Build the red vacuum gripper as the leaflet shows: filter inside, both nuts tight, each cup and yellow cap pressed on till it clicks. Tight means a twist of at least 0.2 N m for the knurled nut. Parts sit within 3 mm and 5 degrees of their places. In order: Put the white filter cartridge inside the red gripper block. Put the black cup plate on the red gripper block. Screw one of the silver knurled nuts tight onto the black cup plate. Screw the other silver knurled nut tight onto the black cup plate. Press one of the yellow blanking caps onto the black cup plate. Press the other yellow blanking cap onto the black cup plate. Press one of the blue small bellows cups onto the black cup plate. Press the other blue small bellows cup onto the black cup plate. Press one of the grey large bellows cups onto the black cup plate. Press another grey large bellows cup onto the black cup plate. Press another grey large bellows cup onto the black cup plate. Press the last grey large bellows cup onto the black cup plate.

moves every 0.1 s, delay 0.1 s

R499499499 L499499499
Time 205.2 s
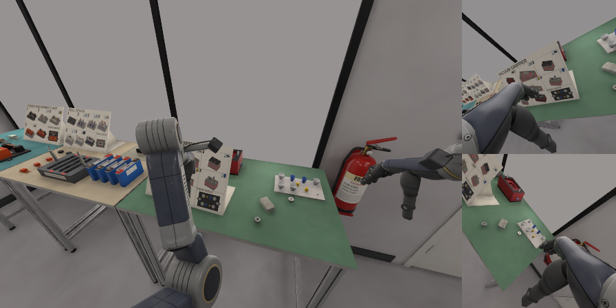C531 R598581329500600500488500599096t515488623i521606624m504606625r487607622l472604602e619596269 L468589349500600500512500401096t515512623i521394624m504394625r487393622l472396602e482604291 E494530

hold
Ri501500500r500489501l500498501
Ri502500500m501500500r500458494l502476507 L499500498
Rm502500500r502436467l506446496
Rr503448447l507438468
Ri501500500r502476456l504462454
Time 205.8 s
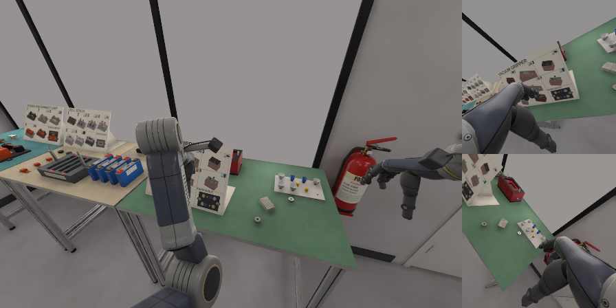C531 R598581329500600500488500599096t515488623i523605624m505606625r488551604l476564606e619596269 L468589349500600500512500401096t515512623i521394624m504394625r487393622l472396602e482605290 E494530

Rl502488462
Rl500500484
Rt500501500i500498501m500499500r500501495l501500494
R494496504t500502501i500496501e502493500
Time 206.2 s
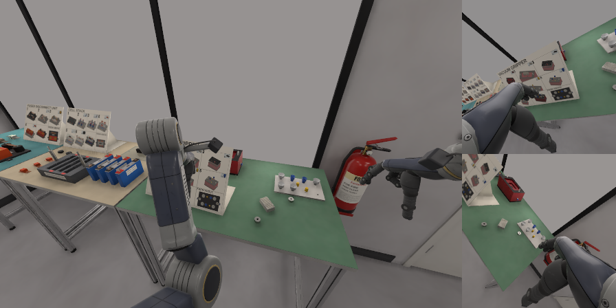C531 R598581329500600500488500599096t515488623i524605624m506606625r490540570l478538561e619596269 L468589349500600500512500401096t515512623i521394624m504394625r487393622l472396602e482605290 E494530

R487491512500498500500t500509502i500493502m500495500r500500496l501501498e506481500
R479496521500497500500t500506502i500498501m500498501r500500499e507477501
R472507529500497500500t500501500i500501500m500498500l500500501e505480502
R467516534501497500500l500500501e502484506
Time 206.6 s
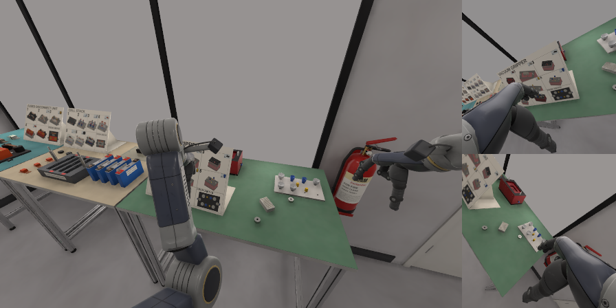C531 R591580337500600499485501599092t515494625i524601626m506603626r490540566l479539559e621587270 L468589349500600500512500401096t515512623i521394624m504394625r487393622l472396602e482605291 E494530

R465521534501497500500e496494515
R465521532501497500500e490502524
R465518531501496500500e487504527 L499499499
R466518531501496500500
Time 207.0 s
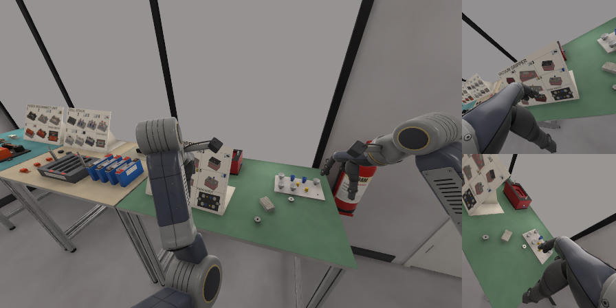C531 R576589351500600499480501598096t515492624i524602626m506602625r490540566l479539560e618586279 L468589349500600500512500401096t515512623i521394624m504394625r487393622l472396602e482605290 E494530

R467520531501497500500
R467521531501497500500e479512529
R466521532501497500500e477510528
R466520532501497500500
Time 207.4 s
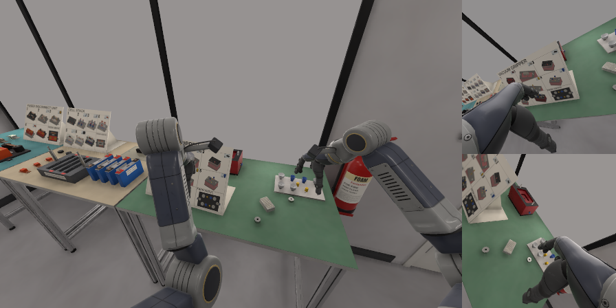C531 R562598366500600500475500597096t515492624i524602626m506602625r490540566l479539560e609589291 L468588349500600500512500401096t515512623i521394624m504394625r487393622l472396602e482604290 E494530

R466519532501496500500
R468524530501496500500
R471530527501497500500
R478537521501497500500
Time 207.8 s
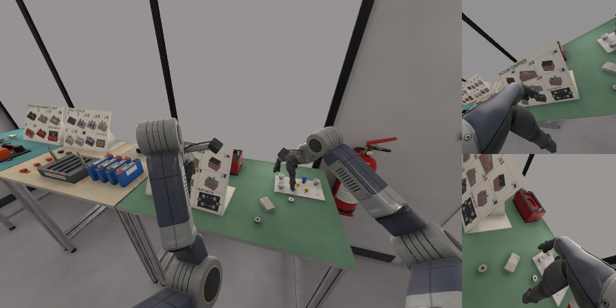C531 R548609380500600500469500595096t515492624i524602626m506602625r490540566l479539560e598592301 L468589348500600500512500401096t515512623i521394624m504394625r487393622l472396602e482605290 E494530

R486543515501497500500e488517503
R492547509501497500500e493519498
R497548504501497500500
R499541501500497500500
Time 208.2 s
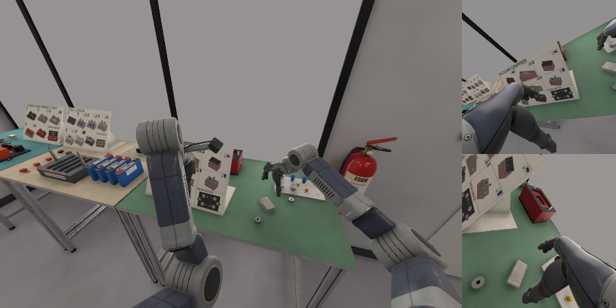C531 R542629386500600500465500594096t515492624i524602626m506602625r490540566l479539560e594600300 L468588348500600500512500401096t515512623i521394624m504394625r487393622l472396602e482604290 E494530

R499529500500498500500
R499519500501499500500
R499513499
R499509498
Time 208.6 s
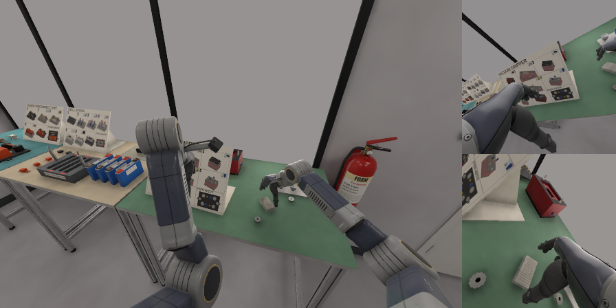C531 R542641387500600500462500593096t515492624i524602626m506602625r490540566l479539560e593605298 L468588348500600500512500401096t515512623i521394624m504394625r487393622l472396602e482604290 E494530

R499505498
R499503499
hold
hold
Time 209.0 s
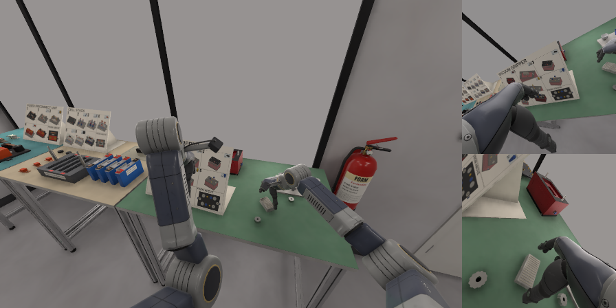C531 R542644387500600500463500593096t515492624i524602626m506602625r490540566l479539560e593607297 L468588348500600500512500401096t515512623i521394624m504394625r487393622l472396602e482604290 E494530

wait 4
R499499498
R499498498
hold
hold
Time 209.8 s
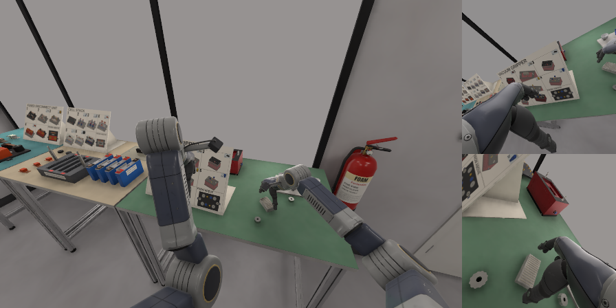C531 R541643387500600500462500593096t515492624i524602626m506602625r490540566l479539560e593606297 L468588348500600500512500401096t515512623i521394624m504394625r487393622l472396602e482604290 E494530

R499500498
R498505498
R498510498
R499511498
R499509499500500500500
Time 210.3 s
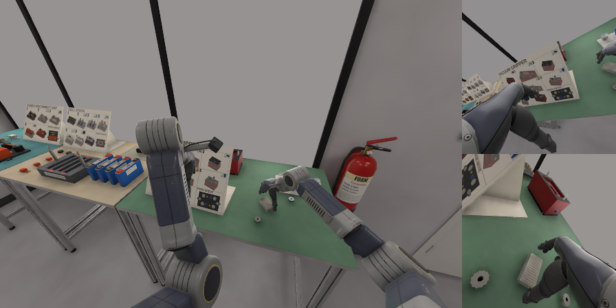C531 R541647386500600500462500593096t515492624i524602626m506602625r490540566l479539560e592608296 L468588348500600500512500401096t515512623i521394624m504394625r487393622l472396602e482604290 E494530

R499505500e499499501
R499503499e500498501
hold
hold
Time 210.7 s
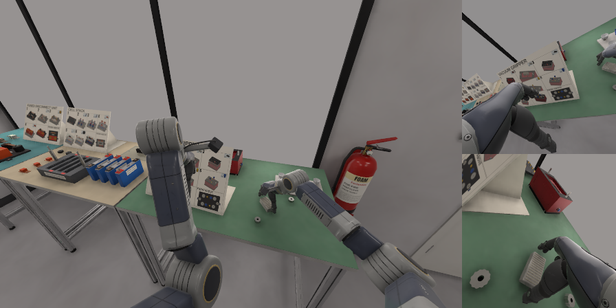C531 R541649386500600500462500593096t515492624i524602626m506602625r490540566l479539560e592609296 L468589348500600500512500401096t515512623i521394624m504394625r487393622l472396602e482604290 E494530

hold
Rt500507501i500497500m500495500
hold
Rt500506500i500497499m500495500
Rt500504500i500497500m501495500
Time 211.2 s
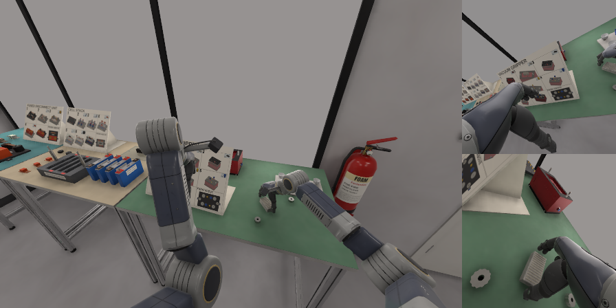C531 R541649386500600500462500593085t515498625i523598626m506598625r490540566l479539560e592609296 L468589348500600500512500401096t515512623i521394624m504394625r487393622l472396602e482604290 E494530

Rt500504500i500496500m501495500
Rt500505500i500495500m500495500
Rt500505500m500495500
Rt500504500i500496500m500495500
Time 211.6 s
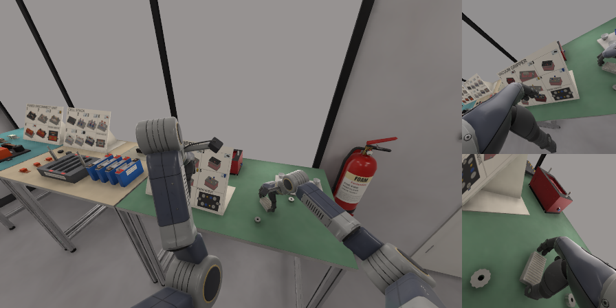C531 R541649386500600500462500593074t515504624i523593625m506592625r490540566l479539560e592609296 L468589348500600500512500401096t515512623i521394624m504394625r487393622l472396602e482604290 E494530

Rt500504500i500495500m500495500
Rt500504500i500495500m500495500
Rt500499500i500496500m500499500
Ri500495500
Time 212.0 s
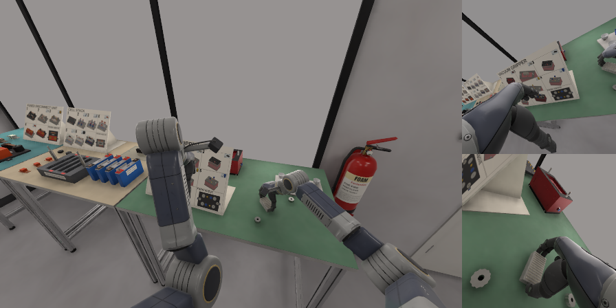C531 R541649386500600500462500593068t515505624i523588625m506588625r490540566l479539560e592609296 L468589348500600500512500401096t515512623i521394624m504394625r487393622l472396602e482604290 E494530

R499491499500501500500t500505500i500499500m500498500
R499477499500503500500t500514500i500497500m500495499r500500497l500500498
R499464496500504500500t501521499i500494500m500492499l501500497
R498456492500505500500i500492500m500491499r500500497
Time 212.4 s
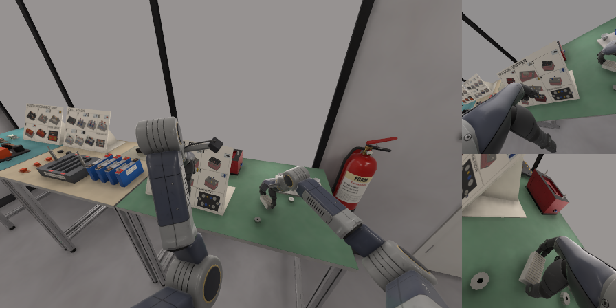C531 R541640386500600500466500594066t515507625i524588625m506588625r490540564l479539558e593606298 L468589348500600500512500401096t515512623i521394624m504394625r487393622l472396602e482604290 E494530

R498455485500506500500i499491500m500490499r500500497l501501497e508482505
R499456478500506500500r500500497e511482501
R498461471500506500500r500500497l500500498
R496465464500506500500r500500497l500500498
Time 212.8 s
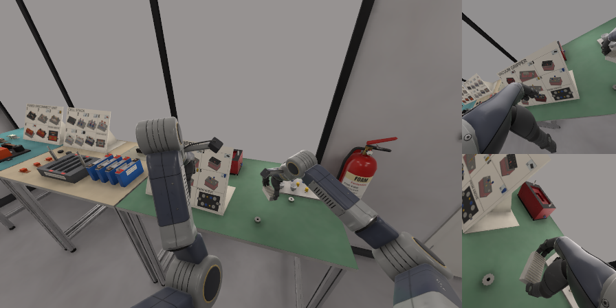C531 R541622377500600501475499597065t515507625i523587625m507587625r490540561l479540555e598599298 L468589348500600500512500401096t515512623i521394624m504394625r487393622l472396602e482605290 E494530

R494469460499506500500
R493470460499506500500r500501497l500501498
R493473461499506499500e506487501
R494475462499506499500e505486502
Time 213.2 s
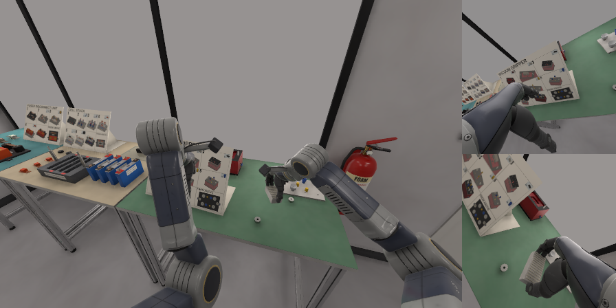C531 R539609360500600501485499599065t515507625i523587625m507587625r490541558l478541553e601595296 L468589348500600500512500401096t515512623i521394624m504394625r487393622l472396602e482605290 E494530

R495483468499504500500r500501499l500501498e503492501
R495495477
R496502486
R498503494r500501499
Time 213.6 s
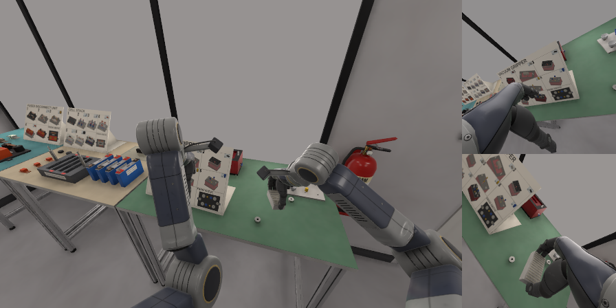C531 R537605350500600501488499599065t515507625i523587625m507587625r490542557l478542551e602594296 L468589349500600500512500401096t515512623i521394624m504394625r487393622l472396602e482605290 E494530

hold
R499500498
hold
hold
hold
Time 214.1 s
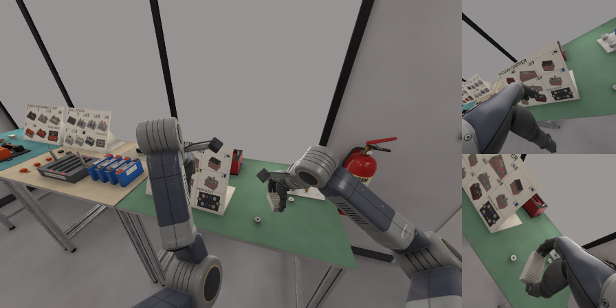C531 R538606349500600500488500599065t515507625i523587625m507587625r490542556l478542551e602595296 L468589349500600500512500401096t515512623i521394624m504394625r487393622l472396602e482605290 E494530

L499499499
L499497501501500499500
L499493503503499498500e493499505
L499488505505498497500e487499508
L498484508506498495500e483497510
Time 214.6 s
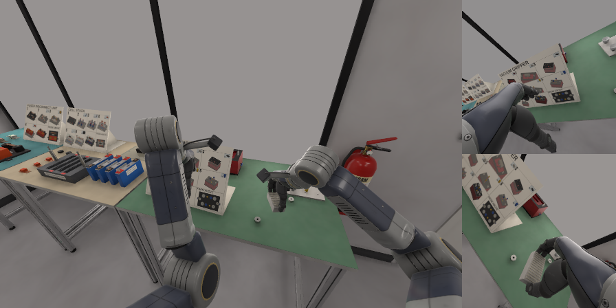C531 R537606349500600500488500599065t515507625i523587625m507587625r490542556l478542551e602595296 L468586350502600504514504401096t515512623i521394624m504394625r487393622l472396602e479604292 E494530

L498481510507498494500e479496512
L499479510507497493500e474496514
R499499499 L499478510507497493500e469495514
L498479510507497492500e464494514
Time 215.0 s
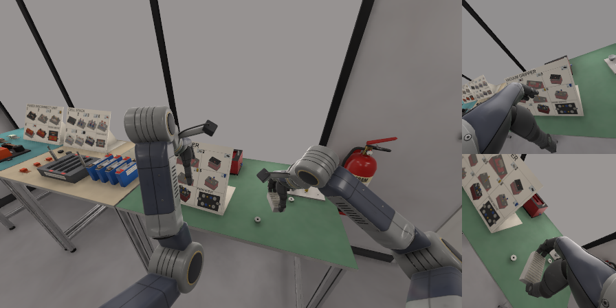C531 R538606349500600500488500599065t515507625i523587625m507587625r490542556l478542551e602595296 L468577356511598515518513402096t515512623i521394624m504394625r487393622l472396602e468602298 E494530

L498481508506497491500e460493513
L497486506503497491500e456492511
L495491504500497491500e452491507
L493499502497496491500e448490504
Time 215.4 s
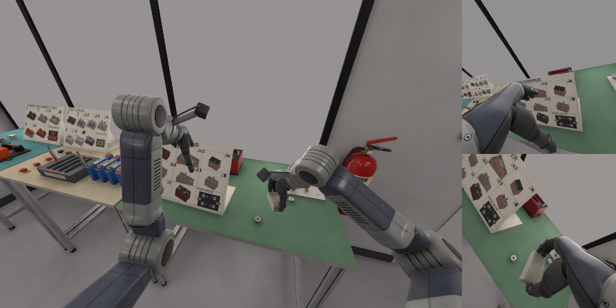C531 R538606349500600500488500599065t515507625i523587625m507587625r490542556l478542551e602595296 L468570360522595520525515404096t515512623i521394624m504394625r487393622l472396602e448598302 E494530

L490507500494494491500e446490500
L486515497490492491500e446489495
L482521495487490491500e446488490
L477527492484488490500e446488485
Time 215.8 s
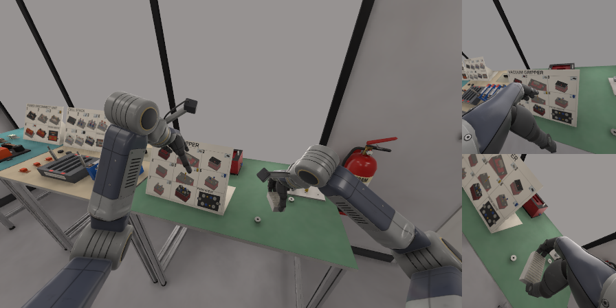C531 R538606349500600500488500599065t515507625i523587625m507587625r490542556l478542551e603595296 L463577359533594510538497407096t515512623i521394624m504394625r487393622l472396602e424593300 E494530

L473532488482485490500e449489481
L470534484480483490500e452488478
L468535481479481490500e456488475
L466534479479479491500e461488473
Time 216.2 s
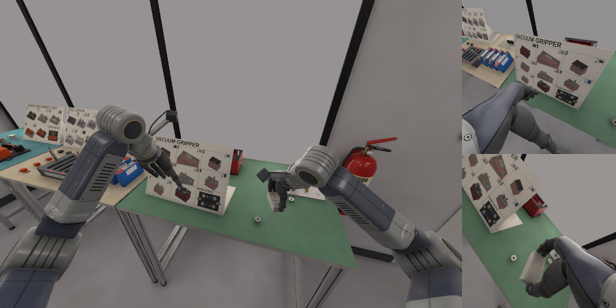C531 R538606349500600500488500599065t515507625i523587625m507587625r490542556l478542551e603595296 L451592352547588494557464426096t515512623i521394624m504394625r487393622l472396602e403588290 E494530

L467532477479479492500e466488473
L469529476480479492500e471489474
L472524476482479493500e475490475
L475520477484481494500e480491478
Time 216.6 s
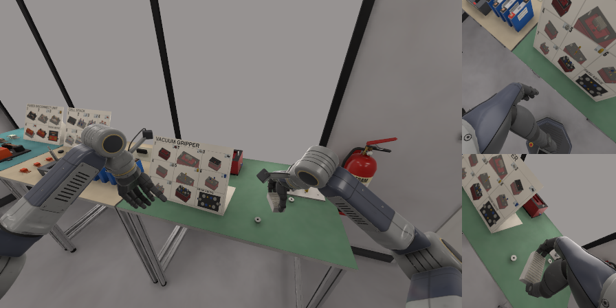C531 R538606349500600500488500599065t515507625i523587625m507587625r490542556l478542551e603595296 L438605341561578487570439462096t515512623i521394624m504394625r487393622l472396602e390584277 E494530

L479516480487484495500e485493481
L484512484490487496500e489494485
L489509487492490498500e493495490
L493505491494494499500e496497495
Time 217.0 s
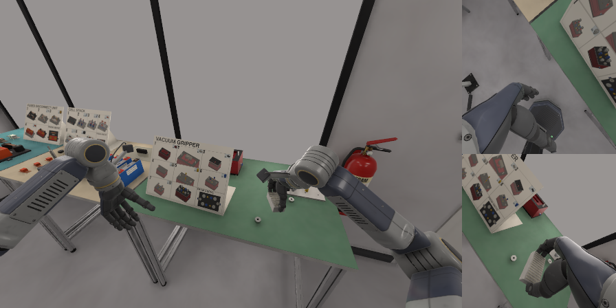C531 R538606349500600500488500599065t515507625i523587625m507587625r490542556l478542551e603595296 L430611334569571488570430489096t515512623i521394624m504394625r487393622l472396602e384582269 E494530

L497501496e499498499
hold
hold
hold
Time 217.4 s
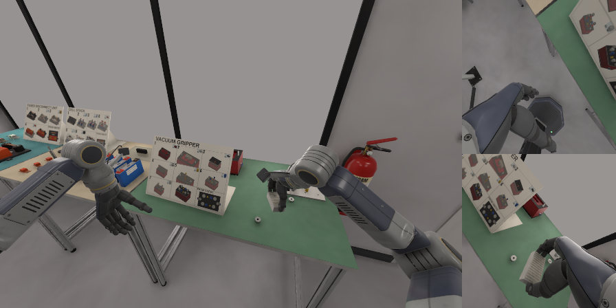C531 R538606349500600500488500599065t515507625i523587625m507587625r490542556l478542551e603595296 L429611333570571488570429492096t515512623i521394624m504394625r487393622l472396602e384581269 E494530

hold
hold
hold
L501499498
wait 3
R500498499 L500498499
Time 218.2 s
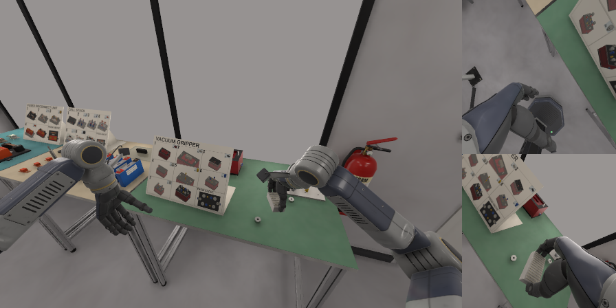C531 R538606349500600500488500599065t515507625i523587625m507587625r490542556l478542551e603595296 L430611333570571488570429491096t515512623i521394624m504394625r487393622l472396602e384581269 E494530

R500493499e500493501 L500493499e500494501
R500488499e500487500 L500488499e500488500
R501483499e500483499 L500483498e500483500
R501478498e499480500 L501478498e501479501
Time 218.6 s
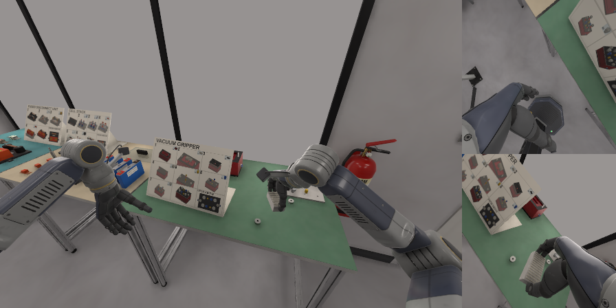C531 R538606349500600500488500599065t515507625i523587625m507587625r490542556l478542551e603594296 L430611333570571488570429491096t515512623i521394624m504394625r487393622l472396602e384581268 E494530

R500474498e499477502 L501474499e501477502
R500474499e499476503 L501474499e501477502
R500477499e499478502 L500477499e501479501
R500479499e499480501 L500479499e501480501
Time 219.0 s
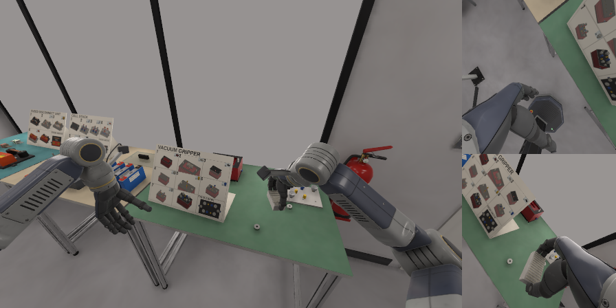C531 R538604349500600500488500599065t515507625i523587625m507587625r490542556l478542551e603593297 L430610333569571488570429491096t515512623i521394624m504394625r487393622l472396602e384580269 E494530

R500479499e500480500 L500479499e501480501
R501479499e500479500 L500479499e500479501
R501479499e500479501 L501479499e500479501
R500482499e499482500 L501482498e500482501
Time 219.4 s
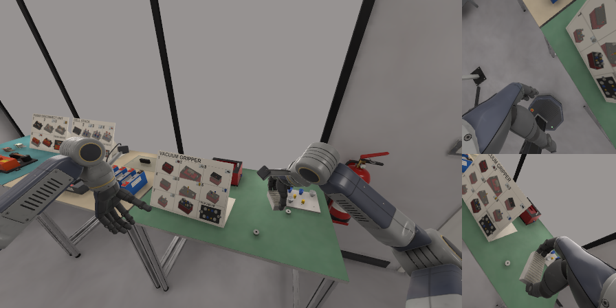C531 R538604349500600500488500599065t515507625i523587625m507587625r490542556l478542551e603593297 L430609333570571488570429491096t515512623i521394624m504394625r487393622l472396602e384580269 E494530

R500480499e499481500 L500480499e501481501
R500478498e499479500 L500478499e501479501
R501478498e500478500 L500478499e500478501
R501478499e500479501 L500478498e500479501
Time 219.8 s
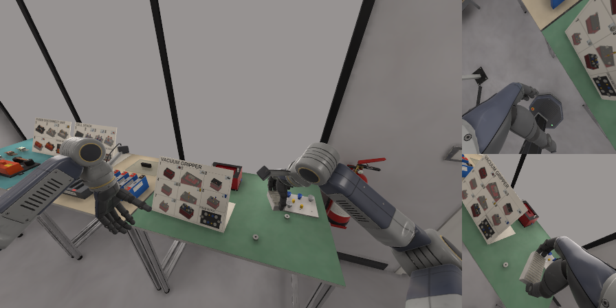C531 R538604349500600500488500599065t515507625i523587625m507587625r490542556l478542551e603593296 L430610333570571488570429491096t515512623i521394624m504394625r487393622l472396602e384580269 E494530

R500480499e499481501 L500480498e501481501
R500481499e499481500 L501481499e501481501
R500480499e500480500 L501480499e501479501
R501480498e500481500 L500481499e501480501
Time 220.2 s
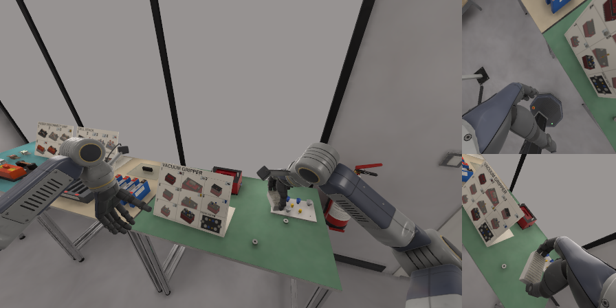C531 R538604349500600500488500599065t515507625i523587625m507587625r490542556l478542551e603594296 L430610333570571488570429491096t515512623i521394624m504394625r487393622l472396602e384580269 E494530

R501484498e500483499 L500484499e500483500
R500491499e500489499 L500490499e501489500
hold
R500499499
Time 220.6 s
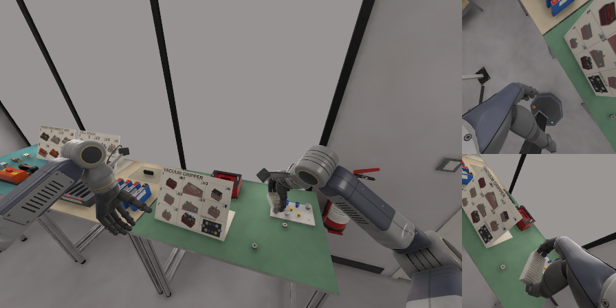C531 R538606349500600500488500599065t515507625i523587625m507587625r490542556l478542551e603594296 L429611333570571488570429491096t515512623i521394624m504394625r487393622l472396602e383581269 E494530

L501499499
hold
hold
hold
B503501499
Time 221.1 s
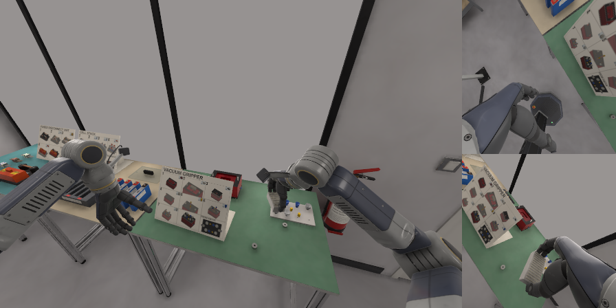C531 R538606349500600500488500599065t515507625i523587625m507587625r490542556l478542551e603594296 L430611333570571488570429491096t515512623i521394624m504394625r487393622l472396602e384581268 E494530

B508503498
B513505498
B518506497
B523508496
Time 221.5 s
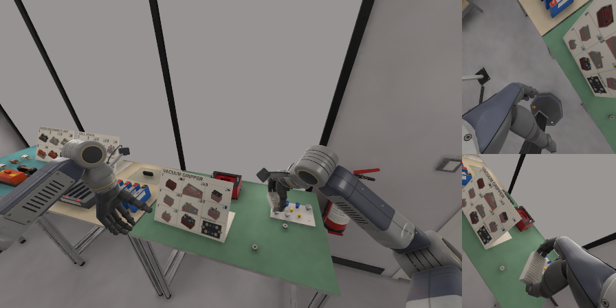C531 R537605350500600500488500599065t515507625i523587625m507587625r490542556l478542551e602594298 L429611334569571488570430491096t515512623i521394624m504394625r487393622l472396602e383581271 E494530

B528510494
B532511493
B536512493
B540514493
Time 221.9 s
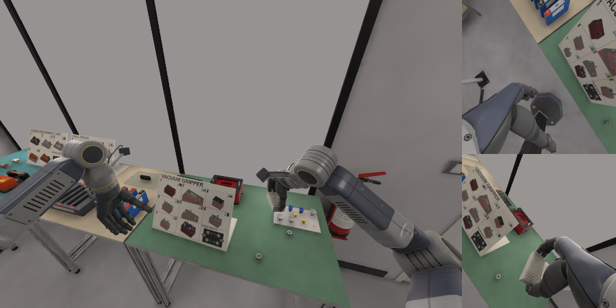C531 R537606350500600500488500599065t515507625i523587625m507587625r490542556l478542551e602594298 L430611333569571488570429491096t515512623i521394624m504394625r487393622l472396602e383581272 E494530

B543515492
B546516491
R500499499 B549517490
B552518490
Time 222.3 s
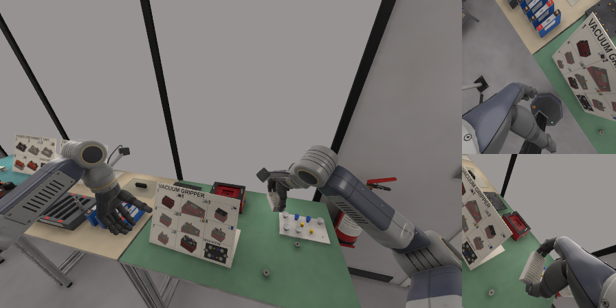C531 R538606350500600500488500599065t515507625i523587625m507587625r490542556l478542551e602594299 L430611333570571488570429491096t515512623i521394624m504394625r487393622l472396602e382581272 E494530

B553518490
B554519489
B555519489
B555519489
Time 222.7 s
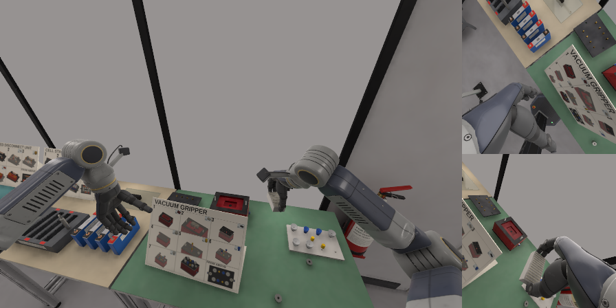C531 R538605349500600500488500599065t515507625i523587625m507587625r490542556l478542551e602594298 L430611333570571488570429491096t515512623i521394624m504394625r487393622l472396602e382581272 E494530

B555519490
B554519490
B553518490
B551518490
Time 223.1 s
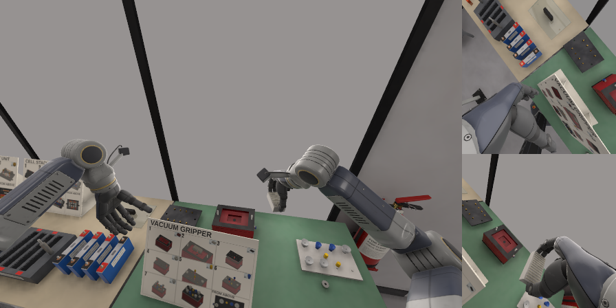C531 R538605349500600500488500599065t515507625i523587625m507587625r490542556l478542551e602594298 L430611333570571488570429491096t515512623i521394624m504394625r487393622l472396602e383581272 E494530

B549517490
B547516490
B544515491
B540514492
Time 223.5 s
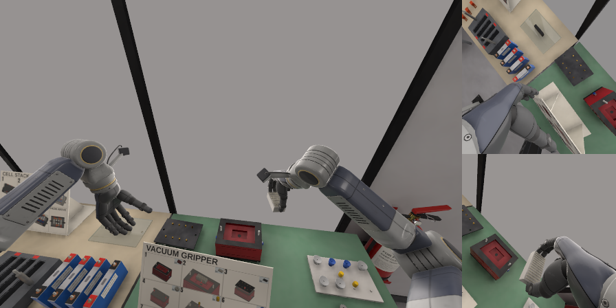C531 R538605349500600500488500599065t515507625i523587625m507587625r490542556l478542551e602594297 L430611333570571488570429491096t515512623i521394624m504394625r487393622l472396602e383581271 E494530

B536513493
B532512494
B528510495
B524508496
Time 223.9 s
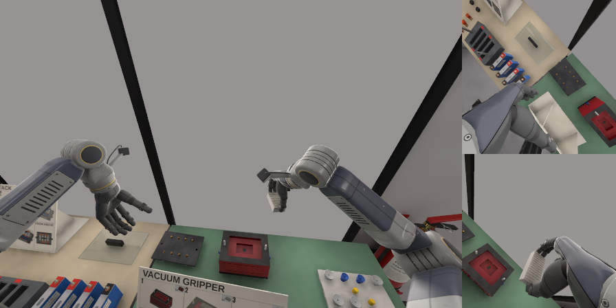C531 R538605349500600500488500599065t515507625i523587625m507587625r490542556l478542551e603594296 L430611332570571488570429491096t515512623i521394624m504394625r487393622l472396602e383581269 E494530

B519506496
B514505497
B509503498
hold
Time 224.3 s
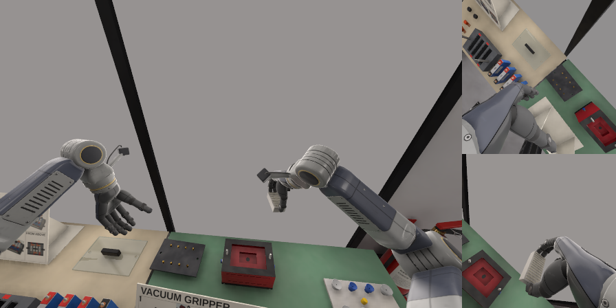C531 R538605349500600500488500599065t515507625i523587625m507587625r490542556l478542551e603594295 L430611332570571488570429491096t515512623i521394624m504394625r487393622l472396602e384581268 E494530

hold
hold
hold
hold
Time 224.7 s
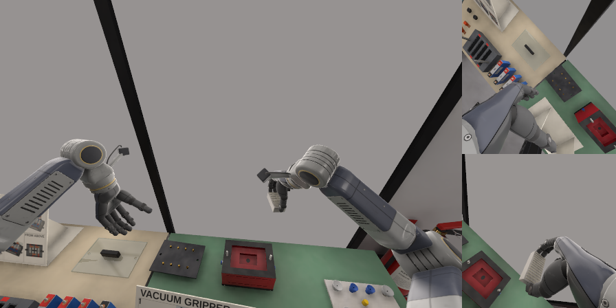C531 R538605349500600500488500599065t515507625i523587625m507587625r490542556l478542551e603594296 L430611333570571488570429491096t515512623i521394624m504394625r487393622l472396602e383581269 E494530

hold
E498507
E493529
E487558
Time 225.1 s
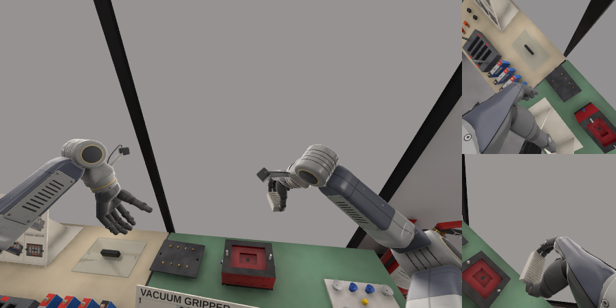C532 R537605349500600500488500599065t515507625i523587625m507587625r490542556l478542551e603594296 L429611333570571488570429492096t515512623i521394624m504394625r487393622l472396602e384580268 E494531

E482580
E481582
E486562
hold
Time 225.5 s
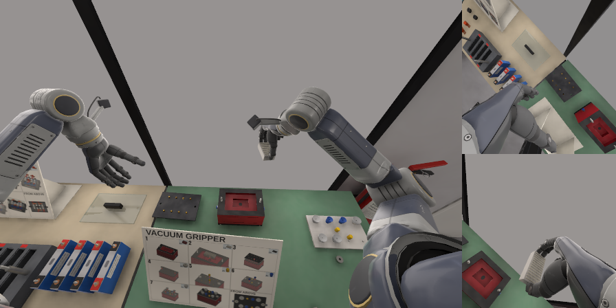C550 R528598353500600500481500598065t515507625i523587625m507587625r490542556l478542551e598587305 L422604329570571493571429497096t515512623i521394624m504394625r487393622l472396602e381573262 E490550

hold
hold
hold
hold
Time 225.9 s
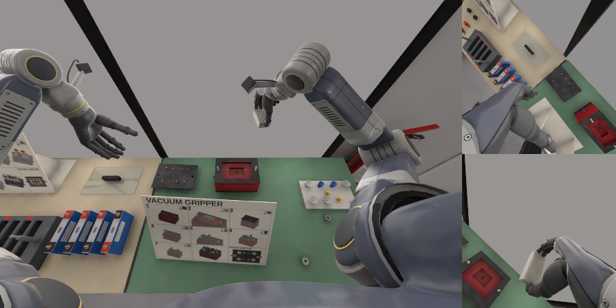C555 R526596355500600500479500598065t515507625i523587625m507587625r490542556l478542551e596585307 L420602329570571494571429498096t515512623i521394624m504394625r487393622l472396602e380572260 E489554

Ri501491500m499490499r499501499
hold
R497499497500505500500
R492499495500512500500
R488505493500516500500e486492513
R487515492501518500500e488490512
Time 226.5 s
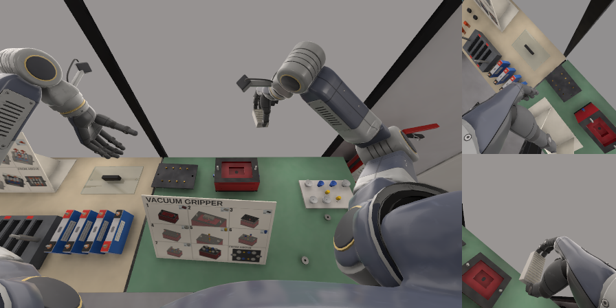C555 R524597353500600500491500600065t515507625i524587625m506587625r490543556l478542551e592583311 L420602329570571494571429498096t515512623i521394624m504394625r487393622l472396602e380572260 E489554

R487520491501518500500e489489512
R488522491500517500500e486490512
R489521493500517500500e484490512
R491522493499518500500e483492512
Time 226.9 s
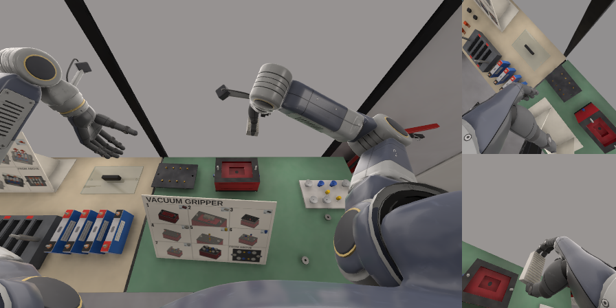C555 R518606350500600501518499598065t515507625i524587625m506587625r490543556l478542551e587579316 L420602329570571494571429498096t515512623i521394624m504394625r487393622l472396602e380572260 E489554

R492521493500518500500e481493512
R491520493500518500500e479494512
R490521493500518500500e477495511
R490523493500517500500e476498510
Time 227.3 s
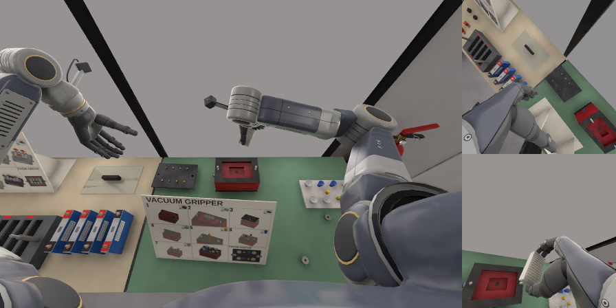C555 R514615347500600500545500589065t515507625i524587625m506587625r490543556l478542551e578576321 L420602329570571494571429498096t515512623i521394624m504394625r487393622l472396602e380571260 E489554

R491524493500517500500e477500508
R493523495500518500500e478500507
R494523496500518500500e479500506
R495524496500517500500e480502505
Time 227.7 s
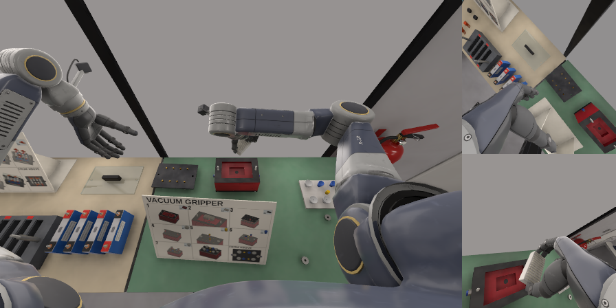C555 R510627345501600500567499574065t515507625i524587625m506587625r490543556l478542551e568577324 L420602329570571494571429498096t515512623i521394624m504394625r487393622l472396602e380572260 E489554

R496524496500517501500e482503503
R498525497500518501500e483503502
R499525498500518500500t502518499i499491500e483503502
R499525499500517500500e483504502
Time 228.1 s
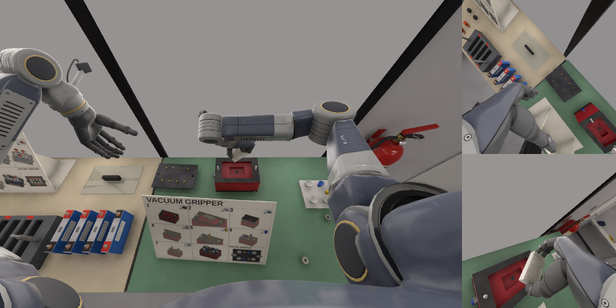C555 R509638344500600500585500553065t515507625i524587625m506587625r490543556l478542551e560578325 L420602329570571494571429498096t515512623i521394624m504394625r487393622l472396602e380572260 E489554

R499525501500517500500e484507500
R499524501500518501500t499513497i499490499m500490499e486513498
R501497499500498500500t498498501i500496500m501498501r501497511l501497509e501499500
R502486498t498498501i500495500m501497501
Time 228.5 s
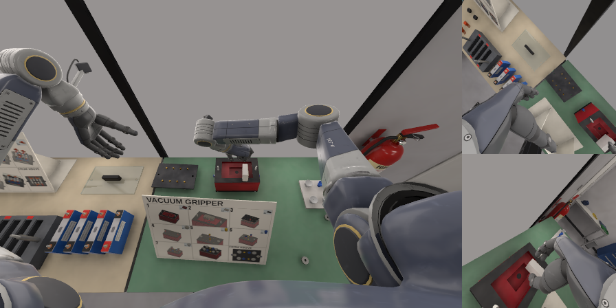C555 R508648345500600500595500531030t517528623i523574625m506574624r490543556l478542551e557580324 L420602329570571494571429498096t515512623i521394624m504394625r487393622l472396602e381572260 E489554

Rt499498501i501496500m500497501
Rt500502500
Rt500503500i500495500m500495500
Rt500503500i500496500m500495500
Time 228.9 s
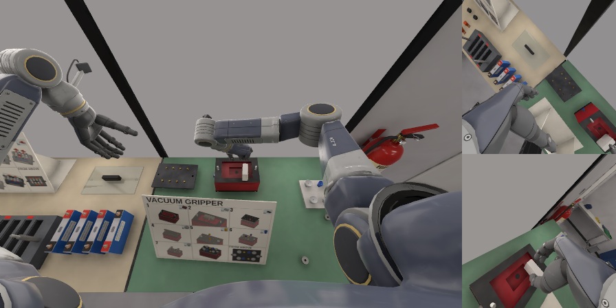C555 R508645345501600500592499539029t515526624i524570625m506570625r491540566l479539559e557579325 L420602329570571494571429498096t515512623i521394624m504394625r487393622l472396602e380572260 E489554

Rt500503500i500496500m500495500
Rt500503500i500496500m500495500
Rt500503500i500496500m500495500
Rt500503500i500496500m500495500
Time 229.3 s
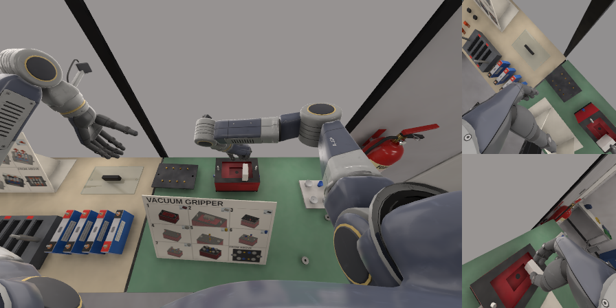C555 R508645344501600500592499539020t515530624i524565625m506564625r491540566l479539560e557579325 L420602329570571494571429498096t515512623i521394624m504394625r487393622l472396602e381572260 E489554

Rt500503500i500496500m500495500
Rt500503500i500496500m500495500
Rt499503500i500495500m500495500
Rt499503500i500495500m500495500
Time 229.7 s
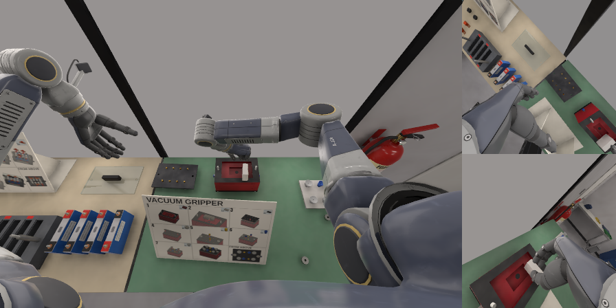C555 R508645345501600500592499539011t516533624i524560625m506558625r491540566l479539560e557579325 L420602329570571494571429498096t515512623i521394624m504394625r487393622l472396602e380572260 E489554

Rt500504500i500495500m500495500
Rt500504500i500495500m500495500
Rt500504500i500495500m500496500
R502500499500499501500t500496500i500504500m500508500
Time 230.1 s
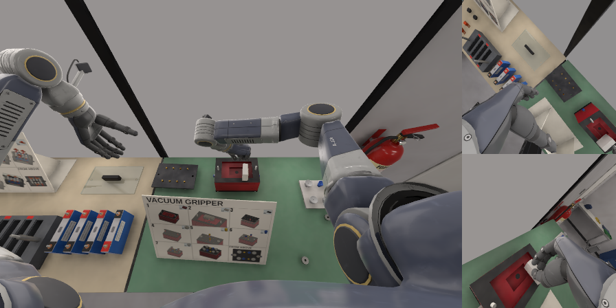C555 R508645345501600500592499539000t515537624i524554626m506552625r491540566l479539560e557579325 L420602329570571494571429498096t515512623i521394624m504394625r487393622l472396602e380572260 E489554

R503501498500494503500t500487500i500515500m500518500
R505502497500488506500t500479500i501526501m500524500
R507501497501485508500t500474500i500527500m500522500
R508501497501485508500t500473500i499524500m500522500
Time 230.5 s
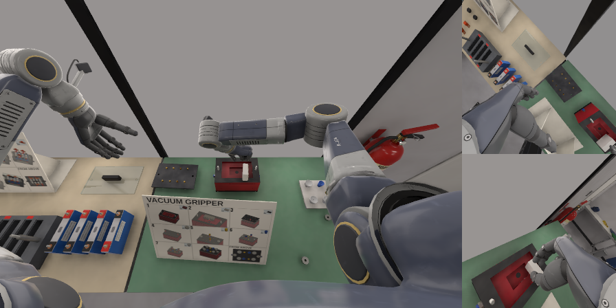C555 R509645344494600500586505550033t515523624i525572626m506571626r491540566l479539560e566579324 L420602329570571494571429498096t515512623i521394624m504394625r487393622l472396602e381572260 E489554

R509501498500485507500t500477500i499522499m500523500e528494494
R508501499500485507500m500517500e529493493
R507502499500485508500e529496491
R506502498500485508500e529497489
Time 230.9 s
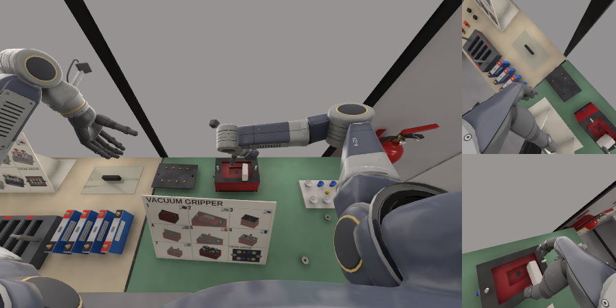C555 R511646344483599497571514569085t515497624i524597626m506596626r491540566l479539560e578576321 L420602329570571494571429498096t515512623i521394624m504394625r487393622l472396602e380572260 E489554

R506502497500485507500
R507501498501485507500
R507502497500485508500
R507502497500485508500
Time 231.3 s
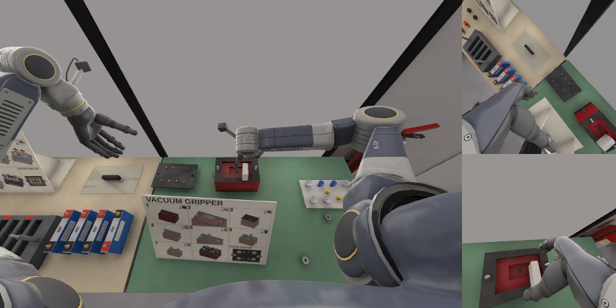C555 R513647343474596492551521584087t515496624i524598625m506598626r491540566l479539560e591575314 L420602329570571494571429498096t515512623i521394624m504394625r487393622l472396602e380571260 E489554

R506502498501485508500e525496482
R505502498501485508500
R505503498500485507500
R505503498500485507500
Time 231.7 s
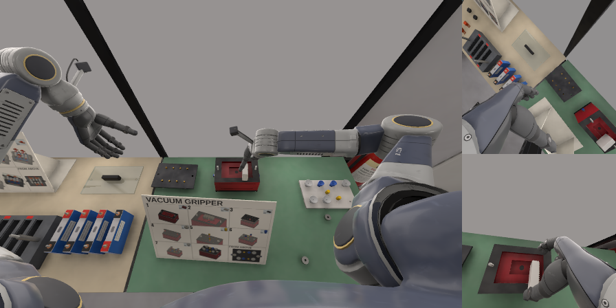C555 R515648342465593485527525593087t515496624i524598625m506598626r491540566l479539560e602574306 L420602329570571494571429498096t515512623i521394624m504394625r487393622l472396602e380572261 E489554

R506504498500487507500
R507506497500489506500
R505510497500493504500
R502513498e500505498
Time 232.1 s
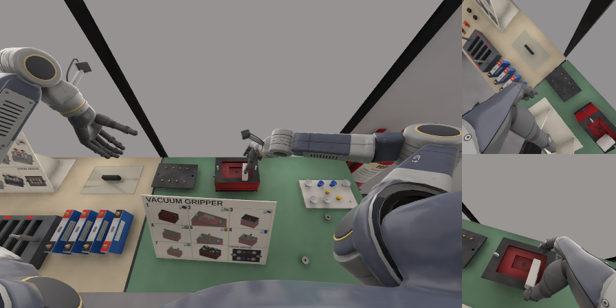C555 R518651341460589478506527596087t515496624i524598625m506598626r491540566l479539560e607575300 L420602329570571494571429498096t515512623i521394624m504394625r487393622l472396602e380572261 E489554

R500509498
hold
hold
hold
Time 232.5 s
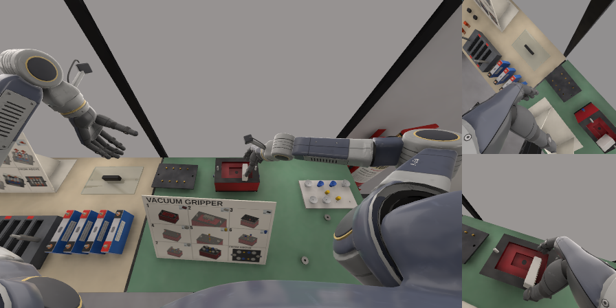C555 R518654341460589477505527596087t515496624i524598625m506598626r491540566l479539560e607576300 L420603329570571494571429498096t515512623i521394624m504394625r487393622l472396602e380572260 E489554

hold
hold
R501500499
R502500499
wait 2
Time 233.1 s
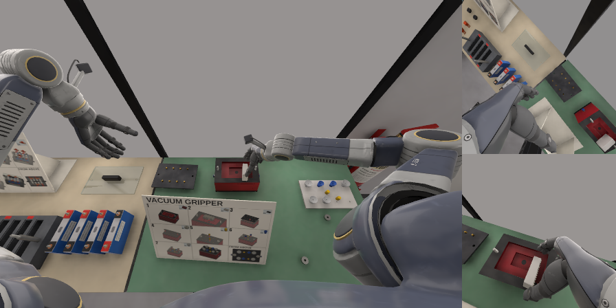C555 R518654341460589478505527596087t515496624i524598625m506598626r491540566l479539560e607576300 L420602329570571494571429498096t515512623i521394624m504394625r487393622l472396602e380572260 E489554

R500500499
hold
R500502498
R499505497
R499508497
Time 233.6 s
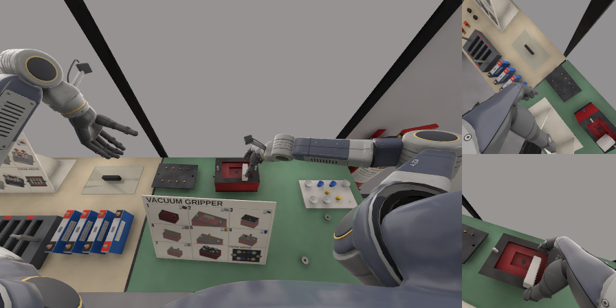C555 R518656340460589477505527596087t515496624i524598625m506598626r491540566l479539560e607577299 L420602329570571494571429498096t515512623i521394624m504394625r487393622l472396602e380572260 E489554

R499510497
R499509498
R499508499
R499507498
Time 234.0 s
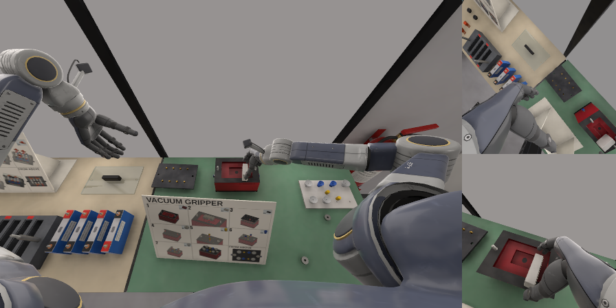C555 R517660340460589477505527596087t515496624i524598625m506598626r491540566l479539560e606581299 L420602329570571494571429498096t515512623i521394624m504394625r487393622l472396602e380572260 E489554

R499505497
R500503498
hold
hold
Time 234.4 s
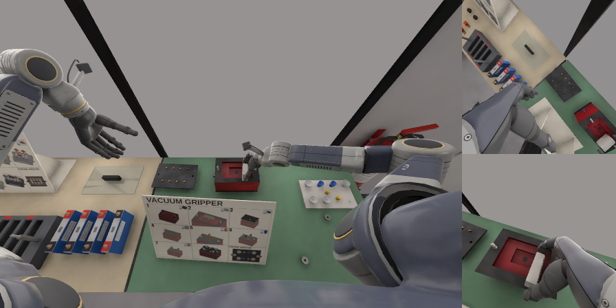C555 R517662340460589477505527596087t515496624i524598625m506598626r491540566l479539560e606582299 L420602329570571494571429498096t515512623i521394624m504394625r487393622l472396602e380572260 E489554

hold
Rt500505500i500495500m500496500
R501499499
Ri500495500m500496500
Rt500504500i500495500m500495500
R500499499t500504500i500495500m500495500
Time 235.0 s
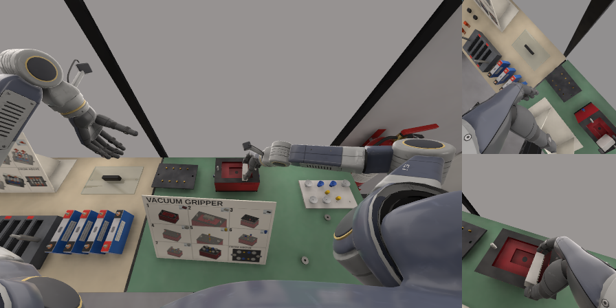C555 R517662340460589477505527596076t515501625i524592625m506593626r491540566l479539560e606582299 L420602329570571494571429498096t515512623i521394624m504394625r487393622l472396602e380572260 E489554

Rt500504500i500495500m500495500
R500498499t500504500i500495500m500495500
R501497499t500504500i500495500m500495500e499495504
R501492499t500499500i500501500m500495500
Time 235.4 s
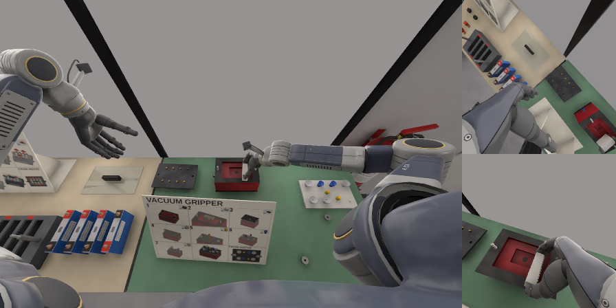C555 R517661340460589478506527596067t515504624i524587625m506587626r491540566l479539560e606581299 L420602329570571494571429498096t515512623i521394624m504394625r487393622l472396602e380572260 E489554

R501486499t500504500i500499500m500499499r500500499
R501480500t500512500i500496500m500497499r500500497l500501498
R500477500t501519500i499491500m500494499l501500497
R500478499500500499500t501518499m500492499r500500497l501500497
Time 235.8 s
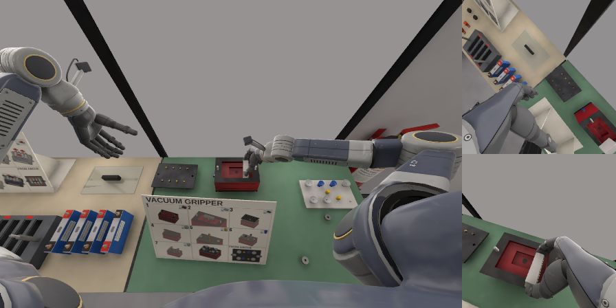C555 R517652340460589478506527596066t515506624i524587625m506587625r491540564l479539558e607575300 L420602329570571494571429498096t515512623i521394624m504394625r487393622l472396602e380572261 E489554

R500482498t501518499i499490500m500490499r500500497l501500497e501485503
R500490498
R500496498r499500497l500500498
Rr499500497l500500498
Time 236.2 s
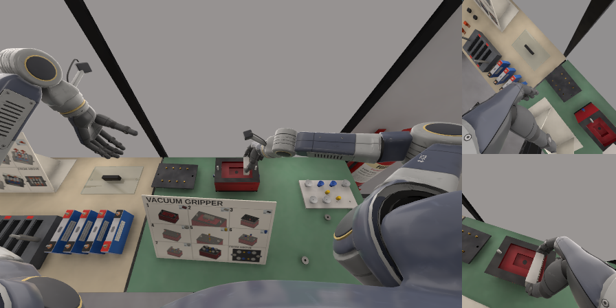C555 R517648340460589478506527596065t515506625i524586625m506586625r490540561l480539555e608572300 L420602329570571494571429498096t515512623i521394624m504394625r487393622l472396602e380572261 E489554

hold
R502499500501499500500r500501497l500501498
R513498504502497496500
R525498508504495491500
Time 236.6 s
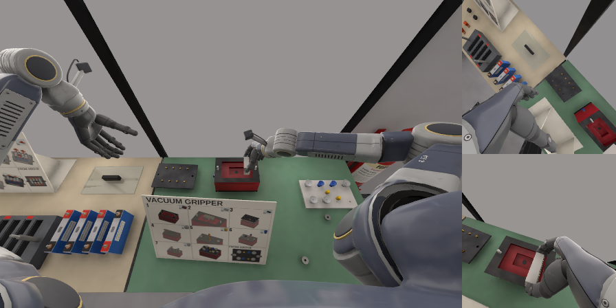C555 R520648341463590478504525597065t515506625i524586625m506586625r490540558l479540552e608570300 L420602329570571494571429498096t515512623i521394624m504394625r487393622l472396602e380572260 E489554

R531499511506493488500r500501499l500501499e503478499
R533500511506492487500e501477500
R534499511506492487500e502478498
R534498510506493487500r500501499l500501499
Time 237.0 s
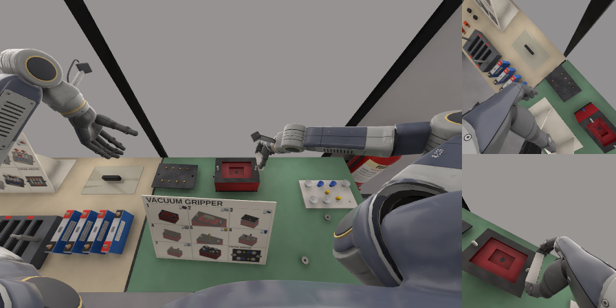C555 R535648346483597484497516599065t515506625i524586625m506586625r490541557l478541552e610561298 L420603329570571494571429498096t515512623i521394624m504394625r487393622l472396602e380572260 E489554

R534500510506493487500
R533504509506492487500
R531508509506492487500
R530512508506493487500e499501500
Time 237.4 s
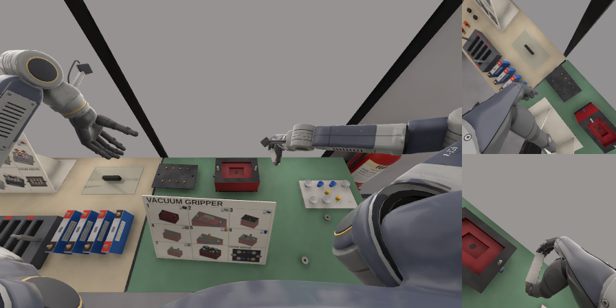C555 R550650352505600492488508599065t515506625i524586625m506586625r490542556l478542551e612557296 L420603329570571494571429498096t515512623i521394624m504394625r487393622l472396602e380572260 E489554

R525515506506493487500e499504502
R521516504506492487500
R517519502506492487500
R515523502506492487500
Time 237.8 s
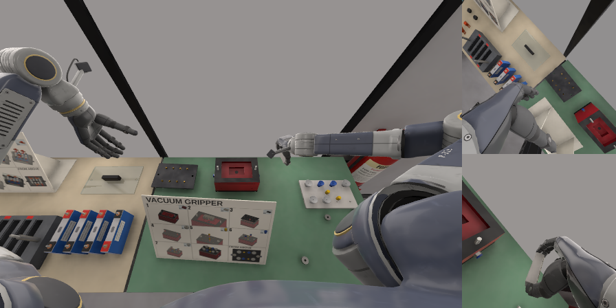C555 R561657355525597503477503597065t515506625i524586625m506586625r490542556l478542551e612561296 L420602329570571494571429498096t515512623i521394624m504394625r487393622l472396602e380572260 E489554

R513524502506492487500
R511524503507493487500e499535496
R510525502507493487500e502544488
R511525501506492487500e501545484
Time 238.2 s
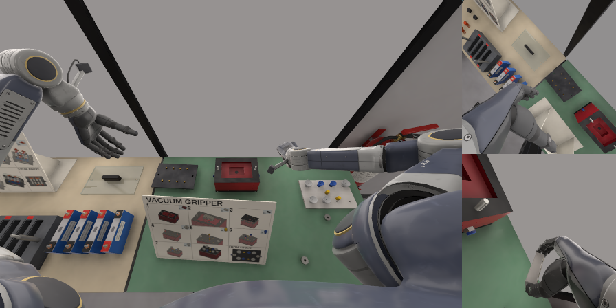C555 R567668357542589516466499594065t515506625i524586625m506586625r490542556l478542551e612576294 L420602329570571494571429498096t515512623i521394624m504394625r487393622l472396602e380572260 E489554

R510524501506492487500e498540484
R508523501506493487500e494536486
R505523500506493487500e491534487
R503522500507492487500e490532488
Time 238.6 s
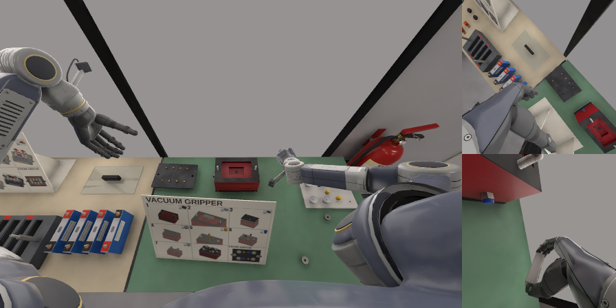C555 R571679358556577529455499589065t515506625i524586625m506586625r490542556l478542551e609593287 L420602329570571494571429498096t515512623i521394624m504394625r487393622l472396602e380572261 E489554

R501520499506492488500e490530487
R499517498505494490500e490527487
R500512498503496494500e492519489
R501508498e495512492
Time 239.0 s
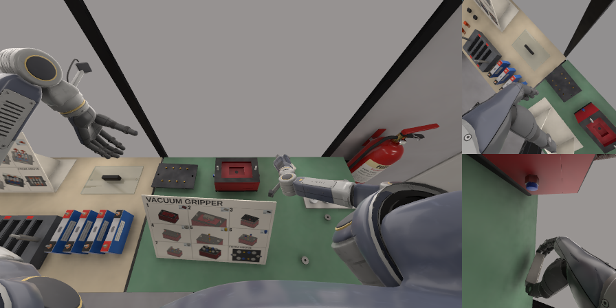C555 R572686359564566540447500585065t515506625i524586625m506586625r490542556l478542551e606604281 L420602329570571494571429498096t515512623i521394624m504394625r487393622l472396602e380572261 E489554

R500506499
R500505500
hold
R500500499
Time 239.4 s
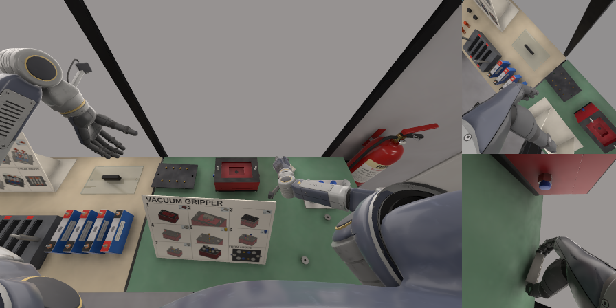C555 R572688359564566540446500584065t515506625i524586625m506586625r490542556l478542551e605606280 L420602329570571494571429498096t515512623i521394624m504394625r487393622l472396602e380572261 E489554

R500500499
hold
hold
Rt500513500i500493500m500493500r500501500
Rt500504500i500498500m500498500
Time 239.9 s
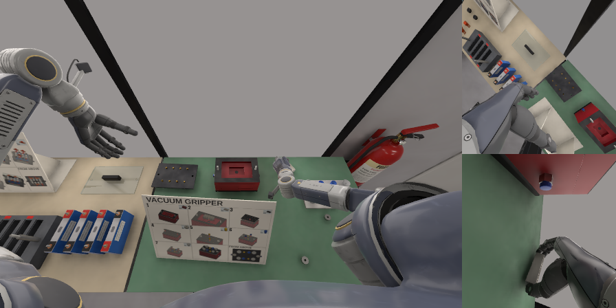C555 R571689359564566540446500584066t515506625i524586626m506587625r490543556l478542551e605606280 L420602329570571494571429498096t515512623i521394624m504394625r487393622l472396602e380572261 E489554

Rt500499500i500501500m500501500r500499500
Rt500498500i500502500m500502500r500499500
Rt500497500i500503500m500503500
Rt500496500i500504500m500504500
Rt500490500i500509500m500512500r500500503l500498504
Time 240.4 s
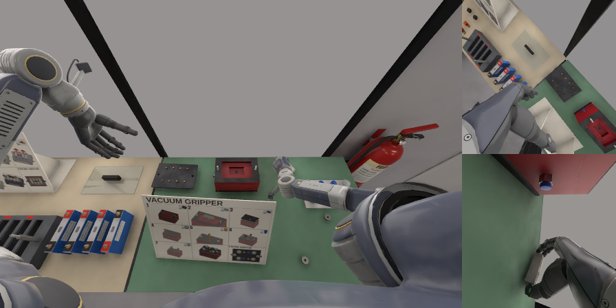C555 R572689359564566540446500584072t515502625i524590626m506590625r490542556l478542551e605606280 L420602329570571494571429498096t515512623i521394624m504394625r487393622l472396602e380572261 E489554

Ri500509500r500499503l500499503
Ri500508500r500499507l501498506
hold
Ri500501500l500500503
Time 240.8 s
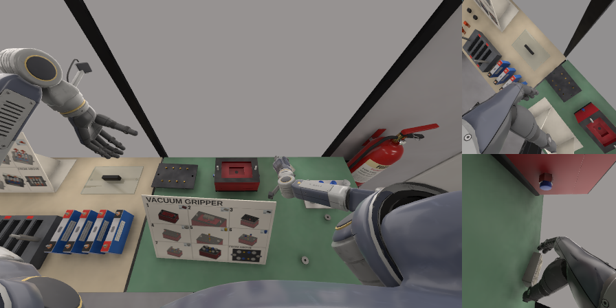C555 R572689359564566540446500584092t515493624i524600626m506600625r491540563l479539556e605606280 L420602329570571494571429498096t515512623i521394624m504394625r487393622l472396602e380572261 E489554

Rr500500502l500500502
R501499499500500501500r500500502l500500502
R502498500496500506500r500500502
R504497501492500513500
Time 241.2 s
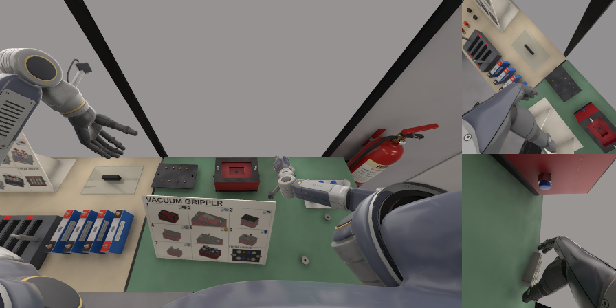C555 R572689359561569538447500584092t515493624i524600626m506600625r490540565l479539559e606604280 L420602329570571494571429498096t515512623i521394624m504394625r487393622l472396602e380572261 E489554

R504496502491500516500
R503496502490500516500
R503497502490500516500
R504497502491500516500
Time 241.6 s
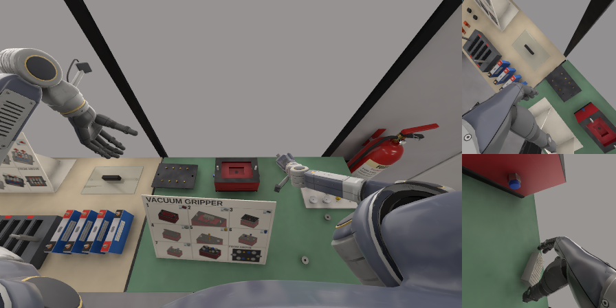C555 R572688360542587527446500584092t515493624i524600626m506600625r490540566l479539559e611595282 L420602329570571494571429498096t515512623i521394624m504394625r487393622l472396602e380572261 E489554

R505498502491500516500
R504499502490500515500
R504499502490500515500
R504498502490500516500
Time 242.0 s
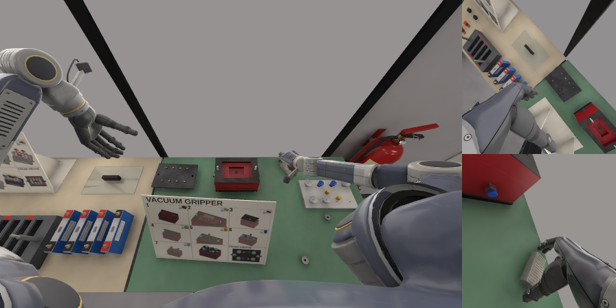C555 R574688360520597513446500584092t515493624i524600626m506600625r490540566l479539559e612582290 L420602329570571494571429498096t515512623i521394624m504394625r487393622l472396602e380572261 E489554

R504499502490500516500
R504499502491501515500
R503499501495500509500
hold
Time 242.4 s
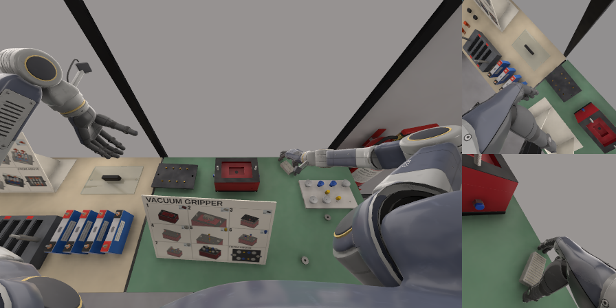C555 R575688361500600500447500585092t515493624i524600626m506600625r490540566l479539559e608573300 L420602329570571494571429498096t515512623i521394624m504394625r487393622l472396602e380572260 E489554

hold
hold
hold
hold
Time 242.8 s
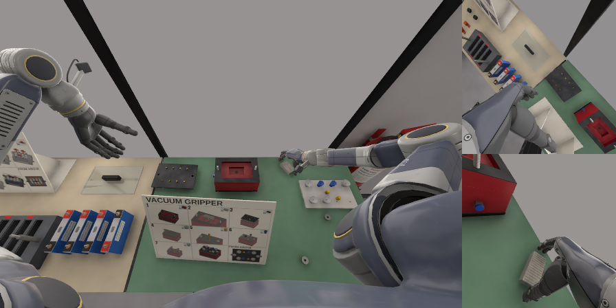C555 R575688361500600500446500584092t515493624i524600626m506600625r490540566l479539559e607573300 L420602329570571494571429498096t515512623i521394624m504394625r487393622l472396602e380572260 E489554

R498500499
hold
hold
hold
R501498498t500505500i500496500m500495500
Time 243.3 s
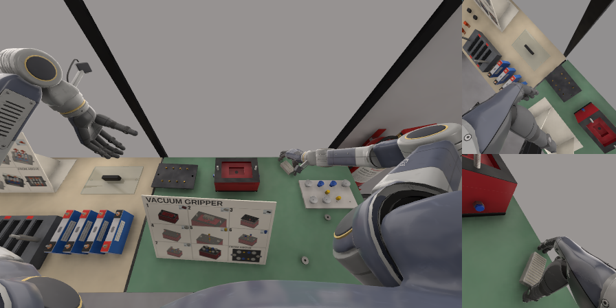C555 R574688361500600500446500584092t515493624i524600626m506600625r490540566l479539559e607573300 L420602329570571494571429498096t515512623i521394624m504394625r487393622l472396602e380572260 E489554

R501498497500500501500
Ri500496500m500495500
R500497499500502500500t500504500i500496500m500495500
R500486499500508500500t500504500i500496500m500495500
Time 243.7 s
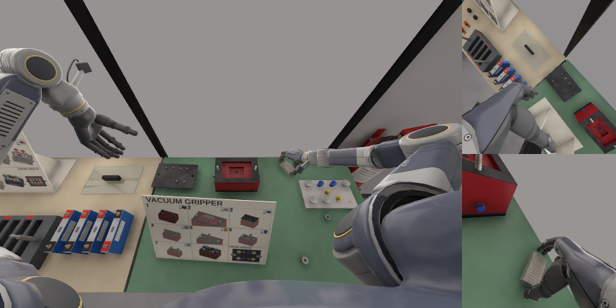C555 R574688361500600500447500585081t515499625i524595626m506594625r490540566l479539559e608573299 L420602329570571494571429498096t515512623i521394624m504394625r487393622l472396602e380572260 E489554

R499475498500515500500t500504500i500496500m500495500
R499471498500518500500t500504500i500496500m500495500
R500471498500519500500t500504500i500496500m500495500
R500471498500519500500t500504500i500496500m500495500e507486491
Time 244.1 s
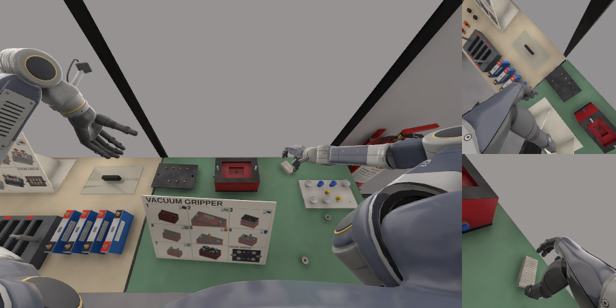C555 R574676360500600500471500596070t515504625i524589626m506588625r490540566l479539559e614567293 L420602329570571494571429498096t515512623i521394624m504394625r487393622l472396602e380572260 E489554

R498471499500518500500t500504500i500496500m500495500e504486495
R497471500500518500500t500504500i500496500m500495500e503488496
R496471498499519500500t500504500i500496500m500495500e503491496
R492472496499519500500t500504500i500496500m500495500e501494499 Le500499500
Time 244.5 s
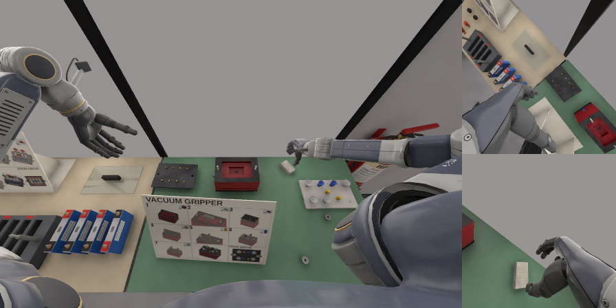C555 R573663360499600500500500600060t515509625i524584626m506582625r490540566l479539559e616562289 L420602329570571494571429498096t515512623i521394624m504394625r487393622l472396602e380572260 E489554

R487474495500518500500t500504500i500496500m500495500e498496503
R482478495500518499500t500504500i500495500m500495500e495501510
R478483494500518499500t500504500i500495500m500495500e490505517
R474489494500518500500t500504500i500495500m500495500e486509522
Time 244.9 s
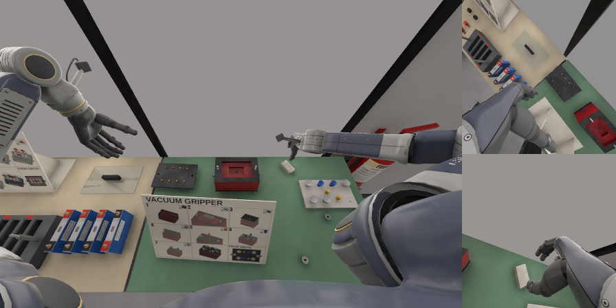C555 R566653358500600500528500596049t515513625i524579626m506576625r490540566l479539559e614562293 L420602329570571494571430498096t515512623i521394624m504394625r487393622l472396602e380572261 E489554

R472494493500519500500t500504500i500495500m500495500e482515525
R473496492500519500500t500504500i500494500m500495500e479516526
R473499491499518500500t500504500i500494500m500495500e475517527
R472501491499518500500t500505500i500494500m500495500e473519527
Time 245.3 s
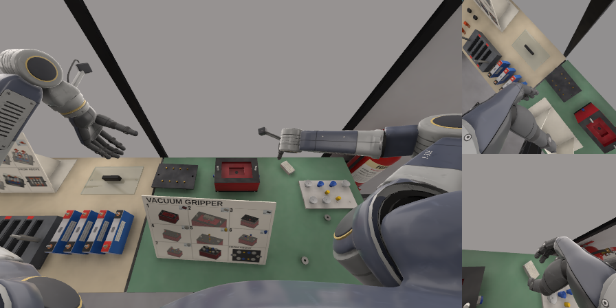C555 R553651355499600500554500584038t515518625i524572626m506569625r490540566l479539559e605568303 L420602329570571494571429498096t515512623i521394624m504394625r487393622l472396602e380572260 E489554

R472500492500519499500t500505500i500494500m500495500e470519526
R472499492500519499500t500505500i500494500m500495500e468519524
R473499493500518500500t500505500i500494500m500495500e467517521
R473500492500518500500t500505500i500494500m500495500e467517518
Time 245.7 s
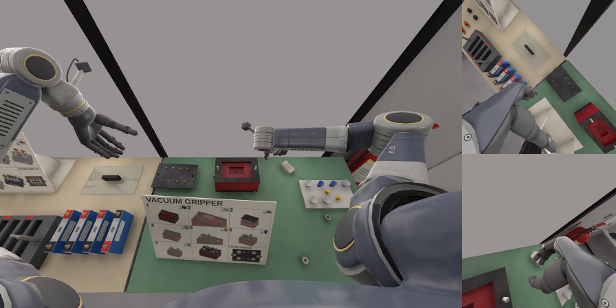C555 R541651352500600500576500565025t515523625i524565626m506563626r490540566l479539559e592576313 L420602329570571494571429498096t515512623i521394624m504394625r487393622l472396602e380571260 E489554

R473500492500518500500t500506500i500494500m500494500e465516516
R474500493500519500500t500506500i500494500m500494500e465515514
R474500494500519500500t500506500i500494500m500494500e465514512
R473500493499518500500t500506500i500493500m500494500
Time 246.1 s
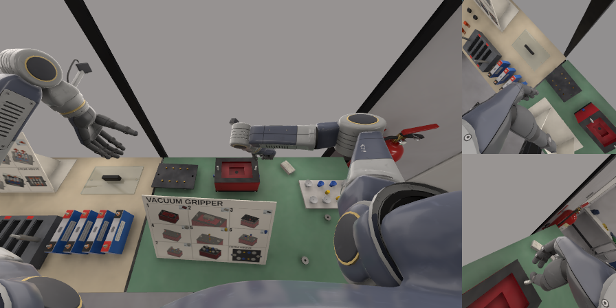C555 R529651349500600500592500540011t515530625i524557626m506556626r490540566l479539559e577583319 L420602329570571494571429498096t515512623i521394624m504394625r487393622l472396602e380572260 E489554

R473500492499518500500t500506500i500493500m500494500
R473501492500518500500t499506499e465508507
R472502492500518500500t499506499e464499508
R472506493500515500500t500505499e465500505
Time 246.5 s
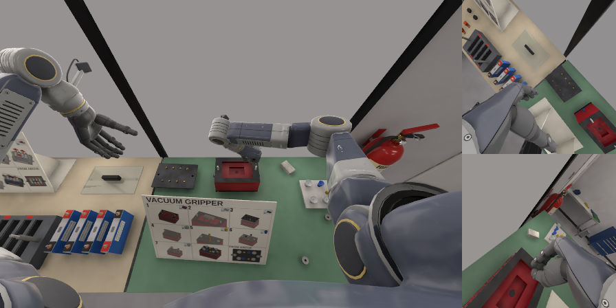C555 R516652345500600500599500513000t515537624i524551626m506550626r490540566l479539559e561586322 L420602329570571494571429498096t515512623i521394624m504394625r487393622l472396602e380571260 E489554

R475511494500512500500t500504500e469506501
R484517495t500503501e478510498
R492520497t500504500e487510497
R498517499501500501500t500503499i499498499m500498499e493507497
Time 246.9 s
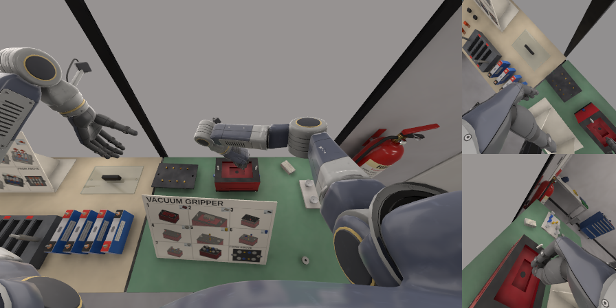C555 R508659344501600499600499502000t515541625i524551626m506551626r490540566l479539559e551590322 L421602329570571494571429498096t515512623i521394624m504394625r487393622l472396602e381571260 E489554

R501513500t501505498i499497499m500497498r500500499l500500499
R501509500t501510496i499494498m500495497r500500497l500500498
R500506499t502515494i498492497m499492496l501500497
R500502499m499493496r500500497
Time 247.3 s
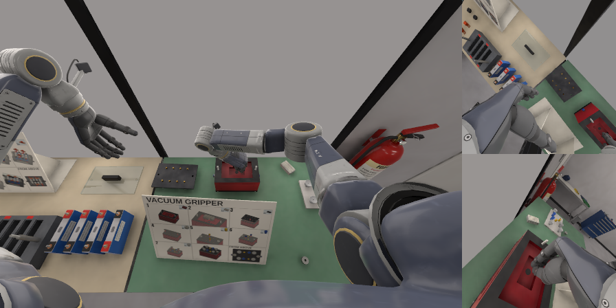C555 R508664344500600500600500502000t515542624i524549625m506550625r491540563l479539557e550592321 L420602329570571494571429498096t515512623i521394624m504394625r487393622l472396602e380572260 E489554

Rr500500497l501501498
Rt502515494i498493497m499493496l500500498
Rr499500497l500500498
Rr499500497l500500498
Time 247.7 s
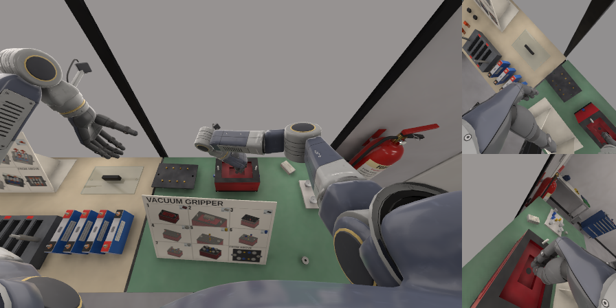C555 R508664344500600500600500502000t515543623i524549625m505549625r490540560l479540555e550592321 L420602329570571494571429498096t515512623i521394624m504394625r487393622l472396602e380572260 E489554

Rl500501498
R501500499r500501498l500501498
Rr500501498l500501498
hold
Rr500501499l500501499
R502499499
R503499499r500502499
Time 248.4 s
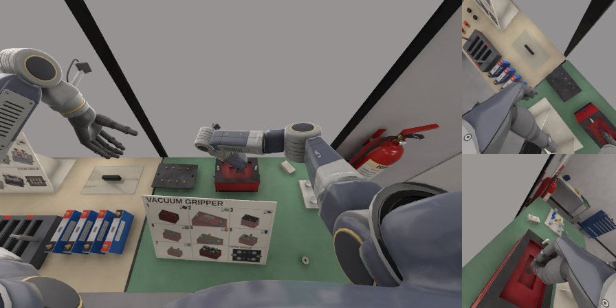C555 R508664344500600500600500502000t515544623i524549625m505549625r490541557l478541551e550592321 L420602329570571494571429498096t515512623i521394624m504394625r487393622l472396602e380571260 E489554

hold
hold
hold
Re498504499
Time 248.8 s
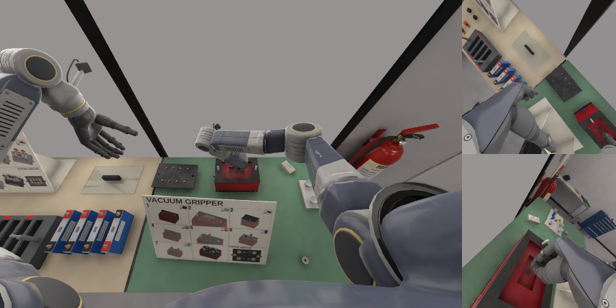C555 R508664344500600500600500502000t515544623i524549625m505549625r490543556l478542551e551592321 L420602329570571494571429498096t515512623i521394624m504394625r487393622l472396602e380572260 E489554

Re499512495
Re500518491
Re499519490
R501497499500498500500t502512495i498495497m501495497e500513493
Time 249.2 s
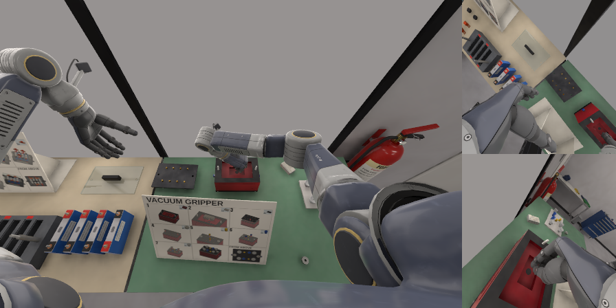C555 R508664344500600500600500502000t515544623i524549625m505549625r490543556l478542551e551599317 L420602329570571494571429498096t515512623i521394624m504394625r487393622l472396602e380571260 E489554

R501487499500490500500t500493502i501511502m502512502r500499502l500499501e505498501
R504478500500484500500t500467504i503535504m501534504r500499504l501498506e512488506
R511477502500482500500t499450501i502547501m501544502r500498509l501498507e520486507
R518480503500481500500t500456499i501539498m500541498e526486505
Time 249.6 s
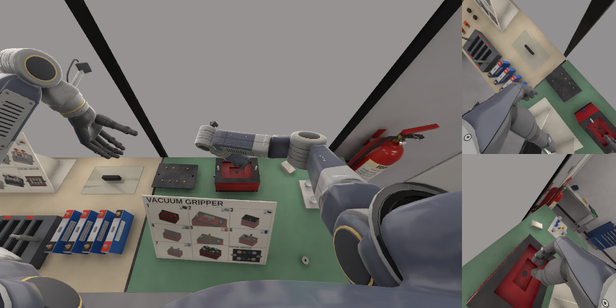C555 R510656345500600500597500522048t515517627i527581629m507579629r490541560l479540556e557596319 L420602329570571494571429498096t515512623i521394624m504394625r487393622l472396602e381571260 E489554

R525485505500481500500i497521496r500499505l500499504
R529490506500481500500l500500502
R530493507500481500500t500497499r500500501l500500501
R531494508500481500500e538484493
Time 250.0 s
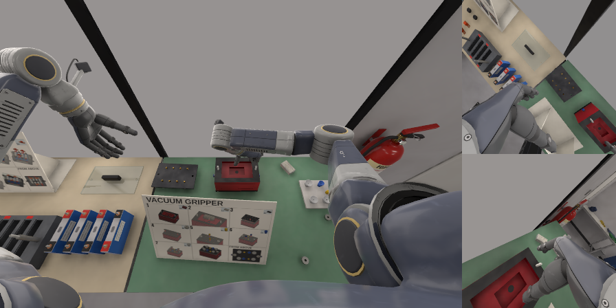C555 R521651348500600500587500550093t515492624i524598627m507602625r490541565l479539560e573590318 L420602329570571494571429498096t515512623i521394624m504394625r487393622l472396602e380571260 E489554

R531493507500482500500e539481491
R531493506500482500500e539482487
R532493506501481500500e540482483
R532494505501481500500e540484478
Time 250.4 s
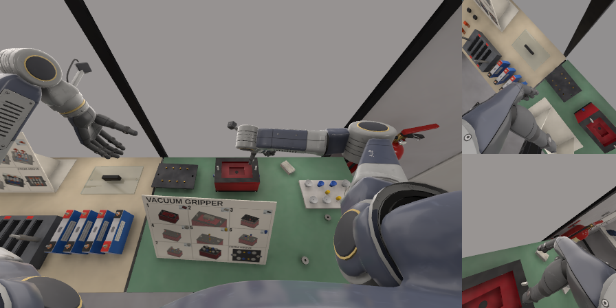C555 R535648351500600500568500573094t515491624i524598627m507602625r490541566l479539560e591582312 L420602329570571494571429498096t515512623i521394624m504394625r487393622l472396602e380571260 E489554

R530495504500482500500e537489474
R528495504500482500500e533487473
R526496505500481500500e530484474
R524497504500481500500e527483474
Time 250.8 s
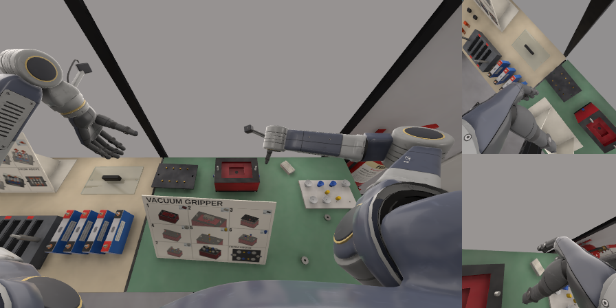C555 R547647354500600500544500590094t515491624i524599627m507602625r490541566l479539560e606576301 L420602329570571494571429498096t515512623i521394624m504394625r487393622l472396602e380572260 E489554

R522499504500482500500e523484475
R519501504500482501500e518485477
R518502504500481501500e515485479
R518502504501481500500e512484482
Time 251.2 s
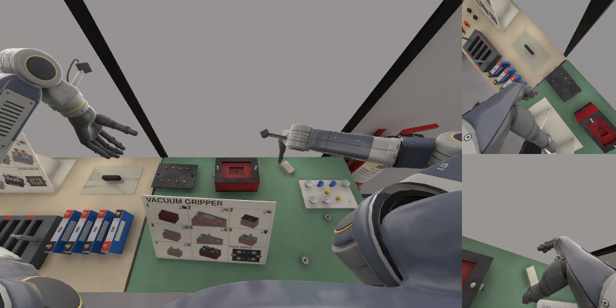C555 R556647356500600499517501599094t515491624i524599627m507602625r490541566l479539560e615568290 L420602329570571494571429498096t515512623i521394624m504394625r487393622l472396602e380571260 E489554

R518502503501482500500
R517503502500481500500
R515505502500481501500
R514506502500481501500
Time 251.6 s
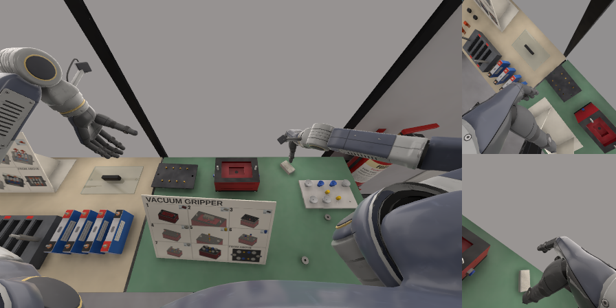C555 R564649358500600500487500599094t515491624i524599627m507602625r490541566l479539560e618560285 L420602329570571494571429498096t515512623i521394624m504394625r487393622l472396602e380571261 E489554

R514507501500481500500
R512507501500483500500
R509505502500487501500e481467524
R508504503501492500500e489486514
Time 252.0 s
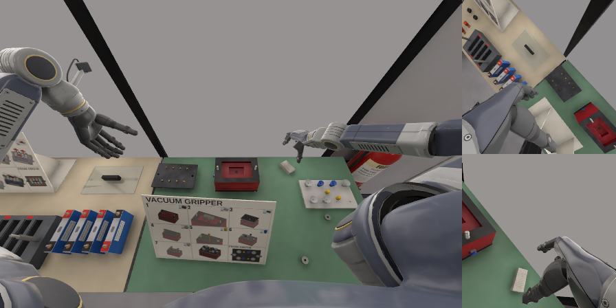C555 R569653359500600499463501593094t515491624i524598627m507602625r490541566l479539560e613547291 L420602329570571494571429498096t515512623i521394624m504394625r487393622l472396602e380572261 E489554

R507504502501494499500e508516492
R505505499500493500500e517534480
R506505498500492501500e515537479
R507515499500492500500e511546480 Le501502502
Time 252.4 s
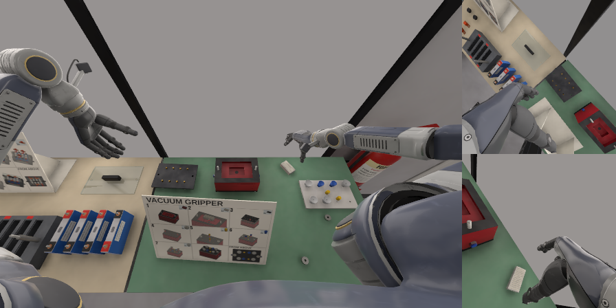C555 R572654360500600500454500589094t515491624i524599627m507602625r490541566l479539560e618556284 L420602329570571494571429498096t515512623i521394624m504394625r487393622l472396602e380571260 E489554

R509526501500492500500e506553484
R507535502501494500500e499547492
R503541500e493539500
R500537498
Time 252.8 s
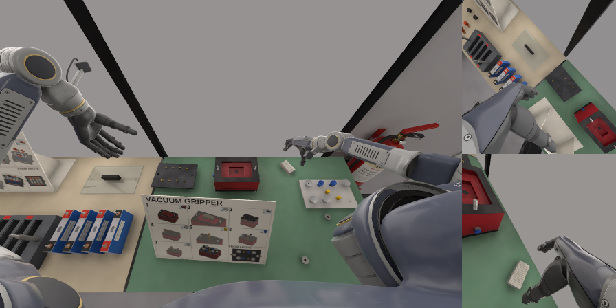C555 R575670361500600500446500584094t515491624i524599627m507602625r490541566l479539560e619577280 L420602329570571494571429498096t515512623i521394624m504394625r487393622l472396602e380572261 E489554

R499528496
R499519496
R499514498
R499510499500500500500
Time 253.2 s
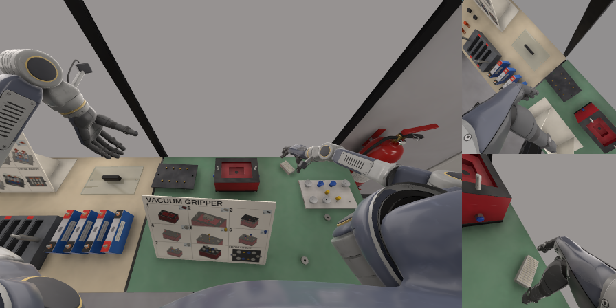C555 R575680360500600500447500584094t515491624i524599627m507602625r490541566l479539560e616587279 L420602329570571494571429498096t515512623i521394624m504394625r487393622l472396602e380572261 E489554

R500506500
R499503500
R500501499
hold
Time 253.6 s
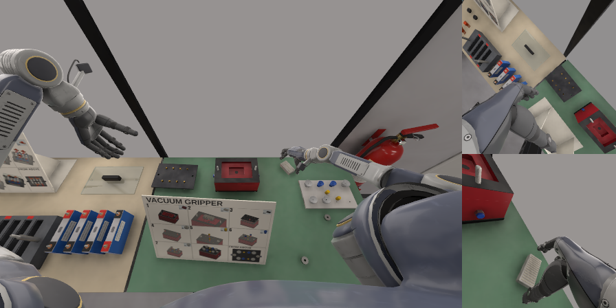C555 R575682360500600500446500584094t515491624i524599627m507602625r490541566l479539560e615589279 L420602329570571494571429498096t515512623i521394624m504394625r487393622l472396602e380572260 E489554

hold
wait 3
R499499499
R498499499
hold
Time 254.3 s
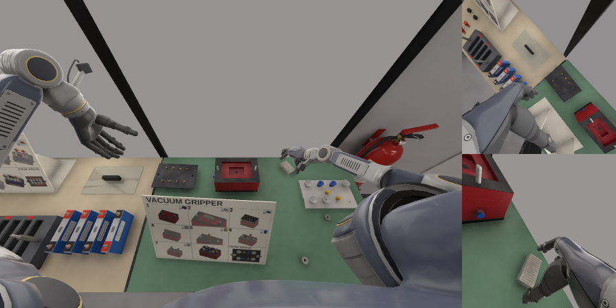C555 R574682360500600500447500585094t515491624i524599627m507602625r490541566l479539560e615588279 L420602329570571494571429498096t515512623i521394624m504394625r487393622l472396602e380572261 E489554

hold
hold
R501505501
R501511502
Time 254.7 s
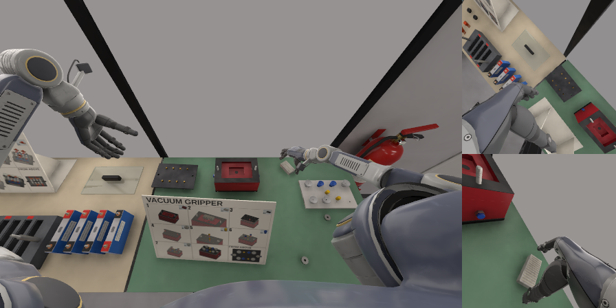C555 R575683361500600500447500585094t515491624i524599627m507602625r490541566l479539560e615590280 L420602329570571494571429498096t515512623i521394624m504394625r487393622l472396602e380572261 E489554

R500511500
R501508499e497505503
R501506499e498503503
R501504499e498504502
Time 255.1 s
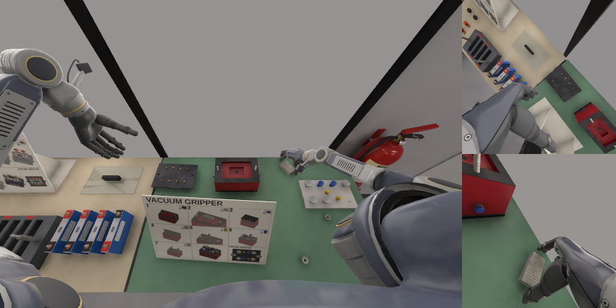C555 R575687361500600500446500584094t515491624i524599627m507602625r490541566l479539560e613592280 L420602329570571494571429498096t515512623i521394624m504394625r487393622l472396602e380572261 E489554

Re498503501
hold
hold
hold
Rt500506500i500502499m500495500
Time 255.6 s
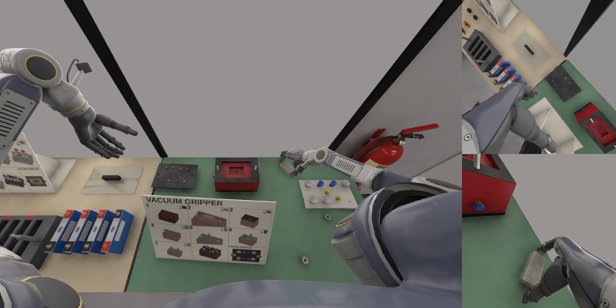C555 R575688361500600500447500584094t515492624i524598627m507602625r490541566l479539560e613593280 L420602329570571494571429498096t515512623i521394624m504394625r487393622l472396602e380572261 E489554

Ri500501499
Rt500506500i500501499m500494500
Rt500506500m500494500
Rt500506500i500504498m500494500
Rt500506500m500495500
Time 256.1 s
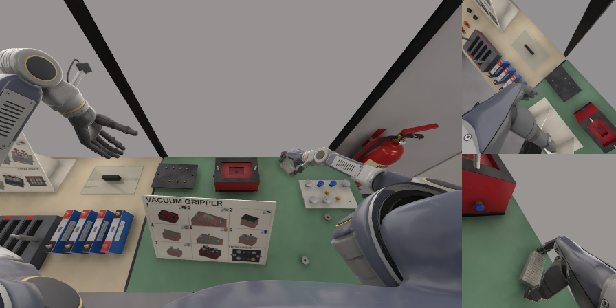C555 R575688361500600500447500584080t515500624i523595627m507594625r490541566l479539560e613593280 L420602329570571494571429498096t515512623i521394624m504394625r487393622l472396602e380572261 E489554

Rt500506500i501509497m500495500
Rt500506500m500495500
Rt500506500m500495500
Rt500501500m500499500
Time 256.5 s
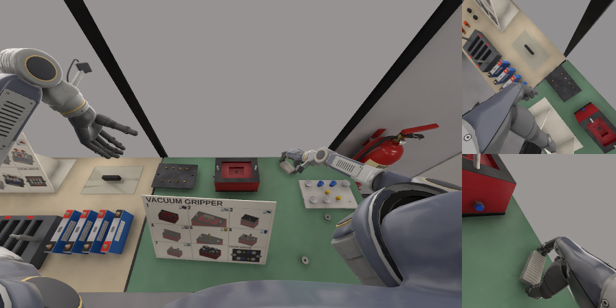C555 R575688361500600500447500584073t515506624i524599626m507589625r490541566l479539560e613593280 L420602329570571494571429498096t515512623i521394624m504394625r487393622l472396602e380572261 E489554

Rt500507500i500501500m500497500r500500499l500500499
Rt500514500i500497501m500493500r500500497l500500497
Rt501519499i499495501m499491499l501500497
R499499499t500516499m499490499r500500497e498509495
Rt500515499i500496501m500487499r500500497l501501498e495519488
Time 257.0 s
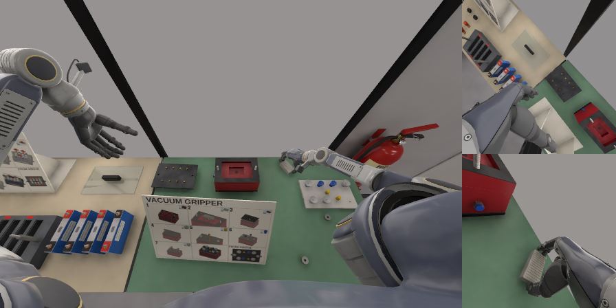C555 R575688361500600500446500584067t516511624i523596627m506590625r490541563l479539557e613595279 L420602329570571494571429498096t515512623i521394624m504394625r487393622l472396602e380572261 E489554

Rm500485498l500500498e492523486
Ri500498500r500500497l500500498e490523486
Rt499515498i500498500m500485498r500500497l500500498e488524487
Re486524488
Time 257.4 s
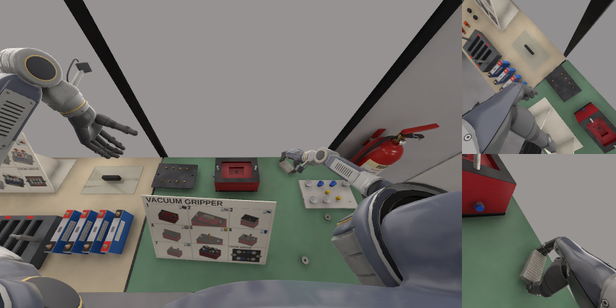C555 R575688361500600500446500584066t516511625i523593628m506590625r490541560l479540554e609605272 L420602329570571494571429498096t515512623i521394624m504394625r487393622l472396602e380572261 E489554

Rr500501497l500501498e484524489
Re483523491
Re481522492
Rr499501499l500501499e479521494
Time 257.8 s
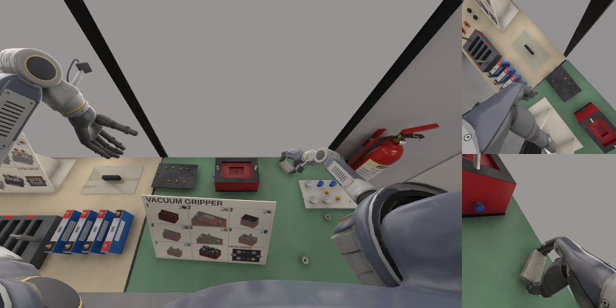C555 R575688361500600500447500585066t516511624i523593627m506590625r490541557l479541552e601615266 L420602329570571494571429498096t515512623i521394624m504394625r487393622l472396602e380572261 E489554

Re478520495
Re478519497
Re478517499
Re477515500
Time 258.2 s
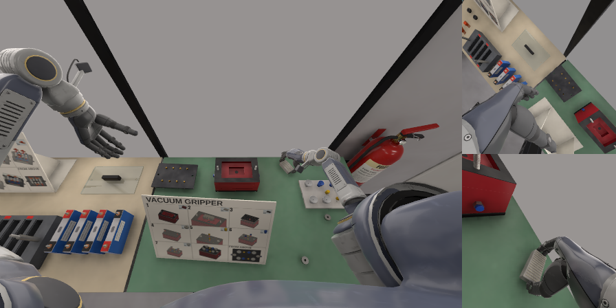C555 R575688361500600500447500585066t516511624i523593627m506590625r490542556l478542551e592624264 L420602329570571494571429498096t515512623i521394624m504394625r487393622l472396602e380572261 E489554

Re477513502
Rt498515498m501486498r500501499e478511503
Re479510504
Re480509504
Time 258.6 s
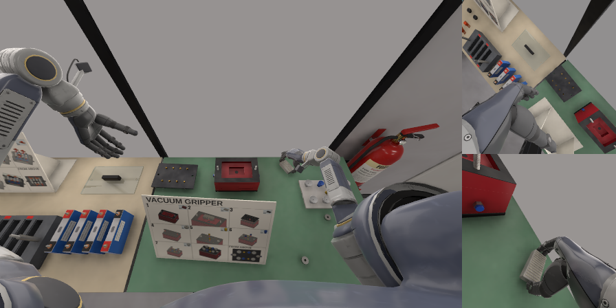C555 R575688361499600500447500585066t515511624i523593627m506590625r490542556l478542551e581629264 L420602329570571494571429498096t515512623i521394624m504394625r487393622l472396602e380572261 E489554

Re481507505
Re482506505
Re483505506
Re484504506
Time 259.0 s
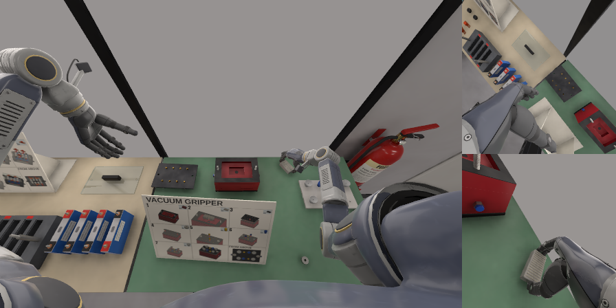C555 R575688361500600500447500584066t514511624i523593628m507590625r490543556l478542551e573632266 L420602329570571494571429498096t515512623i521394624m504394625r487393622l472396602e380572261 E489554

Re485503506
Re486502506
Re487502507
Re487502507
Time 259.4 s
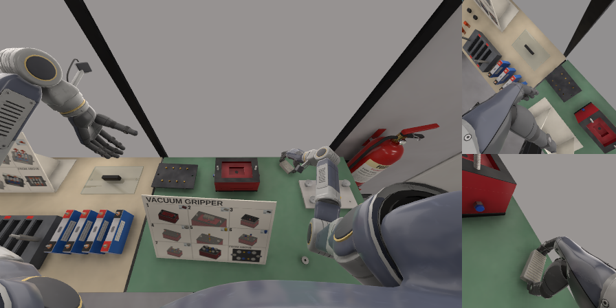C555 R575688361500600500447500585066t514511624i523593628m507590625r490543556l478542551e566634268 L420602329570571494571429498096t515512623i521394624m504394625r487393622l472396602e380572261 E489554

Rt500514499e487501507
R501499499e487500507
Re488500508
R500494499500504500500
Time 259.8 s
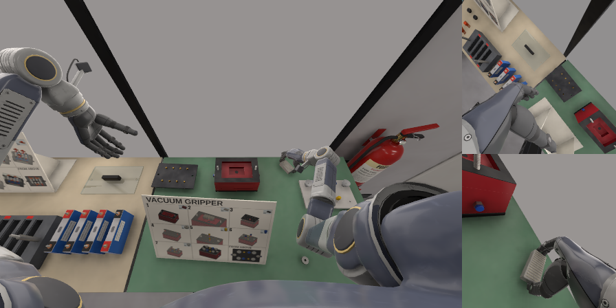C555 R575688361500600500447500585066t514510624i523593628m507590625r490543556l478542551e560634271 L420602329570571494571429498096t515512623i521394624m504394625r487393622l472396602e380572261 E489554

R499483499500511500500
R499474499500516500500
R500470499500519500500
R501469499500519500500
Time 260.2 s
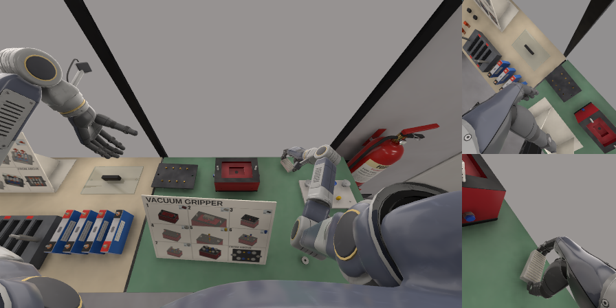C555 R575680361500600500463500593066t514510624i523593628m507590625r490543556l478542551e557635266 L420602329570571494571429498096t515512623i521394624m504394625r487393622l472396602e380572261 E489554

R500470499500518500500
R498470499500519500500
R496471499500519500500t501515499m499487499
R494472498500518500500
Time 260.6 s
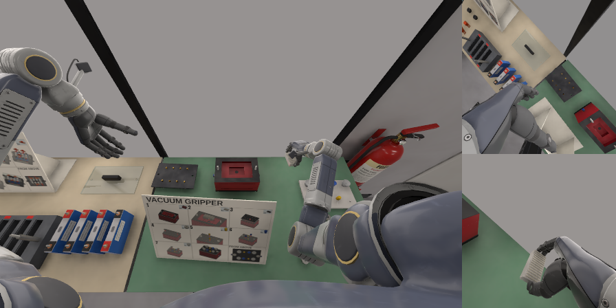C555 R574666361500600500492500600066t514510624i523593628m507590625r490543556l478542551e555636264 L420602329570571494571429498096t515512623i521394624m504394625r487393622l472396602e380572261 E489554

R490473496500518500500
R485476495500519500500
R481480494499519500500
R478485493499518500500
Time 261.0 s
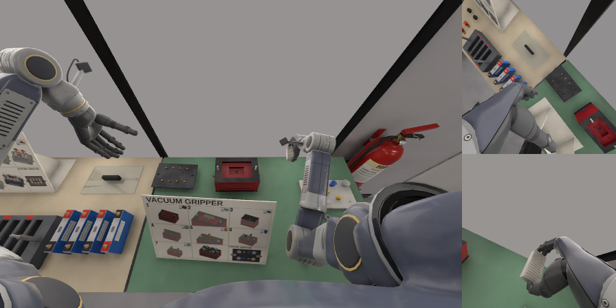C555 R569655359500600500520499598066t515511624i523593627m506590625r490543556l478542551e553636263 L420602329570571494571429498096t515512623i521394624m504394625r487393622l472396602e380572261 E489554

R475490493500518500500
R473495493500519500500
R473498494500519501500
R473500494500519501500
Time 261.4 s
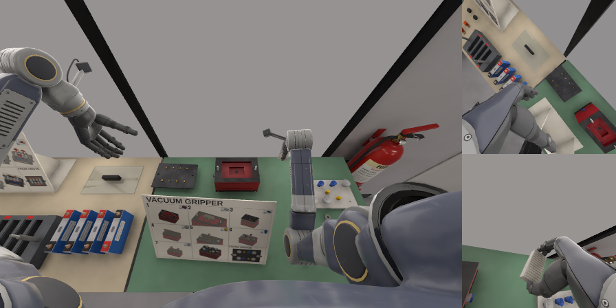C555 R557651356501600500547500588066t515511624i523593627m506590625r490543556l478542551e552636263 L420602329570571494571429498096t515512623i521394624m504394625r487393622l472396602e380572261 E489554

R472501493500519500500
R472500493500518500500
R473500493500518500500
R473500493499519500500
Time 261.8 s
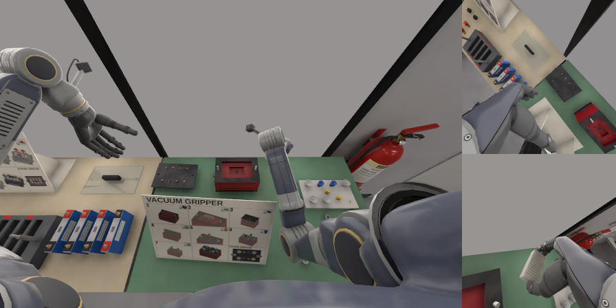C555 R545652353500600501570499571066t515511624i523593627m506590625r490543556l478542551e549635268 L420602329570571494571429498096t515512623i521394624m504394625r487393622l472396602e380572261 E489554

R473499493499519501500
R473499492500518501500
R472499492500518500500e481493517
R473500493500518500500t499515498i500499500m501486498e478492516
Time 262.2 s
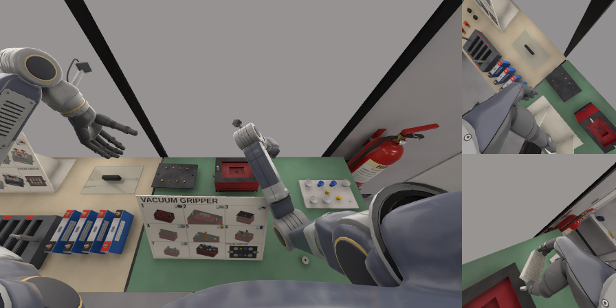C555 R532652350500600500588500548066t515511624i523593627m506590625r490543556l478542551e543633276 L420602329570571494571429498096t515512623i521394624m504394625r487393622l472396602e380572261 E489554

R475500494500517500500e472492510
R478500495500515501500e460491501
R476501495500516501500e452488496
R474504493499517500500e452484496
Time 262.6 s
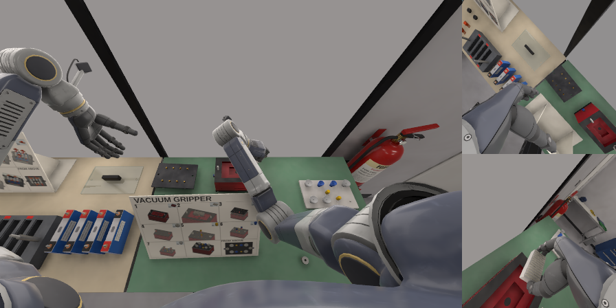C555 R521652348500600500597500524066t515511624i523593627m507590625r490543556l478542551e527629276 L420602329570571494571429498096t515512623i521394624m504394625r487393622l472396602e381572261 E489554

R472509492499515500500e462484498
R474513493500512500500e474486500
R483515495500507500500
R491517497
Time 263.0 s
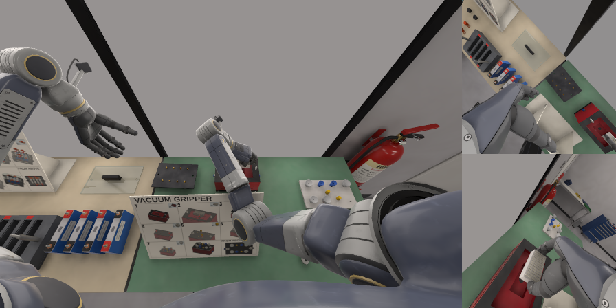C555 R509657345501600500600499503065t515511624i523593627m507590625r490543556l478542551e515623275 L421602329570571494571429498096t515512623i521394624m504394625r487393622l472396602e381572261 E489554

R497515498
R501512499
R502508499
R502505499
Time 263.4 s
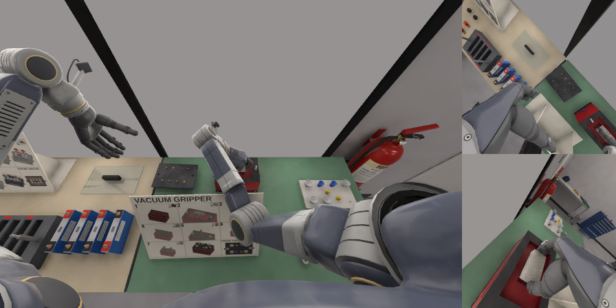C555 R507663344500600499600500502065t515511624i523593627m507590625r490543556l478542551e515624275 L421602329570571494571429498096t515512623i521394624m504394625r487393622l472396602e381572261 E489554

R502503499
R502502499
hold
hold
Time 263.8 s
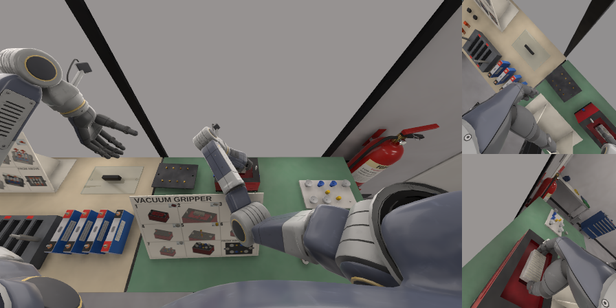C555 R508665344500600499600500502065t515511624i523593627m507590625r490543556l478542551e516624275 L421602329570571494571429498096t515512623i521394624m504394625r487393622l472396602e381572261 E489554

hold
hold
hold
R502499499
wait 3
R499501496
R497501494t500515499m499486498
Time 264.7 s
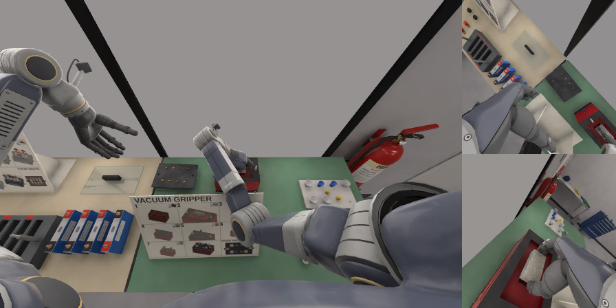C555 R507665344500600499600500502065t515511624i523593627m507590625r490543556l478542551e516624274 L421602329570571494571429498096t515512623i521394624m504394625r487393622l472396602e381572261 E489554

R498501496
R500501498
R501503499
R501505499
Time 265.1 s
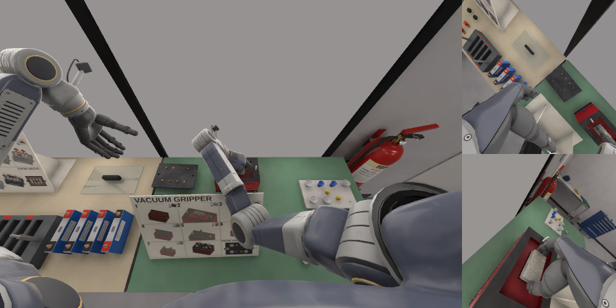C555 R507666343500600500600500502066t515511624i523593627m506590625r490543556l478542551e516624274 L421602329570571494571429498096t515512623i521394624m504394625r487393622l472396602e381572261 E489554

R501505499
R501505499
R501506498
R501505499
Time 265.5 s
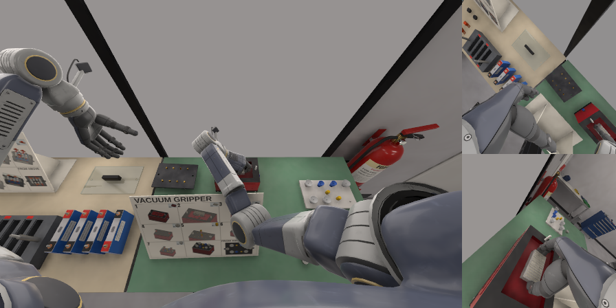C555 R507668343500600500600500502066t515511624i523593627m506590625r490543556l478542551e516625274 L421602329570571494571429498096t515512623i521394624m504394625r487393622l472396602e381572261 E489554

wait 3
Rt500511499m500489499
R502500499t500504500m500496500
Rt500499500i500501500m500501500
Rt500498500i500502500m500502500
Rt500497500i500503500m500503500
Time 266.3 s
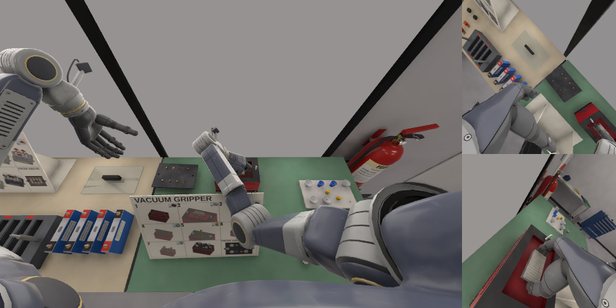C555 R507669343500600500600500502069t515509624i523594627m507592625r490543556l478542551e516625274 L421602329570571494571429498096t515512623i521394624m504394625r487393622l472396602e381572261 E489554

Rt500496500i500504499m500504500
Rt500484500i500508498m500507500r500498504l500499502
Rt500486500i500510497m500505500r500499504l501498505
Rt500491499i501513496r500498507l500499504
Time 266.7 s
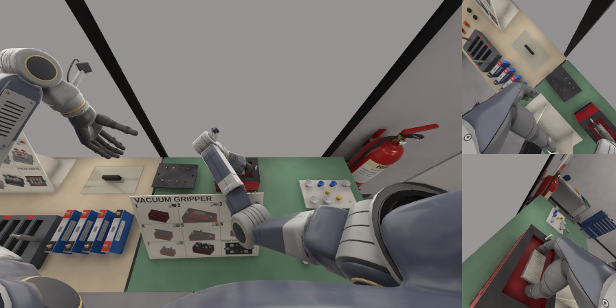C555 R507669343500600499600500502089t515496625i523601626m507598625r490541559l478540553e516625274 L421602329570571494571429498096t515512623i521394624m504394625r487393622l472396602e381572261 E489554

Ri500507497
Ri500501500r500500504l500500502
Rr500500502
Ri500497501r500500502
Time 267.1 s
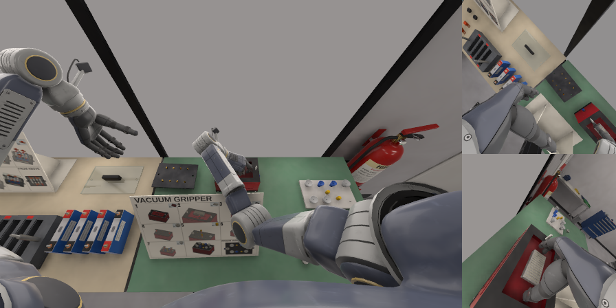C555 R507669343500600499600500502093t515494624i524607624m507599625r490541564l478540557e516625274 L421602329570571494571429498096t515512623i521394624m504394625r487393622l472396602e381572261 E489554

R502499499i500495501m499501500r500500502l500500502
Ri500494501
R502499499i500495501r500500501
hold
Rm501500500l501499501
hold
R502499499
R502494499e499495500 L502494499e500494501
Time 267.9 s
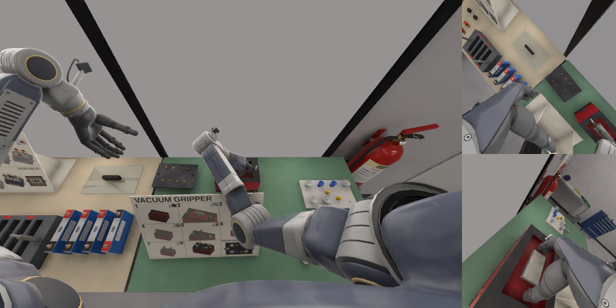C555 R507669343500600499600500502090t515494624i523599626m507599625r490540566l479539560e517625274 L421602329570571494571429498096t515512623i521394624m504394625r487393622l472396602e381572261 E489554

R502486499e499486501 L502486499e500486501
R501479500e499479501 L501479499e500480501
R501475499e498477502 L501475498e501478502
R500474499e498478501 L501474498e501477502
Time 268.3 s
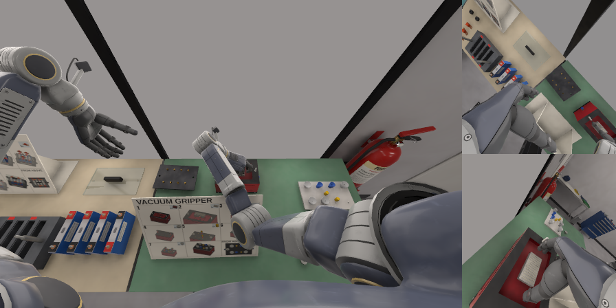C555 R507668343500600499600500502090t515494624i523599626m507599625r490540566l479539560e516623273 L420601329570571494571429498096t515512623i521394624m504394625r487393622l472396602e381570261 E489554

R500477499e499479502 L502477499e501479502
R501481499e500480501 L502480499e501481502
R502486499e500480501 L502485499e501483500
R502493499e500486501 L501493499e500489500
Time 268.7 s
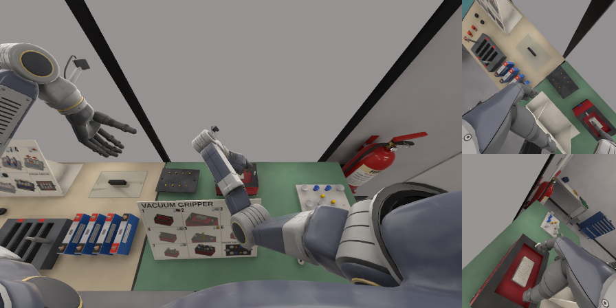C555 R507667343500600500600500502090t515494624i523599626m507599625r490540566l479539560e516623274 L421600329570571494571429498096t515512623i521394624m504394625r487393622l472396602e381570261 E489554

hold
hold
hold
L502498499
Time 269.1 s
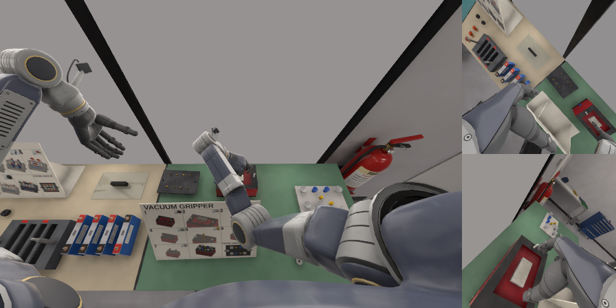C555 R507668343500600499600500502090t515494624i523599626m507599625r490540566l479539560e516625273 L420602329570571494571429498096t515512623i521394624m504394625r487393622l472396602e381572260 E489554

hold
Lt511493502i501494497m500497500
Lt538469501i505482491m500486497r499493498l499498499
Lt555436485i510468479m501467489r496481491l493493495
Lt545418466i511468476m501459479r492467480l487486488
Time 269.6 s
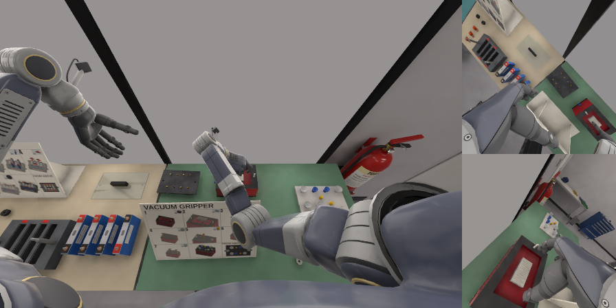C555 R507668343500600499600500502090t515494624i523599626m507599625r490540566l479539560e516625273 L421602329570571494571429498096t540496626i524385620m504385624r487389621l471395602e381571261 E489554

Lt518430464i509476477m502470481r492471480l486485486
Lt500457473m501484485r494480483l487487485
Lt496482488i502494493m501491490r497490489l490493490
Lt495494498l494497494
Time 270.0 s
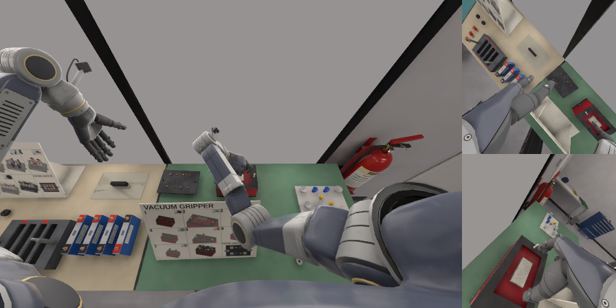C555 R507668343500600499600500502090t515494624i523599626m507599625r490540566l479539560e516625273 L421602329570571494571429498049t572416588i534357597m506347602r478355598l455380588e381571260 E489554

Lt497498500r499498497l497497495
Rt510505502i501507498m500503500r500500501
Rt538530499i504523490m500516499r500499514l500499504 Ll499497496
Rt555561484i508534481m499533493r497522546l497507528
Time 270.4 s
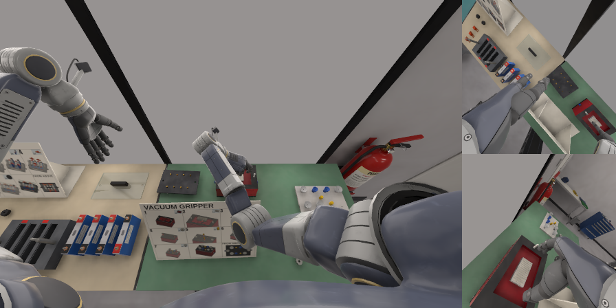C555 R507668343500600499600500502090t521496625i524603625m507601625r490540567l479539560e516625273 L421602329570571494571429498049t569413587i535354593m506343597r477352594l452379585e381571260 E489554

Rt546578465i509538472m499545481r491572549l484540545
Rt518566464i507525478m499537479r488602516l470575525
Rt498539476i504513485m500524480r491583486l474577494
Rm500511488l488545481
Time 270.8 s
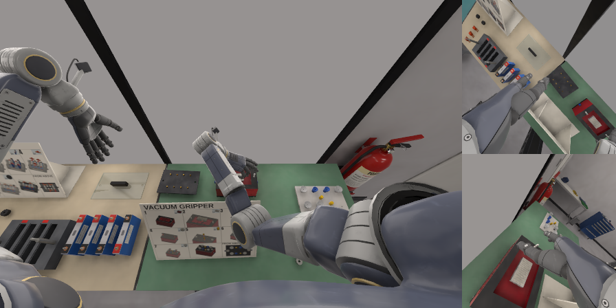C555 R507668343500600499600500502055t574577593i534643597m506650606r480623615l456593604e516625273 L421602329570571494571429498049t569412587i535354593m506343597r477352593l451376582e381571260 E489554

Rt495506497r498514486l499516485
Rt498503499i500501499l500505494
hold
hold
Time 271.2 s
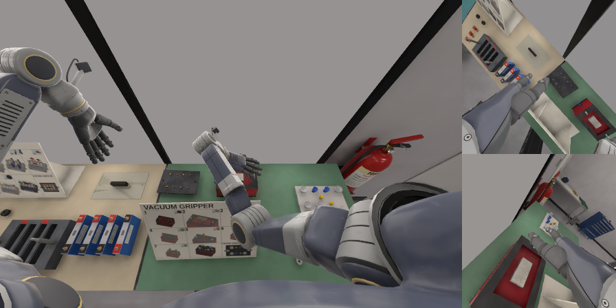C555 R507668343500600499600500502049t569587587i535646593m506657598r477647594l451623583e516625273 L421602329570571494571429498049t569412587i535354593m506343597r477352593l451376582e381571260 E489554

R500499500501500501500l500501499
R496498502501499502500
R490496504502499504500e499497505
R483494507503498506500e499497508
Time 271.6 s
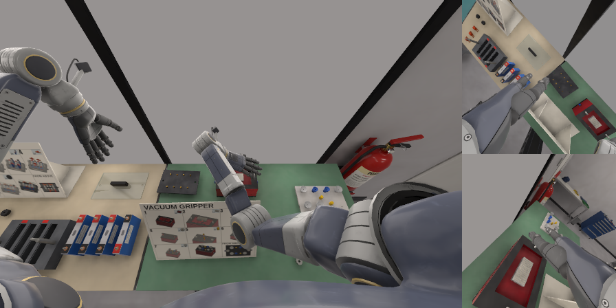C555 R505668344498600501600502503048t569588587i534646593m506657598r477648594l451624581e516624274 L421602329570571494571429498049t569412587i535354593m506343597r477352593l451376582e381571260 E489554

R477492509504497508500e499496509
R472490510505497510500e499495511
R467487512506496512500e499493513
R463484512506496513500e499492515
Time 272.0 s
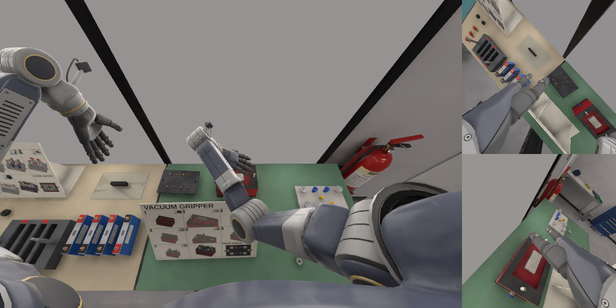C555 R493664349485599507599515508048t569588587i534646593m506657598r477648594l451624582e516622278 L421602329570571494571429498049t569412587i535354593m506343597r477352593l451376582e381571260 E489554

R459482511506495514500e500492517
R457480510505494515500e501491519
R456478508505494516500e502490520
R456476506504494516500e503489521
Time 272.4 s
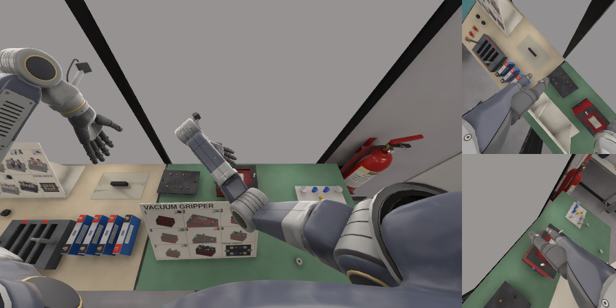C555 R473656354464592513592534517048t569588587i534646593m506657598r477648594l451624582e516619286 L421602329570571494571429498049t569412587i535354593m506343597r477352593l451376582e381571260 E489554

R457476502503494516500e503487522
R459477499502495515500e505486523
R463479496501495513500e506485524
R468482493499495512500e508485524
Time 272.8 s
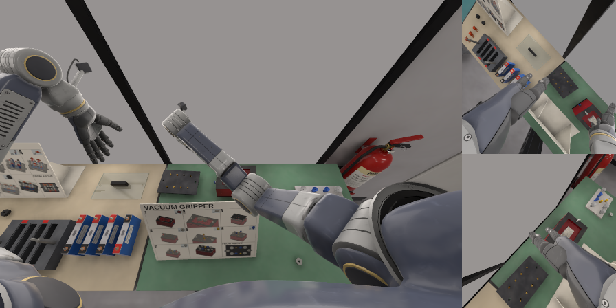C555 R452646354443581513581553526048t569588587i534646593m506657598r477648594l451624582e518613296 L421602329570571494571429498049t569412587i535354593m506343597r477352593l451376582e381572260 E489554

R473486492498496511500e509484523
R479490491496497509500e511483522
R485494490495498508500e512482522
R491498490494500506500e513482520
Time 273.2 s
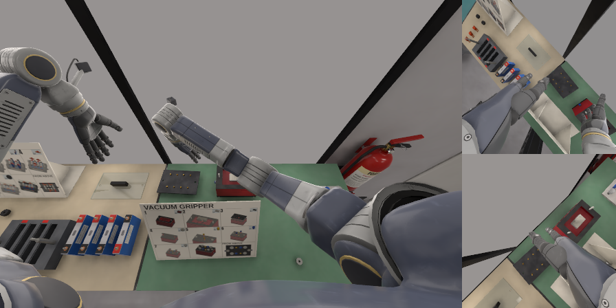C555 R440640351431572506571565527048t569588587i534646593m506657598r477648594l451624582e523606306 L421602329570571494571429498049t569412587i535354593m506343597r477352593l451376582e381571260 E489554

R497501491493501504500e512482519
R502505492493502503500e512482518
R506507494493503502500e512483516
R509508495493504501500e511483514
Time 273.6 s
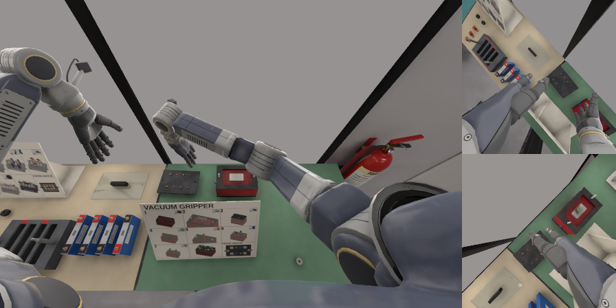C555 R438642347427569501568571519048t569588587i534646593m506657598r477648594l451624582e528599313 L421602328570571494571429498049t569412587i535354593m506343597r477352593l451376582e381572260 E489554

R511509497493505500500e510484512
R513509498493505499500e508486510
R513509499494505499500e507488509
R512507500495505499500e506489507
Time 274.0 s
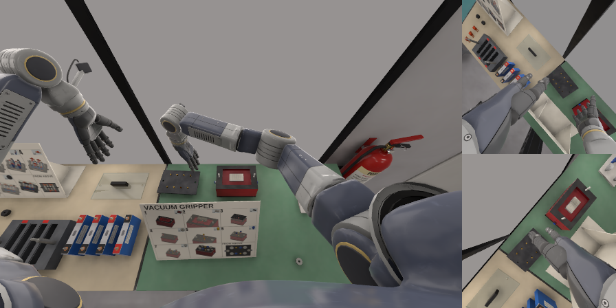C555 R443646346428569500569572505048t569588587i534646593m506657598r477648594l451624582e533593318 L421602328570571494571429498049t569412587i535354593m506343597r477352593l451376582e381572260 E489554

R512506500496504499500e505491505
R510505500497503499500e503493504
R508503500498502499500e501495503
R505501499499501499500e499497501
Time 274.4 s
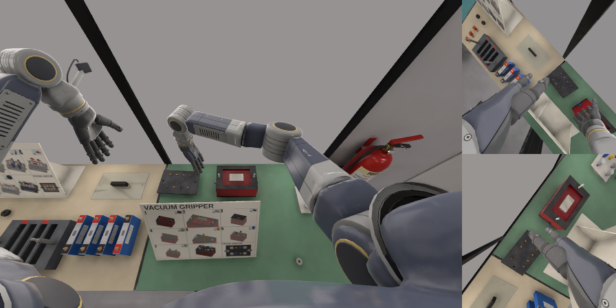C555 R447649347429570501570571497048t569588587i534646593m506657598r477648594l451624582e536589320 L421602328570571494571429498049t569412587i535354593m506343597r477352593l451376582e381572260 E489554

R502500499499501500500
hold
hold
hold
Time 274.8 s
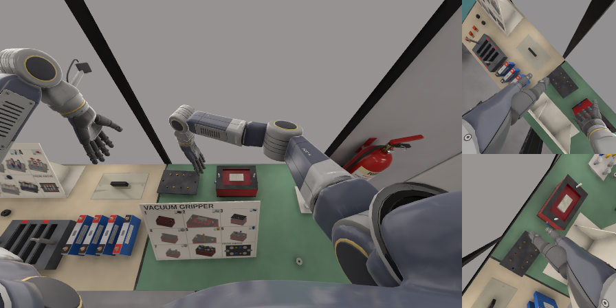C555 R447650347429571501571571495048t569588587i534646593m506657598r477648594l451624582e536589320 L421602328570571494571429498049t569412587i535354593m506343597r477352593l451376582e381572260 E489554

L502500499
R502504498e499505500 L502505499e501506502
R502513498e499513500 L502513499e501514502
R501520499e498519500 L501520499e501520502
R501524500e498522499 L501524499e501523501
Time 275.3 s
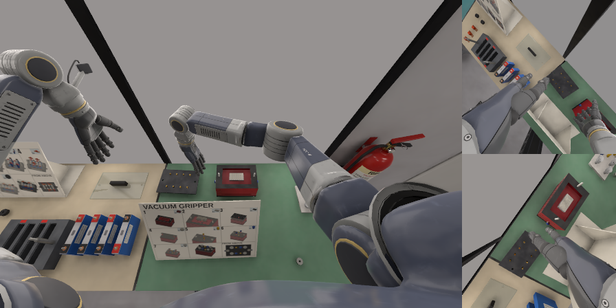C555 R447650347429571501571571495048t569588587i534646593m506657598r477648594l451624582e536591320 L421603329570571494571429498049t569412587i535354593m506343597r477352593l451376582e381573260 E489554

R501522500e498521499 L501522499e501522501
R501520499e498520499 L502519499e501520502
R502517498e499519500 L502517498e501519502
R502515498e499518501 L502516498e501517502
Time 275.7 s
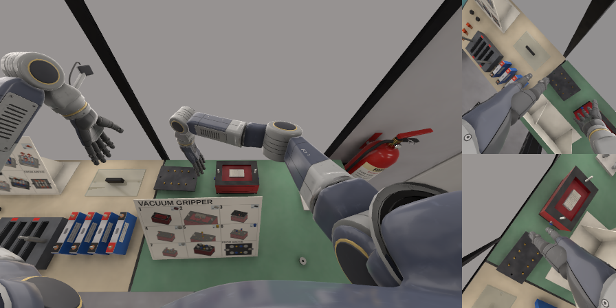C555 R447651347429571500571571495048t569588587i534646593m506657598r477648594l451624582e536591320 L421604329570571494571429498049t569412587i535354593m506343597r477352593l451376582e381574260 E489554

R502510499e499514501 L501510499e500513503
L501503499
hold
hold
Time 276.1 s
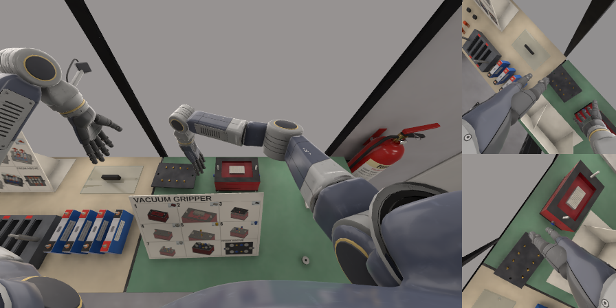C555 R447649347429571500571571495048t569588587i534646593m506657598r477648594l451624582e536589320 L421602328570571494571429498049t569412587i535354593m506343597r477352593l451376582e381572260 E489554

hold
hold
R501502499i499494508m500494507r501494507l501495506 L500504507i499506507m500507508r501506508l501505506e501494505
R501506499i498488513m500488513r502489512l502490511 L499511515i498511512m500513514r502512513l502509510e502488508
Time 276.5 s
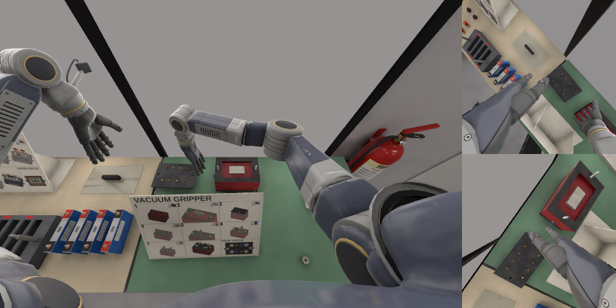C555 R447650347429571501571571495048t569588587i534646593m506657598r477648594l451624582e536590320 L420602329570571494571429498049t569412587i535354593m506343597r477352594l451376582e381571261 E489554

R502519499501500500500r502489511l502491510 L498525520i498512512e504490510
R503531498i499490509m500493506r502487511l503489510 L498539523i498514512m500514512r501511509l503510509e507502512
R502531498i498487509m500495503r502485511l503488509 L498545523500499500500i499505504m500506505r500505504l501504504e510514515
R502524499i499495504m500495503r501492506l501496503 L499546522t499499500i500503502m500502502r500502502l500501501e512519517
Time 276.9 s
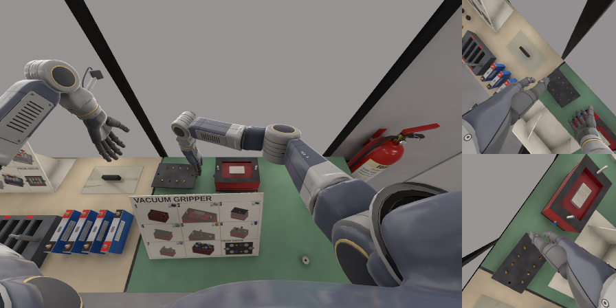C555 R447660346429571501571571496033t569588587i532632607m506640616r479633609l454611595e535594318 L419616338571570493570429498033t569412587i532370609m506359614r479366608l454388594e383571266 E489554

R502517500i499492505m500494503r501493504l502495503 L499547518501499501500t497498499i499505504m500505504r501505504l501502502
R502513499i500499501m500511490r500499501l501500500 L499548514501499501500i499508506m500509506r501508506l501505503
R501509498i500498501m500510491r500497502l501498501 L499550509t497498499i499509506m500510506r501508505
R501506498i500497502m500508493r500495503l501497502 L499552505t496497499i499507504m500508504r501507504l501504502
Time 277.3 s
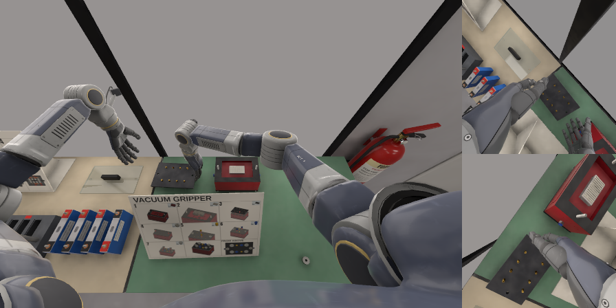C555 R448667347429571501571571496028t569588587i531625613m506637619r480625614l456606599e534596316 L418636346571570494570429498024t566410586i531376614m506366619r480373613l455392597e388581270 E489554

R501503499t499501499i499496502m500501498r501494503 L500550503t495497498i499505502m500507504r501506503l501504503
R501501499i499496502m500500499l501496502 L501546501t504503501i500498499m500499500r500501500l501503502
R501500499i499496502m500502497r501495502 L501536499500499501500
Rt498502499i500496502m500503497r500495502l500497501 L500525498t506504502
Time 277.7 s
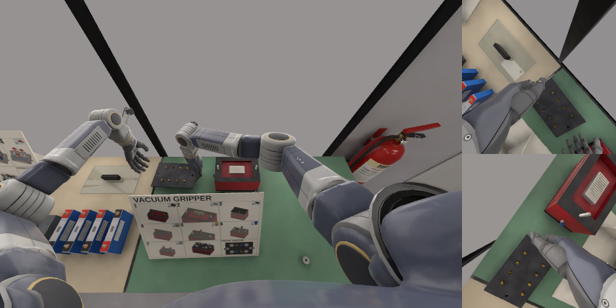C555 R447668347429571501571571496024t568589586i531620615m506636619r481619618l457602601e533597316 L417658348571570494570429499019t565410585i531380615m506371622r480378616l456396600e393590272 E489554

Rt497502499i500496502m500504496r500495502l501497502 L501517498i500499499r500499500e506505502
Rt497502499m500505495r500496502l501497502 L503513498e505503502
Rt503498501i501505497m500495502r499509496l499504498 L502510498e504503502
Rm500494502 L502507498
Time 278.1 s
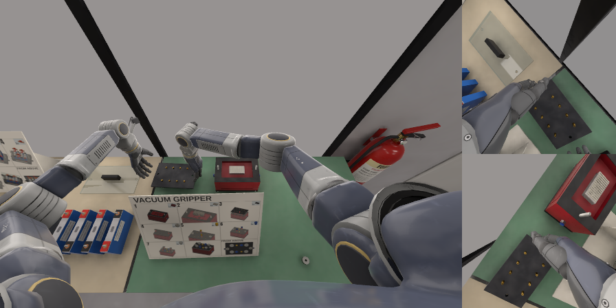C555 R447668347429571501571571496021t565591585i530616617m506637618r481613620l458598603e533597316 L417667348571571495571429499024t569412587i531378614m506369621r480377615l456396600e395593272 E489554

Rt503497501 L502503499
Ri500502499m500498499 L502501499
Rm500501499
L501499499
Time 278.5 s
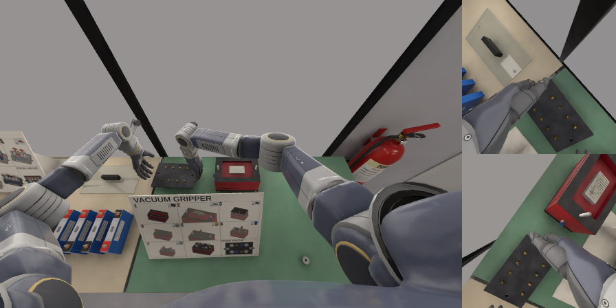C555 R447668347429571501571571496023t568588586i531622614m506630621r480623615l456604600e533597316 L417668347570571495571429499024t569412587i531378614m506369621r480377615l456396600e395593272 E489554

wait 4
L502499499
hold
hold
hold
R501505499 L501505499
R500511500 L500511499501499500500
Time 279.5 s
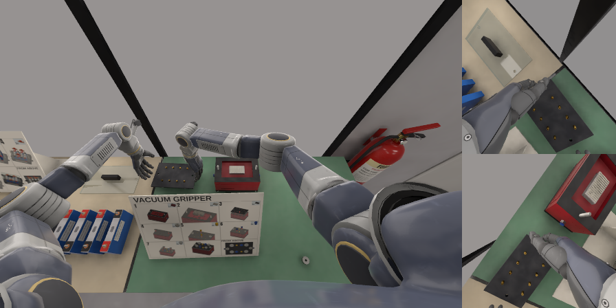C555 R447669347429571501571571496024t569588586i531623614m506631621r480623615l456604600e533597315 L417668348570571495571429499024t569412587i531378614m506369621r480377615l456396600e396594273 E489554

R500513499 L501513499
R500511498 L501511499
R499508499 L503508500
R498504499 L505504500
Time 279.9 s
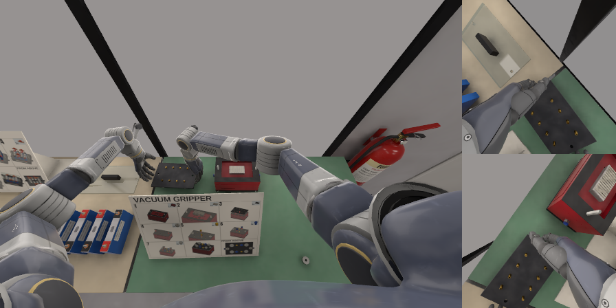C555 R447674347429571501571571496024t569588586i531623614m506631621r480623615l456604600e530599314 L418674348571571496571429499024t569412587i531378614m506369621r480377615l456396600e398596273 E489554

R496501499 L507501500
R495500499 L509499499
R494499500 L510499499
R492498500 L511500498
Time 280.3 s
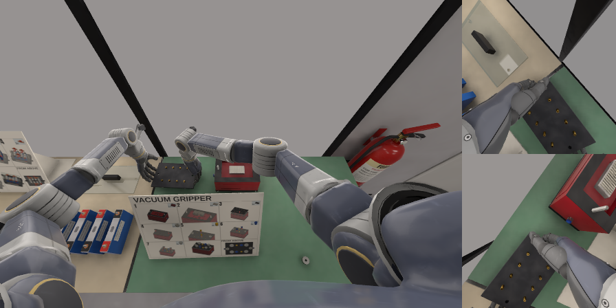C555 R444675347430571501571570496025t569588586i531623613m506631621r480624615l456604600e527598313 L420675348570571496571430499025t569412587i531376613m506369621r480375614l456396600e398597273 E489554

R490499499 L513500498r500503502
R490499499i500496503r501496503 L514500498i500504503r500505503
R491498499i500494504r501493504 L513500498i500506504m500502501r500507504
Ri500492505m500497501r501491505 Li500509505m499504502r500510505
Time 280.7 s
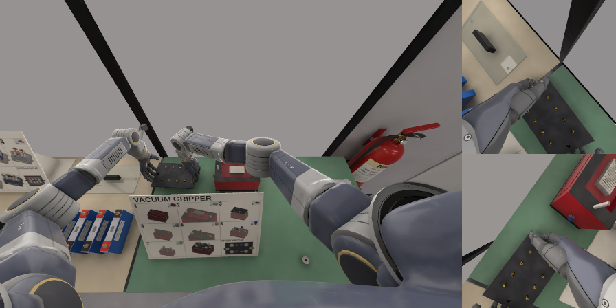C555 R442676347431573501573569496029t569588586i531629610m506634619r480630611l456604600e522597312 L421675348569573496573431499029t569412587i531371610m506366619r480370611l456396600e398597274 E489554

Ri500490506m500496502r501489506 Li500510506m499505502r500511506
Ri500488507m500495502r501488507 Li500511507m499506503r500512507
R494498498i500487507r501487508 L511500499i499512507r500513507
Ri500486508m500496503r501486508 Li499513507m500505503r500514508
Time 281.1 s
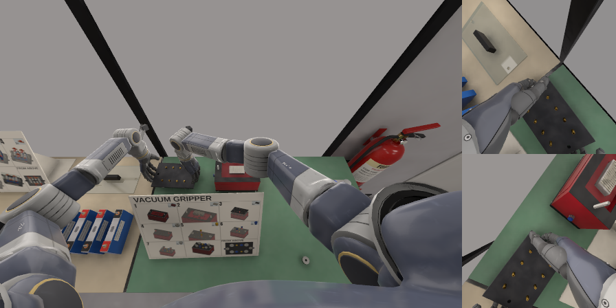C555 R443676347432573501573568496027t569588586i531627611m506632619r480628612l456604600e522597311 L421675348568573496573432499027t569412587i531373611m506368619r480372612l456396600e398597273 E489554

R493496498i500486508m500496503r501485508 L512497499i499514507m500505503r500515508
R493484498500499505500i499486508r502485508e503494505 L513485498i500514507r500515508e498494502
R492469498i499485508r502484508 L514471498i500514507m500505502r500515508e493488500
R492458497i499484508r501484508 L513461497i500515508m500504502r501516508
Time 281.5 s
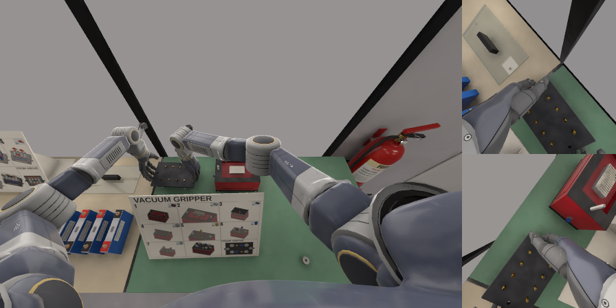C555 R443671347432573500573568496026t569588586i531626612m506631620r480627613l456604600e525595313 L421670348568573496573432499026t569412587i531374612m506369620r480374613l456396600e396594272 E489554

R492454497r501483509 L513456496
R492452498500499505500i499483508m499496502r501482509 L515454498500499495500i499516508r501516508
R495452498r501482509 L519456499i499516508r501516508e496484504
R507457498500499505500i499483508r501481509 L530462499i499517508r501517508e499486508
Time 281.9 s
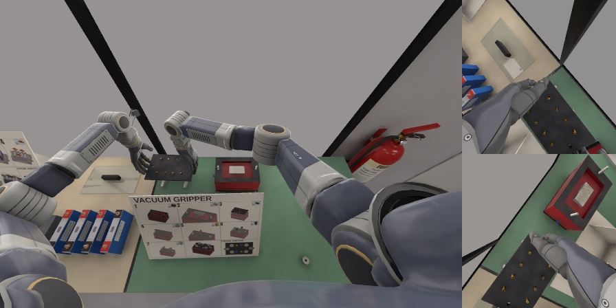C555 R444652348432574500573568496025t569588586i531624613m506630621r480626614l456604600e530589318 L422651348568574498574432500025t569412587i531375613m506370621r480374614l456396600e391587271 E489554

R520465498e531492512 L543470498r501518508e504492510
R530477497500499505500i499483508m500498501r502481509 L554482497500500495500i499518508e509500512
R534486495m500499500r502480509 L560491496r501518508e513504514
R535493494500499505500i498483508 L561497496i499518508m500502502e517507516
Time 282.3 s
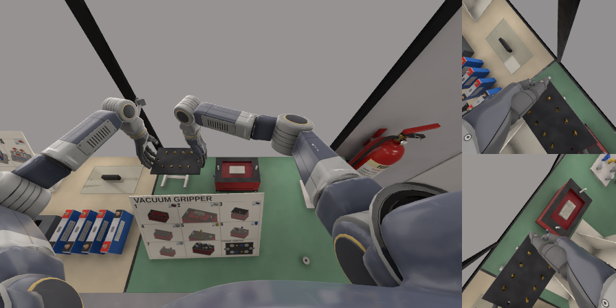C555 R460642348432574499574567497024t569588586i532624613m506629621r480625614l456604600e546587322 L437643347567574498574433501024t569412587i531376613m506371621r480375614l456396600e393584275 E489554

R534494495i498482508r501479509 L560498496499500494500r501518508e519507518
R533495496 L559498496i499518508m499501501e520506518
R533497496500499505500m500500501 L559497495500500495500i499519508r501519509e521505517
R533498495i498481508r502478509 L560497495e523505517
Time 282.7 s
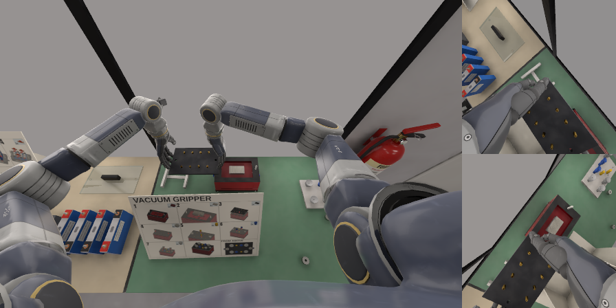C555 R479642347433574498574567498024t569588586i531624613m505630621r480625614l456604600e565589320 L456642347567574498574433502024t569412587i531376613m505370622r480376614l456396600e400585282 E489554

R533498495 L561498494500500494500i499519509m500501500e525505518
R534499495500499506500i498481509m500500499r502478509 L560498494r501520509e526505518
R534500494r502478509 L560498495500500494500i498520509e528505518
R533500494i498481509m500501499r502478509 L558497496m500501500e530504517
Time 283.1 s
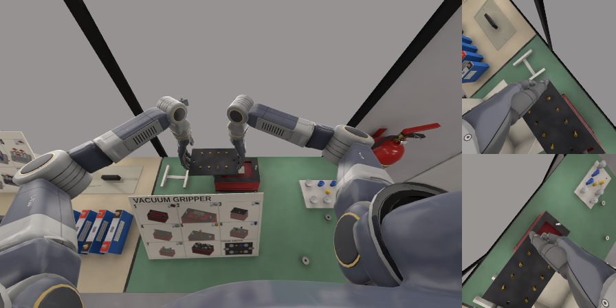C555 R499642347433574498574567499024t569588586i531623614m505630621r480624614l456604600e582591314 L476642347567574499574433503024t569412587i531376613m505370621r480375615l456396600e409584290 E489554

R530500495500499505500r502477509 L555496497i498521509r501521509e530503515
R523500496i498480508 L548498496501499494500e527503512
R516499497 L541499495m500499500
R508499497 L534500495r501521509
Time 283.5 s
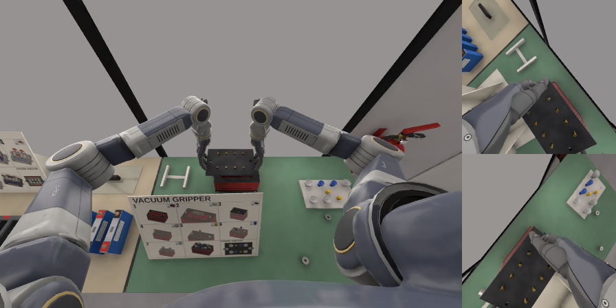C555 R515643347433574497574567499024t569588586i531622614m505631620r480623615l456604600e593592306 L491642346567574500574433503024t569412587i531377614m505370621r480376615l456396600e419585295 E489554

R502501496 L529501495i499521508
R494504496 L522503496r501522508
R488507496 L516506497
R486506496r502478509 L514505497
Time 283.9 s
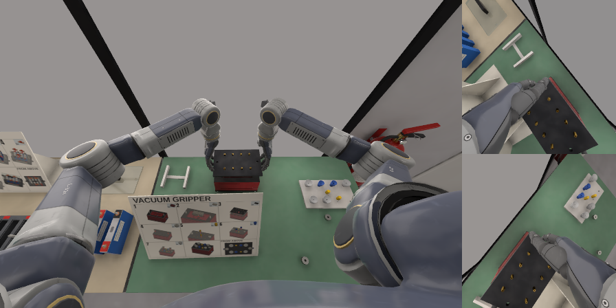C555 R519645347433574497574567499024t569588586i531622614m505631620r480623615l456604600e595593303 L495645347567574500574433503024t569412587i531378614m505369621r480377615l456396600e423586296 E489554

R486504496 L514503496
R486502496 L514500496
hold
R486499496
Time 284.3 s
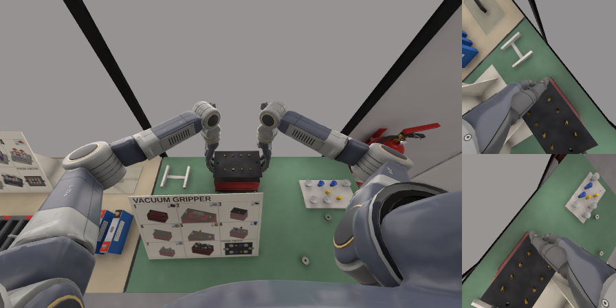C555 R519647347433574497574567499024t569588586i531622614m505631620r480623615l456604600e595594303 L495646347567574500574433503024t569412587i531378614m505369621r480378615l456396600e423587296 E489554

Li498519508r501520508
L514498497
hold
Ri498482507
Lr502519509
L514497495
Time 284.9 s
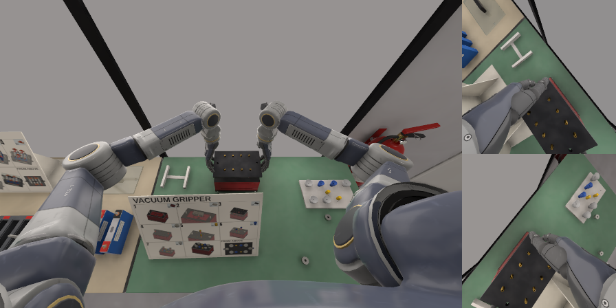C555 R519647347433574497574567499024t569588586i531622614m505631620r480623615l456604600e595594303 L495647347567574500574433503024t569412587i531378614m505369621r480377615l456396600e423587296 E489554

R485498493501500506500r502478509 L514497493i499519508
R485498491 L513498491501501494500
R485499492i498482508 L513499493
R486500494 L514500495r501521508
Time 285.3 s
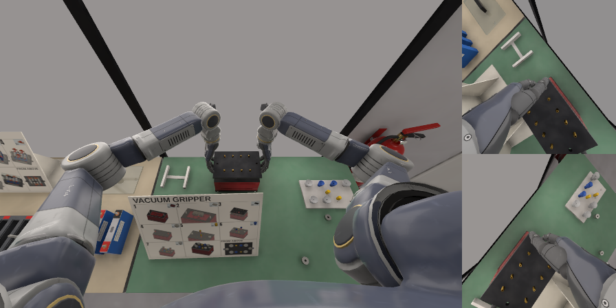C555 R519647346433574498574567500024t569588586i531622614m505631620r480623615l456604600e596594302 L495647345567574500574433502024t569412587i531377614m505369621r480376615l456396600e422587295 E489554

R486500496
Li498520508
hold
Rr502477510 Lr501521509
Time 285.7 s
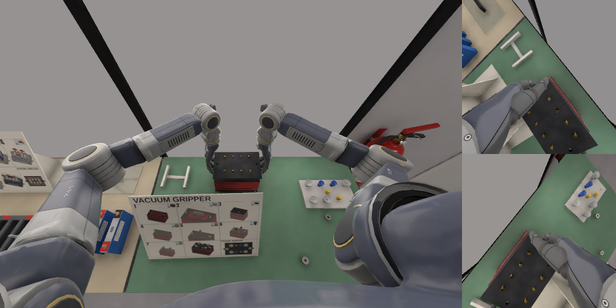C555 R519647346433574498574567500024t569588586i531623614m505631620r480624615l456604600e595595302 L495647345567574500574433502024t569412587i531377614m505369621r480376615l456396600e422587295 E489554

hold
Lr501521509
Ri498480509
Lr501522509
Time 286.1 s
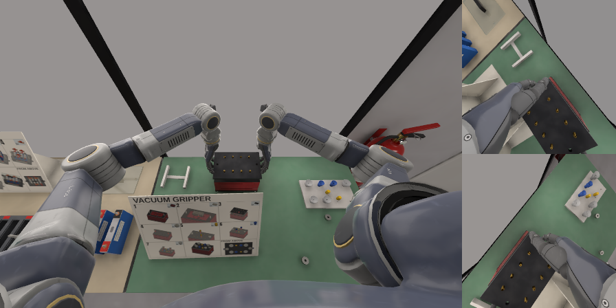C555 R519647346433574497574567500024t569588586i531623614m505631620r480624615l456604600e595595302 L495647345567574500574433502024t569412587i531377614m505369621r480376615l456396600e422587295 E489554

Rr502476509
R486500498 L514498497499500494500
R486501499499499506500 L513499498
R486500498 L514499497
R487500497 L515500496500500494500r502522508
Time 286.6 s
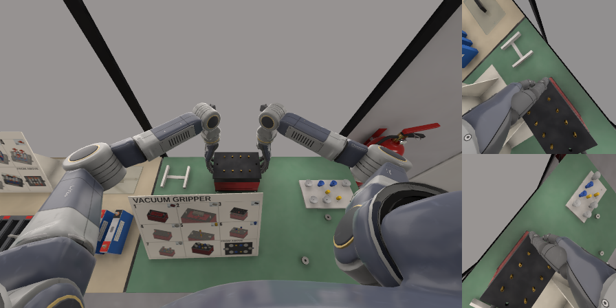C555 R519648346433574496574567499024t569588586i531622614m505631620r480623616l456604600e595595302 L495648346567574500574433503024t569412587i531377614m505369621r480376615l456396600e423587296 E489554

R487501496 L515501496
R486503495i499481507r503477508 L514502496r502522508
R486504496 L514503495
R486503496 L513503495
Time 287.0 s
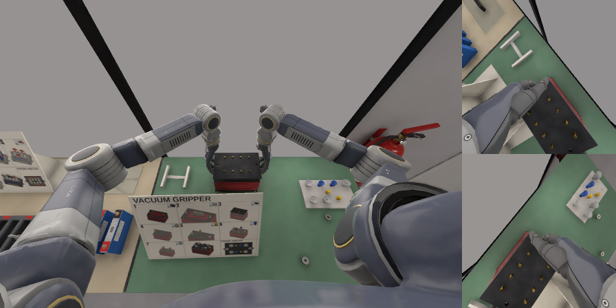C555 R519650346433574496574567499024t569588586i531621615m505631620r480622616l456604600e595595302 L495650346567575499575434503024t569412587i531378614m505369621r480377615l456396600e423588295 E489554

R486502496r503479508 L513501496
R486501496r502479508e499503499 L513499497i498519508
Ri498483507
L514498497r501521509
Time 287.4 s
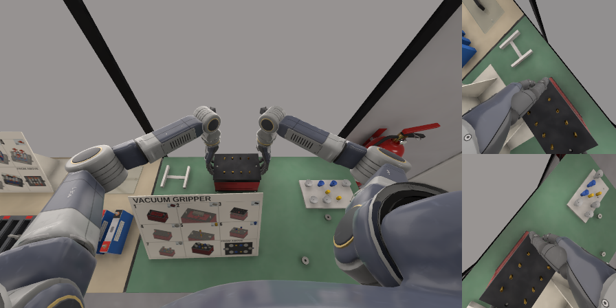C555 R519651346433574496574567499023t569588586i531621615m505631620r480622616l456604600e595595302 L495651346567575499575433503024t569412587i531378614m505369621r480377615l456396600e423589295 E489554

Rr502480508
Ri498484507
R486499497 L514498496
R486502497r502480508 L514502497
R487506497r502480508 L514505497e504504500
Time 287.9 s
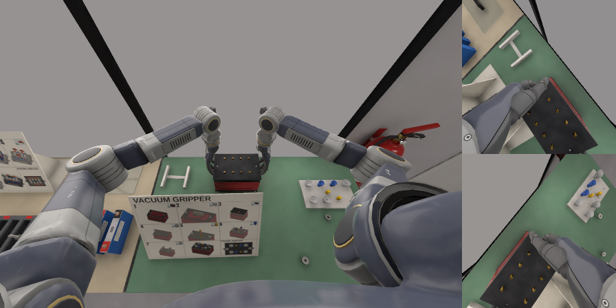C555 R519651346433574496574567499024t569588586i531622614m505631620r480623616l456604600e595596302 L495651346567574499574433503024t569412587i531378614m505369621r480377615l456396600e423589295 E489554

R487507497 L514507497e504504500
R487507497i499483507 L514506497
R486506497r503481508 L514505496
R486504497 L514504496
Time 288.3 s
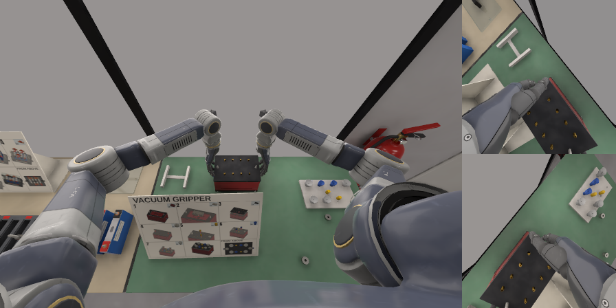C555 R519655346433574496574567499024t569588586i530622614m505631620r480623615l456604600e595597301 L495655346567574499574433503024t569412587i531378614m505369621r480377615l456396600e424590295 E489554

R486502497501500506500i499484507
R486501497 L514499496r502521508
Ri500484507 Li499518508
hold
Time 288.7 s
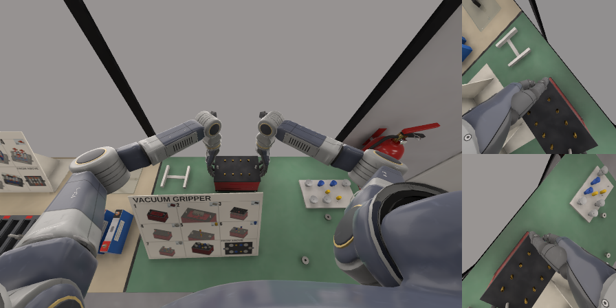C555 R519656347433574497574567499024t569588586i531622614m505631620r480623615l456604600e594598301 L495656346567575500575433503024t569412587i531378614m505369621r480377615l456396600e424590296 E489554

Lr502521508
hold
R487500497 L513499497
R492499497 L508499497
R498498497 L502498497i498517507r502520508
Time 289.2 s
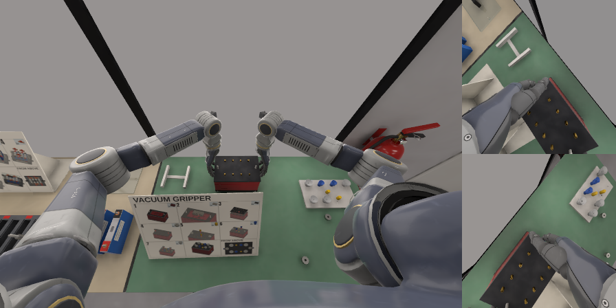C555 R519656347433574497574567499023t569588586i531621615m505631620r480622616l456604600e595598301 L495656346567574500574433503023t569412587i531380616m505369621r480379616l456396600e424590295 E489554

R502497498 L498496497
R505495498i499488505r502485506 L495493498i498512505r501515506
R505490497i499492504r502489504e507497495 L494489498i499508503r501511504
R504485497i499495502e507493498 L494485498i499504502r501506502
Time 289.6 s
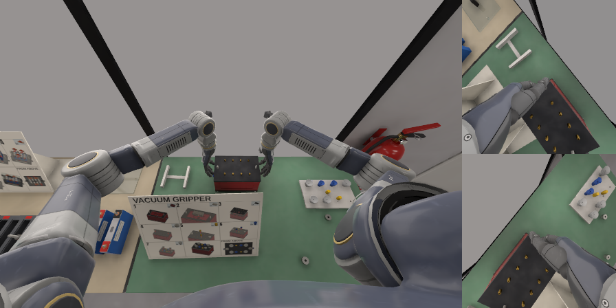C555 R523654346430571496571570500018t569588586i531611620m505631620r482611621l456604600e598597297 L492653346569572499572431503017t569412587i530391620m505369621r481391622l456396600e419591293 E489554

R504479497 L494480497i499500500r500498500
R505476498500499500500i501509496r499511496 L493475498i501488495r499486495
R507479499503493498500i501513494r498515494 L491470498i502487494r499485494e491485502
R510483501506487496500i501512494r498515493 L486465499500499500500i502489494r499489494e488482501
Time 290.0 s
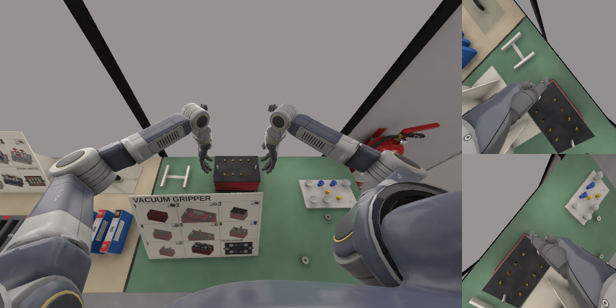C555 R525645346430572495572570504021t569588586i531616618m505631620r481615619l456604600e601593298 L489643345570571500571430503021t569412587i530383617m505369621r480382619l456396600e415586293 E489554

R512487500507484495500 L478462497e482483496
R514489498507483495500 L469461495500499499500e477484492
R515491499507483495500 L460466493500498499500e472487486
R516494500507483494500i500501500 L454473492e471490482
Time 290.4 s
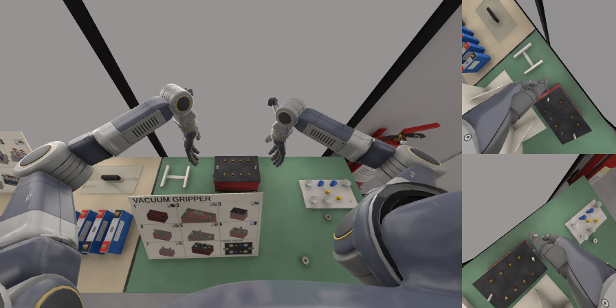C555 R532640346439578486572562530024t569588586i531622614m505631620r480623615l456604600e605587296 L476627344570571502571430505024t569412587i531378614m505369621r480377615l456396600e405579289 E489554

R516497500507483494500 L451479492500499500500e471493479
R516499501507484495500 L449483493499499500500e473494478
R517500501508484495500 L449483493499499500500e475493477
R516501500508484495500 L450483494500498500500e478493477
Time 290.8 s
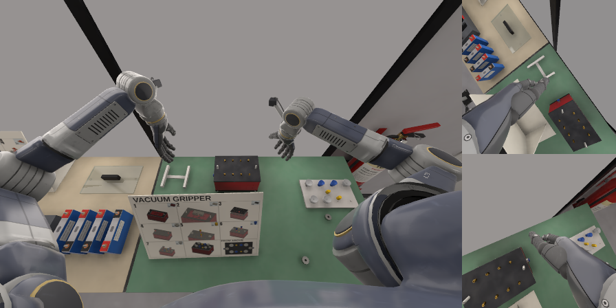C555 R540640347450584481566552555024t569588586i531623614m505631620r480623615l456604600e610583293 L453618341570571503571430507024t569412587i531378614m505369621r480377615l456396600e392576278 E489554

R517502499507484495500 L450484495e481492478
R517503499507484494500 L449484496500499500500e484491481
R517502499507484494500 L449485496500498500500e485491481
R516501499507484495500 L450485495e487491482
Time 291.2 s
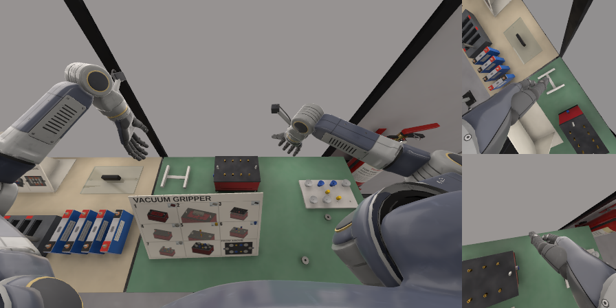C555 R548641347462590479553539575024t569588586i531623614m505631620r480623615l456604600e614581287 L431611339571571505570429508024t569412587i531378614m505369621r480377615l456396600e384572268 E489554

R517502500507484495500 L451485495500499500500e489491483
R517502499507483495500 L453486494500498500500e491489485
R517502499508483495500 L462488495e492483487
R517501499508484494500 L473492496e495483493
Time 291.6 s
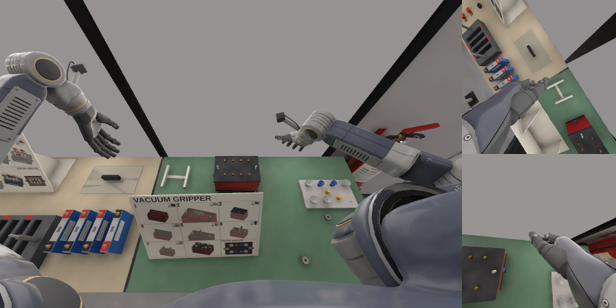C555 R556643348475595482534526590024t569588586i531623614m505631620r480623615l456604600e619579279 L411605337571570506570429510024t569412587i531378614m505369621r480377615l456396600e380567261 E489554

R517501499507484494500 L486496497
R517501499507484495500
R517502499507484495500e507492483
R517501498507484495500e506490484
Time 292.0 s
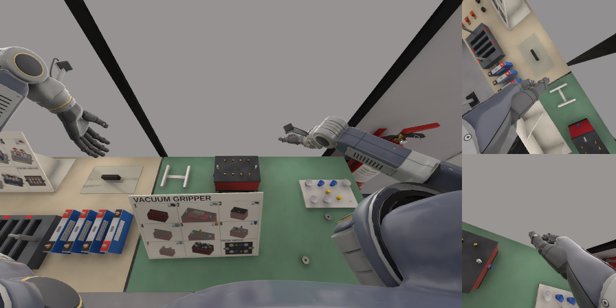C555 R564643348487598487511514598024t569588586i531623614m505631620r480623615l456604600e622575272 L407604337571570506570429510024t569412587i531378614m505369621r480377615l456396600e379565260 E489554

R516501498507484495500e505492484
R515503498507484495500e504492485
R516503499507484495500
R516502499507485495500
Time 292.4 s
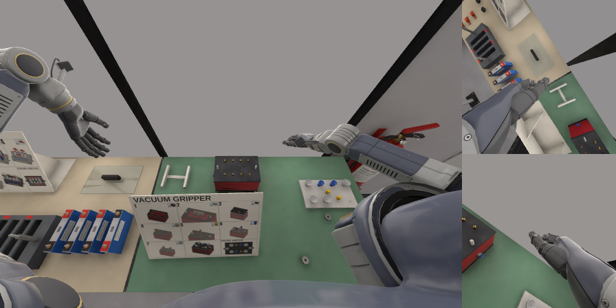C555 R572645348497600496487503599024t569588586i531623614m505631620r480623615l456604600e624572265 L407605337571571506570429510024t569412587i531378614m505369621r480377615l456396600e379565260 E489554

R510502499505491497500
R504500499502497499500
hold
hold
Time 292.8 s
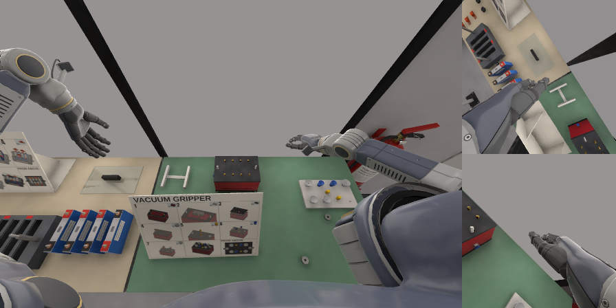C555 R574646349500600500478500598024t569588586i531623614m505631620r480623615l456604600e625570262 L407605337571571506570429510024t569412587i531378614m505369621r480377615l456396600e379565260 E489554

hold
hold
R499500499
R498500498 L499500498
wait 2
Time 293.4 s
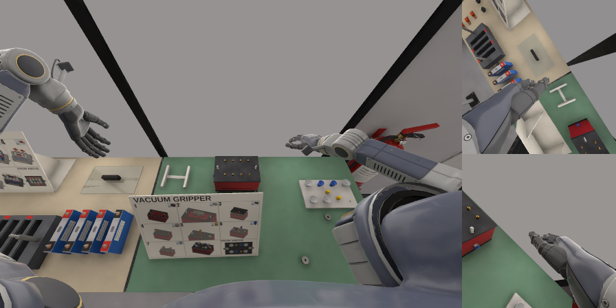C555 R574646348500600500479500598024t569588586i531623614m505631620r480623615l456604600e625571262 L407605337571571506570429510024t569412587i531378614m505369621r480377615l456396600e379565260 E489554

hold
B496500496
B483502484
B468505469
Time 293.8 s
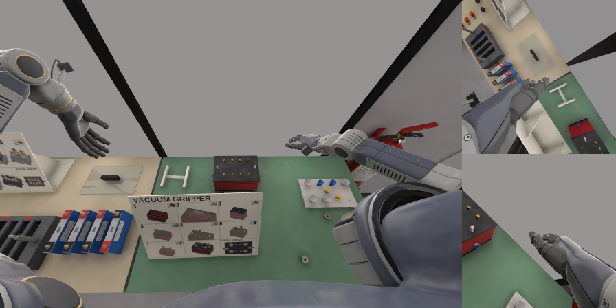C555 R574646347500600500478500598024t569588586i531623614m505631620r480623615l456604600e625570259 L407605336571571506570429510024t569412587i531378614m505369621r480377615l456396600e380565257 E489554

B457506459
B453506456
B458506460
B470504471
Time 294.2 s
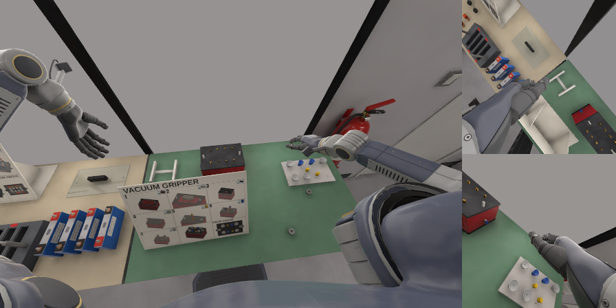C555 R574645349500600501479499598024t569588586i531623614m505631620r480623615l456604600e624571264 L407604337570571507570429509024t569412587i531378614m505369621r480377615l456396600e377565262 E489554

B487502487
hold
L497505510499500500500
R499501503499500500500
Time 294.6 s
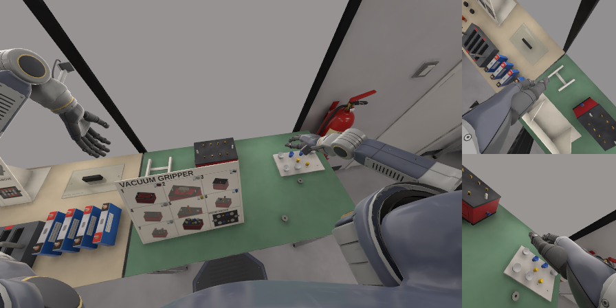C555 R574646349500600500478500598024t569588586i531623614m505631620r480623615l456604600e625571262 L407605337571571506570429510024t569412587i531378614m505369621r480377615l456396600e380565260 E489554

hold
R503496491
hold
hold
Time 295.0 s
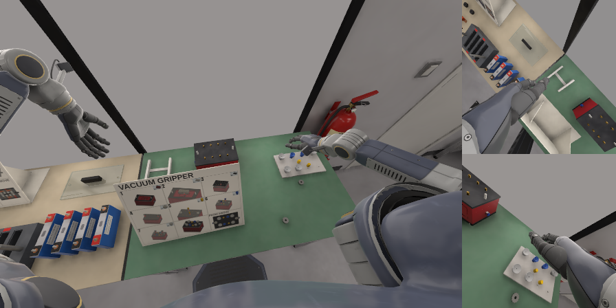C555 R574645348500600500479500598024t569588586i531623614m505631620r480623615l456604600e624570263 L407604337570571507570430510024t569412587i531378614m505369621r480377615l456396600e378565260 E489554

hold
hold
hold
Rt504492505i498498501m500494503r500499501
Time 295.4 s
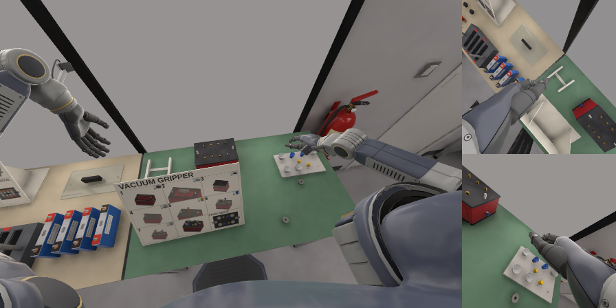C555 R574646348500600500479500598024t569588586i531623614m505631620r480623615l456604600e625570262 L407605337570571506570429510024t569412587i531378614m505369621r480377615l456396600e379565259 E489554

Rt504465522i492493505m499462507r502479507l501494503
Rt484433536i488489507m499426489r506443500l509467505
Rt451418532i488487507m500426460r509422467l519443488
R500500500t444432516i492489505m502453451r508441447l520446464
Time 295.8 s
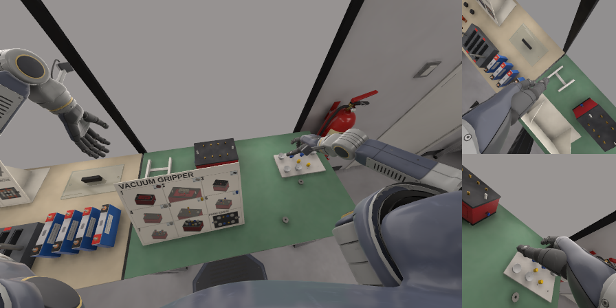C555 R574646349500600500479500598043t556528622i520613621m505559611r486565614l470571604e625570263 L407605337570571506570429510024t569412587i531378614m505369621r480377615l456396600e379565260 E489554

Rt464462502i496493503r504475453l508468458
Rt484483496r501497478l505491474
Rt494494498m500499494r500500493l504500489
R500498498500499500500t495504500i499496501l502500495
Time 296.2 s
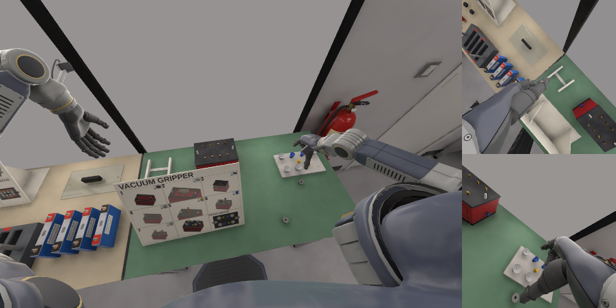C555 R574646348500600500479500598071t517489623i516606624m506544577r490540567l477539563e625570262 L407605337570571506570429510024t569412587i531378614m505369621r480377615l456396600e379565260 E489554

R499494496500493500500t497514501i499489502 L500499498
R498490492500485500500t499515501i499489501
R497492488500482500500t500512500i500486500
R496498484500482500500t500511500i500489500
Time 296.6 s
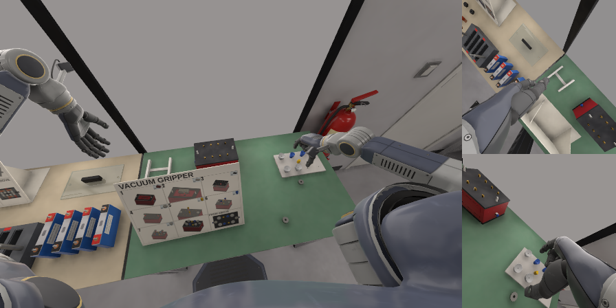C555 R573643345500600500461500592049t515504625i515592625m506543575r490540566l479539560e625562262 L407605337570571506570429510024t569412587i531378614m505369621r480377615l456396600e379565260 E489554

R495502483500481501500t500513500i500488500
R495503483500481501500t500512500i500487500
R495505482500481500500t500504500i500496500m500500499
R495506482500481500500t500499500i500498500m501500500
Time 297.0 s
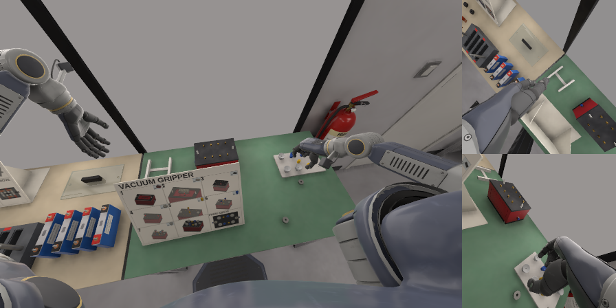C555 R571645338500600500436500577029t515517625i515578625m506543574r490540566l479539560e626564257 L407605337570571506570429510024t569412587i531378614m505369621r480377615l456396600e379565260 E489554

R496506483500481500500t500501500i500497500m501500500
R495507484500481500500m500500501
R496507484500481500500t500504500i500495500m499500500e499513497
R496506485500481500500t501511498i501489498m500500497r500501498l500500498e499510501
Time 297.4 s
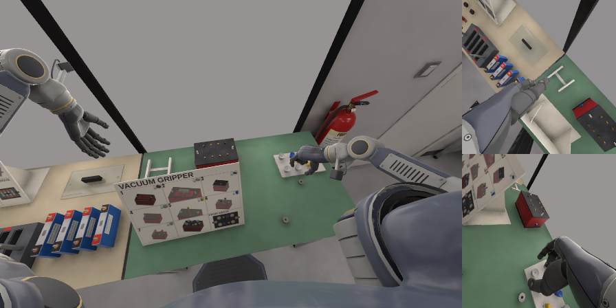C555 R569647331500600500417500556027t515517625i515575625m506543575r490540566l479539560e625572253 L407604337570571506570429510024t569412587i531378614m505369621r480377615l456396600e379565260 E489554

R495506484500481500500t500502500i500498500m500500499r500501500l500501500e498509502
R495506483500481500500t500499500i500502500m500500501l500500501e498508503
R496507483500481500500r500500501l500500501e499507504
R496507484500481500500
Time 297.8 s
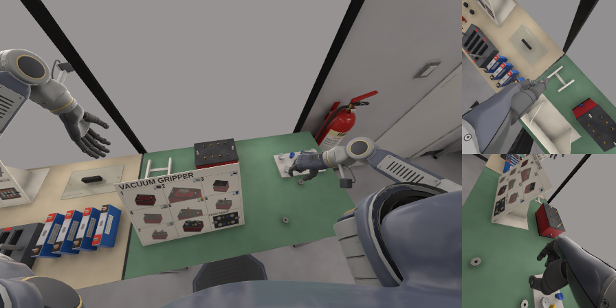C555 R567651324499600500404499529024t515520624i515574625m506543574r490541566l479539560e624576254 L407605337570571506570429510024t569412587i531378614m505369621r480377615l456396600e379565260 E489554

R497506484500481500500t500499500
R496506483500482500500
R496506483500482500500
R496506484500481499500e499500512
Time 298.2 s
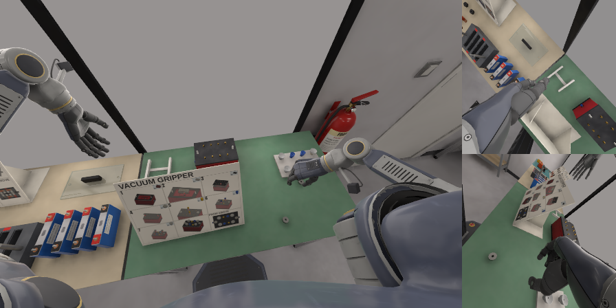C555 R565653317499600500400499500025t515519624i515575625m506543575r490541566l478539560e624578255 L407604337570571506570429510024t569412587i531378614m505369621r480377615l456396600e379565260 E489554

R496507485500481499500e499499514
R495507485499482500500e499501513
R495507484499482500500e498503512
R496507484500481500500e498502511
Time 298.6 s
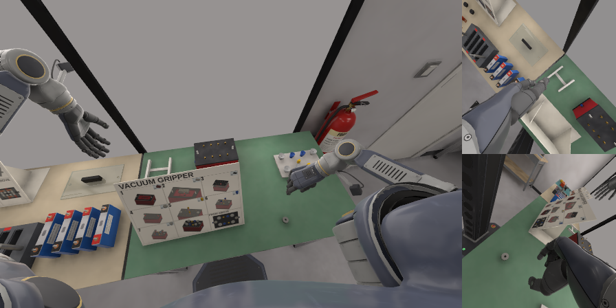C555 R564657311500600500404500472025t515519624i515575625m506543575r490541566l478539560e623579260 L407605337570571506570429510024t569412587i531378614m505369621r480377615l456396600e379565260 E489554

R496508484500481500500e498502512
R496509484500482500500e498503513
R496510485500482500500e498503514
R497511486500481500500e497503515
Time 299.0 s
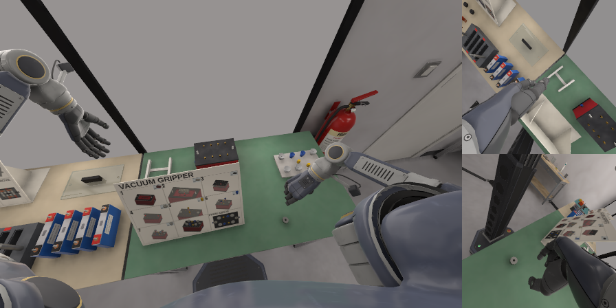C555 R562661304500600500416500445025t515519624i515575625m506543575r490541566l478539560e623579265 L407605337570571506570429510024t569412587i531378614m505369621r480377615l456396600e379565260 E489554

R497512487500481500500 L500499499
R497515487500483500500
R496525485500489500500
R496535484e494518503
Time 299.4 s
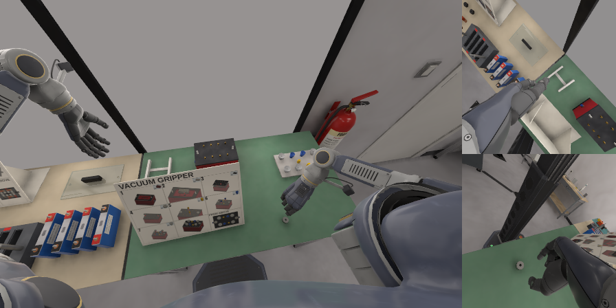C555 R561669298500600500432500427025t515519624i515575625m506543575r490541566l478539560e621583270 L407605337570571506570429510024t569412587i531378614m505369621r480377615l456396600e379565260 E489554

R497533489e494517502
R499525495e494514502
R500517498
R501512499
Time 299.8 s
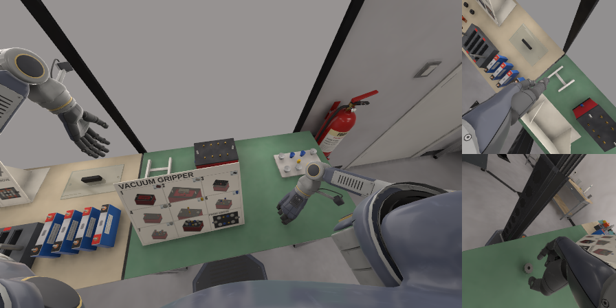C555 R560681296500600500432500426025t515519624i515575625m506543575r490541566l478539560e618590270 L407605337570571506570429510024t569412587i531378614m505369621r480377615l456396600e379565260 E489554

R501509499
R501506500
R500503500
R500501500
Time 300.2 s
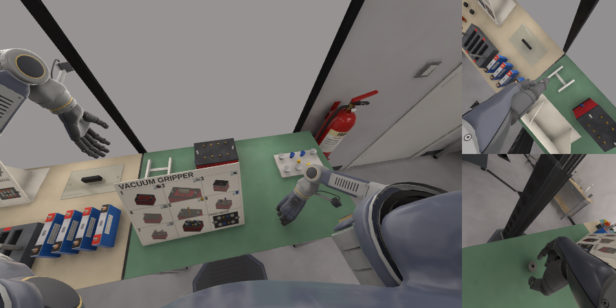C555 R560685296500600500432500427025t515519624i515575625m506543575r490541566l478539560e617592270 L407605337570571506570429510024t569412587i531378614m505369621r480377615l456396600e379565260 E489554

hold
hold
R500500499
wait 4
R499501495
R498502492
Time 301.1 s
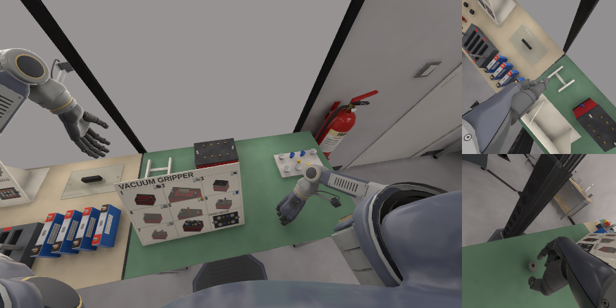C555 R560685296500600500432500427025t515519624i515575625m506543575r490541566l478539560e617592270 L407605337570571506570429510024t569412587i531378614m505369621r480377615l456396600e379565260 E489554

R499504494
R500507497
R500508499
R499507500
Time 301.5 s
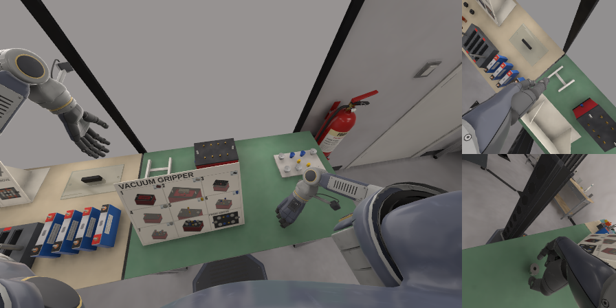C555 R560687294500600500432500427025t515519624i515575625m506543575r490541566l478539560e617594270 L407605337570571506570429510024t569412587i531378614m505369621r480377615l456396600e379565260 E489554

R500505500
R500503499
R500501499
hold
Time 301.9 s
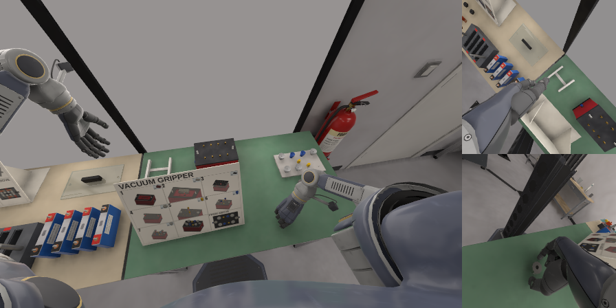C555 R559690294500600500432500427025t515519624i515575625m506543575r490541566l478539560e616595270 L407605337570571506570429510024t569412587i531378614m505369621r480377615l456396600e379565260 E489554

hold
hold
hold
R501500499
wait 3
Rt500505500i500496500
hold
Rt500505500i500496500
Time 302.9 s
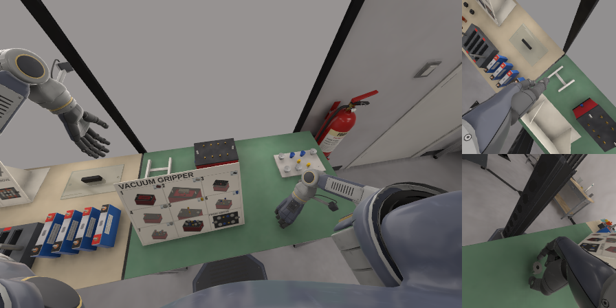C555 R560690294500600500432500427020t515522624i515572625m506543575r490541566l478539560e616595270 L407605337570571506570429510024t569412587i531378614m505369621r480377615l456396600e379565260 E489554

Rt500504500i500496500
Rt500504500i500496500
Rt500504500i500496500
Rt500504500i500496500
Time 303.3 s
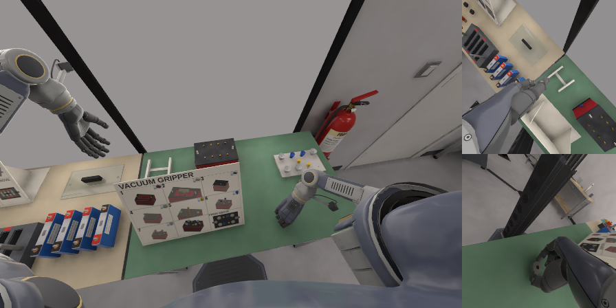C555 R560690294500600500432500427014t515527624i516568625m506543575r490541566l478539560e616595270 L407605337570571506570429510024t569412587i531378614m505369621r480377615l456396600e379565260 E489554

Rt500504500i500496500
Rt500504500i500496500
Rt500502499i500498499
Rt501509498i501492498m500500498r500500498l501500498
Rt501515495i502486495m500500497r500500497
R500491500500504500500t501517495i502484495m500500497l501500497
R501477500500510500500i502484495m500500497r500500497e509486490
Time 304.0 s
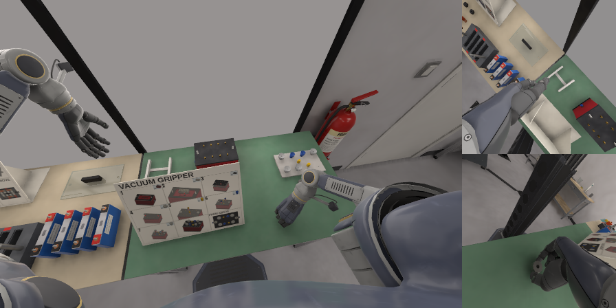C555 R559689294500600500432500427009t515530624i516565625m506543572r490540564l479539558e617594269 L407605337570571506570429510024t569412587i531378614m505369621r480377615l456396600e379565260 E489554

R499467503500515500500m500500497r500500497l501500497
R495465508500517500500m500500497
R490467514500517500500m500500497r500500497l500500498
R484471519500518500500m500500497l500500498
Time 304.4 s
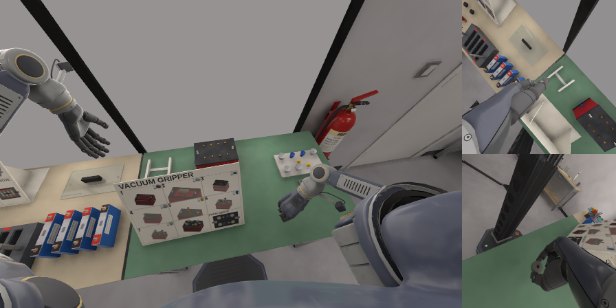C555 R558675297500600500417500445009t515530624i515565625m506543569r491540561l480539555e621587263 L407604337570571506570429510024t569412587i531378614m505369621r480377615l456396600e379565260 E489554

R481476523500518500500e500496507
R480483526500517500500m500500497r500501497l500501498e498499512
R479488528500518500500e496502514
R478491528500518501500e495504515
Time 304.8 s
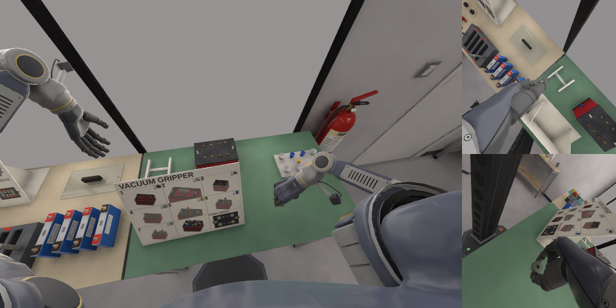C555 R549666308500600500405500469009t515530624i515565625m506544565r491541558l479540553e620587267 L407605337570571506570429510024t569412587i531378614m505369621r480377615l456396600e379565260 E489554

R478491527501518501500m500501498r499501499l500501499e495504517
R479491528501518500500
R481490529501517500500
R480490530500517500500m500501499r500502499l500501499
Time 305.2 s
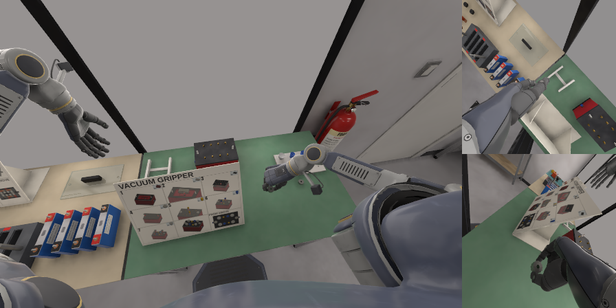C555 R540662321500600500400500497010t515530624i515565625m506544563r490542557l478541551e618587275 L407604337570571506570429510024t569412587i531378614m505369621r480377615l456396600e379565260 E489554

R479490529500518500500
R478491528501518500500e491494525
R478492529501518500500e489493527
R479492529501518500500e487494528
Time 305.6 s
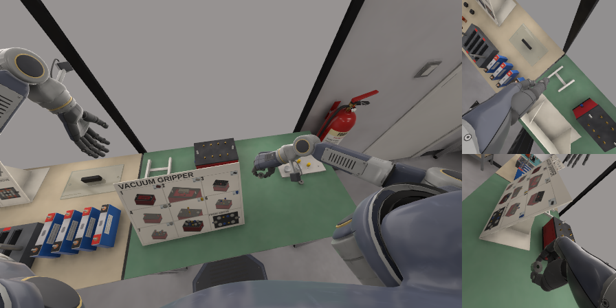C555 R530658335500600499403500524010t515530624i515565625m506545562r490543556l478542551e613586286 L407605337570571506570429510024t569412587i531378614m505369621r480377615l456396600e379565260 E489554

R479491529501518500500
R479489528500518500500
R479489527500518500500
R479490527501518500500
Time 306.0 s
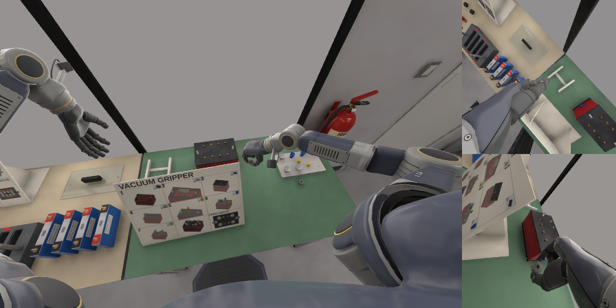C555 R520654348500600499413501549010t515530624i515565625m506545562r490543556l478542551e606584298 L407605337570571506570429510024t569412587i531378614m505369621r480377615l456396600e379565259 E489554

R479490528501518500500
R478490528501518501500e475502523
R478491530500518500500e472502524
R478494530500516500500e469504524
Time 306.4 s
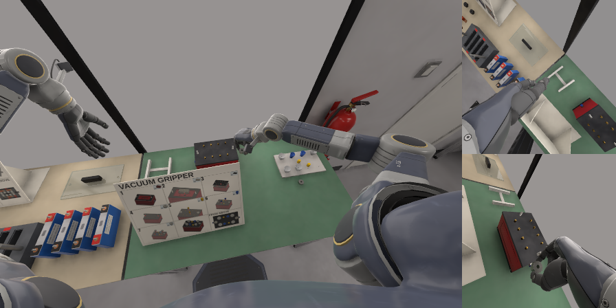C555 R510650361500600500430500571010t515530624i515565625m506545562r490543556l478542551e596585308 L407605337570571506570429510024t569412587i531378614m505369621r480377615l456396600e379565259 E489554

R481501525501512500500e473504519
R487507518
R494511510
R499511503
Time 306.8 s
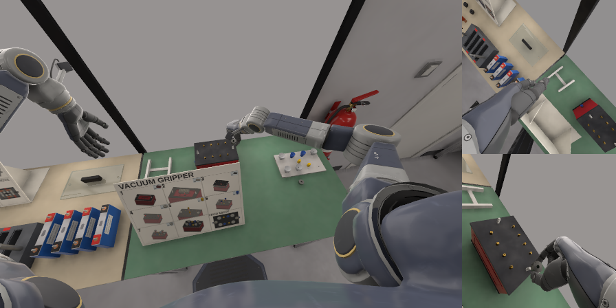C555 R503651371500600500440501580010t515530624i515565625m506545562r490543556l478542551e587587313 L407605336570571506570429510024t569412587i531378614m505369621r480377615l456396600e380565259 E489554

R501509500
R502507500
R501504500
R500502499
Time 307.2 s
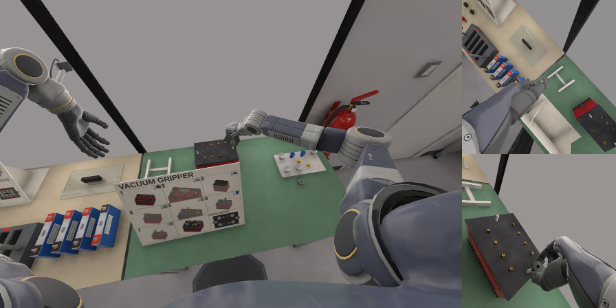C555 R503655372500600500440500580010t515530624i515565625m506545562r490543556l478542551e586589313 L407604336570571506570429510024t569412587i531378614m505369621r480377615l456396600e379565259 E489554

R500501499
hold
hold
hold
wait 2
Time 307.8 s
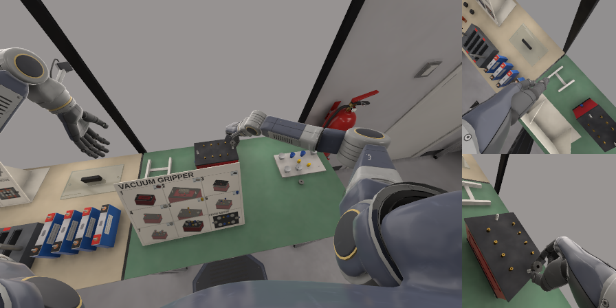C555 R502656372500600500440500580010t515530624i515565625m506545562r490543556l478542551e586589313 L407604337570571506570429510024t569412587i531378614m505369621r480377615l456396600e379565259 E489554

hold
R501499498
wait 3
R502500497
R502500495
R501501496
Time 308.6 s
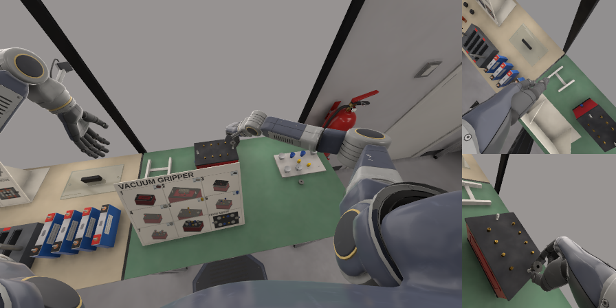C555 R503656372500600500440500580010t515530624i515565625m506545562r490543556l478542551e586589312 L407604336570571506570429510024t569412587i531378614m505369621r480377615l456396600e379565259 E489554

R501502498
R501503499500502500500
R501504499500504500500
R501503498500505500500
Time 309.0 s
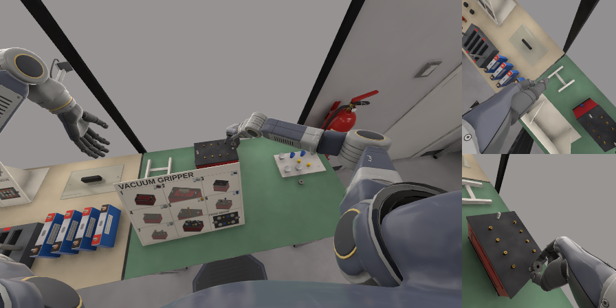C555 R503657371500600500442500581010t515530624i515565625m506545562r490543556l478542551e586591312 L407604337570571506570429510024t569412587i531378614m505369621r480377615l456396600e379565259 E489554

R501503498500505500500
R501501498500504500500
hold
hold
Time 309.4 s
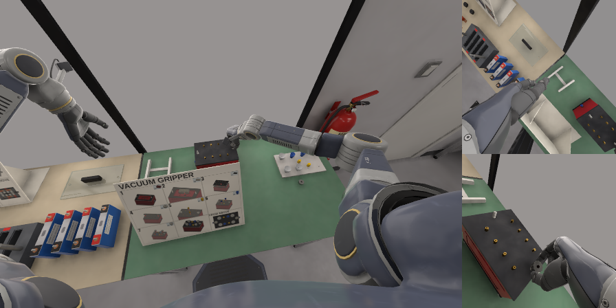C555 R503658371500600500447500585010t515531624i515565625m506545562r490543556l478542551e586592311 L407604336570571506570429510024t569412587i531378614m505369621r480377615l456396600e379565259 E489554

R501502498500506500500
R502504498500513500500e493507500
R501505498500516500500e491509500
R501506498500517500500e489510500
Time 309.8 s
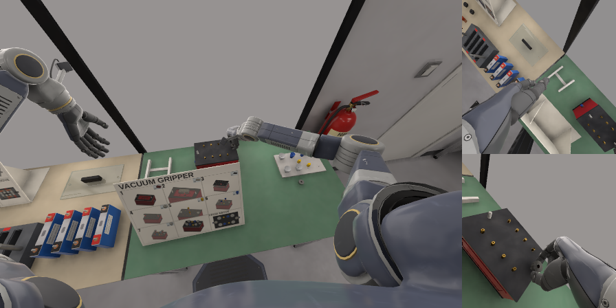C555 R503660371500600500458500591009t515531624i515565625m506545562r490543556l478542551e583595311 L407605336570571506570429510024t569412587i531378614m505369621r480377615l456396600e379565259 E489554

R501504499500517500500
R501502499500515500500
R501501498500509500500
hold
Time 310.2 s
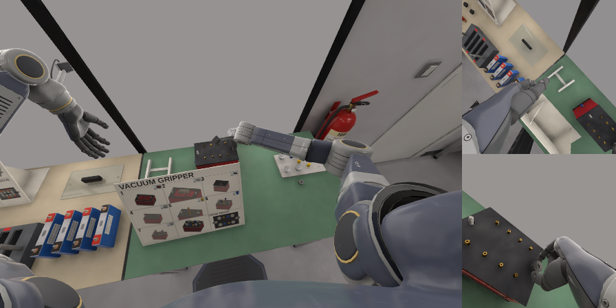C555 R503661371500600500480500598009t514531624i515565625m506545562r490543556l478542551e580598311 L407605336570571506570429510024t569412587i531378614m505369621r480377615l456396600e379565259 E489554

hold
R502501499t502511497i502488497
R499501499t501504499i501496499
R489501498t500499500i500501500
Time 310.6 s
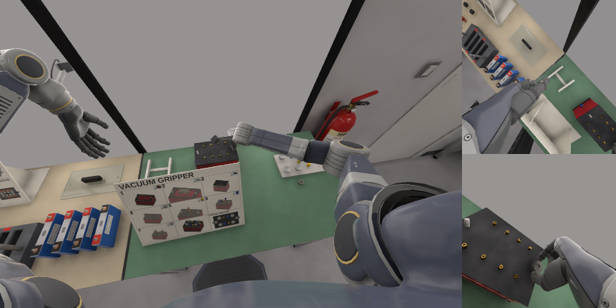C555 R503661371500600500481500598010t514530624i516566625m506545562r490543556l478542551e579598311 L407605337570571506570429510024t569412587i531378614m505369621r480377615l456396600e379565259 E489554

R479500495t500498500i500502500
R487499489i500502500e492500503
R506499485t501496500m500499505r500499502l500499501e509500496
R520499488500500500500m500499506r500498506l501498505
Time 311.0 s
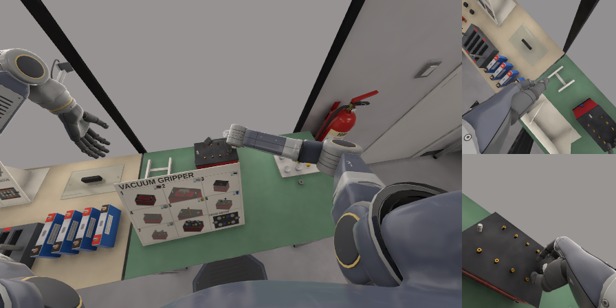C555 R499661367500600500481500598013t514528624i515568625m506545563r490543556l478542551e578599311 L407605337570571506570429510024t569412587i531378614m505369621r480377615l456396600e380565259 E489554

R526500495m500500506r500498504l500498504
R529501507m500500506
R531502518m500499504r500500502l500500502
R528502525i495492499
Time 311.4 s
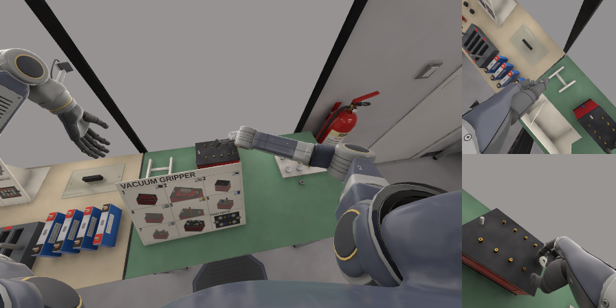C555 R509661370500600500480500598018t515526624i517575626m506544571r490541561l478540555e586599309 L408605337571570506570429510024t569412587i531378614m505369621r480377615l456396600e381565260 E489554

R508501521i497490499r500500502e490493510
R491501517i499498500m500500501r500500502l500500502
R479501510t500499501i500501500m500500502r500500502
R474499500r500500502
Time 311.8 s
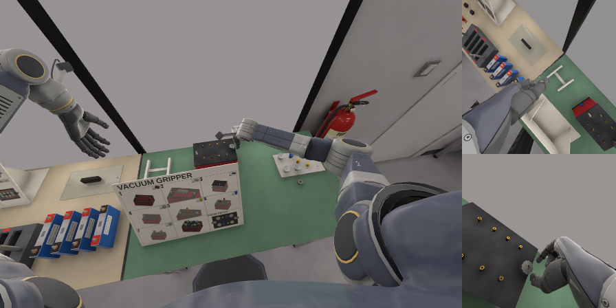C555 R504663377500600499481501598015t513525624i515567625m507543573r490541563l478540557e577597312 L407605336570571506570430510024t569412587i531378614m505369621r480377615l456396600e378565259 E489554

R474498491r500500502l501500501
R477498483t510504500r500499502l501499502
R483497479t515510500l501500501e495502501
R499499481t510509499l500500501e505501498
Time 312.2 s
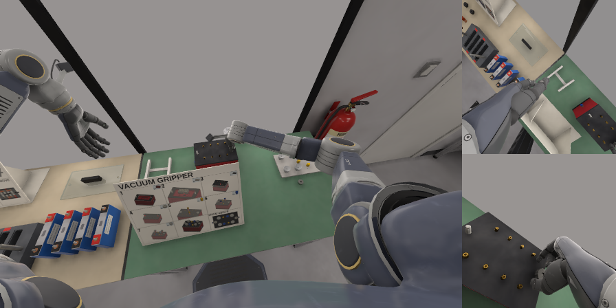C555 R497662372500600500481500598017t514524624i515568625m506543574r490541566l479539559e574598314 L407605337570571506570429510024t569412587i531378614m505369621r480377615l456396600e379565260 E489554

R512499483t502502500
R521499488t499499500
R526499495t497498500
R528501506t498499500
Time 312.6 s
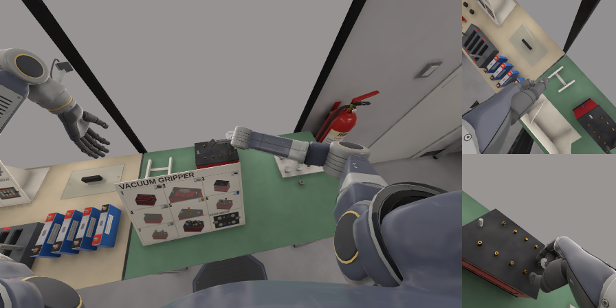C555 R502661366498600500479500598019t516526624i517576627m506543574r490540566l479539559e582599309 L407605336571571506570429510024t569412587i531378614m505369621r480377615l456396600e380565259 E489554

R530503515i497491498
R517502517i499487498e499493504
R501499520i500496499e488492511
R486499517i500500501e480495514
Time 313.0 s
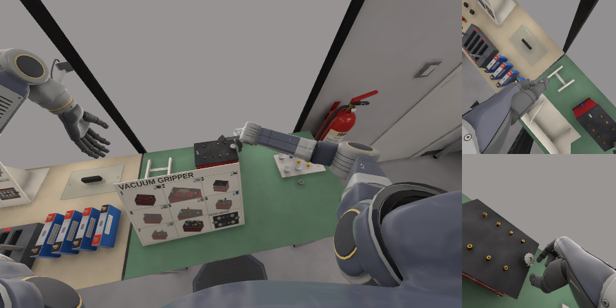C555 R508662375500600500481500598015t515525624i515567625m507543574r490540566l479539559e581597311 L407605337570571506570430510024t569412587i531378614m505369621r480377615l456396600e378565259 E489554

R478500511i500501501e477498513
R475499501e479499510
R475498490i500501500
R478498481t512507501
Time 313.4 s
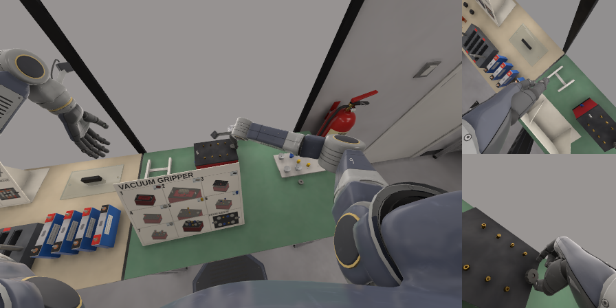C555 R501662376501600499481501598024t502517624i515568626m507543574r490540566l479539559e574597314 L407605337570571506570430510024t569412587i531378614m505369621r480377615l456396600e379565259 E489554

R483498477t516511501
R498499478t510510499
R511500480t501502500
R521500487t499498500e518500491
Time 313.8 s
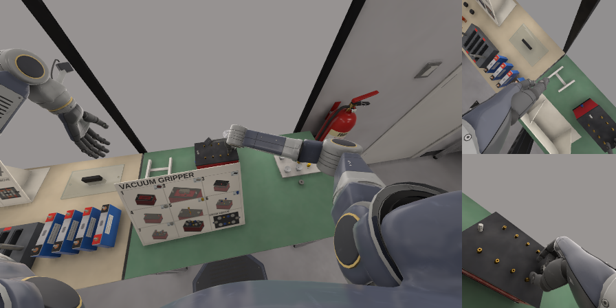C555 R500662367500600500481500598012t517529624i515568626m506543574r490540566l479539559e579599311 L407605337571571506570429510024t569412587i531378614m505369621r480377615l456396600e380565259 E489554

R526500495t498496501e519497493
R528500507
R530500518t499499500i498496499
R528500525i496494499
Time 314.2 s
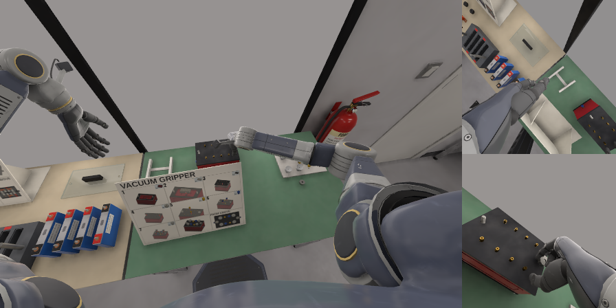C555 R507661369500600500479500598020t516525625i518577627m506543574r490540566l479539559e586598310 L408605337571570506570429510024t569412587i531378614m505369621r480377615l456396600e381565260 E489554

R514500522i497488498
R493499516i499497500
R479499510i499500500e476496514
R473499500i500502500e477497512
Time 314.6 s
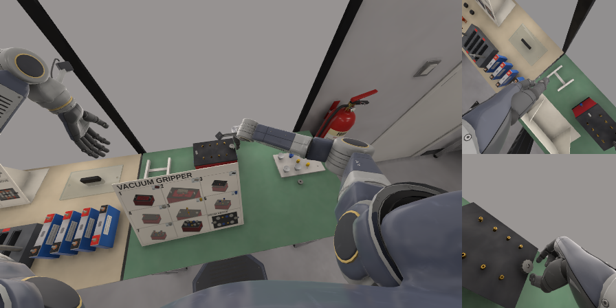C555 R504662376500600499481501598016t513524625i515567626m506543574r490540566l479539559e577596313 L407604336570571506570430510024t569412587i531378614m505369621r480377615l456396600e378565259 E489554

R475498492
R491498485t511504500
R508498484t515510500
R513499491t509509499
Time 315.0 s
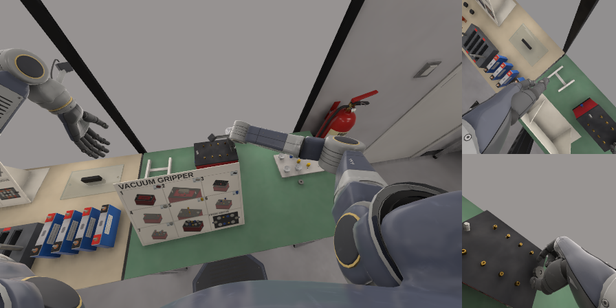C555 R502662372500600500481500598017t515524624i515568625m506543574r490540566l479539559e579597312 L407605337570571506570429510024t569412587i531378614m505369621r480377615l456396600e380565259 E489554

R505500497t501502500
R500500500t498499500
hold
hold
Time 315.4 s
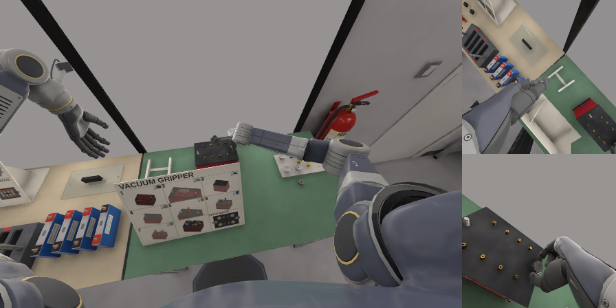C555 R503662371500600500481500598015t516526624i515568625m506543574r490540566l479539559e579598312 L407605337570571506570429510024t569412587i531378614m505369621r480377615l456396600e379565259 E489554

hold
R489498498
R480498495e483498508
R491499489
R509499485
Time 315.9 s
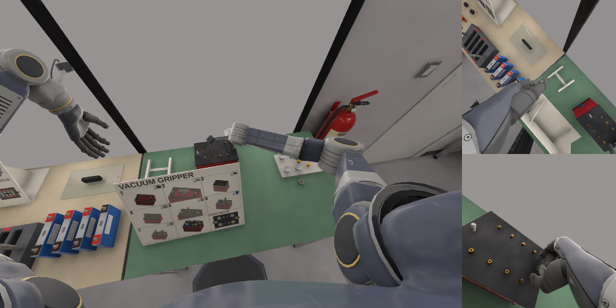C555 R497662370500600500481500598015t516526624i515568625m506543574r490540566l479539559e576598313 L407605337570571506570429510024t569412587i531378614m505369621r480377615l456396600e379565259 E489554

R520500488
R526499496
R530500506i499496499e517495494
R532500514i497490498
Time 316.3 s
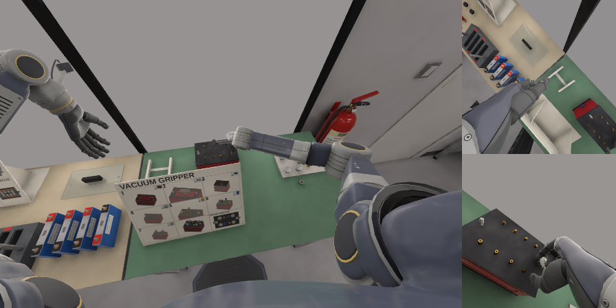C555 R504661367499600500479500598021t516526624i518580627m506543574r490540566l479539559e585598309 L407605336571571506570429510024t569412587i531378614m505369621r480377615l456396600e380565259 E489554

R518500517i498485498
R503499520i499496500
R487499518i500500501
R477499513
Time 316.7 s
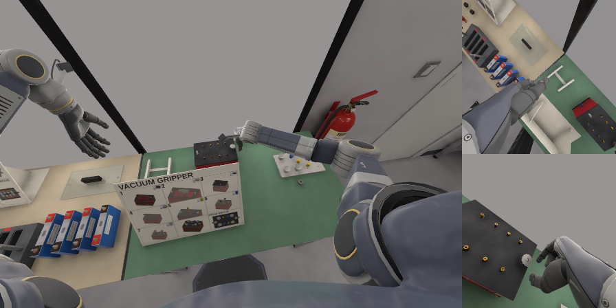C555 R508661375500600500481500598015t515525624i515567625m507543574r490540566l479539559e580596312 L407604337570571506570430510024t569412587i531378614m505369621r480377615l456396600e378565259 E489554

R475500502i500501500e479498511
R476500492e483500507
R478500482t511505501e488504503
R481500476t515508501e495506499
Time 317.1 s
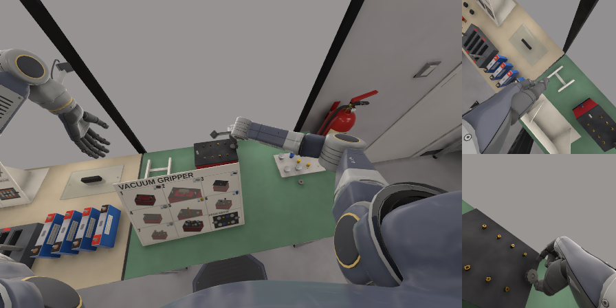C555 R500662376501600499481501598023t500518623i515568625m507543574r490540566l479539559e574596314 L407605337570571506570430510024t569412587i531378614m505369621r480377615l456396600e378565259 E489554

R495500479t516512500e504505496
R510500482t503503500e514503492
R521500488t499499500
R527499496
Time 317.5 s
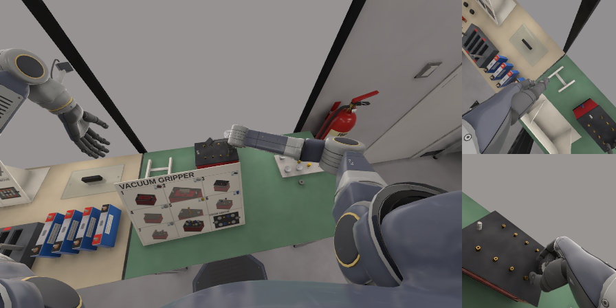C555 R501662367500600500481500598014t518527624i515569626m506543574r490540566l479539559e581598311 L407605337571571506570429510024t569412587i531378614m505369621r480377615l456396600e380565259 E489554

R530500506
R530501516i497491499
R515500517i499488498
R501499518i500497499e489493510
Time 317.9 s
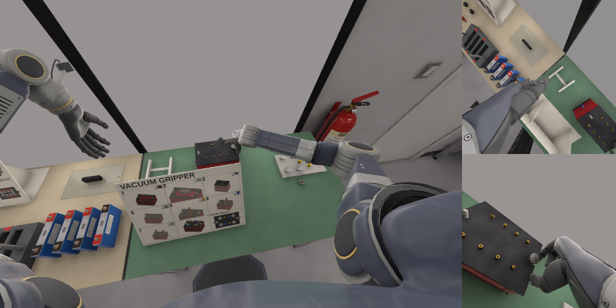C555 R509662371500600500481500598016t515525624i515569626m506543574r490540566l479539559e584597309 L407605336570571506570429510024t569412587i531378614m505369621r480377615l456396600e379565259 E489554

R486499515e482494514
R478498511i500502500e478497513
R476498501i500501501e479500509
R476498491e483501506
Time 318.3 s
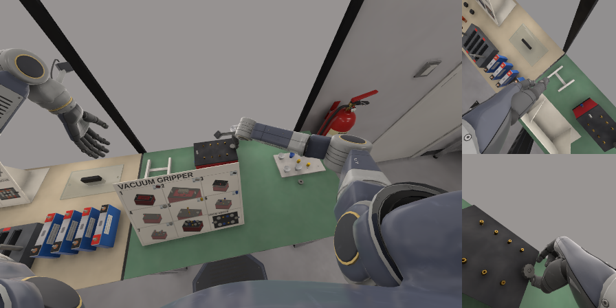C555 R504662377501600499481501598020t508521624i515568625m507543574r490540566l479539559e577595314 L407605337570571506570429510024t569412587i531378614m505369621r480377615l456396600e379565259 E489554

R478499482t512506500
R483498477t516511501
R499499479t509510499
R512500482t501502500
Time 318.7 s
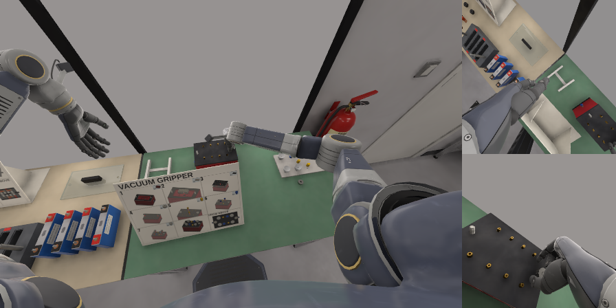C555 R497661370500600500481500598015t517526625i515568626m507543574r490540566l479539559e576597313 L407605337570571506570429510024t569412587i531378614m505369621r480377615l456396600e379565259 E489554

R521500488t498499500e518500491
R526500496e518497493
R529501507t498498500
R531502517t499499500i498493498
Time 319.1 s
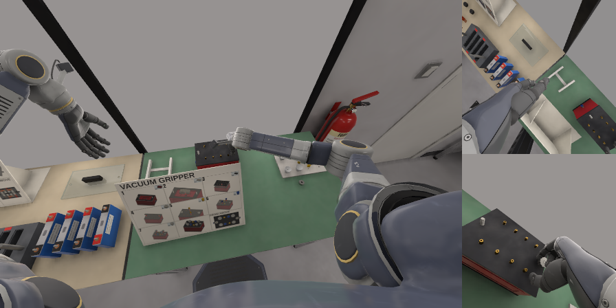C555 R503661366498600500479500598018t516526624i519576627m506543574r490540566l479539559e584597310 L407605336571571506570429510024t569412587i531378614m505369621r480377615l456396600e380565259 E489554

R523502521i497488498
R504499520i499495499
R489498516i499500500
R479499510
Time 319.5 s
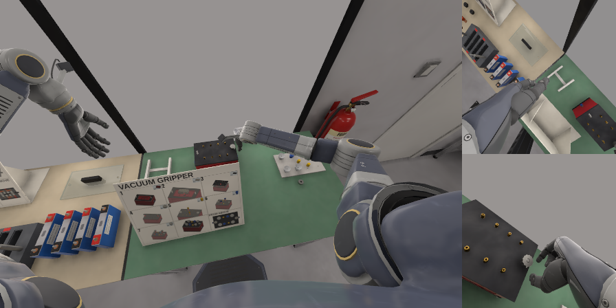C555 R508662375500600500481500598015t515525624i515567625m506543574r490540566l479539559e580596312 L407604337570571506570430510024t569412587i531378614m505369621r480377615l456396600e378565259 E489554

R475500500e480498510
R478500491e485499507
R493499484t511504500
R508498482t515509500
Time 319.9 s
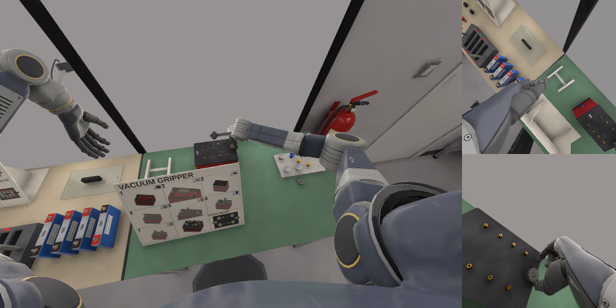C555 R501662375501600499481501598023t505518624i515568625m507543574r490540566l479539559e576596314 L407605337570571506570429510024t569412587i531378614m505369621r480377615l456396600e379565259 E489554

R510499490t511509499
R503500497t503503500
R500500500t498499500
hold
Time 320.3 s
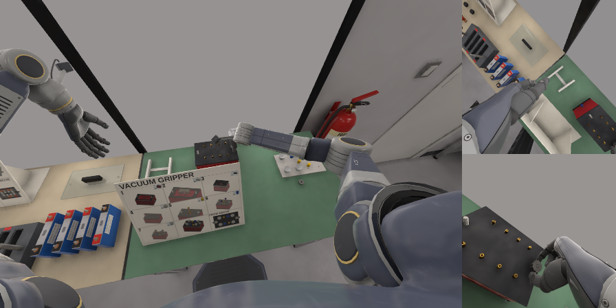C555 R504662372500600500481500598013t518527624i515568625m507543574r490540566l479539559e580596312 L407605337570571506570429510024t569412587i531378614m505369621r480377615l456396600e379565259 E489554

hold
hold
hold
hold
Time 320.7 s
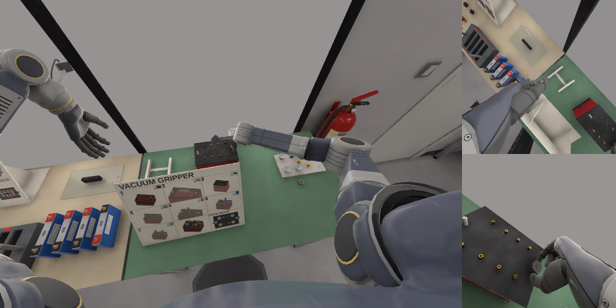C555 R503662372500600500481500598015t516525624i515568625m507543574r490540566l479539559e580596312 L407605337570571506570429510024t569412587i531378614m505369621r480377615l456396600e379565259 E489554

R487499497
R478499494
R489499488e494501502
R508500484e510501495
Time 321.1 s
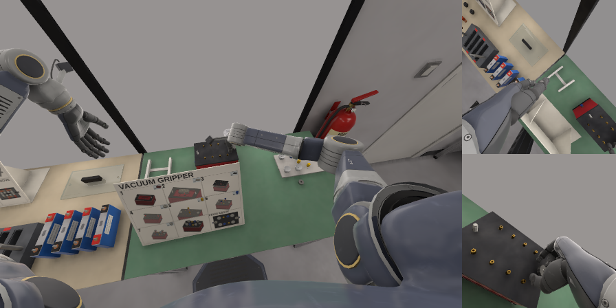C555 R498662369500600500481500598015t515525624i515568625m507543574r490540566l479539559e576597313 L407605337570571506570429510024t569412587i531378614m505369621r480377615l456396600e380565259 E489554

R520499488e518501491
R524498495e518499491
R528500507e515496494
R530501517i498492499e509495498
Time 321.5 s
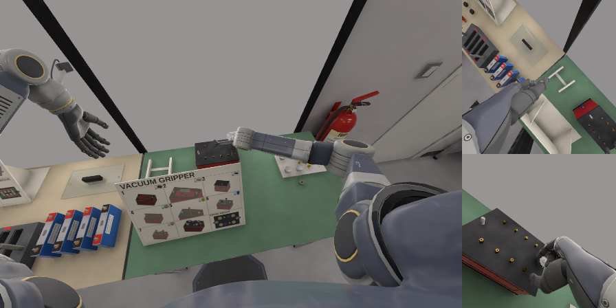C555 R505661367499600500479500598020t515525624i517577627m506543574r490540566l479539559e585597310 L407605336571570506570429510024t569412587i531378614m505369621r480377615l456396600e381565259 E489554

R520500520i498488498e500495503
R503499520e489495509
R487499516i500499500e480497513
R477499511i500502500e477499512
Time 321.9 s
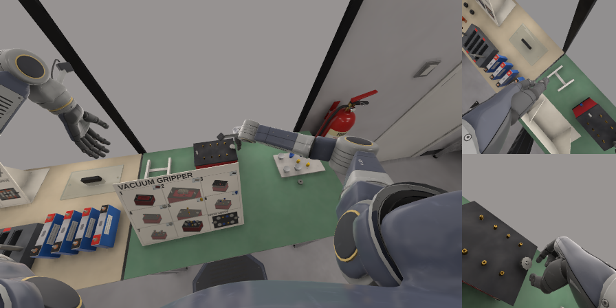C555 R506662376500600499481501598014t515525624i515566625m506543574r490540566l479539559e579595313 L407604337570571506570430510024t569412587i531378614m505369621r480377615l456396600e378565259 E489554

R475498501e479500509
R475497491e483501506
R478497482t513507501e489503503
R483497477t516511501e496504499
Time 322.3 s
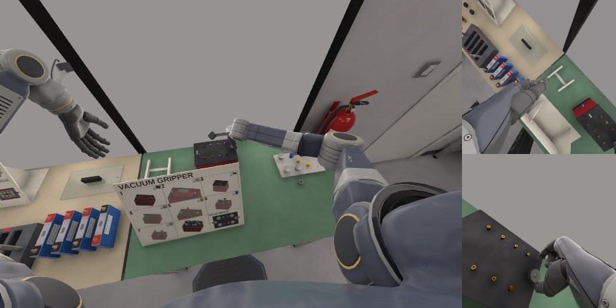C555 R497661373500600500481500598022t509519624i515568625m506543574r490540566l479539559e573595315 L407605337570571506570430510024t569412587i531378614m505369621r480377615l456396600e378565259 E489554

R500500479t510510500e506505495
R512502482t501502500e515505492
R521501488t499499500e519502490
R526499495t497497500e519499490
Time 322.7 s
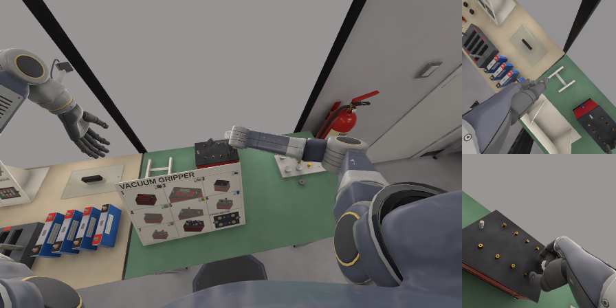C555 R501661366499600500480500598015t517527624i516570625m506543574r490540566l479539559e581597312 L407605337571571506570429510024t569412587i531378614m505369621r480377615l456396600e380565259 E489554

R529499507t498498500e516496494
R531499517i496495499e511494498
R527500524i495491499e502494503
R507500521i498490499e490496508
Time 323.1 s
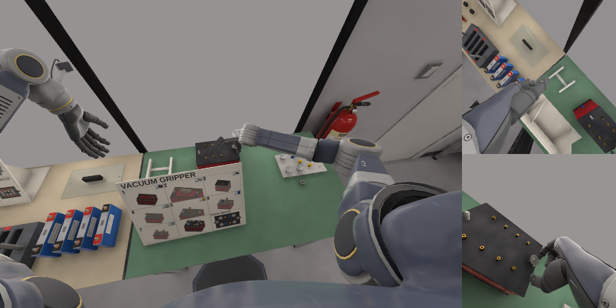C555 R510661372500600500481500598016t515525624i515569625m506543574r490540566l479539559e586595310 L408605337570571506570429510024t569412587i531378614m505369621r480377615l456396600e380565259 E489554

R489500517i500498500e480497512
R477500511i500501500e476498512
R474499502e478500510
R474498493e483502506
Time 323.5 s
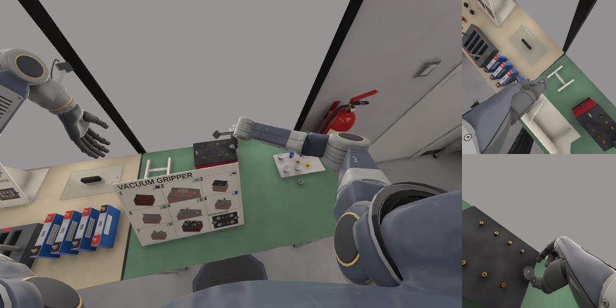C555 R503662377501600499481501598020t505521624i515568625m507543574r490540566l479539559e576594315 L407605337570571506570429510024t569412587i531378614m505369621r480377615l456396600e379565259 E489554

R477498483501500501500t512506500e488504503
R482498477t516511500e495504499
R498500479t512512499e505504495
R511500481t502502500e514504492
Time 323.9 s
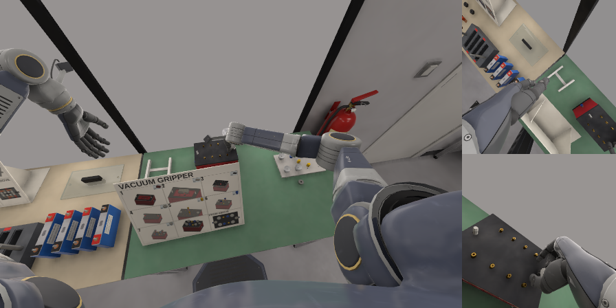C555 R497662369500600500481500598014t517527624i515568625m506543574r490540566l479539559e576596314 L407605337570571506570429510024t569412587i531378614m505369621r480377615l456396600e380565259 E489554

R522499488t499498501e520502491
R527498496t497497501e521499491
R529498507e516496494
R531499517i497495499e511494497
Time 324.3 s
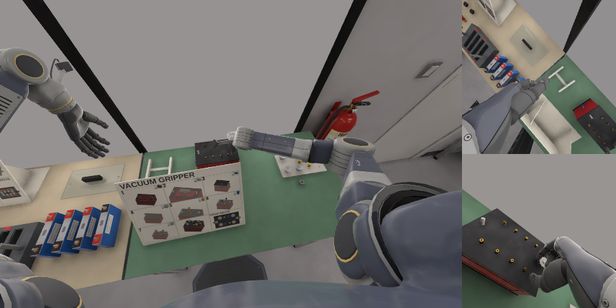C555 R504661367499600500479499598020t515526625i519578627m506543574r490540566l479539559e585596311 L407605336571571506570429510024t569412587i531378614m505369621r480377615l456396600e381565259 E489554

R525500522i496488498e502494502
R505500519e490496508
R488499516i500499500e481497512
R477499510e477498512
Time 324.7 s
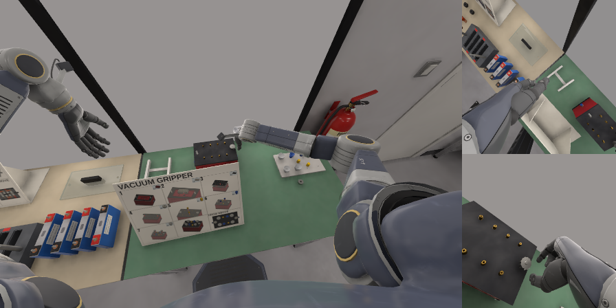C555 R506661376500600500481500598015t515525625i515567625m507543574r490540566l479539559e579594313 L407604337570571506570430510024t569412587i531378614m505369621r480377615l456396600e378565259 E489554

R474500501e478500509
R476500492e484502505
R492500484t512506500e500504498
R507500481t516509500
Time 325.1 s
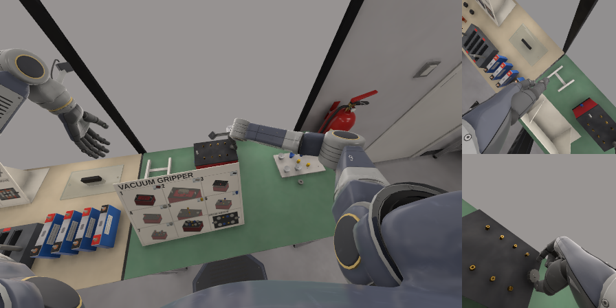C555 R500661374501600500481500598022t507519625i515568625m507543574r490540566l479539559e576594315 L407605337570571506570429510024t569412587i531378614m505369621r480377615l456396600e379565259 E489554

R510501490t514510499
R502500497t505504499
R499500499t499499500
hold
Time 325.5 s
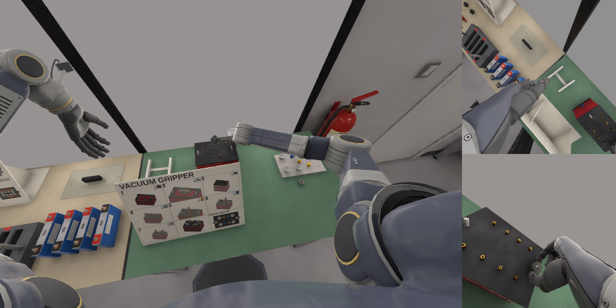C555 R503662372500600500481500598013t519527624i515568625m507543574r490540566l479539559e579595313 L407605337570571506570429510024t569412587i531378614m505369621r480377615l456396600e379565259 E489554

Rt496498501
hold
hold
hold
R489498497
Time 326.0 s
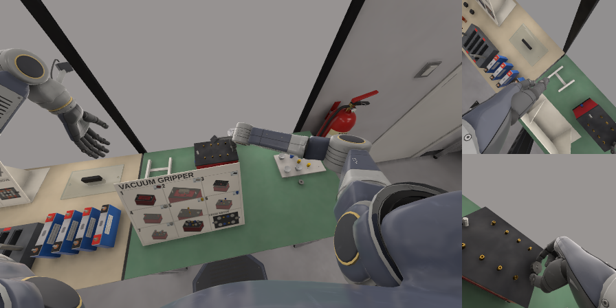C555 R503662372500600500481500598016t515525625i515568625m507543574r490540566l479539559e579595313 L407605337570571506570429510024t569412587i531378614m505369621r480377615l456396600e379565259 E489554

R480497494
R490498490
R508499488e509500496
R520499491e518498493
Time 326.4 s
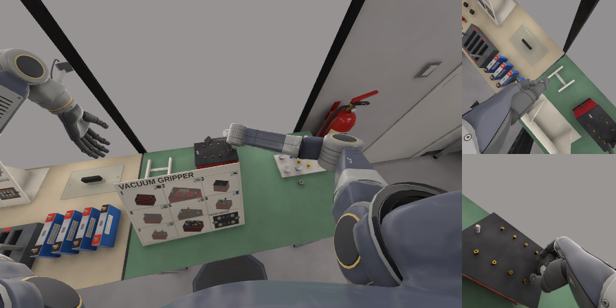C555 R499661369500600500481500598016t515525625i515568625m507543574r490540566l479539559e578596313 L407605337570571506570429510024t569412587i531378614m505369621r480377615l456396600e380565259 E489554

R525499498500500501500e519498492
R528500507e516497493
R528501513i499491499e511495497
R514500515i500490499
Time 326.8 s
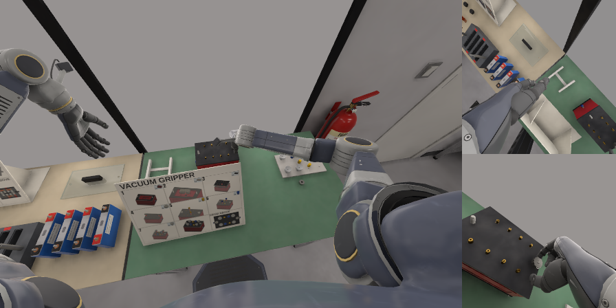C555 R508661370500600500481500598017t515525625i515571626m506543574r490540566l479539559e586594310 L407605336571571506570429510024t569412587i531378614m505369621r480377615l456396600e380565259 E489554

R501499517i500498500
R489499514
R480500508
R476500499i500501500
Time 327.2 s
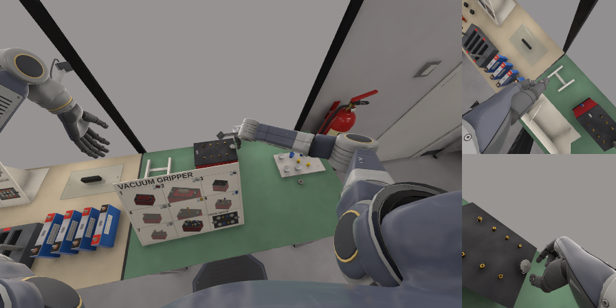C555 R506661377500600500481500598016t514525625i515567626m506543574r490540566l479539559e579594314 L407604337570571506570429510024t569412587i531378614m505369621r480377615l456396600e379565259 E489554

R477500490t504502500
R492501484t512505500e498502499
R505501482t515506501e512501494
R507500490t515507500
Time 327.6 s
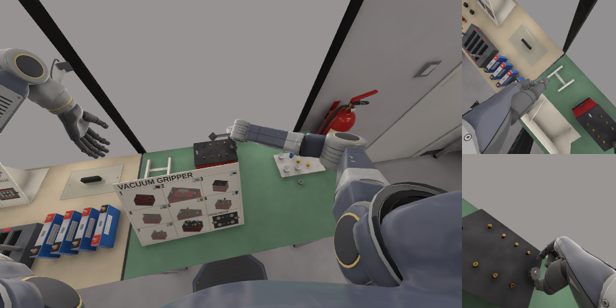C555 R501662373500600500481500598018t511522625i515568626m506543574r490540566l479539559e578595313 L407605337570571506570430510024t569412587i531378614m505369621r480377615l456396600e378565259 E489554

R502500497t505503500
Rt500499500
R501499500t496498500
hold
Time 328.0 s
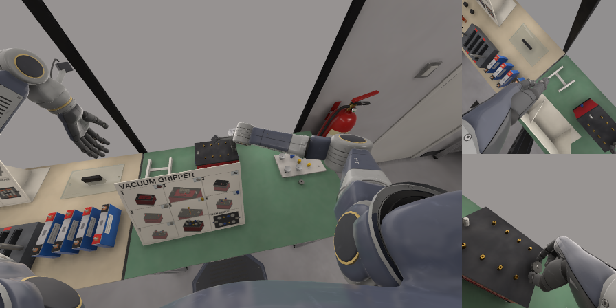C555 R503662372500600500481500598014t518527625i515568626m506543574r490540566l479539559e580595313 L407605337570571506570429510024t569412587i531378614m505369621r480377615l456396600e380565259 E489554

hold
hold
hold
Rt500505500i500495500
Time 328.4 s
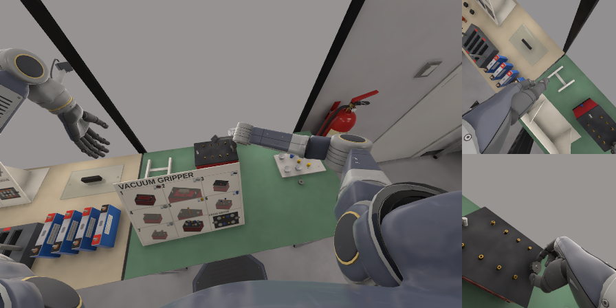C555 R503662372500600500481500598015t515525624i515568626m506543574r490540566l479539559e579595313 L407605337570571506570429510024t569412587i531378614m505369621r480377615l456396600e379565259 E489554

hold
Rt500505500i500494500
Rt500505499i500494499
Rt501517495i502483494m500500498r500500498l500500498
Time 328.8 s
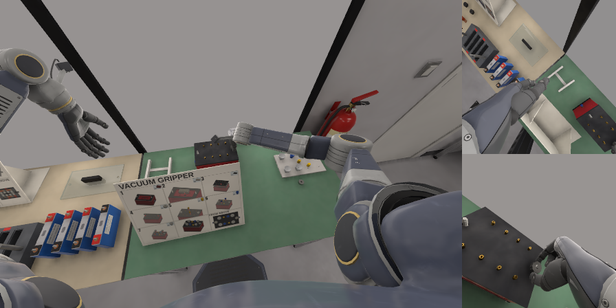C555 R503662372500600500481500598010t515529625i515564626m506543573r490540566l479539559e580595313 L407605337570571506570429510024t569412587i531378614m505369621r480377615l456396600e379565259 E489554

Rt503528489i505473488m500500497r500500497
R501500499500501500500t503531487i506470486m500500497l501500497
R501499499500505500500t503532487i506470487m500500497r500500497
R501499499500510500500m500500497r500500497l501501498
R501499499500513500500m500500497l500500498
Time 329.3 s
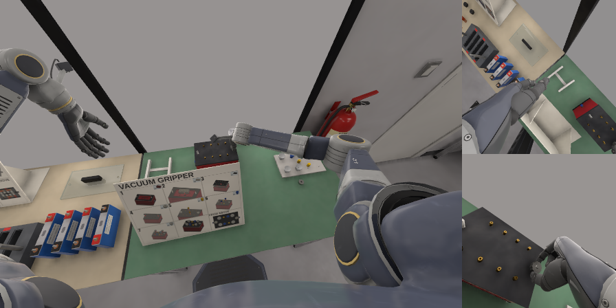C555 R503662372500600500489500599009t514529624i515563625m507544570r490540562l479540556e578596313 L407605337570571506570429510024t569412587i531378614m505369621r480377615l456396600e379565259 E489554

R502499499500513500500m500500497r500500497l500500498
R502499499500513500500
R503499499500513499500t507531487m500500497r500501497l500501498
R503499499500513499500e487500504
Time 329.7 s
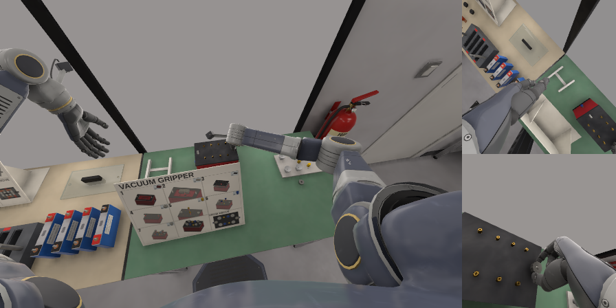C555 R503662372500600500509500600009t512530624i515563625m507544566r490540559l479540554e574598314 L407605336570571506570429510024t569412587i531378614m505369621r480377615l456396600e380565259 E489554

R503499499500514500500m500500497r500501498l500501498e487500504
R502498499501514500500e487501504
R502498499500512500500
R503498499500509500500t510531488m500501499r499501499l500501499
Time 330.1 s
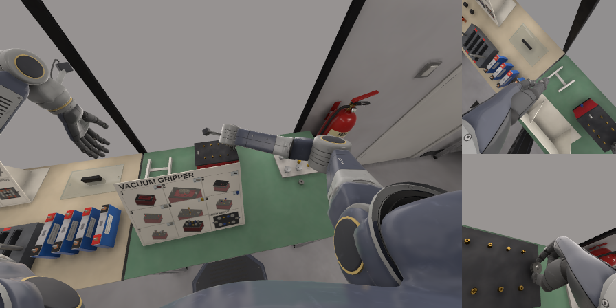C555 R503662372500600500528500596009t511530624i515563625m507544564r490541557l479541552e569598315 L407605336570571506570429510024t569412587i531378614m505369621r480377615l456396600e380565259 E489554

R503498498500507500500
R503498498500505499500
R503499498500505499500
R502499498500505500500t511532487i506471487r500501499
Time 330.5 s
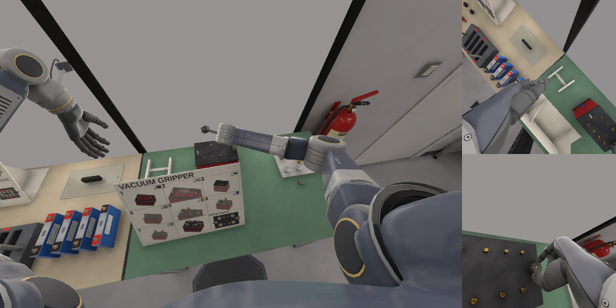C555 R504662371501600500536500593009t513529624i515562625m507545563r490542556l478542551e566599315 L407605336570571506570429510024t569412587i531378614m505369621r480377615l456396600e380565259 E489554

R500499499500504501500
R499499500500504500500
R499499500500504500500
R499499500500504501500
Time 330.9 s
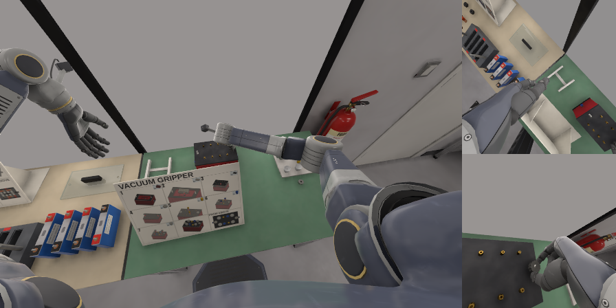C555 R504662372501600500542500591009t514530624i515562625m507545563r490543556l478542551e564599316 L407604337570571506570429510024t569412587i531378614m505369621r480377615l456396600e379565260 E489554

R499499500500504501500
R499499500500504500500
R499499500500505500500
R499499500501508500500
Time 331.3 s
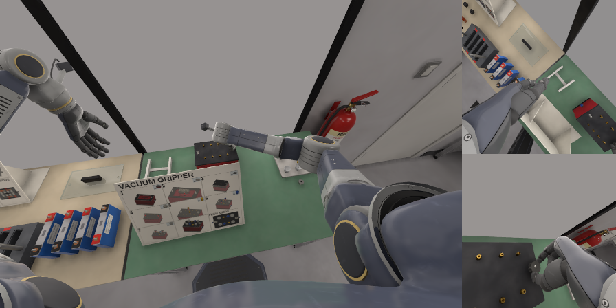C555 R504662372501600500549500587008t513530624i515562625m507545563r490543556l478542551e562600316 L407605337570571506570429510024t569412587i531378614m505369621r480377615l456396600e379565260 E489554

R498500500501511501500
R498499500500513501500
R498499500500513500500e484496504
R498499500500509500500t513531487i505473488
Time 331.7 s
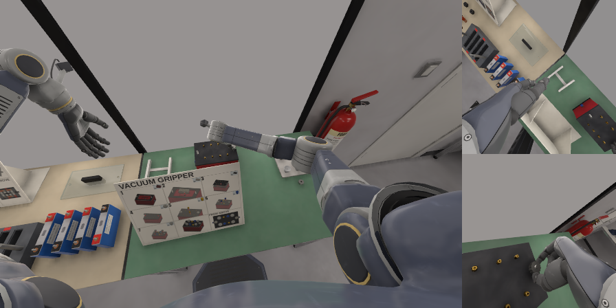C555 R504662372501600500564499577008t510530624i515562625m507545563r490543556l478542551e557600317 L407605337570571506570429510024t569412587i531378614m505369621r480377615l456396600e379565260 E489554

R498499499500506501500
R498499500500504501500
R497499502501504501500
R497499503501504501500
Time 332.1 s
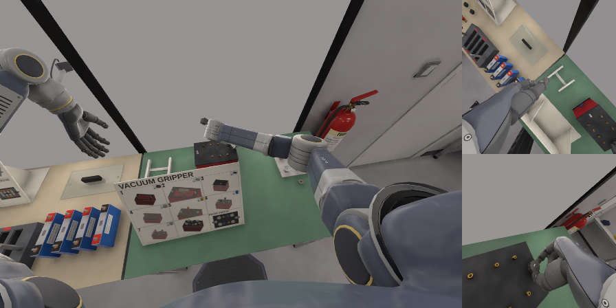C555 R504662371501600500570500571006t512532624i516561625m507545563r490543556l478542551e554600318 L407604337570571506570429510024t569412587i531378614m505369621r480377615l456396600e379565260 E489554

R496499503500504501500t513530487
R497499503500507501500
R497498503501511501500
R496498503501513501500
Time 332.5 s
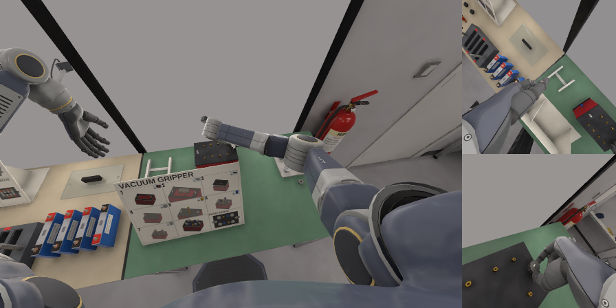C555 R504662371501600499578500563006t511532623i517561625m507545563r490543556l478542551e551600318 L407604337570571506570429510024t569412587i531378614m505369621r480377615l456396600e379565260 E489554

R496498503501512500500t515530487
R496498503501509501500
R497498503501506501500t518530487
R497498503501504501500
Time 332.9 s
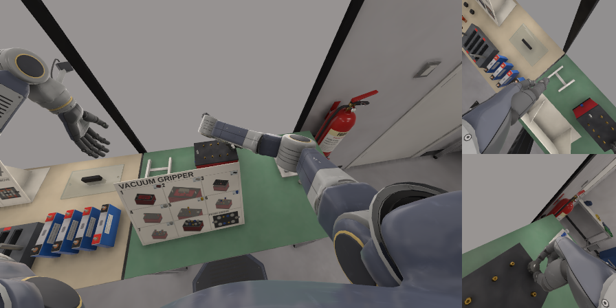C555 R504662371501600499586499550005t510533623i517561625m507545563r490543556l478542551e546599318 L407604337570571506570429510024t569412587i531378614m505369621r480377615l456396600e379565260 E489554

R497498504501504501500
R496498504501504501500
R496498505501504501500
R496498507501504501500t506525489i504474487
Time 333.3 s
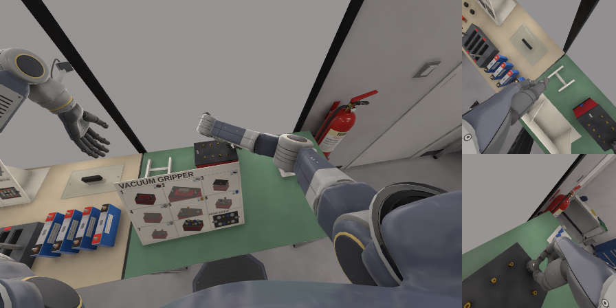C555 R504662371501600499590499545002t512535623i516559625m507545563r490543556l478542551e544599318 L407604337570571506570429510024t569412587i531378614m505369621r480377615l456396600e379565261 E489554

R496498507502504501500
R497497507502504501500
R496497506501503502500
R495497505501503502500
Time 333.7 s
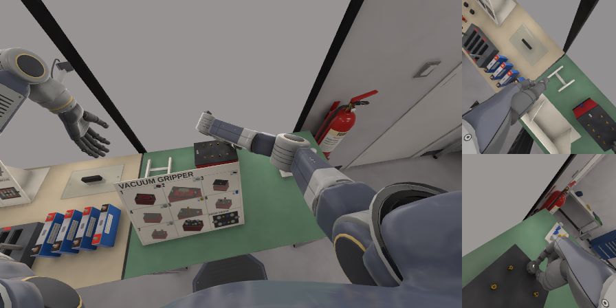C555 R505662371501600499593499538000t509549617i518555623m507545563r490543556l478542551e542599317 L407604337570571506570429510024t569412587i531378614m505369621r480377615l456396600e379565260 E489554

R493497503501503501500t508512496i503477489
R492496501501506501500t506507498
R492496501501509501500
R491497501501506501500t507509496i504477488
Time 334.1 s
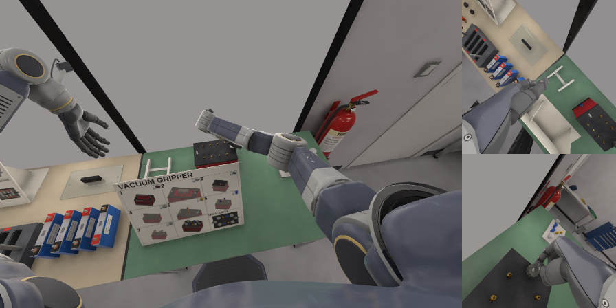C555 R505662371502600499596499527000t511553617i517553623m507545563r490543556l478542551e538598317 L407604337570571506570430510024t569412587i531378614m505369621r480377615l456396600e379565260 E489554

Ri504476488
R492497501t507509496
hold
R492496501t507508497i504478489
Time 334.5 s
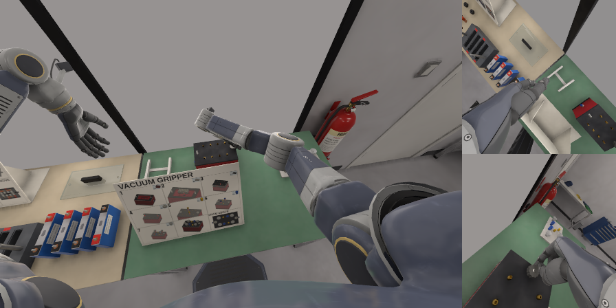C555 R505662371502600500597499524000t510553617i517552624m507545563r490543556l478542551e537598317 L407604337570571506570430510024t569412587i531378614m505369621r480377615l456396600e378565260 E489554

R492493500t506502500i503483493
R493489500t506498502i502487495e501493503
R494486500t506496503i502490496
R495485500t506494503i502492497
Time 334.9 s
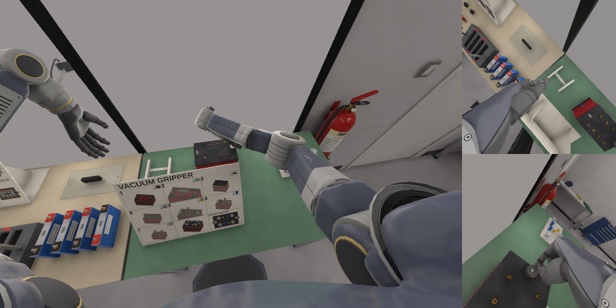C555 R504659371501600500597499525000t511550619i517551624m507545563r490543556l478542551e539596317 L407605337570571506570429510024t569412587i531378614m505369621r480377615l456396600e379565259 E489554

Ri501494498
R500497499t505497502i500497500
R502500499t504494504i499502502m499499511r500498510l501497509 B500500500
R503500499
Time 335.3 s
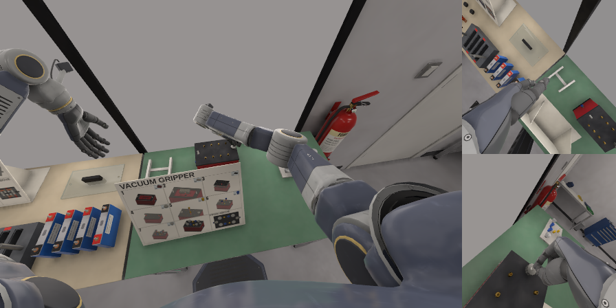C555 R504657371501600500597499526000t511547621i517550625m507544565r490542557l478541553e540596318 L407605336570571506570429510024t569412587i531378614m505369621r480377615l456396600e380565259 E489554

Rt504496503
Rt504498501i500497499l500500502
Rt503506498i501491497m500500498r500500498l500500498
Rt503506498m500500497l500500498
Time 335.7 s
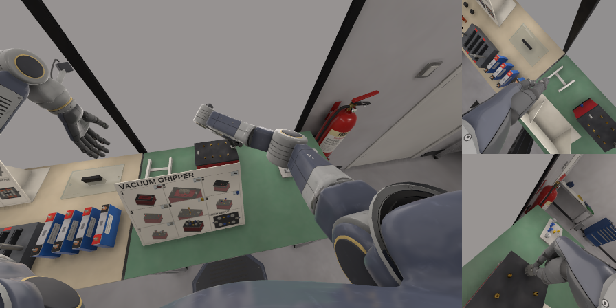C555 R504657371501600500597499526000t513542624i517551625m506544573r490541565l479539559e540596318 L407605336570571506570429510024t569412587i531378614m505369621r480377615l456396600e379565259 E489554

Rt503497500i500502500m500500498
Rt503483501i499516501m500500502r500500501l500500501
Rt503477501i498525500m500500503r500500502
Rt501480500
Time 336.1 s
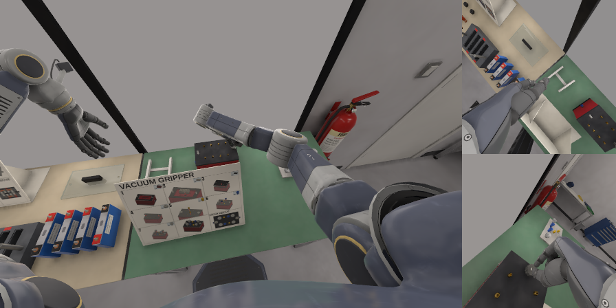C555 R504657371501600500597499526010t515529625i516564626m506544573r490541565l479539559e540596318 L407605336570571506570429510024t569412587i531378614m505369621r480377615l456396600e379565259 E489554

R501499499r500500502l500500501
hold
hold
hold
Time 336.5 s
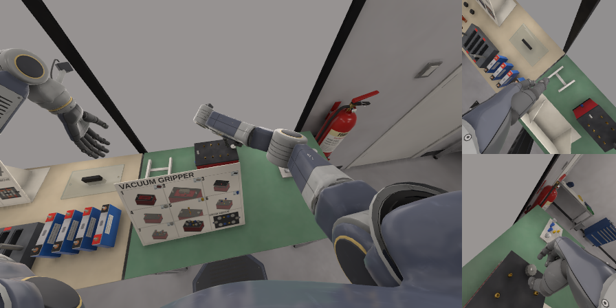C555 R504657371501600500597499526027t515518624i515576625m506544574r490541566l479539560e540596318 L407605336570571506570429510024t569412587i531378614m505369621r480377615l456396600e380565259 E489554

hold
R502499499500498500500
R501499499500491500500
R501499498500485500500
R501499498500483500500
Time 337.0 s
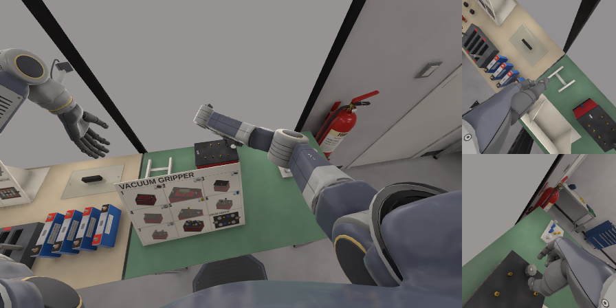C555 R504657371501600500594499535027t515518624i515576625m506544574r490541566l479539560e544597318 L407605336570571506570429510024t569412587i531378614m505369621r480377615l456396600e380565259 E489554

R501500499500483500500
R501501499500482500500
R501500499500482501500
R501499499500483501500e518499500
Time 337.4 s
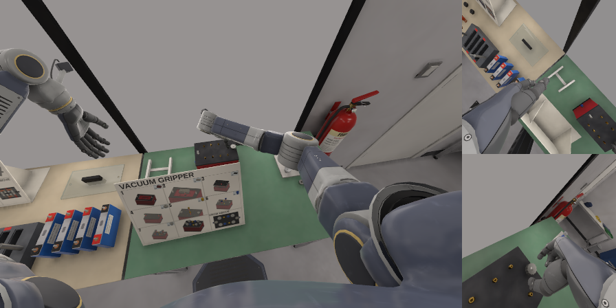C555 R504657371501600500581499559027t515518624i515576625m506544574r490541566l479539560e551599317 L407605336570571506570429510024t569412587i531378614m505369621r480377615l456396600e379565259 E489554

R502499499500483500500e517498500
R501499499500483500500e517499499
R501500499500483500500e517500498
R501499499500482500500e517499498
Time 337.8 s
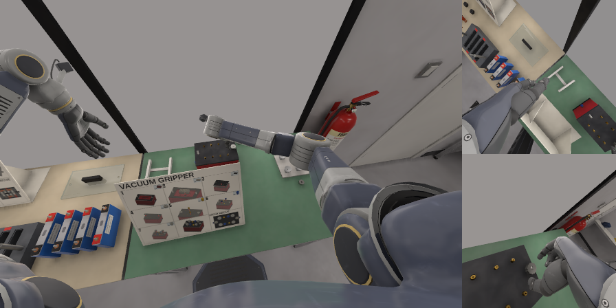C555 R504657371501600500562500578027t515518624i515576625m506544574r490541566l479539560e559598317 L407605336570571506570429510024t569412587i531378614m505369621r480377615l456396600e379565259 E489554

R501499499500482500500e517499498
R501499499500483501500e516499497
R501499499500483501500e516498497
R501500499500483500500e516498497
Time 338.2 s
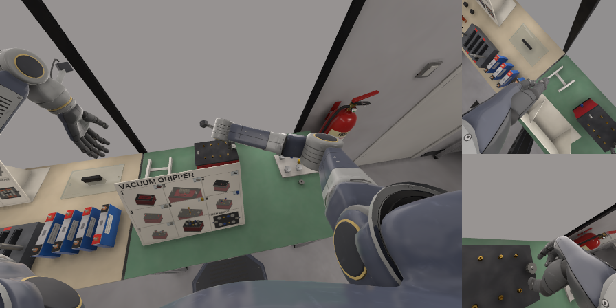C555 R504657371500600500539500592027t515518624i515576625m506544574r490541566l479539560e567598316 L407605337570571506570429510024t569412587i531378614m505369621r480377615l456396600e379565259 E489554

R501499499500483500500e515498497
R501499499500483501500e516497497
R501499500500483501500e516496497
R502499499500483500500e514496496
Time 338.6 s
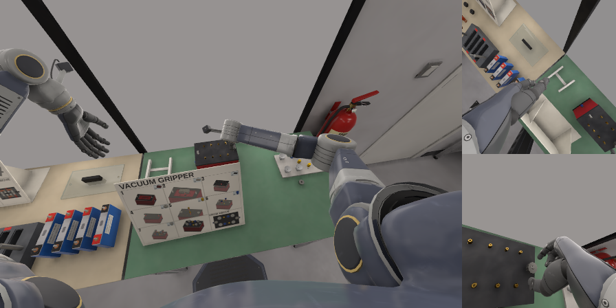C555 R504657371500600500513500599027t515518624i515576625m506544574r490541566l479539560e574596315 L407605337570571506570429510024t569412587i531378614m505369621r480377615l456396600e379565259 E489554

R501499499500482500500e514496496
R500500499500482500500e513495497
R500500499500485501500e510496498
R501501499500492501500
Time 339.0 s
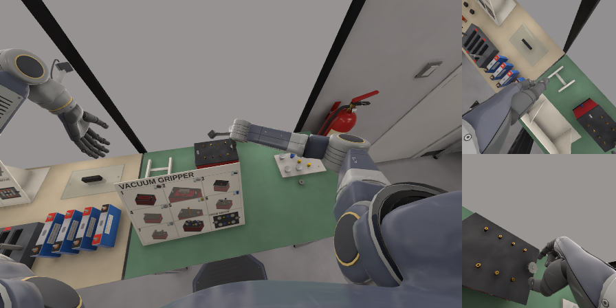C555 R503657371500600500486500599027t515518624i515576625m506544574r490541566l479539560e580594313 L407605337570571506570429510024t569412587i531378614m505369621r480377615l456396600e379565259 E489554

R501502499
R501505499
R501508499
R501508499
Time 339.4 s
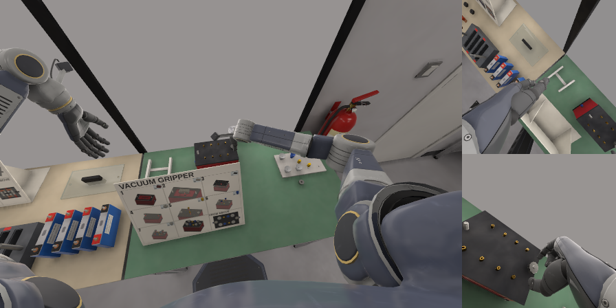C555 R503659371500600500481500598027t515518624i515576625m506544574r490541566l479539560e580595313 L407605337570571506570429510024t569412587i531378614m505369621r480377615l456396600e379565259 E489554

R500506498
R500503498
R501501499
hold
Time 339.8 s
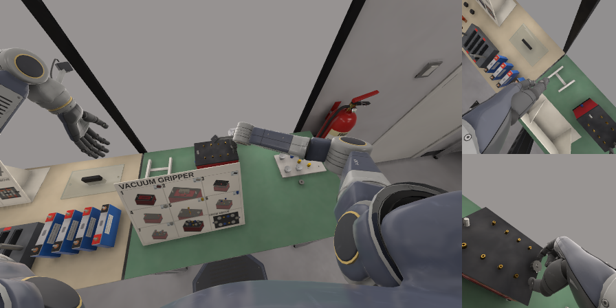C555 R503661371500600500482500598027t515518624i515576625m506544574r490541566l479539560e580596312 L407605337570571506570429510024t569412587i531378614m505369621r480377615l456396600e379565259 E489554

hold
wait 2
R500499501t500505500i500495500
R499500502
Ri500495500
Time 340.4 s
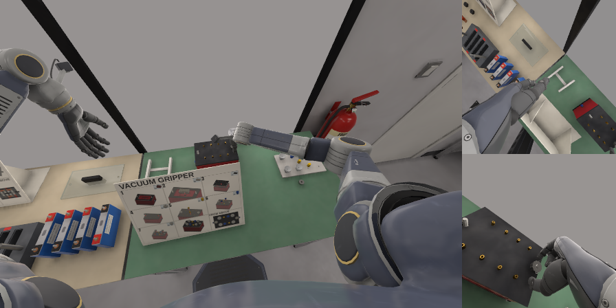C555 R503661372500600500482500598022t515521624i515573625m506544574r490541566l479539560e579596312 L407605337570571506570429510024t569412587i531378614m505369621r480377615l456396600e379565259 E489554

Rt500504500i500495500
R500499499501502500500i500495500
R500499500501507500500t500503500i500495500
R500500500500515500500t500503500i500495500e486502504
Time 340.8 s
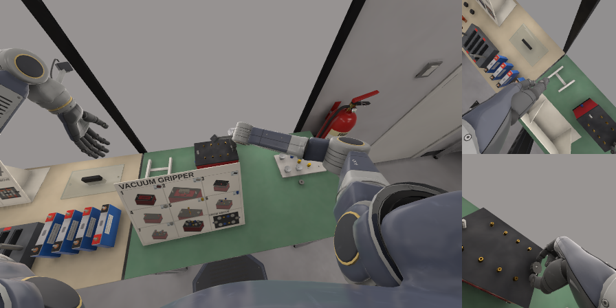C555 R503661372500600501486499599016t515524624i515568626m506544574r490541566l479539560e578597313 L407605337570571506570429510024t569412587i531378614m505369621r480377615l456396600e379565259 E489554

R501500499500522500500t500504500i500495500e481504506
R501500499500525500500i500495500e477506505
R500500499500526500500t500499500i500494500e475506505
R500499499500526500500t500503499i500496499e473503506
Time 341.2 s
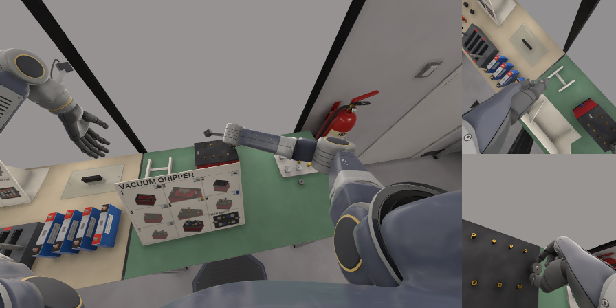C555 R503662372499600500523500597013t514526624i515563626m506544574r490541566l479539560e569599314 L407605337570571506570429510024t569412587i531378614m505369621r480377615l456396600e379565259 E489554

R501499499500525499500t502510498i501491497m500500498r500500498l500500498
R501500499500525499500t502516496i502486495m500500497r500500497l501500497
R501500498500526500500t502511498i502490497
R502499498500526500500t503509498i501492497m500500497r500500497l501501497
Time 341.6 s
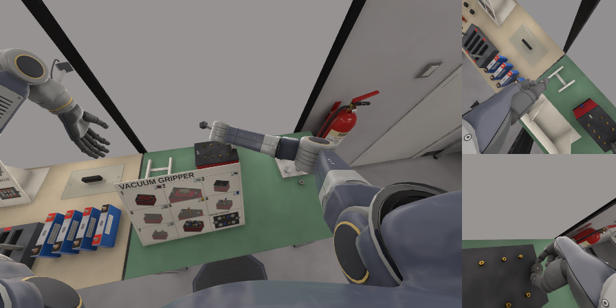C555 R503662372500600501559500581010t512527624i516562625m506544572r490540564l479539557e558601316 L407605336570571506570429510024t569412587i531378614m505369621r480377615l456396600e380565259 E489554

R502499498500526500500t505510498i501491497m500500497r500500497e471496504
R501499498500526500500t506512497i501489496m500500497l500500498e470494504
R500499499500524500500t507514497i501487496m500500497r500500497l500500498e471495502
R501500498500514500500t504514496i501485495m500500497l500500498
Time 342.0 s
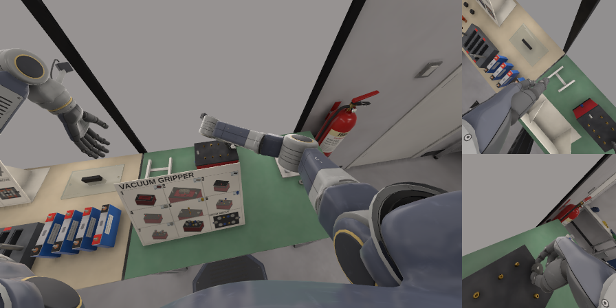C555 R503662373500600501585500552009t515529624i517562625m506544568r490540561l479539555e546599317 L407605336570571506570429510024t569412587i531378614m505369621r480377615l456396600e379565259 E489554

R502499497500505500500m500500497r500501497l500501498
Rm500500497r500501497l500501498
Ri502486495m500500497
R502499498500500500500
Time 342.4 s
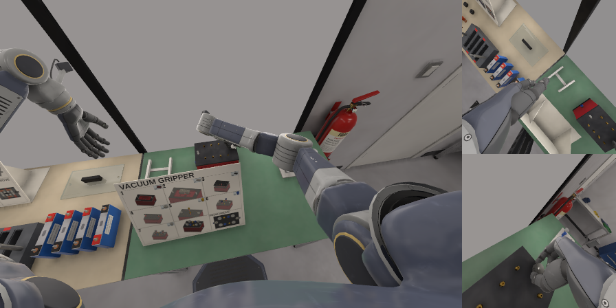C555 R503662373500600501588499548009t515529624i516562625m506544564r490541557l479541552e545599316 L407605336570571506570429510024t569412587i531378614m505369621r480377615l456396600e380565258 E489554

Rm500501498r500501499l500501499
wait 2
Rt500510497i501489496r500501499
R502499496t500504499i500495499
R502499495499499500500t500499500i500501500r500499500
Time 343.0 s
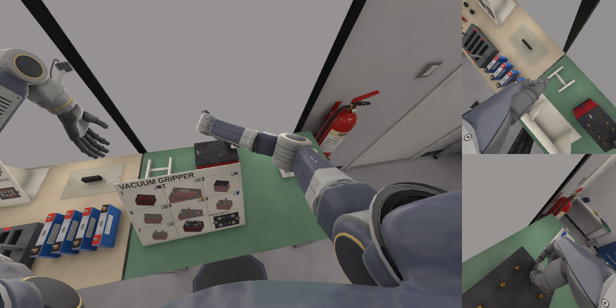C555 R503662373500600501588499548008t517530623i516561625m506545562r490543556l478542551e544599316 L407605336570571506570429510024t569412587i531378614m505369621r480377615l456396600e379565258 E489554

Rt500498500i500502500r500499501
Rt499497500i500502500
Rt499497500i500502500
Rt499497500
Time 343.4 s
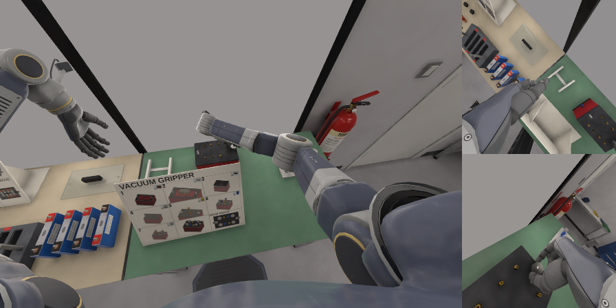C555 R503662372500600501588499548014t517527624i516566625m506545562r490542557l478542551e544599317 L407605336570571506570429510024t569412587i531378614m505369621r480377615l456396600e379565259 E489554

Rt500499500
Ri500500499
R502500500
R502500499500498500500
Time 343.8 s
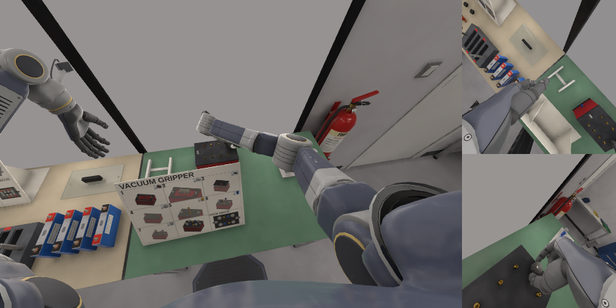C555 R503662372500600500588500548015t517526624i516566625m506545562r490542557l478542551e545599317 L407605336570571506570429510024t569412587i531378614m505369621r480377615l456396600e379565259 E489554

R502499498500488500500i500501500m500499501r500500501l500499501
R502498498500476500500t499499501i499502501m500499505r500498503l500498504
R502499499500468500500
R502499499500466500500i499502500m500500506r500498503l500499503e535500498
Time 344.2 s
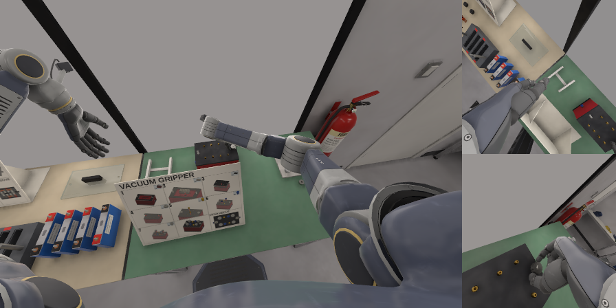C555 R503662372501600500568499574016t516525624i516568625m506544566r490540559l478540554e555601316 L407605336570571506570429510024t569412587i531378614m505369621r480377615l456396600e380565259 E489554

R501500499500477501500t499499500m500500502r500500502l501500504
R501499499500491501500i500501500m500500502r500500502l501500504
Rm500500502r500500502
Rr500500502l500500502
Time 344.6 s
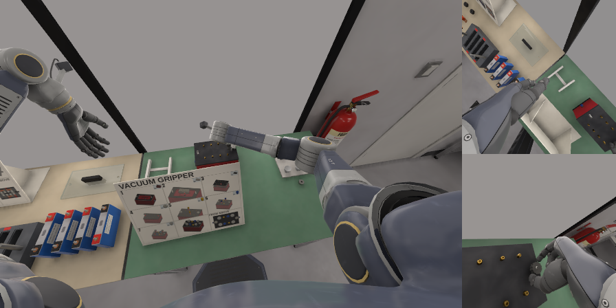C555 R503661372500600500550500586018t516524624i515570625m506544569r490540562l479540558e561600316 L407604337570571506570429510024t569412587i531378614m505369621r480377615l456396600e379565259 E489554

Rm500500502r500500502
Rm500500502r500500502
Rm500500502
R502500500m500500502r500500502
Rm500500502r500501501
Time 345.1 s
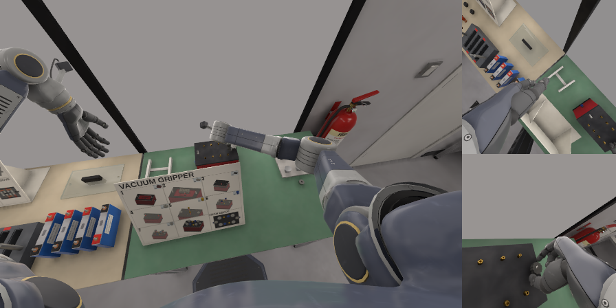C555 R503661372500600500551500586018t516524624i516570625m506544572r491539565l479539559e561600316 L407604337570571506570429510024t569412587i531378614m505369621r480377615l456396600e379565259 E489554

Rm500500502
hold
hold
R501499498t499505500i499495500
R501499497
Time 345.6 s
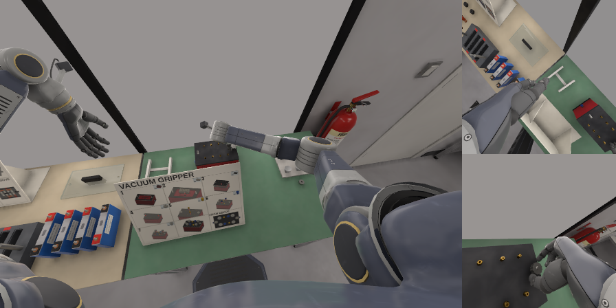C555 R503661372500600500551500586017t515525624i515569625m506544574r491540566l479540559e561600316 L407604337570571506570429510024t569412587i531378614m505369621r480377615l456396600e379565259 E489554

R501500497500502500500i500495500
R501500498500504500500t500499500i501494500
R501500499500509500500t500504499i501495499
R501500499500513500500t501516496i502483495m500500498r499500498l500500498
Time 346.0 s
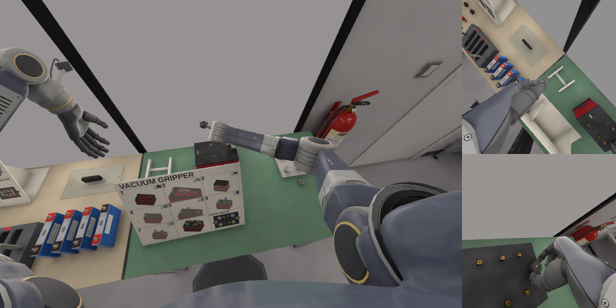C555 R503661372500600500557500582012t515527624i515565626m506544574r491540566l479540559e559601316 L407604337570571506570429510024t569412587i531378614m505369621r480377615l456396600e379565259 E489554

R500500498500515500500t503527490i504474489m500500497r500500497
R500499498500516500500t504530488i505471487m500500497l501500497
R500499498500516500500t505530488i506470486m500500497r500500497
R501499498500515500500m500500497r500500497l501501498
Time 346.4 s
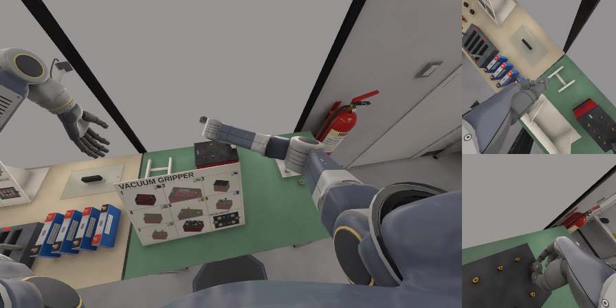C555 R503662372500600500575500566008t511530624i516564625m506544571r490540562l479540556e552601316 L407604336570571506570429510024t569412587i531378614m505369621r480377615l456396600e379565259 E489554

R501499498500515500500t508529489i505470487m500500497l500500498e482494503
R501499497500515500500t510530488i505471487m500500497r500500497l500500498
R501499497500512500500
R501499497500508500500t513530488m500500497r500501497l500501498
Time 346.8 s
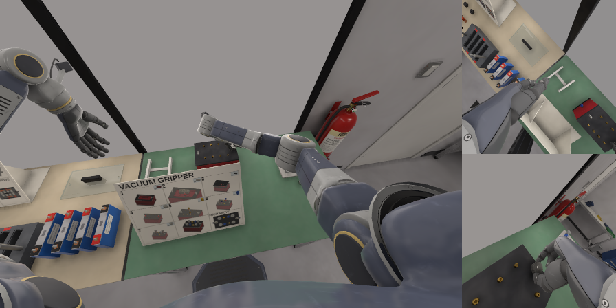C555 R503662372500600501587499550008t509530623i516563625m507544567r491540559l479540554e545599316 L407605336570571506570429510024t569412587i531378614m505369621r480377615l456396600e379565259 E489554

R501499497500506500500
R502499496500505500500t514530488m500500497l500501498
R501499496500506500500r499501499l500501498
R501499499500499500500
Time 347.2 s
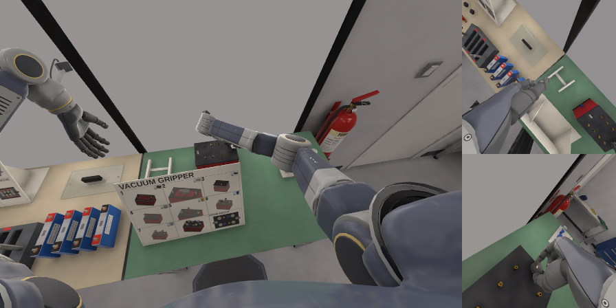C555 R503662371501600501591499542008t512531624i515563625m507544564r490541557l478541552e543599316 L407604336570571506570429510024t569412587i531378614m505369621r480377615l456396600e379565259 E489554

Rm500501499r499501499
hold
hold
hold
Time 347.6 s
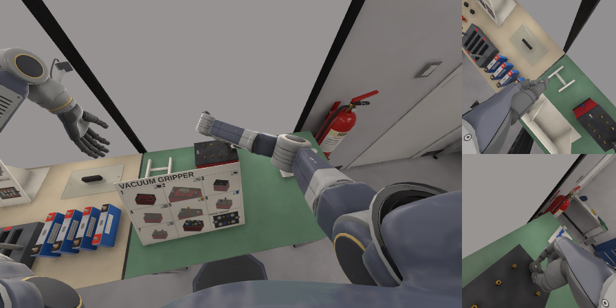C555 R503662372501600500589499545009t512530624i515563625m507545563r490542556l478542551e543599317 L407604337570571506570429510024t569412587i531378614m505369621r480377615l456396600e379565260 E489554

R499499503t506517495i502483495r500501500
R499498504t501502500i500498500r500501500
Rt500499500i500501500r500499500
R499498503t501498500i500502500r500499500
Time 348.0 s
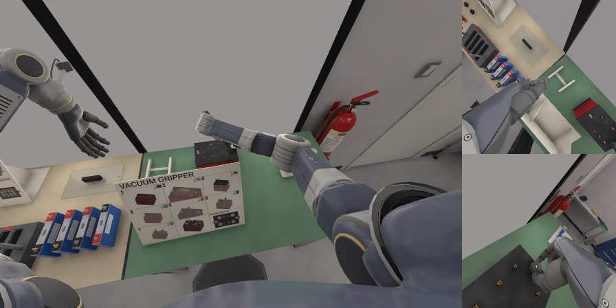C555 R503662372501600500589499545011t510529624i515565626m507545563r490542556l478542551e543599317 L407604337570571506570429510024t569412587i531378614m505369621r480377615l456396600e379565260 E489554

Rt502497499i500503499
Rt502493500i500506500m500500502r500500502l500499501
Rt502492500i500507499m500498504r500499504l500499504
Rt502495501i500505500m500498507l500499503
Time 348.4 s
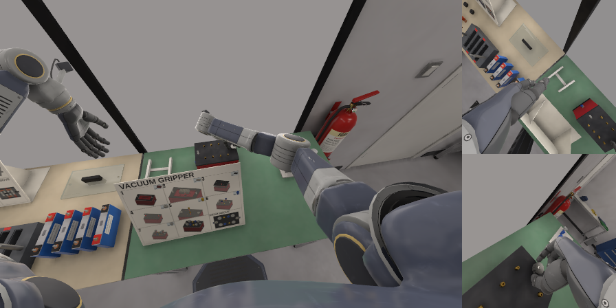C555 R503661373501600501589499545020t513522624i515571625m507544565r490541558l478541552e543599317 L407605336570571506570429510024t569412587i531378614m505369621r480377615l456396600e380565259 E489554

Rm500499507r500499506l501499505
Rt501500500m500500506l500500503
R502500499500491501500t501503500i500499500m500501505r500500505l501499505
R502500499500476501500t502510499i501492499m500501501r500500502l501499502
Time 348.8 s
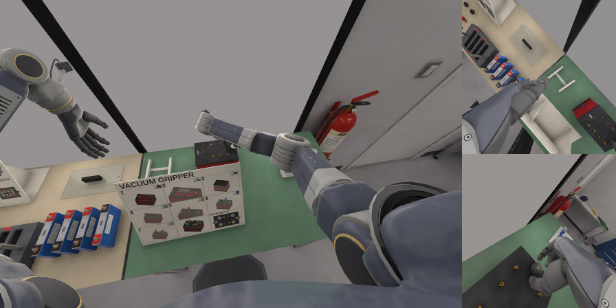C555 R503661373500600501586499550022t514521624i515573625m507543573r490540564l478540557e545599317 L407605336570571506570429510024t569412587i531378614m505369621r480377615l456396600e380565259 E489554

R502500499500466500500t501502500i500498500m499500501r500500502l501499502e535504498
R502499499500464500500t501509498i501491498m500500499r500500499l500500499e537501498
R502499499500472500500t500497501i500501501m500500501r500500501l500500501e528500497
R501500499500487501500
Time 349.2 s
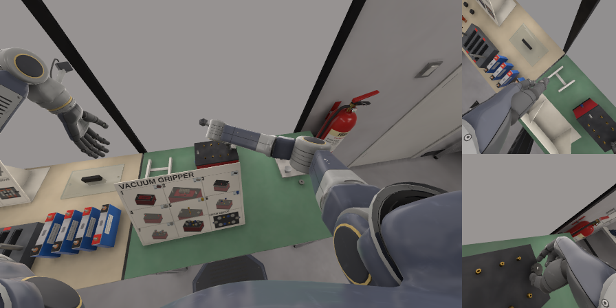C555 R503661373500600501552500585013t516527624i516566624m507543573r490540565l479539558e560601316 L407604336570571506570429510024t569412587i531378614m505369621r480377615l456396600e379565259 E489554

Rt499496501
hold
Rt499500500
hold
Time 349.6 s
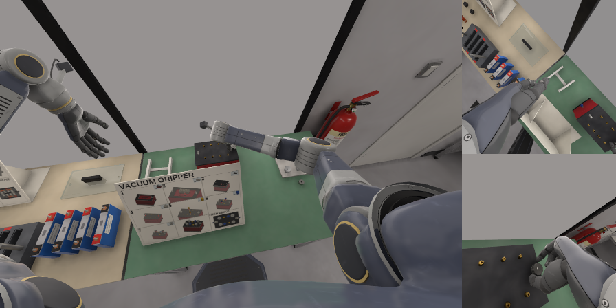C555 R503662373499600500550500586019t515523625i515570626m507544574r490540566l479539560e561601315 L407605337570571506570429510024t569412587i531378614m505369621r480377615l456396600e380565259 E489554

Rt500501500
R502499497
R502499496
R502499497
hold
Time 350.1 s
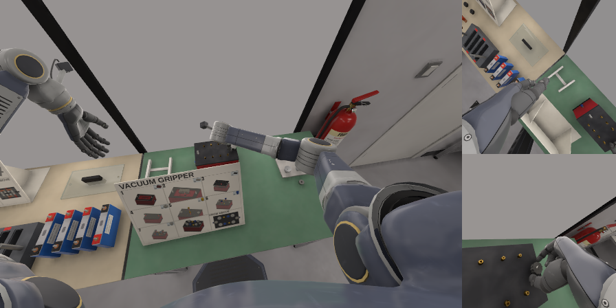C555 R503662372499600501551500586018t515524625i515570626m507544574r490540566l479539560e561601315 L407605336570571506570429510024t569412587i531378614m505369621r480377615l456396600e379565259 E489554

hold
Rt500505500i500495500
Rt500506500i500494500
Rt500506500i500494500
Rt500503500i500498500
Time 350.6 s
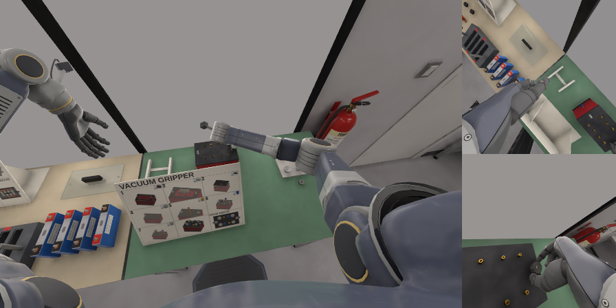C555 R503661372499600501551500586012t515528625i515566626m507544574r490540566l479539560e562601315 L407605337570571506570429510024t569412587i531378614m505369621r480377615l456396600e379565259 E489554

Rt501512496i502488496m500500499r500500499l500500499
Rt502523492i503477491m500500497r500500497l500500497
Rt503531487i505469486l501500497
R501499499500503500500m500500497r500500497
R501499498500507500500m500500497r500500497l501501497
R501499498500510500500m500500497
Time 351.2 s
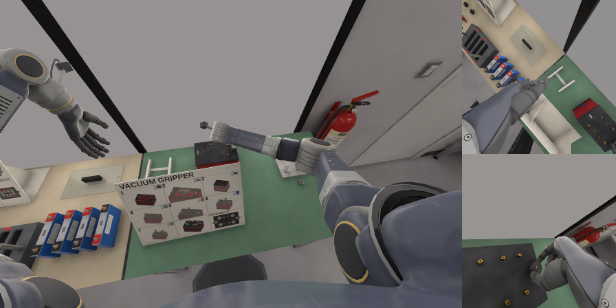C555 R503662372499600500554500584009t516530624i516564625m507544571r490540563l479539557e560601315 L407605336570571506570429510024t569412587i531378614m505369621r480377615l456396600e379565259 E489554

R501499499500513500500m500500497r500500497
R501499499500513500500m500500497r500500497l500500498
R501499498500512500500
R501499498500511500500t506529488m500500497r500501497l500500498
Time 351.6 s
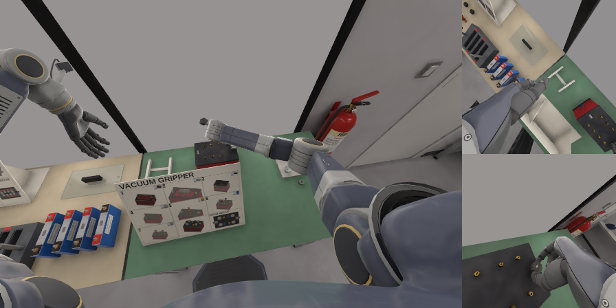C555 R503662372499600501568500573008t512531624i517564625m507544567r490540560l479540554e554602315 L407605336570571506570429510024t569412587i531378614m505369621r480377615l456396600e380565259 E489554

R501499498500509500500
R502498498500508500500
R502498498500508500500t510529488m500501498r500501499l500501499
R502498498500508500500
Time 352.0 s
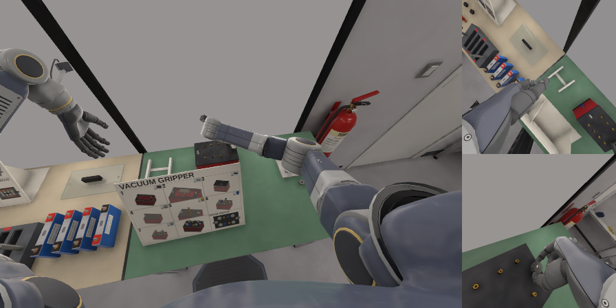C555 R503662372499600501578500563008t510531624i517564625m507544564r490541557l479540552e550601315 L407605336570571506570429510024t569412587i531378614m505369621r480377615l456396600e379565259 E489554

R502498497500507500500e492495503
R502498497500505500500t512529488r499501499l500501499
hold
R502499498499502500500
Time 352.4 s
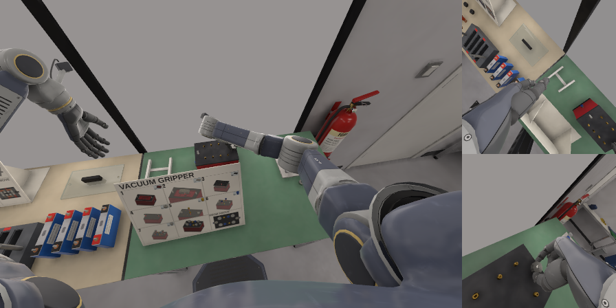C555 R503662371500600501583499556008t510531624i517564625m507545563r490542556l478541551e548600316 L407605336570571506570429510024t569412587i531378614m505369621r480377615l456396600e379565259 E489554

hold
R502498498500502500500t513530487i503471487r500501500
R502499498500503500500
Rt514530487
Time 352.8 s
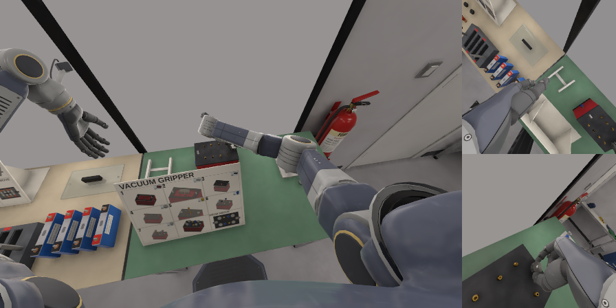C555 R503662372500600501584500554008t510531624i518564625m507545563r490542556l478542551e547600316 L407605336570571506570429510024t569412587i531378614m505369621r480377615l456396600e379565259 E489554

R502498498500502500500
R502499498500502501500
R502499498500503501500t515530487
hold
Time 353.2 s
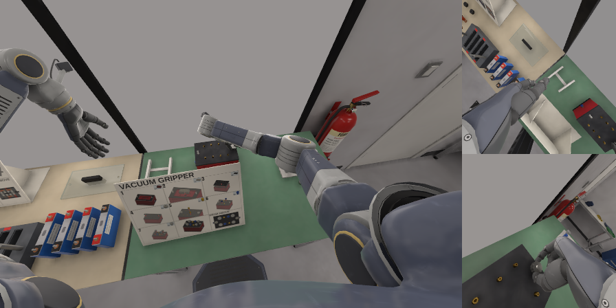C555 R503662372499600501585500552008t510531624i518564625m507545563r490543556l478542551e547600316 L407605336570571506570429510024t569412587i531378614m505369621r480377615l456396600e380565259 E489554

R501499499500499500500
Rt516530487
hold
hold
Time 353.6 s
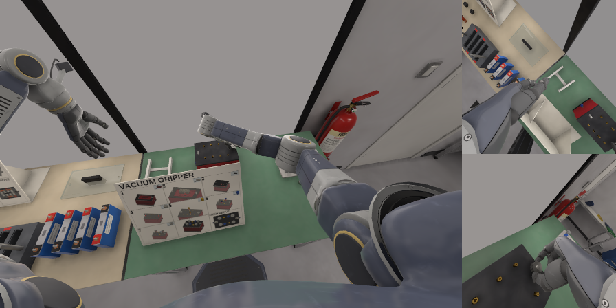C555 R503662372500600501585500553009t512531624i518564625m507545563r490543556l478542551e547600316 L407605336570571506570429510024t569412587i531378614m505369621r480377615l456396600e379565259 E489554

hold
Rt511519494i501482494
Rt502503499i500497499
Rt500499500i500501500
Rt500498500i500502500
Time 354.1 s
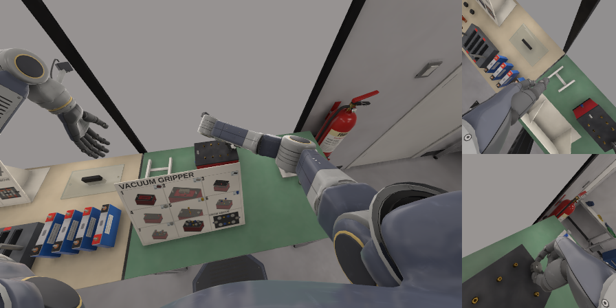C555 R503662372500600501585500553011t511529624i518565625m507545563r490543556l478542551e547600316 L407605336570571506570429510024t569412587i531378614m505369621r480377615l456396600e379565259 E489554

Rt501497500i500503500
Rt502492500i500506500m500500502r500499501l500499501
Rt503489500i499511500m500499506r500498504
Rt503492500i498508500r500499503l500499504
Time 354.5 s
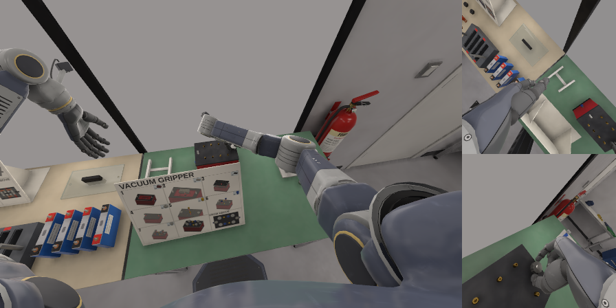C555 R503662372500600501585500552021t512522624i518572626m507544565r490542557l478541551e547600316 L407605336570571506570429510024t569412587i531378614m505369621r480377615l456396600e379565259 E489554

Ri498503500m500500506r500499507l501497505
Rt501500500m500500506l501499506
Ri499499500
R502499498r500500502l500501503
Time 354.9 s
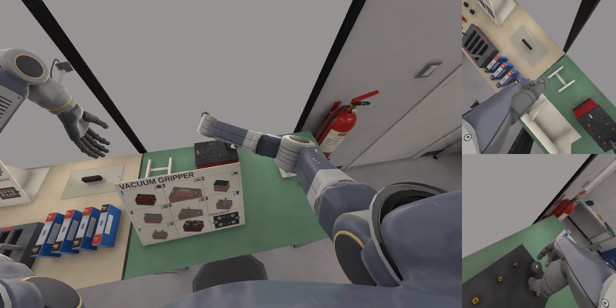C555 R503662372500600501585500552026t514518624i516575626m507544573r490541564l479539558e547600316 L407605336570571506570429510024t569412587i531378614m505369621r480377615l456396600e379565259 E489554

Rr500500502l500500502
R502499499
R505495498
R514488495500498500500
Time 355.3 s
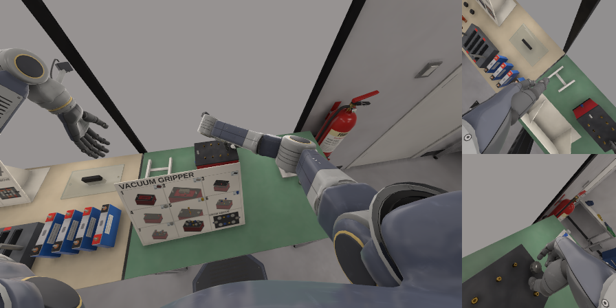C555 R504661371500600501585500552026t514518624i515575625m507544574r490541566l479539559e548600316 L407605336570571506570429510024t569412587i531378614m505369621r480377615l456396600e380565259 E489554

R525486491500497500500
R537493485500497500500
R545501481500496500500e546510486
R547506481500496500500e547509482
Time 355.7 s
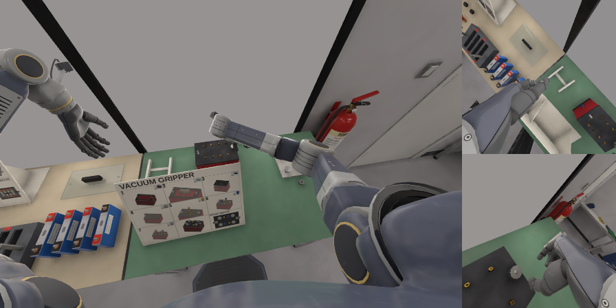C555 R518658366499600501582500557026t514518624i515575625m507544574r490541566l479539559e566604313 L407605336570571506570429510024t569412587i531378614m505369621r480377615l456396600e379565259 E489554

R547509482499496500500e545509477
R546509481499496500500e543509473
R546508480500496499500e541506470
R545509481500496499500e538503468
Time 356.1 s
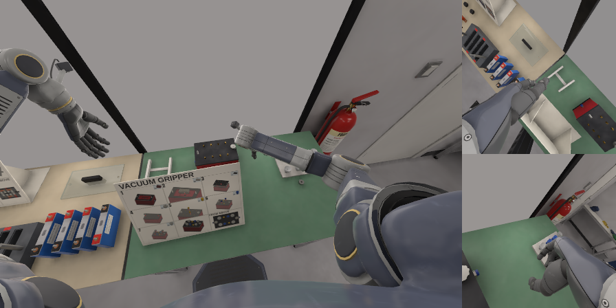C555 R539661358500600501578500562026t514518624i515575626m507544574r490541566l479539559e586607301 L407605337570571506570429510024t569412587i531378614m505369621r480377615l456396600e379565259 E489554

R545509482499496500500e536500467
R545509481499496500500e535498465
R546508481500496500500e533495463
R546509480500496500500e531491461
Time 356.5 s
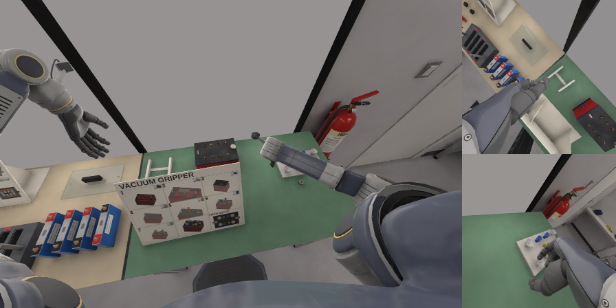C555 R559666351499600501574500567026t514518624i515575625m507544574r490541566l479539559e602606284 L407605337570571506570429510024t569412587i531378614m505369621r480377615l456396600e379565259 E489554

R547510479500496499500e529488461
R547510480500496499500e526485462
R544512482499496500500
R539518485
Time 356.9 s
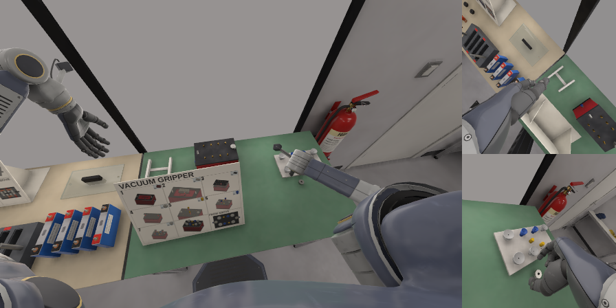C555 R579671342500600500569500572026t514518624i515575625m507544574r490541566l479539559e614600267 L407604337570571506570429510024t569412587i531378614m505369621r480377615l456396600e379565260 E489554

R530522488500499500500
R516521492
R505518496
R500514498e497504503
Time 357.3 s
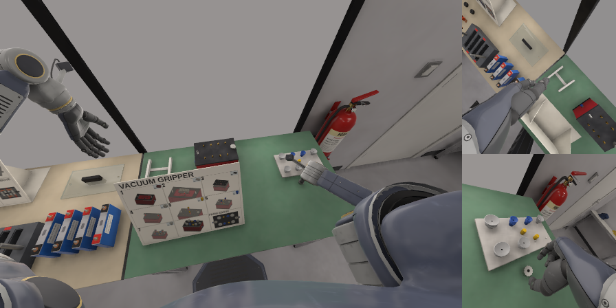C555 R587680339500600500569500573026t514519624i515575625m507544574r490541566l479539559e614601260 L407604337570571506570429510024t569412587i531378614m505369621r480377615l456396600e379565260 E489554

R500511498
R500507499
R499505499
R500503499
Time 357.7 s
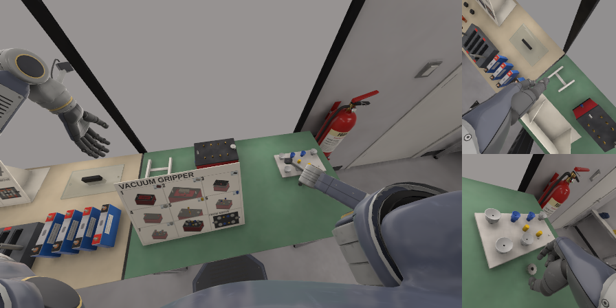C555 R587684339500600500569500573026t514519624i515575625m507544574r490541566l479539559e613602261 L407605337570571506570429510024t569412587i531378614m505369621r480377615l456396600e379565260 E489554

R500501499
hold
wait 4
R499500499
hold
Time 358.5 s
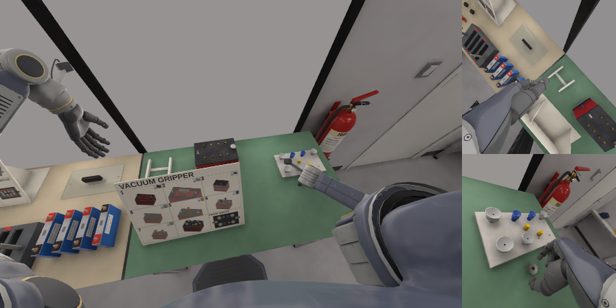C555 R587685339500600500569500573026t514519624i515575626m507544574r490541566l479539559e613603261 L407605337570571506570429510024t569412587i531378614m505369621r480377615l456396600e379565260 E489554

hold
R501504500
R501509500
R500509499
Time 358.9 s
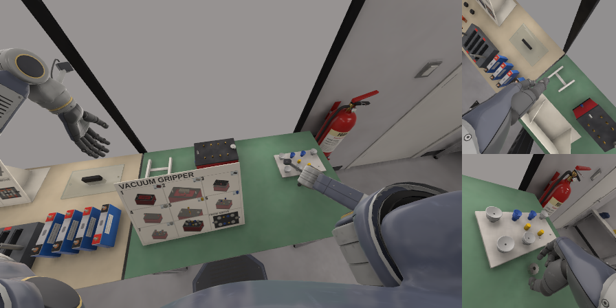C555 R587687339500600500569500573026t514519624i515575625m507544574r490541566l479539559e612604261 L407605337570571506570429510024t569412587i531378614m505369621r480377615l456396600e379565260 E489554

R500507499
R500505500
R500503499
hold
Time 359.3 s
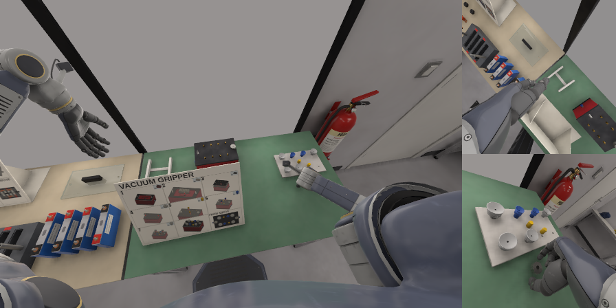C555 R587689339500600500569500573026t514519624i515575625m507544574r490541566l479539559e611605262 L407605337570571506570429510024t569412587i531378614m505369621r480377615l456396600e379565260 E489554

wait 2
Rt501504500i500495500
hold
Rt501504500i500495500
Rt500503500i500495500
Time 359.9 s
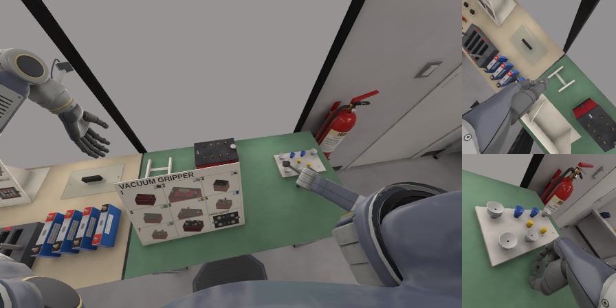C555 R587689339500600500569500573021t515522624i515571626m507544574r490541566l479539559e611605261 L407605337570571506570429510024t569412587i531378614m505369621r480377615l456396600e379565260 E489554

Rt500503500i500495500
Rt500503500i500494500
Rt500503500i500494500
Rt500503501i500494500
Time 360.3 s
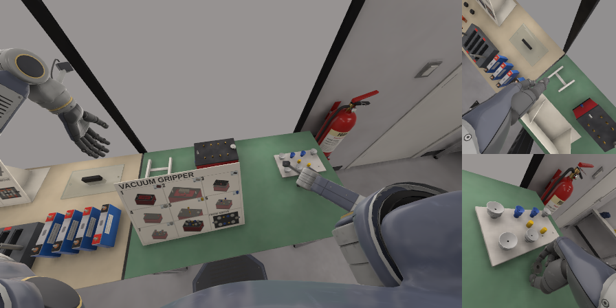C555 R587689339500600500569500573015t515525624i515565626m507544574r490541566l479539559e611605261 L407605337570571506570429510024t569412587i531378614m505369621r480377615l456396600e379565260 E489554

Rt500504500i500499499
Ri501495498
Rt501510497i502488496m500500498r500500498l500500498
Rt501515495i503482494m500500497r500500497l501500497
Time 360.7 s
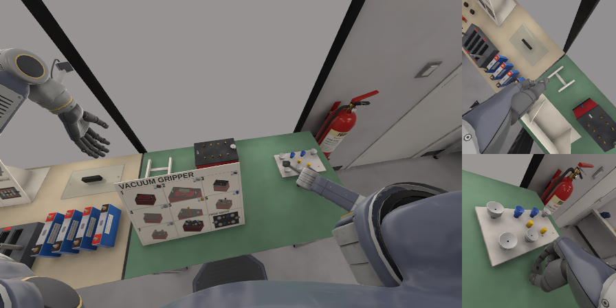C555 R587689339500600500569500573012t515526625i515563625m507544574r490541566l479539559e612605262 L407605337570571506570429510024t569412587i531378614m505369621r480377615l456396600e379565260 E489554

R500491500500498500500t501516495
R500476500500494500500t501517495m500500497r500500497l501501497
R502462499500490500500m500500497r500500497e518472498
R502453499500488500500m500500497l500500498e521463497
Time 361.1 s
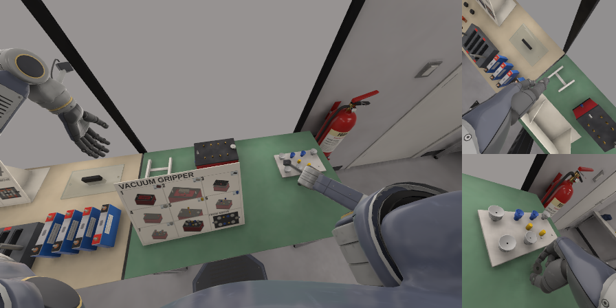C555 R587682339500600500564500577011t515527624i516561625m507544570r490541562l479540556e616598260 L407605337570571506570429510024t569412587i531378614m505369621r480377615l456396600e379565260 E489554

R501448499500488500500m500500497r500500497l500500498e519460496
R499447499500487500500e516457496
R491452501500487501500t502517496m500500497r500501497l500501498e512461500
R479460503500487501500e507471509
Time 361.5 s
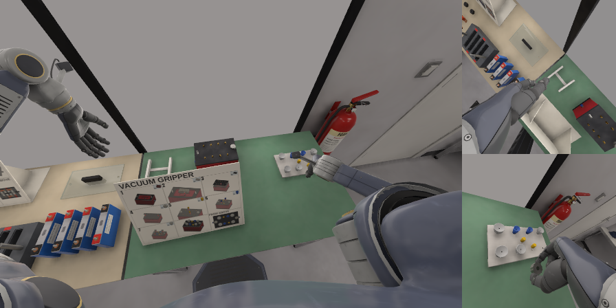C555 R587660340500600500548500588011t515527624i516561625m507544567r490540559l479540553e623581259 L407605337570571506570429510024t569412587i531378614m505369621r480377615l456396600e379565260 E489554

R465473506500487500500m500500497r500501498l500501498e501485521
R454488510500487500500e494501534
R448498512500487500500e490509540
R447500510500487500500t503517495m499501499r500501499l500501499e487511540
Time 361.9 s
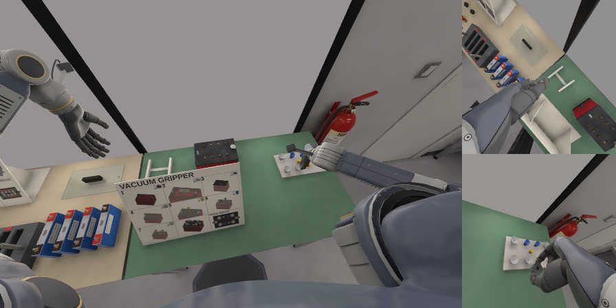C555 R570650343500600500529500596011t515527624i516561625m507544564r490541557l478541551e621578272 L407605337570571506570429510024t569412587i531378614m505369621r480377615l456396600e379565260 E489554

R449499509500487500500e484510539
R450500508500487500500e481510539
R449499508501487501500e478508539
R448498509501487501500e475506539
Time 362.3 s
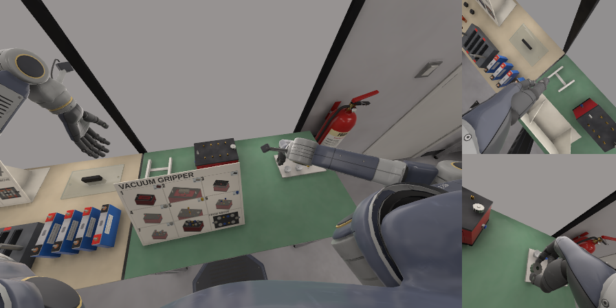C555 R547650347500600500509500600011t516527624i516561625m506545563r490542556l478542551e613582289 L407604337570571506570429510024t569412587i531378614m505369621r480377615l456396600e379565260 E489554

R447499510500487500500e471506538
R448501511500487500500e468506536
R449502509500487501500e468505532
R451500508501487501500e468503529
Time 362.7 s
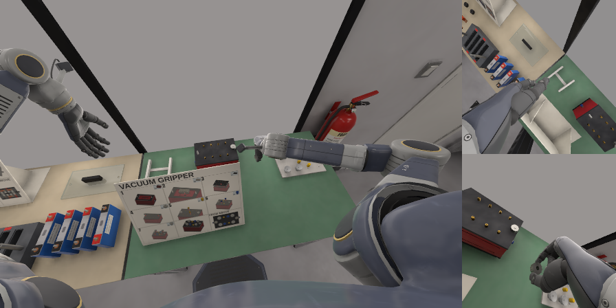C555 R523651352500600500489500599011t516527624i516561625m506545563r490542556l478542551e599585305 L407605337570571506570429510024t569412587i531378614m505369621r480377615l456396600e379565259 E489554

R451498508501487500500e466500527
R449498508500487500500e462499526
R448500509500487501500e461499524
R449501510501487501500e460499521
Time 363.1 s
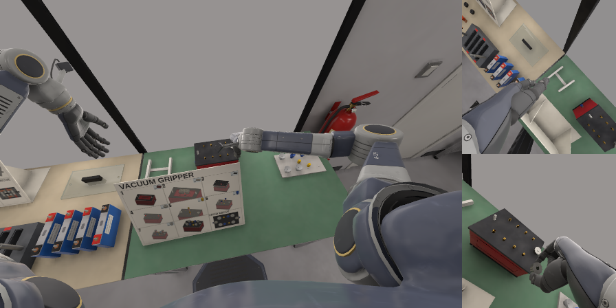C555 R500651356500600499469501595011t516527624i516561625m506545563r490542556l478542551e583585316 L407605337570571506570429510024t569412587i531378614m505369621r480377615l456396600e379565259 E489554

R450500510501487501500e459498518
R449499510501487501500e458497515
R451499509501488500500e458497512
R455498509501489500500e460497509
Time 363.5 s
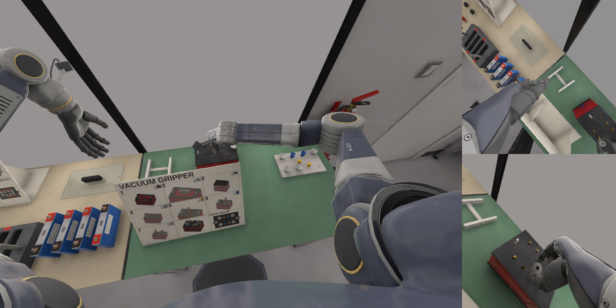C555 R477651360500600500451500587011t516527624i516561625m506545563r490542556l478542551e564583323 L407604336570571506570429510024t569412587i531378614m505369621r480377615l456396600e379565259 E489554

R463499507500491501500e466498505
R473501505500494501500e474500502
R485504503501497501500
R496506500
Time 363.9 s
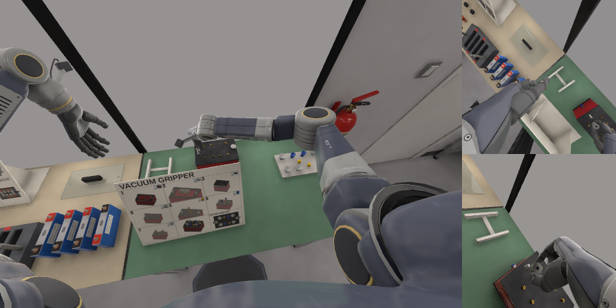C555 R462652363500600500440500580011t516527624i516561625m506545563r490542556l478542551e553583324 L407604336570571506570429510024t569412587i531378614m505369621r480377615l456396600e380565259 E489554

R502506499
R502506500
R501504500
hold
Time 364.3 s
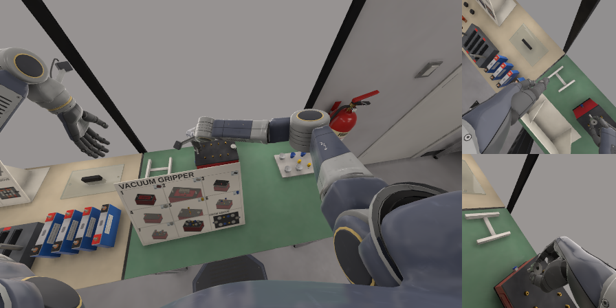C555 R461655363499600500440499580011t516527624i516561625m506545563r490542556l478542551e552584324 L407604336570571506570429510024t569412587i531378614m505369621r480377615l456396600e379565259 E489554

R502500500
hold
R502499499
hold
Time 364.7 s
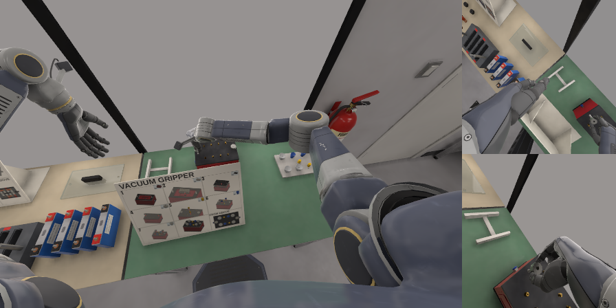C555 R461655364499600500440499580011t516527624i516561625m506545563r490542556l478542551e552584323 L407604336570571506570429510024t569412587i531378614m505369621r480377615l456396600e379565259 E489554

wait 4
R502499499
hold
hold
hold
R501500500500500499500
R500501501500500498500
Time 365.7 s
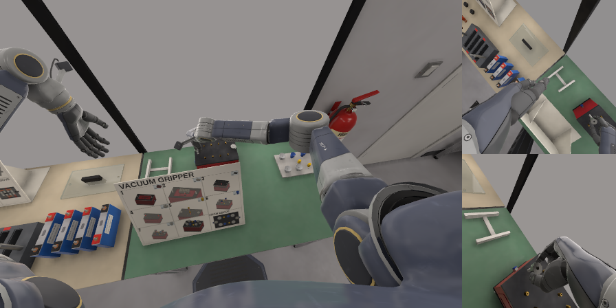C555 R461655364500600500440500580011t516527624i516561625m506545563r490542556l478542551e552584324 L407604336570571506570429510024t569412587i531378614m505369621r480377615l456396600e379565259 E489554

R500503500
R501504499
R501505498500501500500t501517495i502485496r499501499
R501504498500503500500
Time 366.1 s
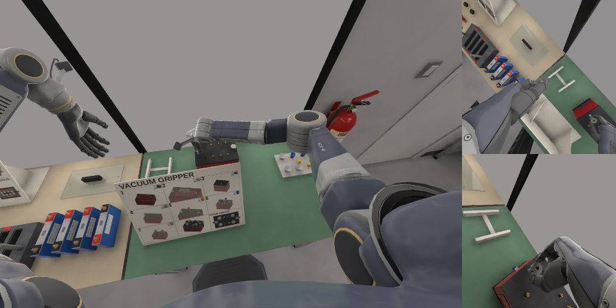C555 R461657364501600500441501580011t516527624i516561625m506545563r490542556l478542551e550585323 L407604336570571506570429510024t569412587i531378614m505369621r480377615l456396600e380565259 E489554

R502503499500505500500
R502502499500506500500i503483494
hold
hold
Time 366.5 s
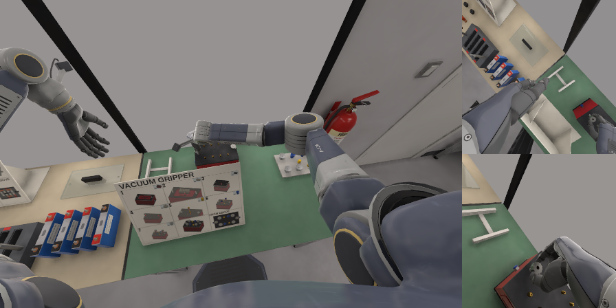C555 R461659364501600500446501584011t516528624i515562626m506545563r489543556l478542551e549586323 L407604336570571506570429510024t569412587i531378614m505369621r480377615l456396600e380565259 E489554

hold
R501501498500507501500e494500500
R501504498500514501500e489502499
R501505499500516500500
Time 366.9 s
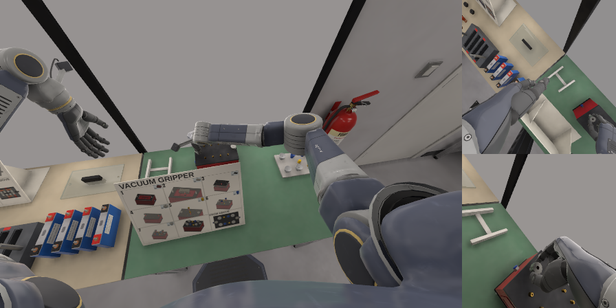C555 R461659364501600500453501588011t516528624i516562626m506545563r489543556l478542551e547586323 L407604336570571506570429510024t569412587i531378614m505369621r480377615l456396600e379565259 E489554

R501504499500516499500
R501503498500516500500
R502503498500515500500
R502503498500509500500
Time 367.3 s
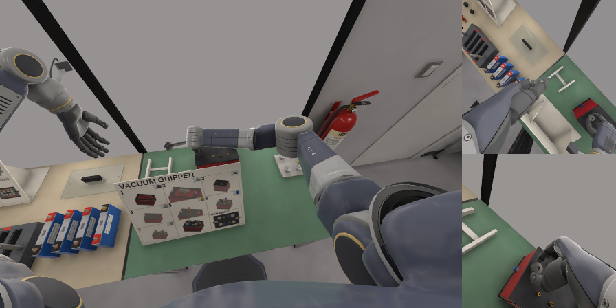C555 R461661364501600500476500597011t514528624i516562626m506545563r489543556l478542551e542588322 L407604337570571506570429510024t569412587i531378614m505369621r480377615l456396600e380565259 E489554

hold
hold
R503503497t503512497i502488496
R501503496500500500500t501504499i501496499
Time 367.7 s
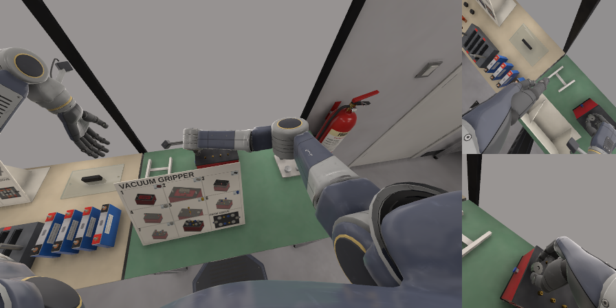C555 R461661364500600500481500598011t514528624i516562626m506545563r489543556l478542551e541589321 L407604337570571506570429510024t569412587i531378614m505369621r480377615l456396600e380565260 E489554

R490503494t500499500i500501500
R481502490t500497500i500501500e478499496
R489501485t500496500i499502500e490499498
R507500485t500498500i499505500m500499503r500498502l500498502e509501501
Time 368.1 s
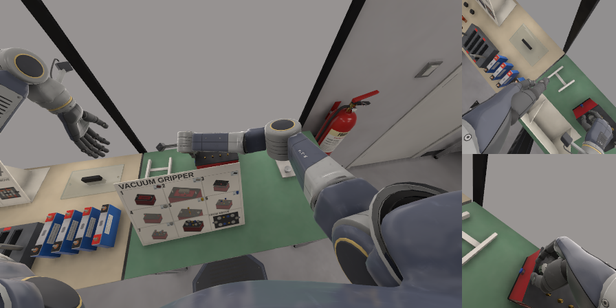C555 R456662360501600500481500598014t514526624i516564626m506545563r489543556l478542551e537589320 L407605337570571506570429510024t569412587i531378614m505369621r480377615l456396600e380565259 E489554

R521500490r500499504l500499503e521502503
R527499497t501500501m500499507r501497505l501498506e525501503
R528499509i499500499m500500506r500500502e520499502
R528499519m500500505r500500502
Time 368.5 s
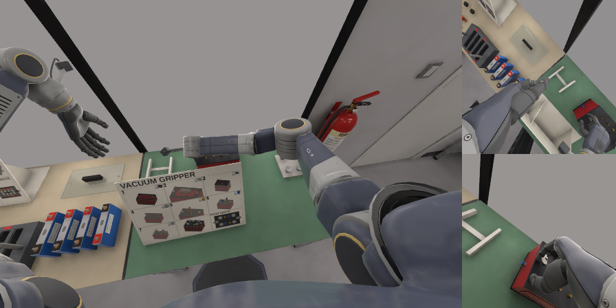C555 R462661357498600499478500598017t515525624i520570626m506544569r490540560l479540556e547589322 L408605337571570506570429510024t569412587i531378614m505369621r480377615l456396600e381565260 E489554

R525500527i495497499r500500502
R517500531i494499500l500500501
R505499526i494499499r500500502
R486498512i498499500m500500501r500500502l500499501
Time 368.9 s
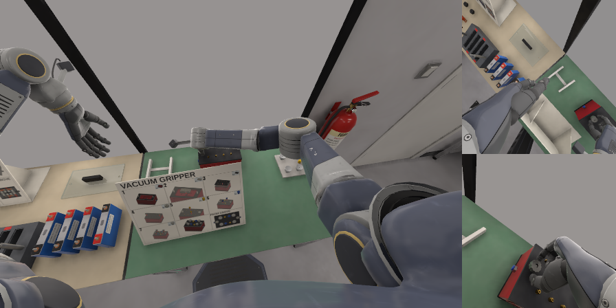C555 R464662368500600499481501598019t514522625i514568625m506544571r490540562l478540557e543589321 L408604337570571506570430510024t569412587i531378614m505369621r480377615l456396600e379565260 E489554

R477498502t500504499i501500500r500500502
R473498494t503510499e475497497
R478498487t507514499m500500501e483497498
R490499482t503506499r500500501l500500501e493500498
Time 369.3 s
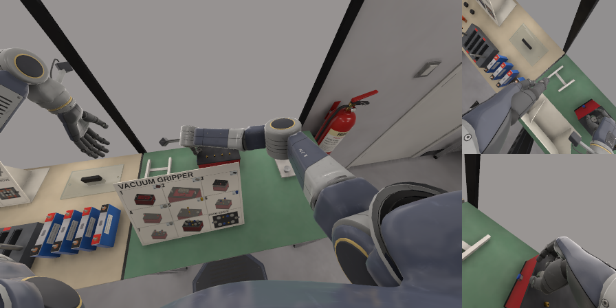C555 R456661366501600500481500598016t514525624i515569626m506544572r490540564l478539558e535588321 L407605337571571506570429510024t569412587i531378614m505369621r480377615l456396600e380565260 E489554

R503499479t501500500m500500502e505502500
R515498480r500500501e515502502
R522498487r500500501e521502503
R525499496l501500501e522501503
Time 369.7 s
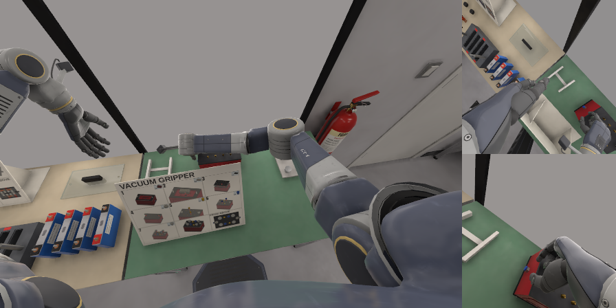C555 R460661359500600500481500598015t515526624i516569626m506544574r490540565l478539559e541589321 L407604337570571506570429510024t569412587i531378614m505369621r480377615l456396600e379565259 E489554

R521500506e518500502
R520500516e512498501
R517501524i496500499e503498501
R512502527e493498500
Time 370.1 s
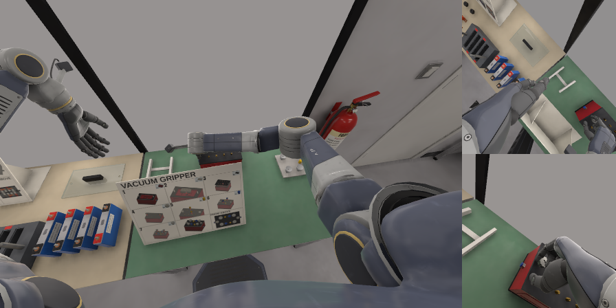C555 R466661364500600500480500598016t515526624i517571626m506544574r490540566l479539560e548588323 L408605337571570506570429510024t569412587i531378614m505369621r480377615l456396600e382565260 E489554

R500501520
R486498512i499499500
R478498503i500500501
R473499494t503511499
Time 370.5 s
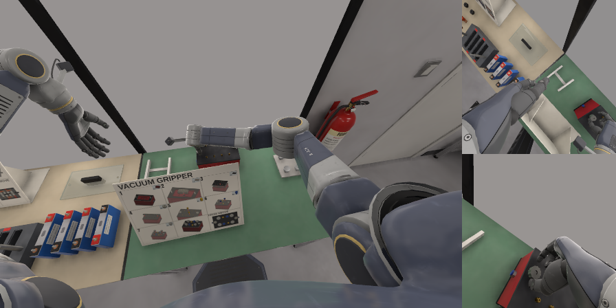C555 R459662369501600499481501598026t511515625i514569625m506544574r490540566l479539560e537588322 L407604337570571506570430510024t569412587i531378614m505369621r480377615l456396600e378565260 E489554

R478499486t505514499
R490499480t501505499
R505498478t501500500i500499499e507499502
R517498481t499498500
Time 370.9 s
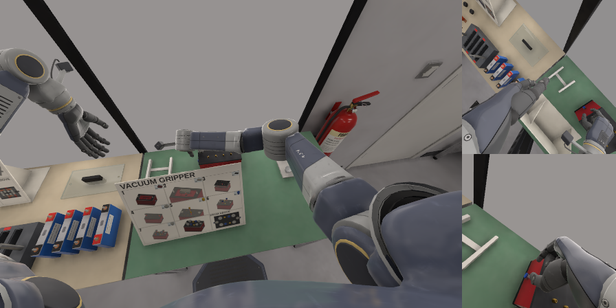C555 R456662361501600500481500598014t515527624i515569626m506544574r490540566l479539560e537588320 L407605336571571506570429510024t569412587i531378614m505369621r480377615l456396600e381565259 E489554

R523499488
R525500496
R521500506
R521501517
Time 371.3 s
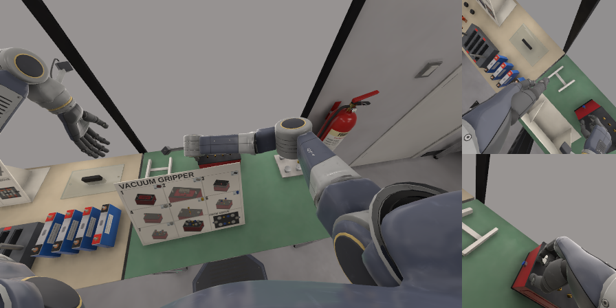C555 R463661358499600500479500598014t515526624i518566625m506544574r490540566l479539560e546589322 L407604337571571506570429510024t569412587i531378614m505369621r480377615l456396600e380565260 E489554

R518501524e503496502
R514501528i496506501e494495501
R508500527i495510502e486497500
R495501515i496504500e479499498
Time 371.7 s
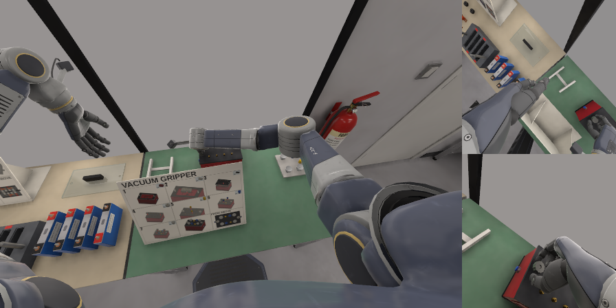C555 R465662367500600499481501598019t515523625i515569625m506544574r490540566l479539560e545588322 L408604337570571506570429510024t569412587i531378614m505369621r480377615l456396600e381565260 E489554

R482499503i499500500e474499497
R478498495t501508500i500499500e478499496
R491499487t505512499i501498500e497501499
R510500483t503507499e515502501
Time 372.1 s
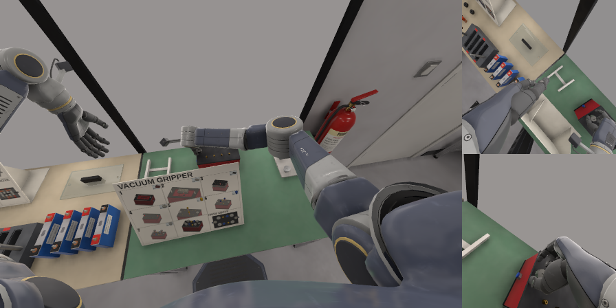C555 R459661366501600500481500598016t515525625i515569626m506544574r490540566l479539560e538587322 L407604337570571506570429510024t569412587i531378614m505369621r480377615l456396600e380565260 E489554

R513500489t501501500
R506500498
Rt499498501
hold
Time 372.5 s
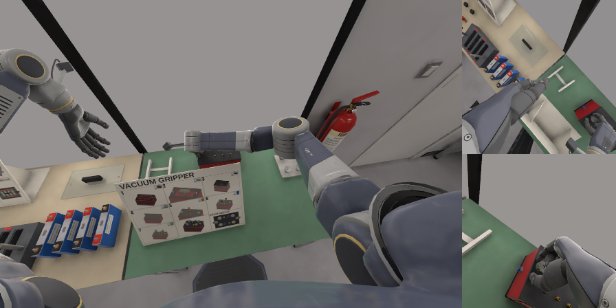C555 R461662363500600500481500598015t515526625i515569626m506544574r490540566l479539560e541588321 L407605337570571506570429510024t569412587i531378614m505369621r480377615l456396600e379565259 E489554

hold
hold
R494498501
R490498501500500501500
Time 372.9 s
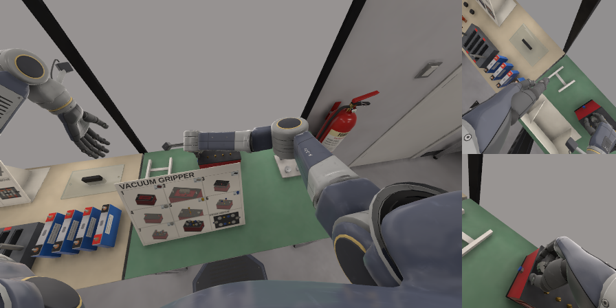C555 R460662363501600500481500598016t515526625i515569626m506544574r490540566l479539560e540588321 L407605337570571506570429510024t569412587i531378614m505369621r480377615l456396600e380565259 E489554

R498499496
R510500491
R520499492
R525499497e522499503
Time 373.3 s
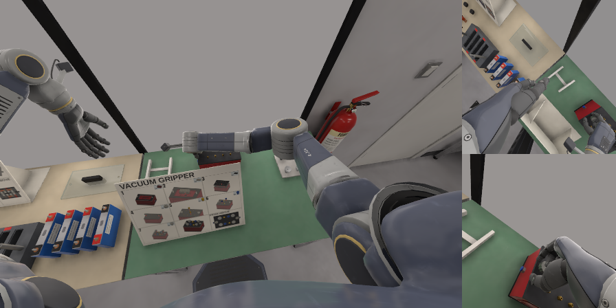C555 R462662361499600500481500598017t515526625i516571626m506544574r490540566l479539560e544589321 L407605336570571506570429510024t569412587i531378614m505369621r480377615l456396600e380565259 E489554

R526500506t500500499i499497499e519497503
R524500511i499490498
R511499513i500491499
R500499515i500498500
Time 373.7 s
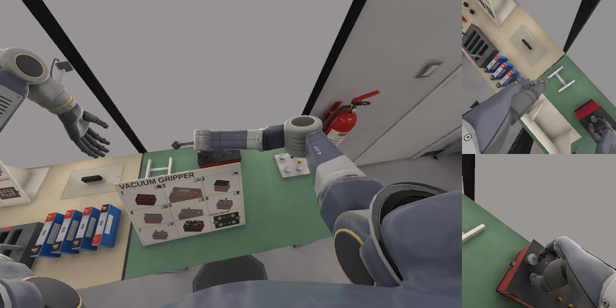C555 R469662366500600500481500598015t515526624i515568625m506544574r490540566l479539560e549588322 L407604336570571506570429510024t569412587i531378614m505369621r480377615l456396600e379565259 E489554

R489499513
R482499509i500501500
R478499500
R476498492e476498497
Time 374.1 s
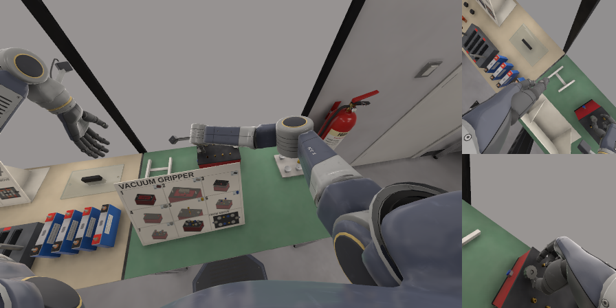C555 R464662370501600500481501598021t504520624i515568625m506544574r490540566l479539560e542588322 L407604337570571506570429510024t569412587i531378614m505369621r480377615l456396600e379565259 E489554

R478498485t513507501e481498498
R483498482t516511501e489499498
R498500484t509509500
R511500486t501501500
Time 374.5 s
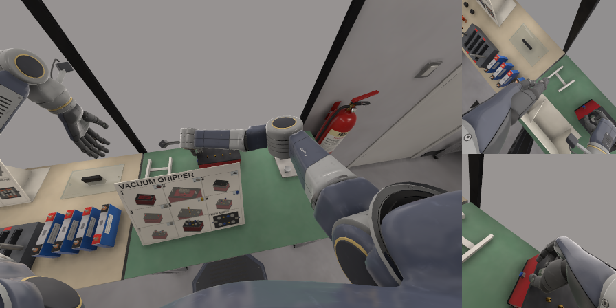C555 R458662363500600500481500598014t517527625i516568625m506544574r490540566l479539560e539588321 L407605337571571506570429510024t569412587i531378614m505369621r480377615l456396600e380565259 E489554

R522499492t498499500
R527499498t497498500
R526500505
R524501511t499499500
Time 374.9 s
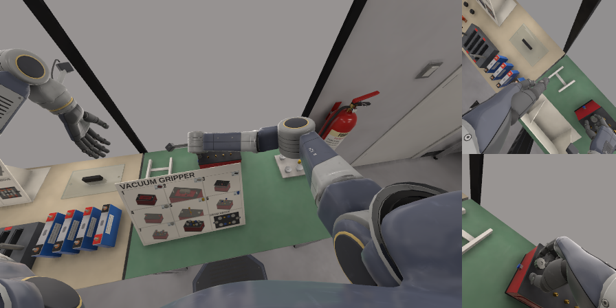C555 R467662363500600500481500598018t516526625i516573626m506544574r490540566l479539560e548589322 L407605336570571506570429510024t569412587i531378614m505369621r480377615l456396600e380565259 E489554

R511500512i499493499e502496502
R500499514i499498500
R489499511i499500500
R482499507i500501500
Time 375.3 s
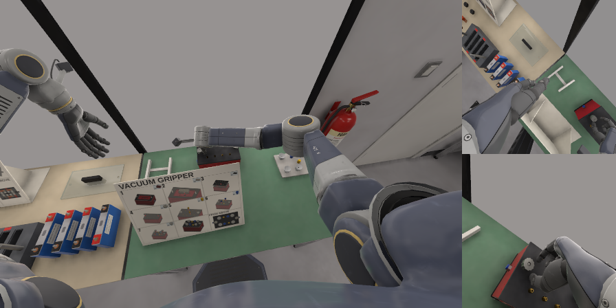C555 R467662369500600500481500598016t515525625i515568625m506544574r490540566l479539560e546587322 L407605336570571506570429510024t569412587i531378614m505369621r480377615l456396600e379565259 E489554

R479498500
R477497494t505504500
R479498487t512508500
R486498484t513513499
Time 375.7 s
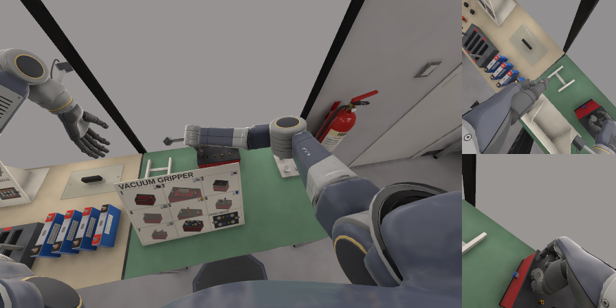C555 R458661367500600500481500598020t513521625i515568625m506544574r490540566l479539560e537588321 L407604337570571506570429510024t569412587i531378614m505369621r480377615l456396600e379565260 E489554

R500499483t504506499e503499501
R512499484t499500500e513498503
R522499490
R526500496
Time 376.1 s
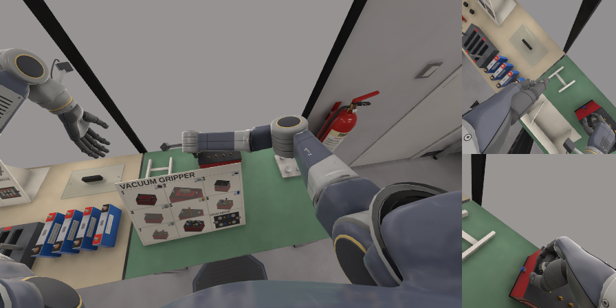C555 R462661361499600500481500598016t516526624i516570626m506544574r490540566l479539560e544587322 L407605336570571506570429510024t569412587i531378614m505369621r480377615l456396600e380565259 E489554

R527501504t499499500
R527502512i498491499
R513500513i499488499
R501499516i500496500
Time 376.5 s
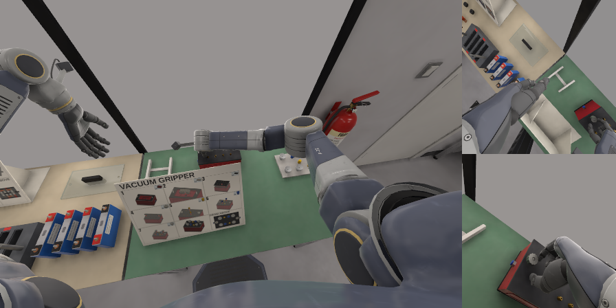C555 R470662365500600500481500598015t515525624i515568625m506544574r490540566l479539560e550588322 L407604336570571506570429510024t569412587i531378614m505369621r480377615l456396600e379565259 E489554

R489499513i500499500e482496501
R482499509i500502500
R478499500
R479499492i500501500
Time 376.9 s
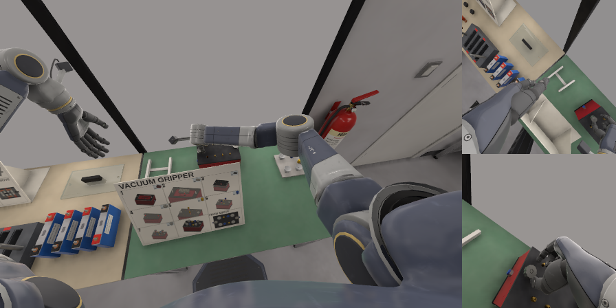C555 R464661369501600500481501598022t505519624i515568625m506544574r490540566l479539560e542587322 L407604337570571506570429510024t569412587i531378614m505369621r480377615l456396600e379565259 E489554

R492499487t511507500
R509499488t513511500
R512500493t507508499
R505499498t501502500
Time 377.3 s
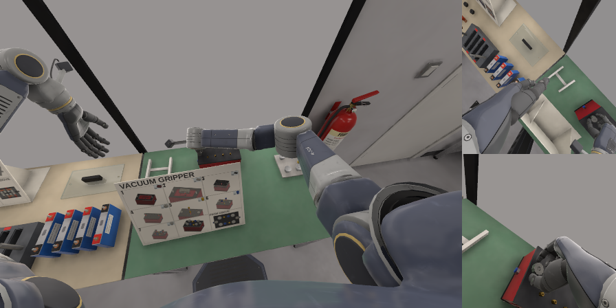C555 R464661365500600500481500598014t518527624i515568625m506544574r490540566l479539560e544588322 L407605337570571506570429510024t569412587i531378614m505369621r480377615l456396600e380565259 E489554

Rt497499500
Rt496498500
R500499499
hold
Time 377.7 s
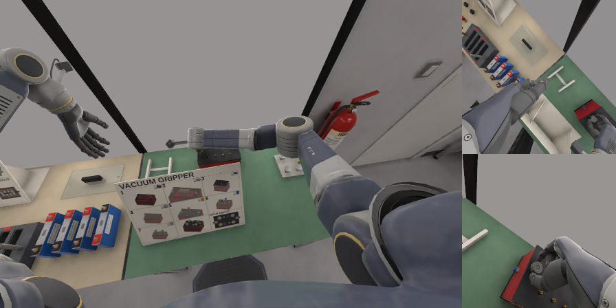C555 R464661365500600500481500598015t515526624i515568625m506544574r490540566l479539560e544588322 L407604336570571506570429510024t569412587i531378614m505369621r480377615l456396600e379565259 E489554

hold
hold
R489499497e485497499
R479500494e476497497
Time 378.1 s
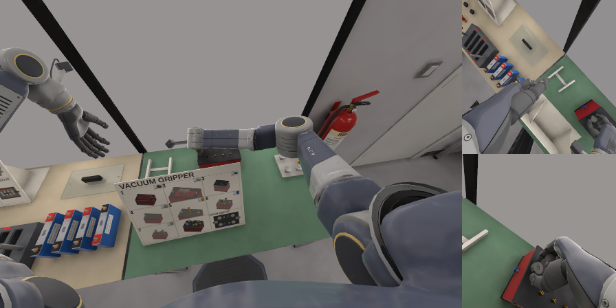C555 R461661365500600500481500598016t515525624i515568625m506544574r490540566l479539560e541587322 L407605336570571506570429510024t569412587i531378614m505369621r480377615l456396600e379565259 E489554

R490500489
R508499487
R521498492
R526498499
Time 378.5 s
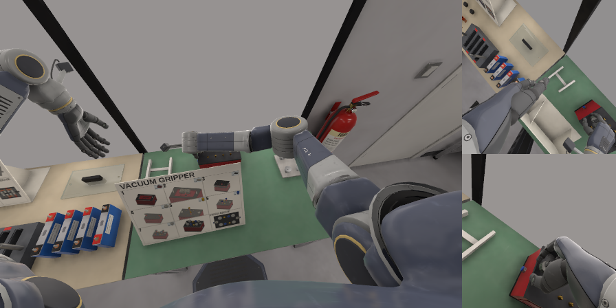C555 R462661361499600500481500598016t515525624i516570626m506544574r490540566l479539560e544588322 L407605337571571506570429510024t569412587i531378614m505369621r480377615l456396600e380565259 E489554

R527500507
R527502513i498492498e514497502
R513500512i499491498
R501499514i500497499
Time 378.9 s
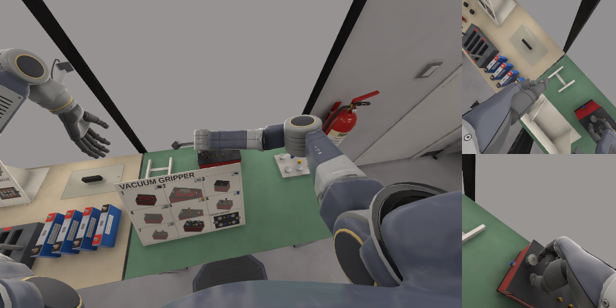C555 R469661366500600500481500598016t515525624i515568625m506544574r490540566l479539560e549587322 L407604336570571506570429510024t569412587i531378614m505369621r480377615l456396600e379565259 E489554

R490500512i500500501
R482500508i500501501
R478499500
R476499492t505503500
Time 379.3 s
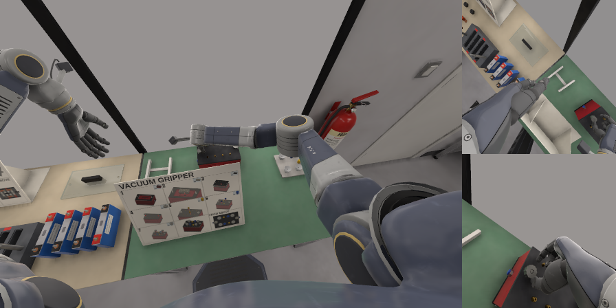C555 R464662369501600500481501598022t505520624i515569626m506544574r490540566l479539560e542587322 L407605337570571506570429510024t569412587i531378614m505369621r480377615l456396600e379565259 E489554

R479499485t512507501
R487498484t513512500e490498499
R501499483t503504500
R513499484t499500500
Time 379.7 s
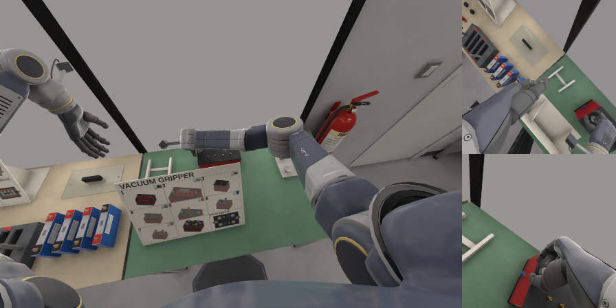C555 R459662363500600500481500598014t518527625i515569626m506544574r490540566l479539560e539587321 L407605337571571506570429510024t569412587i531378614m505369621r480377615l456396600e380565259 E489554

R523500490
R527500497
R528501506
R528501514i497491498e514497502
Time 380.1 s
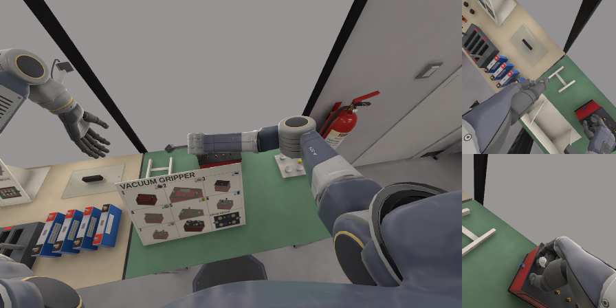C555 R468662362500600500481500598020t516526625i516578627m506544574r490540566l479539560e550588322 L408605336571571506570429510024t569412587i531378614m505369621r480377615l456396600e381565259 E489554

R514500514i499487498e502496502
R501499516i500496499
R488499513i500500501
R481499509i500502501
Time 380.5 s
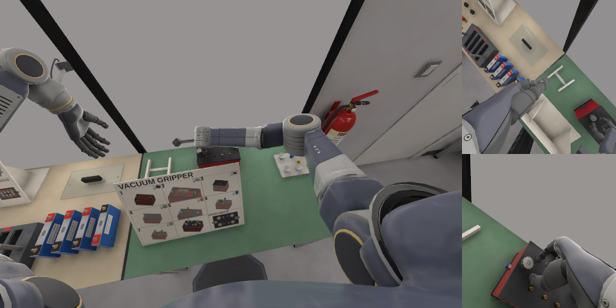C555 R467662369500600500481500598015t516525625i515567625m506544574r490540566l479539560e545587323 L407604336570571506570430510024t569412587i531378614m505369621r480377615l456396600e379565259 E489554

R477499502i500501500
R476498494
R479499486t512508500
R486499484t514513499e489499498
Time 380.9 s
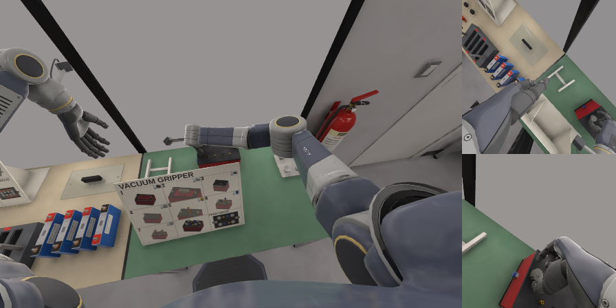C555 R458661367500600500481500598019t513521625i515568625m506544574r490540566l479539560e537587322 L407604337570571506570429510024t569412587i531378614m505369621r480377615l456396600e379565260 E489554

R500500484t505506499e502498501
R511499486t499500500
R522499492
R527499498
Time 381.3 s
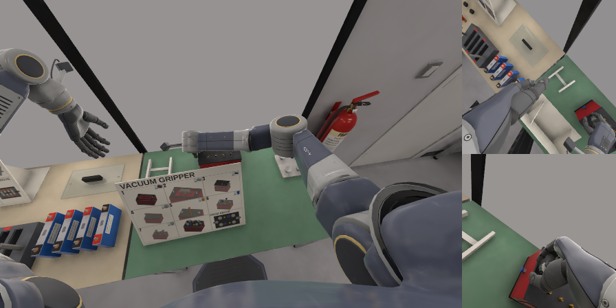C555 R462661361499600500481500598015t516526624i516569625m506544574r490540566l479539560e543587322 L407605336570571506570429510024t569412587i531378614m505369621r480377615l456396600e380565259 E489554

R526500505
R522502510i499492499
R509501513i500493499e500497501
R499500515i500498500
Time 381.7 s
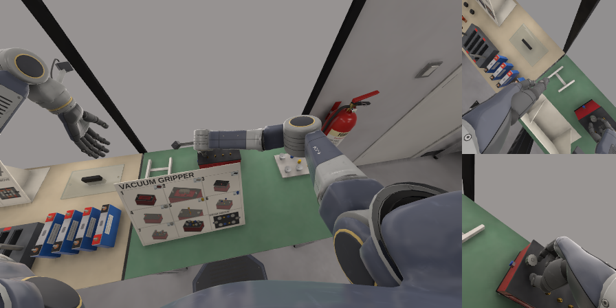C555 R469662366500600500481500598015t515525624i515568625m506544574r490540566l479539560e548587323 L407604336570571506570429510024t569412587i531378614m505369621r480377615l456396600e379565259 E489554

R489499512
R483499507i500501500
R479498500
R478498493
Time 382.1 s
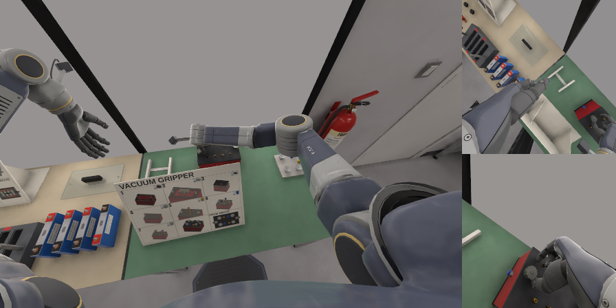C555 R463662370501600500481501598022t504519624i515568625m506544574r490540566l479539560e541587322 L407605337570571506570429510024t569412587i531378614m505369621r480377615l456396600e379565259 E489554

R492498487t513508500
R509498487t515513499e514499502
R512500492t508511498e512498502
R506500498t502504499
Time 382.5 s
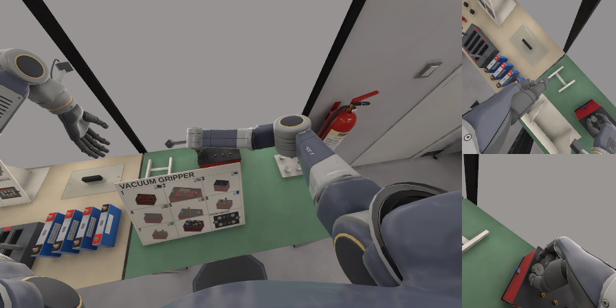C555 R464662365500600500481500598014t519527624i515568625m506544574r490540566l479539560e544587322 L407605337571571506570429510024t569412587i531378614m505369621r480377615l456396600e380565259 E489554

Rt498500500
Rt496499501
Rt496499501
Rt497499500
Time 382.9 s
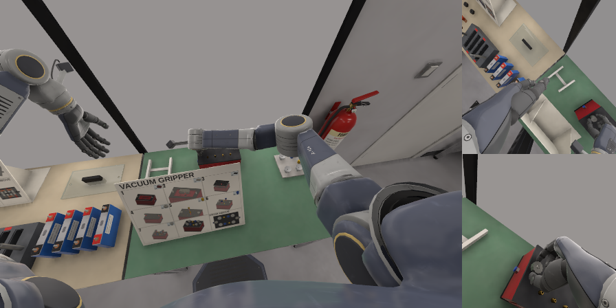C555 R464662365500600500481500598015t516526624i515568625m506544574r490540566l479539560e543587322 L407605337570571506570429510024t569412587i531378614m505369621r480377615l456396600e379565259 E489554

R500499499
hold
R499499499
R489498496
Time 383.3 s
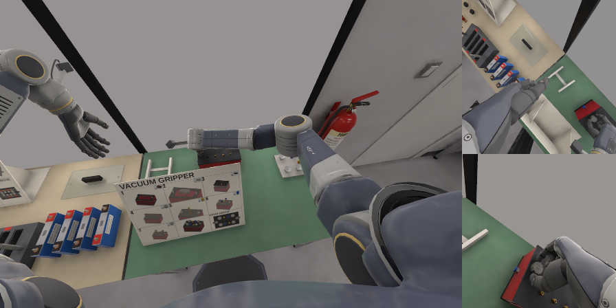C555 R463662365500600500481500598016t514525624i515568625m506544574r490540566l479539560e543587322 L407605336570571506570429510024t569412587i531378614m505369621r480377615l456396600e380565259 E489554

R480498492t501500500
R490499488501500500500
R508500487
R521500492
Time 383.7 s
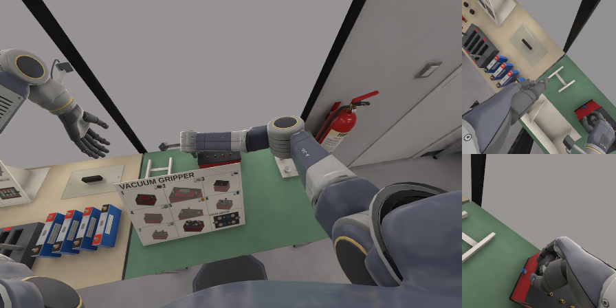C555 R460662361500600501481499598016t515525624i515568625m506544574r490540566l479539560e541588322 L407605336571571506570429510024t569412587i531378614m505369621r480377615l456396600e380565259 E489554

R526499498e522498504
R527500506e519496503
R528501513i497493499
R515500512i499489499
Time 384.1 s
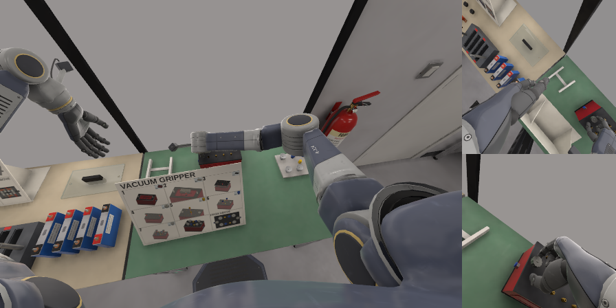C555 R469662363500600501481499598017t515525624i515571626m506544574r490540566l479539560e550587322 L408605336571571506570429510024t569412587i531378614m505369621r480377615l456396600e380565259 E489554

R502498515i500496499
R490498512i500499500
R482499508i500501500
R478500501
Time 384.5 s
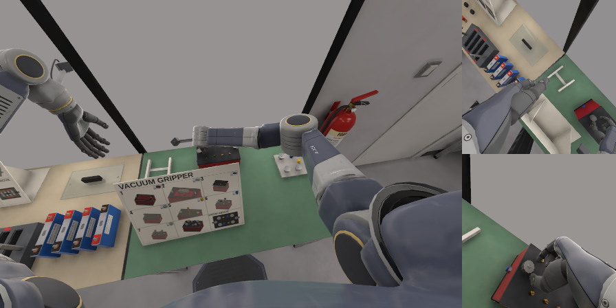C555 R466662369500600500481500598018t512523624i515568625m506544574r490540566l479539560e544587322 L407605337570571506570429510024t569412587i531378614m505369621r480377615l456396600e379565259 E489554

R477499494
R479499487t510507500e481498498
R487499485t510511500
R500499484t503504500
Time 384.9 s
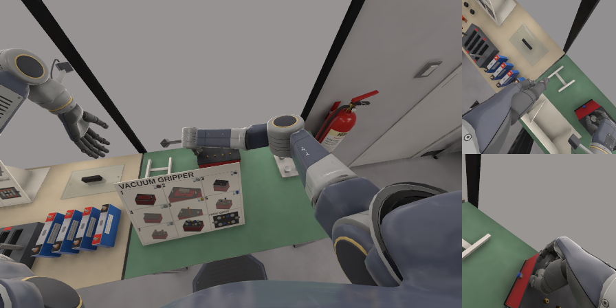C555 R458661365500600501481499598016t516525624i515568625m506544574r490540566l479539560e537586322 L407605337570571506570429510024t569412587i531378614m505369621r480377615l456396600e380565259 E489554

R512499485t499500500
R522499491
R527499496
R527500505e519498502
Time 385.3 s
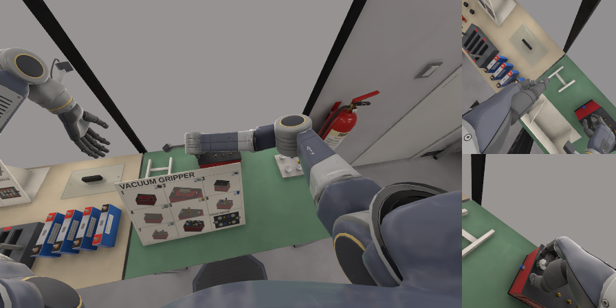C555 R464661361498600501480499598020t515525624i517577627m506544574r490540566l479539560e546587322 L407605336570571506570429510024t569412587i531378614m505369621r480377615l456396600e380565259 E489554

R526501512i497490499
R512499513i499489498
R500499516i500497499
R488500514i500501500
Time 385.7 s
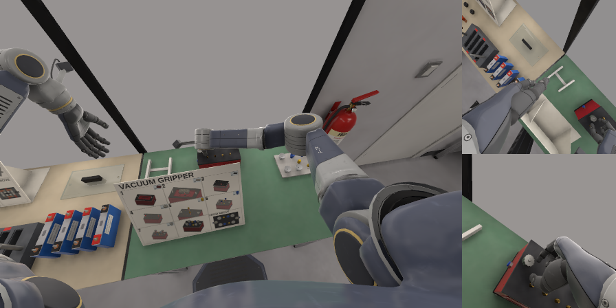C555 R468661367500600500481499598015t515525624i515566625m506544574r490540566l479539560e547587323 L407604336570571506570430510024t569412587i531378614m505369621r480377615l456396600e379565259 E489554

R481501509i500502501
R478501500
R476500492e476498497
R479500485t513508501
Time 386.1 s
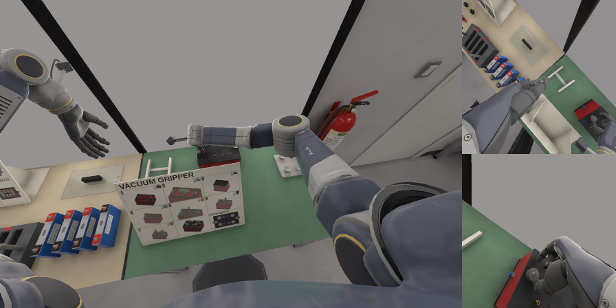C555 R461662369501600500481500598025t502516624i515569626m506544574r490540566l479539560e538586322 L407604337570571506570429510024t569412587i531378614m505369621r480377615l456396600e379565260 E489554

R485499483t516512501
R500500484t507507500
R512499485t500501500
R523499491t498498500
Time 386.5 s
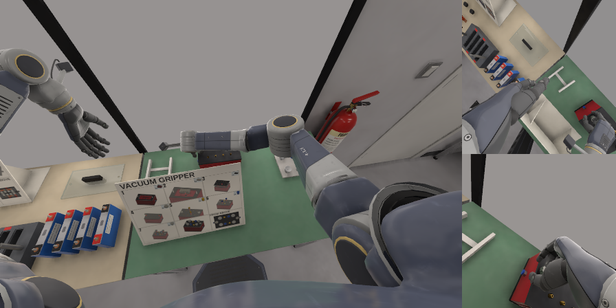C555 R460662362500600501481499598014t518527625i515569626m506544574r490540566l479539560e541587322 L407605337571571506570429510024t569412587i531378614m505369621r480377615l456396600e380565259 E489554

R527500497
R526501506e517498502
R523501512i499490499
R510498513i500491498
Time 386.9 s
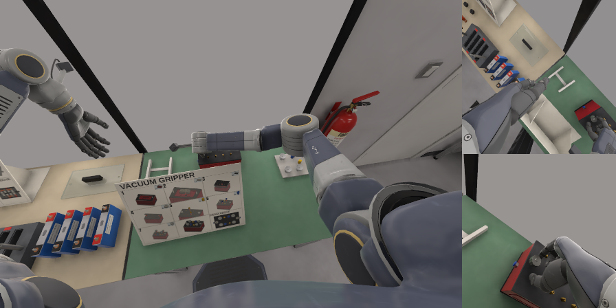C555 R469662364500600501481499598016t516525625i515570626m506544574r490540566l479539560e549587323 L407605336570571506570429510024t569412587i531378614m505369621r480377615l456396600e380565259 E489554

R500497514i500497499
R490497512i499500500
R482498507
R478500500i500501500
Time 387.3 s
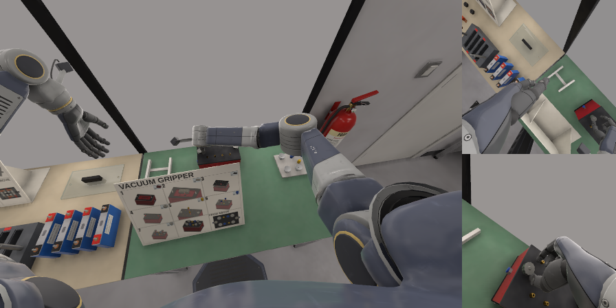C555 R465662369500600500481500598019t510522625i515568626m506544574r490540566l479539560e543586323 L407605337570571506570429510024t569412587i531378614m505369621r480377615l456396600e379565259 E489554

R478500492
R493499486t512508500e496498500
R512498487t512512499
Rt503505499
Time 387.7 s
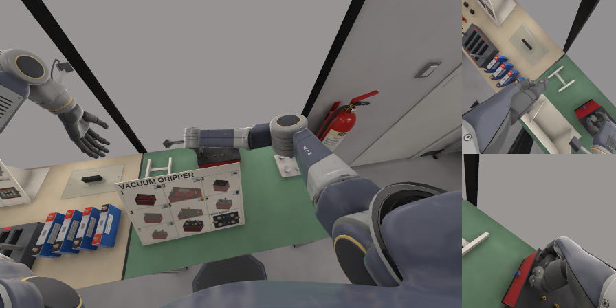C555 R463662365500600501481499598015t516525624i515568625m506544574r490540566l479539560e543586323 L407605337570571506570429510024t569412587i531378614m505369621r480377615l456396600e380565259 E489554

Rt499500500
hold
hold
R500499499t499499500
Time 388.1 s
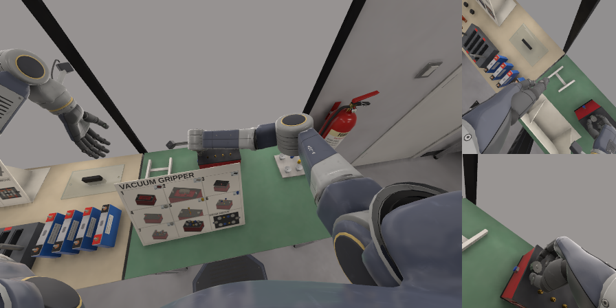C555 R464662365500600501481499598015t516526624i515568625m506544574r490540566l479539560e543586322 L407605336570571506570429510024t569412587i531378614m505369621r480377615l456396600e379565259 E489554

hold
hold
hold
R502500500t500504500i500497500
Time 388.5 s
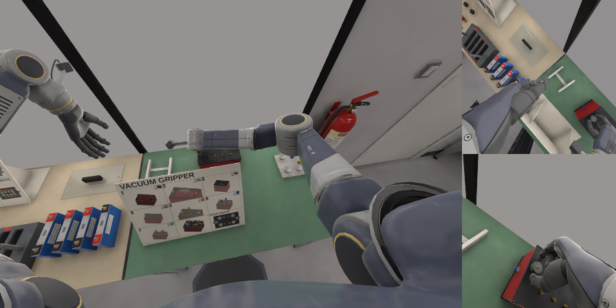C555 R464662365500600501481499598016t515525624i515568625m506544574r490540566l479539560e543586322 L407605336570571506570429510024t569412587i531378614m505369621r480377615l456396600e380565259 E489554

R502500501t500505500i500496500
R502500500t500505500
Rt499500500i500496500
R502499499500504500500t500505499i500496499
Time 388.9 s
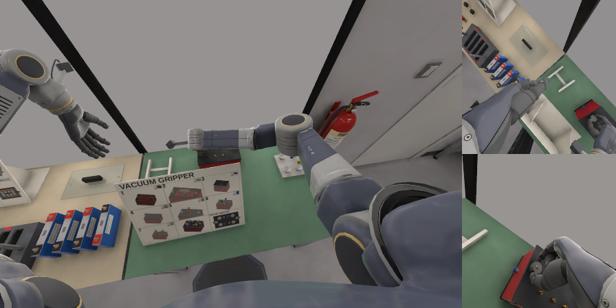C555 R464662365500600501481499598012t515528625i515565625m506544574r490540566l479539560e543586323 L407605337570571506570429510024t569412587i531378614m505369621r480377615l456396600e379565259 E489554

R502499499500508500500t501517495i502485495m500500498r500500498l500500498
R501500499500511500500t503528490i504475490m500500497r500500497l500500497
R501499499500513500500t504531488i505472488m500500497
R501498499500514500500i505472488m500500497r500500497l501500497
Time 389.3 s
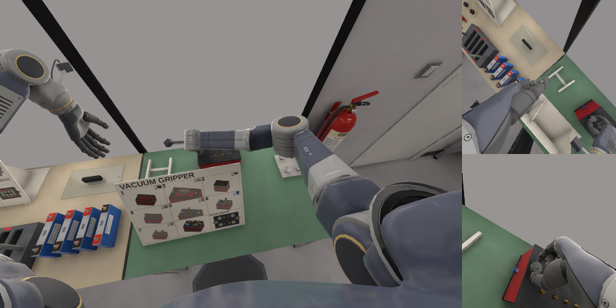C555 R464662365500600500497500600009t515529624i515563625m506544571r490540563l479539557e539587321 L407605336570571506570429510024t569412587i531378614m505369621r480377615l456396600e380565259 E489554

R501499499500513500500m500500497r500500497
R501499500500512500500m500500497l501501498
R501499500500512500500t504531488m500500497r500500497l500500498e485498498
R501499499501511500500
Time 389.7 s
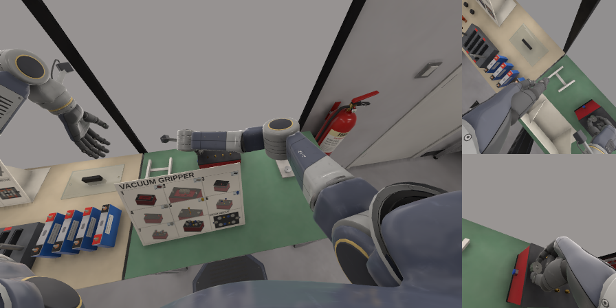C555 R464662365500600500517500599009t514529624i516563625m506544568r490540560l479540555e533587320 L407605337570571506570429510024t569412587i531378614m505369621r480377615l456396600e380565259 E489554

R501499500501510500500t505531487m500500497r500501497l500500498
R501500500500510500500
R501499499500510500500t507531487m500500497l500501498
R501499499500509500500
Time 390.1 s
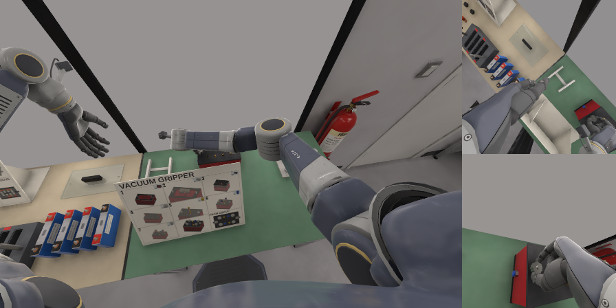C555 R464661365500600501532499595009t513530624i516563625m506544565r490541558l479540552e529588319 L407604337570571506570429510024t569412587i531378614m505369621r480377615l456396600e380565260 E489554

R501499499500509500500m500501498r499501499l500501499
R501499500500509500500
R501499500500509500500
R502499499500509500500r500501499l500501499
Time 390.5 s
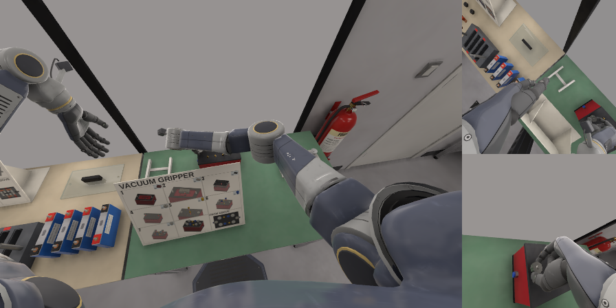C555 R464661365500600500545500590009t513530624i516563625m506545563r490542557l479541551e524588317 L407604337570571506570429510024t569412587i531378614m505369621r480377615l456396600e380565260 E489554

R502499499500509500500
R502499500500509500500
R502499500500508500500
R502499499500505500500
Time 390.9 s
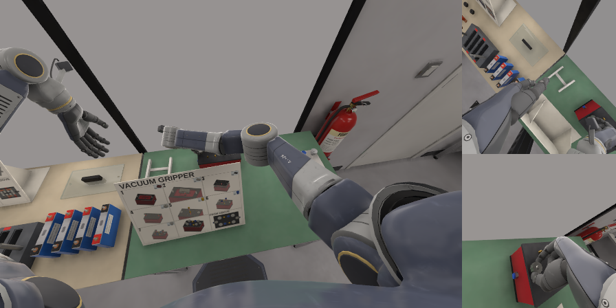C555 R464661365500600500556500583009t513530624i516563625m506545563r490542556l478542551e520588315 L407604337570571506570429510024t569412587i531378614m505369621r480377615l456396600e380565260 E489554

hold
Rt509531488r500501500
hold
hold
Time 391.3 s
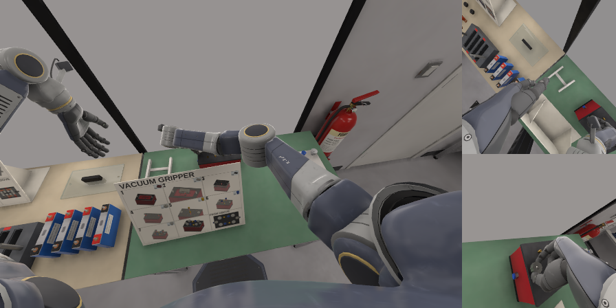C555 R464661365501600500557500582010t514529624i516563625m506545563r490543556l478542551e519588315 L407604337570571506570429510024t569412587i531378614m505369621r480377615l456396600e380565259 E489554

hold
R501499500t504516495i502486495
R501499500501495500500t499500500i500499500
R501499500501478501500t500499500i500502500e525497512
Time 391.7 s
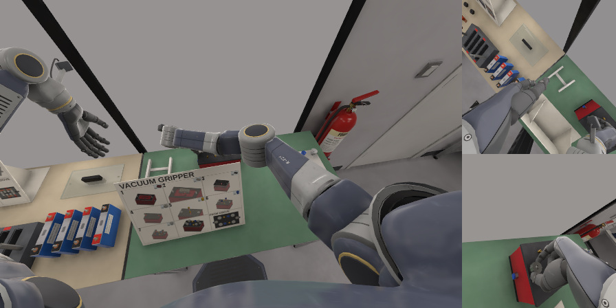C555 R464661366501600501554499584011t514528624i516564625m506545563r490543556l478542551e520588315 L407604337570571506570429510024t569412587i531378614m505369621r480377615l456396600e380565260 E489554

R502499500500462501500t500498500i500503500e543496518
R503500499499455500500t500497500i500503500e548497515
R503500499500457500500t500495499i500504500m500499503r500499502l500499501e543498511
R502499498500473500500m500499507r500498506l500499503
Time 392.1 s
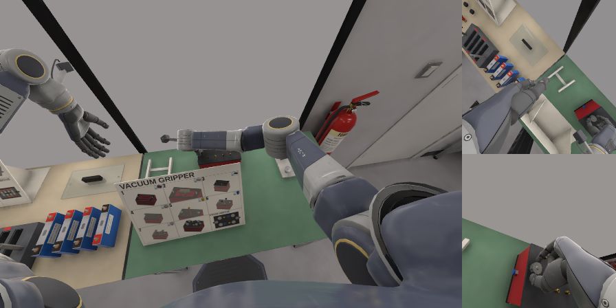C555 R464662366500600501496499600017t514524624i516567625m506545563r490543556l478541551e539587322 L407605337570571506570429510024t569412587i531378614m505369621r480377615l456396600e379565259 E489554

R501499498500490500500t501499500m500498507r500499504l501498506
R499499498m500499507r500497504l500500504
Ri499501500m500500505r500498504l500499502
Rt500501500m500500502l500500502
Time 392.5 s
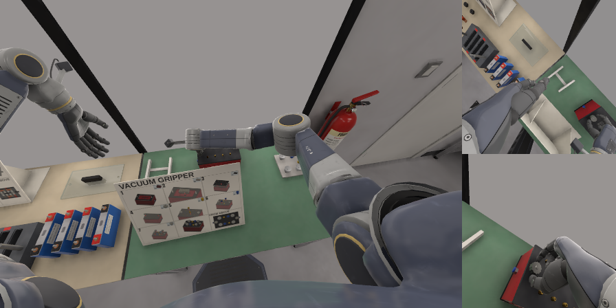C555 R464661365500600501487499599018t515523624i516570625m507543572r490540562l478540556e542586322 L407604336570571506570429510024t569412587i531378614m505369621r480377615l456396600e380565259 E489554

Rm500501502
R502500499t500505500i500496500r500501502l501500504
R500500498
Rt500505500
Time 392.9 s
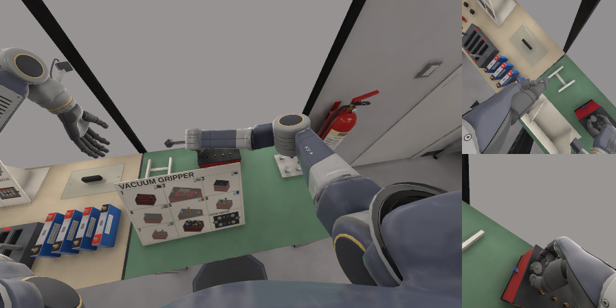C555 R464662365500600500487500599014t515526624i515568625m507544574r490540565l479539559e541586322 L407604336570571506570429510024t569412587i531378614m505369621r480377615l456396600e379565259 E489554

R500499498t500505500i500496500
R501499499500502500500t501500500i500496500
R501499499500505501500t501500500i500501500
R501499499500509501500t501512497i501490497m500500499r500500499l500500499
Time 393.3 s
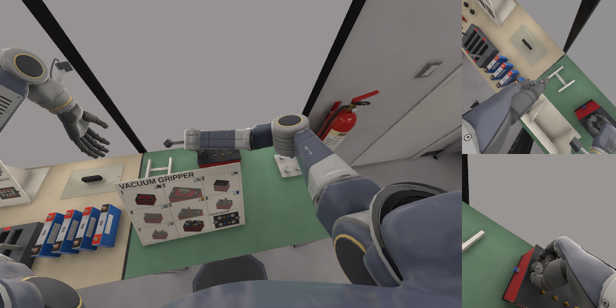C555 R463661365500600500491500600013t515527625i515566626m507544574r490540566l479539560e541587322 L407604337570571506570429510024t569412587i531378614m505369621r480377615l456396600e380565259 E489554

R502499498500512500500t502524492i503479492m500500497r500500497l500500497
R501499499500513499500t503531488i505471488
R501499500500512500500t504529488m500500497r500500497
R502498499500511500500m500500497r500500497l501501498
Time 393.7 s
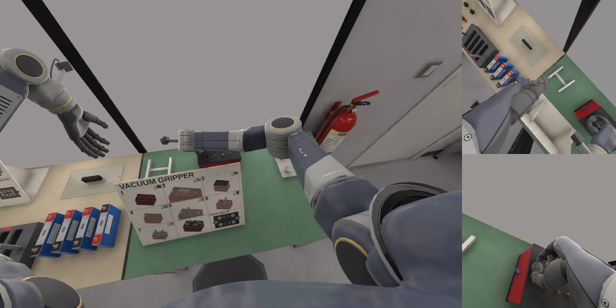C555 R463662365500600500509500600009t512530624i515564625m507544571r490540563l479540557e536588321 L407604336570571506570429510024t569412587i531378614m505369621r480377615l456396600e380565259 E489554

R502498499500510500500t507530488m500500497l501501498
R502498499500509500500m500500497r500500497l501501498e487497497
R502498499500509500500m500500497r500500497l500500498e488497498
R502499498500508500500
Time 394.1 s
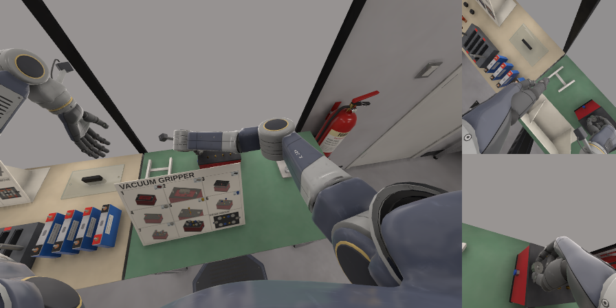C555 R463662365500600500523500597009t511530624i516564625m507544567r490540560l479541554e531587319 L407605336570571506570429510024t569412587i531378614m505369621r480377615l456396600e380565259 E489554

R502498498500507500500t509530488m500500497r500501497l500500498
R503499498500507500500
R504499498500507500500t506528488m500500497l500501498
R503499498500507499500
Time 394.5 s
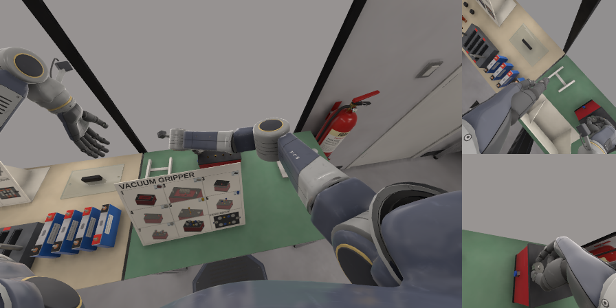C555 R463661365500600500533500594007t515532624i516564625m507544564r490541557l479541552e528587318 L407604336570571506570429510024t569412587i531378614m505369621r480377615l456396600e380565259 E489554

R503499498500507499500m500501498r499501499
R504499498500505500500
R504499498500504500500
R504499498500503500500
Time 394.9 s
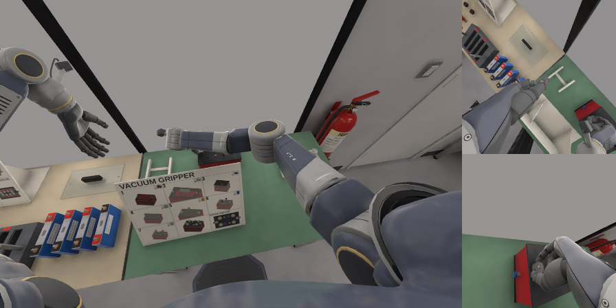C555 R463661365500600500540500591008t515532624i516564625m507545562r490542556l478541552e526588317 L407604336570571506570429510024t569412587i531378614m505369621r480377615l456396600e380565259 E489554

R504499498500503500500
hold
R504499498500502499500
R504499498500503499500
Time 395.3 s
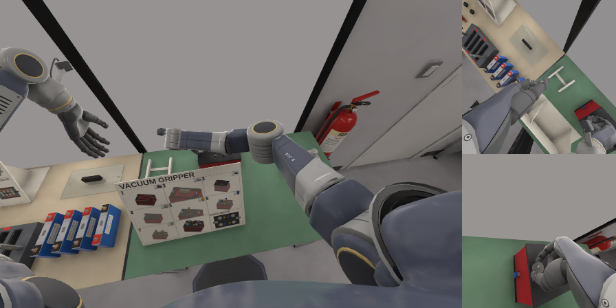C555 R463661365500600500543500590008t515532624i516564625m507545562r490542556l478541552e525588317 L407604336570571506570429510024t569412587i531378614m505369621r480377615l456396600e380565259 E489554

R504499498500503500500
R504499498500503500500
R504499498500503500500
R504499498500503500500
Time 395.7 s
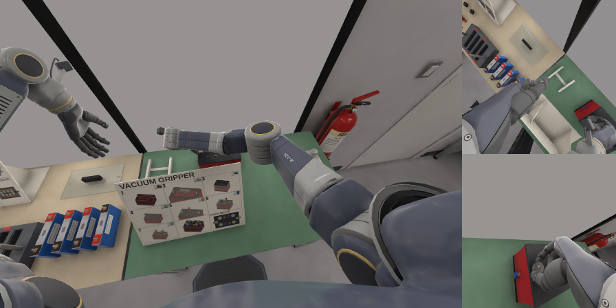C555 R463661365500600501547500589008t514532624i516564625m507545562r490542556l478541552e523588316 L407604336570571506570429510024t569412587i531378614m505369621r480377615l456396600e380565259 E489554

Rt507528488r500501499
R504499498499502499500
R504499498499503500500
R504499498500503500500
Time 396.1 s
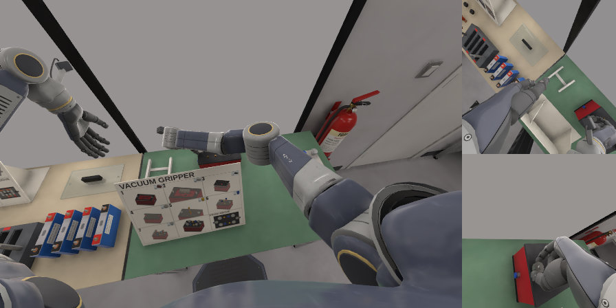C555 R463661365500600500549500587007t515532624i516564625m507545562r490543556l478541551e522588316 L407604336570571506570429510024t569412587i531378614m505369621r480377615l456396600e380565259 E489554

R504499498500503500500
R504499497500503500500
R504499497500503500500
R504499498500503499500
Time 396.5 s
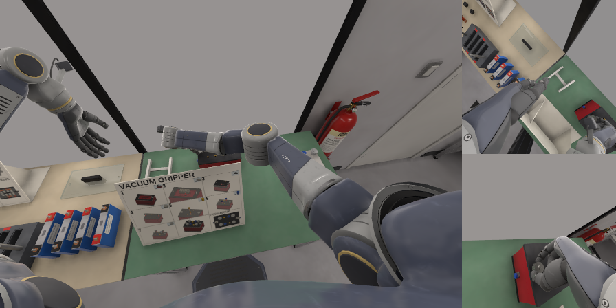C555 R463661365500600500552500585008t515532624i516564625m507545562r490543556l478541551e521588315 L407604336570571506570429510024t569412587i531378614m505369621r480377615l456396600e380565259 E489554

hold
R504499498500502500500
R504499498500503500500t508528488
R504499498499503500500
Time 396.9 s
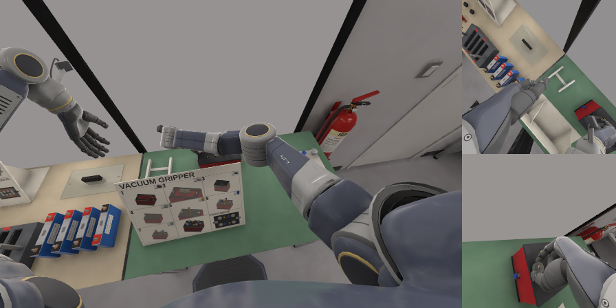C555 R463661365500600501555499584007t515532624i516564625m507545562r490543556l478541551e520588314 L407604336570571506570429510024t569412587i531378614m505369621r480377615l456396600e380565259 E489554

R504498498499503500500
hold
R504499497
hold
hold
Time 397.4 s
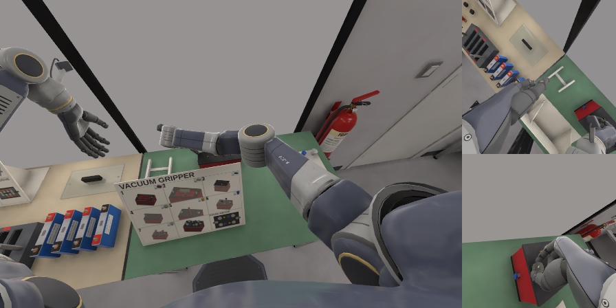C555 R463661365500600500556500583008t515532624i517564625m507545562r490543556l478541551e519588314 L407604336570571506570429510024t569412587i531378614m505369621r480377615l456396600e380565259 E489554

R505499497500505500500
R506499496500509500500
R506499496500510499500
R506499496500509499500
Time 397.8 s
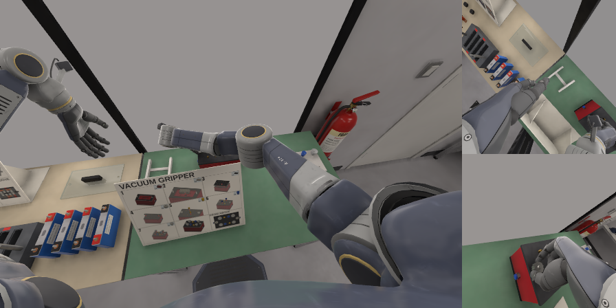C555 R464661365500600500564500577008t516532624i517564625m507545562r490543556l478541551e516588312 L407604336570571506570429510024t569412587i531378614m505369621r480377615l456396600e380565259 E489554

R506499495500506500500
hold
hold
R506499494499501499500t499523490
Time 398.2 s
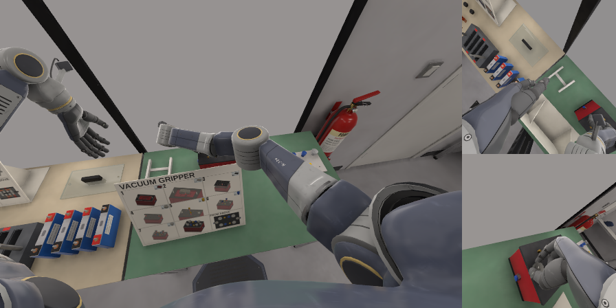C555 R464661365499600501567500574004t522535623i517563625m507545562r490543556l478541551e515588311 L408605336570571506570429510024t569412587i531378614m505369621r480377615l456396600e380565258 E489554

hold
hold
R506499495t498518493i502480492
R506499497499499500500t499506498i500493498
R506498498499486500500t500499500i500501500e517498510
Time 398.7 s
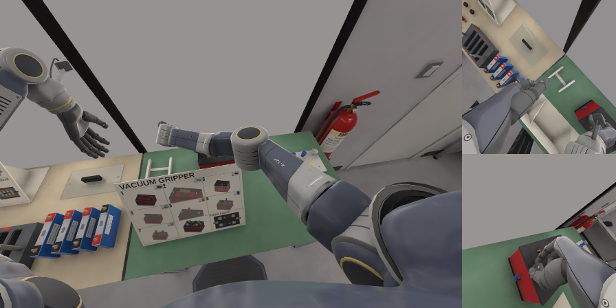C555 R464661365500600501567500574004t522534623i517562625m507545562r490543556l478541551e515588311 L408604336570571506570429510024t569412587i531378614m505369621r480377615l456396600e380565258 E489554

R506499498500471499500t500498500i500502500e535499518
R505499498500463499500t500498500i501504500e543500518
R504500498500458500500t498497500i501504500e547499516
R503500498500458500500t493493500i500506500m500499505r500500503l500499502e544497512
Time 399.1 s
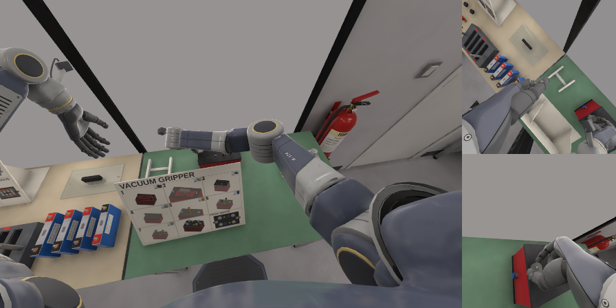C555 R464661365500600500529499596010t525530624i517566625m507545562r490543556l478541551e533587320 L407604336570571506570429510024t569412587i531378614m505369621r480377615l456396600e380565259 E489554

R502500498500462500500t490493500i498504500m500498507r500499503l501498506e537497508
R501499499500474500500t489493500m500498508r500498507
R501499498500489501500t495498501m499500506r500499503l500499502
Rt499500501i499500501m499500505r500500502l500500502
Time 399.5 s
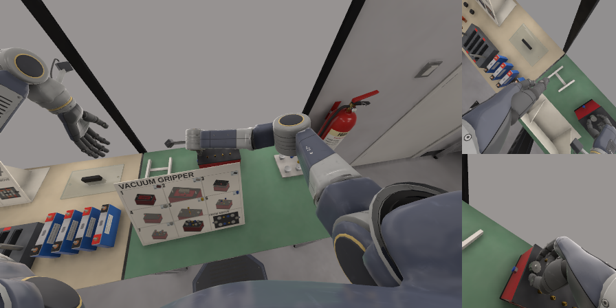C555 R464661365501600501483499599019t514522624i516570625m507543570r490541561l479539557e543586322 L407604336570571506570429510024t569412587i531378614m505369621r480377615l456396600e379565259 E489554

Rr500500502l500500502
Rt501501500
R501500499500504500500r500500502l500500502
R501500499500511500500m500501501r500500502
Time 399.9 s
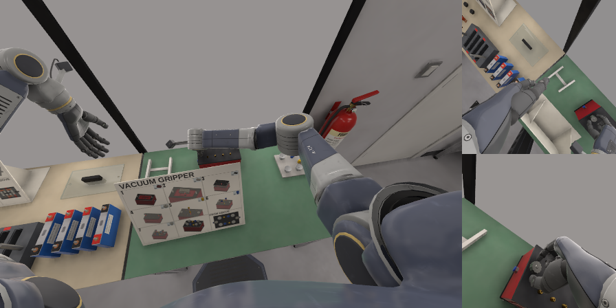C555 R464661365500600501483499599019t514523625i515571626m506543574r490541563l478539559e543586322 L407604336570571506570429510024t569412587i531378614m505369621r480377615l456396600e380565259 E489554

R501500499500511500500r500500502
R500499499500506500500
R501499499r500499501
hold
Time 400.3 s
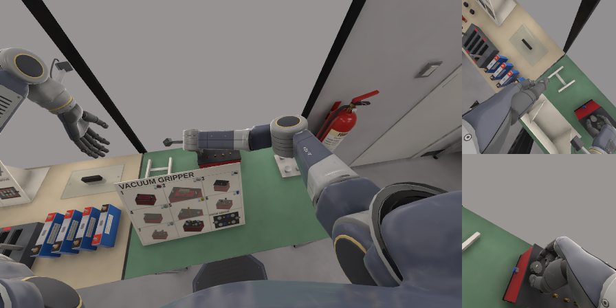C555 R464661365500600500495500600019t515523624i515571626m506544574r490541565l478539559e540587322 L407604336570571506570429510024t569412587i531378614m505369621r480377615l456396600e380565259 E489554

Rt500501500i500497500
Rt500505500i500493500
hold
Rt500505500i500493500
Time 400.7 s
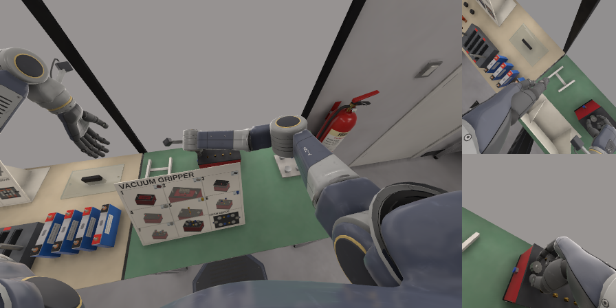C555 R464661365500600500495500600014t515526624i515567626m506544574r490540566l478539559e540587322 L407604336570571506570429510024t569412587i531378614m505369621r480377615l456396600e379565259 E489554

R501498499t500505500i500497499
Rt501507498i501490497m500500499
R501499499t502518494i503479492m500500497r500501498l501500498
Rt504528489i506469487r500500497
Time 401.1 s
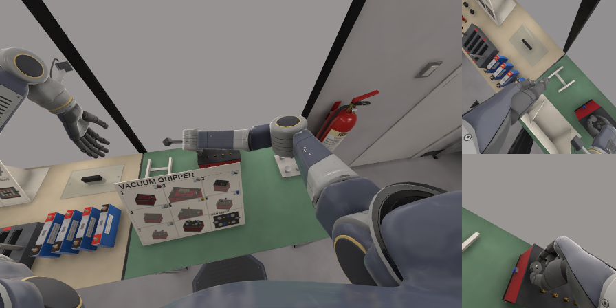C555 R464661365500600500495500600011t515528624i515564625m506544573r490540565l478539559e540587322 L407604336570571506570429510024t569412587i531378614m505369621r480377615l456396600e380565259 E489554

Rt504530488i506469486m500500497l501501497
R500499499500502500500t504530488m500500497r500500497
R500499498500505500500m500500497r500500497l500500498
R500499498500508500500m500500497l500500498
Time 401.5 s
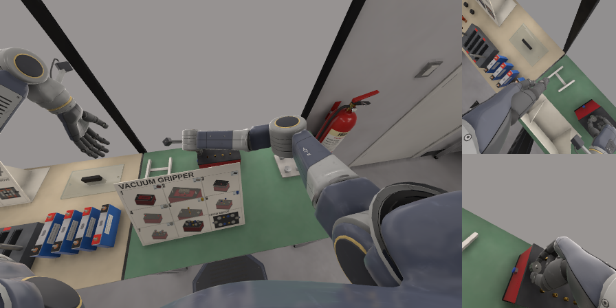C555 R464661365500600500499500600009t514529624i515563625m506544570r490540562l479540556e539587321 L407604336570571506570429510024t569412587i531378614m505369621r480377615l456396600e379565259 E489554

R500499499500512500500m500500497r500500497l500500498
R501499499500514501500
R501499499500514501500m500500497r500501497l500501498e485499497
R501499499500513500500e484498496
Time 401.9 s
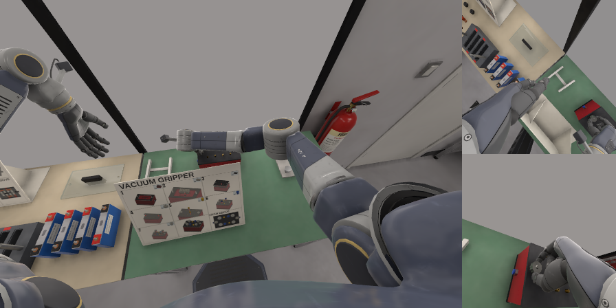C555 R464661365500600500518500598009t510530624i516563625m506544567r490540559l479540554e533588320 L407604336570571506570429510024t569412587i531378614m505369621r480377615l456396600e380565259 E489554

R502499499500511500500t509529488m500500497r500501498l500501498e485499496
R502499499500510500500e487500496
R502499498500510500500t512530488i505471487m500501498r500501499l500501498
R502499498500508500500
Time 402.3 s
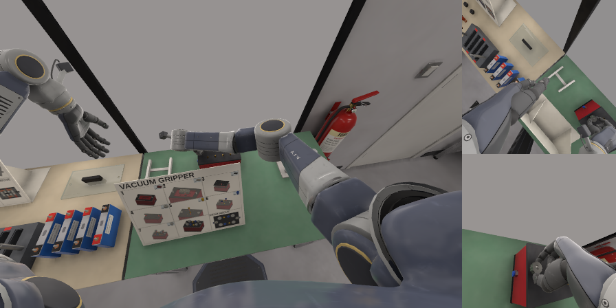C555 R464662365500600500533500594009t509530623i516562625m506544564r490541557l478541552e529588318 L407605336570571506570429510024t569412587i531378614m505369621r480377615l456396600e380565259 E489554

R502499498500505500500
R502499498500503500500t512530488r499501499
R502499498500503500500
R502499498500503500500
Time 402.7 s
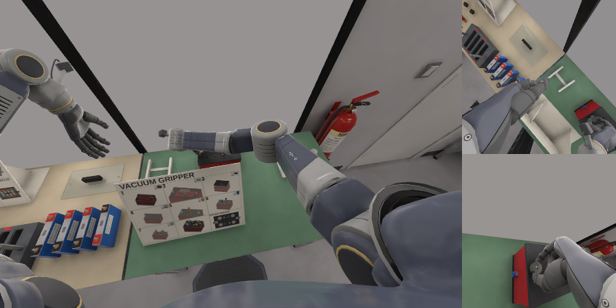C555 R464662365500600501539500592009t510530624i516562625m506545563r490542556l478542551e527588318 L407605336570571506570429510024t569412587i531378614m505369621r480377615l456396600e380565259 E489554

R501499498500503500500
R501499498500503500500t513530488r500501500
R501499498500503500500
Rt514530488
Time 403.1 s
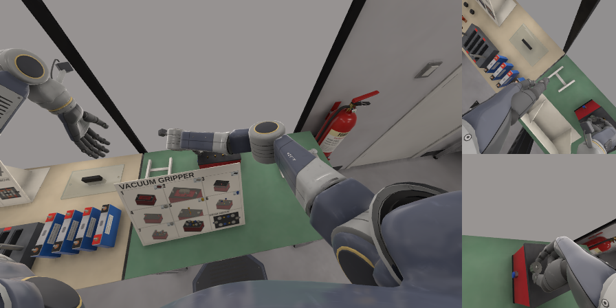C555 R464662365500600501542499591009t510530624i516563625m506545563r490543556l478542551e525588317 L407605336570571506570429510024t569412587i531378614m505369621r480377615l456396600e380565259 E489554

R502499499500502500500
R502499499500503500500
R501499498500503500500
R501499498500503500500t515531487i504472488
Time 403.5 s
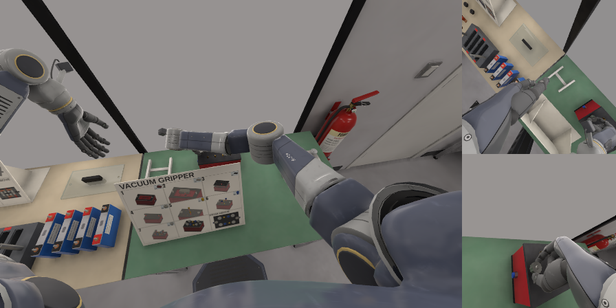C555 R464662365500600501545499589009t511529624i516563625m506545563r490543556l478542551e524588317 L407605336570571506570429510024t569412587i531378614m505369621r480377615l456396600e380565259 E489554

R501499498500503500500
R501499498500503500500
R501499499500503500500
R501499499500503500500
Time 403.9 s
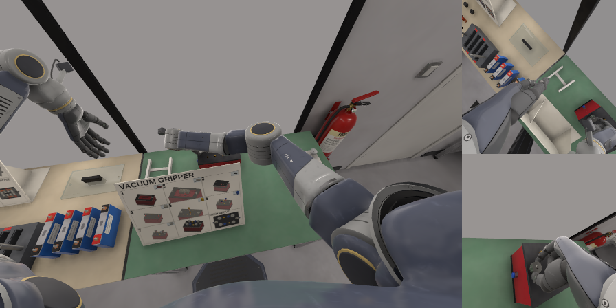C555 R464662365501600501548499588009t512530624i517563625m506545563r490543556l478542551e523588316 L407605336570571506570429510024t569412587i531378614m505369621r480377615l456396600e379565259 E489554

R501499499500499500500
Rt516531487
hold
hold
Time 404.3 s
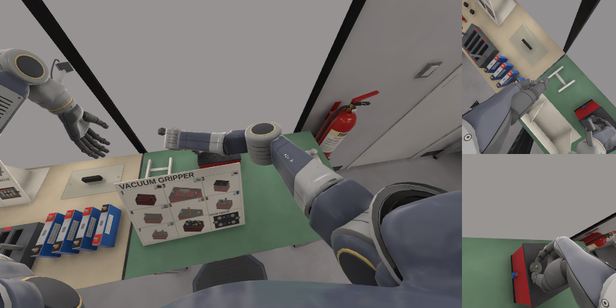C555 R464662365501600501546499589009t513530624i517563625m506545563r490543556l478542551e523588316 L407605337570571506570429510024t569412587i531378614m505369621r480377615l456396600e379565259 E489554

hold
R501499499t509518494i501483494
Rt501502500i500498500
Rt500499500i500501500
Rt500498500i500503500
R502499498t501497500i500503500
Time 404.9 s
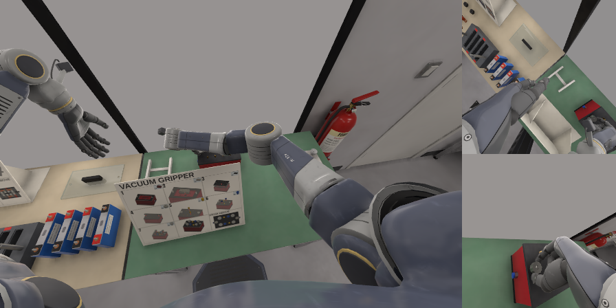C555 R464662365501600500547499588012t512528624i517565626m506545563r490543556l478542551e523588316 L407605337570571506570429510024t569412587i531378614m505369621r480377615l456396600e380565259 E489554

Rt502493500i500506500m500499502r500499502l500499501
Rt502492500i499510499m500499506r500498503l500498504
Ri499507499r500498507l501497504
Rm500500506r500500504l501499505
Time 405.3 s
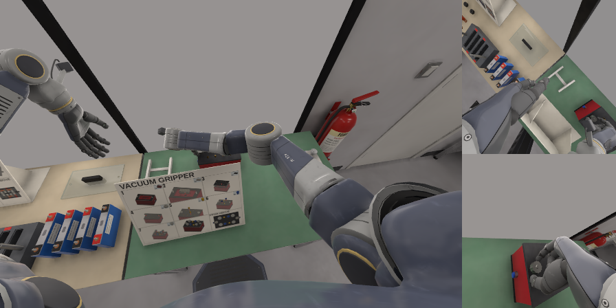C555 R464662365501600500547499588023t514521624i516573625m506544567r490542558l478540553e523588316 L407605337570571506570429510024t569412587i531378614m505369621r480377615l456396600e380565259 E489554

Ri499500500m500500505r500500503
Rt501500500m500499505r500500502l500500502
Rl500500502
Rr500500502
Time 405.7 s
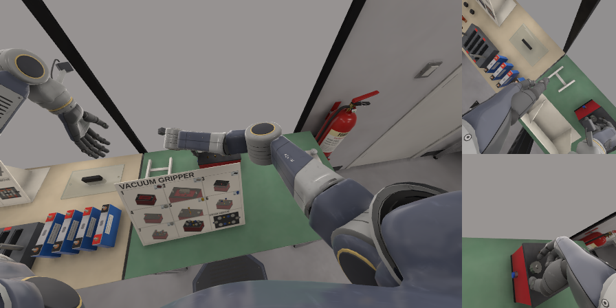C555 R464662365501600500547499588025t514519624i515575625m506543573r490541563l478540557e523588316 L407605337570571506570429510024t569412587i531378614m505369621r480377615l456396600e380565259 E489554

R501498499r500500502l500500502
R505493499500502500500
R515483499500504500500r500499501
R528479500500507501500r500499501
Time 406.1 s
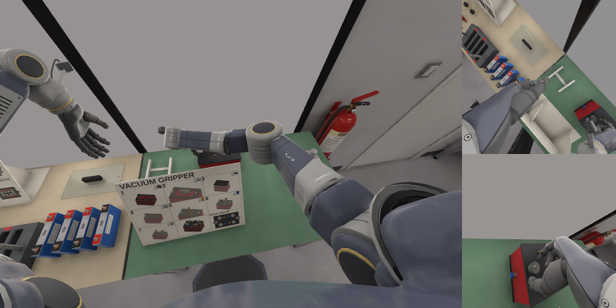C555 R467658365501600500550499587024t515519624i515575625m506543574r490541565l478539559e526587318 L407605337570571506570429510024t569412587i531378614m505369621r480377615l456396600e380565259 E489554

R543485500500509501500
R552493498500510500500e541500509
R554498497500511500500e540500506
R553500497500511500500e540503502
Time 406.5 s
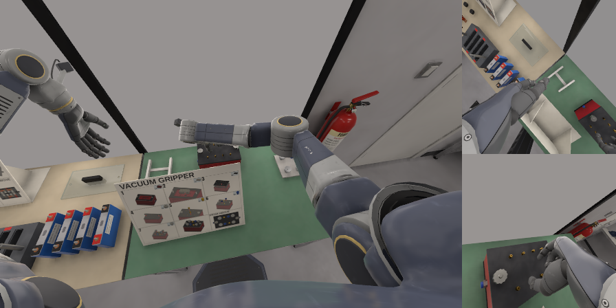C555 R487654365500600501562499578024t515519624i515575625m506543574r490540566l478539559e545587322 L407605337570571506570429510024t569412587i531378614m505369621r480377615l456396600e379565259 E489554

R554501497499510500500e542505499
R556500498499510500500e542503496
R556499498500510500500e541502494
R556500498500511499500e539502491
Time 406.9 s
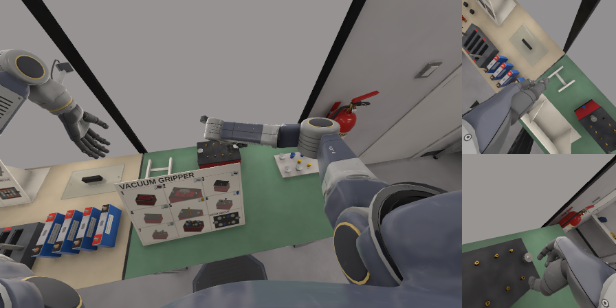C555 R512655365500600501574500567024t515519624i515575625m506543574r490540566l478539559e565589321 L407605336570571506570429510024t569412587i531378614m505369621r480377615l456396600e379565259 E489554

R556502498499511500500e538503489
R556502497499510500500e538501486
R556503495500510499500e537501483
R555502494500511500500e534501482
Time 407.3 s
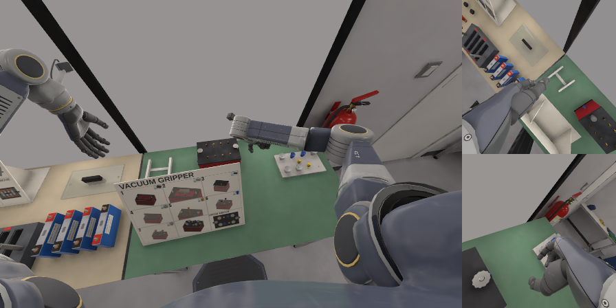C555 R536656364500600500584500555024t515519624i515575625m506543574r490540566l478539559e582589314 L407605337570571506570429510024t569412587i531378614m505369621r480377615l456396600e379565259 E489554

R552500495500511500500e531499482
R551498496500510500500e528497482
R552498497500510499500e527497481
R553499497500510499500e525497481
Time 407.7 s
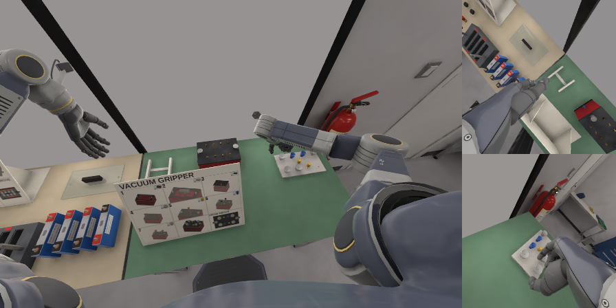C555 R559655363500600500592500540024t515519624i515575625m506543574r490540566l478539559e596588306 L407605337570571506570429510024t569412587i531378614m505369621r480377615l456396600e379565259 E489554

R554500499500511500500e522496481
R554501500500511500500e519496482
R552500499500510500500e516497483
R550505497500510500500e513499484
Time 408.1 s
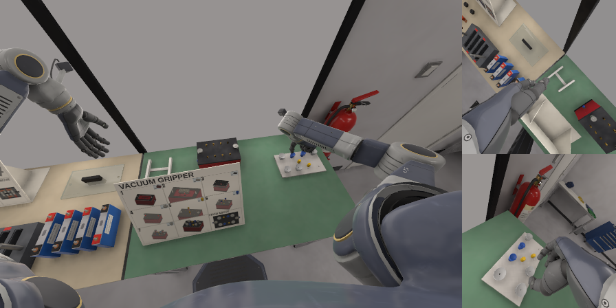C555 R583656363500600500597500525024t515519624i515575625m506543574r490540566l478539559e606587297 L407604337570571506570429510024t569412587i531378614m505369621r480377615l456396600e379565259 E489554

R548514496500511500500e509503486
R541525496500510500500e502510491
R527534499500509500500e493516499
R515536500500508499500e487517505
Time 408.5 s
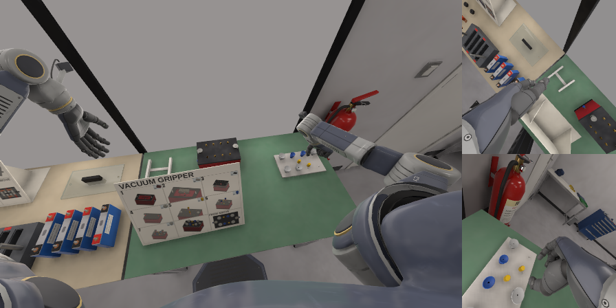C555 R600666362499600500600501510024t515519624i515575625m506543574r490540566l478539559e607591293 L407605337570571506570429510024t569412587i531378614m505369621r480377615l456396600e379565260 E489554

R507530500501506499500e487514507
R502522499501504500500
R500515497
R499510497
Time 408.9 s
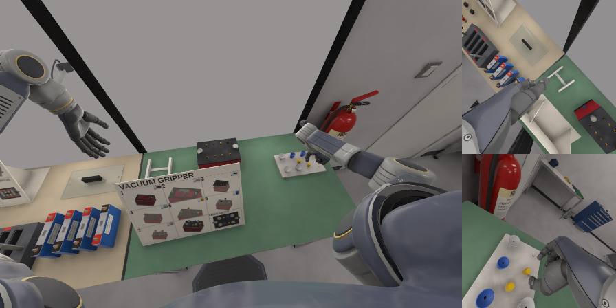C555 R603678362499600500600501503024t515519624i515575625m506543574r490540566l478539559e603596293 L407605337570571506570429510024t569412587i531378614m505369621r480377615l456396600e379565259 E489554

R500506499
R500504499
hold
hold
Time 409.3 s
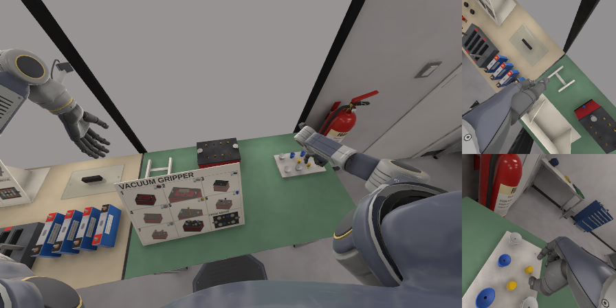C555 R602680362499600500600501503024t515519624i515575625m506543574r490540566l478539559e602597294 L407605337570571506570429510024t569412587i531378614m505369621r480377615l456396600e379565259 E489554

R500500499
hold
hold
hold
hold
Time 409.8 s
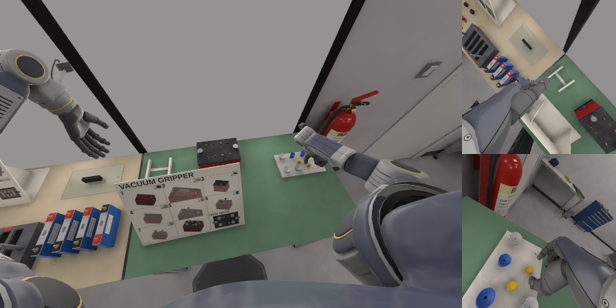C555 R603680362499600500600501503024t515519624i515575625m506543574r490540566l478539559e602597294 L407605337570571506570429510024t569412587i531378614m505369621r480377615l456396600e379565259 E489554

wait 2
R499499498
hold
R500499499
hold
R500500499
R500505500
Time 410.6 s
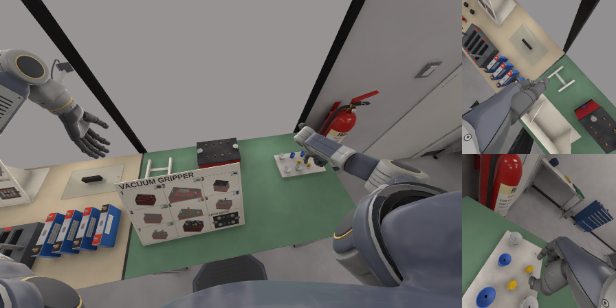C555 R602680362499600500600501503024t515519624i515575625m506543574r490540566l478539559e602597294 L407605337570571506570429510024t569412587i531378614m505369621r480377615l456396600e379565259 E489554

R501511500500500499500
R500512500
R499510499
R500507498
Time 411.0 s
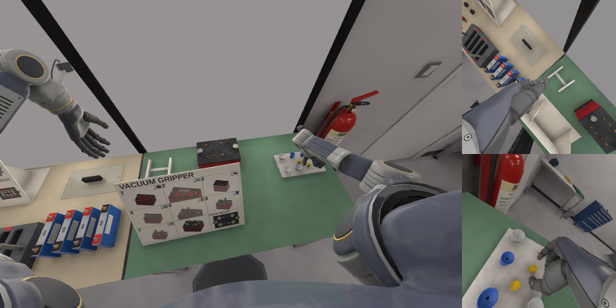C555 R602685362500600500600500503024t515519624i515575625m506543574r490540566l478539559e600600295 L407605337570571506570429510024t569412587i531378614m505369621r480377615l456396600e379565259 E489554

R501504498
R501502499
hold
hold
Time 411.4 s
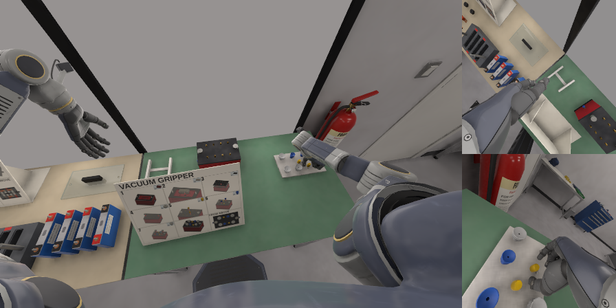C555 R603687362500600500600500503024t515519624i515575625m506543574r490540566l478539559e599600295 L407605337570571506570429510024t569412587i531378614m505369621r480377615l456396600e379565259 E489554

R499499500
R498499502
R498499501
hold
hold
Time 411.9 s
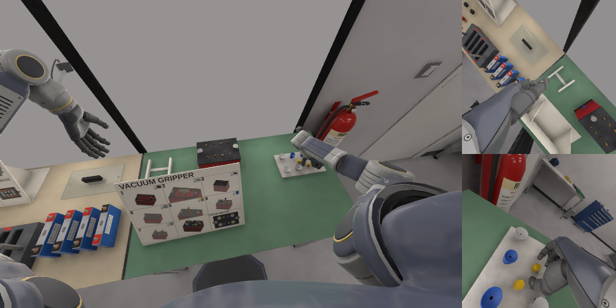C555 R602687363500600500600500503024t515519624i515575625m506543574r490540566l478539559e598600295 L407605337570571506570429510024t569412587i531378614m505369621r480377615l456396600e379565259 E489554

hold
Rt500504500i500496500
hold
Rt500504500i500496500
Rt500503500i500496500
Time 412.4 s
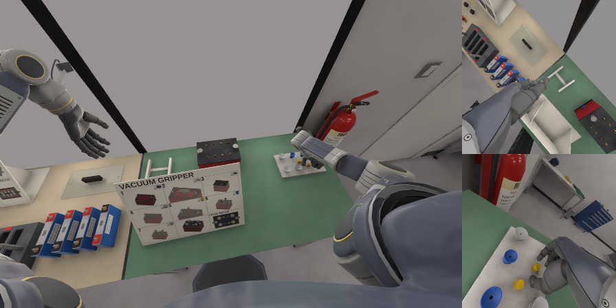C555 R602687363500600500600500503019t515523624i515571625m506543574r490540566l478539559e598600295 L407605337570571506570429510024t569412587i531378614m505369621r480377615l456396600e379565259 E489554

Rt500503500i500496500
Ri500496500
Rt500503500i500496500
Rt500503500i500496500
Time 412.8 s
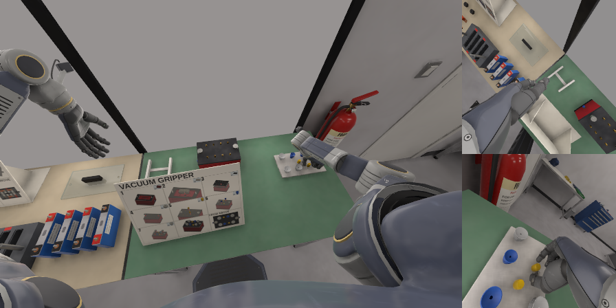C555 R602687363500600500600500503014t515526624i516567625m506543574r490540566l478539559e598600295 L407605337570571506570429510024t569412587i531378614m505369621r480377615l456396600e379565259 E489554

Rt500503500i500496500
Rt500503500i500496500
Rt500503500i500496500
Rt500503500i500496500
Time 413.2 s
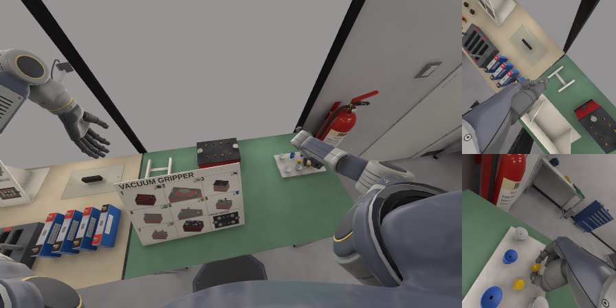C555 R602687363500600500600500503008t515529624i516562625m506543574r490540566l478539559e598600295 L407605337570571506570429510024t569412587i531378614m505369621r480377615l456396600e379565259 E489554

Rt500503500i500495500
Rt499503500i500495500
Rt500499500i500499500
Rt501510497i502490496m500500499r500500499
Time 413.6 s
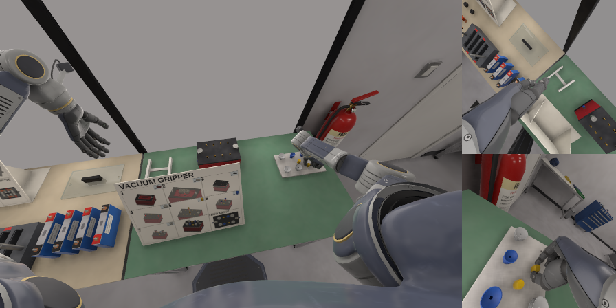C555 R602686363500600500600500503005t515531624i516559626m506543574r490540566l478539559e598600295 L407605337570571506570429510024t569412587i531378614m505369621r480377615l456396600e379565259 E489554

Rt503520493i504481492m500500497r500500497l501500498
Rt503528489i505475488
R499491499500499500500m500500497r500500497l501501497
R497477499500495500500i503475488m500500497r500500497e511487499
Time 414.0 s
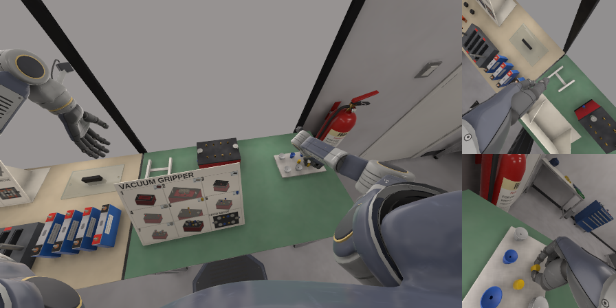C555 R602685363500600500600500504002t514533624i516557625m506543571r490540563l479540557e599600295 L407605337570571506570429510024t569412587i531378614m505369621r480377615l456396600e379565259 E489554

R490466499500492500500t505526490m500500497l500500498e515482498
R478461499499490501500m500500497r500500497l500500498e512483499
R467465499499489500500e505486504
R458475500500489500500t505526489m500500497r500501497l500501498e497491509
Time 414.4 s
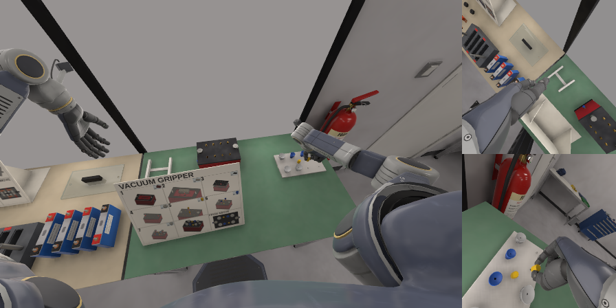C555 R593669363500600500598500518002t514533624i516557625m506543568r490540560l479540554e604592295 L407605337570571506570429510024t569412587i531378614m505369621r480377615l456396600e379565260 E489554

R452484500500489500500e491497513
R450489499500489500500m500500497r500501498l500501498e488499515
R449491498500488500500e485500517
R448492498500488500500e482500519
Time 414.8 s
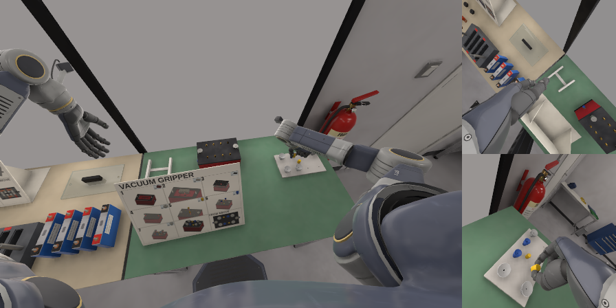C555 R571664363500600500593500536002t515533623i516557625m507543565r490541557l478541552e600591301 L407605337570571506570429510024t569412587i531378614m505369621r480377615l456396600e379565259 E489554

R449492498500489501500m500501498r500501499l500501499e479500519
R452491498500489501500e478500518
R452490498500489500500e477499518
R451490498500489500500t505526490m500501500r500501499e474498519
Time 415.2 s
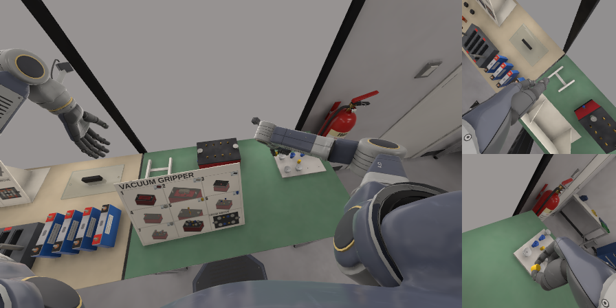C555 R548660362500600500586500551003t515533623i516557625m507544563r490542557l478542551e590591309 L407605337570571506570429510024t569412587i531378614m505369621r480377615l456396600e379565259 E489554

R451489499500488501500e472497519
R451488499500488501500e471497518
R450488498500489500500e468497518
R450490498500489500500e465496516
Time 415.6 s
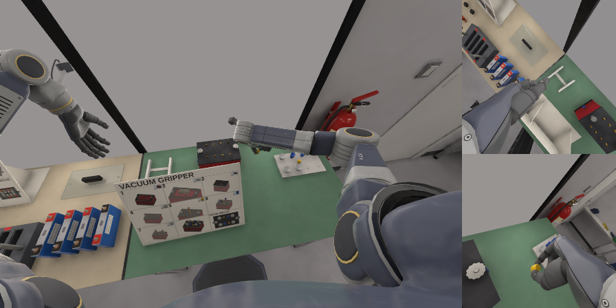C555 R526655362500600500576500566003t515533624i516557625m507545563r490543556l478542551e578589317 L407605337570571506570429510024t569412587i531378614m505369621r480377615l456396600e379565259 E489554

R450490499500489500500e464495514
R449489500500488501500e463494513
R451490500500489501500e463495510
R455492499500490500500e464495507
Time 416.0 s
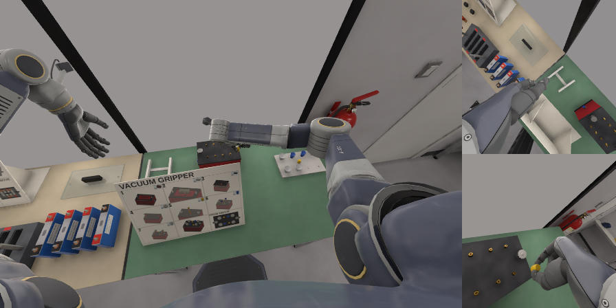C555 R503651362500600500563500578003t515533624i516557625m507545563r490543556l478542551e561587322 L407605337570571506570429510024t569412587i531378614m505369621r480377615l456396600e379565259 E489554

R464499498500493500500e470498504
R478507498e478503501
R489511499e487505499
R497512499e494505498
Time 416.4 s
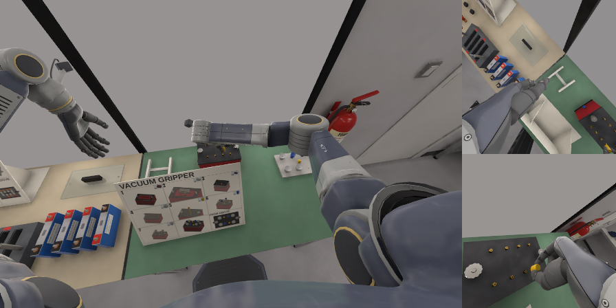C555 R492653361501600499558500581003t515533624i516557625m507545563r490543556l478542551e551587323 L407604336570571506570429510024t569412587i531378614m505369621r480377615l456396600e380565259 E489554

R501510499
R501507500
R501505499
hold
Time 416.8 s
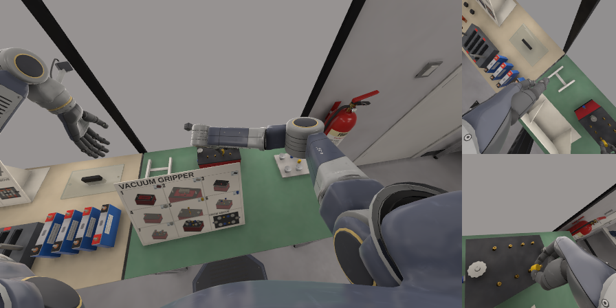C555 R491656361500600500558500581003t515533624i516557625m507545563r490543556l478542551e550589322 L407604336570571506570429510024t569412587i531378614m505369621r480377615l456396600e379565259 E489554

R501501499
hold
hold
hold
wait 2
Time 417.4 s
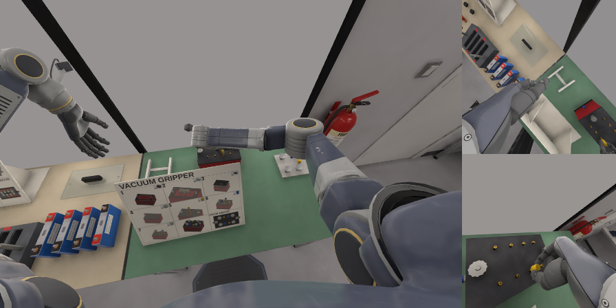C555 R491657361500600500558500581003t515533624i516557625m507545563r490543556l478542551e550589322 L407604336570571506570429510024t569412587i531378614m505369621r480377615l456396600e379565259 E489554

R502499499
Rt506526489
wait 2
R502502499501500501500
R502505499
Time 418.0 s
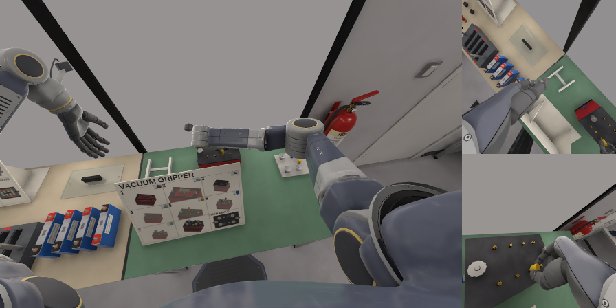C555 R491657361500600500558500581003t518533624i516557625m507545563r490543556l478542551e551589322 L407604337570571506570429510024t569412587i531378614m505369621r480377615l456396600e379565259 E489554

R502505498t501526489
R501504498
R501505499
R501505499
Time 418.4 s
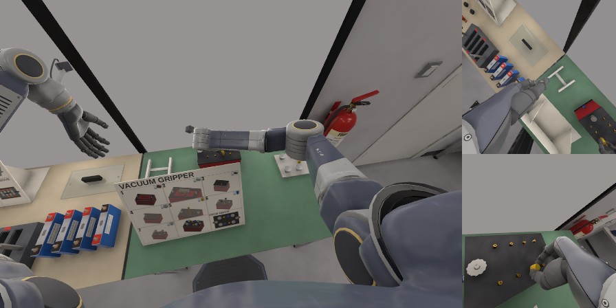C555 R491659361499600500558500581003t518533624i516557625m507545563r490543556l478542551e551591321 L407604337570571506570429510024t569412587i531378614m505369621r480377615l456396600e379565259 E489554

R501503499
hold
hold
R501502499t500527489i505473487
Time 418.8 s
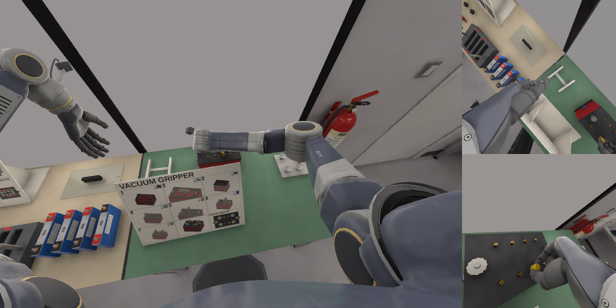C555 R491661361500600500558500581003t518533624i516557625m507545563r490543556l478542551e550591321 L407604337570571506570429510024t569412587i531378614m505369621r480377615l456396600e379565259 E489554

R501504499t501528488i506472486
R501505499
R502507499
R502508500
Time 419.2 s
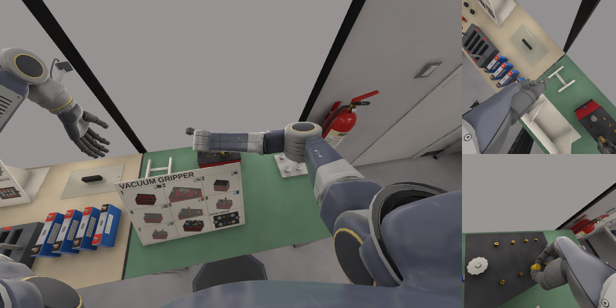C555 R491662361499600501558500581003t517534624i516557625m507545563r490543556l478542551e550592321 L407604337570571506570429510024t569412587i531378614m505369621r480377615l456396600e379565260 E489554

R502508500
hold
hold
R503503499
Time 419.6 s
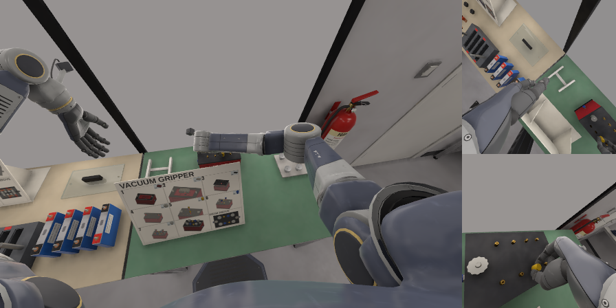C555 R491662362499600501558500581002t516534624i516557625m507545563r490543556l478542551e550592321 L407604337570571506570429510024t569412587i531378614m505369621r480377615l456396600e380565260 E489554

R503499499
R503499499500500500500
hold
hold
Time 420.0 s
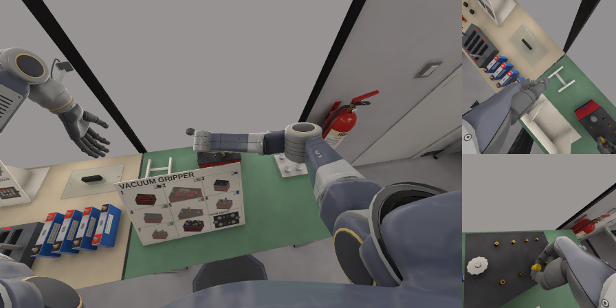C555 R491662361499600501558500581002t517533624i516556625m507545563r490543556l478542551e551592320 L407605337570571506570429510024t569412587i531378614m505369621r480377615l456396600e380565259 E489554

Rt501522492i504479491
R502499499t500508498i501493498
Rt500499500i500501500
R502499499t500498500i500502500
Rt500497500i500503500
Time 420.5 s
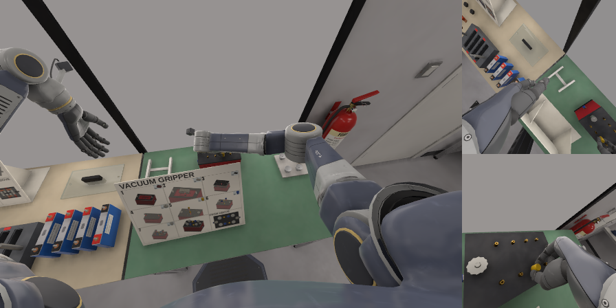C555 R492662361499600501558500581005t517532624i516558625m507545563r490543556l478542551e551592321 L407604337570571506570429510024t569412587i531378614m505369621r480377615l456396600e380565259 E489554

R502499499t499497500i499504500
Rt499492500i499509500m500498503r500500503l500498503
Rt498493500i499508500m500499503r500499504l500499503
Rt499496500i500506500m500499507r500498507l500499504
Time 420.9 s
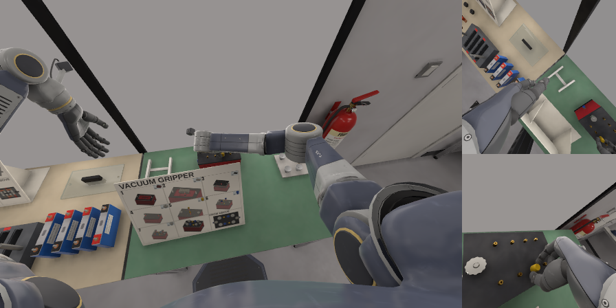C555 R492662361499600501558500581014t516526624i515565625m507544565r490542557l478541553e551592321 L407604337570571506570429510024t569412587i531378614m505369621r480377615l456396600e379565259 E489554

Rt499500500i500503500m500500504r500499504
Rr499500504l501498504
R501499500m500500502r500500502
R502497500r500500502l501499503
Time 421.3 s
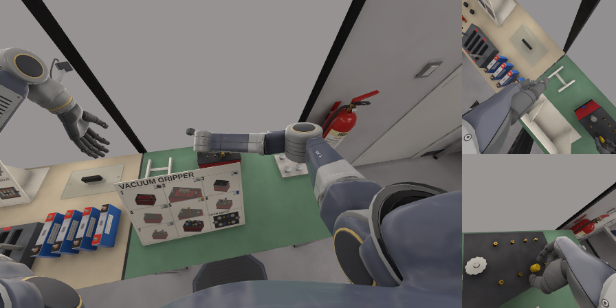C555 R492662361499600501558500581017t515524624i515569625m507544569r490541563l478540557e551592321 L407604337570571506570429510024t569412587i531378614m505369621r480377615l456396600e379565259 E489554

R510488499500502500500m500500502r500500502e507493502
R521481499500505500500m500500502r500500502e516490503
R536485500500507500500m500500502r500499501l500500501e528494500
R547492500499508500500m499500502e537499496
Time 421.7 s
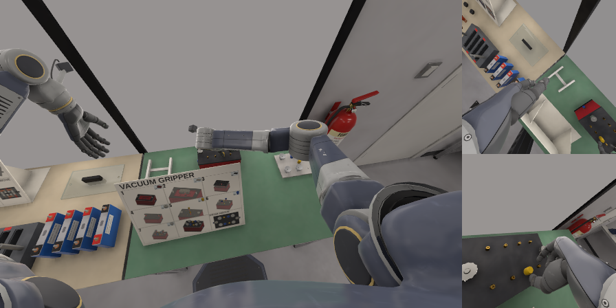C555 R498657361499600501562500578017t515524624i515570625m507543572r490541566l479539559e559590321 L407605337570571506570429510024t569412587i531378614m505369621r480377615l456396600e380565259 E489554

R553497501499508500500m499500502e540500493
R555500502500509500500e539500490
R553500504500509500500m500500501e537499488
R551500504500508500500e534498487
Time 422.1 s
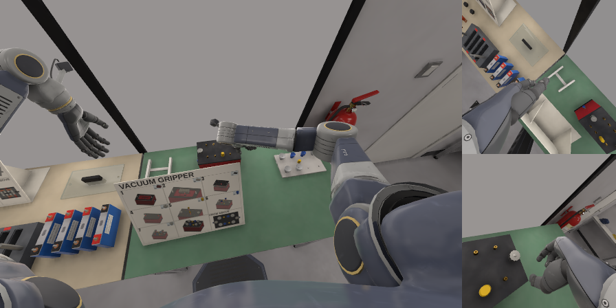C555 R521655363499600501572500569017t515524624i515570625m506543574r490540566l479539560e576589317 L407604336570571506570429510024t569412587i531378614m505369621r480377615l456396600e379565259 E489554

R551499503500508500500e532497485
R552499502500509500500e531497484
R552501501500509499500e529498483
R553501502500508499500e526498482
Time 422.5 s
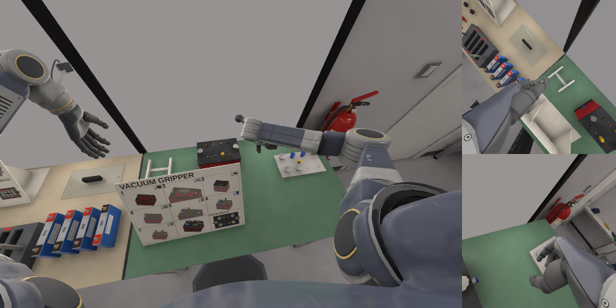C555 R544656365499600501580500559017t515524624i515570625m506543574r490540566l479539560e591588310 L407605337570571506570429510024t569412587i531378614m505369621r480377615l456396600e379565259 E489554

R553500504500508500500e525496482
R554500504500509500500e523496482
R553500503500509500500e520496483
R552502502500508500500e517496484
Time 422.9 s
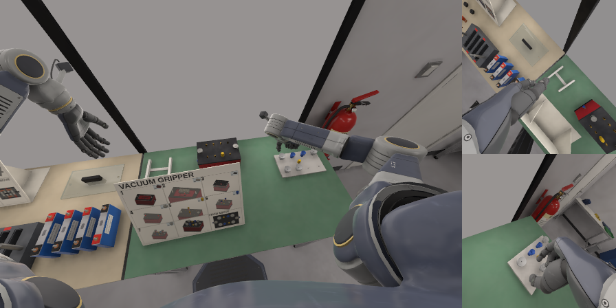C555 R567656367499600501588500548017t515524624i515570625m506543574r490540566l479539560e602586301 L407604337570571506570429510024t569412587i531378614m505369621r480377615l456396600e379565259 E489554

R551510501500508500500e512501485
R547519501500508499500e506506488
R532531501500508499500e497513496
R517537501500507500500e489518502
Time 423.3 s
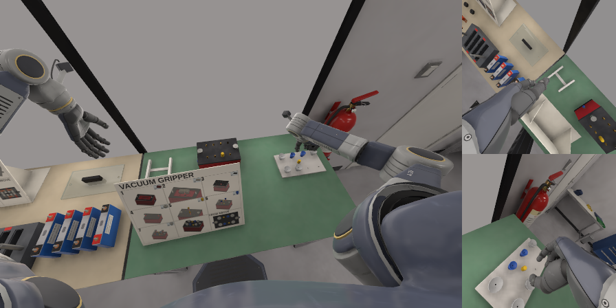C555 R588663368500600500593500537017t515524624i515570625m506543574r490540566l479539560e605589296 L407605337570571506570429510024t569412587i531378614m505369621r480377615l456396600e379565260 E489554

R507533500500506500500e487517505
R502524500500504499500
R499516500
R500510499501501500500
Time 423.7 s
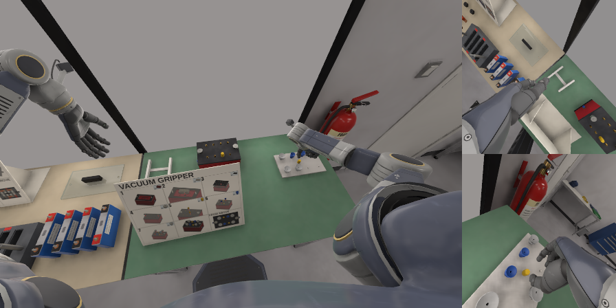C555 R591676369500600499595500530017t515524624i515570625m506543574r490540566l479539560e601595297 L407605337570571506570429510024t569412587i531378614m505369621r480377615l456396600e379565259 E489554

R500507498
R500505498
hold
R499500499
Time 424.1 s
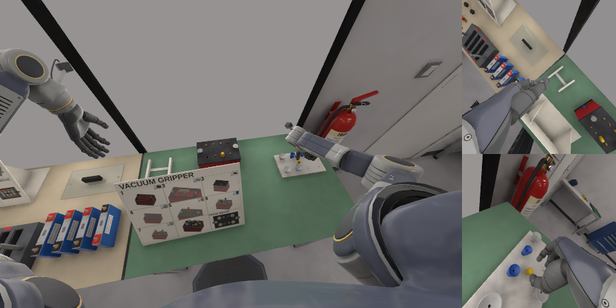C555 R591679369500600500596500529017t515524624i515570625m506543574r490540566l479539560e600596297 L407605337570571506570429510024t569412587i531378614m505369621r480377615l456396600e379565259 E489554

hold
hold
hold
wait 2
R499500498
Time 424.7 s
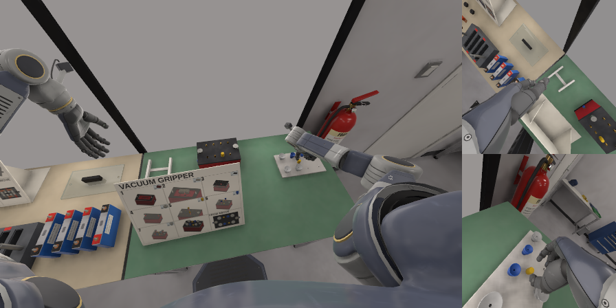C555 R591679369500600500596500529017t515524624i515570625m506543574r490540566l479539560e600596297 L407605337570571506570429510024t569412587i531378614m505369621r480377615l456396600e379565259 E489554

hold
hold
hold
R500505499
R499511499
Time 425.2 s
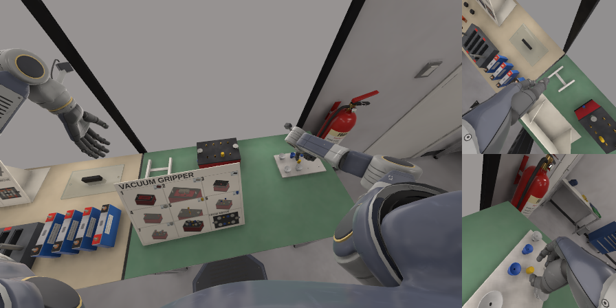C555 R591680368500600500596500529017t515524624i515570625m506543574r490540566l479539560e600597297 L407605337570571506570429510024t569412587i531378614m505369621r480377615l456396600e379565259 E489554

R499513499
R500511499
R501507499
R501504499
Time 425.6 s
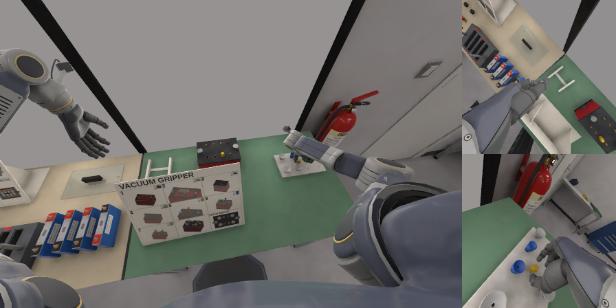C555 R591685368500600500596500529017t515524624i515570625m506543574r490540566l479539560e598600297 L407605337570571506570429510024t569412587i531378614m505369621r480377615l456396600e379565259 E489554

hold
hold
hold
Rt500505500i500496500
hold
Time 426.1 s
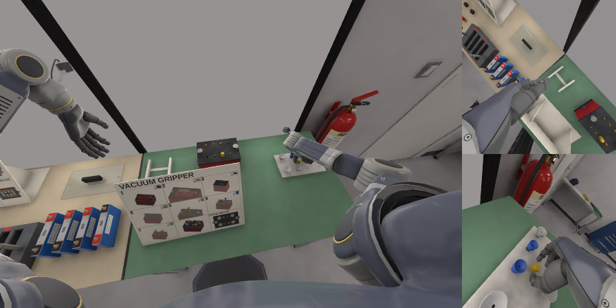C555 R591686368500600500596500529016t515525624i515569625m506543574r490540566l479539560e597600297 L407605337570571506570429510024t569412587i531378614m505369621r480377615l456396600e379565259 E489554

Ri500496500
Rt500504500i500496500
Rt500504500i500496500
Ri500496500
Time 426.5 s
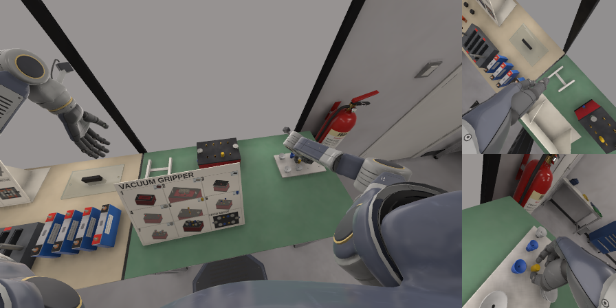C555 R591686368500600500596500529008t515531624i516564625m506543574r490540566l479539560e597600297 L407605337570571506570429510024t569412587i531378614m505369621r480377615l456396600e379565259 E489554

Rt500504500i500495500
Rt500504500i500495500
Rt500504500i501495500
Rt500509497i501491497m500500499r500500499l500500499
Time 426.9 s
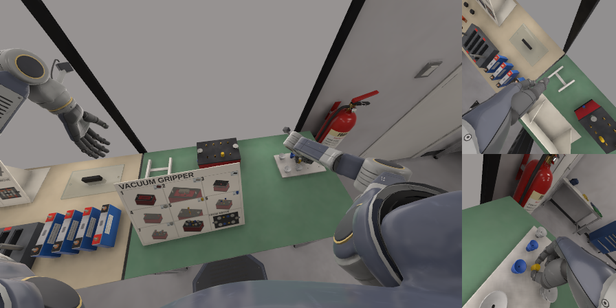C555 R591686368500600500596500529004t515533625i516561626m506543574r490540566l479539560e597600297 L407605337570571506570429510024t569412587i531378614m505369621r480377615l456396600e379565259 E489554

Rt502519492i503481492m500500497r500500497l500500497
Rt503527488i505474487l501500497
R500491499500499500500m500500497r500500497e503493503
R499476499500497500500t503527488i505475488m500500497r500500497l501501498e510486500
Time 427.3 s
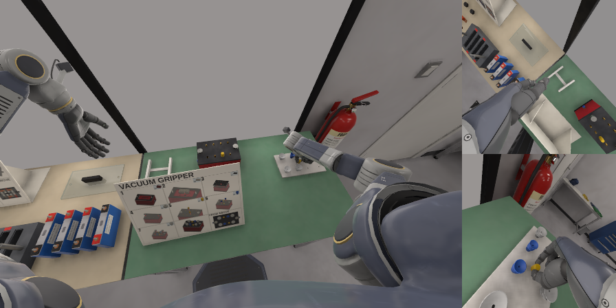C555 R591685368500600500595500530002t515534624i516558625m506543571r490540563l479539557e598598297 L407605337570571506570429510024t569412587i531378614m505369621r480377615l456396600e379565259 E489554

R500462499500495500500m500500497l500500498e516482496
R501453498500493500500m500500497r500500497l500500498e519478494
R498449497500493500500m500500497r500500497l500500498e518475495
R493448498500493500500e514474498
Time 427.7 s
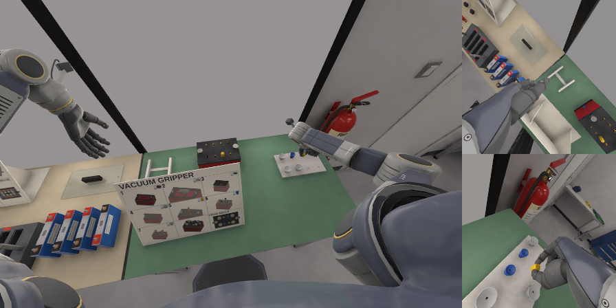C555 R590665368500600501592500539001t515535624i516559625m506544568r490540560l479540554e607589294 L407605337570571506570429510024t569412587i531378614m505369621r480377615l456396600e379565259 E489554

R481457500499493500500m500500497r500501498l500501498
R465474501499493500500
R453489503500493500500m500500497r500501498l500501498e484499521
R448498505500493500500e478502525
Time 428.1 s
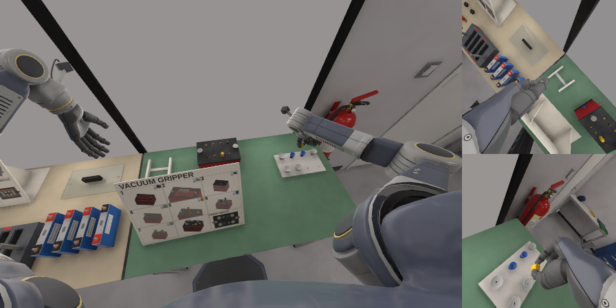C555 R576652369500600500587500549001t515535624i516559625m506544565r490541558l479541552e605583299 L407604337570571506570429510024t569412587i531378614m505369621r480377615l456396600e379565260 E489554

R447500505500493500500e473503526
R447499504500493500500t504527489m500501499r499501499l500501499e471503525
R448499503500493500500e470504524
R448501503500492501500e468504522
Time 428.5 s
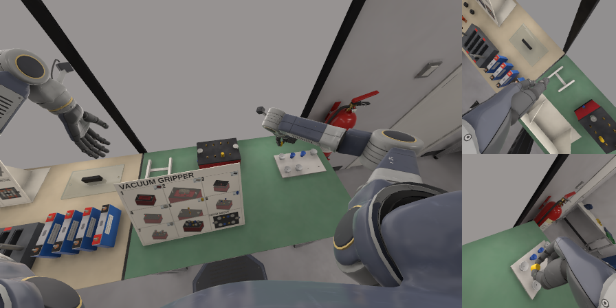C555 R553652371501600500582499558002t515535624i516559625m506545563r490542556l478542551e593585310 L407605337570571506570429510024t569412587i531378614m505369621r480377615l456396600e379565259 E489554

R448501503500492501500r500502500e465503521
R447500504500493500500e462502520
R447500504500493500500e460502518
R448500505500493501500e459501516
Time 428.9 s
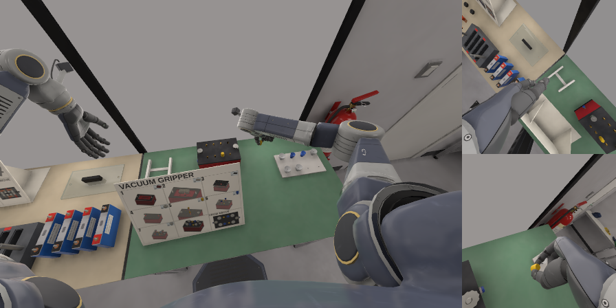C555 R529653373500600500574500567002t515535624i516559625m506545563r490543556l478542551e577586318 L407605337570571506570429510024t569412587i531378614m505369621r480377615l456396600e379565259 E489554

R447501505500493501500e457500514
R445501505501492500500e452500511
R444500505501492500500e450499508
R445499504500493500500e450498505
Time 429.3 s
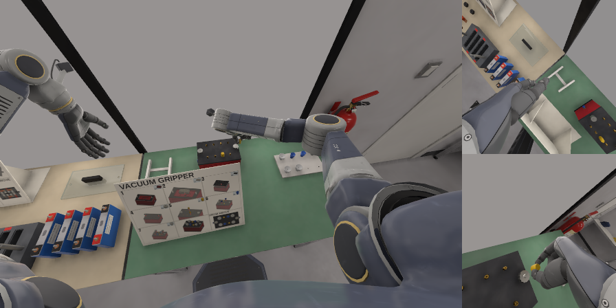C555 R504654375501600500566500575002t515535624i516559625m506545563r490543556l478542551e556586323 L407605336570571506570429510024t569412587i531378614m505369621r480377615l456396600e379565259 E489554

R448498503500493501500e451498501
R452498502501494501500e454497497
R460500500501495501500e460498495
R471502500501496500500e468500495
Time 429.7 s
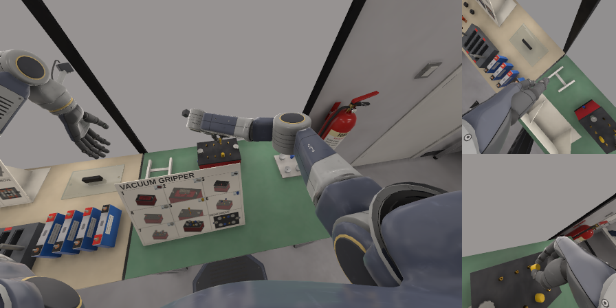C555 R483654376500600499559500581002t515535624i516559625m506545563r490543556l478542551e537585322 L407605336570571506570429510024t569412587i531378614m505369621r480377615l456396600e380565259 E489554

R484505501
R496507501
R502507500
R504506499
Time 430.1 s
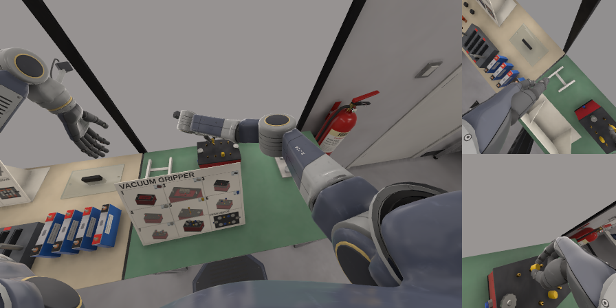C555 R478656377501600500558500582002t515535624i516559625m506545563r490543556l478542551e531585320 L407604336570571506570429510024t569412587i531378614m505369621r480377615l456396600e380565259 E489554

R503504499
R502502499
R501501498
hold
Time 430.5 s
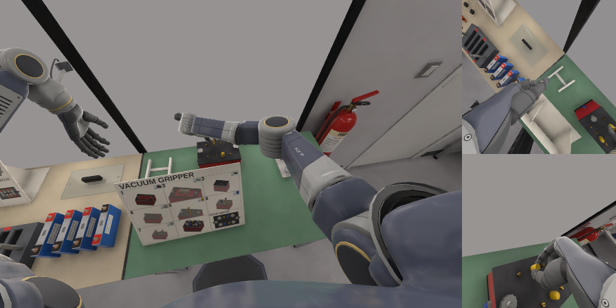C555 R478658377500600500558500582002t515535624i516559625m506545563r490543556l478542551e531586320 L407605336570571506570429510024t569412587i531378614m505369621r480377615l456396600e380565259 E489554

hold
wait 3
R503499499
hold
R502499499
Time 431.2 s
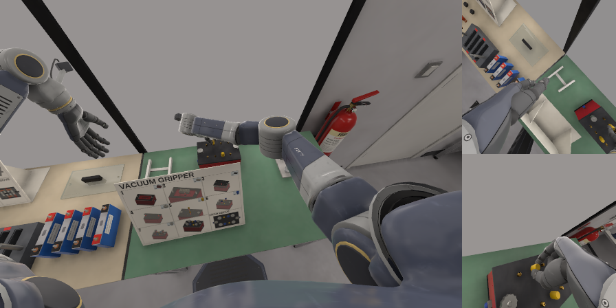C555 R479658377500600500558500582002t515535624i516559625m506545563r490543556l478542551e532586320 L407605336570571506570429510024t569412587i531378614m505369621r480377615l456396600e380565259 E489554

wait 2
R502499499
R503499499
R503501499
R502503499
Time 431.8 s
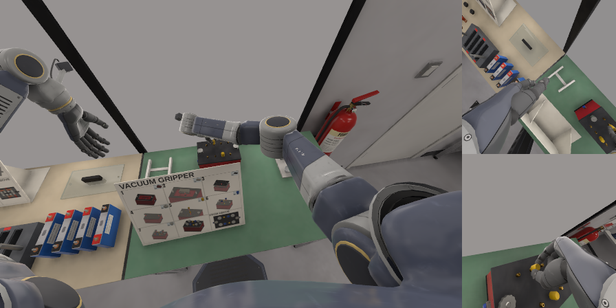C555 R479658377500600500558500582002t515535624i516559625m506545563r490543556l478542551e532586320 L407605336570571506570429510024t569412587i531378614m505369621r480377615l456396600e380565259 E489554

R501504499
R502504498
hold
R502500499
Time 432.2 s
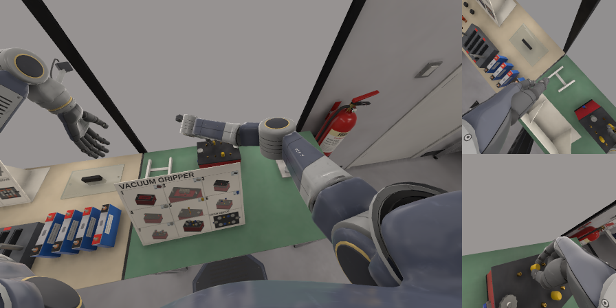C555 R479660377500600500558500582002t515535624i516558625m506545563r490543556l478542551e532587320 L407605336570571506570429510024t569412587i531378614m505369621r480377615l456396600e380565259 E489554

hold
hold
R502502499t505529487i505474488
R502505500
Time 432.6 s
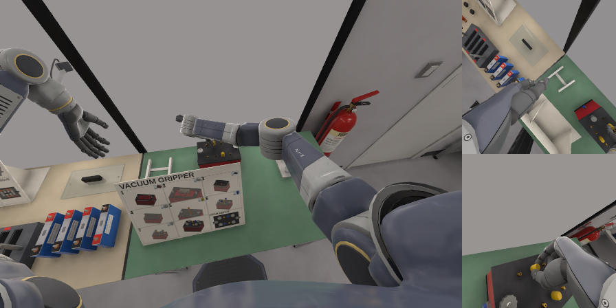C555 R479660377500600500558500582002t516535624i516558625m506545563r490543556l478542551e532587320 L407605336570571506570429510024t569412587i531378614m505369621r480377615l456396600e380565259 E489554

R502506500
R503506499
R503507499
R503508499
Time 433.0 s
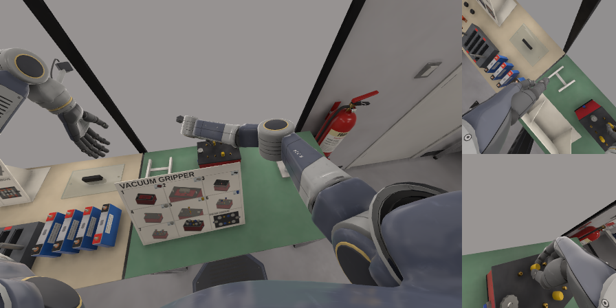C555 R479661378500600501558499582002t516535624i516558625m506545563r490543556l478542551e531588320 L407604337570571506570429510024t569412587i531378614m505369621r480377615l456396600e380565260 E489554

hold
R503507499
R502504499
R502501499
R501501499
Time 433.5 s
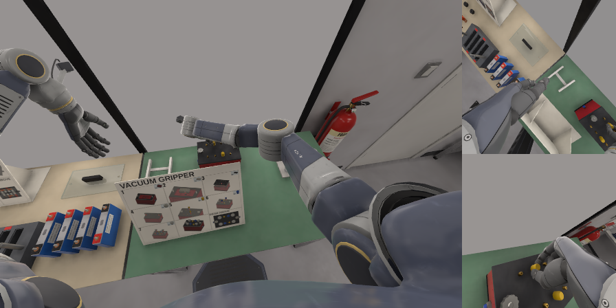C555 R479661377500600500558499582002t516535624i516558625m506545563r490543556l478542551e531588320 L407605337570571506570429510024t569412587i531378614m505369621r480377615l456396600e380565260 E489554

hold
R502501499
hold
R501499499t504530486i505474487
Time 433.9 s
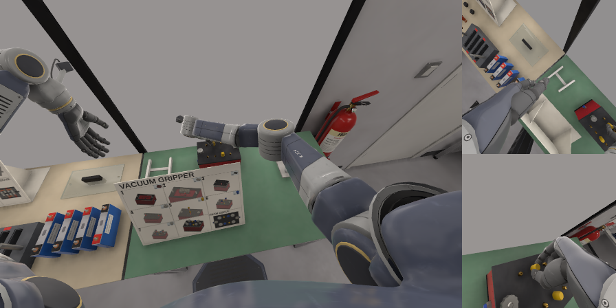C555 R479661377500600500558499582002t516535624i516558625m506545563r490543556l478542551e531588320 L407604337570571506570429510024t569412587i531378614m505369621r480377615l456396600e380565260 E489554

hold
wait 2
Rt503525490i504477490
R502500499t501511497i501490497
R503501499t500499500i500501500
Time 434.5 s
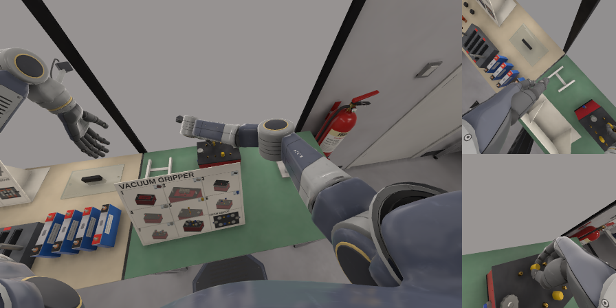C555 R479661377500600500558499582002t516535624i517559625m506545563r490543556l478542551e531588320 L407604337570571506570429510024t569412587i531378614m505369621r480377615l456396600e380565259 E489554

Rt500498500i499502500
Rt500498500i500503500
Rt500497500i499504500
Rt500489500i500511500m500499504r500498503l500499503
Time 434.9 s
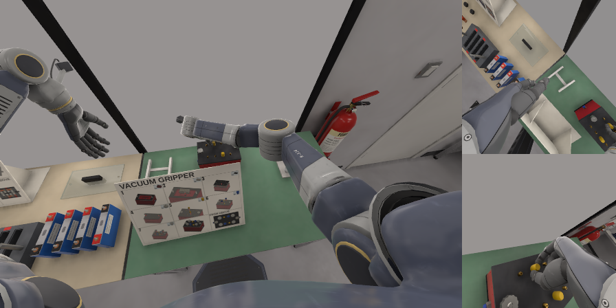C555 R480661377500600500558500582007t516531624i516562625m506545563r490543556l478542551e532588319 L407605337570571506570429510024t569412587i531378614m505369621r480377615l456396600e380565259 E489554

Rt499484499i499513500r500499503
Rt499488500m500499508r500498506l501498506
Rt499495500m500499507l500499504
Rm500500506l500500503
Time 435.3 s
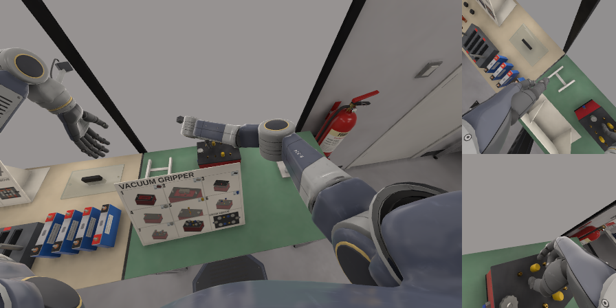C555 R480661377500600500558500582027t515517624i515575625m506543570r490541562l478540556e532588319 L407604336570571506570429510024t569412587i531378614m505369621r480377615l456396600e380565259 E489554

Rr500500502l500500502
Rm500501502r500500502
Rm500500501r500500502
R502497499r500500502l500500501
R510490499
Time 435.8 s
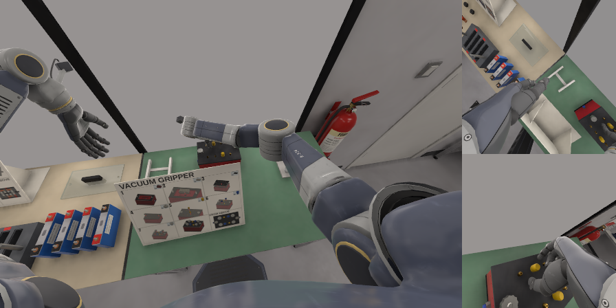C555 R480661377500600500558500582026t515518624i515575625m506543574r490541565l478540558e532588319 L407605336570571506570429510024t569412587i531378614m505369621r480377615l456396600e380565259 E489554

R520481499500499501500r500499501
R534483498500498501500l501499501
R548490497e549497505
R554495497500499500500e552498501
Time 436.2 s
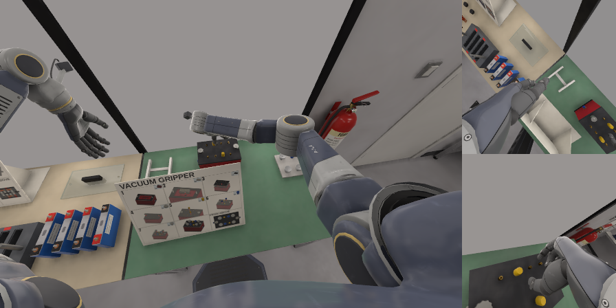C555 R494655377500600501556500583026t515518624i515575625m506543574r490540566l479539559e550587323 L407605336571571506570429510024t569412587i531378614m505369621r480377615l456396600e380565259 E489554

R554498497500498500500e551500497
R554501497e549501492
R554501498499498499500e547500488
R555501499e545499485
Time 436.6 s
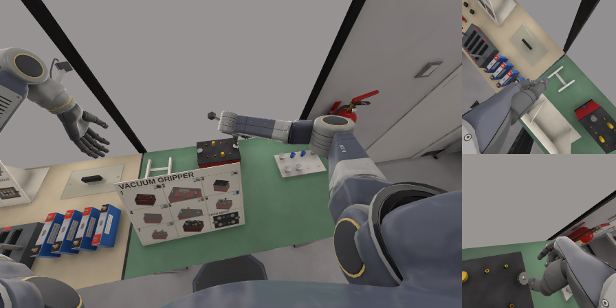C555 R517655376500600501554500584026t515518624i515575625m506543574r490540566l479539560e573586320 L407604336570571506570429510024t569412587i531378614m505369621r480377615l456396600e379565259 E489554

R556500500500499500500e544497483
R556498501500498500500e542495480
R555497501e539494478
R555498500500499500500e535494477
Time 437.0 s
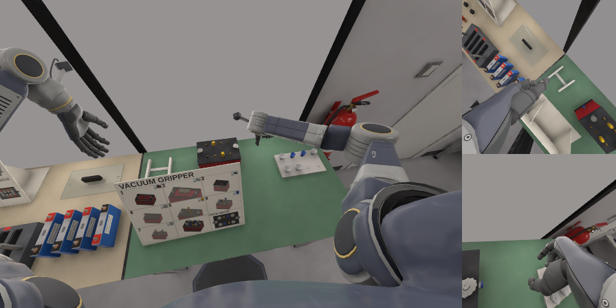C555 R542654377500600500552500586026t515518624i515575625m506543574r490540566l479539560e592584311 L407604337570571506570429510024t569412587i531378614m505369621r480377615l456396600e379565259 E489554

R554499500500498500500e532494475
R554500499500498500500e529494475
R554502499500499500500e526495475
R553509499500499500500e521499476
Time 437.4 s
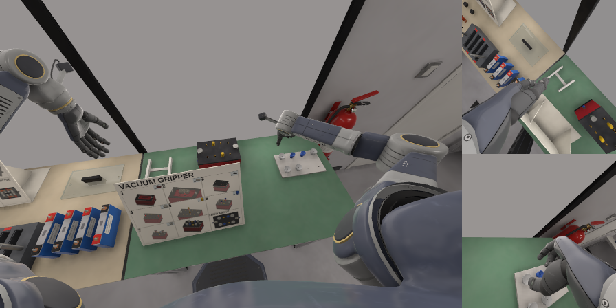C555 R566655378500600500550500587026t515518624i515575625m506543574r490540566l479539560e606582299 L407604337570571506570429510024t569412587i531378614m505369621r480377615l456396600e379565259 E489554

R550518500500498500500e514504479
R536530500500498500500e505512487
R521538500e497518495
R509535499500499500500e493518499
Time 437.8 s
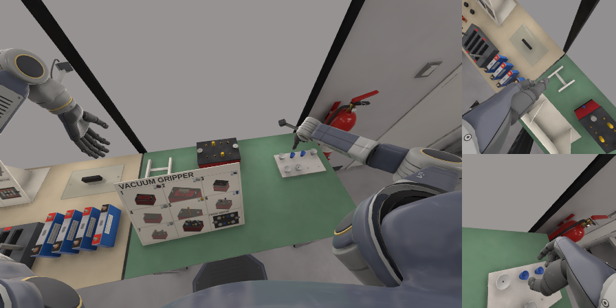C555 R582667378500600500548501588026t515518624i515575625m506543574r490540566l479539560e609586293 L407604337570571506570429510024t569412587i531378614m505369621r480377615l456396600e379565260 E489554

R503526498e493514501
R501519497e494510501
R501513497
R501508497
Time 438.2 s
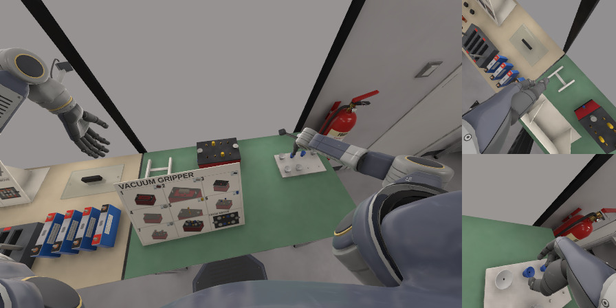C555 R583677378500600499547501588026t515518624i515575625m506543574r490540566l479539560e607591292 L407605337570571506570429510024t569412587i531378614m505369621r480377615l456396600e379565259 E489554

R501505497
R501503498
hold
R500500499
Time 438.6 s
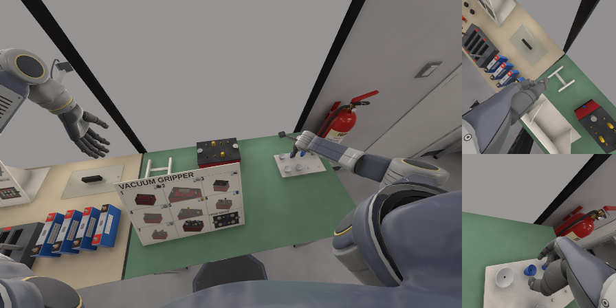C555 R584679377500600500547500588026t515518624i515575625m506543574r490540566l479539560e607592292 L407605337570571506570429510024t569412587i531378614m505369621r480377615l456396600e379565259 E489554

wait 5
R499500498
hold
R499499499
hold
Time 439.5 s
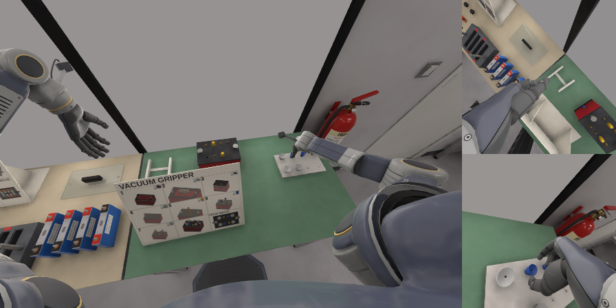C555 R583679377500600500547500588026t515518624i515575625m506543574r490540566l479539560e607592292 L407605337570571506570429510024t569412587i531378614m505369621r480377615l456396600e379565259 E489554

hold
R499504498
R498508497
R498509497
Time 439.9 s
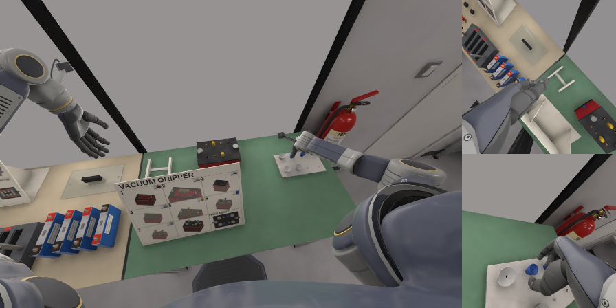C555 R583681377500600500547501588026t515518624i515575625m506543574r490540566l479539560e606594292 L407605337570571506570429510024t569412587i531378614m505369621r480377615l456396600e379565259 E489554

R500508498
R500506499
hold
R501500499
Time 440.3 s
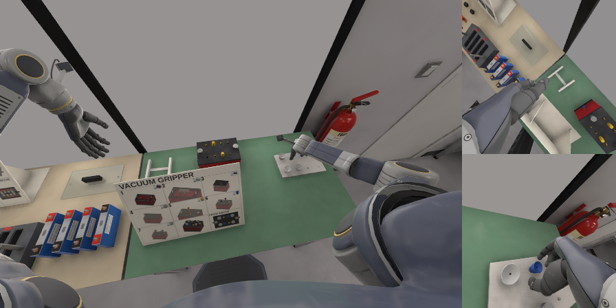C555 R583684377500600500547500588026t515518624i515575625m506543574r490540566l479539560e605595292 L407605337570571506570429510024t569412587i531378614m505369621r480377615l456396600e379565259 E489554

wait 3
Rt500505500i500495500
hold
Rt500505500
Rt500504500i500495500
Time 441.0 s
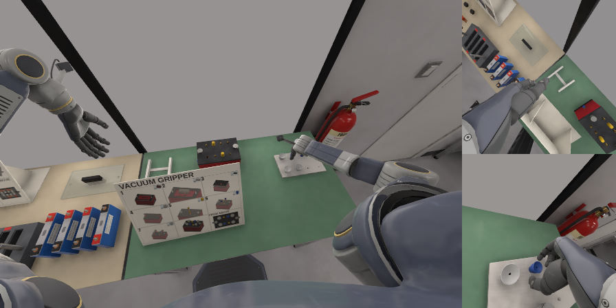C555 R583684377500600500547500588020t515522624i515571625m506543574r490540566l479539560e605595292 L407605337570571506570429510024t569412587i531378614m505369621r480377615l456396600e379565259 E489554

Rt500504500
Rt500504500i500495500
Rt500504500i500495500
Rt500504500i500495500
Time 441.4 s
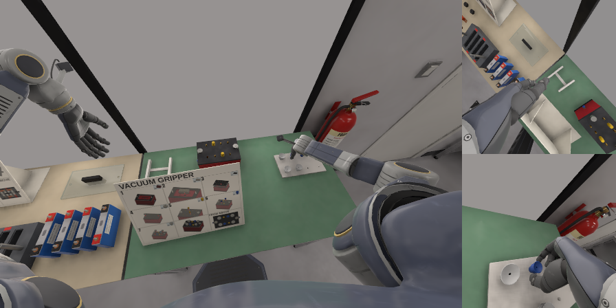C555 R583684377500600500547500588013t515526624i515566625m506543574r490540566l479539560e605595292 L407605337570571506570429510024t569412587i531378614m505369621r480377615l456396600e379565259 E489554

Rt500504500i500495500
Rt500500499i500499500
Rt501509497i502491497m500500499r500500499l500500499
Rt501518494i503482493m500500497r500500497l500500497
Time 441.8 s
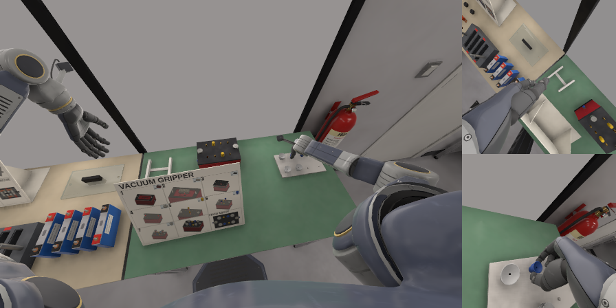C555 R583684377500600500547500588011t515528624i515564626m506543574r490540566l479539560e605595292 L407605337570571506570429510024t569412587i531378614m505369621r480377615l456396600e379565259 E489554

Rt502525491i504476490l501500497
Rm500500497r500500497
R499491499m500500497r500500497l501501497
R497476499m500500497e506487502
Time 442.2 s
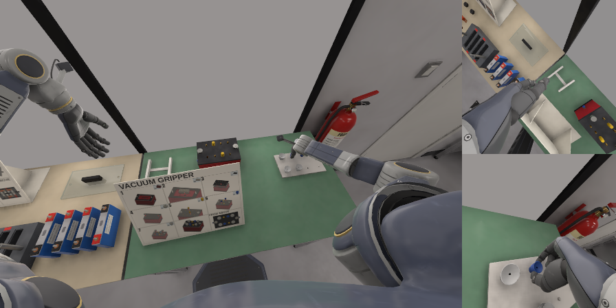C555 R583683377500600500547500588008t515530623i515562625m507544571r490540563l479539556e605595291 L407605337570571506570429510024t569412587i531378614m505369621r480377615l456396600e379565259 E489554

R489465498501501500500t503523492m500500497r500500497e507482504
R478462496500502500500m500500497r500501497l500500498e504484507
R465467494500502500500e497490512
R455475493m500500497r500501498l500500498e490496517
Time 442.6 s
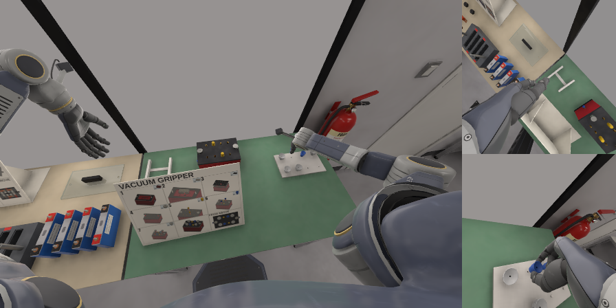C555 R576668376500600500549500587008t515530624i515562625m507544567r490540559l479540553e607588294 L407604337570571506570429510024t569412587i531378614m505369621r480377615l456396600e379565260 E489554

R451483492500501500500e484501520
R450488491500502500500m500501497r500501498l500501499e479503522
R450490491e476504523
R450491490499502500500e473505523
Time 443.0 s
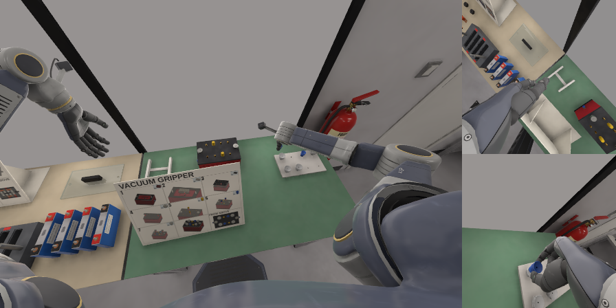C555 R554661372500600501551499586008t515530624i515562625m507544564r490541557l479540552e600589302 L407604337570571506570429510024t569412587i531378614m505369621r480377615l456396600e379565259 E489554

R450491490r499501499l500501499e469505524
R448490492500501500500e465504524
R448490493500502500500e462503524
R448491492500502500500e459503522
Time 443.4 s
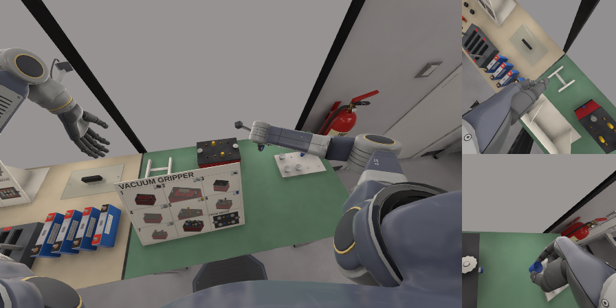C555 R531657368500600500553500585008t515530624i515562625m507545563r490542556l478542551e585591313 L407604337570571506570429510024t569412587i531378614m505369621r480377615l456396600e379565259 E489554

R449491490e458502518
R451489489500502500500e458500516
R452488489e456498514
R450488489500501500500e454497511
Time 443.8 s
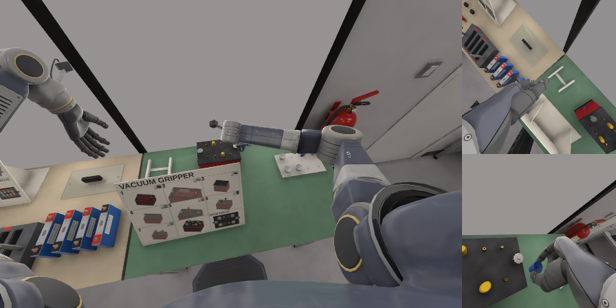C555 R509653364501600500556500583008t515530624i515562625m507545563r490542556l478542551e566590320 L407604336570571506570429510024t569412587i531378614m505369621r480377615l456396600e379565259 E489554

R451490490500502501500e452496508
R452494491e452497504
R461499492e459499501
R476506495501500500500
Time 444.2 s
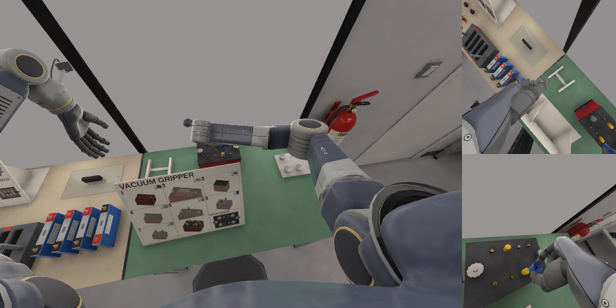C555 R487650360500600500557500582008t515530624i515562625m507545563r490542556l478542551e546590322 L407605337570571506570429510024t569412587i531378614m505369621r480377615l456396600e380565259 E489554

R489509497
R497510498
R501508500
R502506500
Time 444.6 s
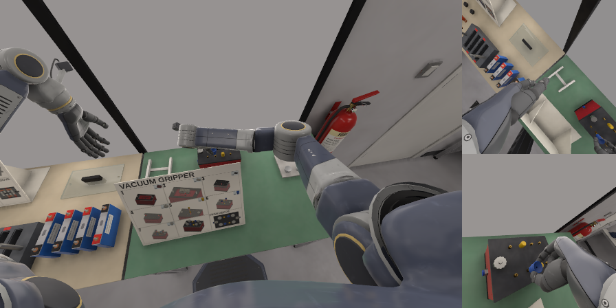C555 R482654359500600501557499582008t515530624i516562625m507545563r490542556l478542551e542591320 L407604337570571506570429510024t569412587i531378614m505369621r480377615l456396600e380565259 E489554

R502505499
R501503498
R501501498
hold
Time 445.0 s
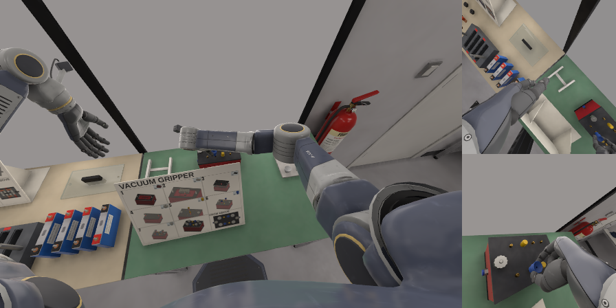C555 R482656359500600501557499582008t515530624i516562625m507545563r490542556l478542551e542592320 L407604337570571506570429510024t569412587i531378614m505369621r480377615l456396600e380565259 E489554

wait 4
R502499499
hold
hold
hold
R503500500
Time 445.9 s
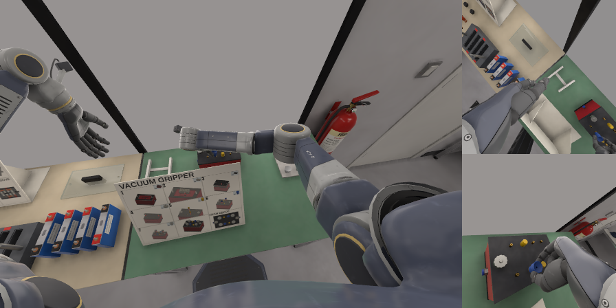C555 R482656359500600501557499582008t515530624i516562625m507545563r490542556l478542551e543592320 L407604337570571506570429510024t569412587i531378614m505369621r480377615l456396600e380565259 E489554

R504500500
R504500500
hold
R501502500
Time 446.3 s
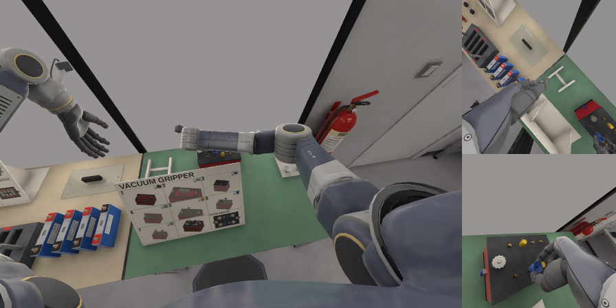C555 R483656359500600501557499582008t515530624i516562625m507545563r490542556l478542551e543592320 L407604337570571506570429510024t569412587i531378614m505369621r480377615l456396600e379565259 E489554

R501504499
R501504499
R501505499
R501506498
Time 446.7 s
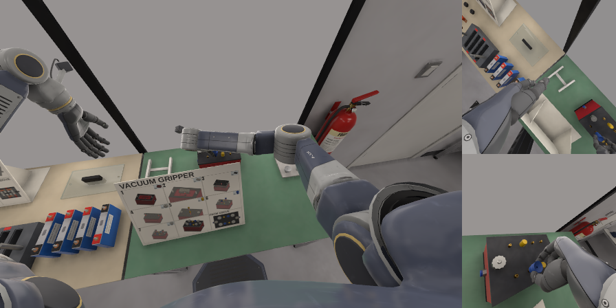C555 R483657360500600501557499582008t515531623i516562625m507545563r490542556l478542551e543593320 L407604337570571506570429510024t569412587i531378614m505369621r480377615l456396600e379565260 E489554

hold
R501505499
hold
hold
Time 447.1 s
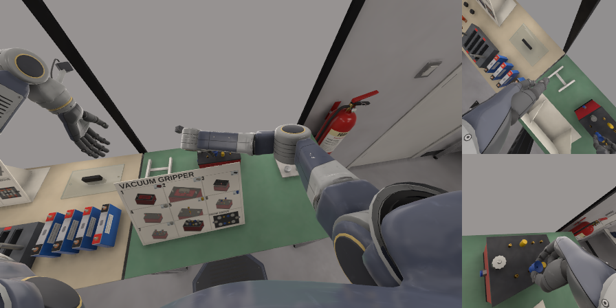C555 R483657360500600501557499582007t515531623i516562625m507545563r490542556l478542551e543593320 L407604337570571506570429510024t569412587i531378614m505369621r480377615l456396600e379565260 E489554

R502502498
R502499498
R501498499
R501496499
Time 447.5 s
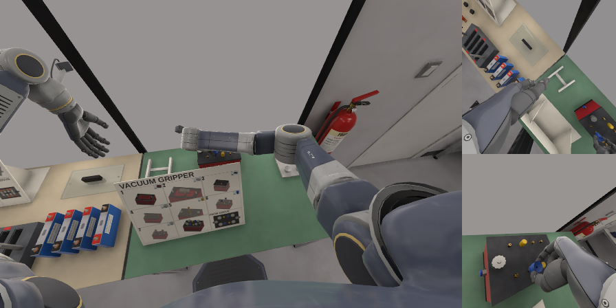C555 R483656359500600501557499582008t515530623i516562625m507545563r490542556l478542551e543593320 L407605337570571506570429510024t569412587i531378614m505369621r480377615l456396600e380565259 E489554

R501496499
hold
hold
hold
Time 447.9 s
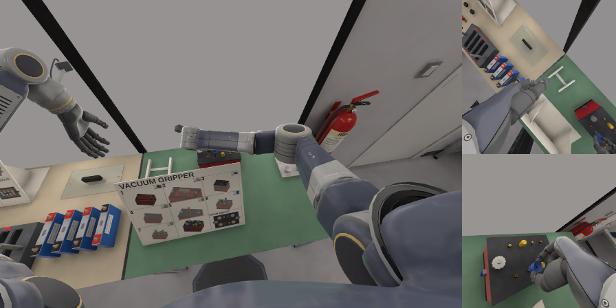C555 R483656359500600501557499582008t515530623i516562625m507545563r490542556l478542551e543593320 L407604337570571506570429510024t569412587i531378614m505369621r480377615l456396600e379565259 E489554

hold
R501500499
R500500498501500501500
R501502498
R502504499e498498500
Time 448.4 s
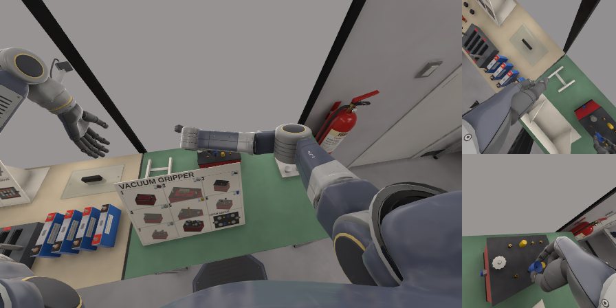C555 R482656359499600502557499582008t515530623i516562625m507545563r490542556l478542551e544593320 L407604337570571506570429510024t569412587i531378614m505369621r480377615l456396600e380565259 E489554

R501505500e497498500
R501504500
R502503499
hold
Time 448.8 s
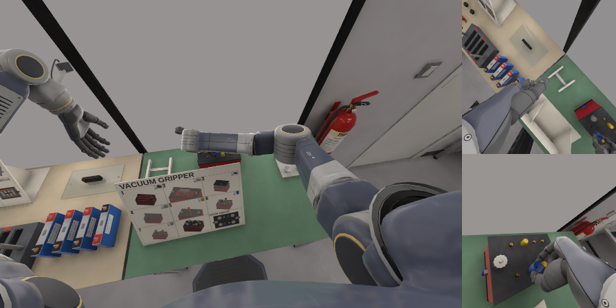C555 R483658359499600501557499582008t515530623i516562625m507545563r490542556l478542551e543593320 L407605337570571506570429510024t569412587i531378614m505369621r480377615l456396600e380565259 E489554

hold
R501503500t504525491i504475489r500501500
R501507500t504527490i505473488
R501507500
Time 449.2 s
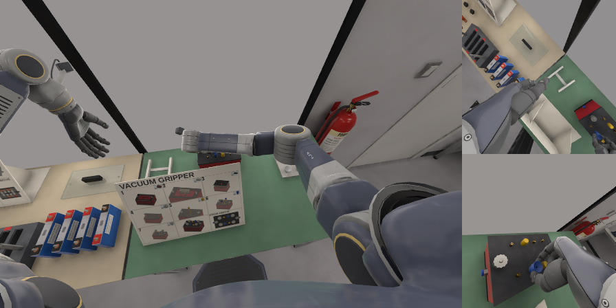C555 R482659360499600501557499582008t515530623i519561625m507545563r490542556l478542551e543594320 L407605337570571506570429510024t569412587i531378614m505369621r480377615l456396600e380565260 E489554

R501508500t506528489i502473487
R502508499
R502508498
R502505498
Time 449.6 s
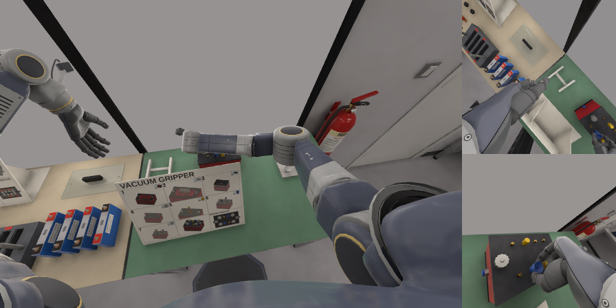C555 R482660360499600502557499582007t513530623i516561624m507545563r490543556l478542551e543594320 L407605337570571506570429510024t569412587i531378614m505369621r480377615l456396600e380565261 E489554

R503501497t508528489i505474489
R502500497
hold
hold
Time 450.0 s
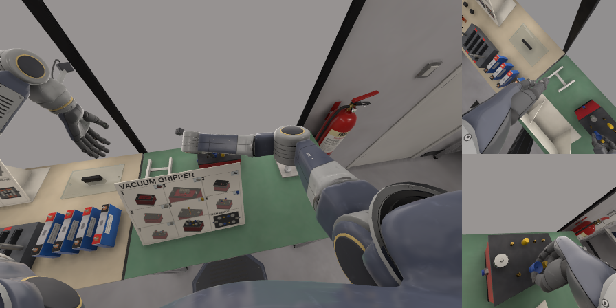C555 R482659359499600502557499582008t514530624i515561625m507545563r490543556l478542551e543594319 L407605337570571506570429510024t569412587i531378614m505369621r480377615l456396600e380565259 E489554

R502501498t506522493i504480492
Rt501508498i501493498
R502502499t499499500i499500500
R502502499t499498500i499502500
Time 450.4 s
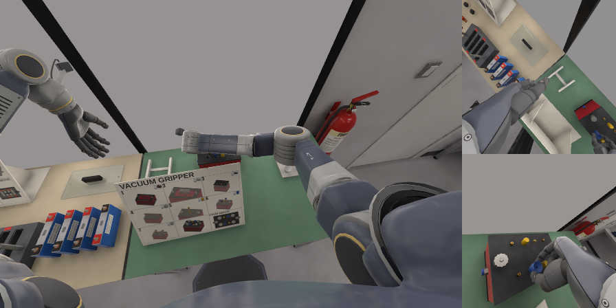C555 R482659359499600502557499582009t515530624i516562625m507545563r490543556l478542551e543594320 L407605337570571506570429510024t569412587i531378614m505369621r480377615l456396600e379565260 E489554

Rt499497500i499503500
Rt500496500i500504500
Rt500490500i499510500m500499505r500499502l500499504
Rt501492500i500509500m500499506r500498506l500499503
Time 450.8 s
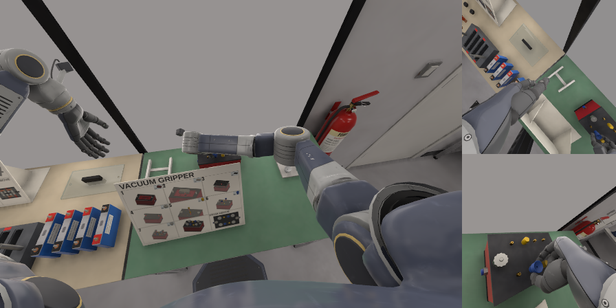C555 R483660359499600501557499582015t514526624i515566625m507545563r490543556l478542551e543594319 L407605337570571506570429510024t569412587i531378614m505369621r480377615l456396600e380565259 E489554

Ri500507500m499500507r500499504l501498506
Rm499500506l500500503
Rm500500505r500498503l500500503
Rr500498504l500500502
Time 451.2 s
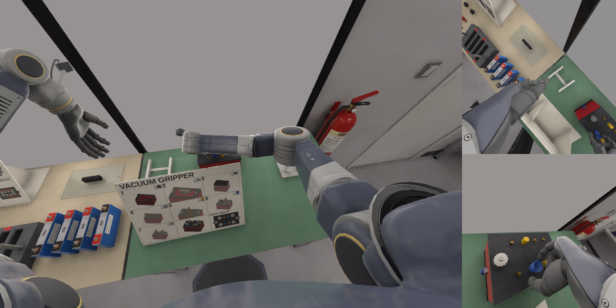C555 R483660359499600502557499582025t515519624i515575625m506544571r490541561l478540556e543594319 L407605337570571506570429510024t569412587i531378614m505369621r480377615l456396600e380565259 E489554

Rm500500502
Rr500500502
R502497499l500500501
R508487500r500501501
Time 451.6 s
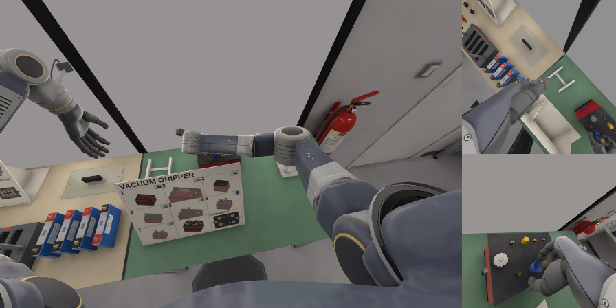C555 R483660359499600502557499582026t515518624i515575625m506543574r490539565l478540558e543594319 L407605337570571506570429510024t569412587i531378614m505369621r480377615l456396600e380565259 E489554

R517479502r500501501
R533484504500499500500l501499501e532493505
R547493505499498500500e544495501
R553498506499498500500e548498495
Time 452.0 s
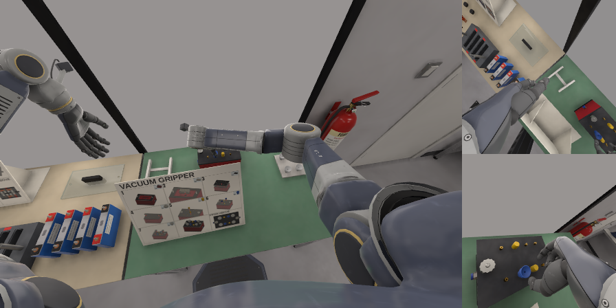C555 R493653361499600502556499583026t515518624i515575625m506543574r490540566l479539559e558591321 L407604337570571506570429510024t569412587i531378614m505369621r480377615l456396600e380565259 E489554

R552499507e546499491
R552500507500499500500e545498489
R553500508500498500500e544496486
R552500509e541495484
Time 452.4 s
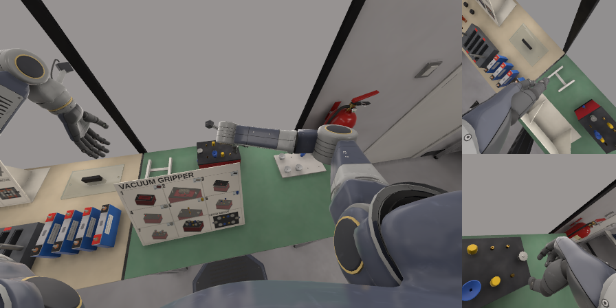C555 R516653365499600501554500584026t515518624i515575625m506543574r490540566l479539560e579590316 L407605336570571506570429510024t569412587i531378614m505369621r480377615l456396600e379565259 E489554

R551501509500499499500e537495483
R552500509500498499500e536494481
R553498509500498500500e535492478
R553499509e531492477
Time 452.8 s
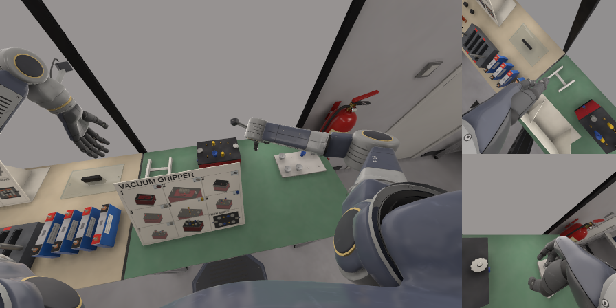C555 R539653369500600501552499585026t515518624i515575625m506543574r490540566l479539560e596587307 L407604337570571506570429510024t569412587i531378614m505369621r480377615l456396600e379565259 E489554

R552499509500499500500e527492478
R551500507500498500500e525493478
R550500506e522493478
R552498508500499500500e519492479
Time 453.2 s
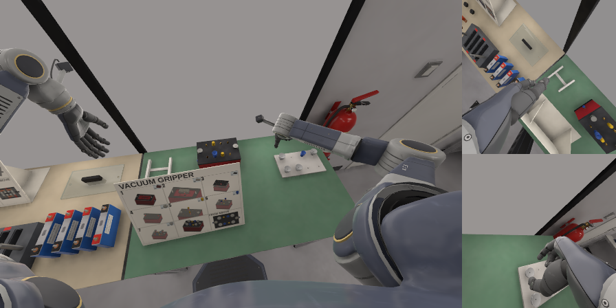C555 R562653374500600500550500587026t515518624i515575625m506543574r490540566l479539560e607584296 L407604337570571506570429510024t569412587i531378614m505369621r480377615l456396600e379565259 E489554

R554498508500498500500e516492481
R555498507e515492481
R554500506500499500500e511494484
R548511506500499500500e505501490
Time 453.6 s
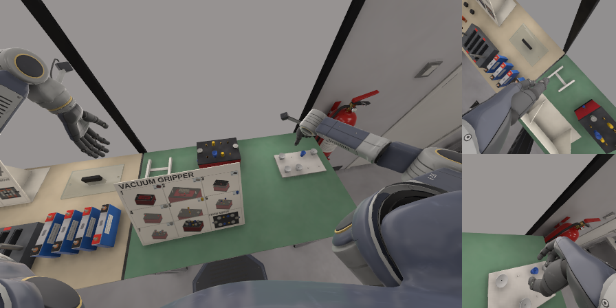C555 R586653378500600500548500588026t515518624i515575625m506543574r490540566l479539560e614580288 L407604337570571506570429510024t569412587i531378614m505369621r480377615l456396600e379565259 E489554

R538522506e500508496
R519533503e494517501
R503539500e490522504
R498536498e489520505
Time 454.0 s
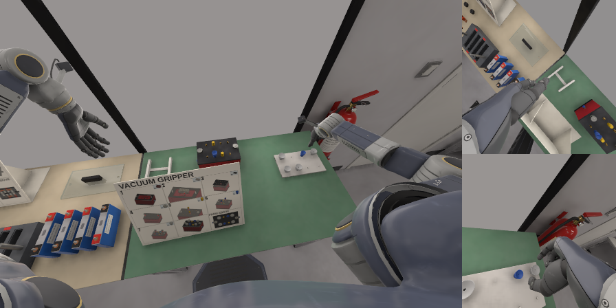C555 R599665380499600500547501588026t515518624i515575625m506543574r490540566l479539560e612587287 L407604337570571506570429510024t569412587i531378614m505369621r480377615l456396600e379565260 E489554

R498528498
R498518498
R499513497
R500509498
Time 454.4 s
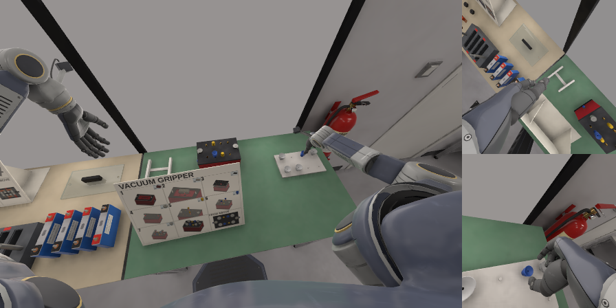C555 R599676380499600500547501588026t515518624i515575625m506543574r490540566l479539560e609592288 L407604337570571506570429510024t569412587i531378614m505369621r480377615l456396600e379565259 E489554

R500506499
R499503499
hold
R500500498
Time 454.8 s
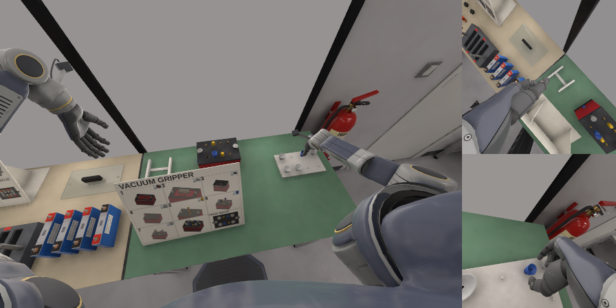C555 R598679380499600500547500588026t515518624i515575625m506543574r490540566l479539560e609594288 L407604337570571506570429510024t569412587i531378614m505369621r480377615l456396600e379565259 E489554

hold
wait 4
R499499499
hold
R499499499
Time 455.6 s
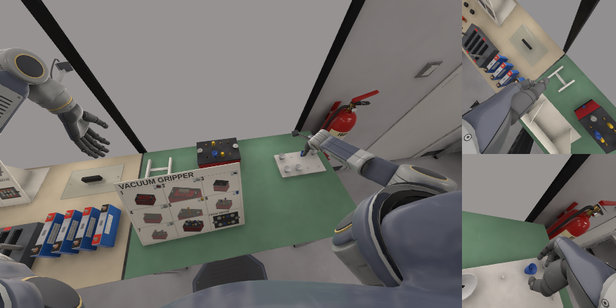C555 R598679379500600500548500588026t515518624i515575625m506543574r490540566l479539560e609594288 L407604337570571506570429510024t569412587i531378614m505369621r480377615l456396600e379565259 E489554

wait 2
R498504499
R497509499500499499500
R497510499
R499509499
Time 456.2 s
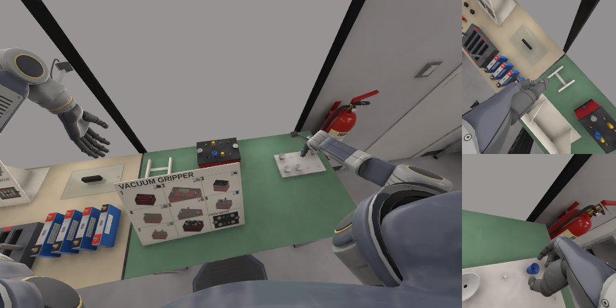C555 R597682379500600500547500588026t515518624i515575625m506543574r490540566l479539560e607596288 L407604337570571506570429510024t569412587i531378614m505369621r480377615l456396600e379565259 E489554

R500506499
R501503499
hold
hold
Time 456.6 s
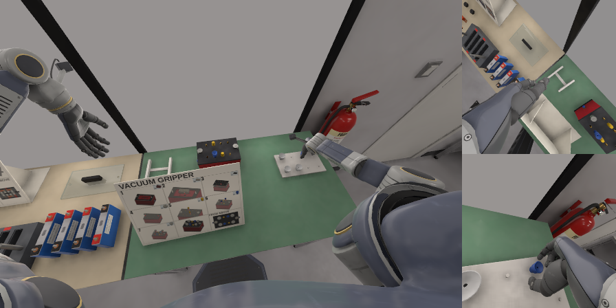C555 R597684380500600500547500588026t515518624i515575625m506543574r490540566l479539560e606597289 L407604337570571506570429510024t569412587i531378614m505369621r480377615l456396600e379565259 E489554

hold
Rt500504500i500496500
hold
Ri500496500
Rt500503500i500496500
Ri500496500
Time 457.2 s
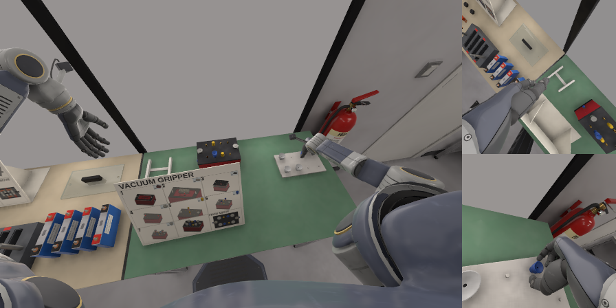C555 R597684380500600500547500588020t515522624i515571625m506543574r490540566l479539560e606597289 L407604337570571506570429510024t569412587i531378614m505369621r480377615l456396600e379565259 E489554

Rt500503500i500496500
Ri500496500
Rt500503500i500496500
Ri500496500
Rt500503500i500496500
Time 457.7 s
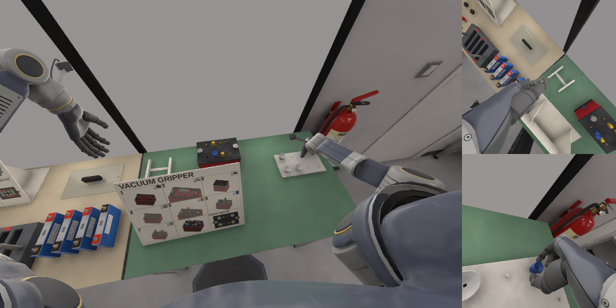C555 R597684380500600500547500588014t515526624i516565625m506543574r490540566l479539560e606597289 L407604337570571506570429510024t569412587i531378614m505369621r480377615l456396600e379565259 E489554

Rt500503500i500496500
Ri500495500
Rt500499500i500499499
Rt500509498i501490497m500500499r500500499l500500499
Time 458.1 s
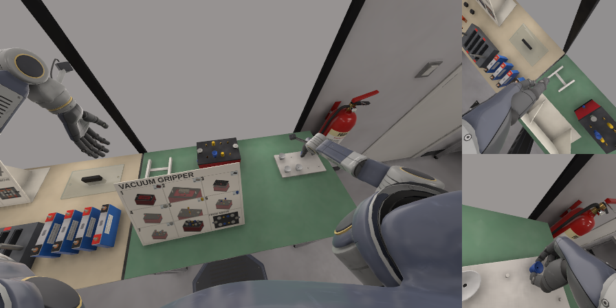C555 R597684380500600500547500588010t515527624i515562626m506543574r490540566l479539560e606597289 L407604337570571506570429510024t569412587i531378614m505369621r480377615l456396600e379565259 E489554

Rt501519495i503482493m500500497r500500497l500500497
Rt502525492i504477491l501500497
R499491499m500500497r500500497e503494502
R498477499500501500500t503525491i504477490m500500497r500500497l501501497e508486501
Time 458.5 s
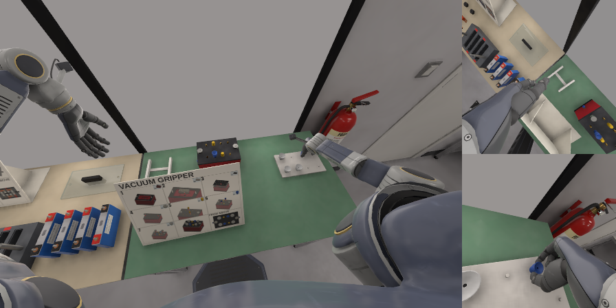C555 R597684379500600500547500588008t515529624i517560625m506544572r490540563l479539557e607596289 L407604337570571506570429510024t569412587i531378614m505369621r480377615l456396600e379565259 E489554

R490466499m500500497e508484501
R477462500500502500500m500500497r500500497e505485504
R465466500m500500497r500501497l500500498e499488510
R456473500500501500500e493493515
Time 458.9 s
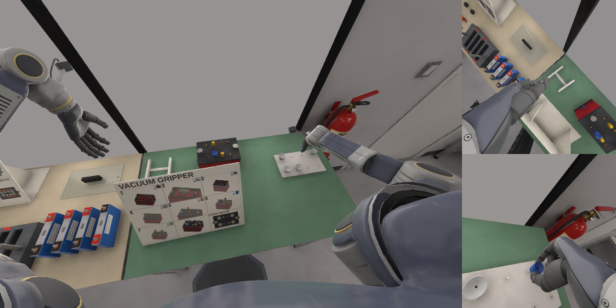C555 R590669380500600500549500587008t515529624i516560625m506544568r490540560l479540554e609589290 L407604337570571506570429510024t569412587i531378614m505369621r480377615l456396600e379565260 E489554

R453481500500502500500m500500497r500501497l500500498e488498518
R452488499e484501521
R450490498500501501500m500500497l500501499e481502523
R449490499500502501500e477502525
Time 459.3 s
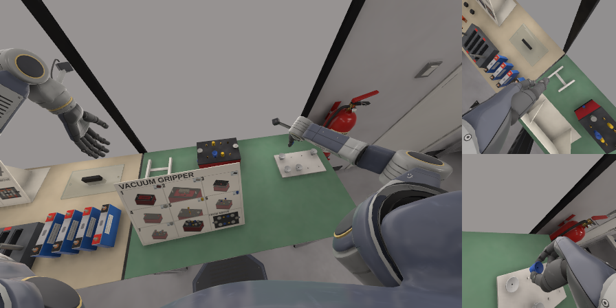C555 R569662380500600500551500586008t515530624i516560625m506544565r490541557l479540552e604589298 L407605337570571506570429510024t569412587i531378614m505369621r480377615l456396600e379565259 E489554

R449490499m500501498r499501499l500501499e473502526
R449491499500501500500e471502526
R450492499500501500500e468502525
R451492499500502500500e466501524
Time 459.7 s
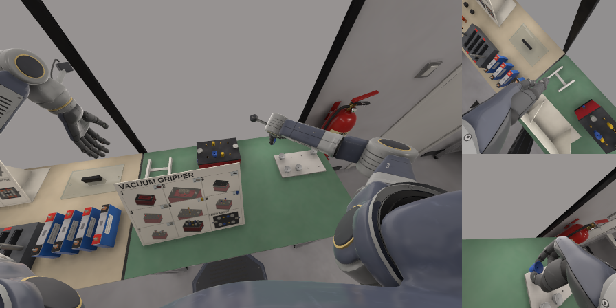C555 R546658379500600500553500585008t515530624i516560625m506545563r490542556l478541551e591590309 L407604337570571506570429510024t569412587i531378614m505369621r480377615l456396600e379565259 E489554

R452490499e464499523
R452489498500501500500e463498521
R452489498500501500500e461497519
R453490499500502500500e458497517
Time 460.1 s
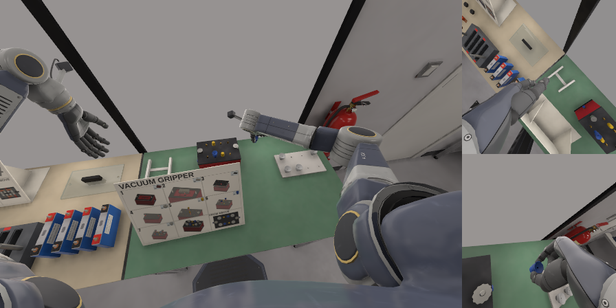C555 R525654379500600500555500584008t515530624i516560625m506545563r490542556l478541551e575589318 L407604337570571506570429510024t569412587i531378614m505369621r480377615l456396600e379565259 E489554

R453490500e455496514
R451489500500501500500e453494512
R452491500500501501500e453494509
R455493498500501501500e454495505
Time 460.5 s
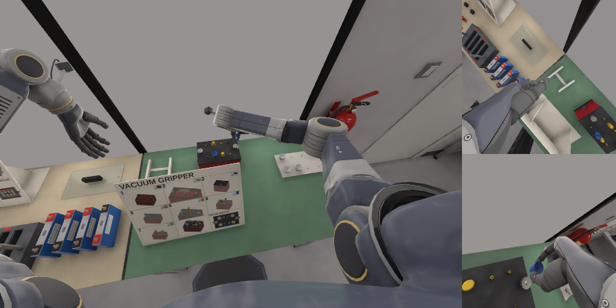C555 R503650379500600500557500582008t515530624i516560625m506545563r490542556l478541551e556587323 L407605336570571506570429510024t569412587i531378614m505369621r480377615l456396600e379565259 E489554

R464499497500501500500
R477507497
R488512497
R497512499
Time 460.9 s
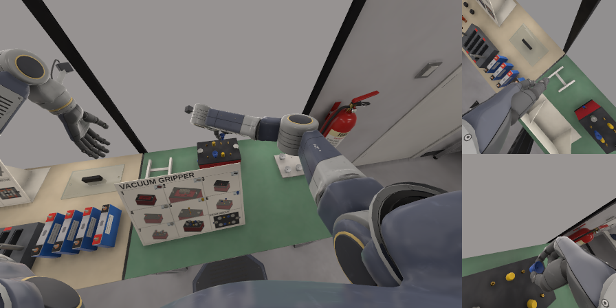C555 R489651378500600500558500582008t515530624i516560625m506545563r490542556l478541551e543587322 L407605336570571506570429510024t569412587i531378614m505369621r480377615l456396600e380565259 E489554

R501510499
R502507499
R501504499
R501502499
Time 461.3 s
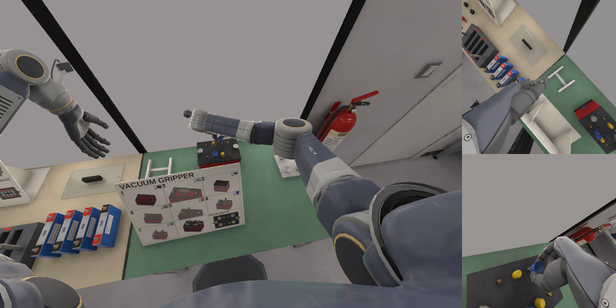C555 R488656378500600500558500582008t515530624i516560625m506545563r490542556l478541551e542589321 L407605336570571506570429510024t569412587i531378614m505369621r480377615l456396600e379565259 E489554

hold
R502500499
hold
hold
hold
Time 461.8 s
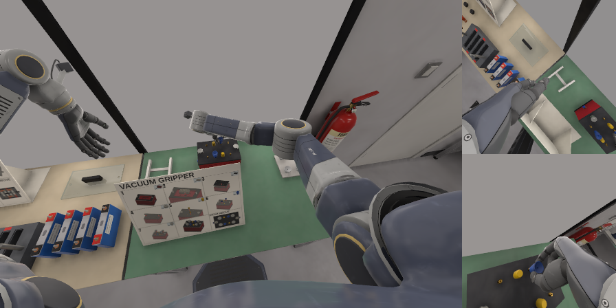C555 R488656378500600500558500582008t515530624i516560625m506545563r490542556l478541551e542589321 L407605336570571506570429510024t569412587i531378614m505369621r480377615l456396600e380565259 E489554

hold
hold
hold
R502499499
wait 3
R502501500
R502502500500500501500
R502503500
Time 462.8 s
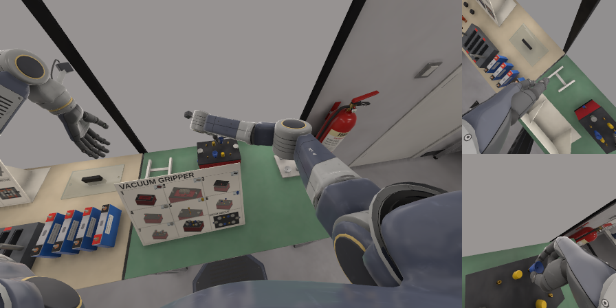C555 R488657378500600500558500582008t515530624i516560625m506545563r490542556l478541551e542590321 L407605336570571506570429510024t569412587i531378614m505369621r480377615l456396600e380565259 E489554

R502504500
R501504499
R501504499
hold
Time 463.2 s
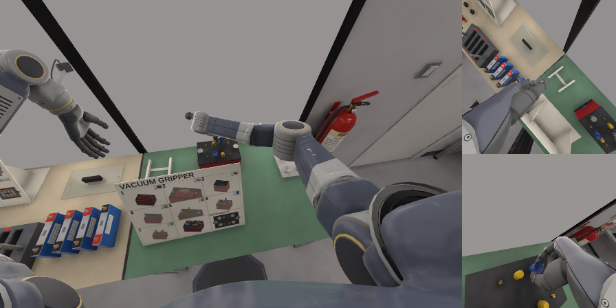C555 R488659379499600500558501582008t515530624i516560625m506545563r490542556l478541551e542591321 L407605336570571506570429510024t569412587i531378614m505369621r480377615l456396600e379565259 E489554

R501500499
hold
hold
hold
R501503499t505528489i505473488r500501500l500501500
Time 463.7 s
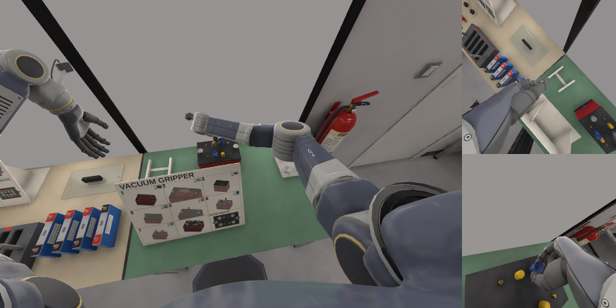C555 R488659379499600500558501582008t515530624i516560625m506545563r490542556l478541551e542591321 L407605336570571506570429510024t569412587i531378614m505369621r480377615l456396600e379565259 E489554

R501506500t505529488
R501506499
R502507499t504529488
R502509499
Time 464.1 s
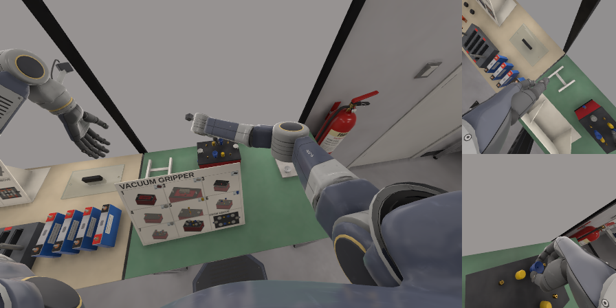C555 R488660379499600500558500582007t516530623i516561625m506545563r490543556l478542551e541591321 L407605337570571506570429510024t569412587i531378614m505369621r480377615l456396600e379565260 E489554

R501508500
R501505500
R502501500
R502501500
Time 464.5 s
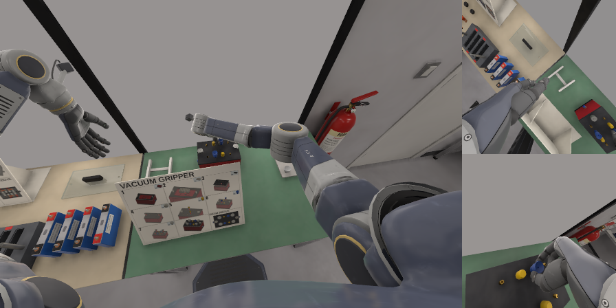C555 R488660380499600500558500582007t516530623i516561625m506545563r490543556l478542551e541591321 L407605337570571506570429510024t569412587i531378614m505369621r480377615l456396600e379565261 E489554

R502501500
hold
hold
R501499499
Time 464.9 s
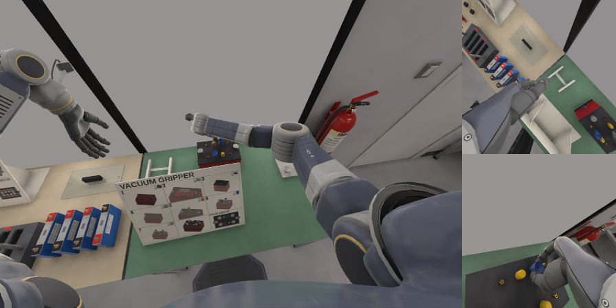C555 R488660379499600500558500582008t516530623i516560625m506545563r490543556l478542551e541591321 L407605337570571506570429510024t569412587i531378614m505369621r480377615l456396600e380565260 E489554

hold
Ri506472487
hold
hold
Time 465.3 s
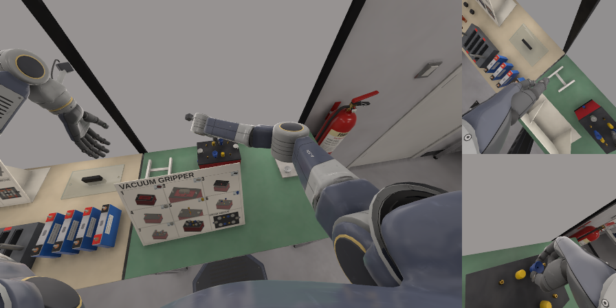C555 R488660379499600500558500582008t516530623i515561625m506545563r490543556l478542551e541591320 L407605337570571506570429510024t569412587i531378614m505369621r480377615l456396600e379565259 E489554

R501499499
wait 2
Rt503527490i505473488
Rt501514496i502486495
R502500499t500499500i500501500
Rt500498500i500502500
Rt500498500i500503500
Rt500497500i500503500
Rt500492500i499509500m500499503r500499502l500499502
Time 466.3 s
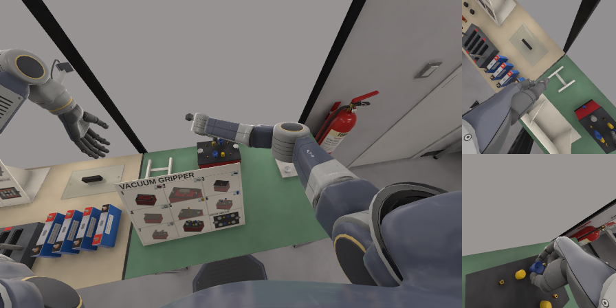C555 R488660379499600500558501582012t515527624i515564625m506545563r490543556l478542551e542591320 L407605336570571506570429510024t569412587i531378614m505369621r480377615l456396600e380565259 E489554

Rt500488500i500513500m500499504r500497504l500499503
Rt500491500i500511500m500498508r500498506l501498505
Rm500499507r500499504l501499503
Rm500500506l501498504
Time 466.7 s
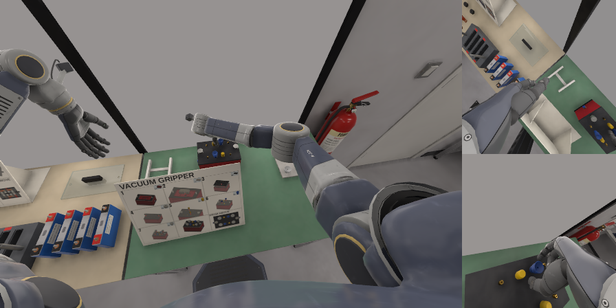C555 R488660379499600500558501582028t515517624i515576625m506543569r490540561l478540555e541591320 L407605336570571506570429510024t569412587i531378614m505369621r480377615l456396600e379565259 E489554

Rm500501504r500500502
Rt500500501r500500502l500499503
Rr500500502
R501499500r500500502
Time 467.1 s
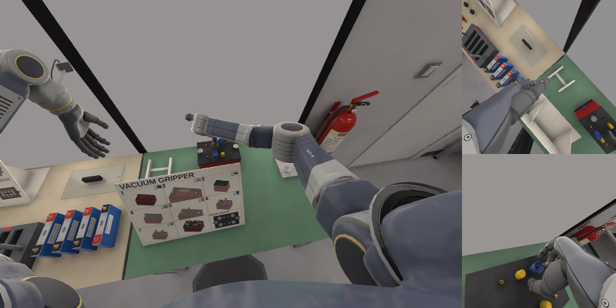C555 R488660379499600500558501582029t515516624i515577625m506544574r490540564l478539559e541591320 L407605336570571506570429510024t569412587i531378614m505369621r480377615l456396600e379565259 E489554

Rr500500502
R501498499
R507492497500496500500
R516483496500491500500
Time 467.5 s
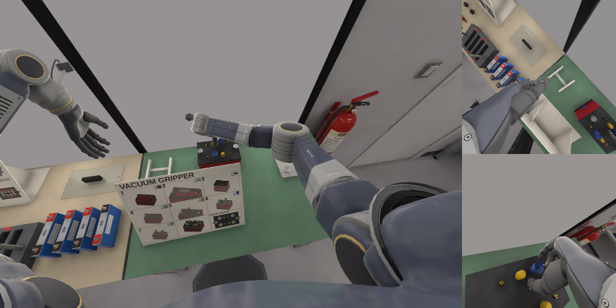C555 R488660379499600500557501582029t515516625i515577625m506544574r490540566l478539559e544591321 L407605336570571506570429510024t569412587i531378614m505369621r480377615l456396600e380565259 E489554

R527483494500486500500
R538488492500483500500
R544495490500483501500e560499491
R544499489500482501500e558497486
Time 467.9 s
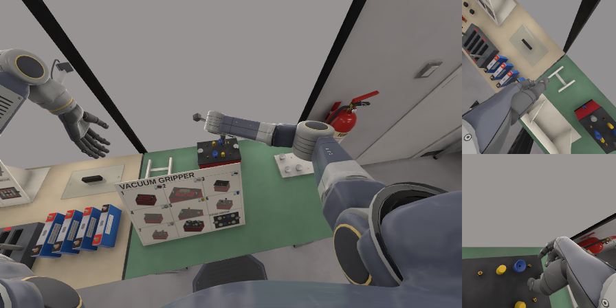C555 R501654376499600500537500593029t515516625i515577625m506544574r490540566l478539559e567591319 L407605336570571506570429510024t569412587i531378614m505369621r480377615l456396600e380565259 E489554

R543500489500482500500e554497482
R542499490500482500500
R542499490500482500500
R543500488500483500500e545491471
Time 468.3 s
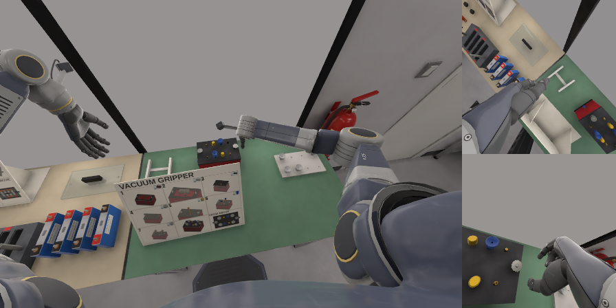C555 R520653372499600500510500599029t515516625i515577625m506544574r490540566l478539559e591589309 L407605336570571506570429510024t569412587i531378614m505369621r480377615l456396600e379565259 E489554

R544500488500483500500e542486470
R544500489499482500500e538483469
R544500489499482500500e534479470
R544499489500482500500e529474472
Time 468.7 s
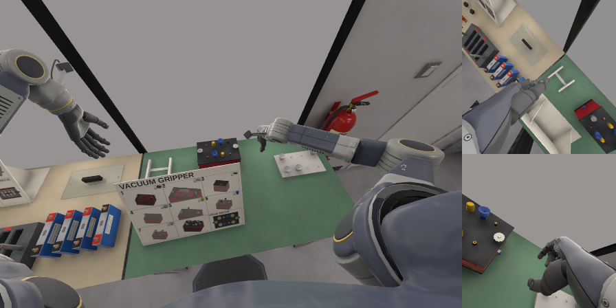C555 R539654368500600500483500598029t515516625i515577625m506544574r490540566l478539559e609582295 L407605337570571506570429510024t569412587i531378614m505369621r480377615l456396600e379565259 E489554

R543499489500482500500e524468476
R542499489500483500500
R540499489500484500500
R537499491500485500500
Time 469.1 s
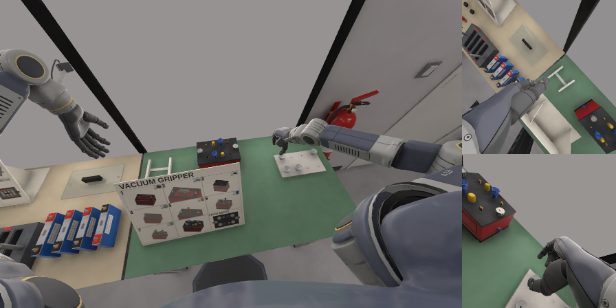C555 R558654363500600500457500590029t515516625i515577625m506544574r490540566l478539559e618567286 L407605337570571506570429510024t569412587i531378614m505369621r480377615l456396600e379565260 E489554

R535500491500486500500e510514473
R536502490500484500500e508537466
R538505490500482500500
R536514490500481500500
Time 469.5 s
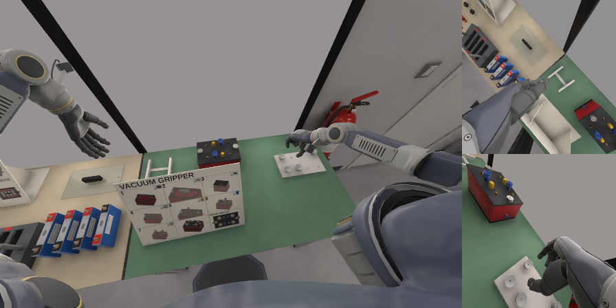C555 R575655360500600500438500578029t515516625i515577625m506544574r490540566l478539559e621578272 L407605337570571506570429510024t569412587i531378614m505369621r480377615l456396600e379565259 E489554

R530523491500481500500
R520531495500482500500
R511536499500483500500e486524516
R505532499501486499500e487518518
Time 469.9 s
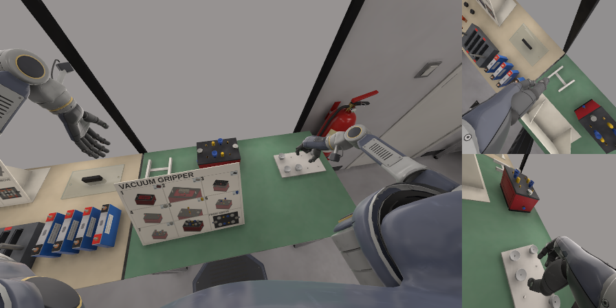C555 R586666358499600500419499558029t515516625i515577625m506544574r490540566l478539559e616591274 L407605337570571506570429510024t569412587i531378614m505369621r480377615l456396600e379565260 E489554

R502524499501490499500e488513515
R501517499500494499500e491509511
R500513498e494507507
R500509498
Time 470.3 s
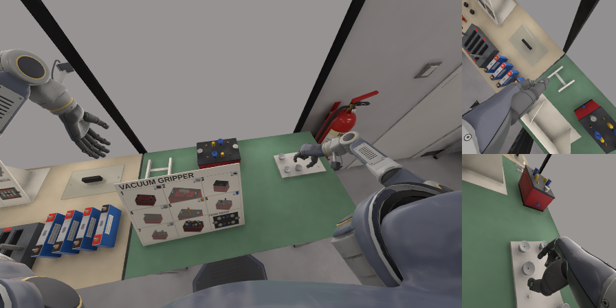C555 R588677358500600500412500547029t515516625i515577625m506544574r490540566l478539559e613596278 L407605337570571506570429510024t569412587i531378614m505369621r480377615l456396600e379565259 E489554

R500506499
R500503500
hold
R500500499
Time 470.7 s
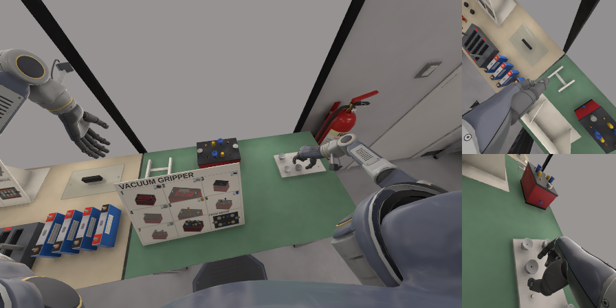C555 R588679358500600500412500547029t515516625i515577625m506544574r490540566l478539559e612597278 L407605337570571506570429510024t569412587i531378614m505369621r480377615l456396600e379565260 E489554

hold
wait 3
R499499499
R498499499
hold
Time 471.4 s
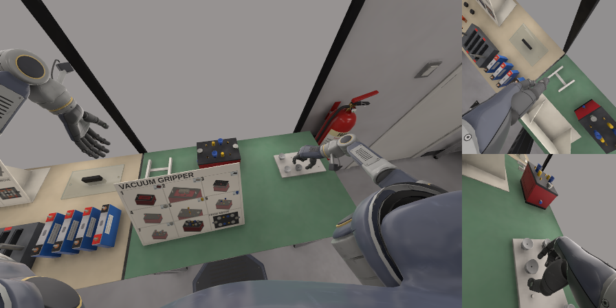C555 R587679358500600500412500547029t515516625i515577625m506544574r490540566l478539559e612597278 L407605337570571506570429510024t569412587i531378614m505369621r480377615l456396600e379565260 E489554

hold
R497501497
R494503495
R495505496
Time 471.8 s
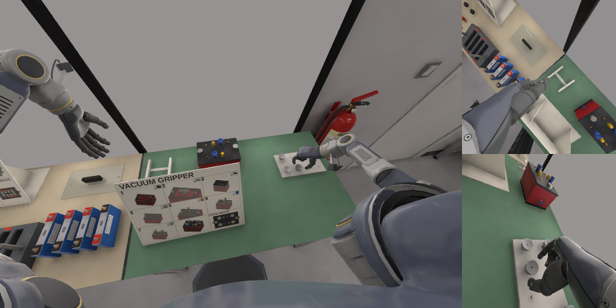C555 R586680357500600500412500547029t515516625i515577625m506544574r490540566l478539559e612597277 L407605337570571506570429510024t569412587i531378614m505369621r480377615l456396600e379565259 E489554

R498506498
R499507499
R500508499
R500505499
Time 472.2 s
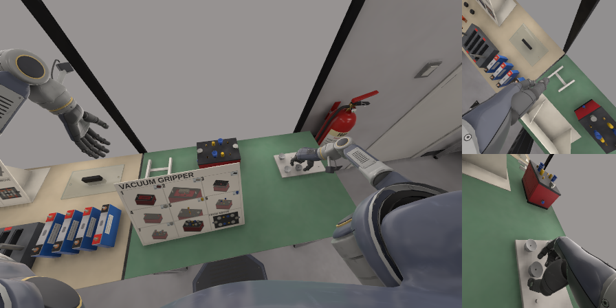C555 R585683357500600500412500547029t515516625i515577625m506544574r490540566l478539559e610599278 L407605337570571506570429510024t569412587i531378614m505369621r480377615l456396600e379565260 E489554

R500502499
hold
hold
hold
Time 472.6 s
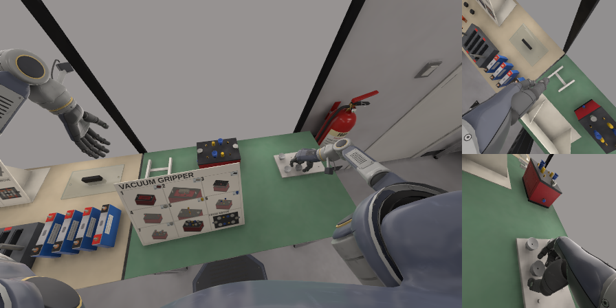C555 R586684357500600500412500547029t515516625i515577625m506544574r490540566l478539559e610600278 L407605337570571506570429510024t569412587i531378614m505369621r480377615l456396600e379565260 E489554

R501499500
R502499500
R502499499
R501499499
hold
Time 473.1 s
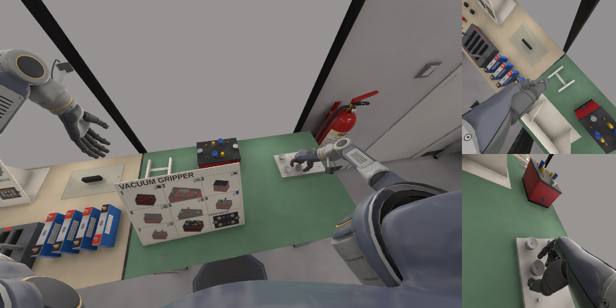C555 R586684357500600500412500547029t515516625i515577625m506544574r490540566l478539559e610600278 L407605337570571506570429510024t569412587i531378614m505369621r480377615l456396600e379565259 E489554

hold
Rt500505500i500496500
Ri500495500
Rt500506500
Rt500505500i500495500
Rt500505500i500495500
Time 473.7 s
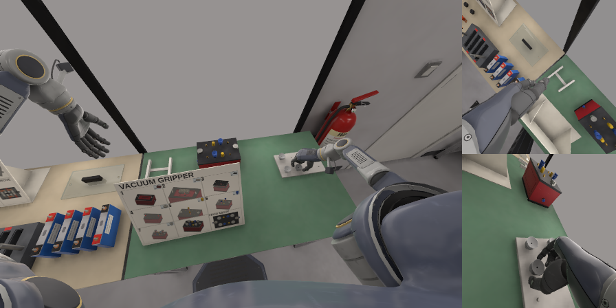C555 R586684357500600500412500547022t515522625i515573625m506544574r490540566l478539559e610600278 L407605337570571506570429510024t569412587i531378614m505369621r480377615l456396600e379565260 E489554

Rt500505500
Rt500505500i500495500
Rt500501500i500499500
Rt500510497i501490497m500500499r500500499
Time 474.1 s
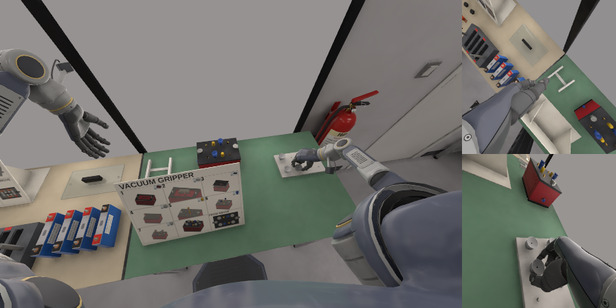C555 R586684357500600500412500547016t515526625i515569626m506544574r490540566l478539559e610600278 L407605337570571506570429510024t569412587i531378614m505369621r480377615l456396600e379565260 E489554

Rt501519494i502481494m500500497r500500497l501501498
R500497499t502526490i503475491
R499484500500502500500t502525491m500500497r500500497l501501497e506491498
R496471501500504500500t502525492i504476492m500500497r500500497e512483495
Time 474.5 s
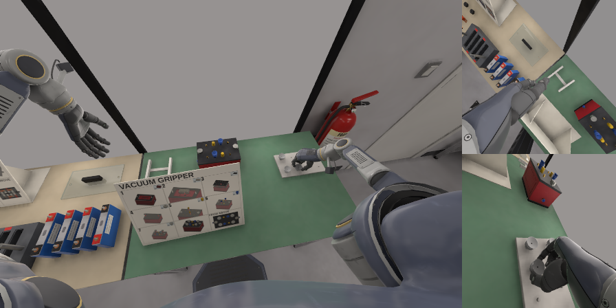C555 R586683357500600500412500547013t515528624i515567625m506544571r490540563l479540557e611598277 L407605337570571506570429510024t569412587i531378614m505369621r480377615l456396600e379565259 E489554

R486464502500505500500m500500497l500500498e513480495
R474464502500505501500m500500497r500500497l500500498e511480497
R464470501500505501500e508482502
R456478500500506500500m500500497r500501497l500501498e504484507
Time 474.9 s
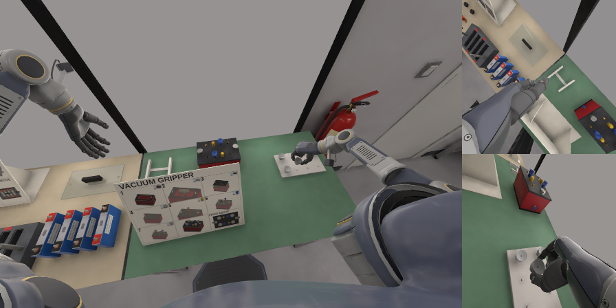C555 R578668358500600500416500554013t515528624i515568625m507544568r490540560l479540555e616589276 L407605337570571506570429510024t569412587i531378614m505369621r480377615l456396600e379565260 E489554

R452483501500506500500e501484513
R451485501500506500500m500500497r500501498l500501498e498483520
R450487502500506500500e495481526
R449488503501506501500e490479532
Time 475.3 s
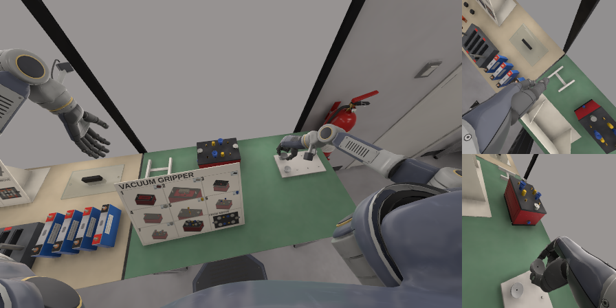C555 R557661359500600500421500561013t515528624i515568625m507544564r490541558l478541552e616581284 L407605337570571506570429510024t569412587i531378614m505369621r480377615l456396600e379565260 E489554

R449488504500506501500m500501499r500501499l500501499
R449487504500506500500
R449487503500506500500
R449486503500507501500t501524492r500501499
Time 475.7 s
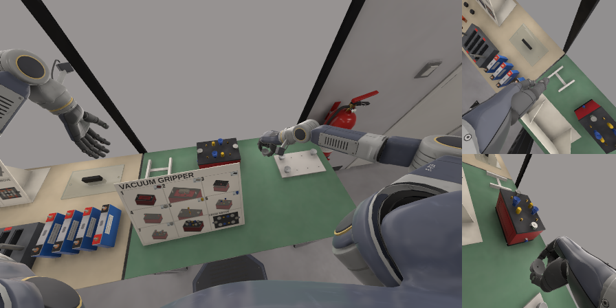C555 R534656361500600500427500568013t515528624i515568625m507545563r490542557l478542551e608572300 L407605337570571506570429510024t569412587i531378614m505369621r480377615l456396600e379565259 E489554

R449485503500507501500e473500529
R449486503500506500500e469504528
R452490502500506500500e468508525
R458495501501505500500e469510521
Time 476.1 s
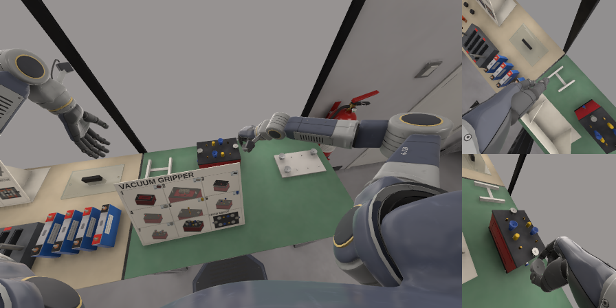C555 R511650362500600500433500574013t515528624i515568625m507545563r490543556l478542551e595574312 L407605337570571506570429510024t569412587i531378614m505369621r480377615l456396600e379565259 E489554

R470503501e476511514
R483509500500501501500e484510508
R493511499
R499510497
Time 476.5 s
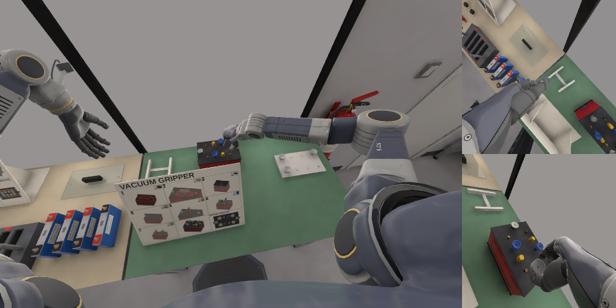C555 R499652363500600500436500577013t515528624i515568625m507545563r490543556l478542551e588578316 L407605336570571506570429510024t569412587i531378614m505369621r480377615l456396600e380565259 E489554

R501507498
R501505499
R501503499
hold
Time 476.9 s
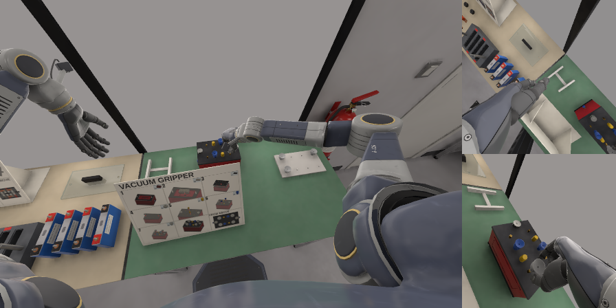C555 R499655362499600500436500577013t515528624i515568625m507545563r490543556l478542551e587580315 L407605337570571506570429510024t569412587i531378614m505369621r480377615l456396600e379565259 E489554

R501500499
hold
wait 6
R502501498
R502503498
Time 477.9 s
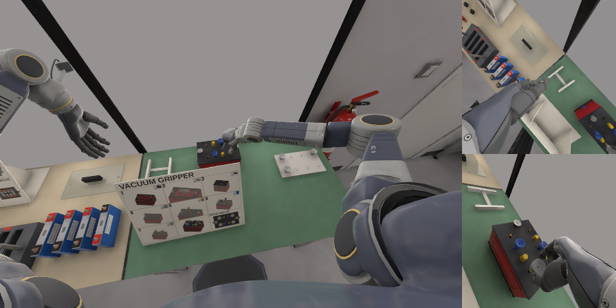C555 R499655362499600500436499577013t515528624i515568625m507545563r490543556l478542551e587580315 L407605337570571506570429510024t569412587i531378614m505369621r480377615l456396600e379565259 E489554

R502504498
R502505499
R501505499
R501504499
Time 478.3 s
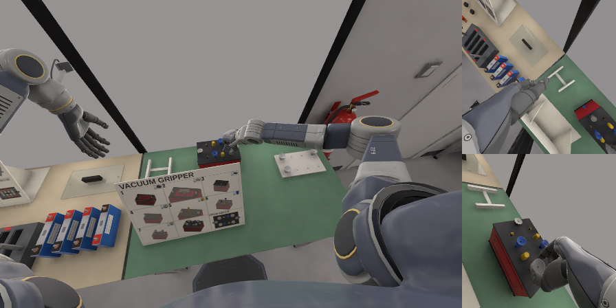C555 R500657362499600500436499577013t515528624i515568625m507545563r490543556l478542551e587582315 L407605337570571506570429510024t569412587i531378614m505369621r480377615l456396600e379565259 E489554

R501503499
hold
hold
hold
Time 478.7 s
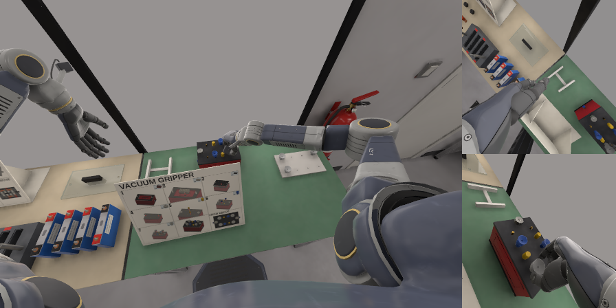C555 R500659362499600500436500577013t515528624i515568625m507545563r490543556l478542551e587582315 L407605337570571506570429510024t569412587i531378614m505369621r480377615l456396600e379565259 E489554

R501503499
R501506499
R502507499
R502508499
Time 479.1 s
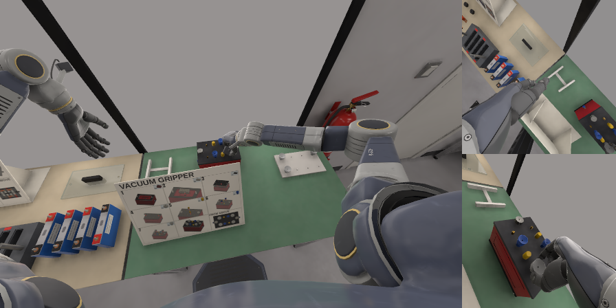C555 R500660363499600501436499577013t515528624i515567625m507545563r490543556l478542551e587583315 L407605337570571506570429510024t569412587i531378614m505369621r480377615l456396600e379565260 E489554

R502509499
hold
R503504500
R503500500
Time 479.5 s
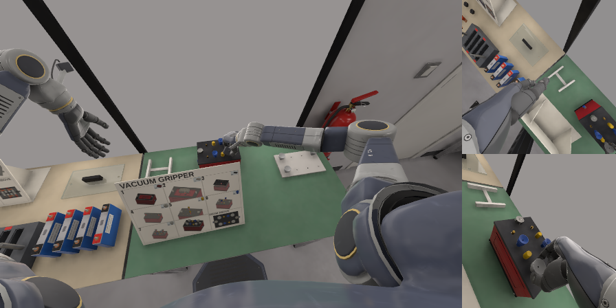C555 R500660363499600501436499577013t515528624i515567625m507545563r490543556l478542551e587583315 L407605337570571506570429510024t569412587i531378614m505369621r480377615l456396600e379565260 E489554

hold
hold
hold
hold
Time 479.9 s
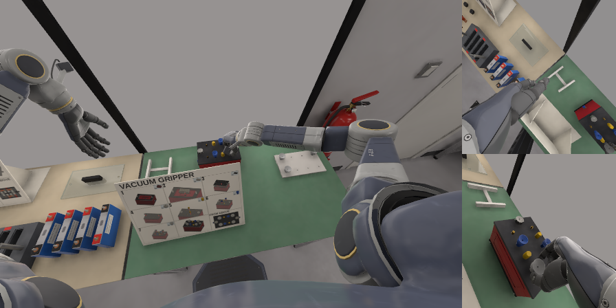C555 R500659362499600500436499577013t515528624i515567625m507545563r490543556l478542551e587583315 L407605337570571506570429510024t569412587i531378614m505369621r480377615l456396600e379565260 E489554

R501499499500500500500
hold
hold
hold
Rt501521493i504479493
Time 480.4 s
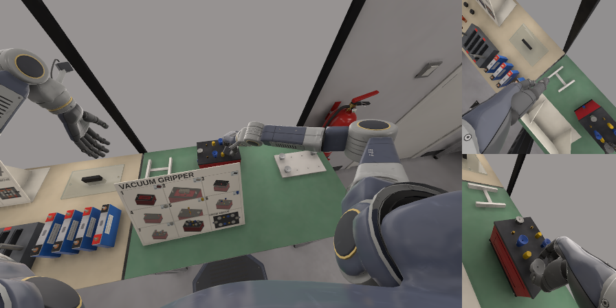C555 R500659362499600500436499577013t515528624i515567625m507545563r490543556l478542551e587583314 L407605337570571506570429510024t569412587i531378614m505369621r480377615l456396600e379565259 E489554

R502500499t500509498i501491498
R502501499t500499500i500501500
Rt500498500i500502500
Rt500497500i500503500
Rt500496500i500503500
Rt500490500i500509500m500499504r500500503l501498502
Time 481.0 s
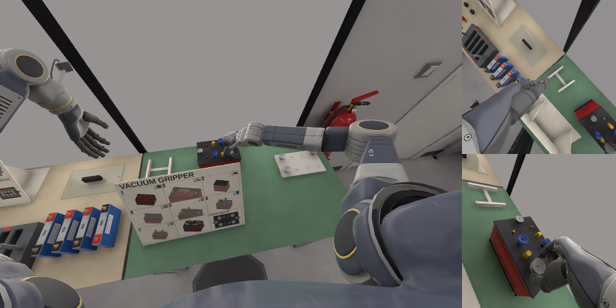C555 R500660362499600500436499577018t515525624i515571625m507545563r490543556l478542551e587583314 L407605337570571506570429510024t569412587i531378614m505369621r480377615l456396600e379565259 E489554

Ri500507500m500498507r500499504l500499503
Ri500504500m500498508r500498507l501498505
Rm500500506l500499504
Rm500501504r499500503
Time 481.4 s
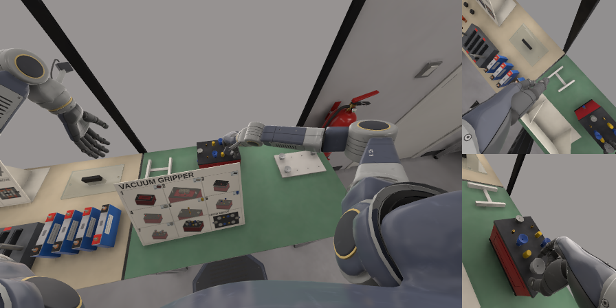C555 R500660362499600500436499577029t515516624i515578625m507543571r490541562l479540555e587583314 L407605337570571506570429510024t569412587i531378614m505369621r480377615l456396600e379565259 E489554

Rr500500502l500500502
Rr500500502l500500502
R501499499m500500501
R502498498r500500502
R505487498500504500500l501499501
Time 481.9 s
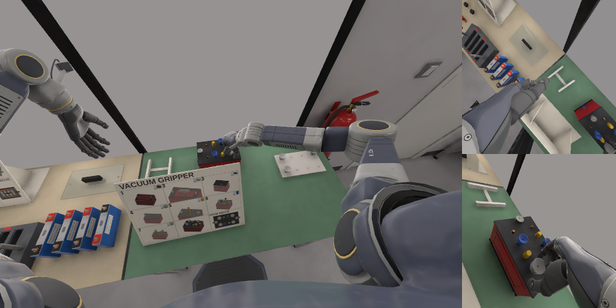C555 R500660362499600500436499577030t515516624i515578625m507544574r490541565l478540559e587583314 L407605337570571506570429510024t569412587i531378614m505369621r480377615l456396600e379565259 E489554

R511475498500508500500
R526473496500511500500e520488491
R543479494500514500500e529489482
R552489494500515500500e532495475
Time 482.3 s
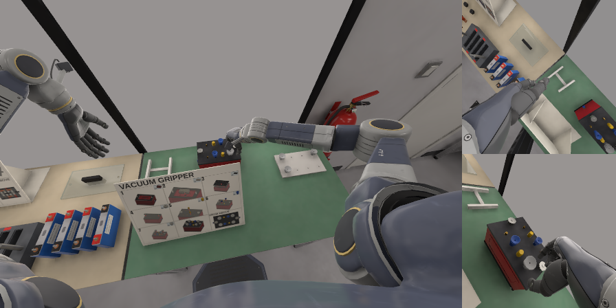C555 R509650361499600500447499585030t515516624i515578625m507544574r490541566l479539559e597579309 L407604336570571506570429510024t569412587i531378614m505369621r480377615l456396600e380565259 E489554

R554498494500514500500e530500471
R553502494499514499500e527501470
R552501494499515499500e524500470
R553502493500515500500e523499468
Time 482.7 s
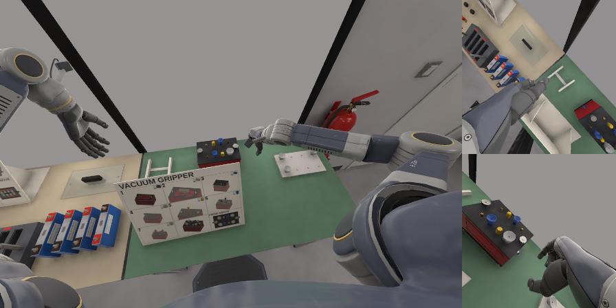C555 R532649359499600500467500595030t515516624i515578625m507544574r490541566l479539559e610579295 L407604337570571506570429510024t569412587i531378614m505369621r480377615l456396600e379565259 E489554

R555502493500515500500e522498466
R555502493500514499500e518498466
R554505492500514499500e514499467
R549516492500515500500e509508471
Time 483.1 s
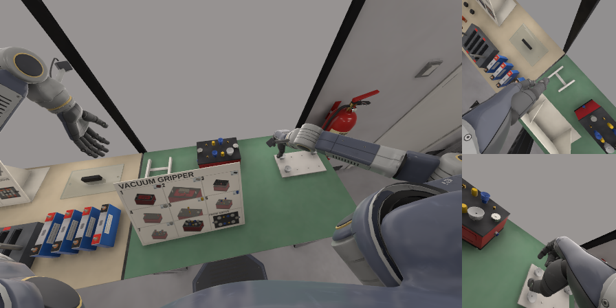C555 R556650357500600501490499599030t515516624i515578625m507544574r490541566l479539559e619579279 L407604337570571506570429510024t569412587i531378614m505369621r480377615l456396600e379565260 E489554

R541530492500515500500
R527539494500514500500
R514543496500513499500
R505538498500511499500e486532498
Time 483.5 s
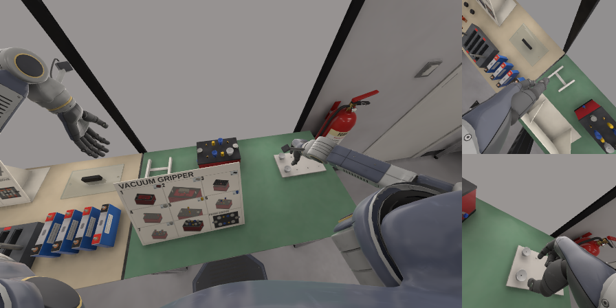C555 R572664355499600501512500599030t515516624i515578625m507544574r490541566l479539559e617591270 L407604337570571506570429510024t569412587i531378614m505369621r480377615l456396600e379565260 E489554

R501529499500508500500
R500519500500505500500
R500512499
R500508499
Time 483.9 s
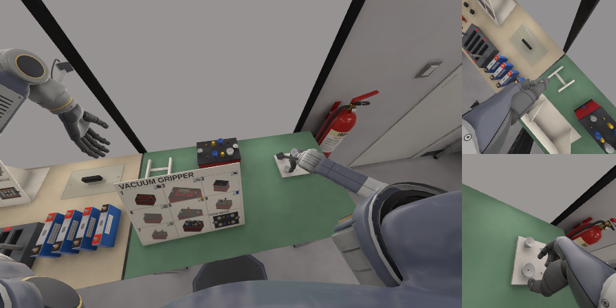C555 R573676354500600500523500597030t515516624i515578625m507544574r490541566l479539559e614599270 L407605337570571506570429510024t569412587i531378614m505369621r480377615l456396600e379565260 E489554

R501506499
R501503499
R500501499
R500500499
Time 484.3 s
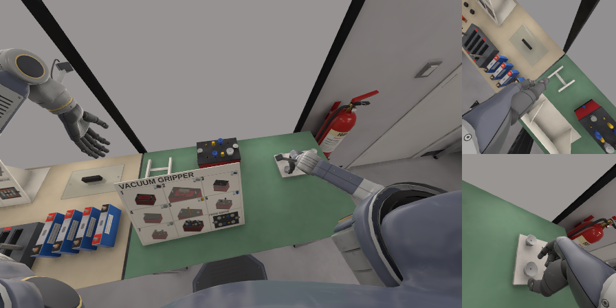C555 R573679354500600500523500597030t515516624i515578625m507544574r490541566l479539559e613600269 L407605337570571506570429510024t569412587i531378614m505369621r480377615l456396600e379565260 E489554

hold
hold
R498501499
R495502498
R496504498
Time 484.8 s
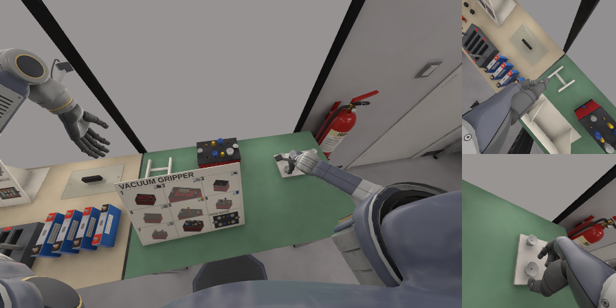C555 R572679354500600500523500597030t515516624i515578625m507544574r490541566l479539559e612601270 L407605337570571506570429510024t569412587i531378614m505369621r480377615l456396600e379565260 E489554

R499506499
R500508499
R499508499
R500506499
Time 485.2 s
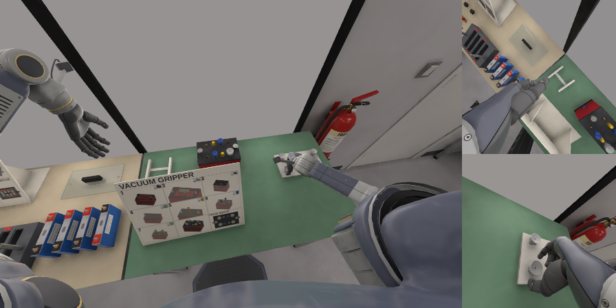C555 R571683354500600500523500597030t515516624i515578625m507544574r490541566l479539559e611603270 L407605337570571506570429510024t569412587i531378614m505369621r480377615l456396600e379565260 E489554

R500503499
R500501499
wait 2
Rt500505500i500495500
hold
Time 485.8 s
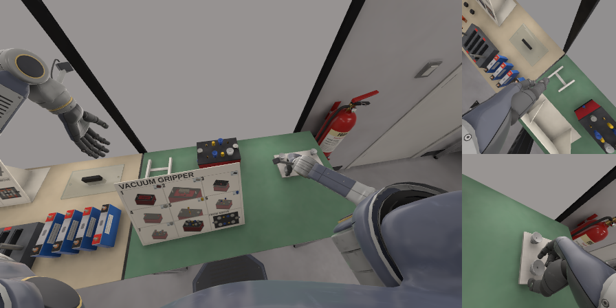C555 R571684354500600500523500597030t515516624i515577625m507544574r490541566l479539559e611604269 L407605337570571506570429510024t569412587i531378614m505369621r480377615l456396600e379565260 E489554

Rt500505500
Rt500504500i500496500
Rt500504500i500496500
Rt500504500i500496500
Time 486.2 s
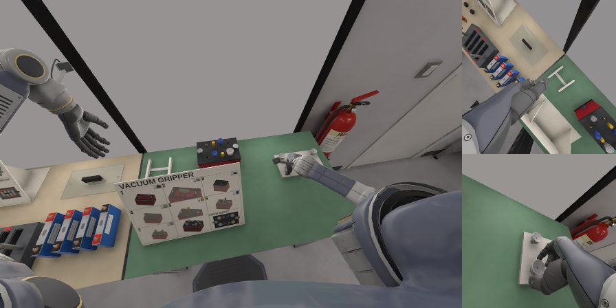C555 R571684354500600500523500597021t515522624i515572625m507544574r490541566l479539559e611604269 L407605337570571506570429510024t569412587i531378614m505369621r480377615l456396600e379565260 E489554

Rt500504500i500496500
Rt500504500i500496500
Rt500501500i500501500
Rt500508498i501492498m500500499r500500499l500500499
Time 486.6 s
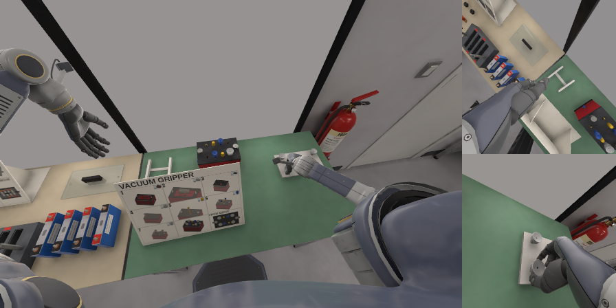C555 R571684354500600500523500597016t515525625i515569626m507544574r490541566l479539559e611604269 L407605337570571506570429510024t569412587i531378614m505369621r480377615l456396600e379565260 E489554

Rt501516496i502484496m500500497r500500497l500500498
Rt501522493i503477493l501500497
R500491499t502521493m500500497r500500497e503494504
R500476499t502523493i504477493m500500497r500500497l501500497e508487505
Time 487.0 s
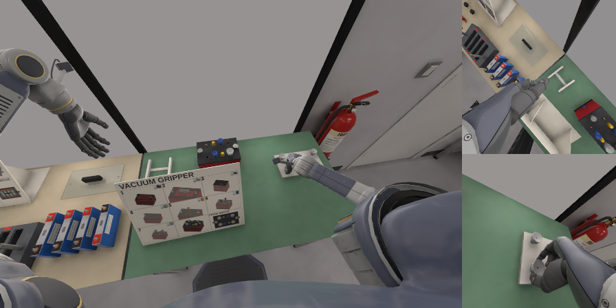C555 R571683354500600500523500597013t515527624i515567625m507544571r490541564l479539557e611603270 L407605337570571506570429510024t569412587i531378614m505369621r480377615l456396600e379565260 E489554

R500461499500501499500i504477492m500500497r500500497e511481504
R500451499t502523493i504476492m500500497r500500497l500500498e512476503
R497447499500502500500t502525492i503476491m500500497r500500497l500500498e511475506
R490447499m500500497l500501498e508477511
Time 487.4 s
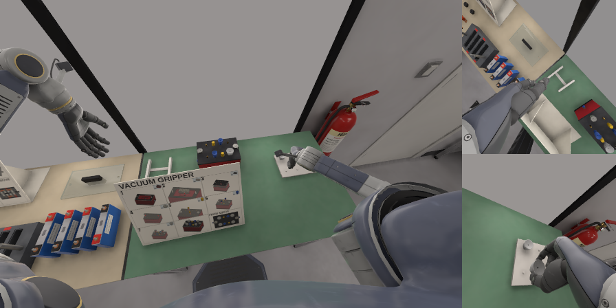C555 R571665354501600501524499597013t515527624i516567625m507544568r490540560l479539554e616593271 L407605337570571506570429510024t569412587i531378614m505369621r480377615l456396600e379565260 E489554

R478454501500501500500m500500497r500501497e501484520
R465466503500501500500m500500497l500501499e492494530
R455480503499502500500e483503538
R450492502e476509541
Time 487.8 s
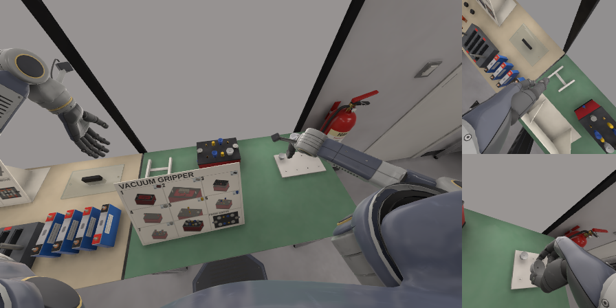C555 R559647355500600501526499596013t515527624i515566625m507544564r490541557l479540552e613589283 L407605337570571506570429510024t569412587i531378614m505369621r480377615l456396600e379565260 E489554

R448498500500501500500t503525492m500501499r499501499l500501499e470512541
R447500498500502500500e466513540
R446500499e461511539
R446501500501501500500e457509536
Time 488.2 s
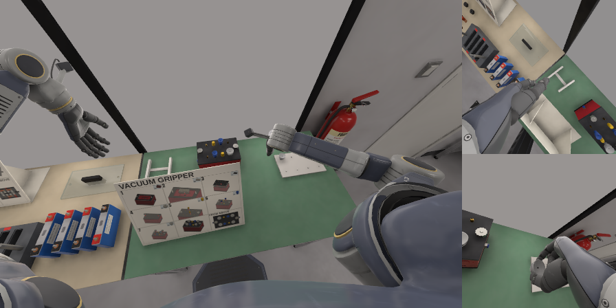C555 R536646355500600500529500596013t515527624i515566625m507545563r490542557l479541551e599594300 L407604337570571506570429510024t569412587i531378614m505369621r480377615l456396600e379565259 E489554

R447501502501502500500e454506533
R447500504e451504530
R448500503500501500500e451502526
R449499501500501500500e451500522
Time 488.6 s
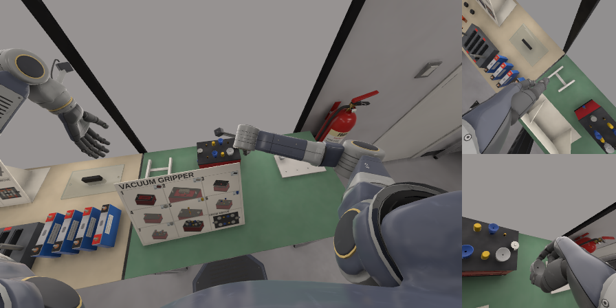C555 R512647356501600500531499595013t515527624i515566625m507545563r490542557l479541551e577597313 L407605337570571506570429510024t569412587i531378614m505369621r480377615l456396600e379565259 E489554

R449499501500501501500e449499517
R448501500500502501500e448498513
R449503500e448496509
R452503502501501500500e450495505
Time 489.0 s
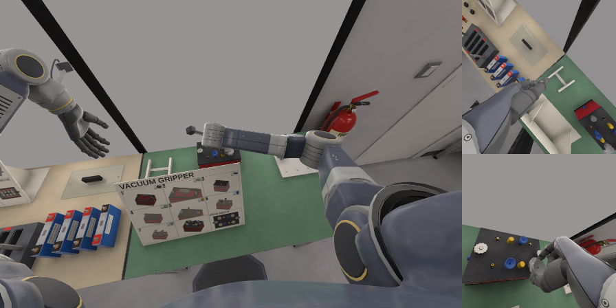C555 R488648357501600500534500594013t515527624i515566625m507545563r490542557l479541551e554596319 L407605337570571506570429510024t569412587i531378614m505369621r480377615l456396600e379565259 E489554

R462506501e459497501
R476511499
R489513499
R498512499
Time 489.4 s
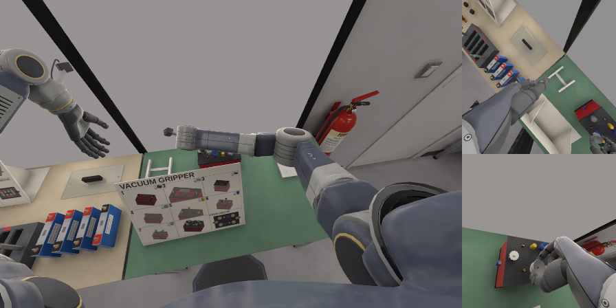C555 R474652357501600500534499594013t515527624i515566625m507545563r490542557l479541551e542596318 L407605337570571506570429510024t569412587i531378614m505369621r480377615l456396600e380565259 E489554

R502509499
R502506499
R501504500
R501502500
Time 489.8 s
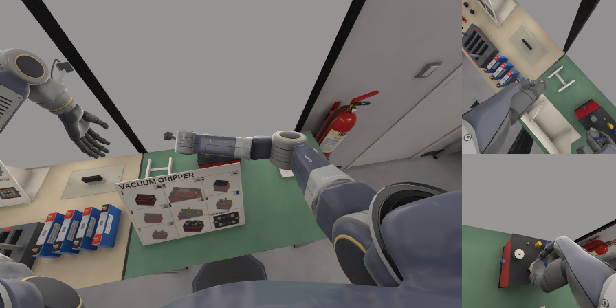C555 R473656357501600500534499594013t515527624i515566625m507545563r490542557l479541551e541597317 L407605337570571506570429510024t569412587i531378614m505369621r480377615l456396600e379565259 E489554

hold
hold
hold
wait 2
R500499500
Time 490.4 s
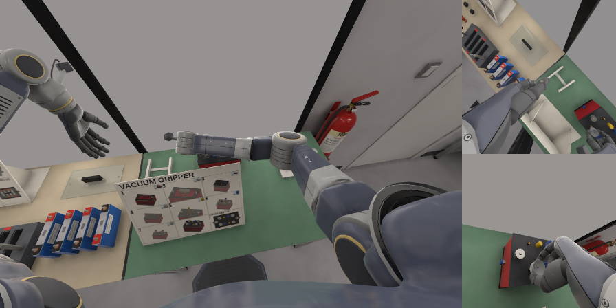C555 R473656357501600500534499594013t515527624i515566625m507545563r490542557l479541551e541597317 L407605337570571506570429510024t569412587i531378614m505369621r480377615l456396600e379565259 E489554

hold
R500499500
hold
R501501499
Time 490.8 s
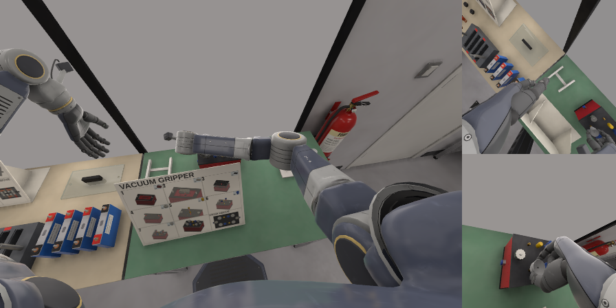C555 R473656358501600500534499594013t515527624i515566625m507545563r490542557l479541551e541597317 L407605337570571506570429510024t569412587i531378614m505369621r480377615l456396600e380565259 E489554

R502503499
R502505499
R501505500
R501504500
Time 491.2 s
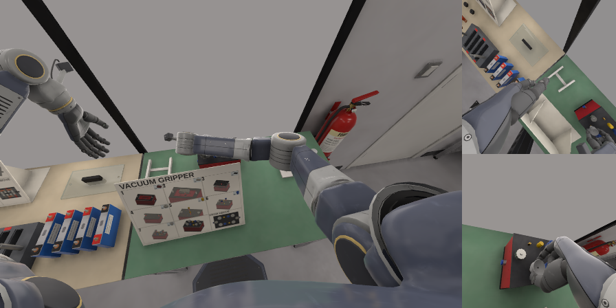C555 R473658358501600500534499594013t515527624i515566625m507545563r490542557l479541551e541598317 L407605337570571506570429510024t569412587i531378614m505369621r480377615l456396600e380565259 E489554

hold
hold
hold
R502503499t504524492r500501499l500501500
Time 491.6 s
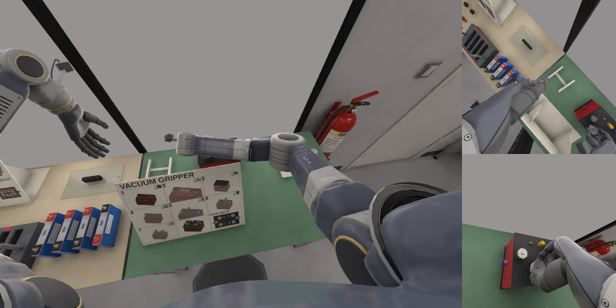C555 R473658358501600500534500594013t515527624i515566625m507545563r490542557l479541551e541598317 L407605337570571506570429510024t569412587i531378614m505369621r480377615l456396600e380565260 E489554

R502506499
R502506499
R502508499
R502509499
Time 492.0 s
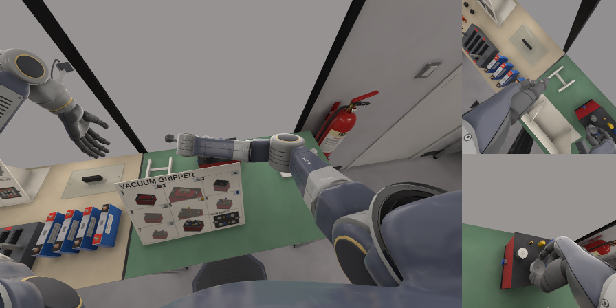C555 R473659359500600501534499594013t516527624i515566625m507545563r490543556l478542551e540599317 L407605337570571506570429510024t569412587i531378614m505369621r480377615l456396600e379565260 E489554

R501508499
R501504499
R501500499
R501500499
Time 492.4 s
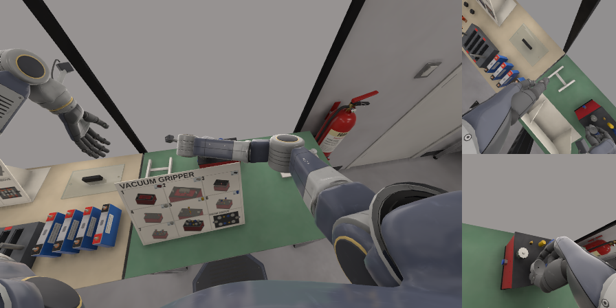C555 R473660359501600501534499594013t516527624i515565625m507545563r490543556l478542551e540599317 L407605337570571506570429510024t569412587i531378614m505369621r480377615l456396600e379565260 E489554

hold
hold
R501499499
hold
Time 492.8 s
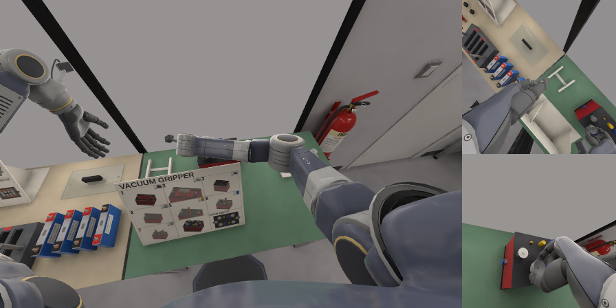C555 R473659358501600500534499594013t517527624i515565625m507545563r490543556l478542551e540599317 L407605337570571506570429510024t569412587i531378614m505369621r480377615l456396600e380565260 E489554

hold
Rt502525491i503478492
Rt502522493i503481494
Rt501509498i502492498
R502500499t500499500i501500500
Rt500498500i500502500
Rt500497500i500503500
Rt500497500i500503500
Rt500490500i500509500m500499504r500499504l501498502
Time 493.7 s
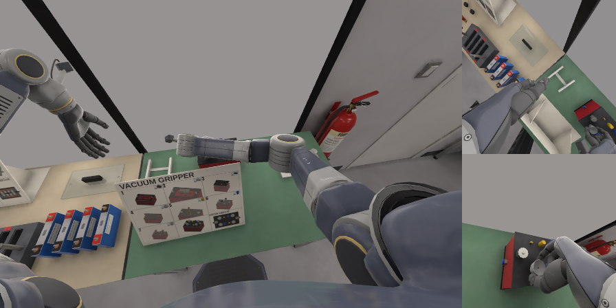C555 R473660358501600500534499594019t516523624i516569625m507545563r490543556l478542551e540599316 L407605337570571506570429510024t569412587i531378614m505369621r480377615l456396600e380565259 E489554

Rt499492500m500499506l500499502
Rm499500507r500498507l501498506
Rm499500506l500500504
Rm500500505r500501503l500499502
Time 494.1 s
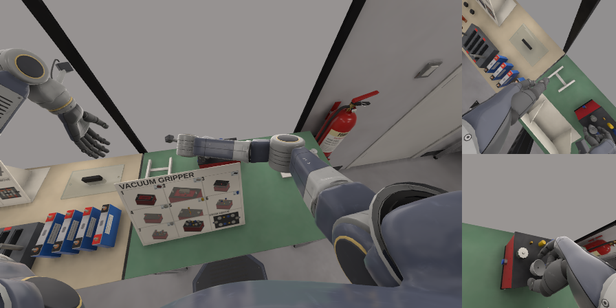C555 R473660358501600500534499594030t516516624i515577625m506544570r490541563l479540556e540599316 L407605337570571506570429510024t569412587i531378614m505369621r480377615l456396600e380565259 E489554

Rm500499504r500500502l500500502
Rr500500502
Rm500500501r500499502
R501498499l500500501
R505487499500501501500r500499501l500500501
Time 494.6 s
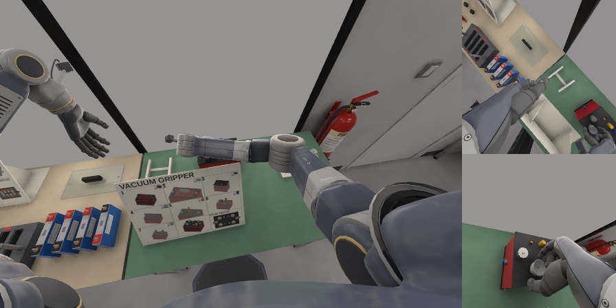C555 R473659358501600500534499594030t515515624i515577625m506543574r490541565l478540558e540599316 L407605337570571506570429510024t569412587i531378614m505369621r480377615l456396600e380565259 E489554

R511475500500502501500
R526474503500503500500
R543481507500503500500l501499501e535496504
R552489508500503500500e543499500
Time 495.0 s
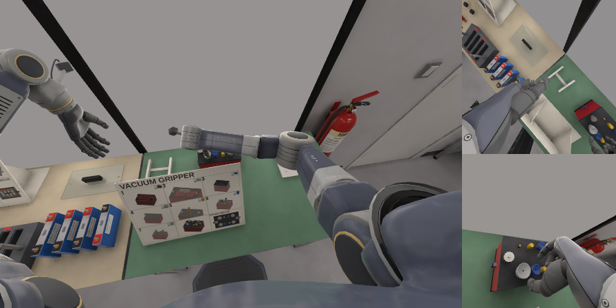C555 R484650360500600501538499593030t515515624i515577625m506544574r490540566l478539559e551597318 L407605337571571506570429510024t569412587i531378614m505369621r480377615l456396600e380565259 E489554

R554496507500504500500e543502495
R554500506500504500500e542504491
R553501506499504500500e541503488
R553501506499504500500e539502486
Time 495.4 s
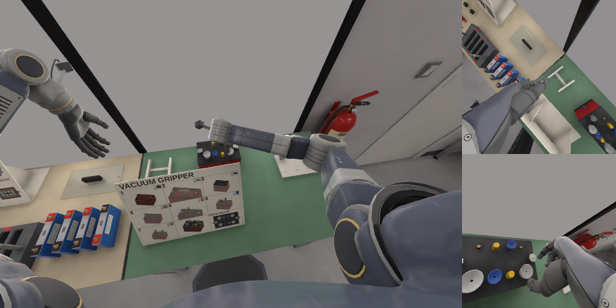C555 R507649364500600500543500590030t515515624i515577625m506544574r490540566l479539560e571598314 L407605336570571506570429510024t569412587i531378614m505369621r480377615l456396600e379565259 E489554

R553501507500503499500e538501484
R554500507500503499500e536499482
R555499507500504500500e535498480
R554499507500504500500e532497479
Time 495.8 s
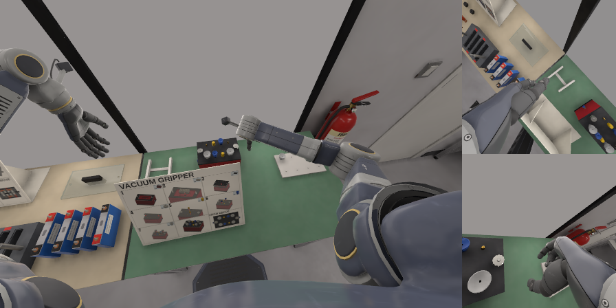C555 R531649367500600500548500588030t515515624i515577625m506544574r490540566l479539560e588598306 L407605337570571506570429510024t569412587i531378614m505369621r480377615l456396600e379565259 E489554

R553500507500504500500e529497479
R554500508500504500500e527496479
R555499509500504500500e524495480
R555498509500504500500e521494481
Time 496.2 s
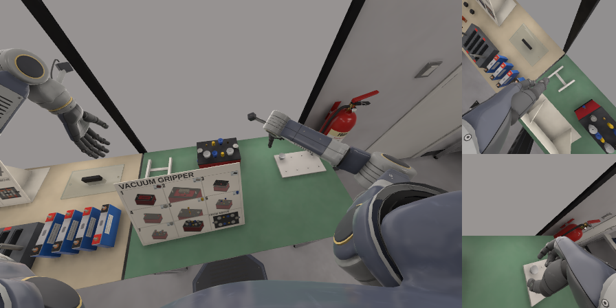C555 R555649372500600500553500585030t515515624i515577625m506544574r490540566l479539560e600596296 L407605337570571506570429510024t569412587i531378614m505369621r480377615l456396600e379565259 E489554

R553498508500503500500e518494482
R552498507500503500500e515494483
R552498507501504500500e513494485
R552498507501504500500e511494488
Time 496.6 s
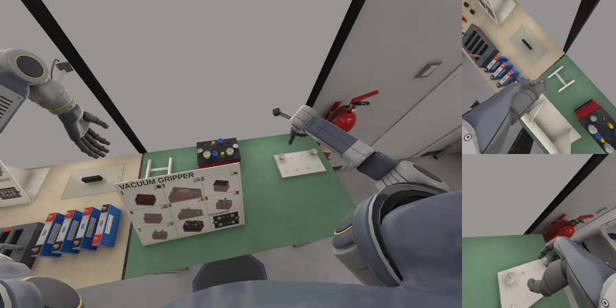C555 R578649376500600500558500582030t515515624i515577625m506544574r490540566l479539560e608594288 L407605337570571506570429510024t569412587i531378614m505369621r480377615l456396600e379565259 E489554

R552499508500504499500e509495491
R552501507500504499500e507495493
R551505506500504500500e505496493
R544517506501504500500e499503498
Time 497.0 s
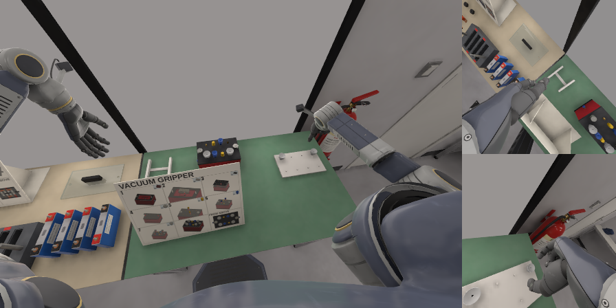C555 R601650380500600499563501578030t515515624i515577625m506544574r490540566l479539560e612592284 L407604337570571506570429510024t569412587i531378614m505369621r480377615l456396600e379565259 E489554

R536532506501504500500e493510503
R522543504500503500500e489515507
R510546502500503499500e486517508
R501539500501503499500e486515508
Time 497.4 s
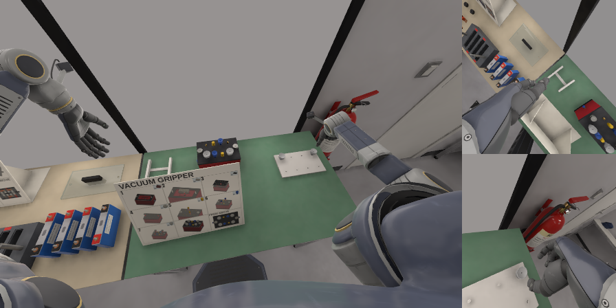C555 R613667382500600499567501575030t515515624i515577625m506544574r490540566l479539560e607597286 L407604337570571506570429510024t569412587i531378614m505369621r480377615l456396600e379565259 E489554

R498528499
R498519499
R499512499
R499508498
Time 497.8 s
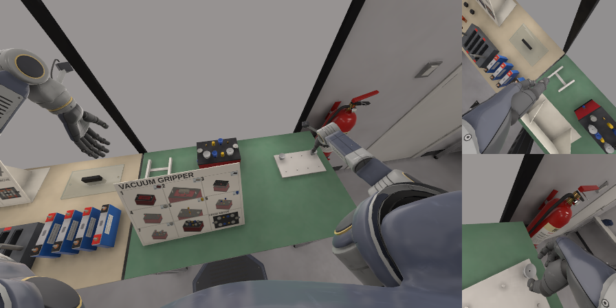C555 R612677383500600500568500574030t515515624i515577625m506544574r490540566l479539560e604601288 L407605337570571506570429510024t569412587i531378614m505369621r480377615l456396600e379565259 E489554

R500506498500501500500
R500504499
R500501499
hold
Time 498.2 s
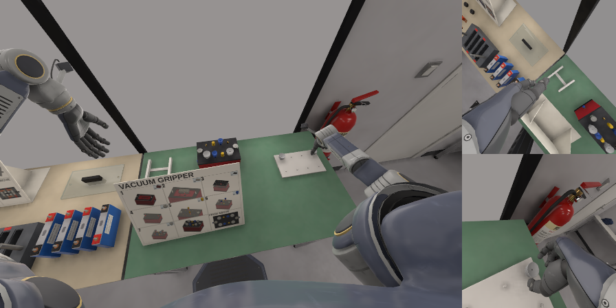C555 R613679382500600500568500573030t515515624i515577625m506544574r490540566l479539560e603602288 L407605337570571506570429510024t569412587i531378614m505369621r480377615l456396600e379565259 E489554

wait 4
R499499499
hold
hold
R498505499
R497509498
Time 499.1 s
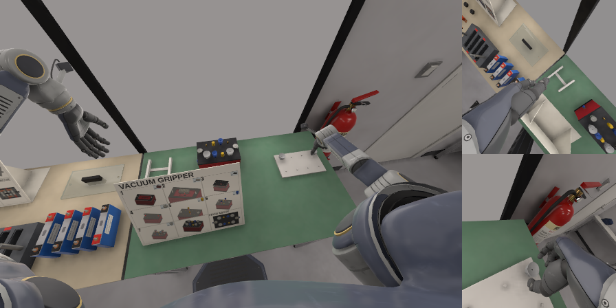C555 R612679382500600500568500573030t515515624i515577625m506544574r490540566l479539560e603602288 L407605337570571506570429510024t569412587i531378614m505369621r480377615l456396600e379565259 E489554

R498509498
R500507499
R500505499
R500503498
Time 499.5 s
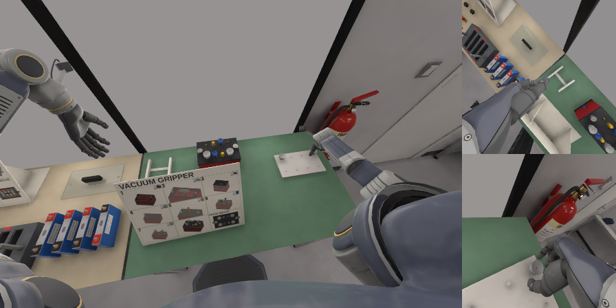C555 R612683382500600500568500573030t515515624i515577625m506544574r490540566l479539560e601604289 L407605337570571506570429510024t569412587i531378614m505369621r480377615l456396600e379565259 E489554

hold
hold
hold
Rt500505500i500496500
hold
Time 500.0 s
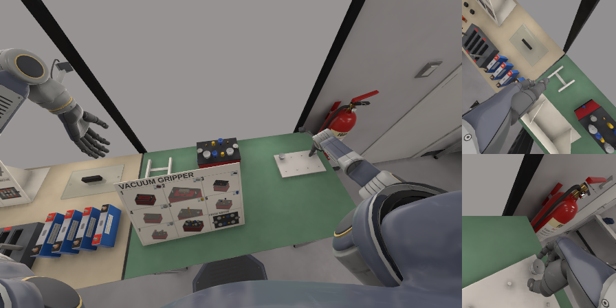C555 R612684382500600500568500573029t515516624i515577625m506544574r490540566l479539560e601604289 L407605337570571506570429510024t569412587i531378614m505369621r480377615l456396600e379565259 E489554

Rt500505500
Rt500504500i500497500
Rt500504500i500497500
Rt499504500i499497500
Rt499504500i499497500
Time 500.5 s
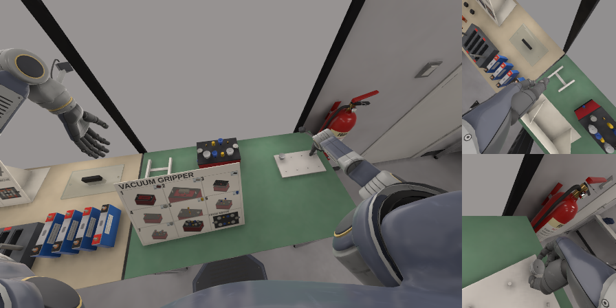C555 R612684382500600500568500573020t516522624i516572625m506544574r490540566l479539560e601604289 L407605337570571506570429510024t569412587i531378614m505369621r480377615l456396600e379565259 E489554

Rt500504500i500497500
Rt500504500i500496500
Rt500505500i500496500
R499490499500499500500t501508498i501492499m500500499r500500499l500500499
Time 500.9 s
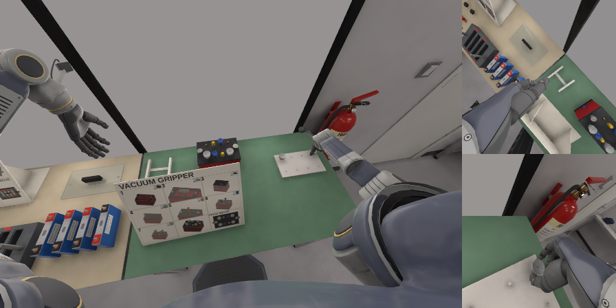C555 R612684382500600500568500573016t515526625i515570625m506543574r490540566l479539560e601604289 L407605337570571506570429510024t569412587i531378614m505369621r480377615l456396600e379565259 E489554

R497475499500498500500t502517495i503483495m500500497r500500497l500500498e510490496
R489464499501496500500t503525491i504476491l501500497e514487495
R476460498500495500500t502523492m500500497r500500497e511488496
R464465498500495500500t502525492i503476492m500500497r500500497l501500497e505491501
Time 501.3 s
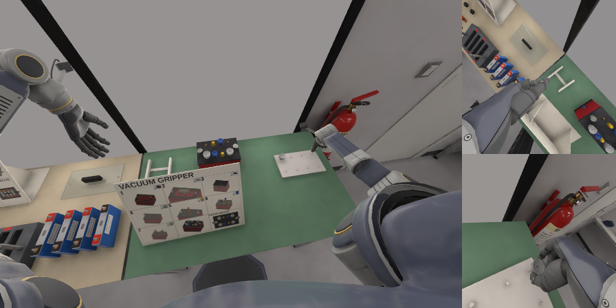C555 R608673382500600501565499576013t515528624i516568625m506544571r490540564l479539557e606599286 L407605337570571506570429510024t569412587i531378614m505369621r480377615l456396600e379565259 E489554

R455475499500495500500m500500497r500500497e499495507
R449484500500495500500m500500497r500500497l500500498e494499512
R446488501499495500500m500500497r500500497l500500498e490500516
R446489500499495501500e487500518
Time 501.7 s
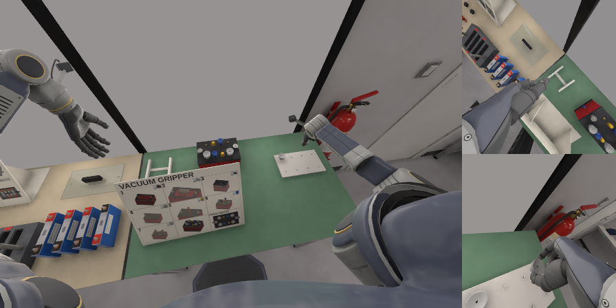C555 R588662382501600501559499581012t515529624i516568625m507544568r490540560l479539555e605598290 L407605337570571506570429510024t569412587i531378614m505369621r480377615l456396600e379565260 E489554

R447490498500496501500m500500497r500501498l500501498e486501518
R448491498500495500500e484501519
R449490499500495500500e482499521
R449490500500495500500t503524492m500501498r500501499l500501499e480498522
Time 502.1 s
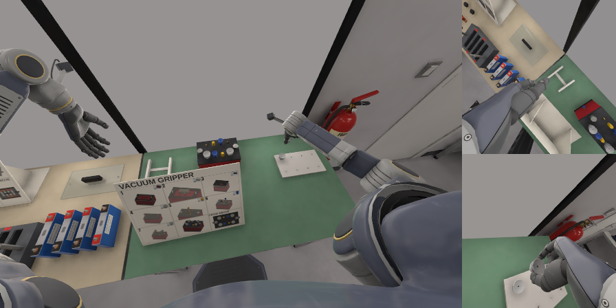C555 R564658381500600500553500585012t515529624i516568625m507544564r490540558l479540552e598598297 L407605337570571506570429510024t569412587i531378614m505369621r480377615l456396600e379565259 E489554

R448490499500495500500e478498523
R448489497500495500500e476497522
R448489497500495501500r499501499l500501499e474497522
R448490497500495501500e471497522
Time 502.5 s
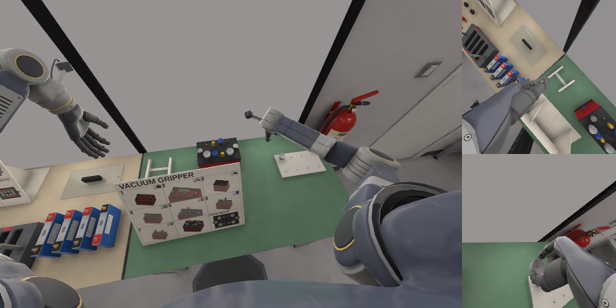C555 R541654381500600500546500589013t515529624i516568625m507545563r490541557l479541552e588597307 L407605337570571506570429510024t569412587i531378614m505369621r480377615l456396600e379565259 E489554

R448492496500495500500e469496521
R449492497500495500500r500502499e466495520
R449491498500495500500e464494518
R450493499500495500500e462494516
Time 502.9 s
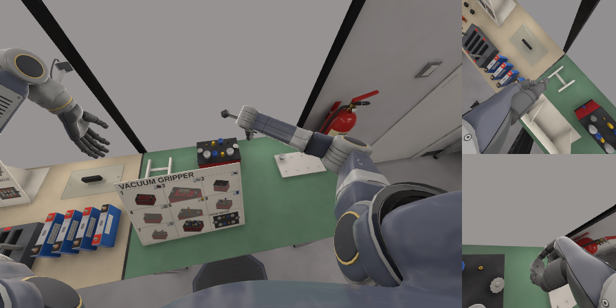C555 R517650380500600500539500592013t515529624i516568625m507545563r490543556l478542551e573595315 L407605337570571506570429510024t569412587i531378614m505369621r480377615l456396600e379565259 E489554

R453496501501496501500e462494514
R463502500501497501500
R476507499
R488510499
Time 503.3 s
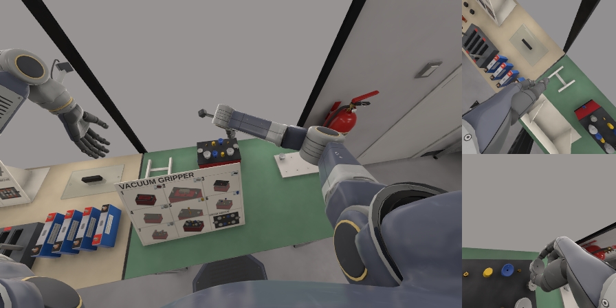C555 R499650380500600500534500594013t515529624i516568625m507545563r490543556l478542551e560594319 L407605336570571506570429510024t569412587i531378614m505369621r480377615l456396600e380565259 E489554

R497511498500500500500
R502510498
R503506499
R502503499t504524492
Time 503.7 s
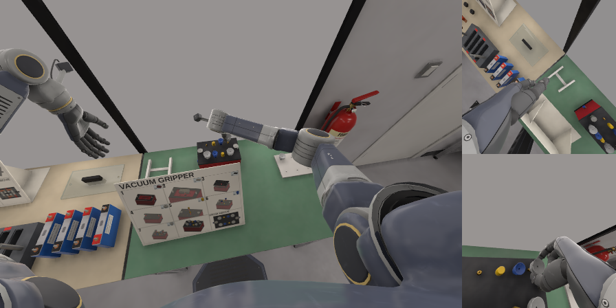C555 R496655380500600500534500594013t515529624i516568625m507545563r490543556l478542551e558596318 L407605336570571506570429510024t569412587i531378614m505369621r480377615l456396600e379565259 E489554

R501502499
hold
hold
hold
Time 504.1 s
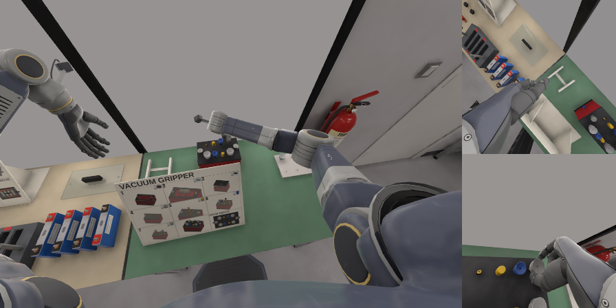C555 R496656380500600500534500594013t516528624i516568625m507545563r490543556l478542551e558596318 L407605336570571506570429510024t569412587i531378614m505369621r480377615l456396600e379565259 E489554

hold
hold
hold
R502499499
R503499499
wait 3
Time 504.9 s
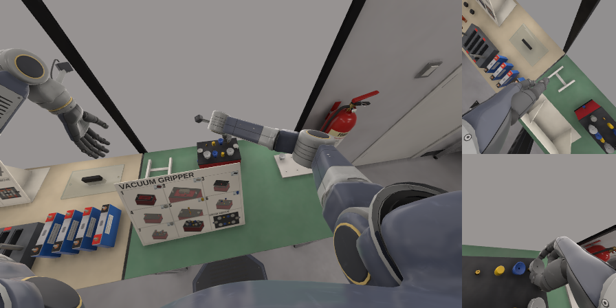C555 R497656380500600500534500594013t516528624i516568625m507545563r490543556l478542551e559596318 L407605336570571506570429510024t569412587i531378614m505369621r480377615l456396600e379565259 E489554

R500501499
R500502499499500500500
R501503499
R501504499
R501505499
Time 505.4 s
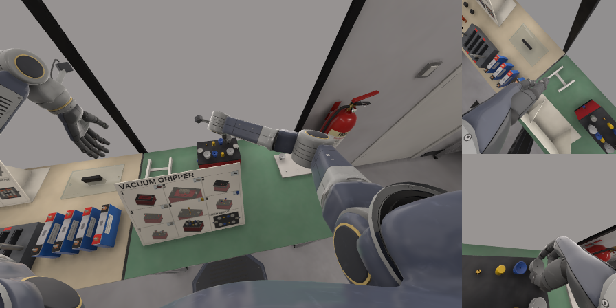C555 R497657380500600499534501594013t516528624i516568625m507545563r490543556l478542551e558597318 L407605336570571506570429510024t569412587i531378614m505369621r480377615l456396600e379565259 E489554

R501504499
R501502499
hold
hold
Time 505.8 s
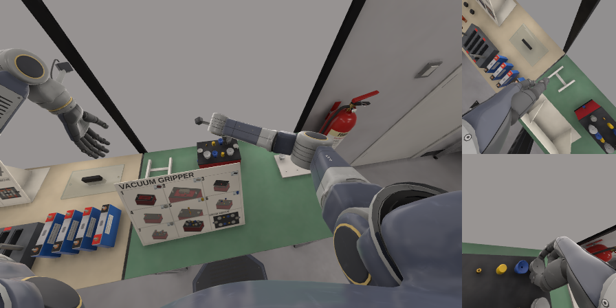C555 R497659380500600499534500594013t516528624i516568625m507545563r490543556l478542551e558597318 L407605336570571506570429510024t569412587i531378614m505369621r480377615l456396600e379565259 E489554

R501503500
R501506500
R501507499
R501509499
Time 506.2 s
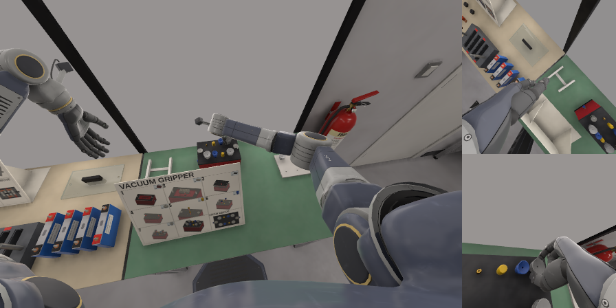C555 R496659380500600500534500594013t516528624i516567625m507545563r490543556l478542551e557598318 L407605337570571506570429510024t569412587i531378614m505369621r480377615l456396600e379565260 E489554

R501510499
R502509499
R503505499e501499501
R503501498
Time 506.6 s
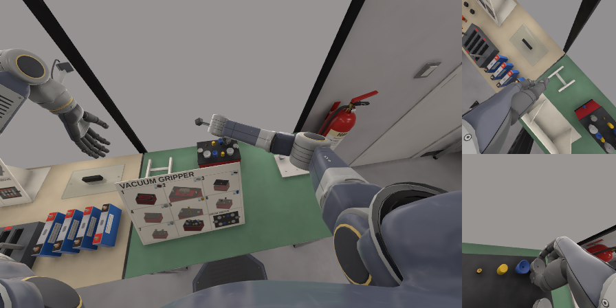C555 R496660381500600500534500594013t516528624i515567625m507545563r490543556l478542551e557598319 L407605337570571506570429510024t569412587i531378614m505369621r480377615l456396600e379565261 E489554

R503500498
hold
hold
R502499498
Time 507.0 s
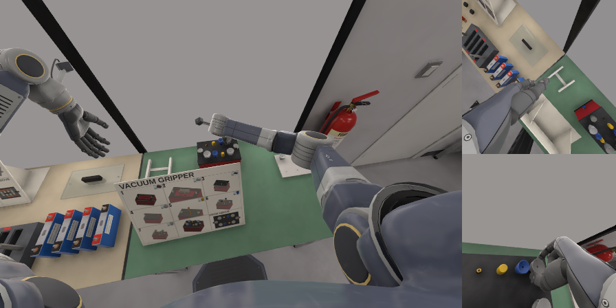C555 R497659380500600500534500594013t516528624i516567625m507545563r490543556l478542551e558597318 L407605337570571506570429510024t569412587i531378614m505369621r480377615l456396600e380565259 E489554

R501499499500500500500
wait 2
Rt501521493i503479493
R502500499t500509498i501491498
R502501499t500499500i500501500
Rt500498500i500502500
Rt500497500i500503500
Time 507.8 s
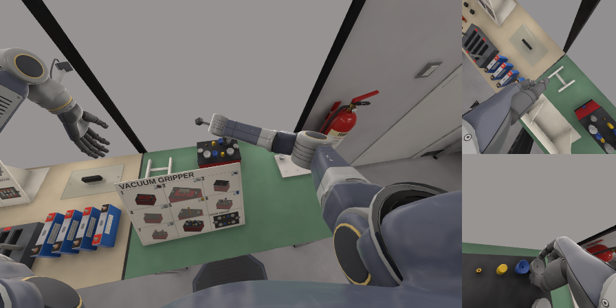C555 R497659380500600500534500594016t516526625i516569625m507545563r490543556l478542551e558597318 L407604337570571506570429510024t569412587i531378614m505369621r480377615l456396600e379565259 E489554

Rt500497500i500503500
Rt500490500i500509500m500499504r500498503l500499503
Rt499491500i499506500m500498507r500497504
Rm500498508r500498507l501498506
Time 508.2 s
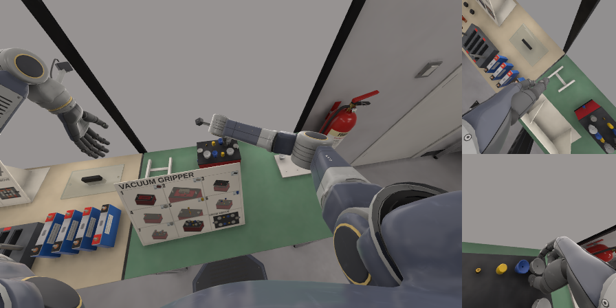C555 R497660380500600500534500594027t516518625i516577625m507543566r490541558l478541553e558597318 L407605336570571506570429510024t569412587i531378614m505369621r480377615l456396600e379565259 E489554

Rm500500506
Ri500501500m500501505r500499503l500500503
Rr500500502l500500502
Rr500500502l500500502
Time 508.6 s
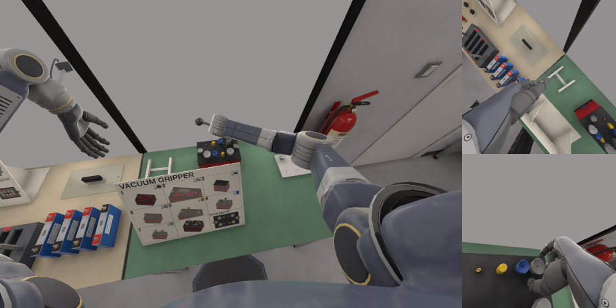C555 R497660380500600500534500594030t515516625i515578625m507543574r490540564l478540558e558597318 L407605336570571506570429510024t569412587i531378614m505369621r480377615l456396600e379565259 E489554

R502499500r500500502
R502498500r500500502
R508490499500499500500
R517482497500497500500
R532483496500495500500
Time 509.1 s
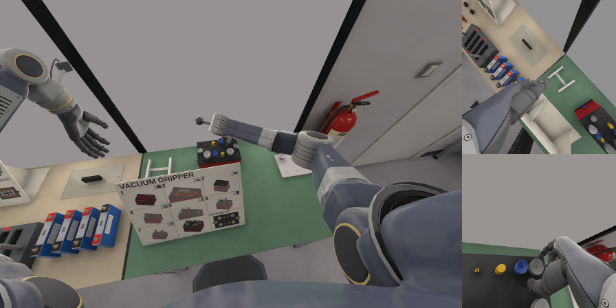C555 R499657380500600500533500594030t515516625i515578625m507544574r490540566l479539559e563596317 L407605336570571506570429510024t569412587i531378614m505369621r480377615l456396600e380565259 E489554

R545490496500494500500e544499489
R552496495500494500500e548500483
R554498495500494500500e547501478
R554499494500494500500e545500474
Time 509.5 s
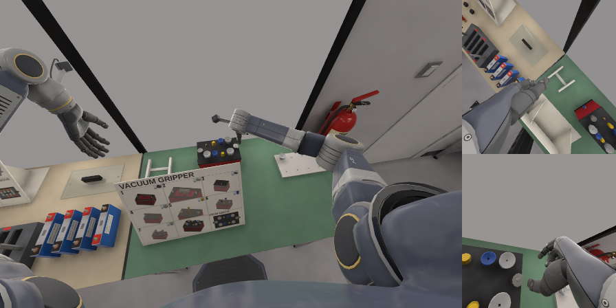C555 R519653378500600500524500597030t515516625i515578625m507544574r490540566l479539559e583597310 L407604336570571506570429510024t569412587i531378614m505369621r480377615l456396600e379565259 E489554

R553498493500494500500e542498471
R551499492499493500500e537498470
R549502492499493500500e533497470
R549503494500494501500e529495471
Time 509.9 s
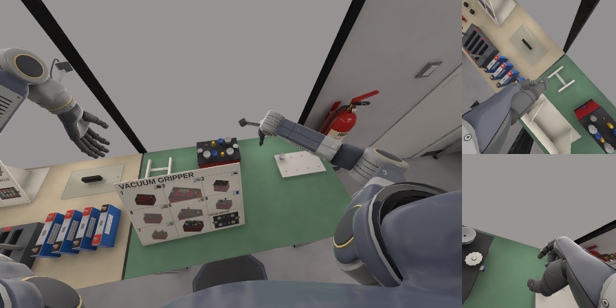C555 R542653376500600500514500599030t515516625i515578625m507544574r490540566l479539559e601596297 L407604337570571506570429510024t569412587i531378614m505369621r480377615l456396600e379565259 E489554

R549503496500494500500e525494472
R545513496500494500500e519498474
R539525495500494500500e512502477
R528534496500494500500e504507485
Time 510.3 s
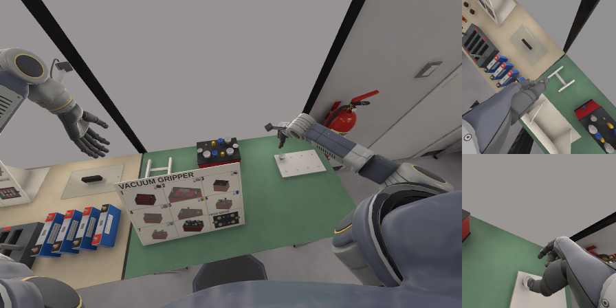C555 R562658375500600500505500600030t515516625i515578625m507544574r490540566l479539559e610595285 L407604337570571506570429510024t569412587i531378614m505369621r480377615l456396600e379565260 E489554

R515539498500495500500e497511493
R506535498501496500500e494512499
R501526499501497500500
R501517499
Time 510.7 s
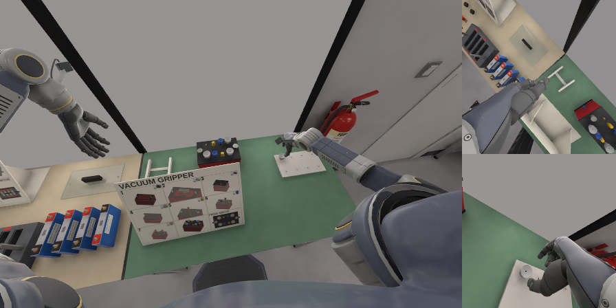C555 R568673374500600500497500600030t515516625i515578625m507544574r490540566l479539559e608599283 L407604337570571506570429510024t569412587i531378614m505369621r480377615l456396600e379565260 E489554

R500511498
R501507499500500500500
R501505499
hold
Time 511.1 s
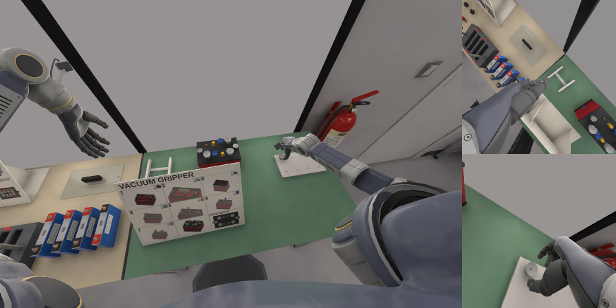C555 R569678374500600500496500600030t515516625i515578625m507544574r490540566l479539559e607601283 L407604337570571506570429510024t569412587i531378614m505369621r480377615l456396600e379565260 E489554

R500501499
hold
hold
hold
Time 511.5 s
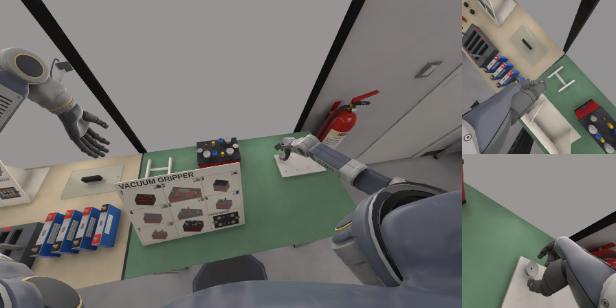C555 R569679374500600500497500600030t515516625i515578625m507544574r490540566l479539559e607601283 L407604337570571506570429510024t569412587i531378614m505369621r480377615l456396600e379565260 E489554

hold
hold
R499499499
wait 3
R498505498
R497510498
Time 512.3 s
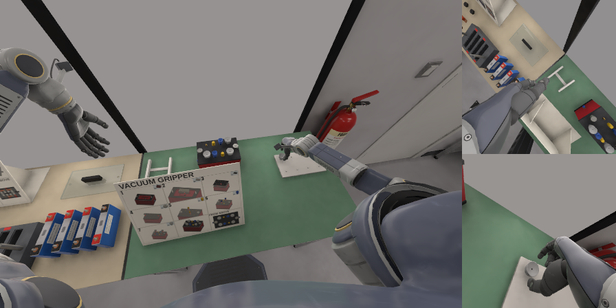C555 R568679374500600500497500600030t515516625i515578625m507544574r490540566l479539559e606602283 L407604337570571506570429510024t569412587i531378614m505369621r480377615l456396600e379565260 E489554

R498509499
R499507499
R500505499
R501502499
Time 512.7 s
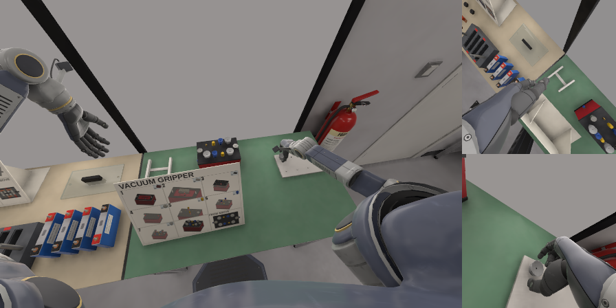C555 R567683374500600500497500600030t515516625i515578625m507544574r490540566l479539559e605604283 L407604337570571506570429510024t569412587i531378614m505369621r480377615l456396600e379565259 E489554

hold
hold
Rt500505500i500496500
hold
Rt500505500i500496500
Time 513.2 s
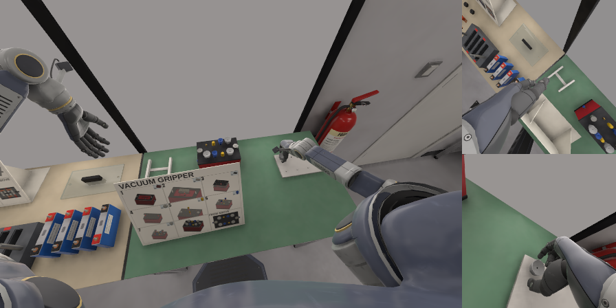C555 R568684374500600500497500600027t515518625i515576625m507544574r490540566l479539559e605604283 L407604337570571506570429510024t569412587i531378614m505369621r480377615l456396600e379565260 E489554

Rt500505500i500496500
Ri500496500
Rt500504500i500496500
Rt500505500i500496500
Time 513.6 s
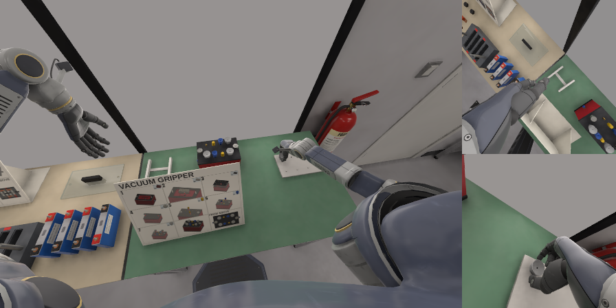C555 R568684374500600500497500600019t516523625i515571625m507544574r490540566l479539559e605604283 L407604337570571506570429510024t569412587i531378614m505369621r480377615l456396600e379565259 E489554

Ri500496500
Rt500505500i500496500
Rt500505499i501495499
Rt501515495i502486496m500500497r500500497l500500498
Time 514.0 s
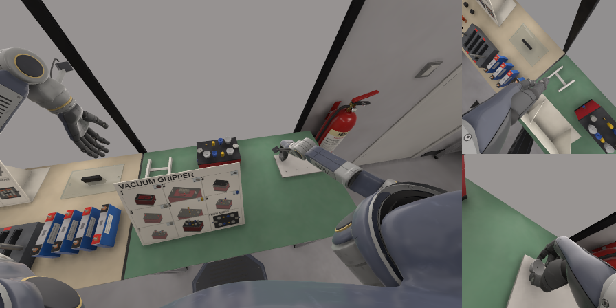C555 R568684374500600500497500600015t516526625i515569625m507544574r490540566l479539559e605604283 L407604337570571506570429510024t569412587i531378614m505369621r480377615l456396600e379565260 E489554

Rt501524492i503477493
R500497499t502525491i503476492m500500497r500500497l501500497
R500484500500499500500i503476492m500500497r500500497
R500469500m500500497l501501498e510483503
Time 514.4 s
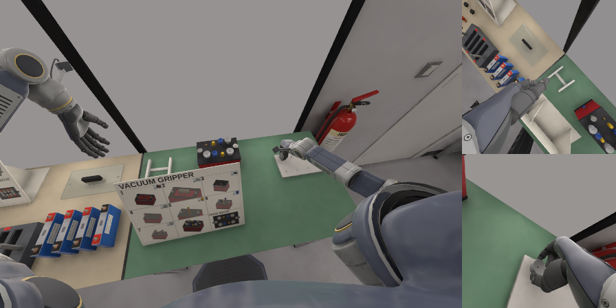C555 R568681374500600500496500600013t515528624i515568625m507544570r490540562l479539556e606603283 L407604337570571506570429510024t569412587i531378614m505369621r480377615l456396600e379565259 E489554

R500457500500499500500m500500497r500500497l500501498e514477504
R499449500500498500500m500500497r500500497l500500498e514474504
R495447500500498500500m500500497l500500498e512474505
R488449500500498500500m500500497r500501497l500501498e507475509
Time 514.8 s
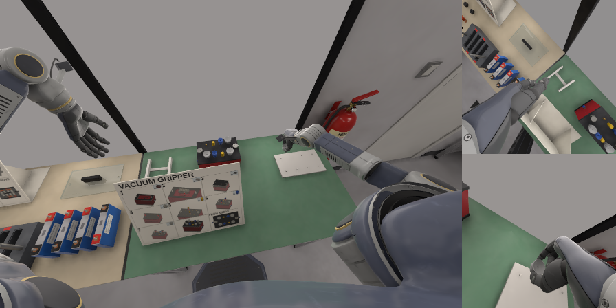C555 R567660375500600501494499600013t515528624i515568625m507544566r490540559l479540554e612592284 L407604337570571506570429510024t569412587i531378614m505369621r480377615l456396600e379565260 E489554

R473459500e499483516
R460471501499498500500i504475491m500501498l500501498e491490523
R452486501e484499527
R449496501500498500500m500501498r500501499e478504529
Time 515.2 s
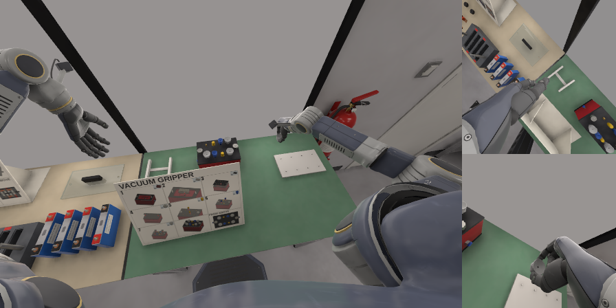C555 R551647375500600500491500600013t515528624i515568625m507545564r490541557l478541551e609587292 L407605337570571506570429510024t569412587i531378614m505369621r480377615l456396600e379565260 E489554

R446500501e474506530
R446500502500499500500e470504531
R447501501500498500500r499501499e467504530
R448500501e466503528
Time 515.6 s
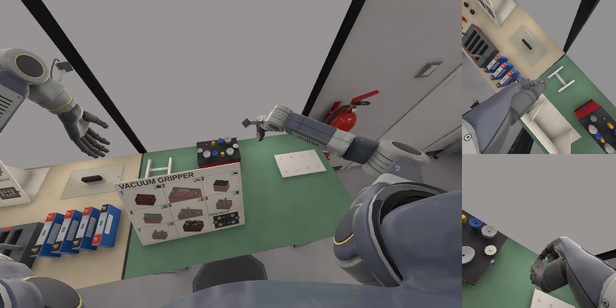C555 R527647376500600500488500599013t515528624i515568625m507545562r490542556l478541551e596589305 L407605337570571506570429510024t569412587i531378614m505369621r480377615l456396600e379565259 E489554

R447498500501498500500e463502526
R447497499e461500524
R447498498500498501500e459499522
R447499498e457499520
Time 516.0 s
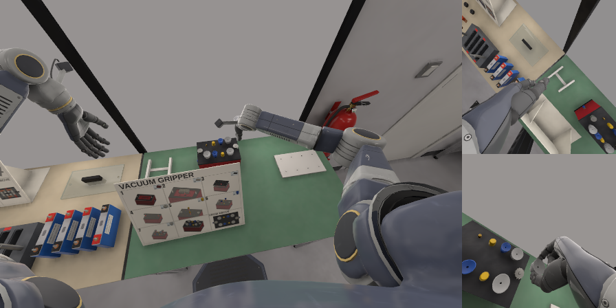C555 R503647376500600500486500599013t515528624i515567625m507545562r490542556l478541551e579590316 L407605337570571506570429510024t569412587i531378614m505369621r480377615l456396600e379565259 E489554

R448499497501498500500e455498517
R448499497501498500500e454498513
R451501498e454498510
R457505499500499500500e457499506
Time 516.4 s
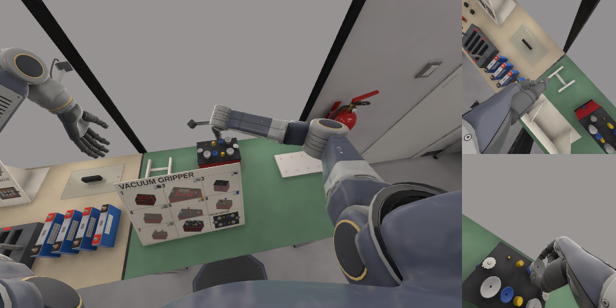C555 R480647375500600500484500599013t515528624i515567625m507545562r490542556l478541551e559588322 L407604336570571506570429510024t569412587i531378614m505369621r480377615l456396600e379565259 E489554

R470509500e467501501
R483512500e479504498
R494513499e490505498
R500512499
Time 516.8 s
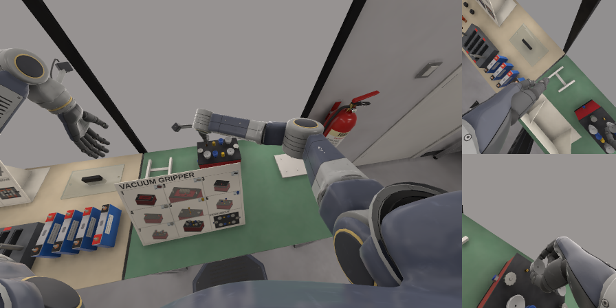C555 R470652375501600500483500599013t515528624i515567625m507545562r490542556l478541551e549590322 L407605336570571506570429510024t569412587i531378614m505369621r480377615l456396600e380565259 E489554

R502508500
R502506500
R501503499
R501501498
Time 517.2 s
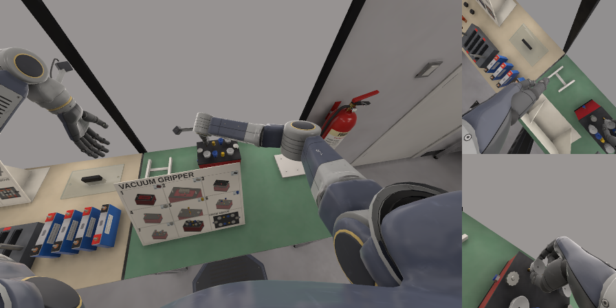C555 R470655375500600500483500599013t515528624i515567625m507545562r490542556l478541551e548591321 L407604336570571506570429510024t569412587i531378614m505369621r480377615l456396600e379565259 E489554

hold
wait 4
R502499499
hold
hold
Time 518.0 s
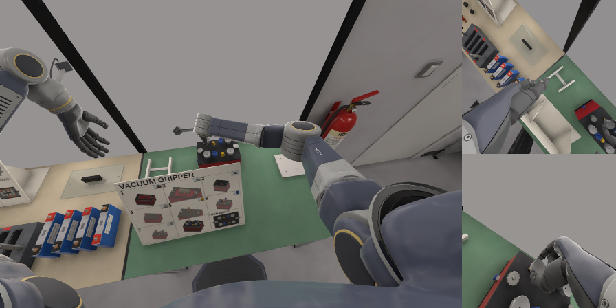C555 R470655375500600500483500599013t515528624i515567625m507545562r490542556l478541551e549591321 L407604336570571506570429510024t569412587i531378614m505369621r480377615l456396600e379565259 E489554

hold
R501500499501500501500
R500502499502500502500
R501504499
R502505499
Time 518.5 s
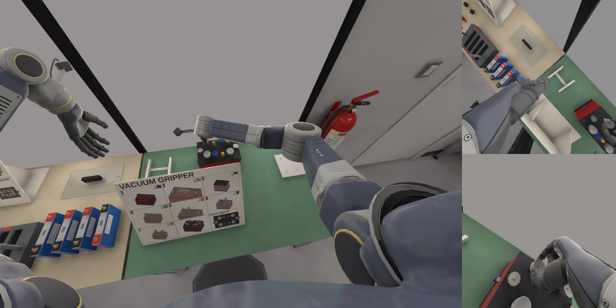C555 R470656375499600502483498598013t515528624i515567625m507545562r490542556l478541551e549592321 L407604336570571506570429510024t569412587i531378614m505369621r480377615l456396600e379565259 E489554

R502504499
R501503499
R501502499
hold
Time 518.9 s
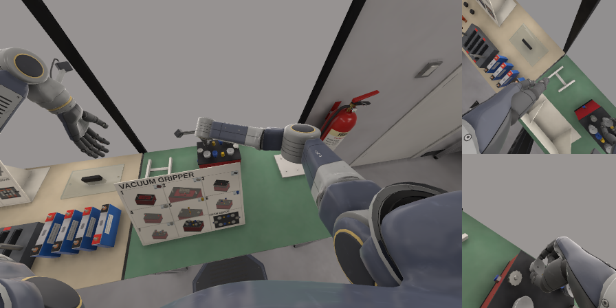C555 R470658375499600502483498599013t515528624i515567625m507545562r490542556l478541551e549593320 L407604336570571506570429510024t569412587i531378614m505369621r480377615l456396600e380565259 E489554

hold
hold
R502502499
R502505499
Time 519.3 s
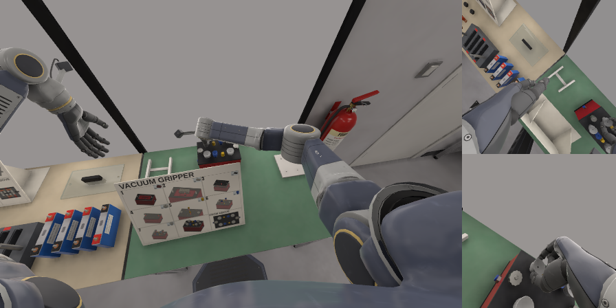C555 R470659375499600502483498599013t516528624i515567625m507545562r490542556l478541551e549593320 L407604336570571506570429510024t569412587i531378614m505369621r480377615l456396600e380565259 E489554

R502507500
R502508500
R503509499
hold
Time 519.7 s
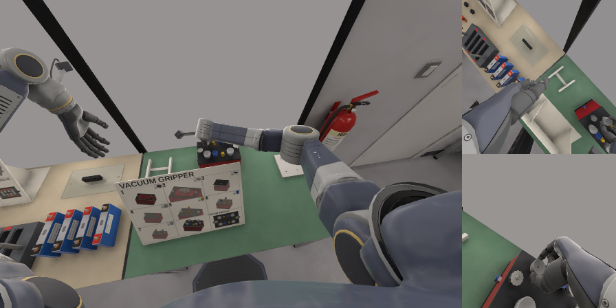C555 R470659376498600502483497598013t516528624i515566624m507545562r490542556l478541551e548594321 L407604337570571506570429510024t569412587i531378614m505369621r480377615l456396600e379565260 E489554

R503505499
R503501499
R503500499
Rt500524492
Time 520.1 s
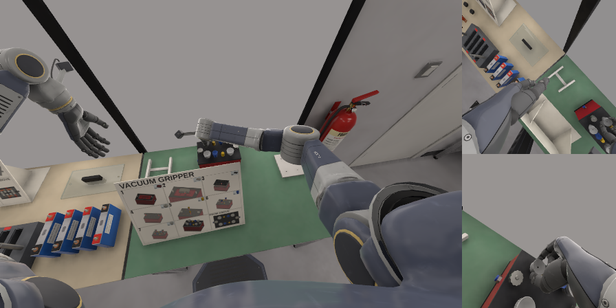C555 R470659375498600502483498598013t516527624i515566624m507545562r490542556l478541551e549594320 L407605337570571506570429510024t569412587i531378614m505369621r480377615l456396600e380565260 E489554

hold
hold
Rt500519495i503482495
Rt500506499i501494499
Rt500499500i500501500
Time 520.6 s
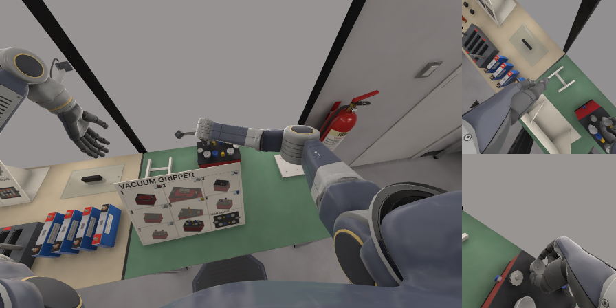C555 R470659375498600502483498598014t516527624i515567625m507545562r490542556l478541551e549594320 L407604337570571506570429510024t569412587i531378614m505369621r480377615l456396600e380565259 E489554

Rt500498500i500502500
Rt500497500i500503500
Rt500496500i500503500
Rt500491500i500509500m500499505r500500503l500500503
Ri500506500m500499506r500499504l500499503
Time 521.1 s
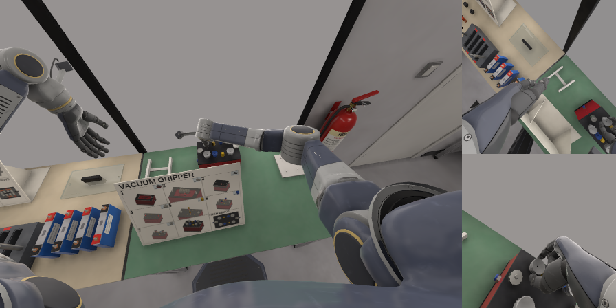C555 R470660375499600502483498599020t516523624i515571625m507545562r490542556l478541551e549594320 L407604336570571506570429510024t569412587i531378614m505369621r480377615l456396600e379565259 E489554

Rt499494500i500504500m499500507r500498507l501498506
Ri500501500m499500506r500499504l500499503
Rm500500505r500500504l500500503
Rm500499504r500500502l500500502
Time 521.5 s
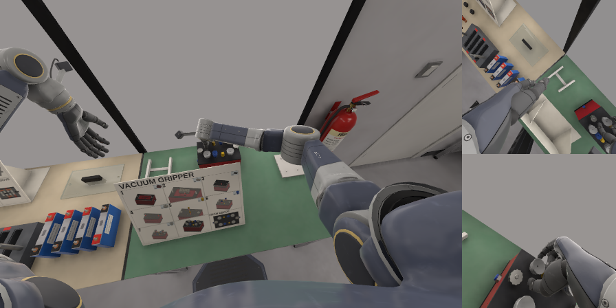C555 R470659375499600502483498599029t515516624i515577625m506544571r490541562l478540556e549594320 L407604336570571506570429510024t569412587i531378614m505369621r480377615l456396600e379565259 E489554

Rr500500502
R501498499m500500501r500500502
R501496499l501500501
R502485498r500499501e502492504
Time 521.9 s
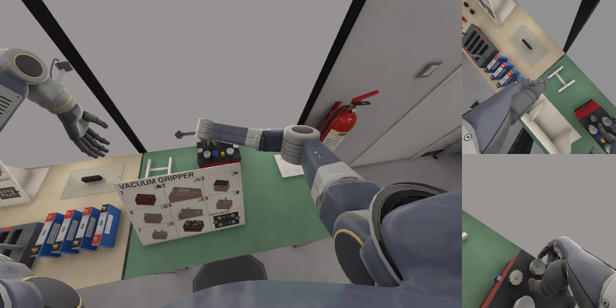C555 R470659375499600502483498599030t515516624i515577625m506543574r490541565l478540558e549594320 L407604336570571506570429510024t569412587i531378614m505369621r480377615l456396600e379565259 E489554

R504473497e507487506
R509464494l500499501e513486505
R514460490e519486504
R520463485500500500500e524488503
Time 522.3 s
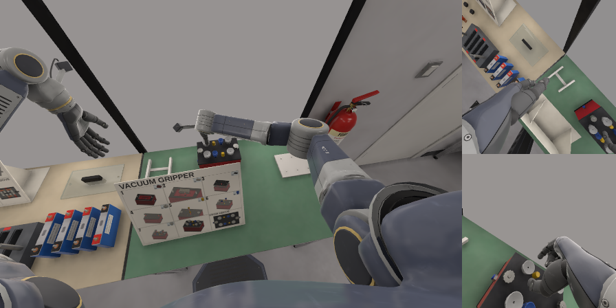C555 R474645373498600502483498599030t515516624i515577625m506544574r490540566l479539560e555588322 L407605336570571506570429510024t569412587i531378614m505369621r480377615l456396600e380565259 E489554

R523468481e525490501
R521475481
R517482484
R510490491
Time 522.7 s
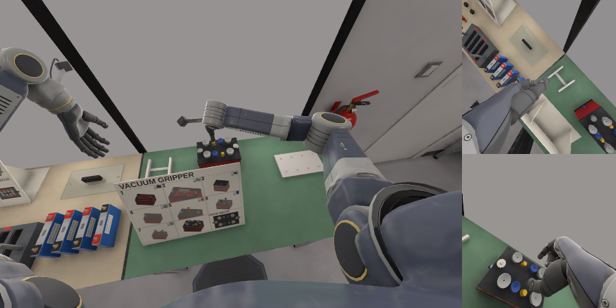C555 R482633366498600502483497598030t515516624i515577625m506544574r490540566l479539560e565585322 L407604337570571506570429510024t569412587i531378614m505369621r480377615l456396600e379565259 E489554

hold
hold
R500500499
hold
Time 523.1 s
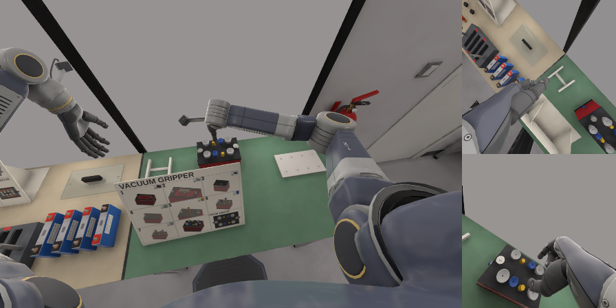C555 R483632365499600502483498599030t515516624i515577625m506544574r490540566l479539560e566584322 L407604337570571506570429510024t569412587i531378614m505369621r480377615l456396600e380565259 E489554

hold
hold
hold
hold
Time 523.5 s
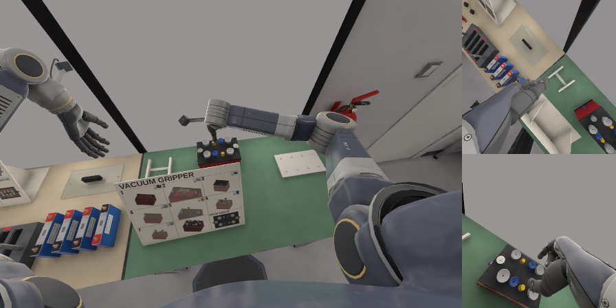C555 R483632365499600502483498599030t515516624i515577625m506544574r490540566l479539560e566584322 L407604336570571506570429510024t569412587i531378614m505369621r480377615l456396600e379565259 E489554

hold
hold
hold
hold
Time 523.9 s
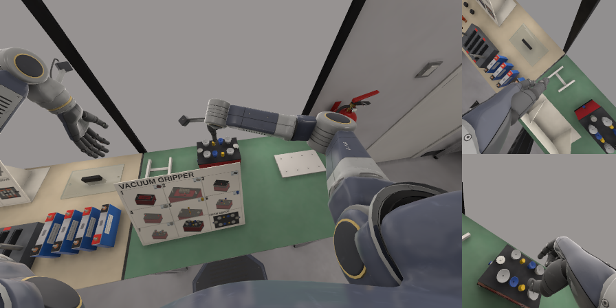C555 R483632365499600502483498599030t515516624i515577625m506544574r490540566l479539560e566584322 L407604337570571506570429510024t569412587i531378614m505369621r480377615l456396600e379565259 E489554

done
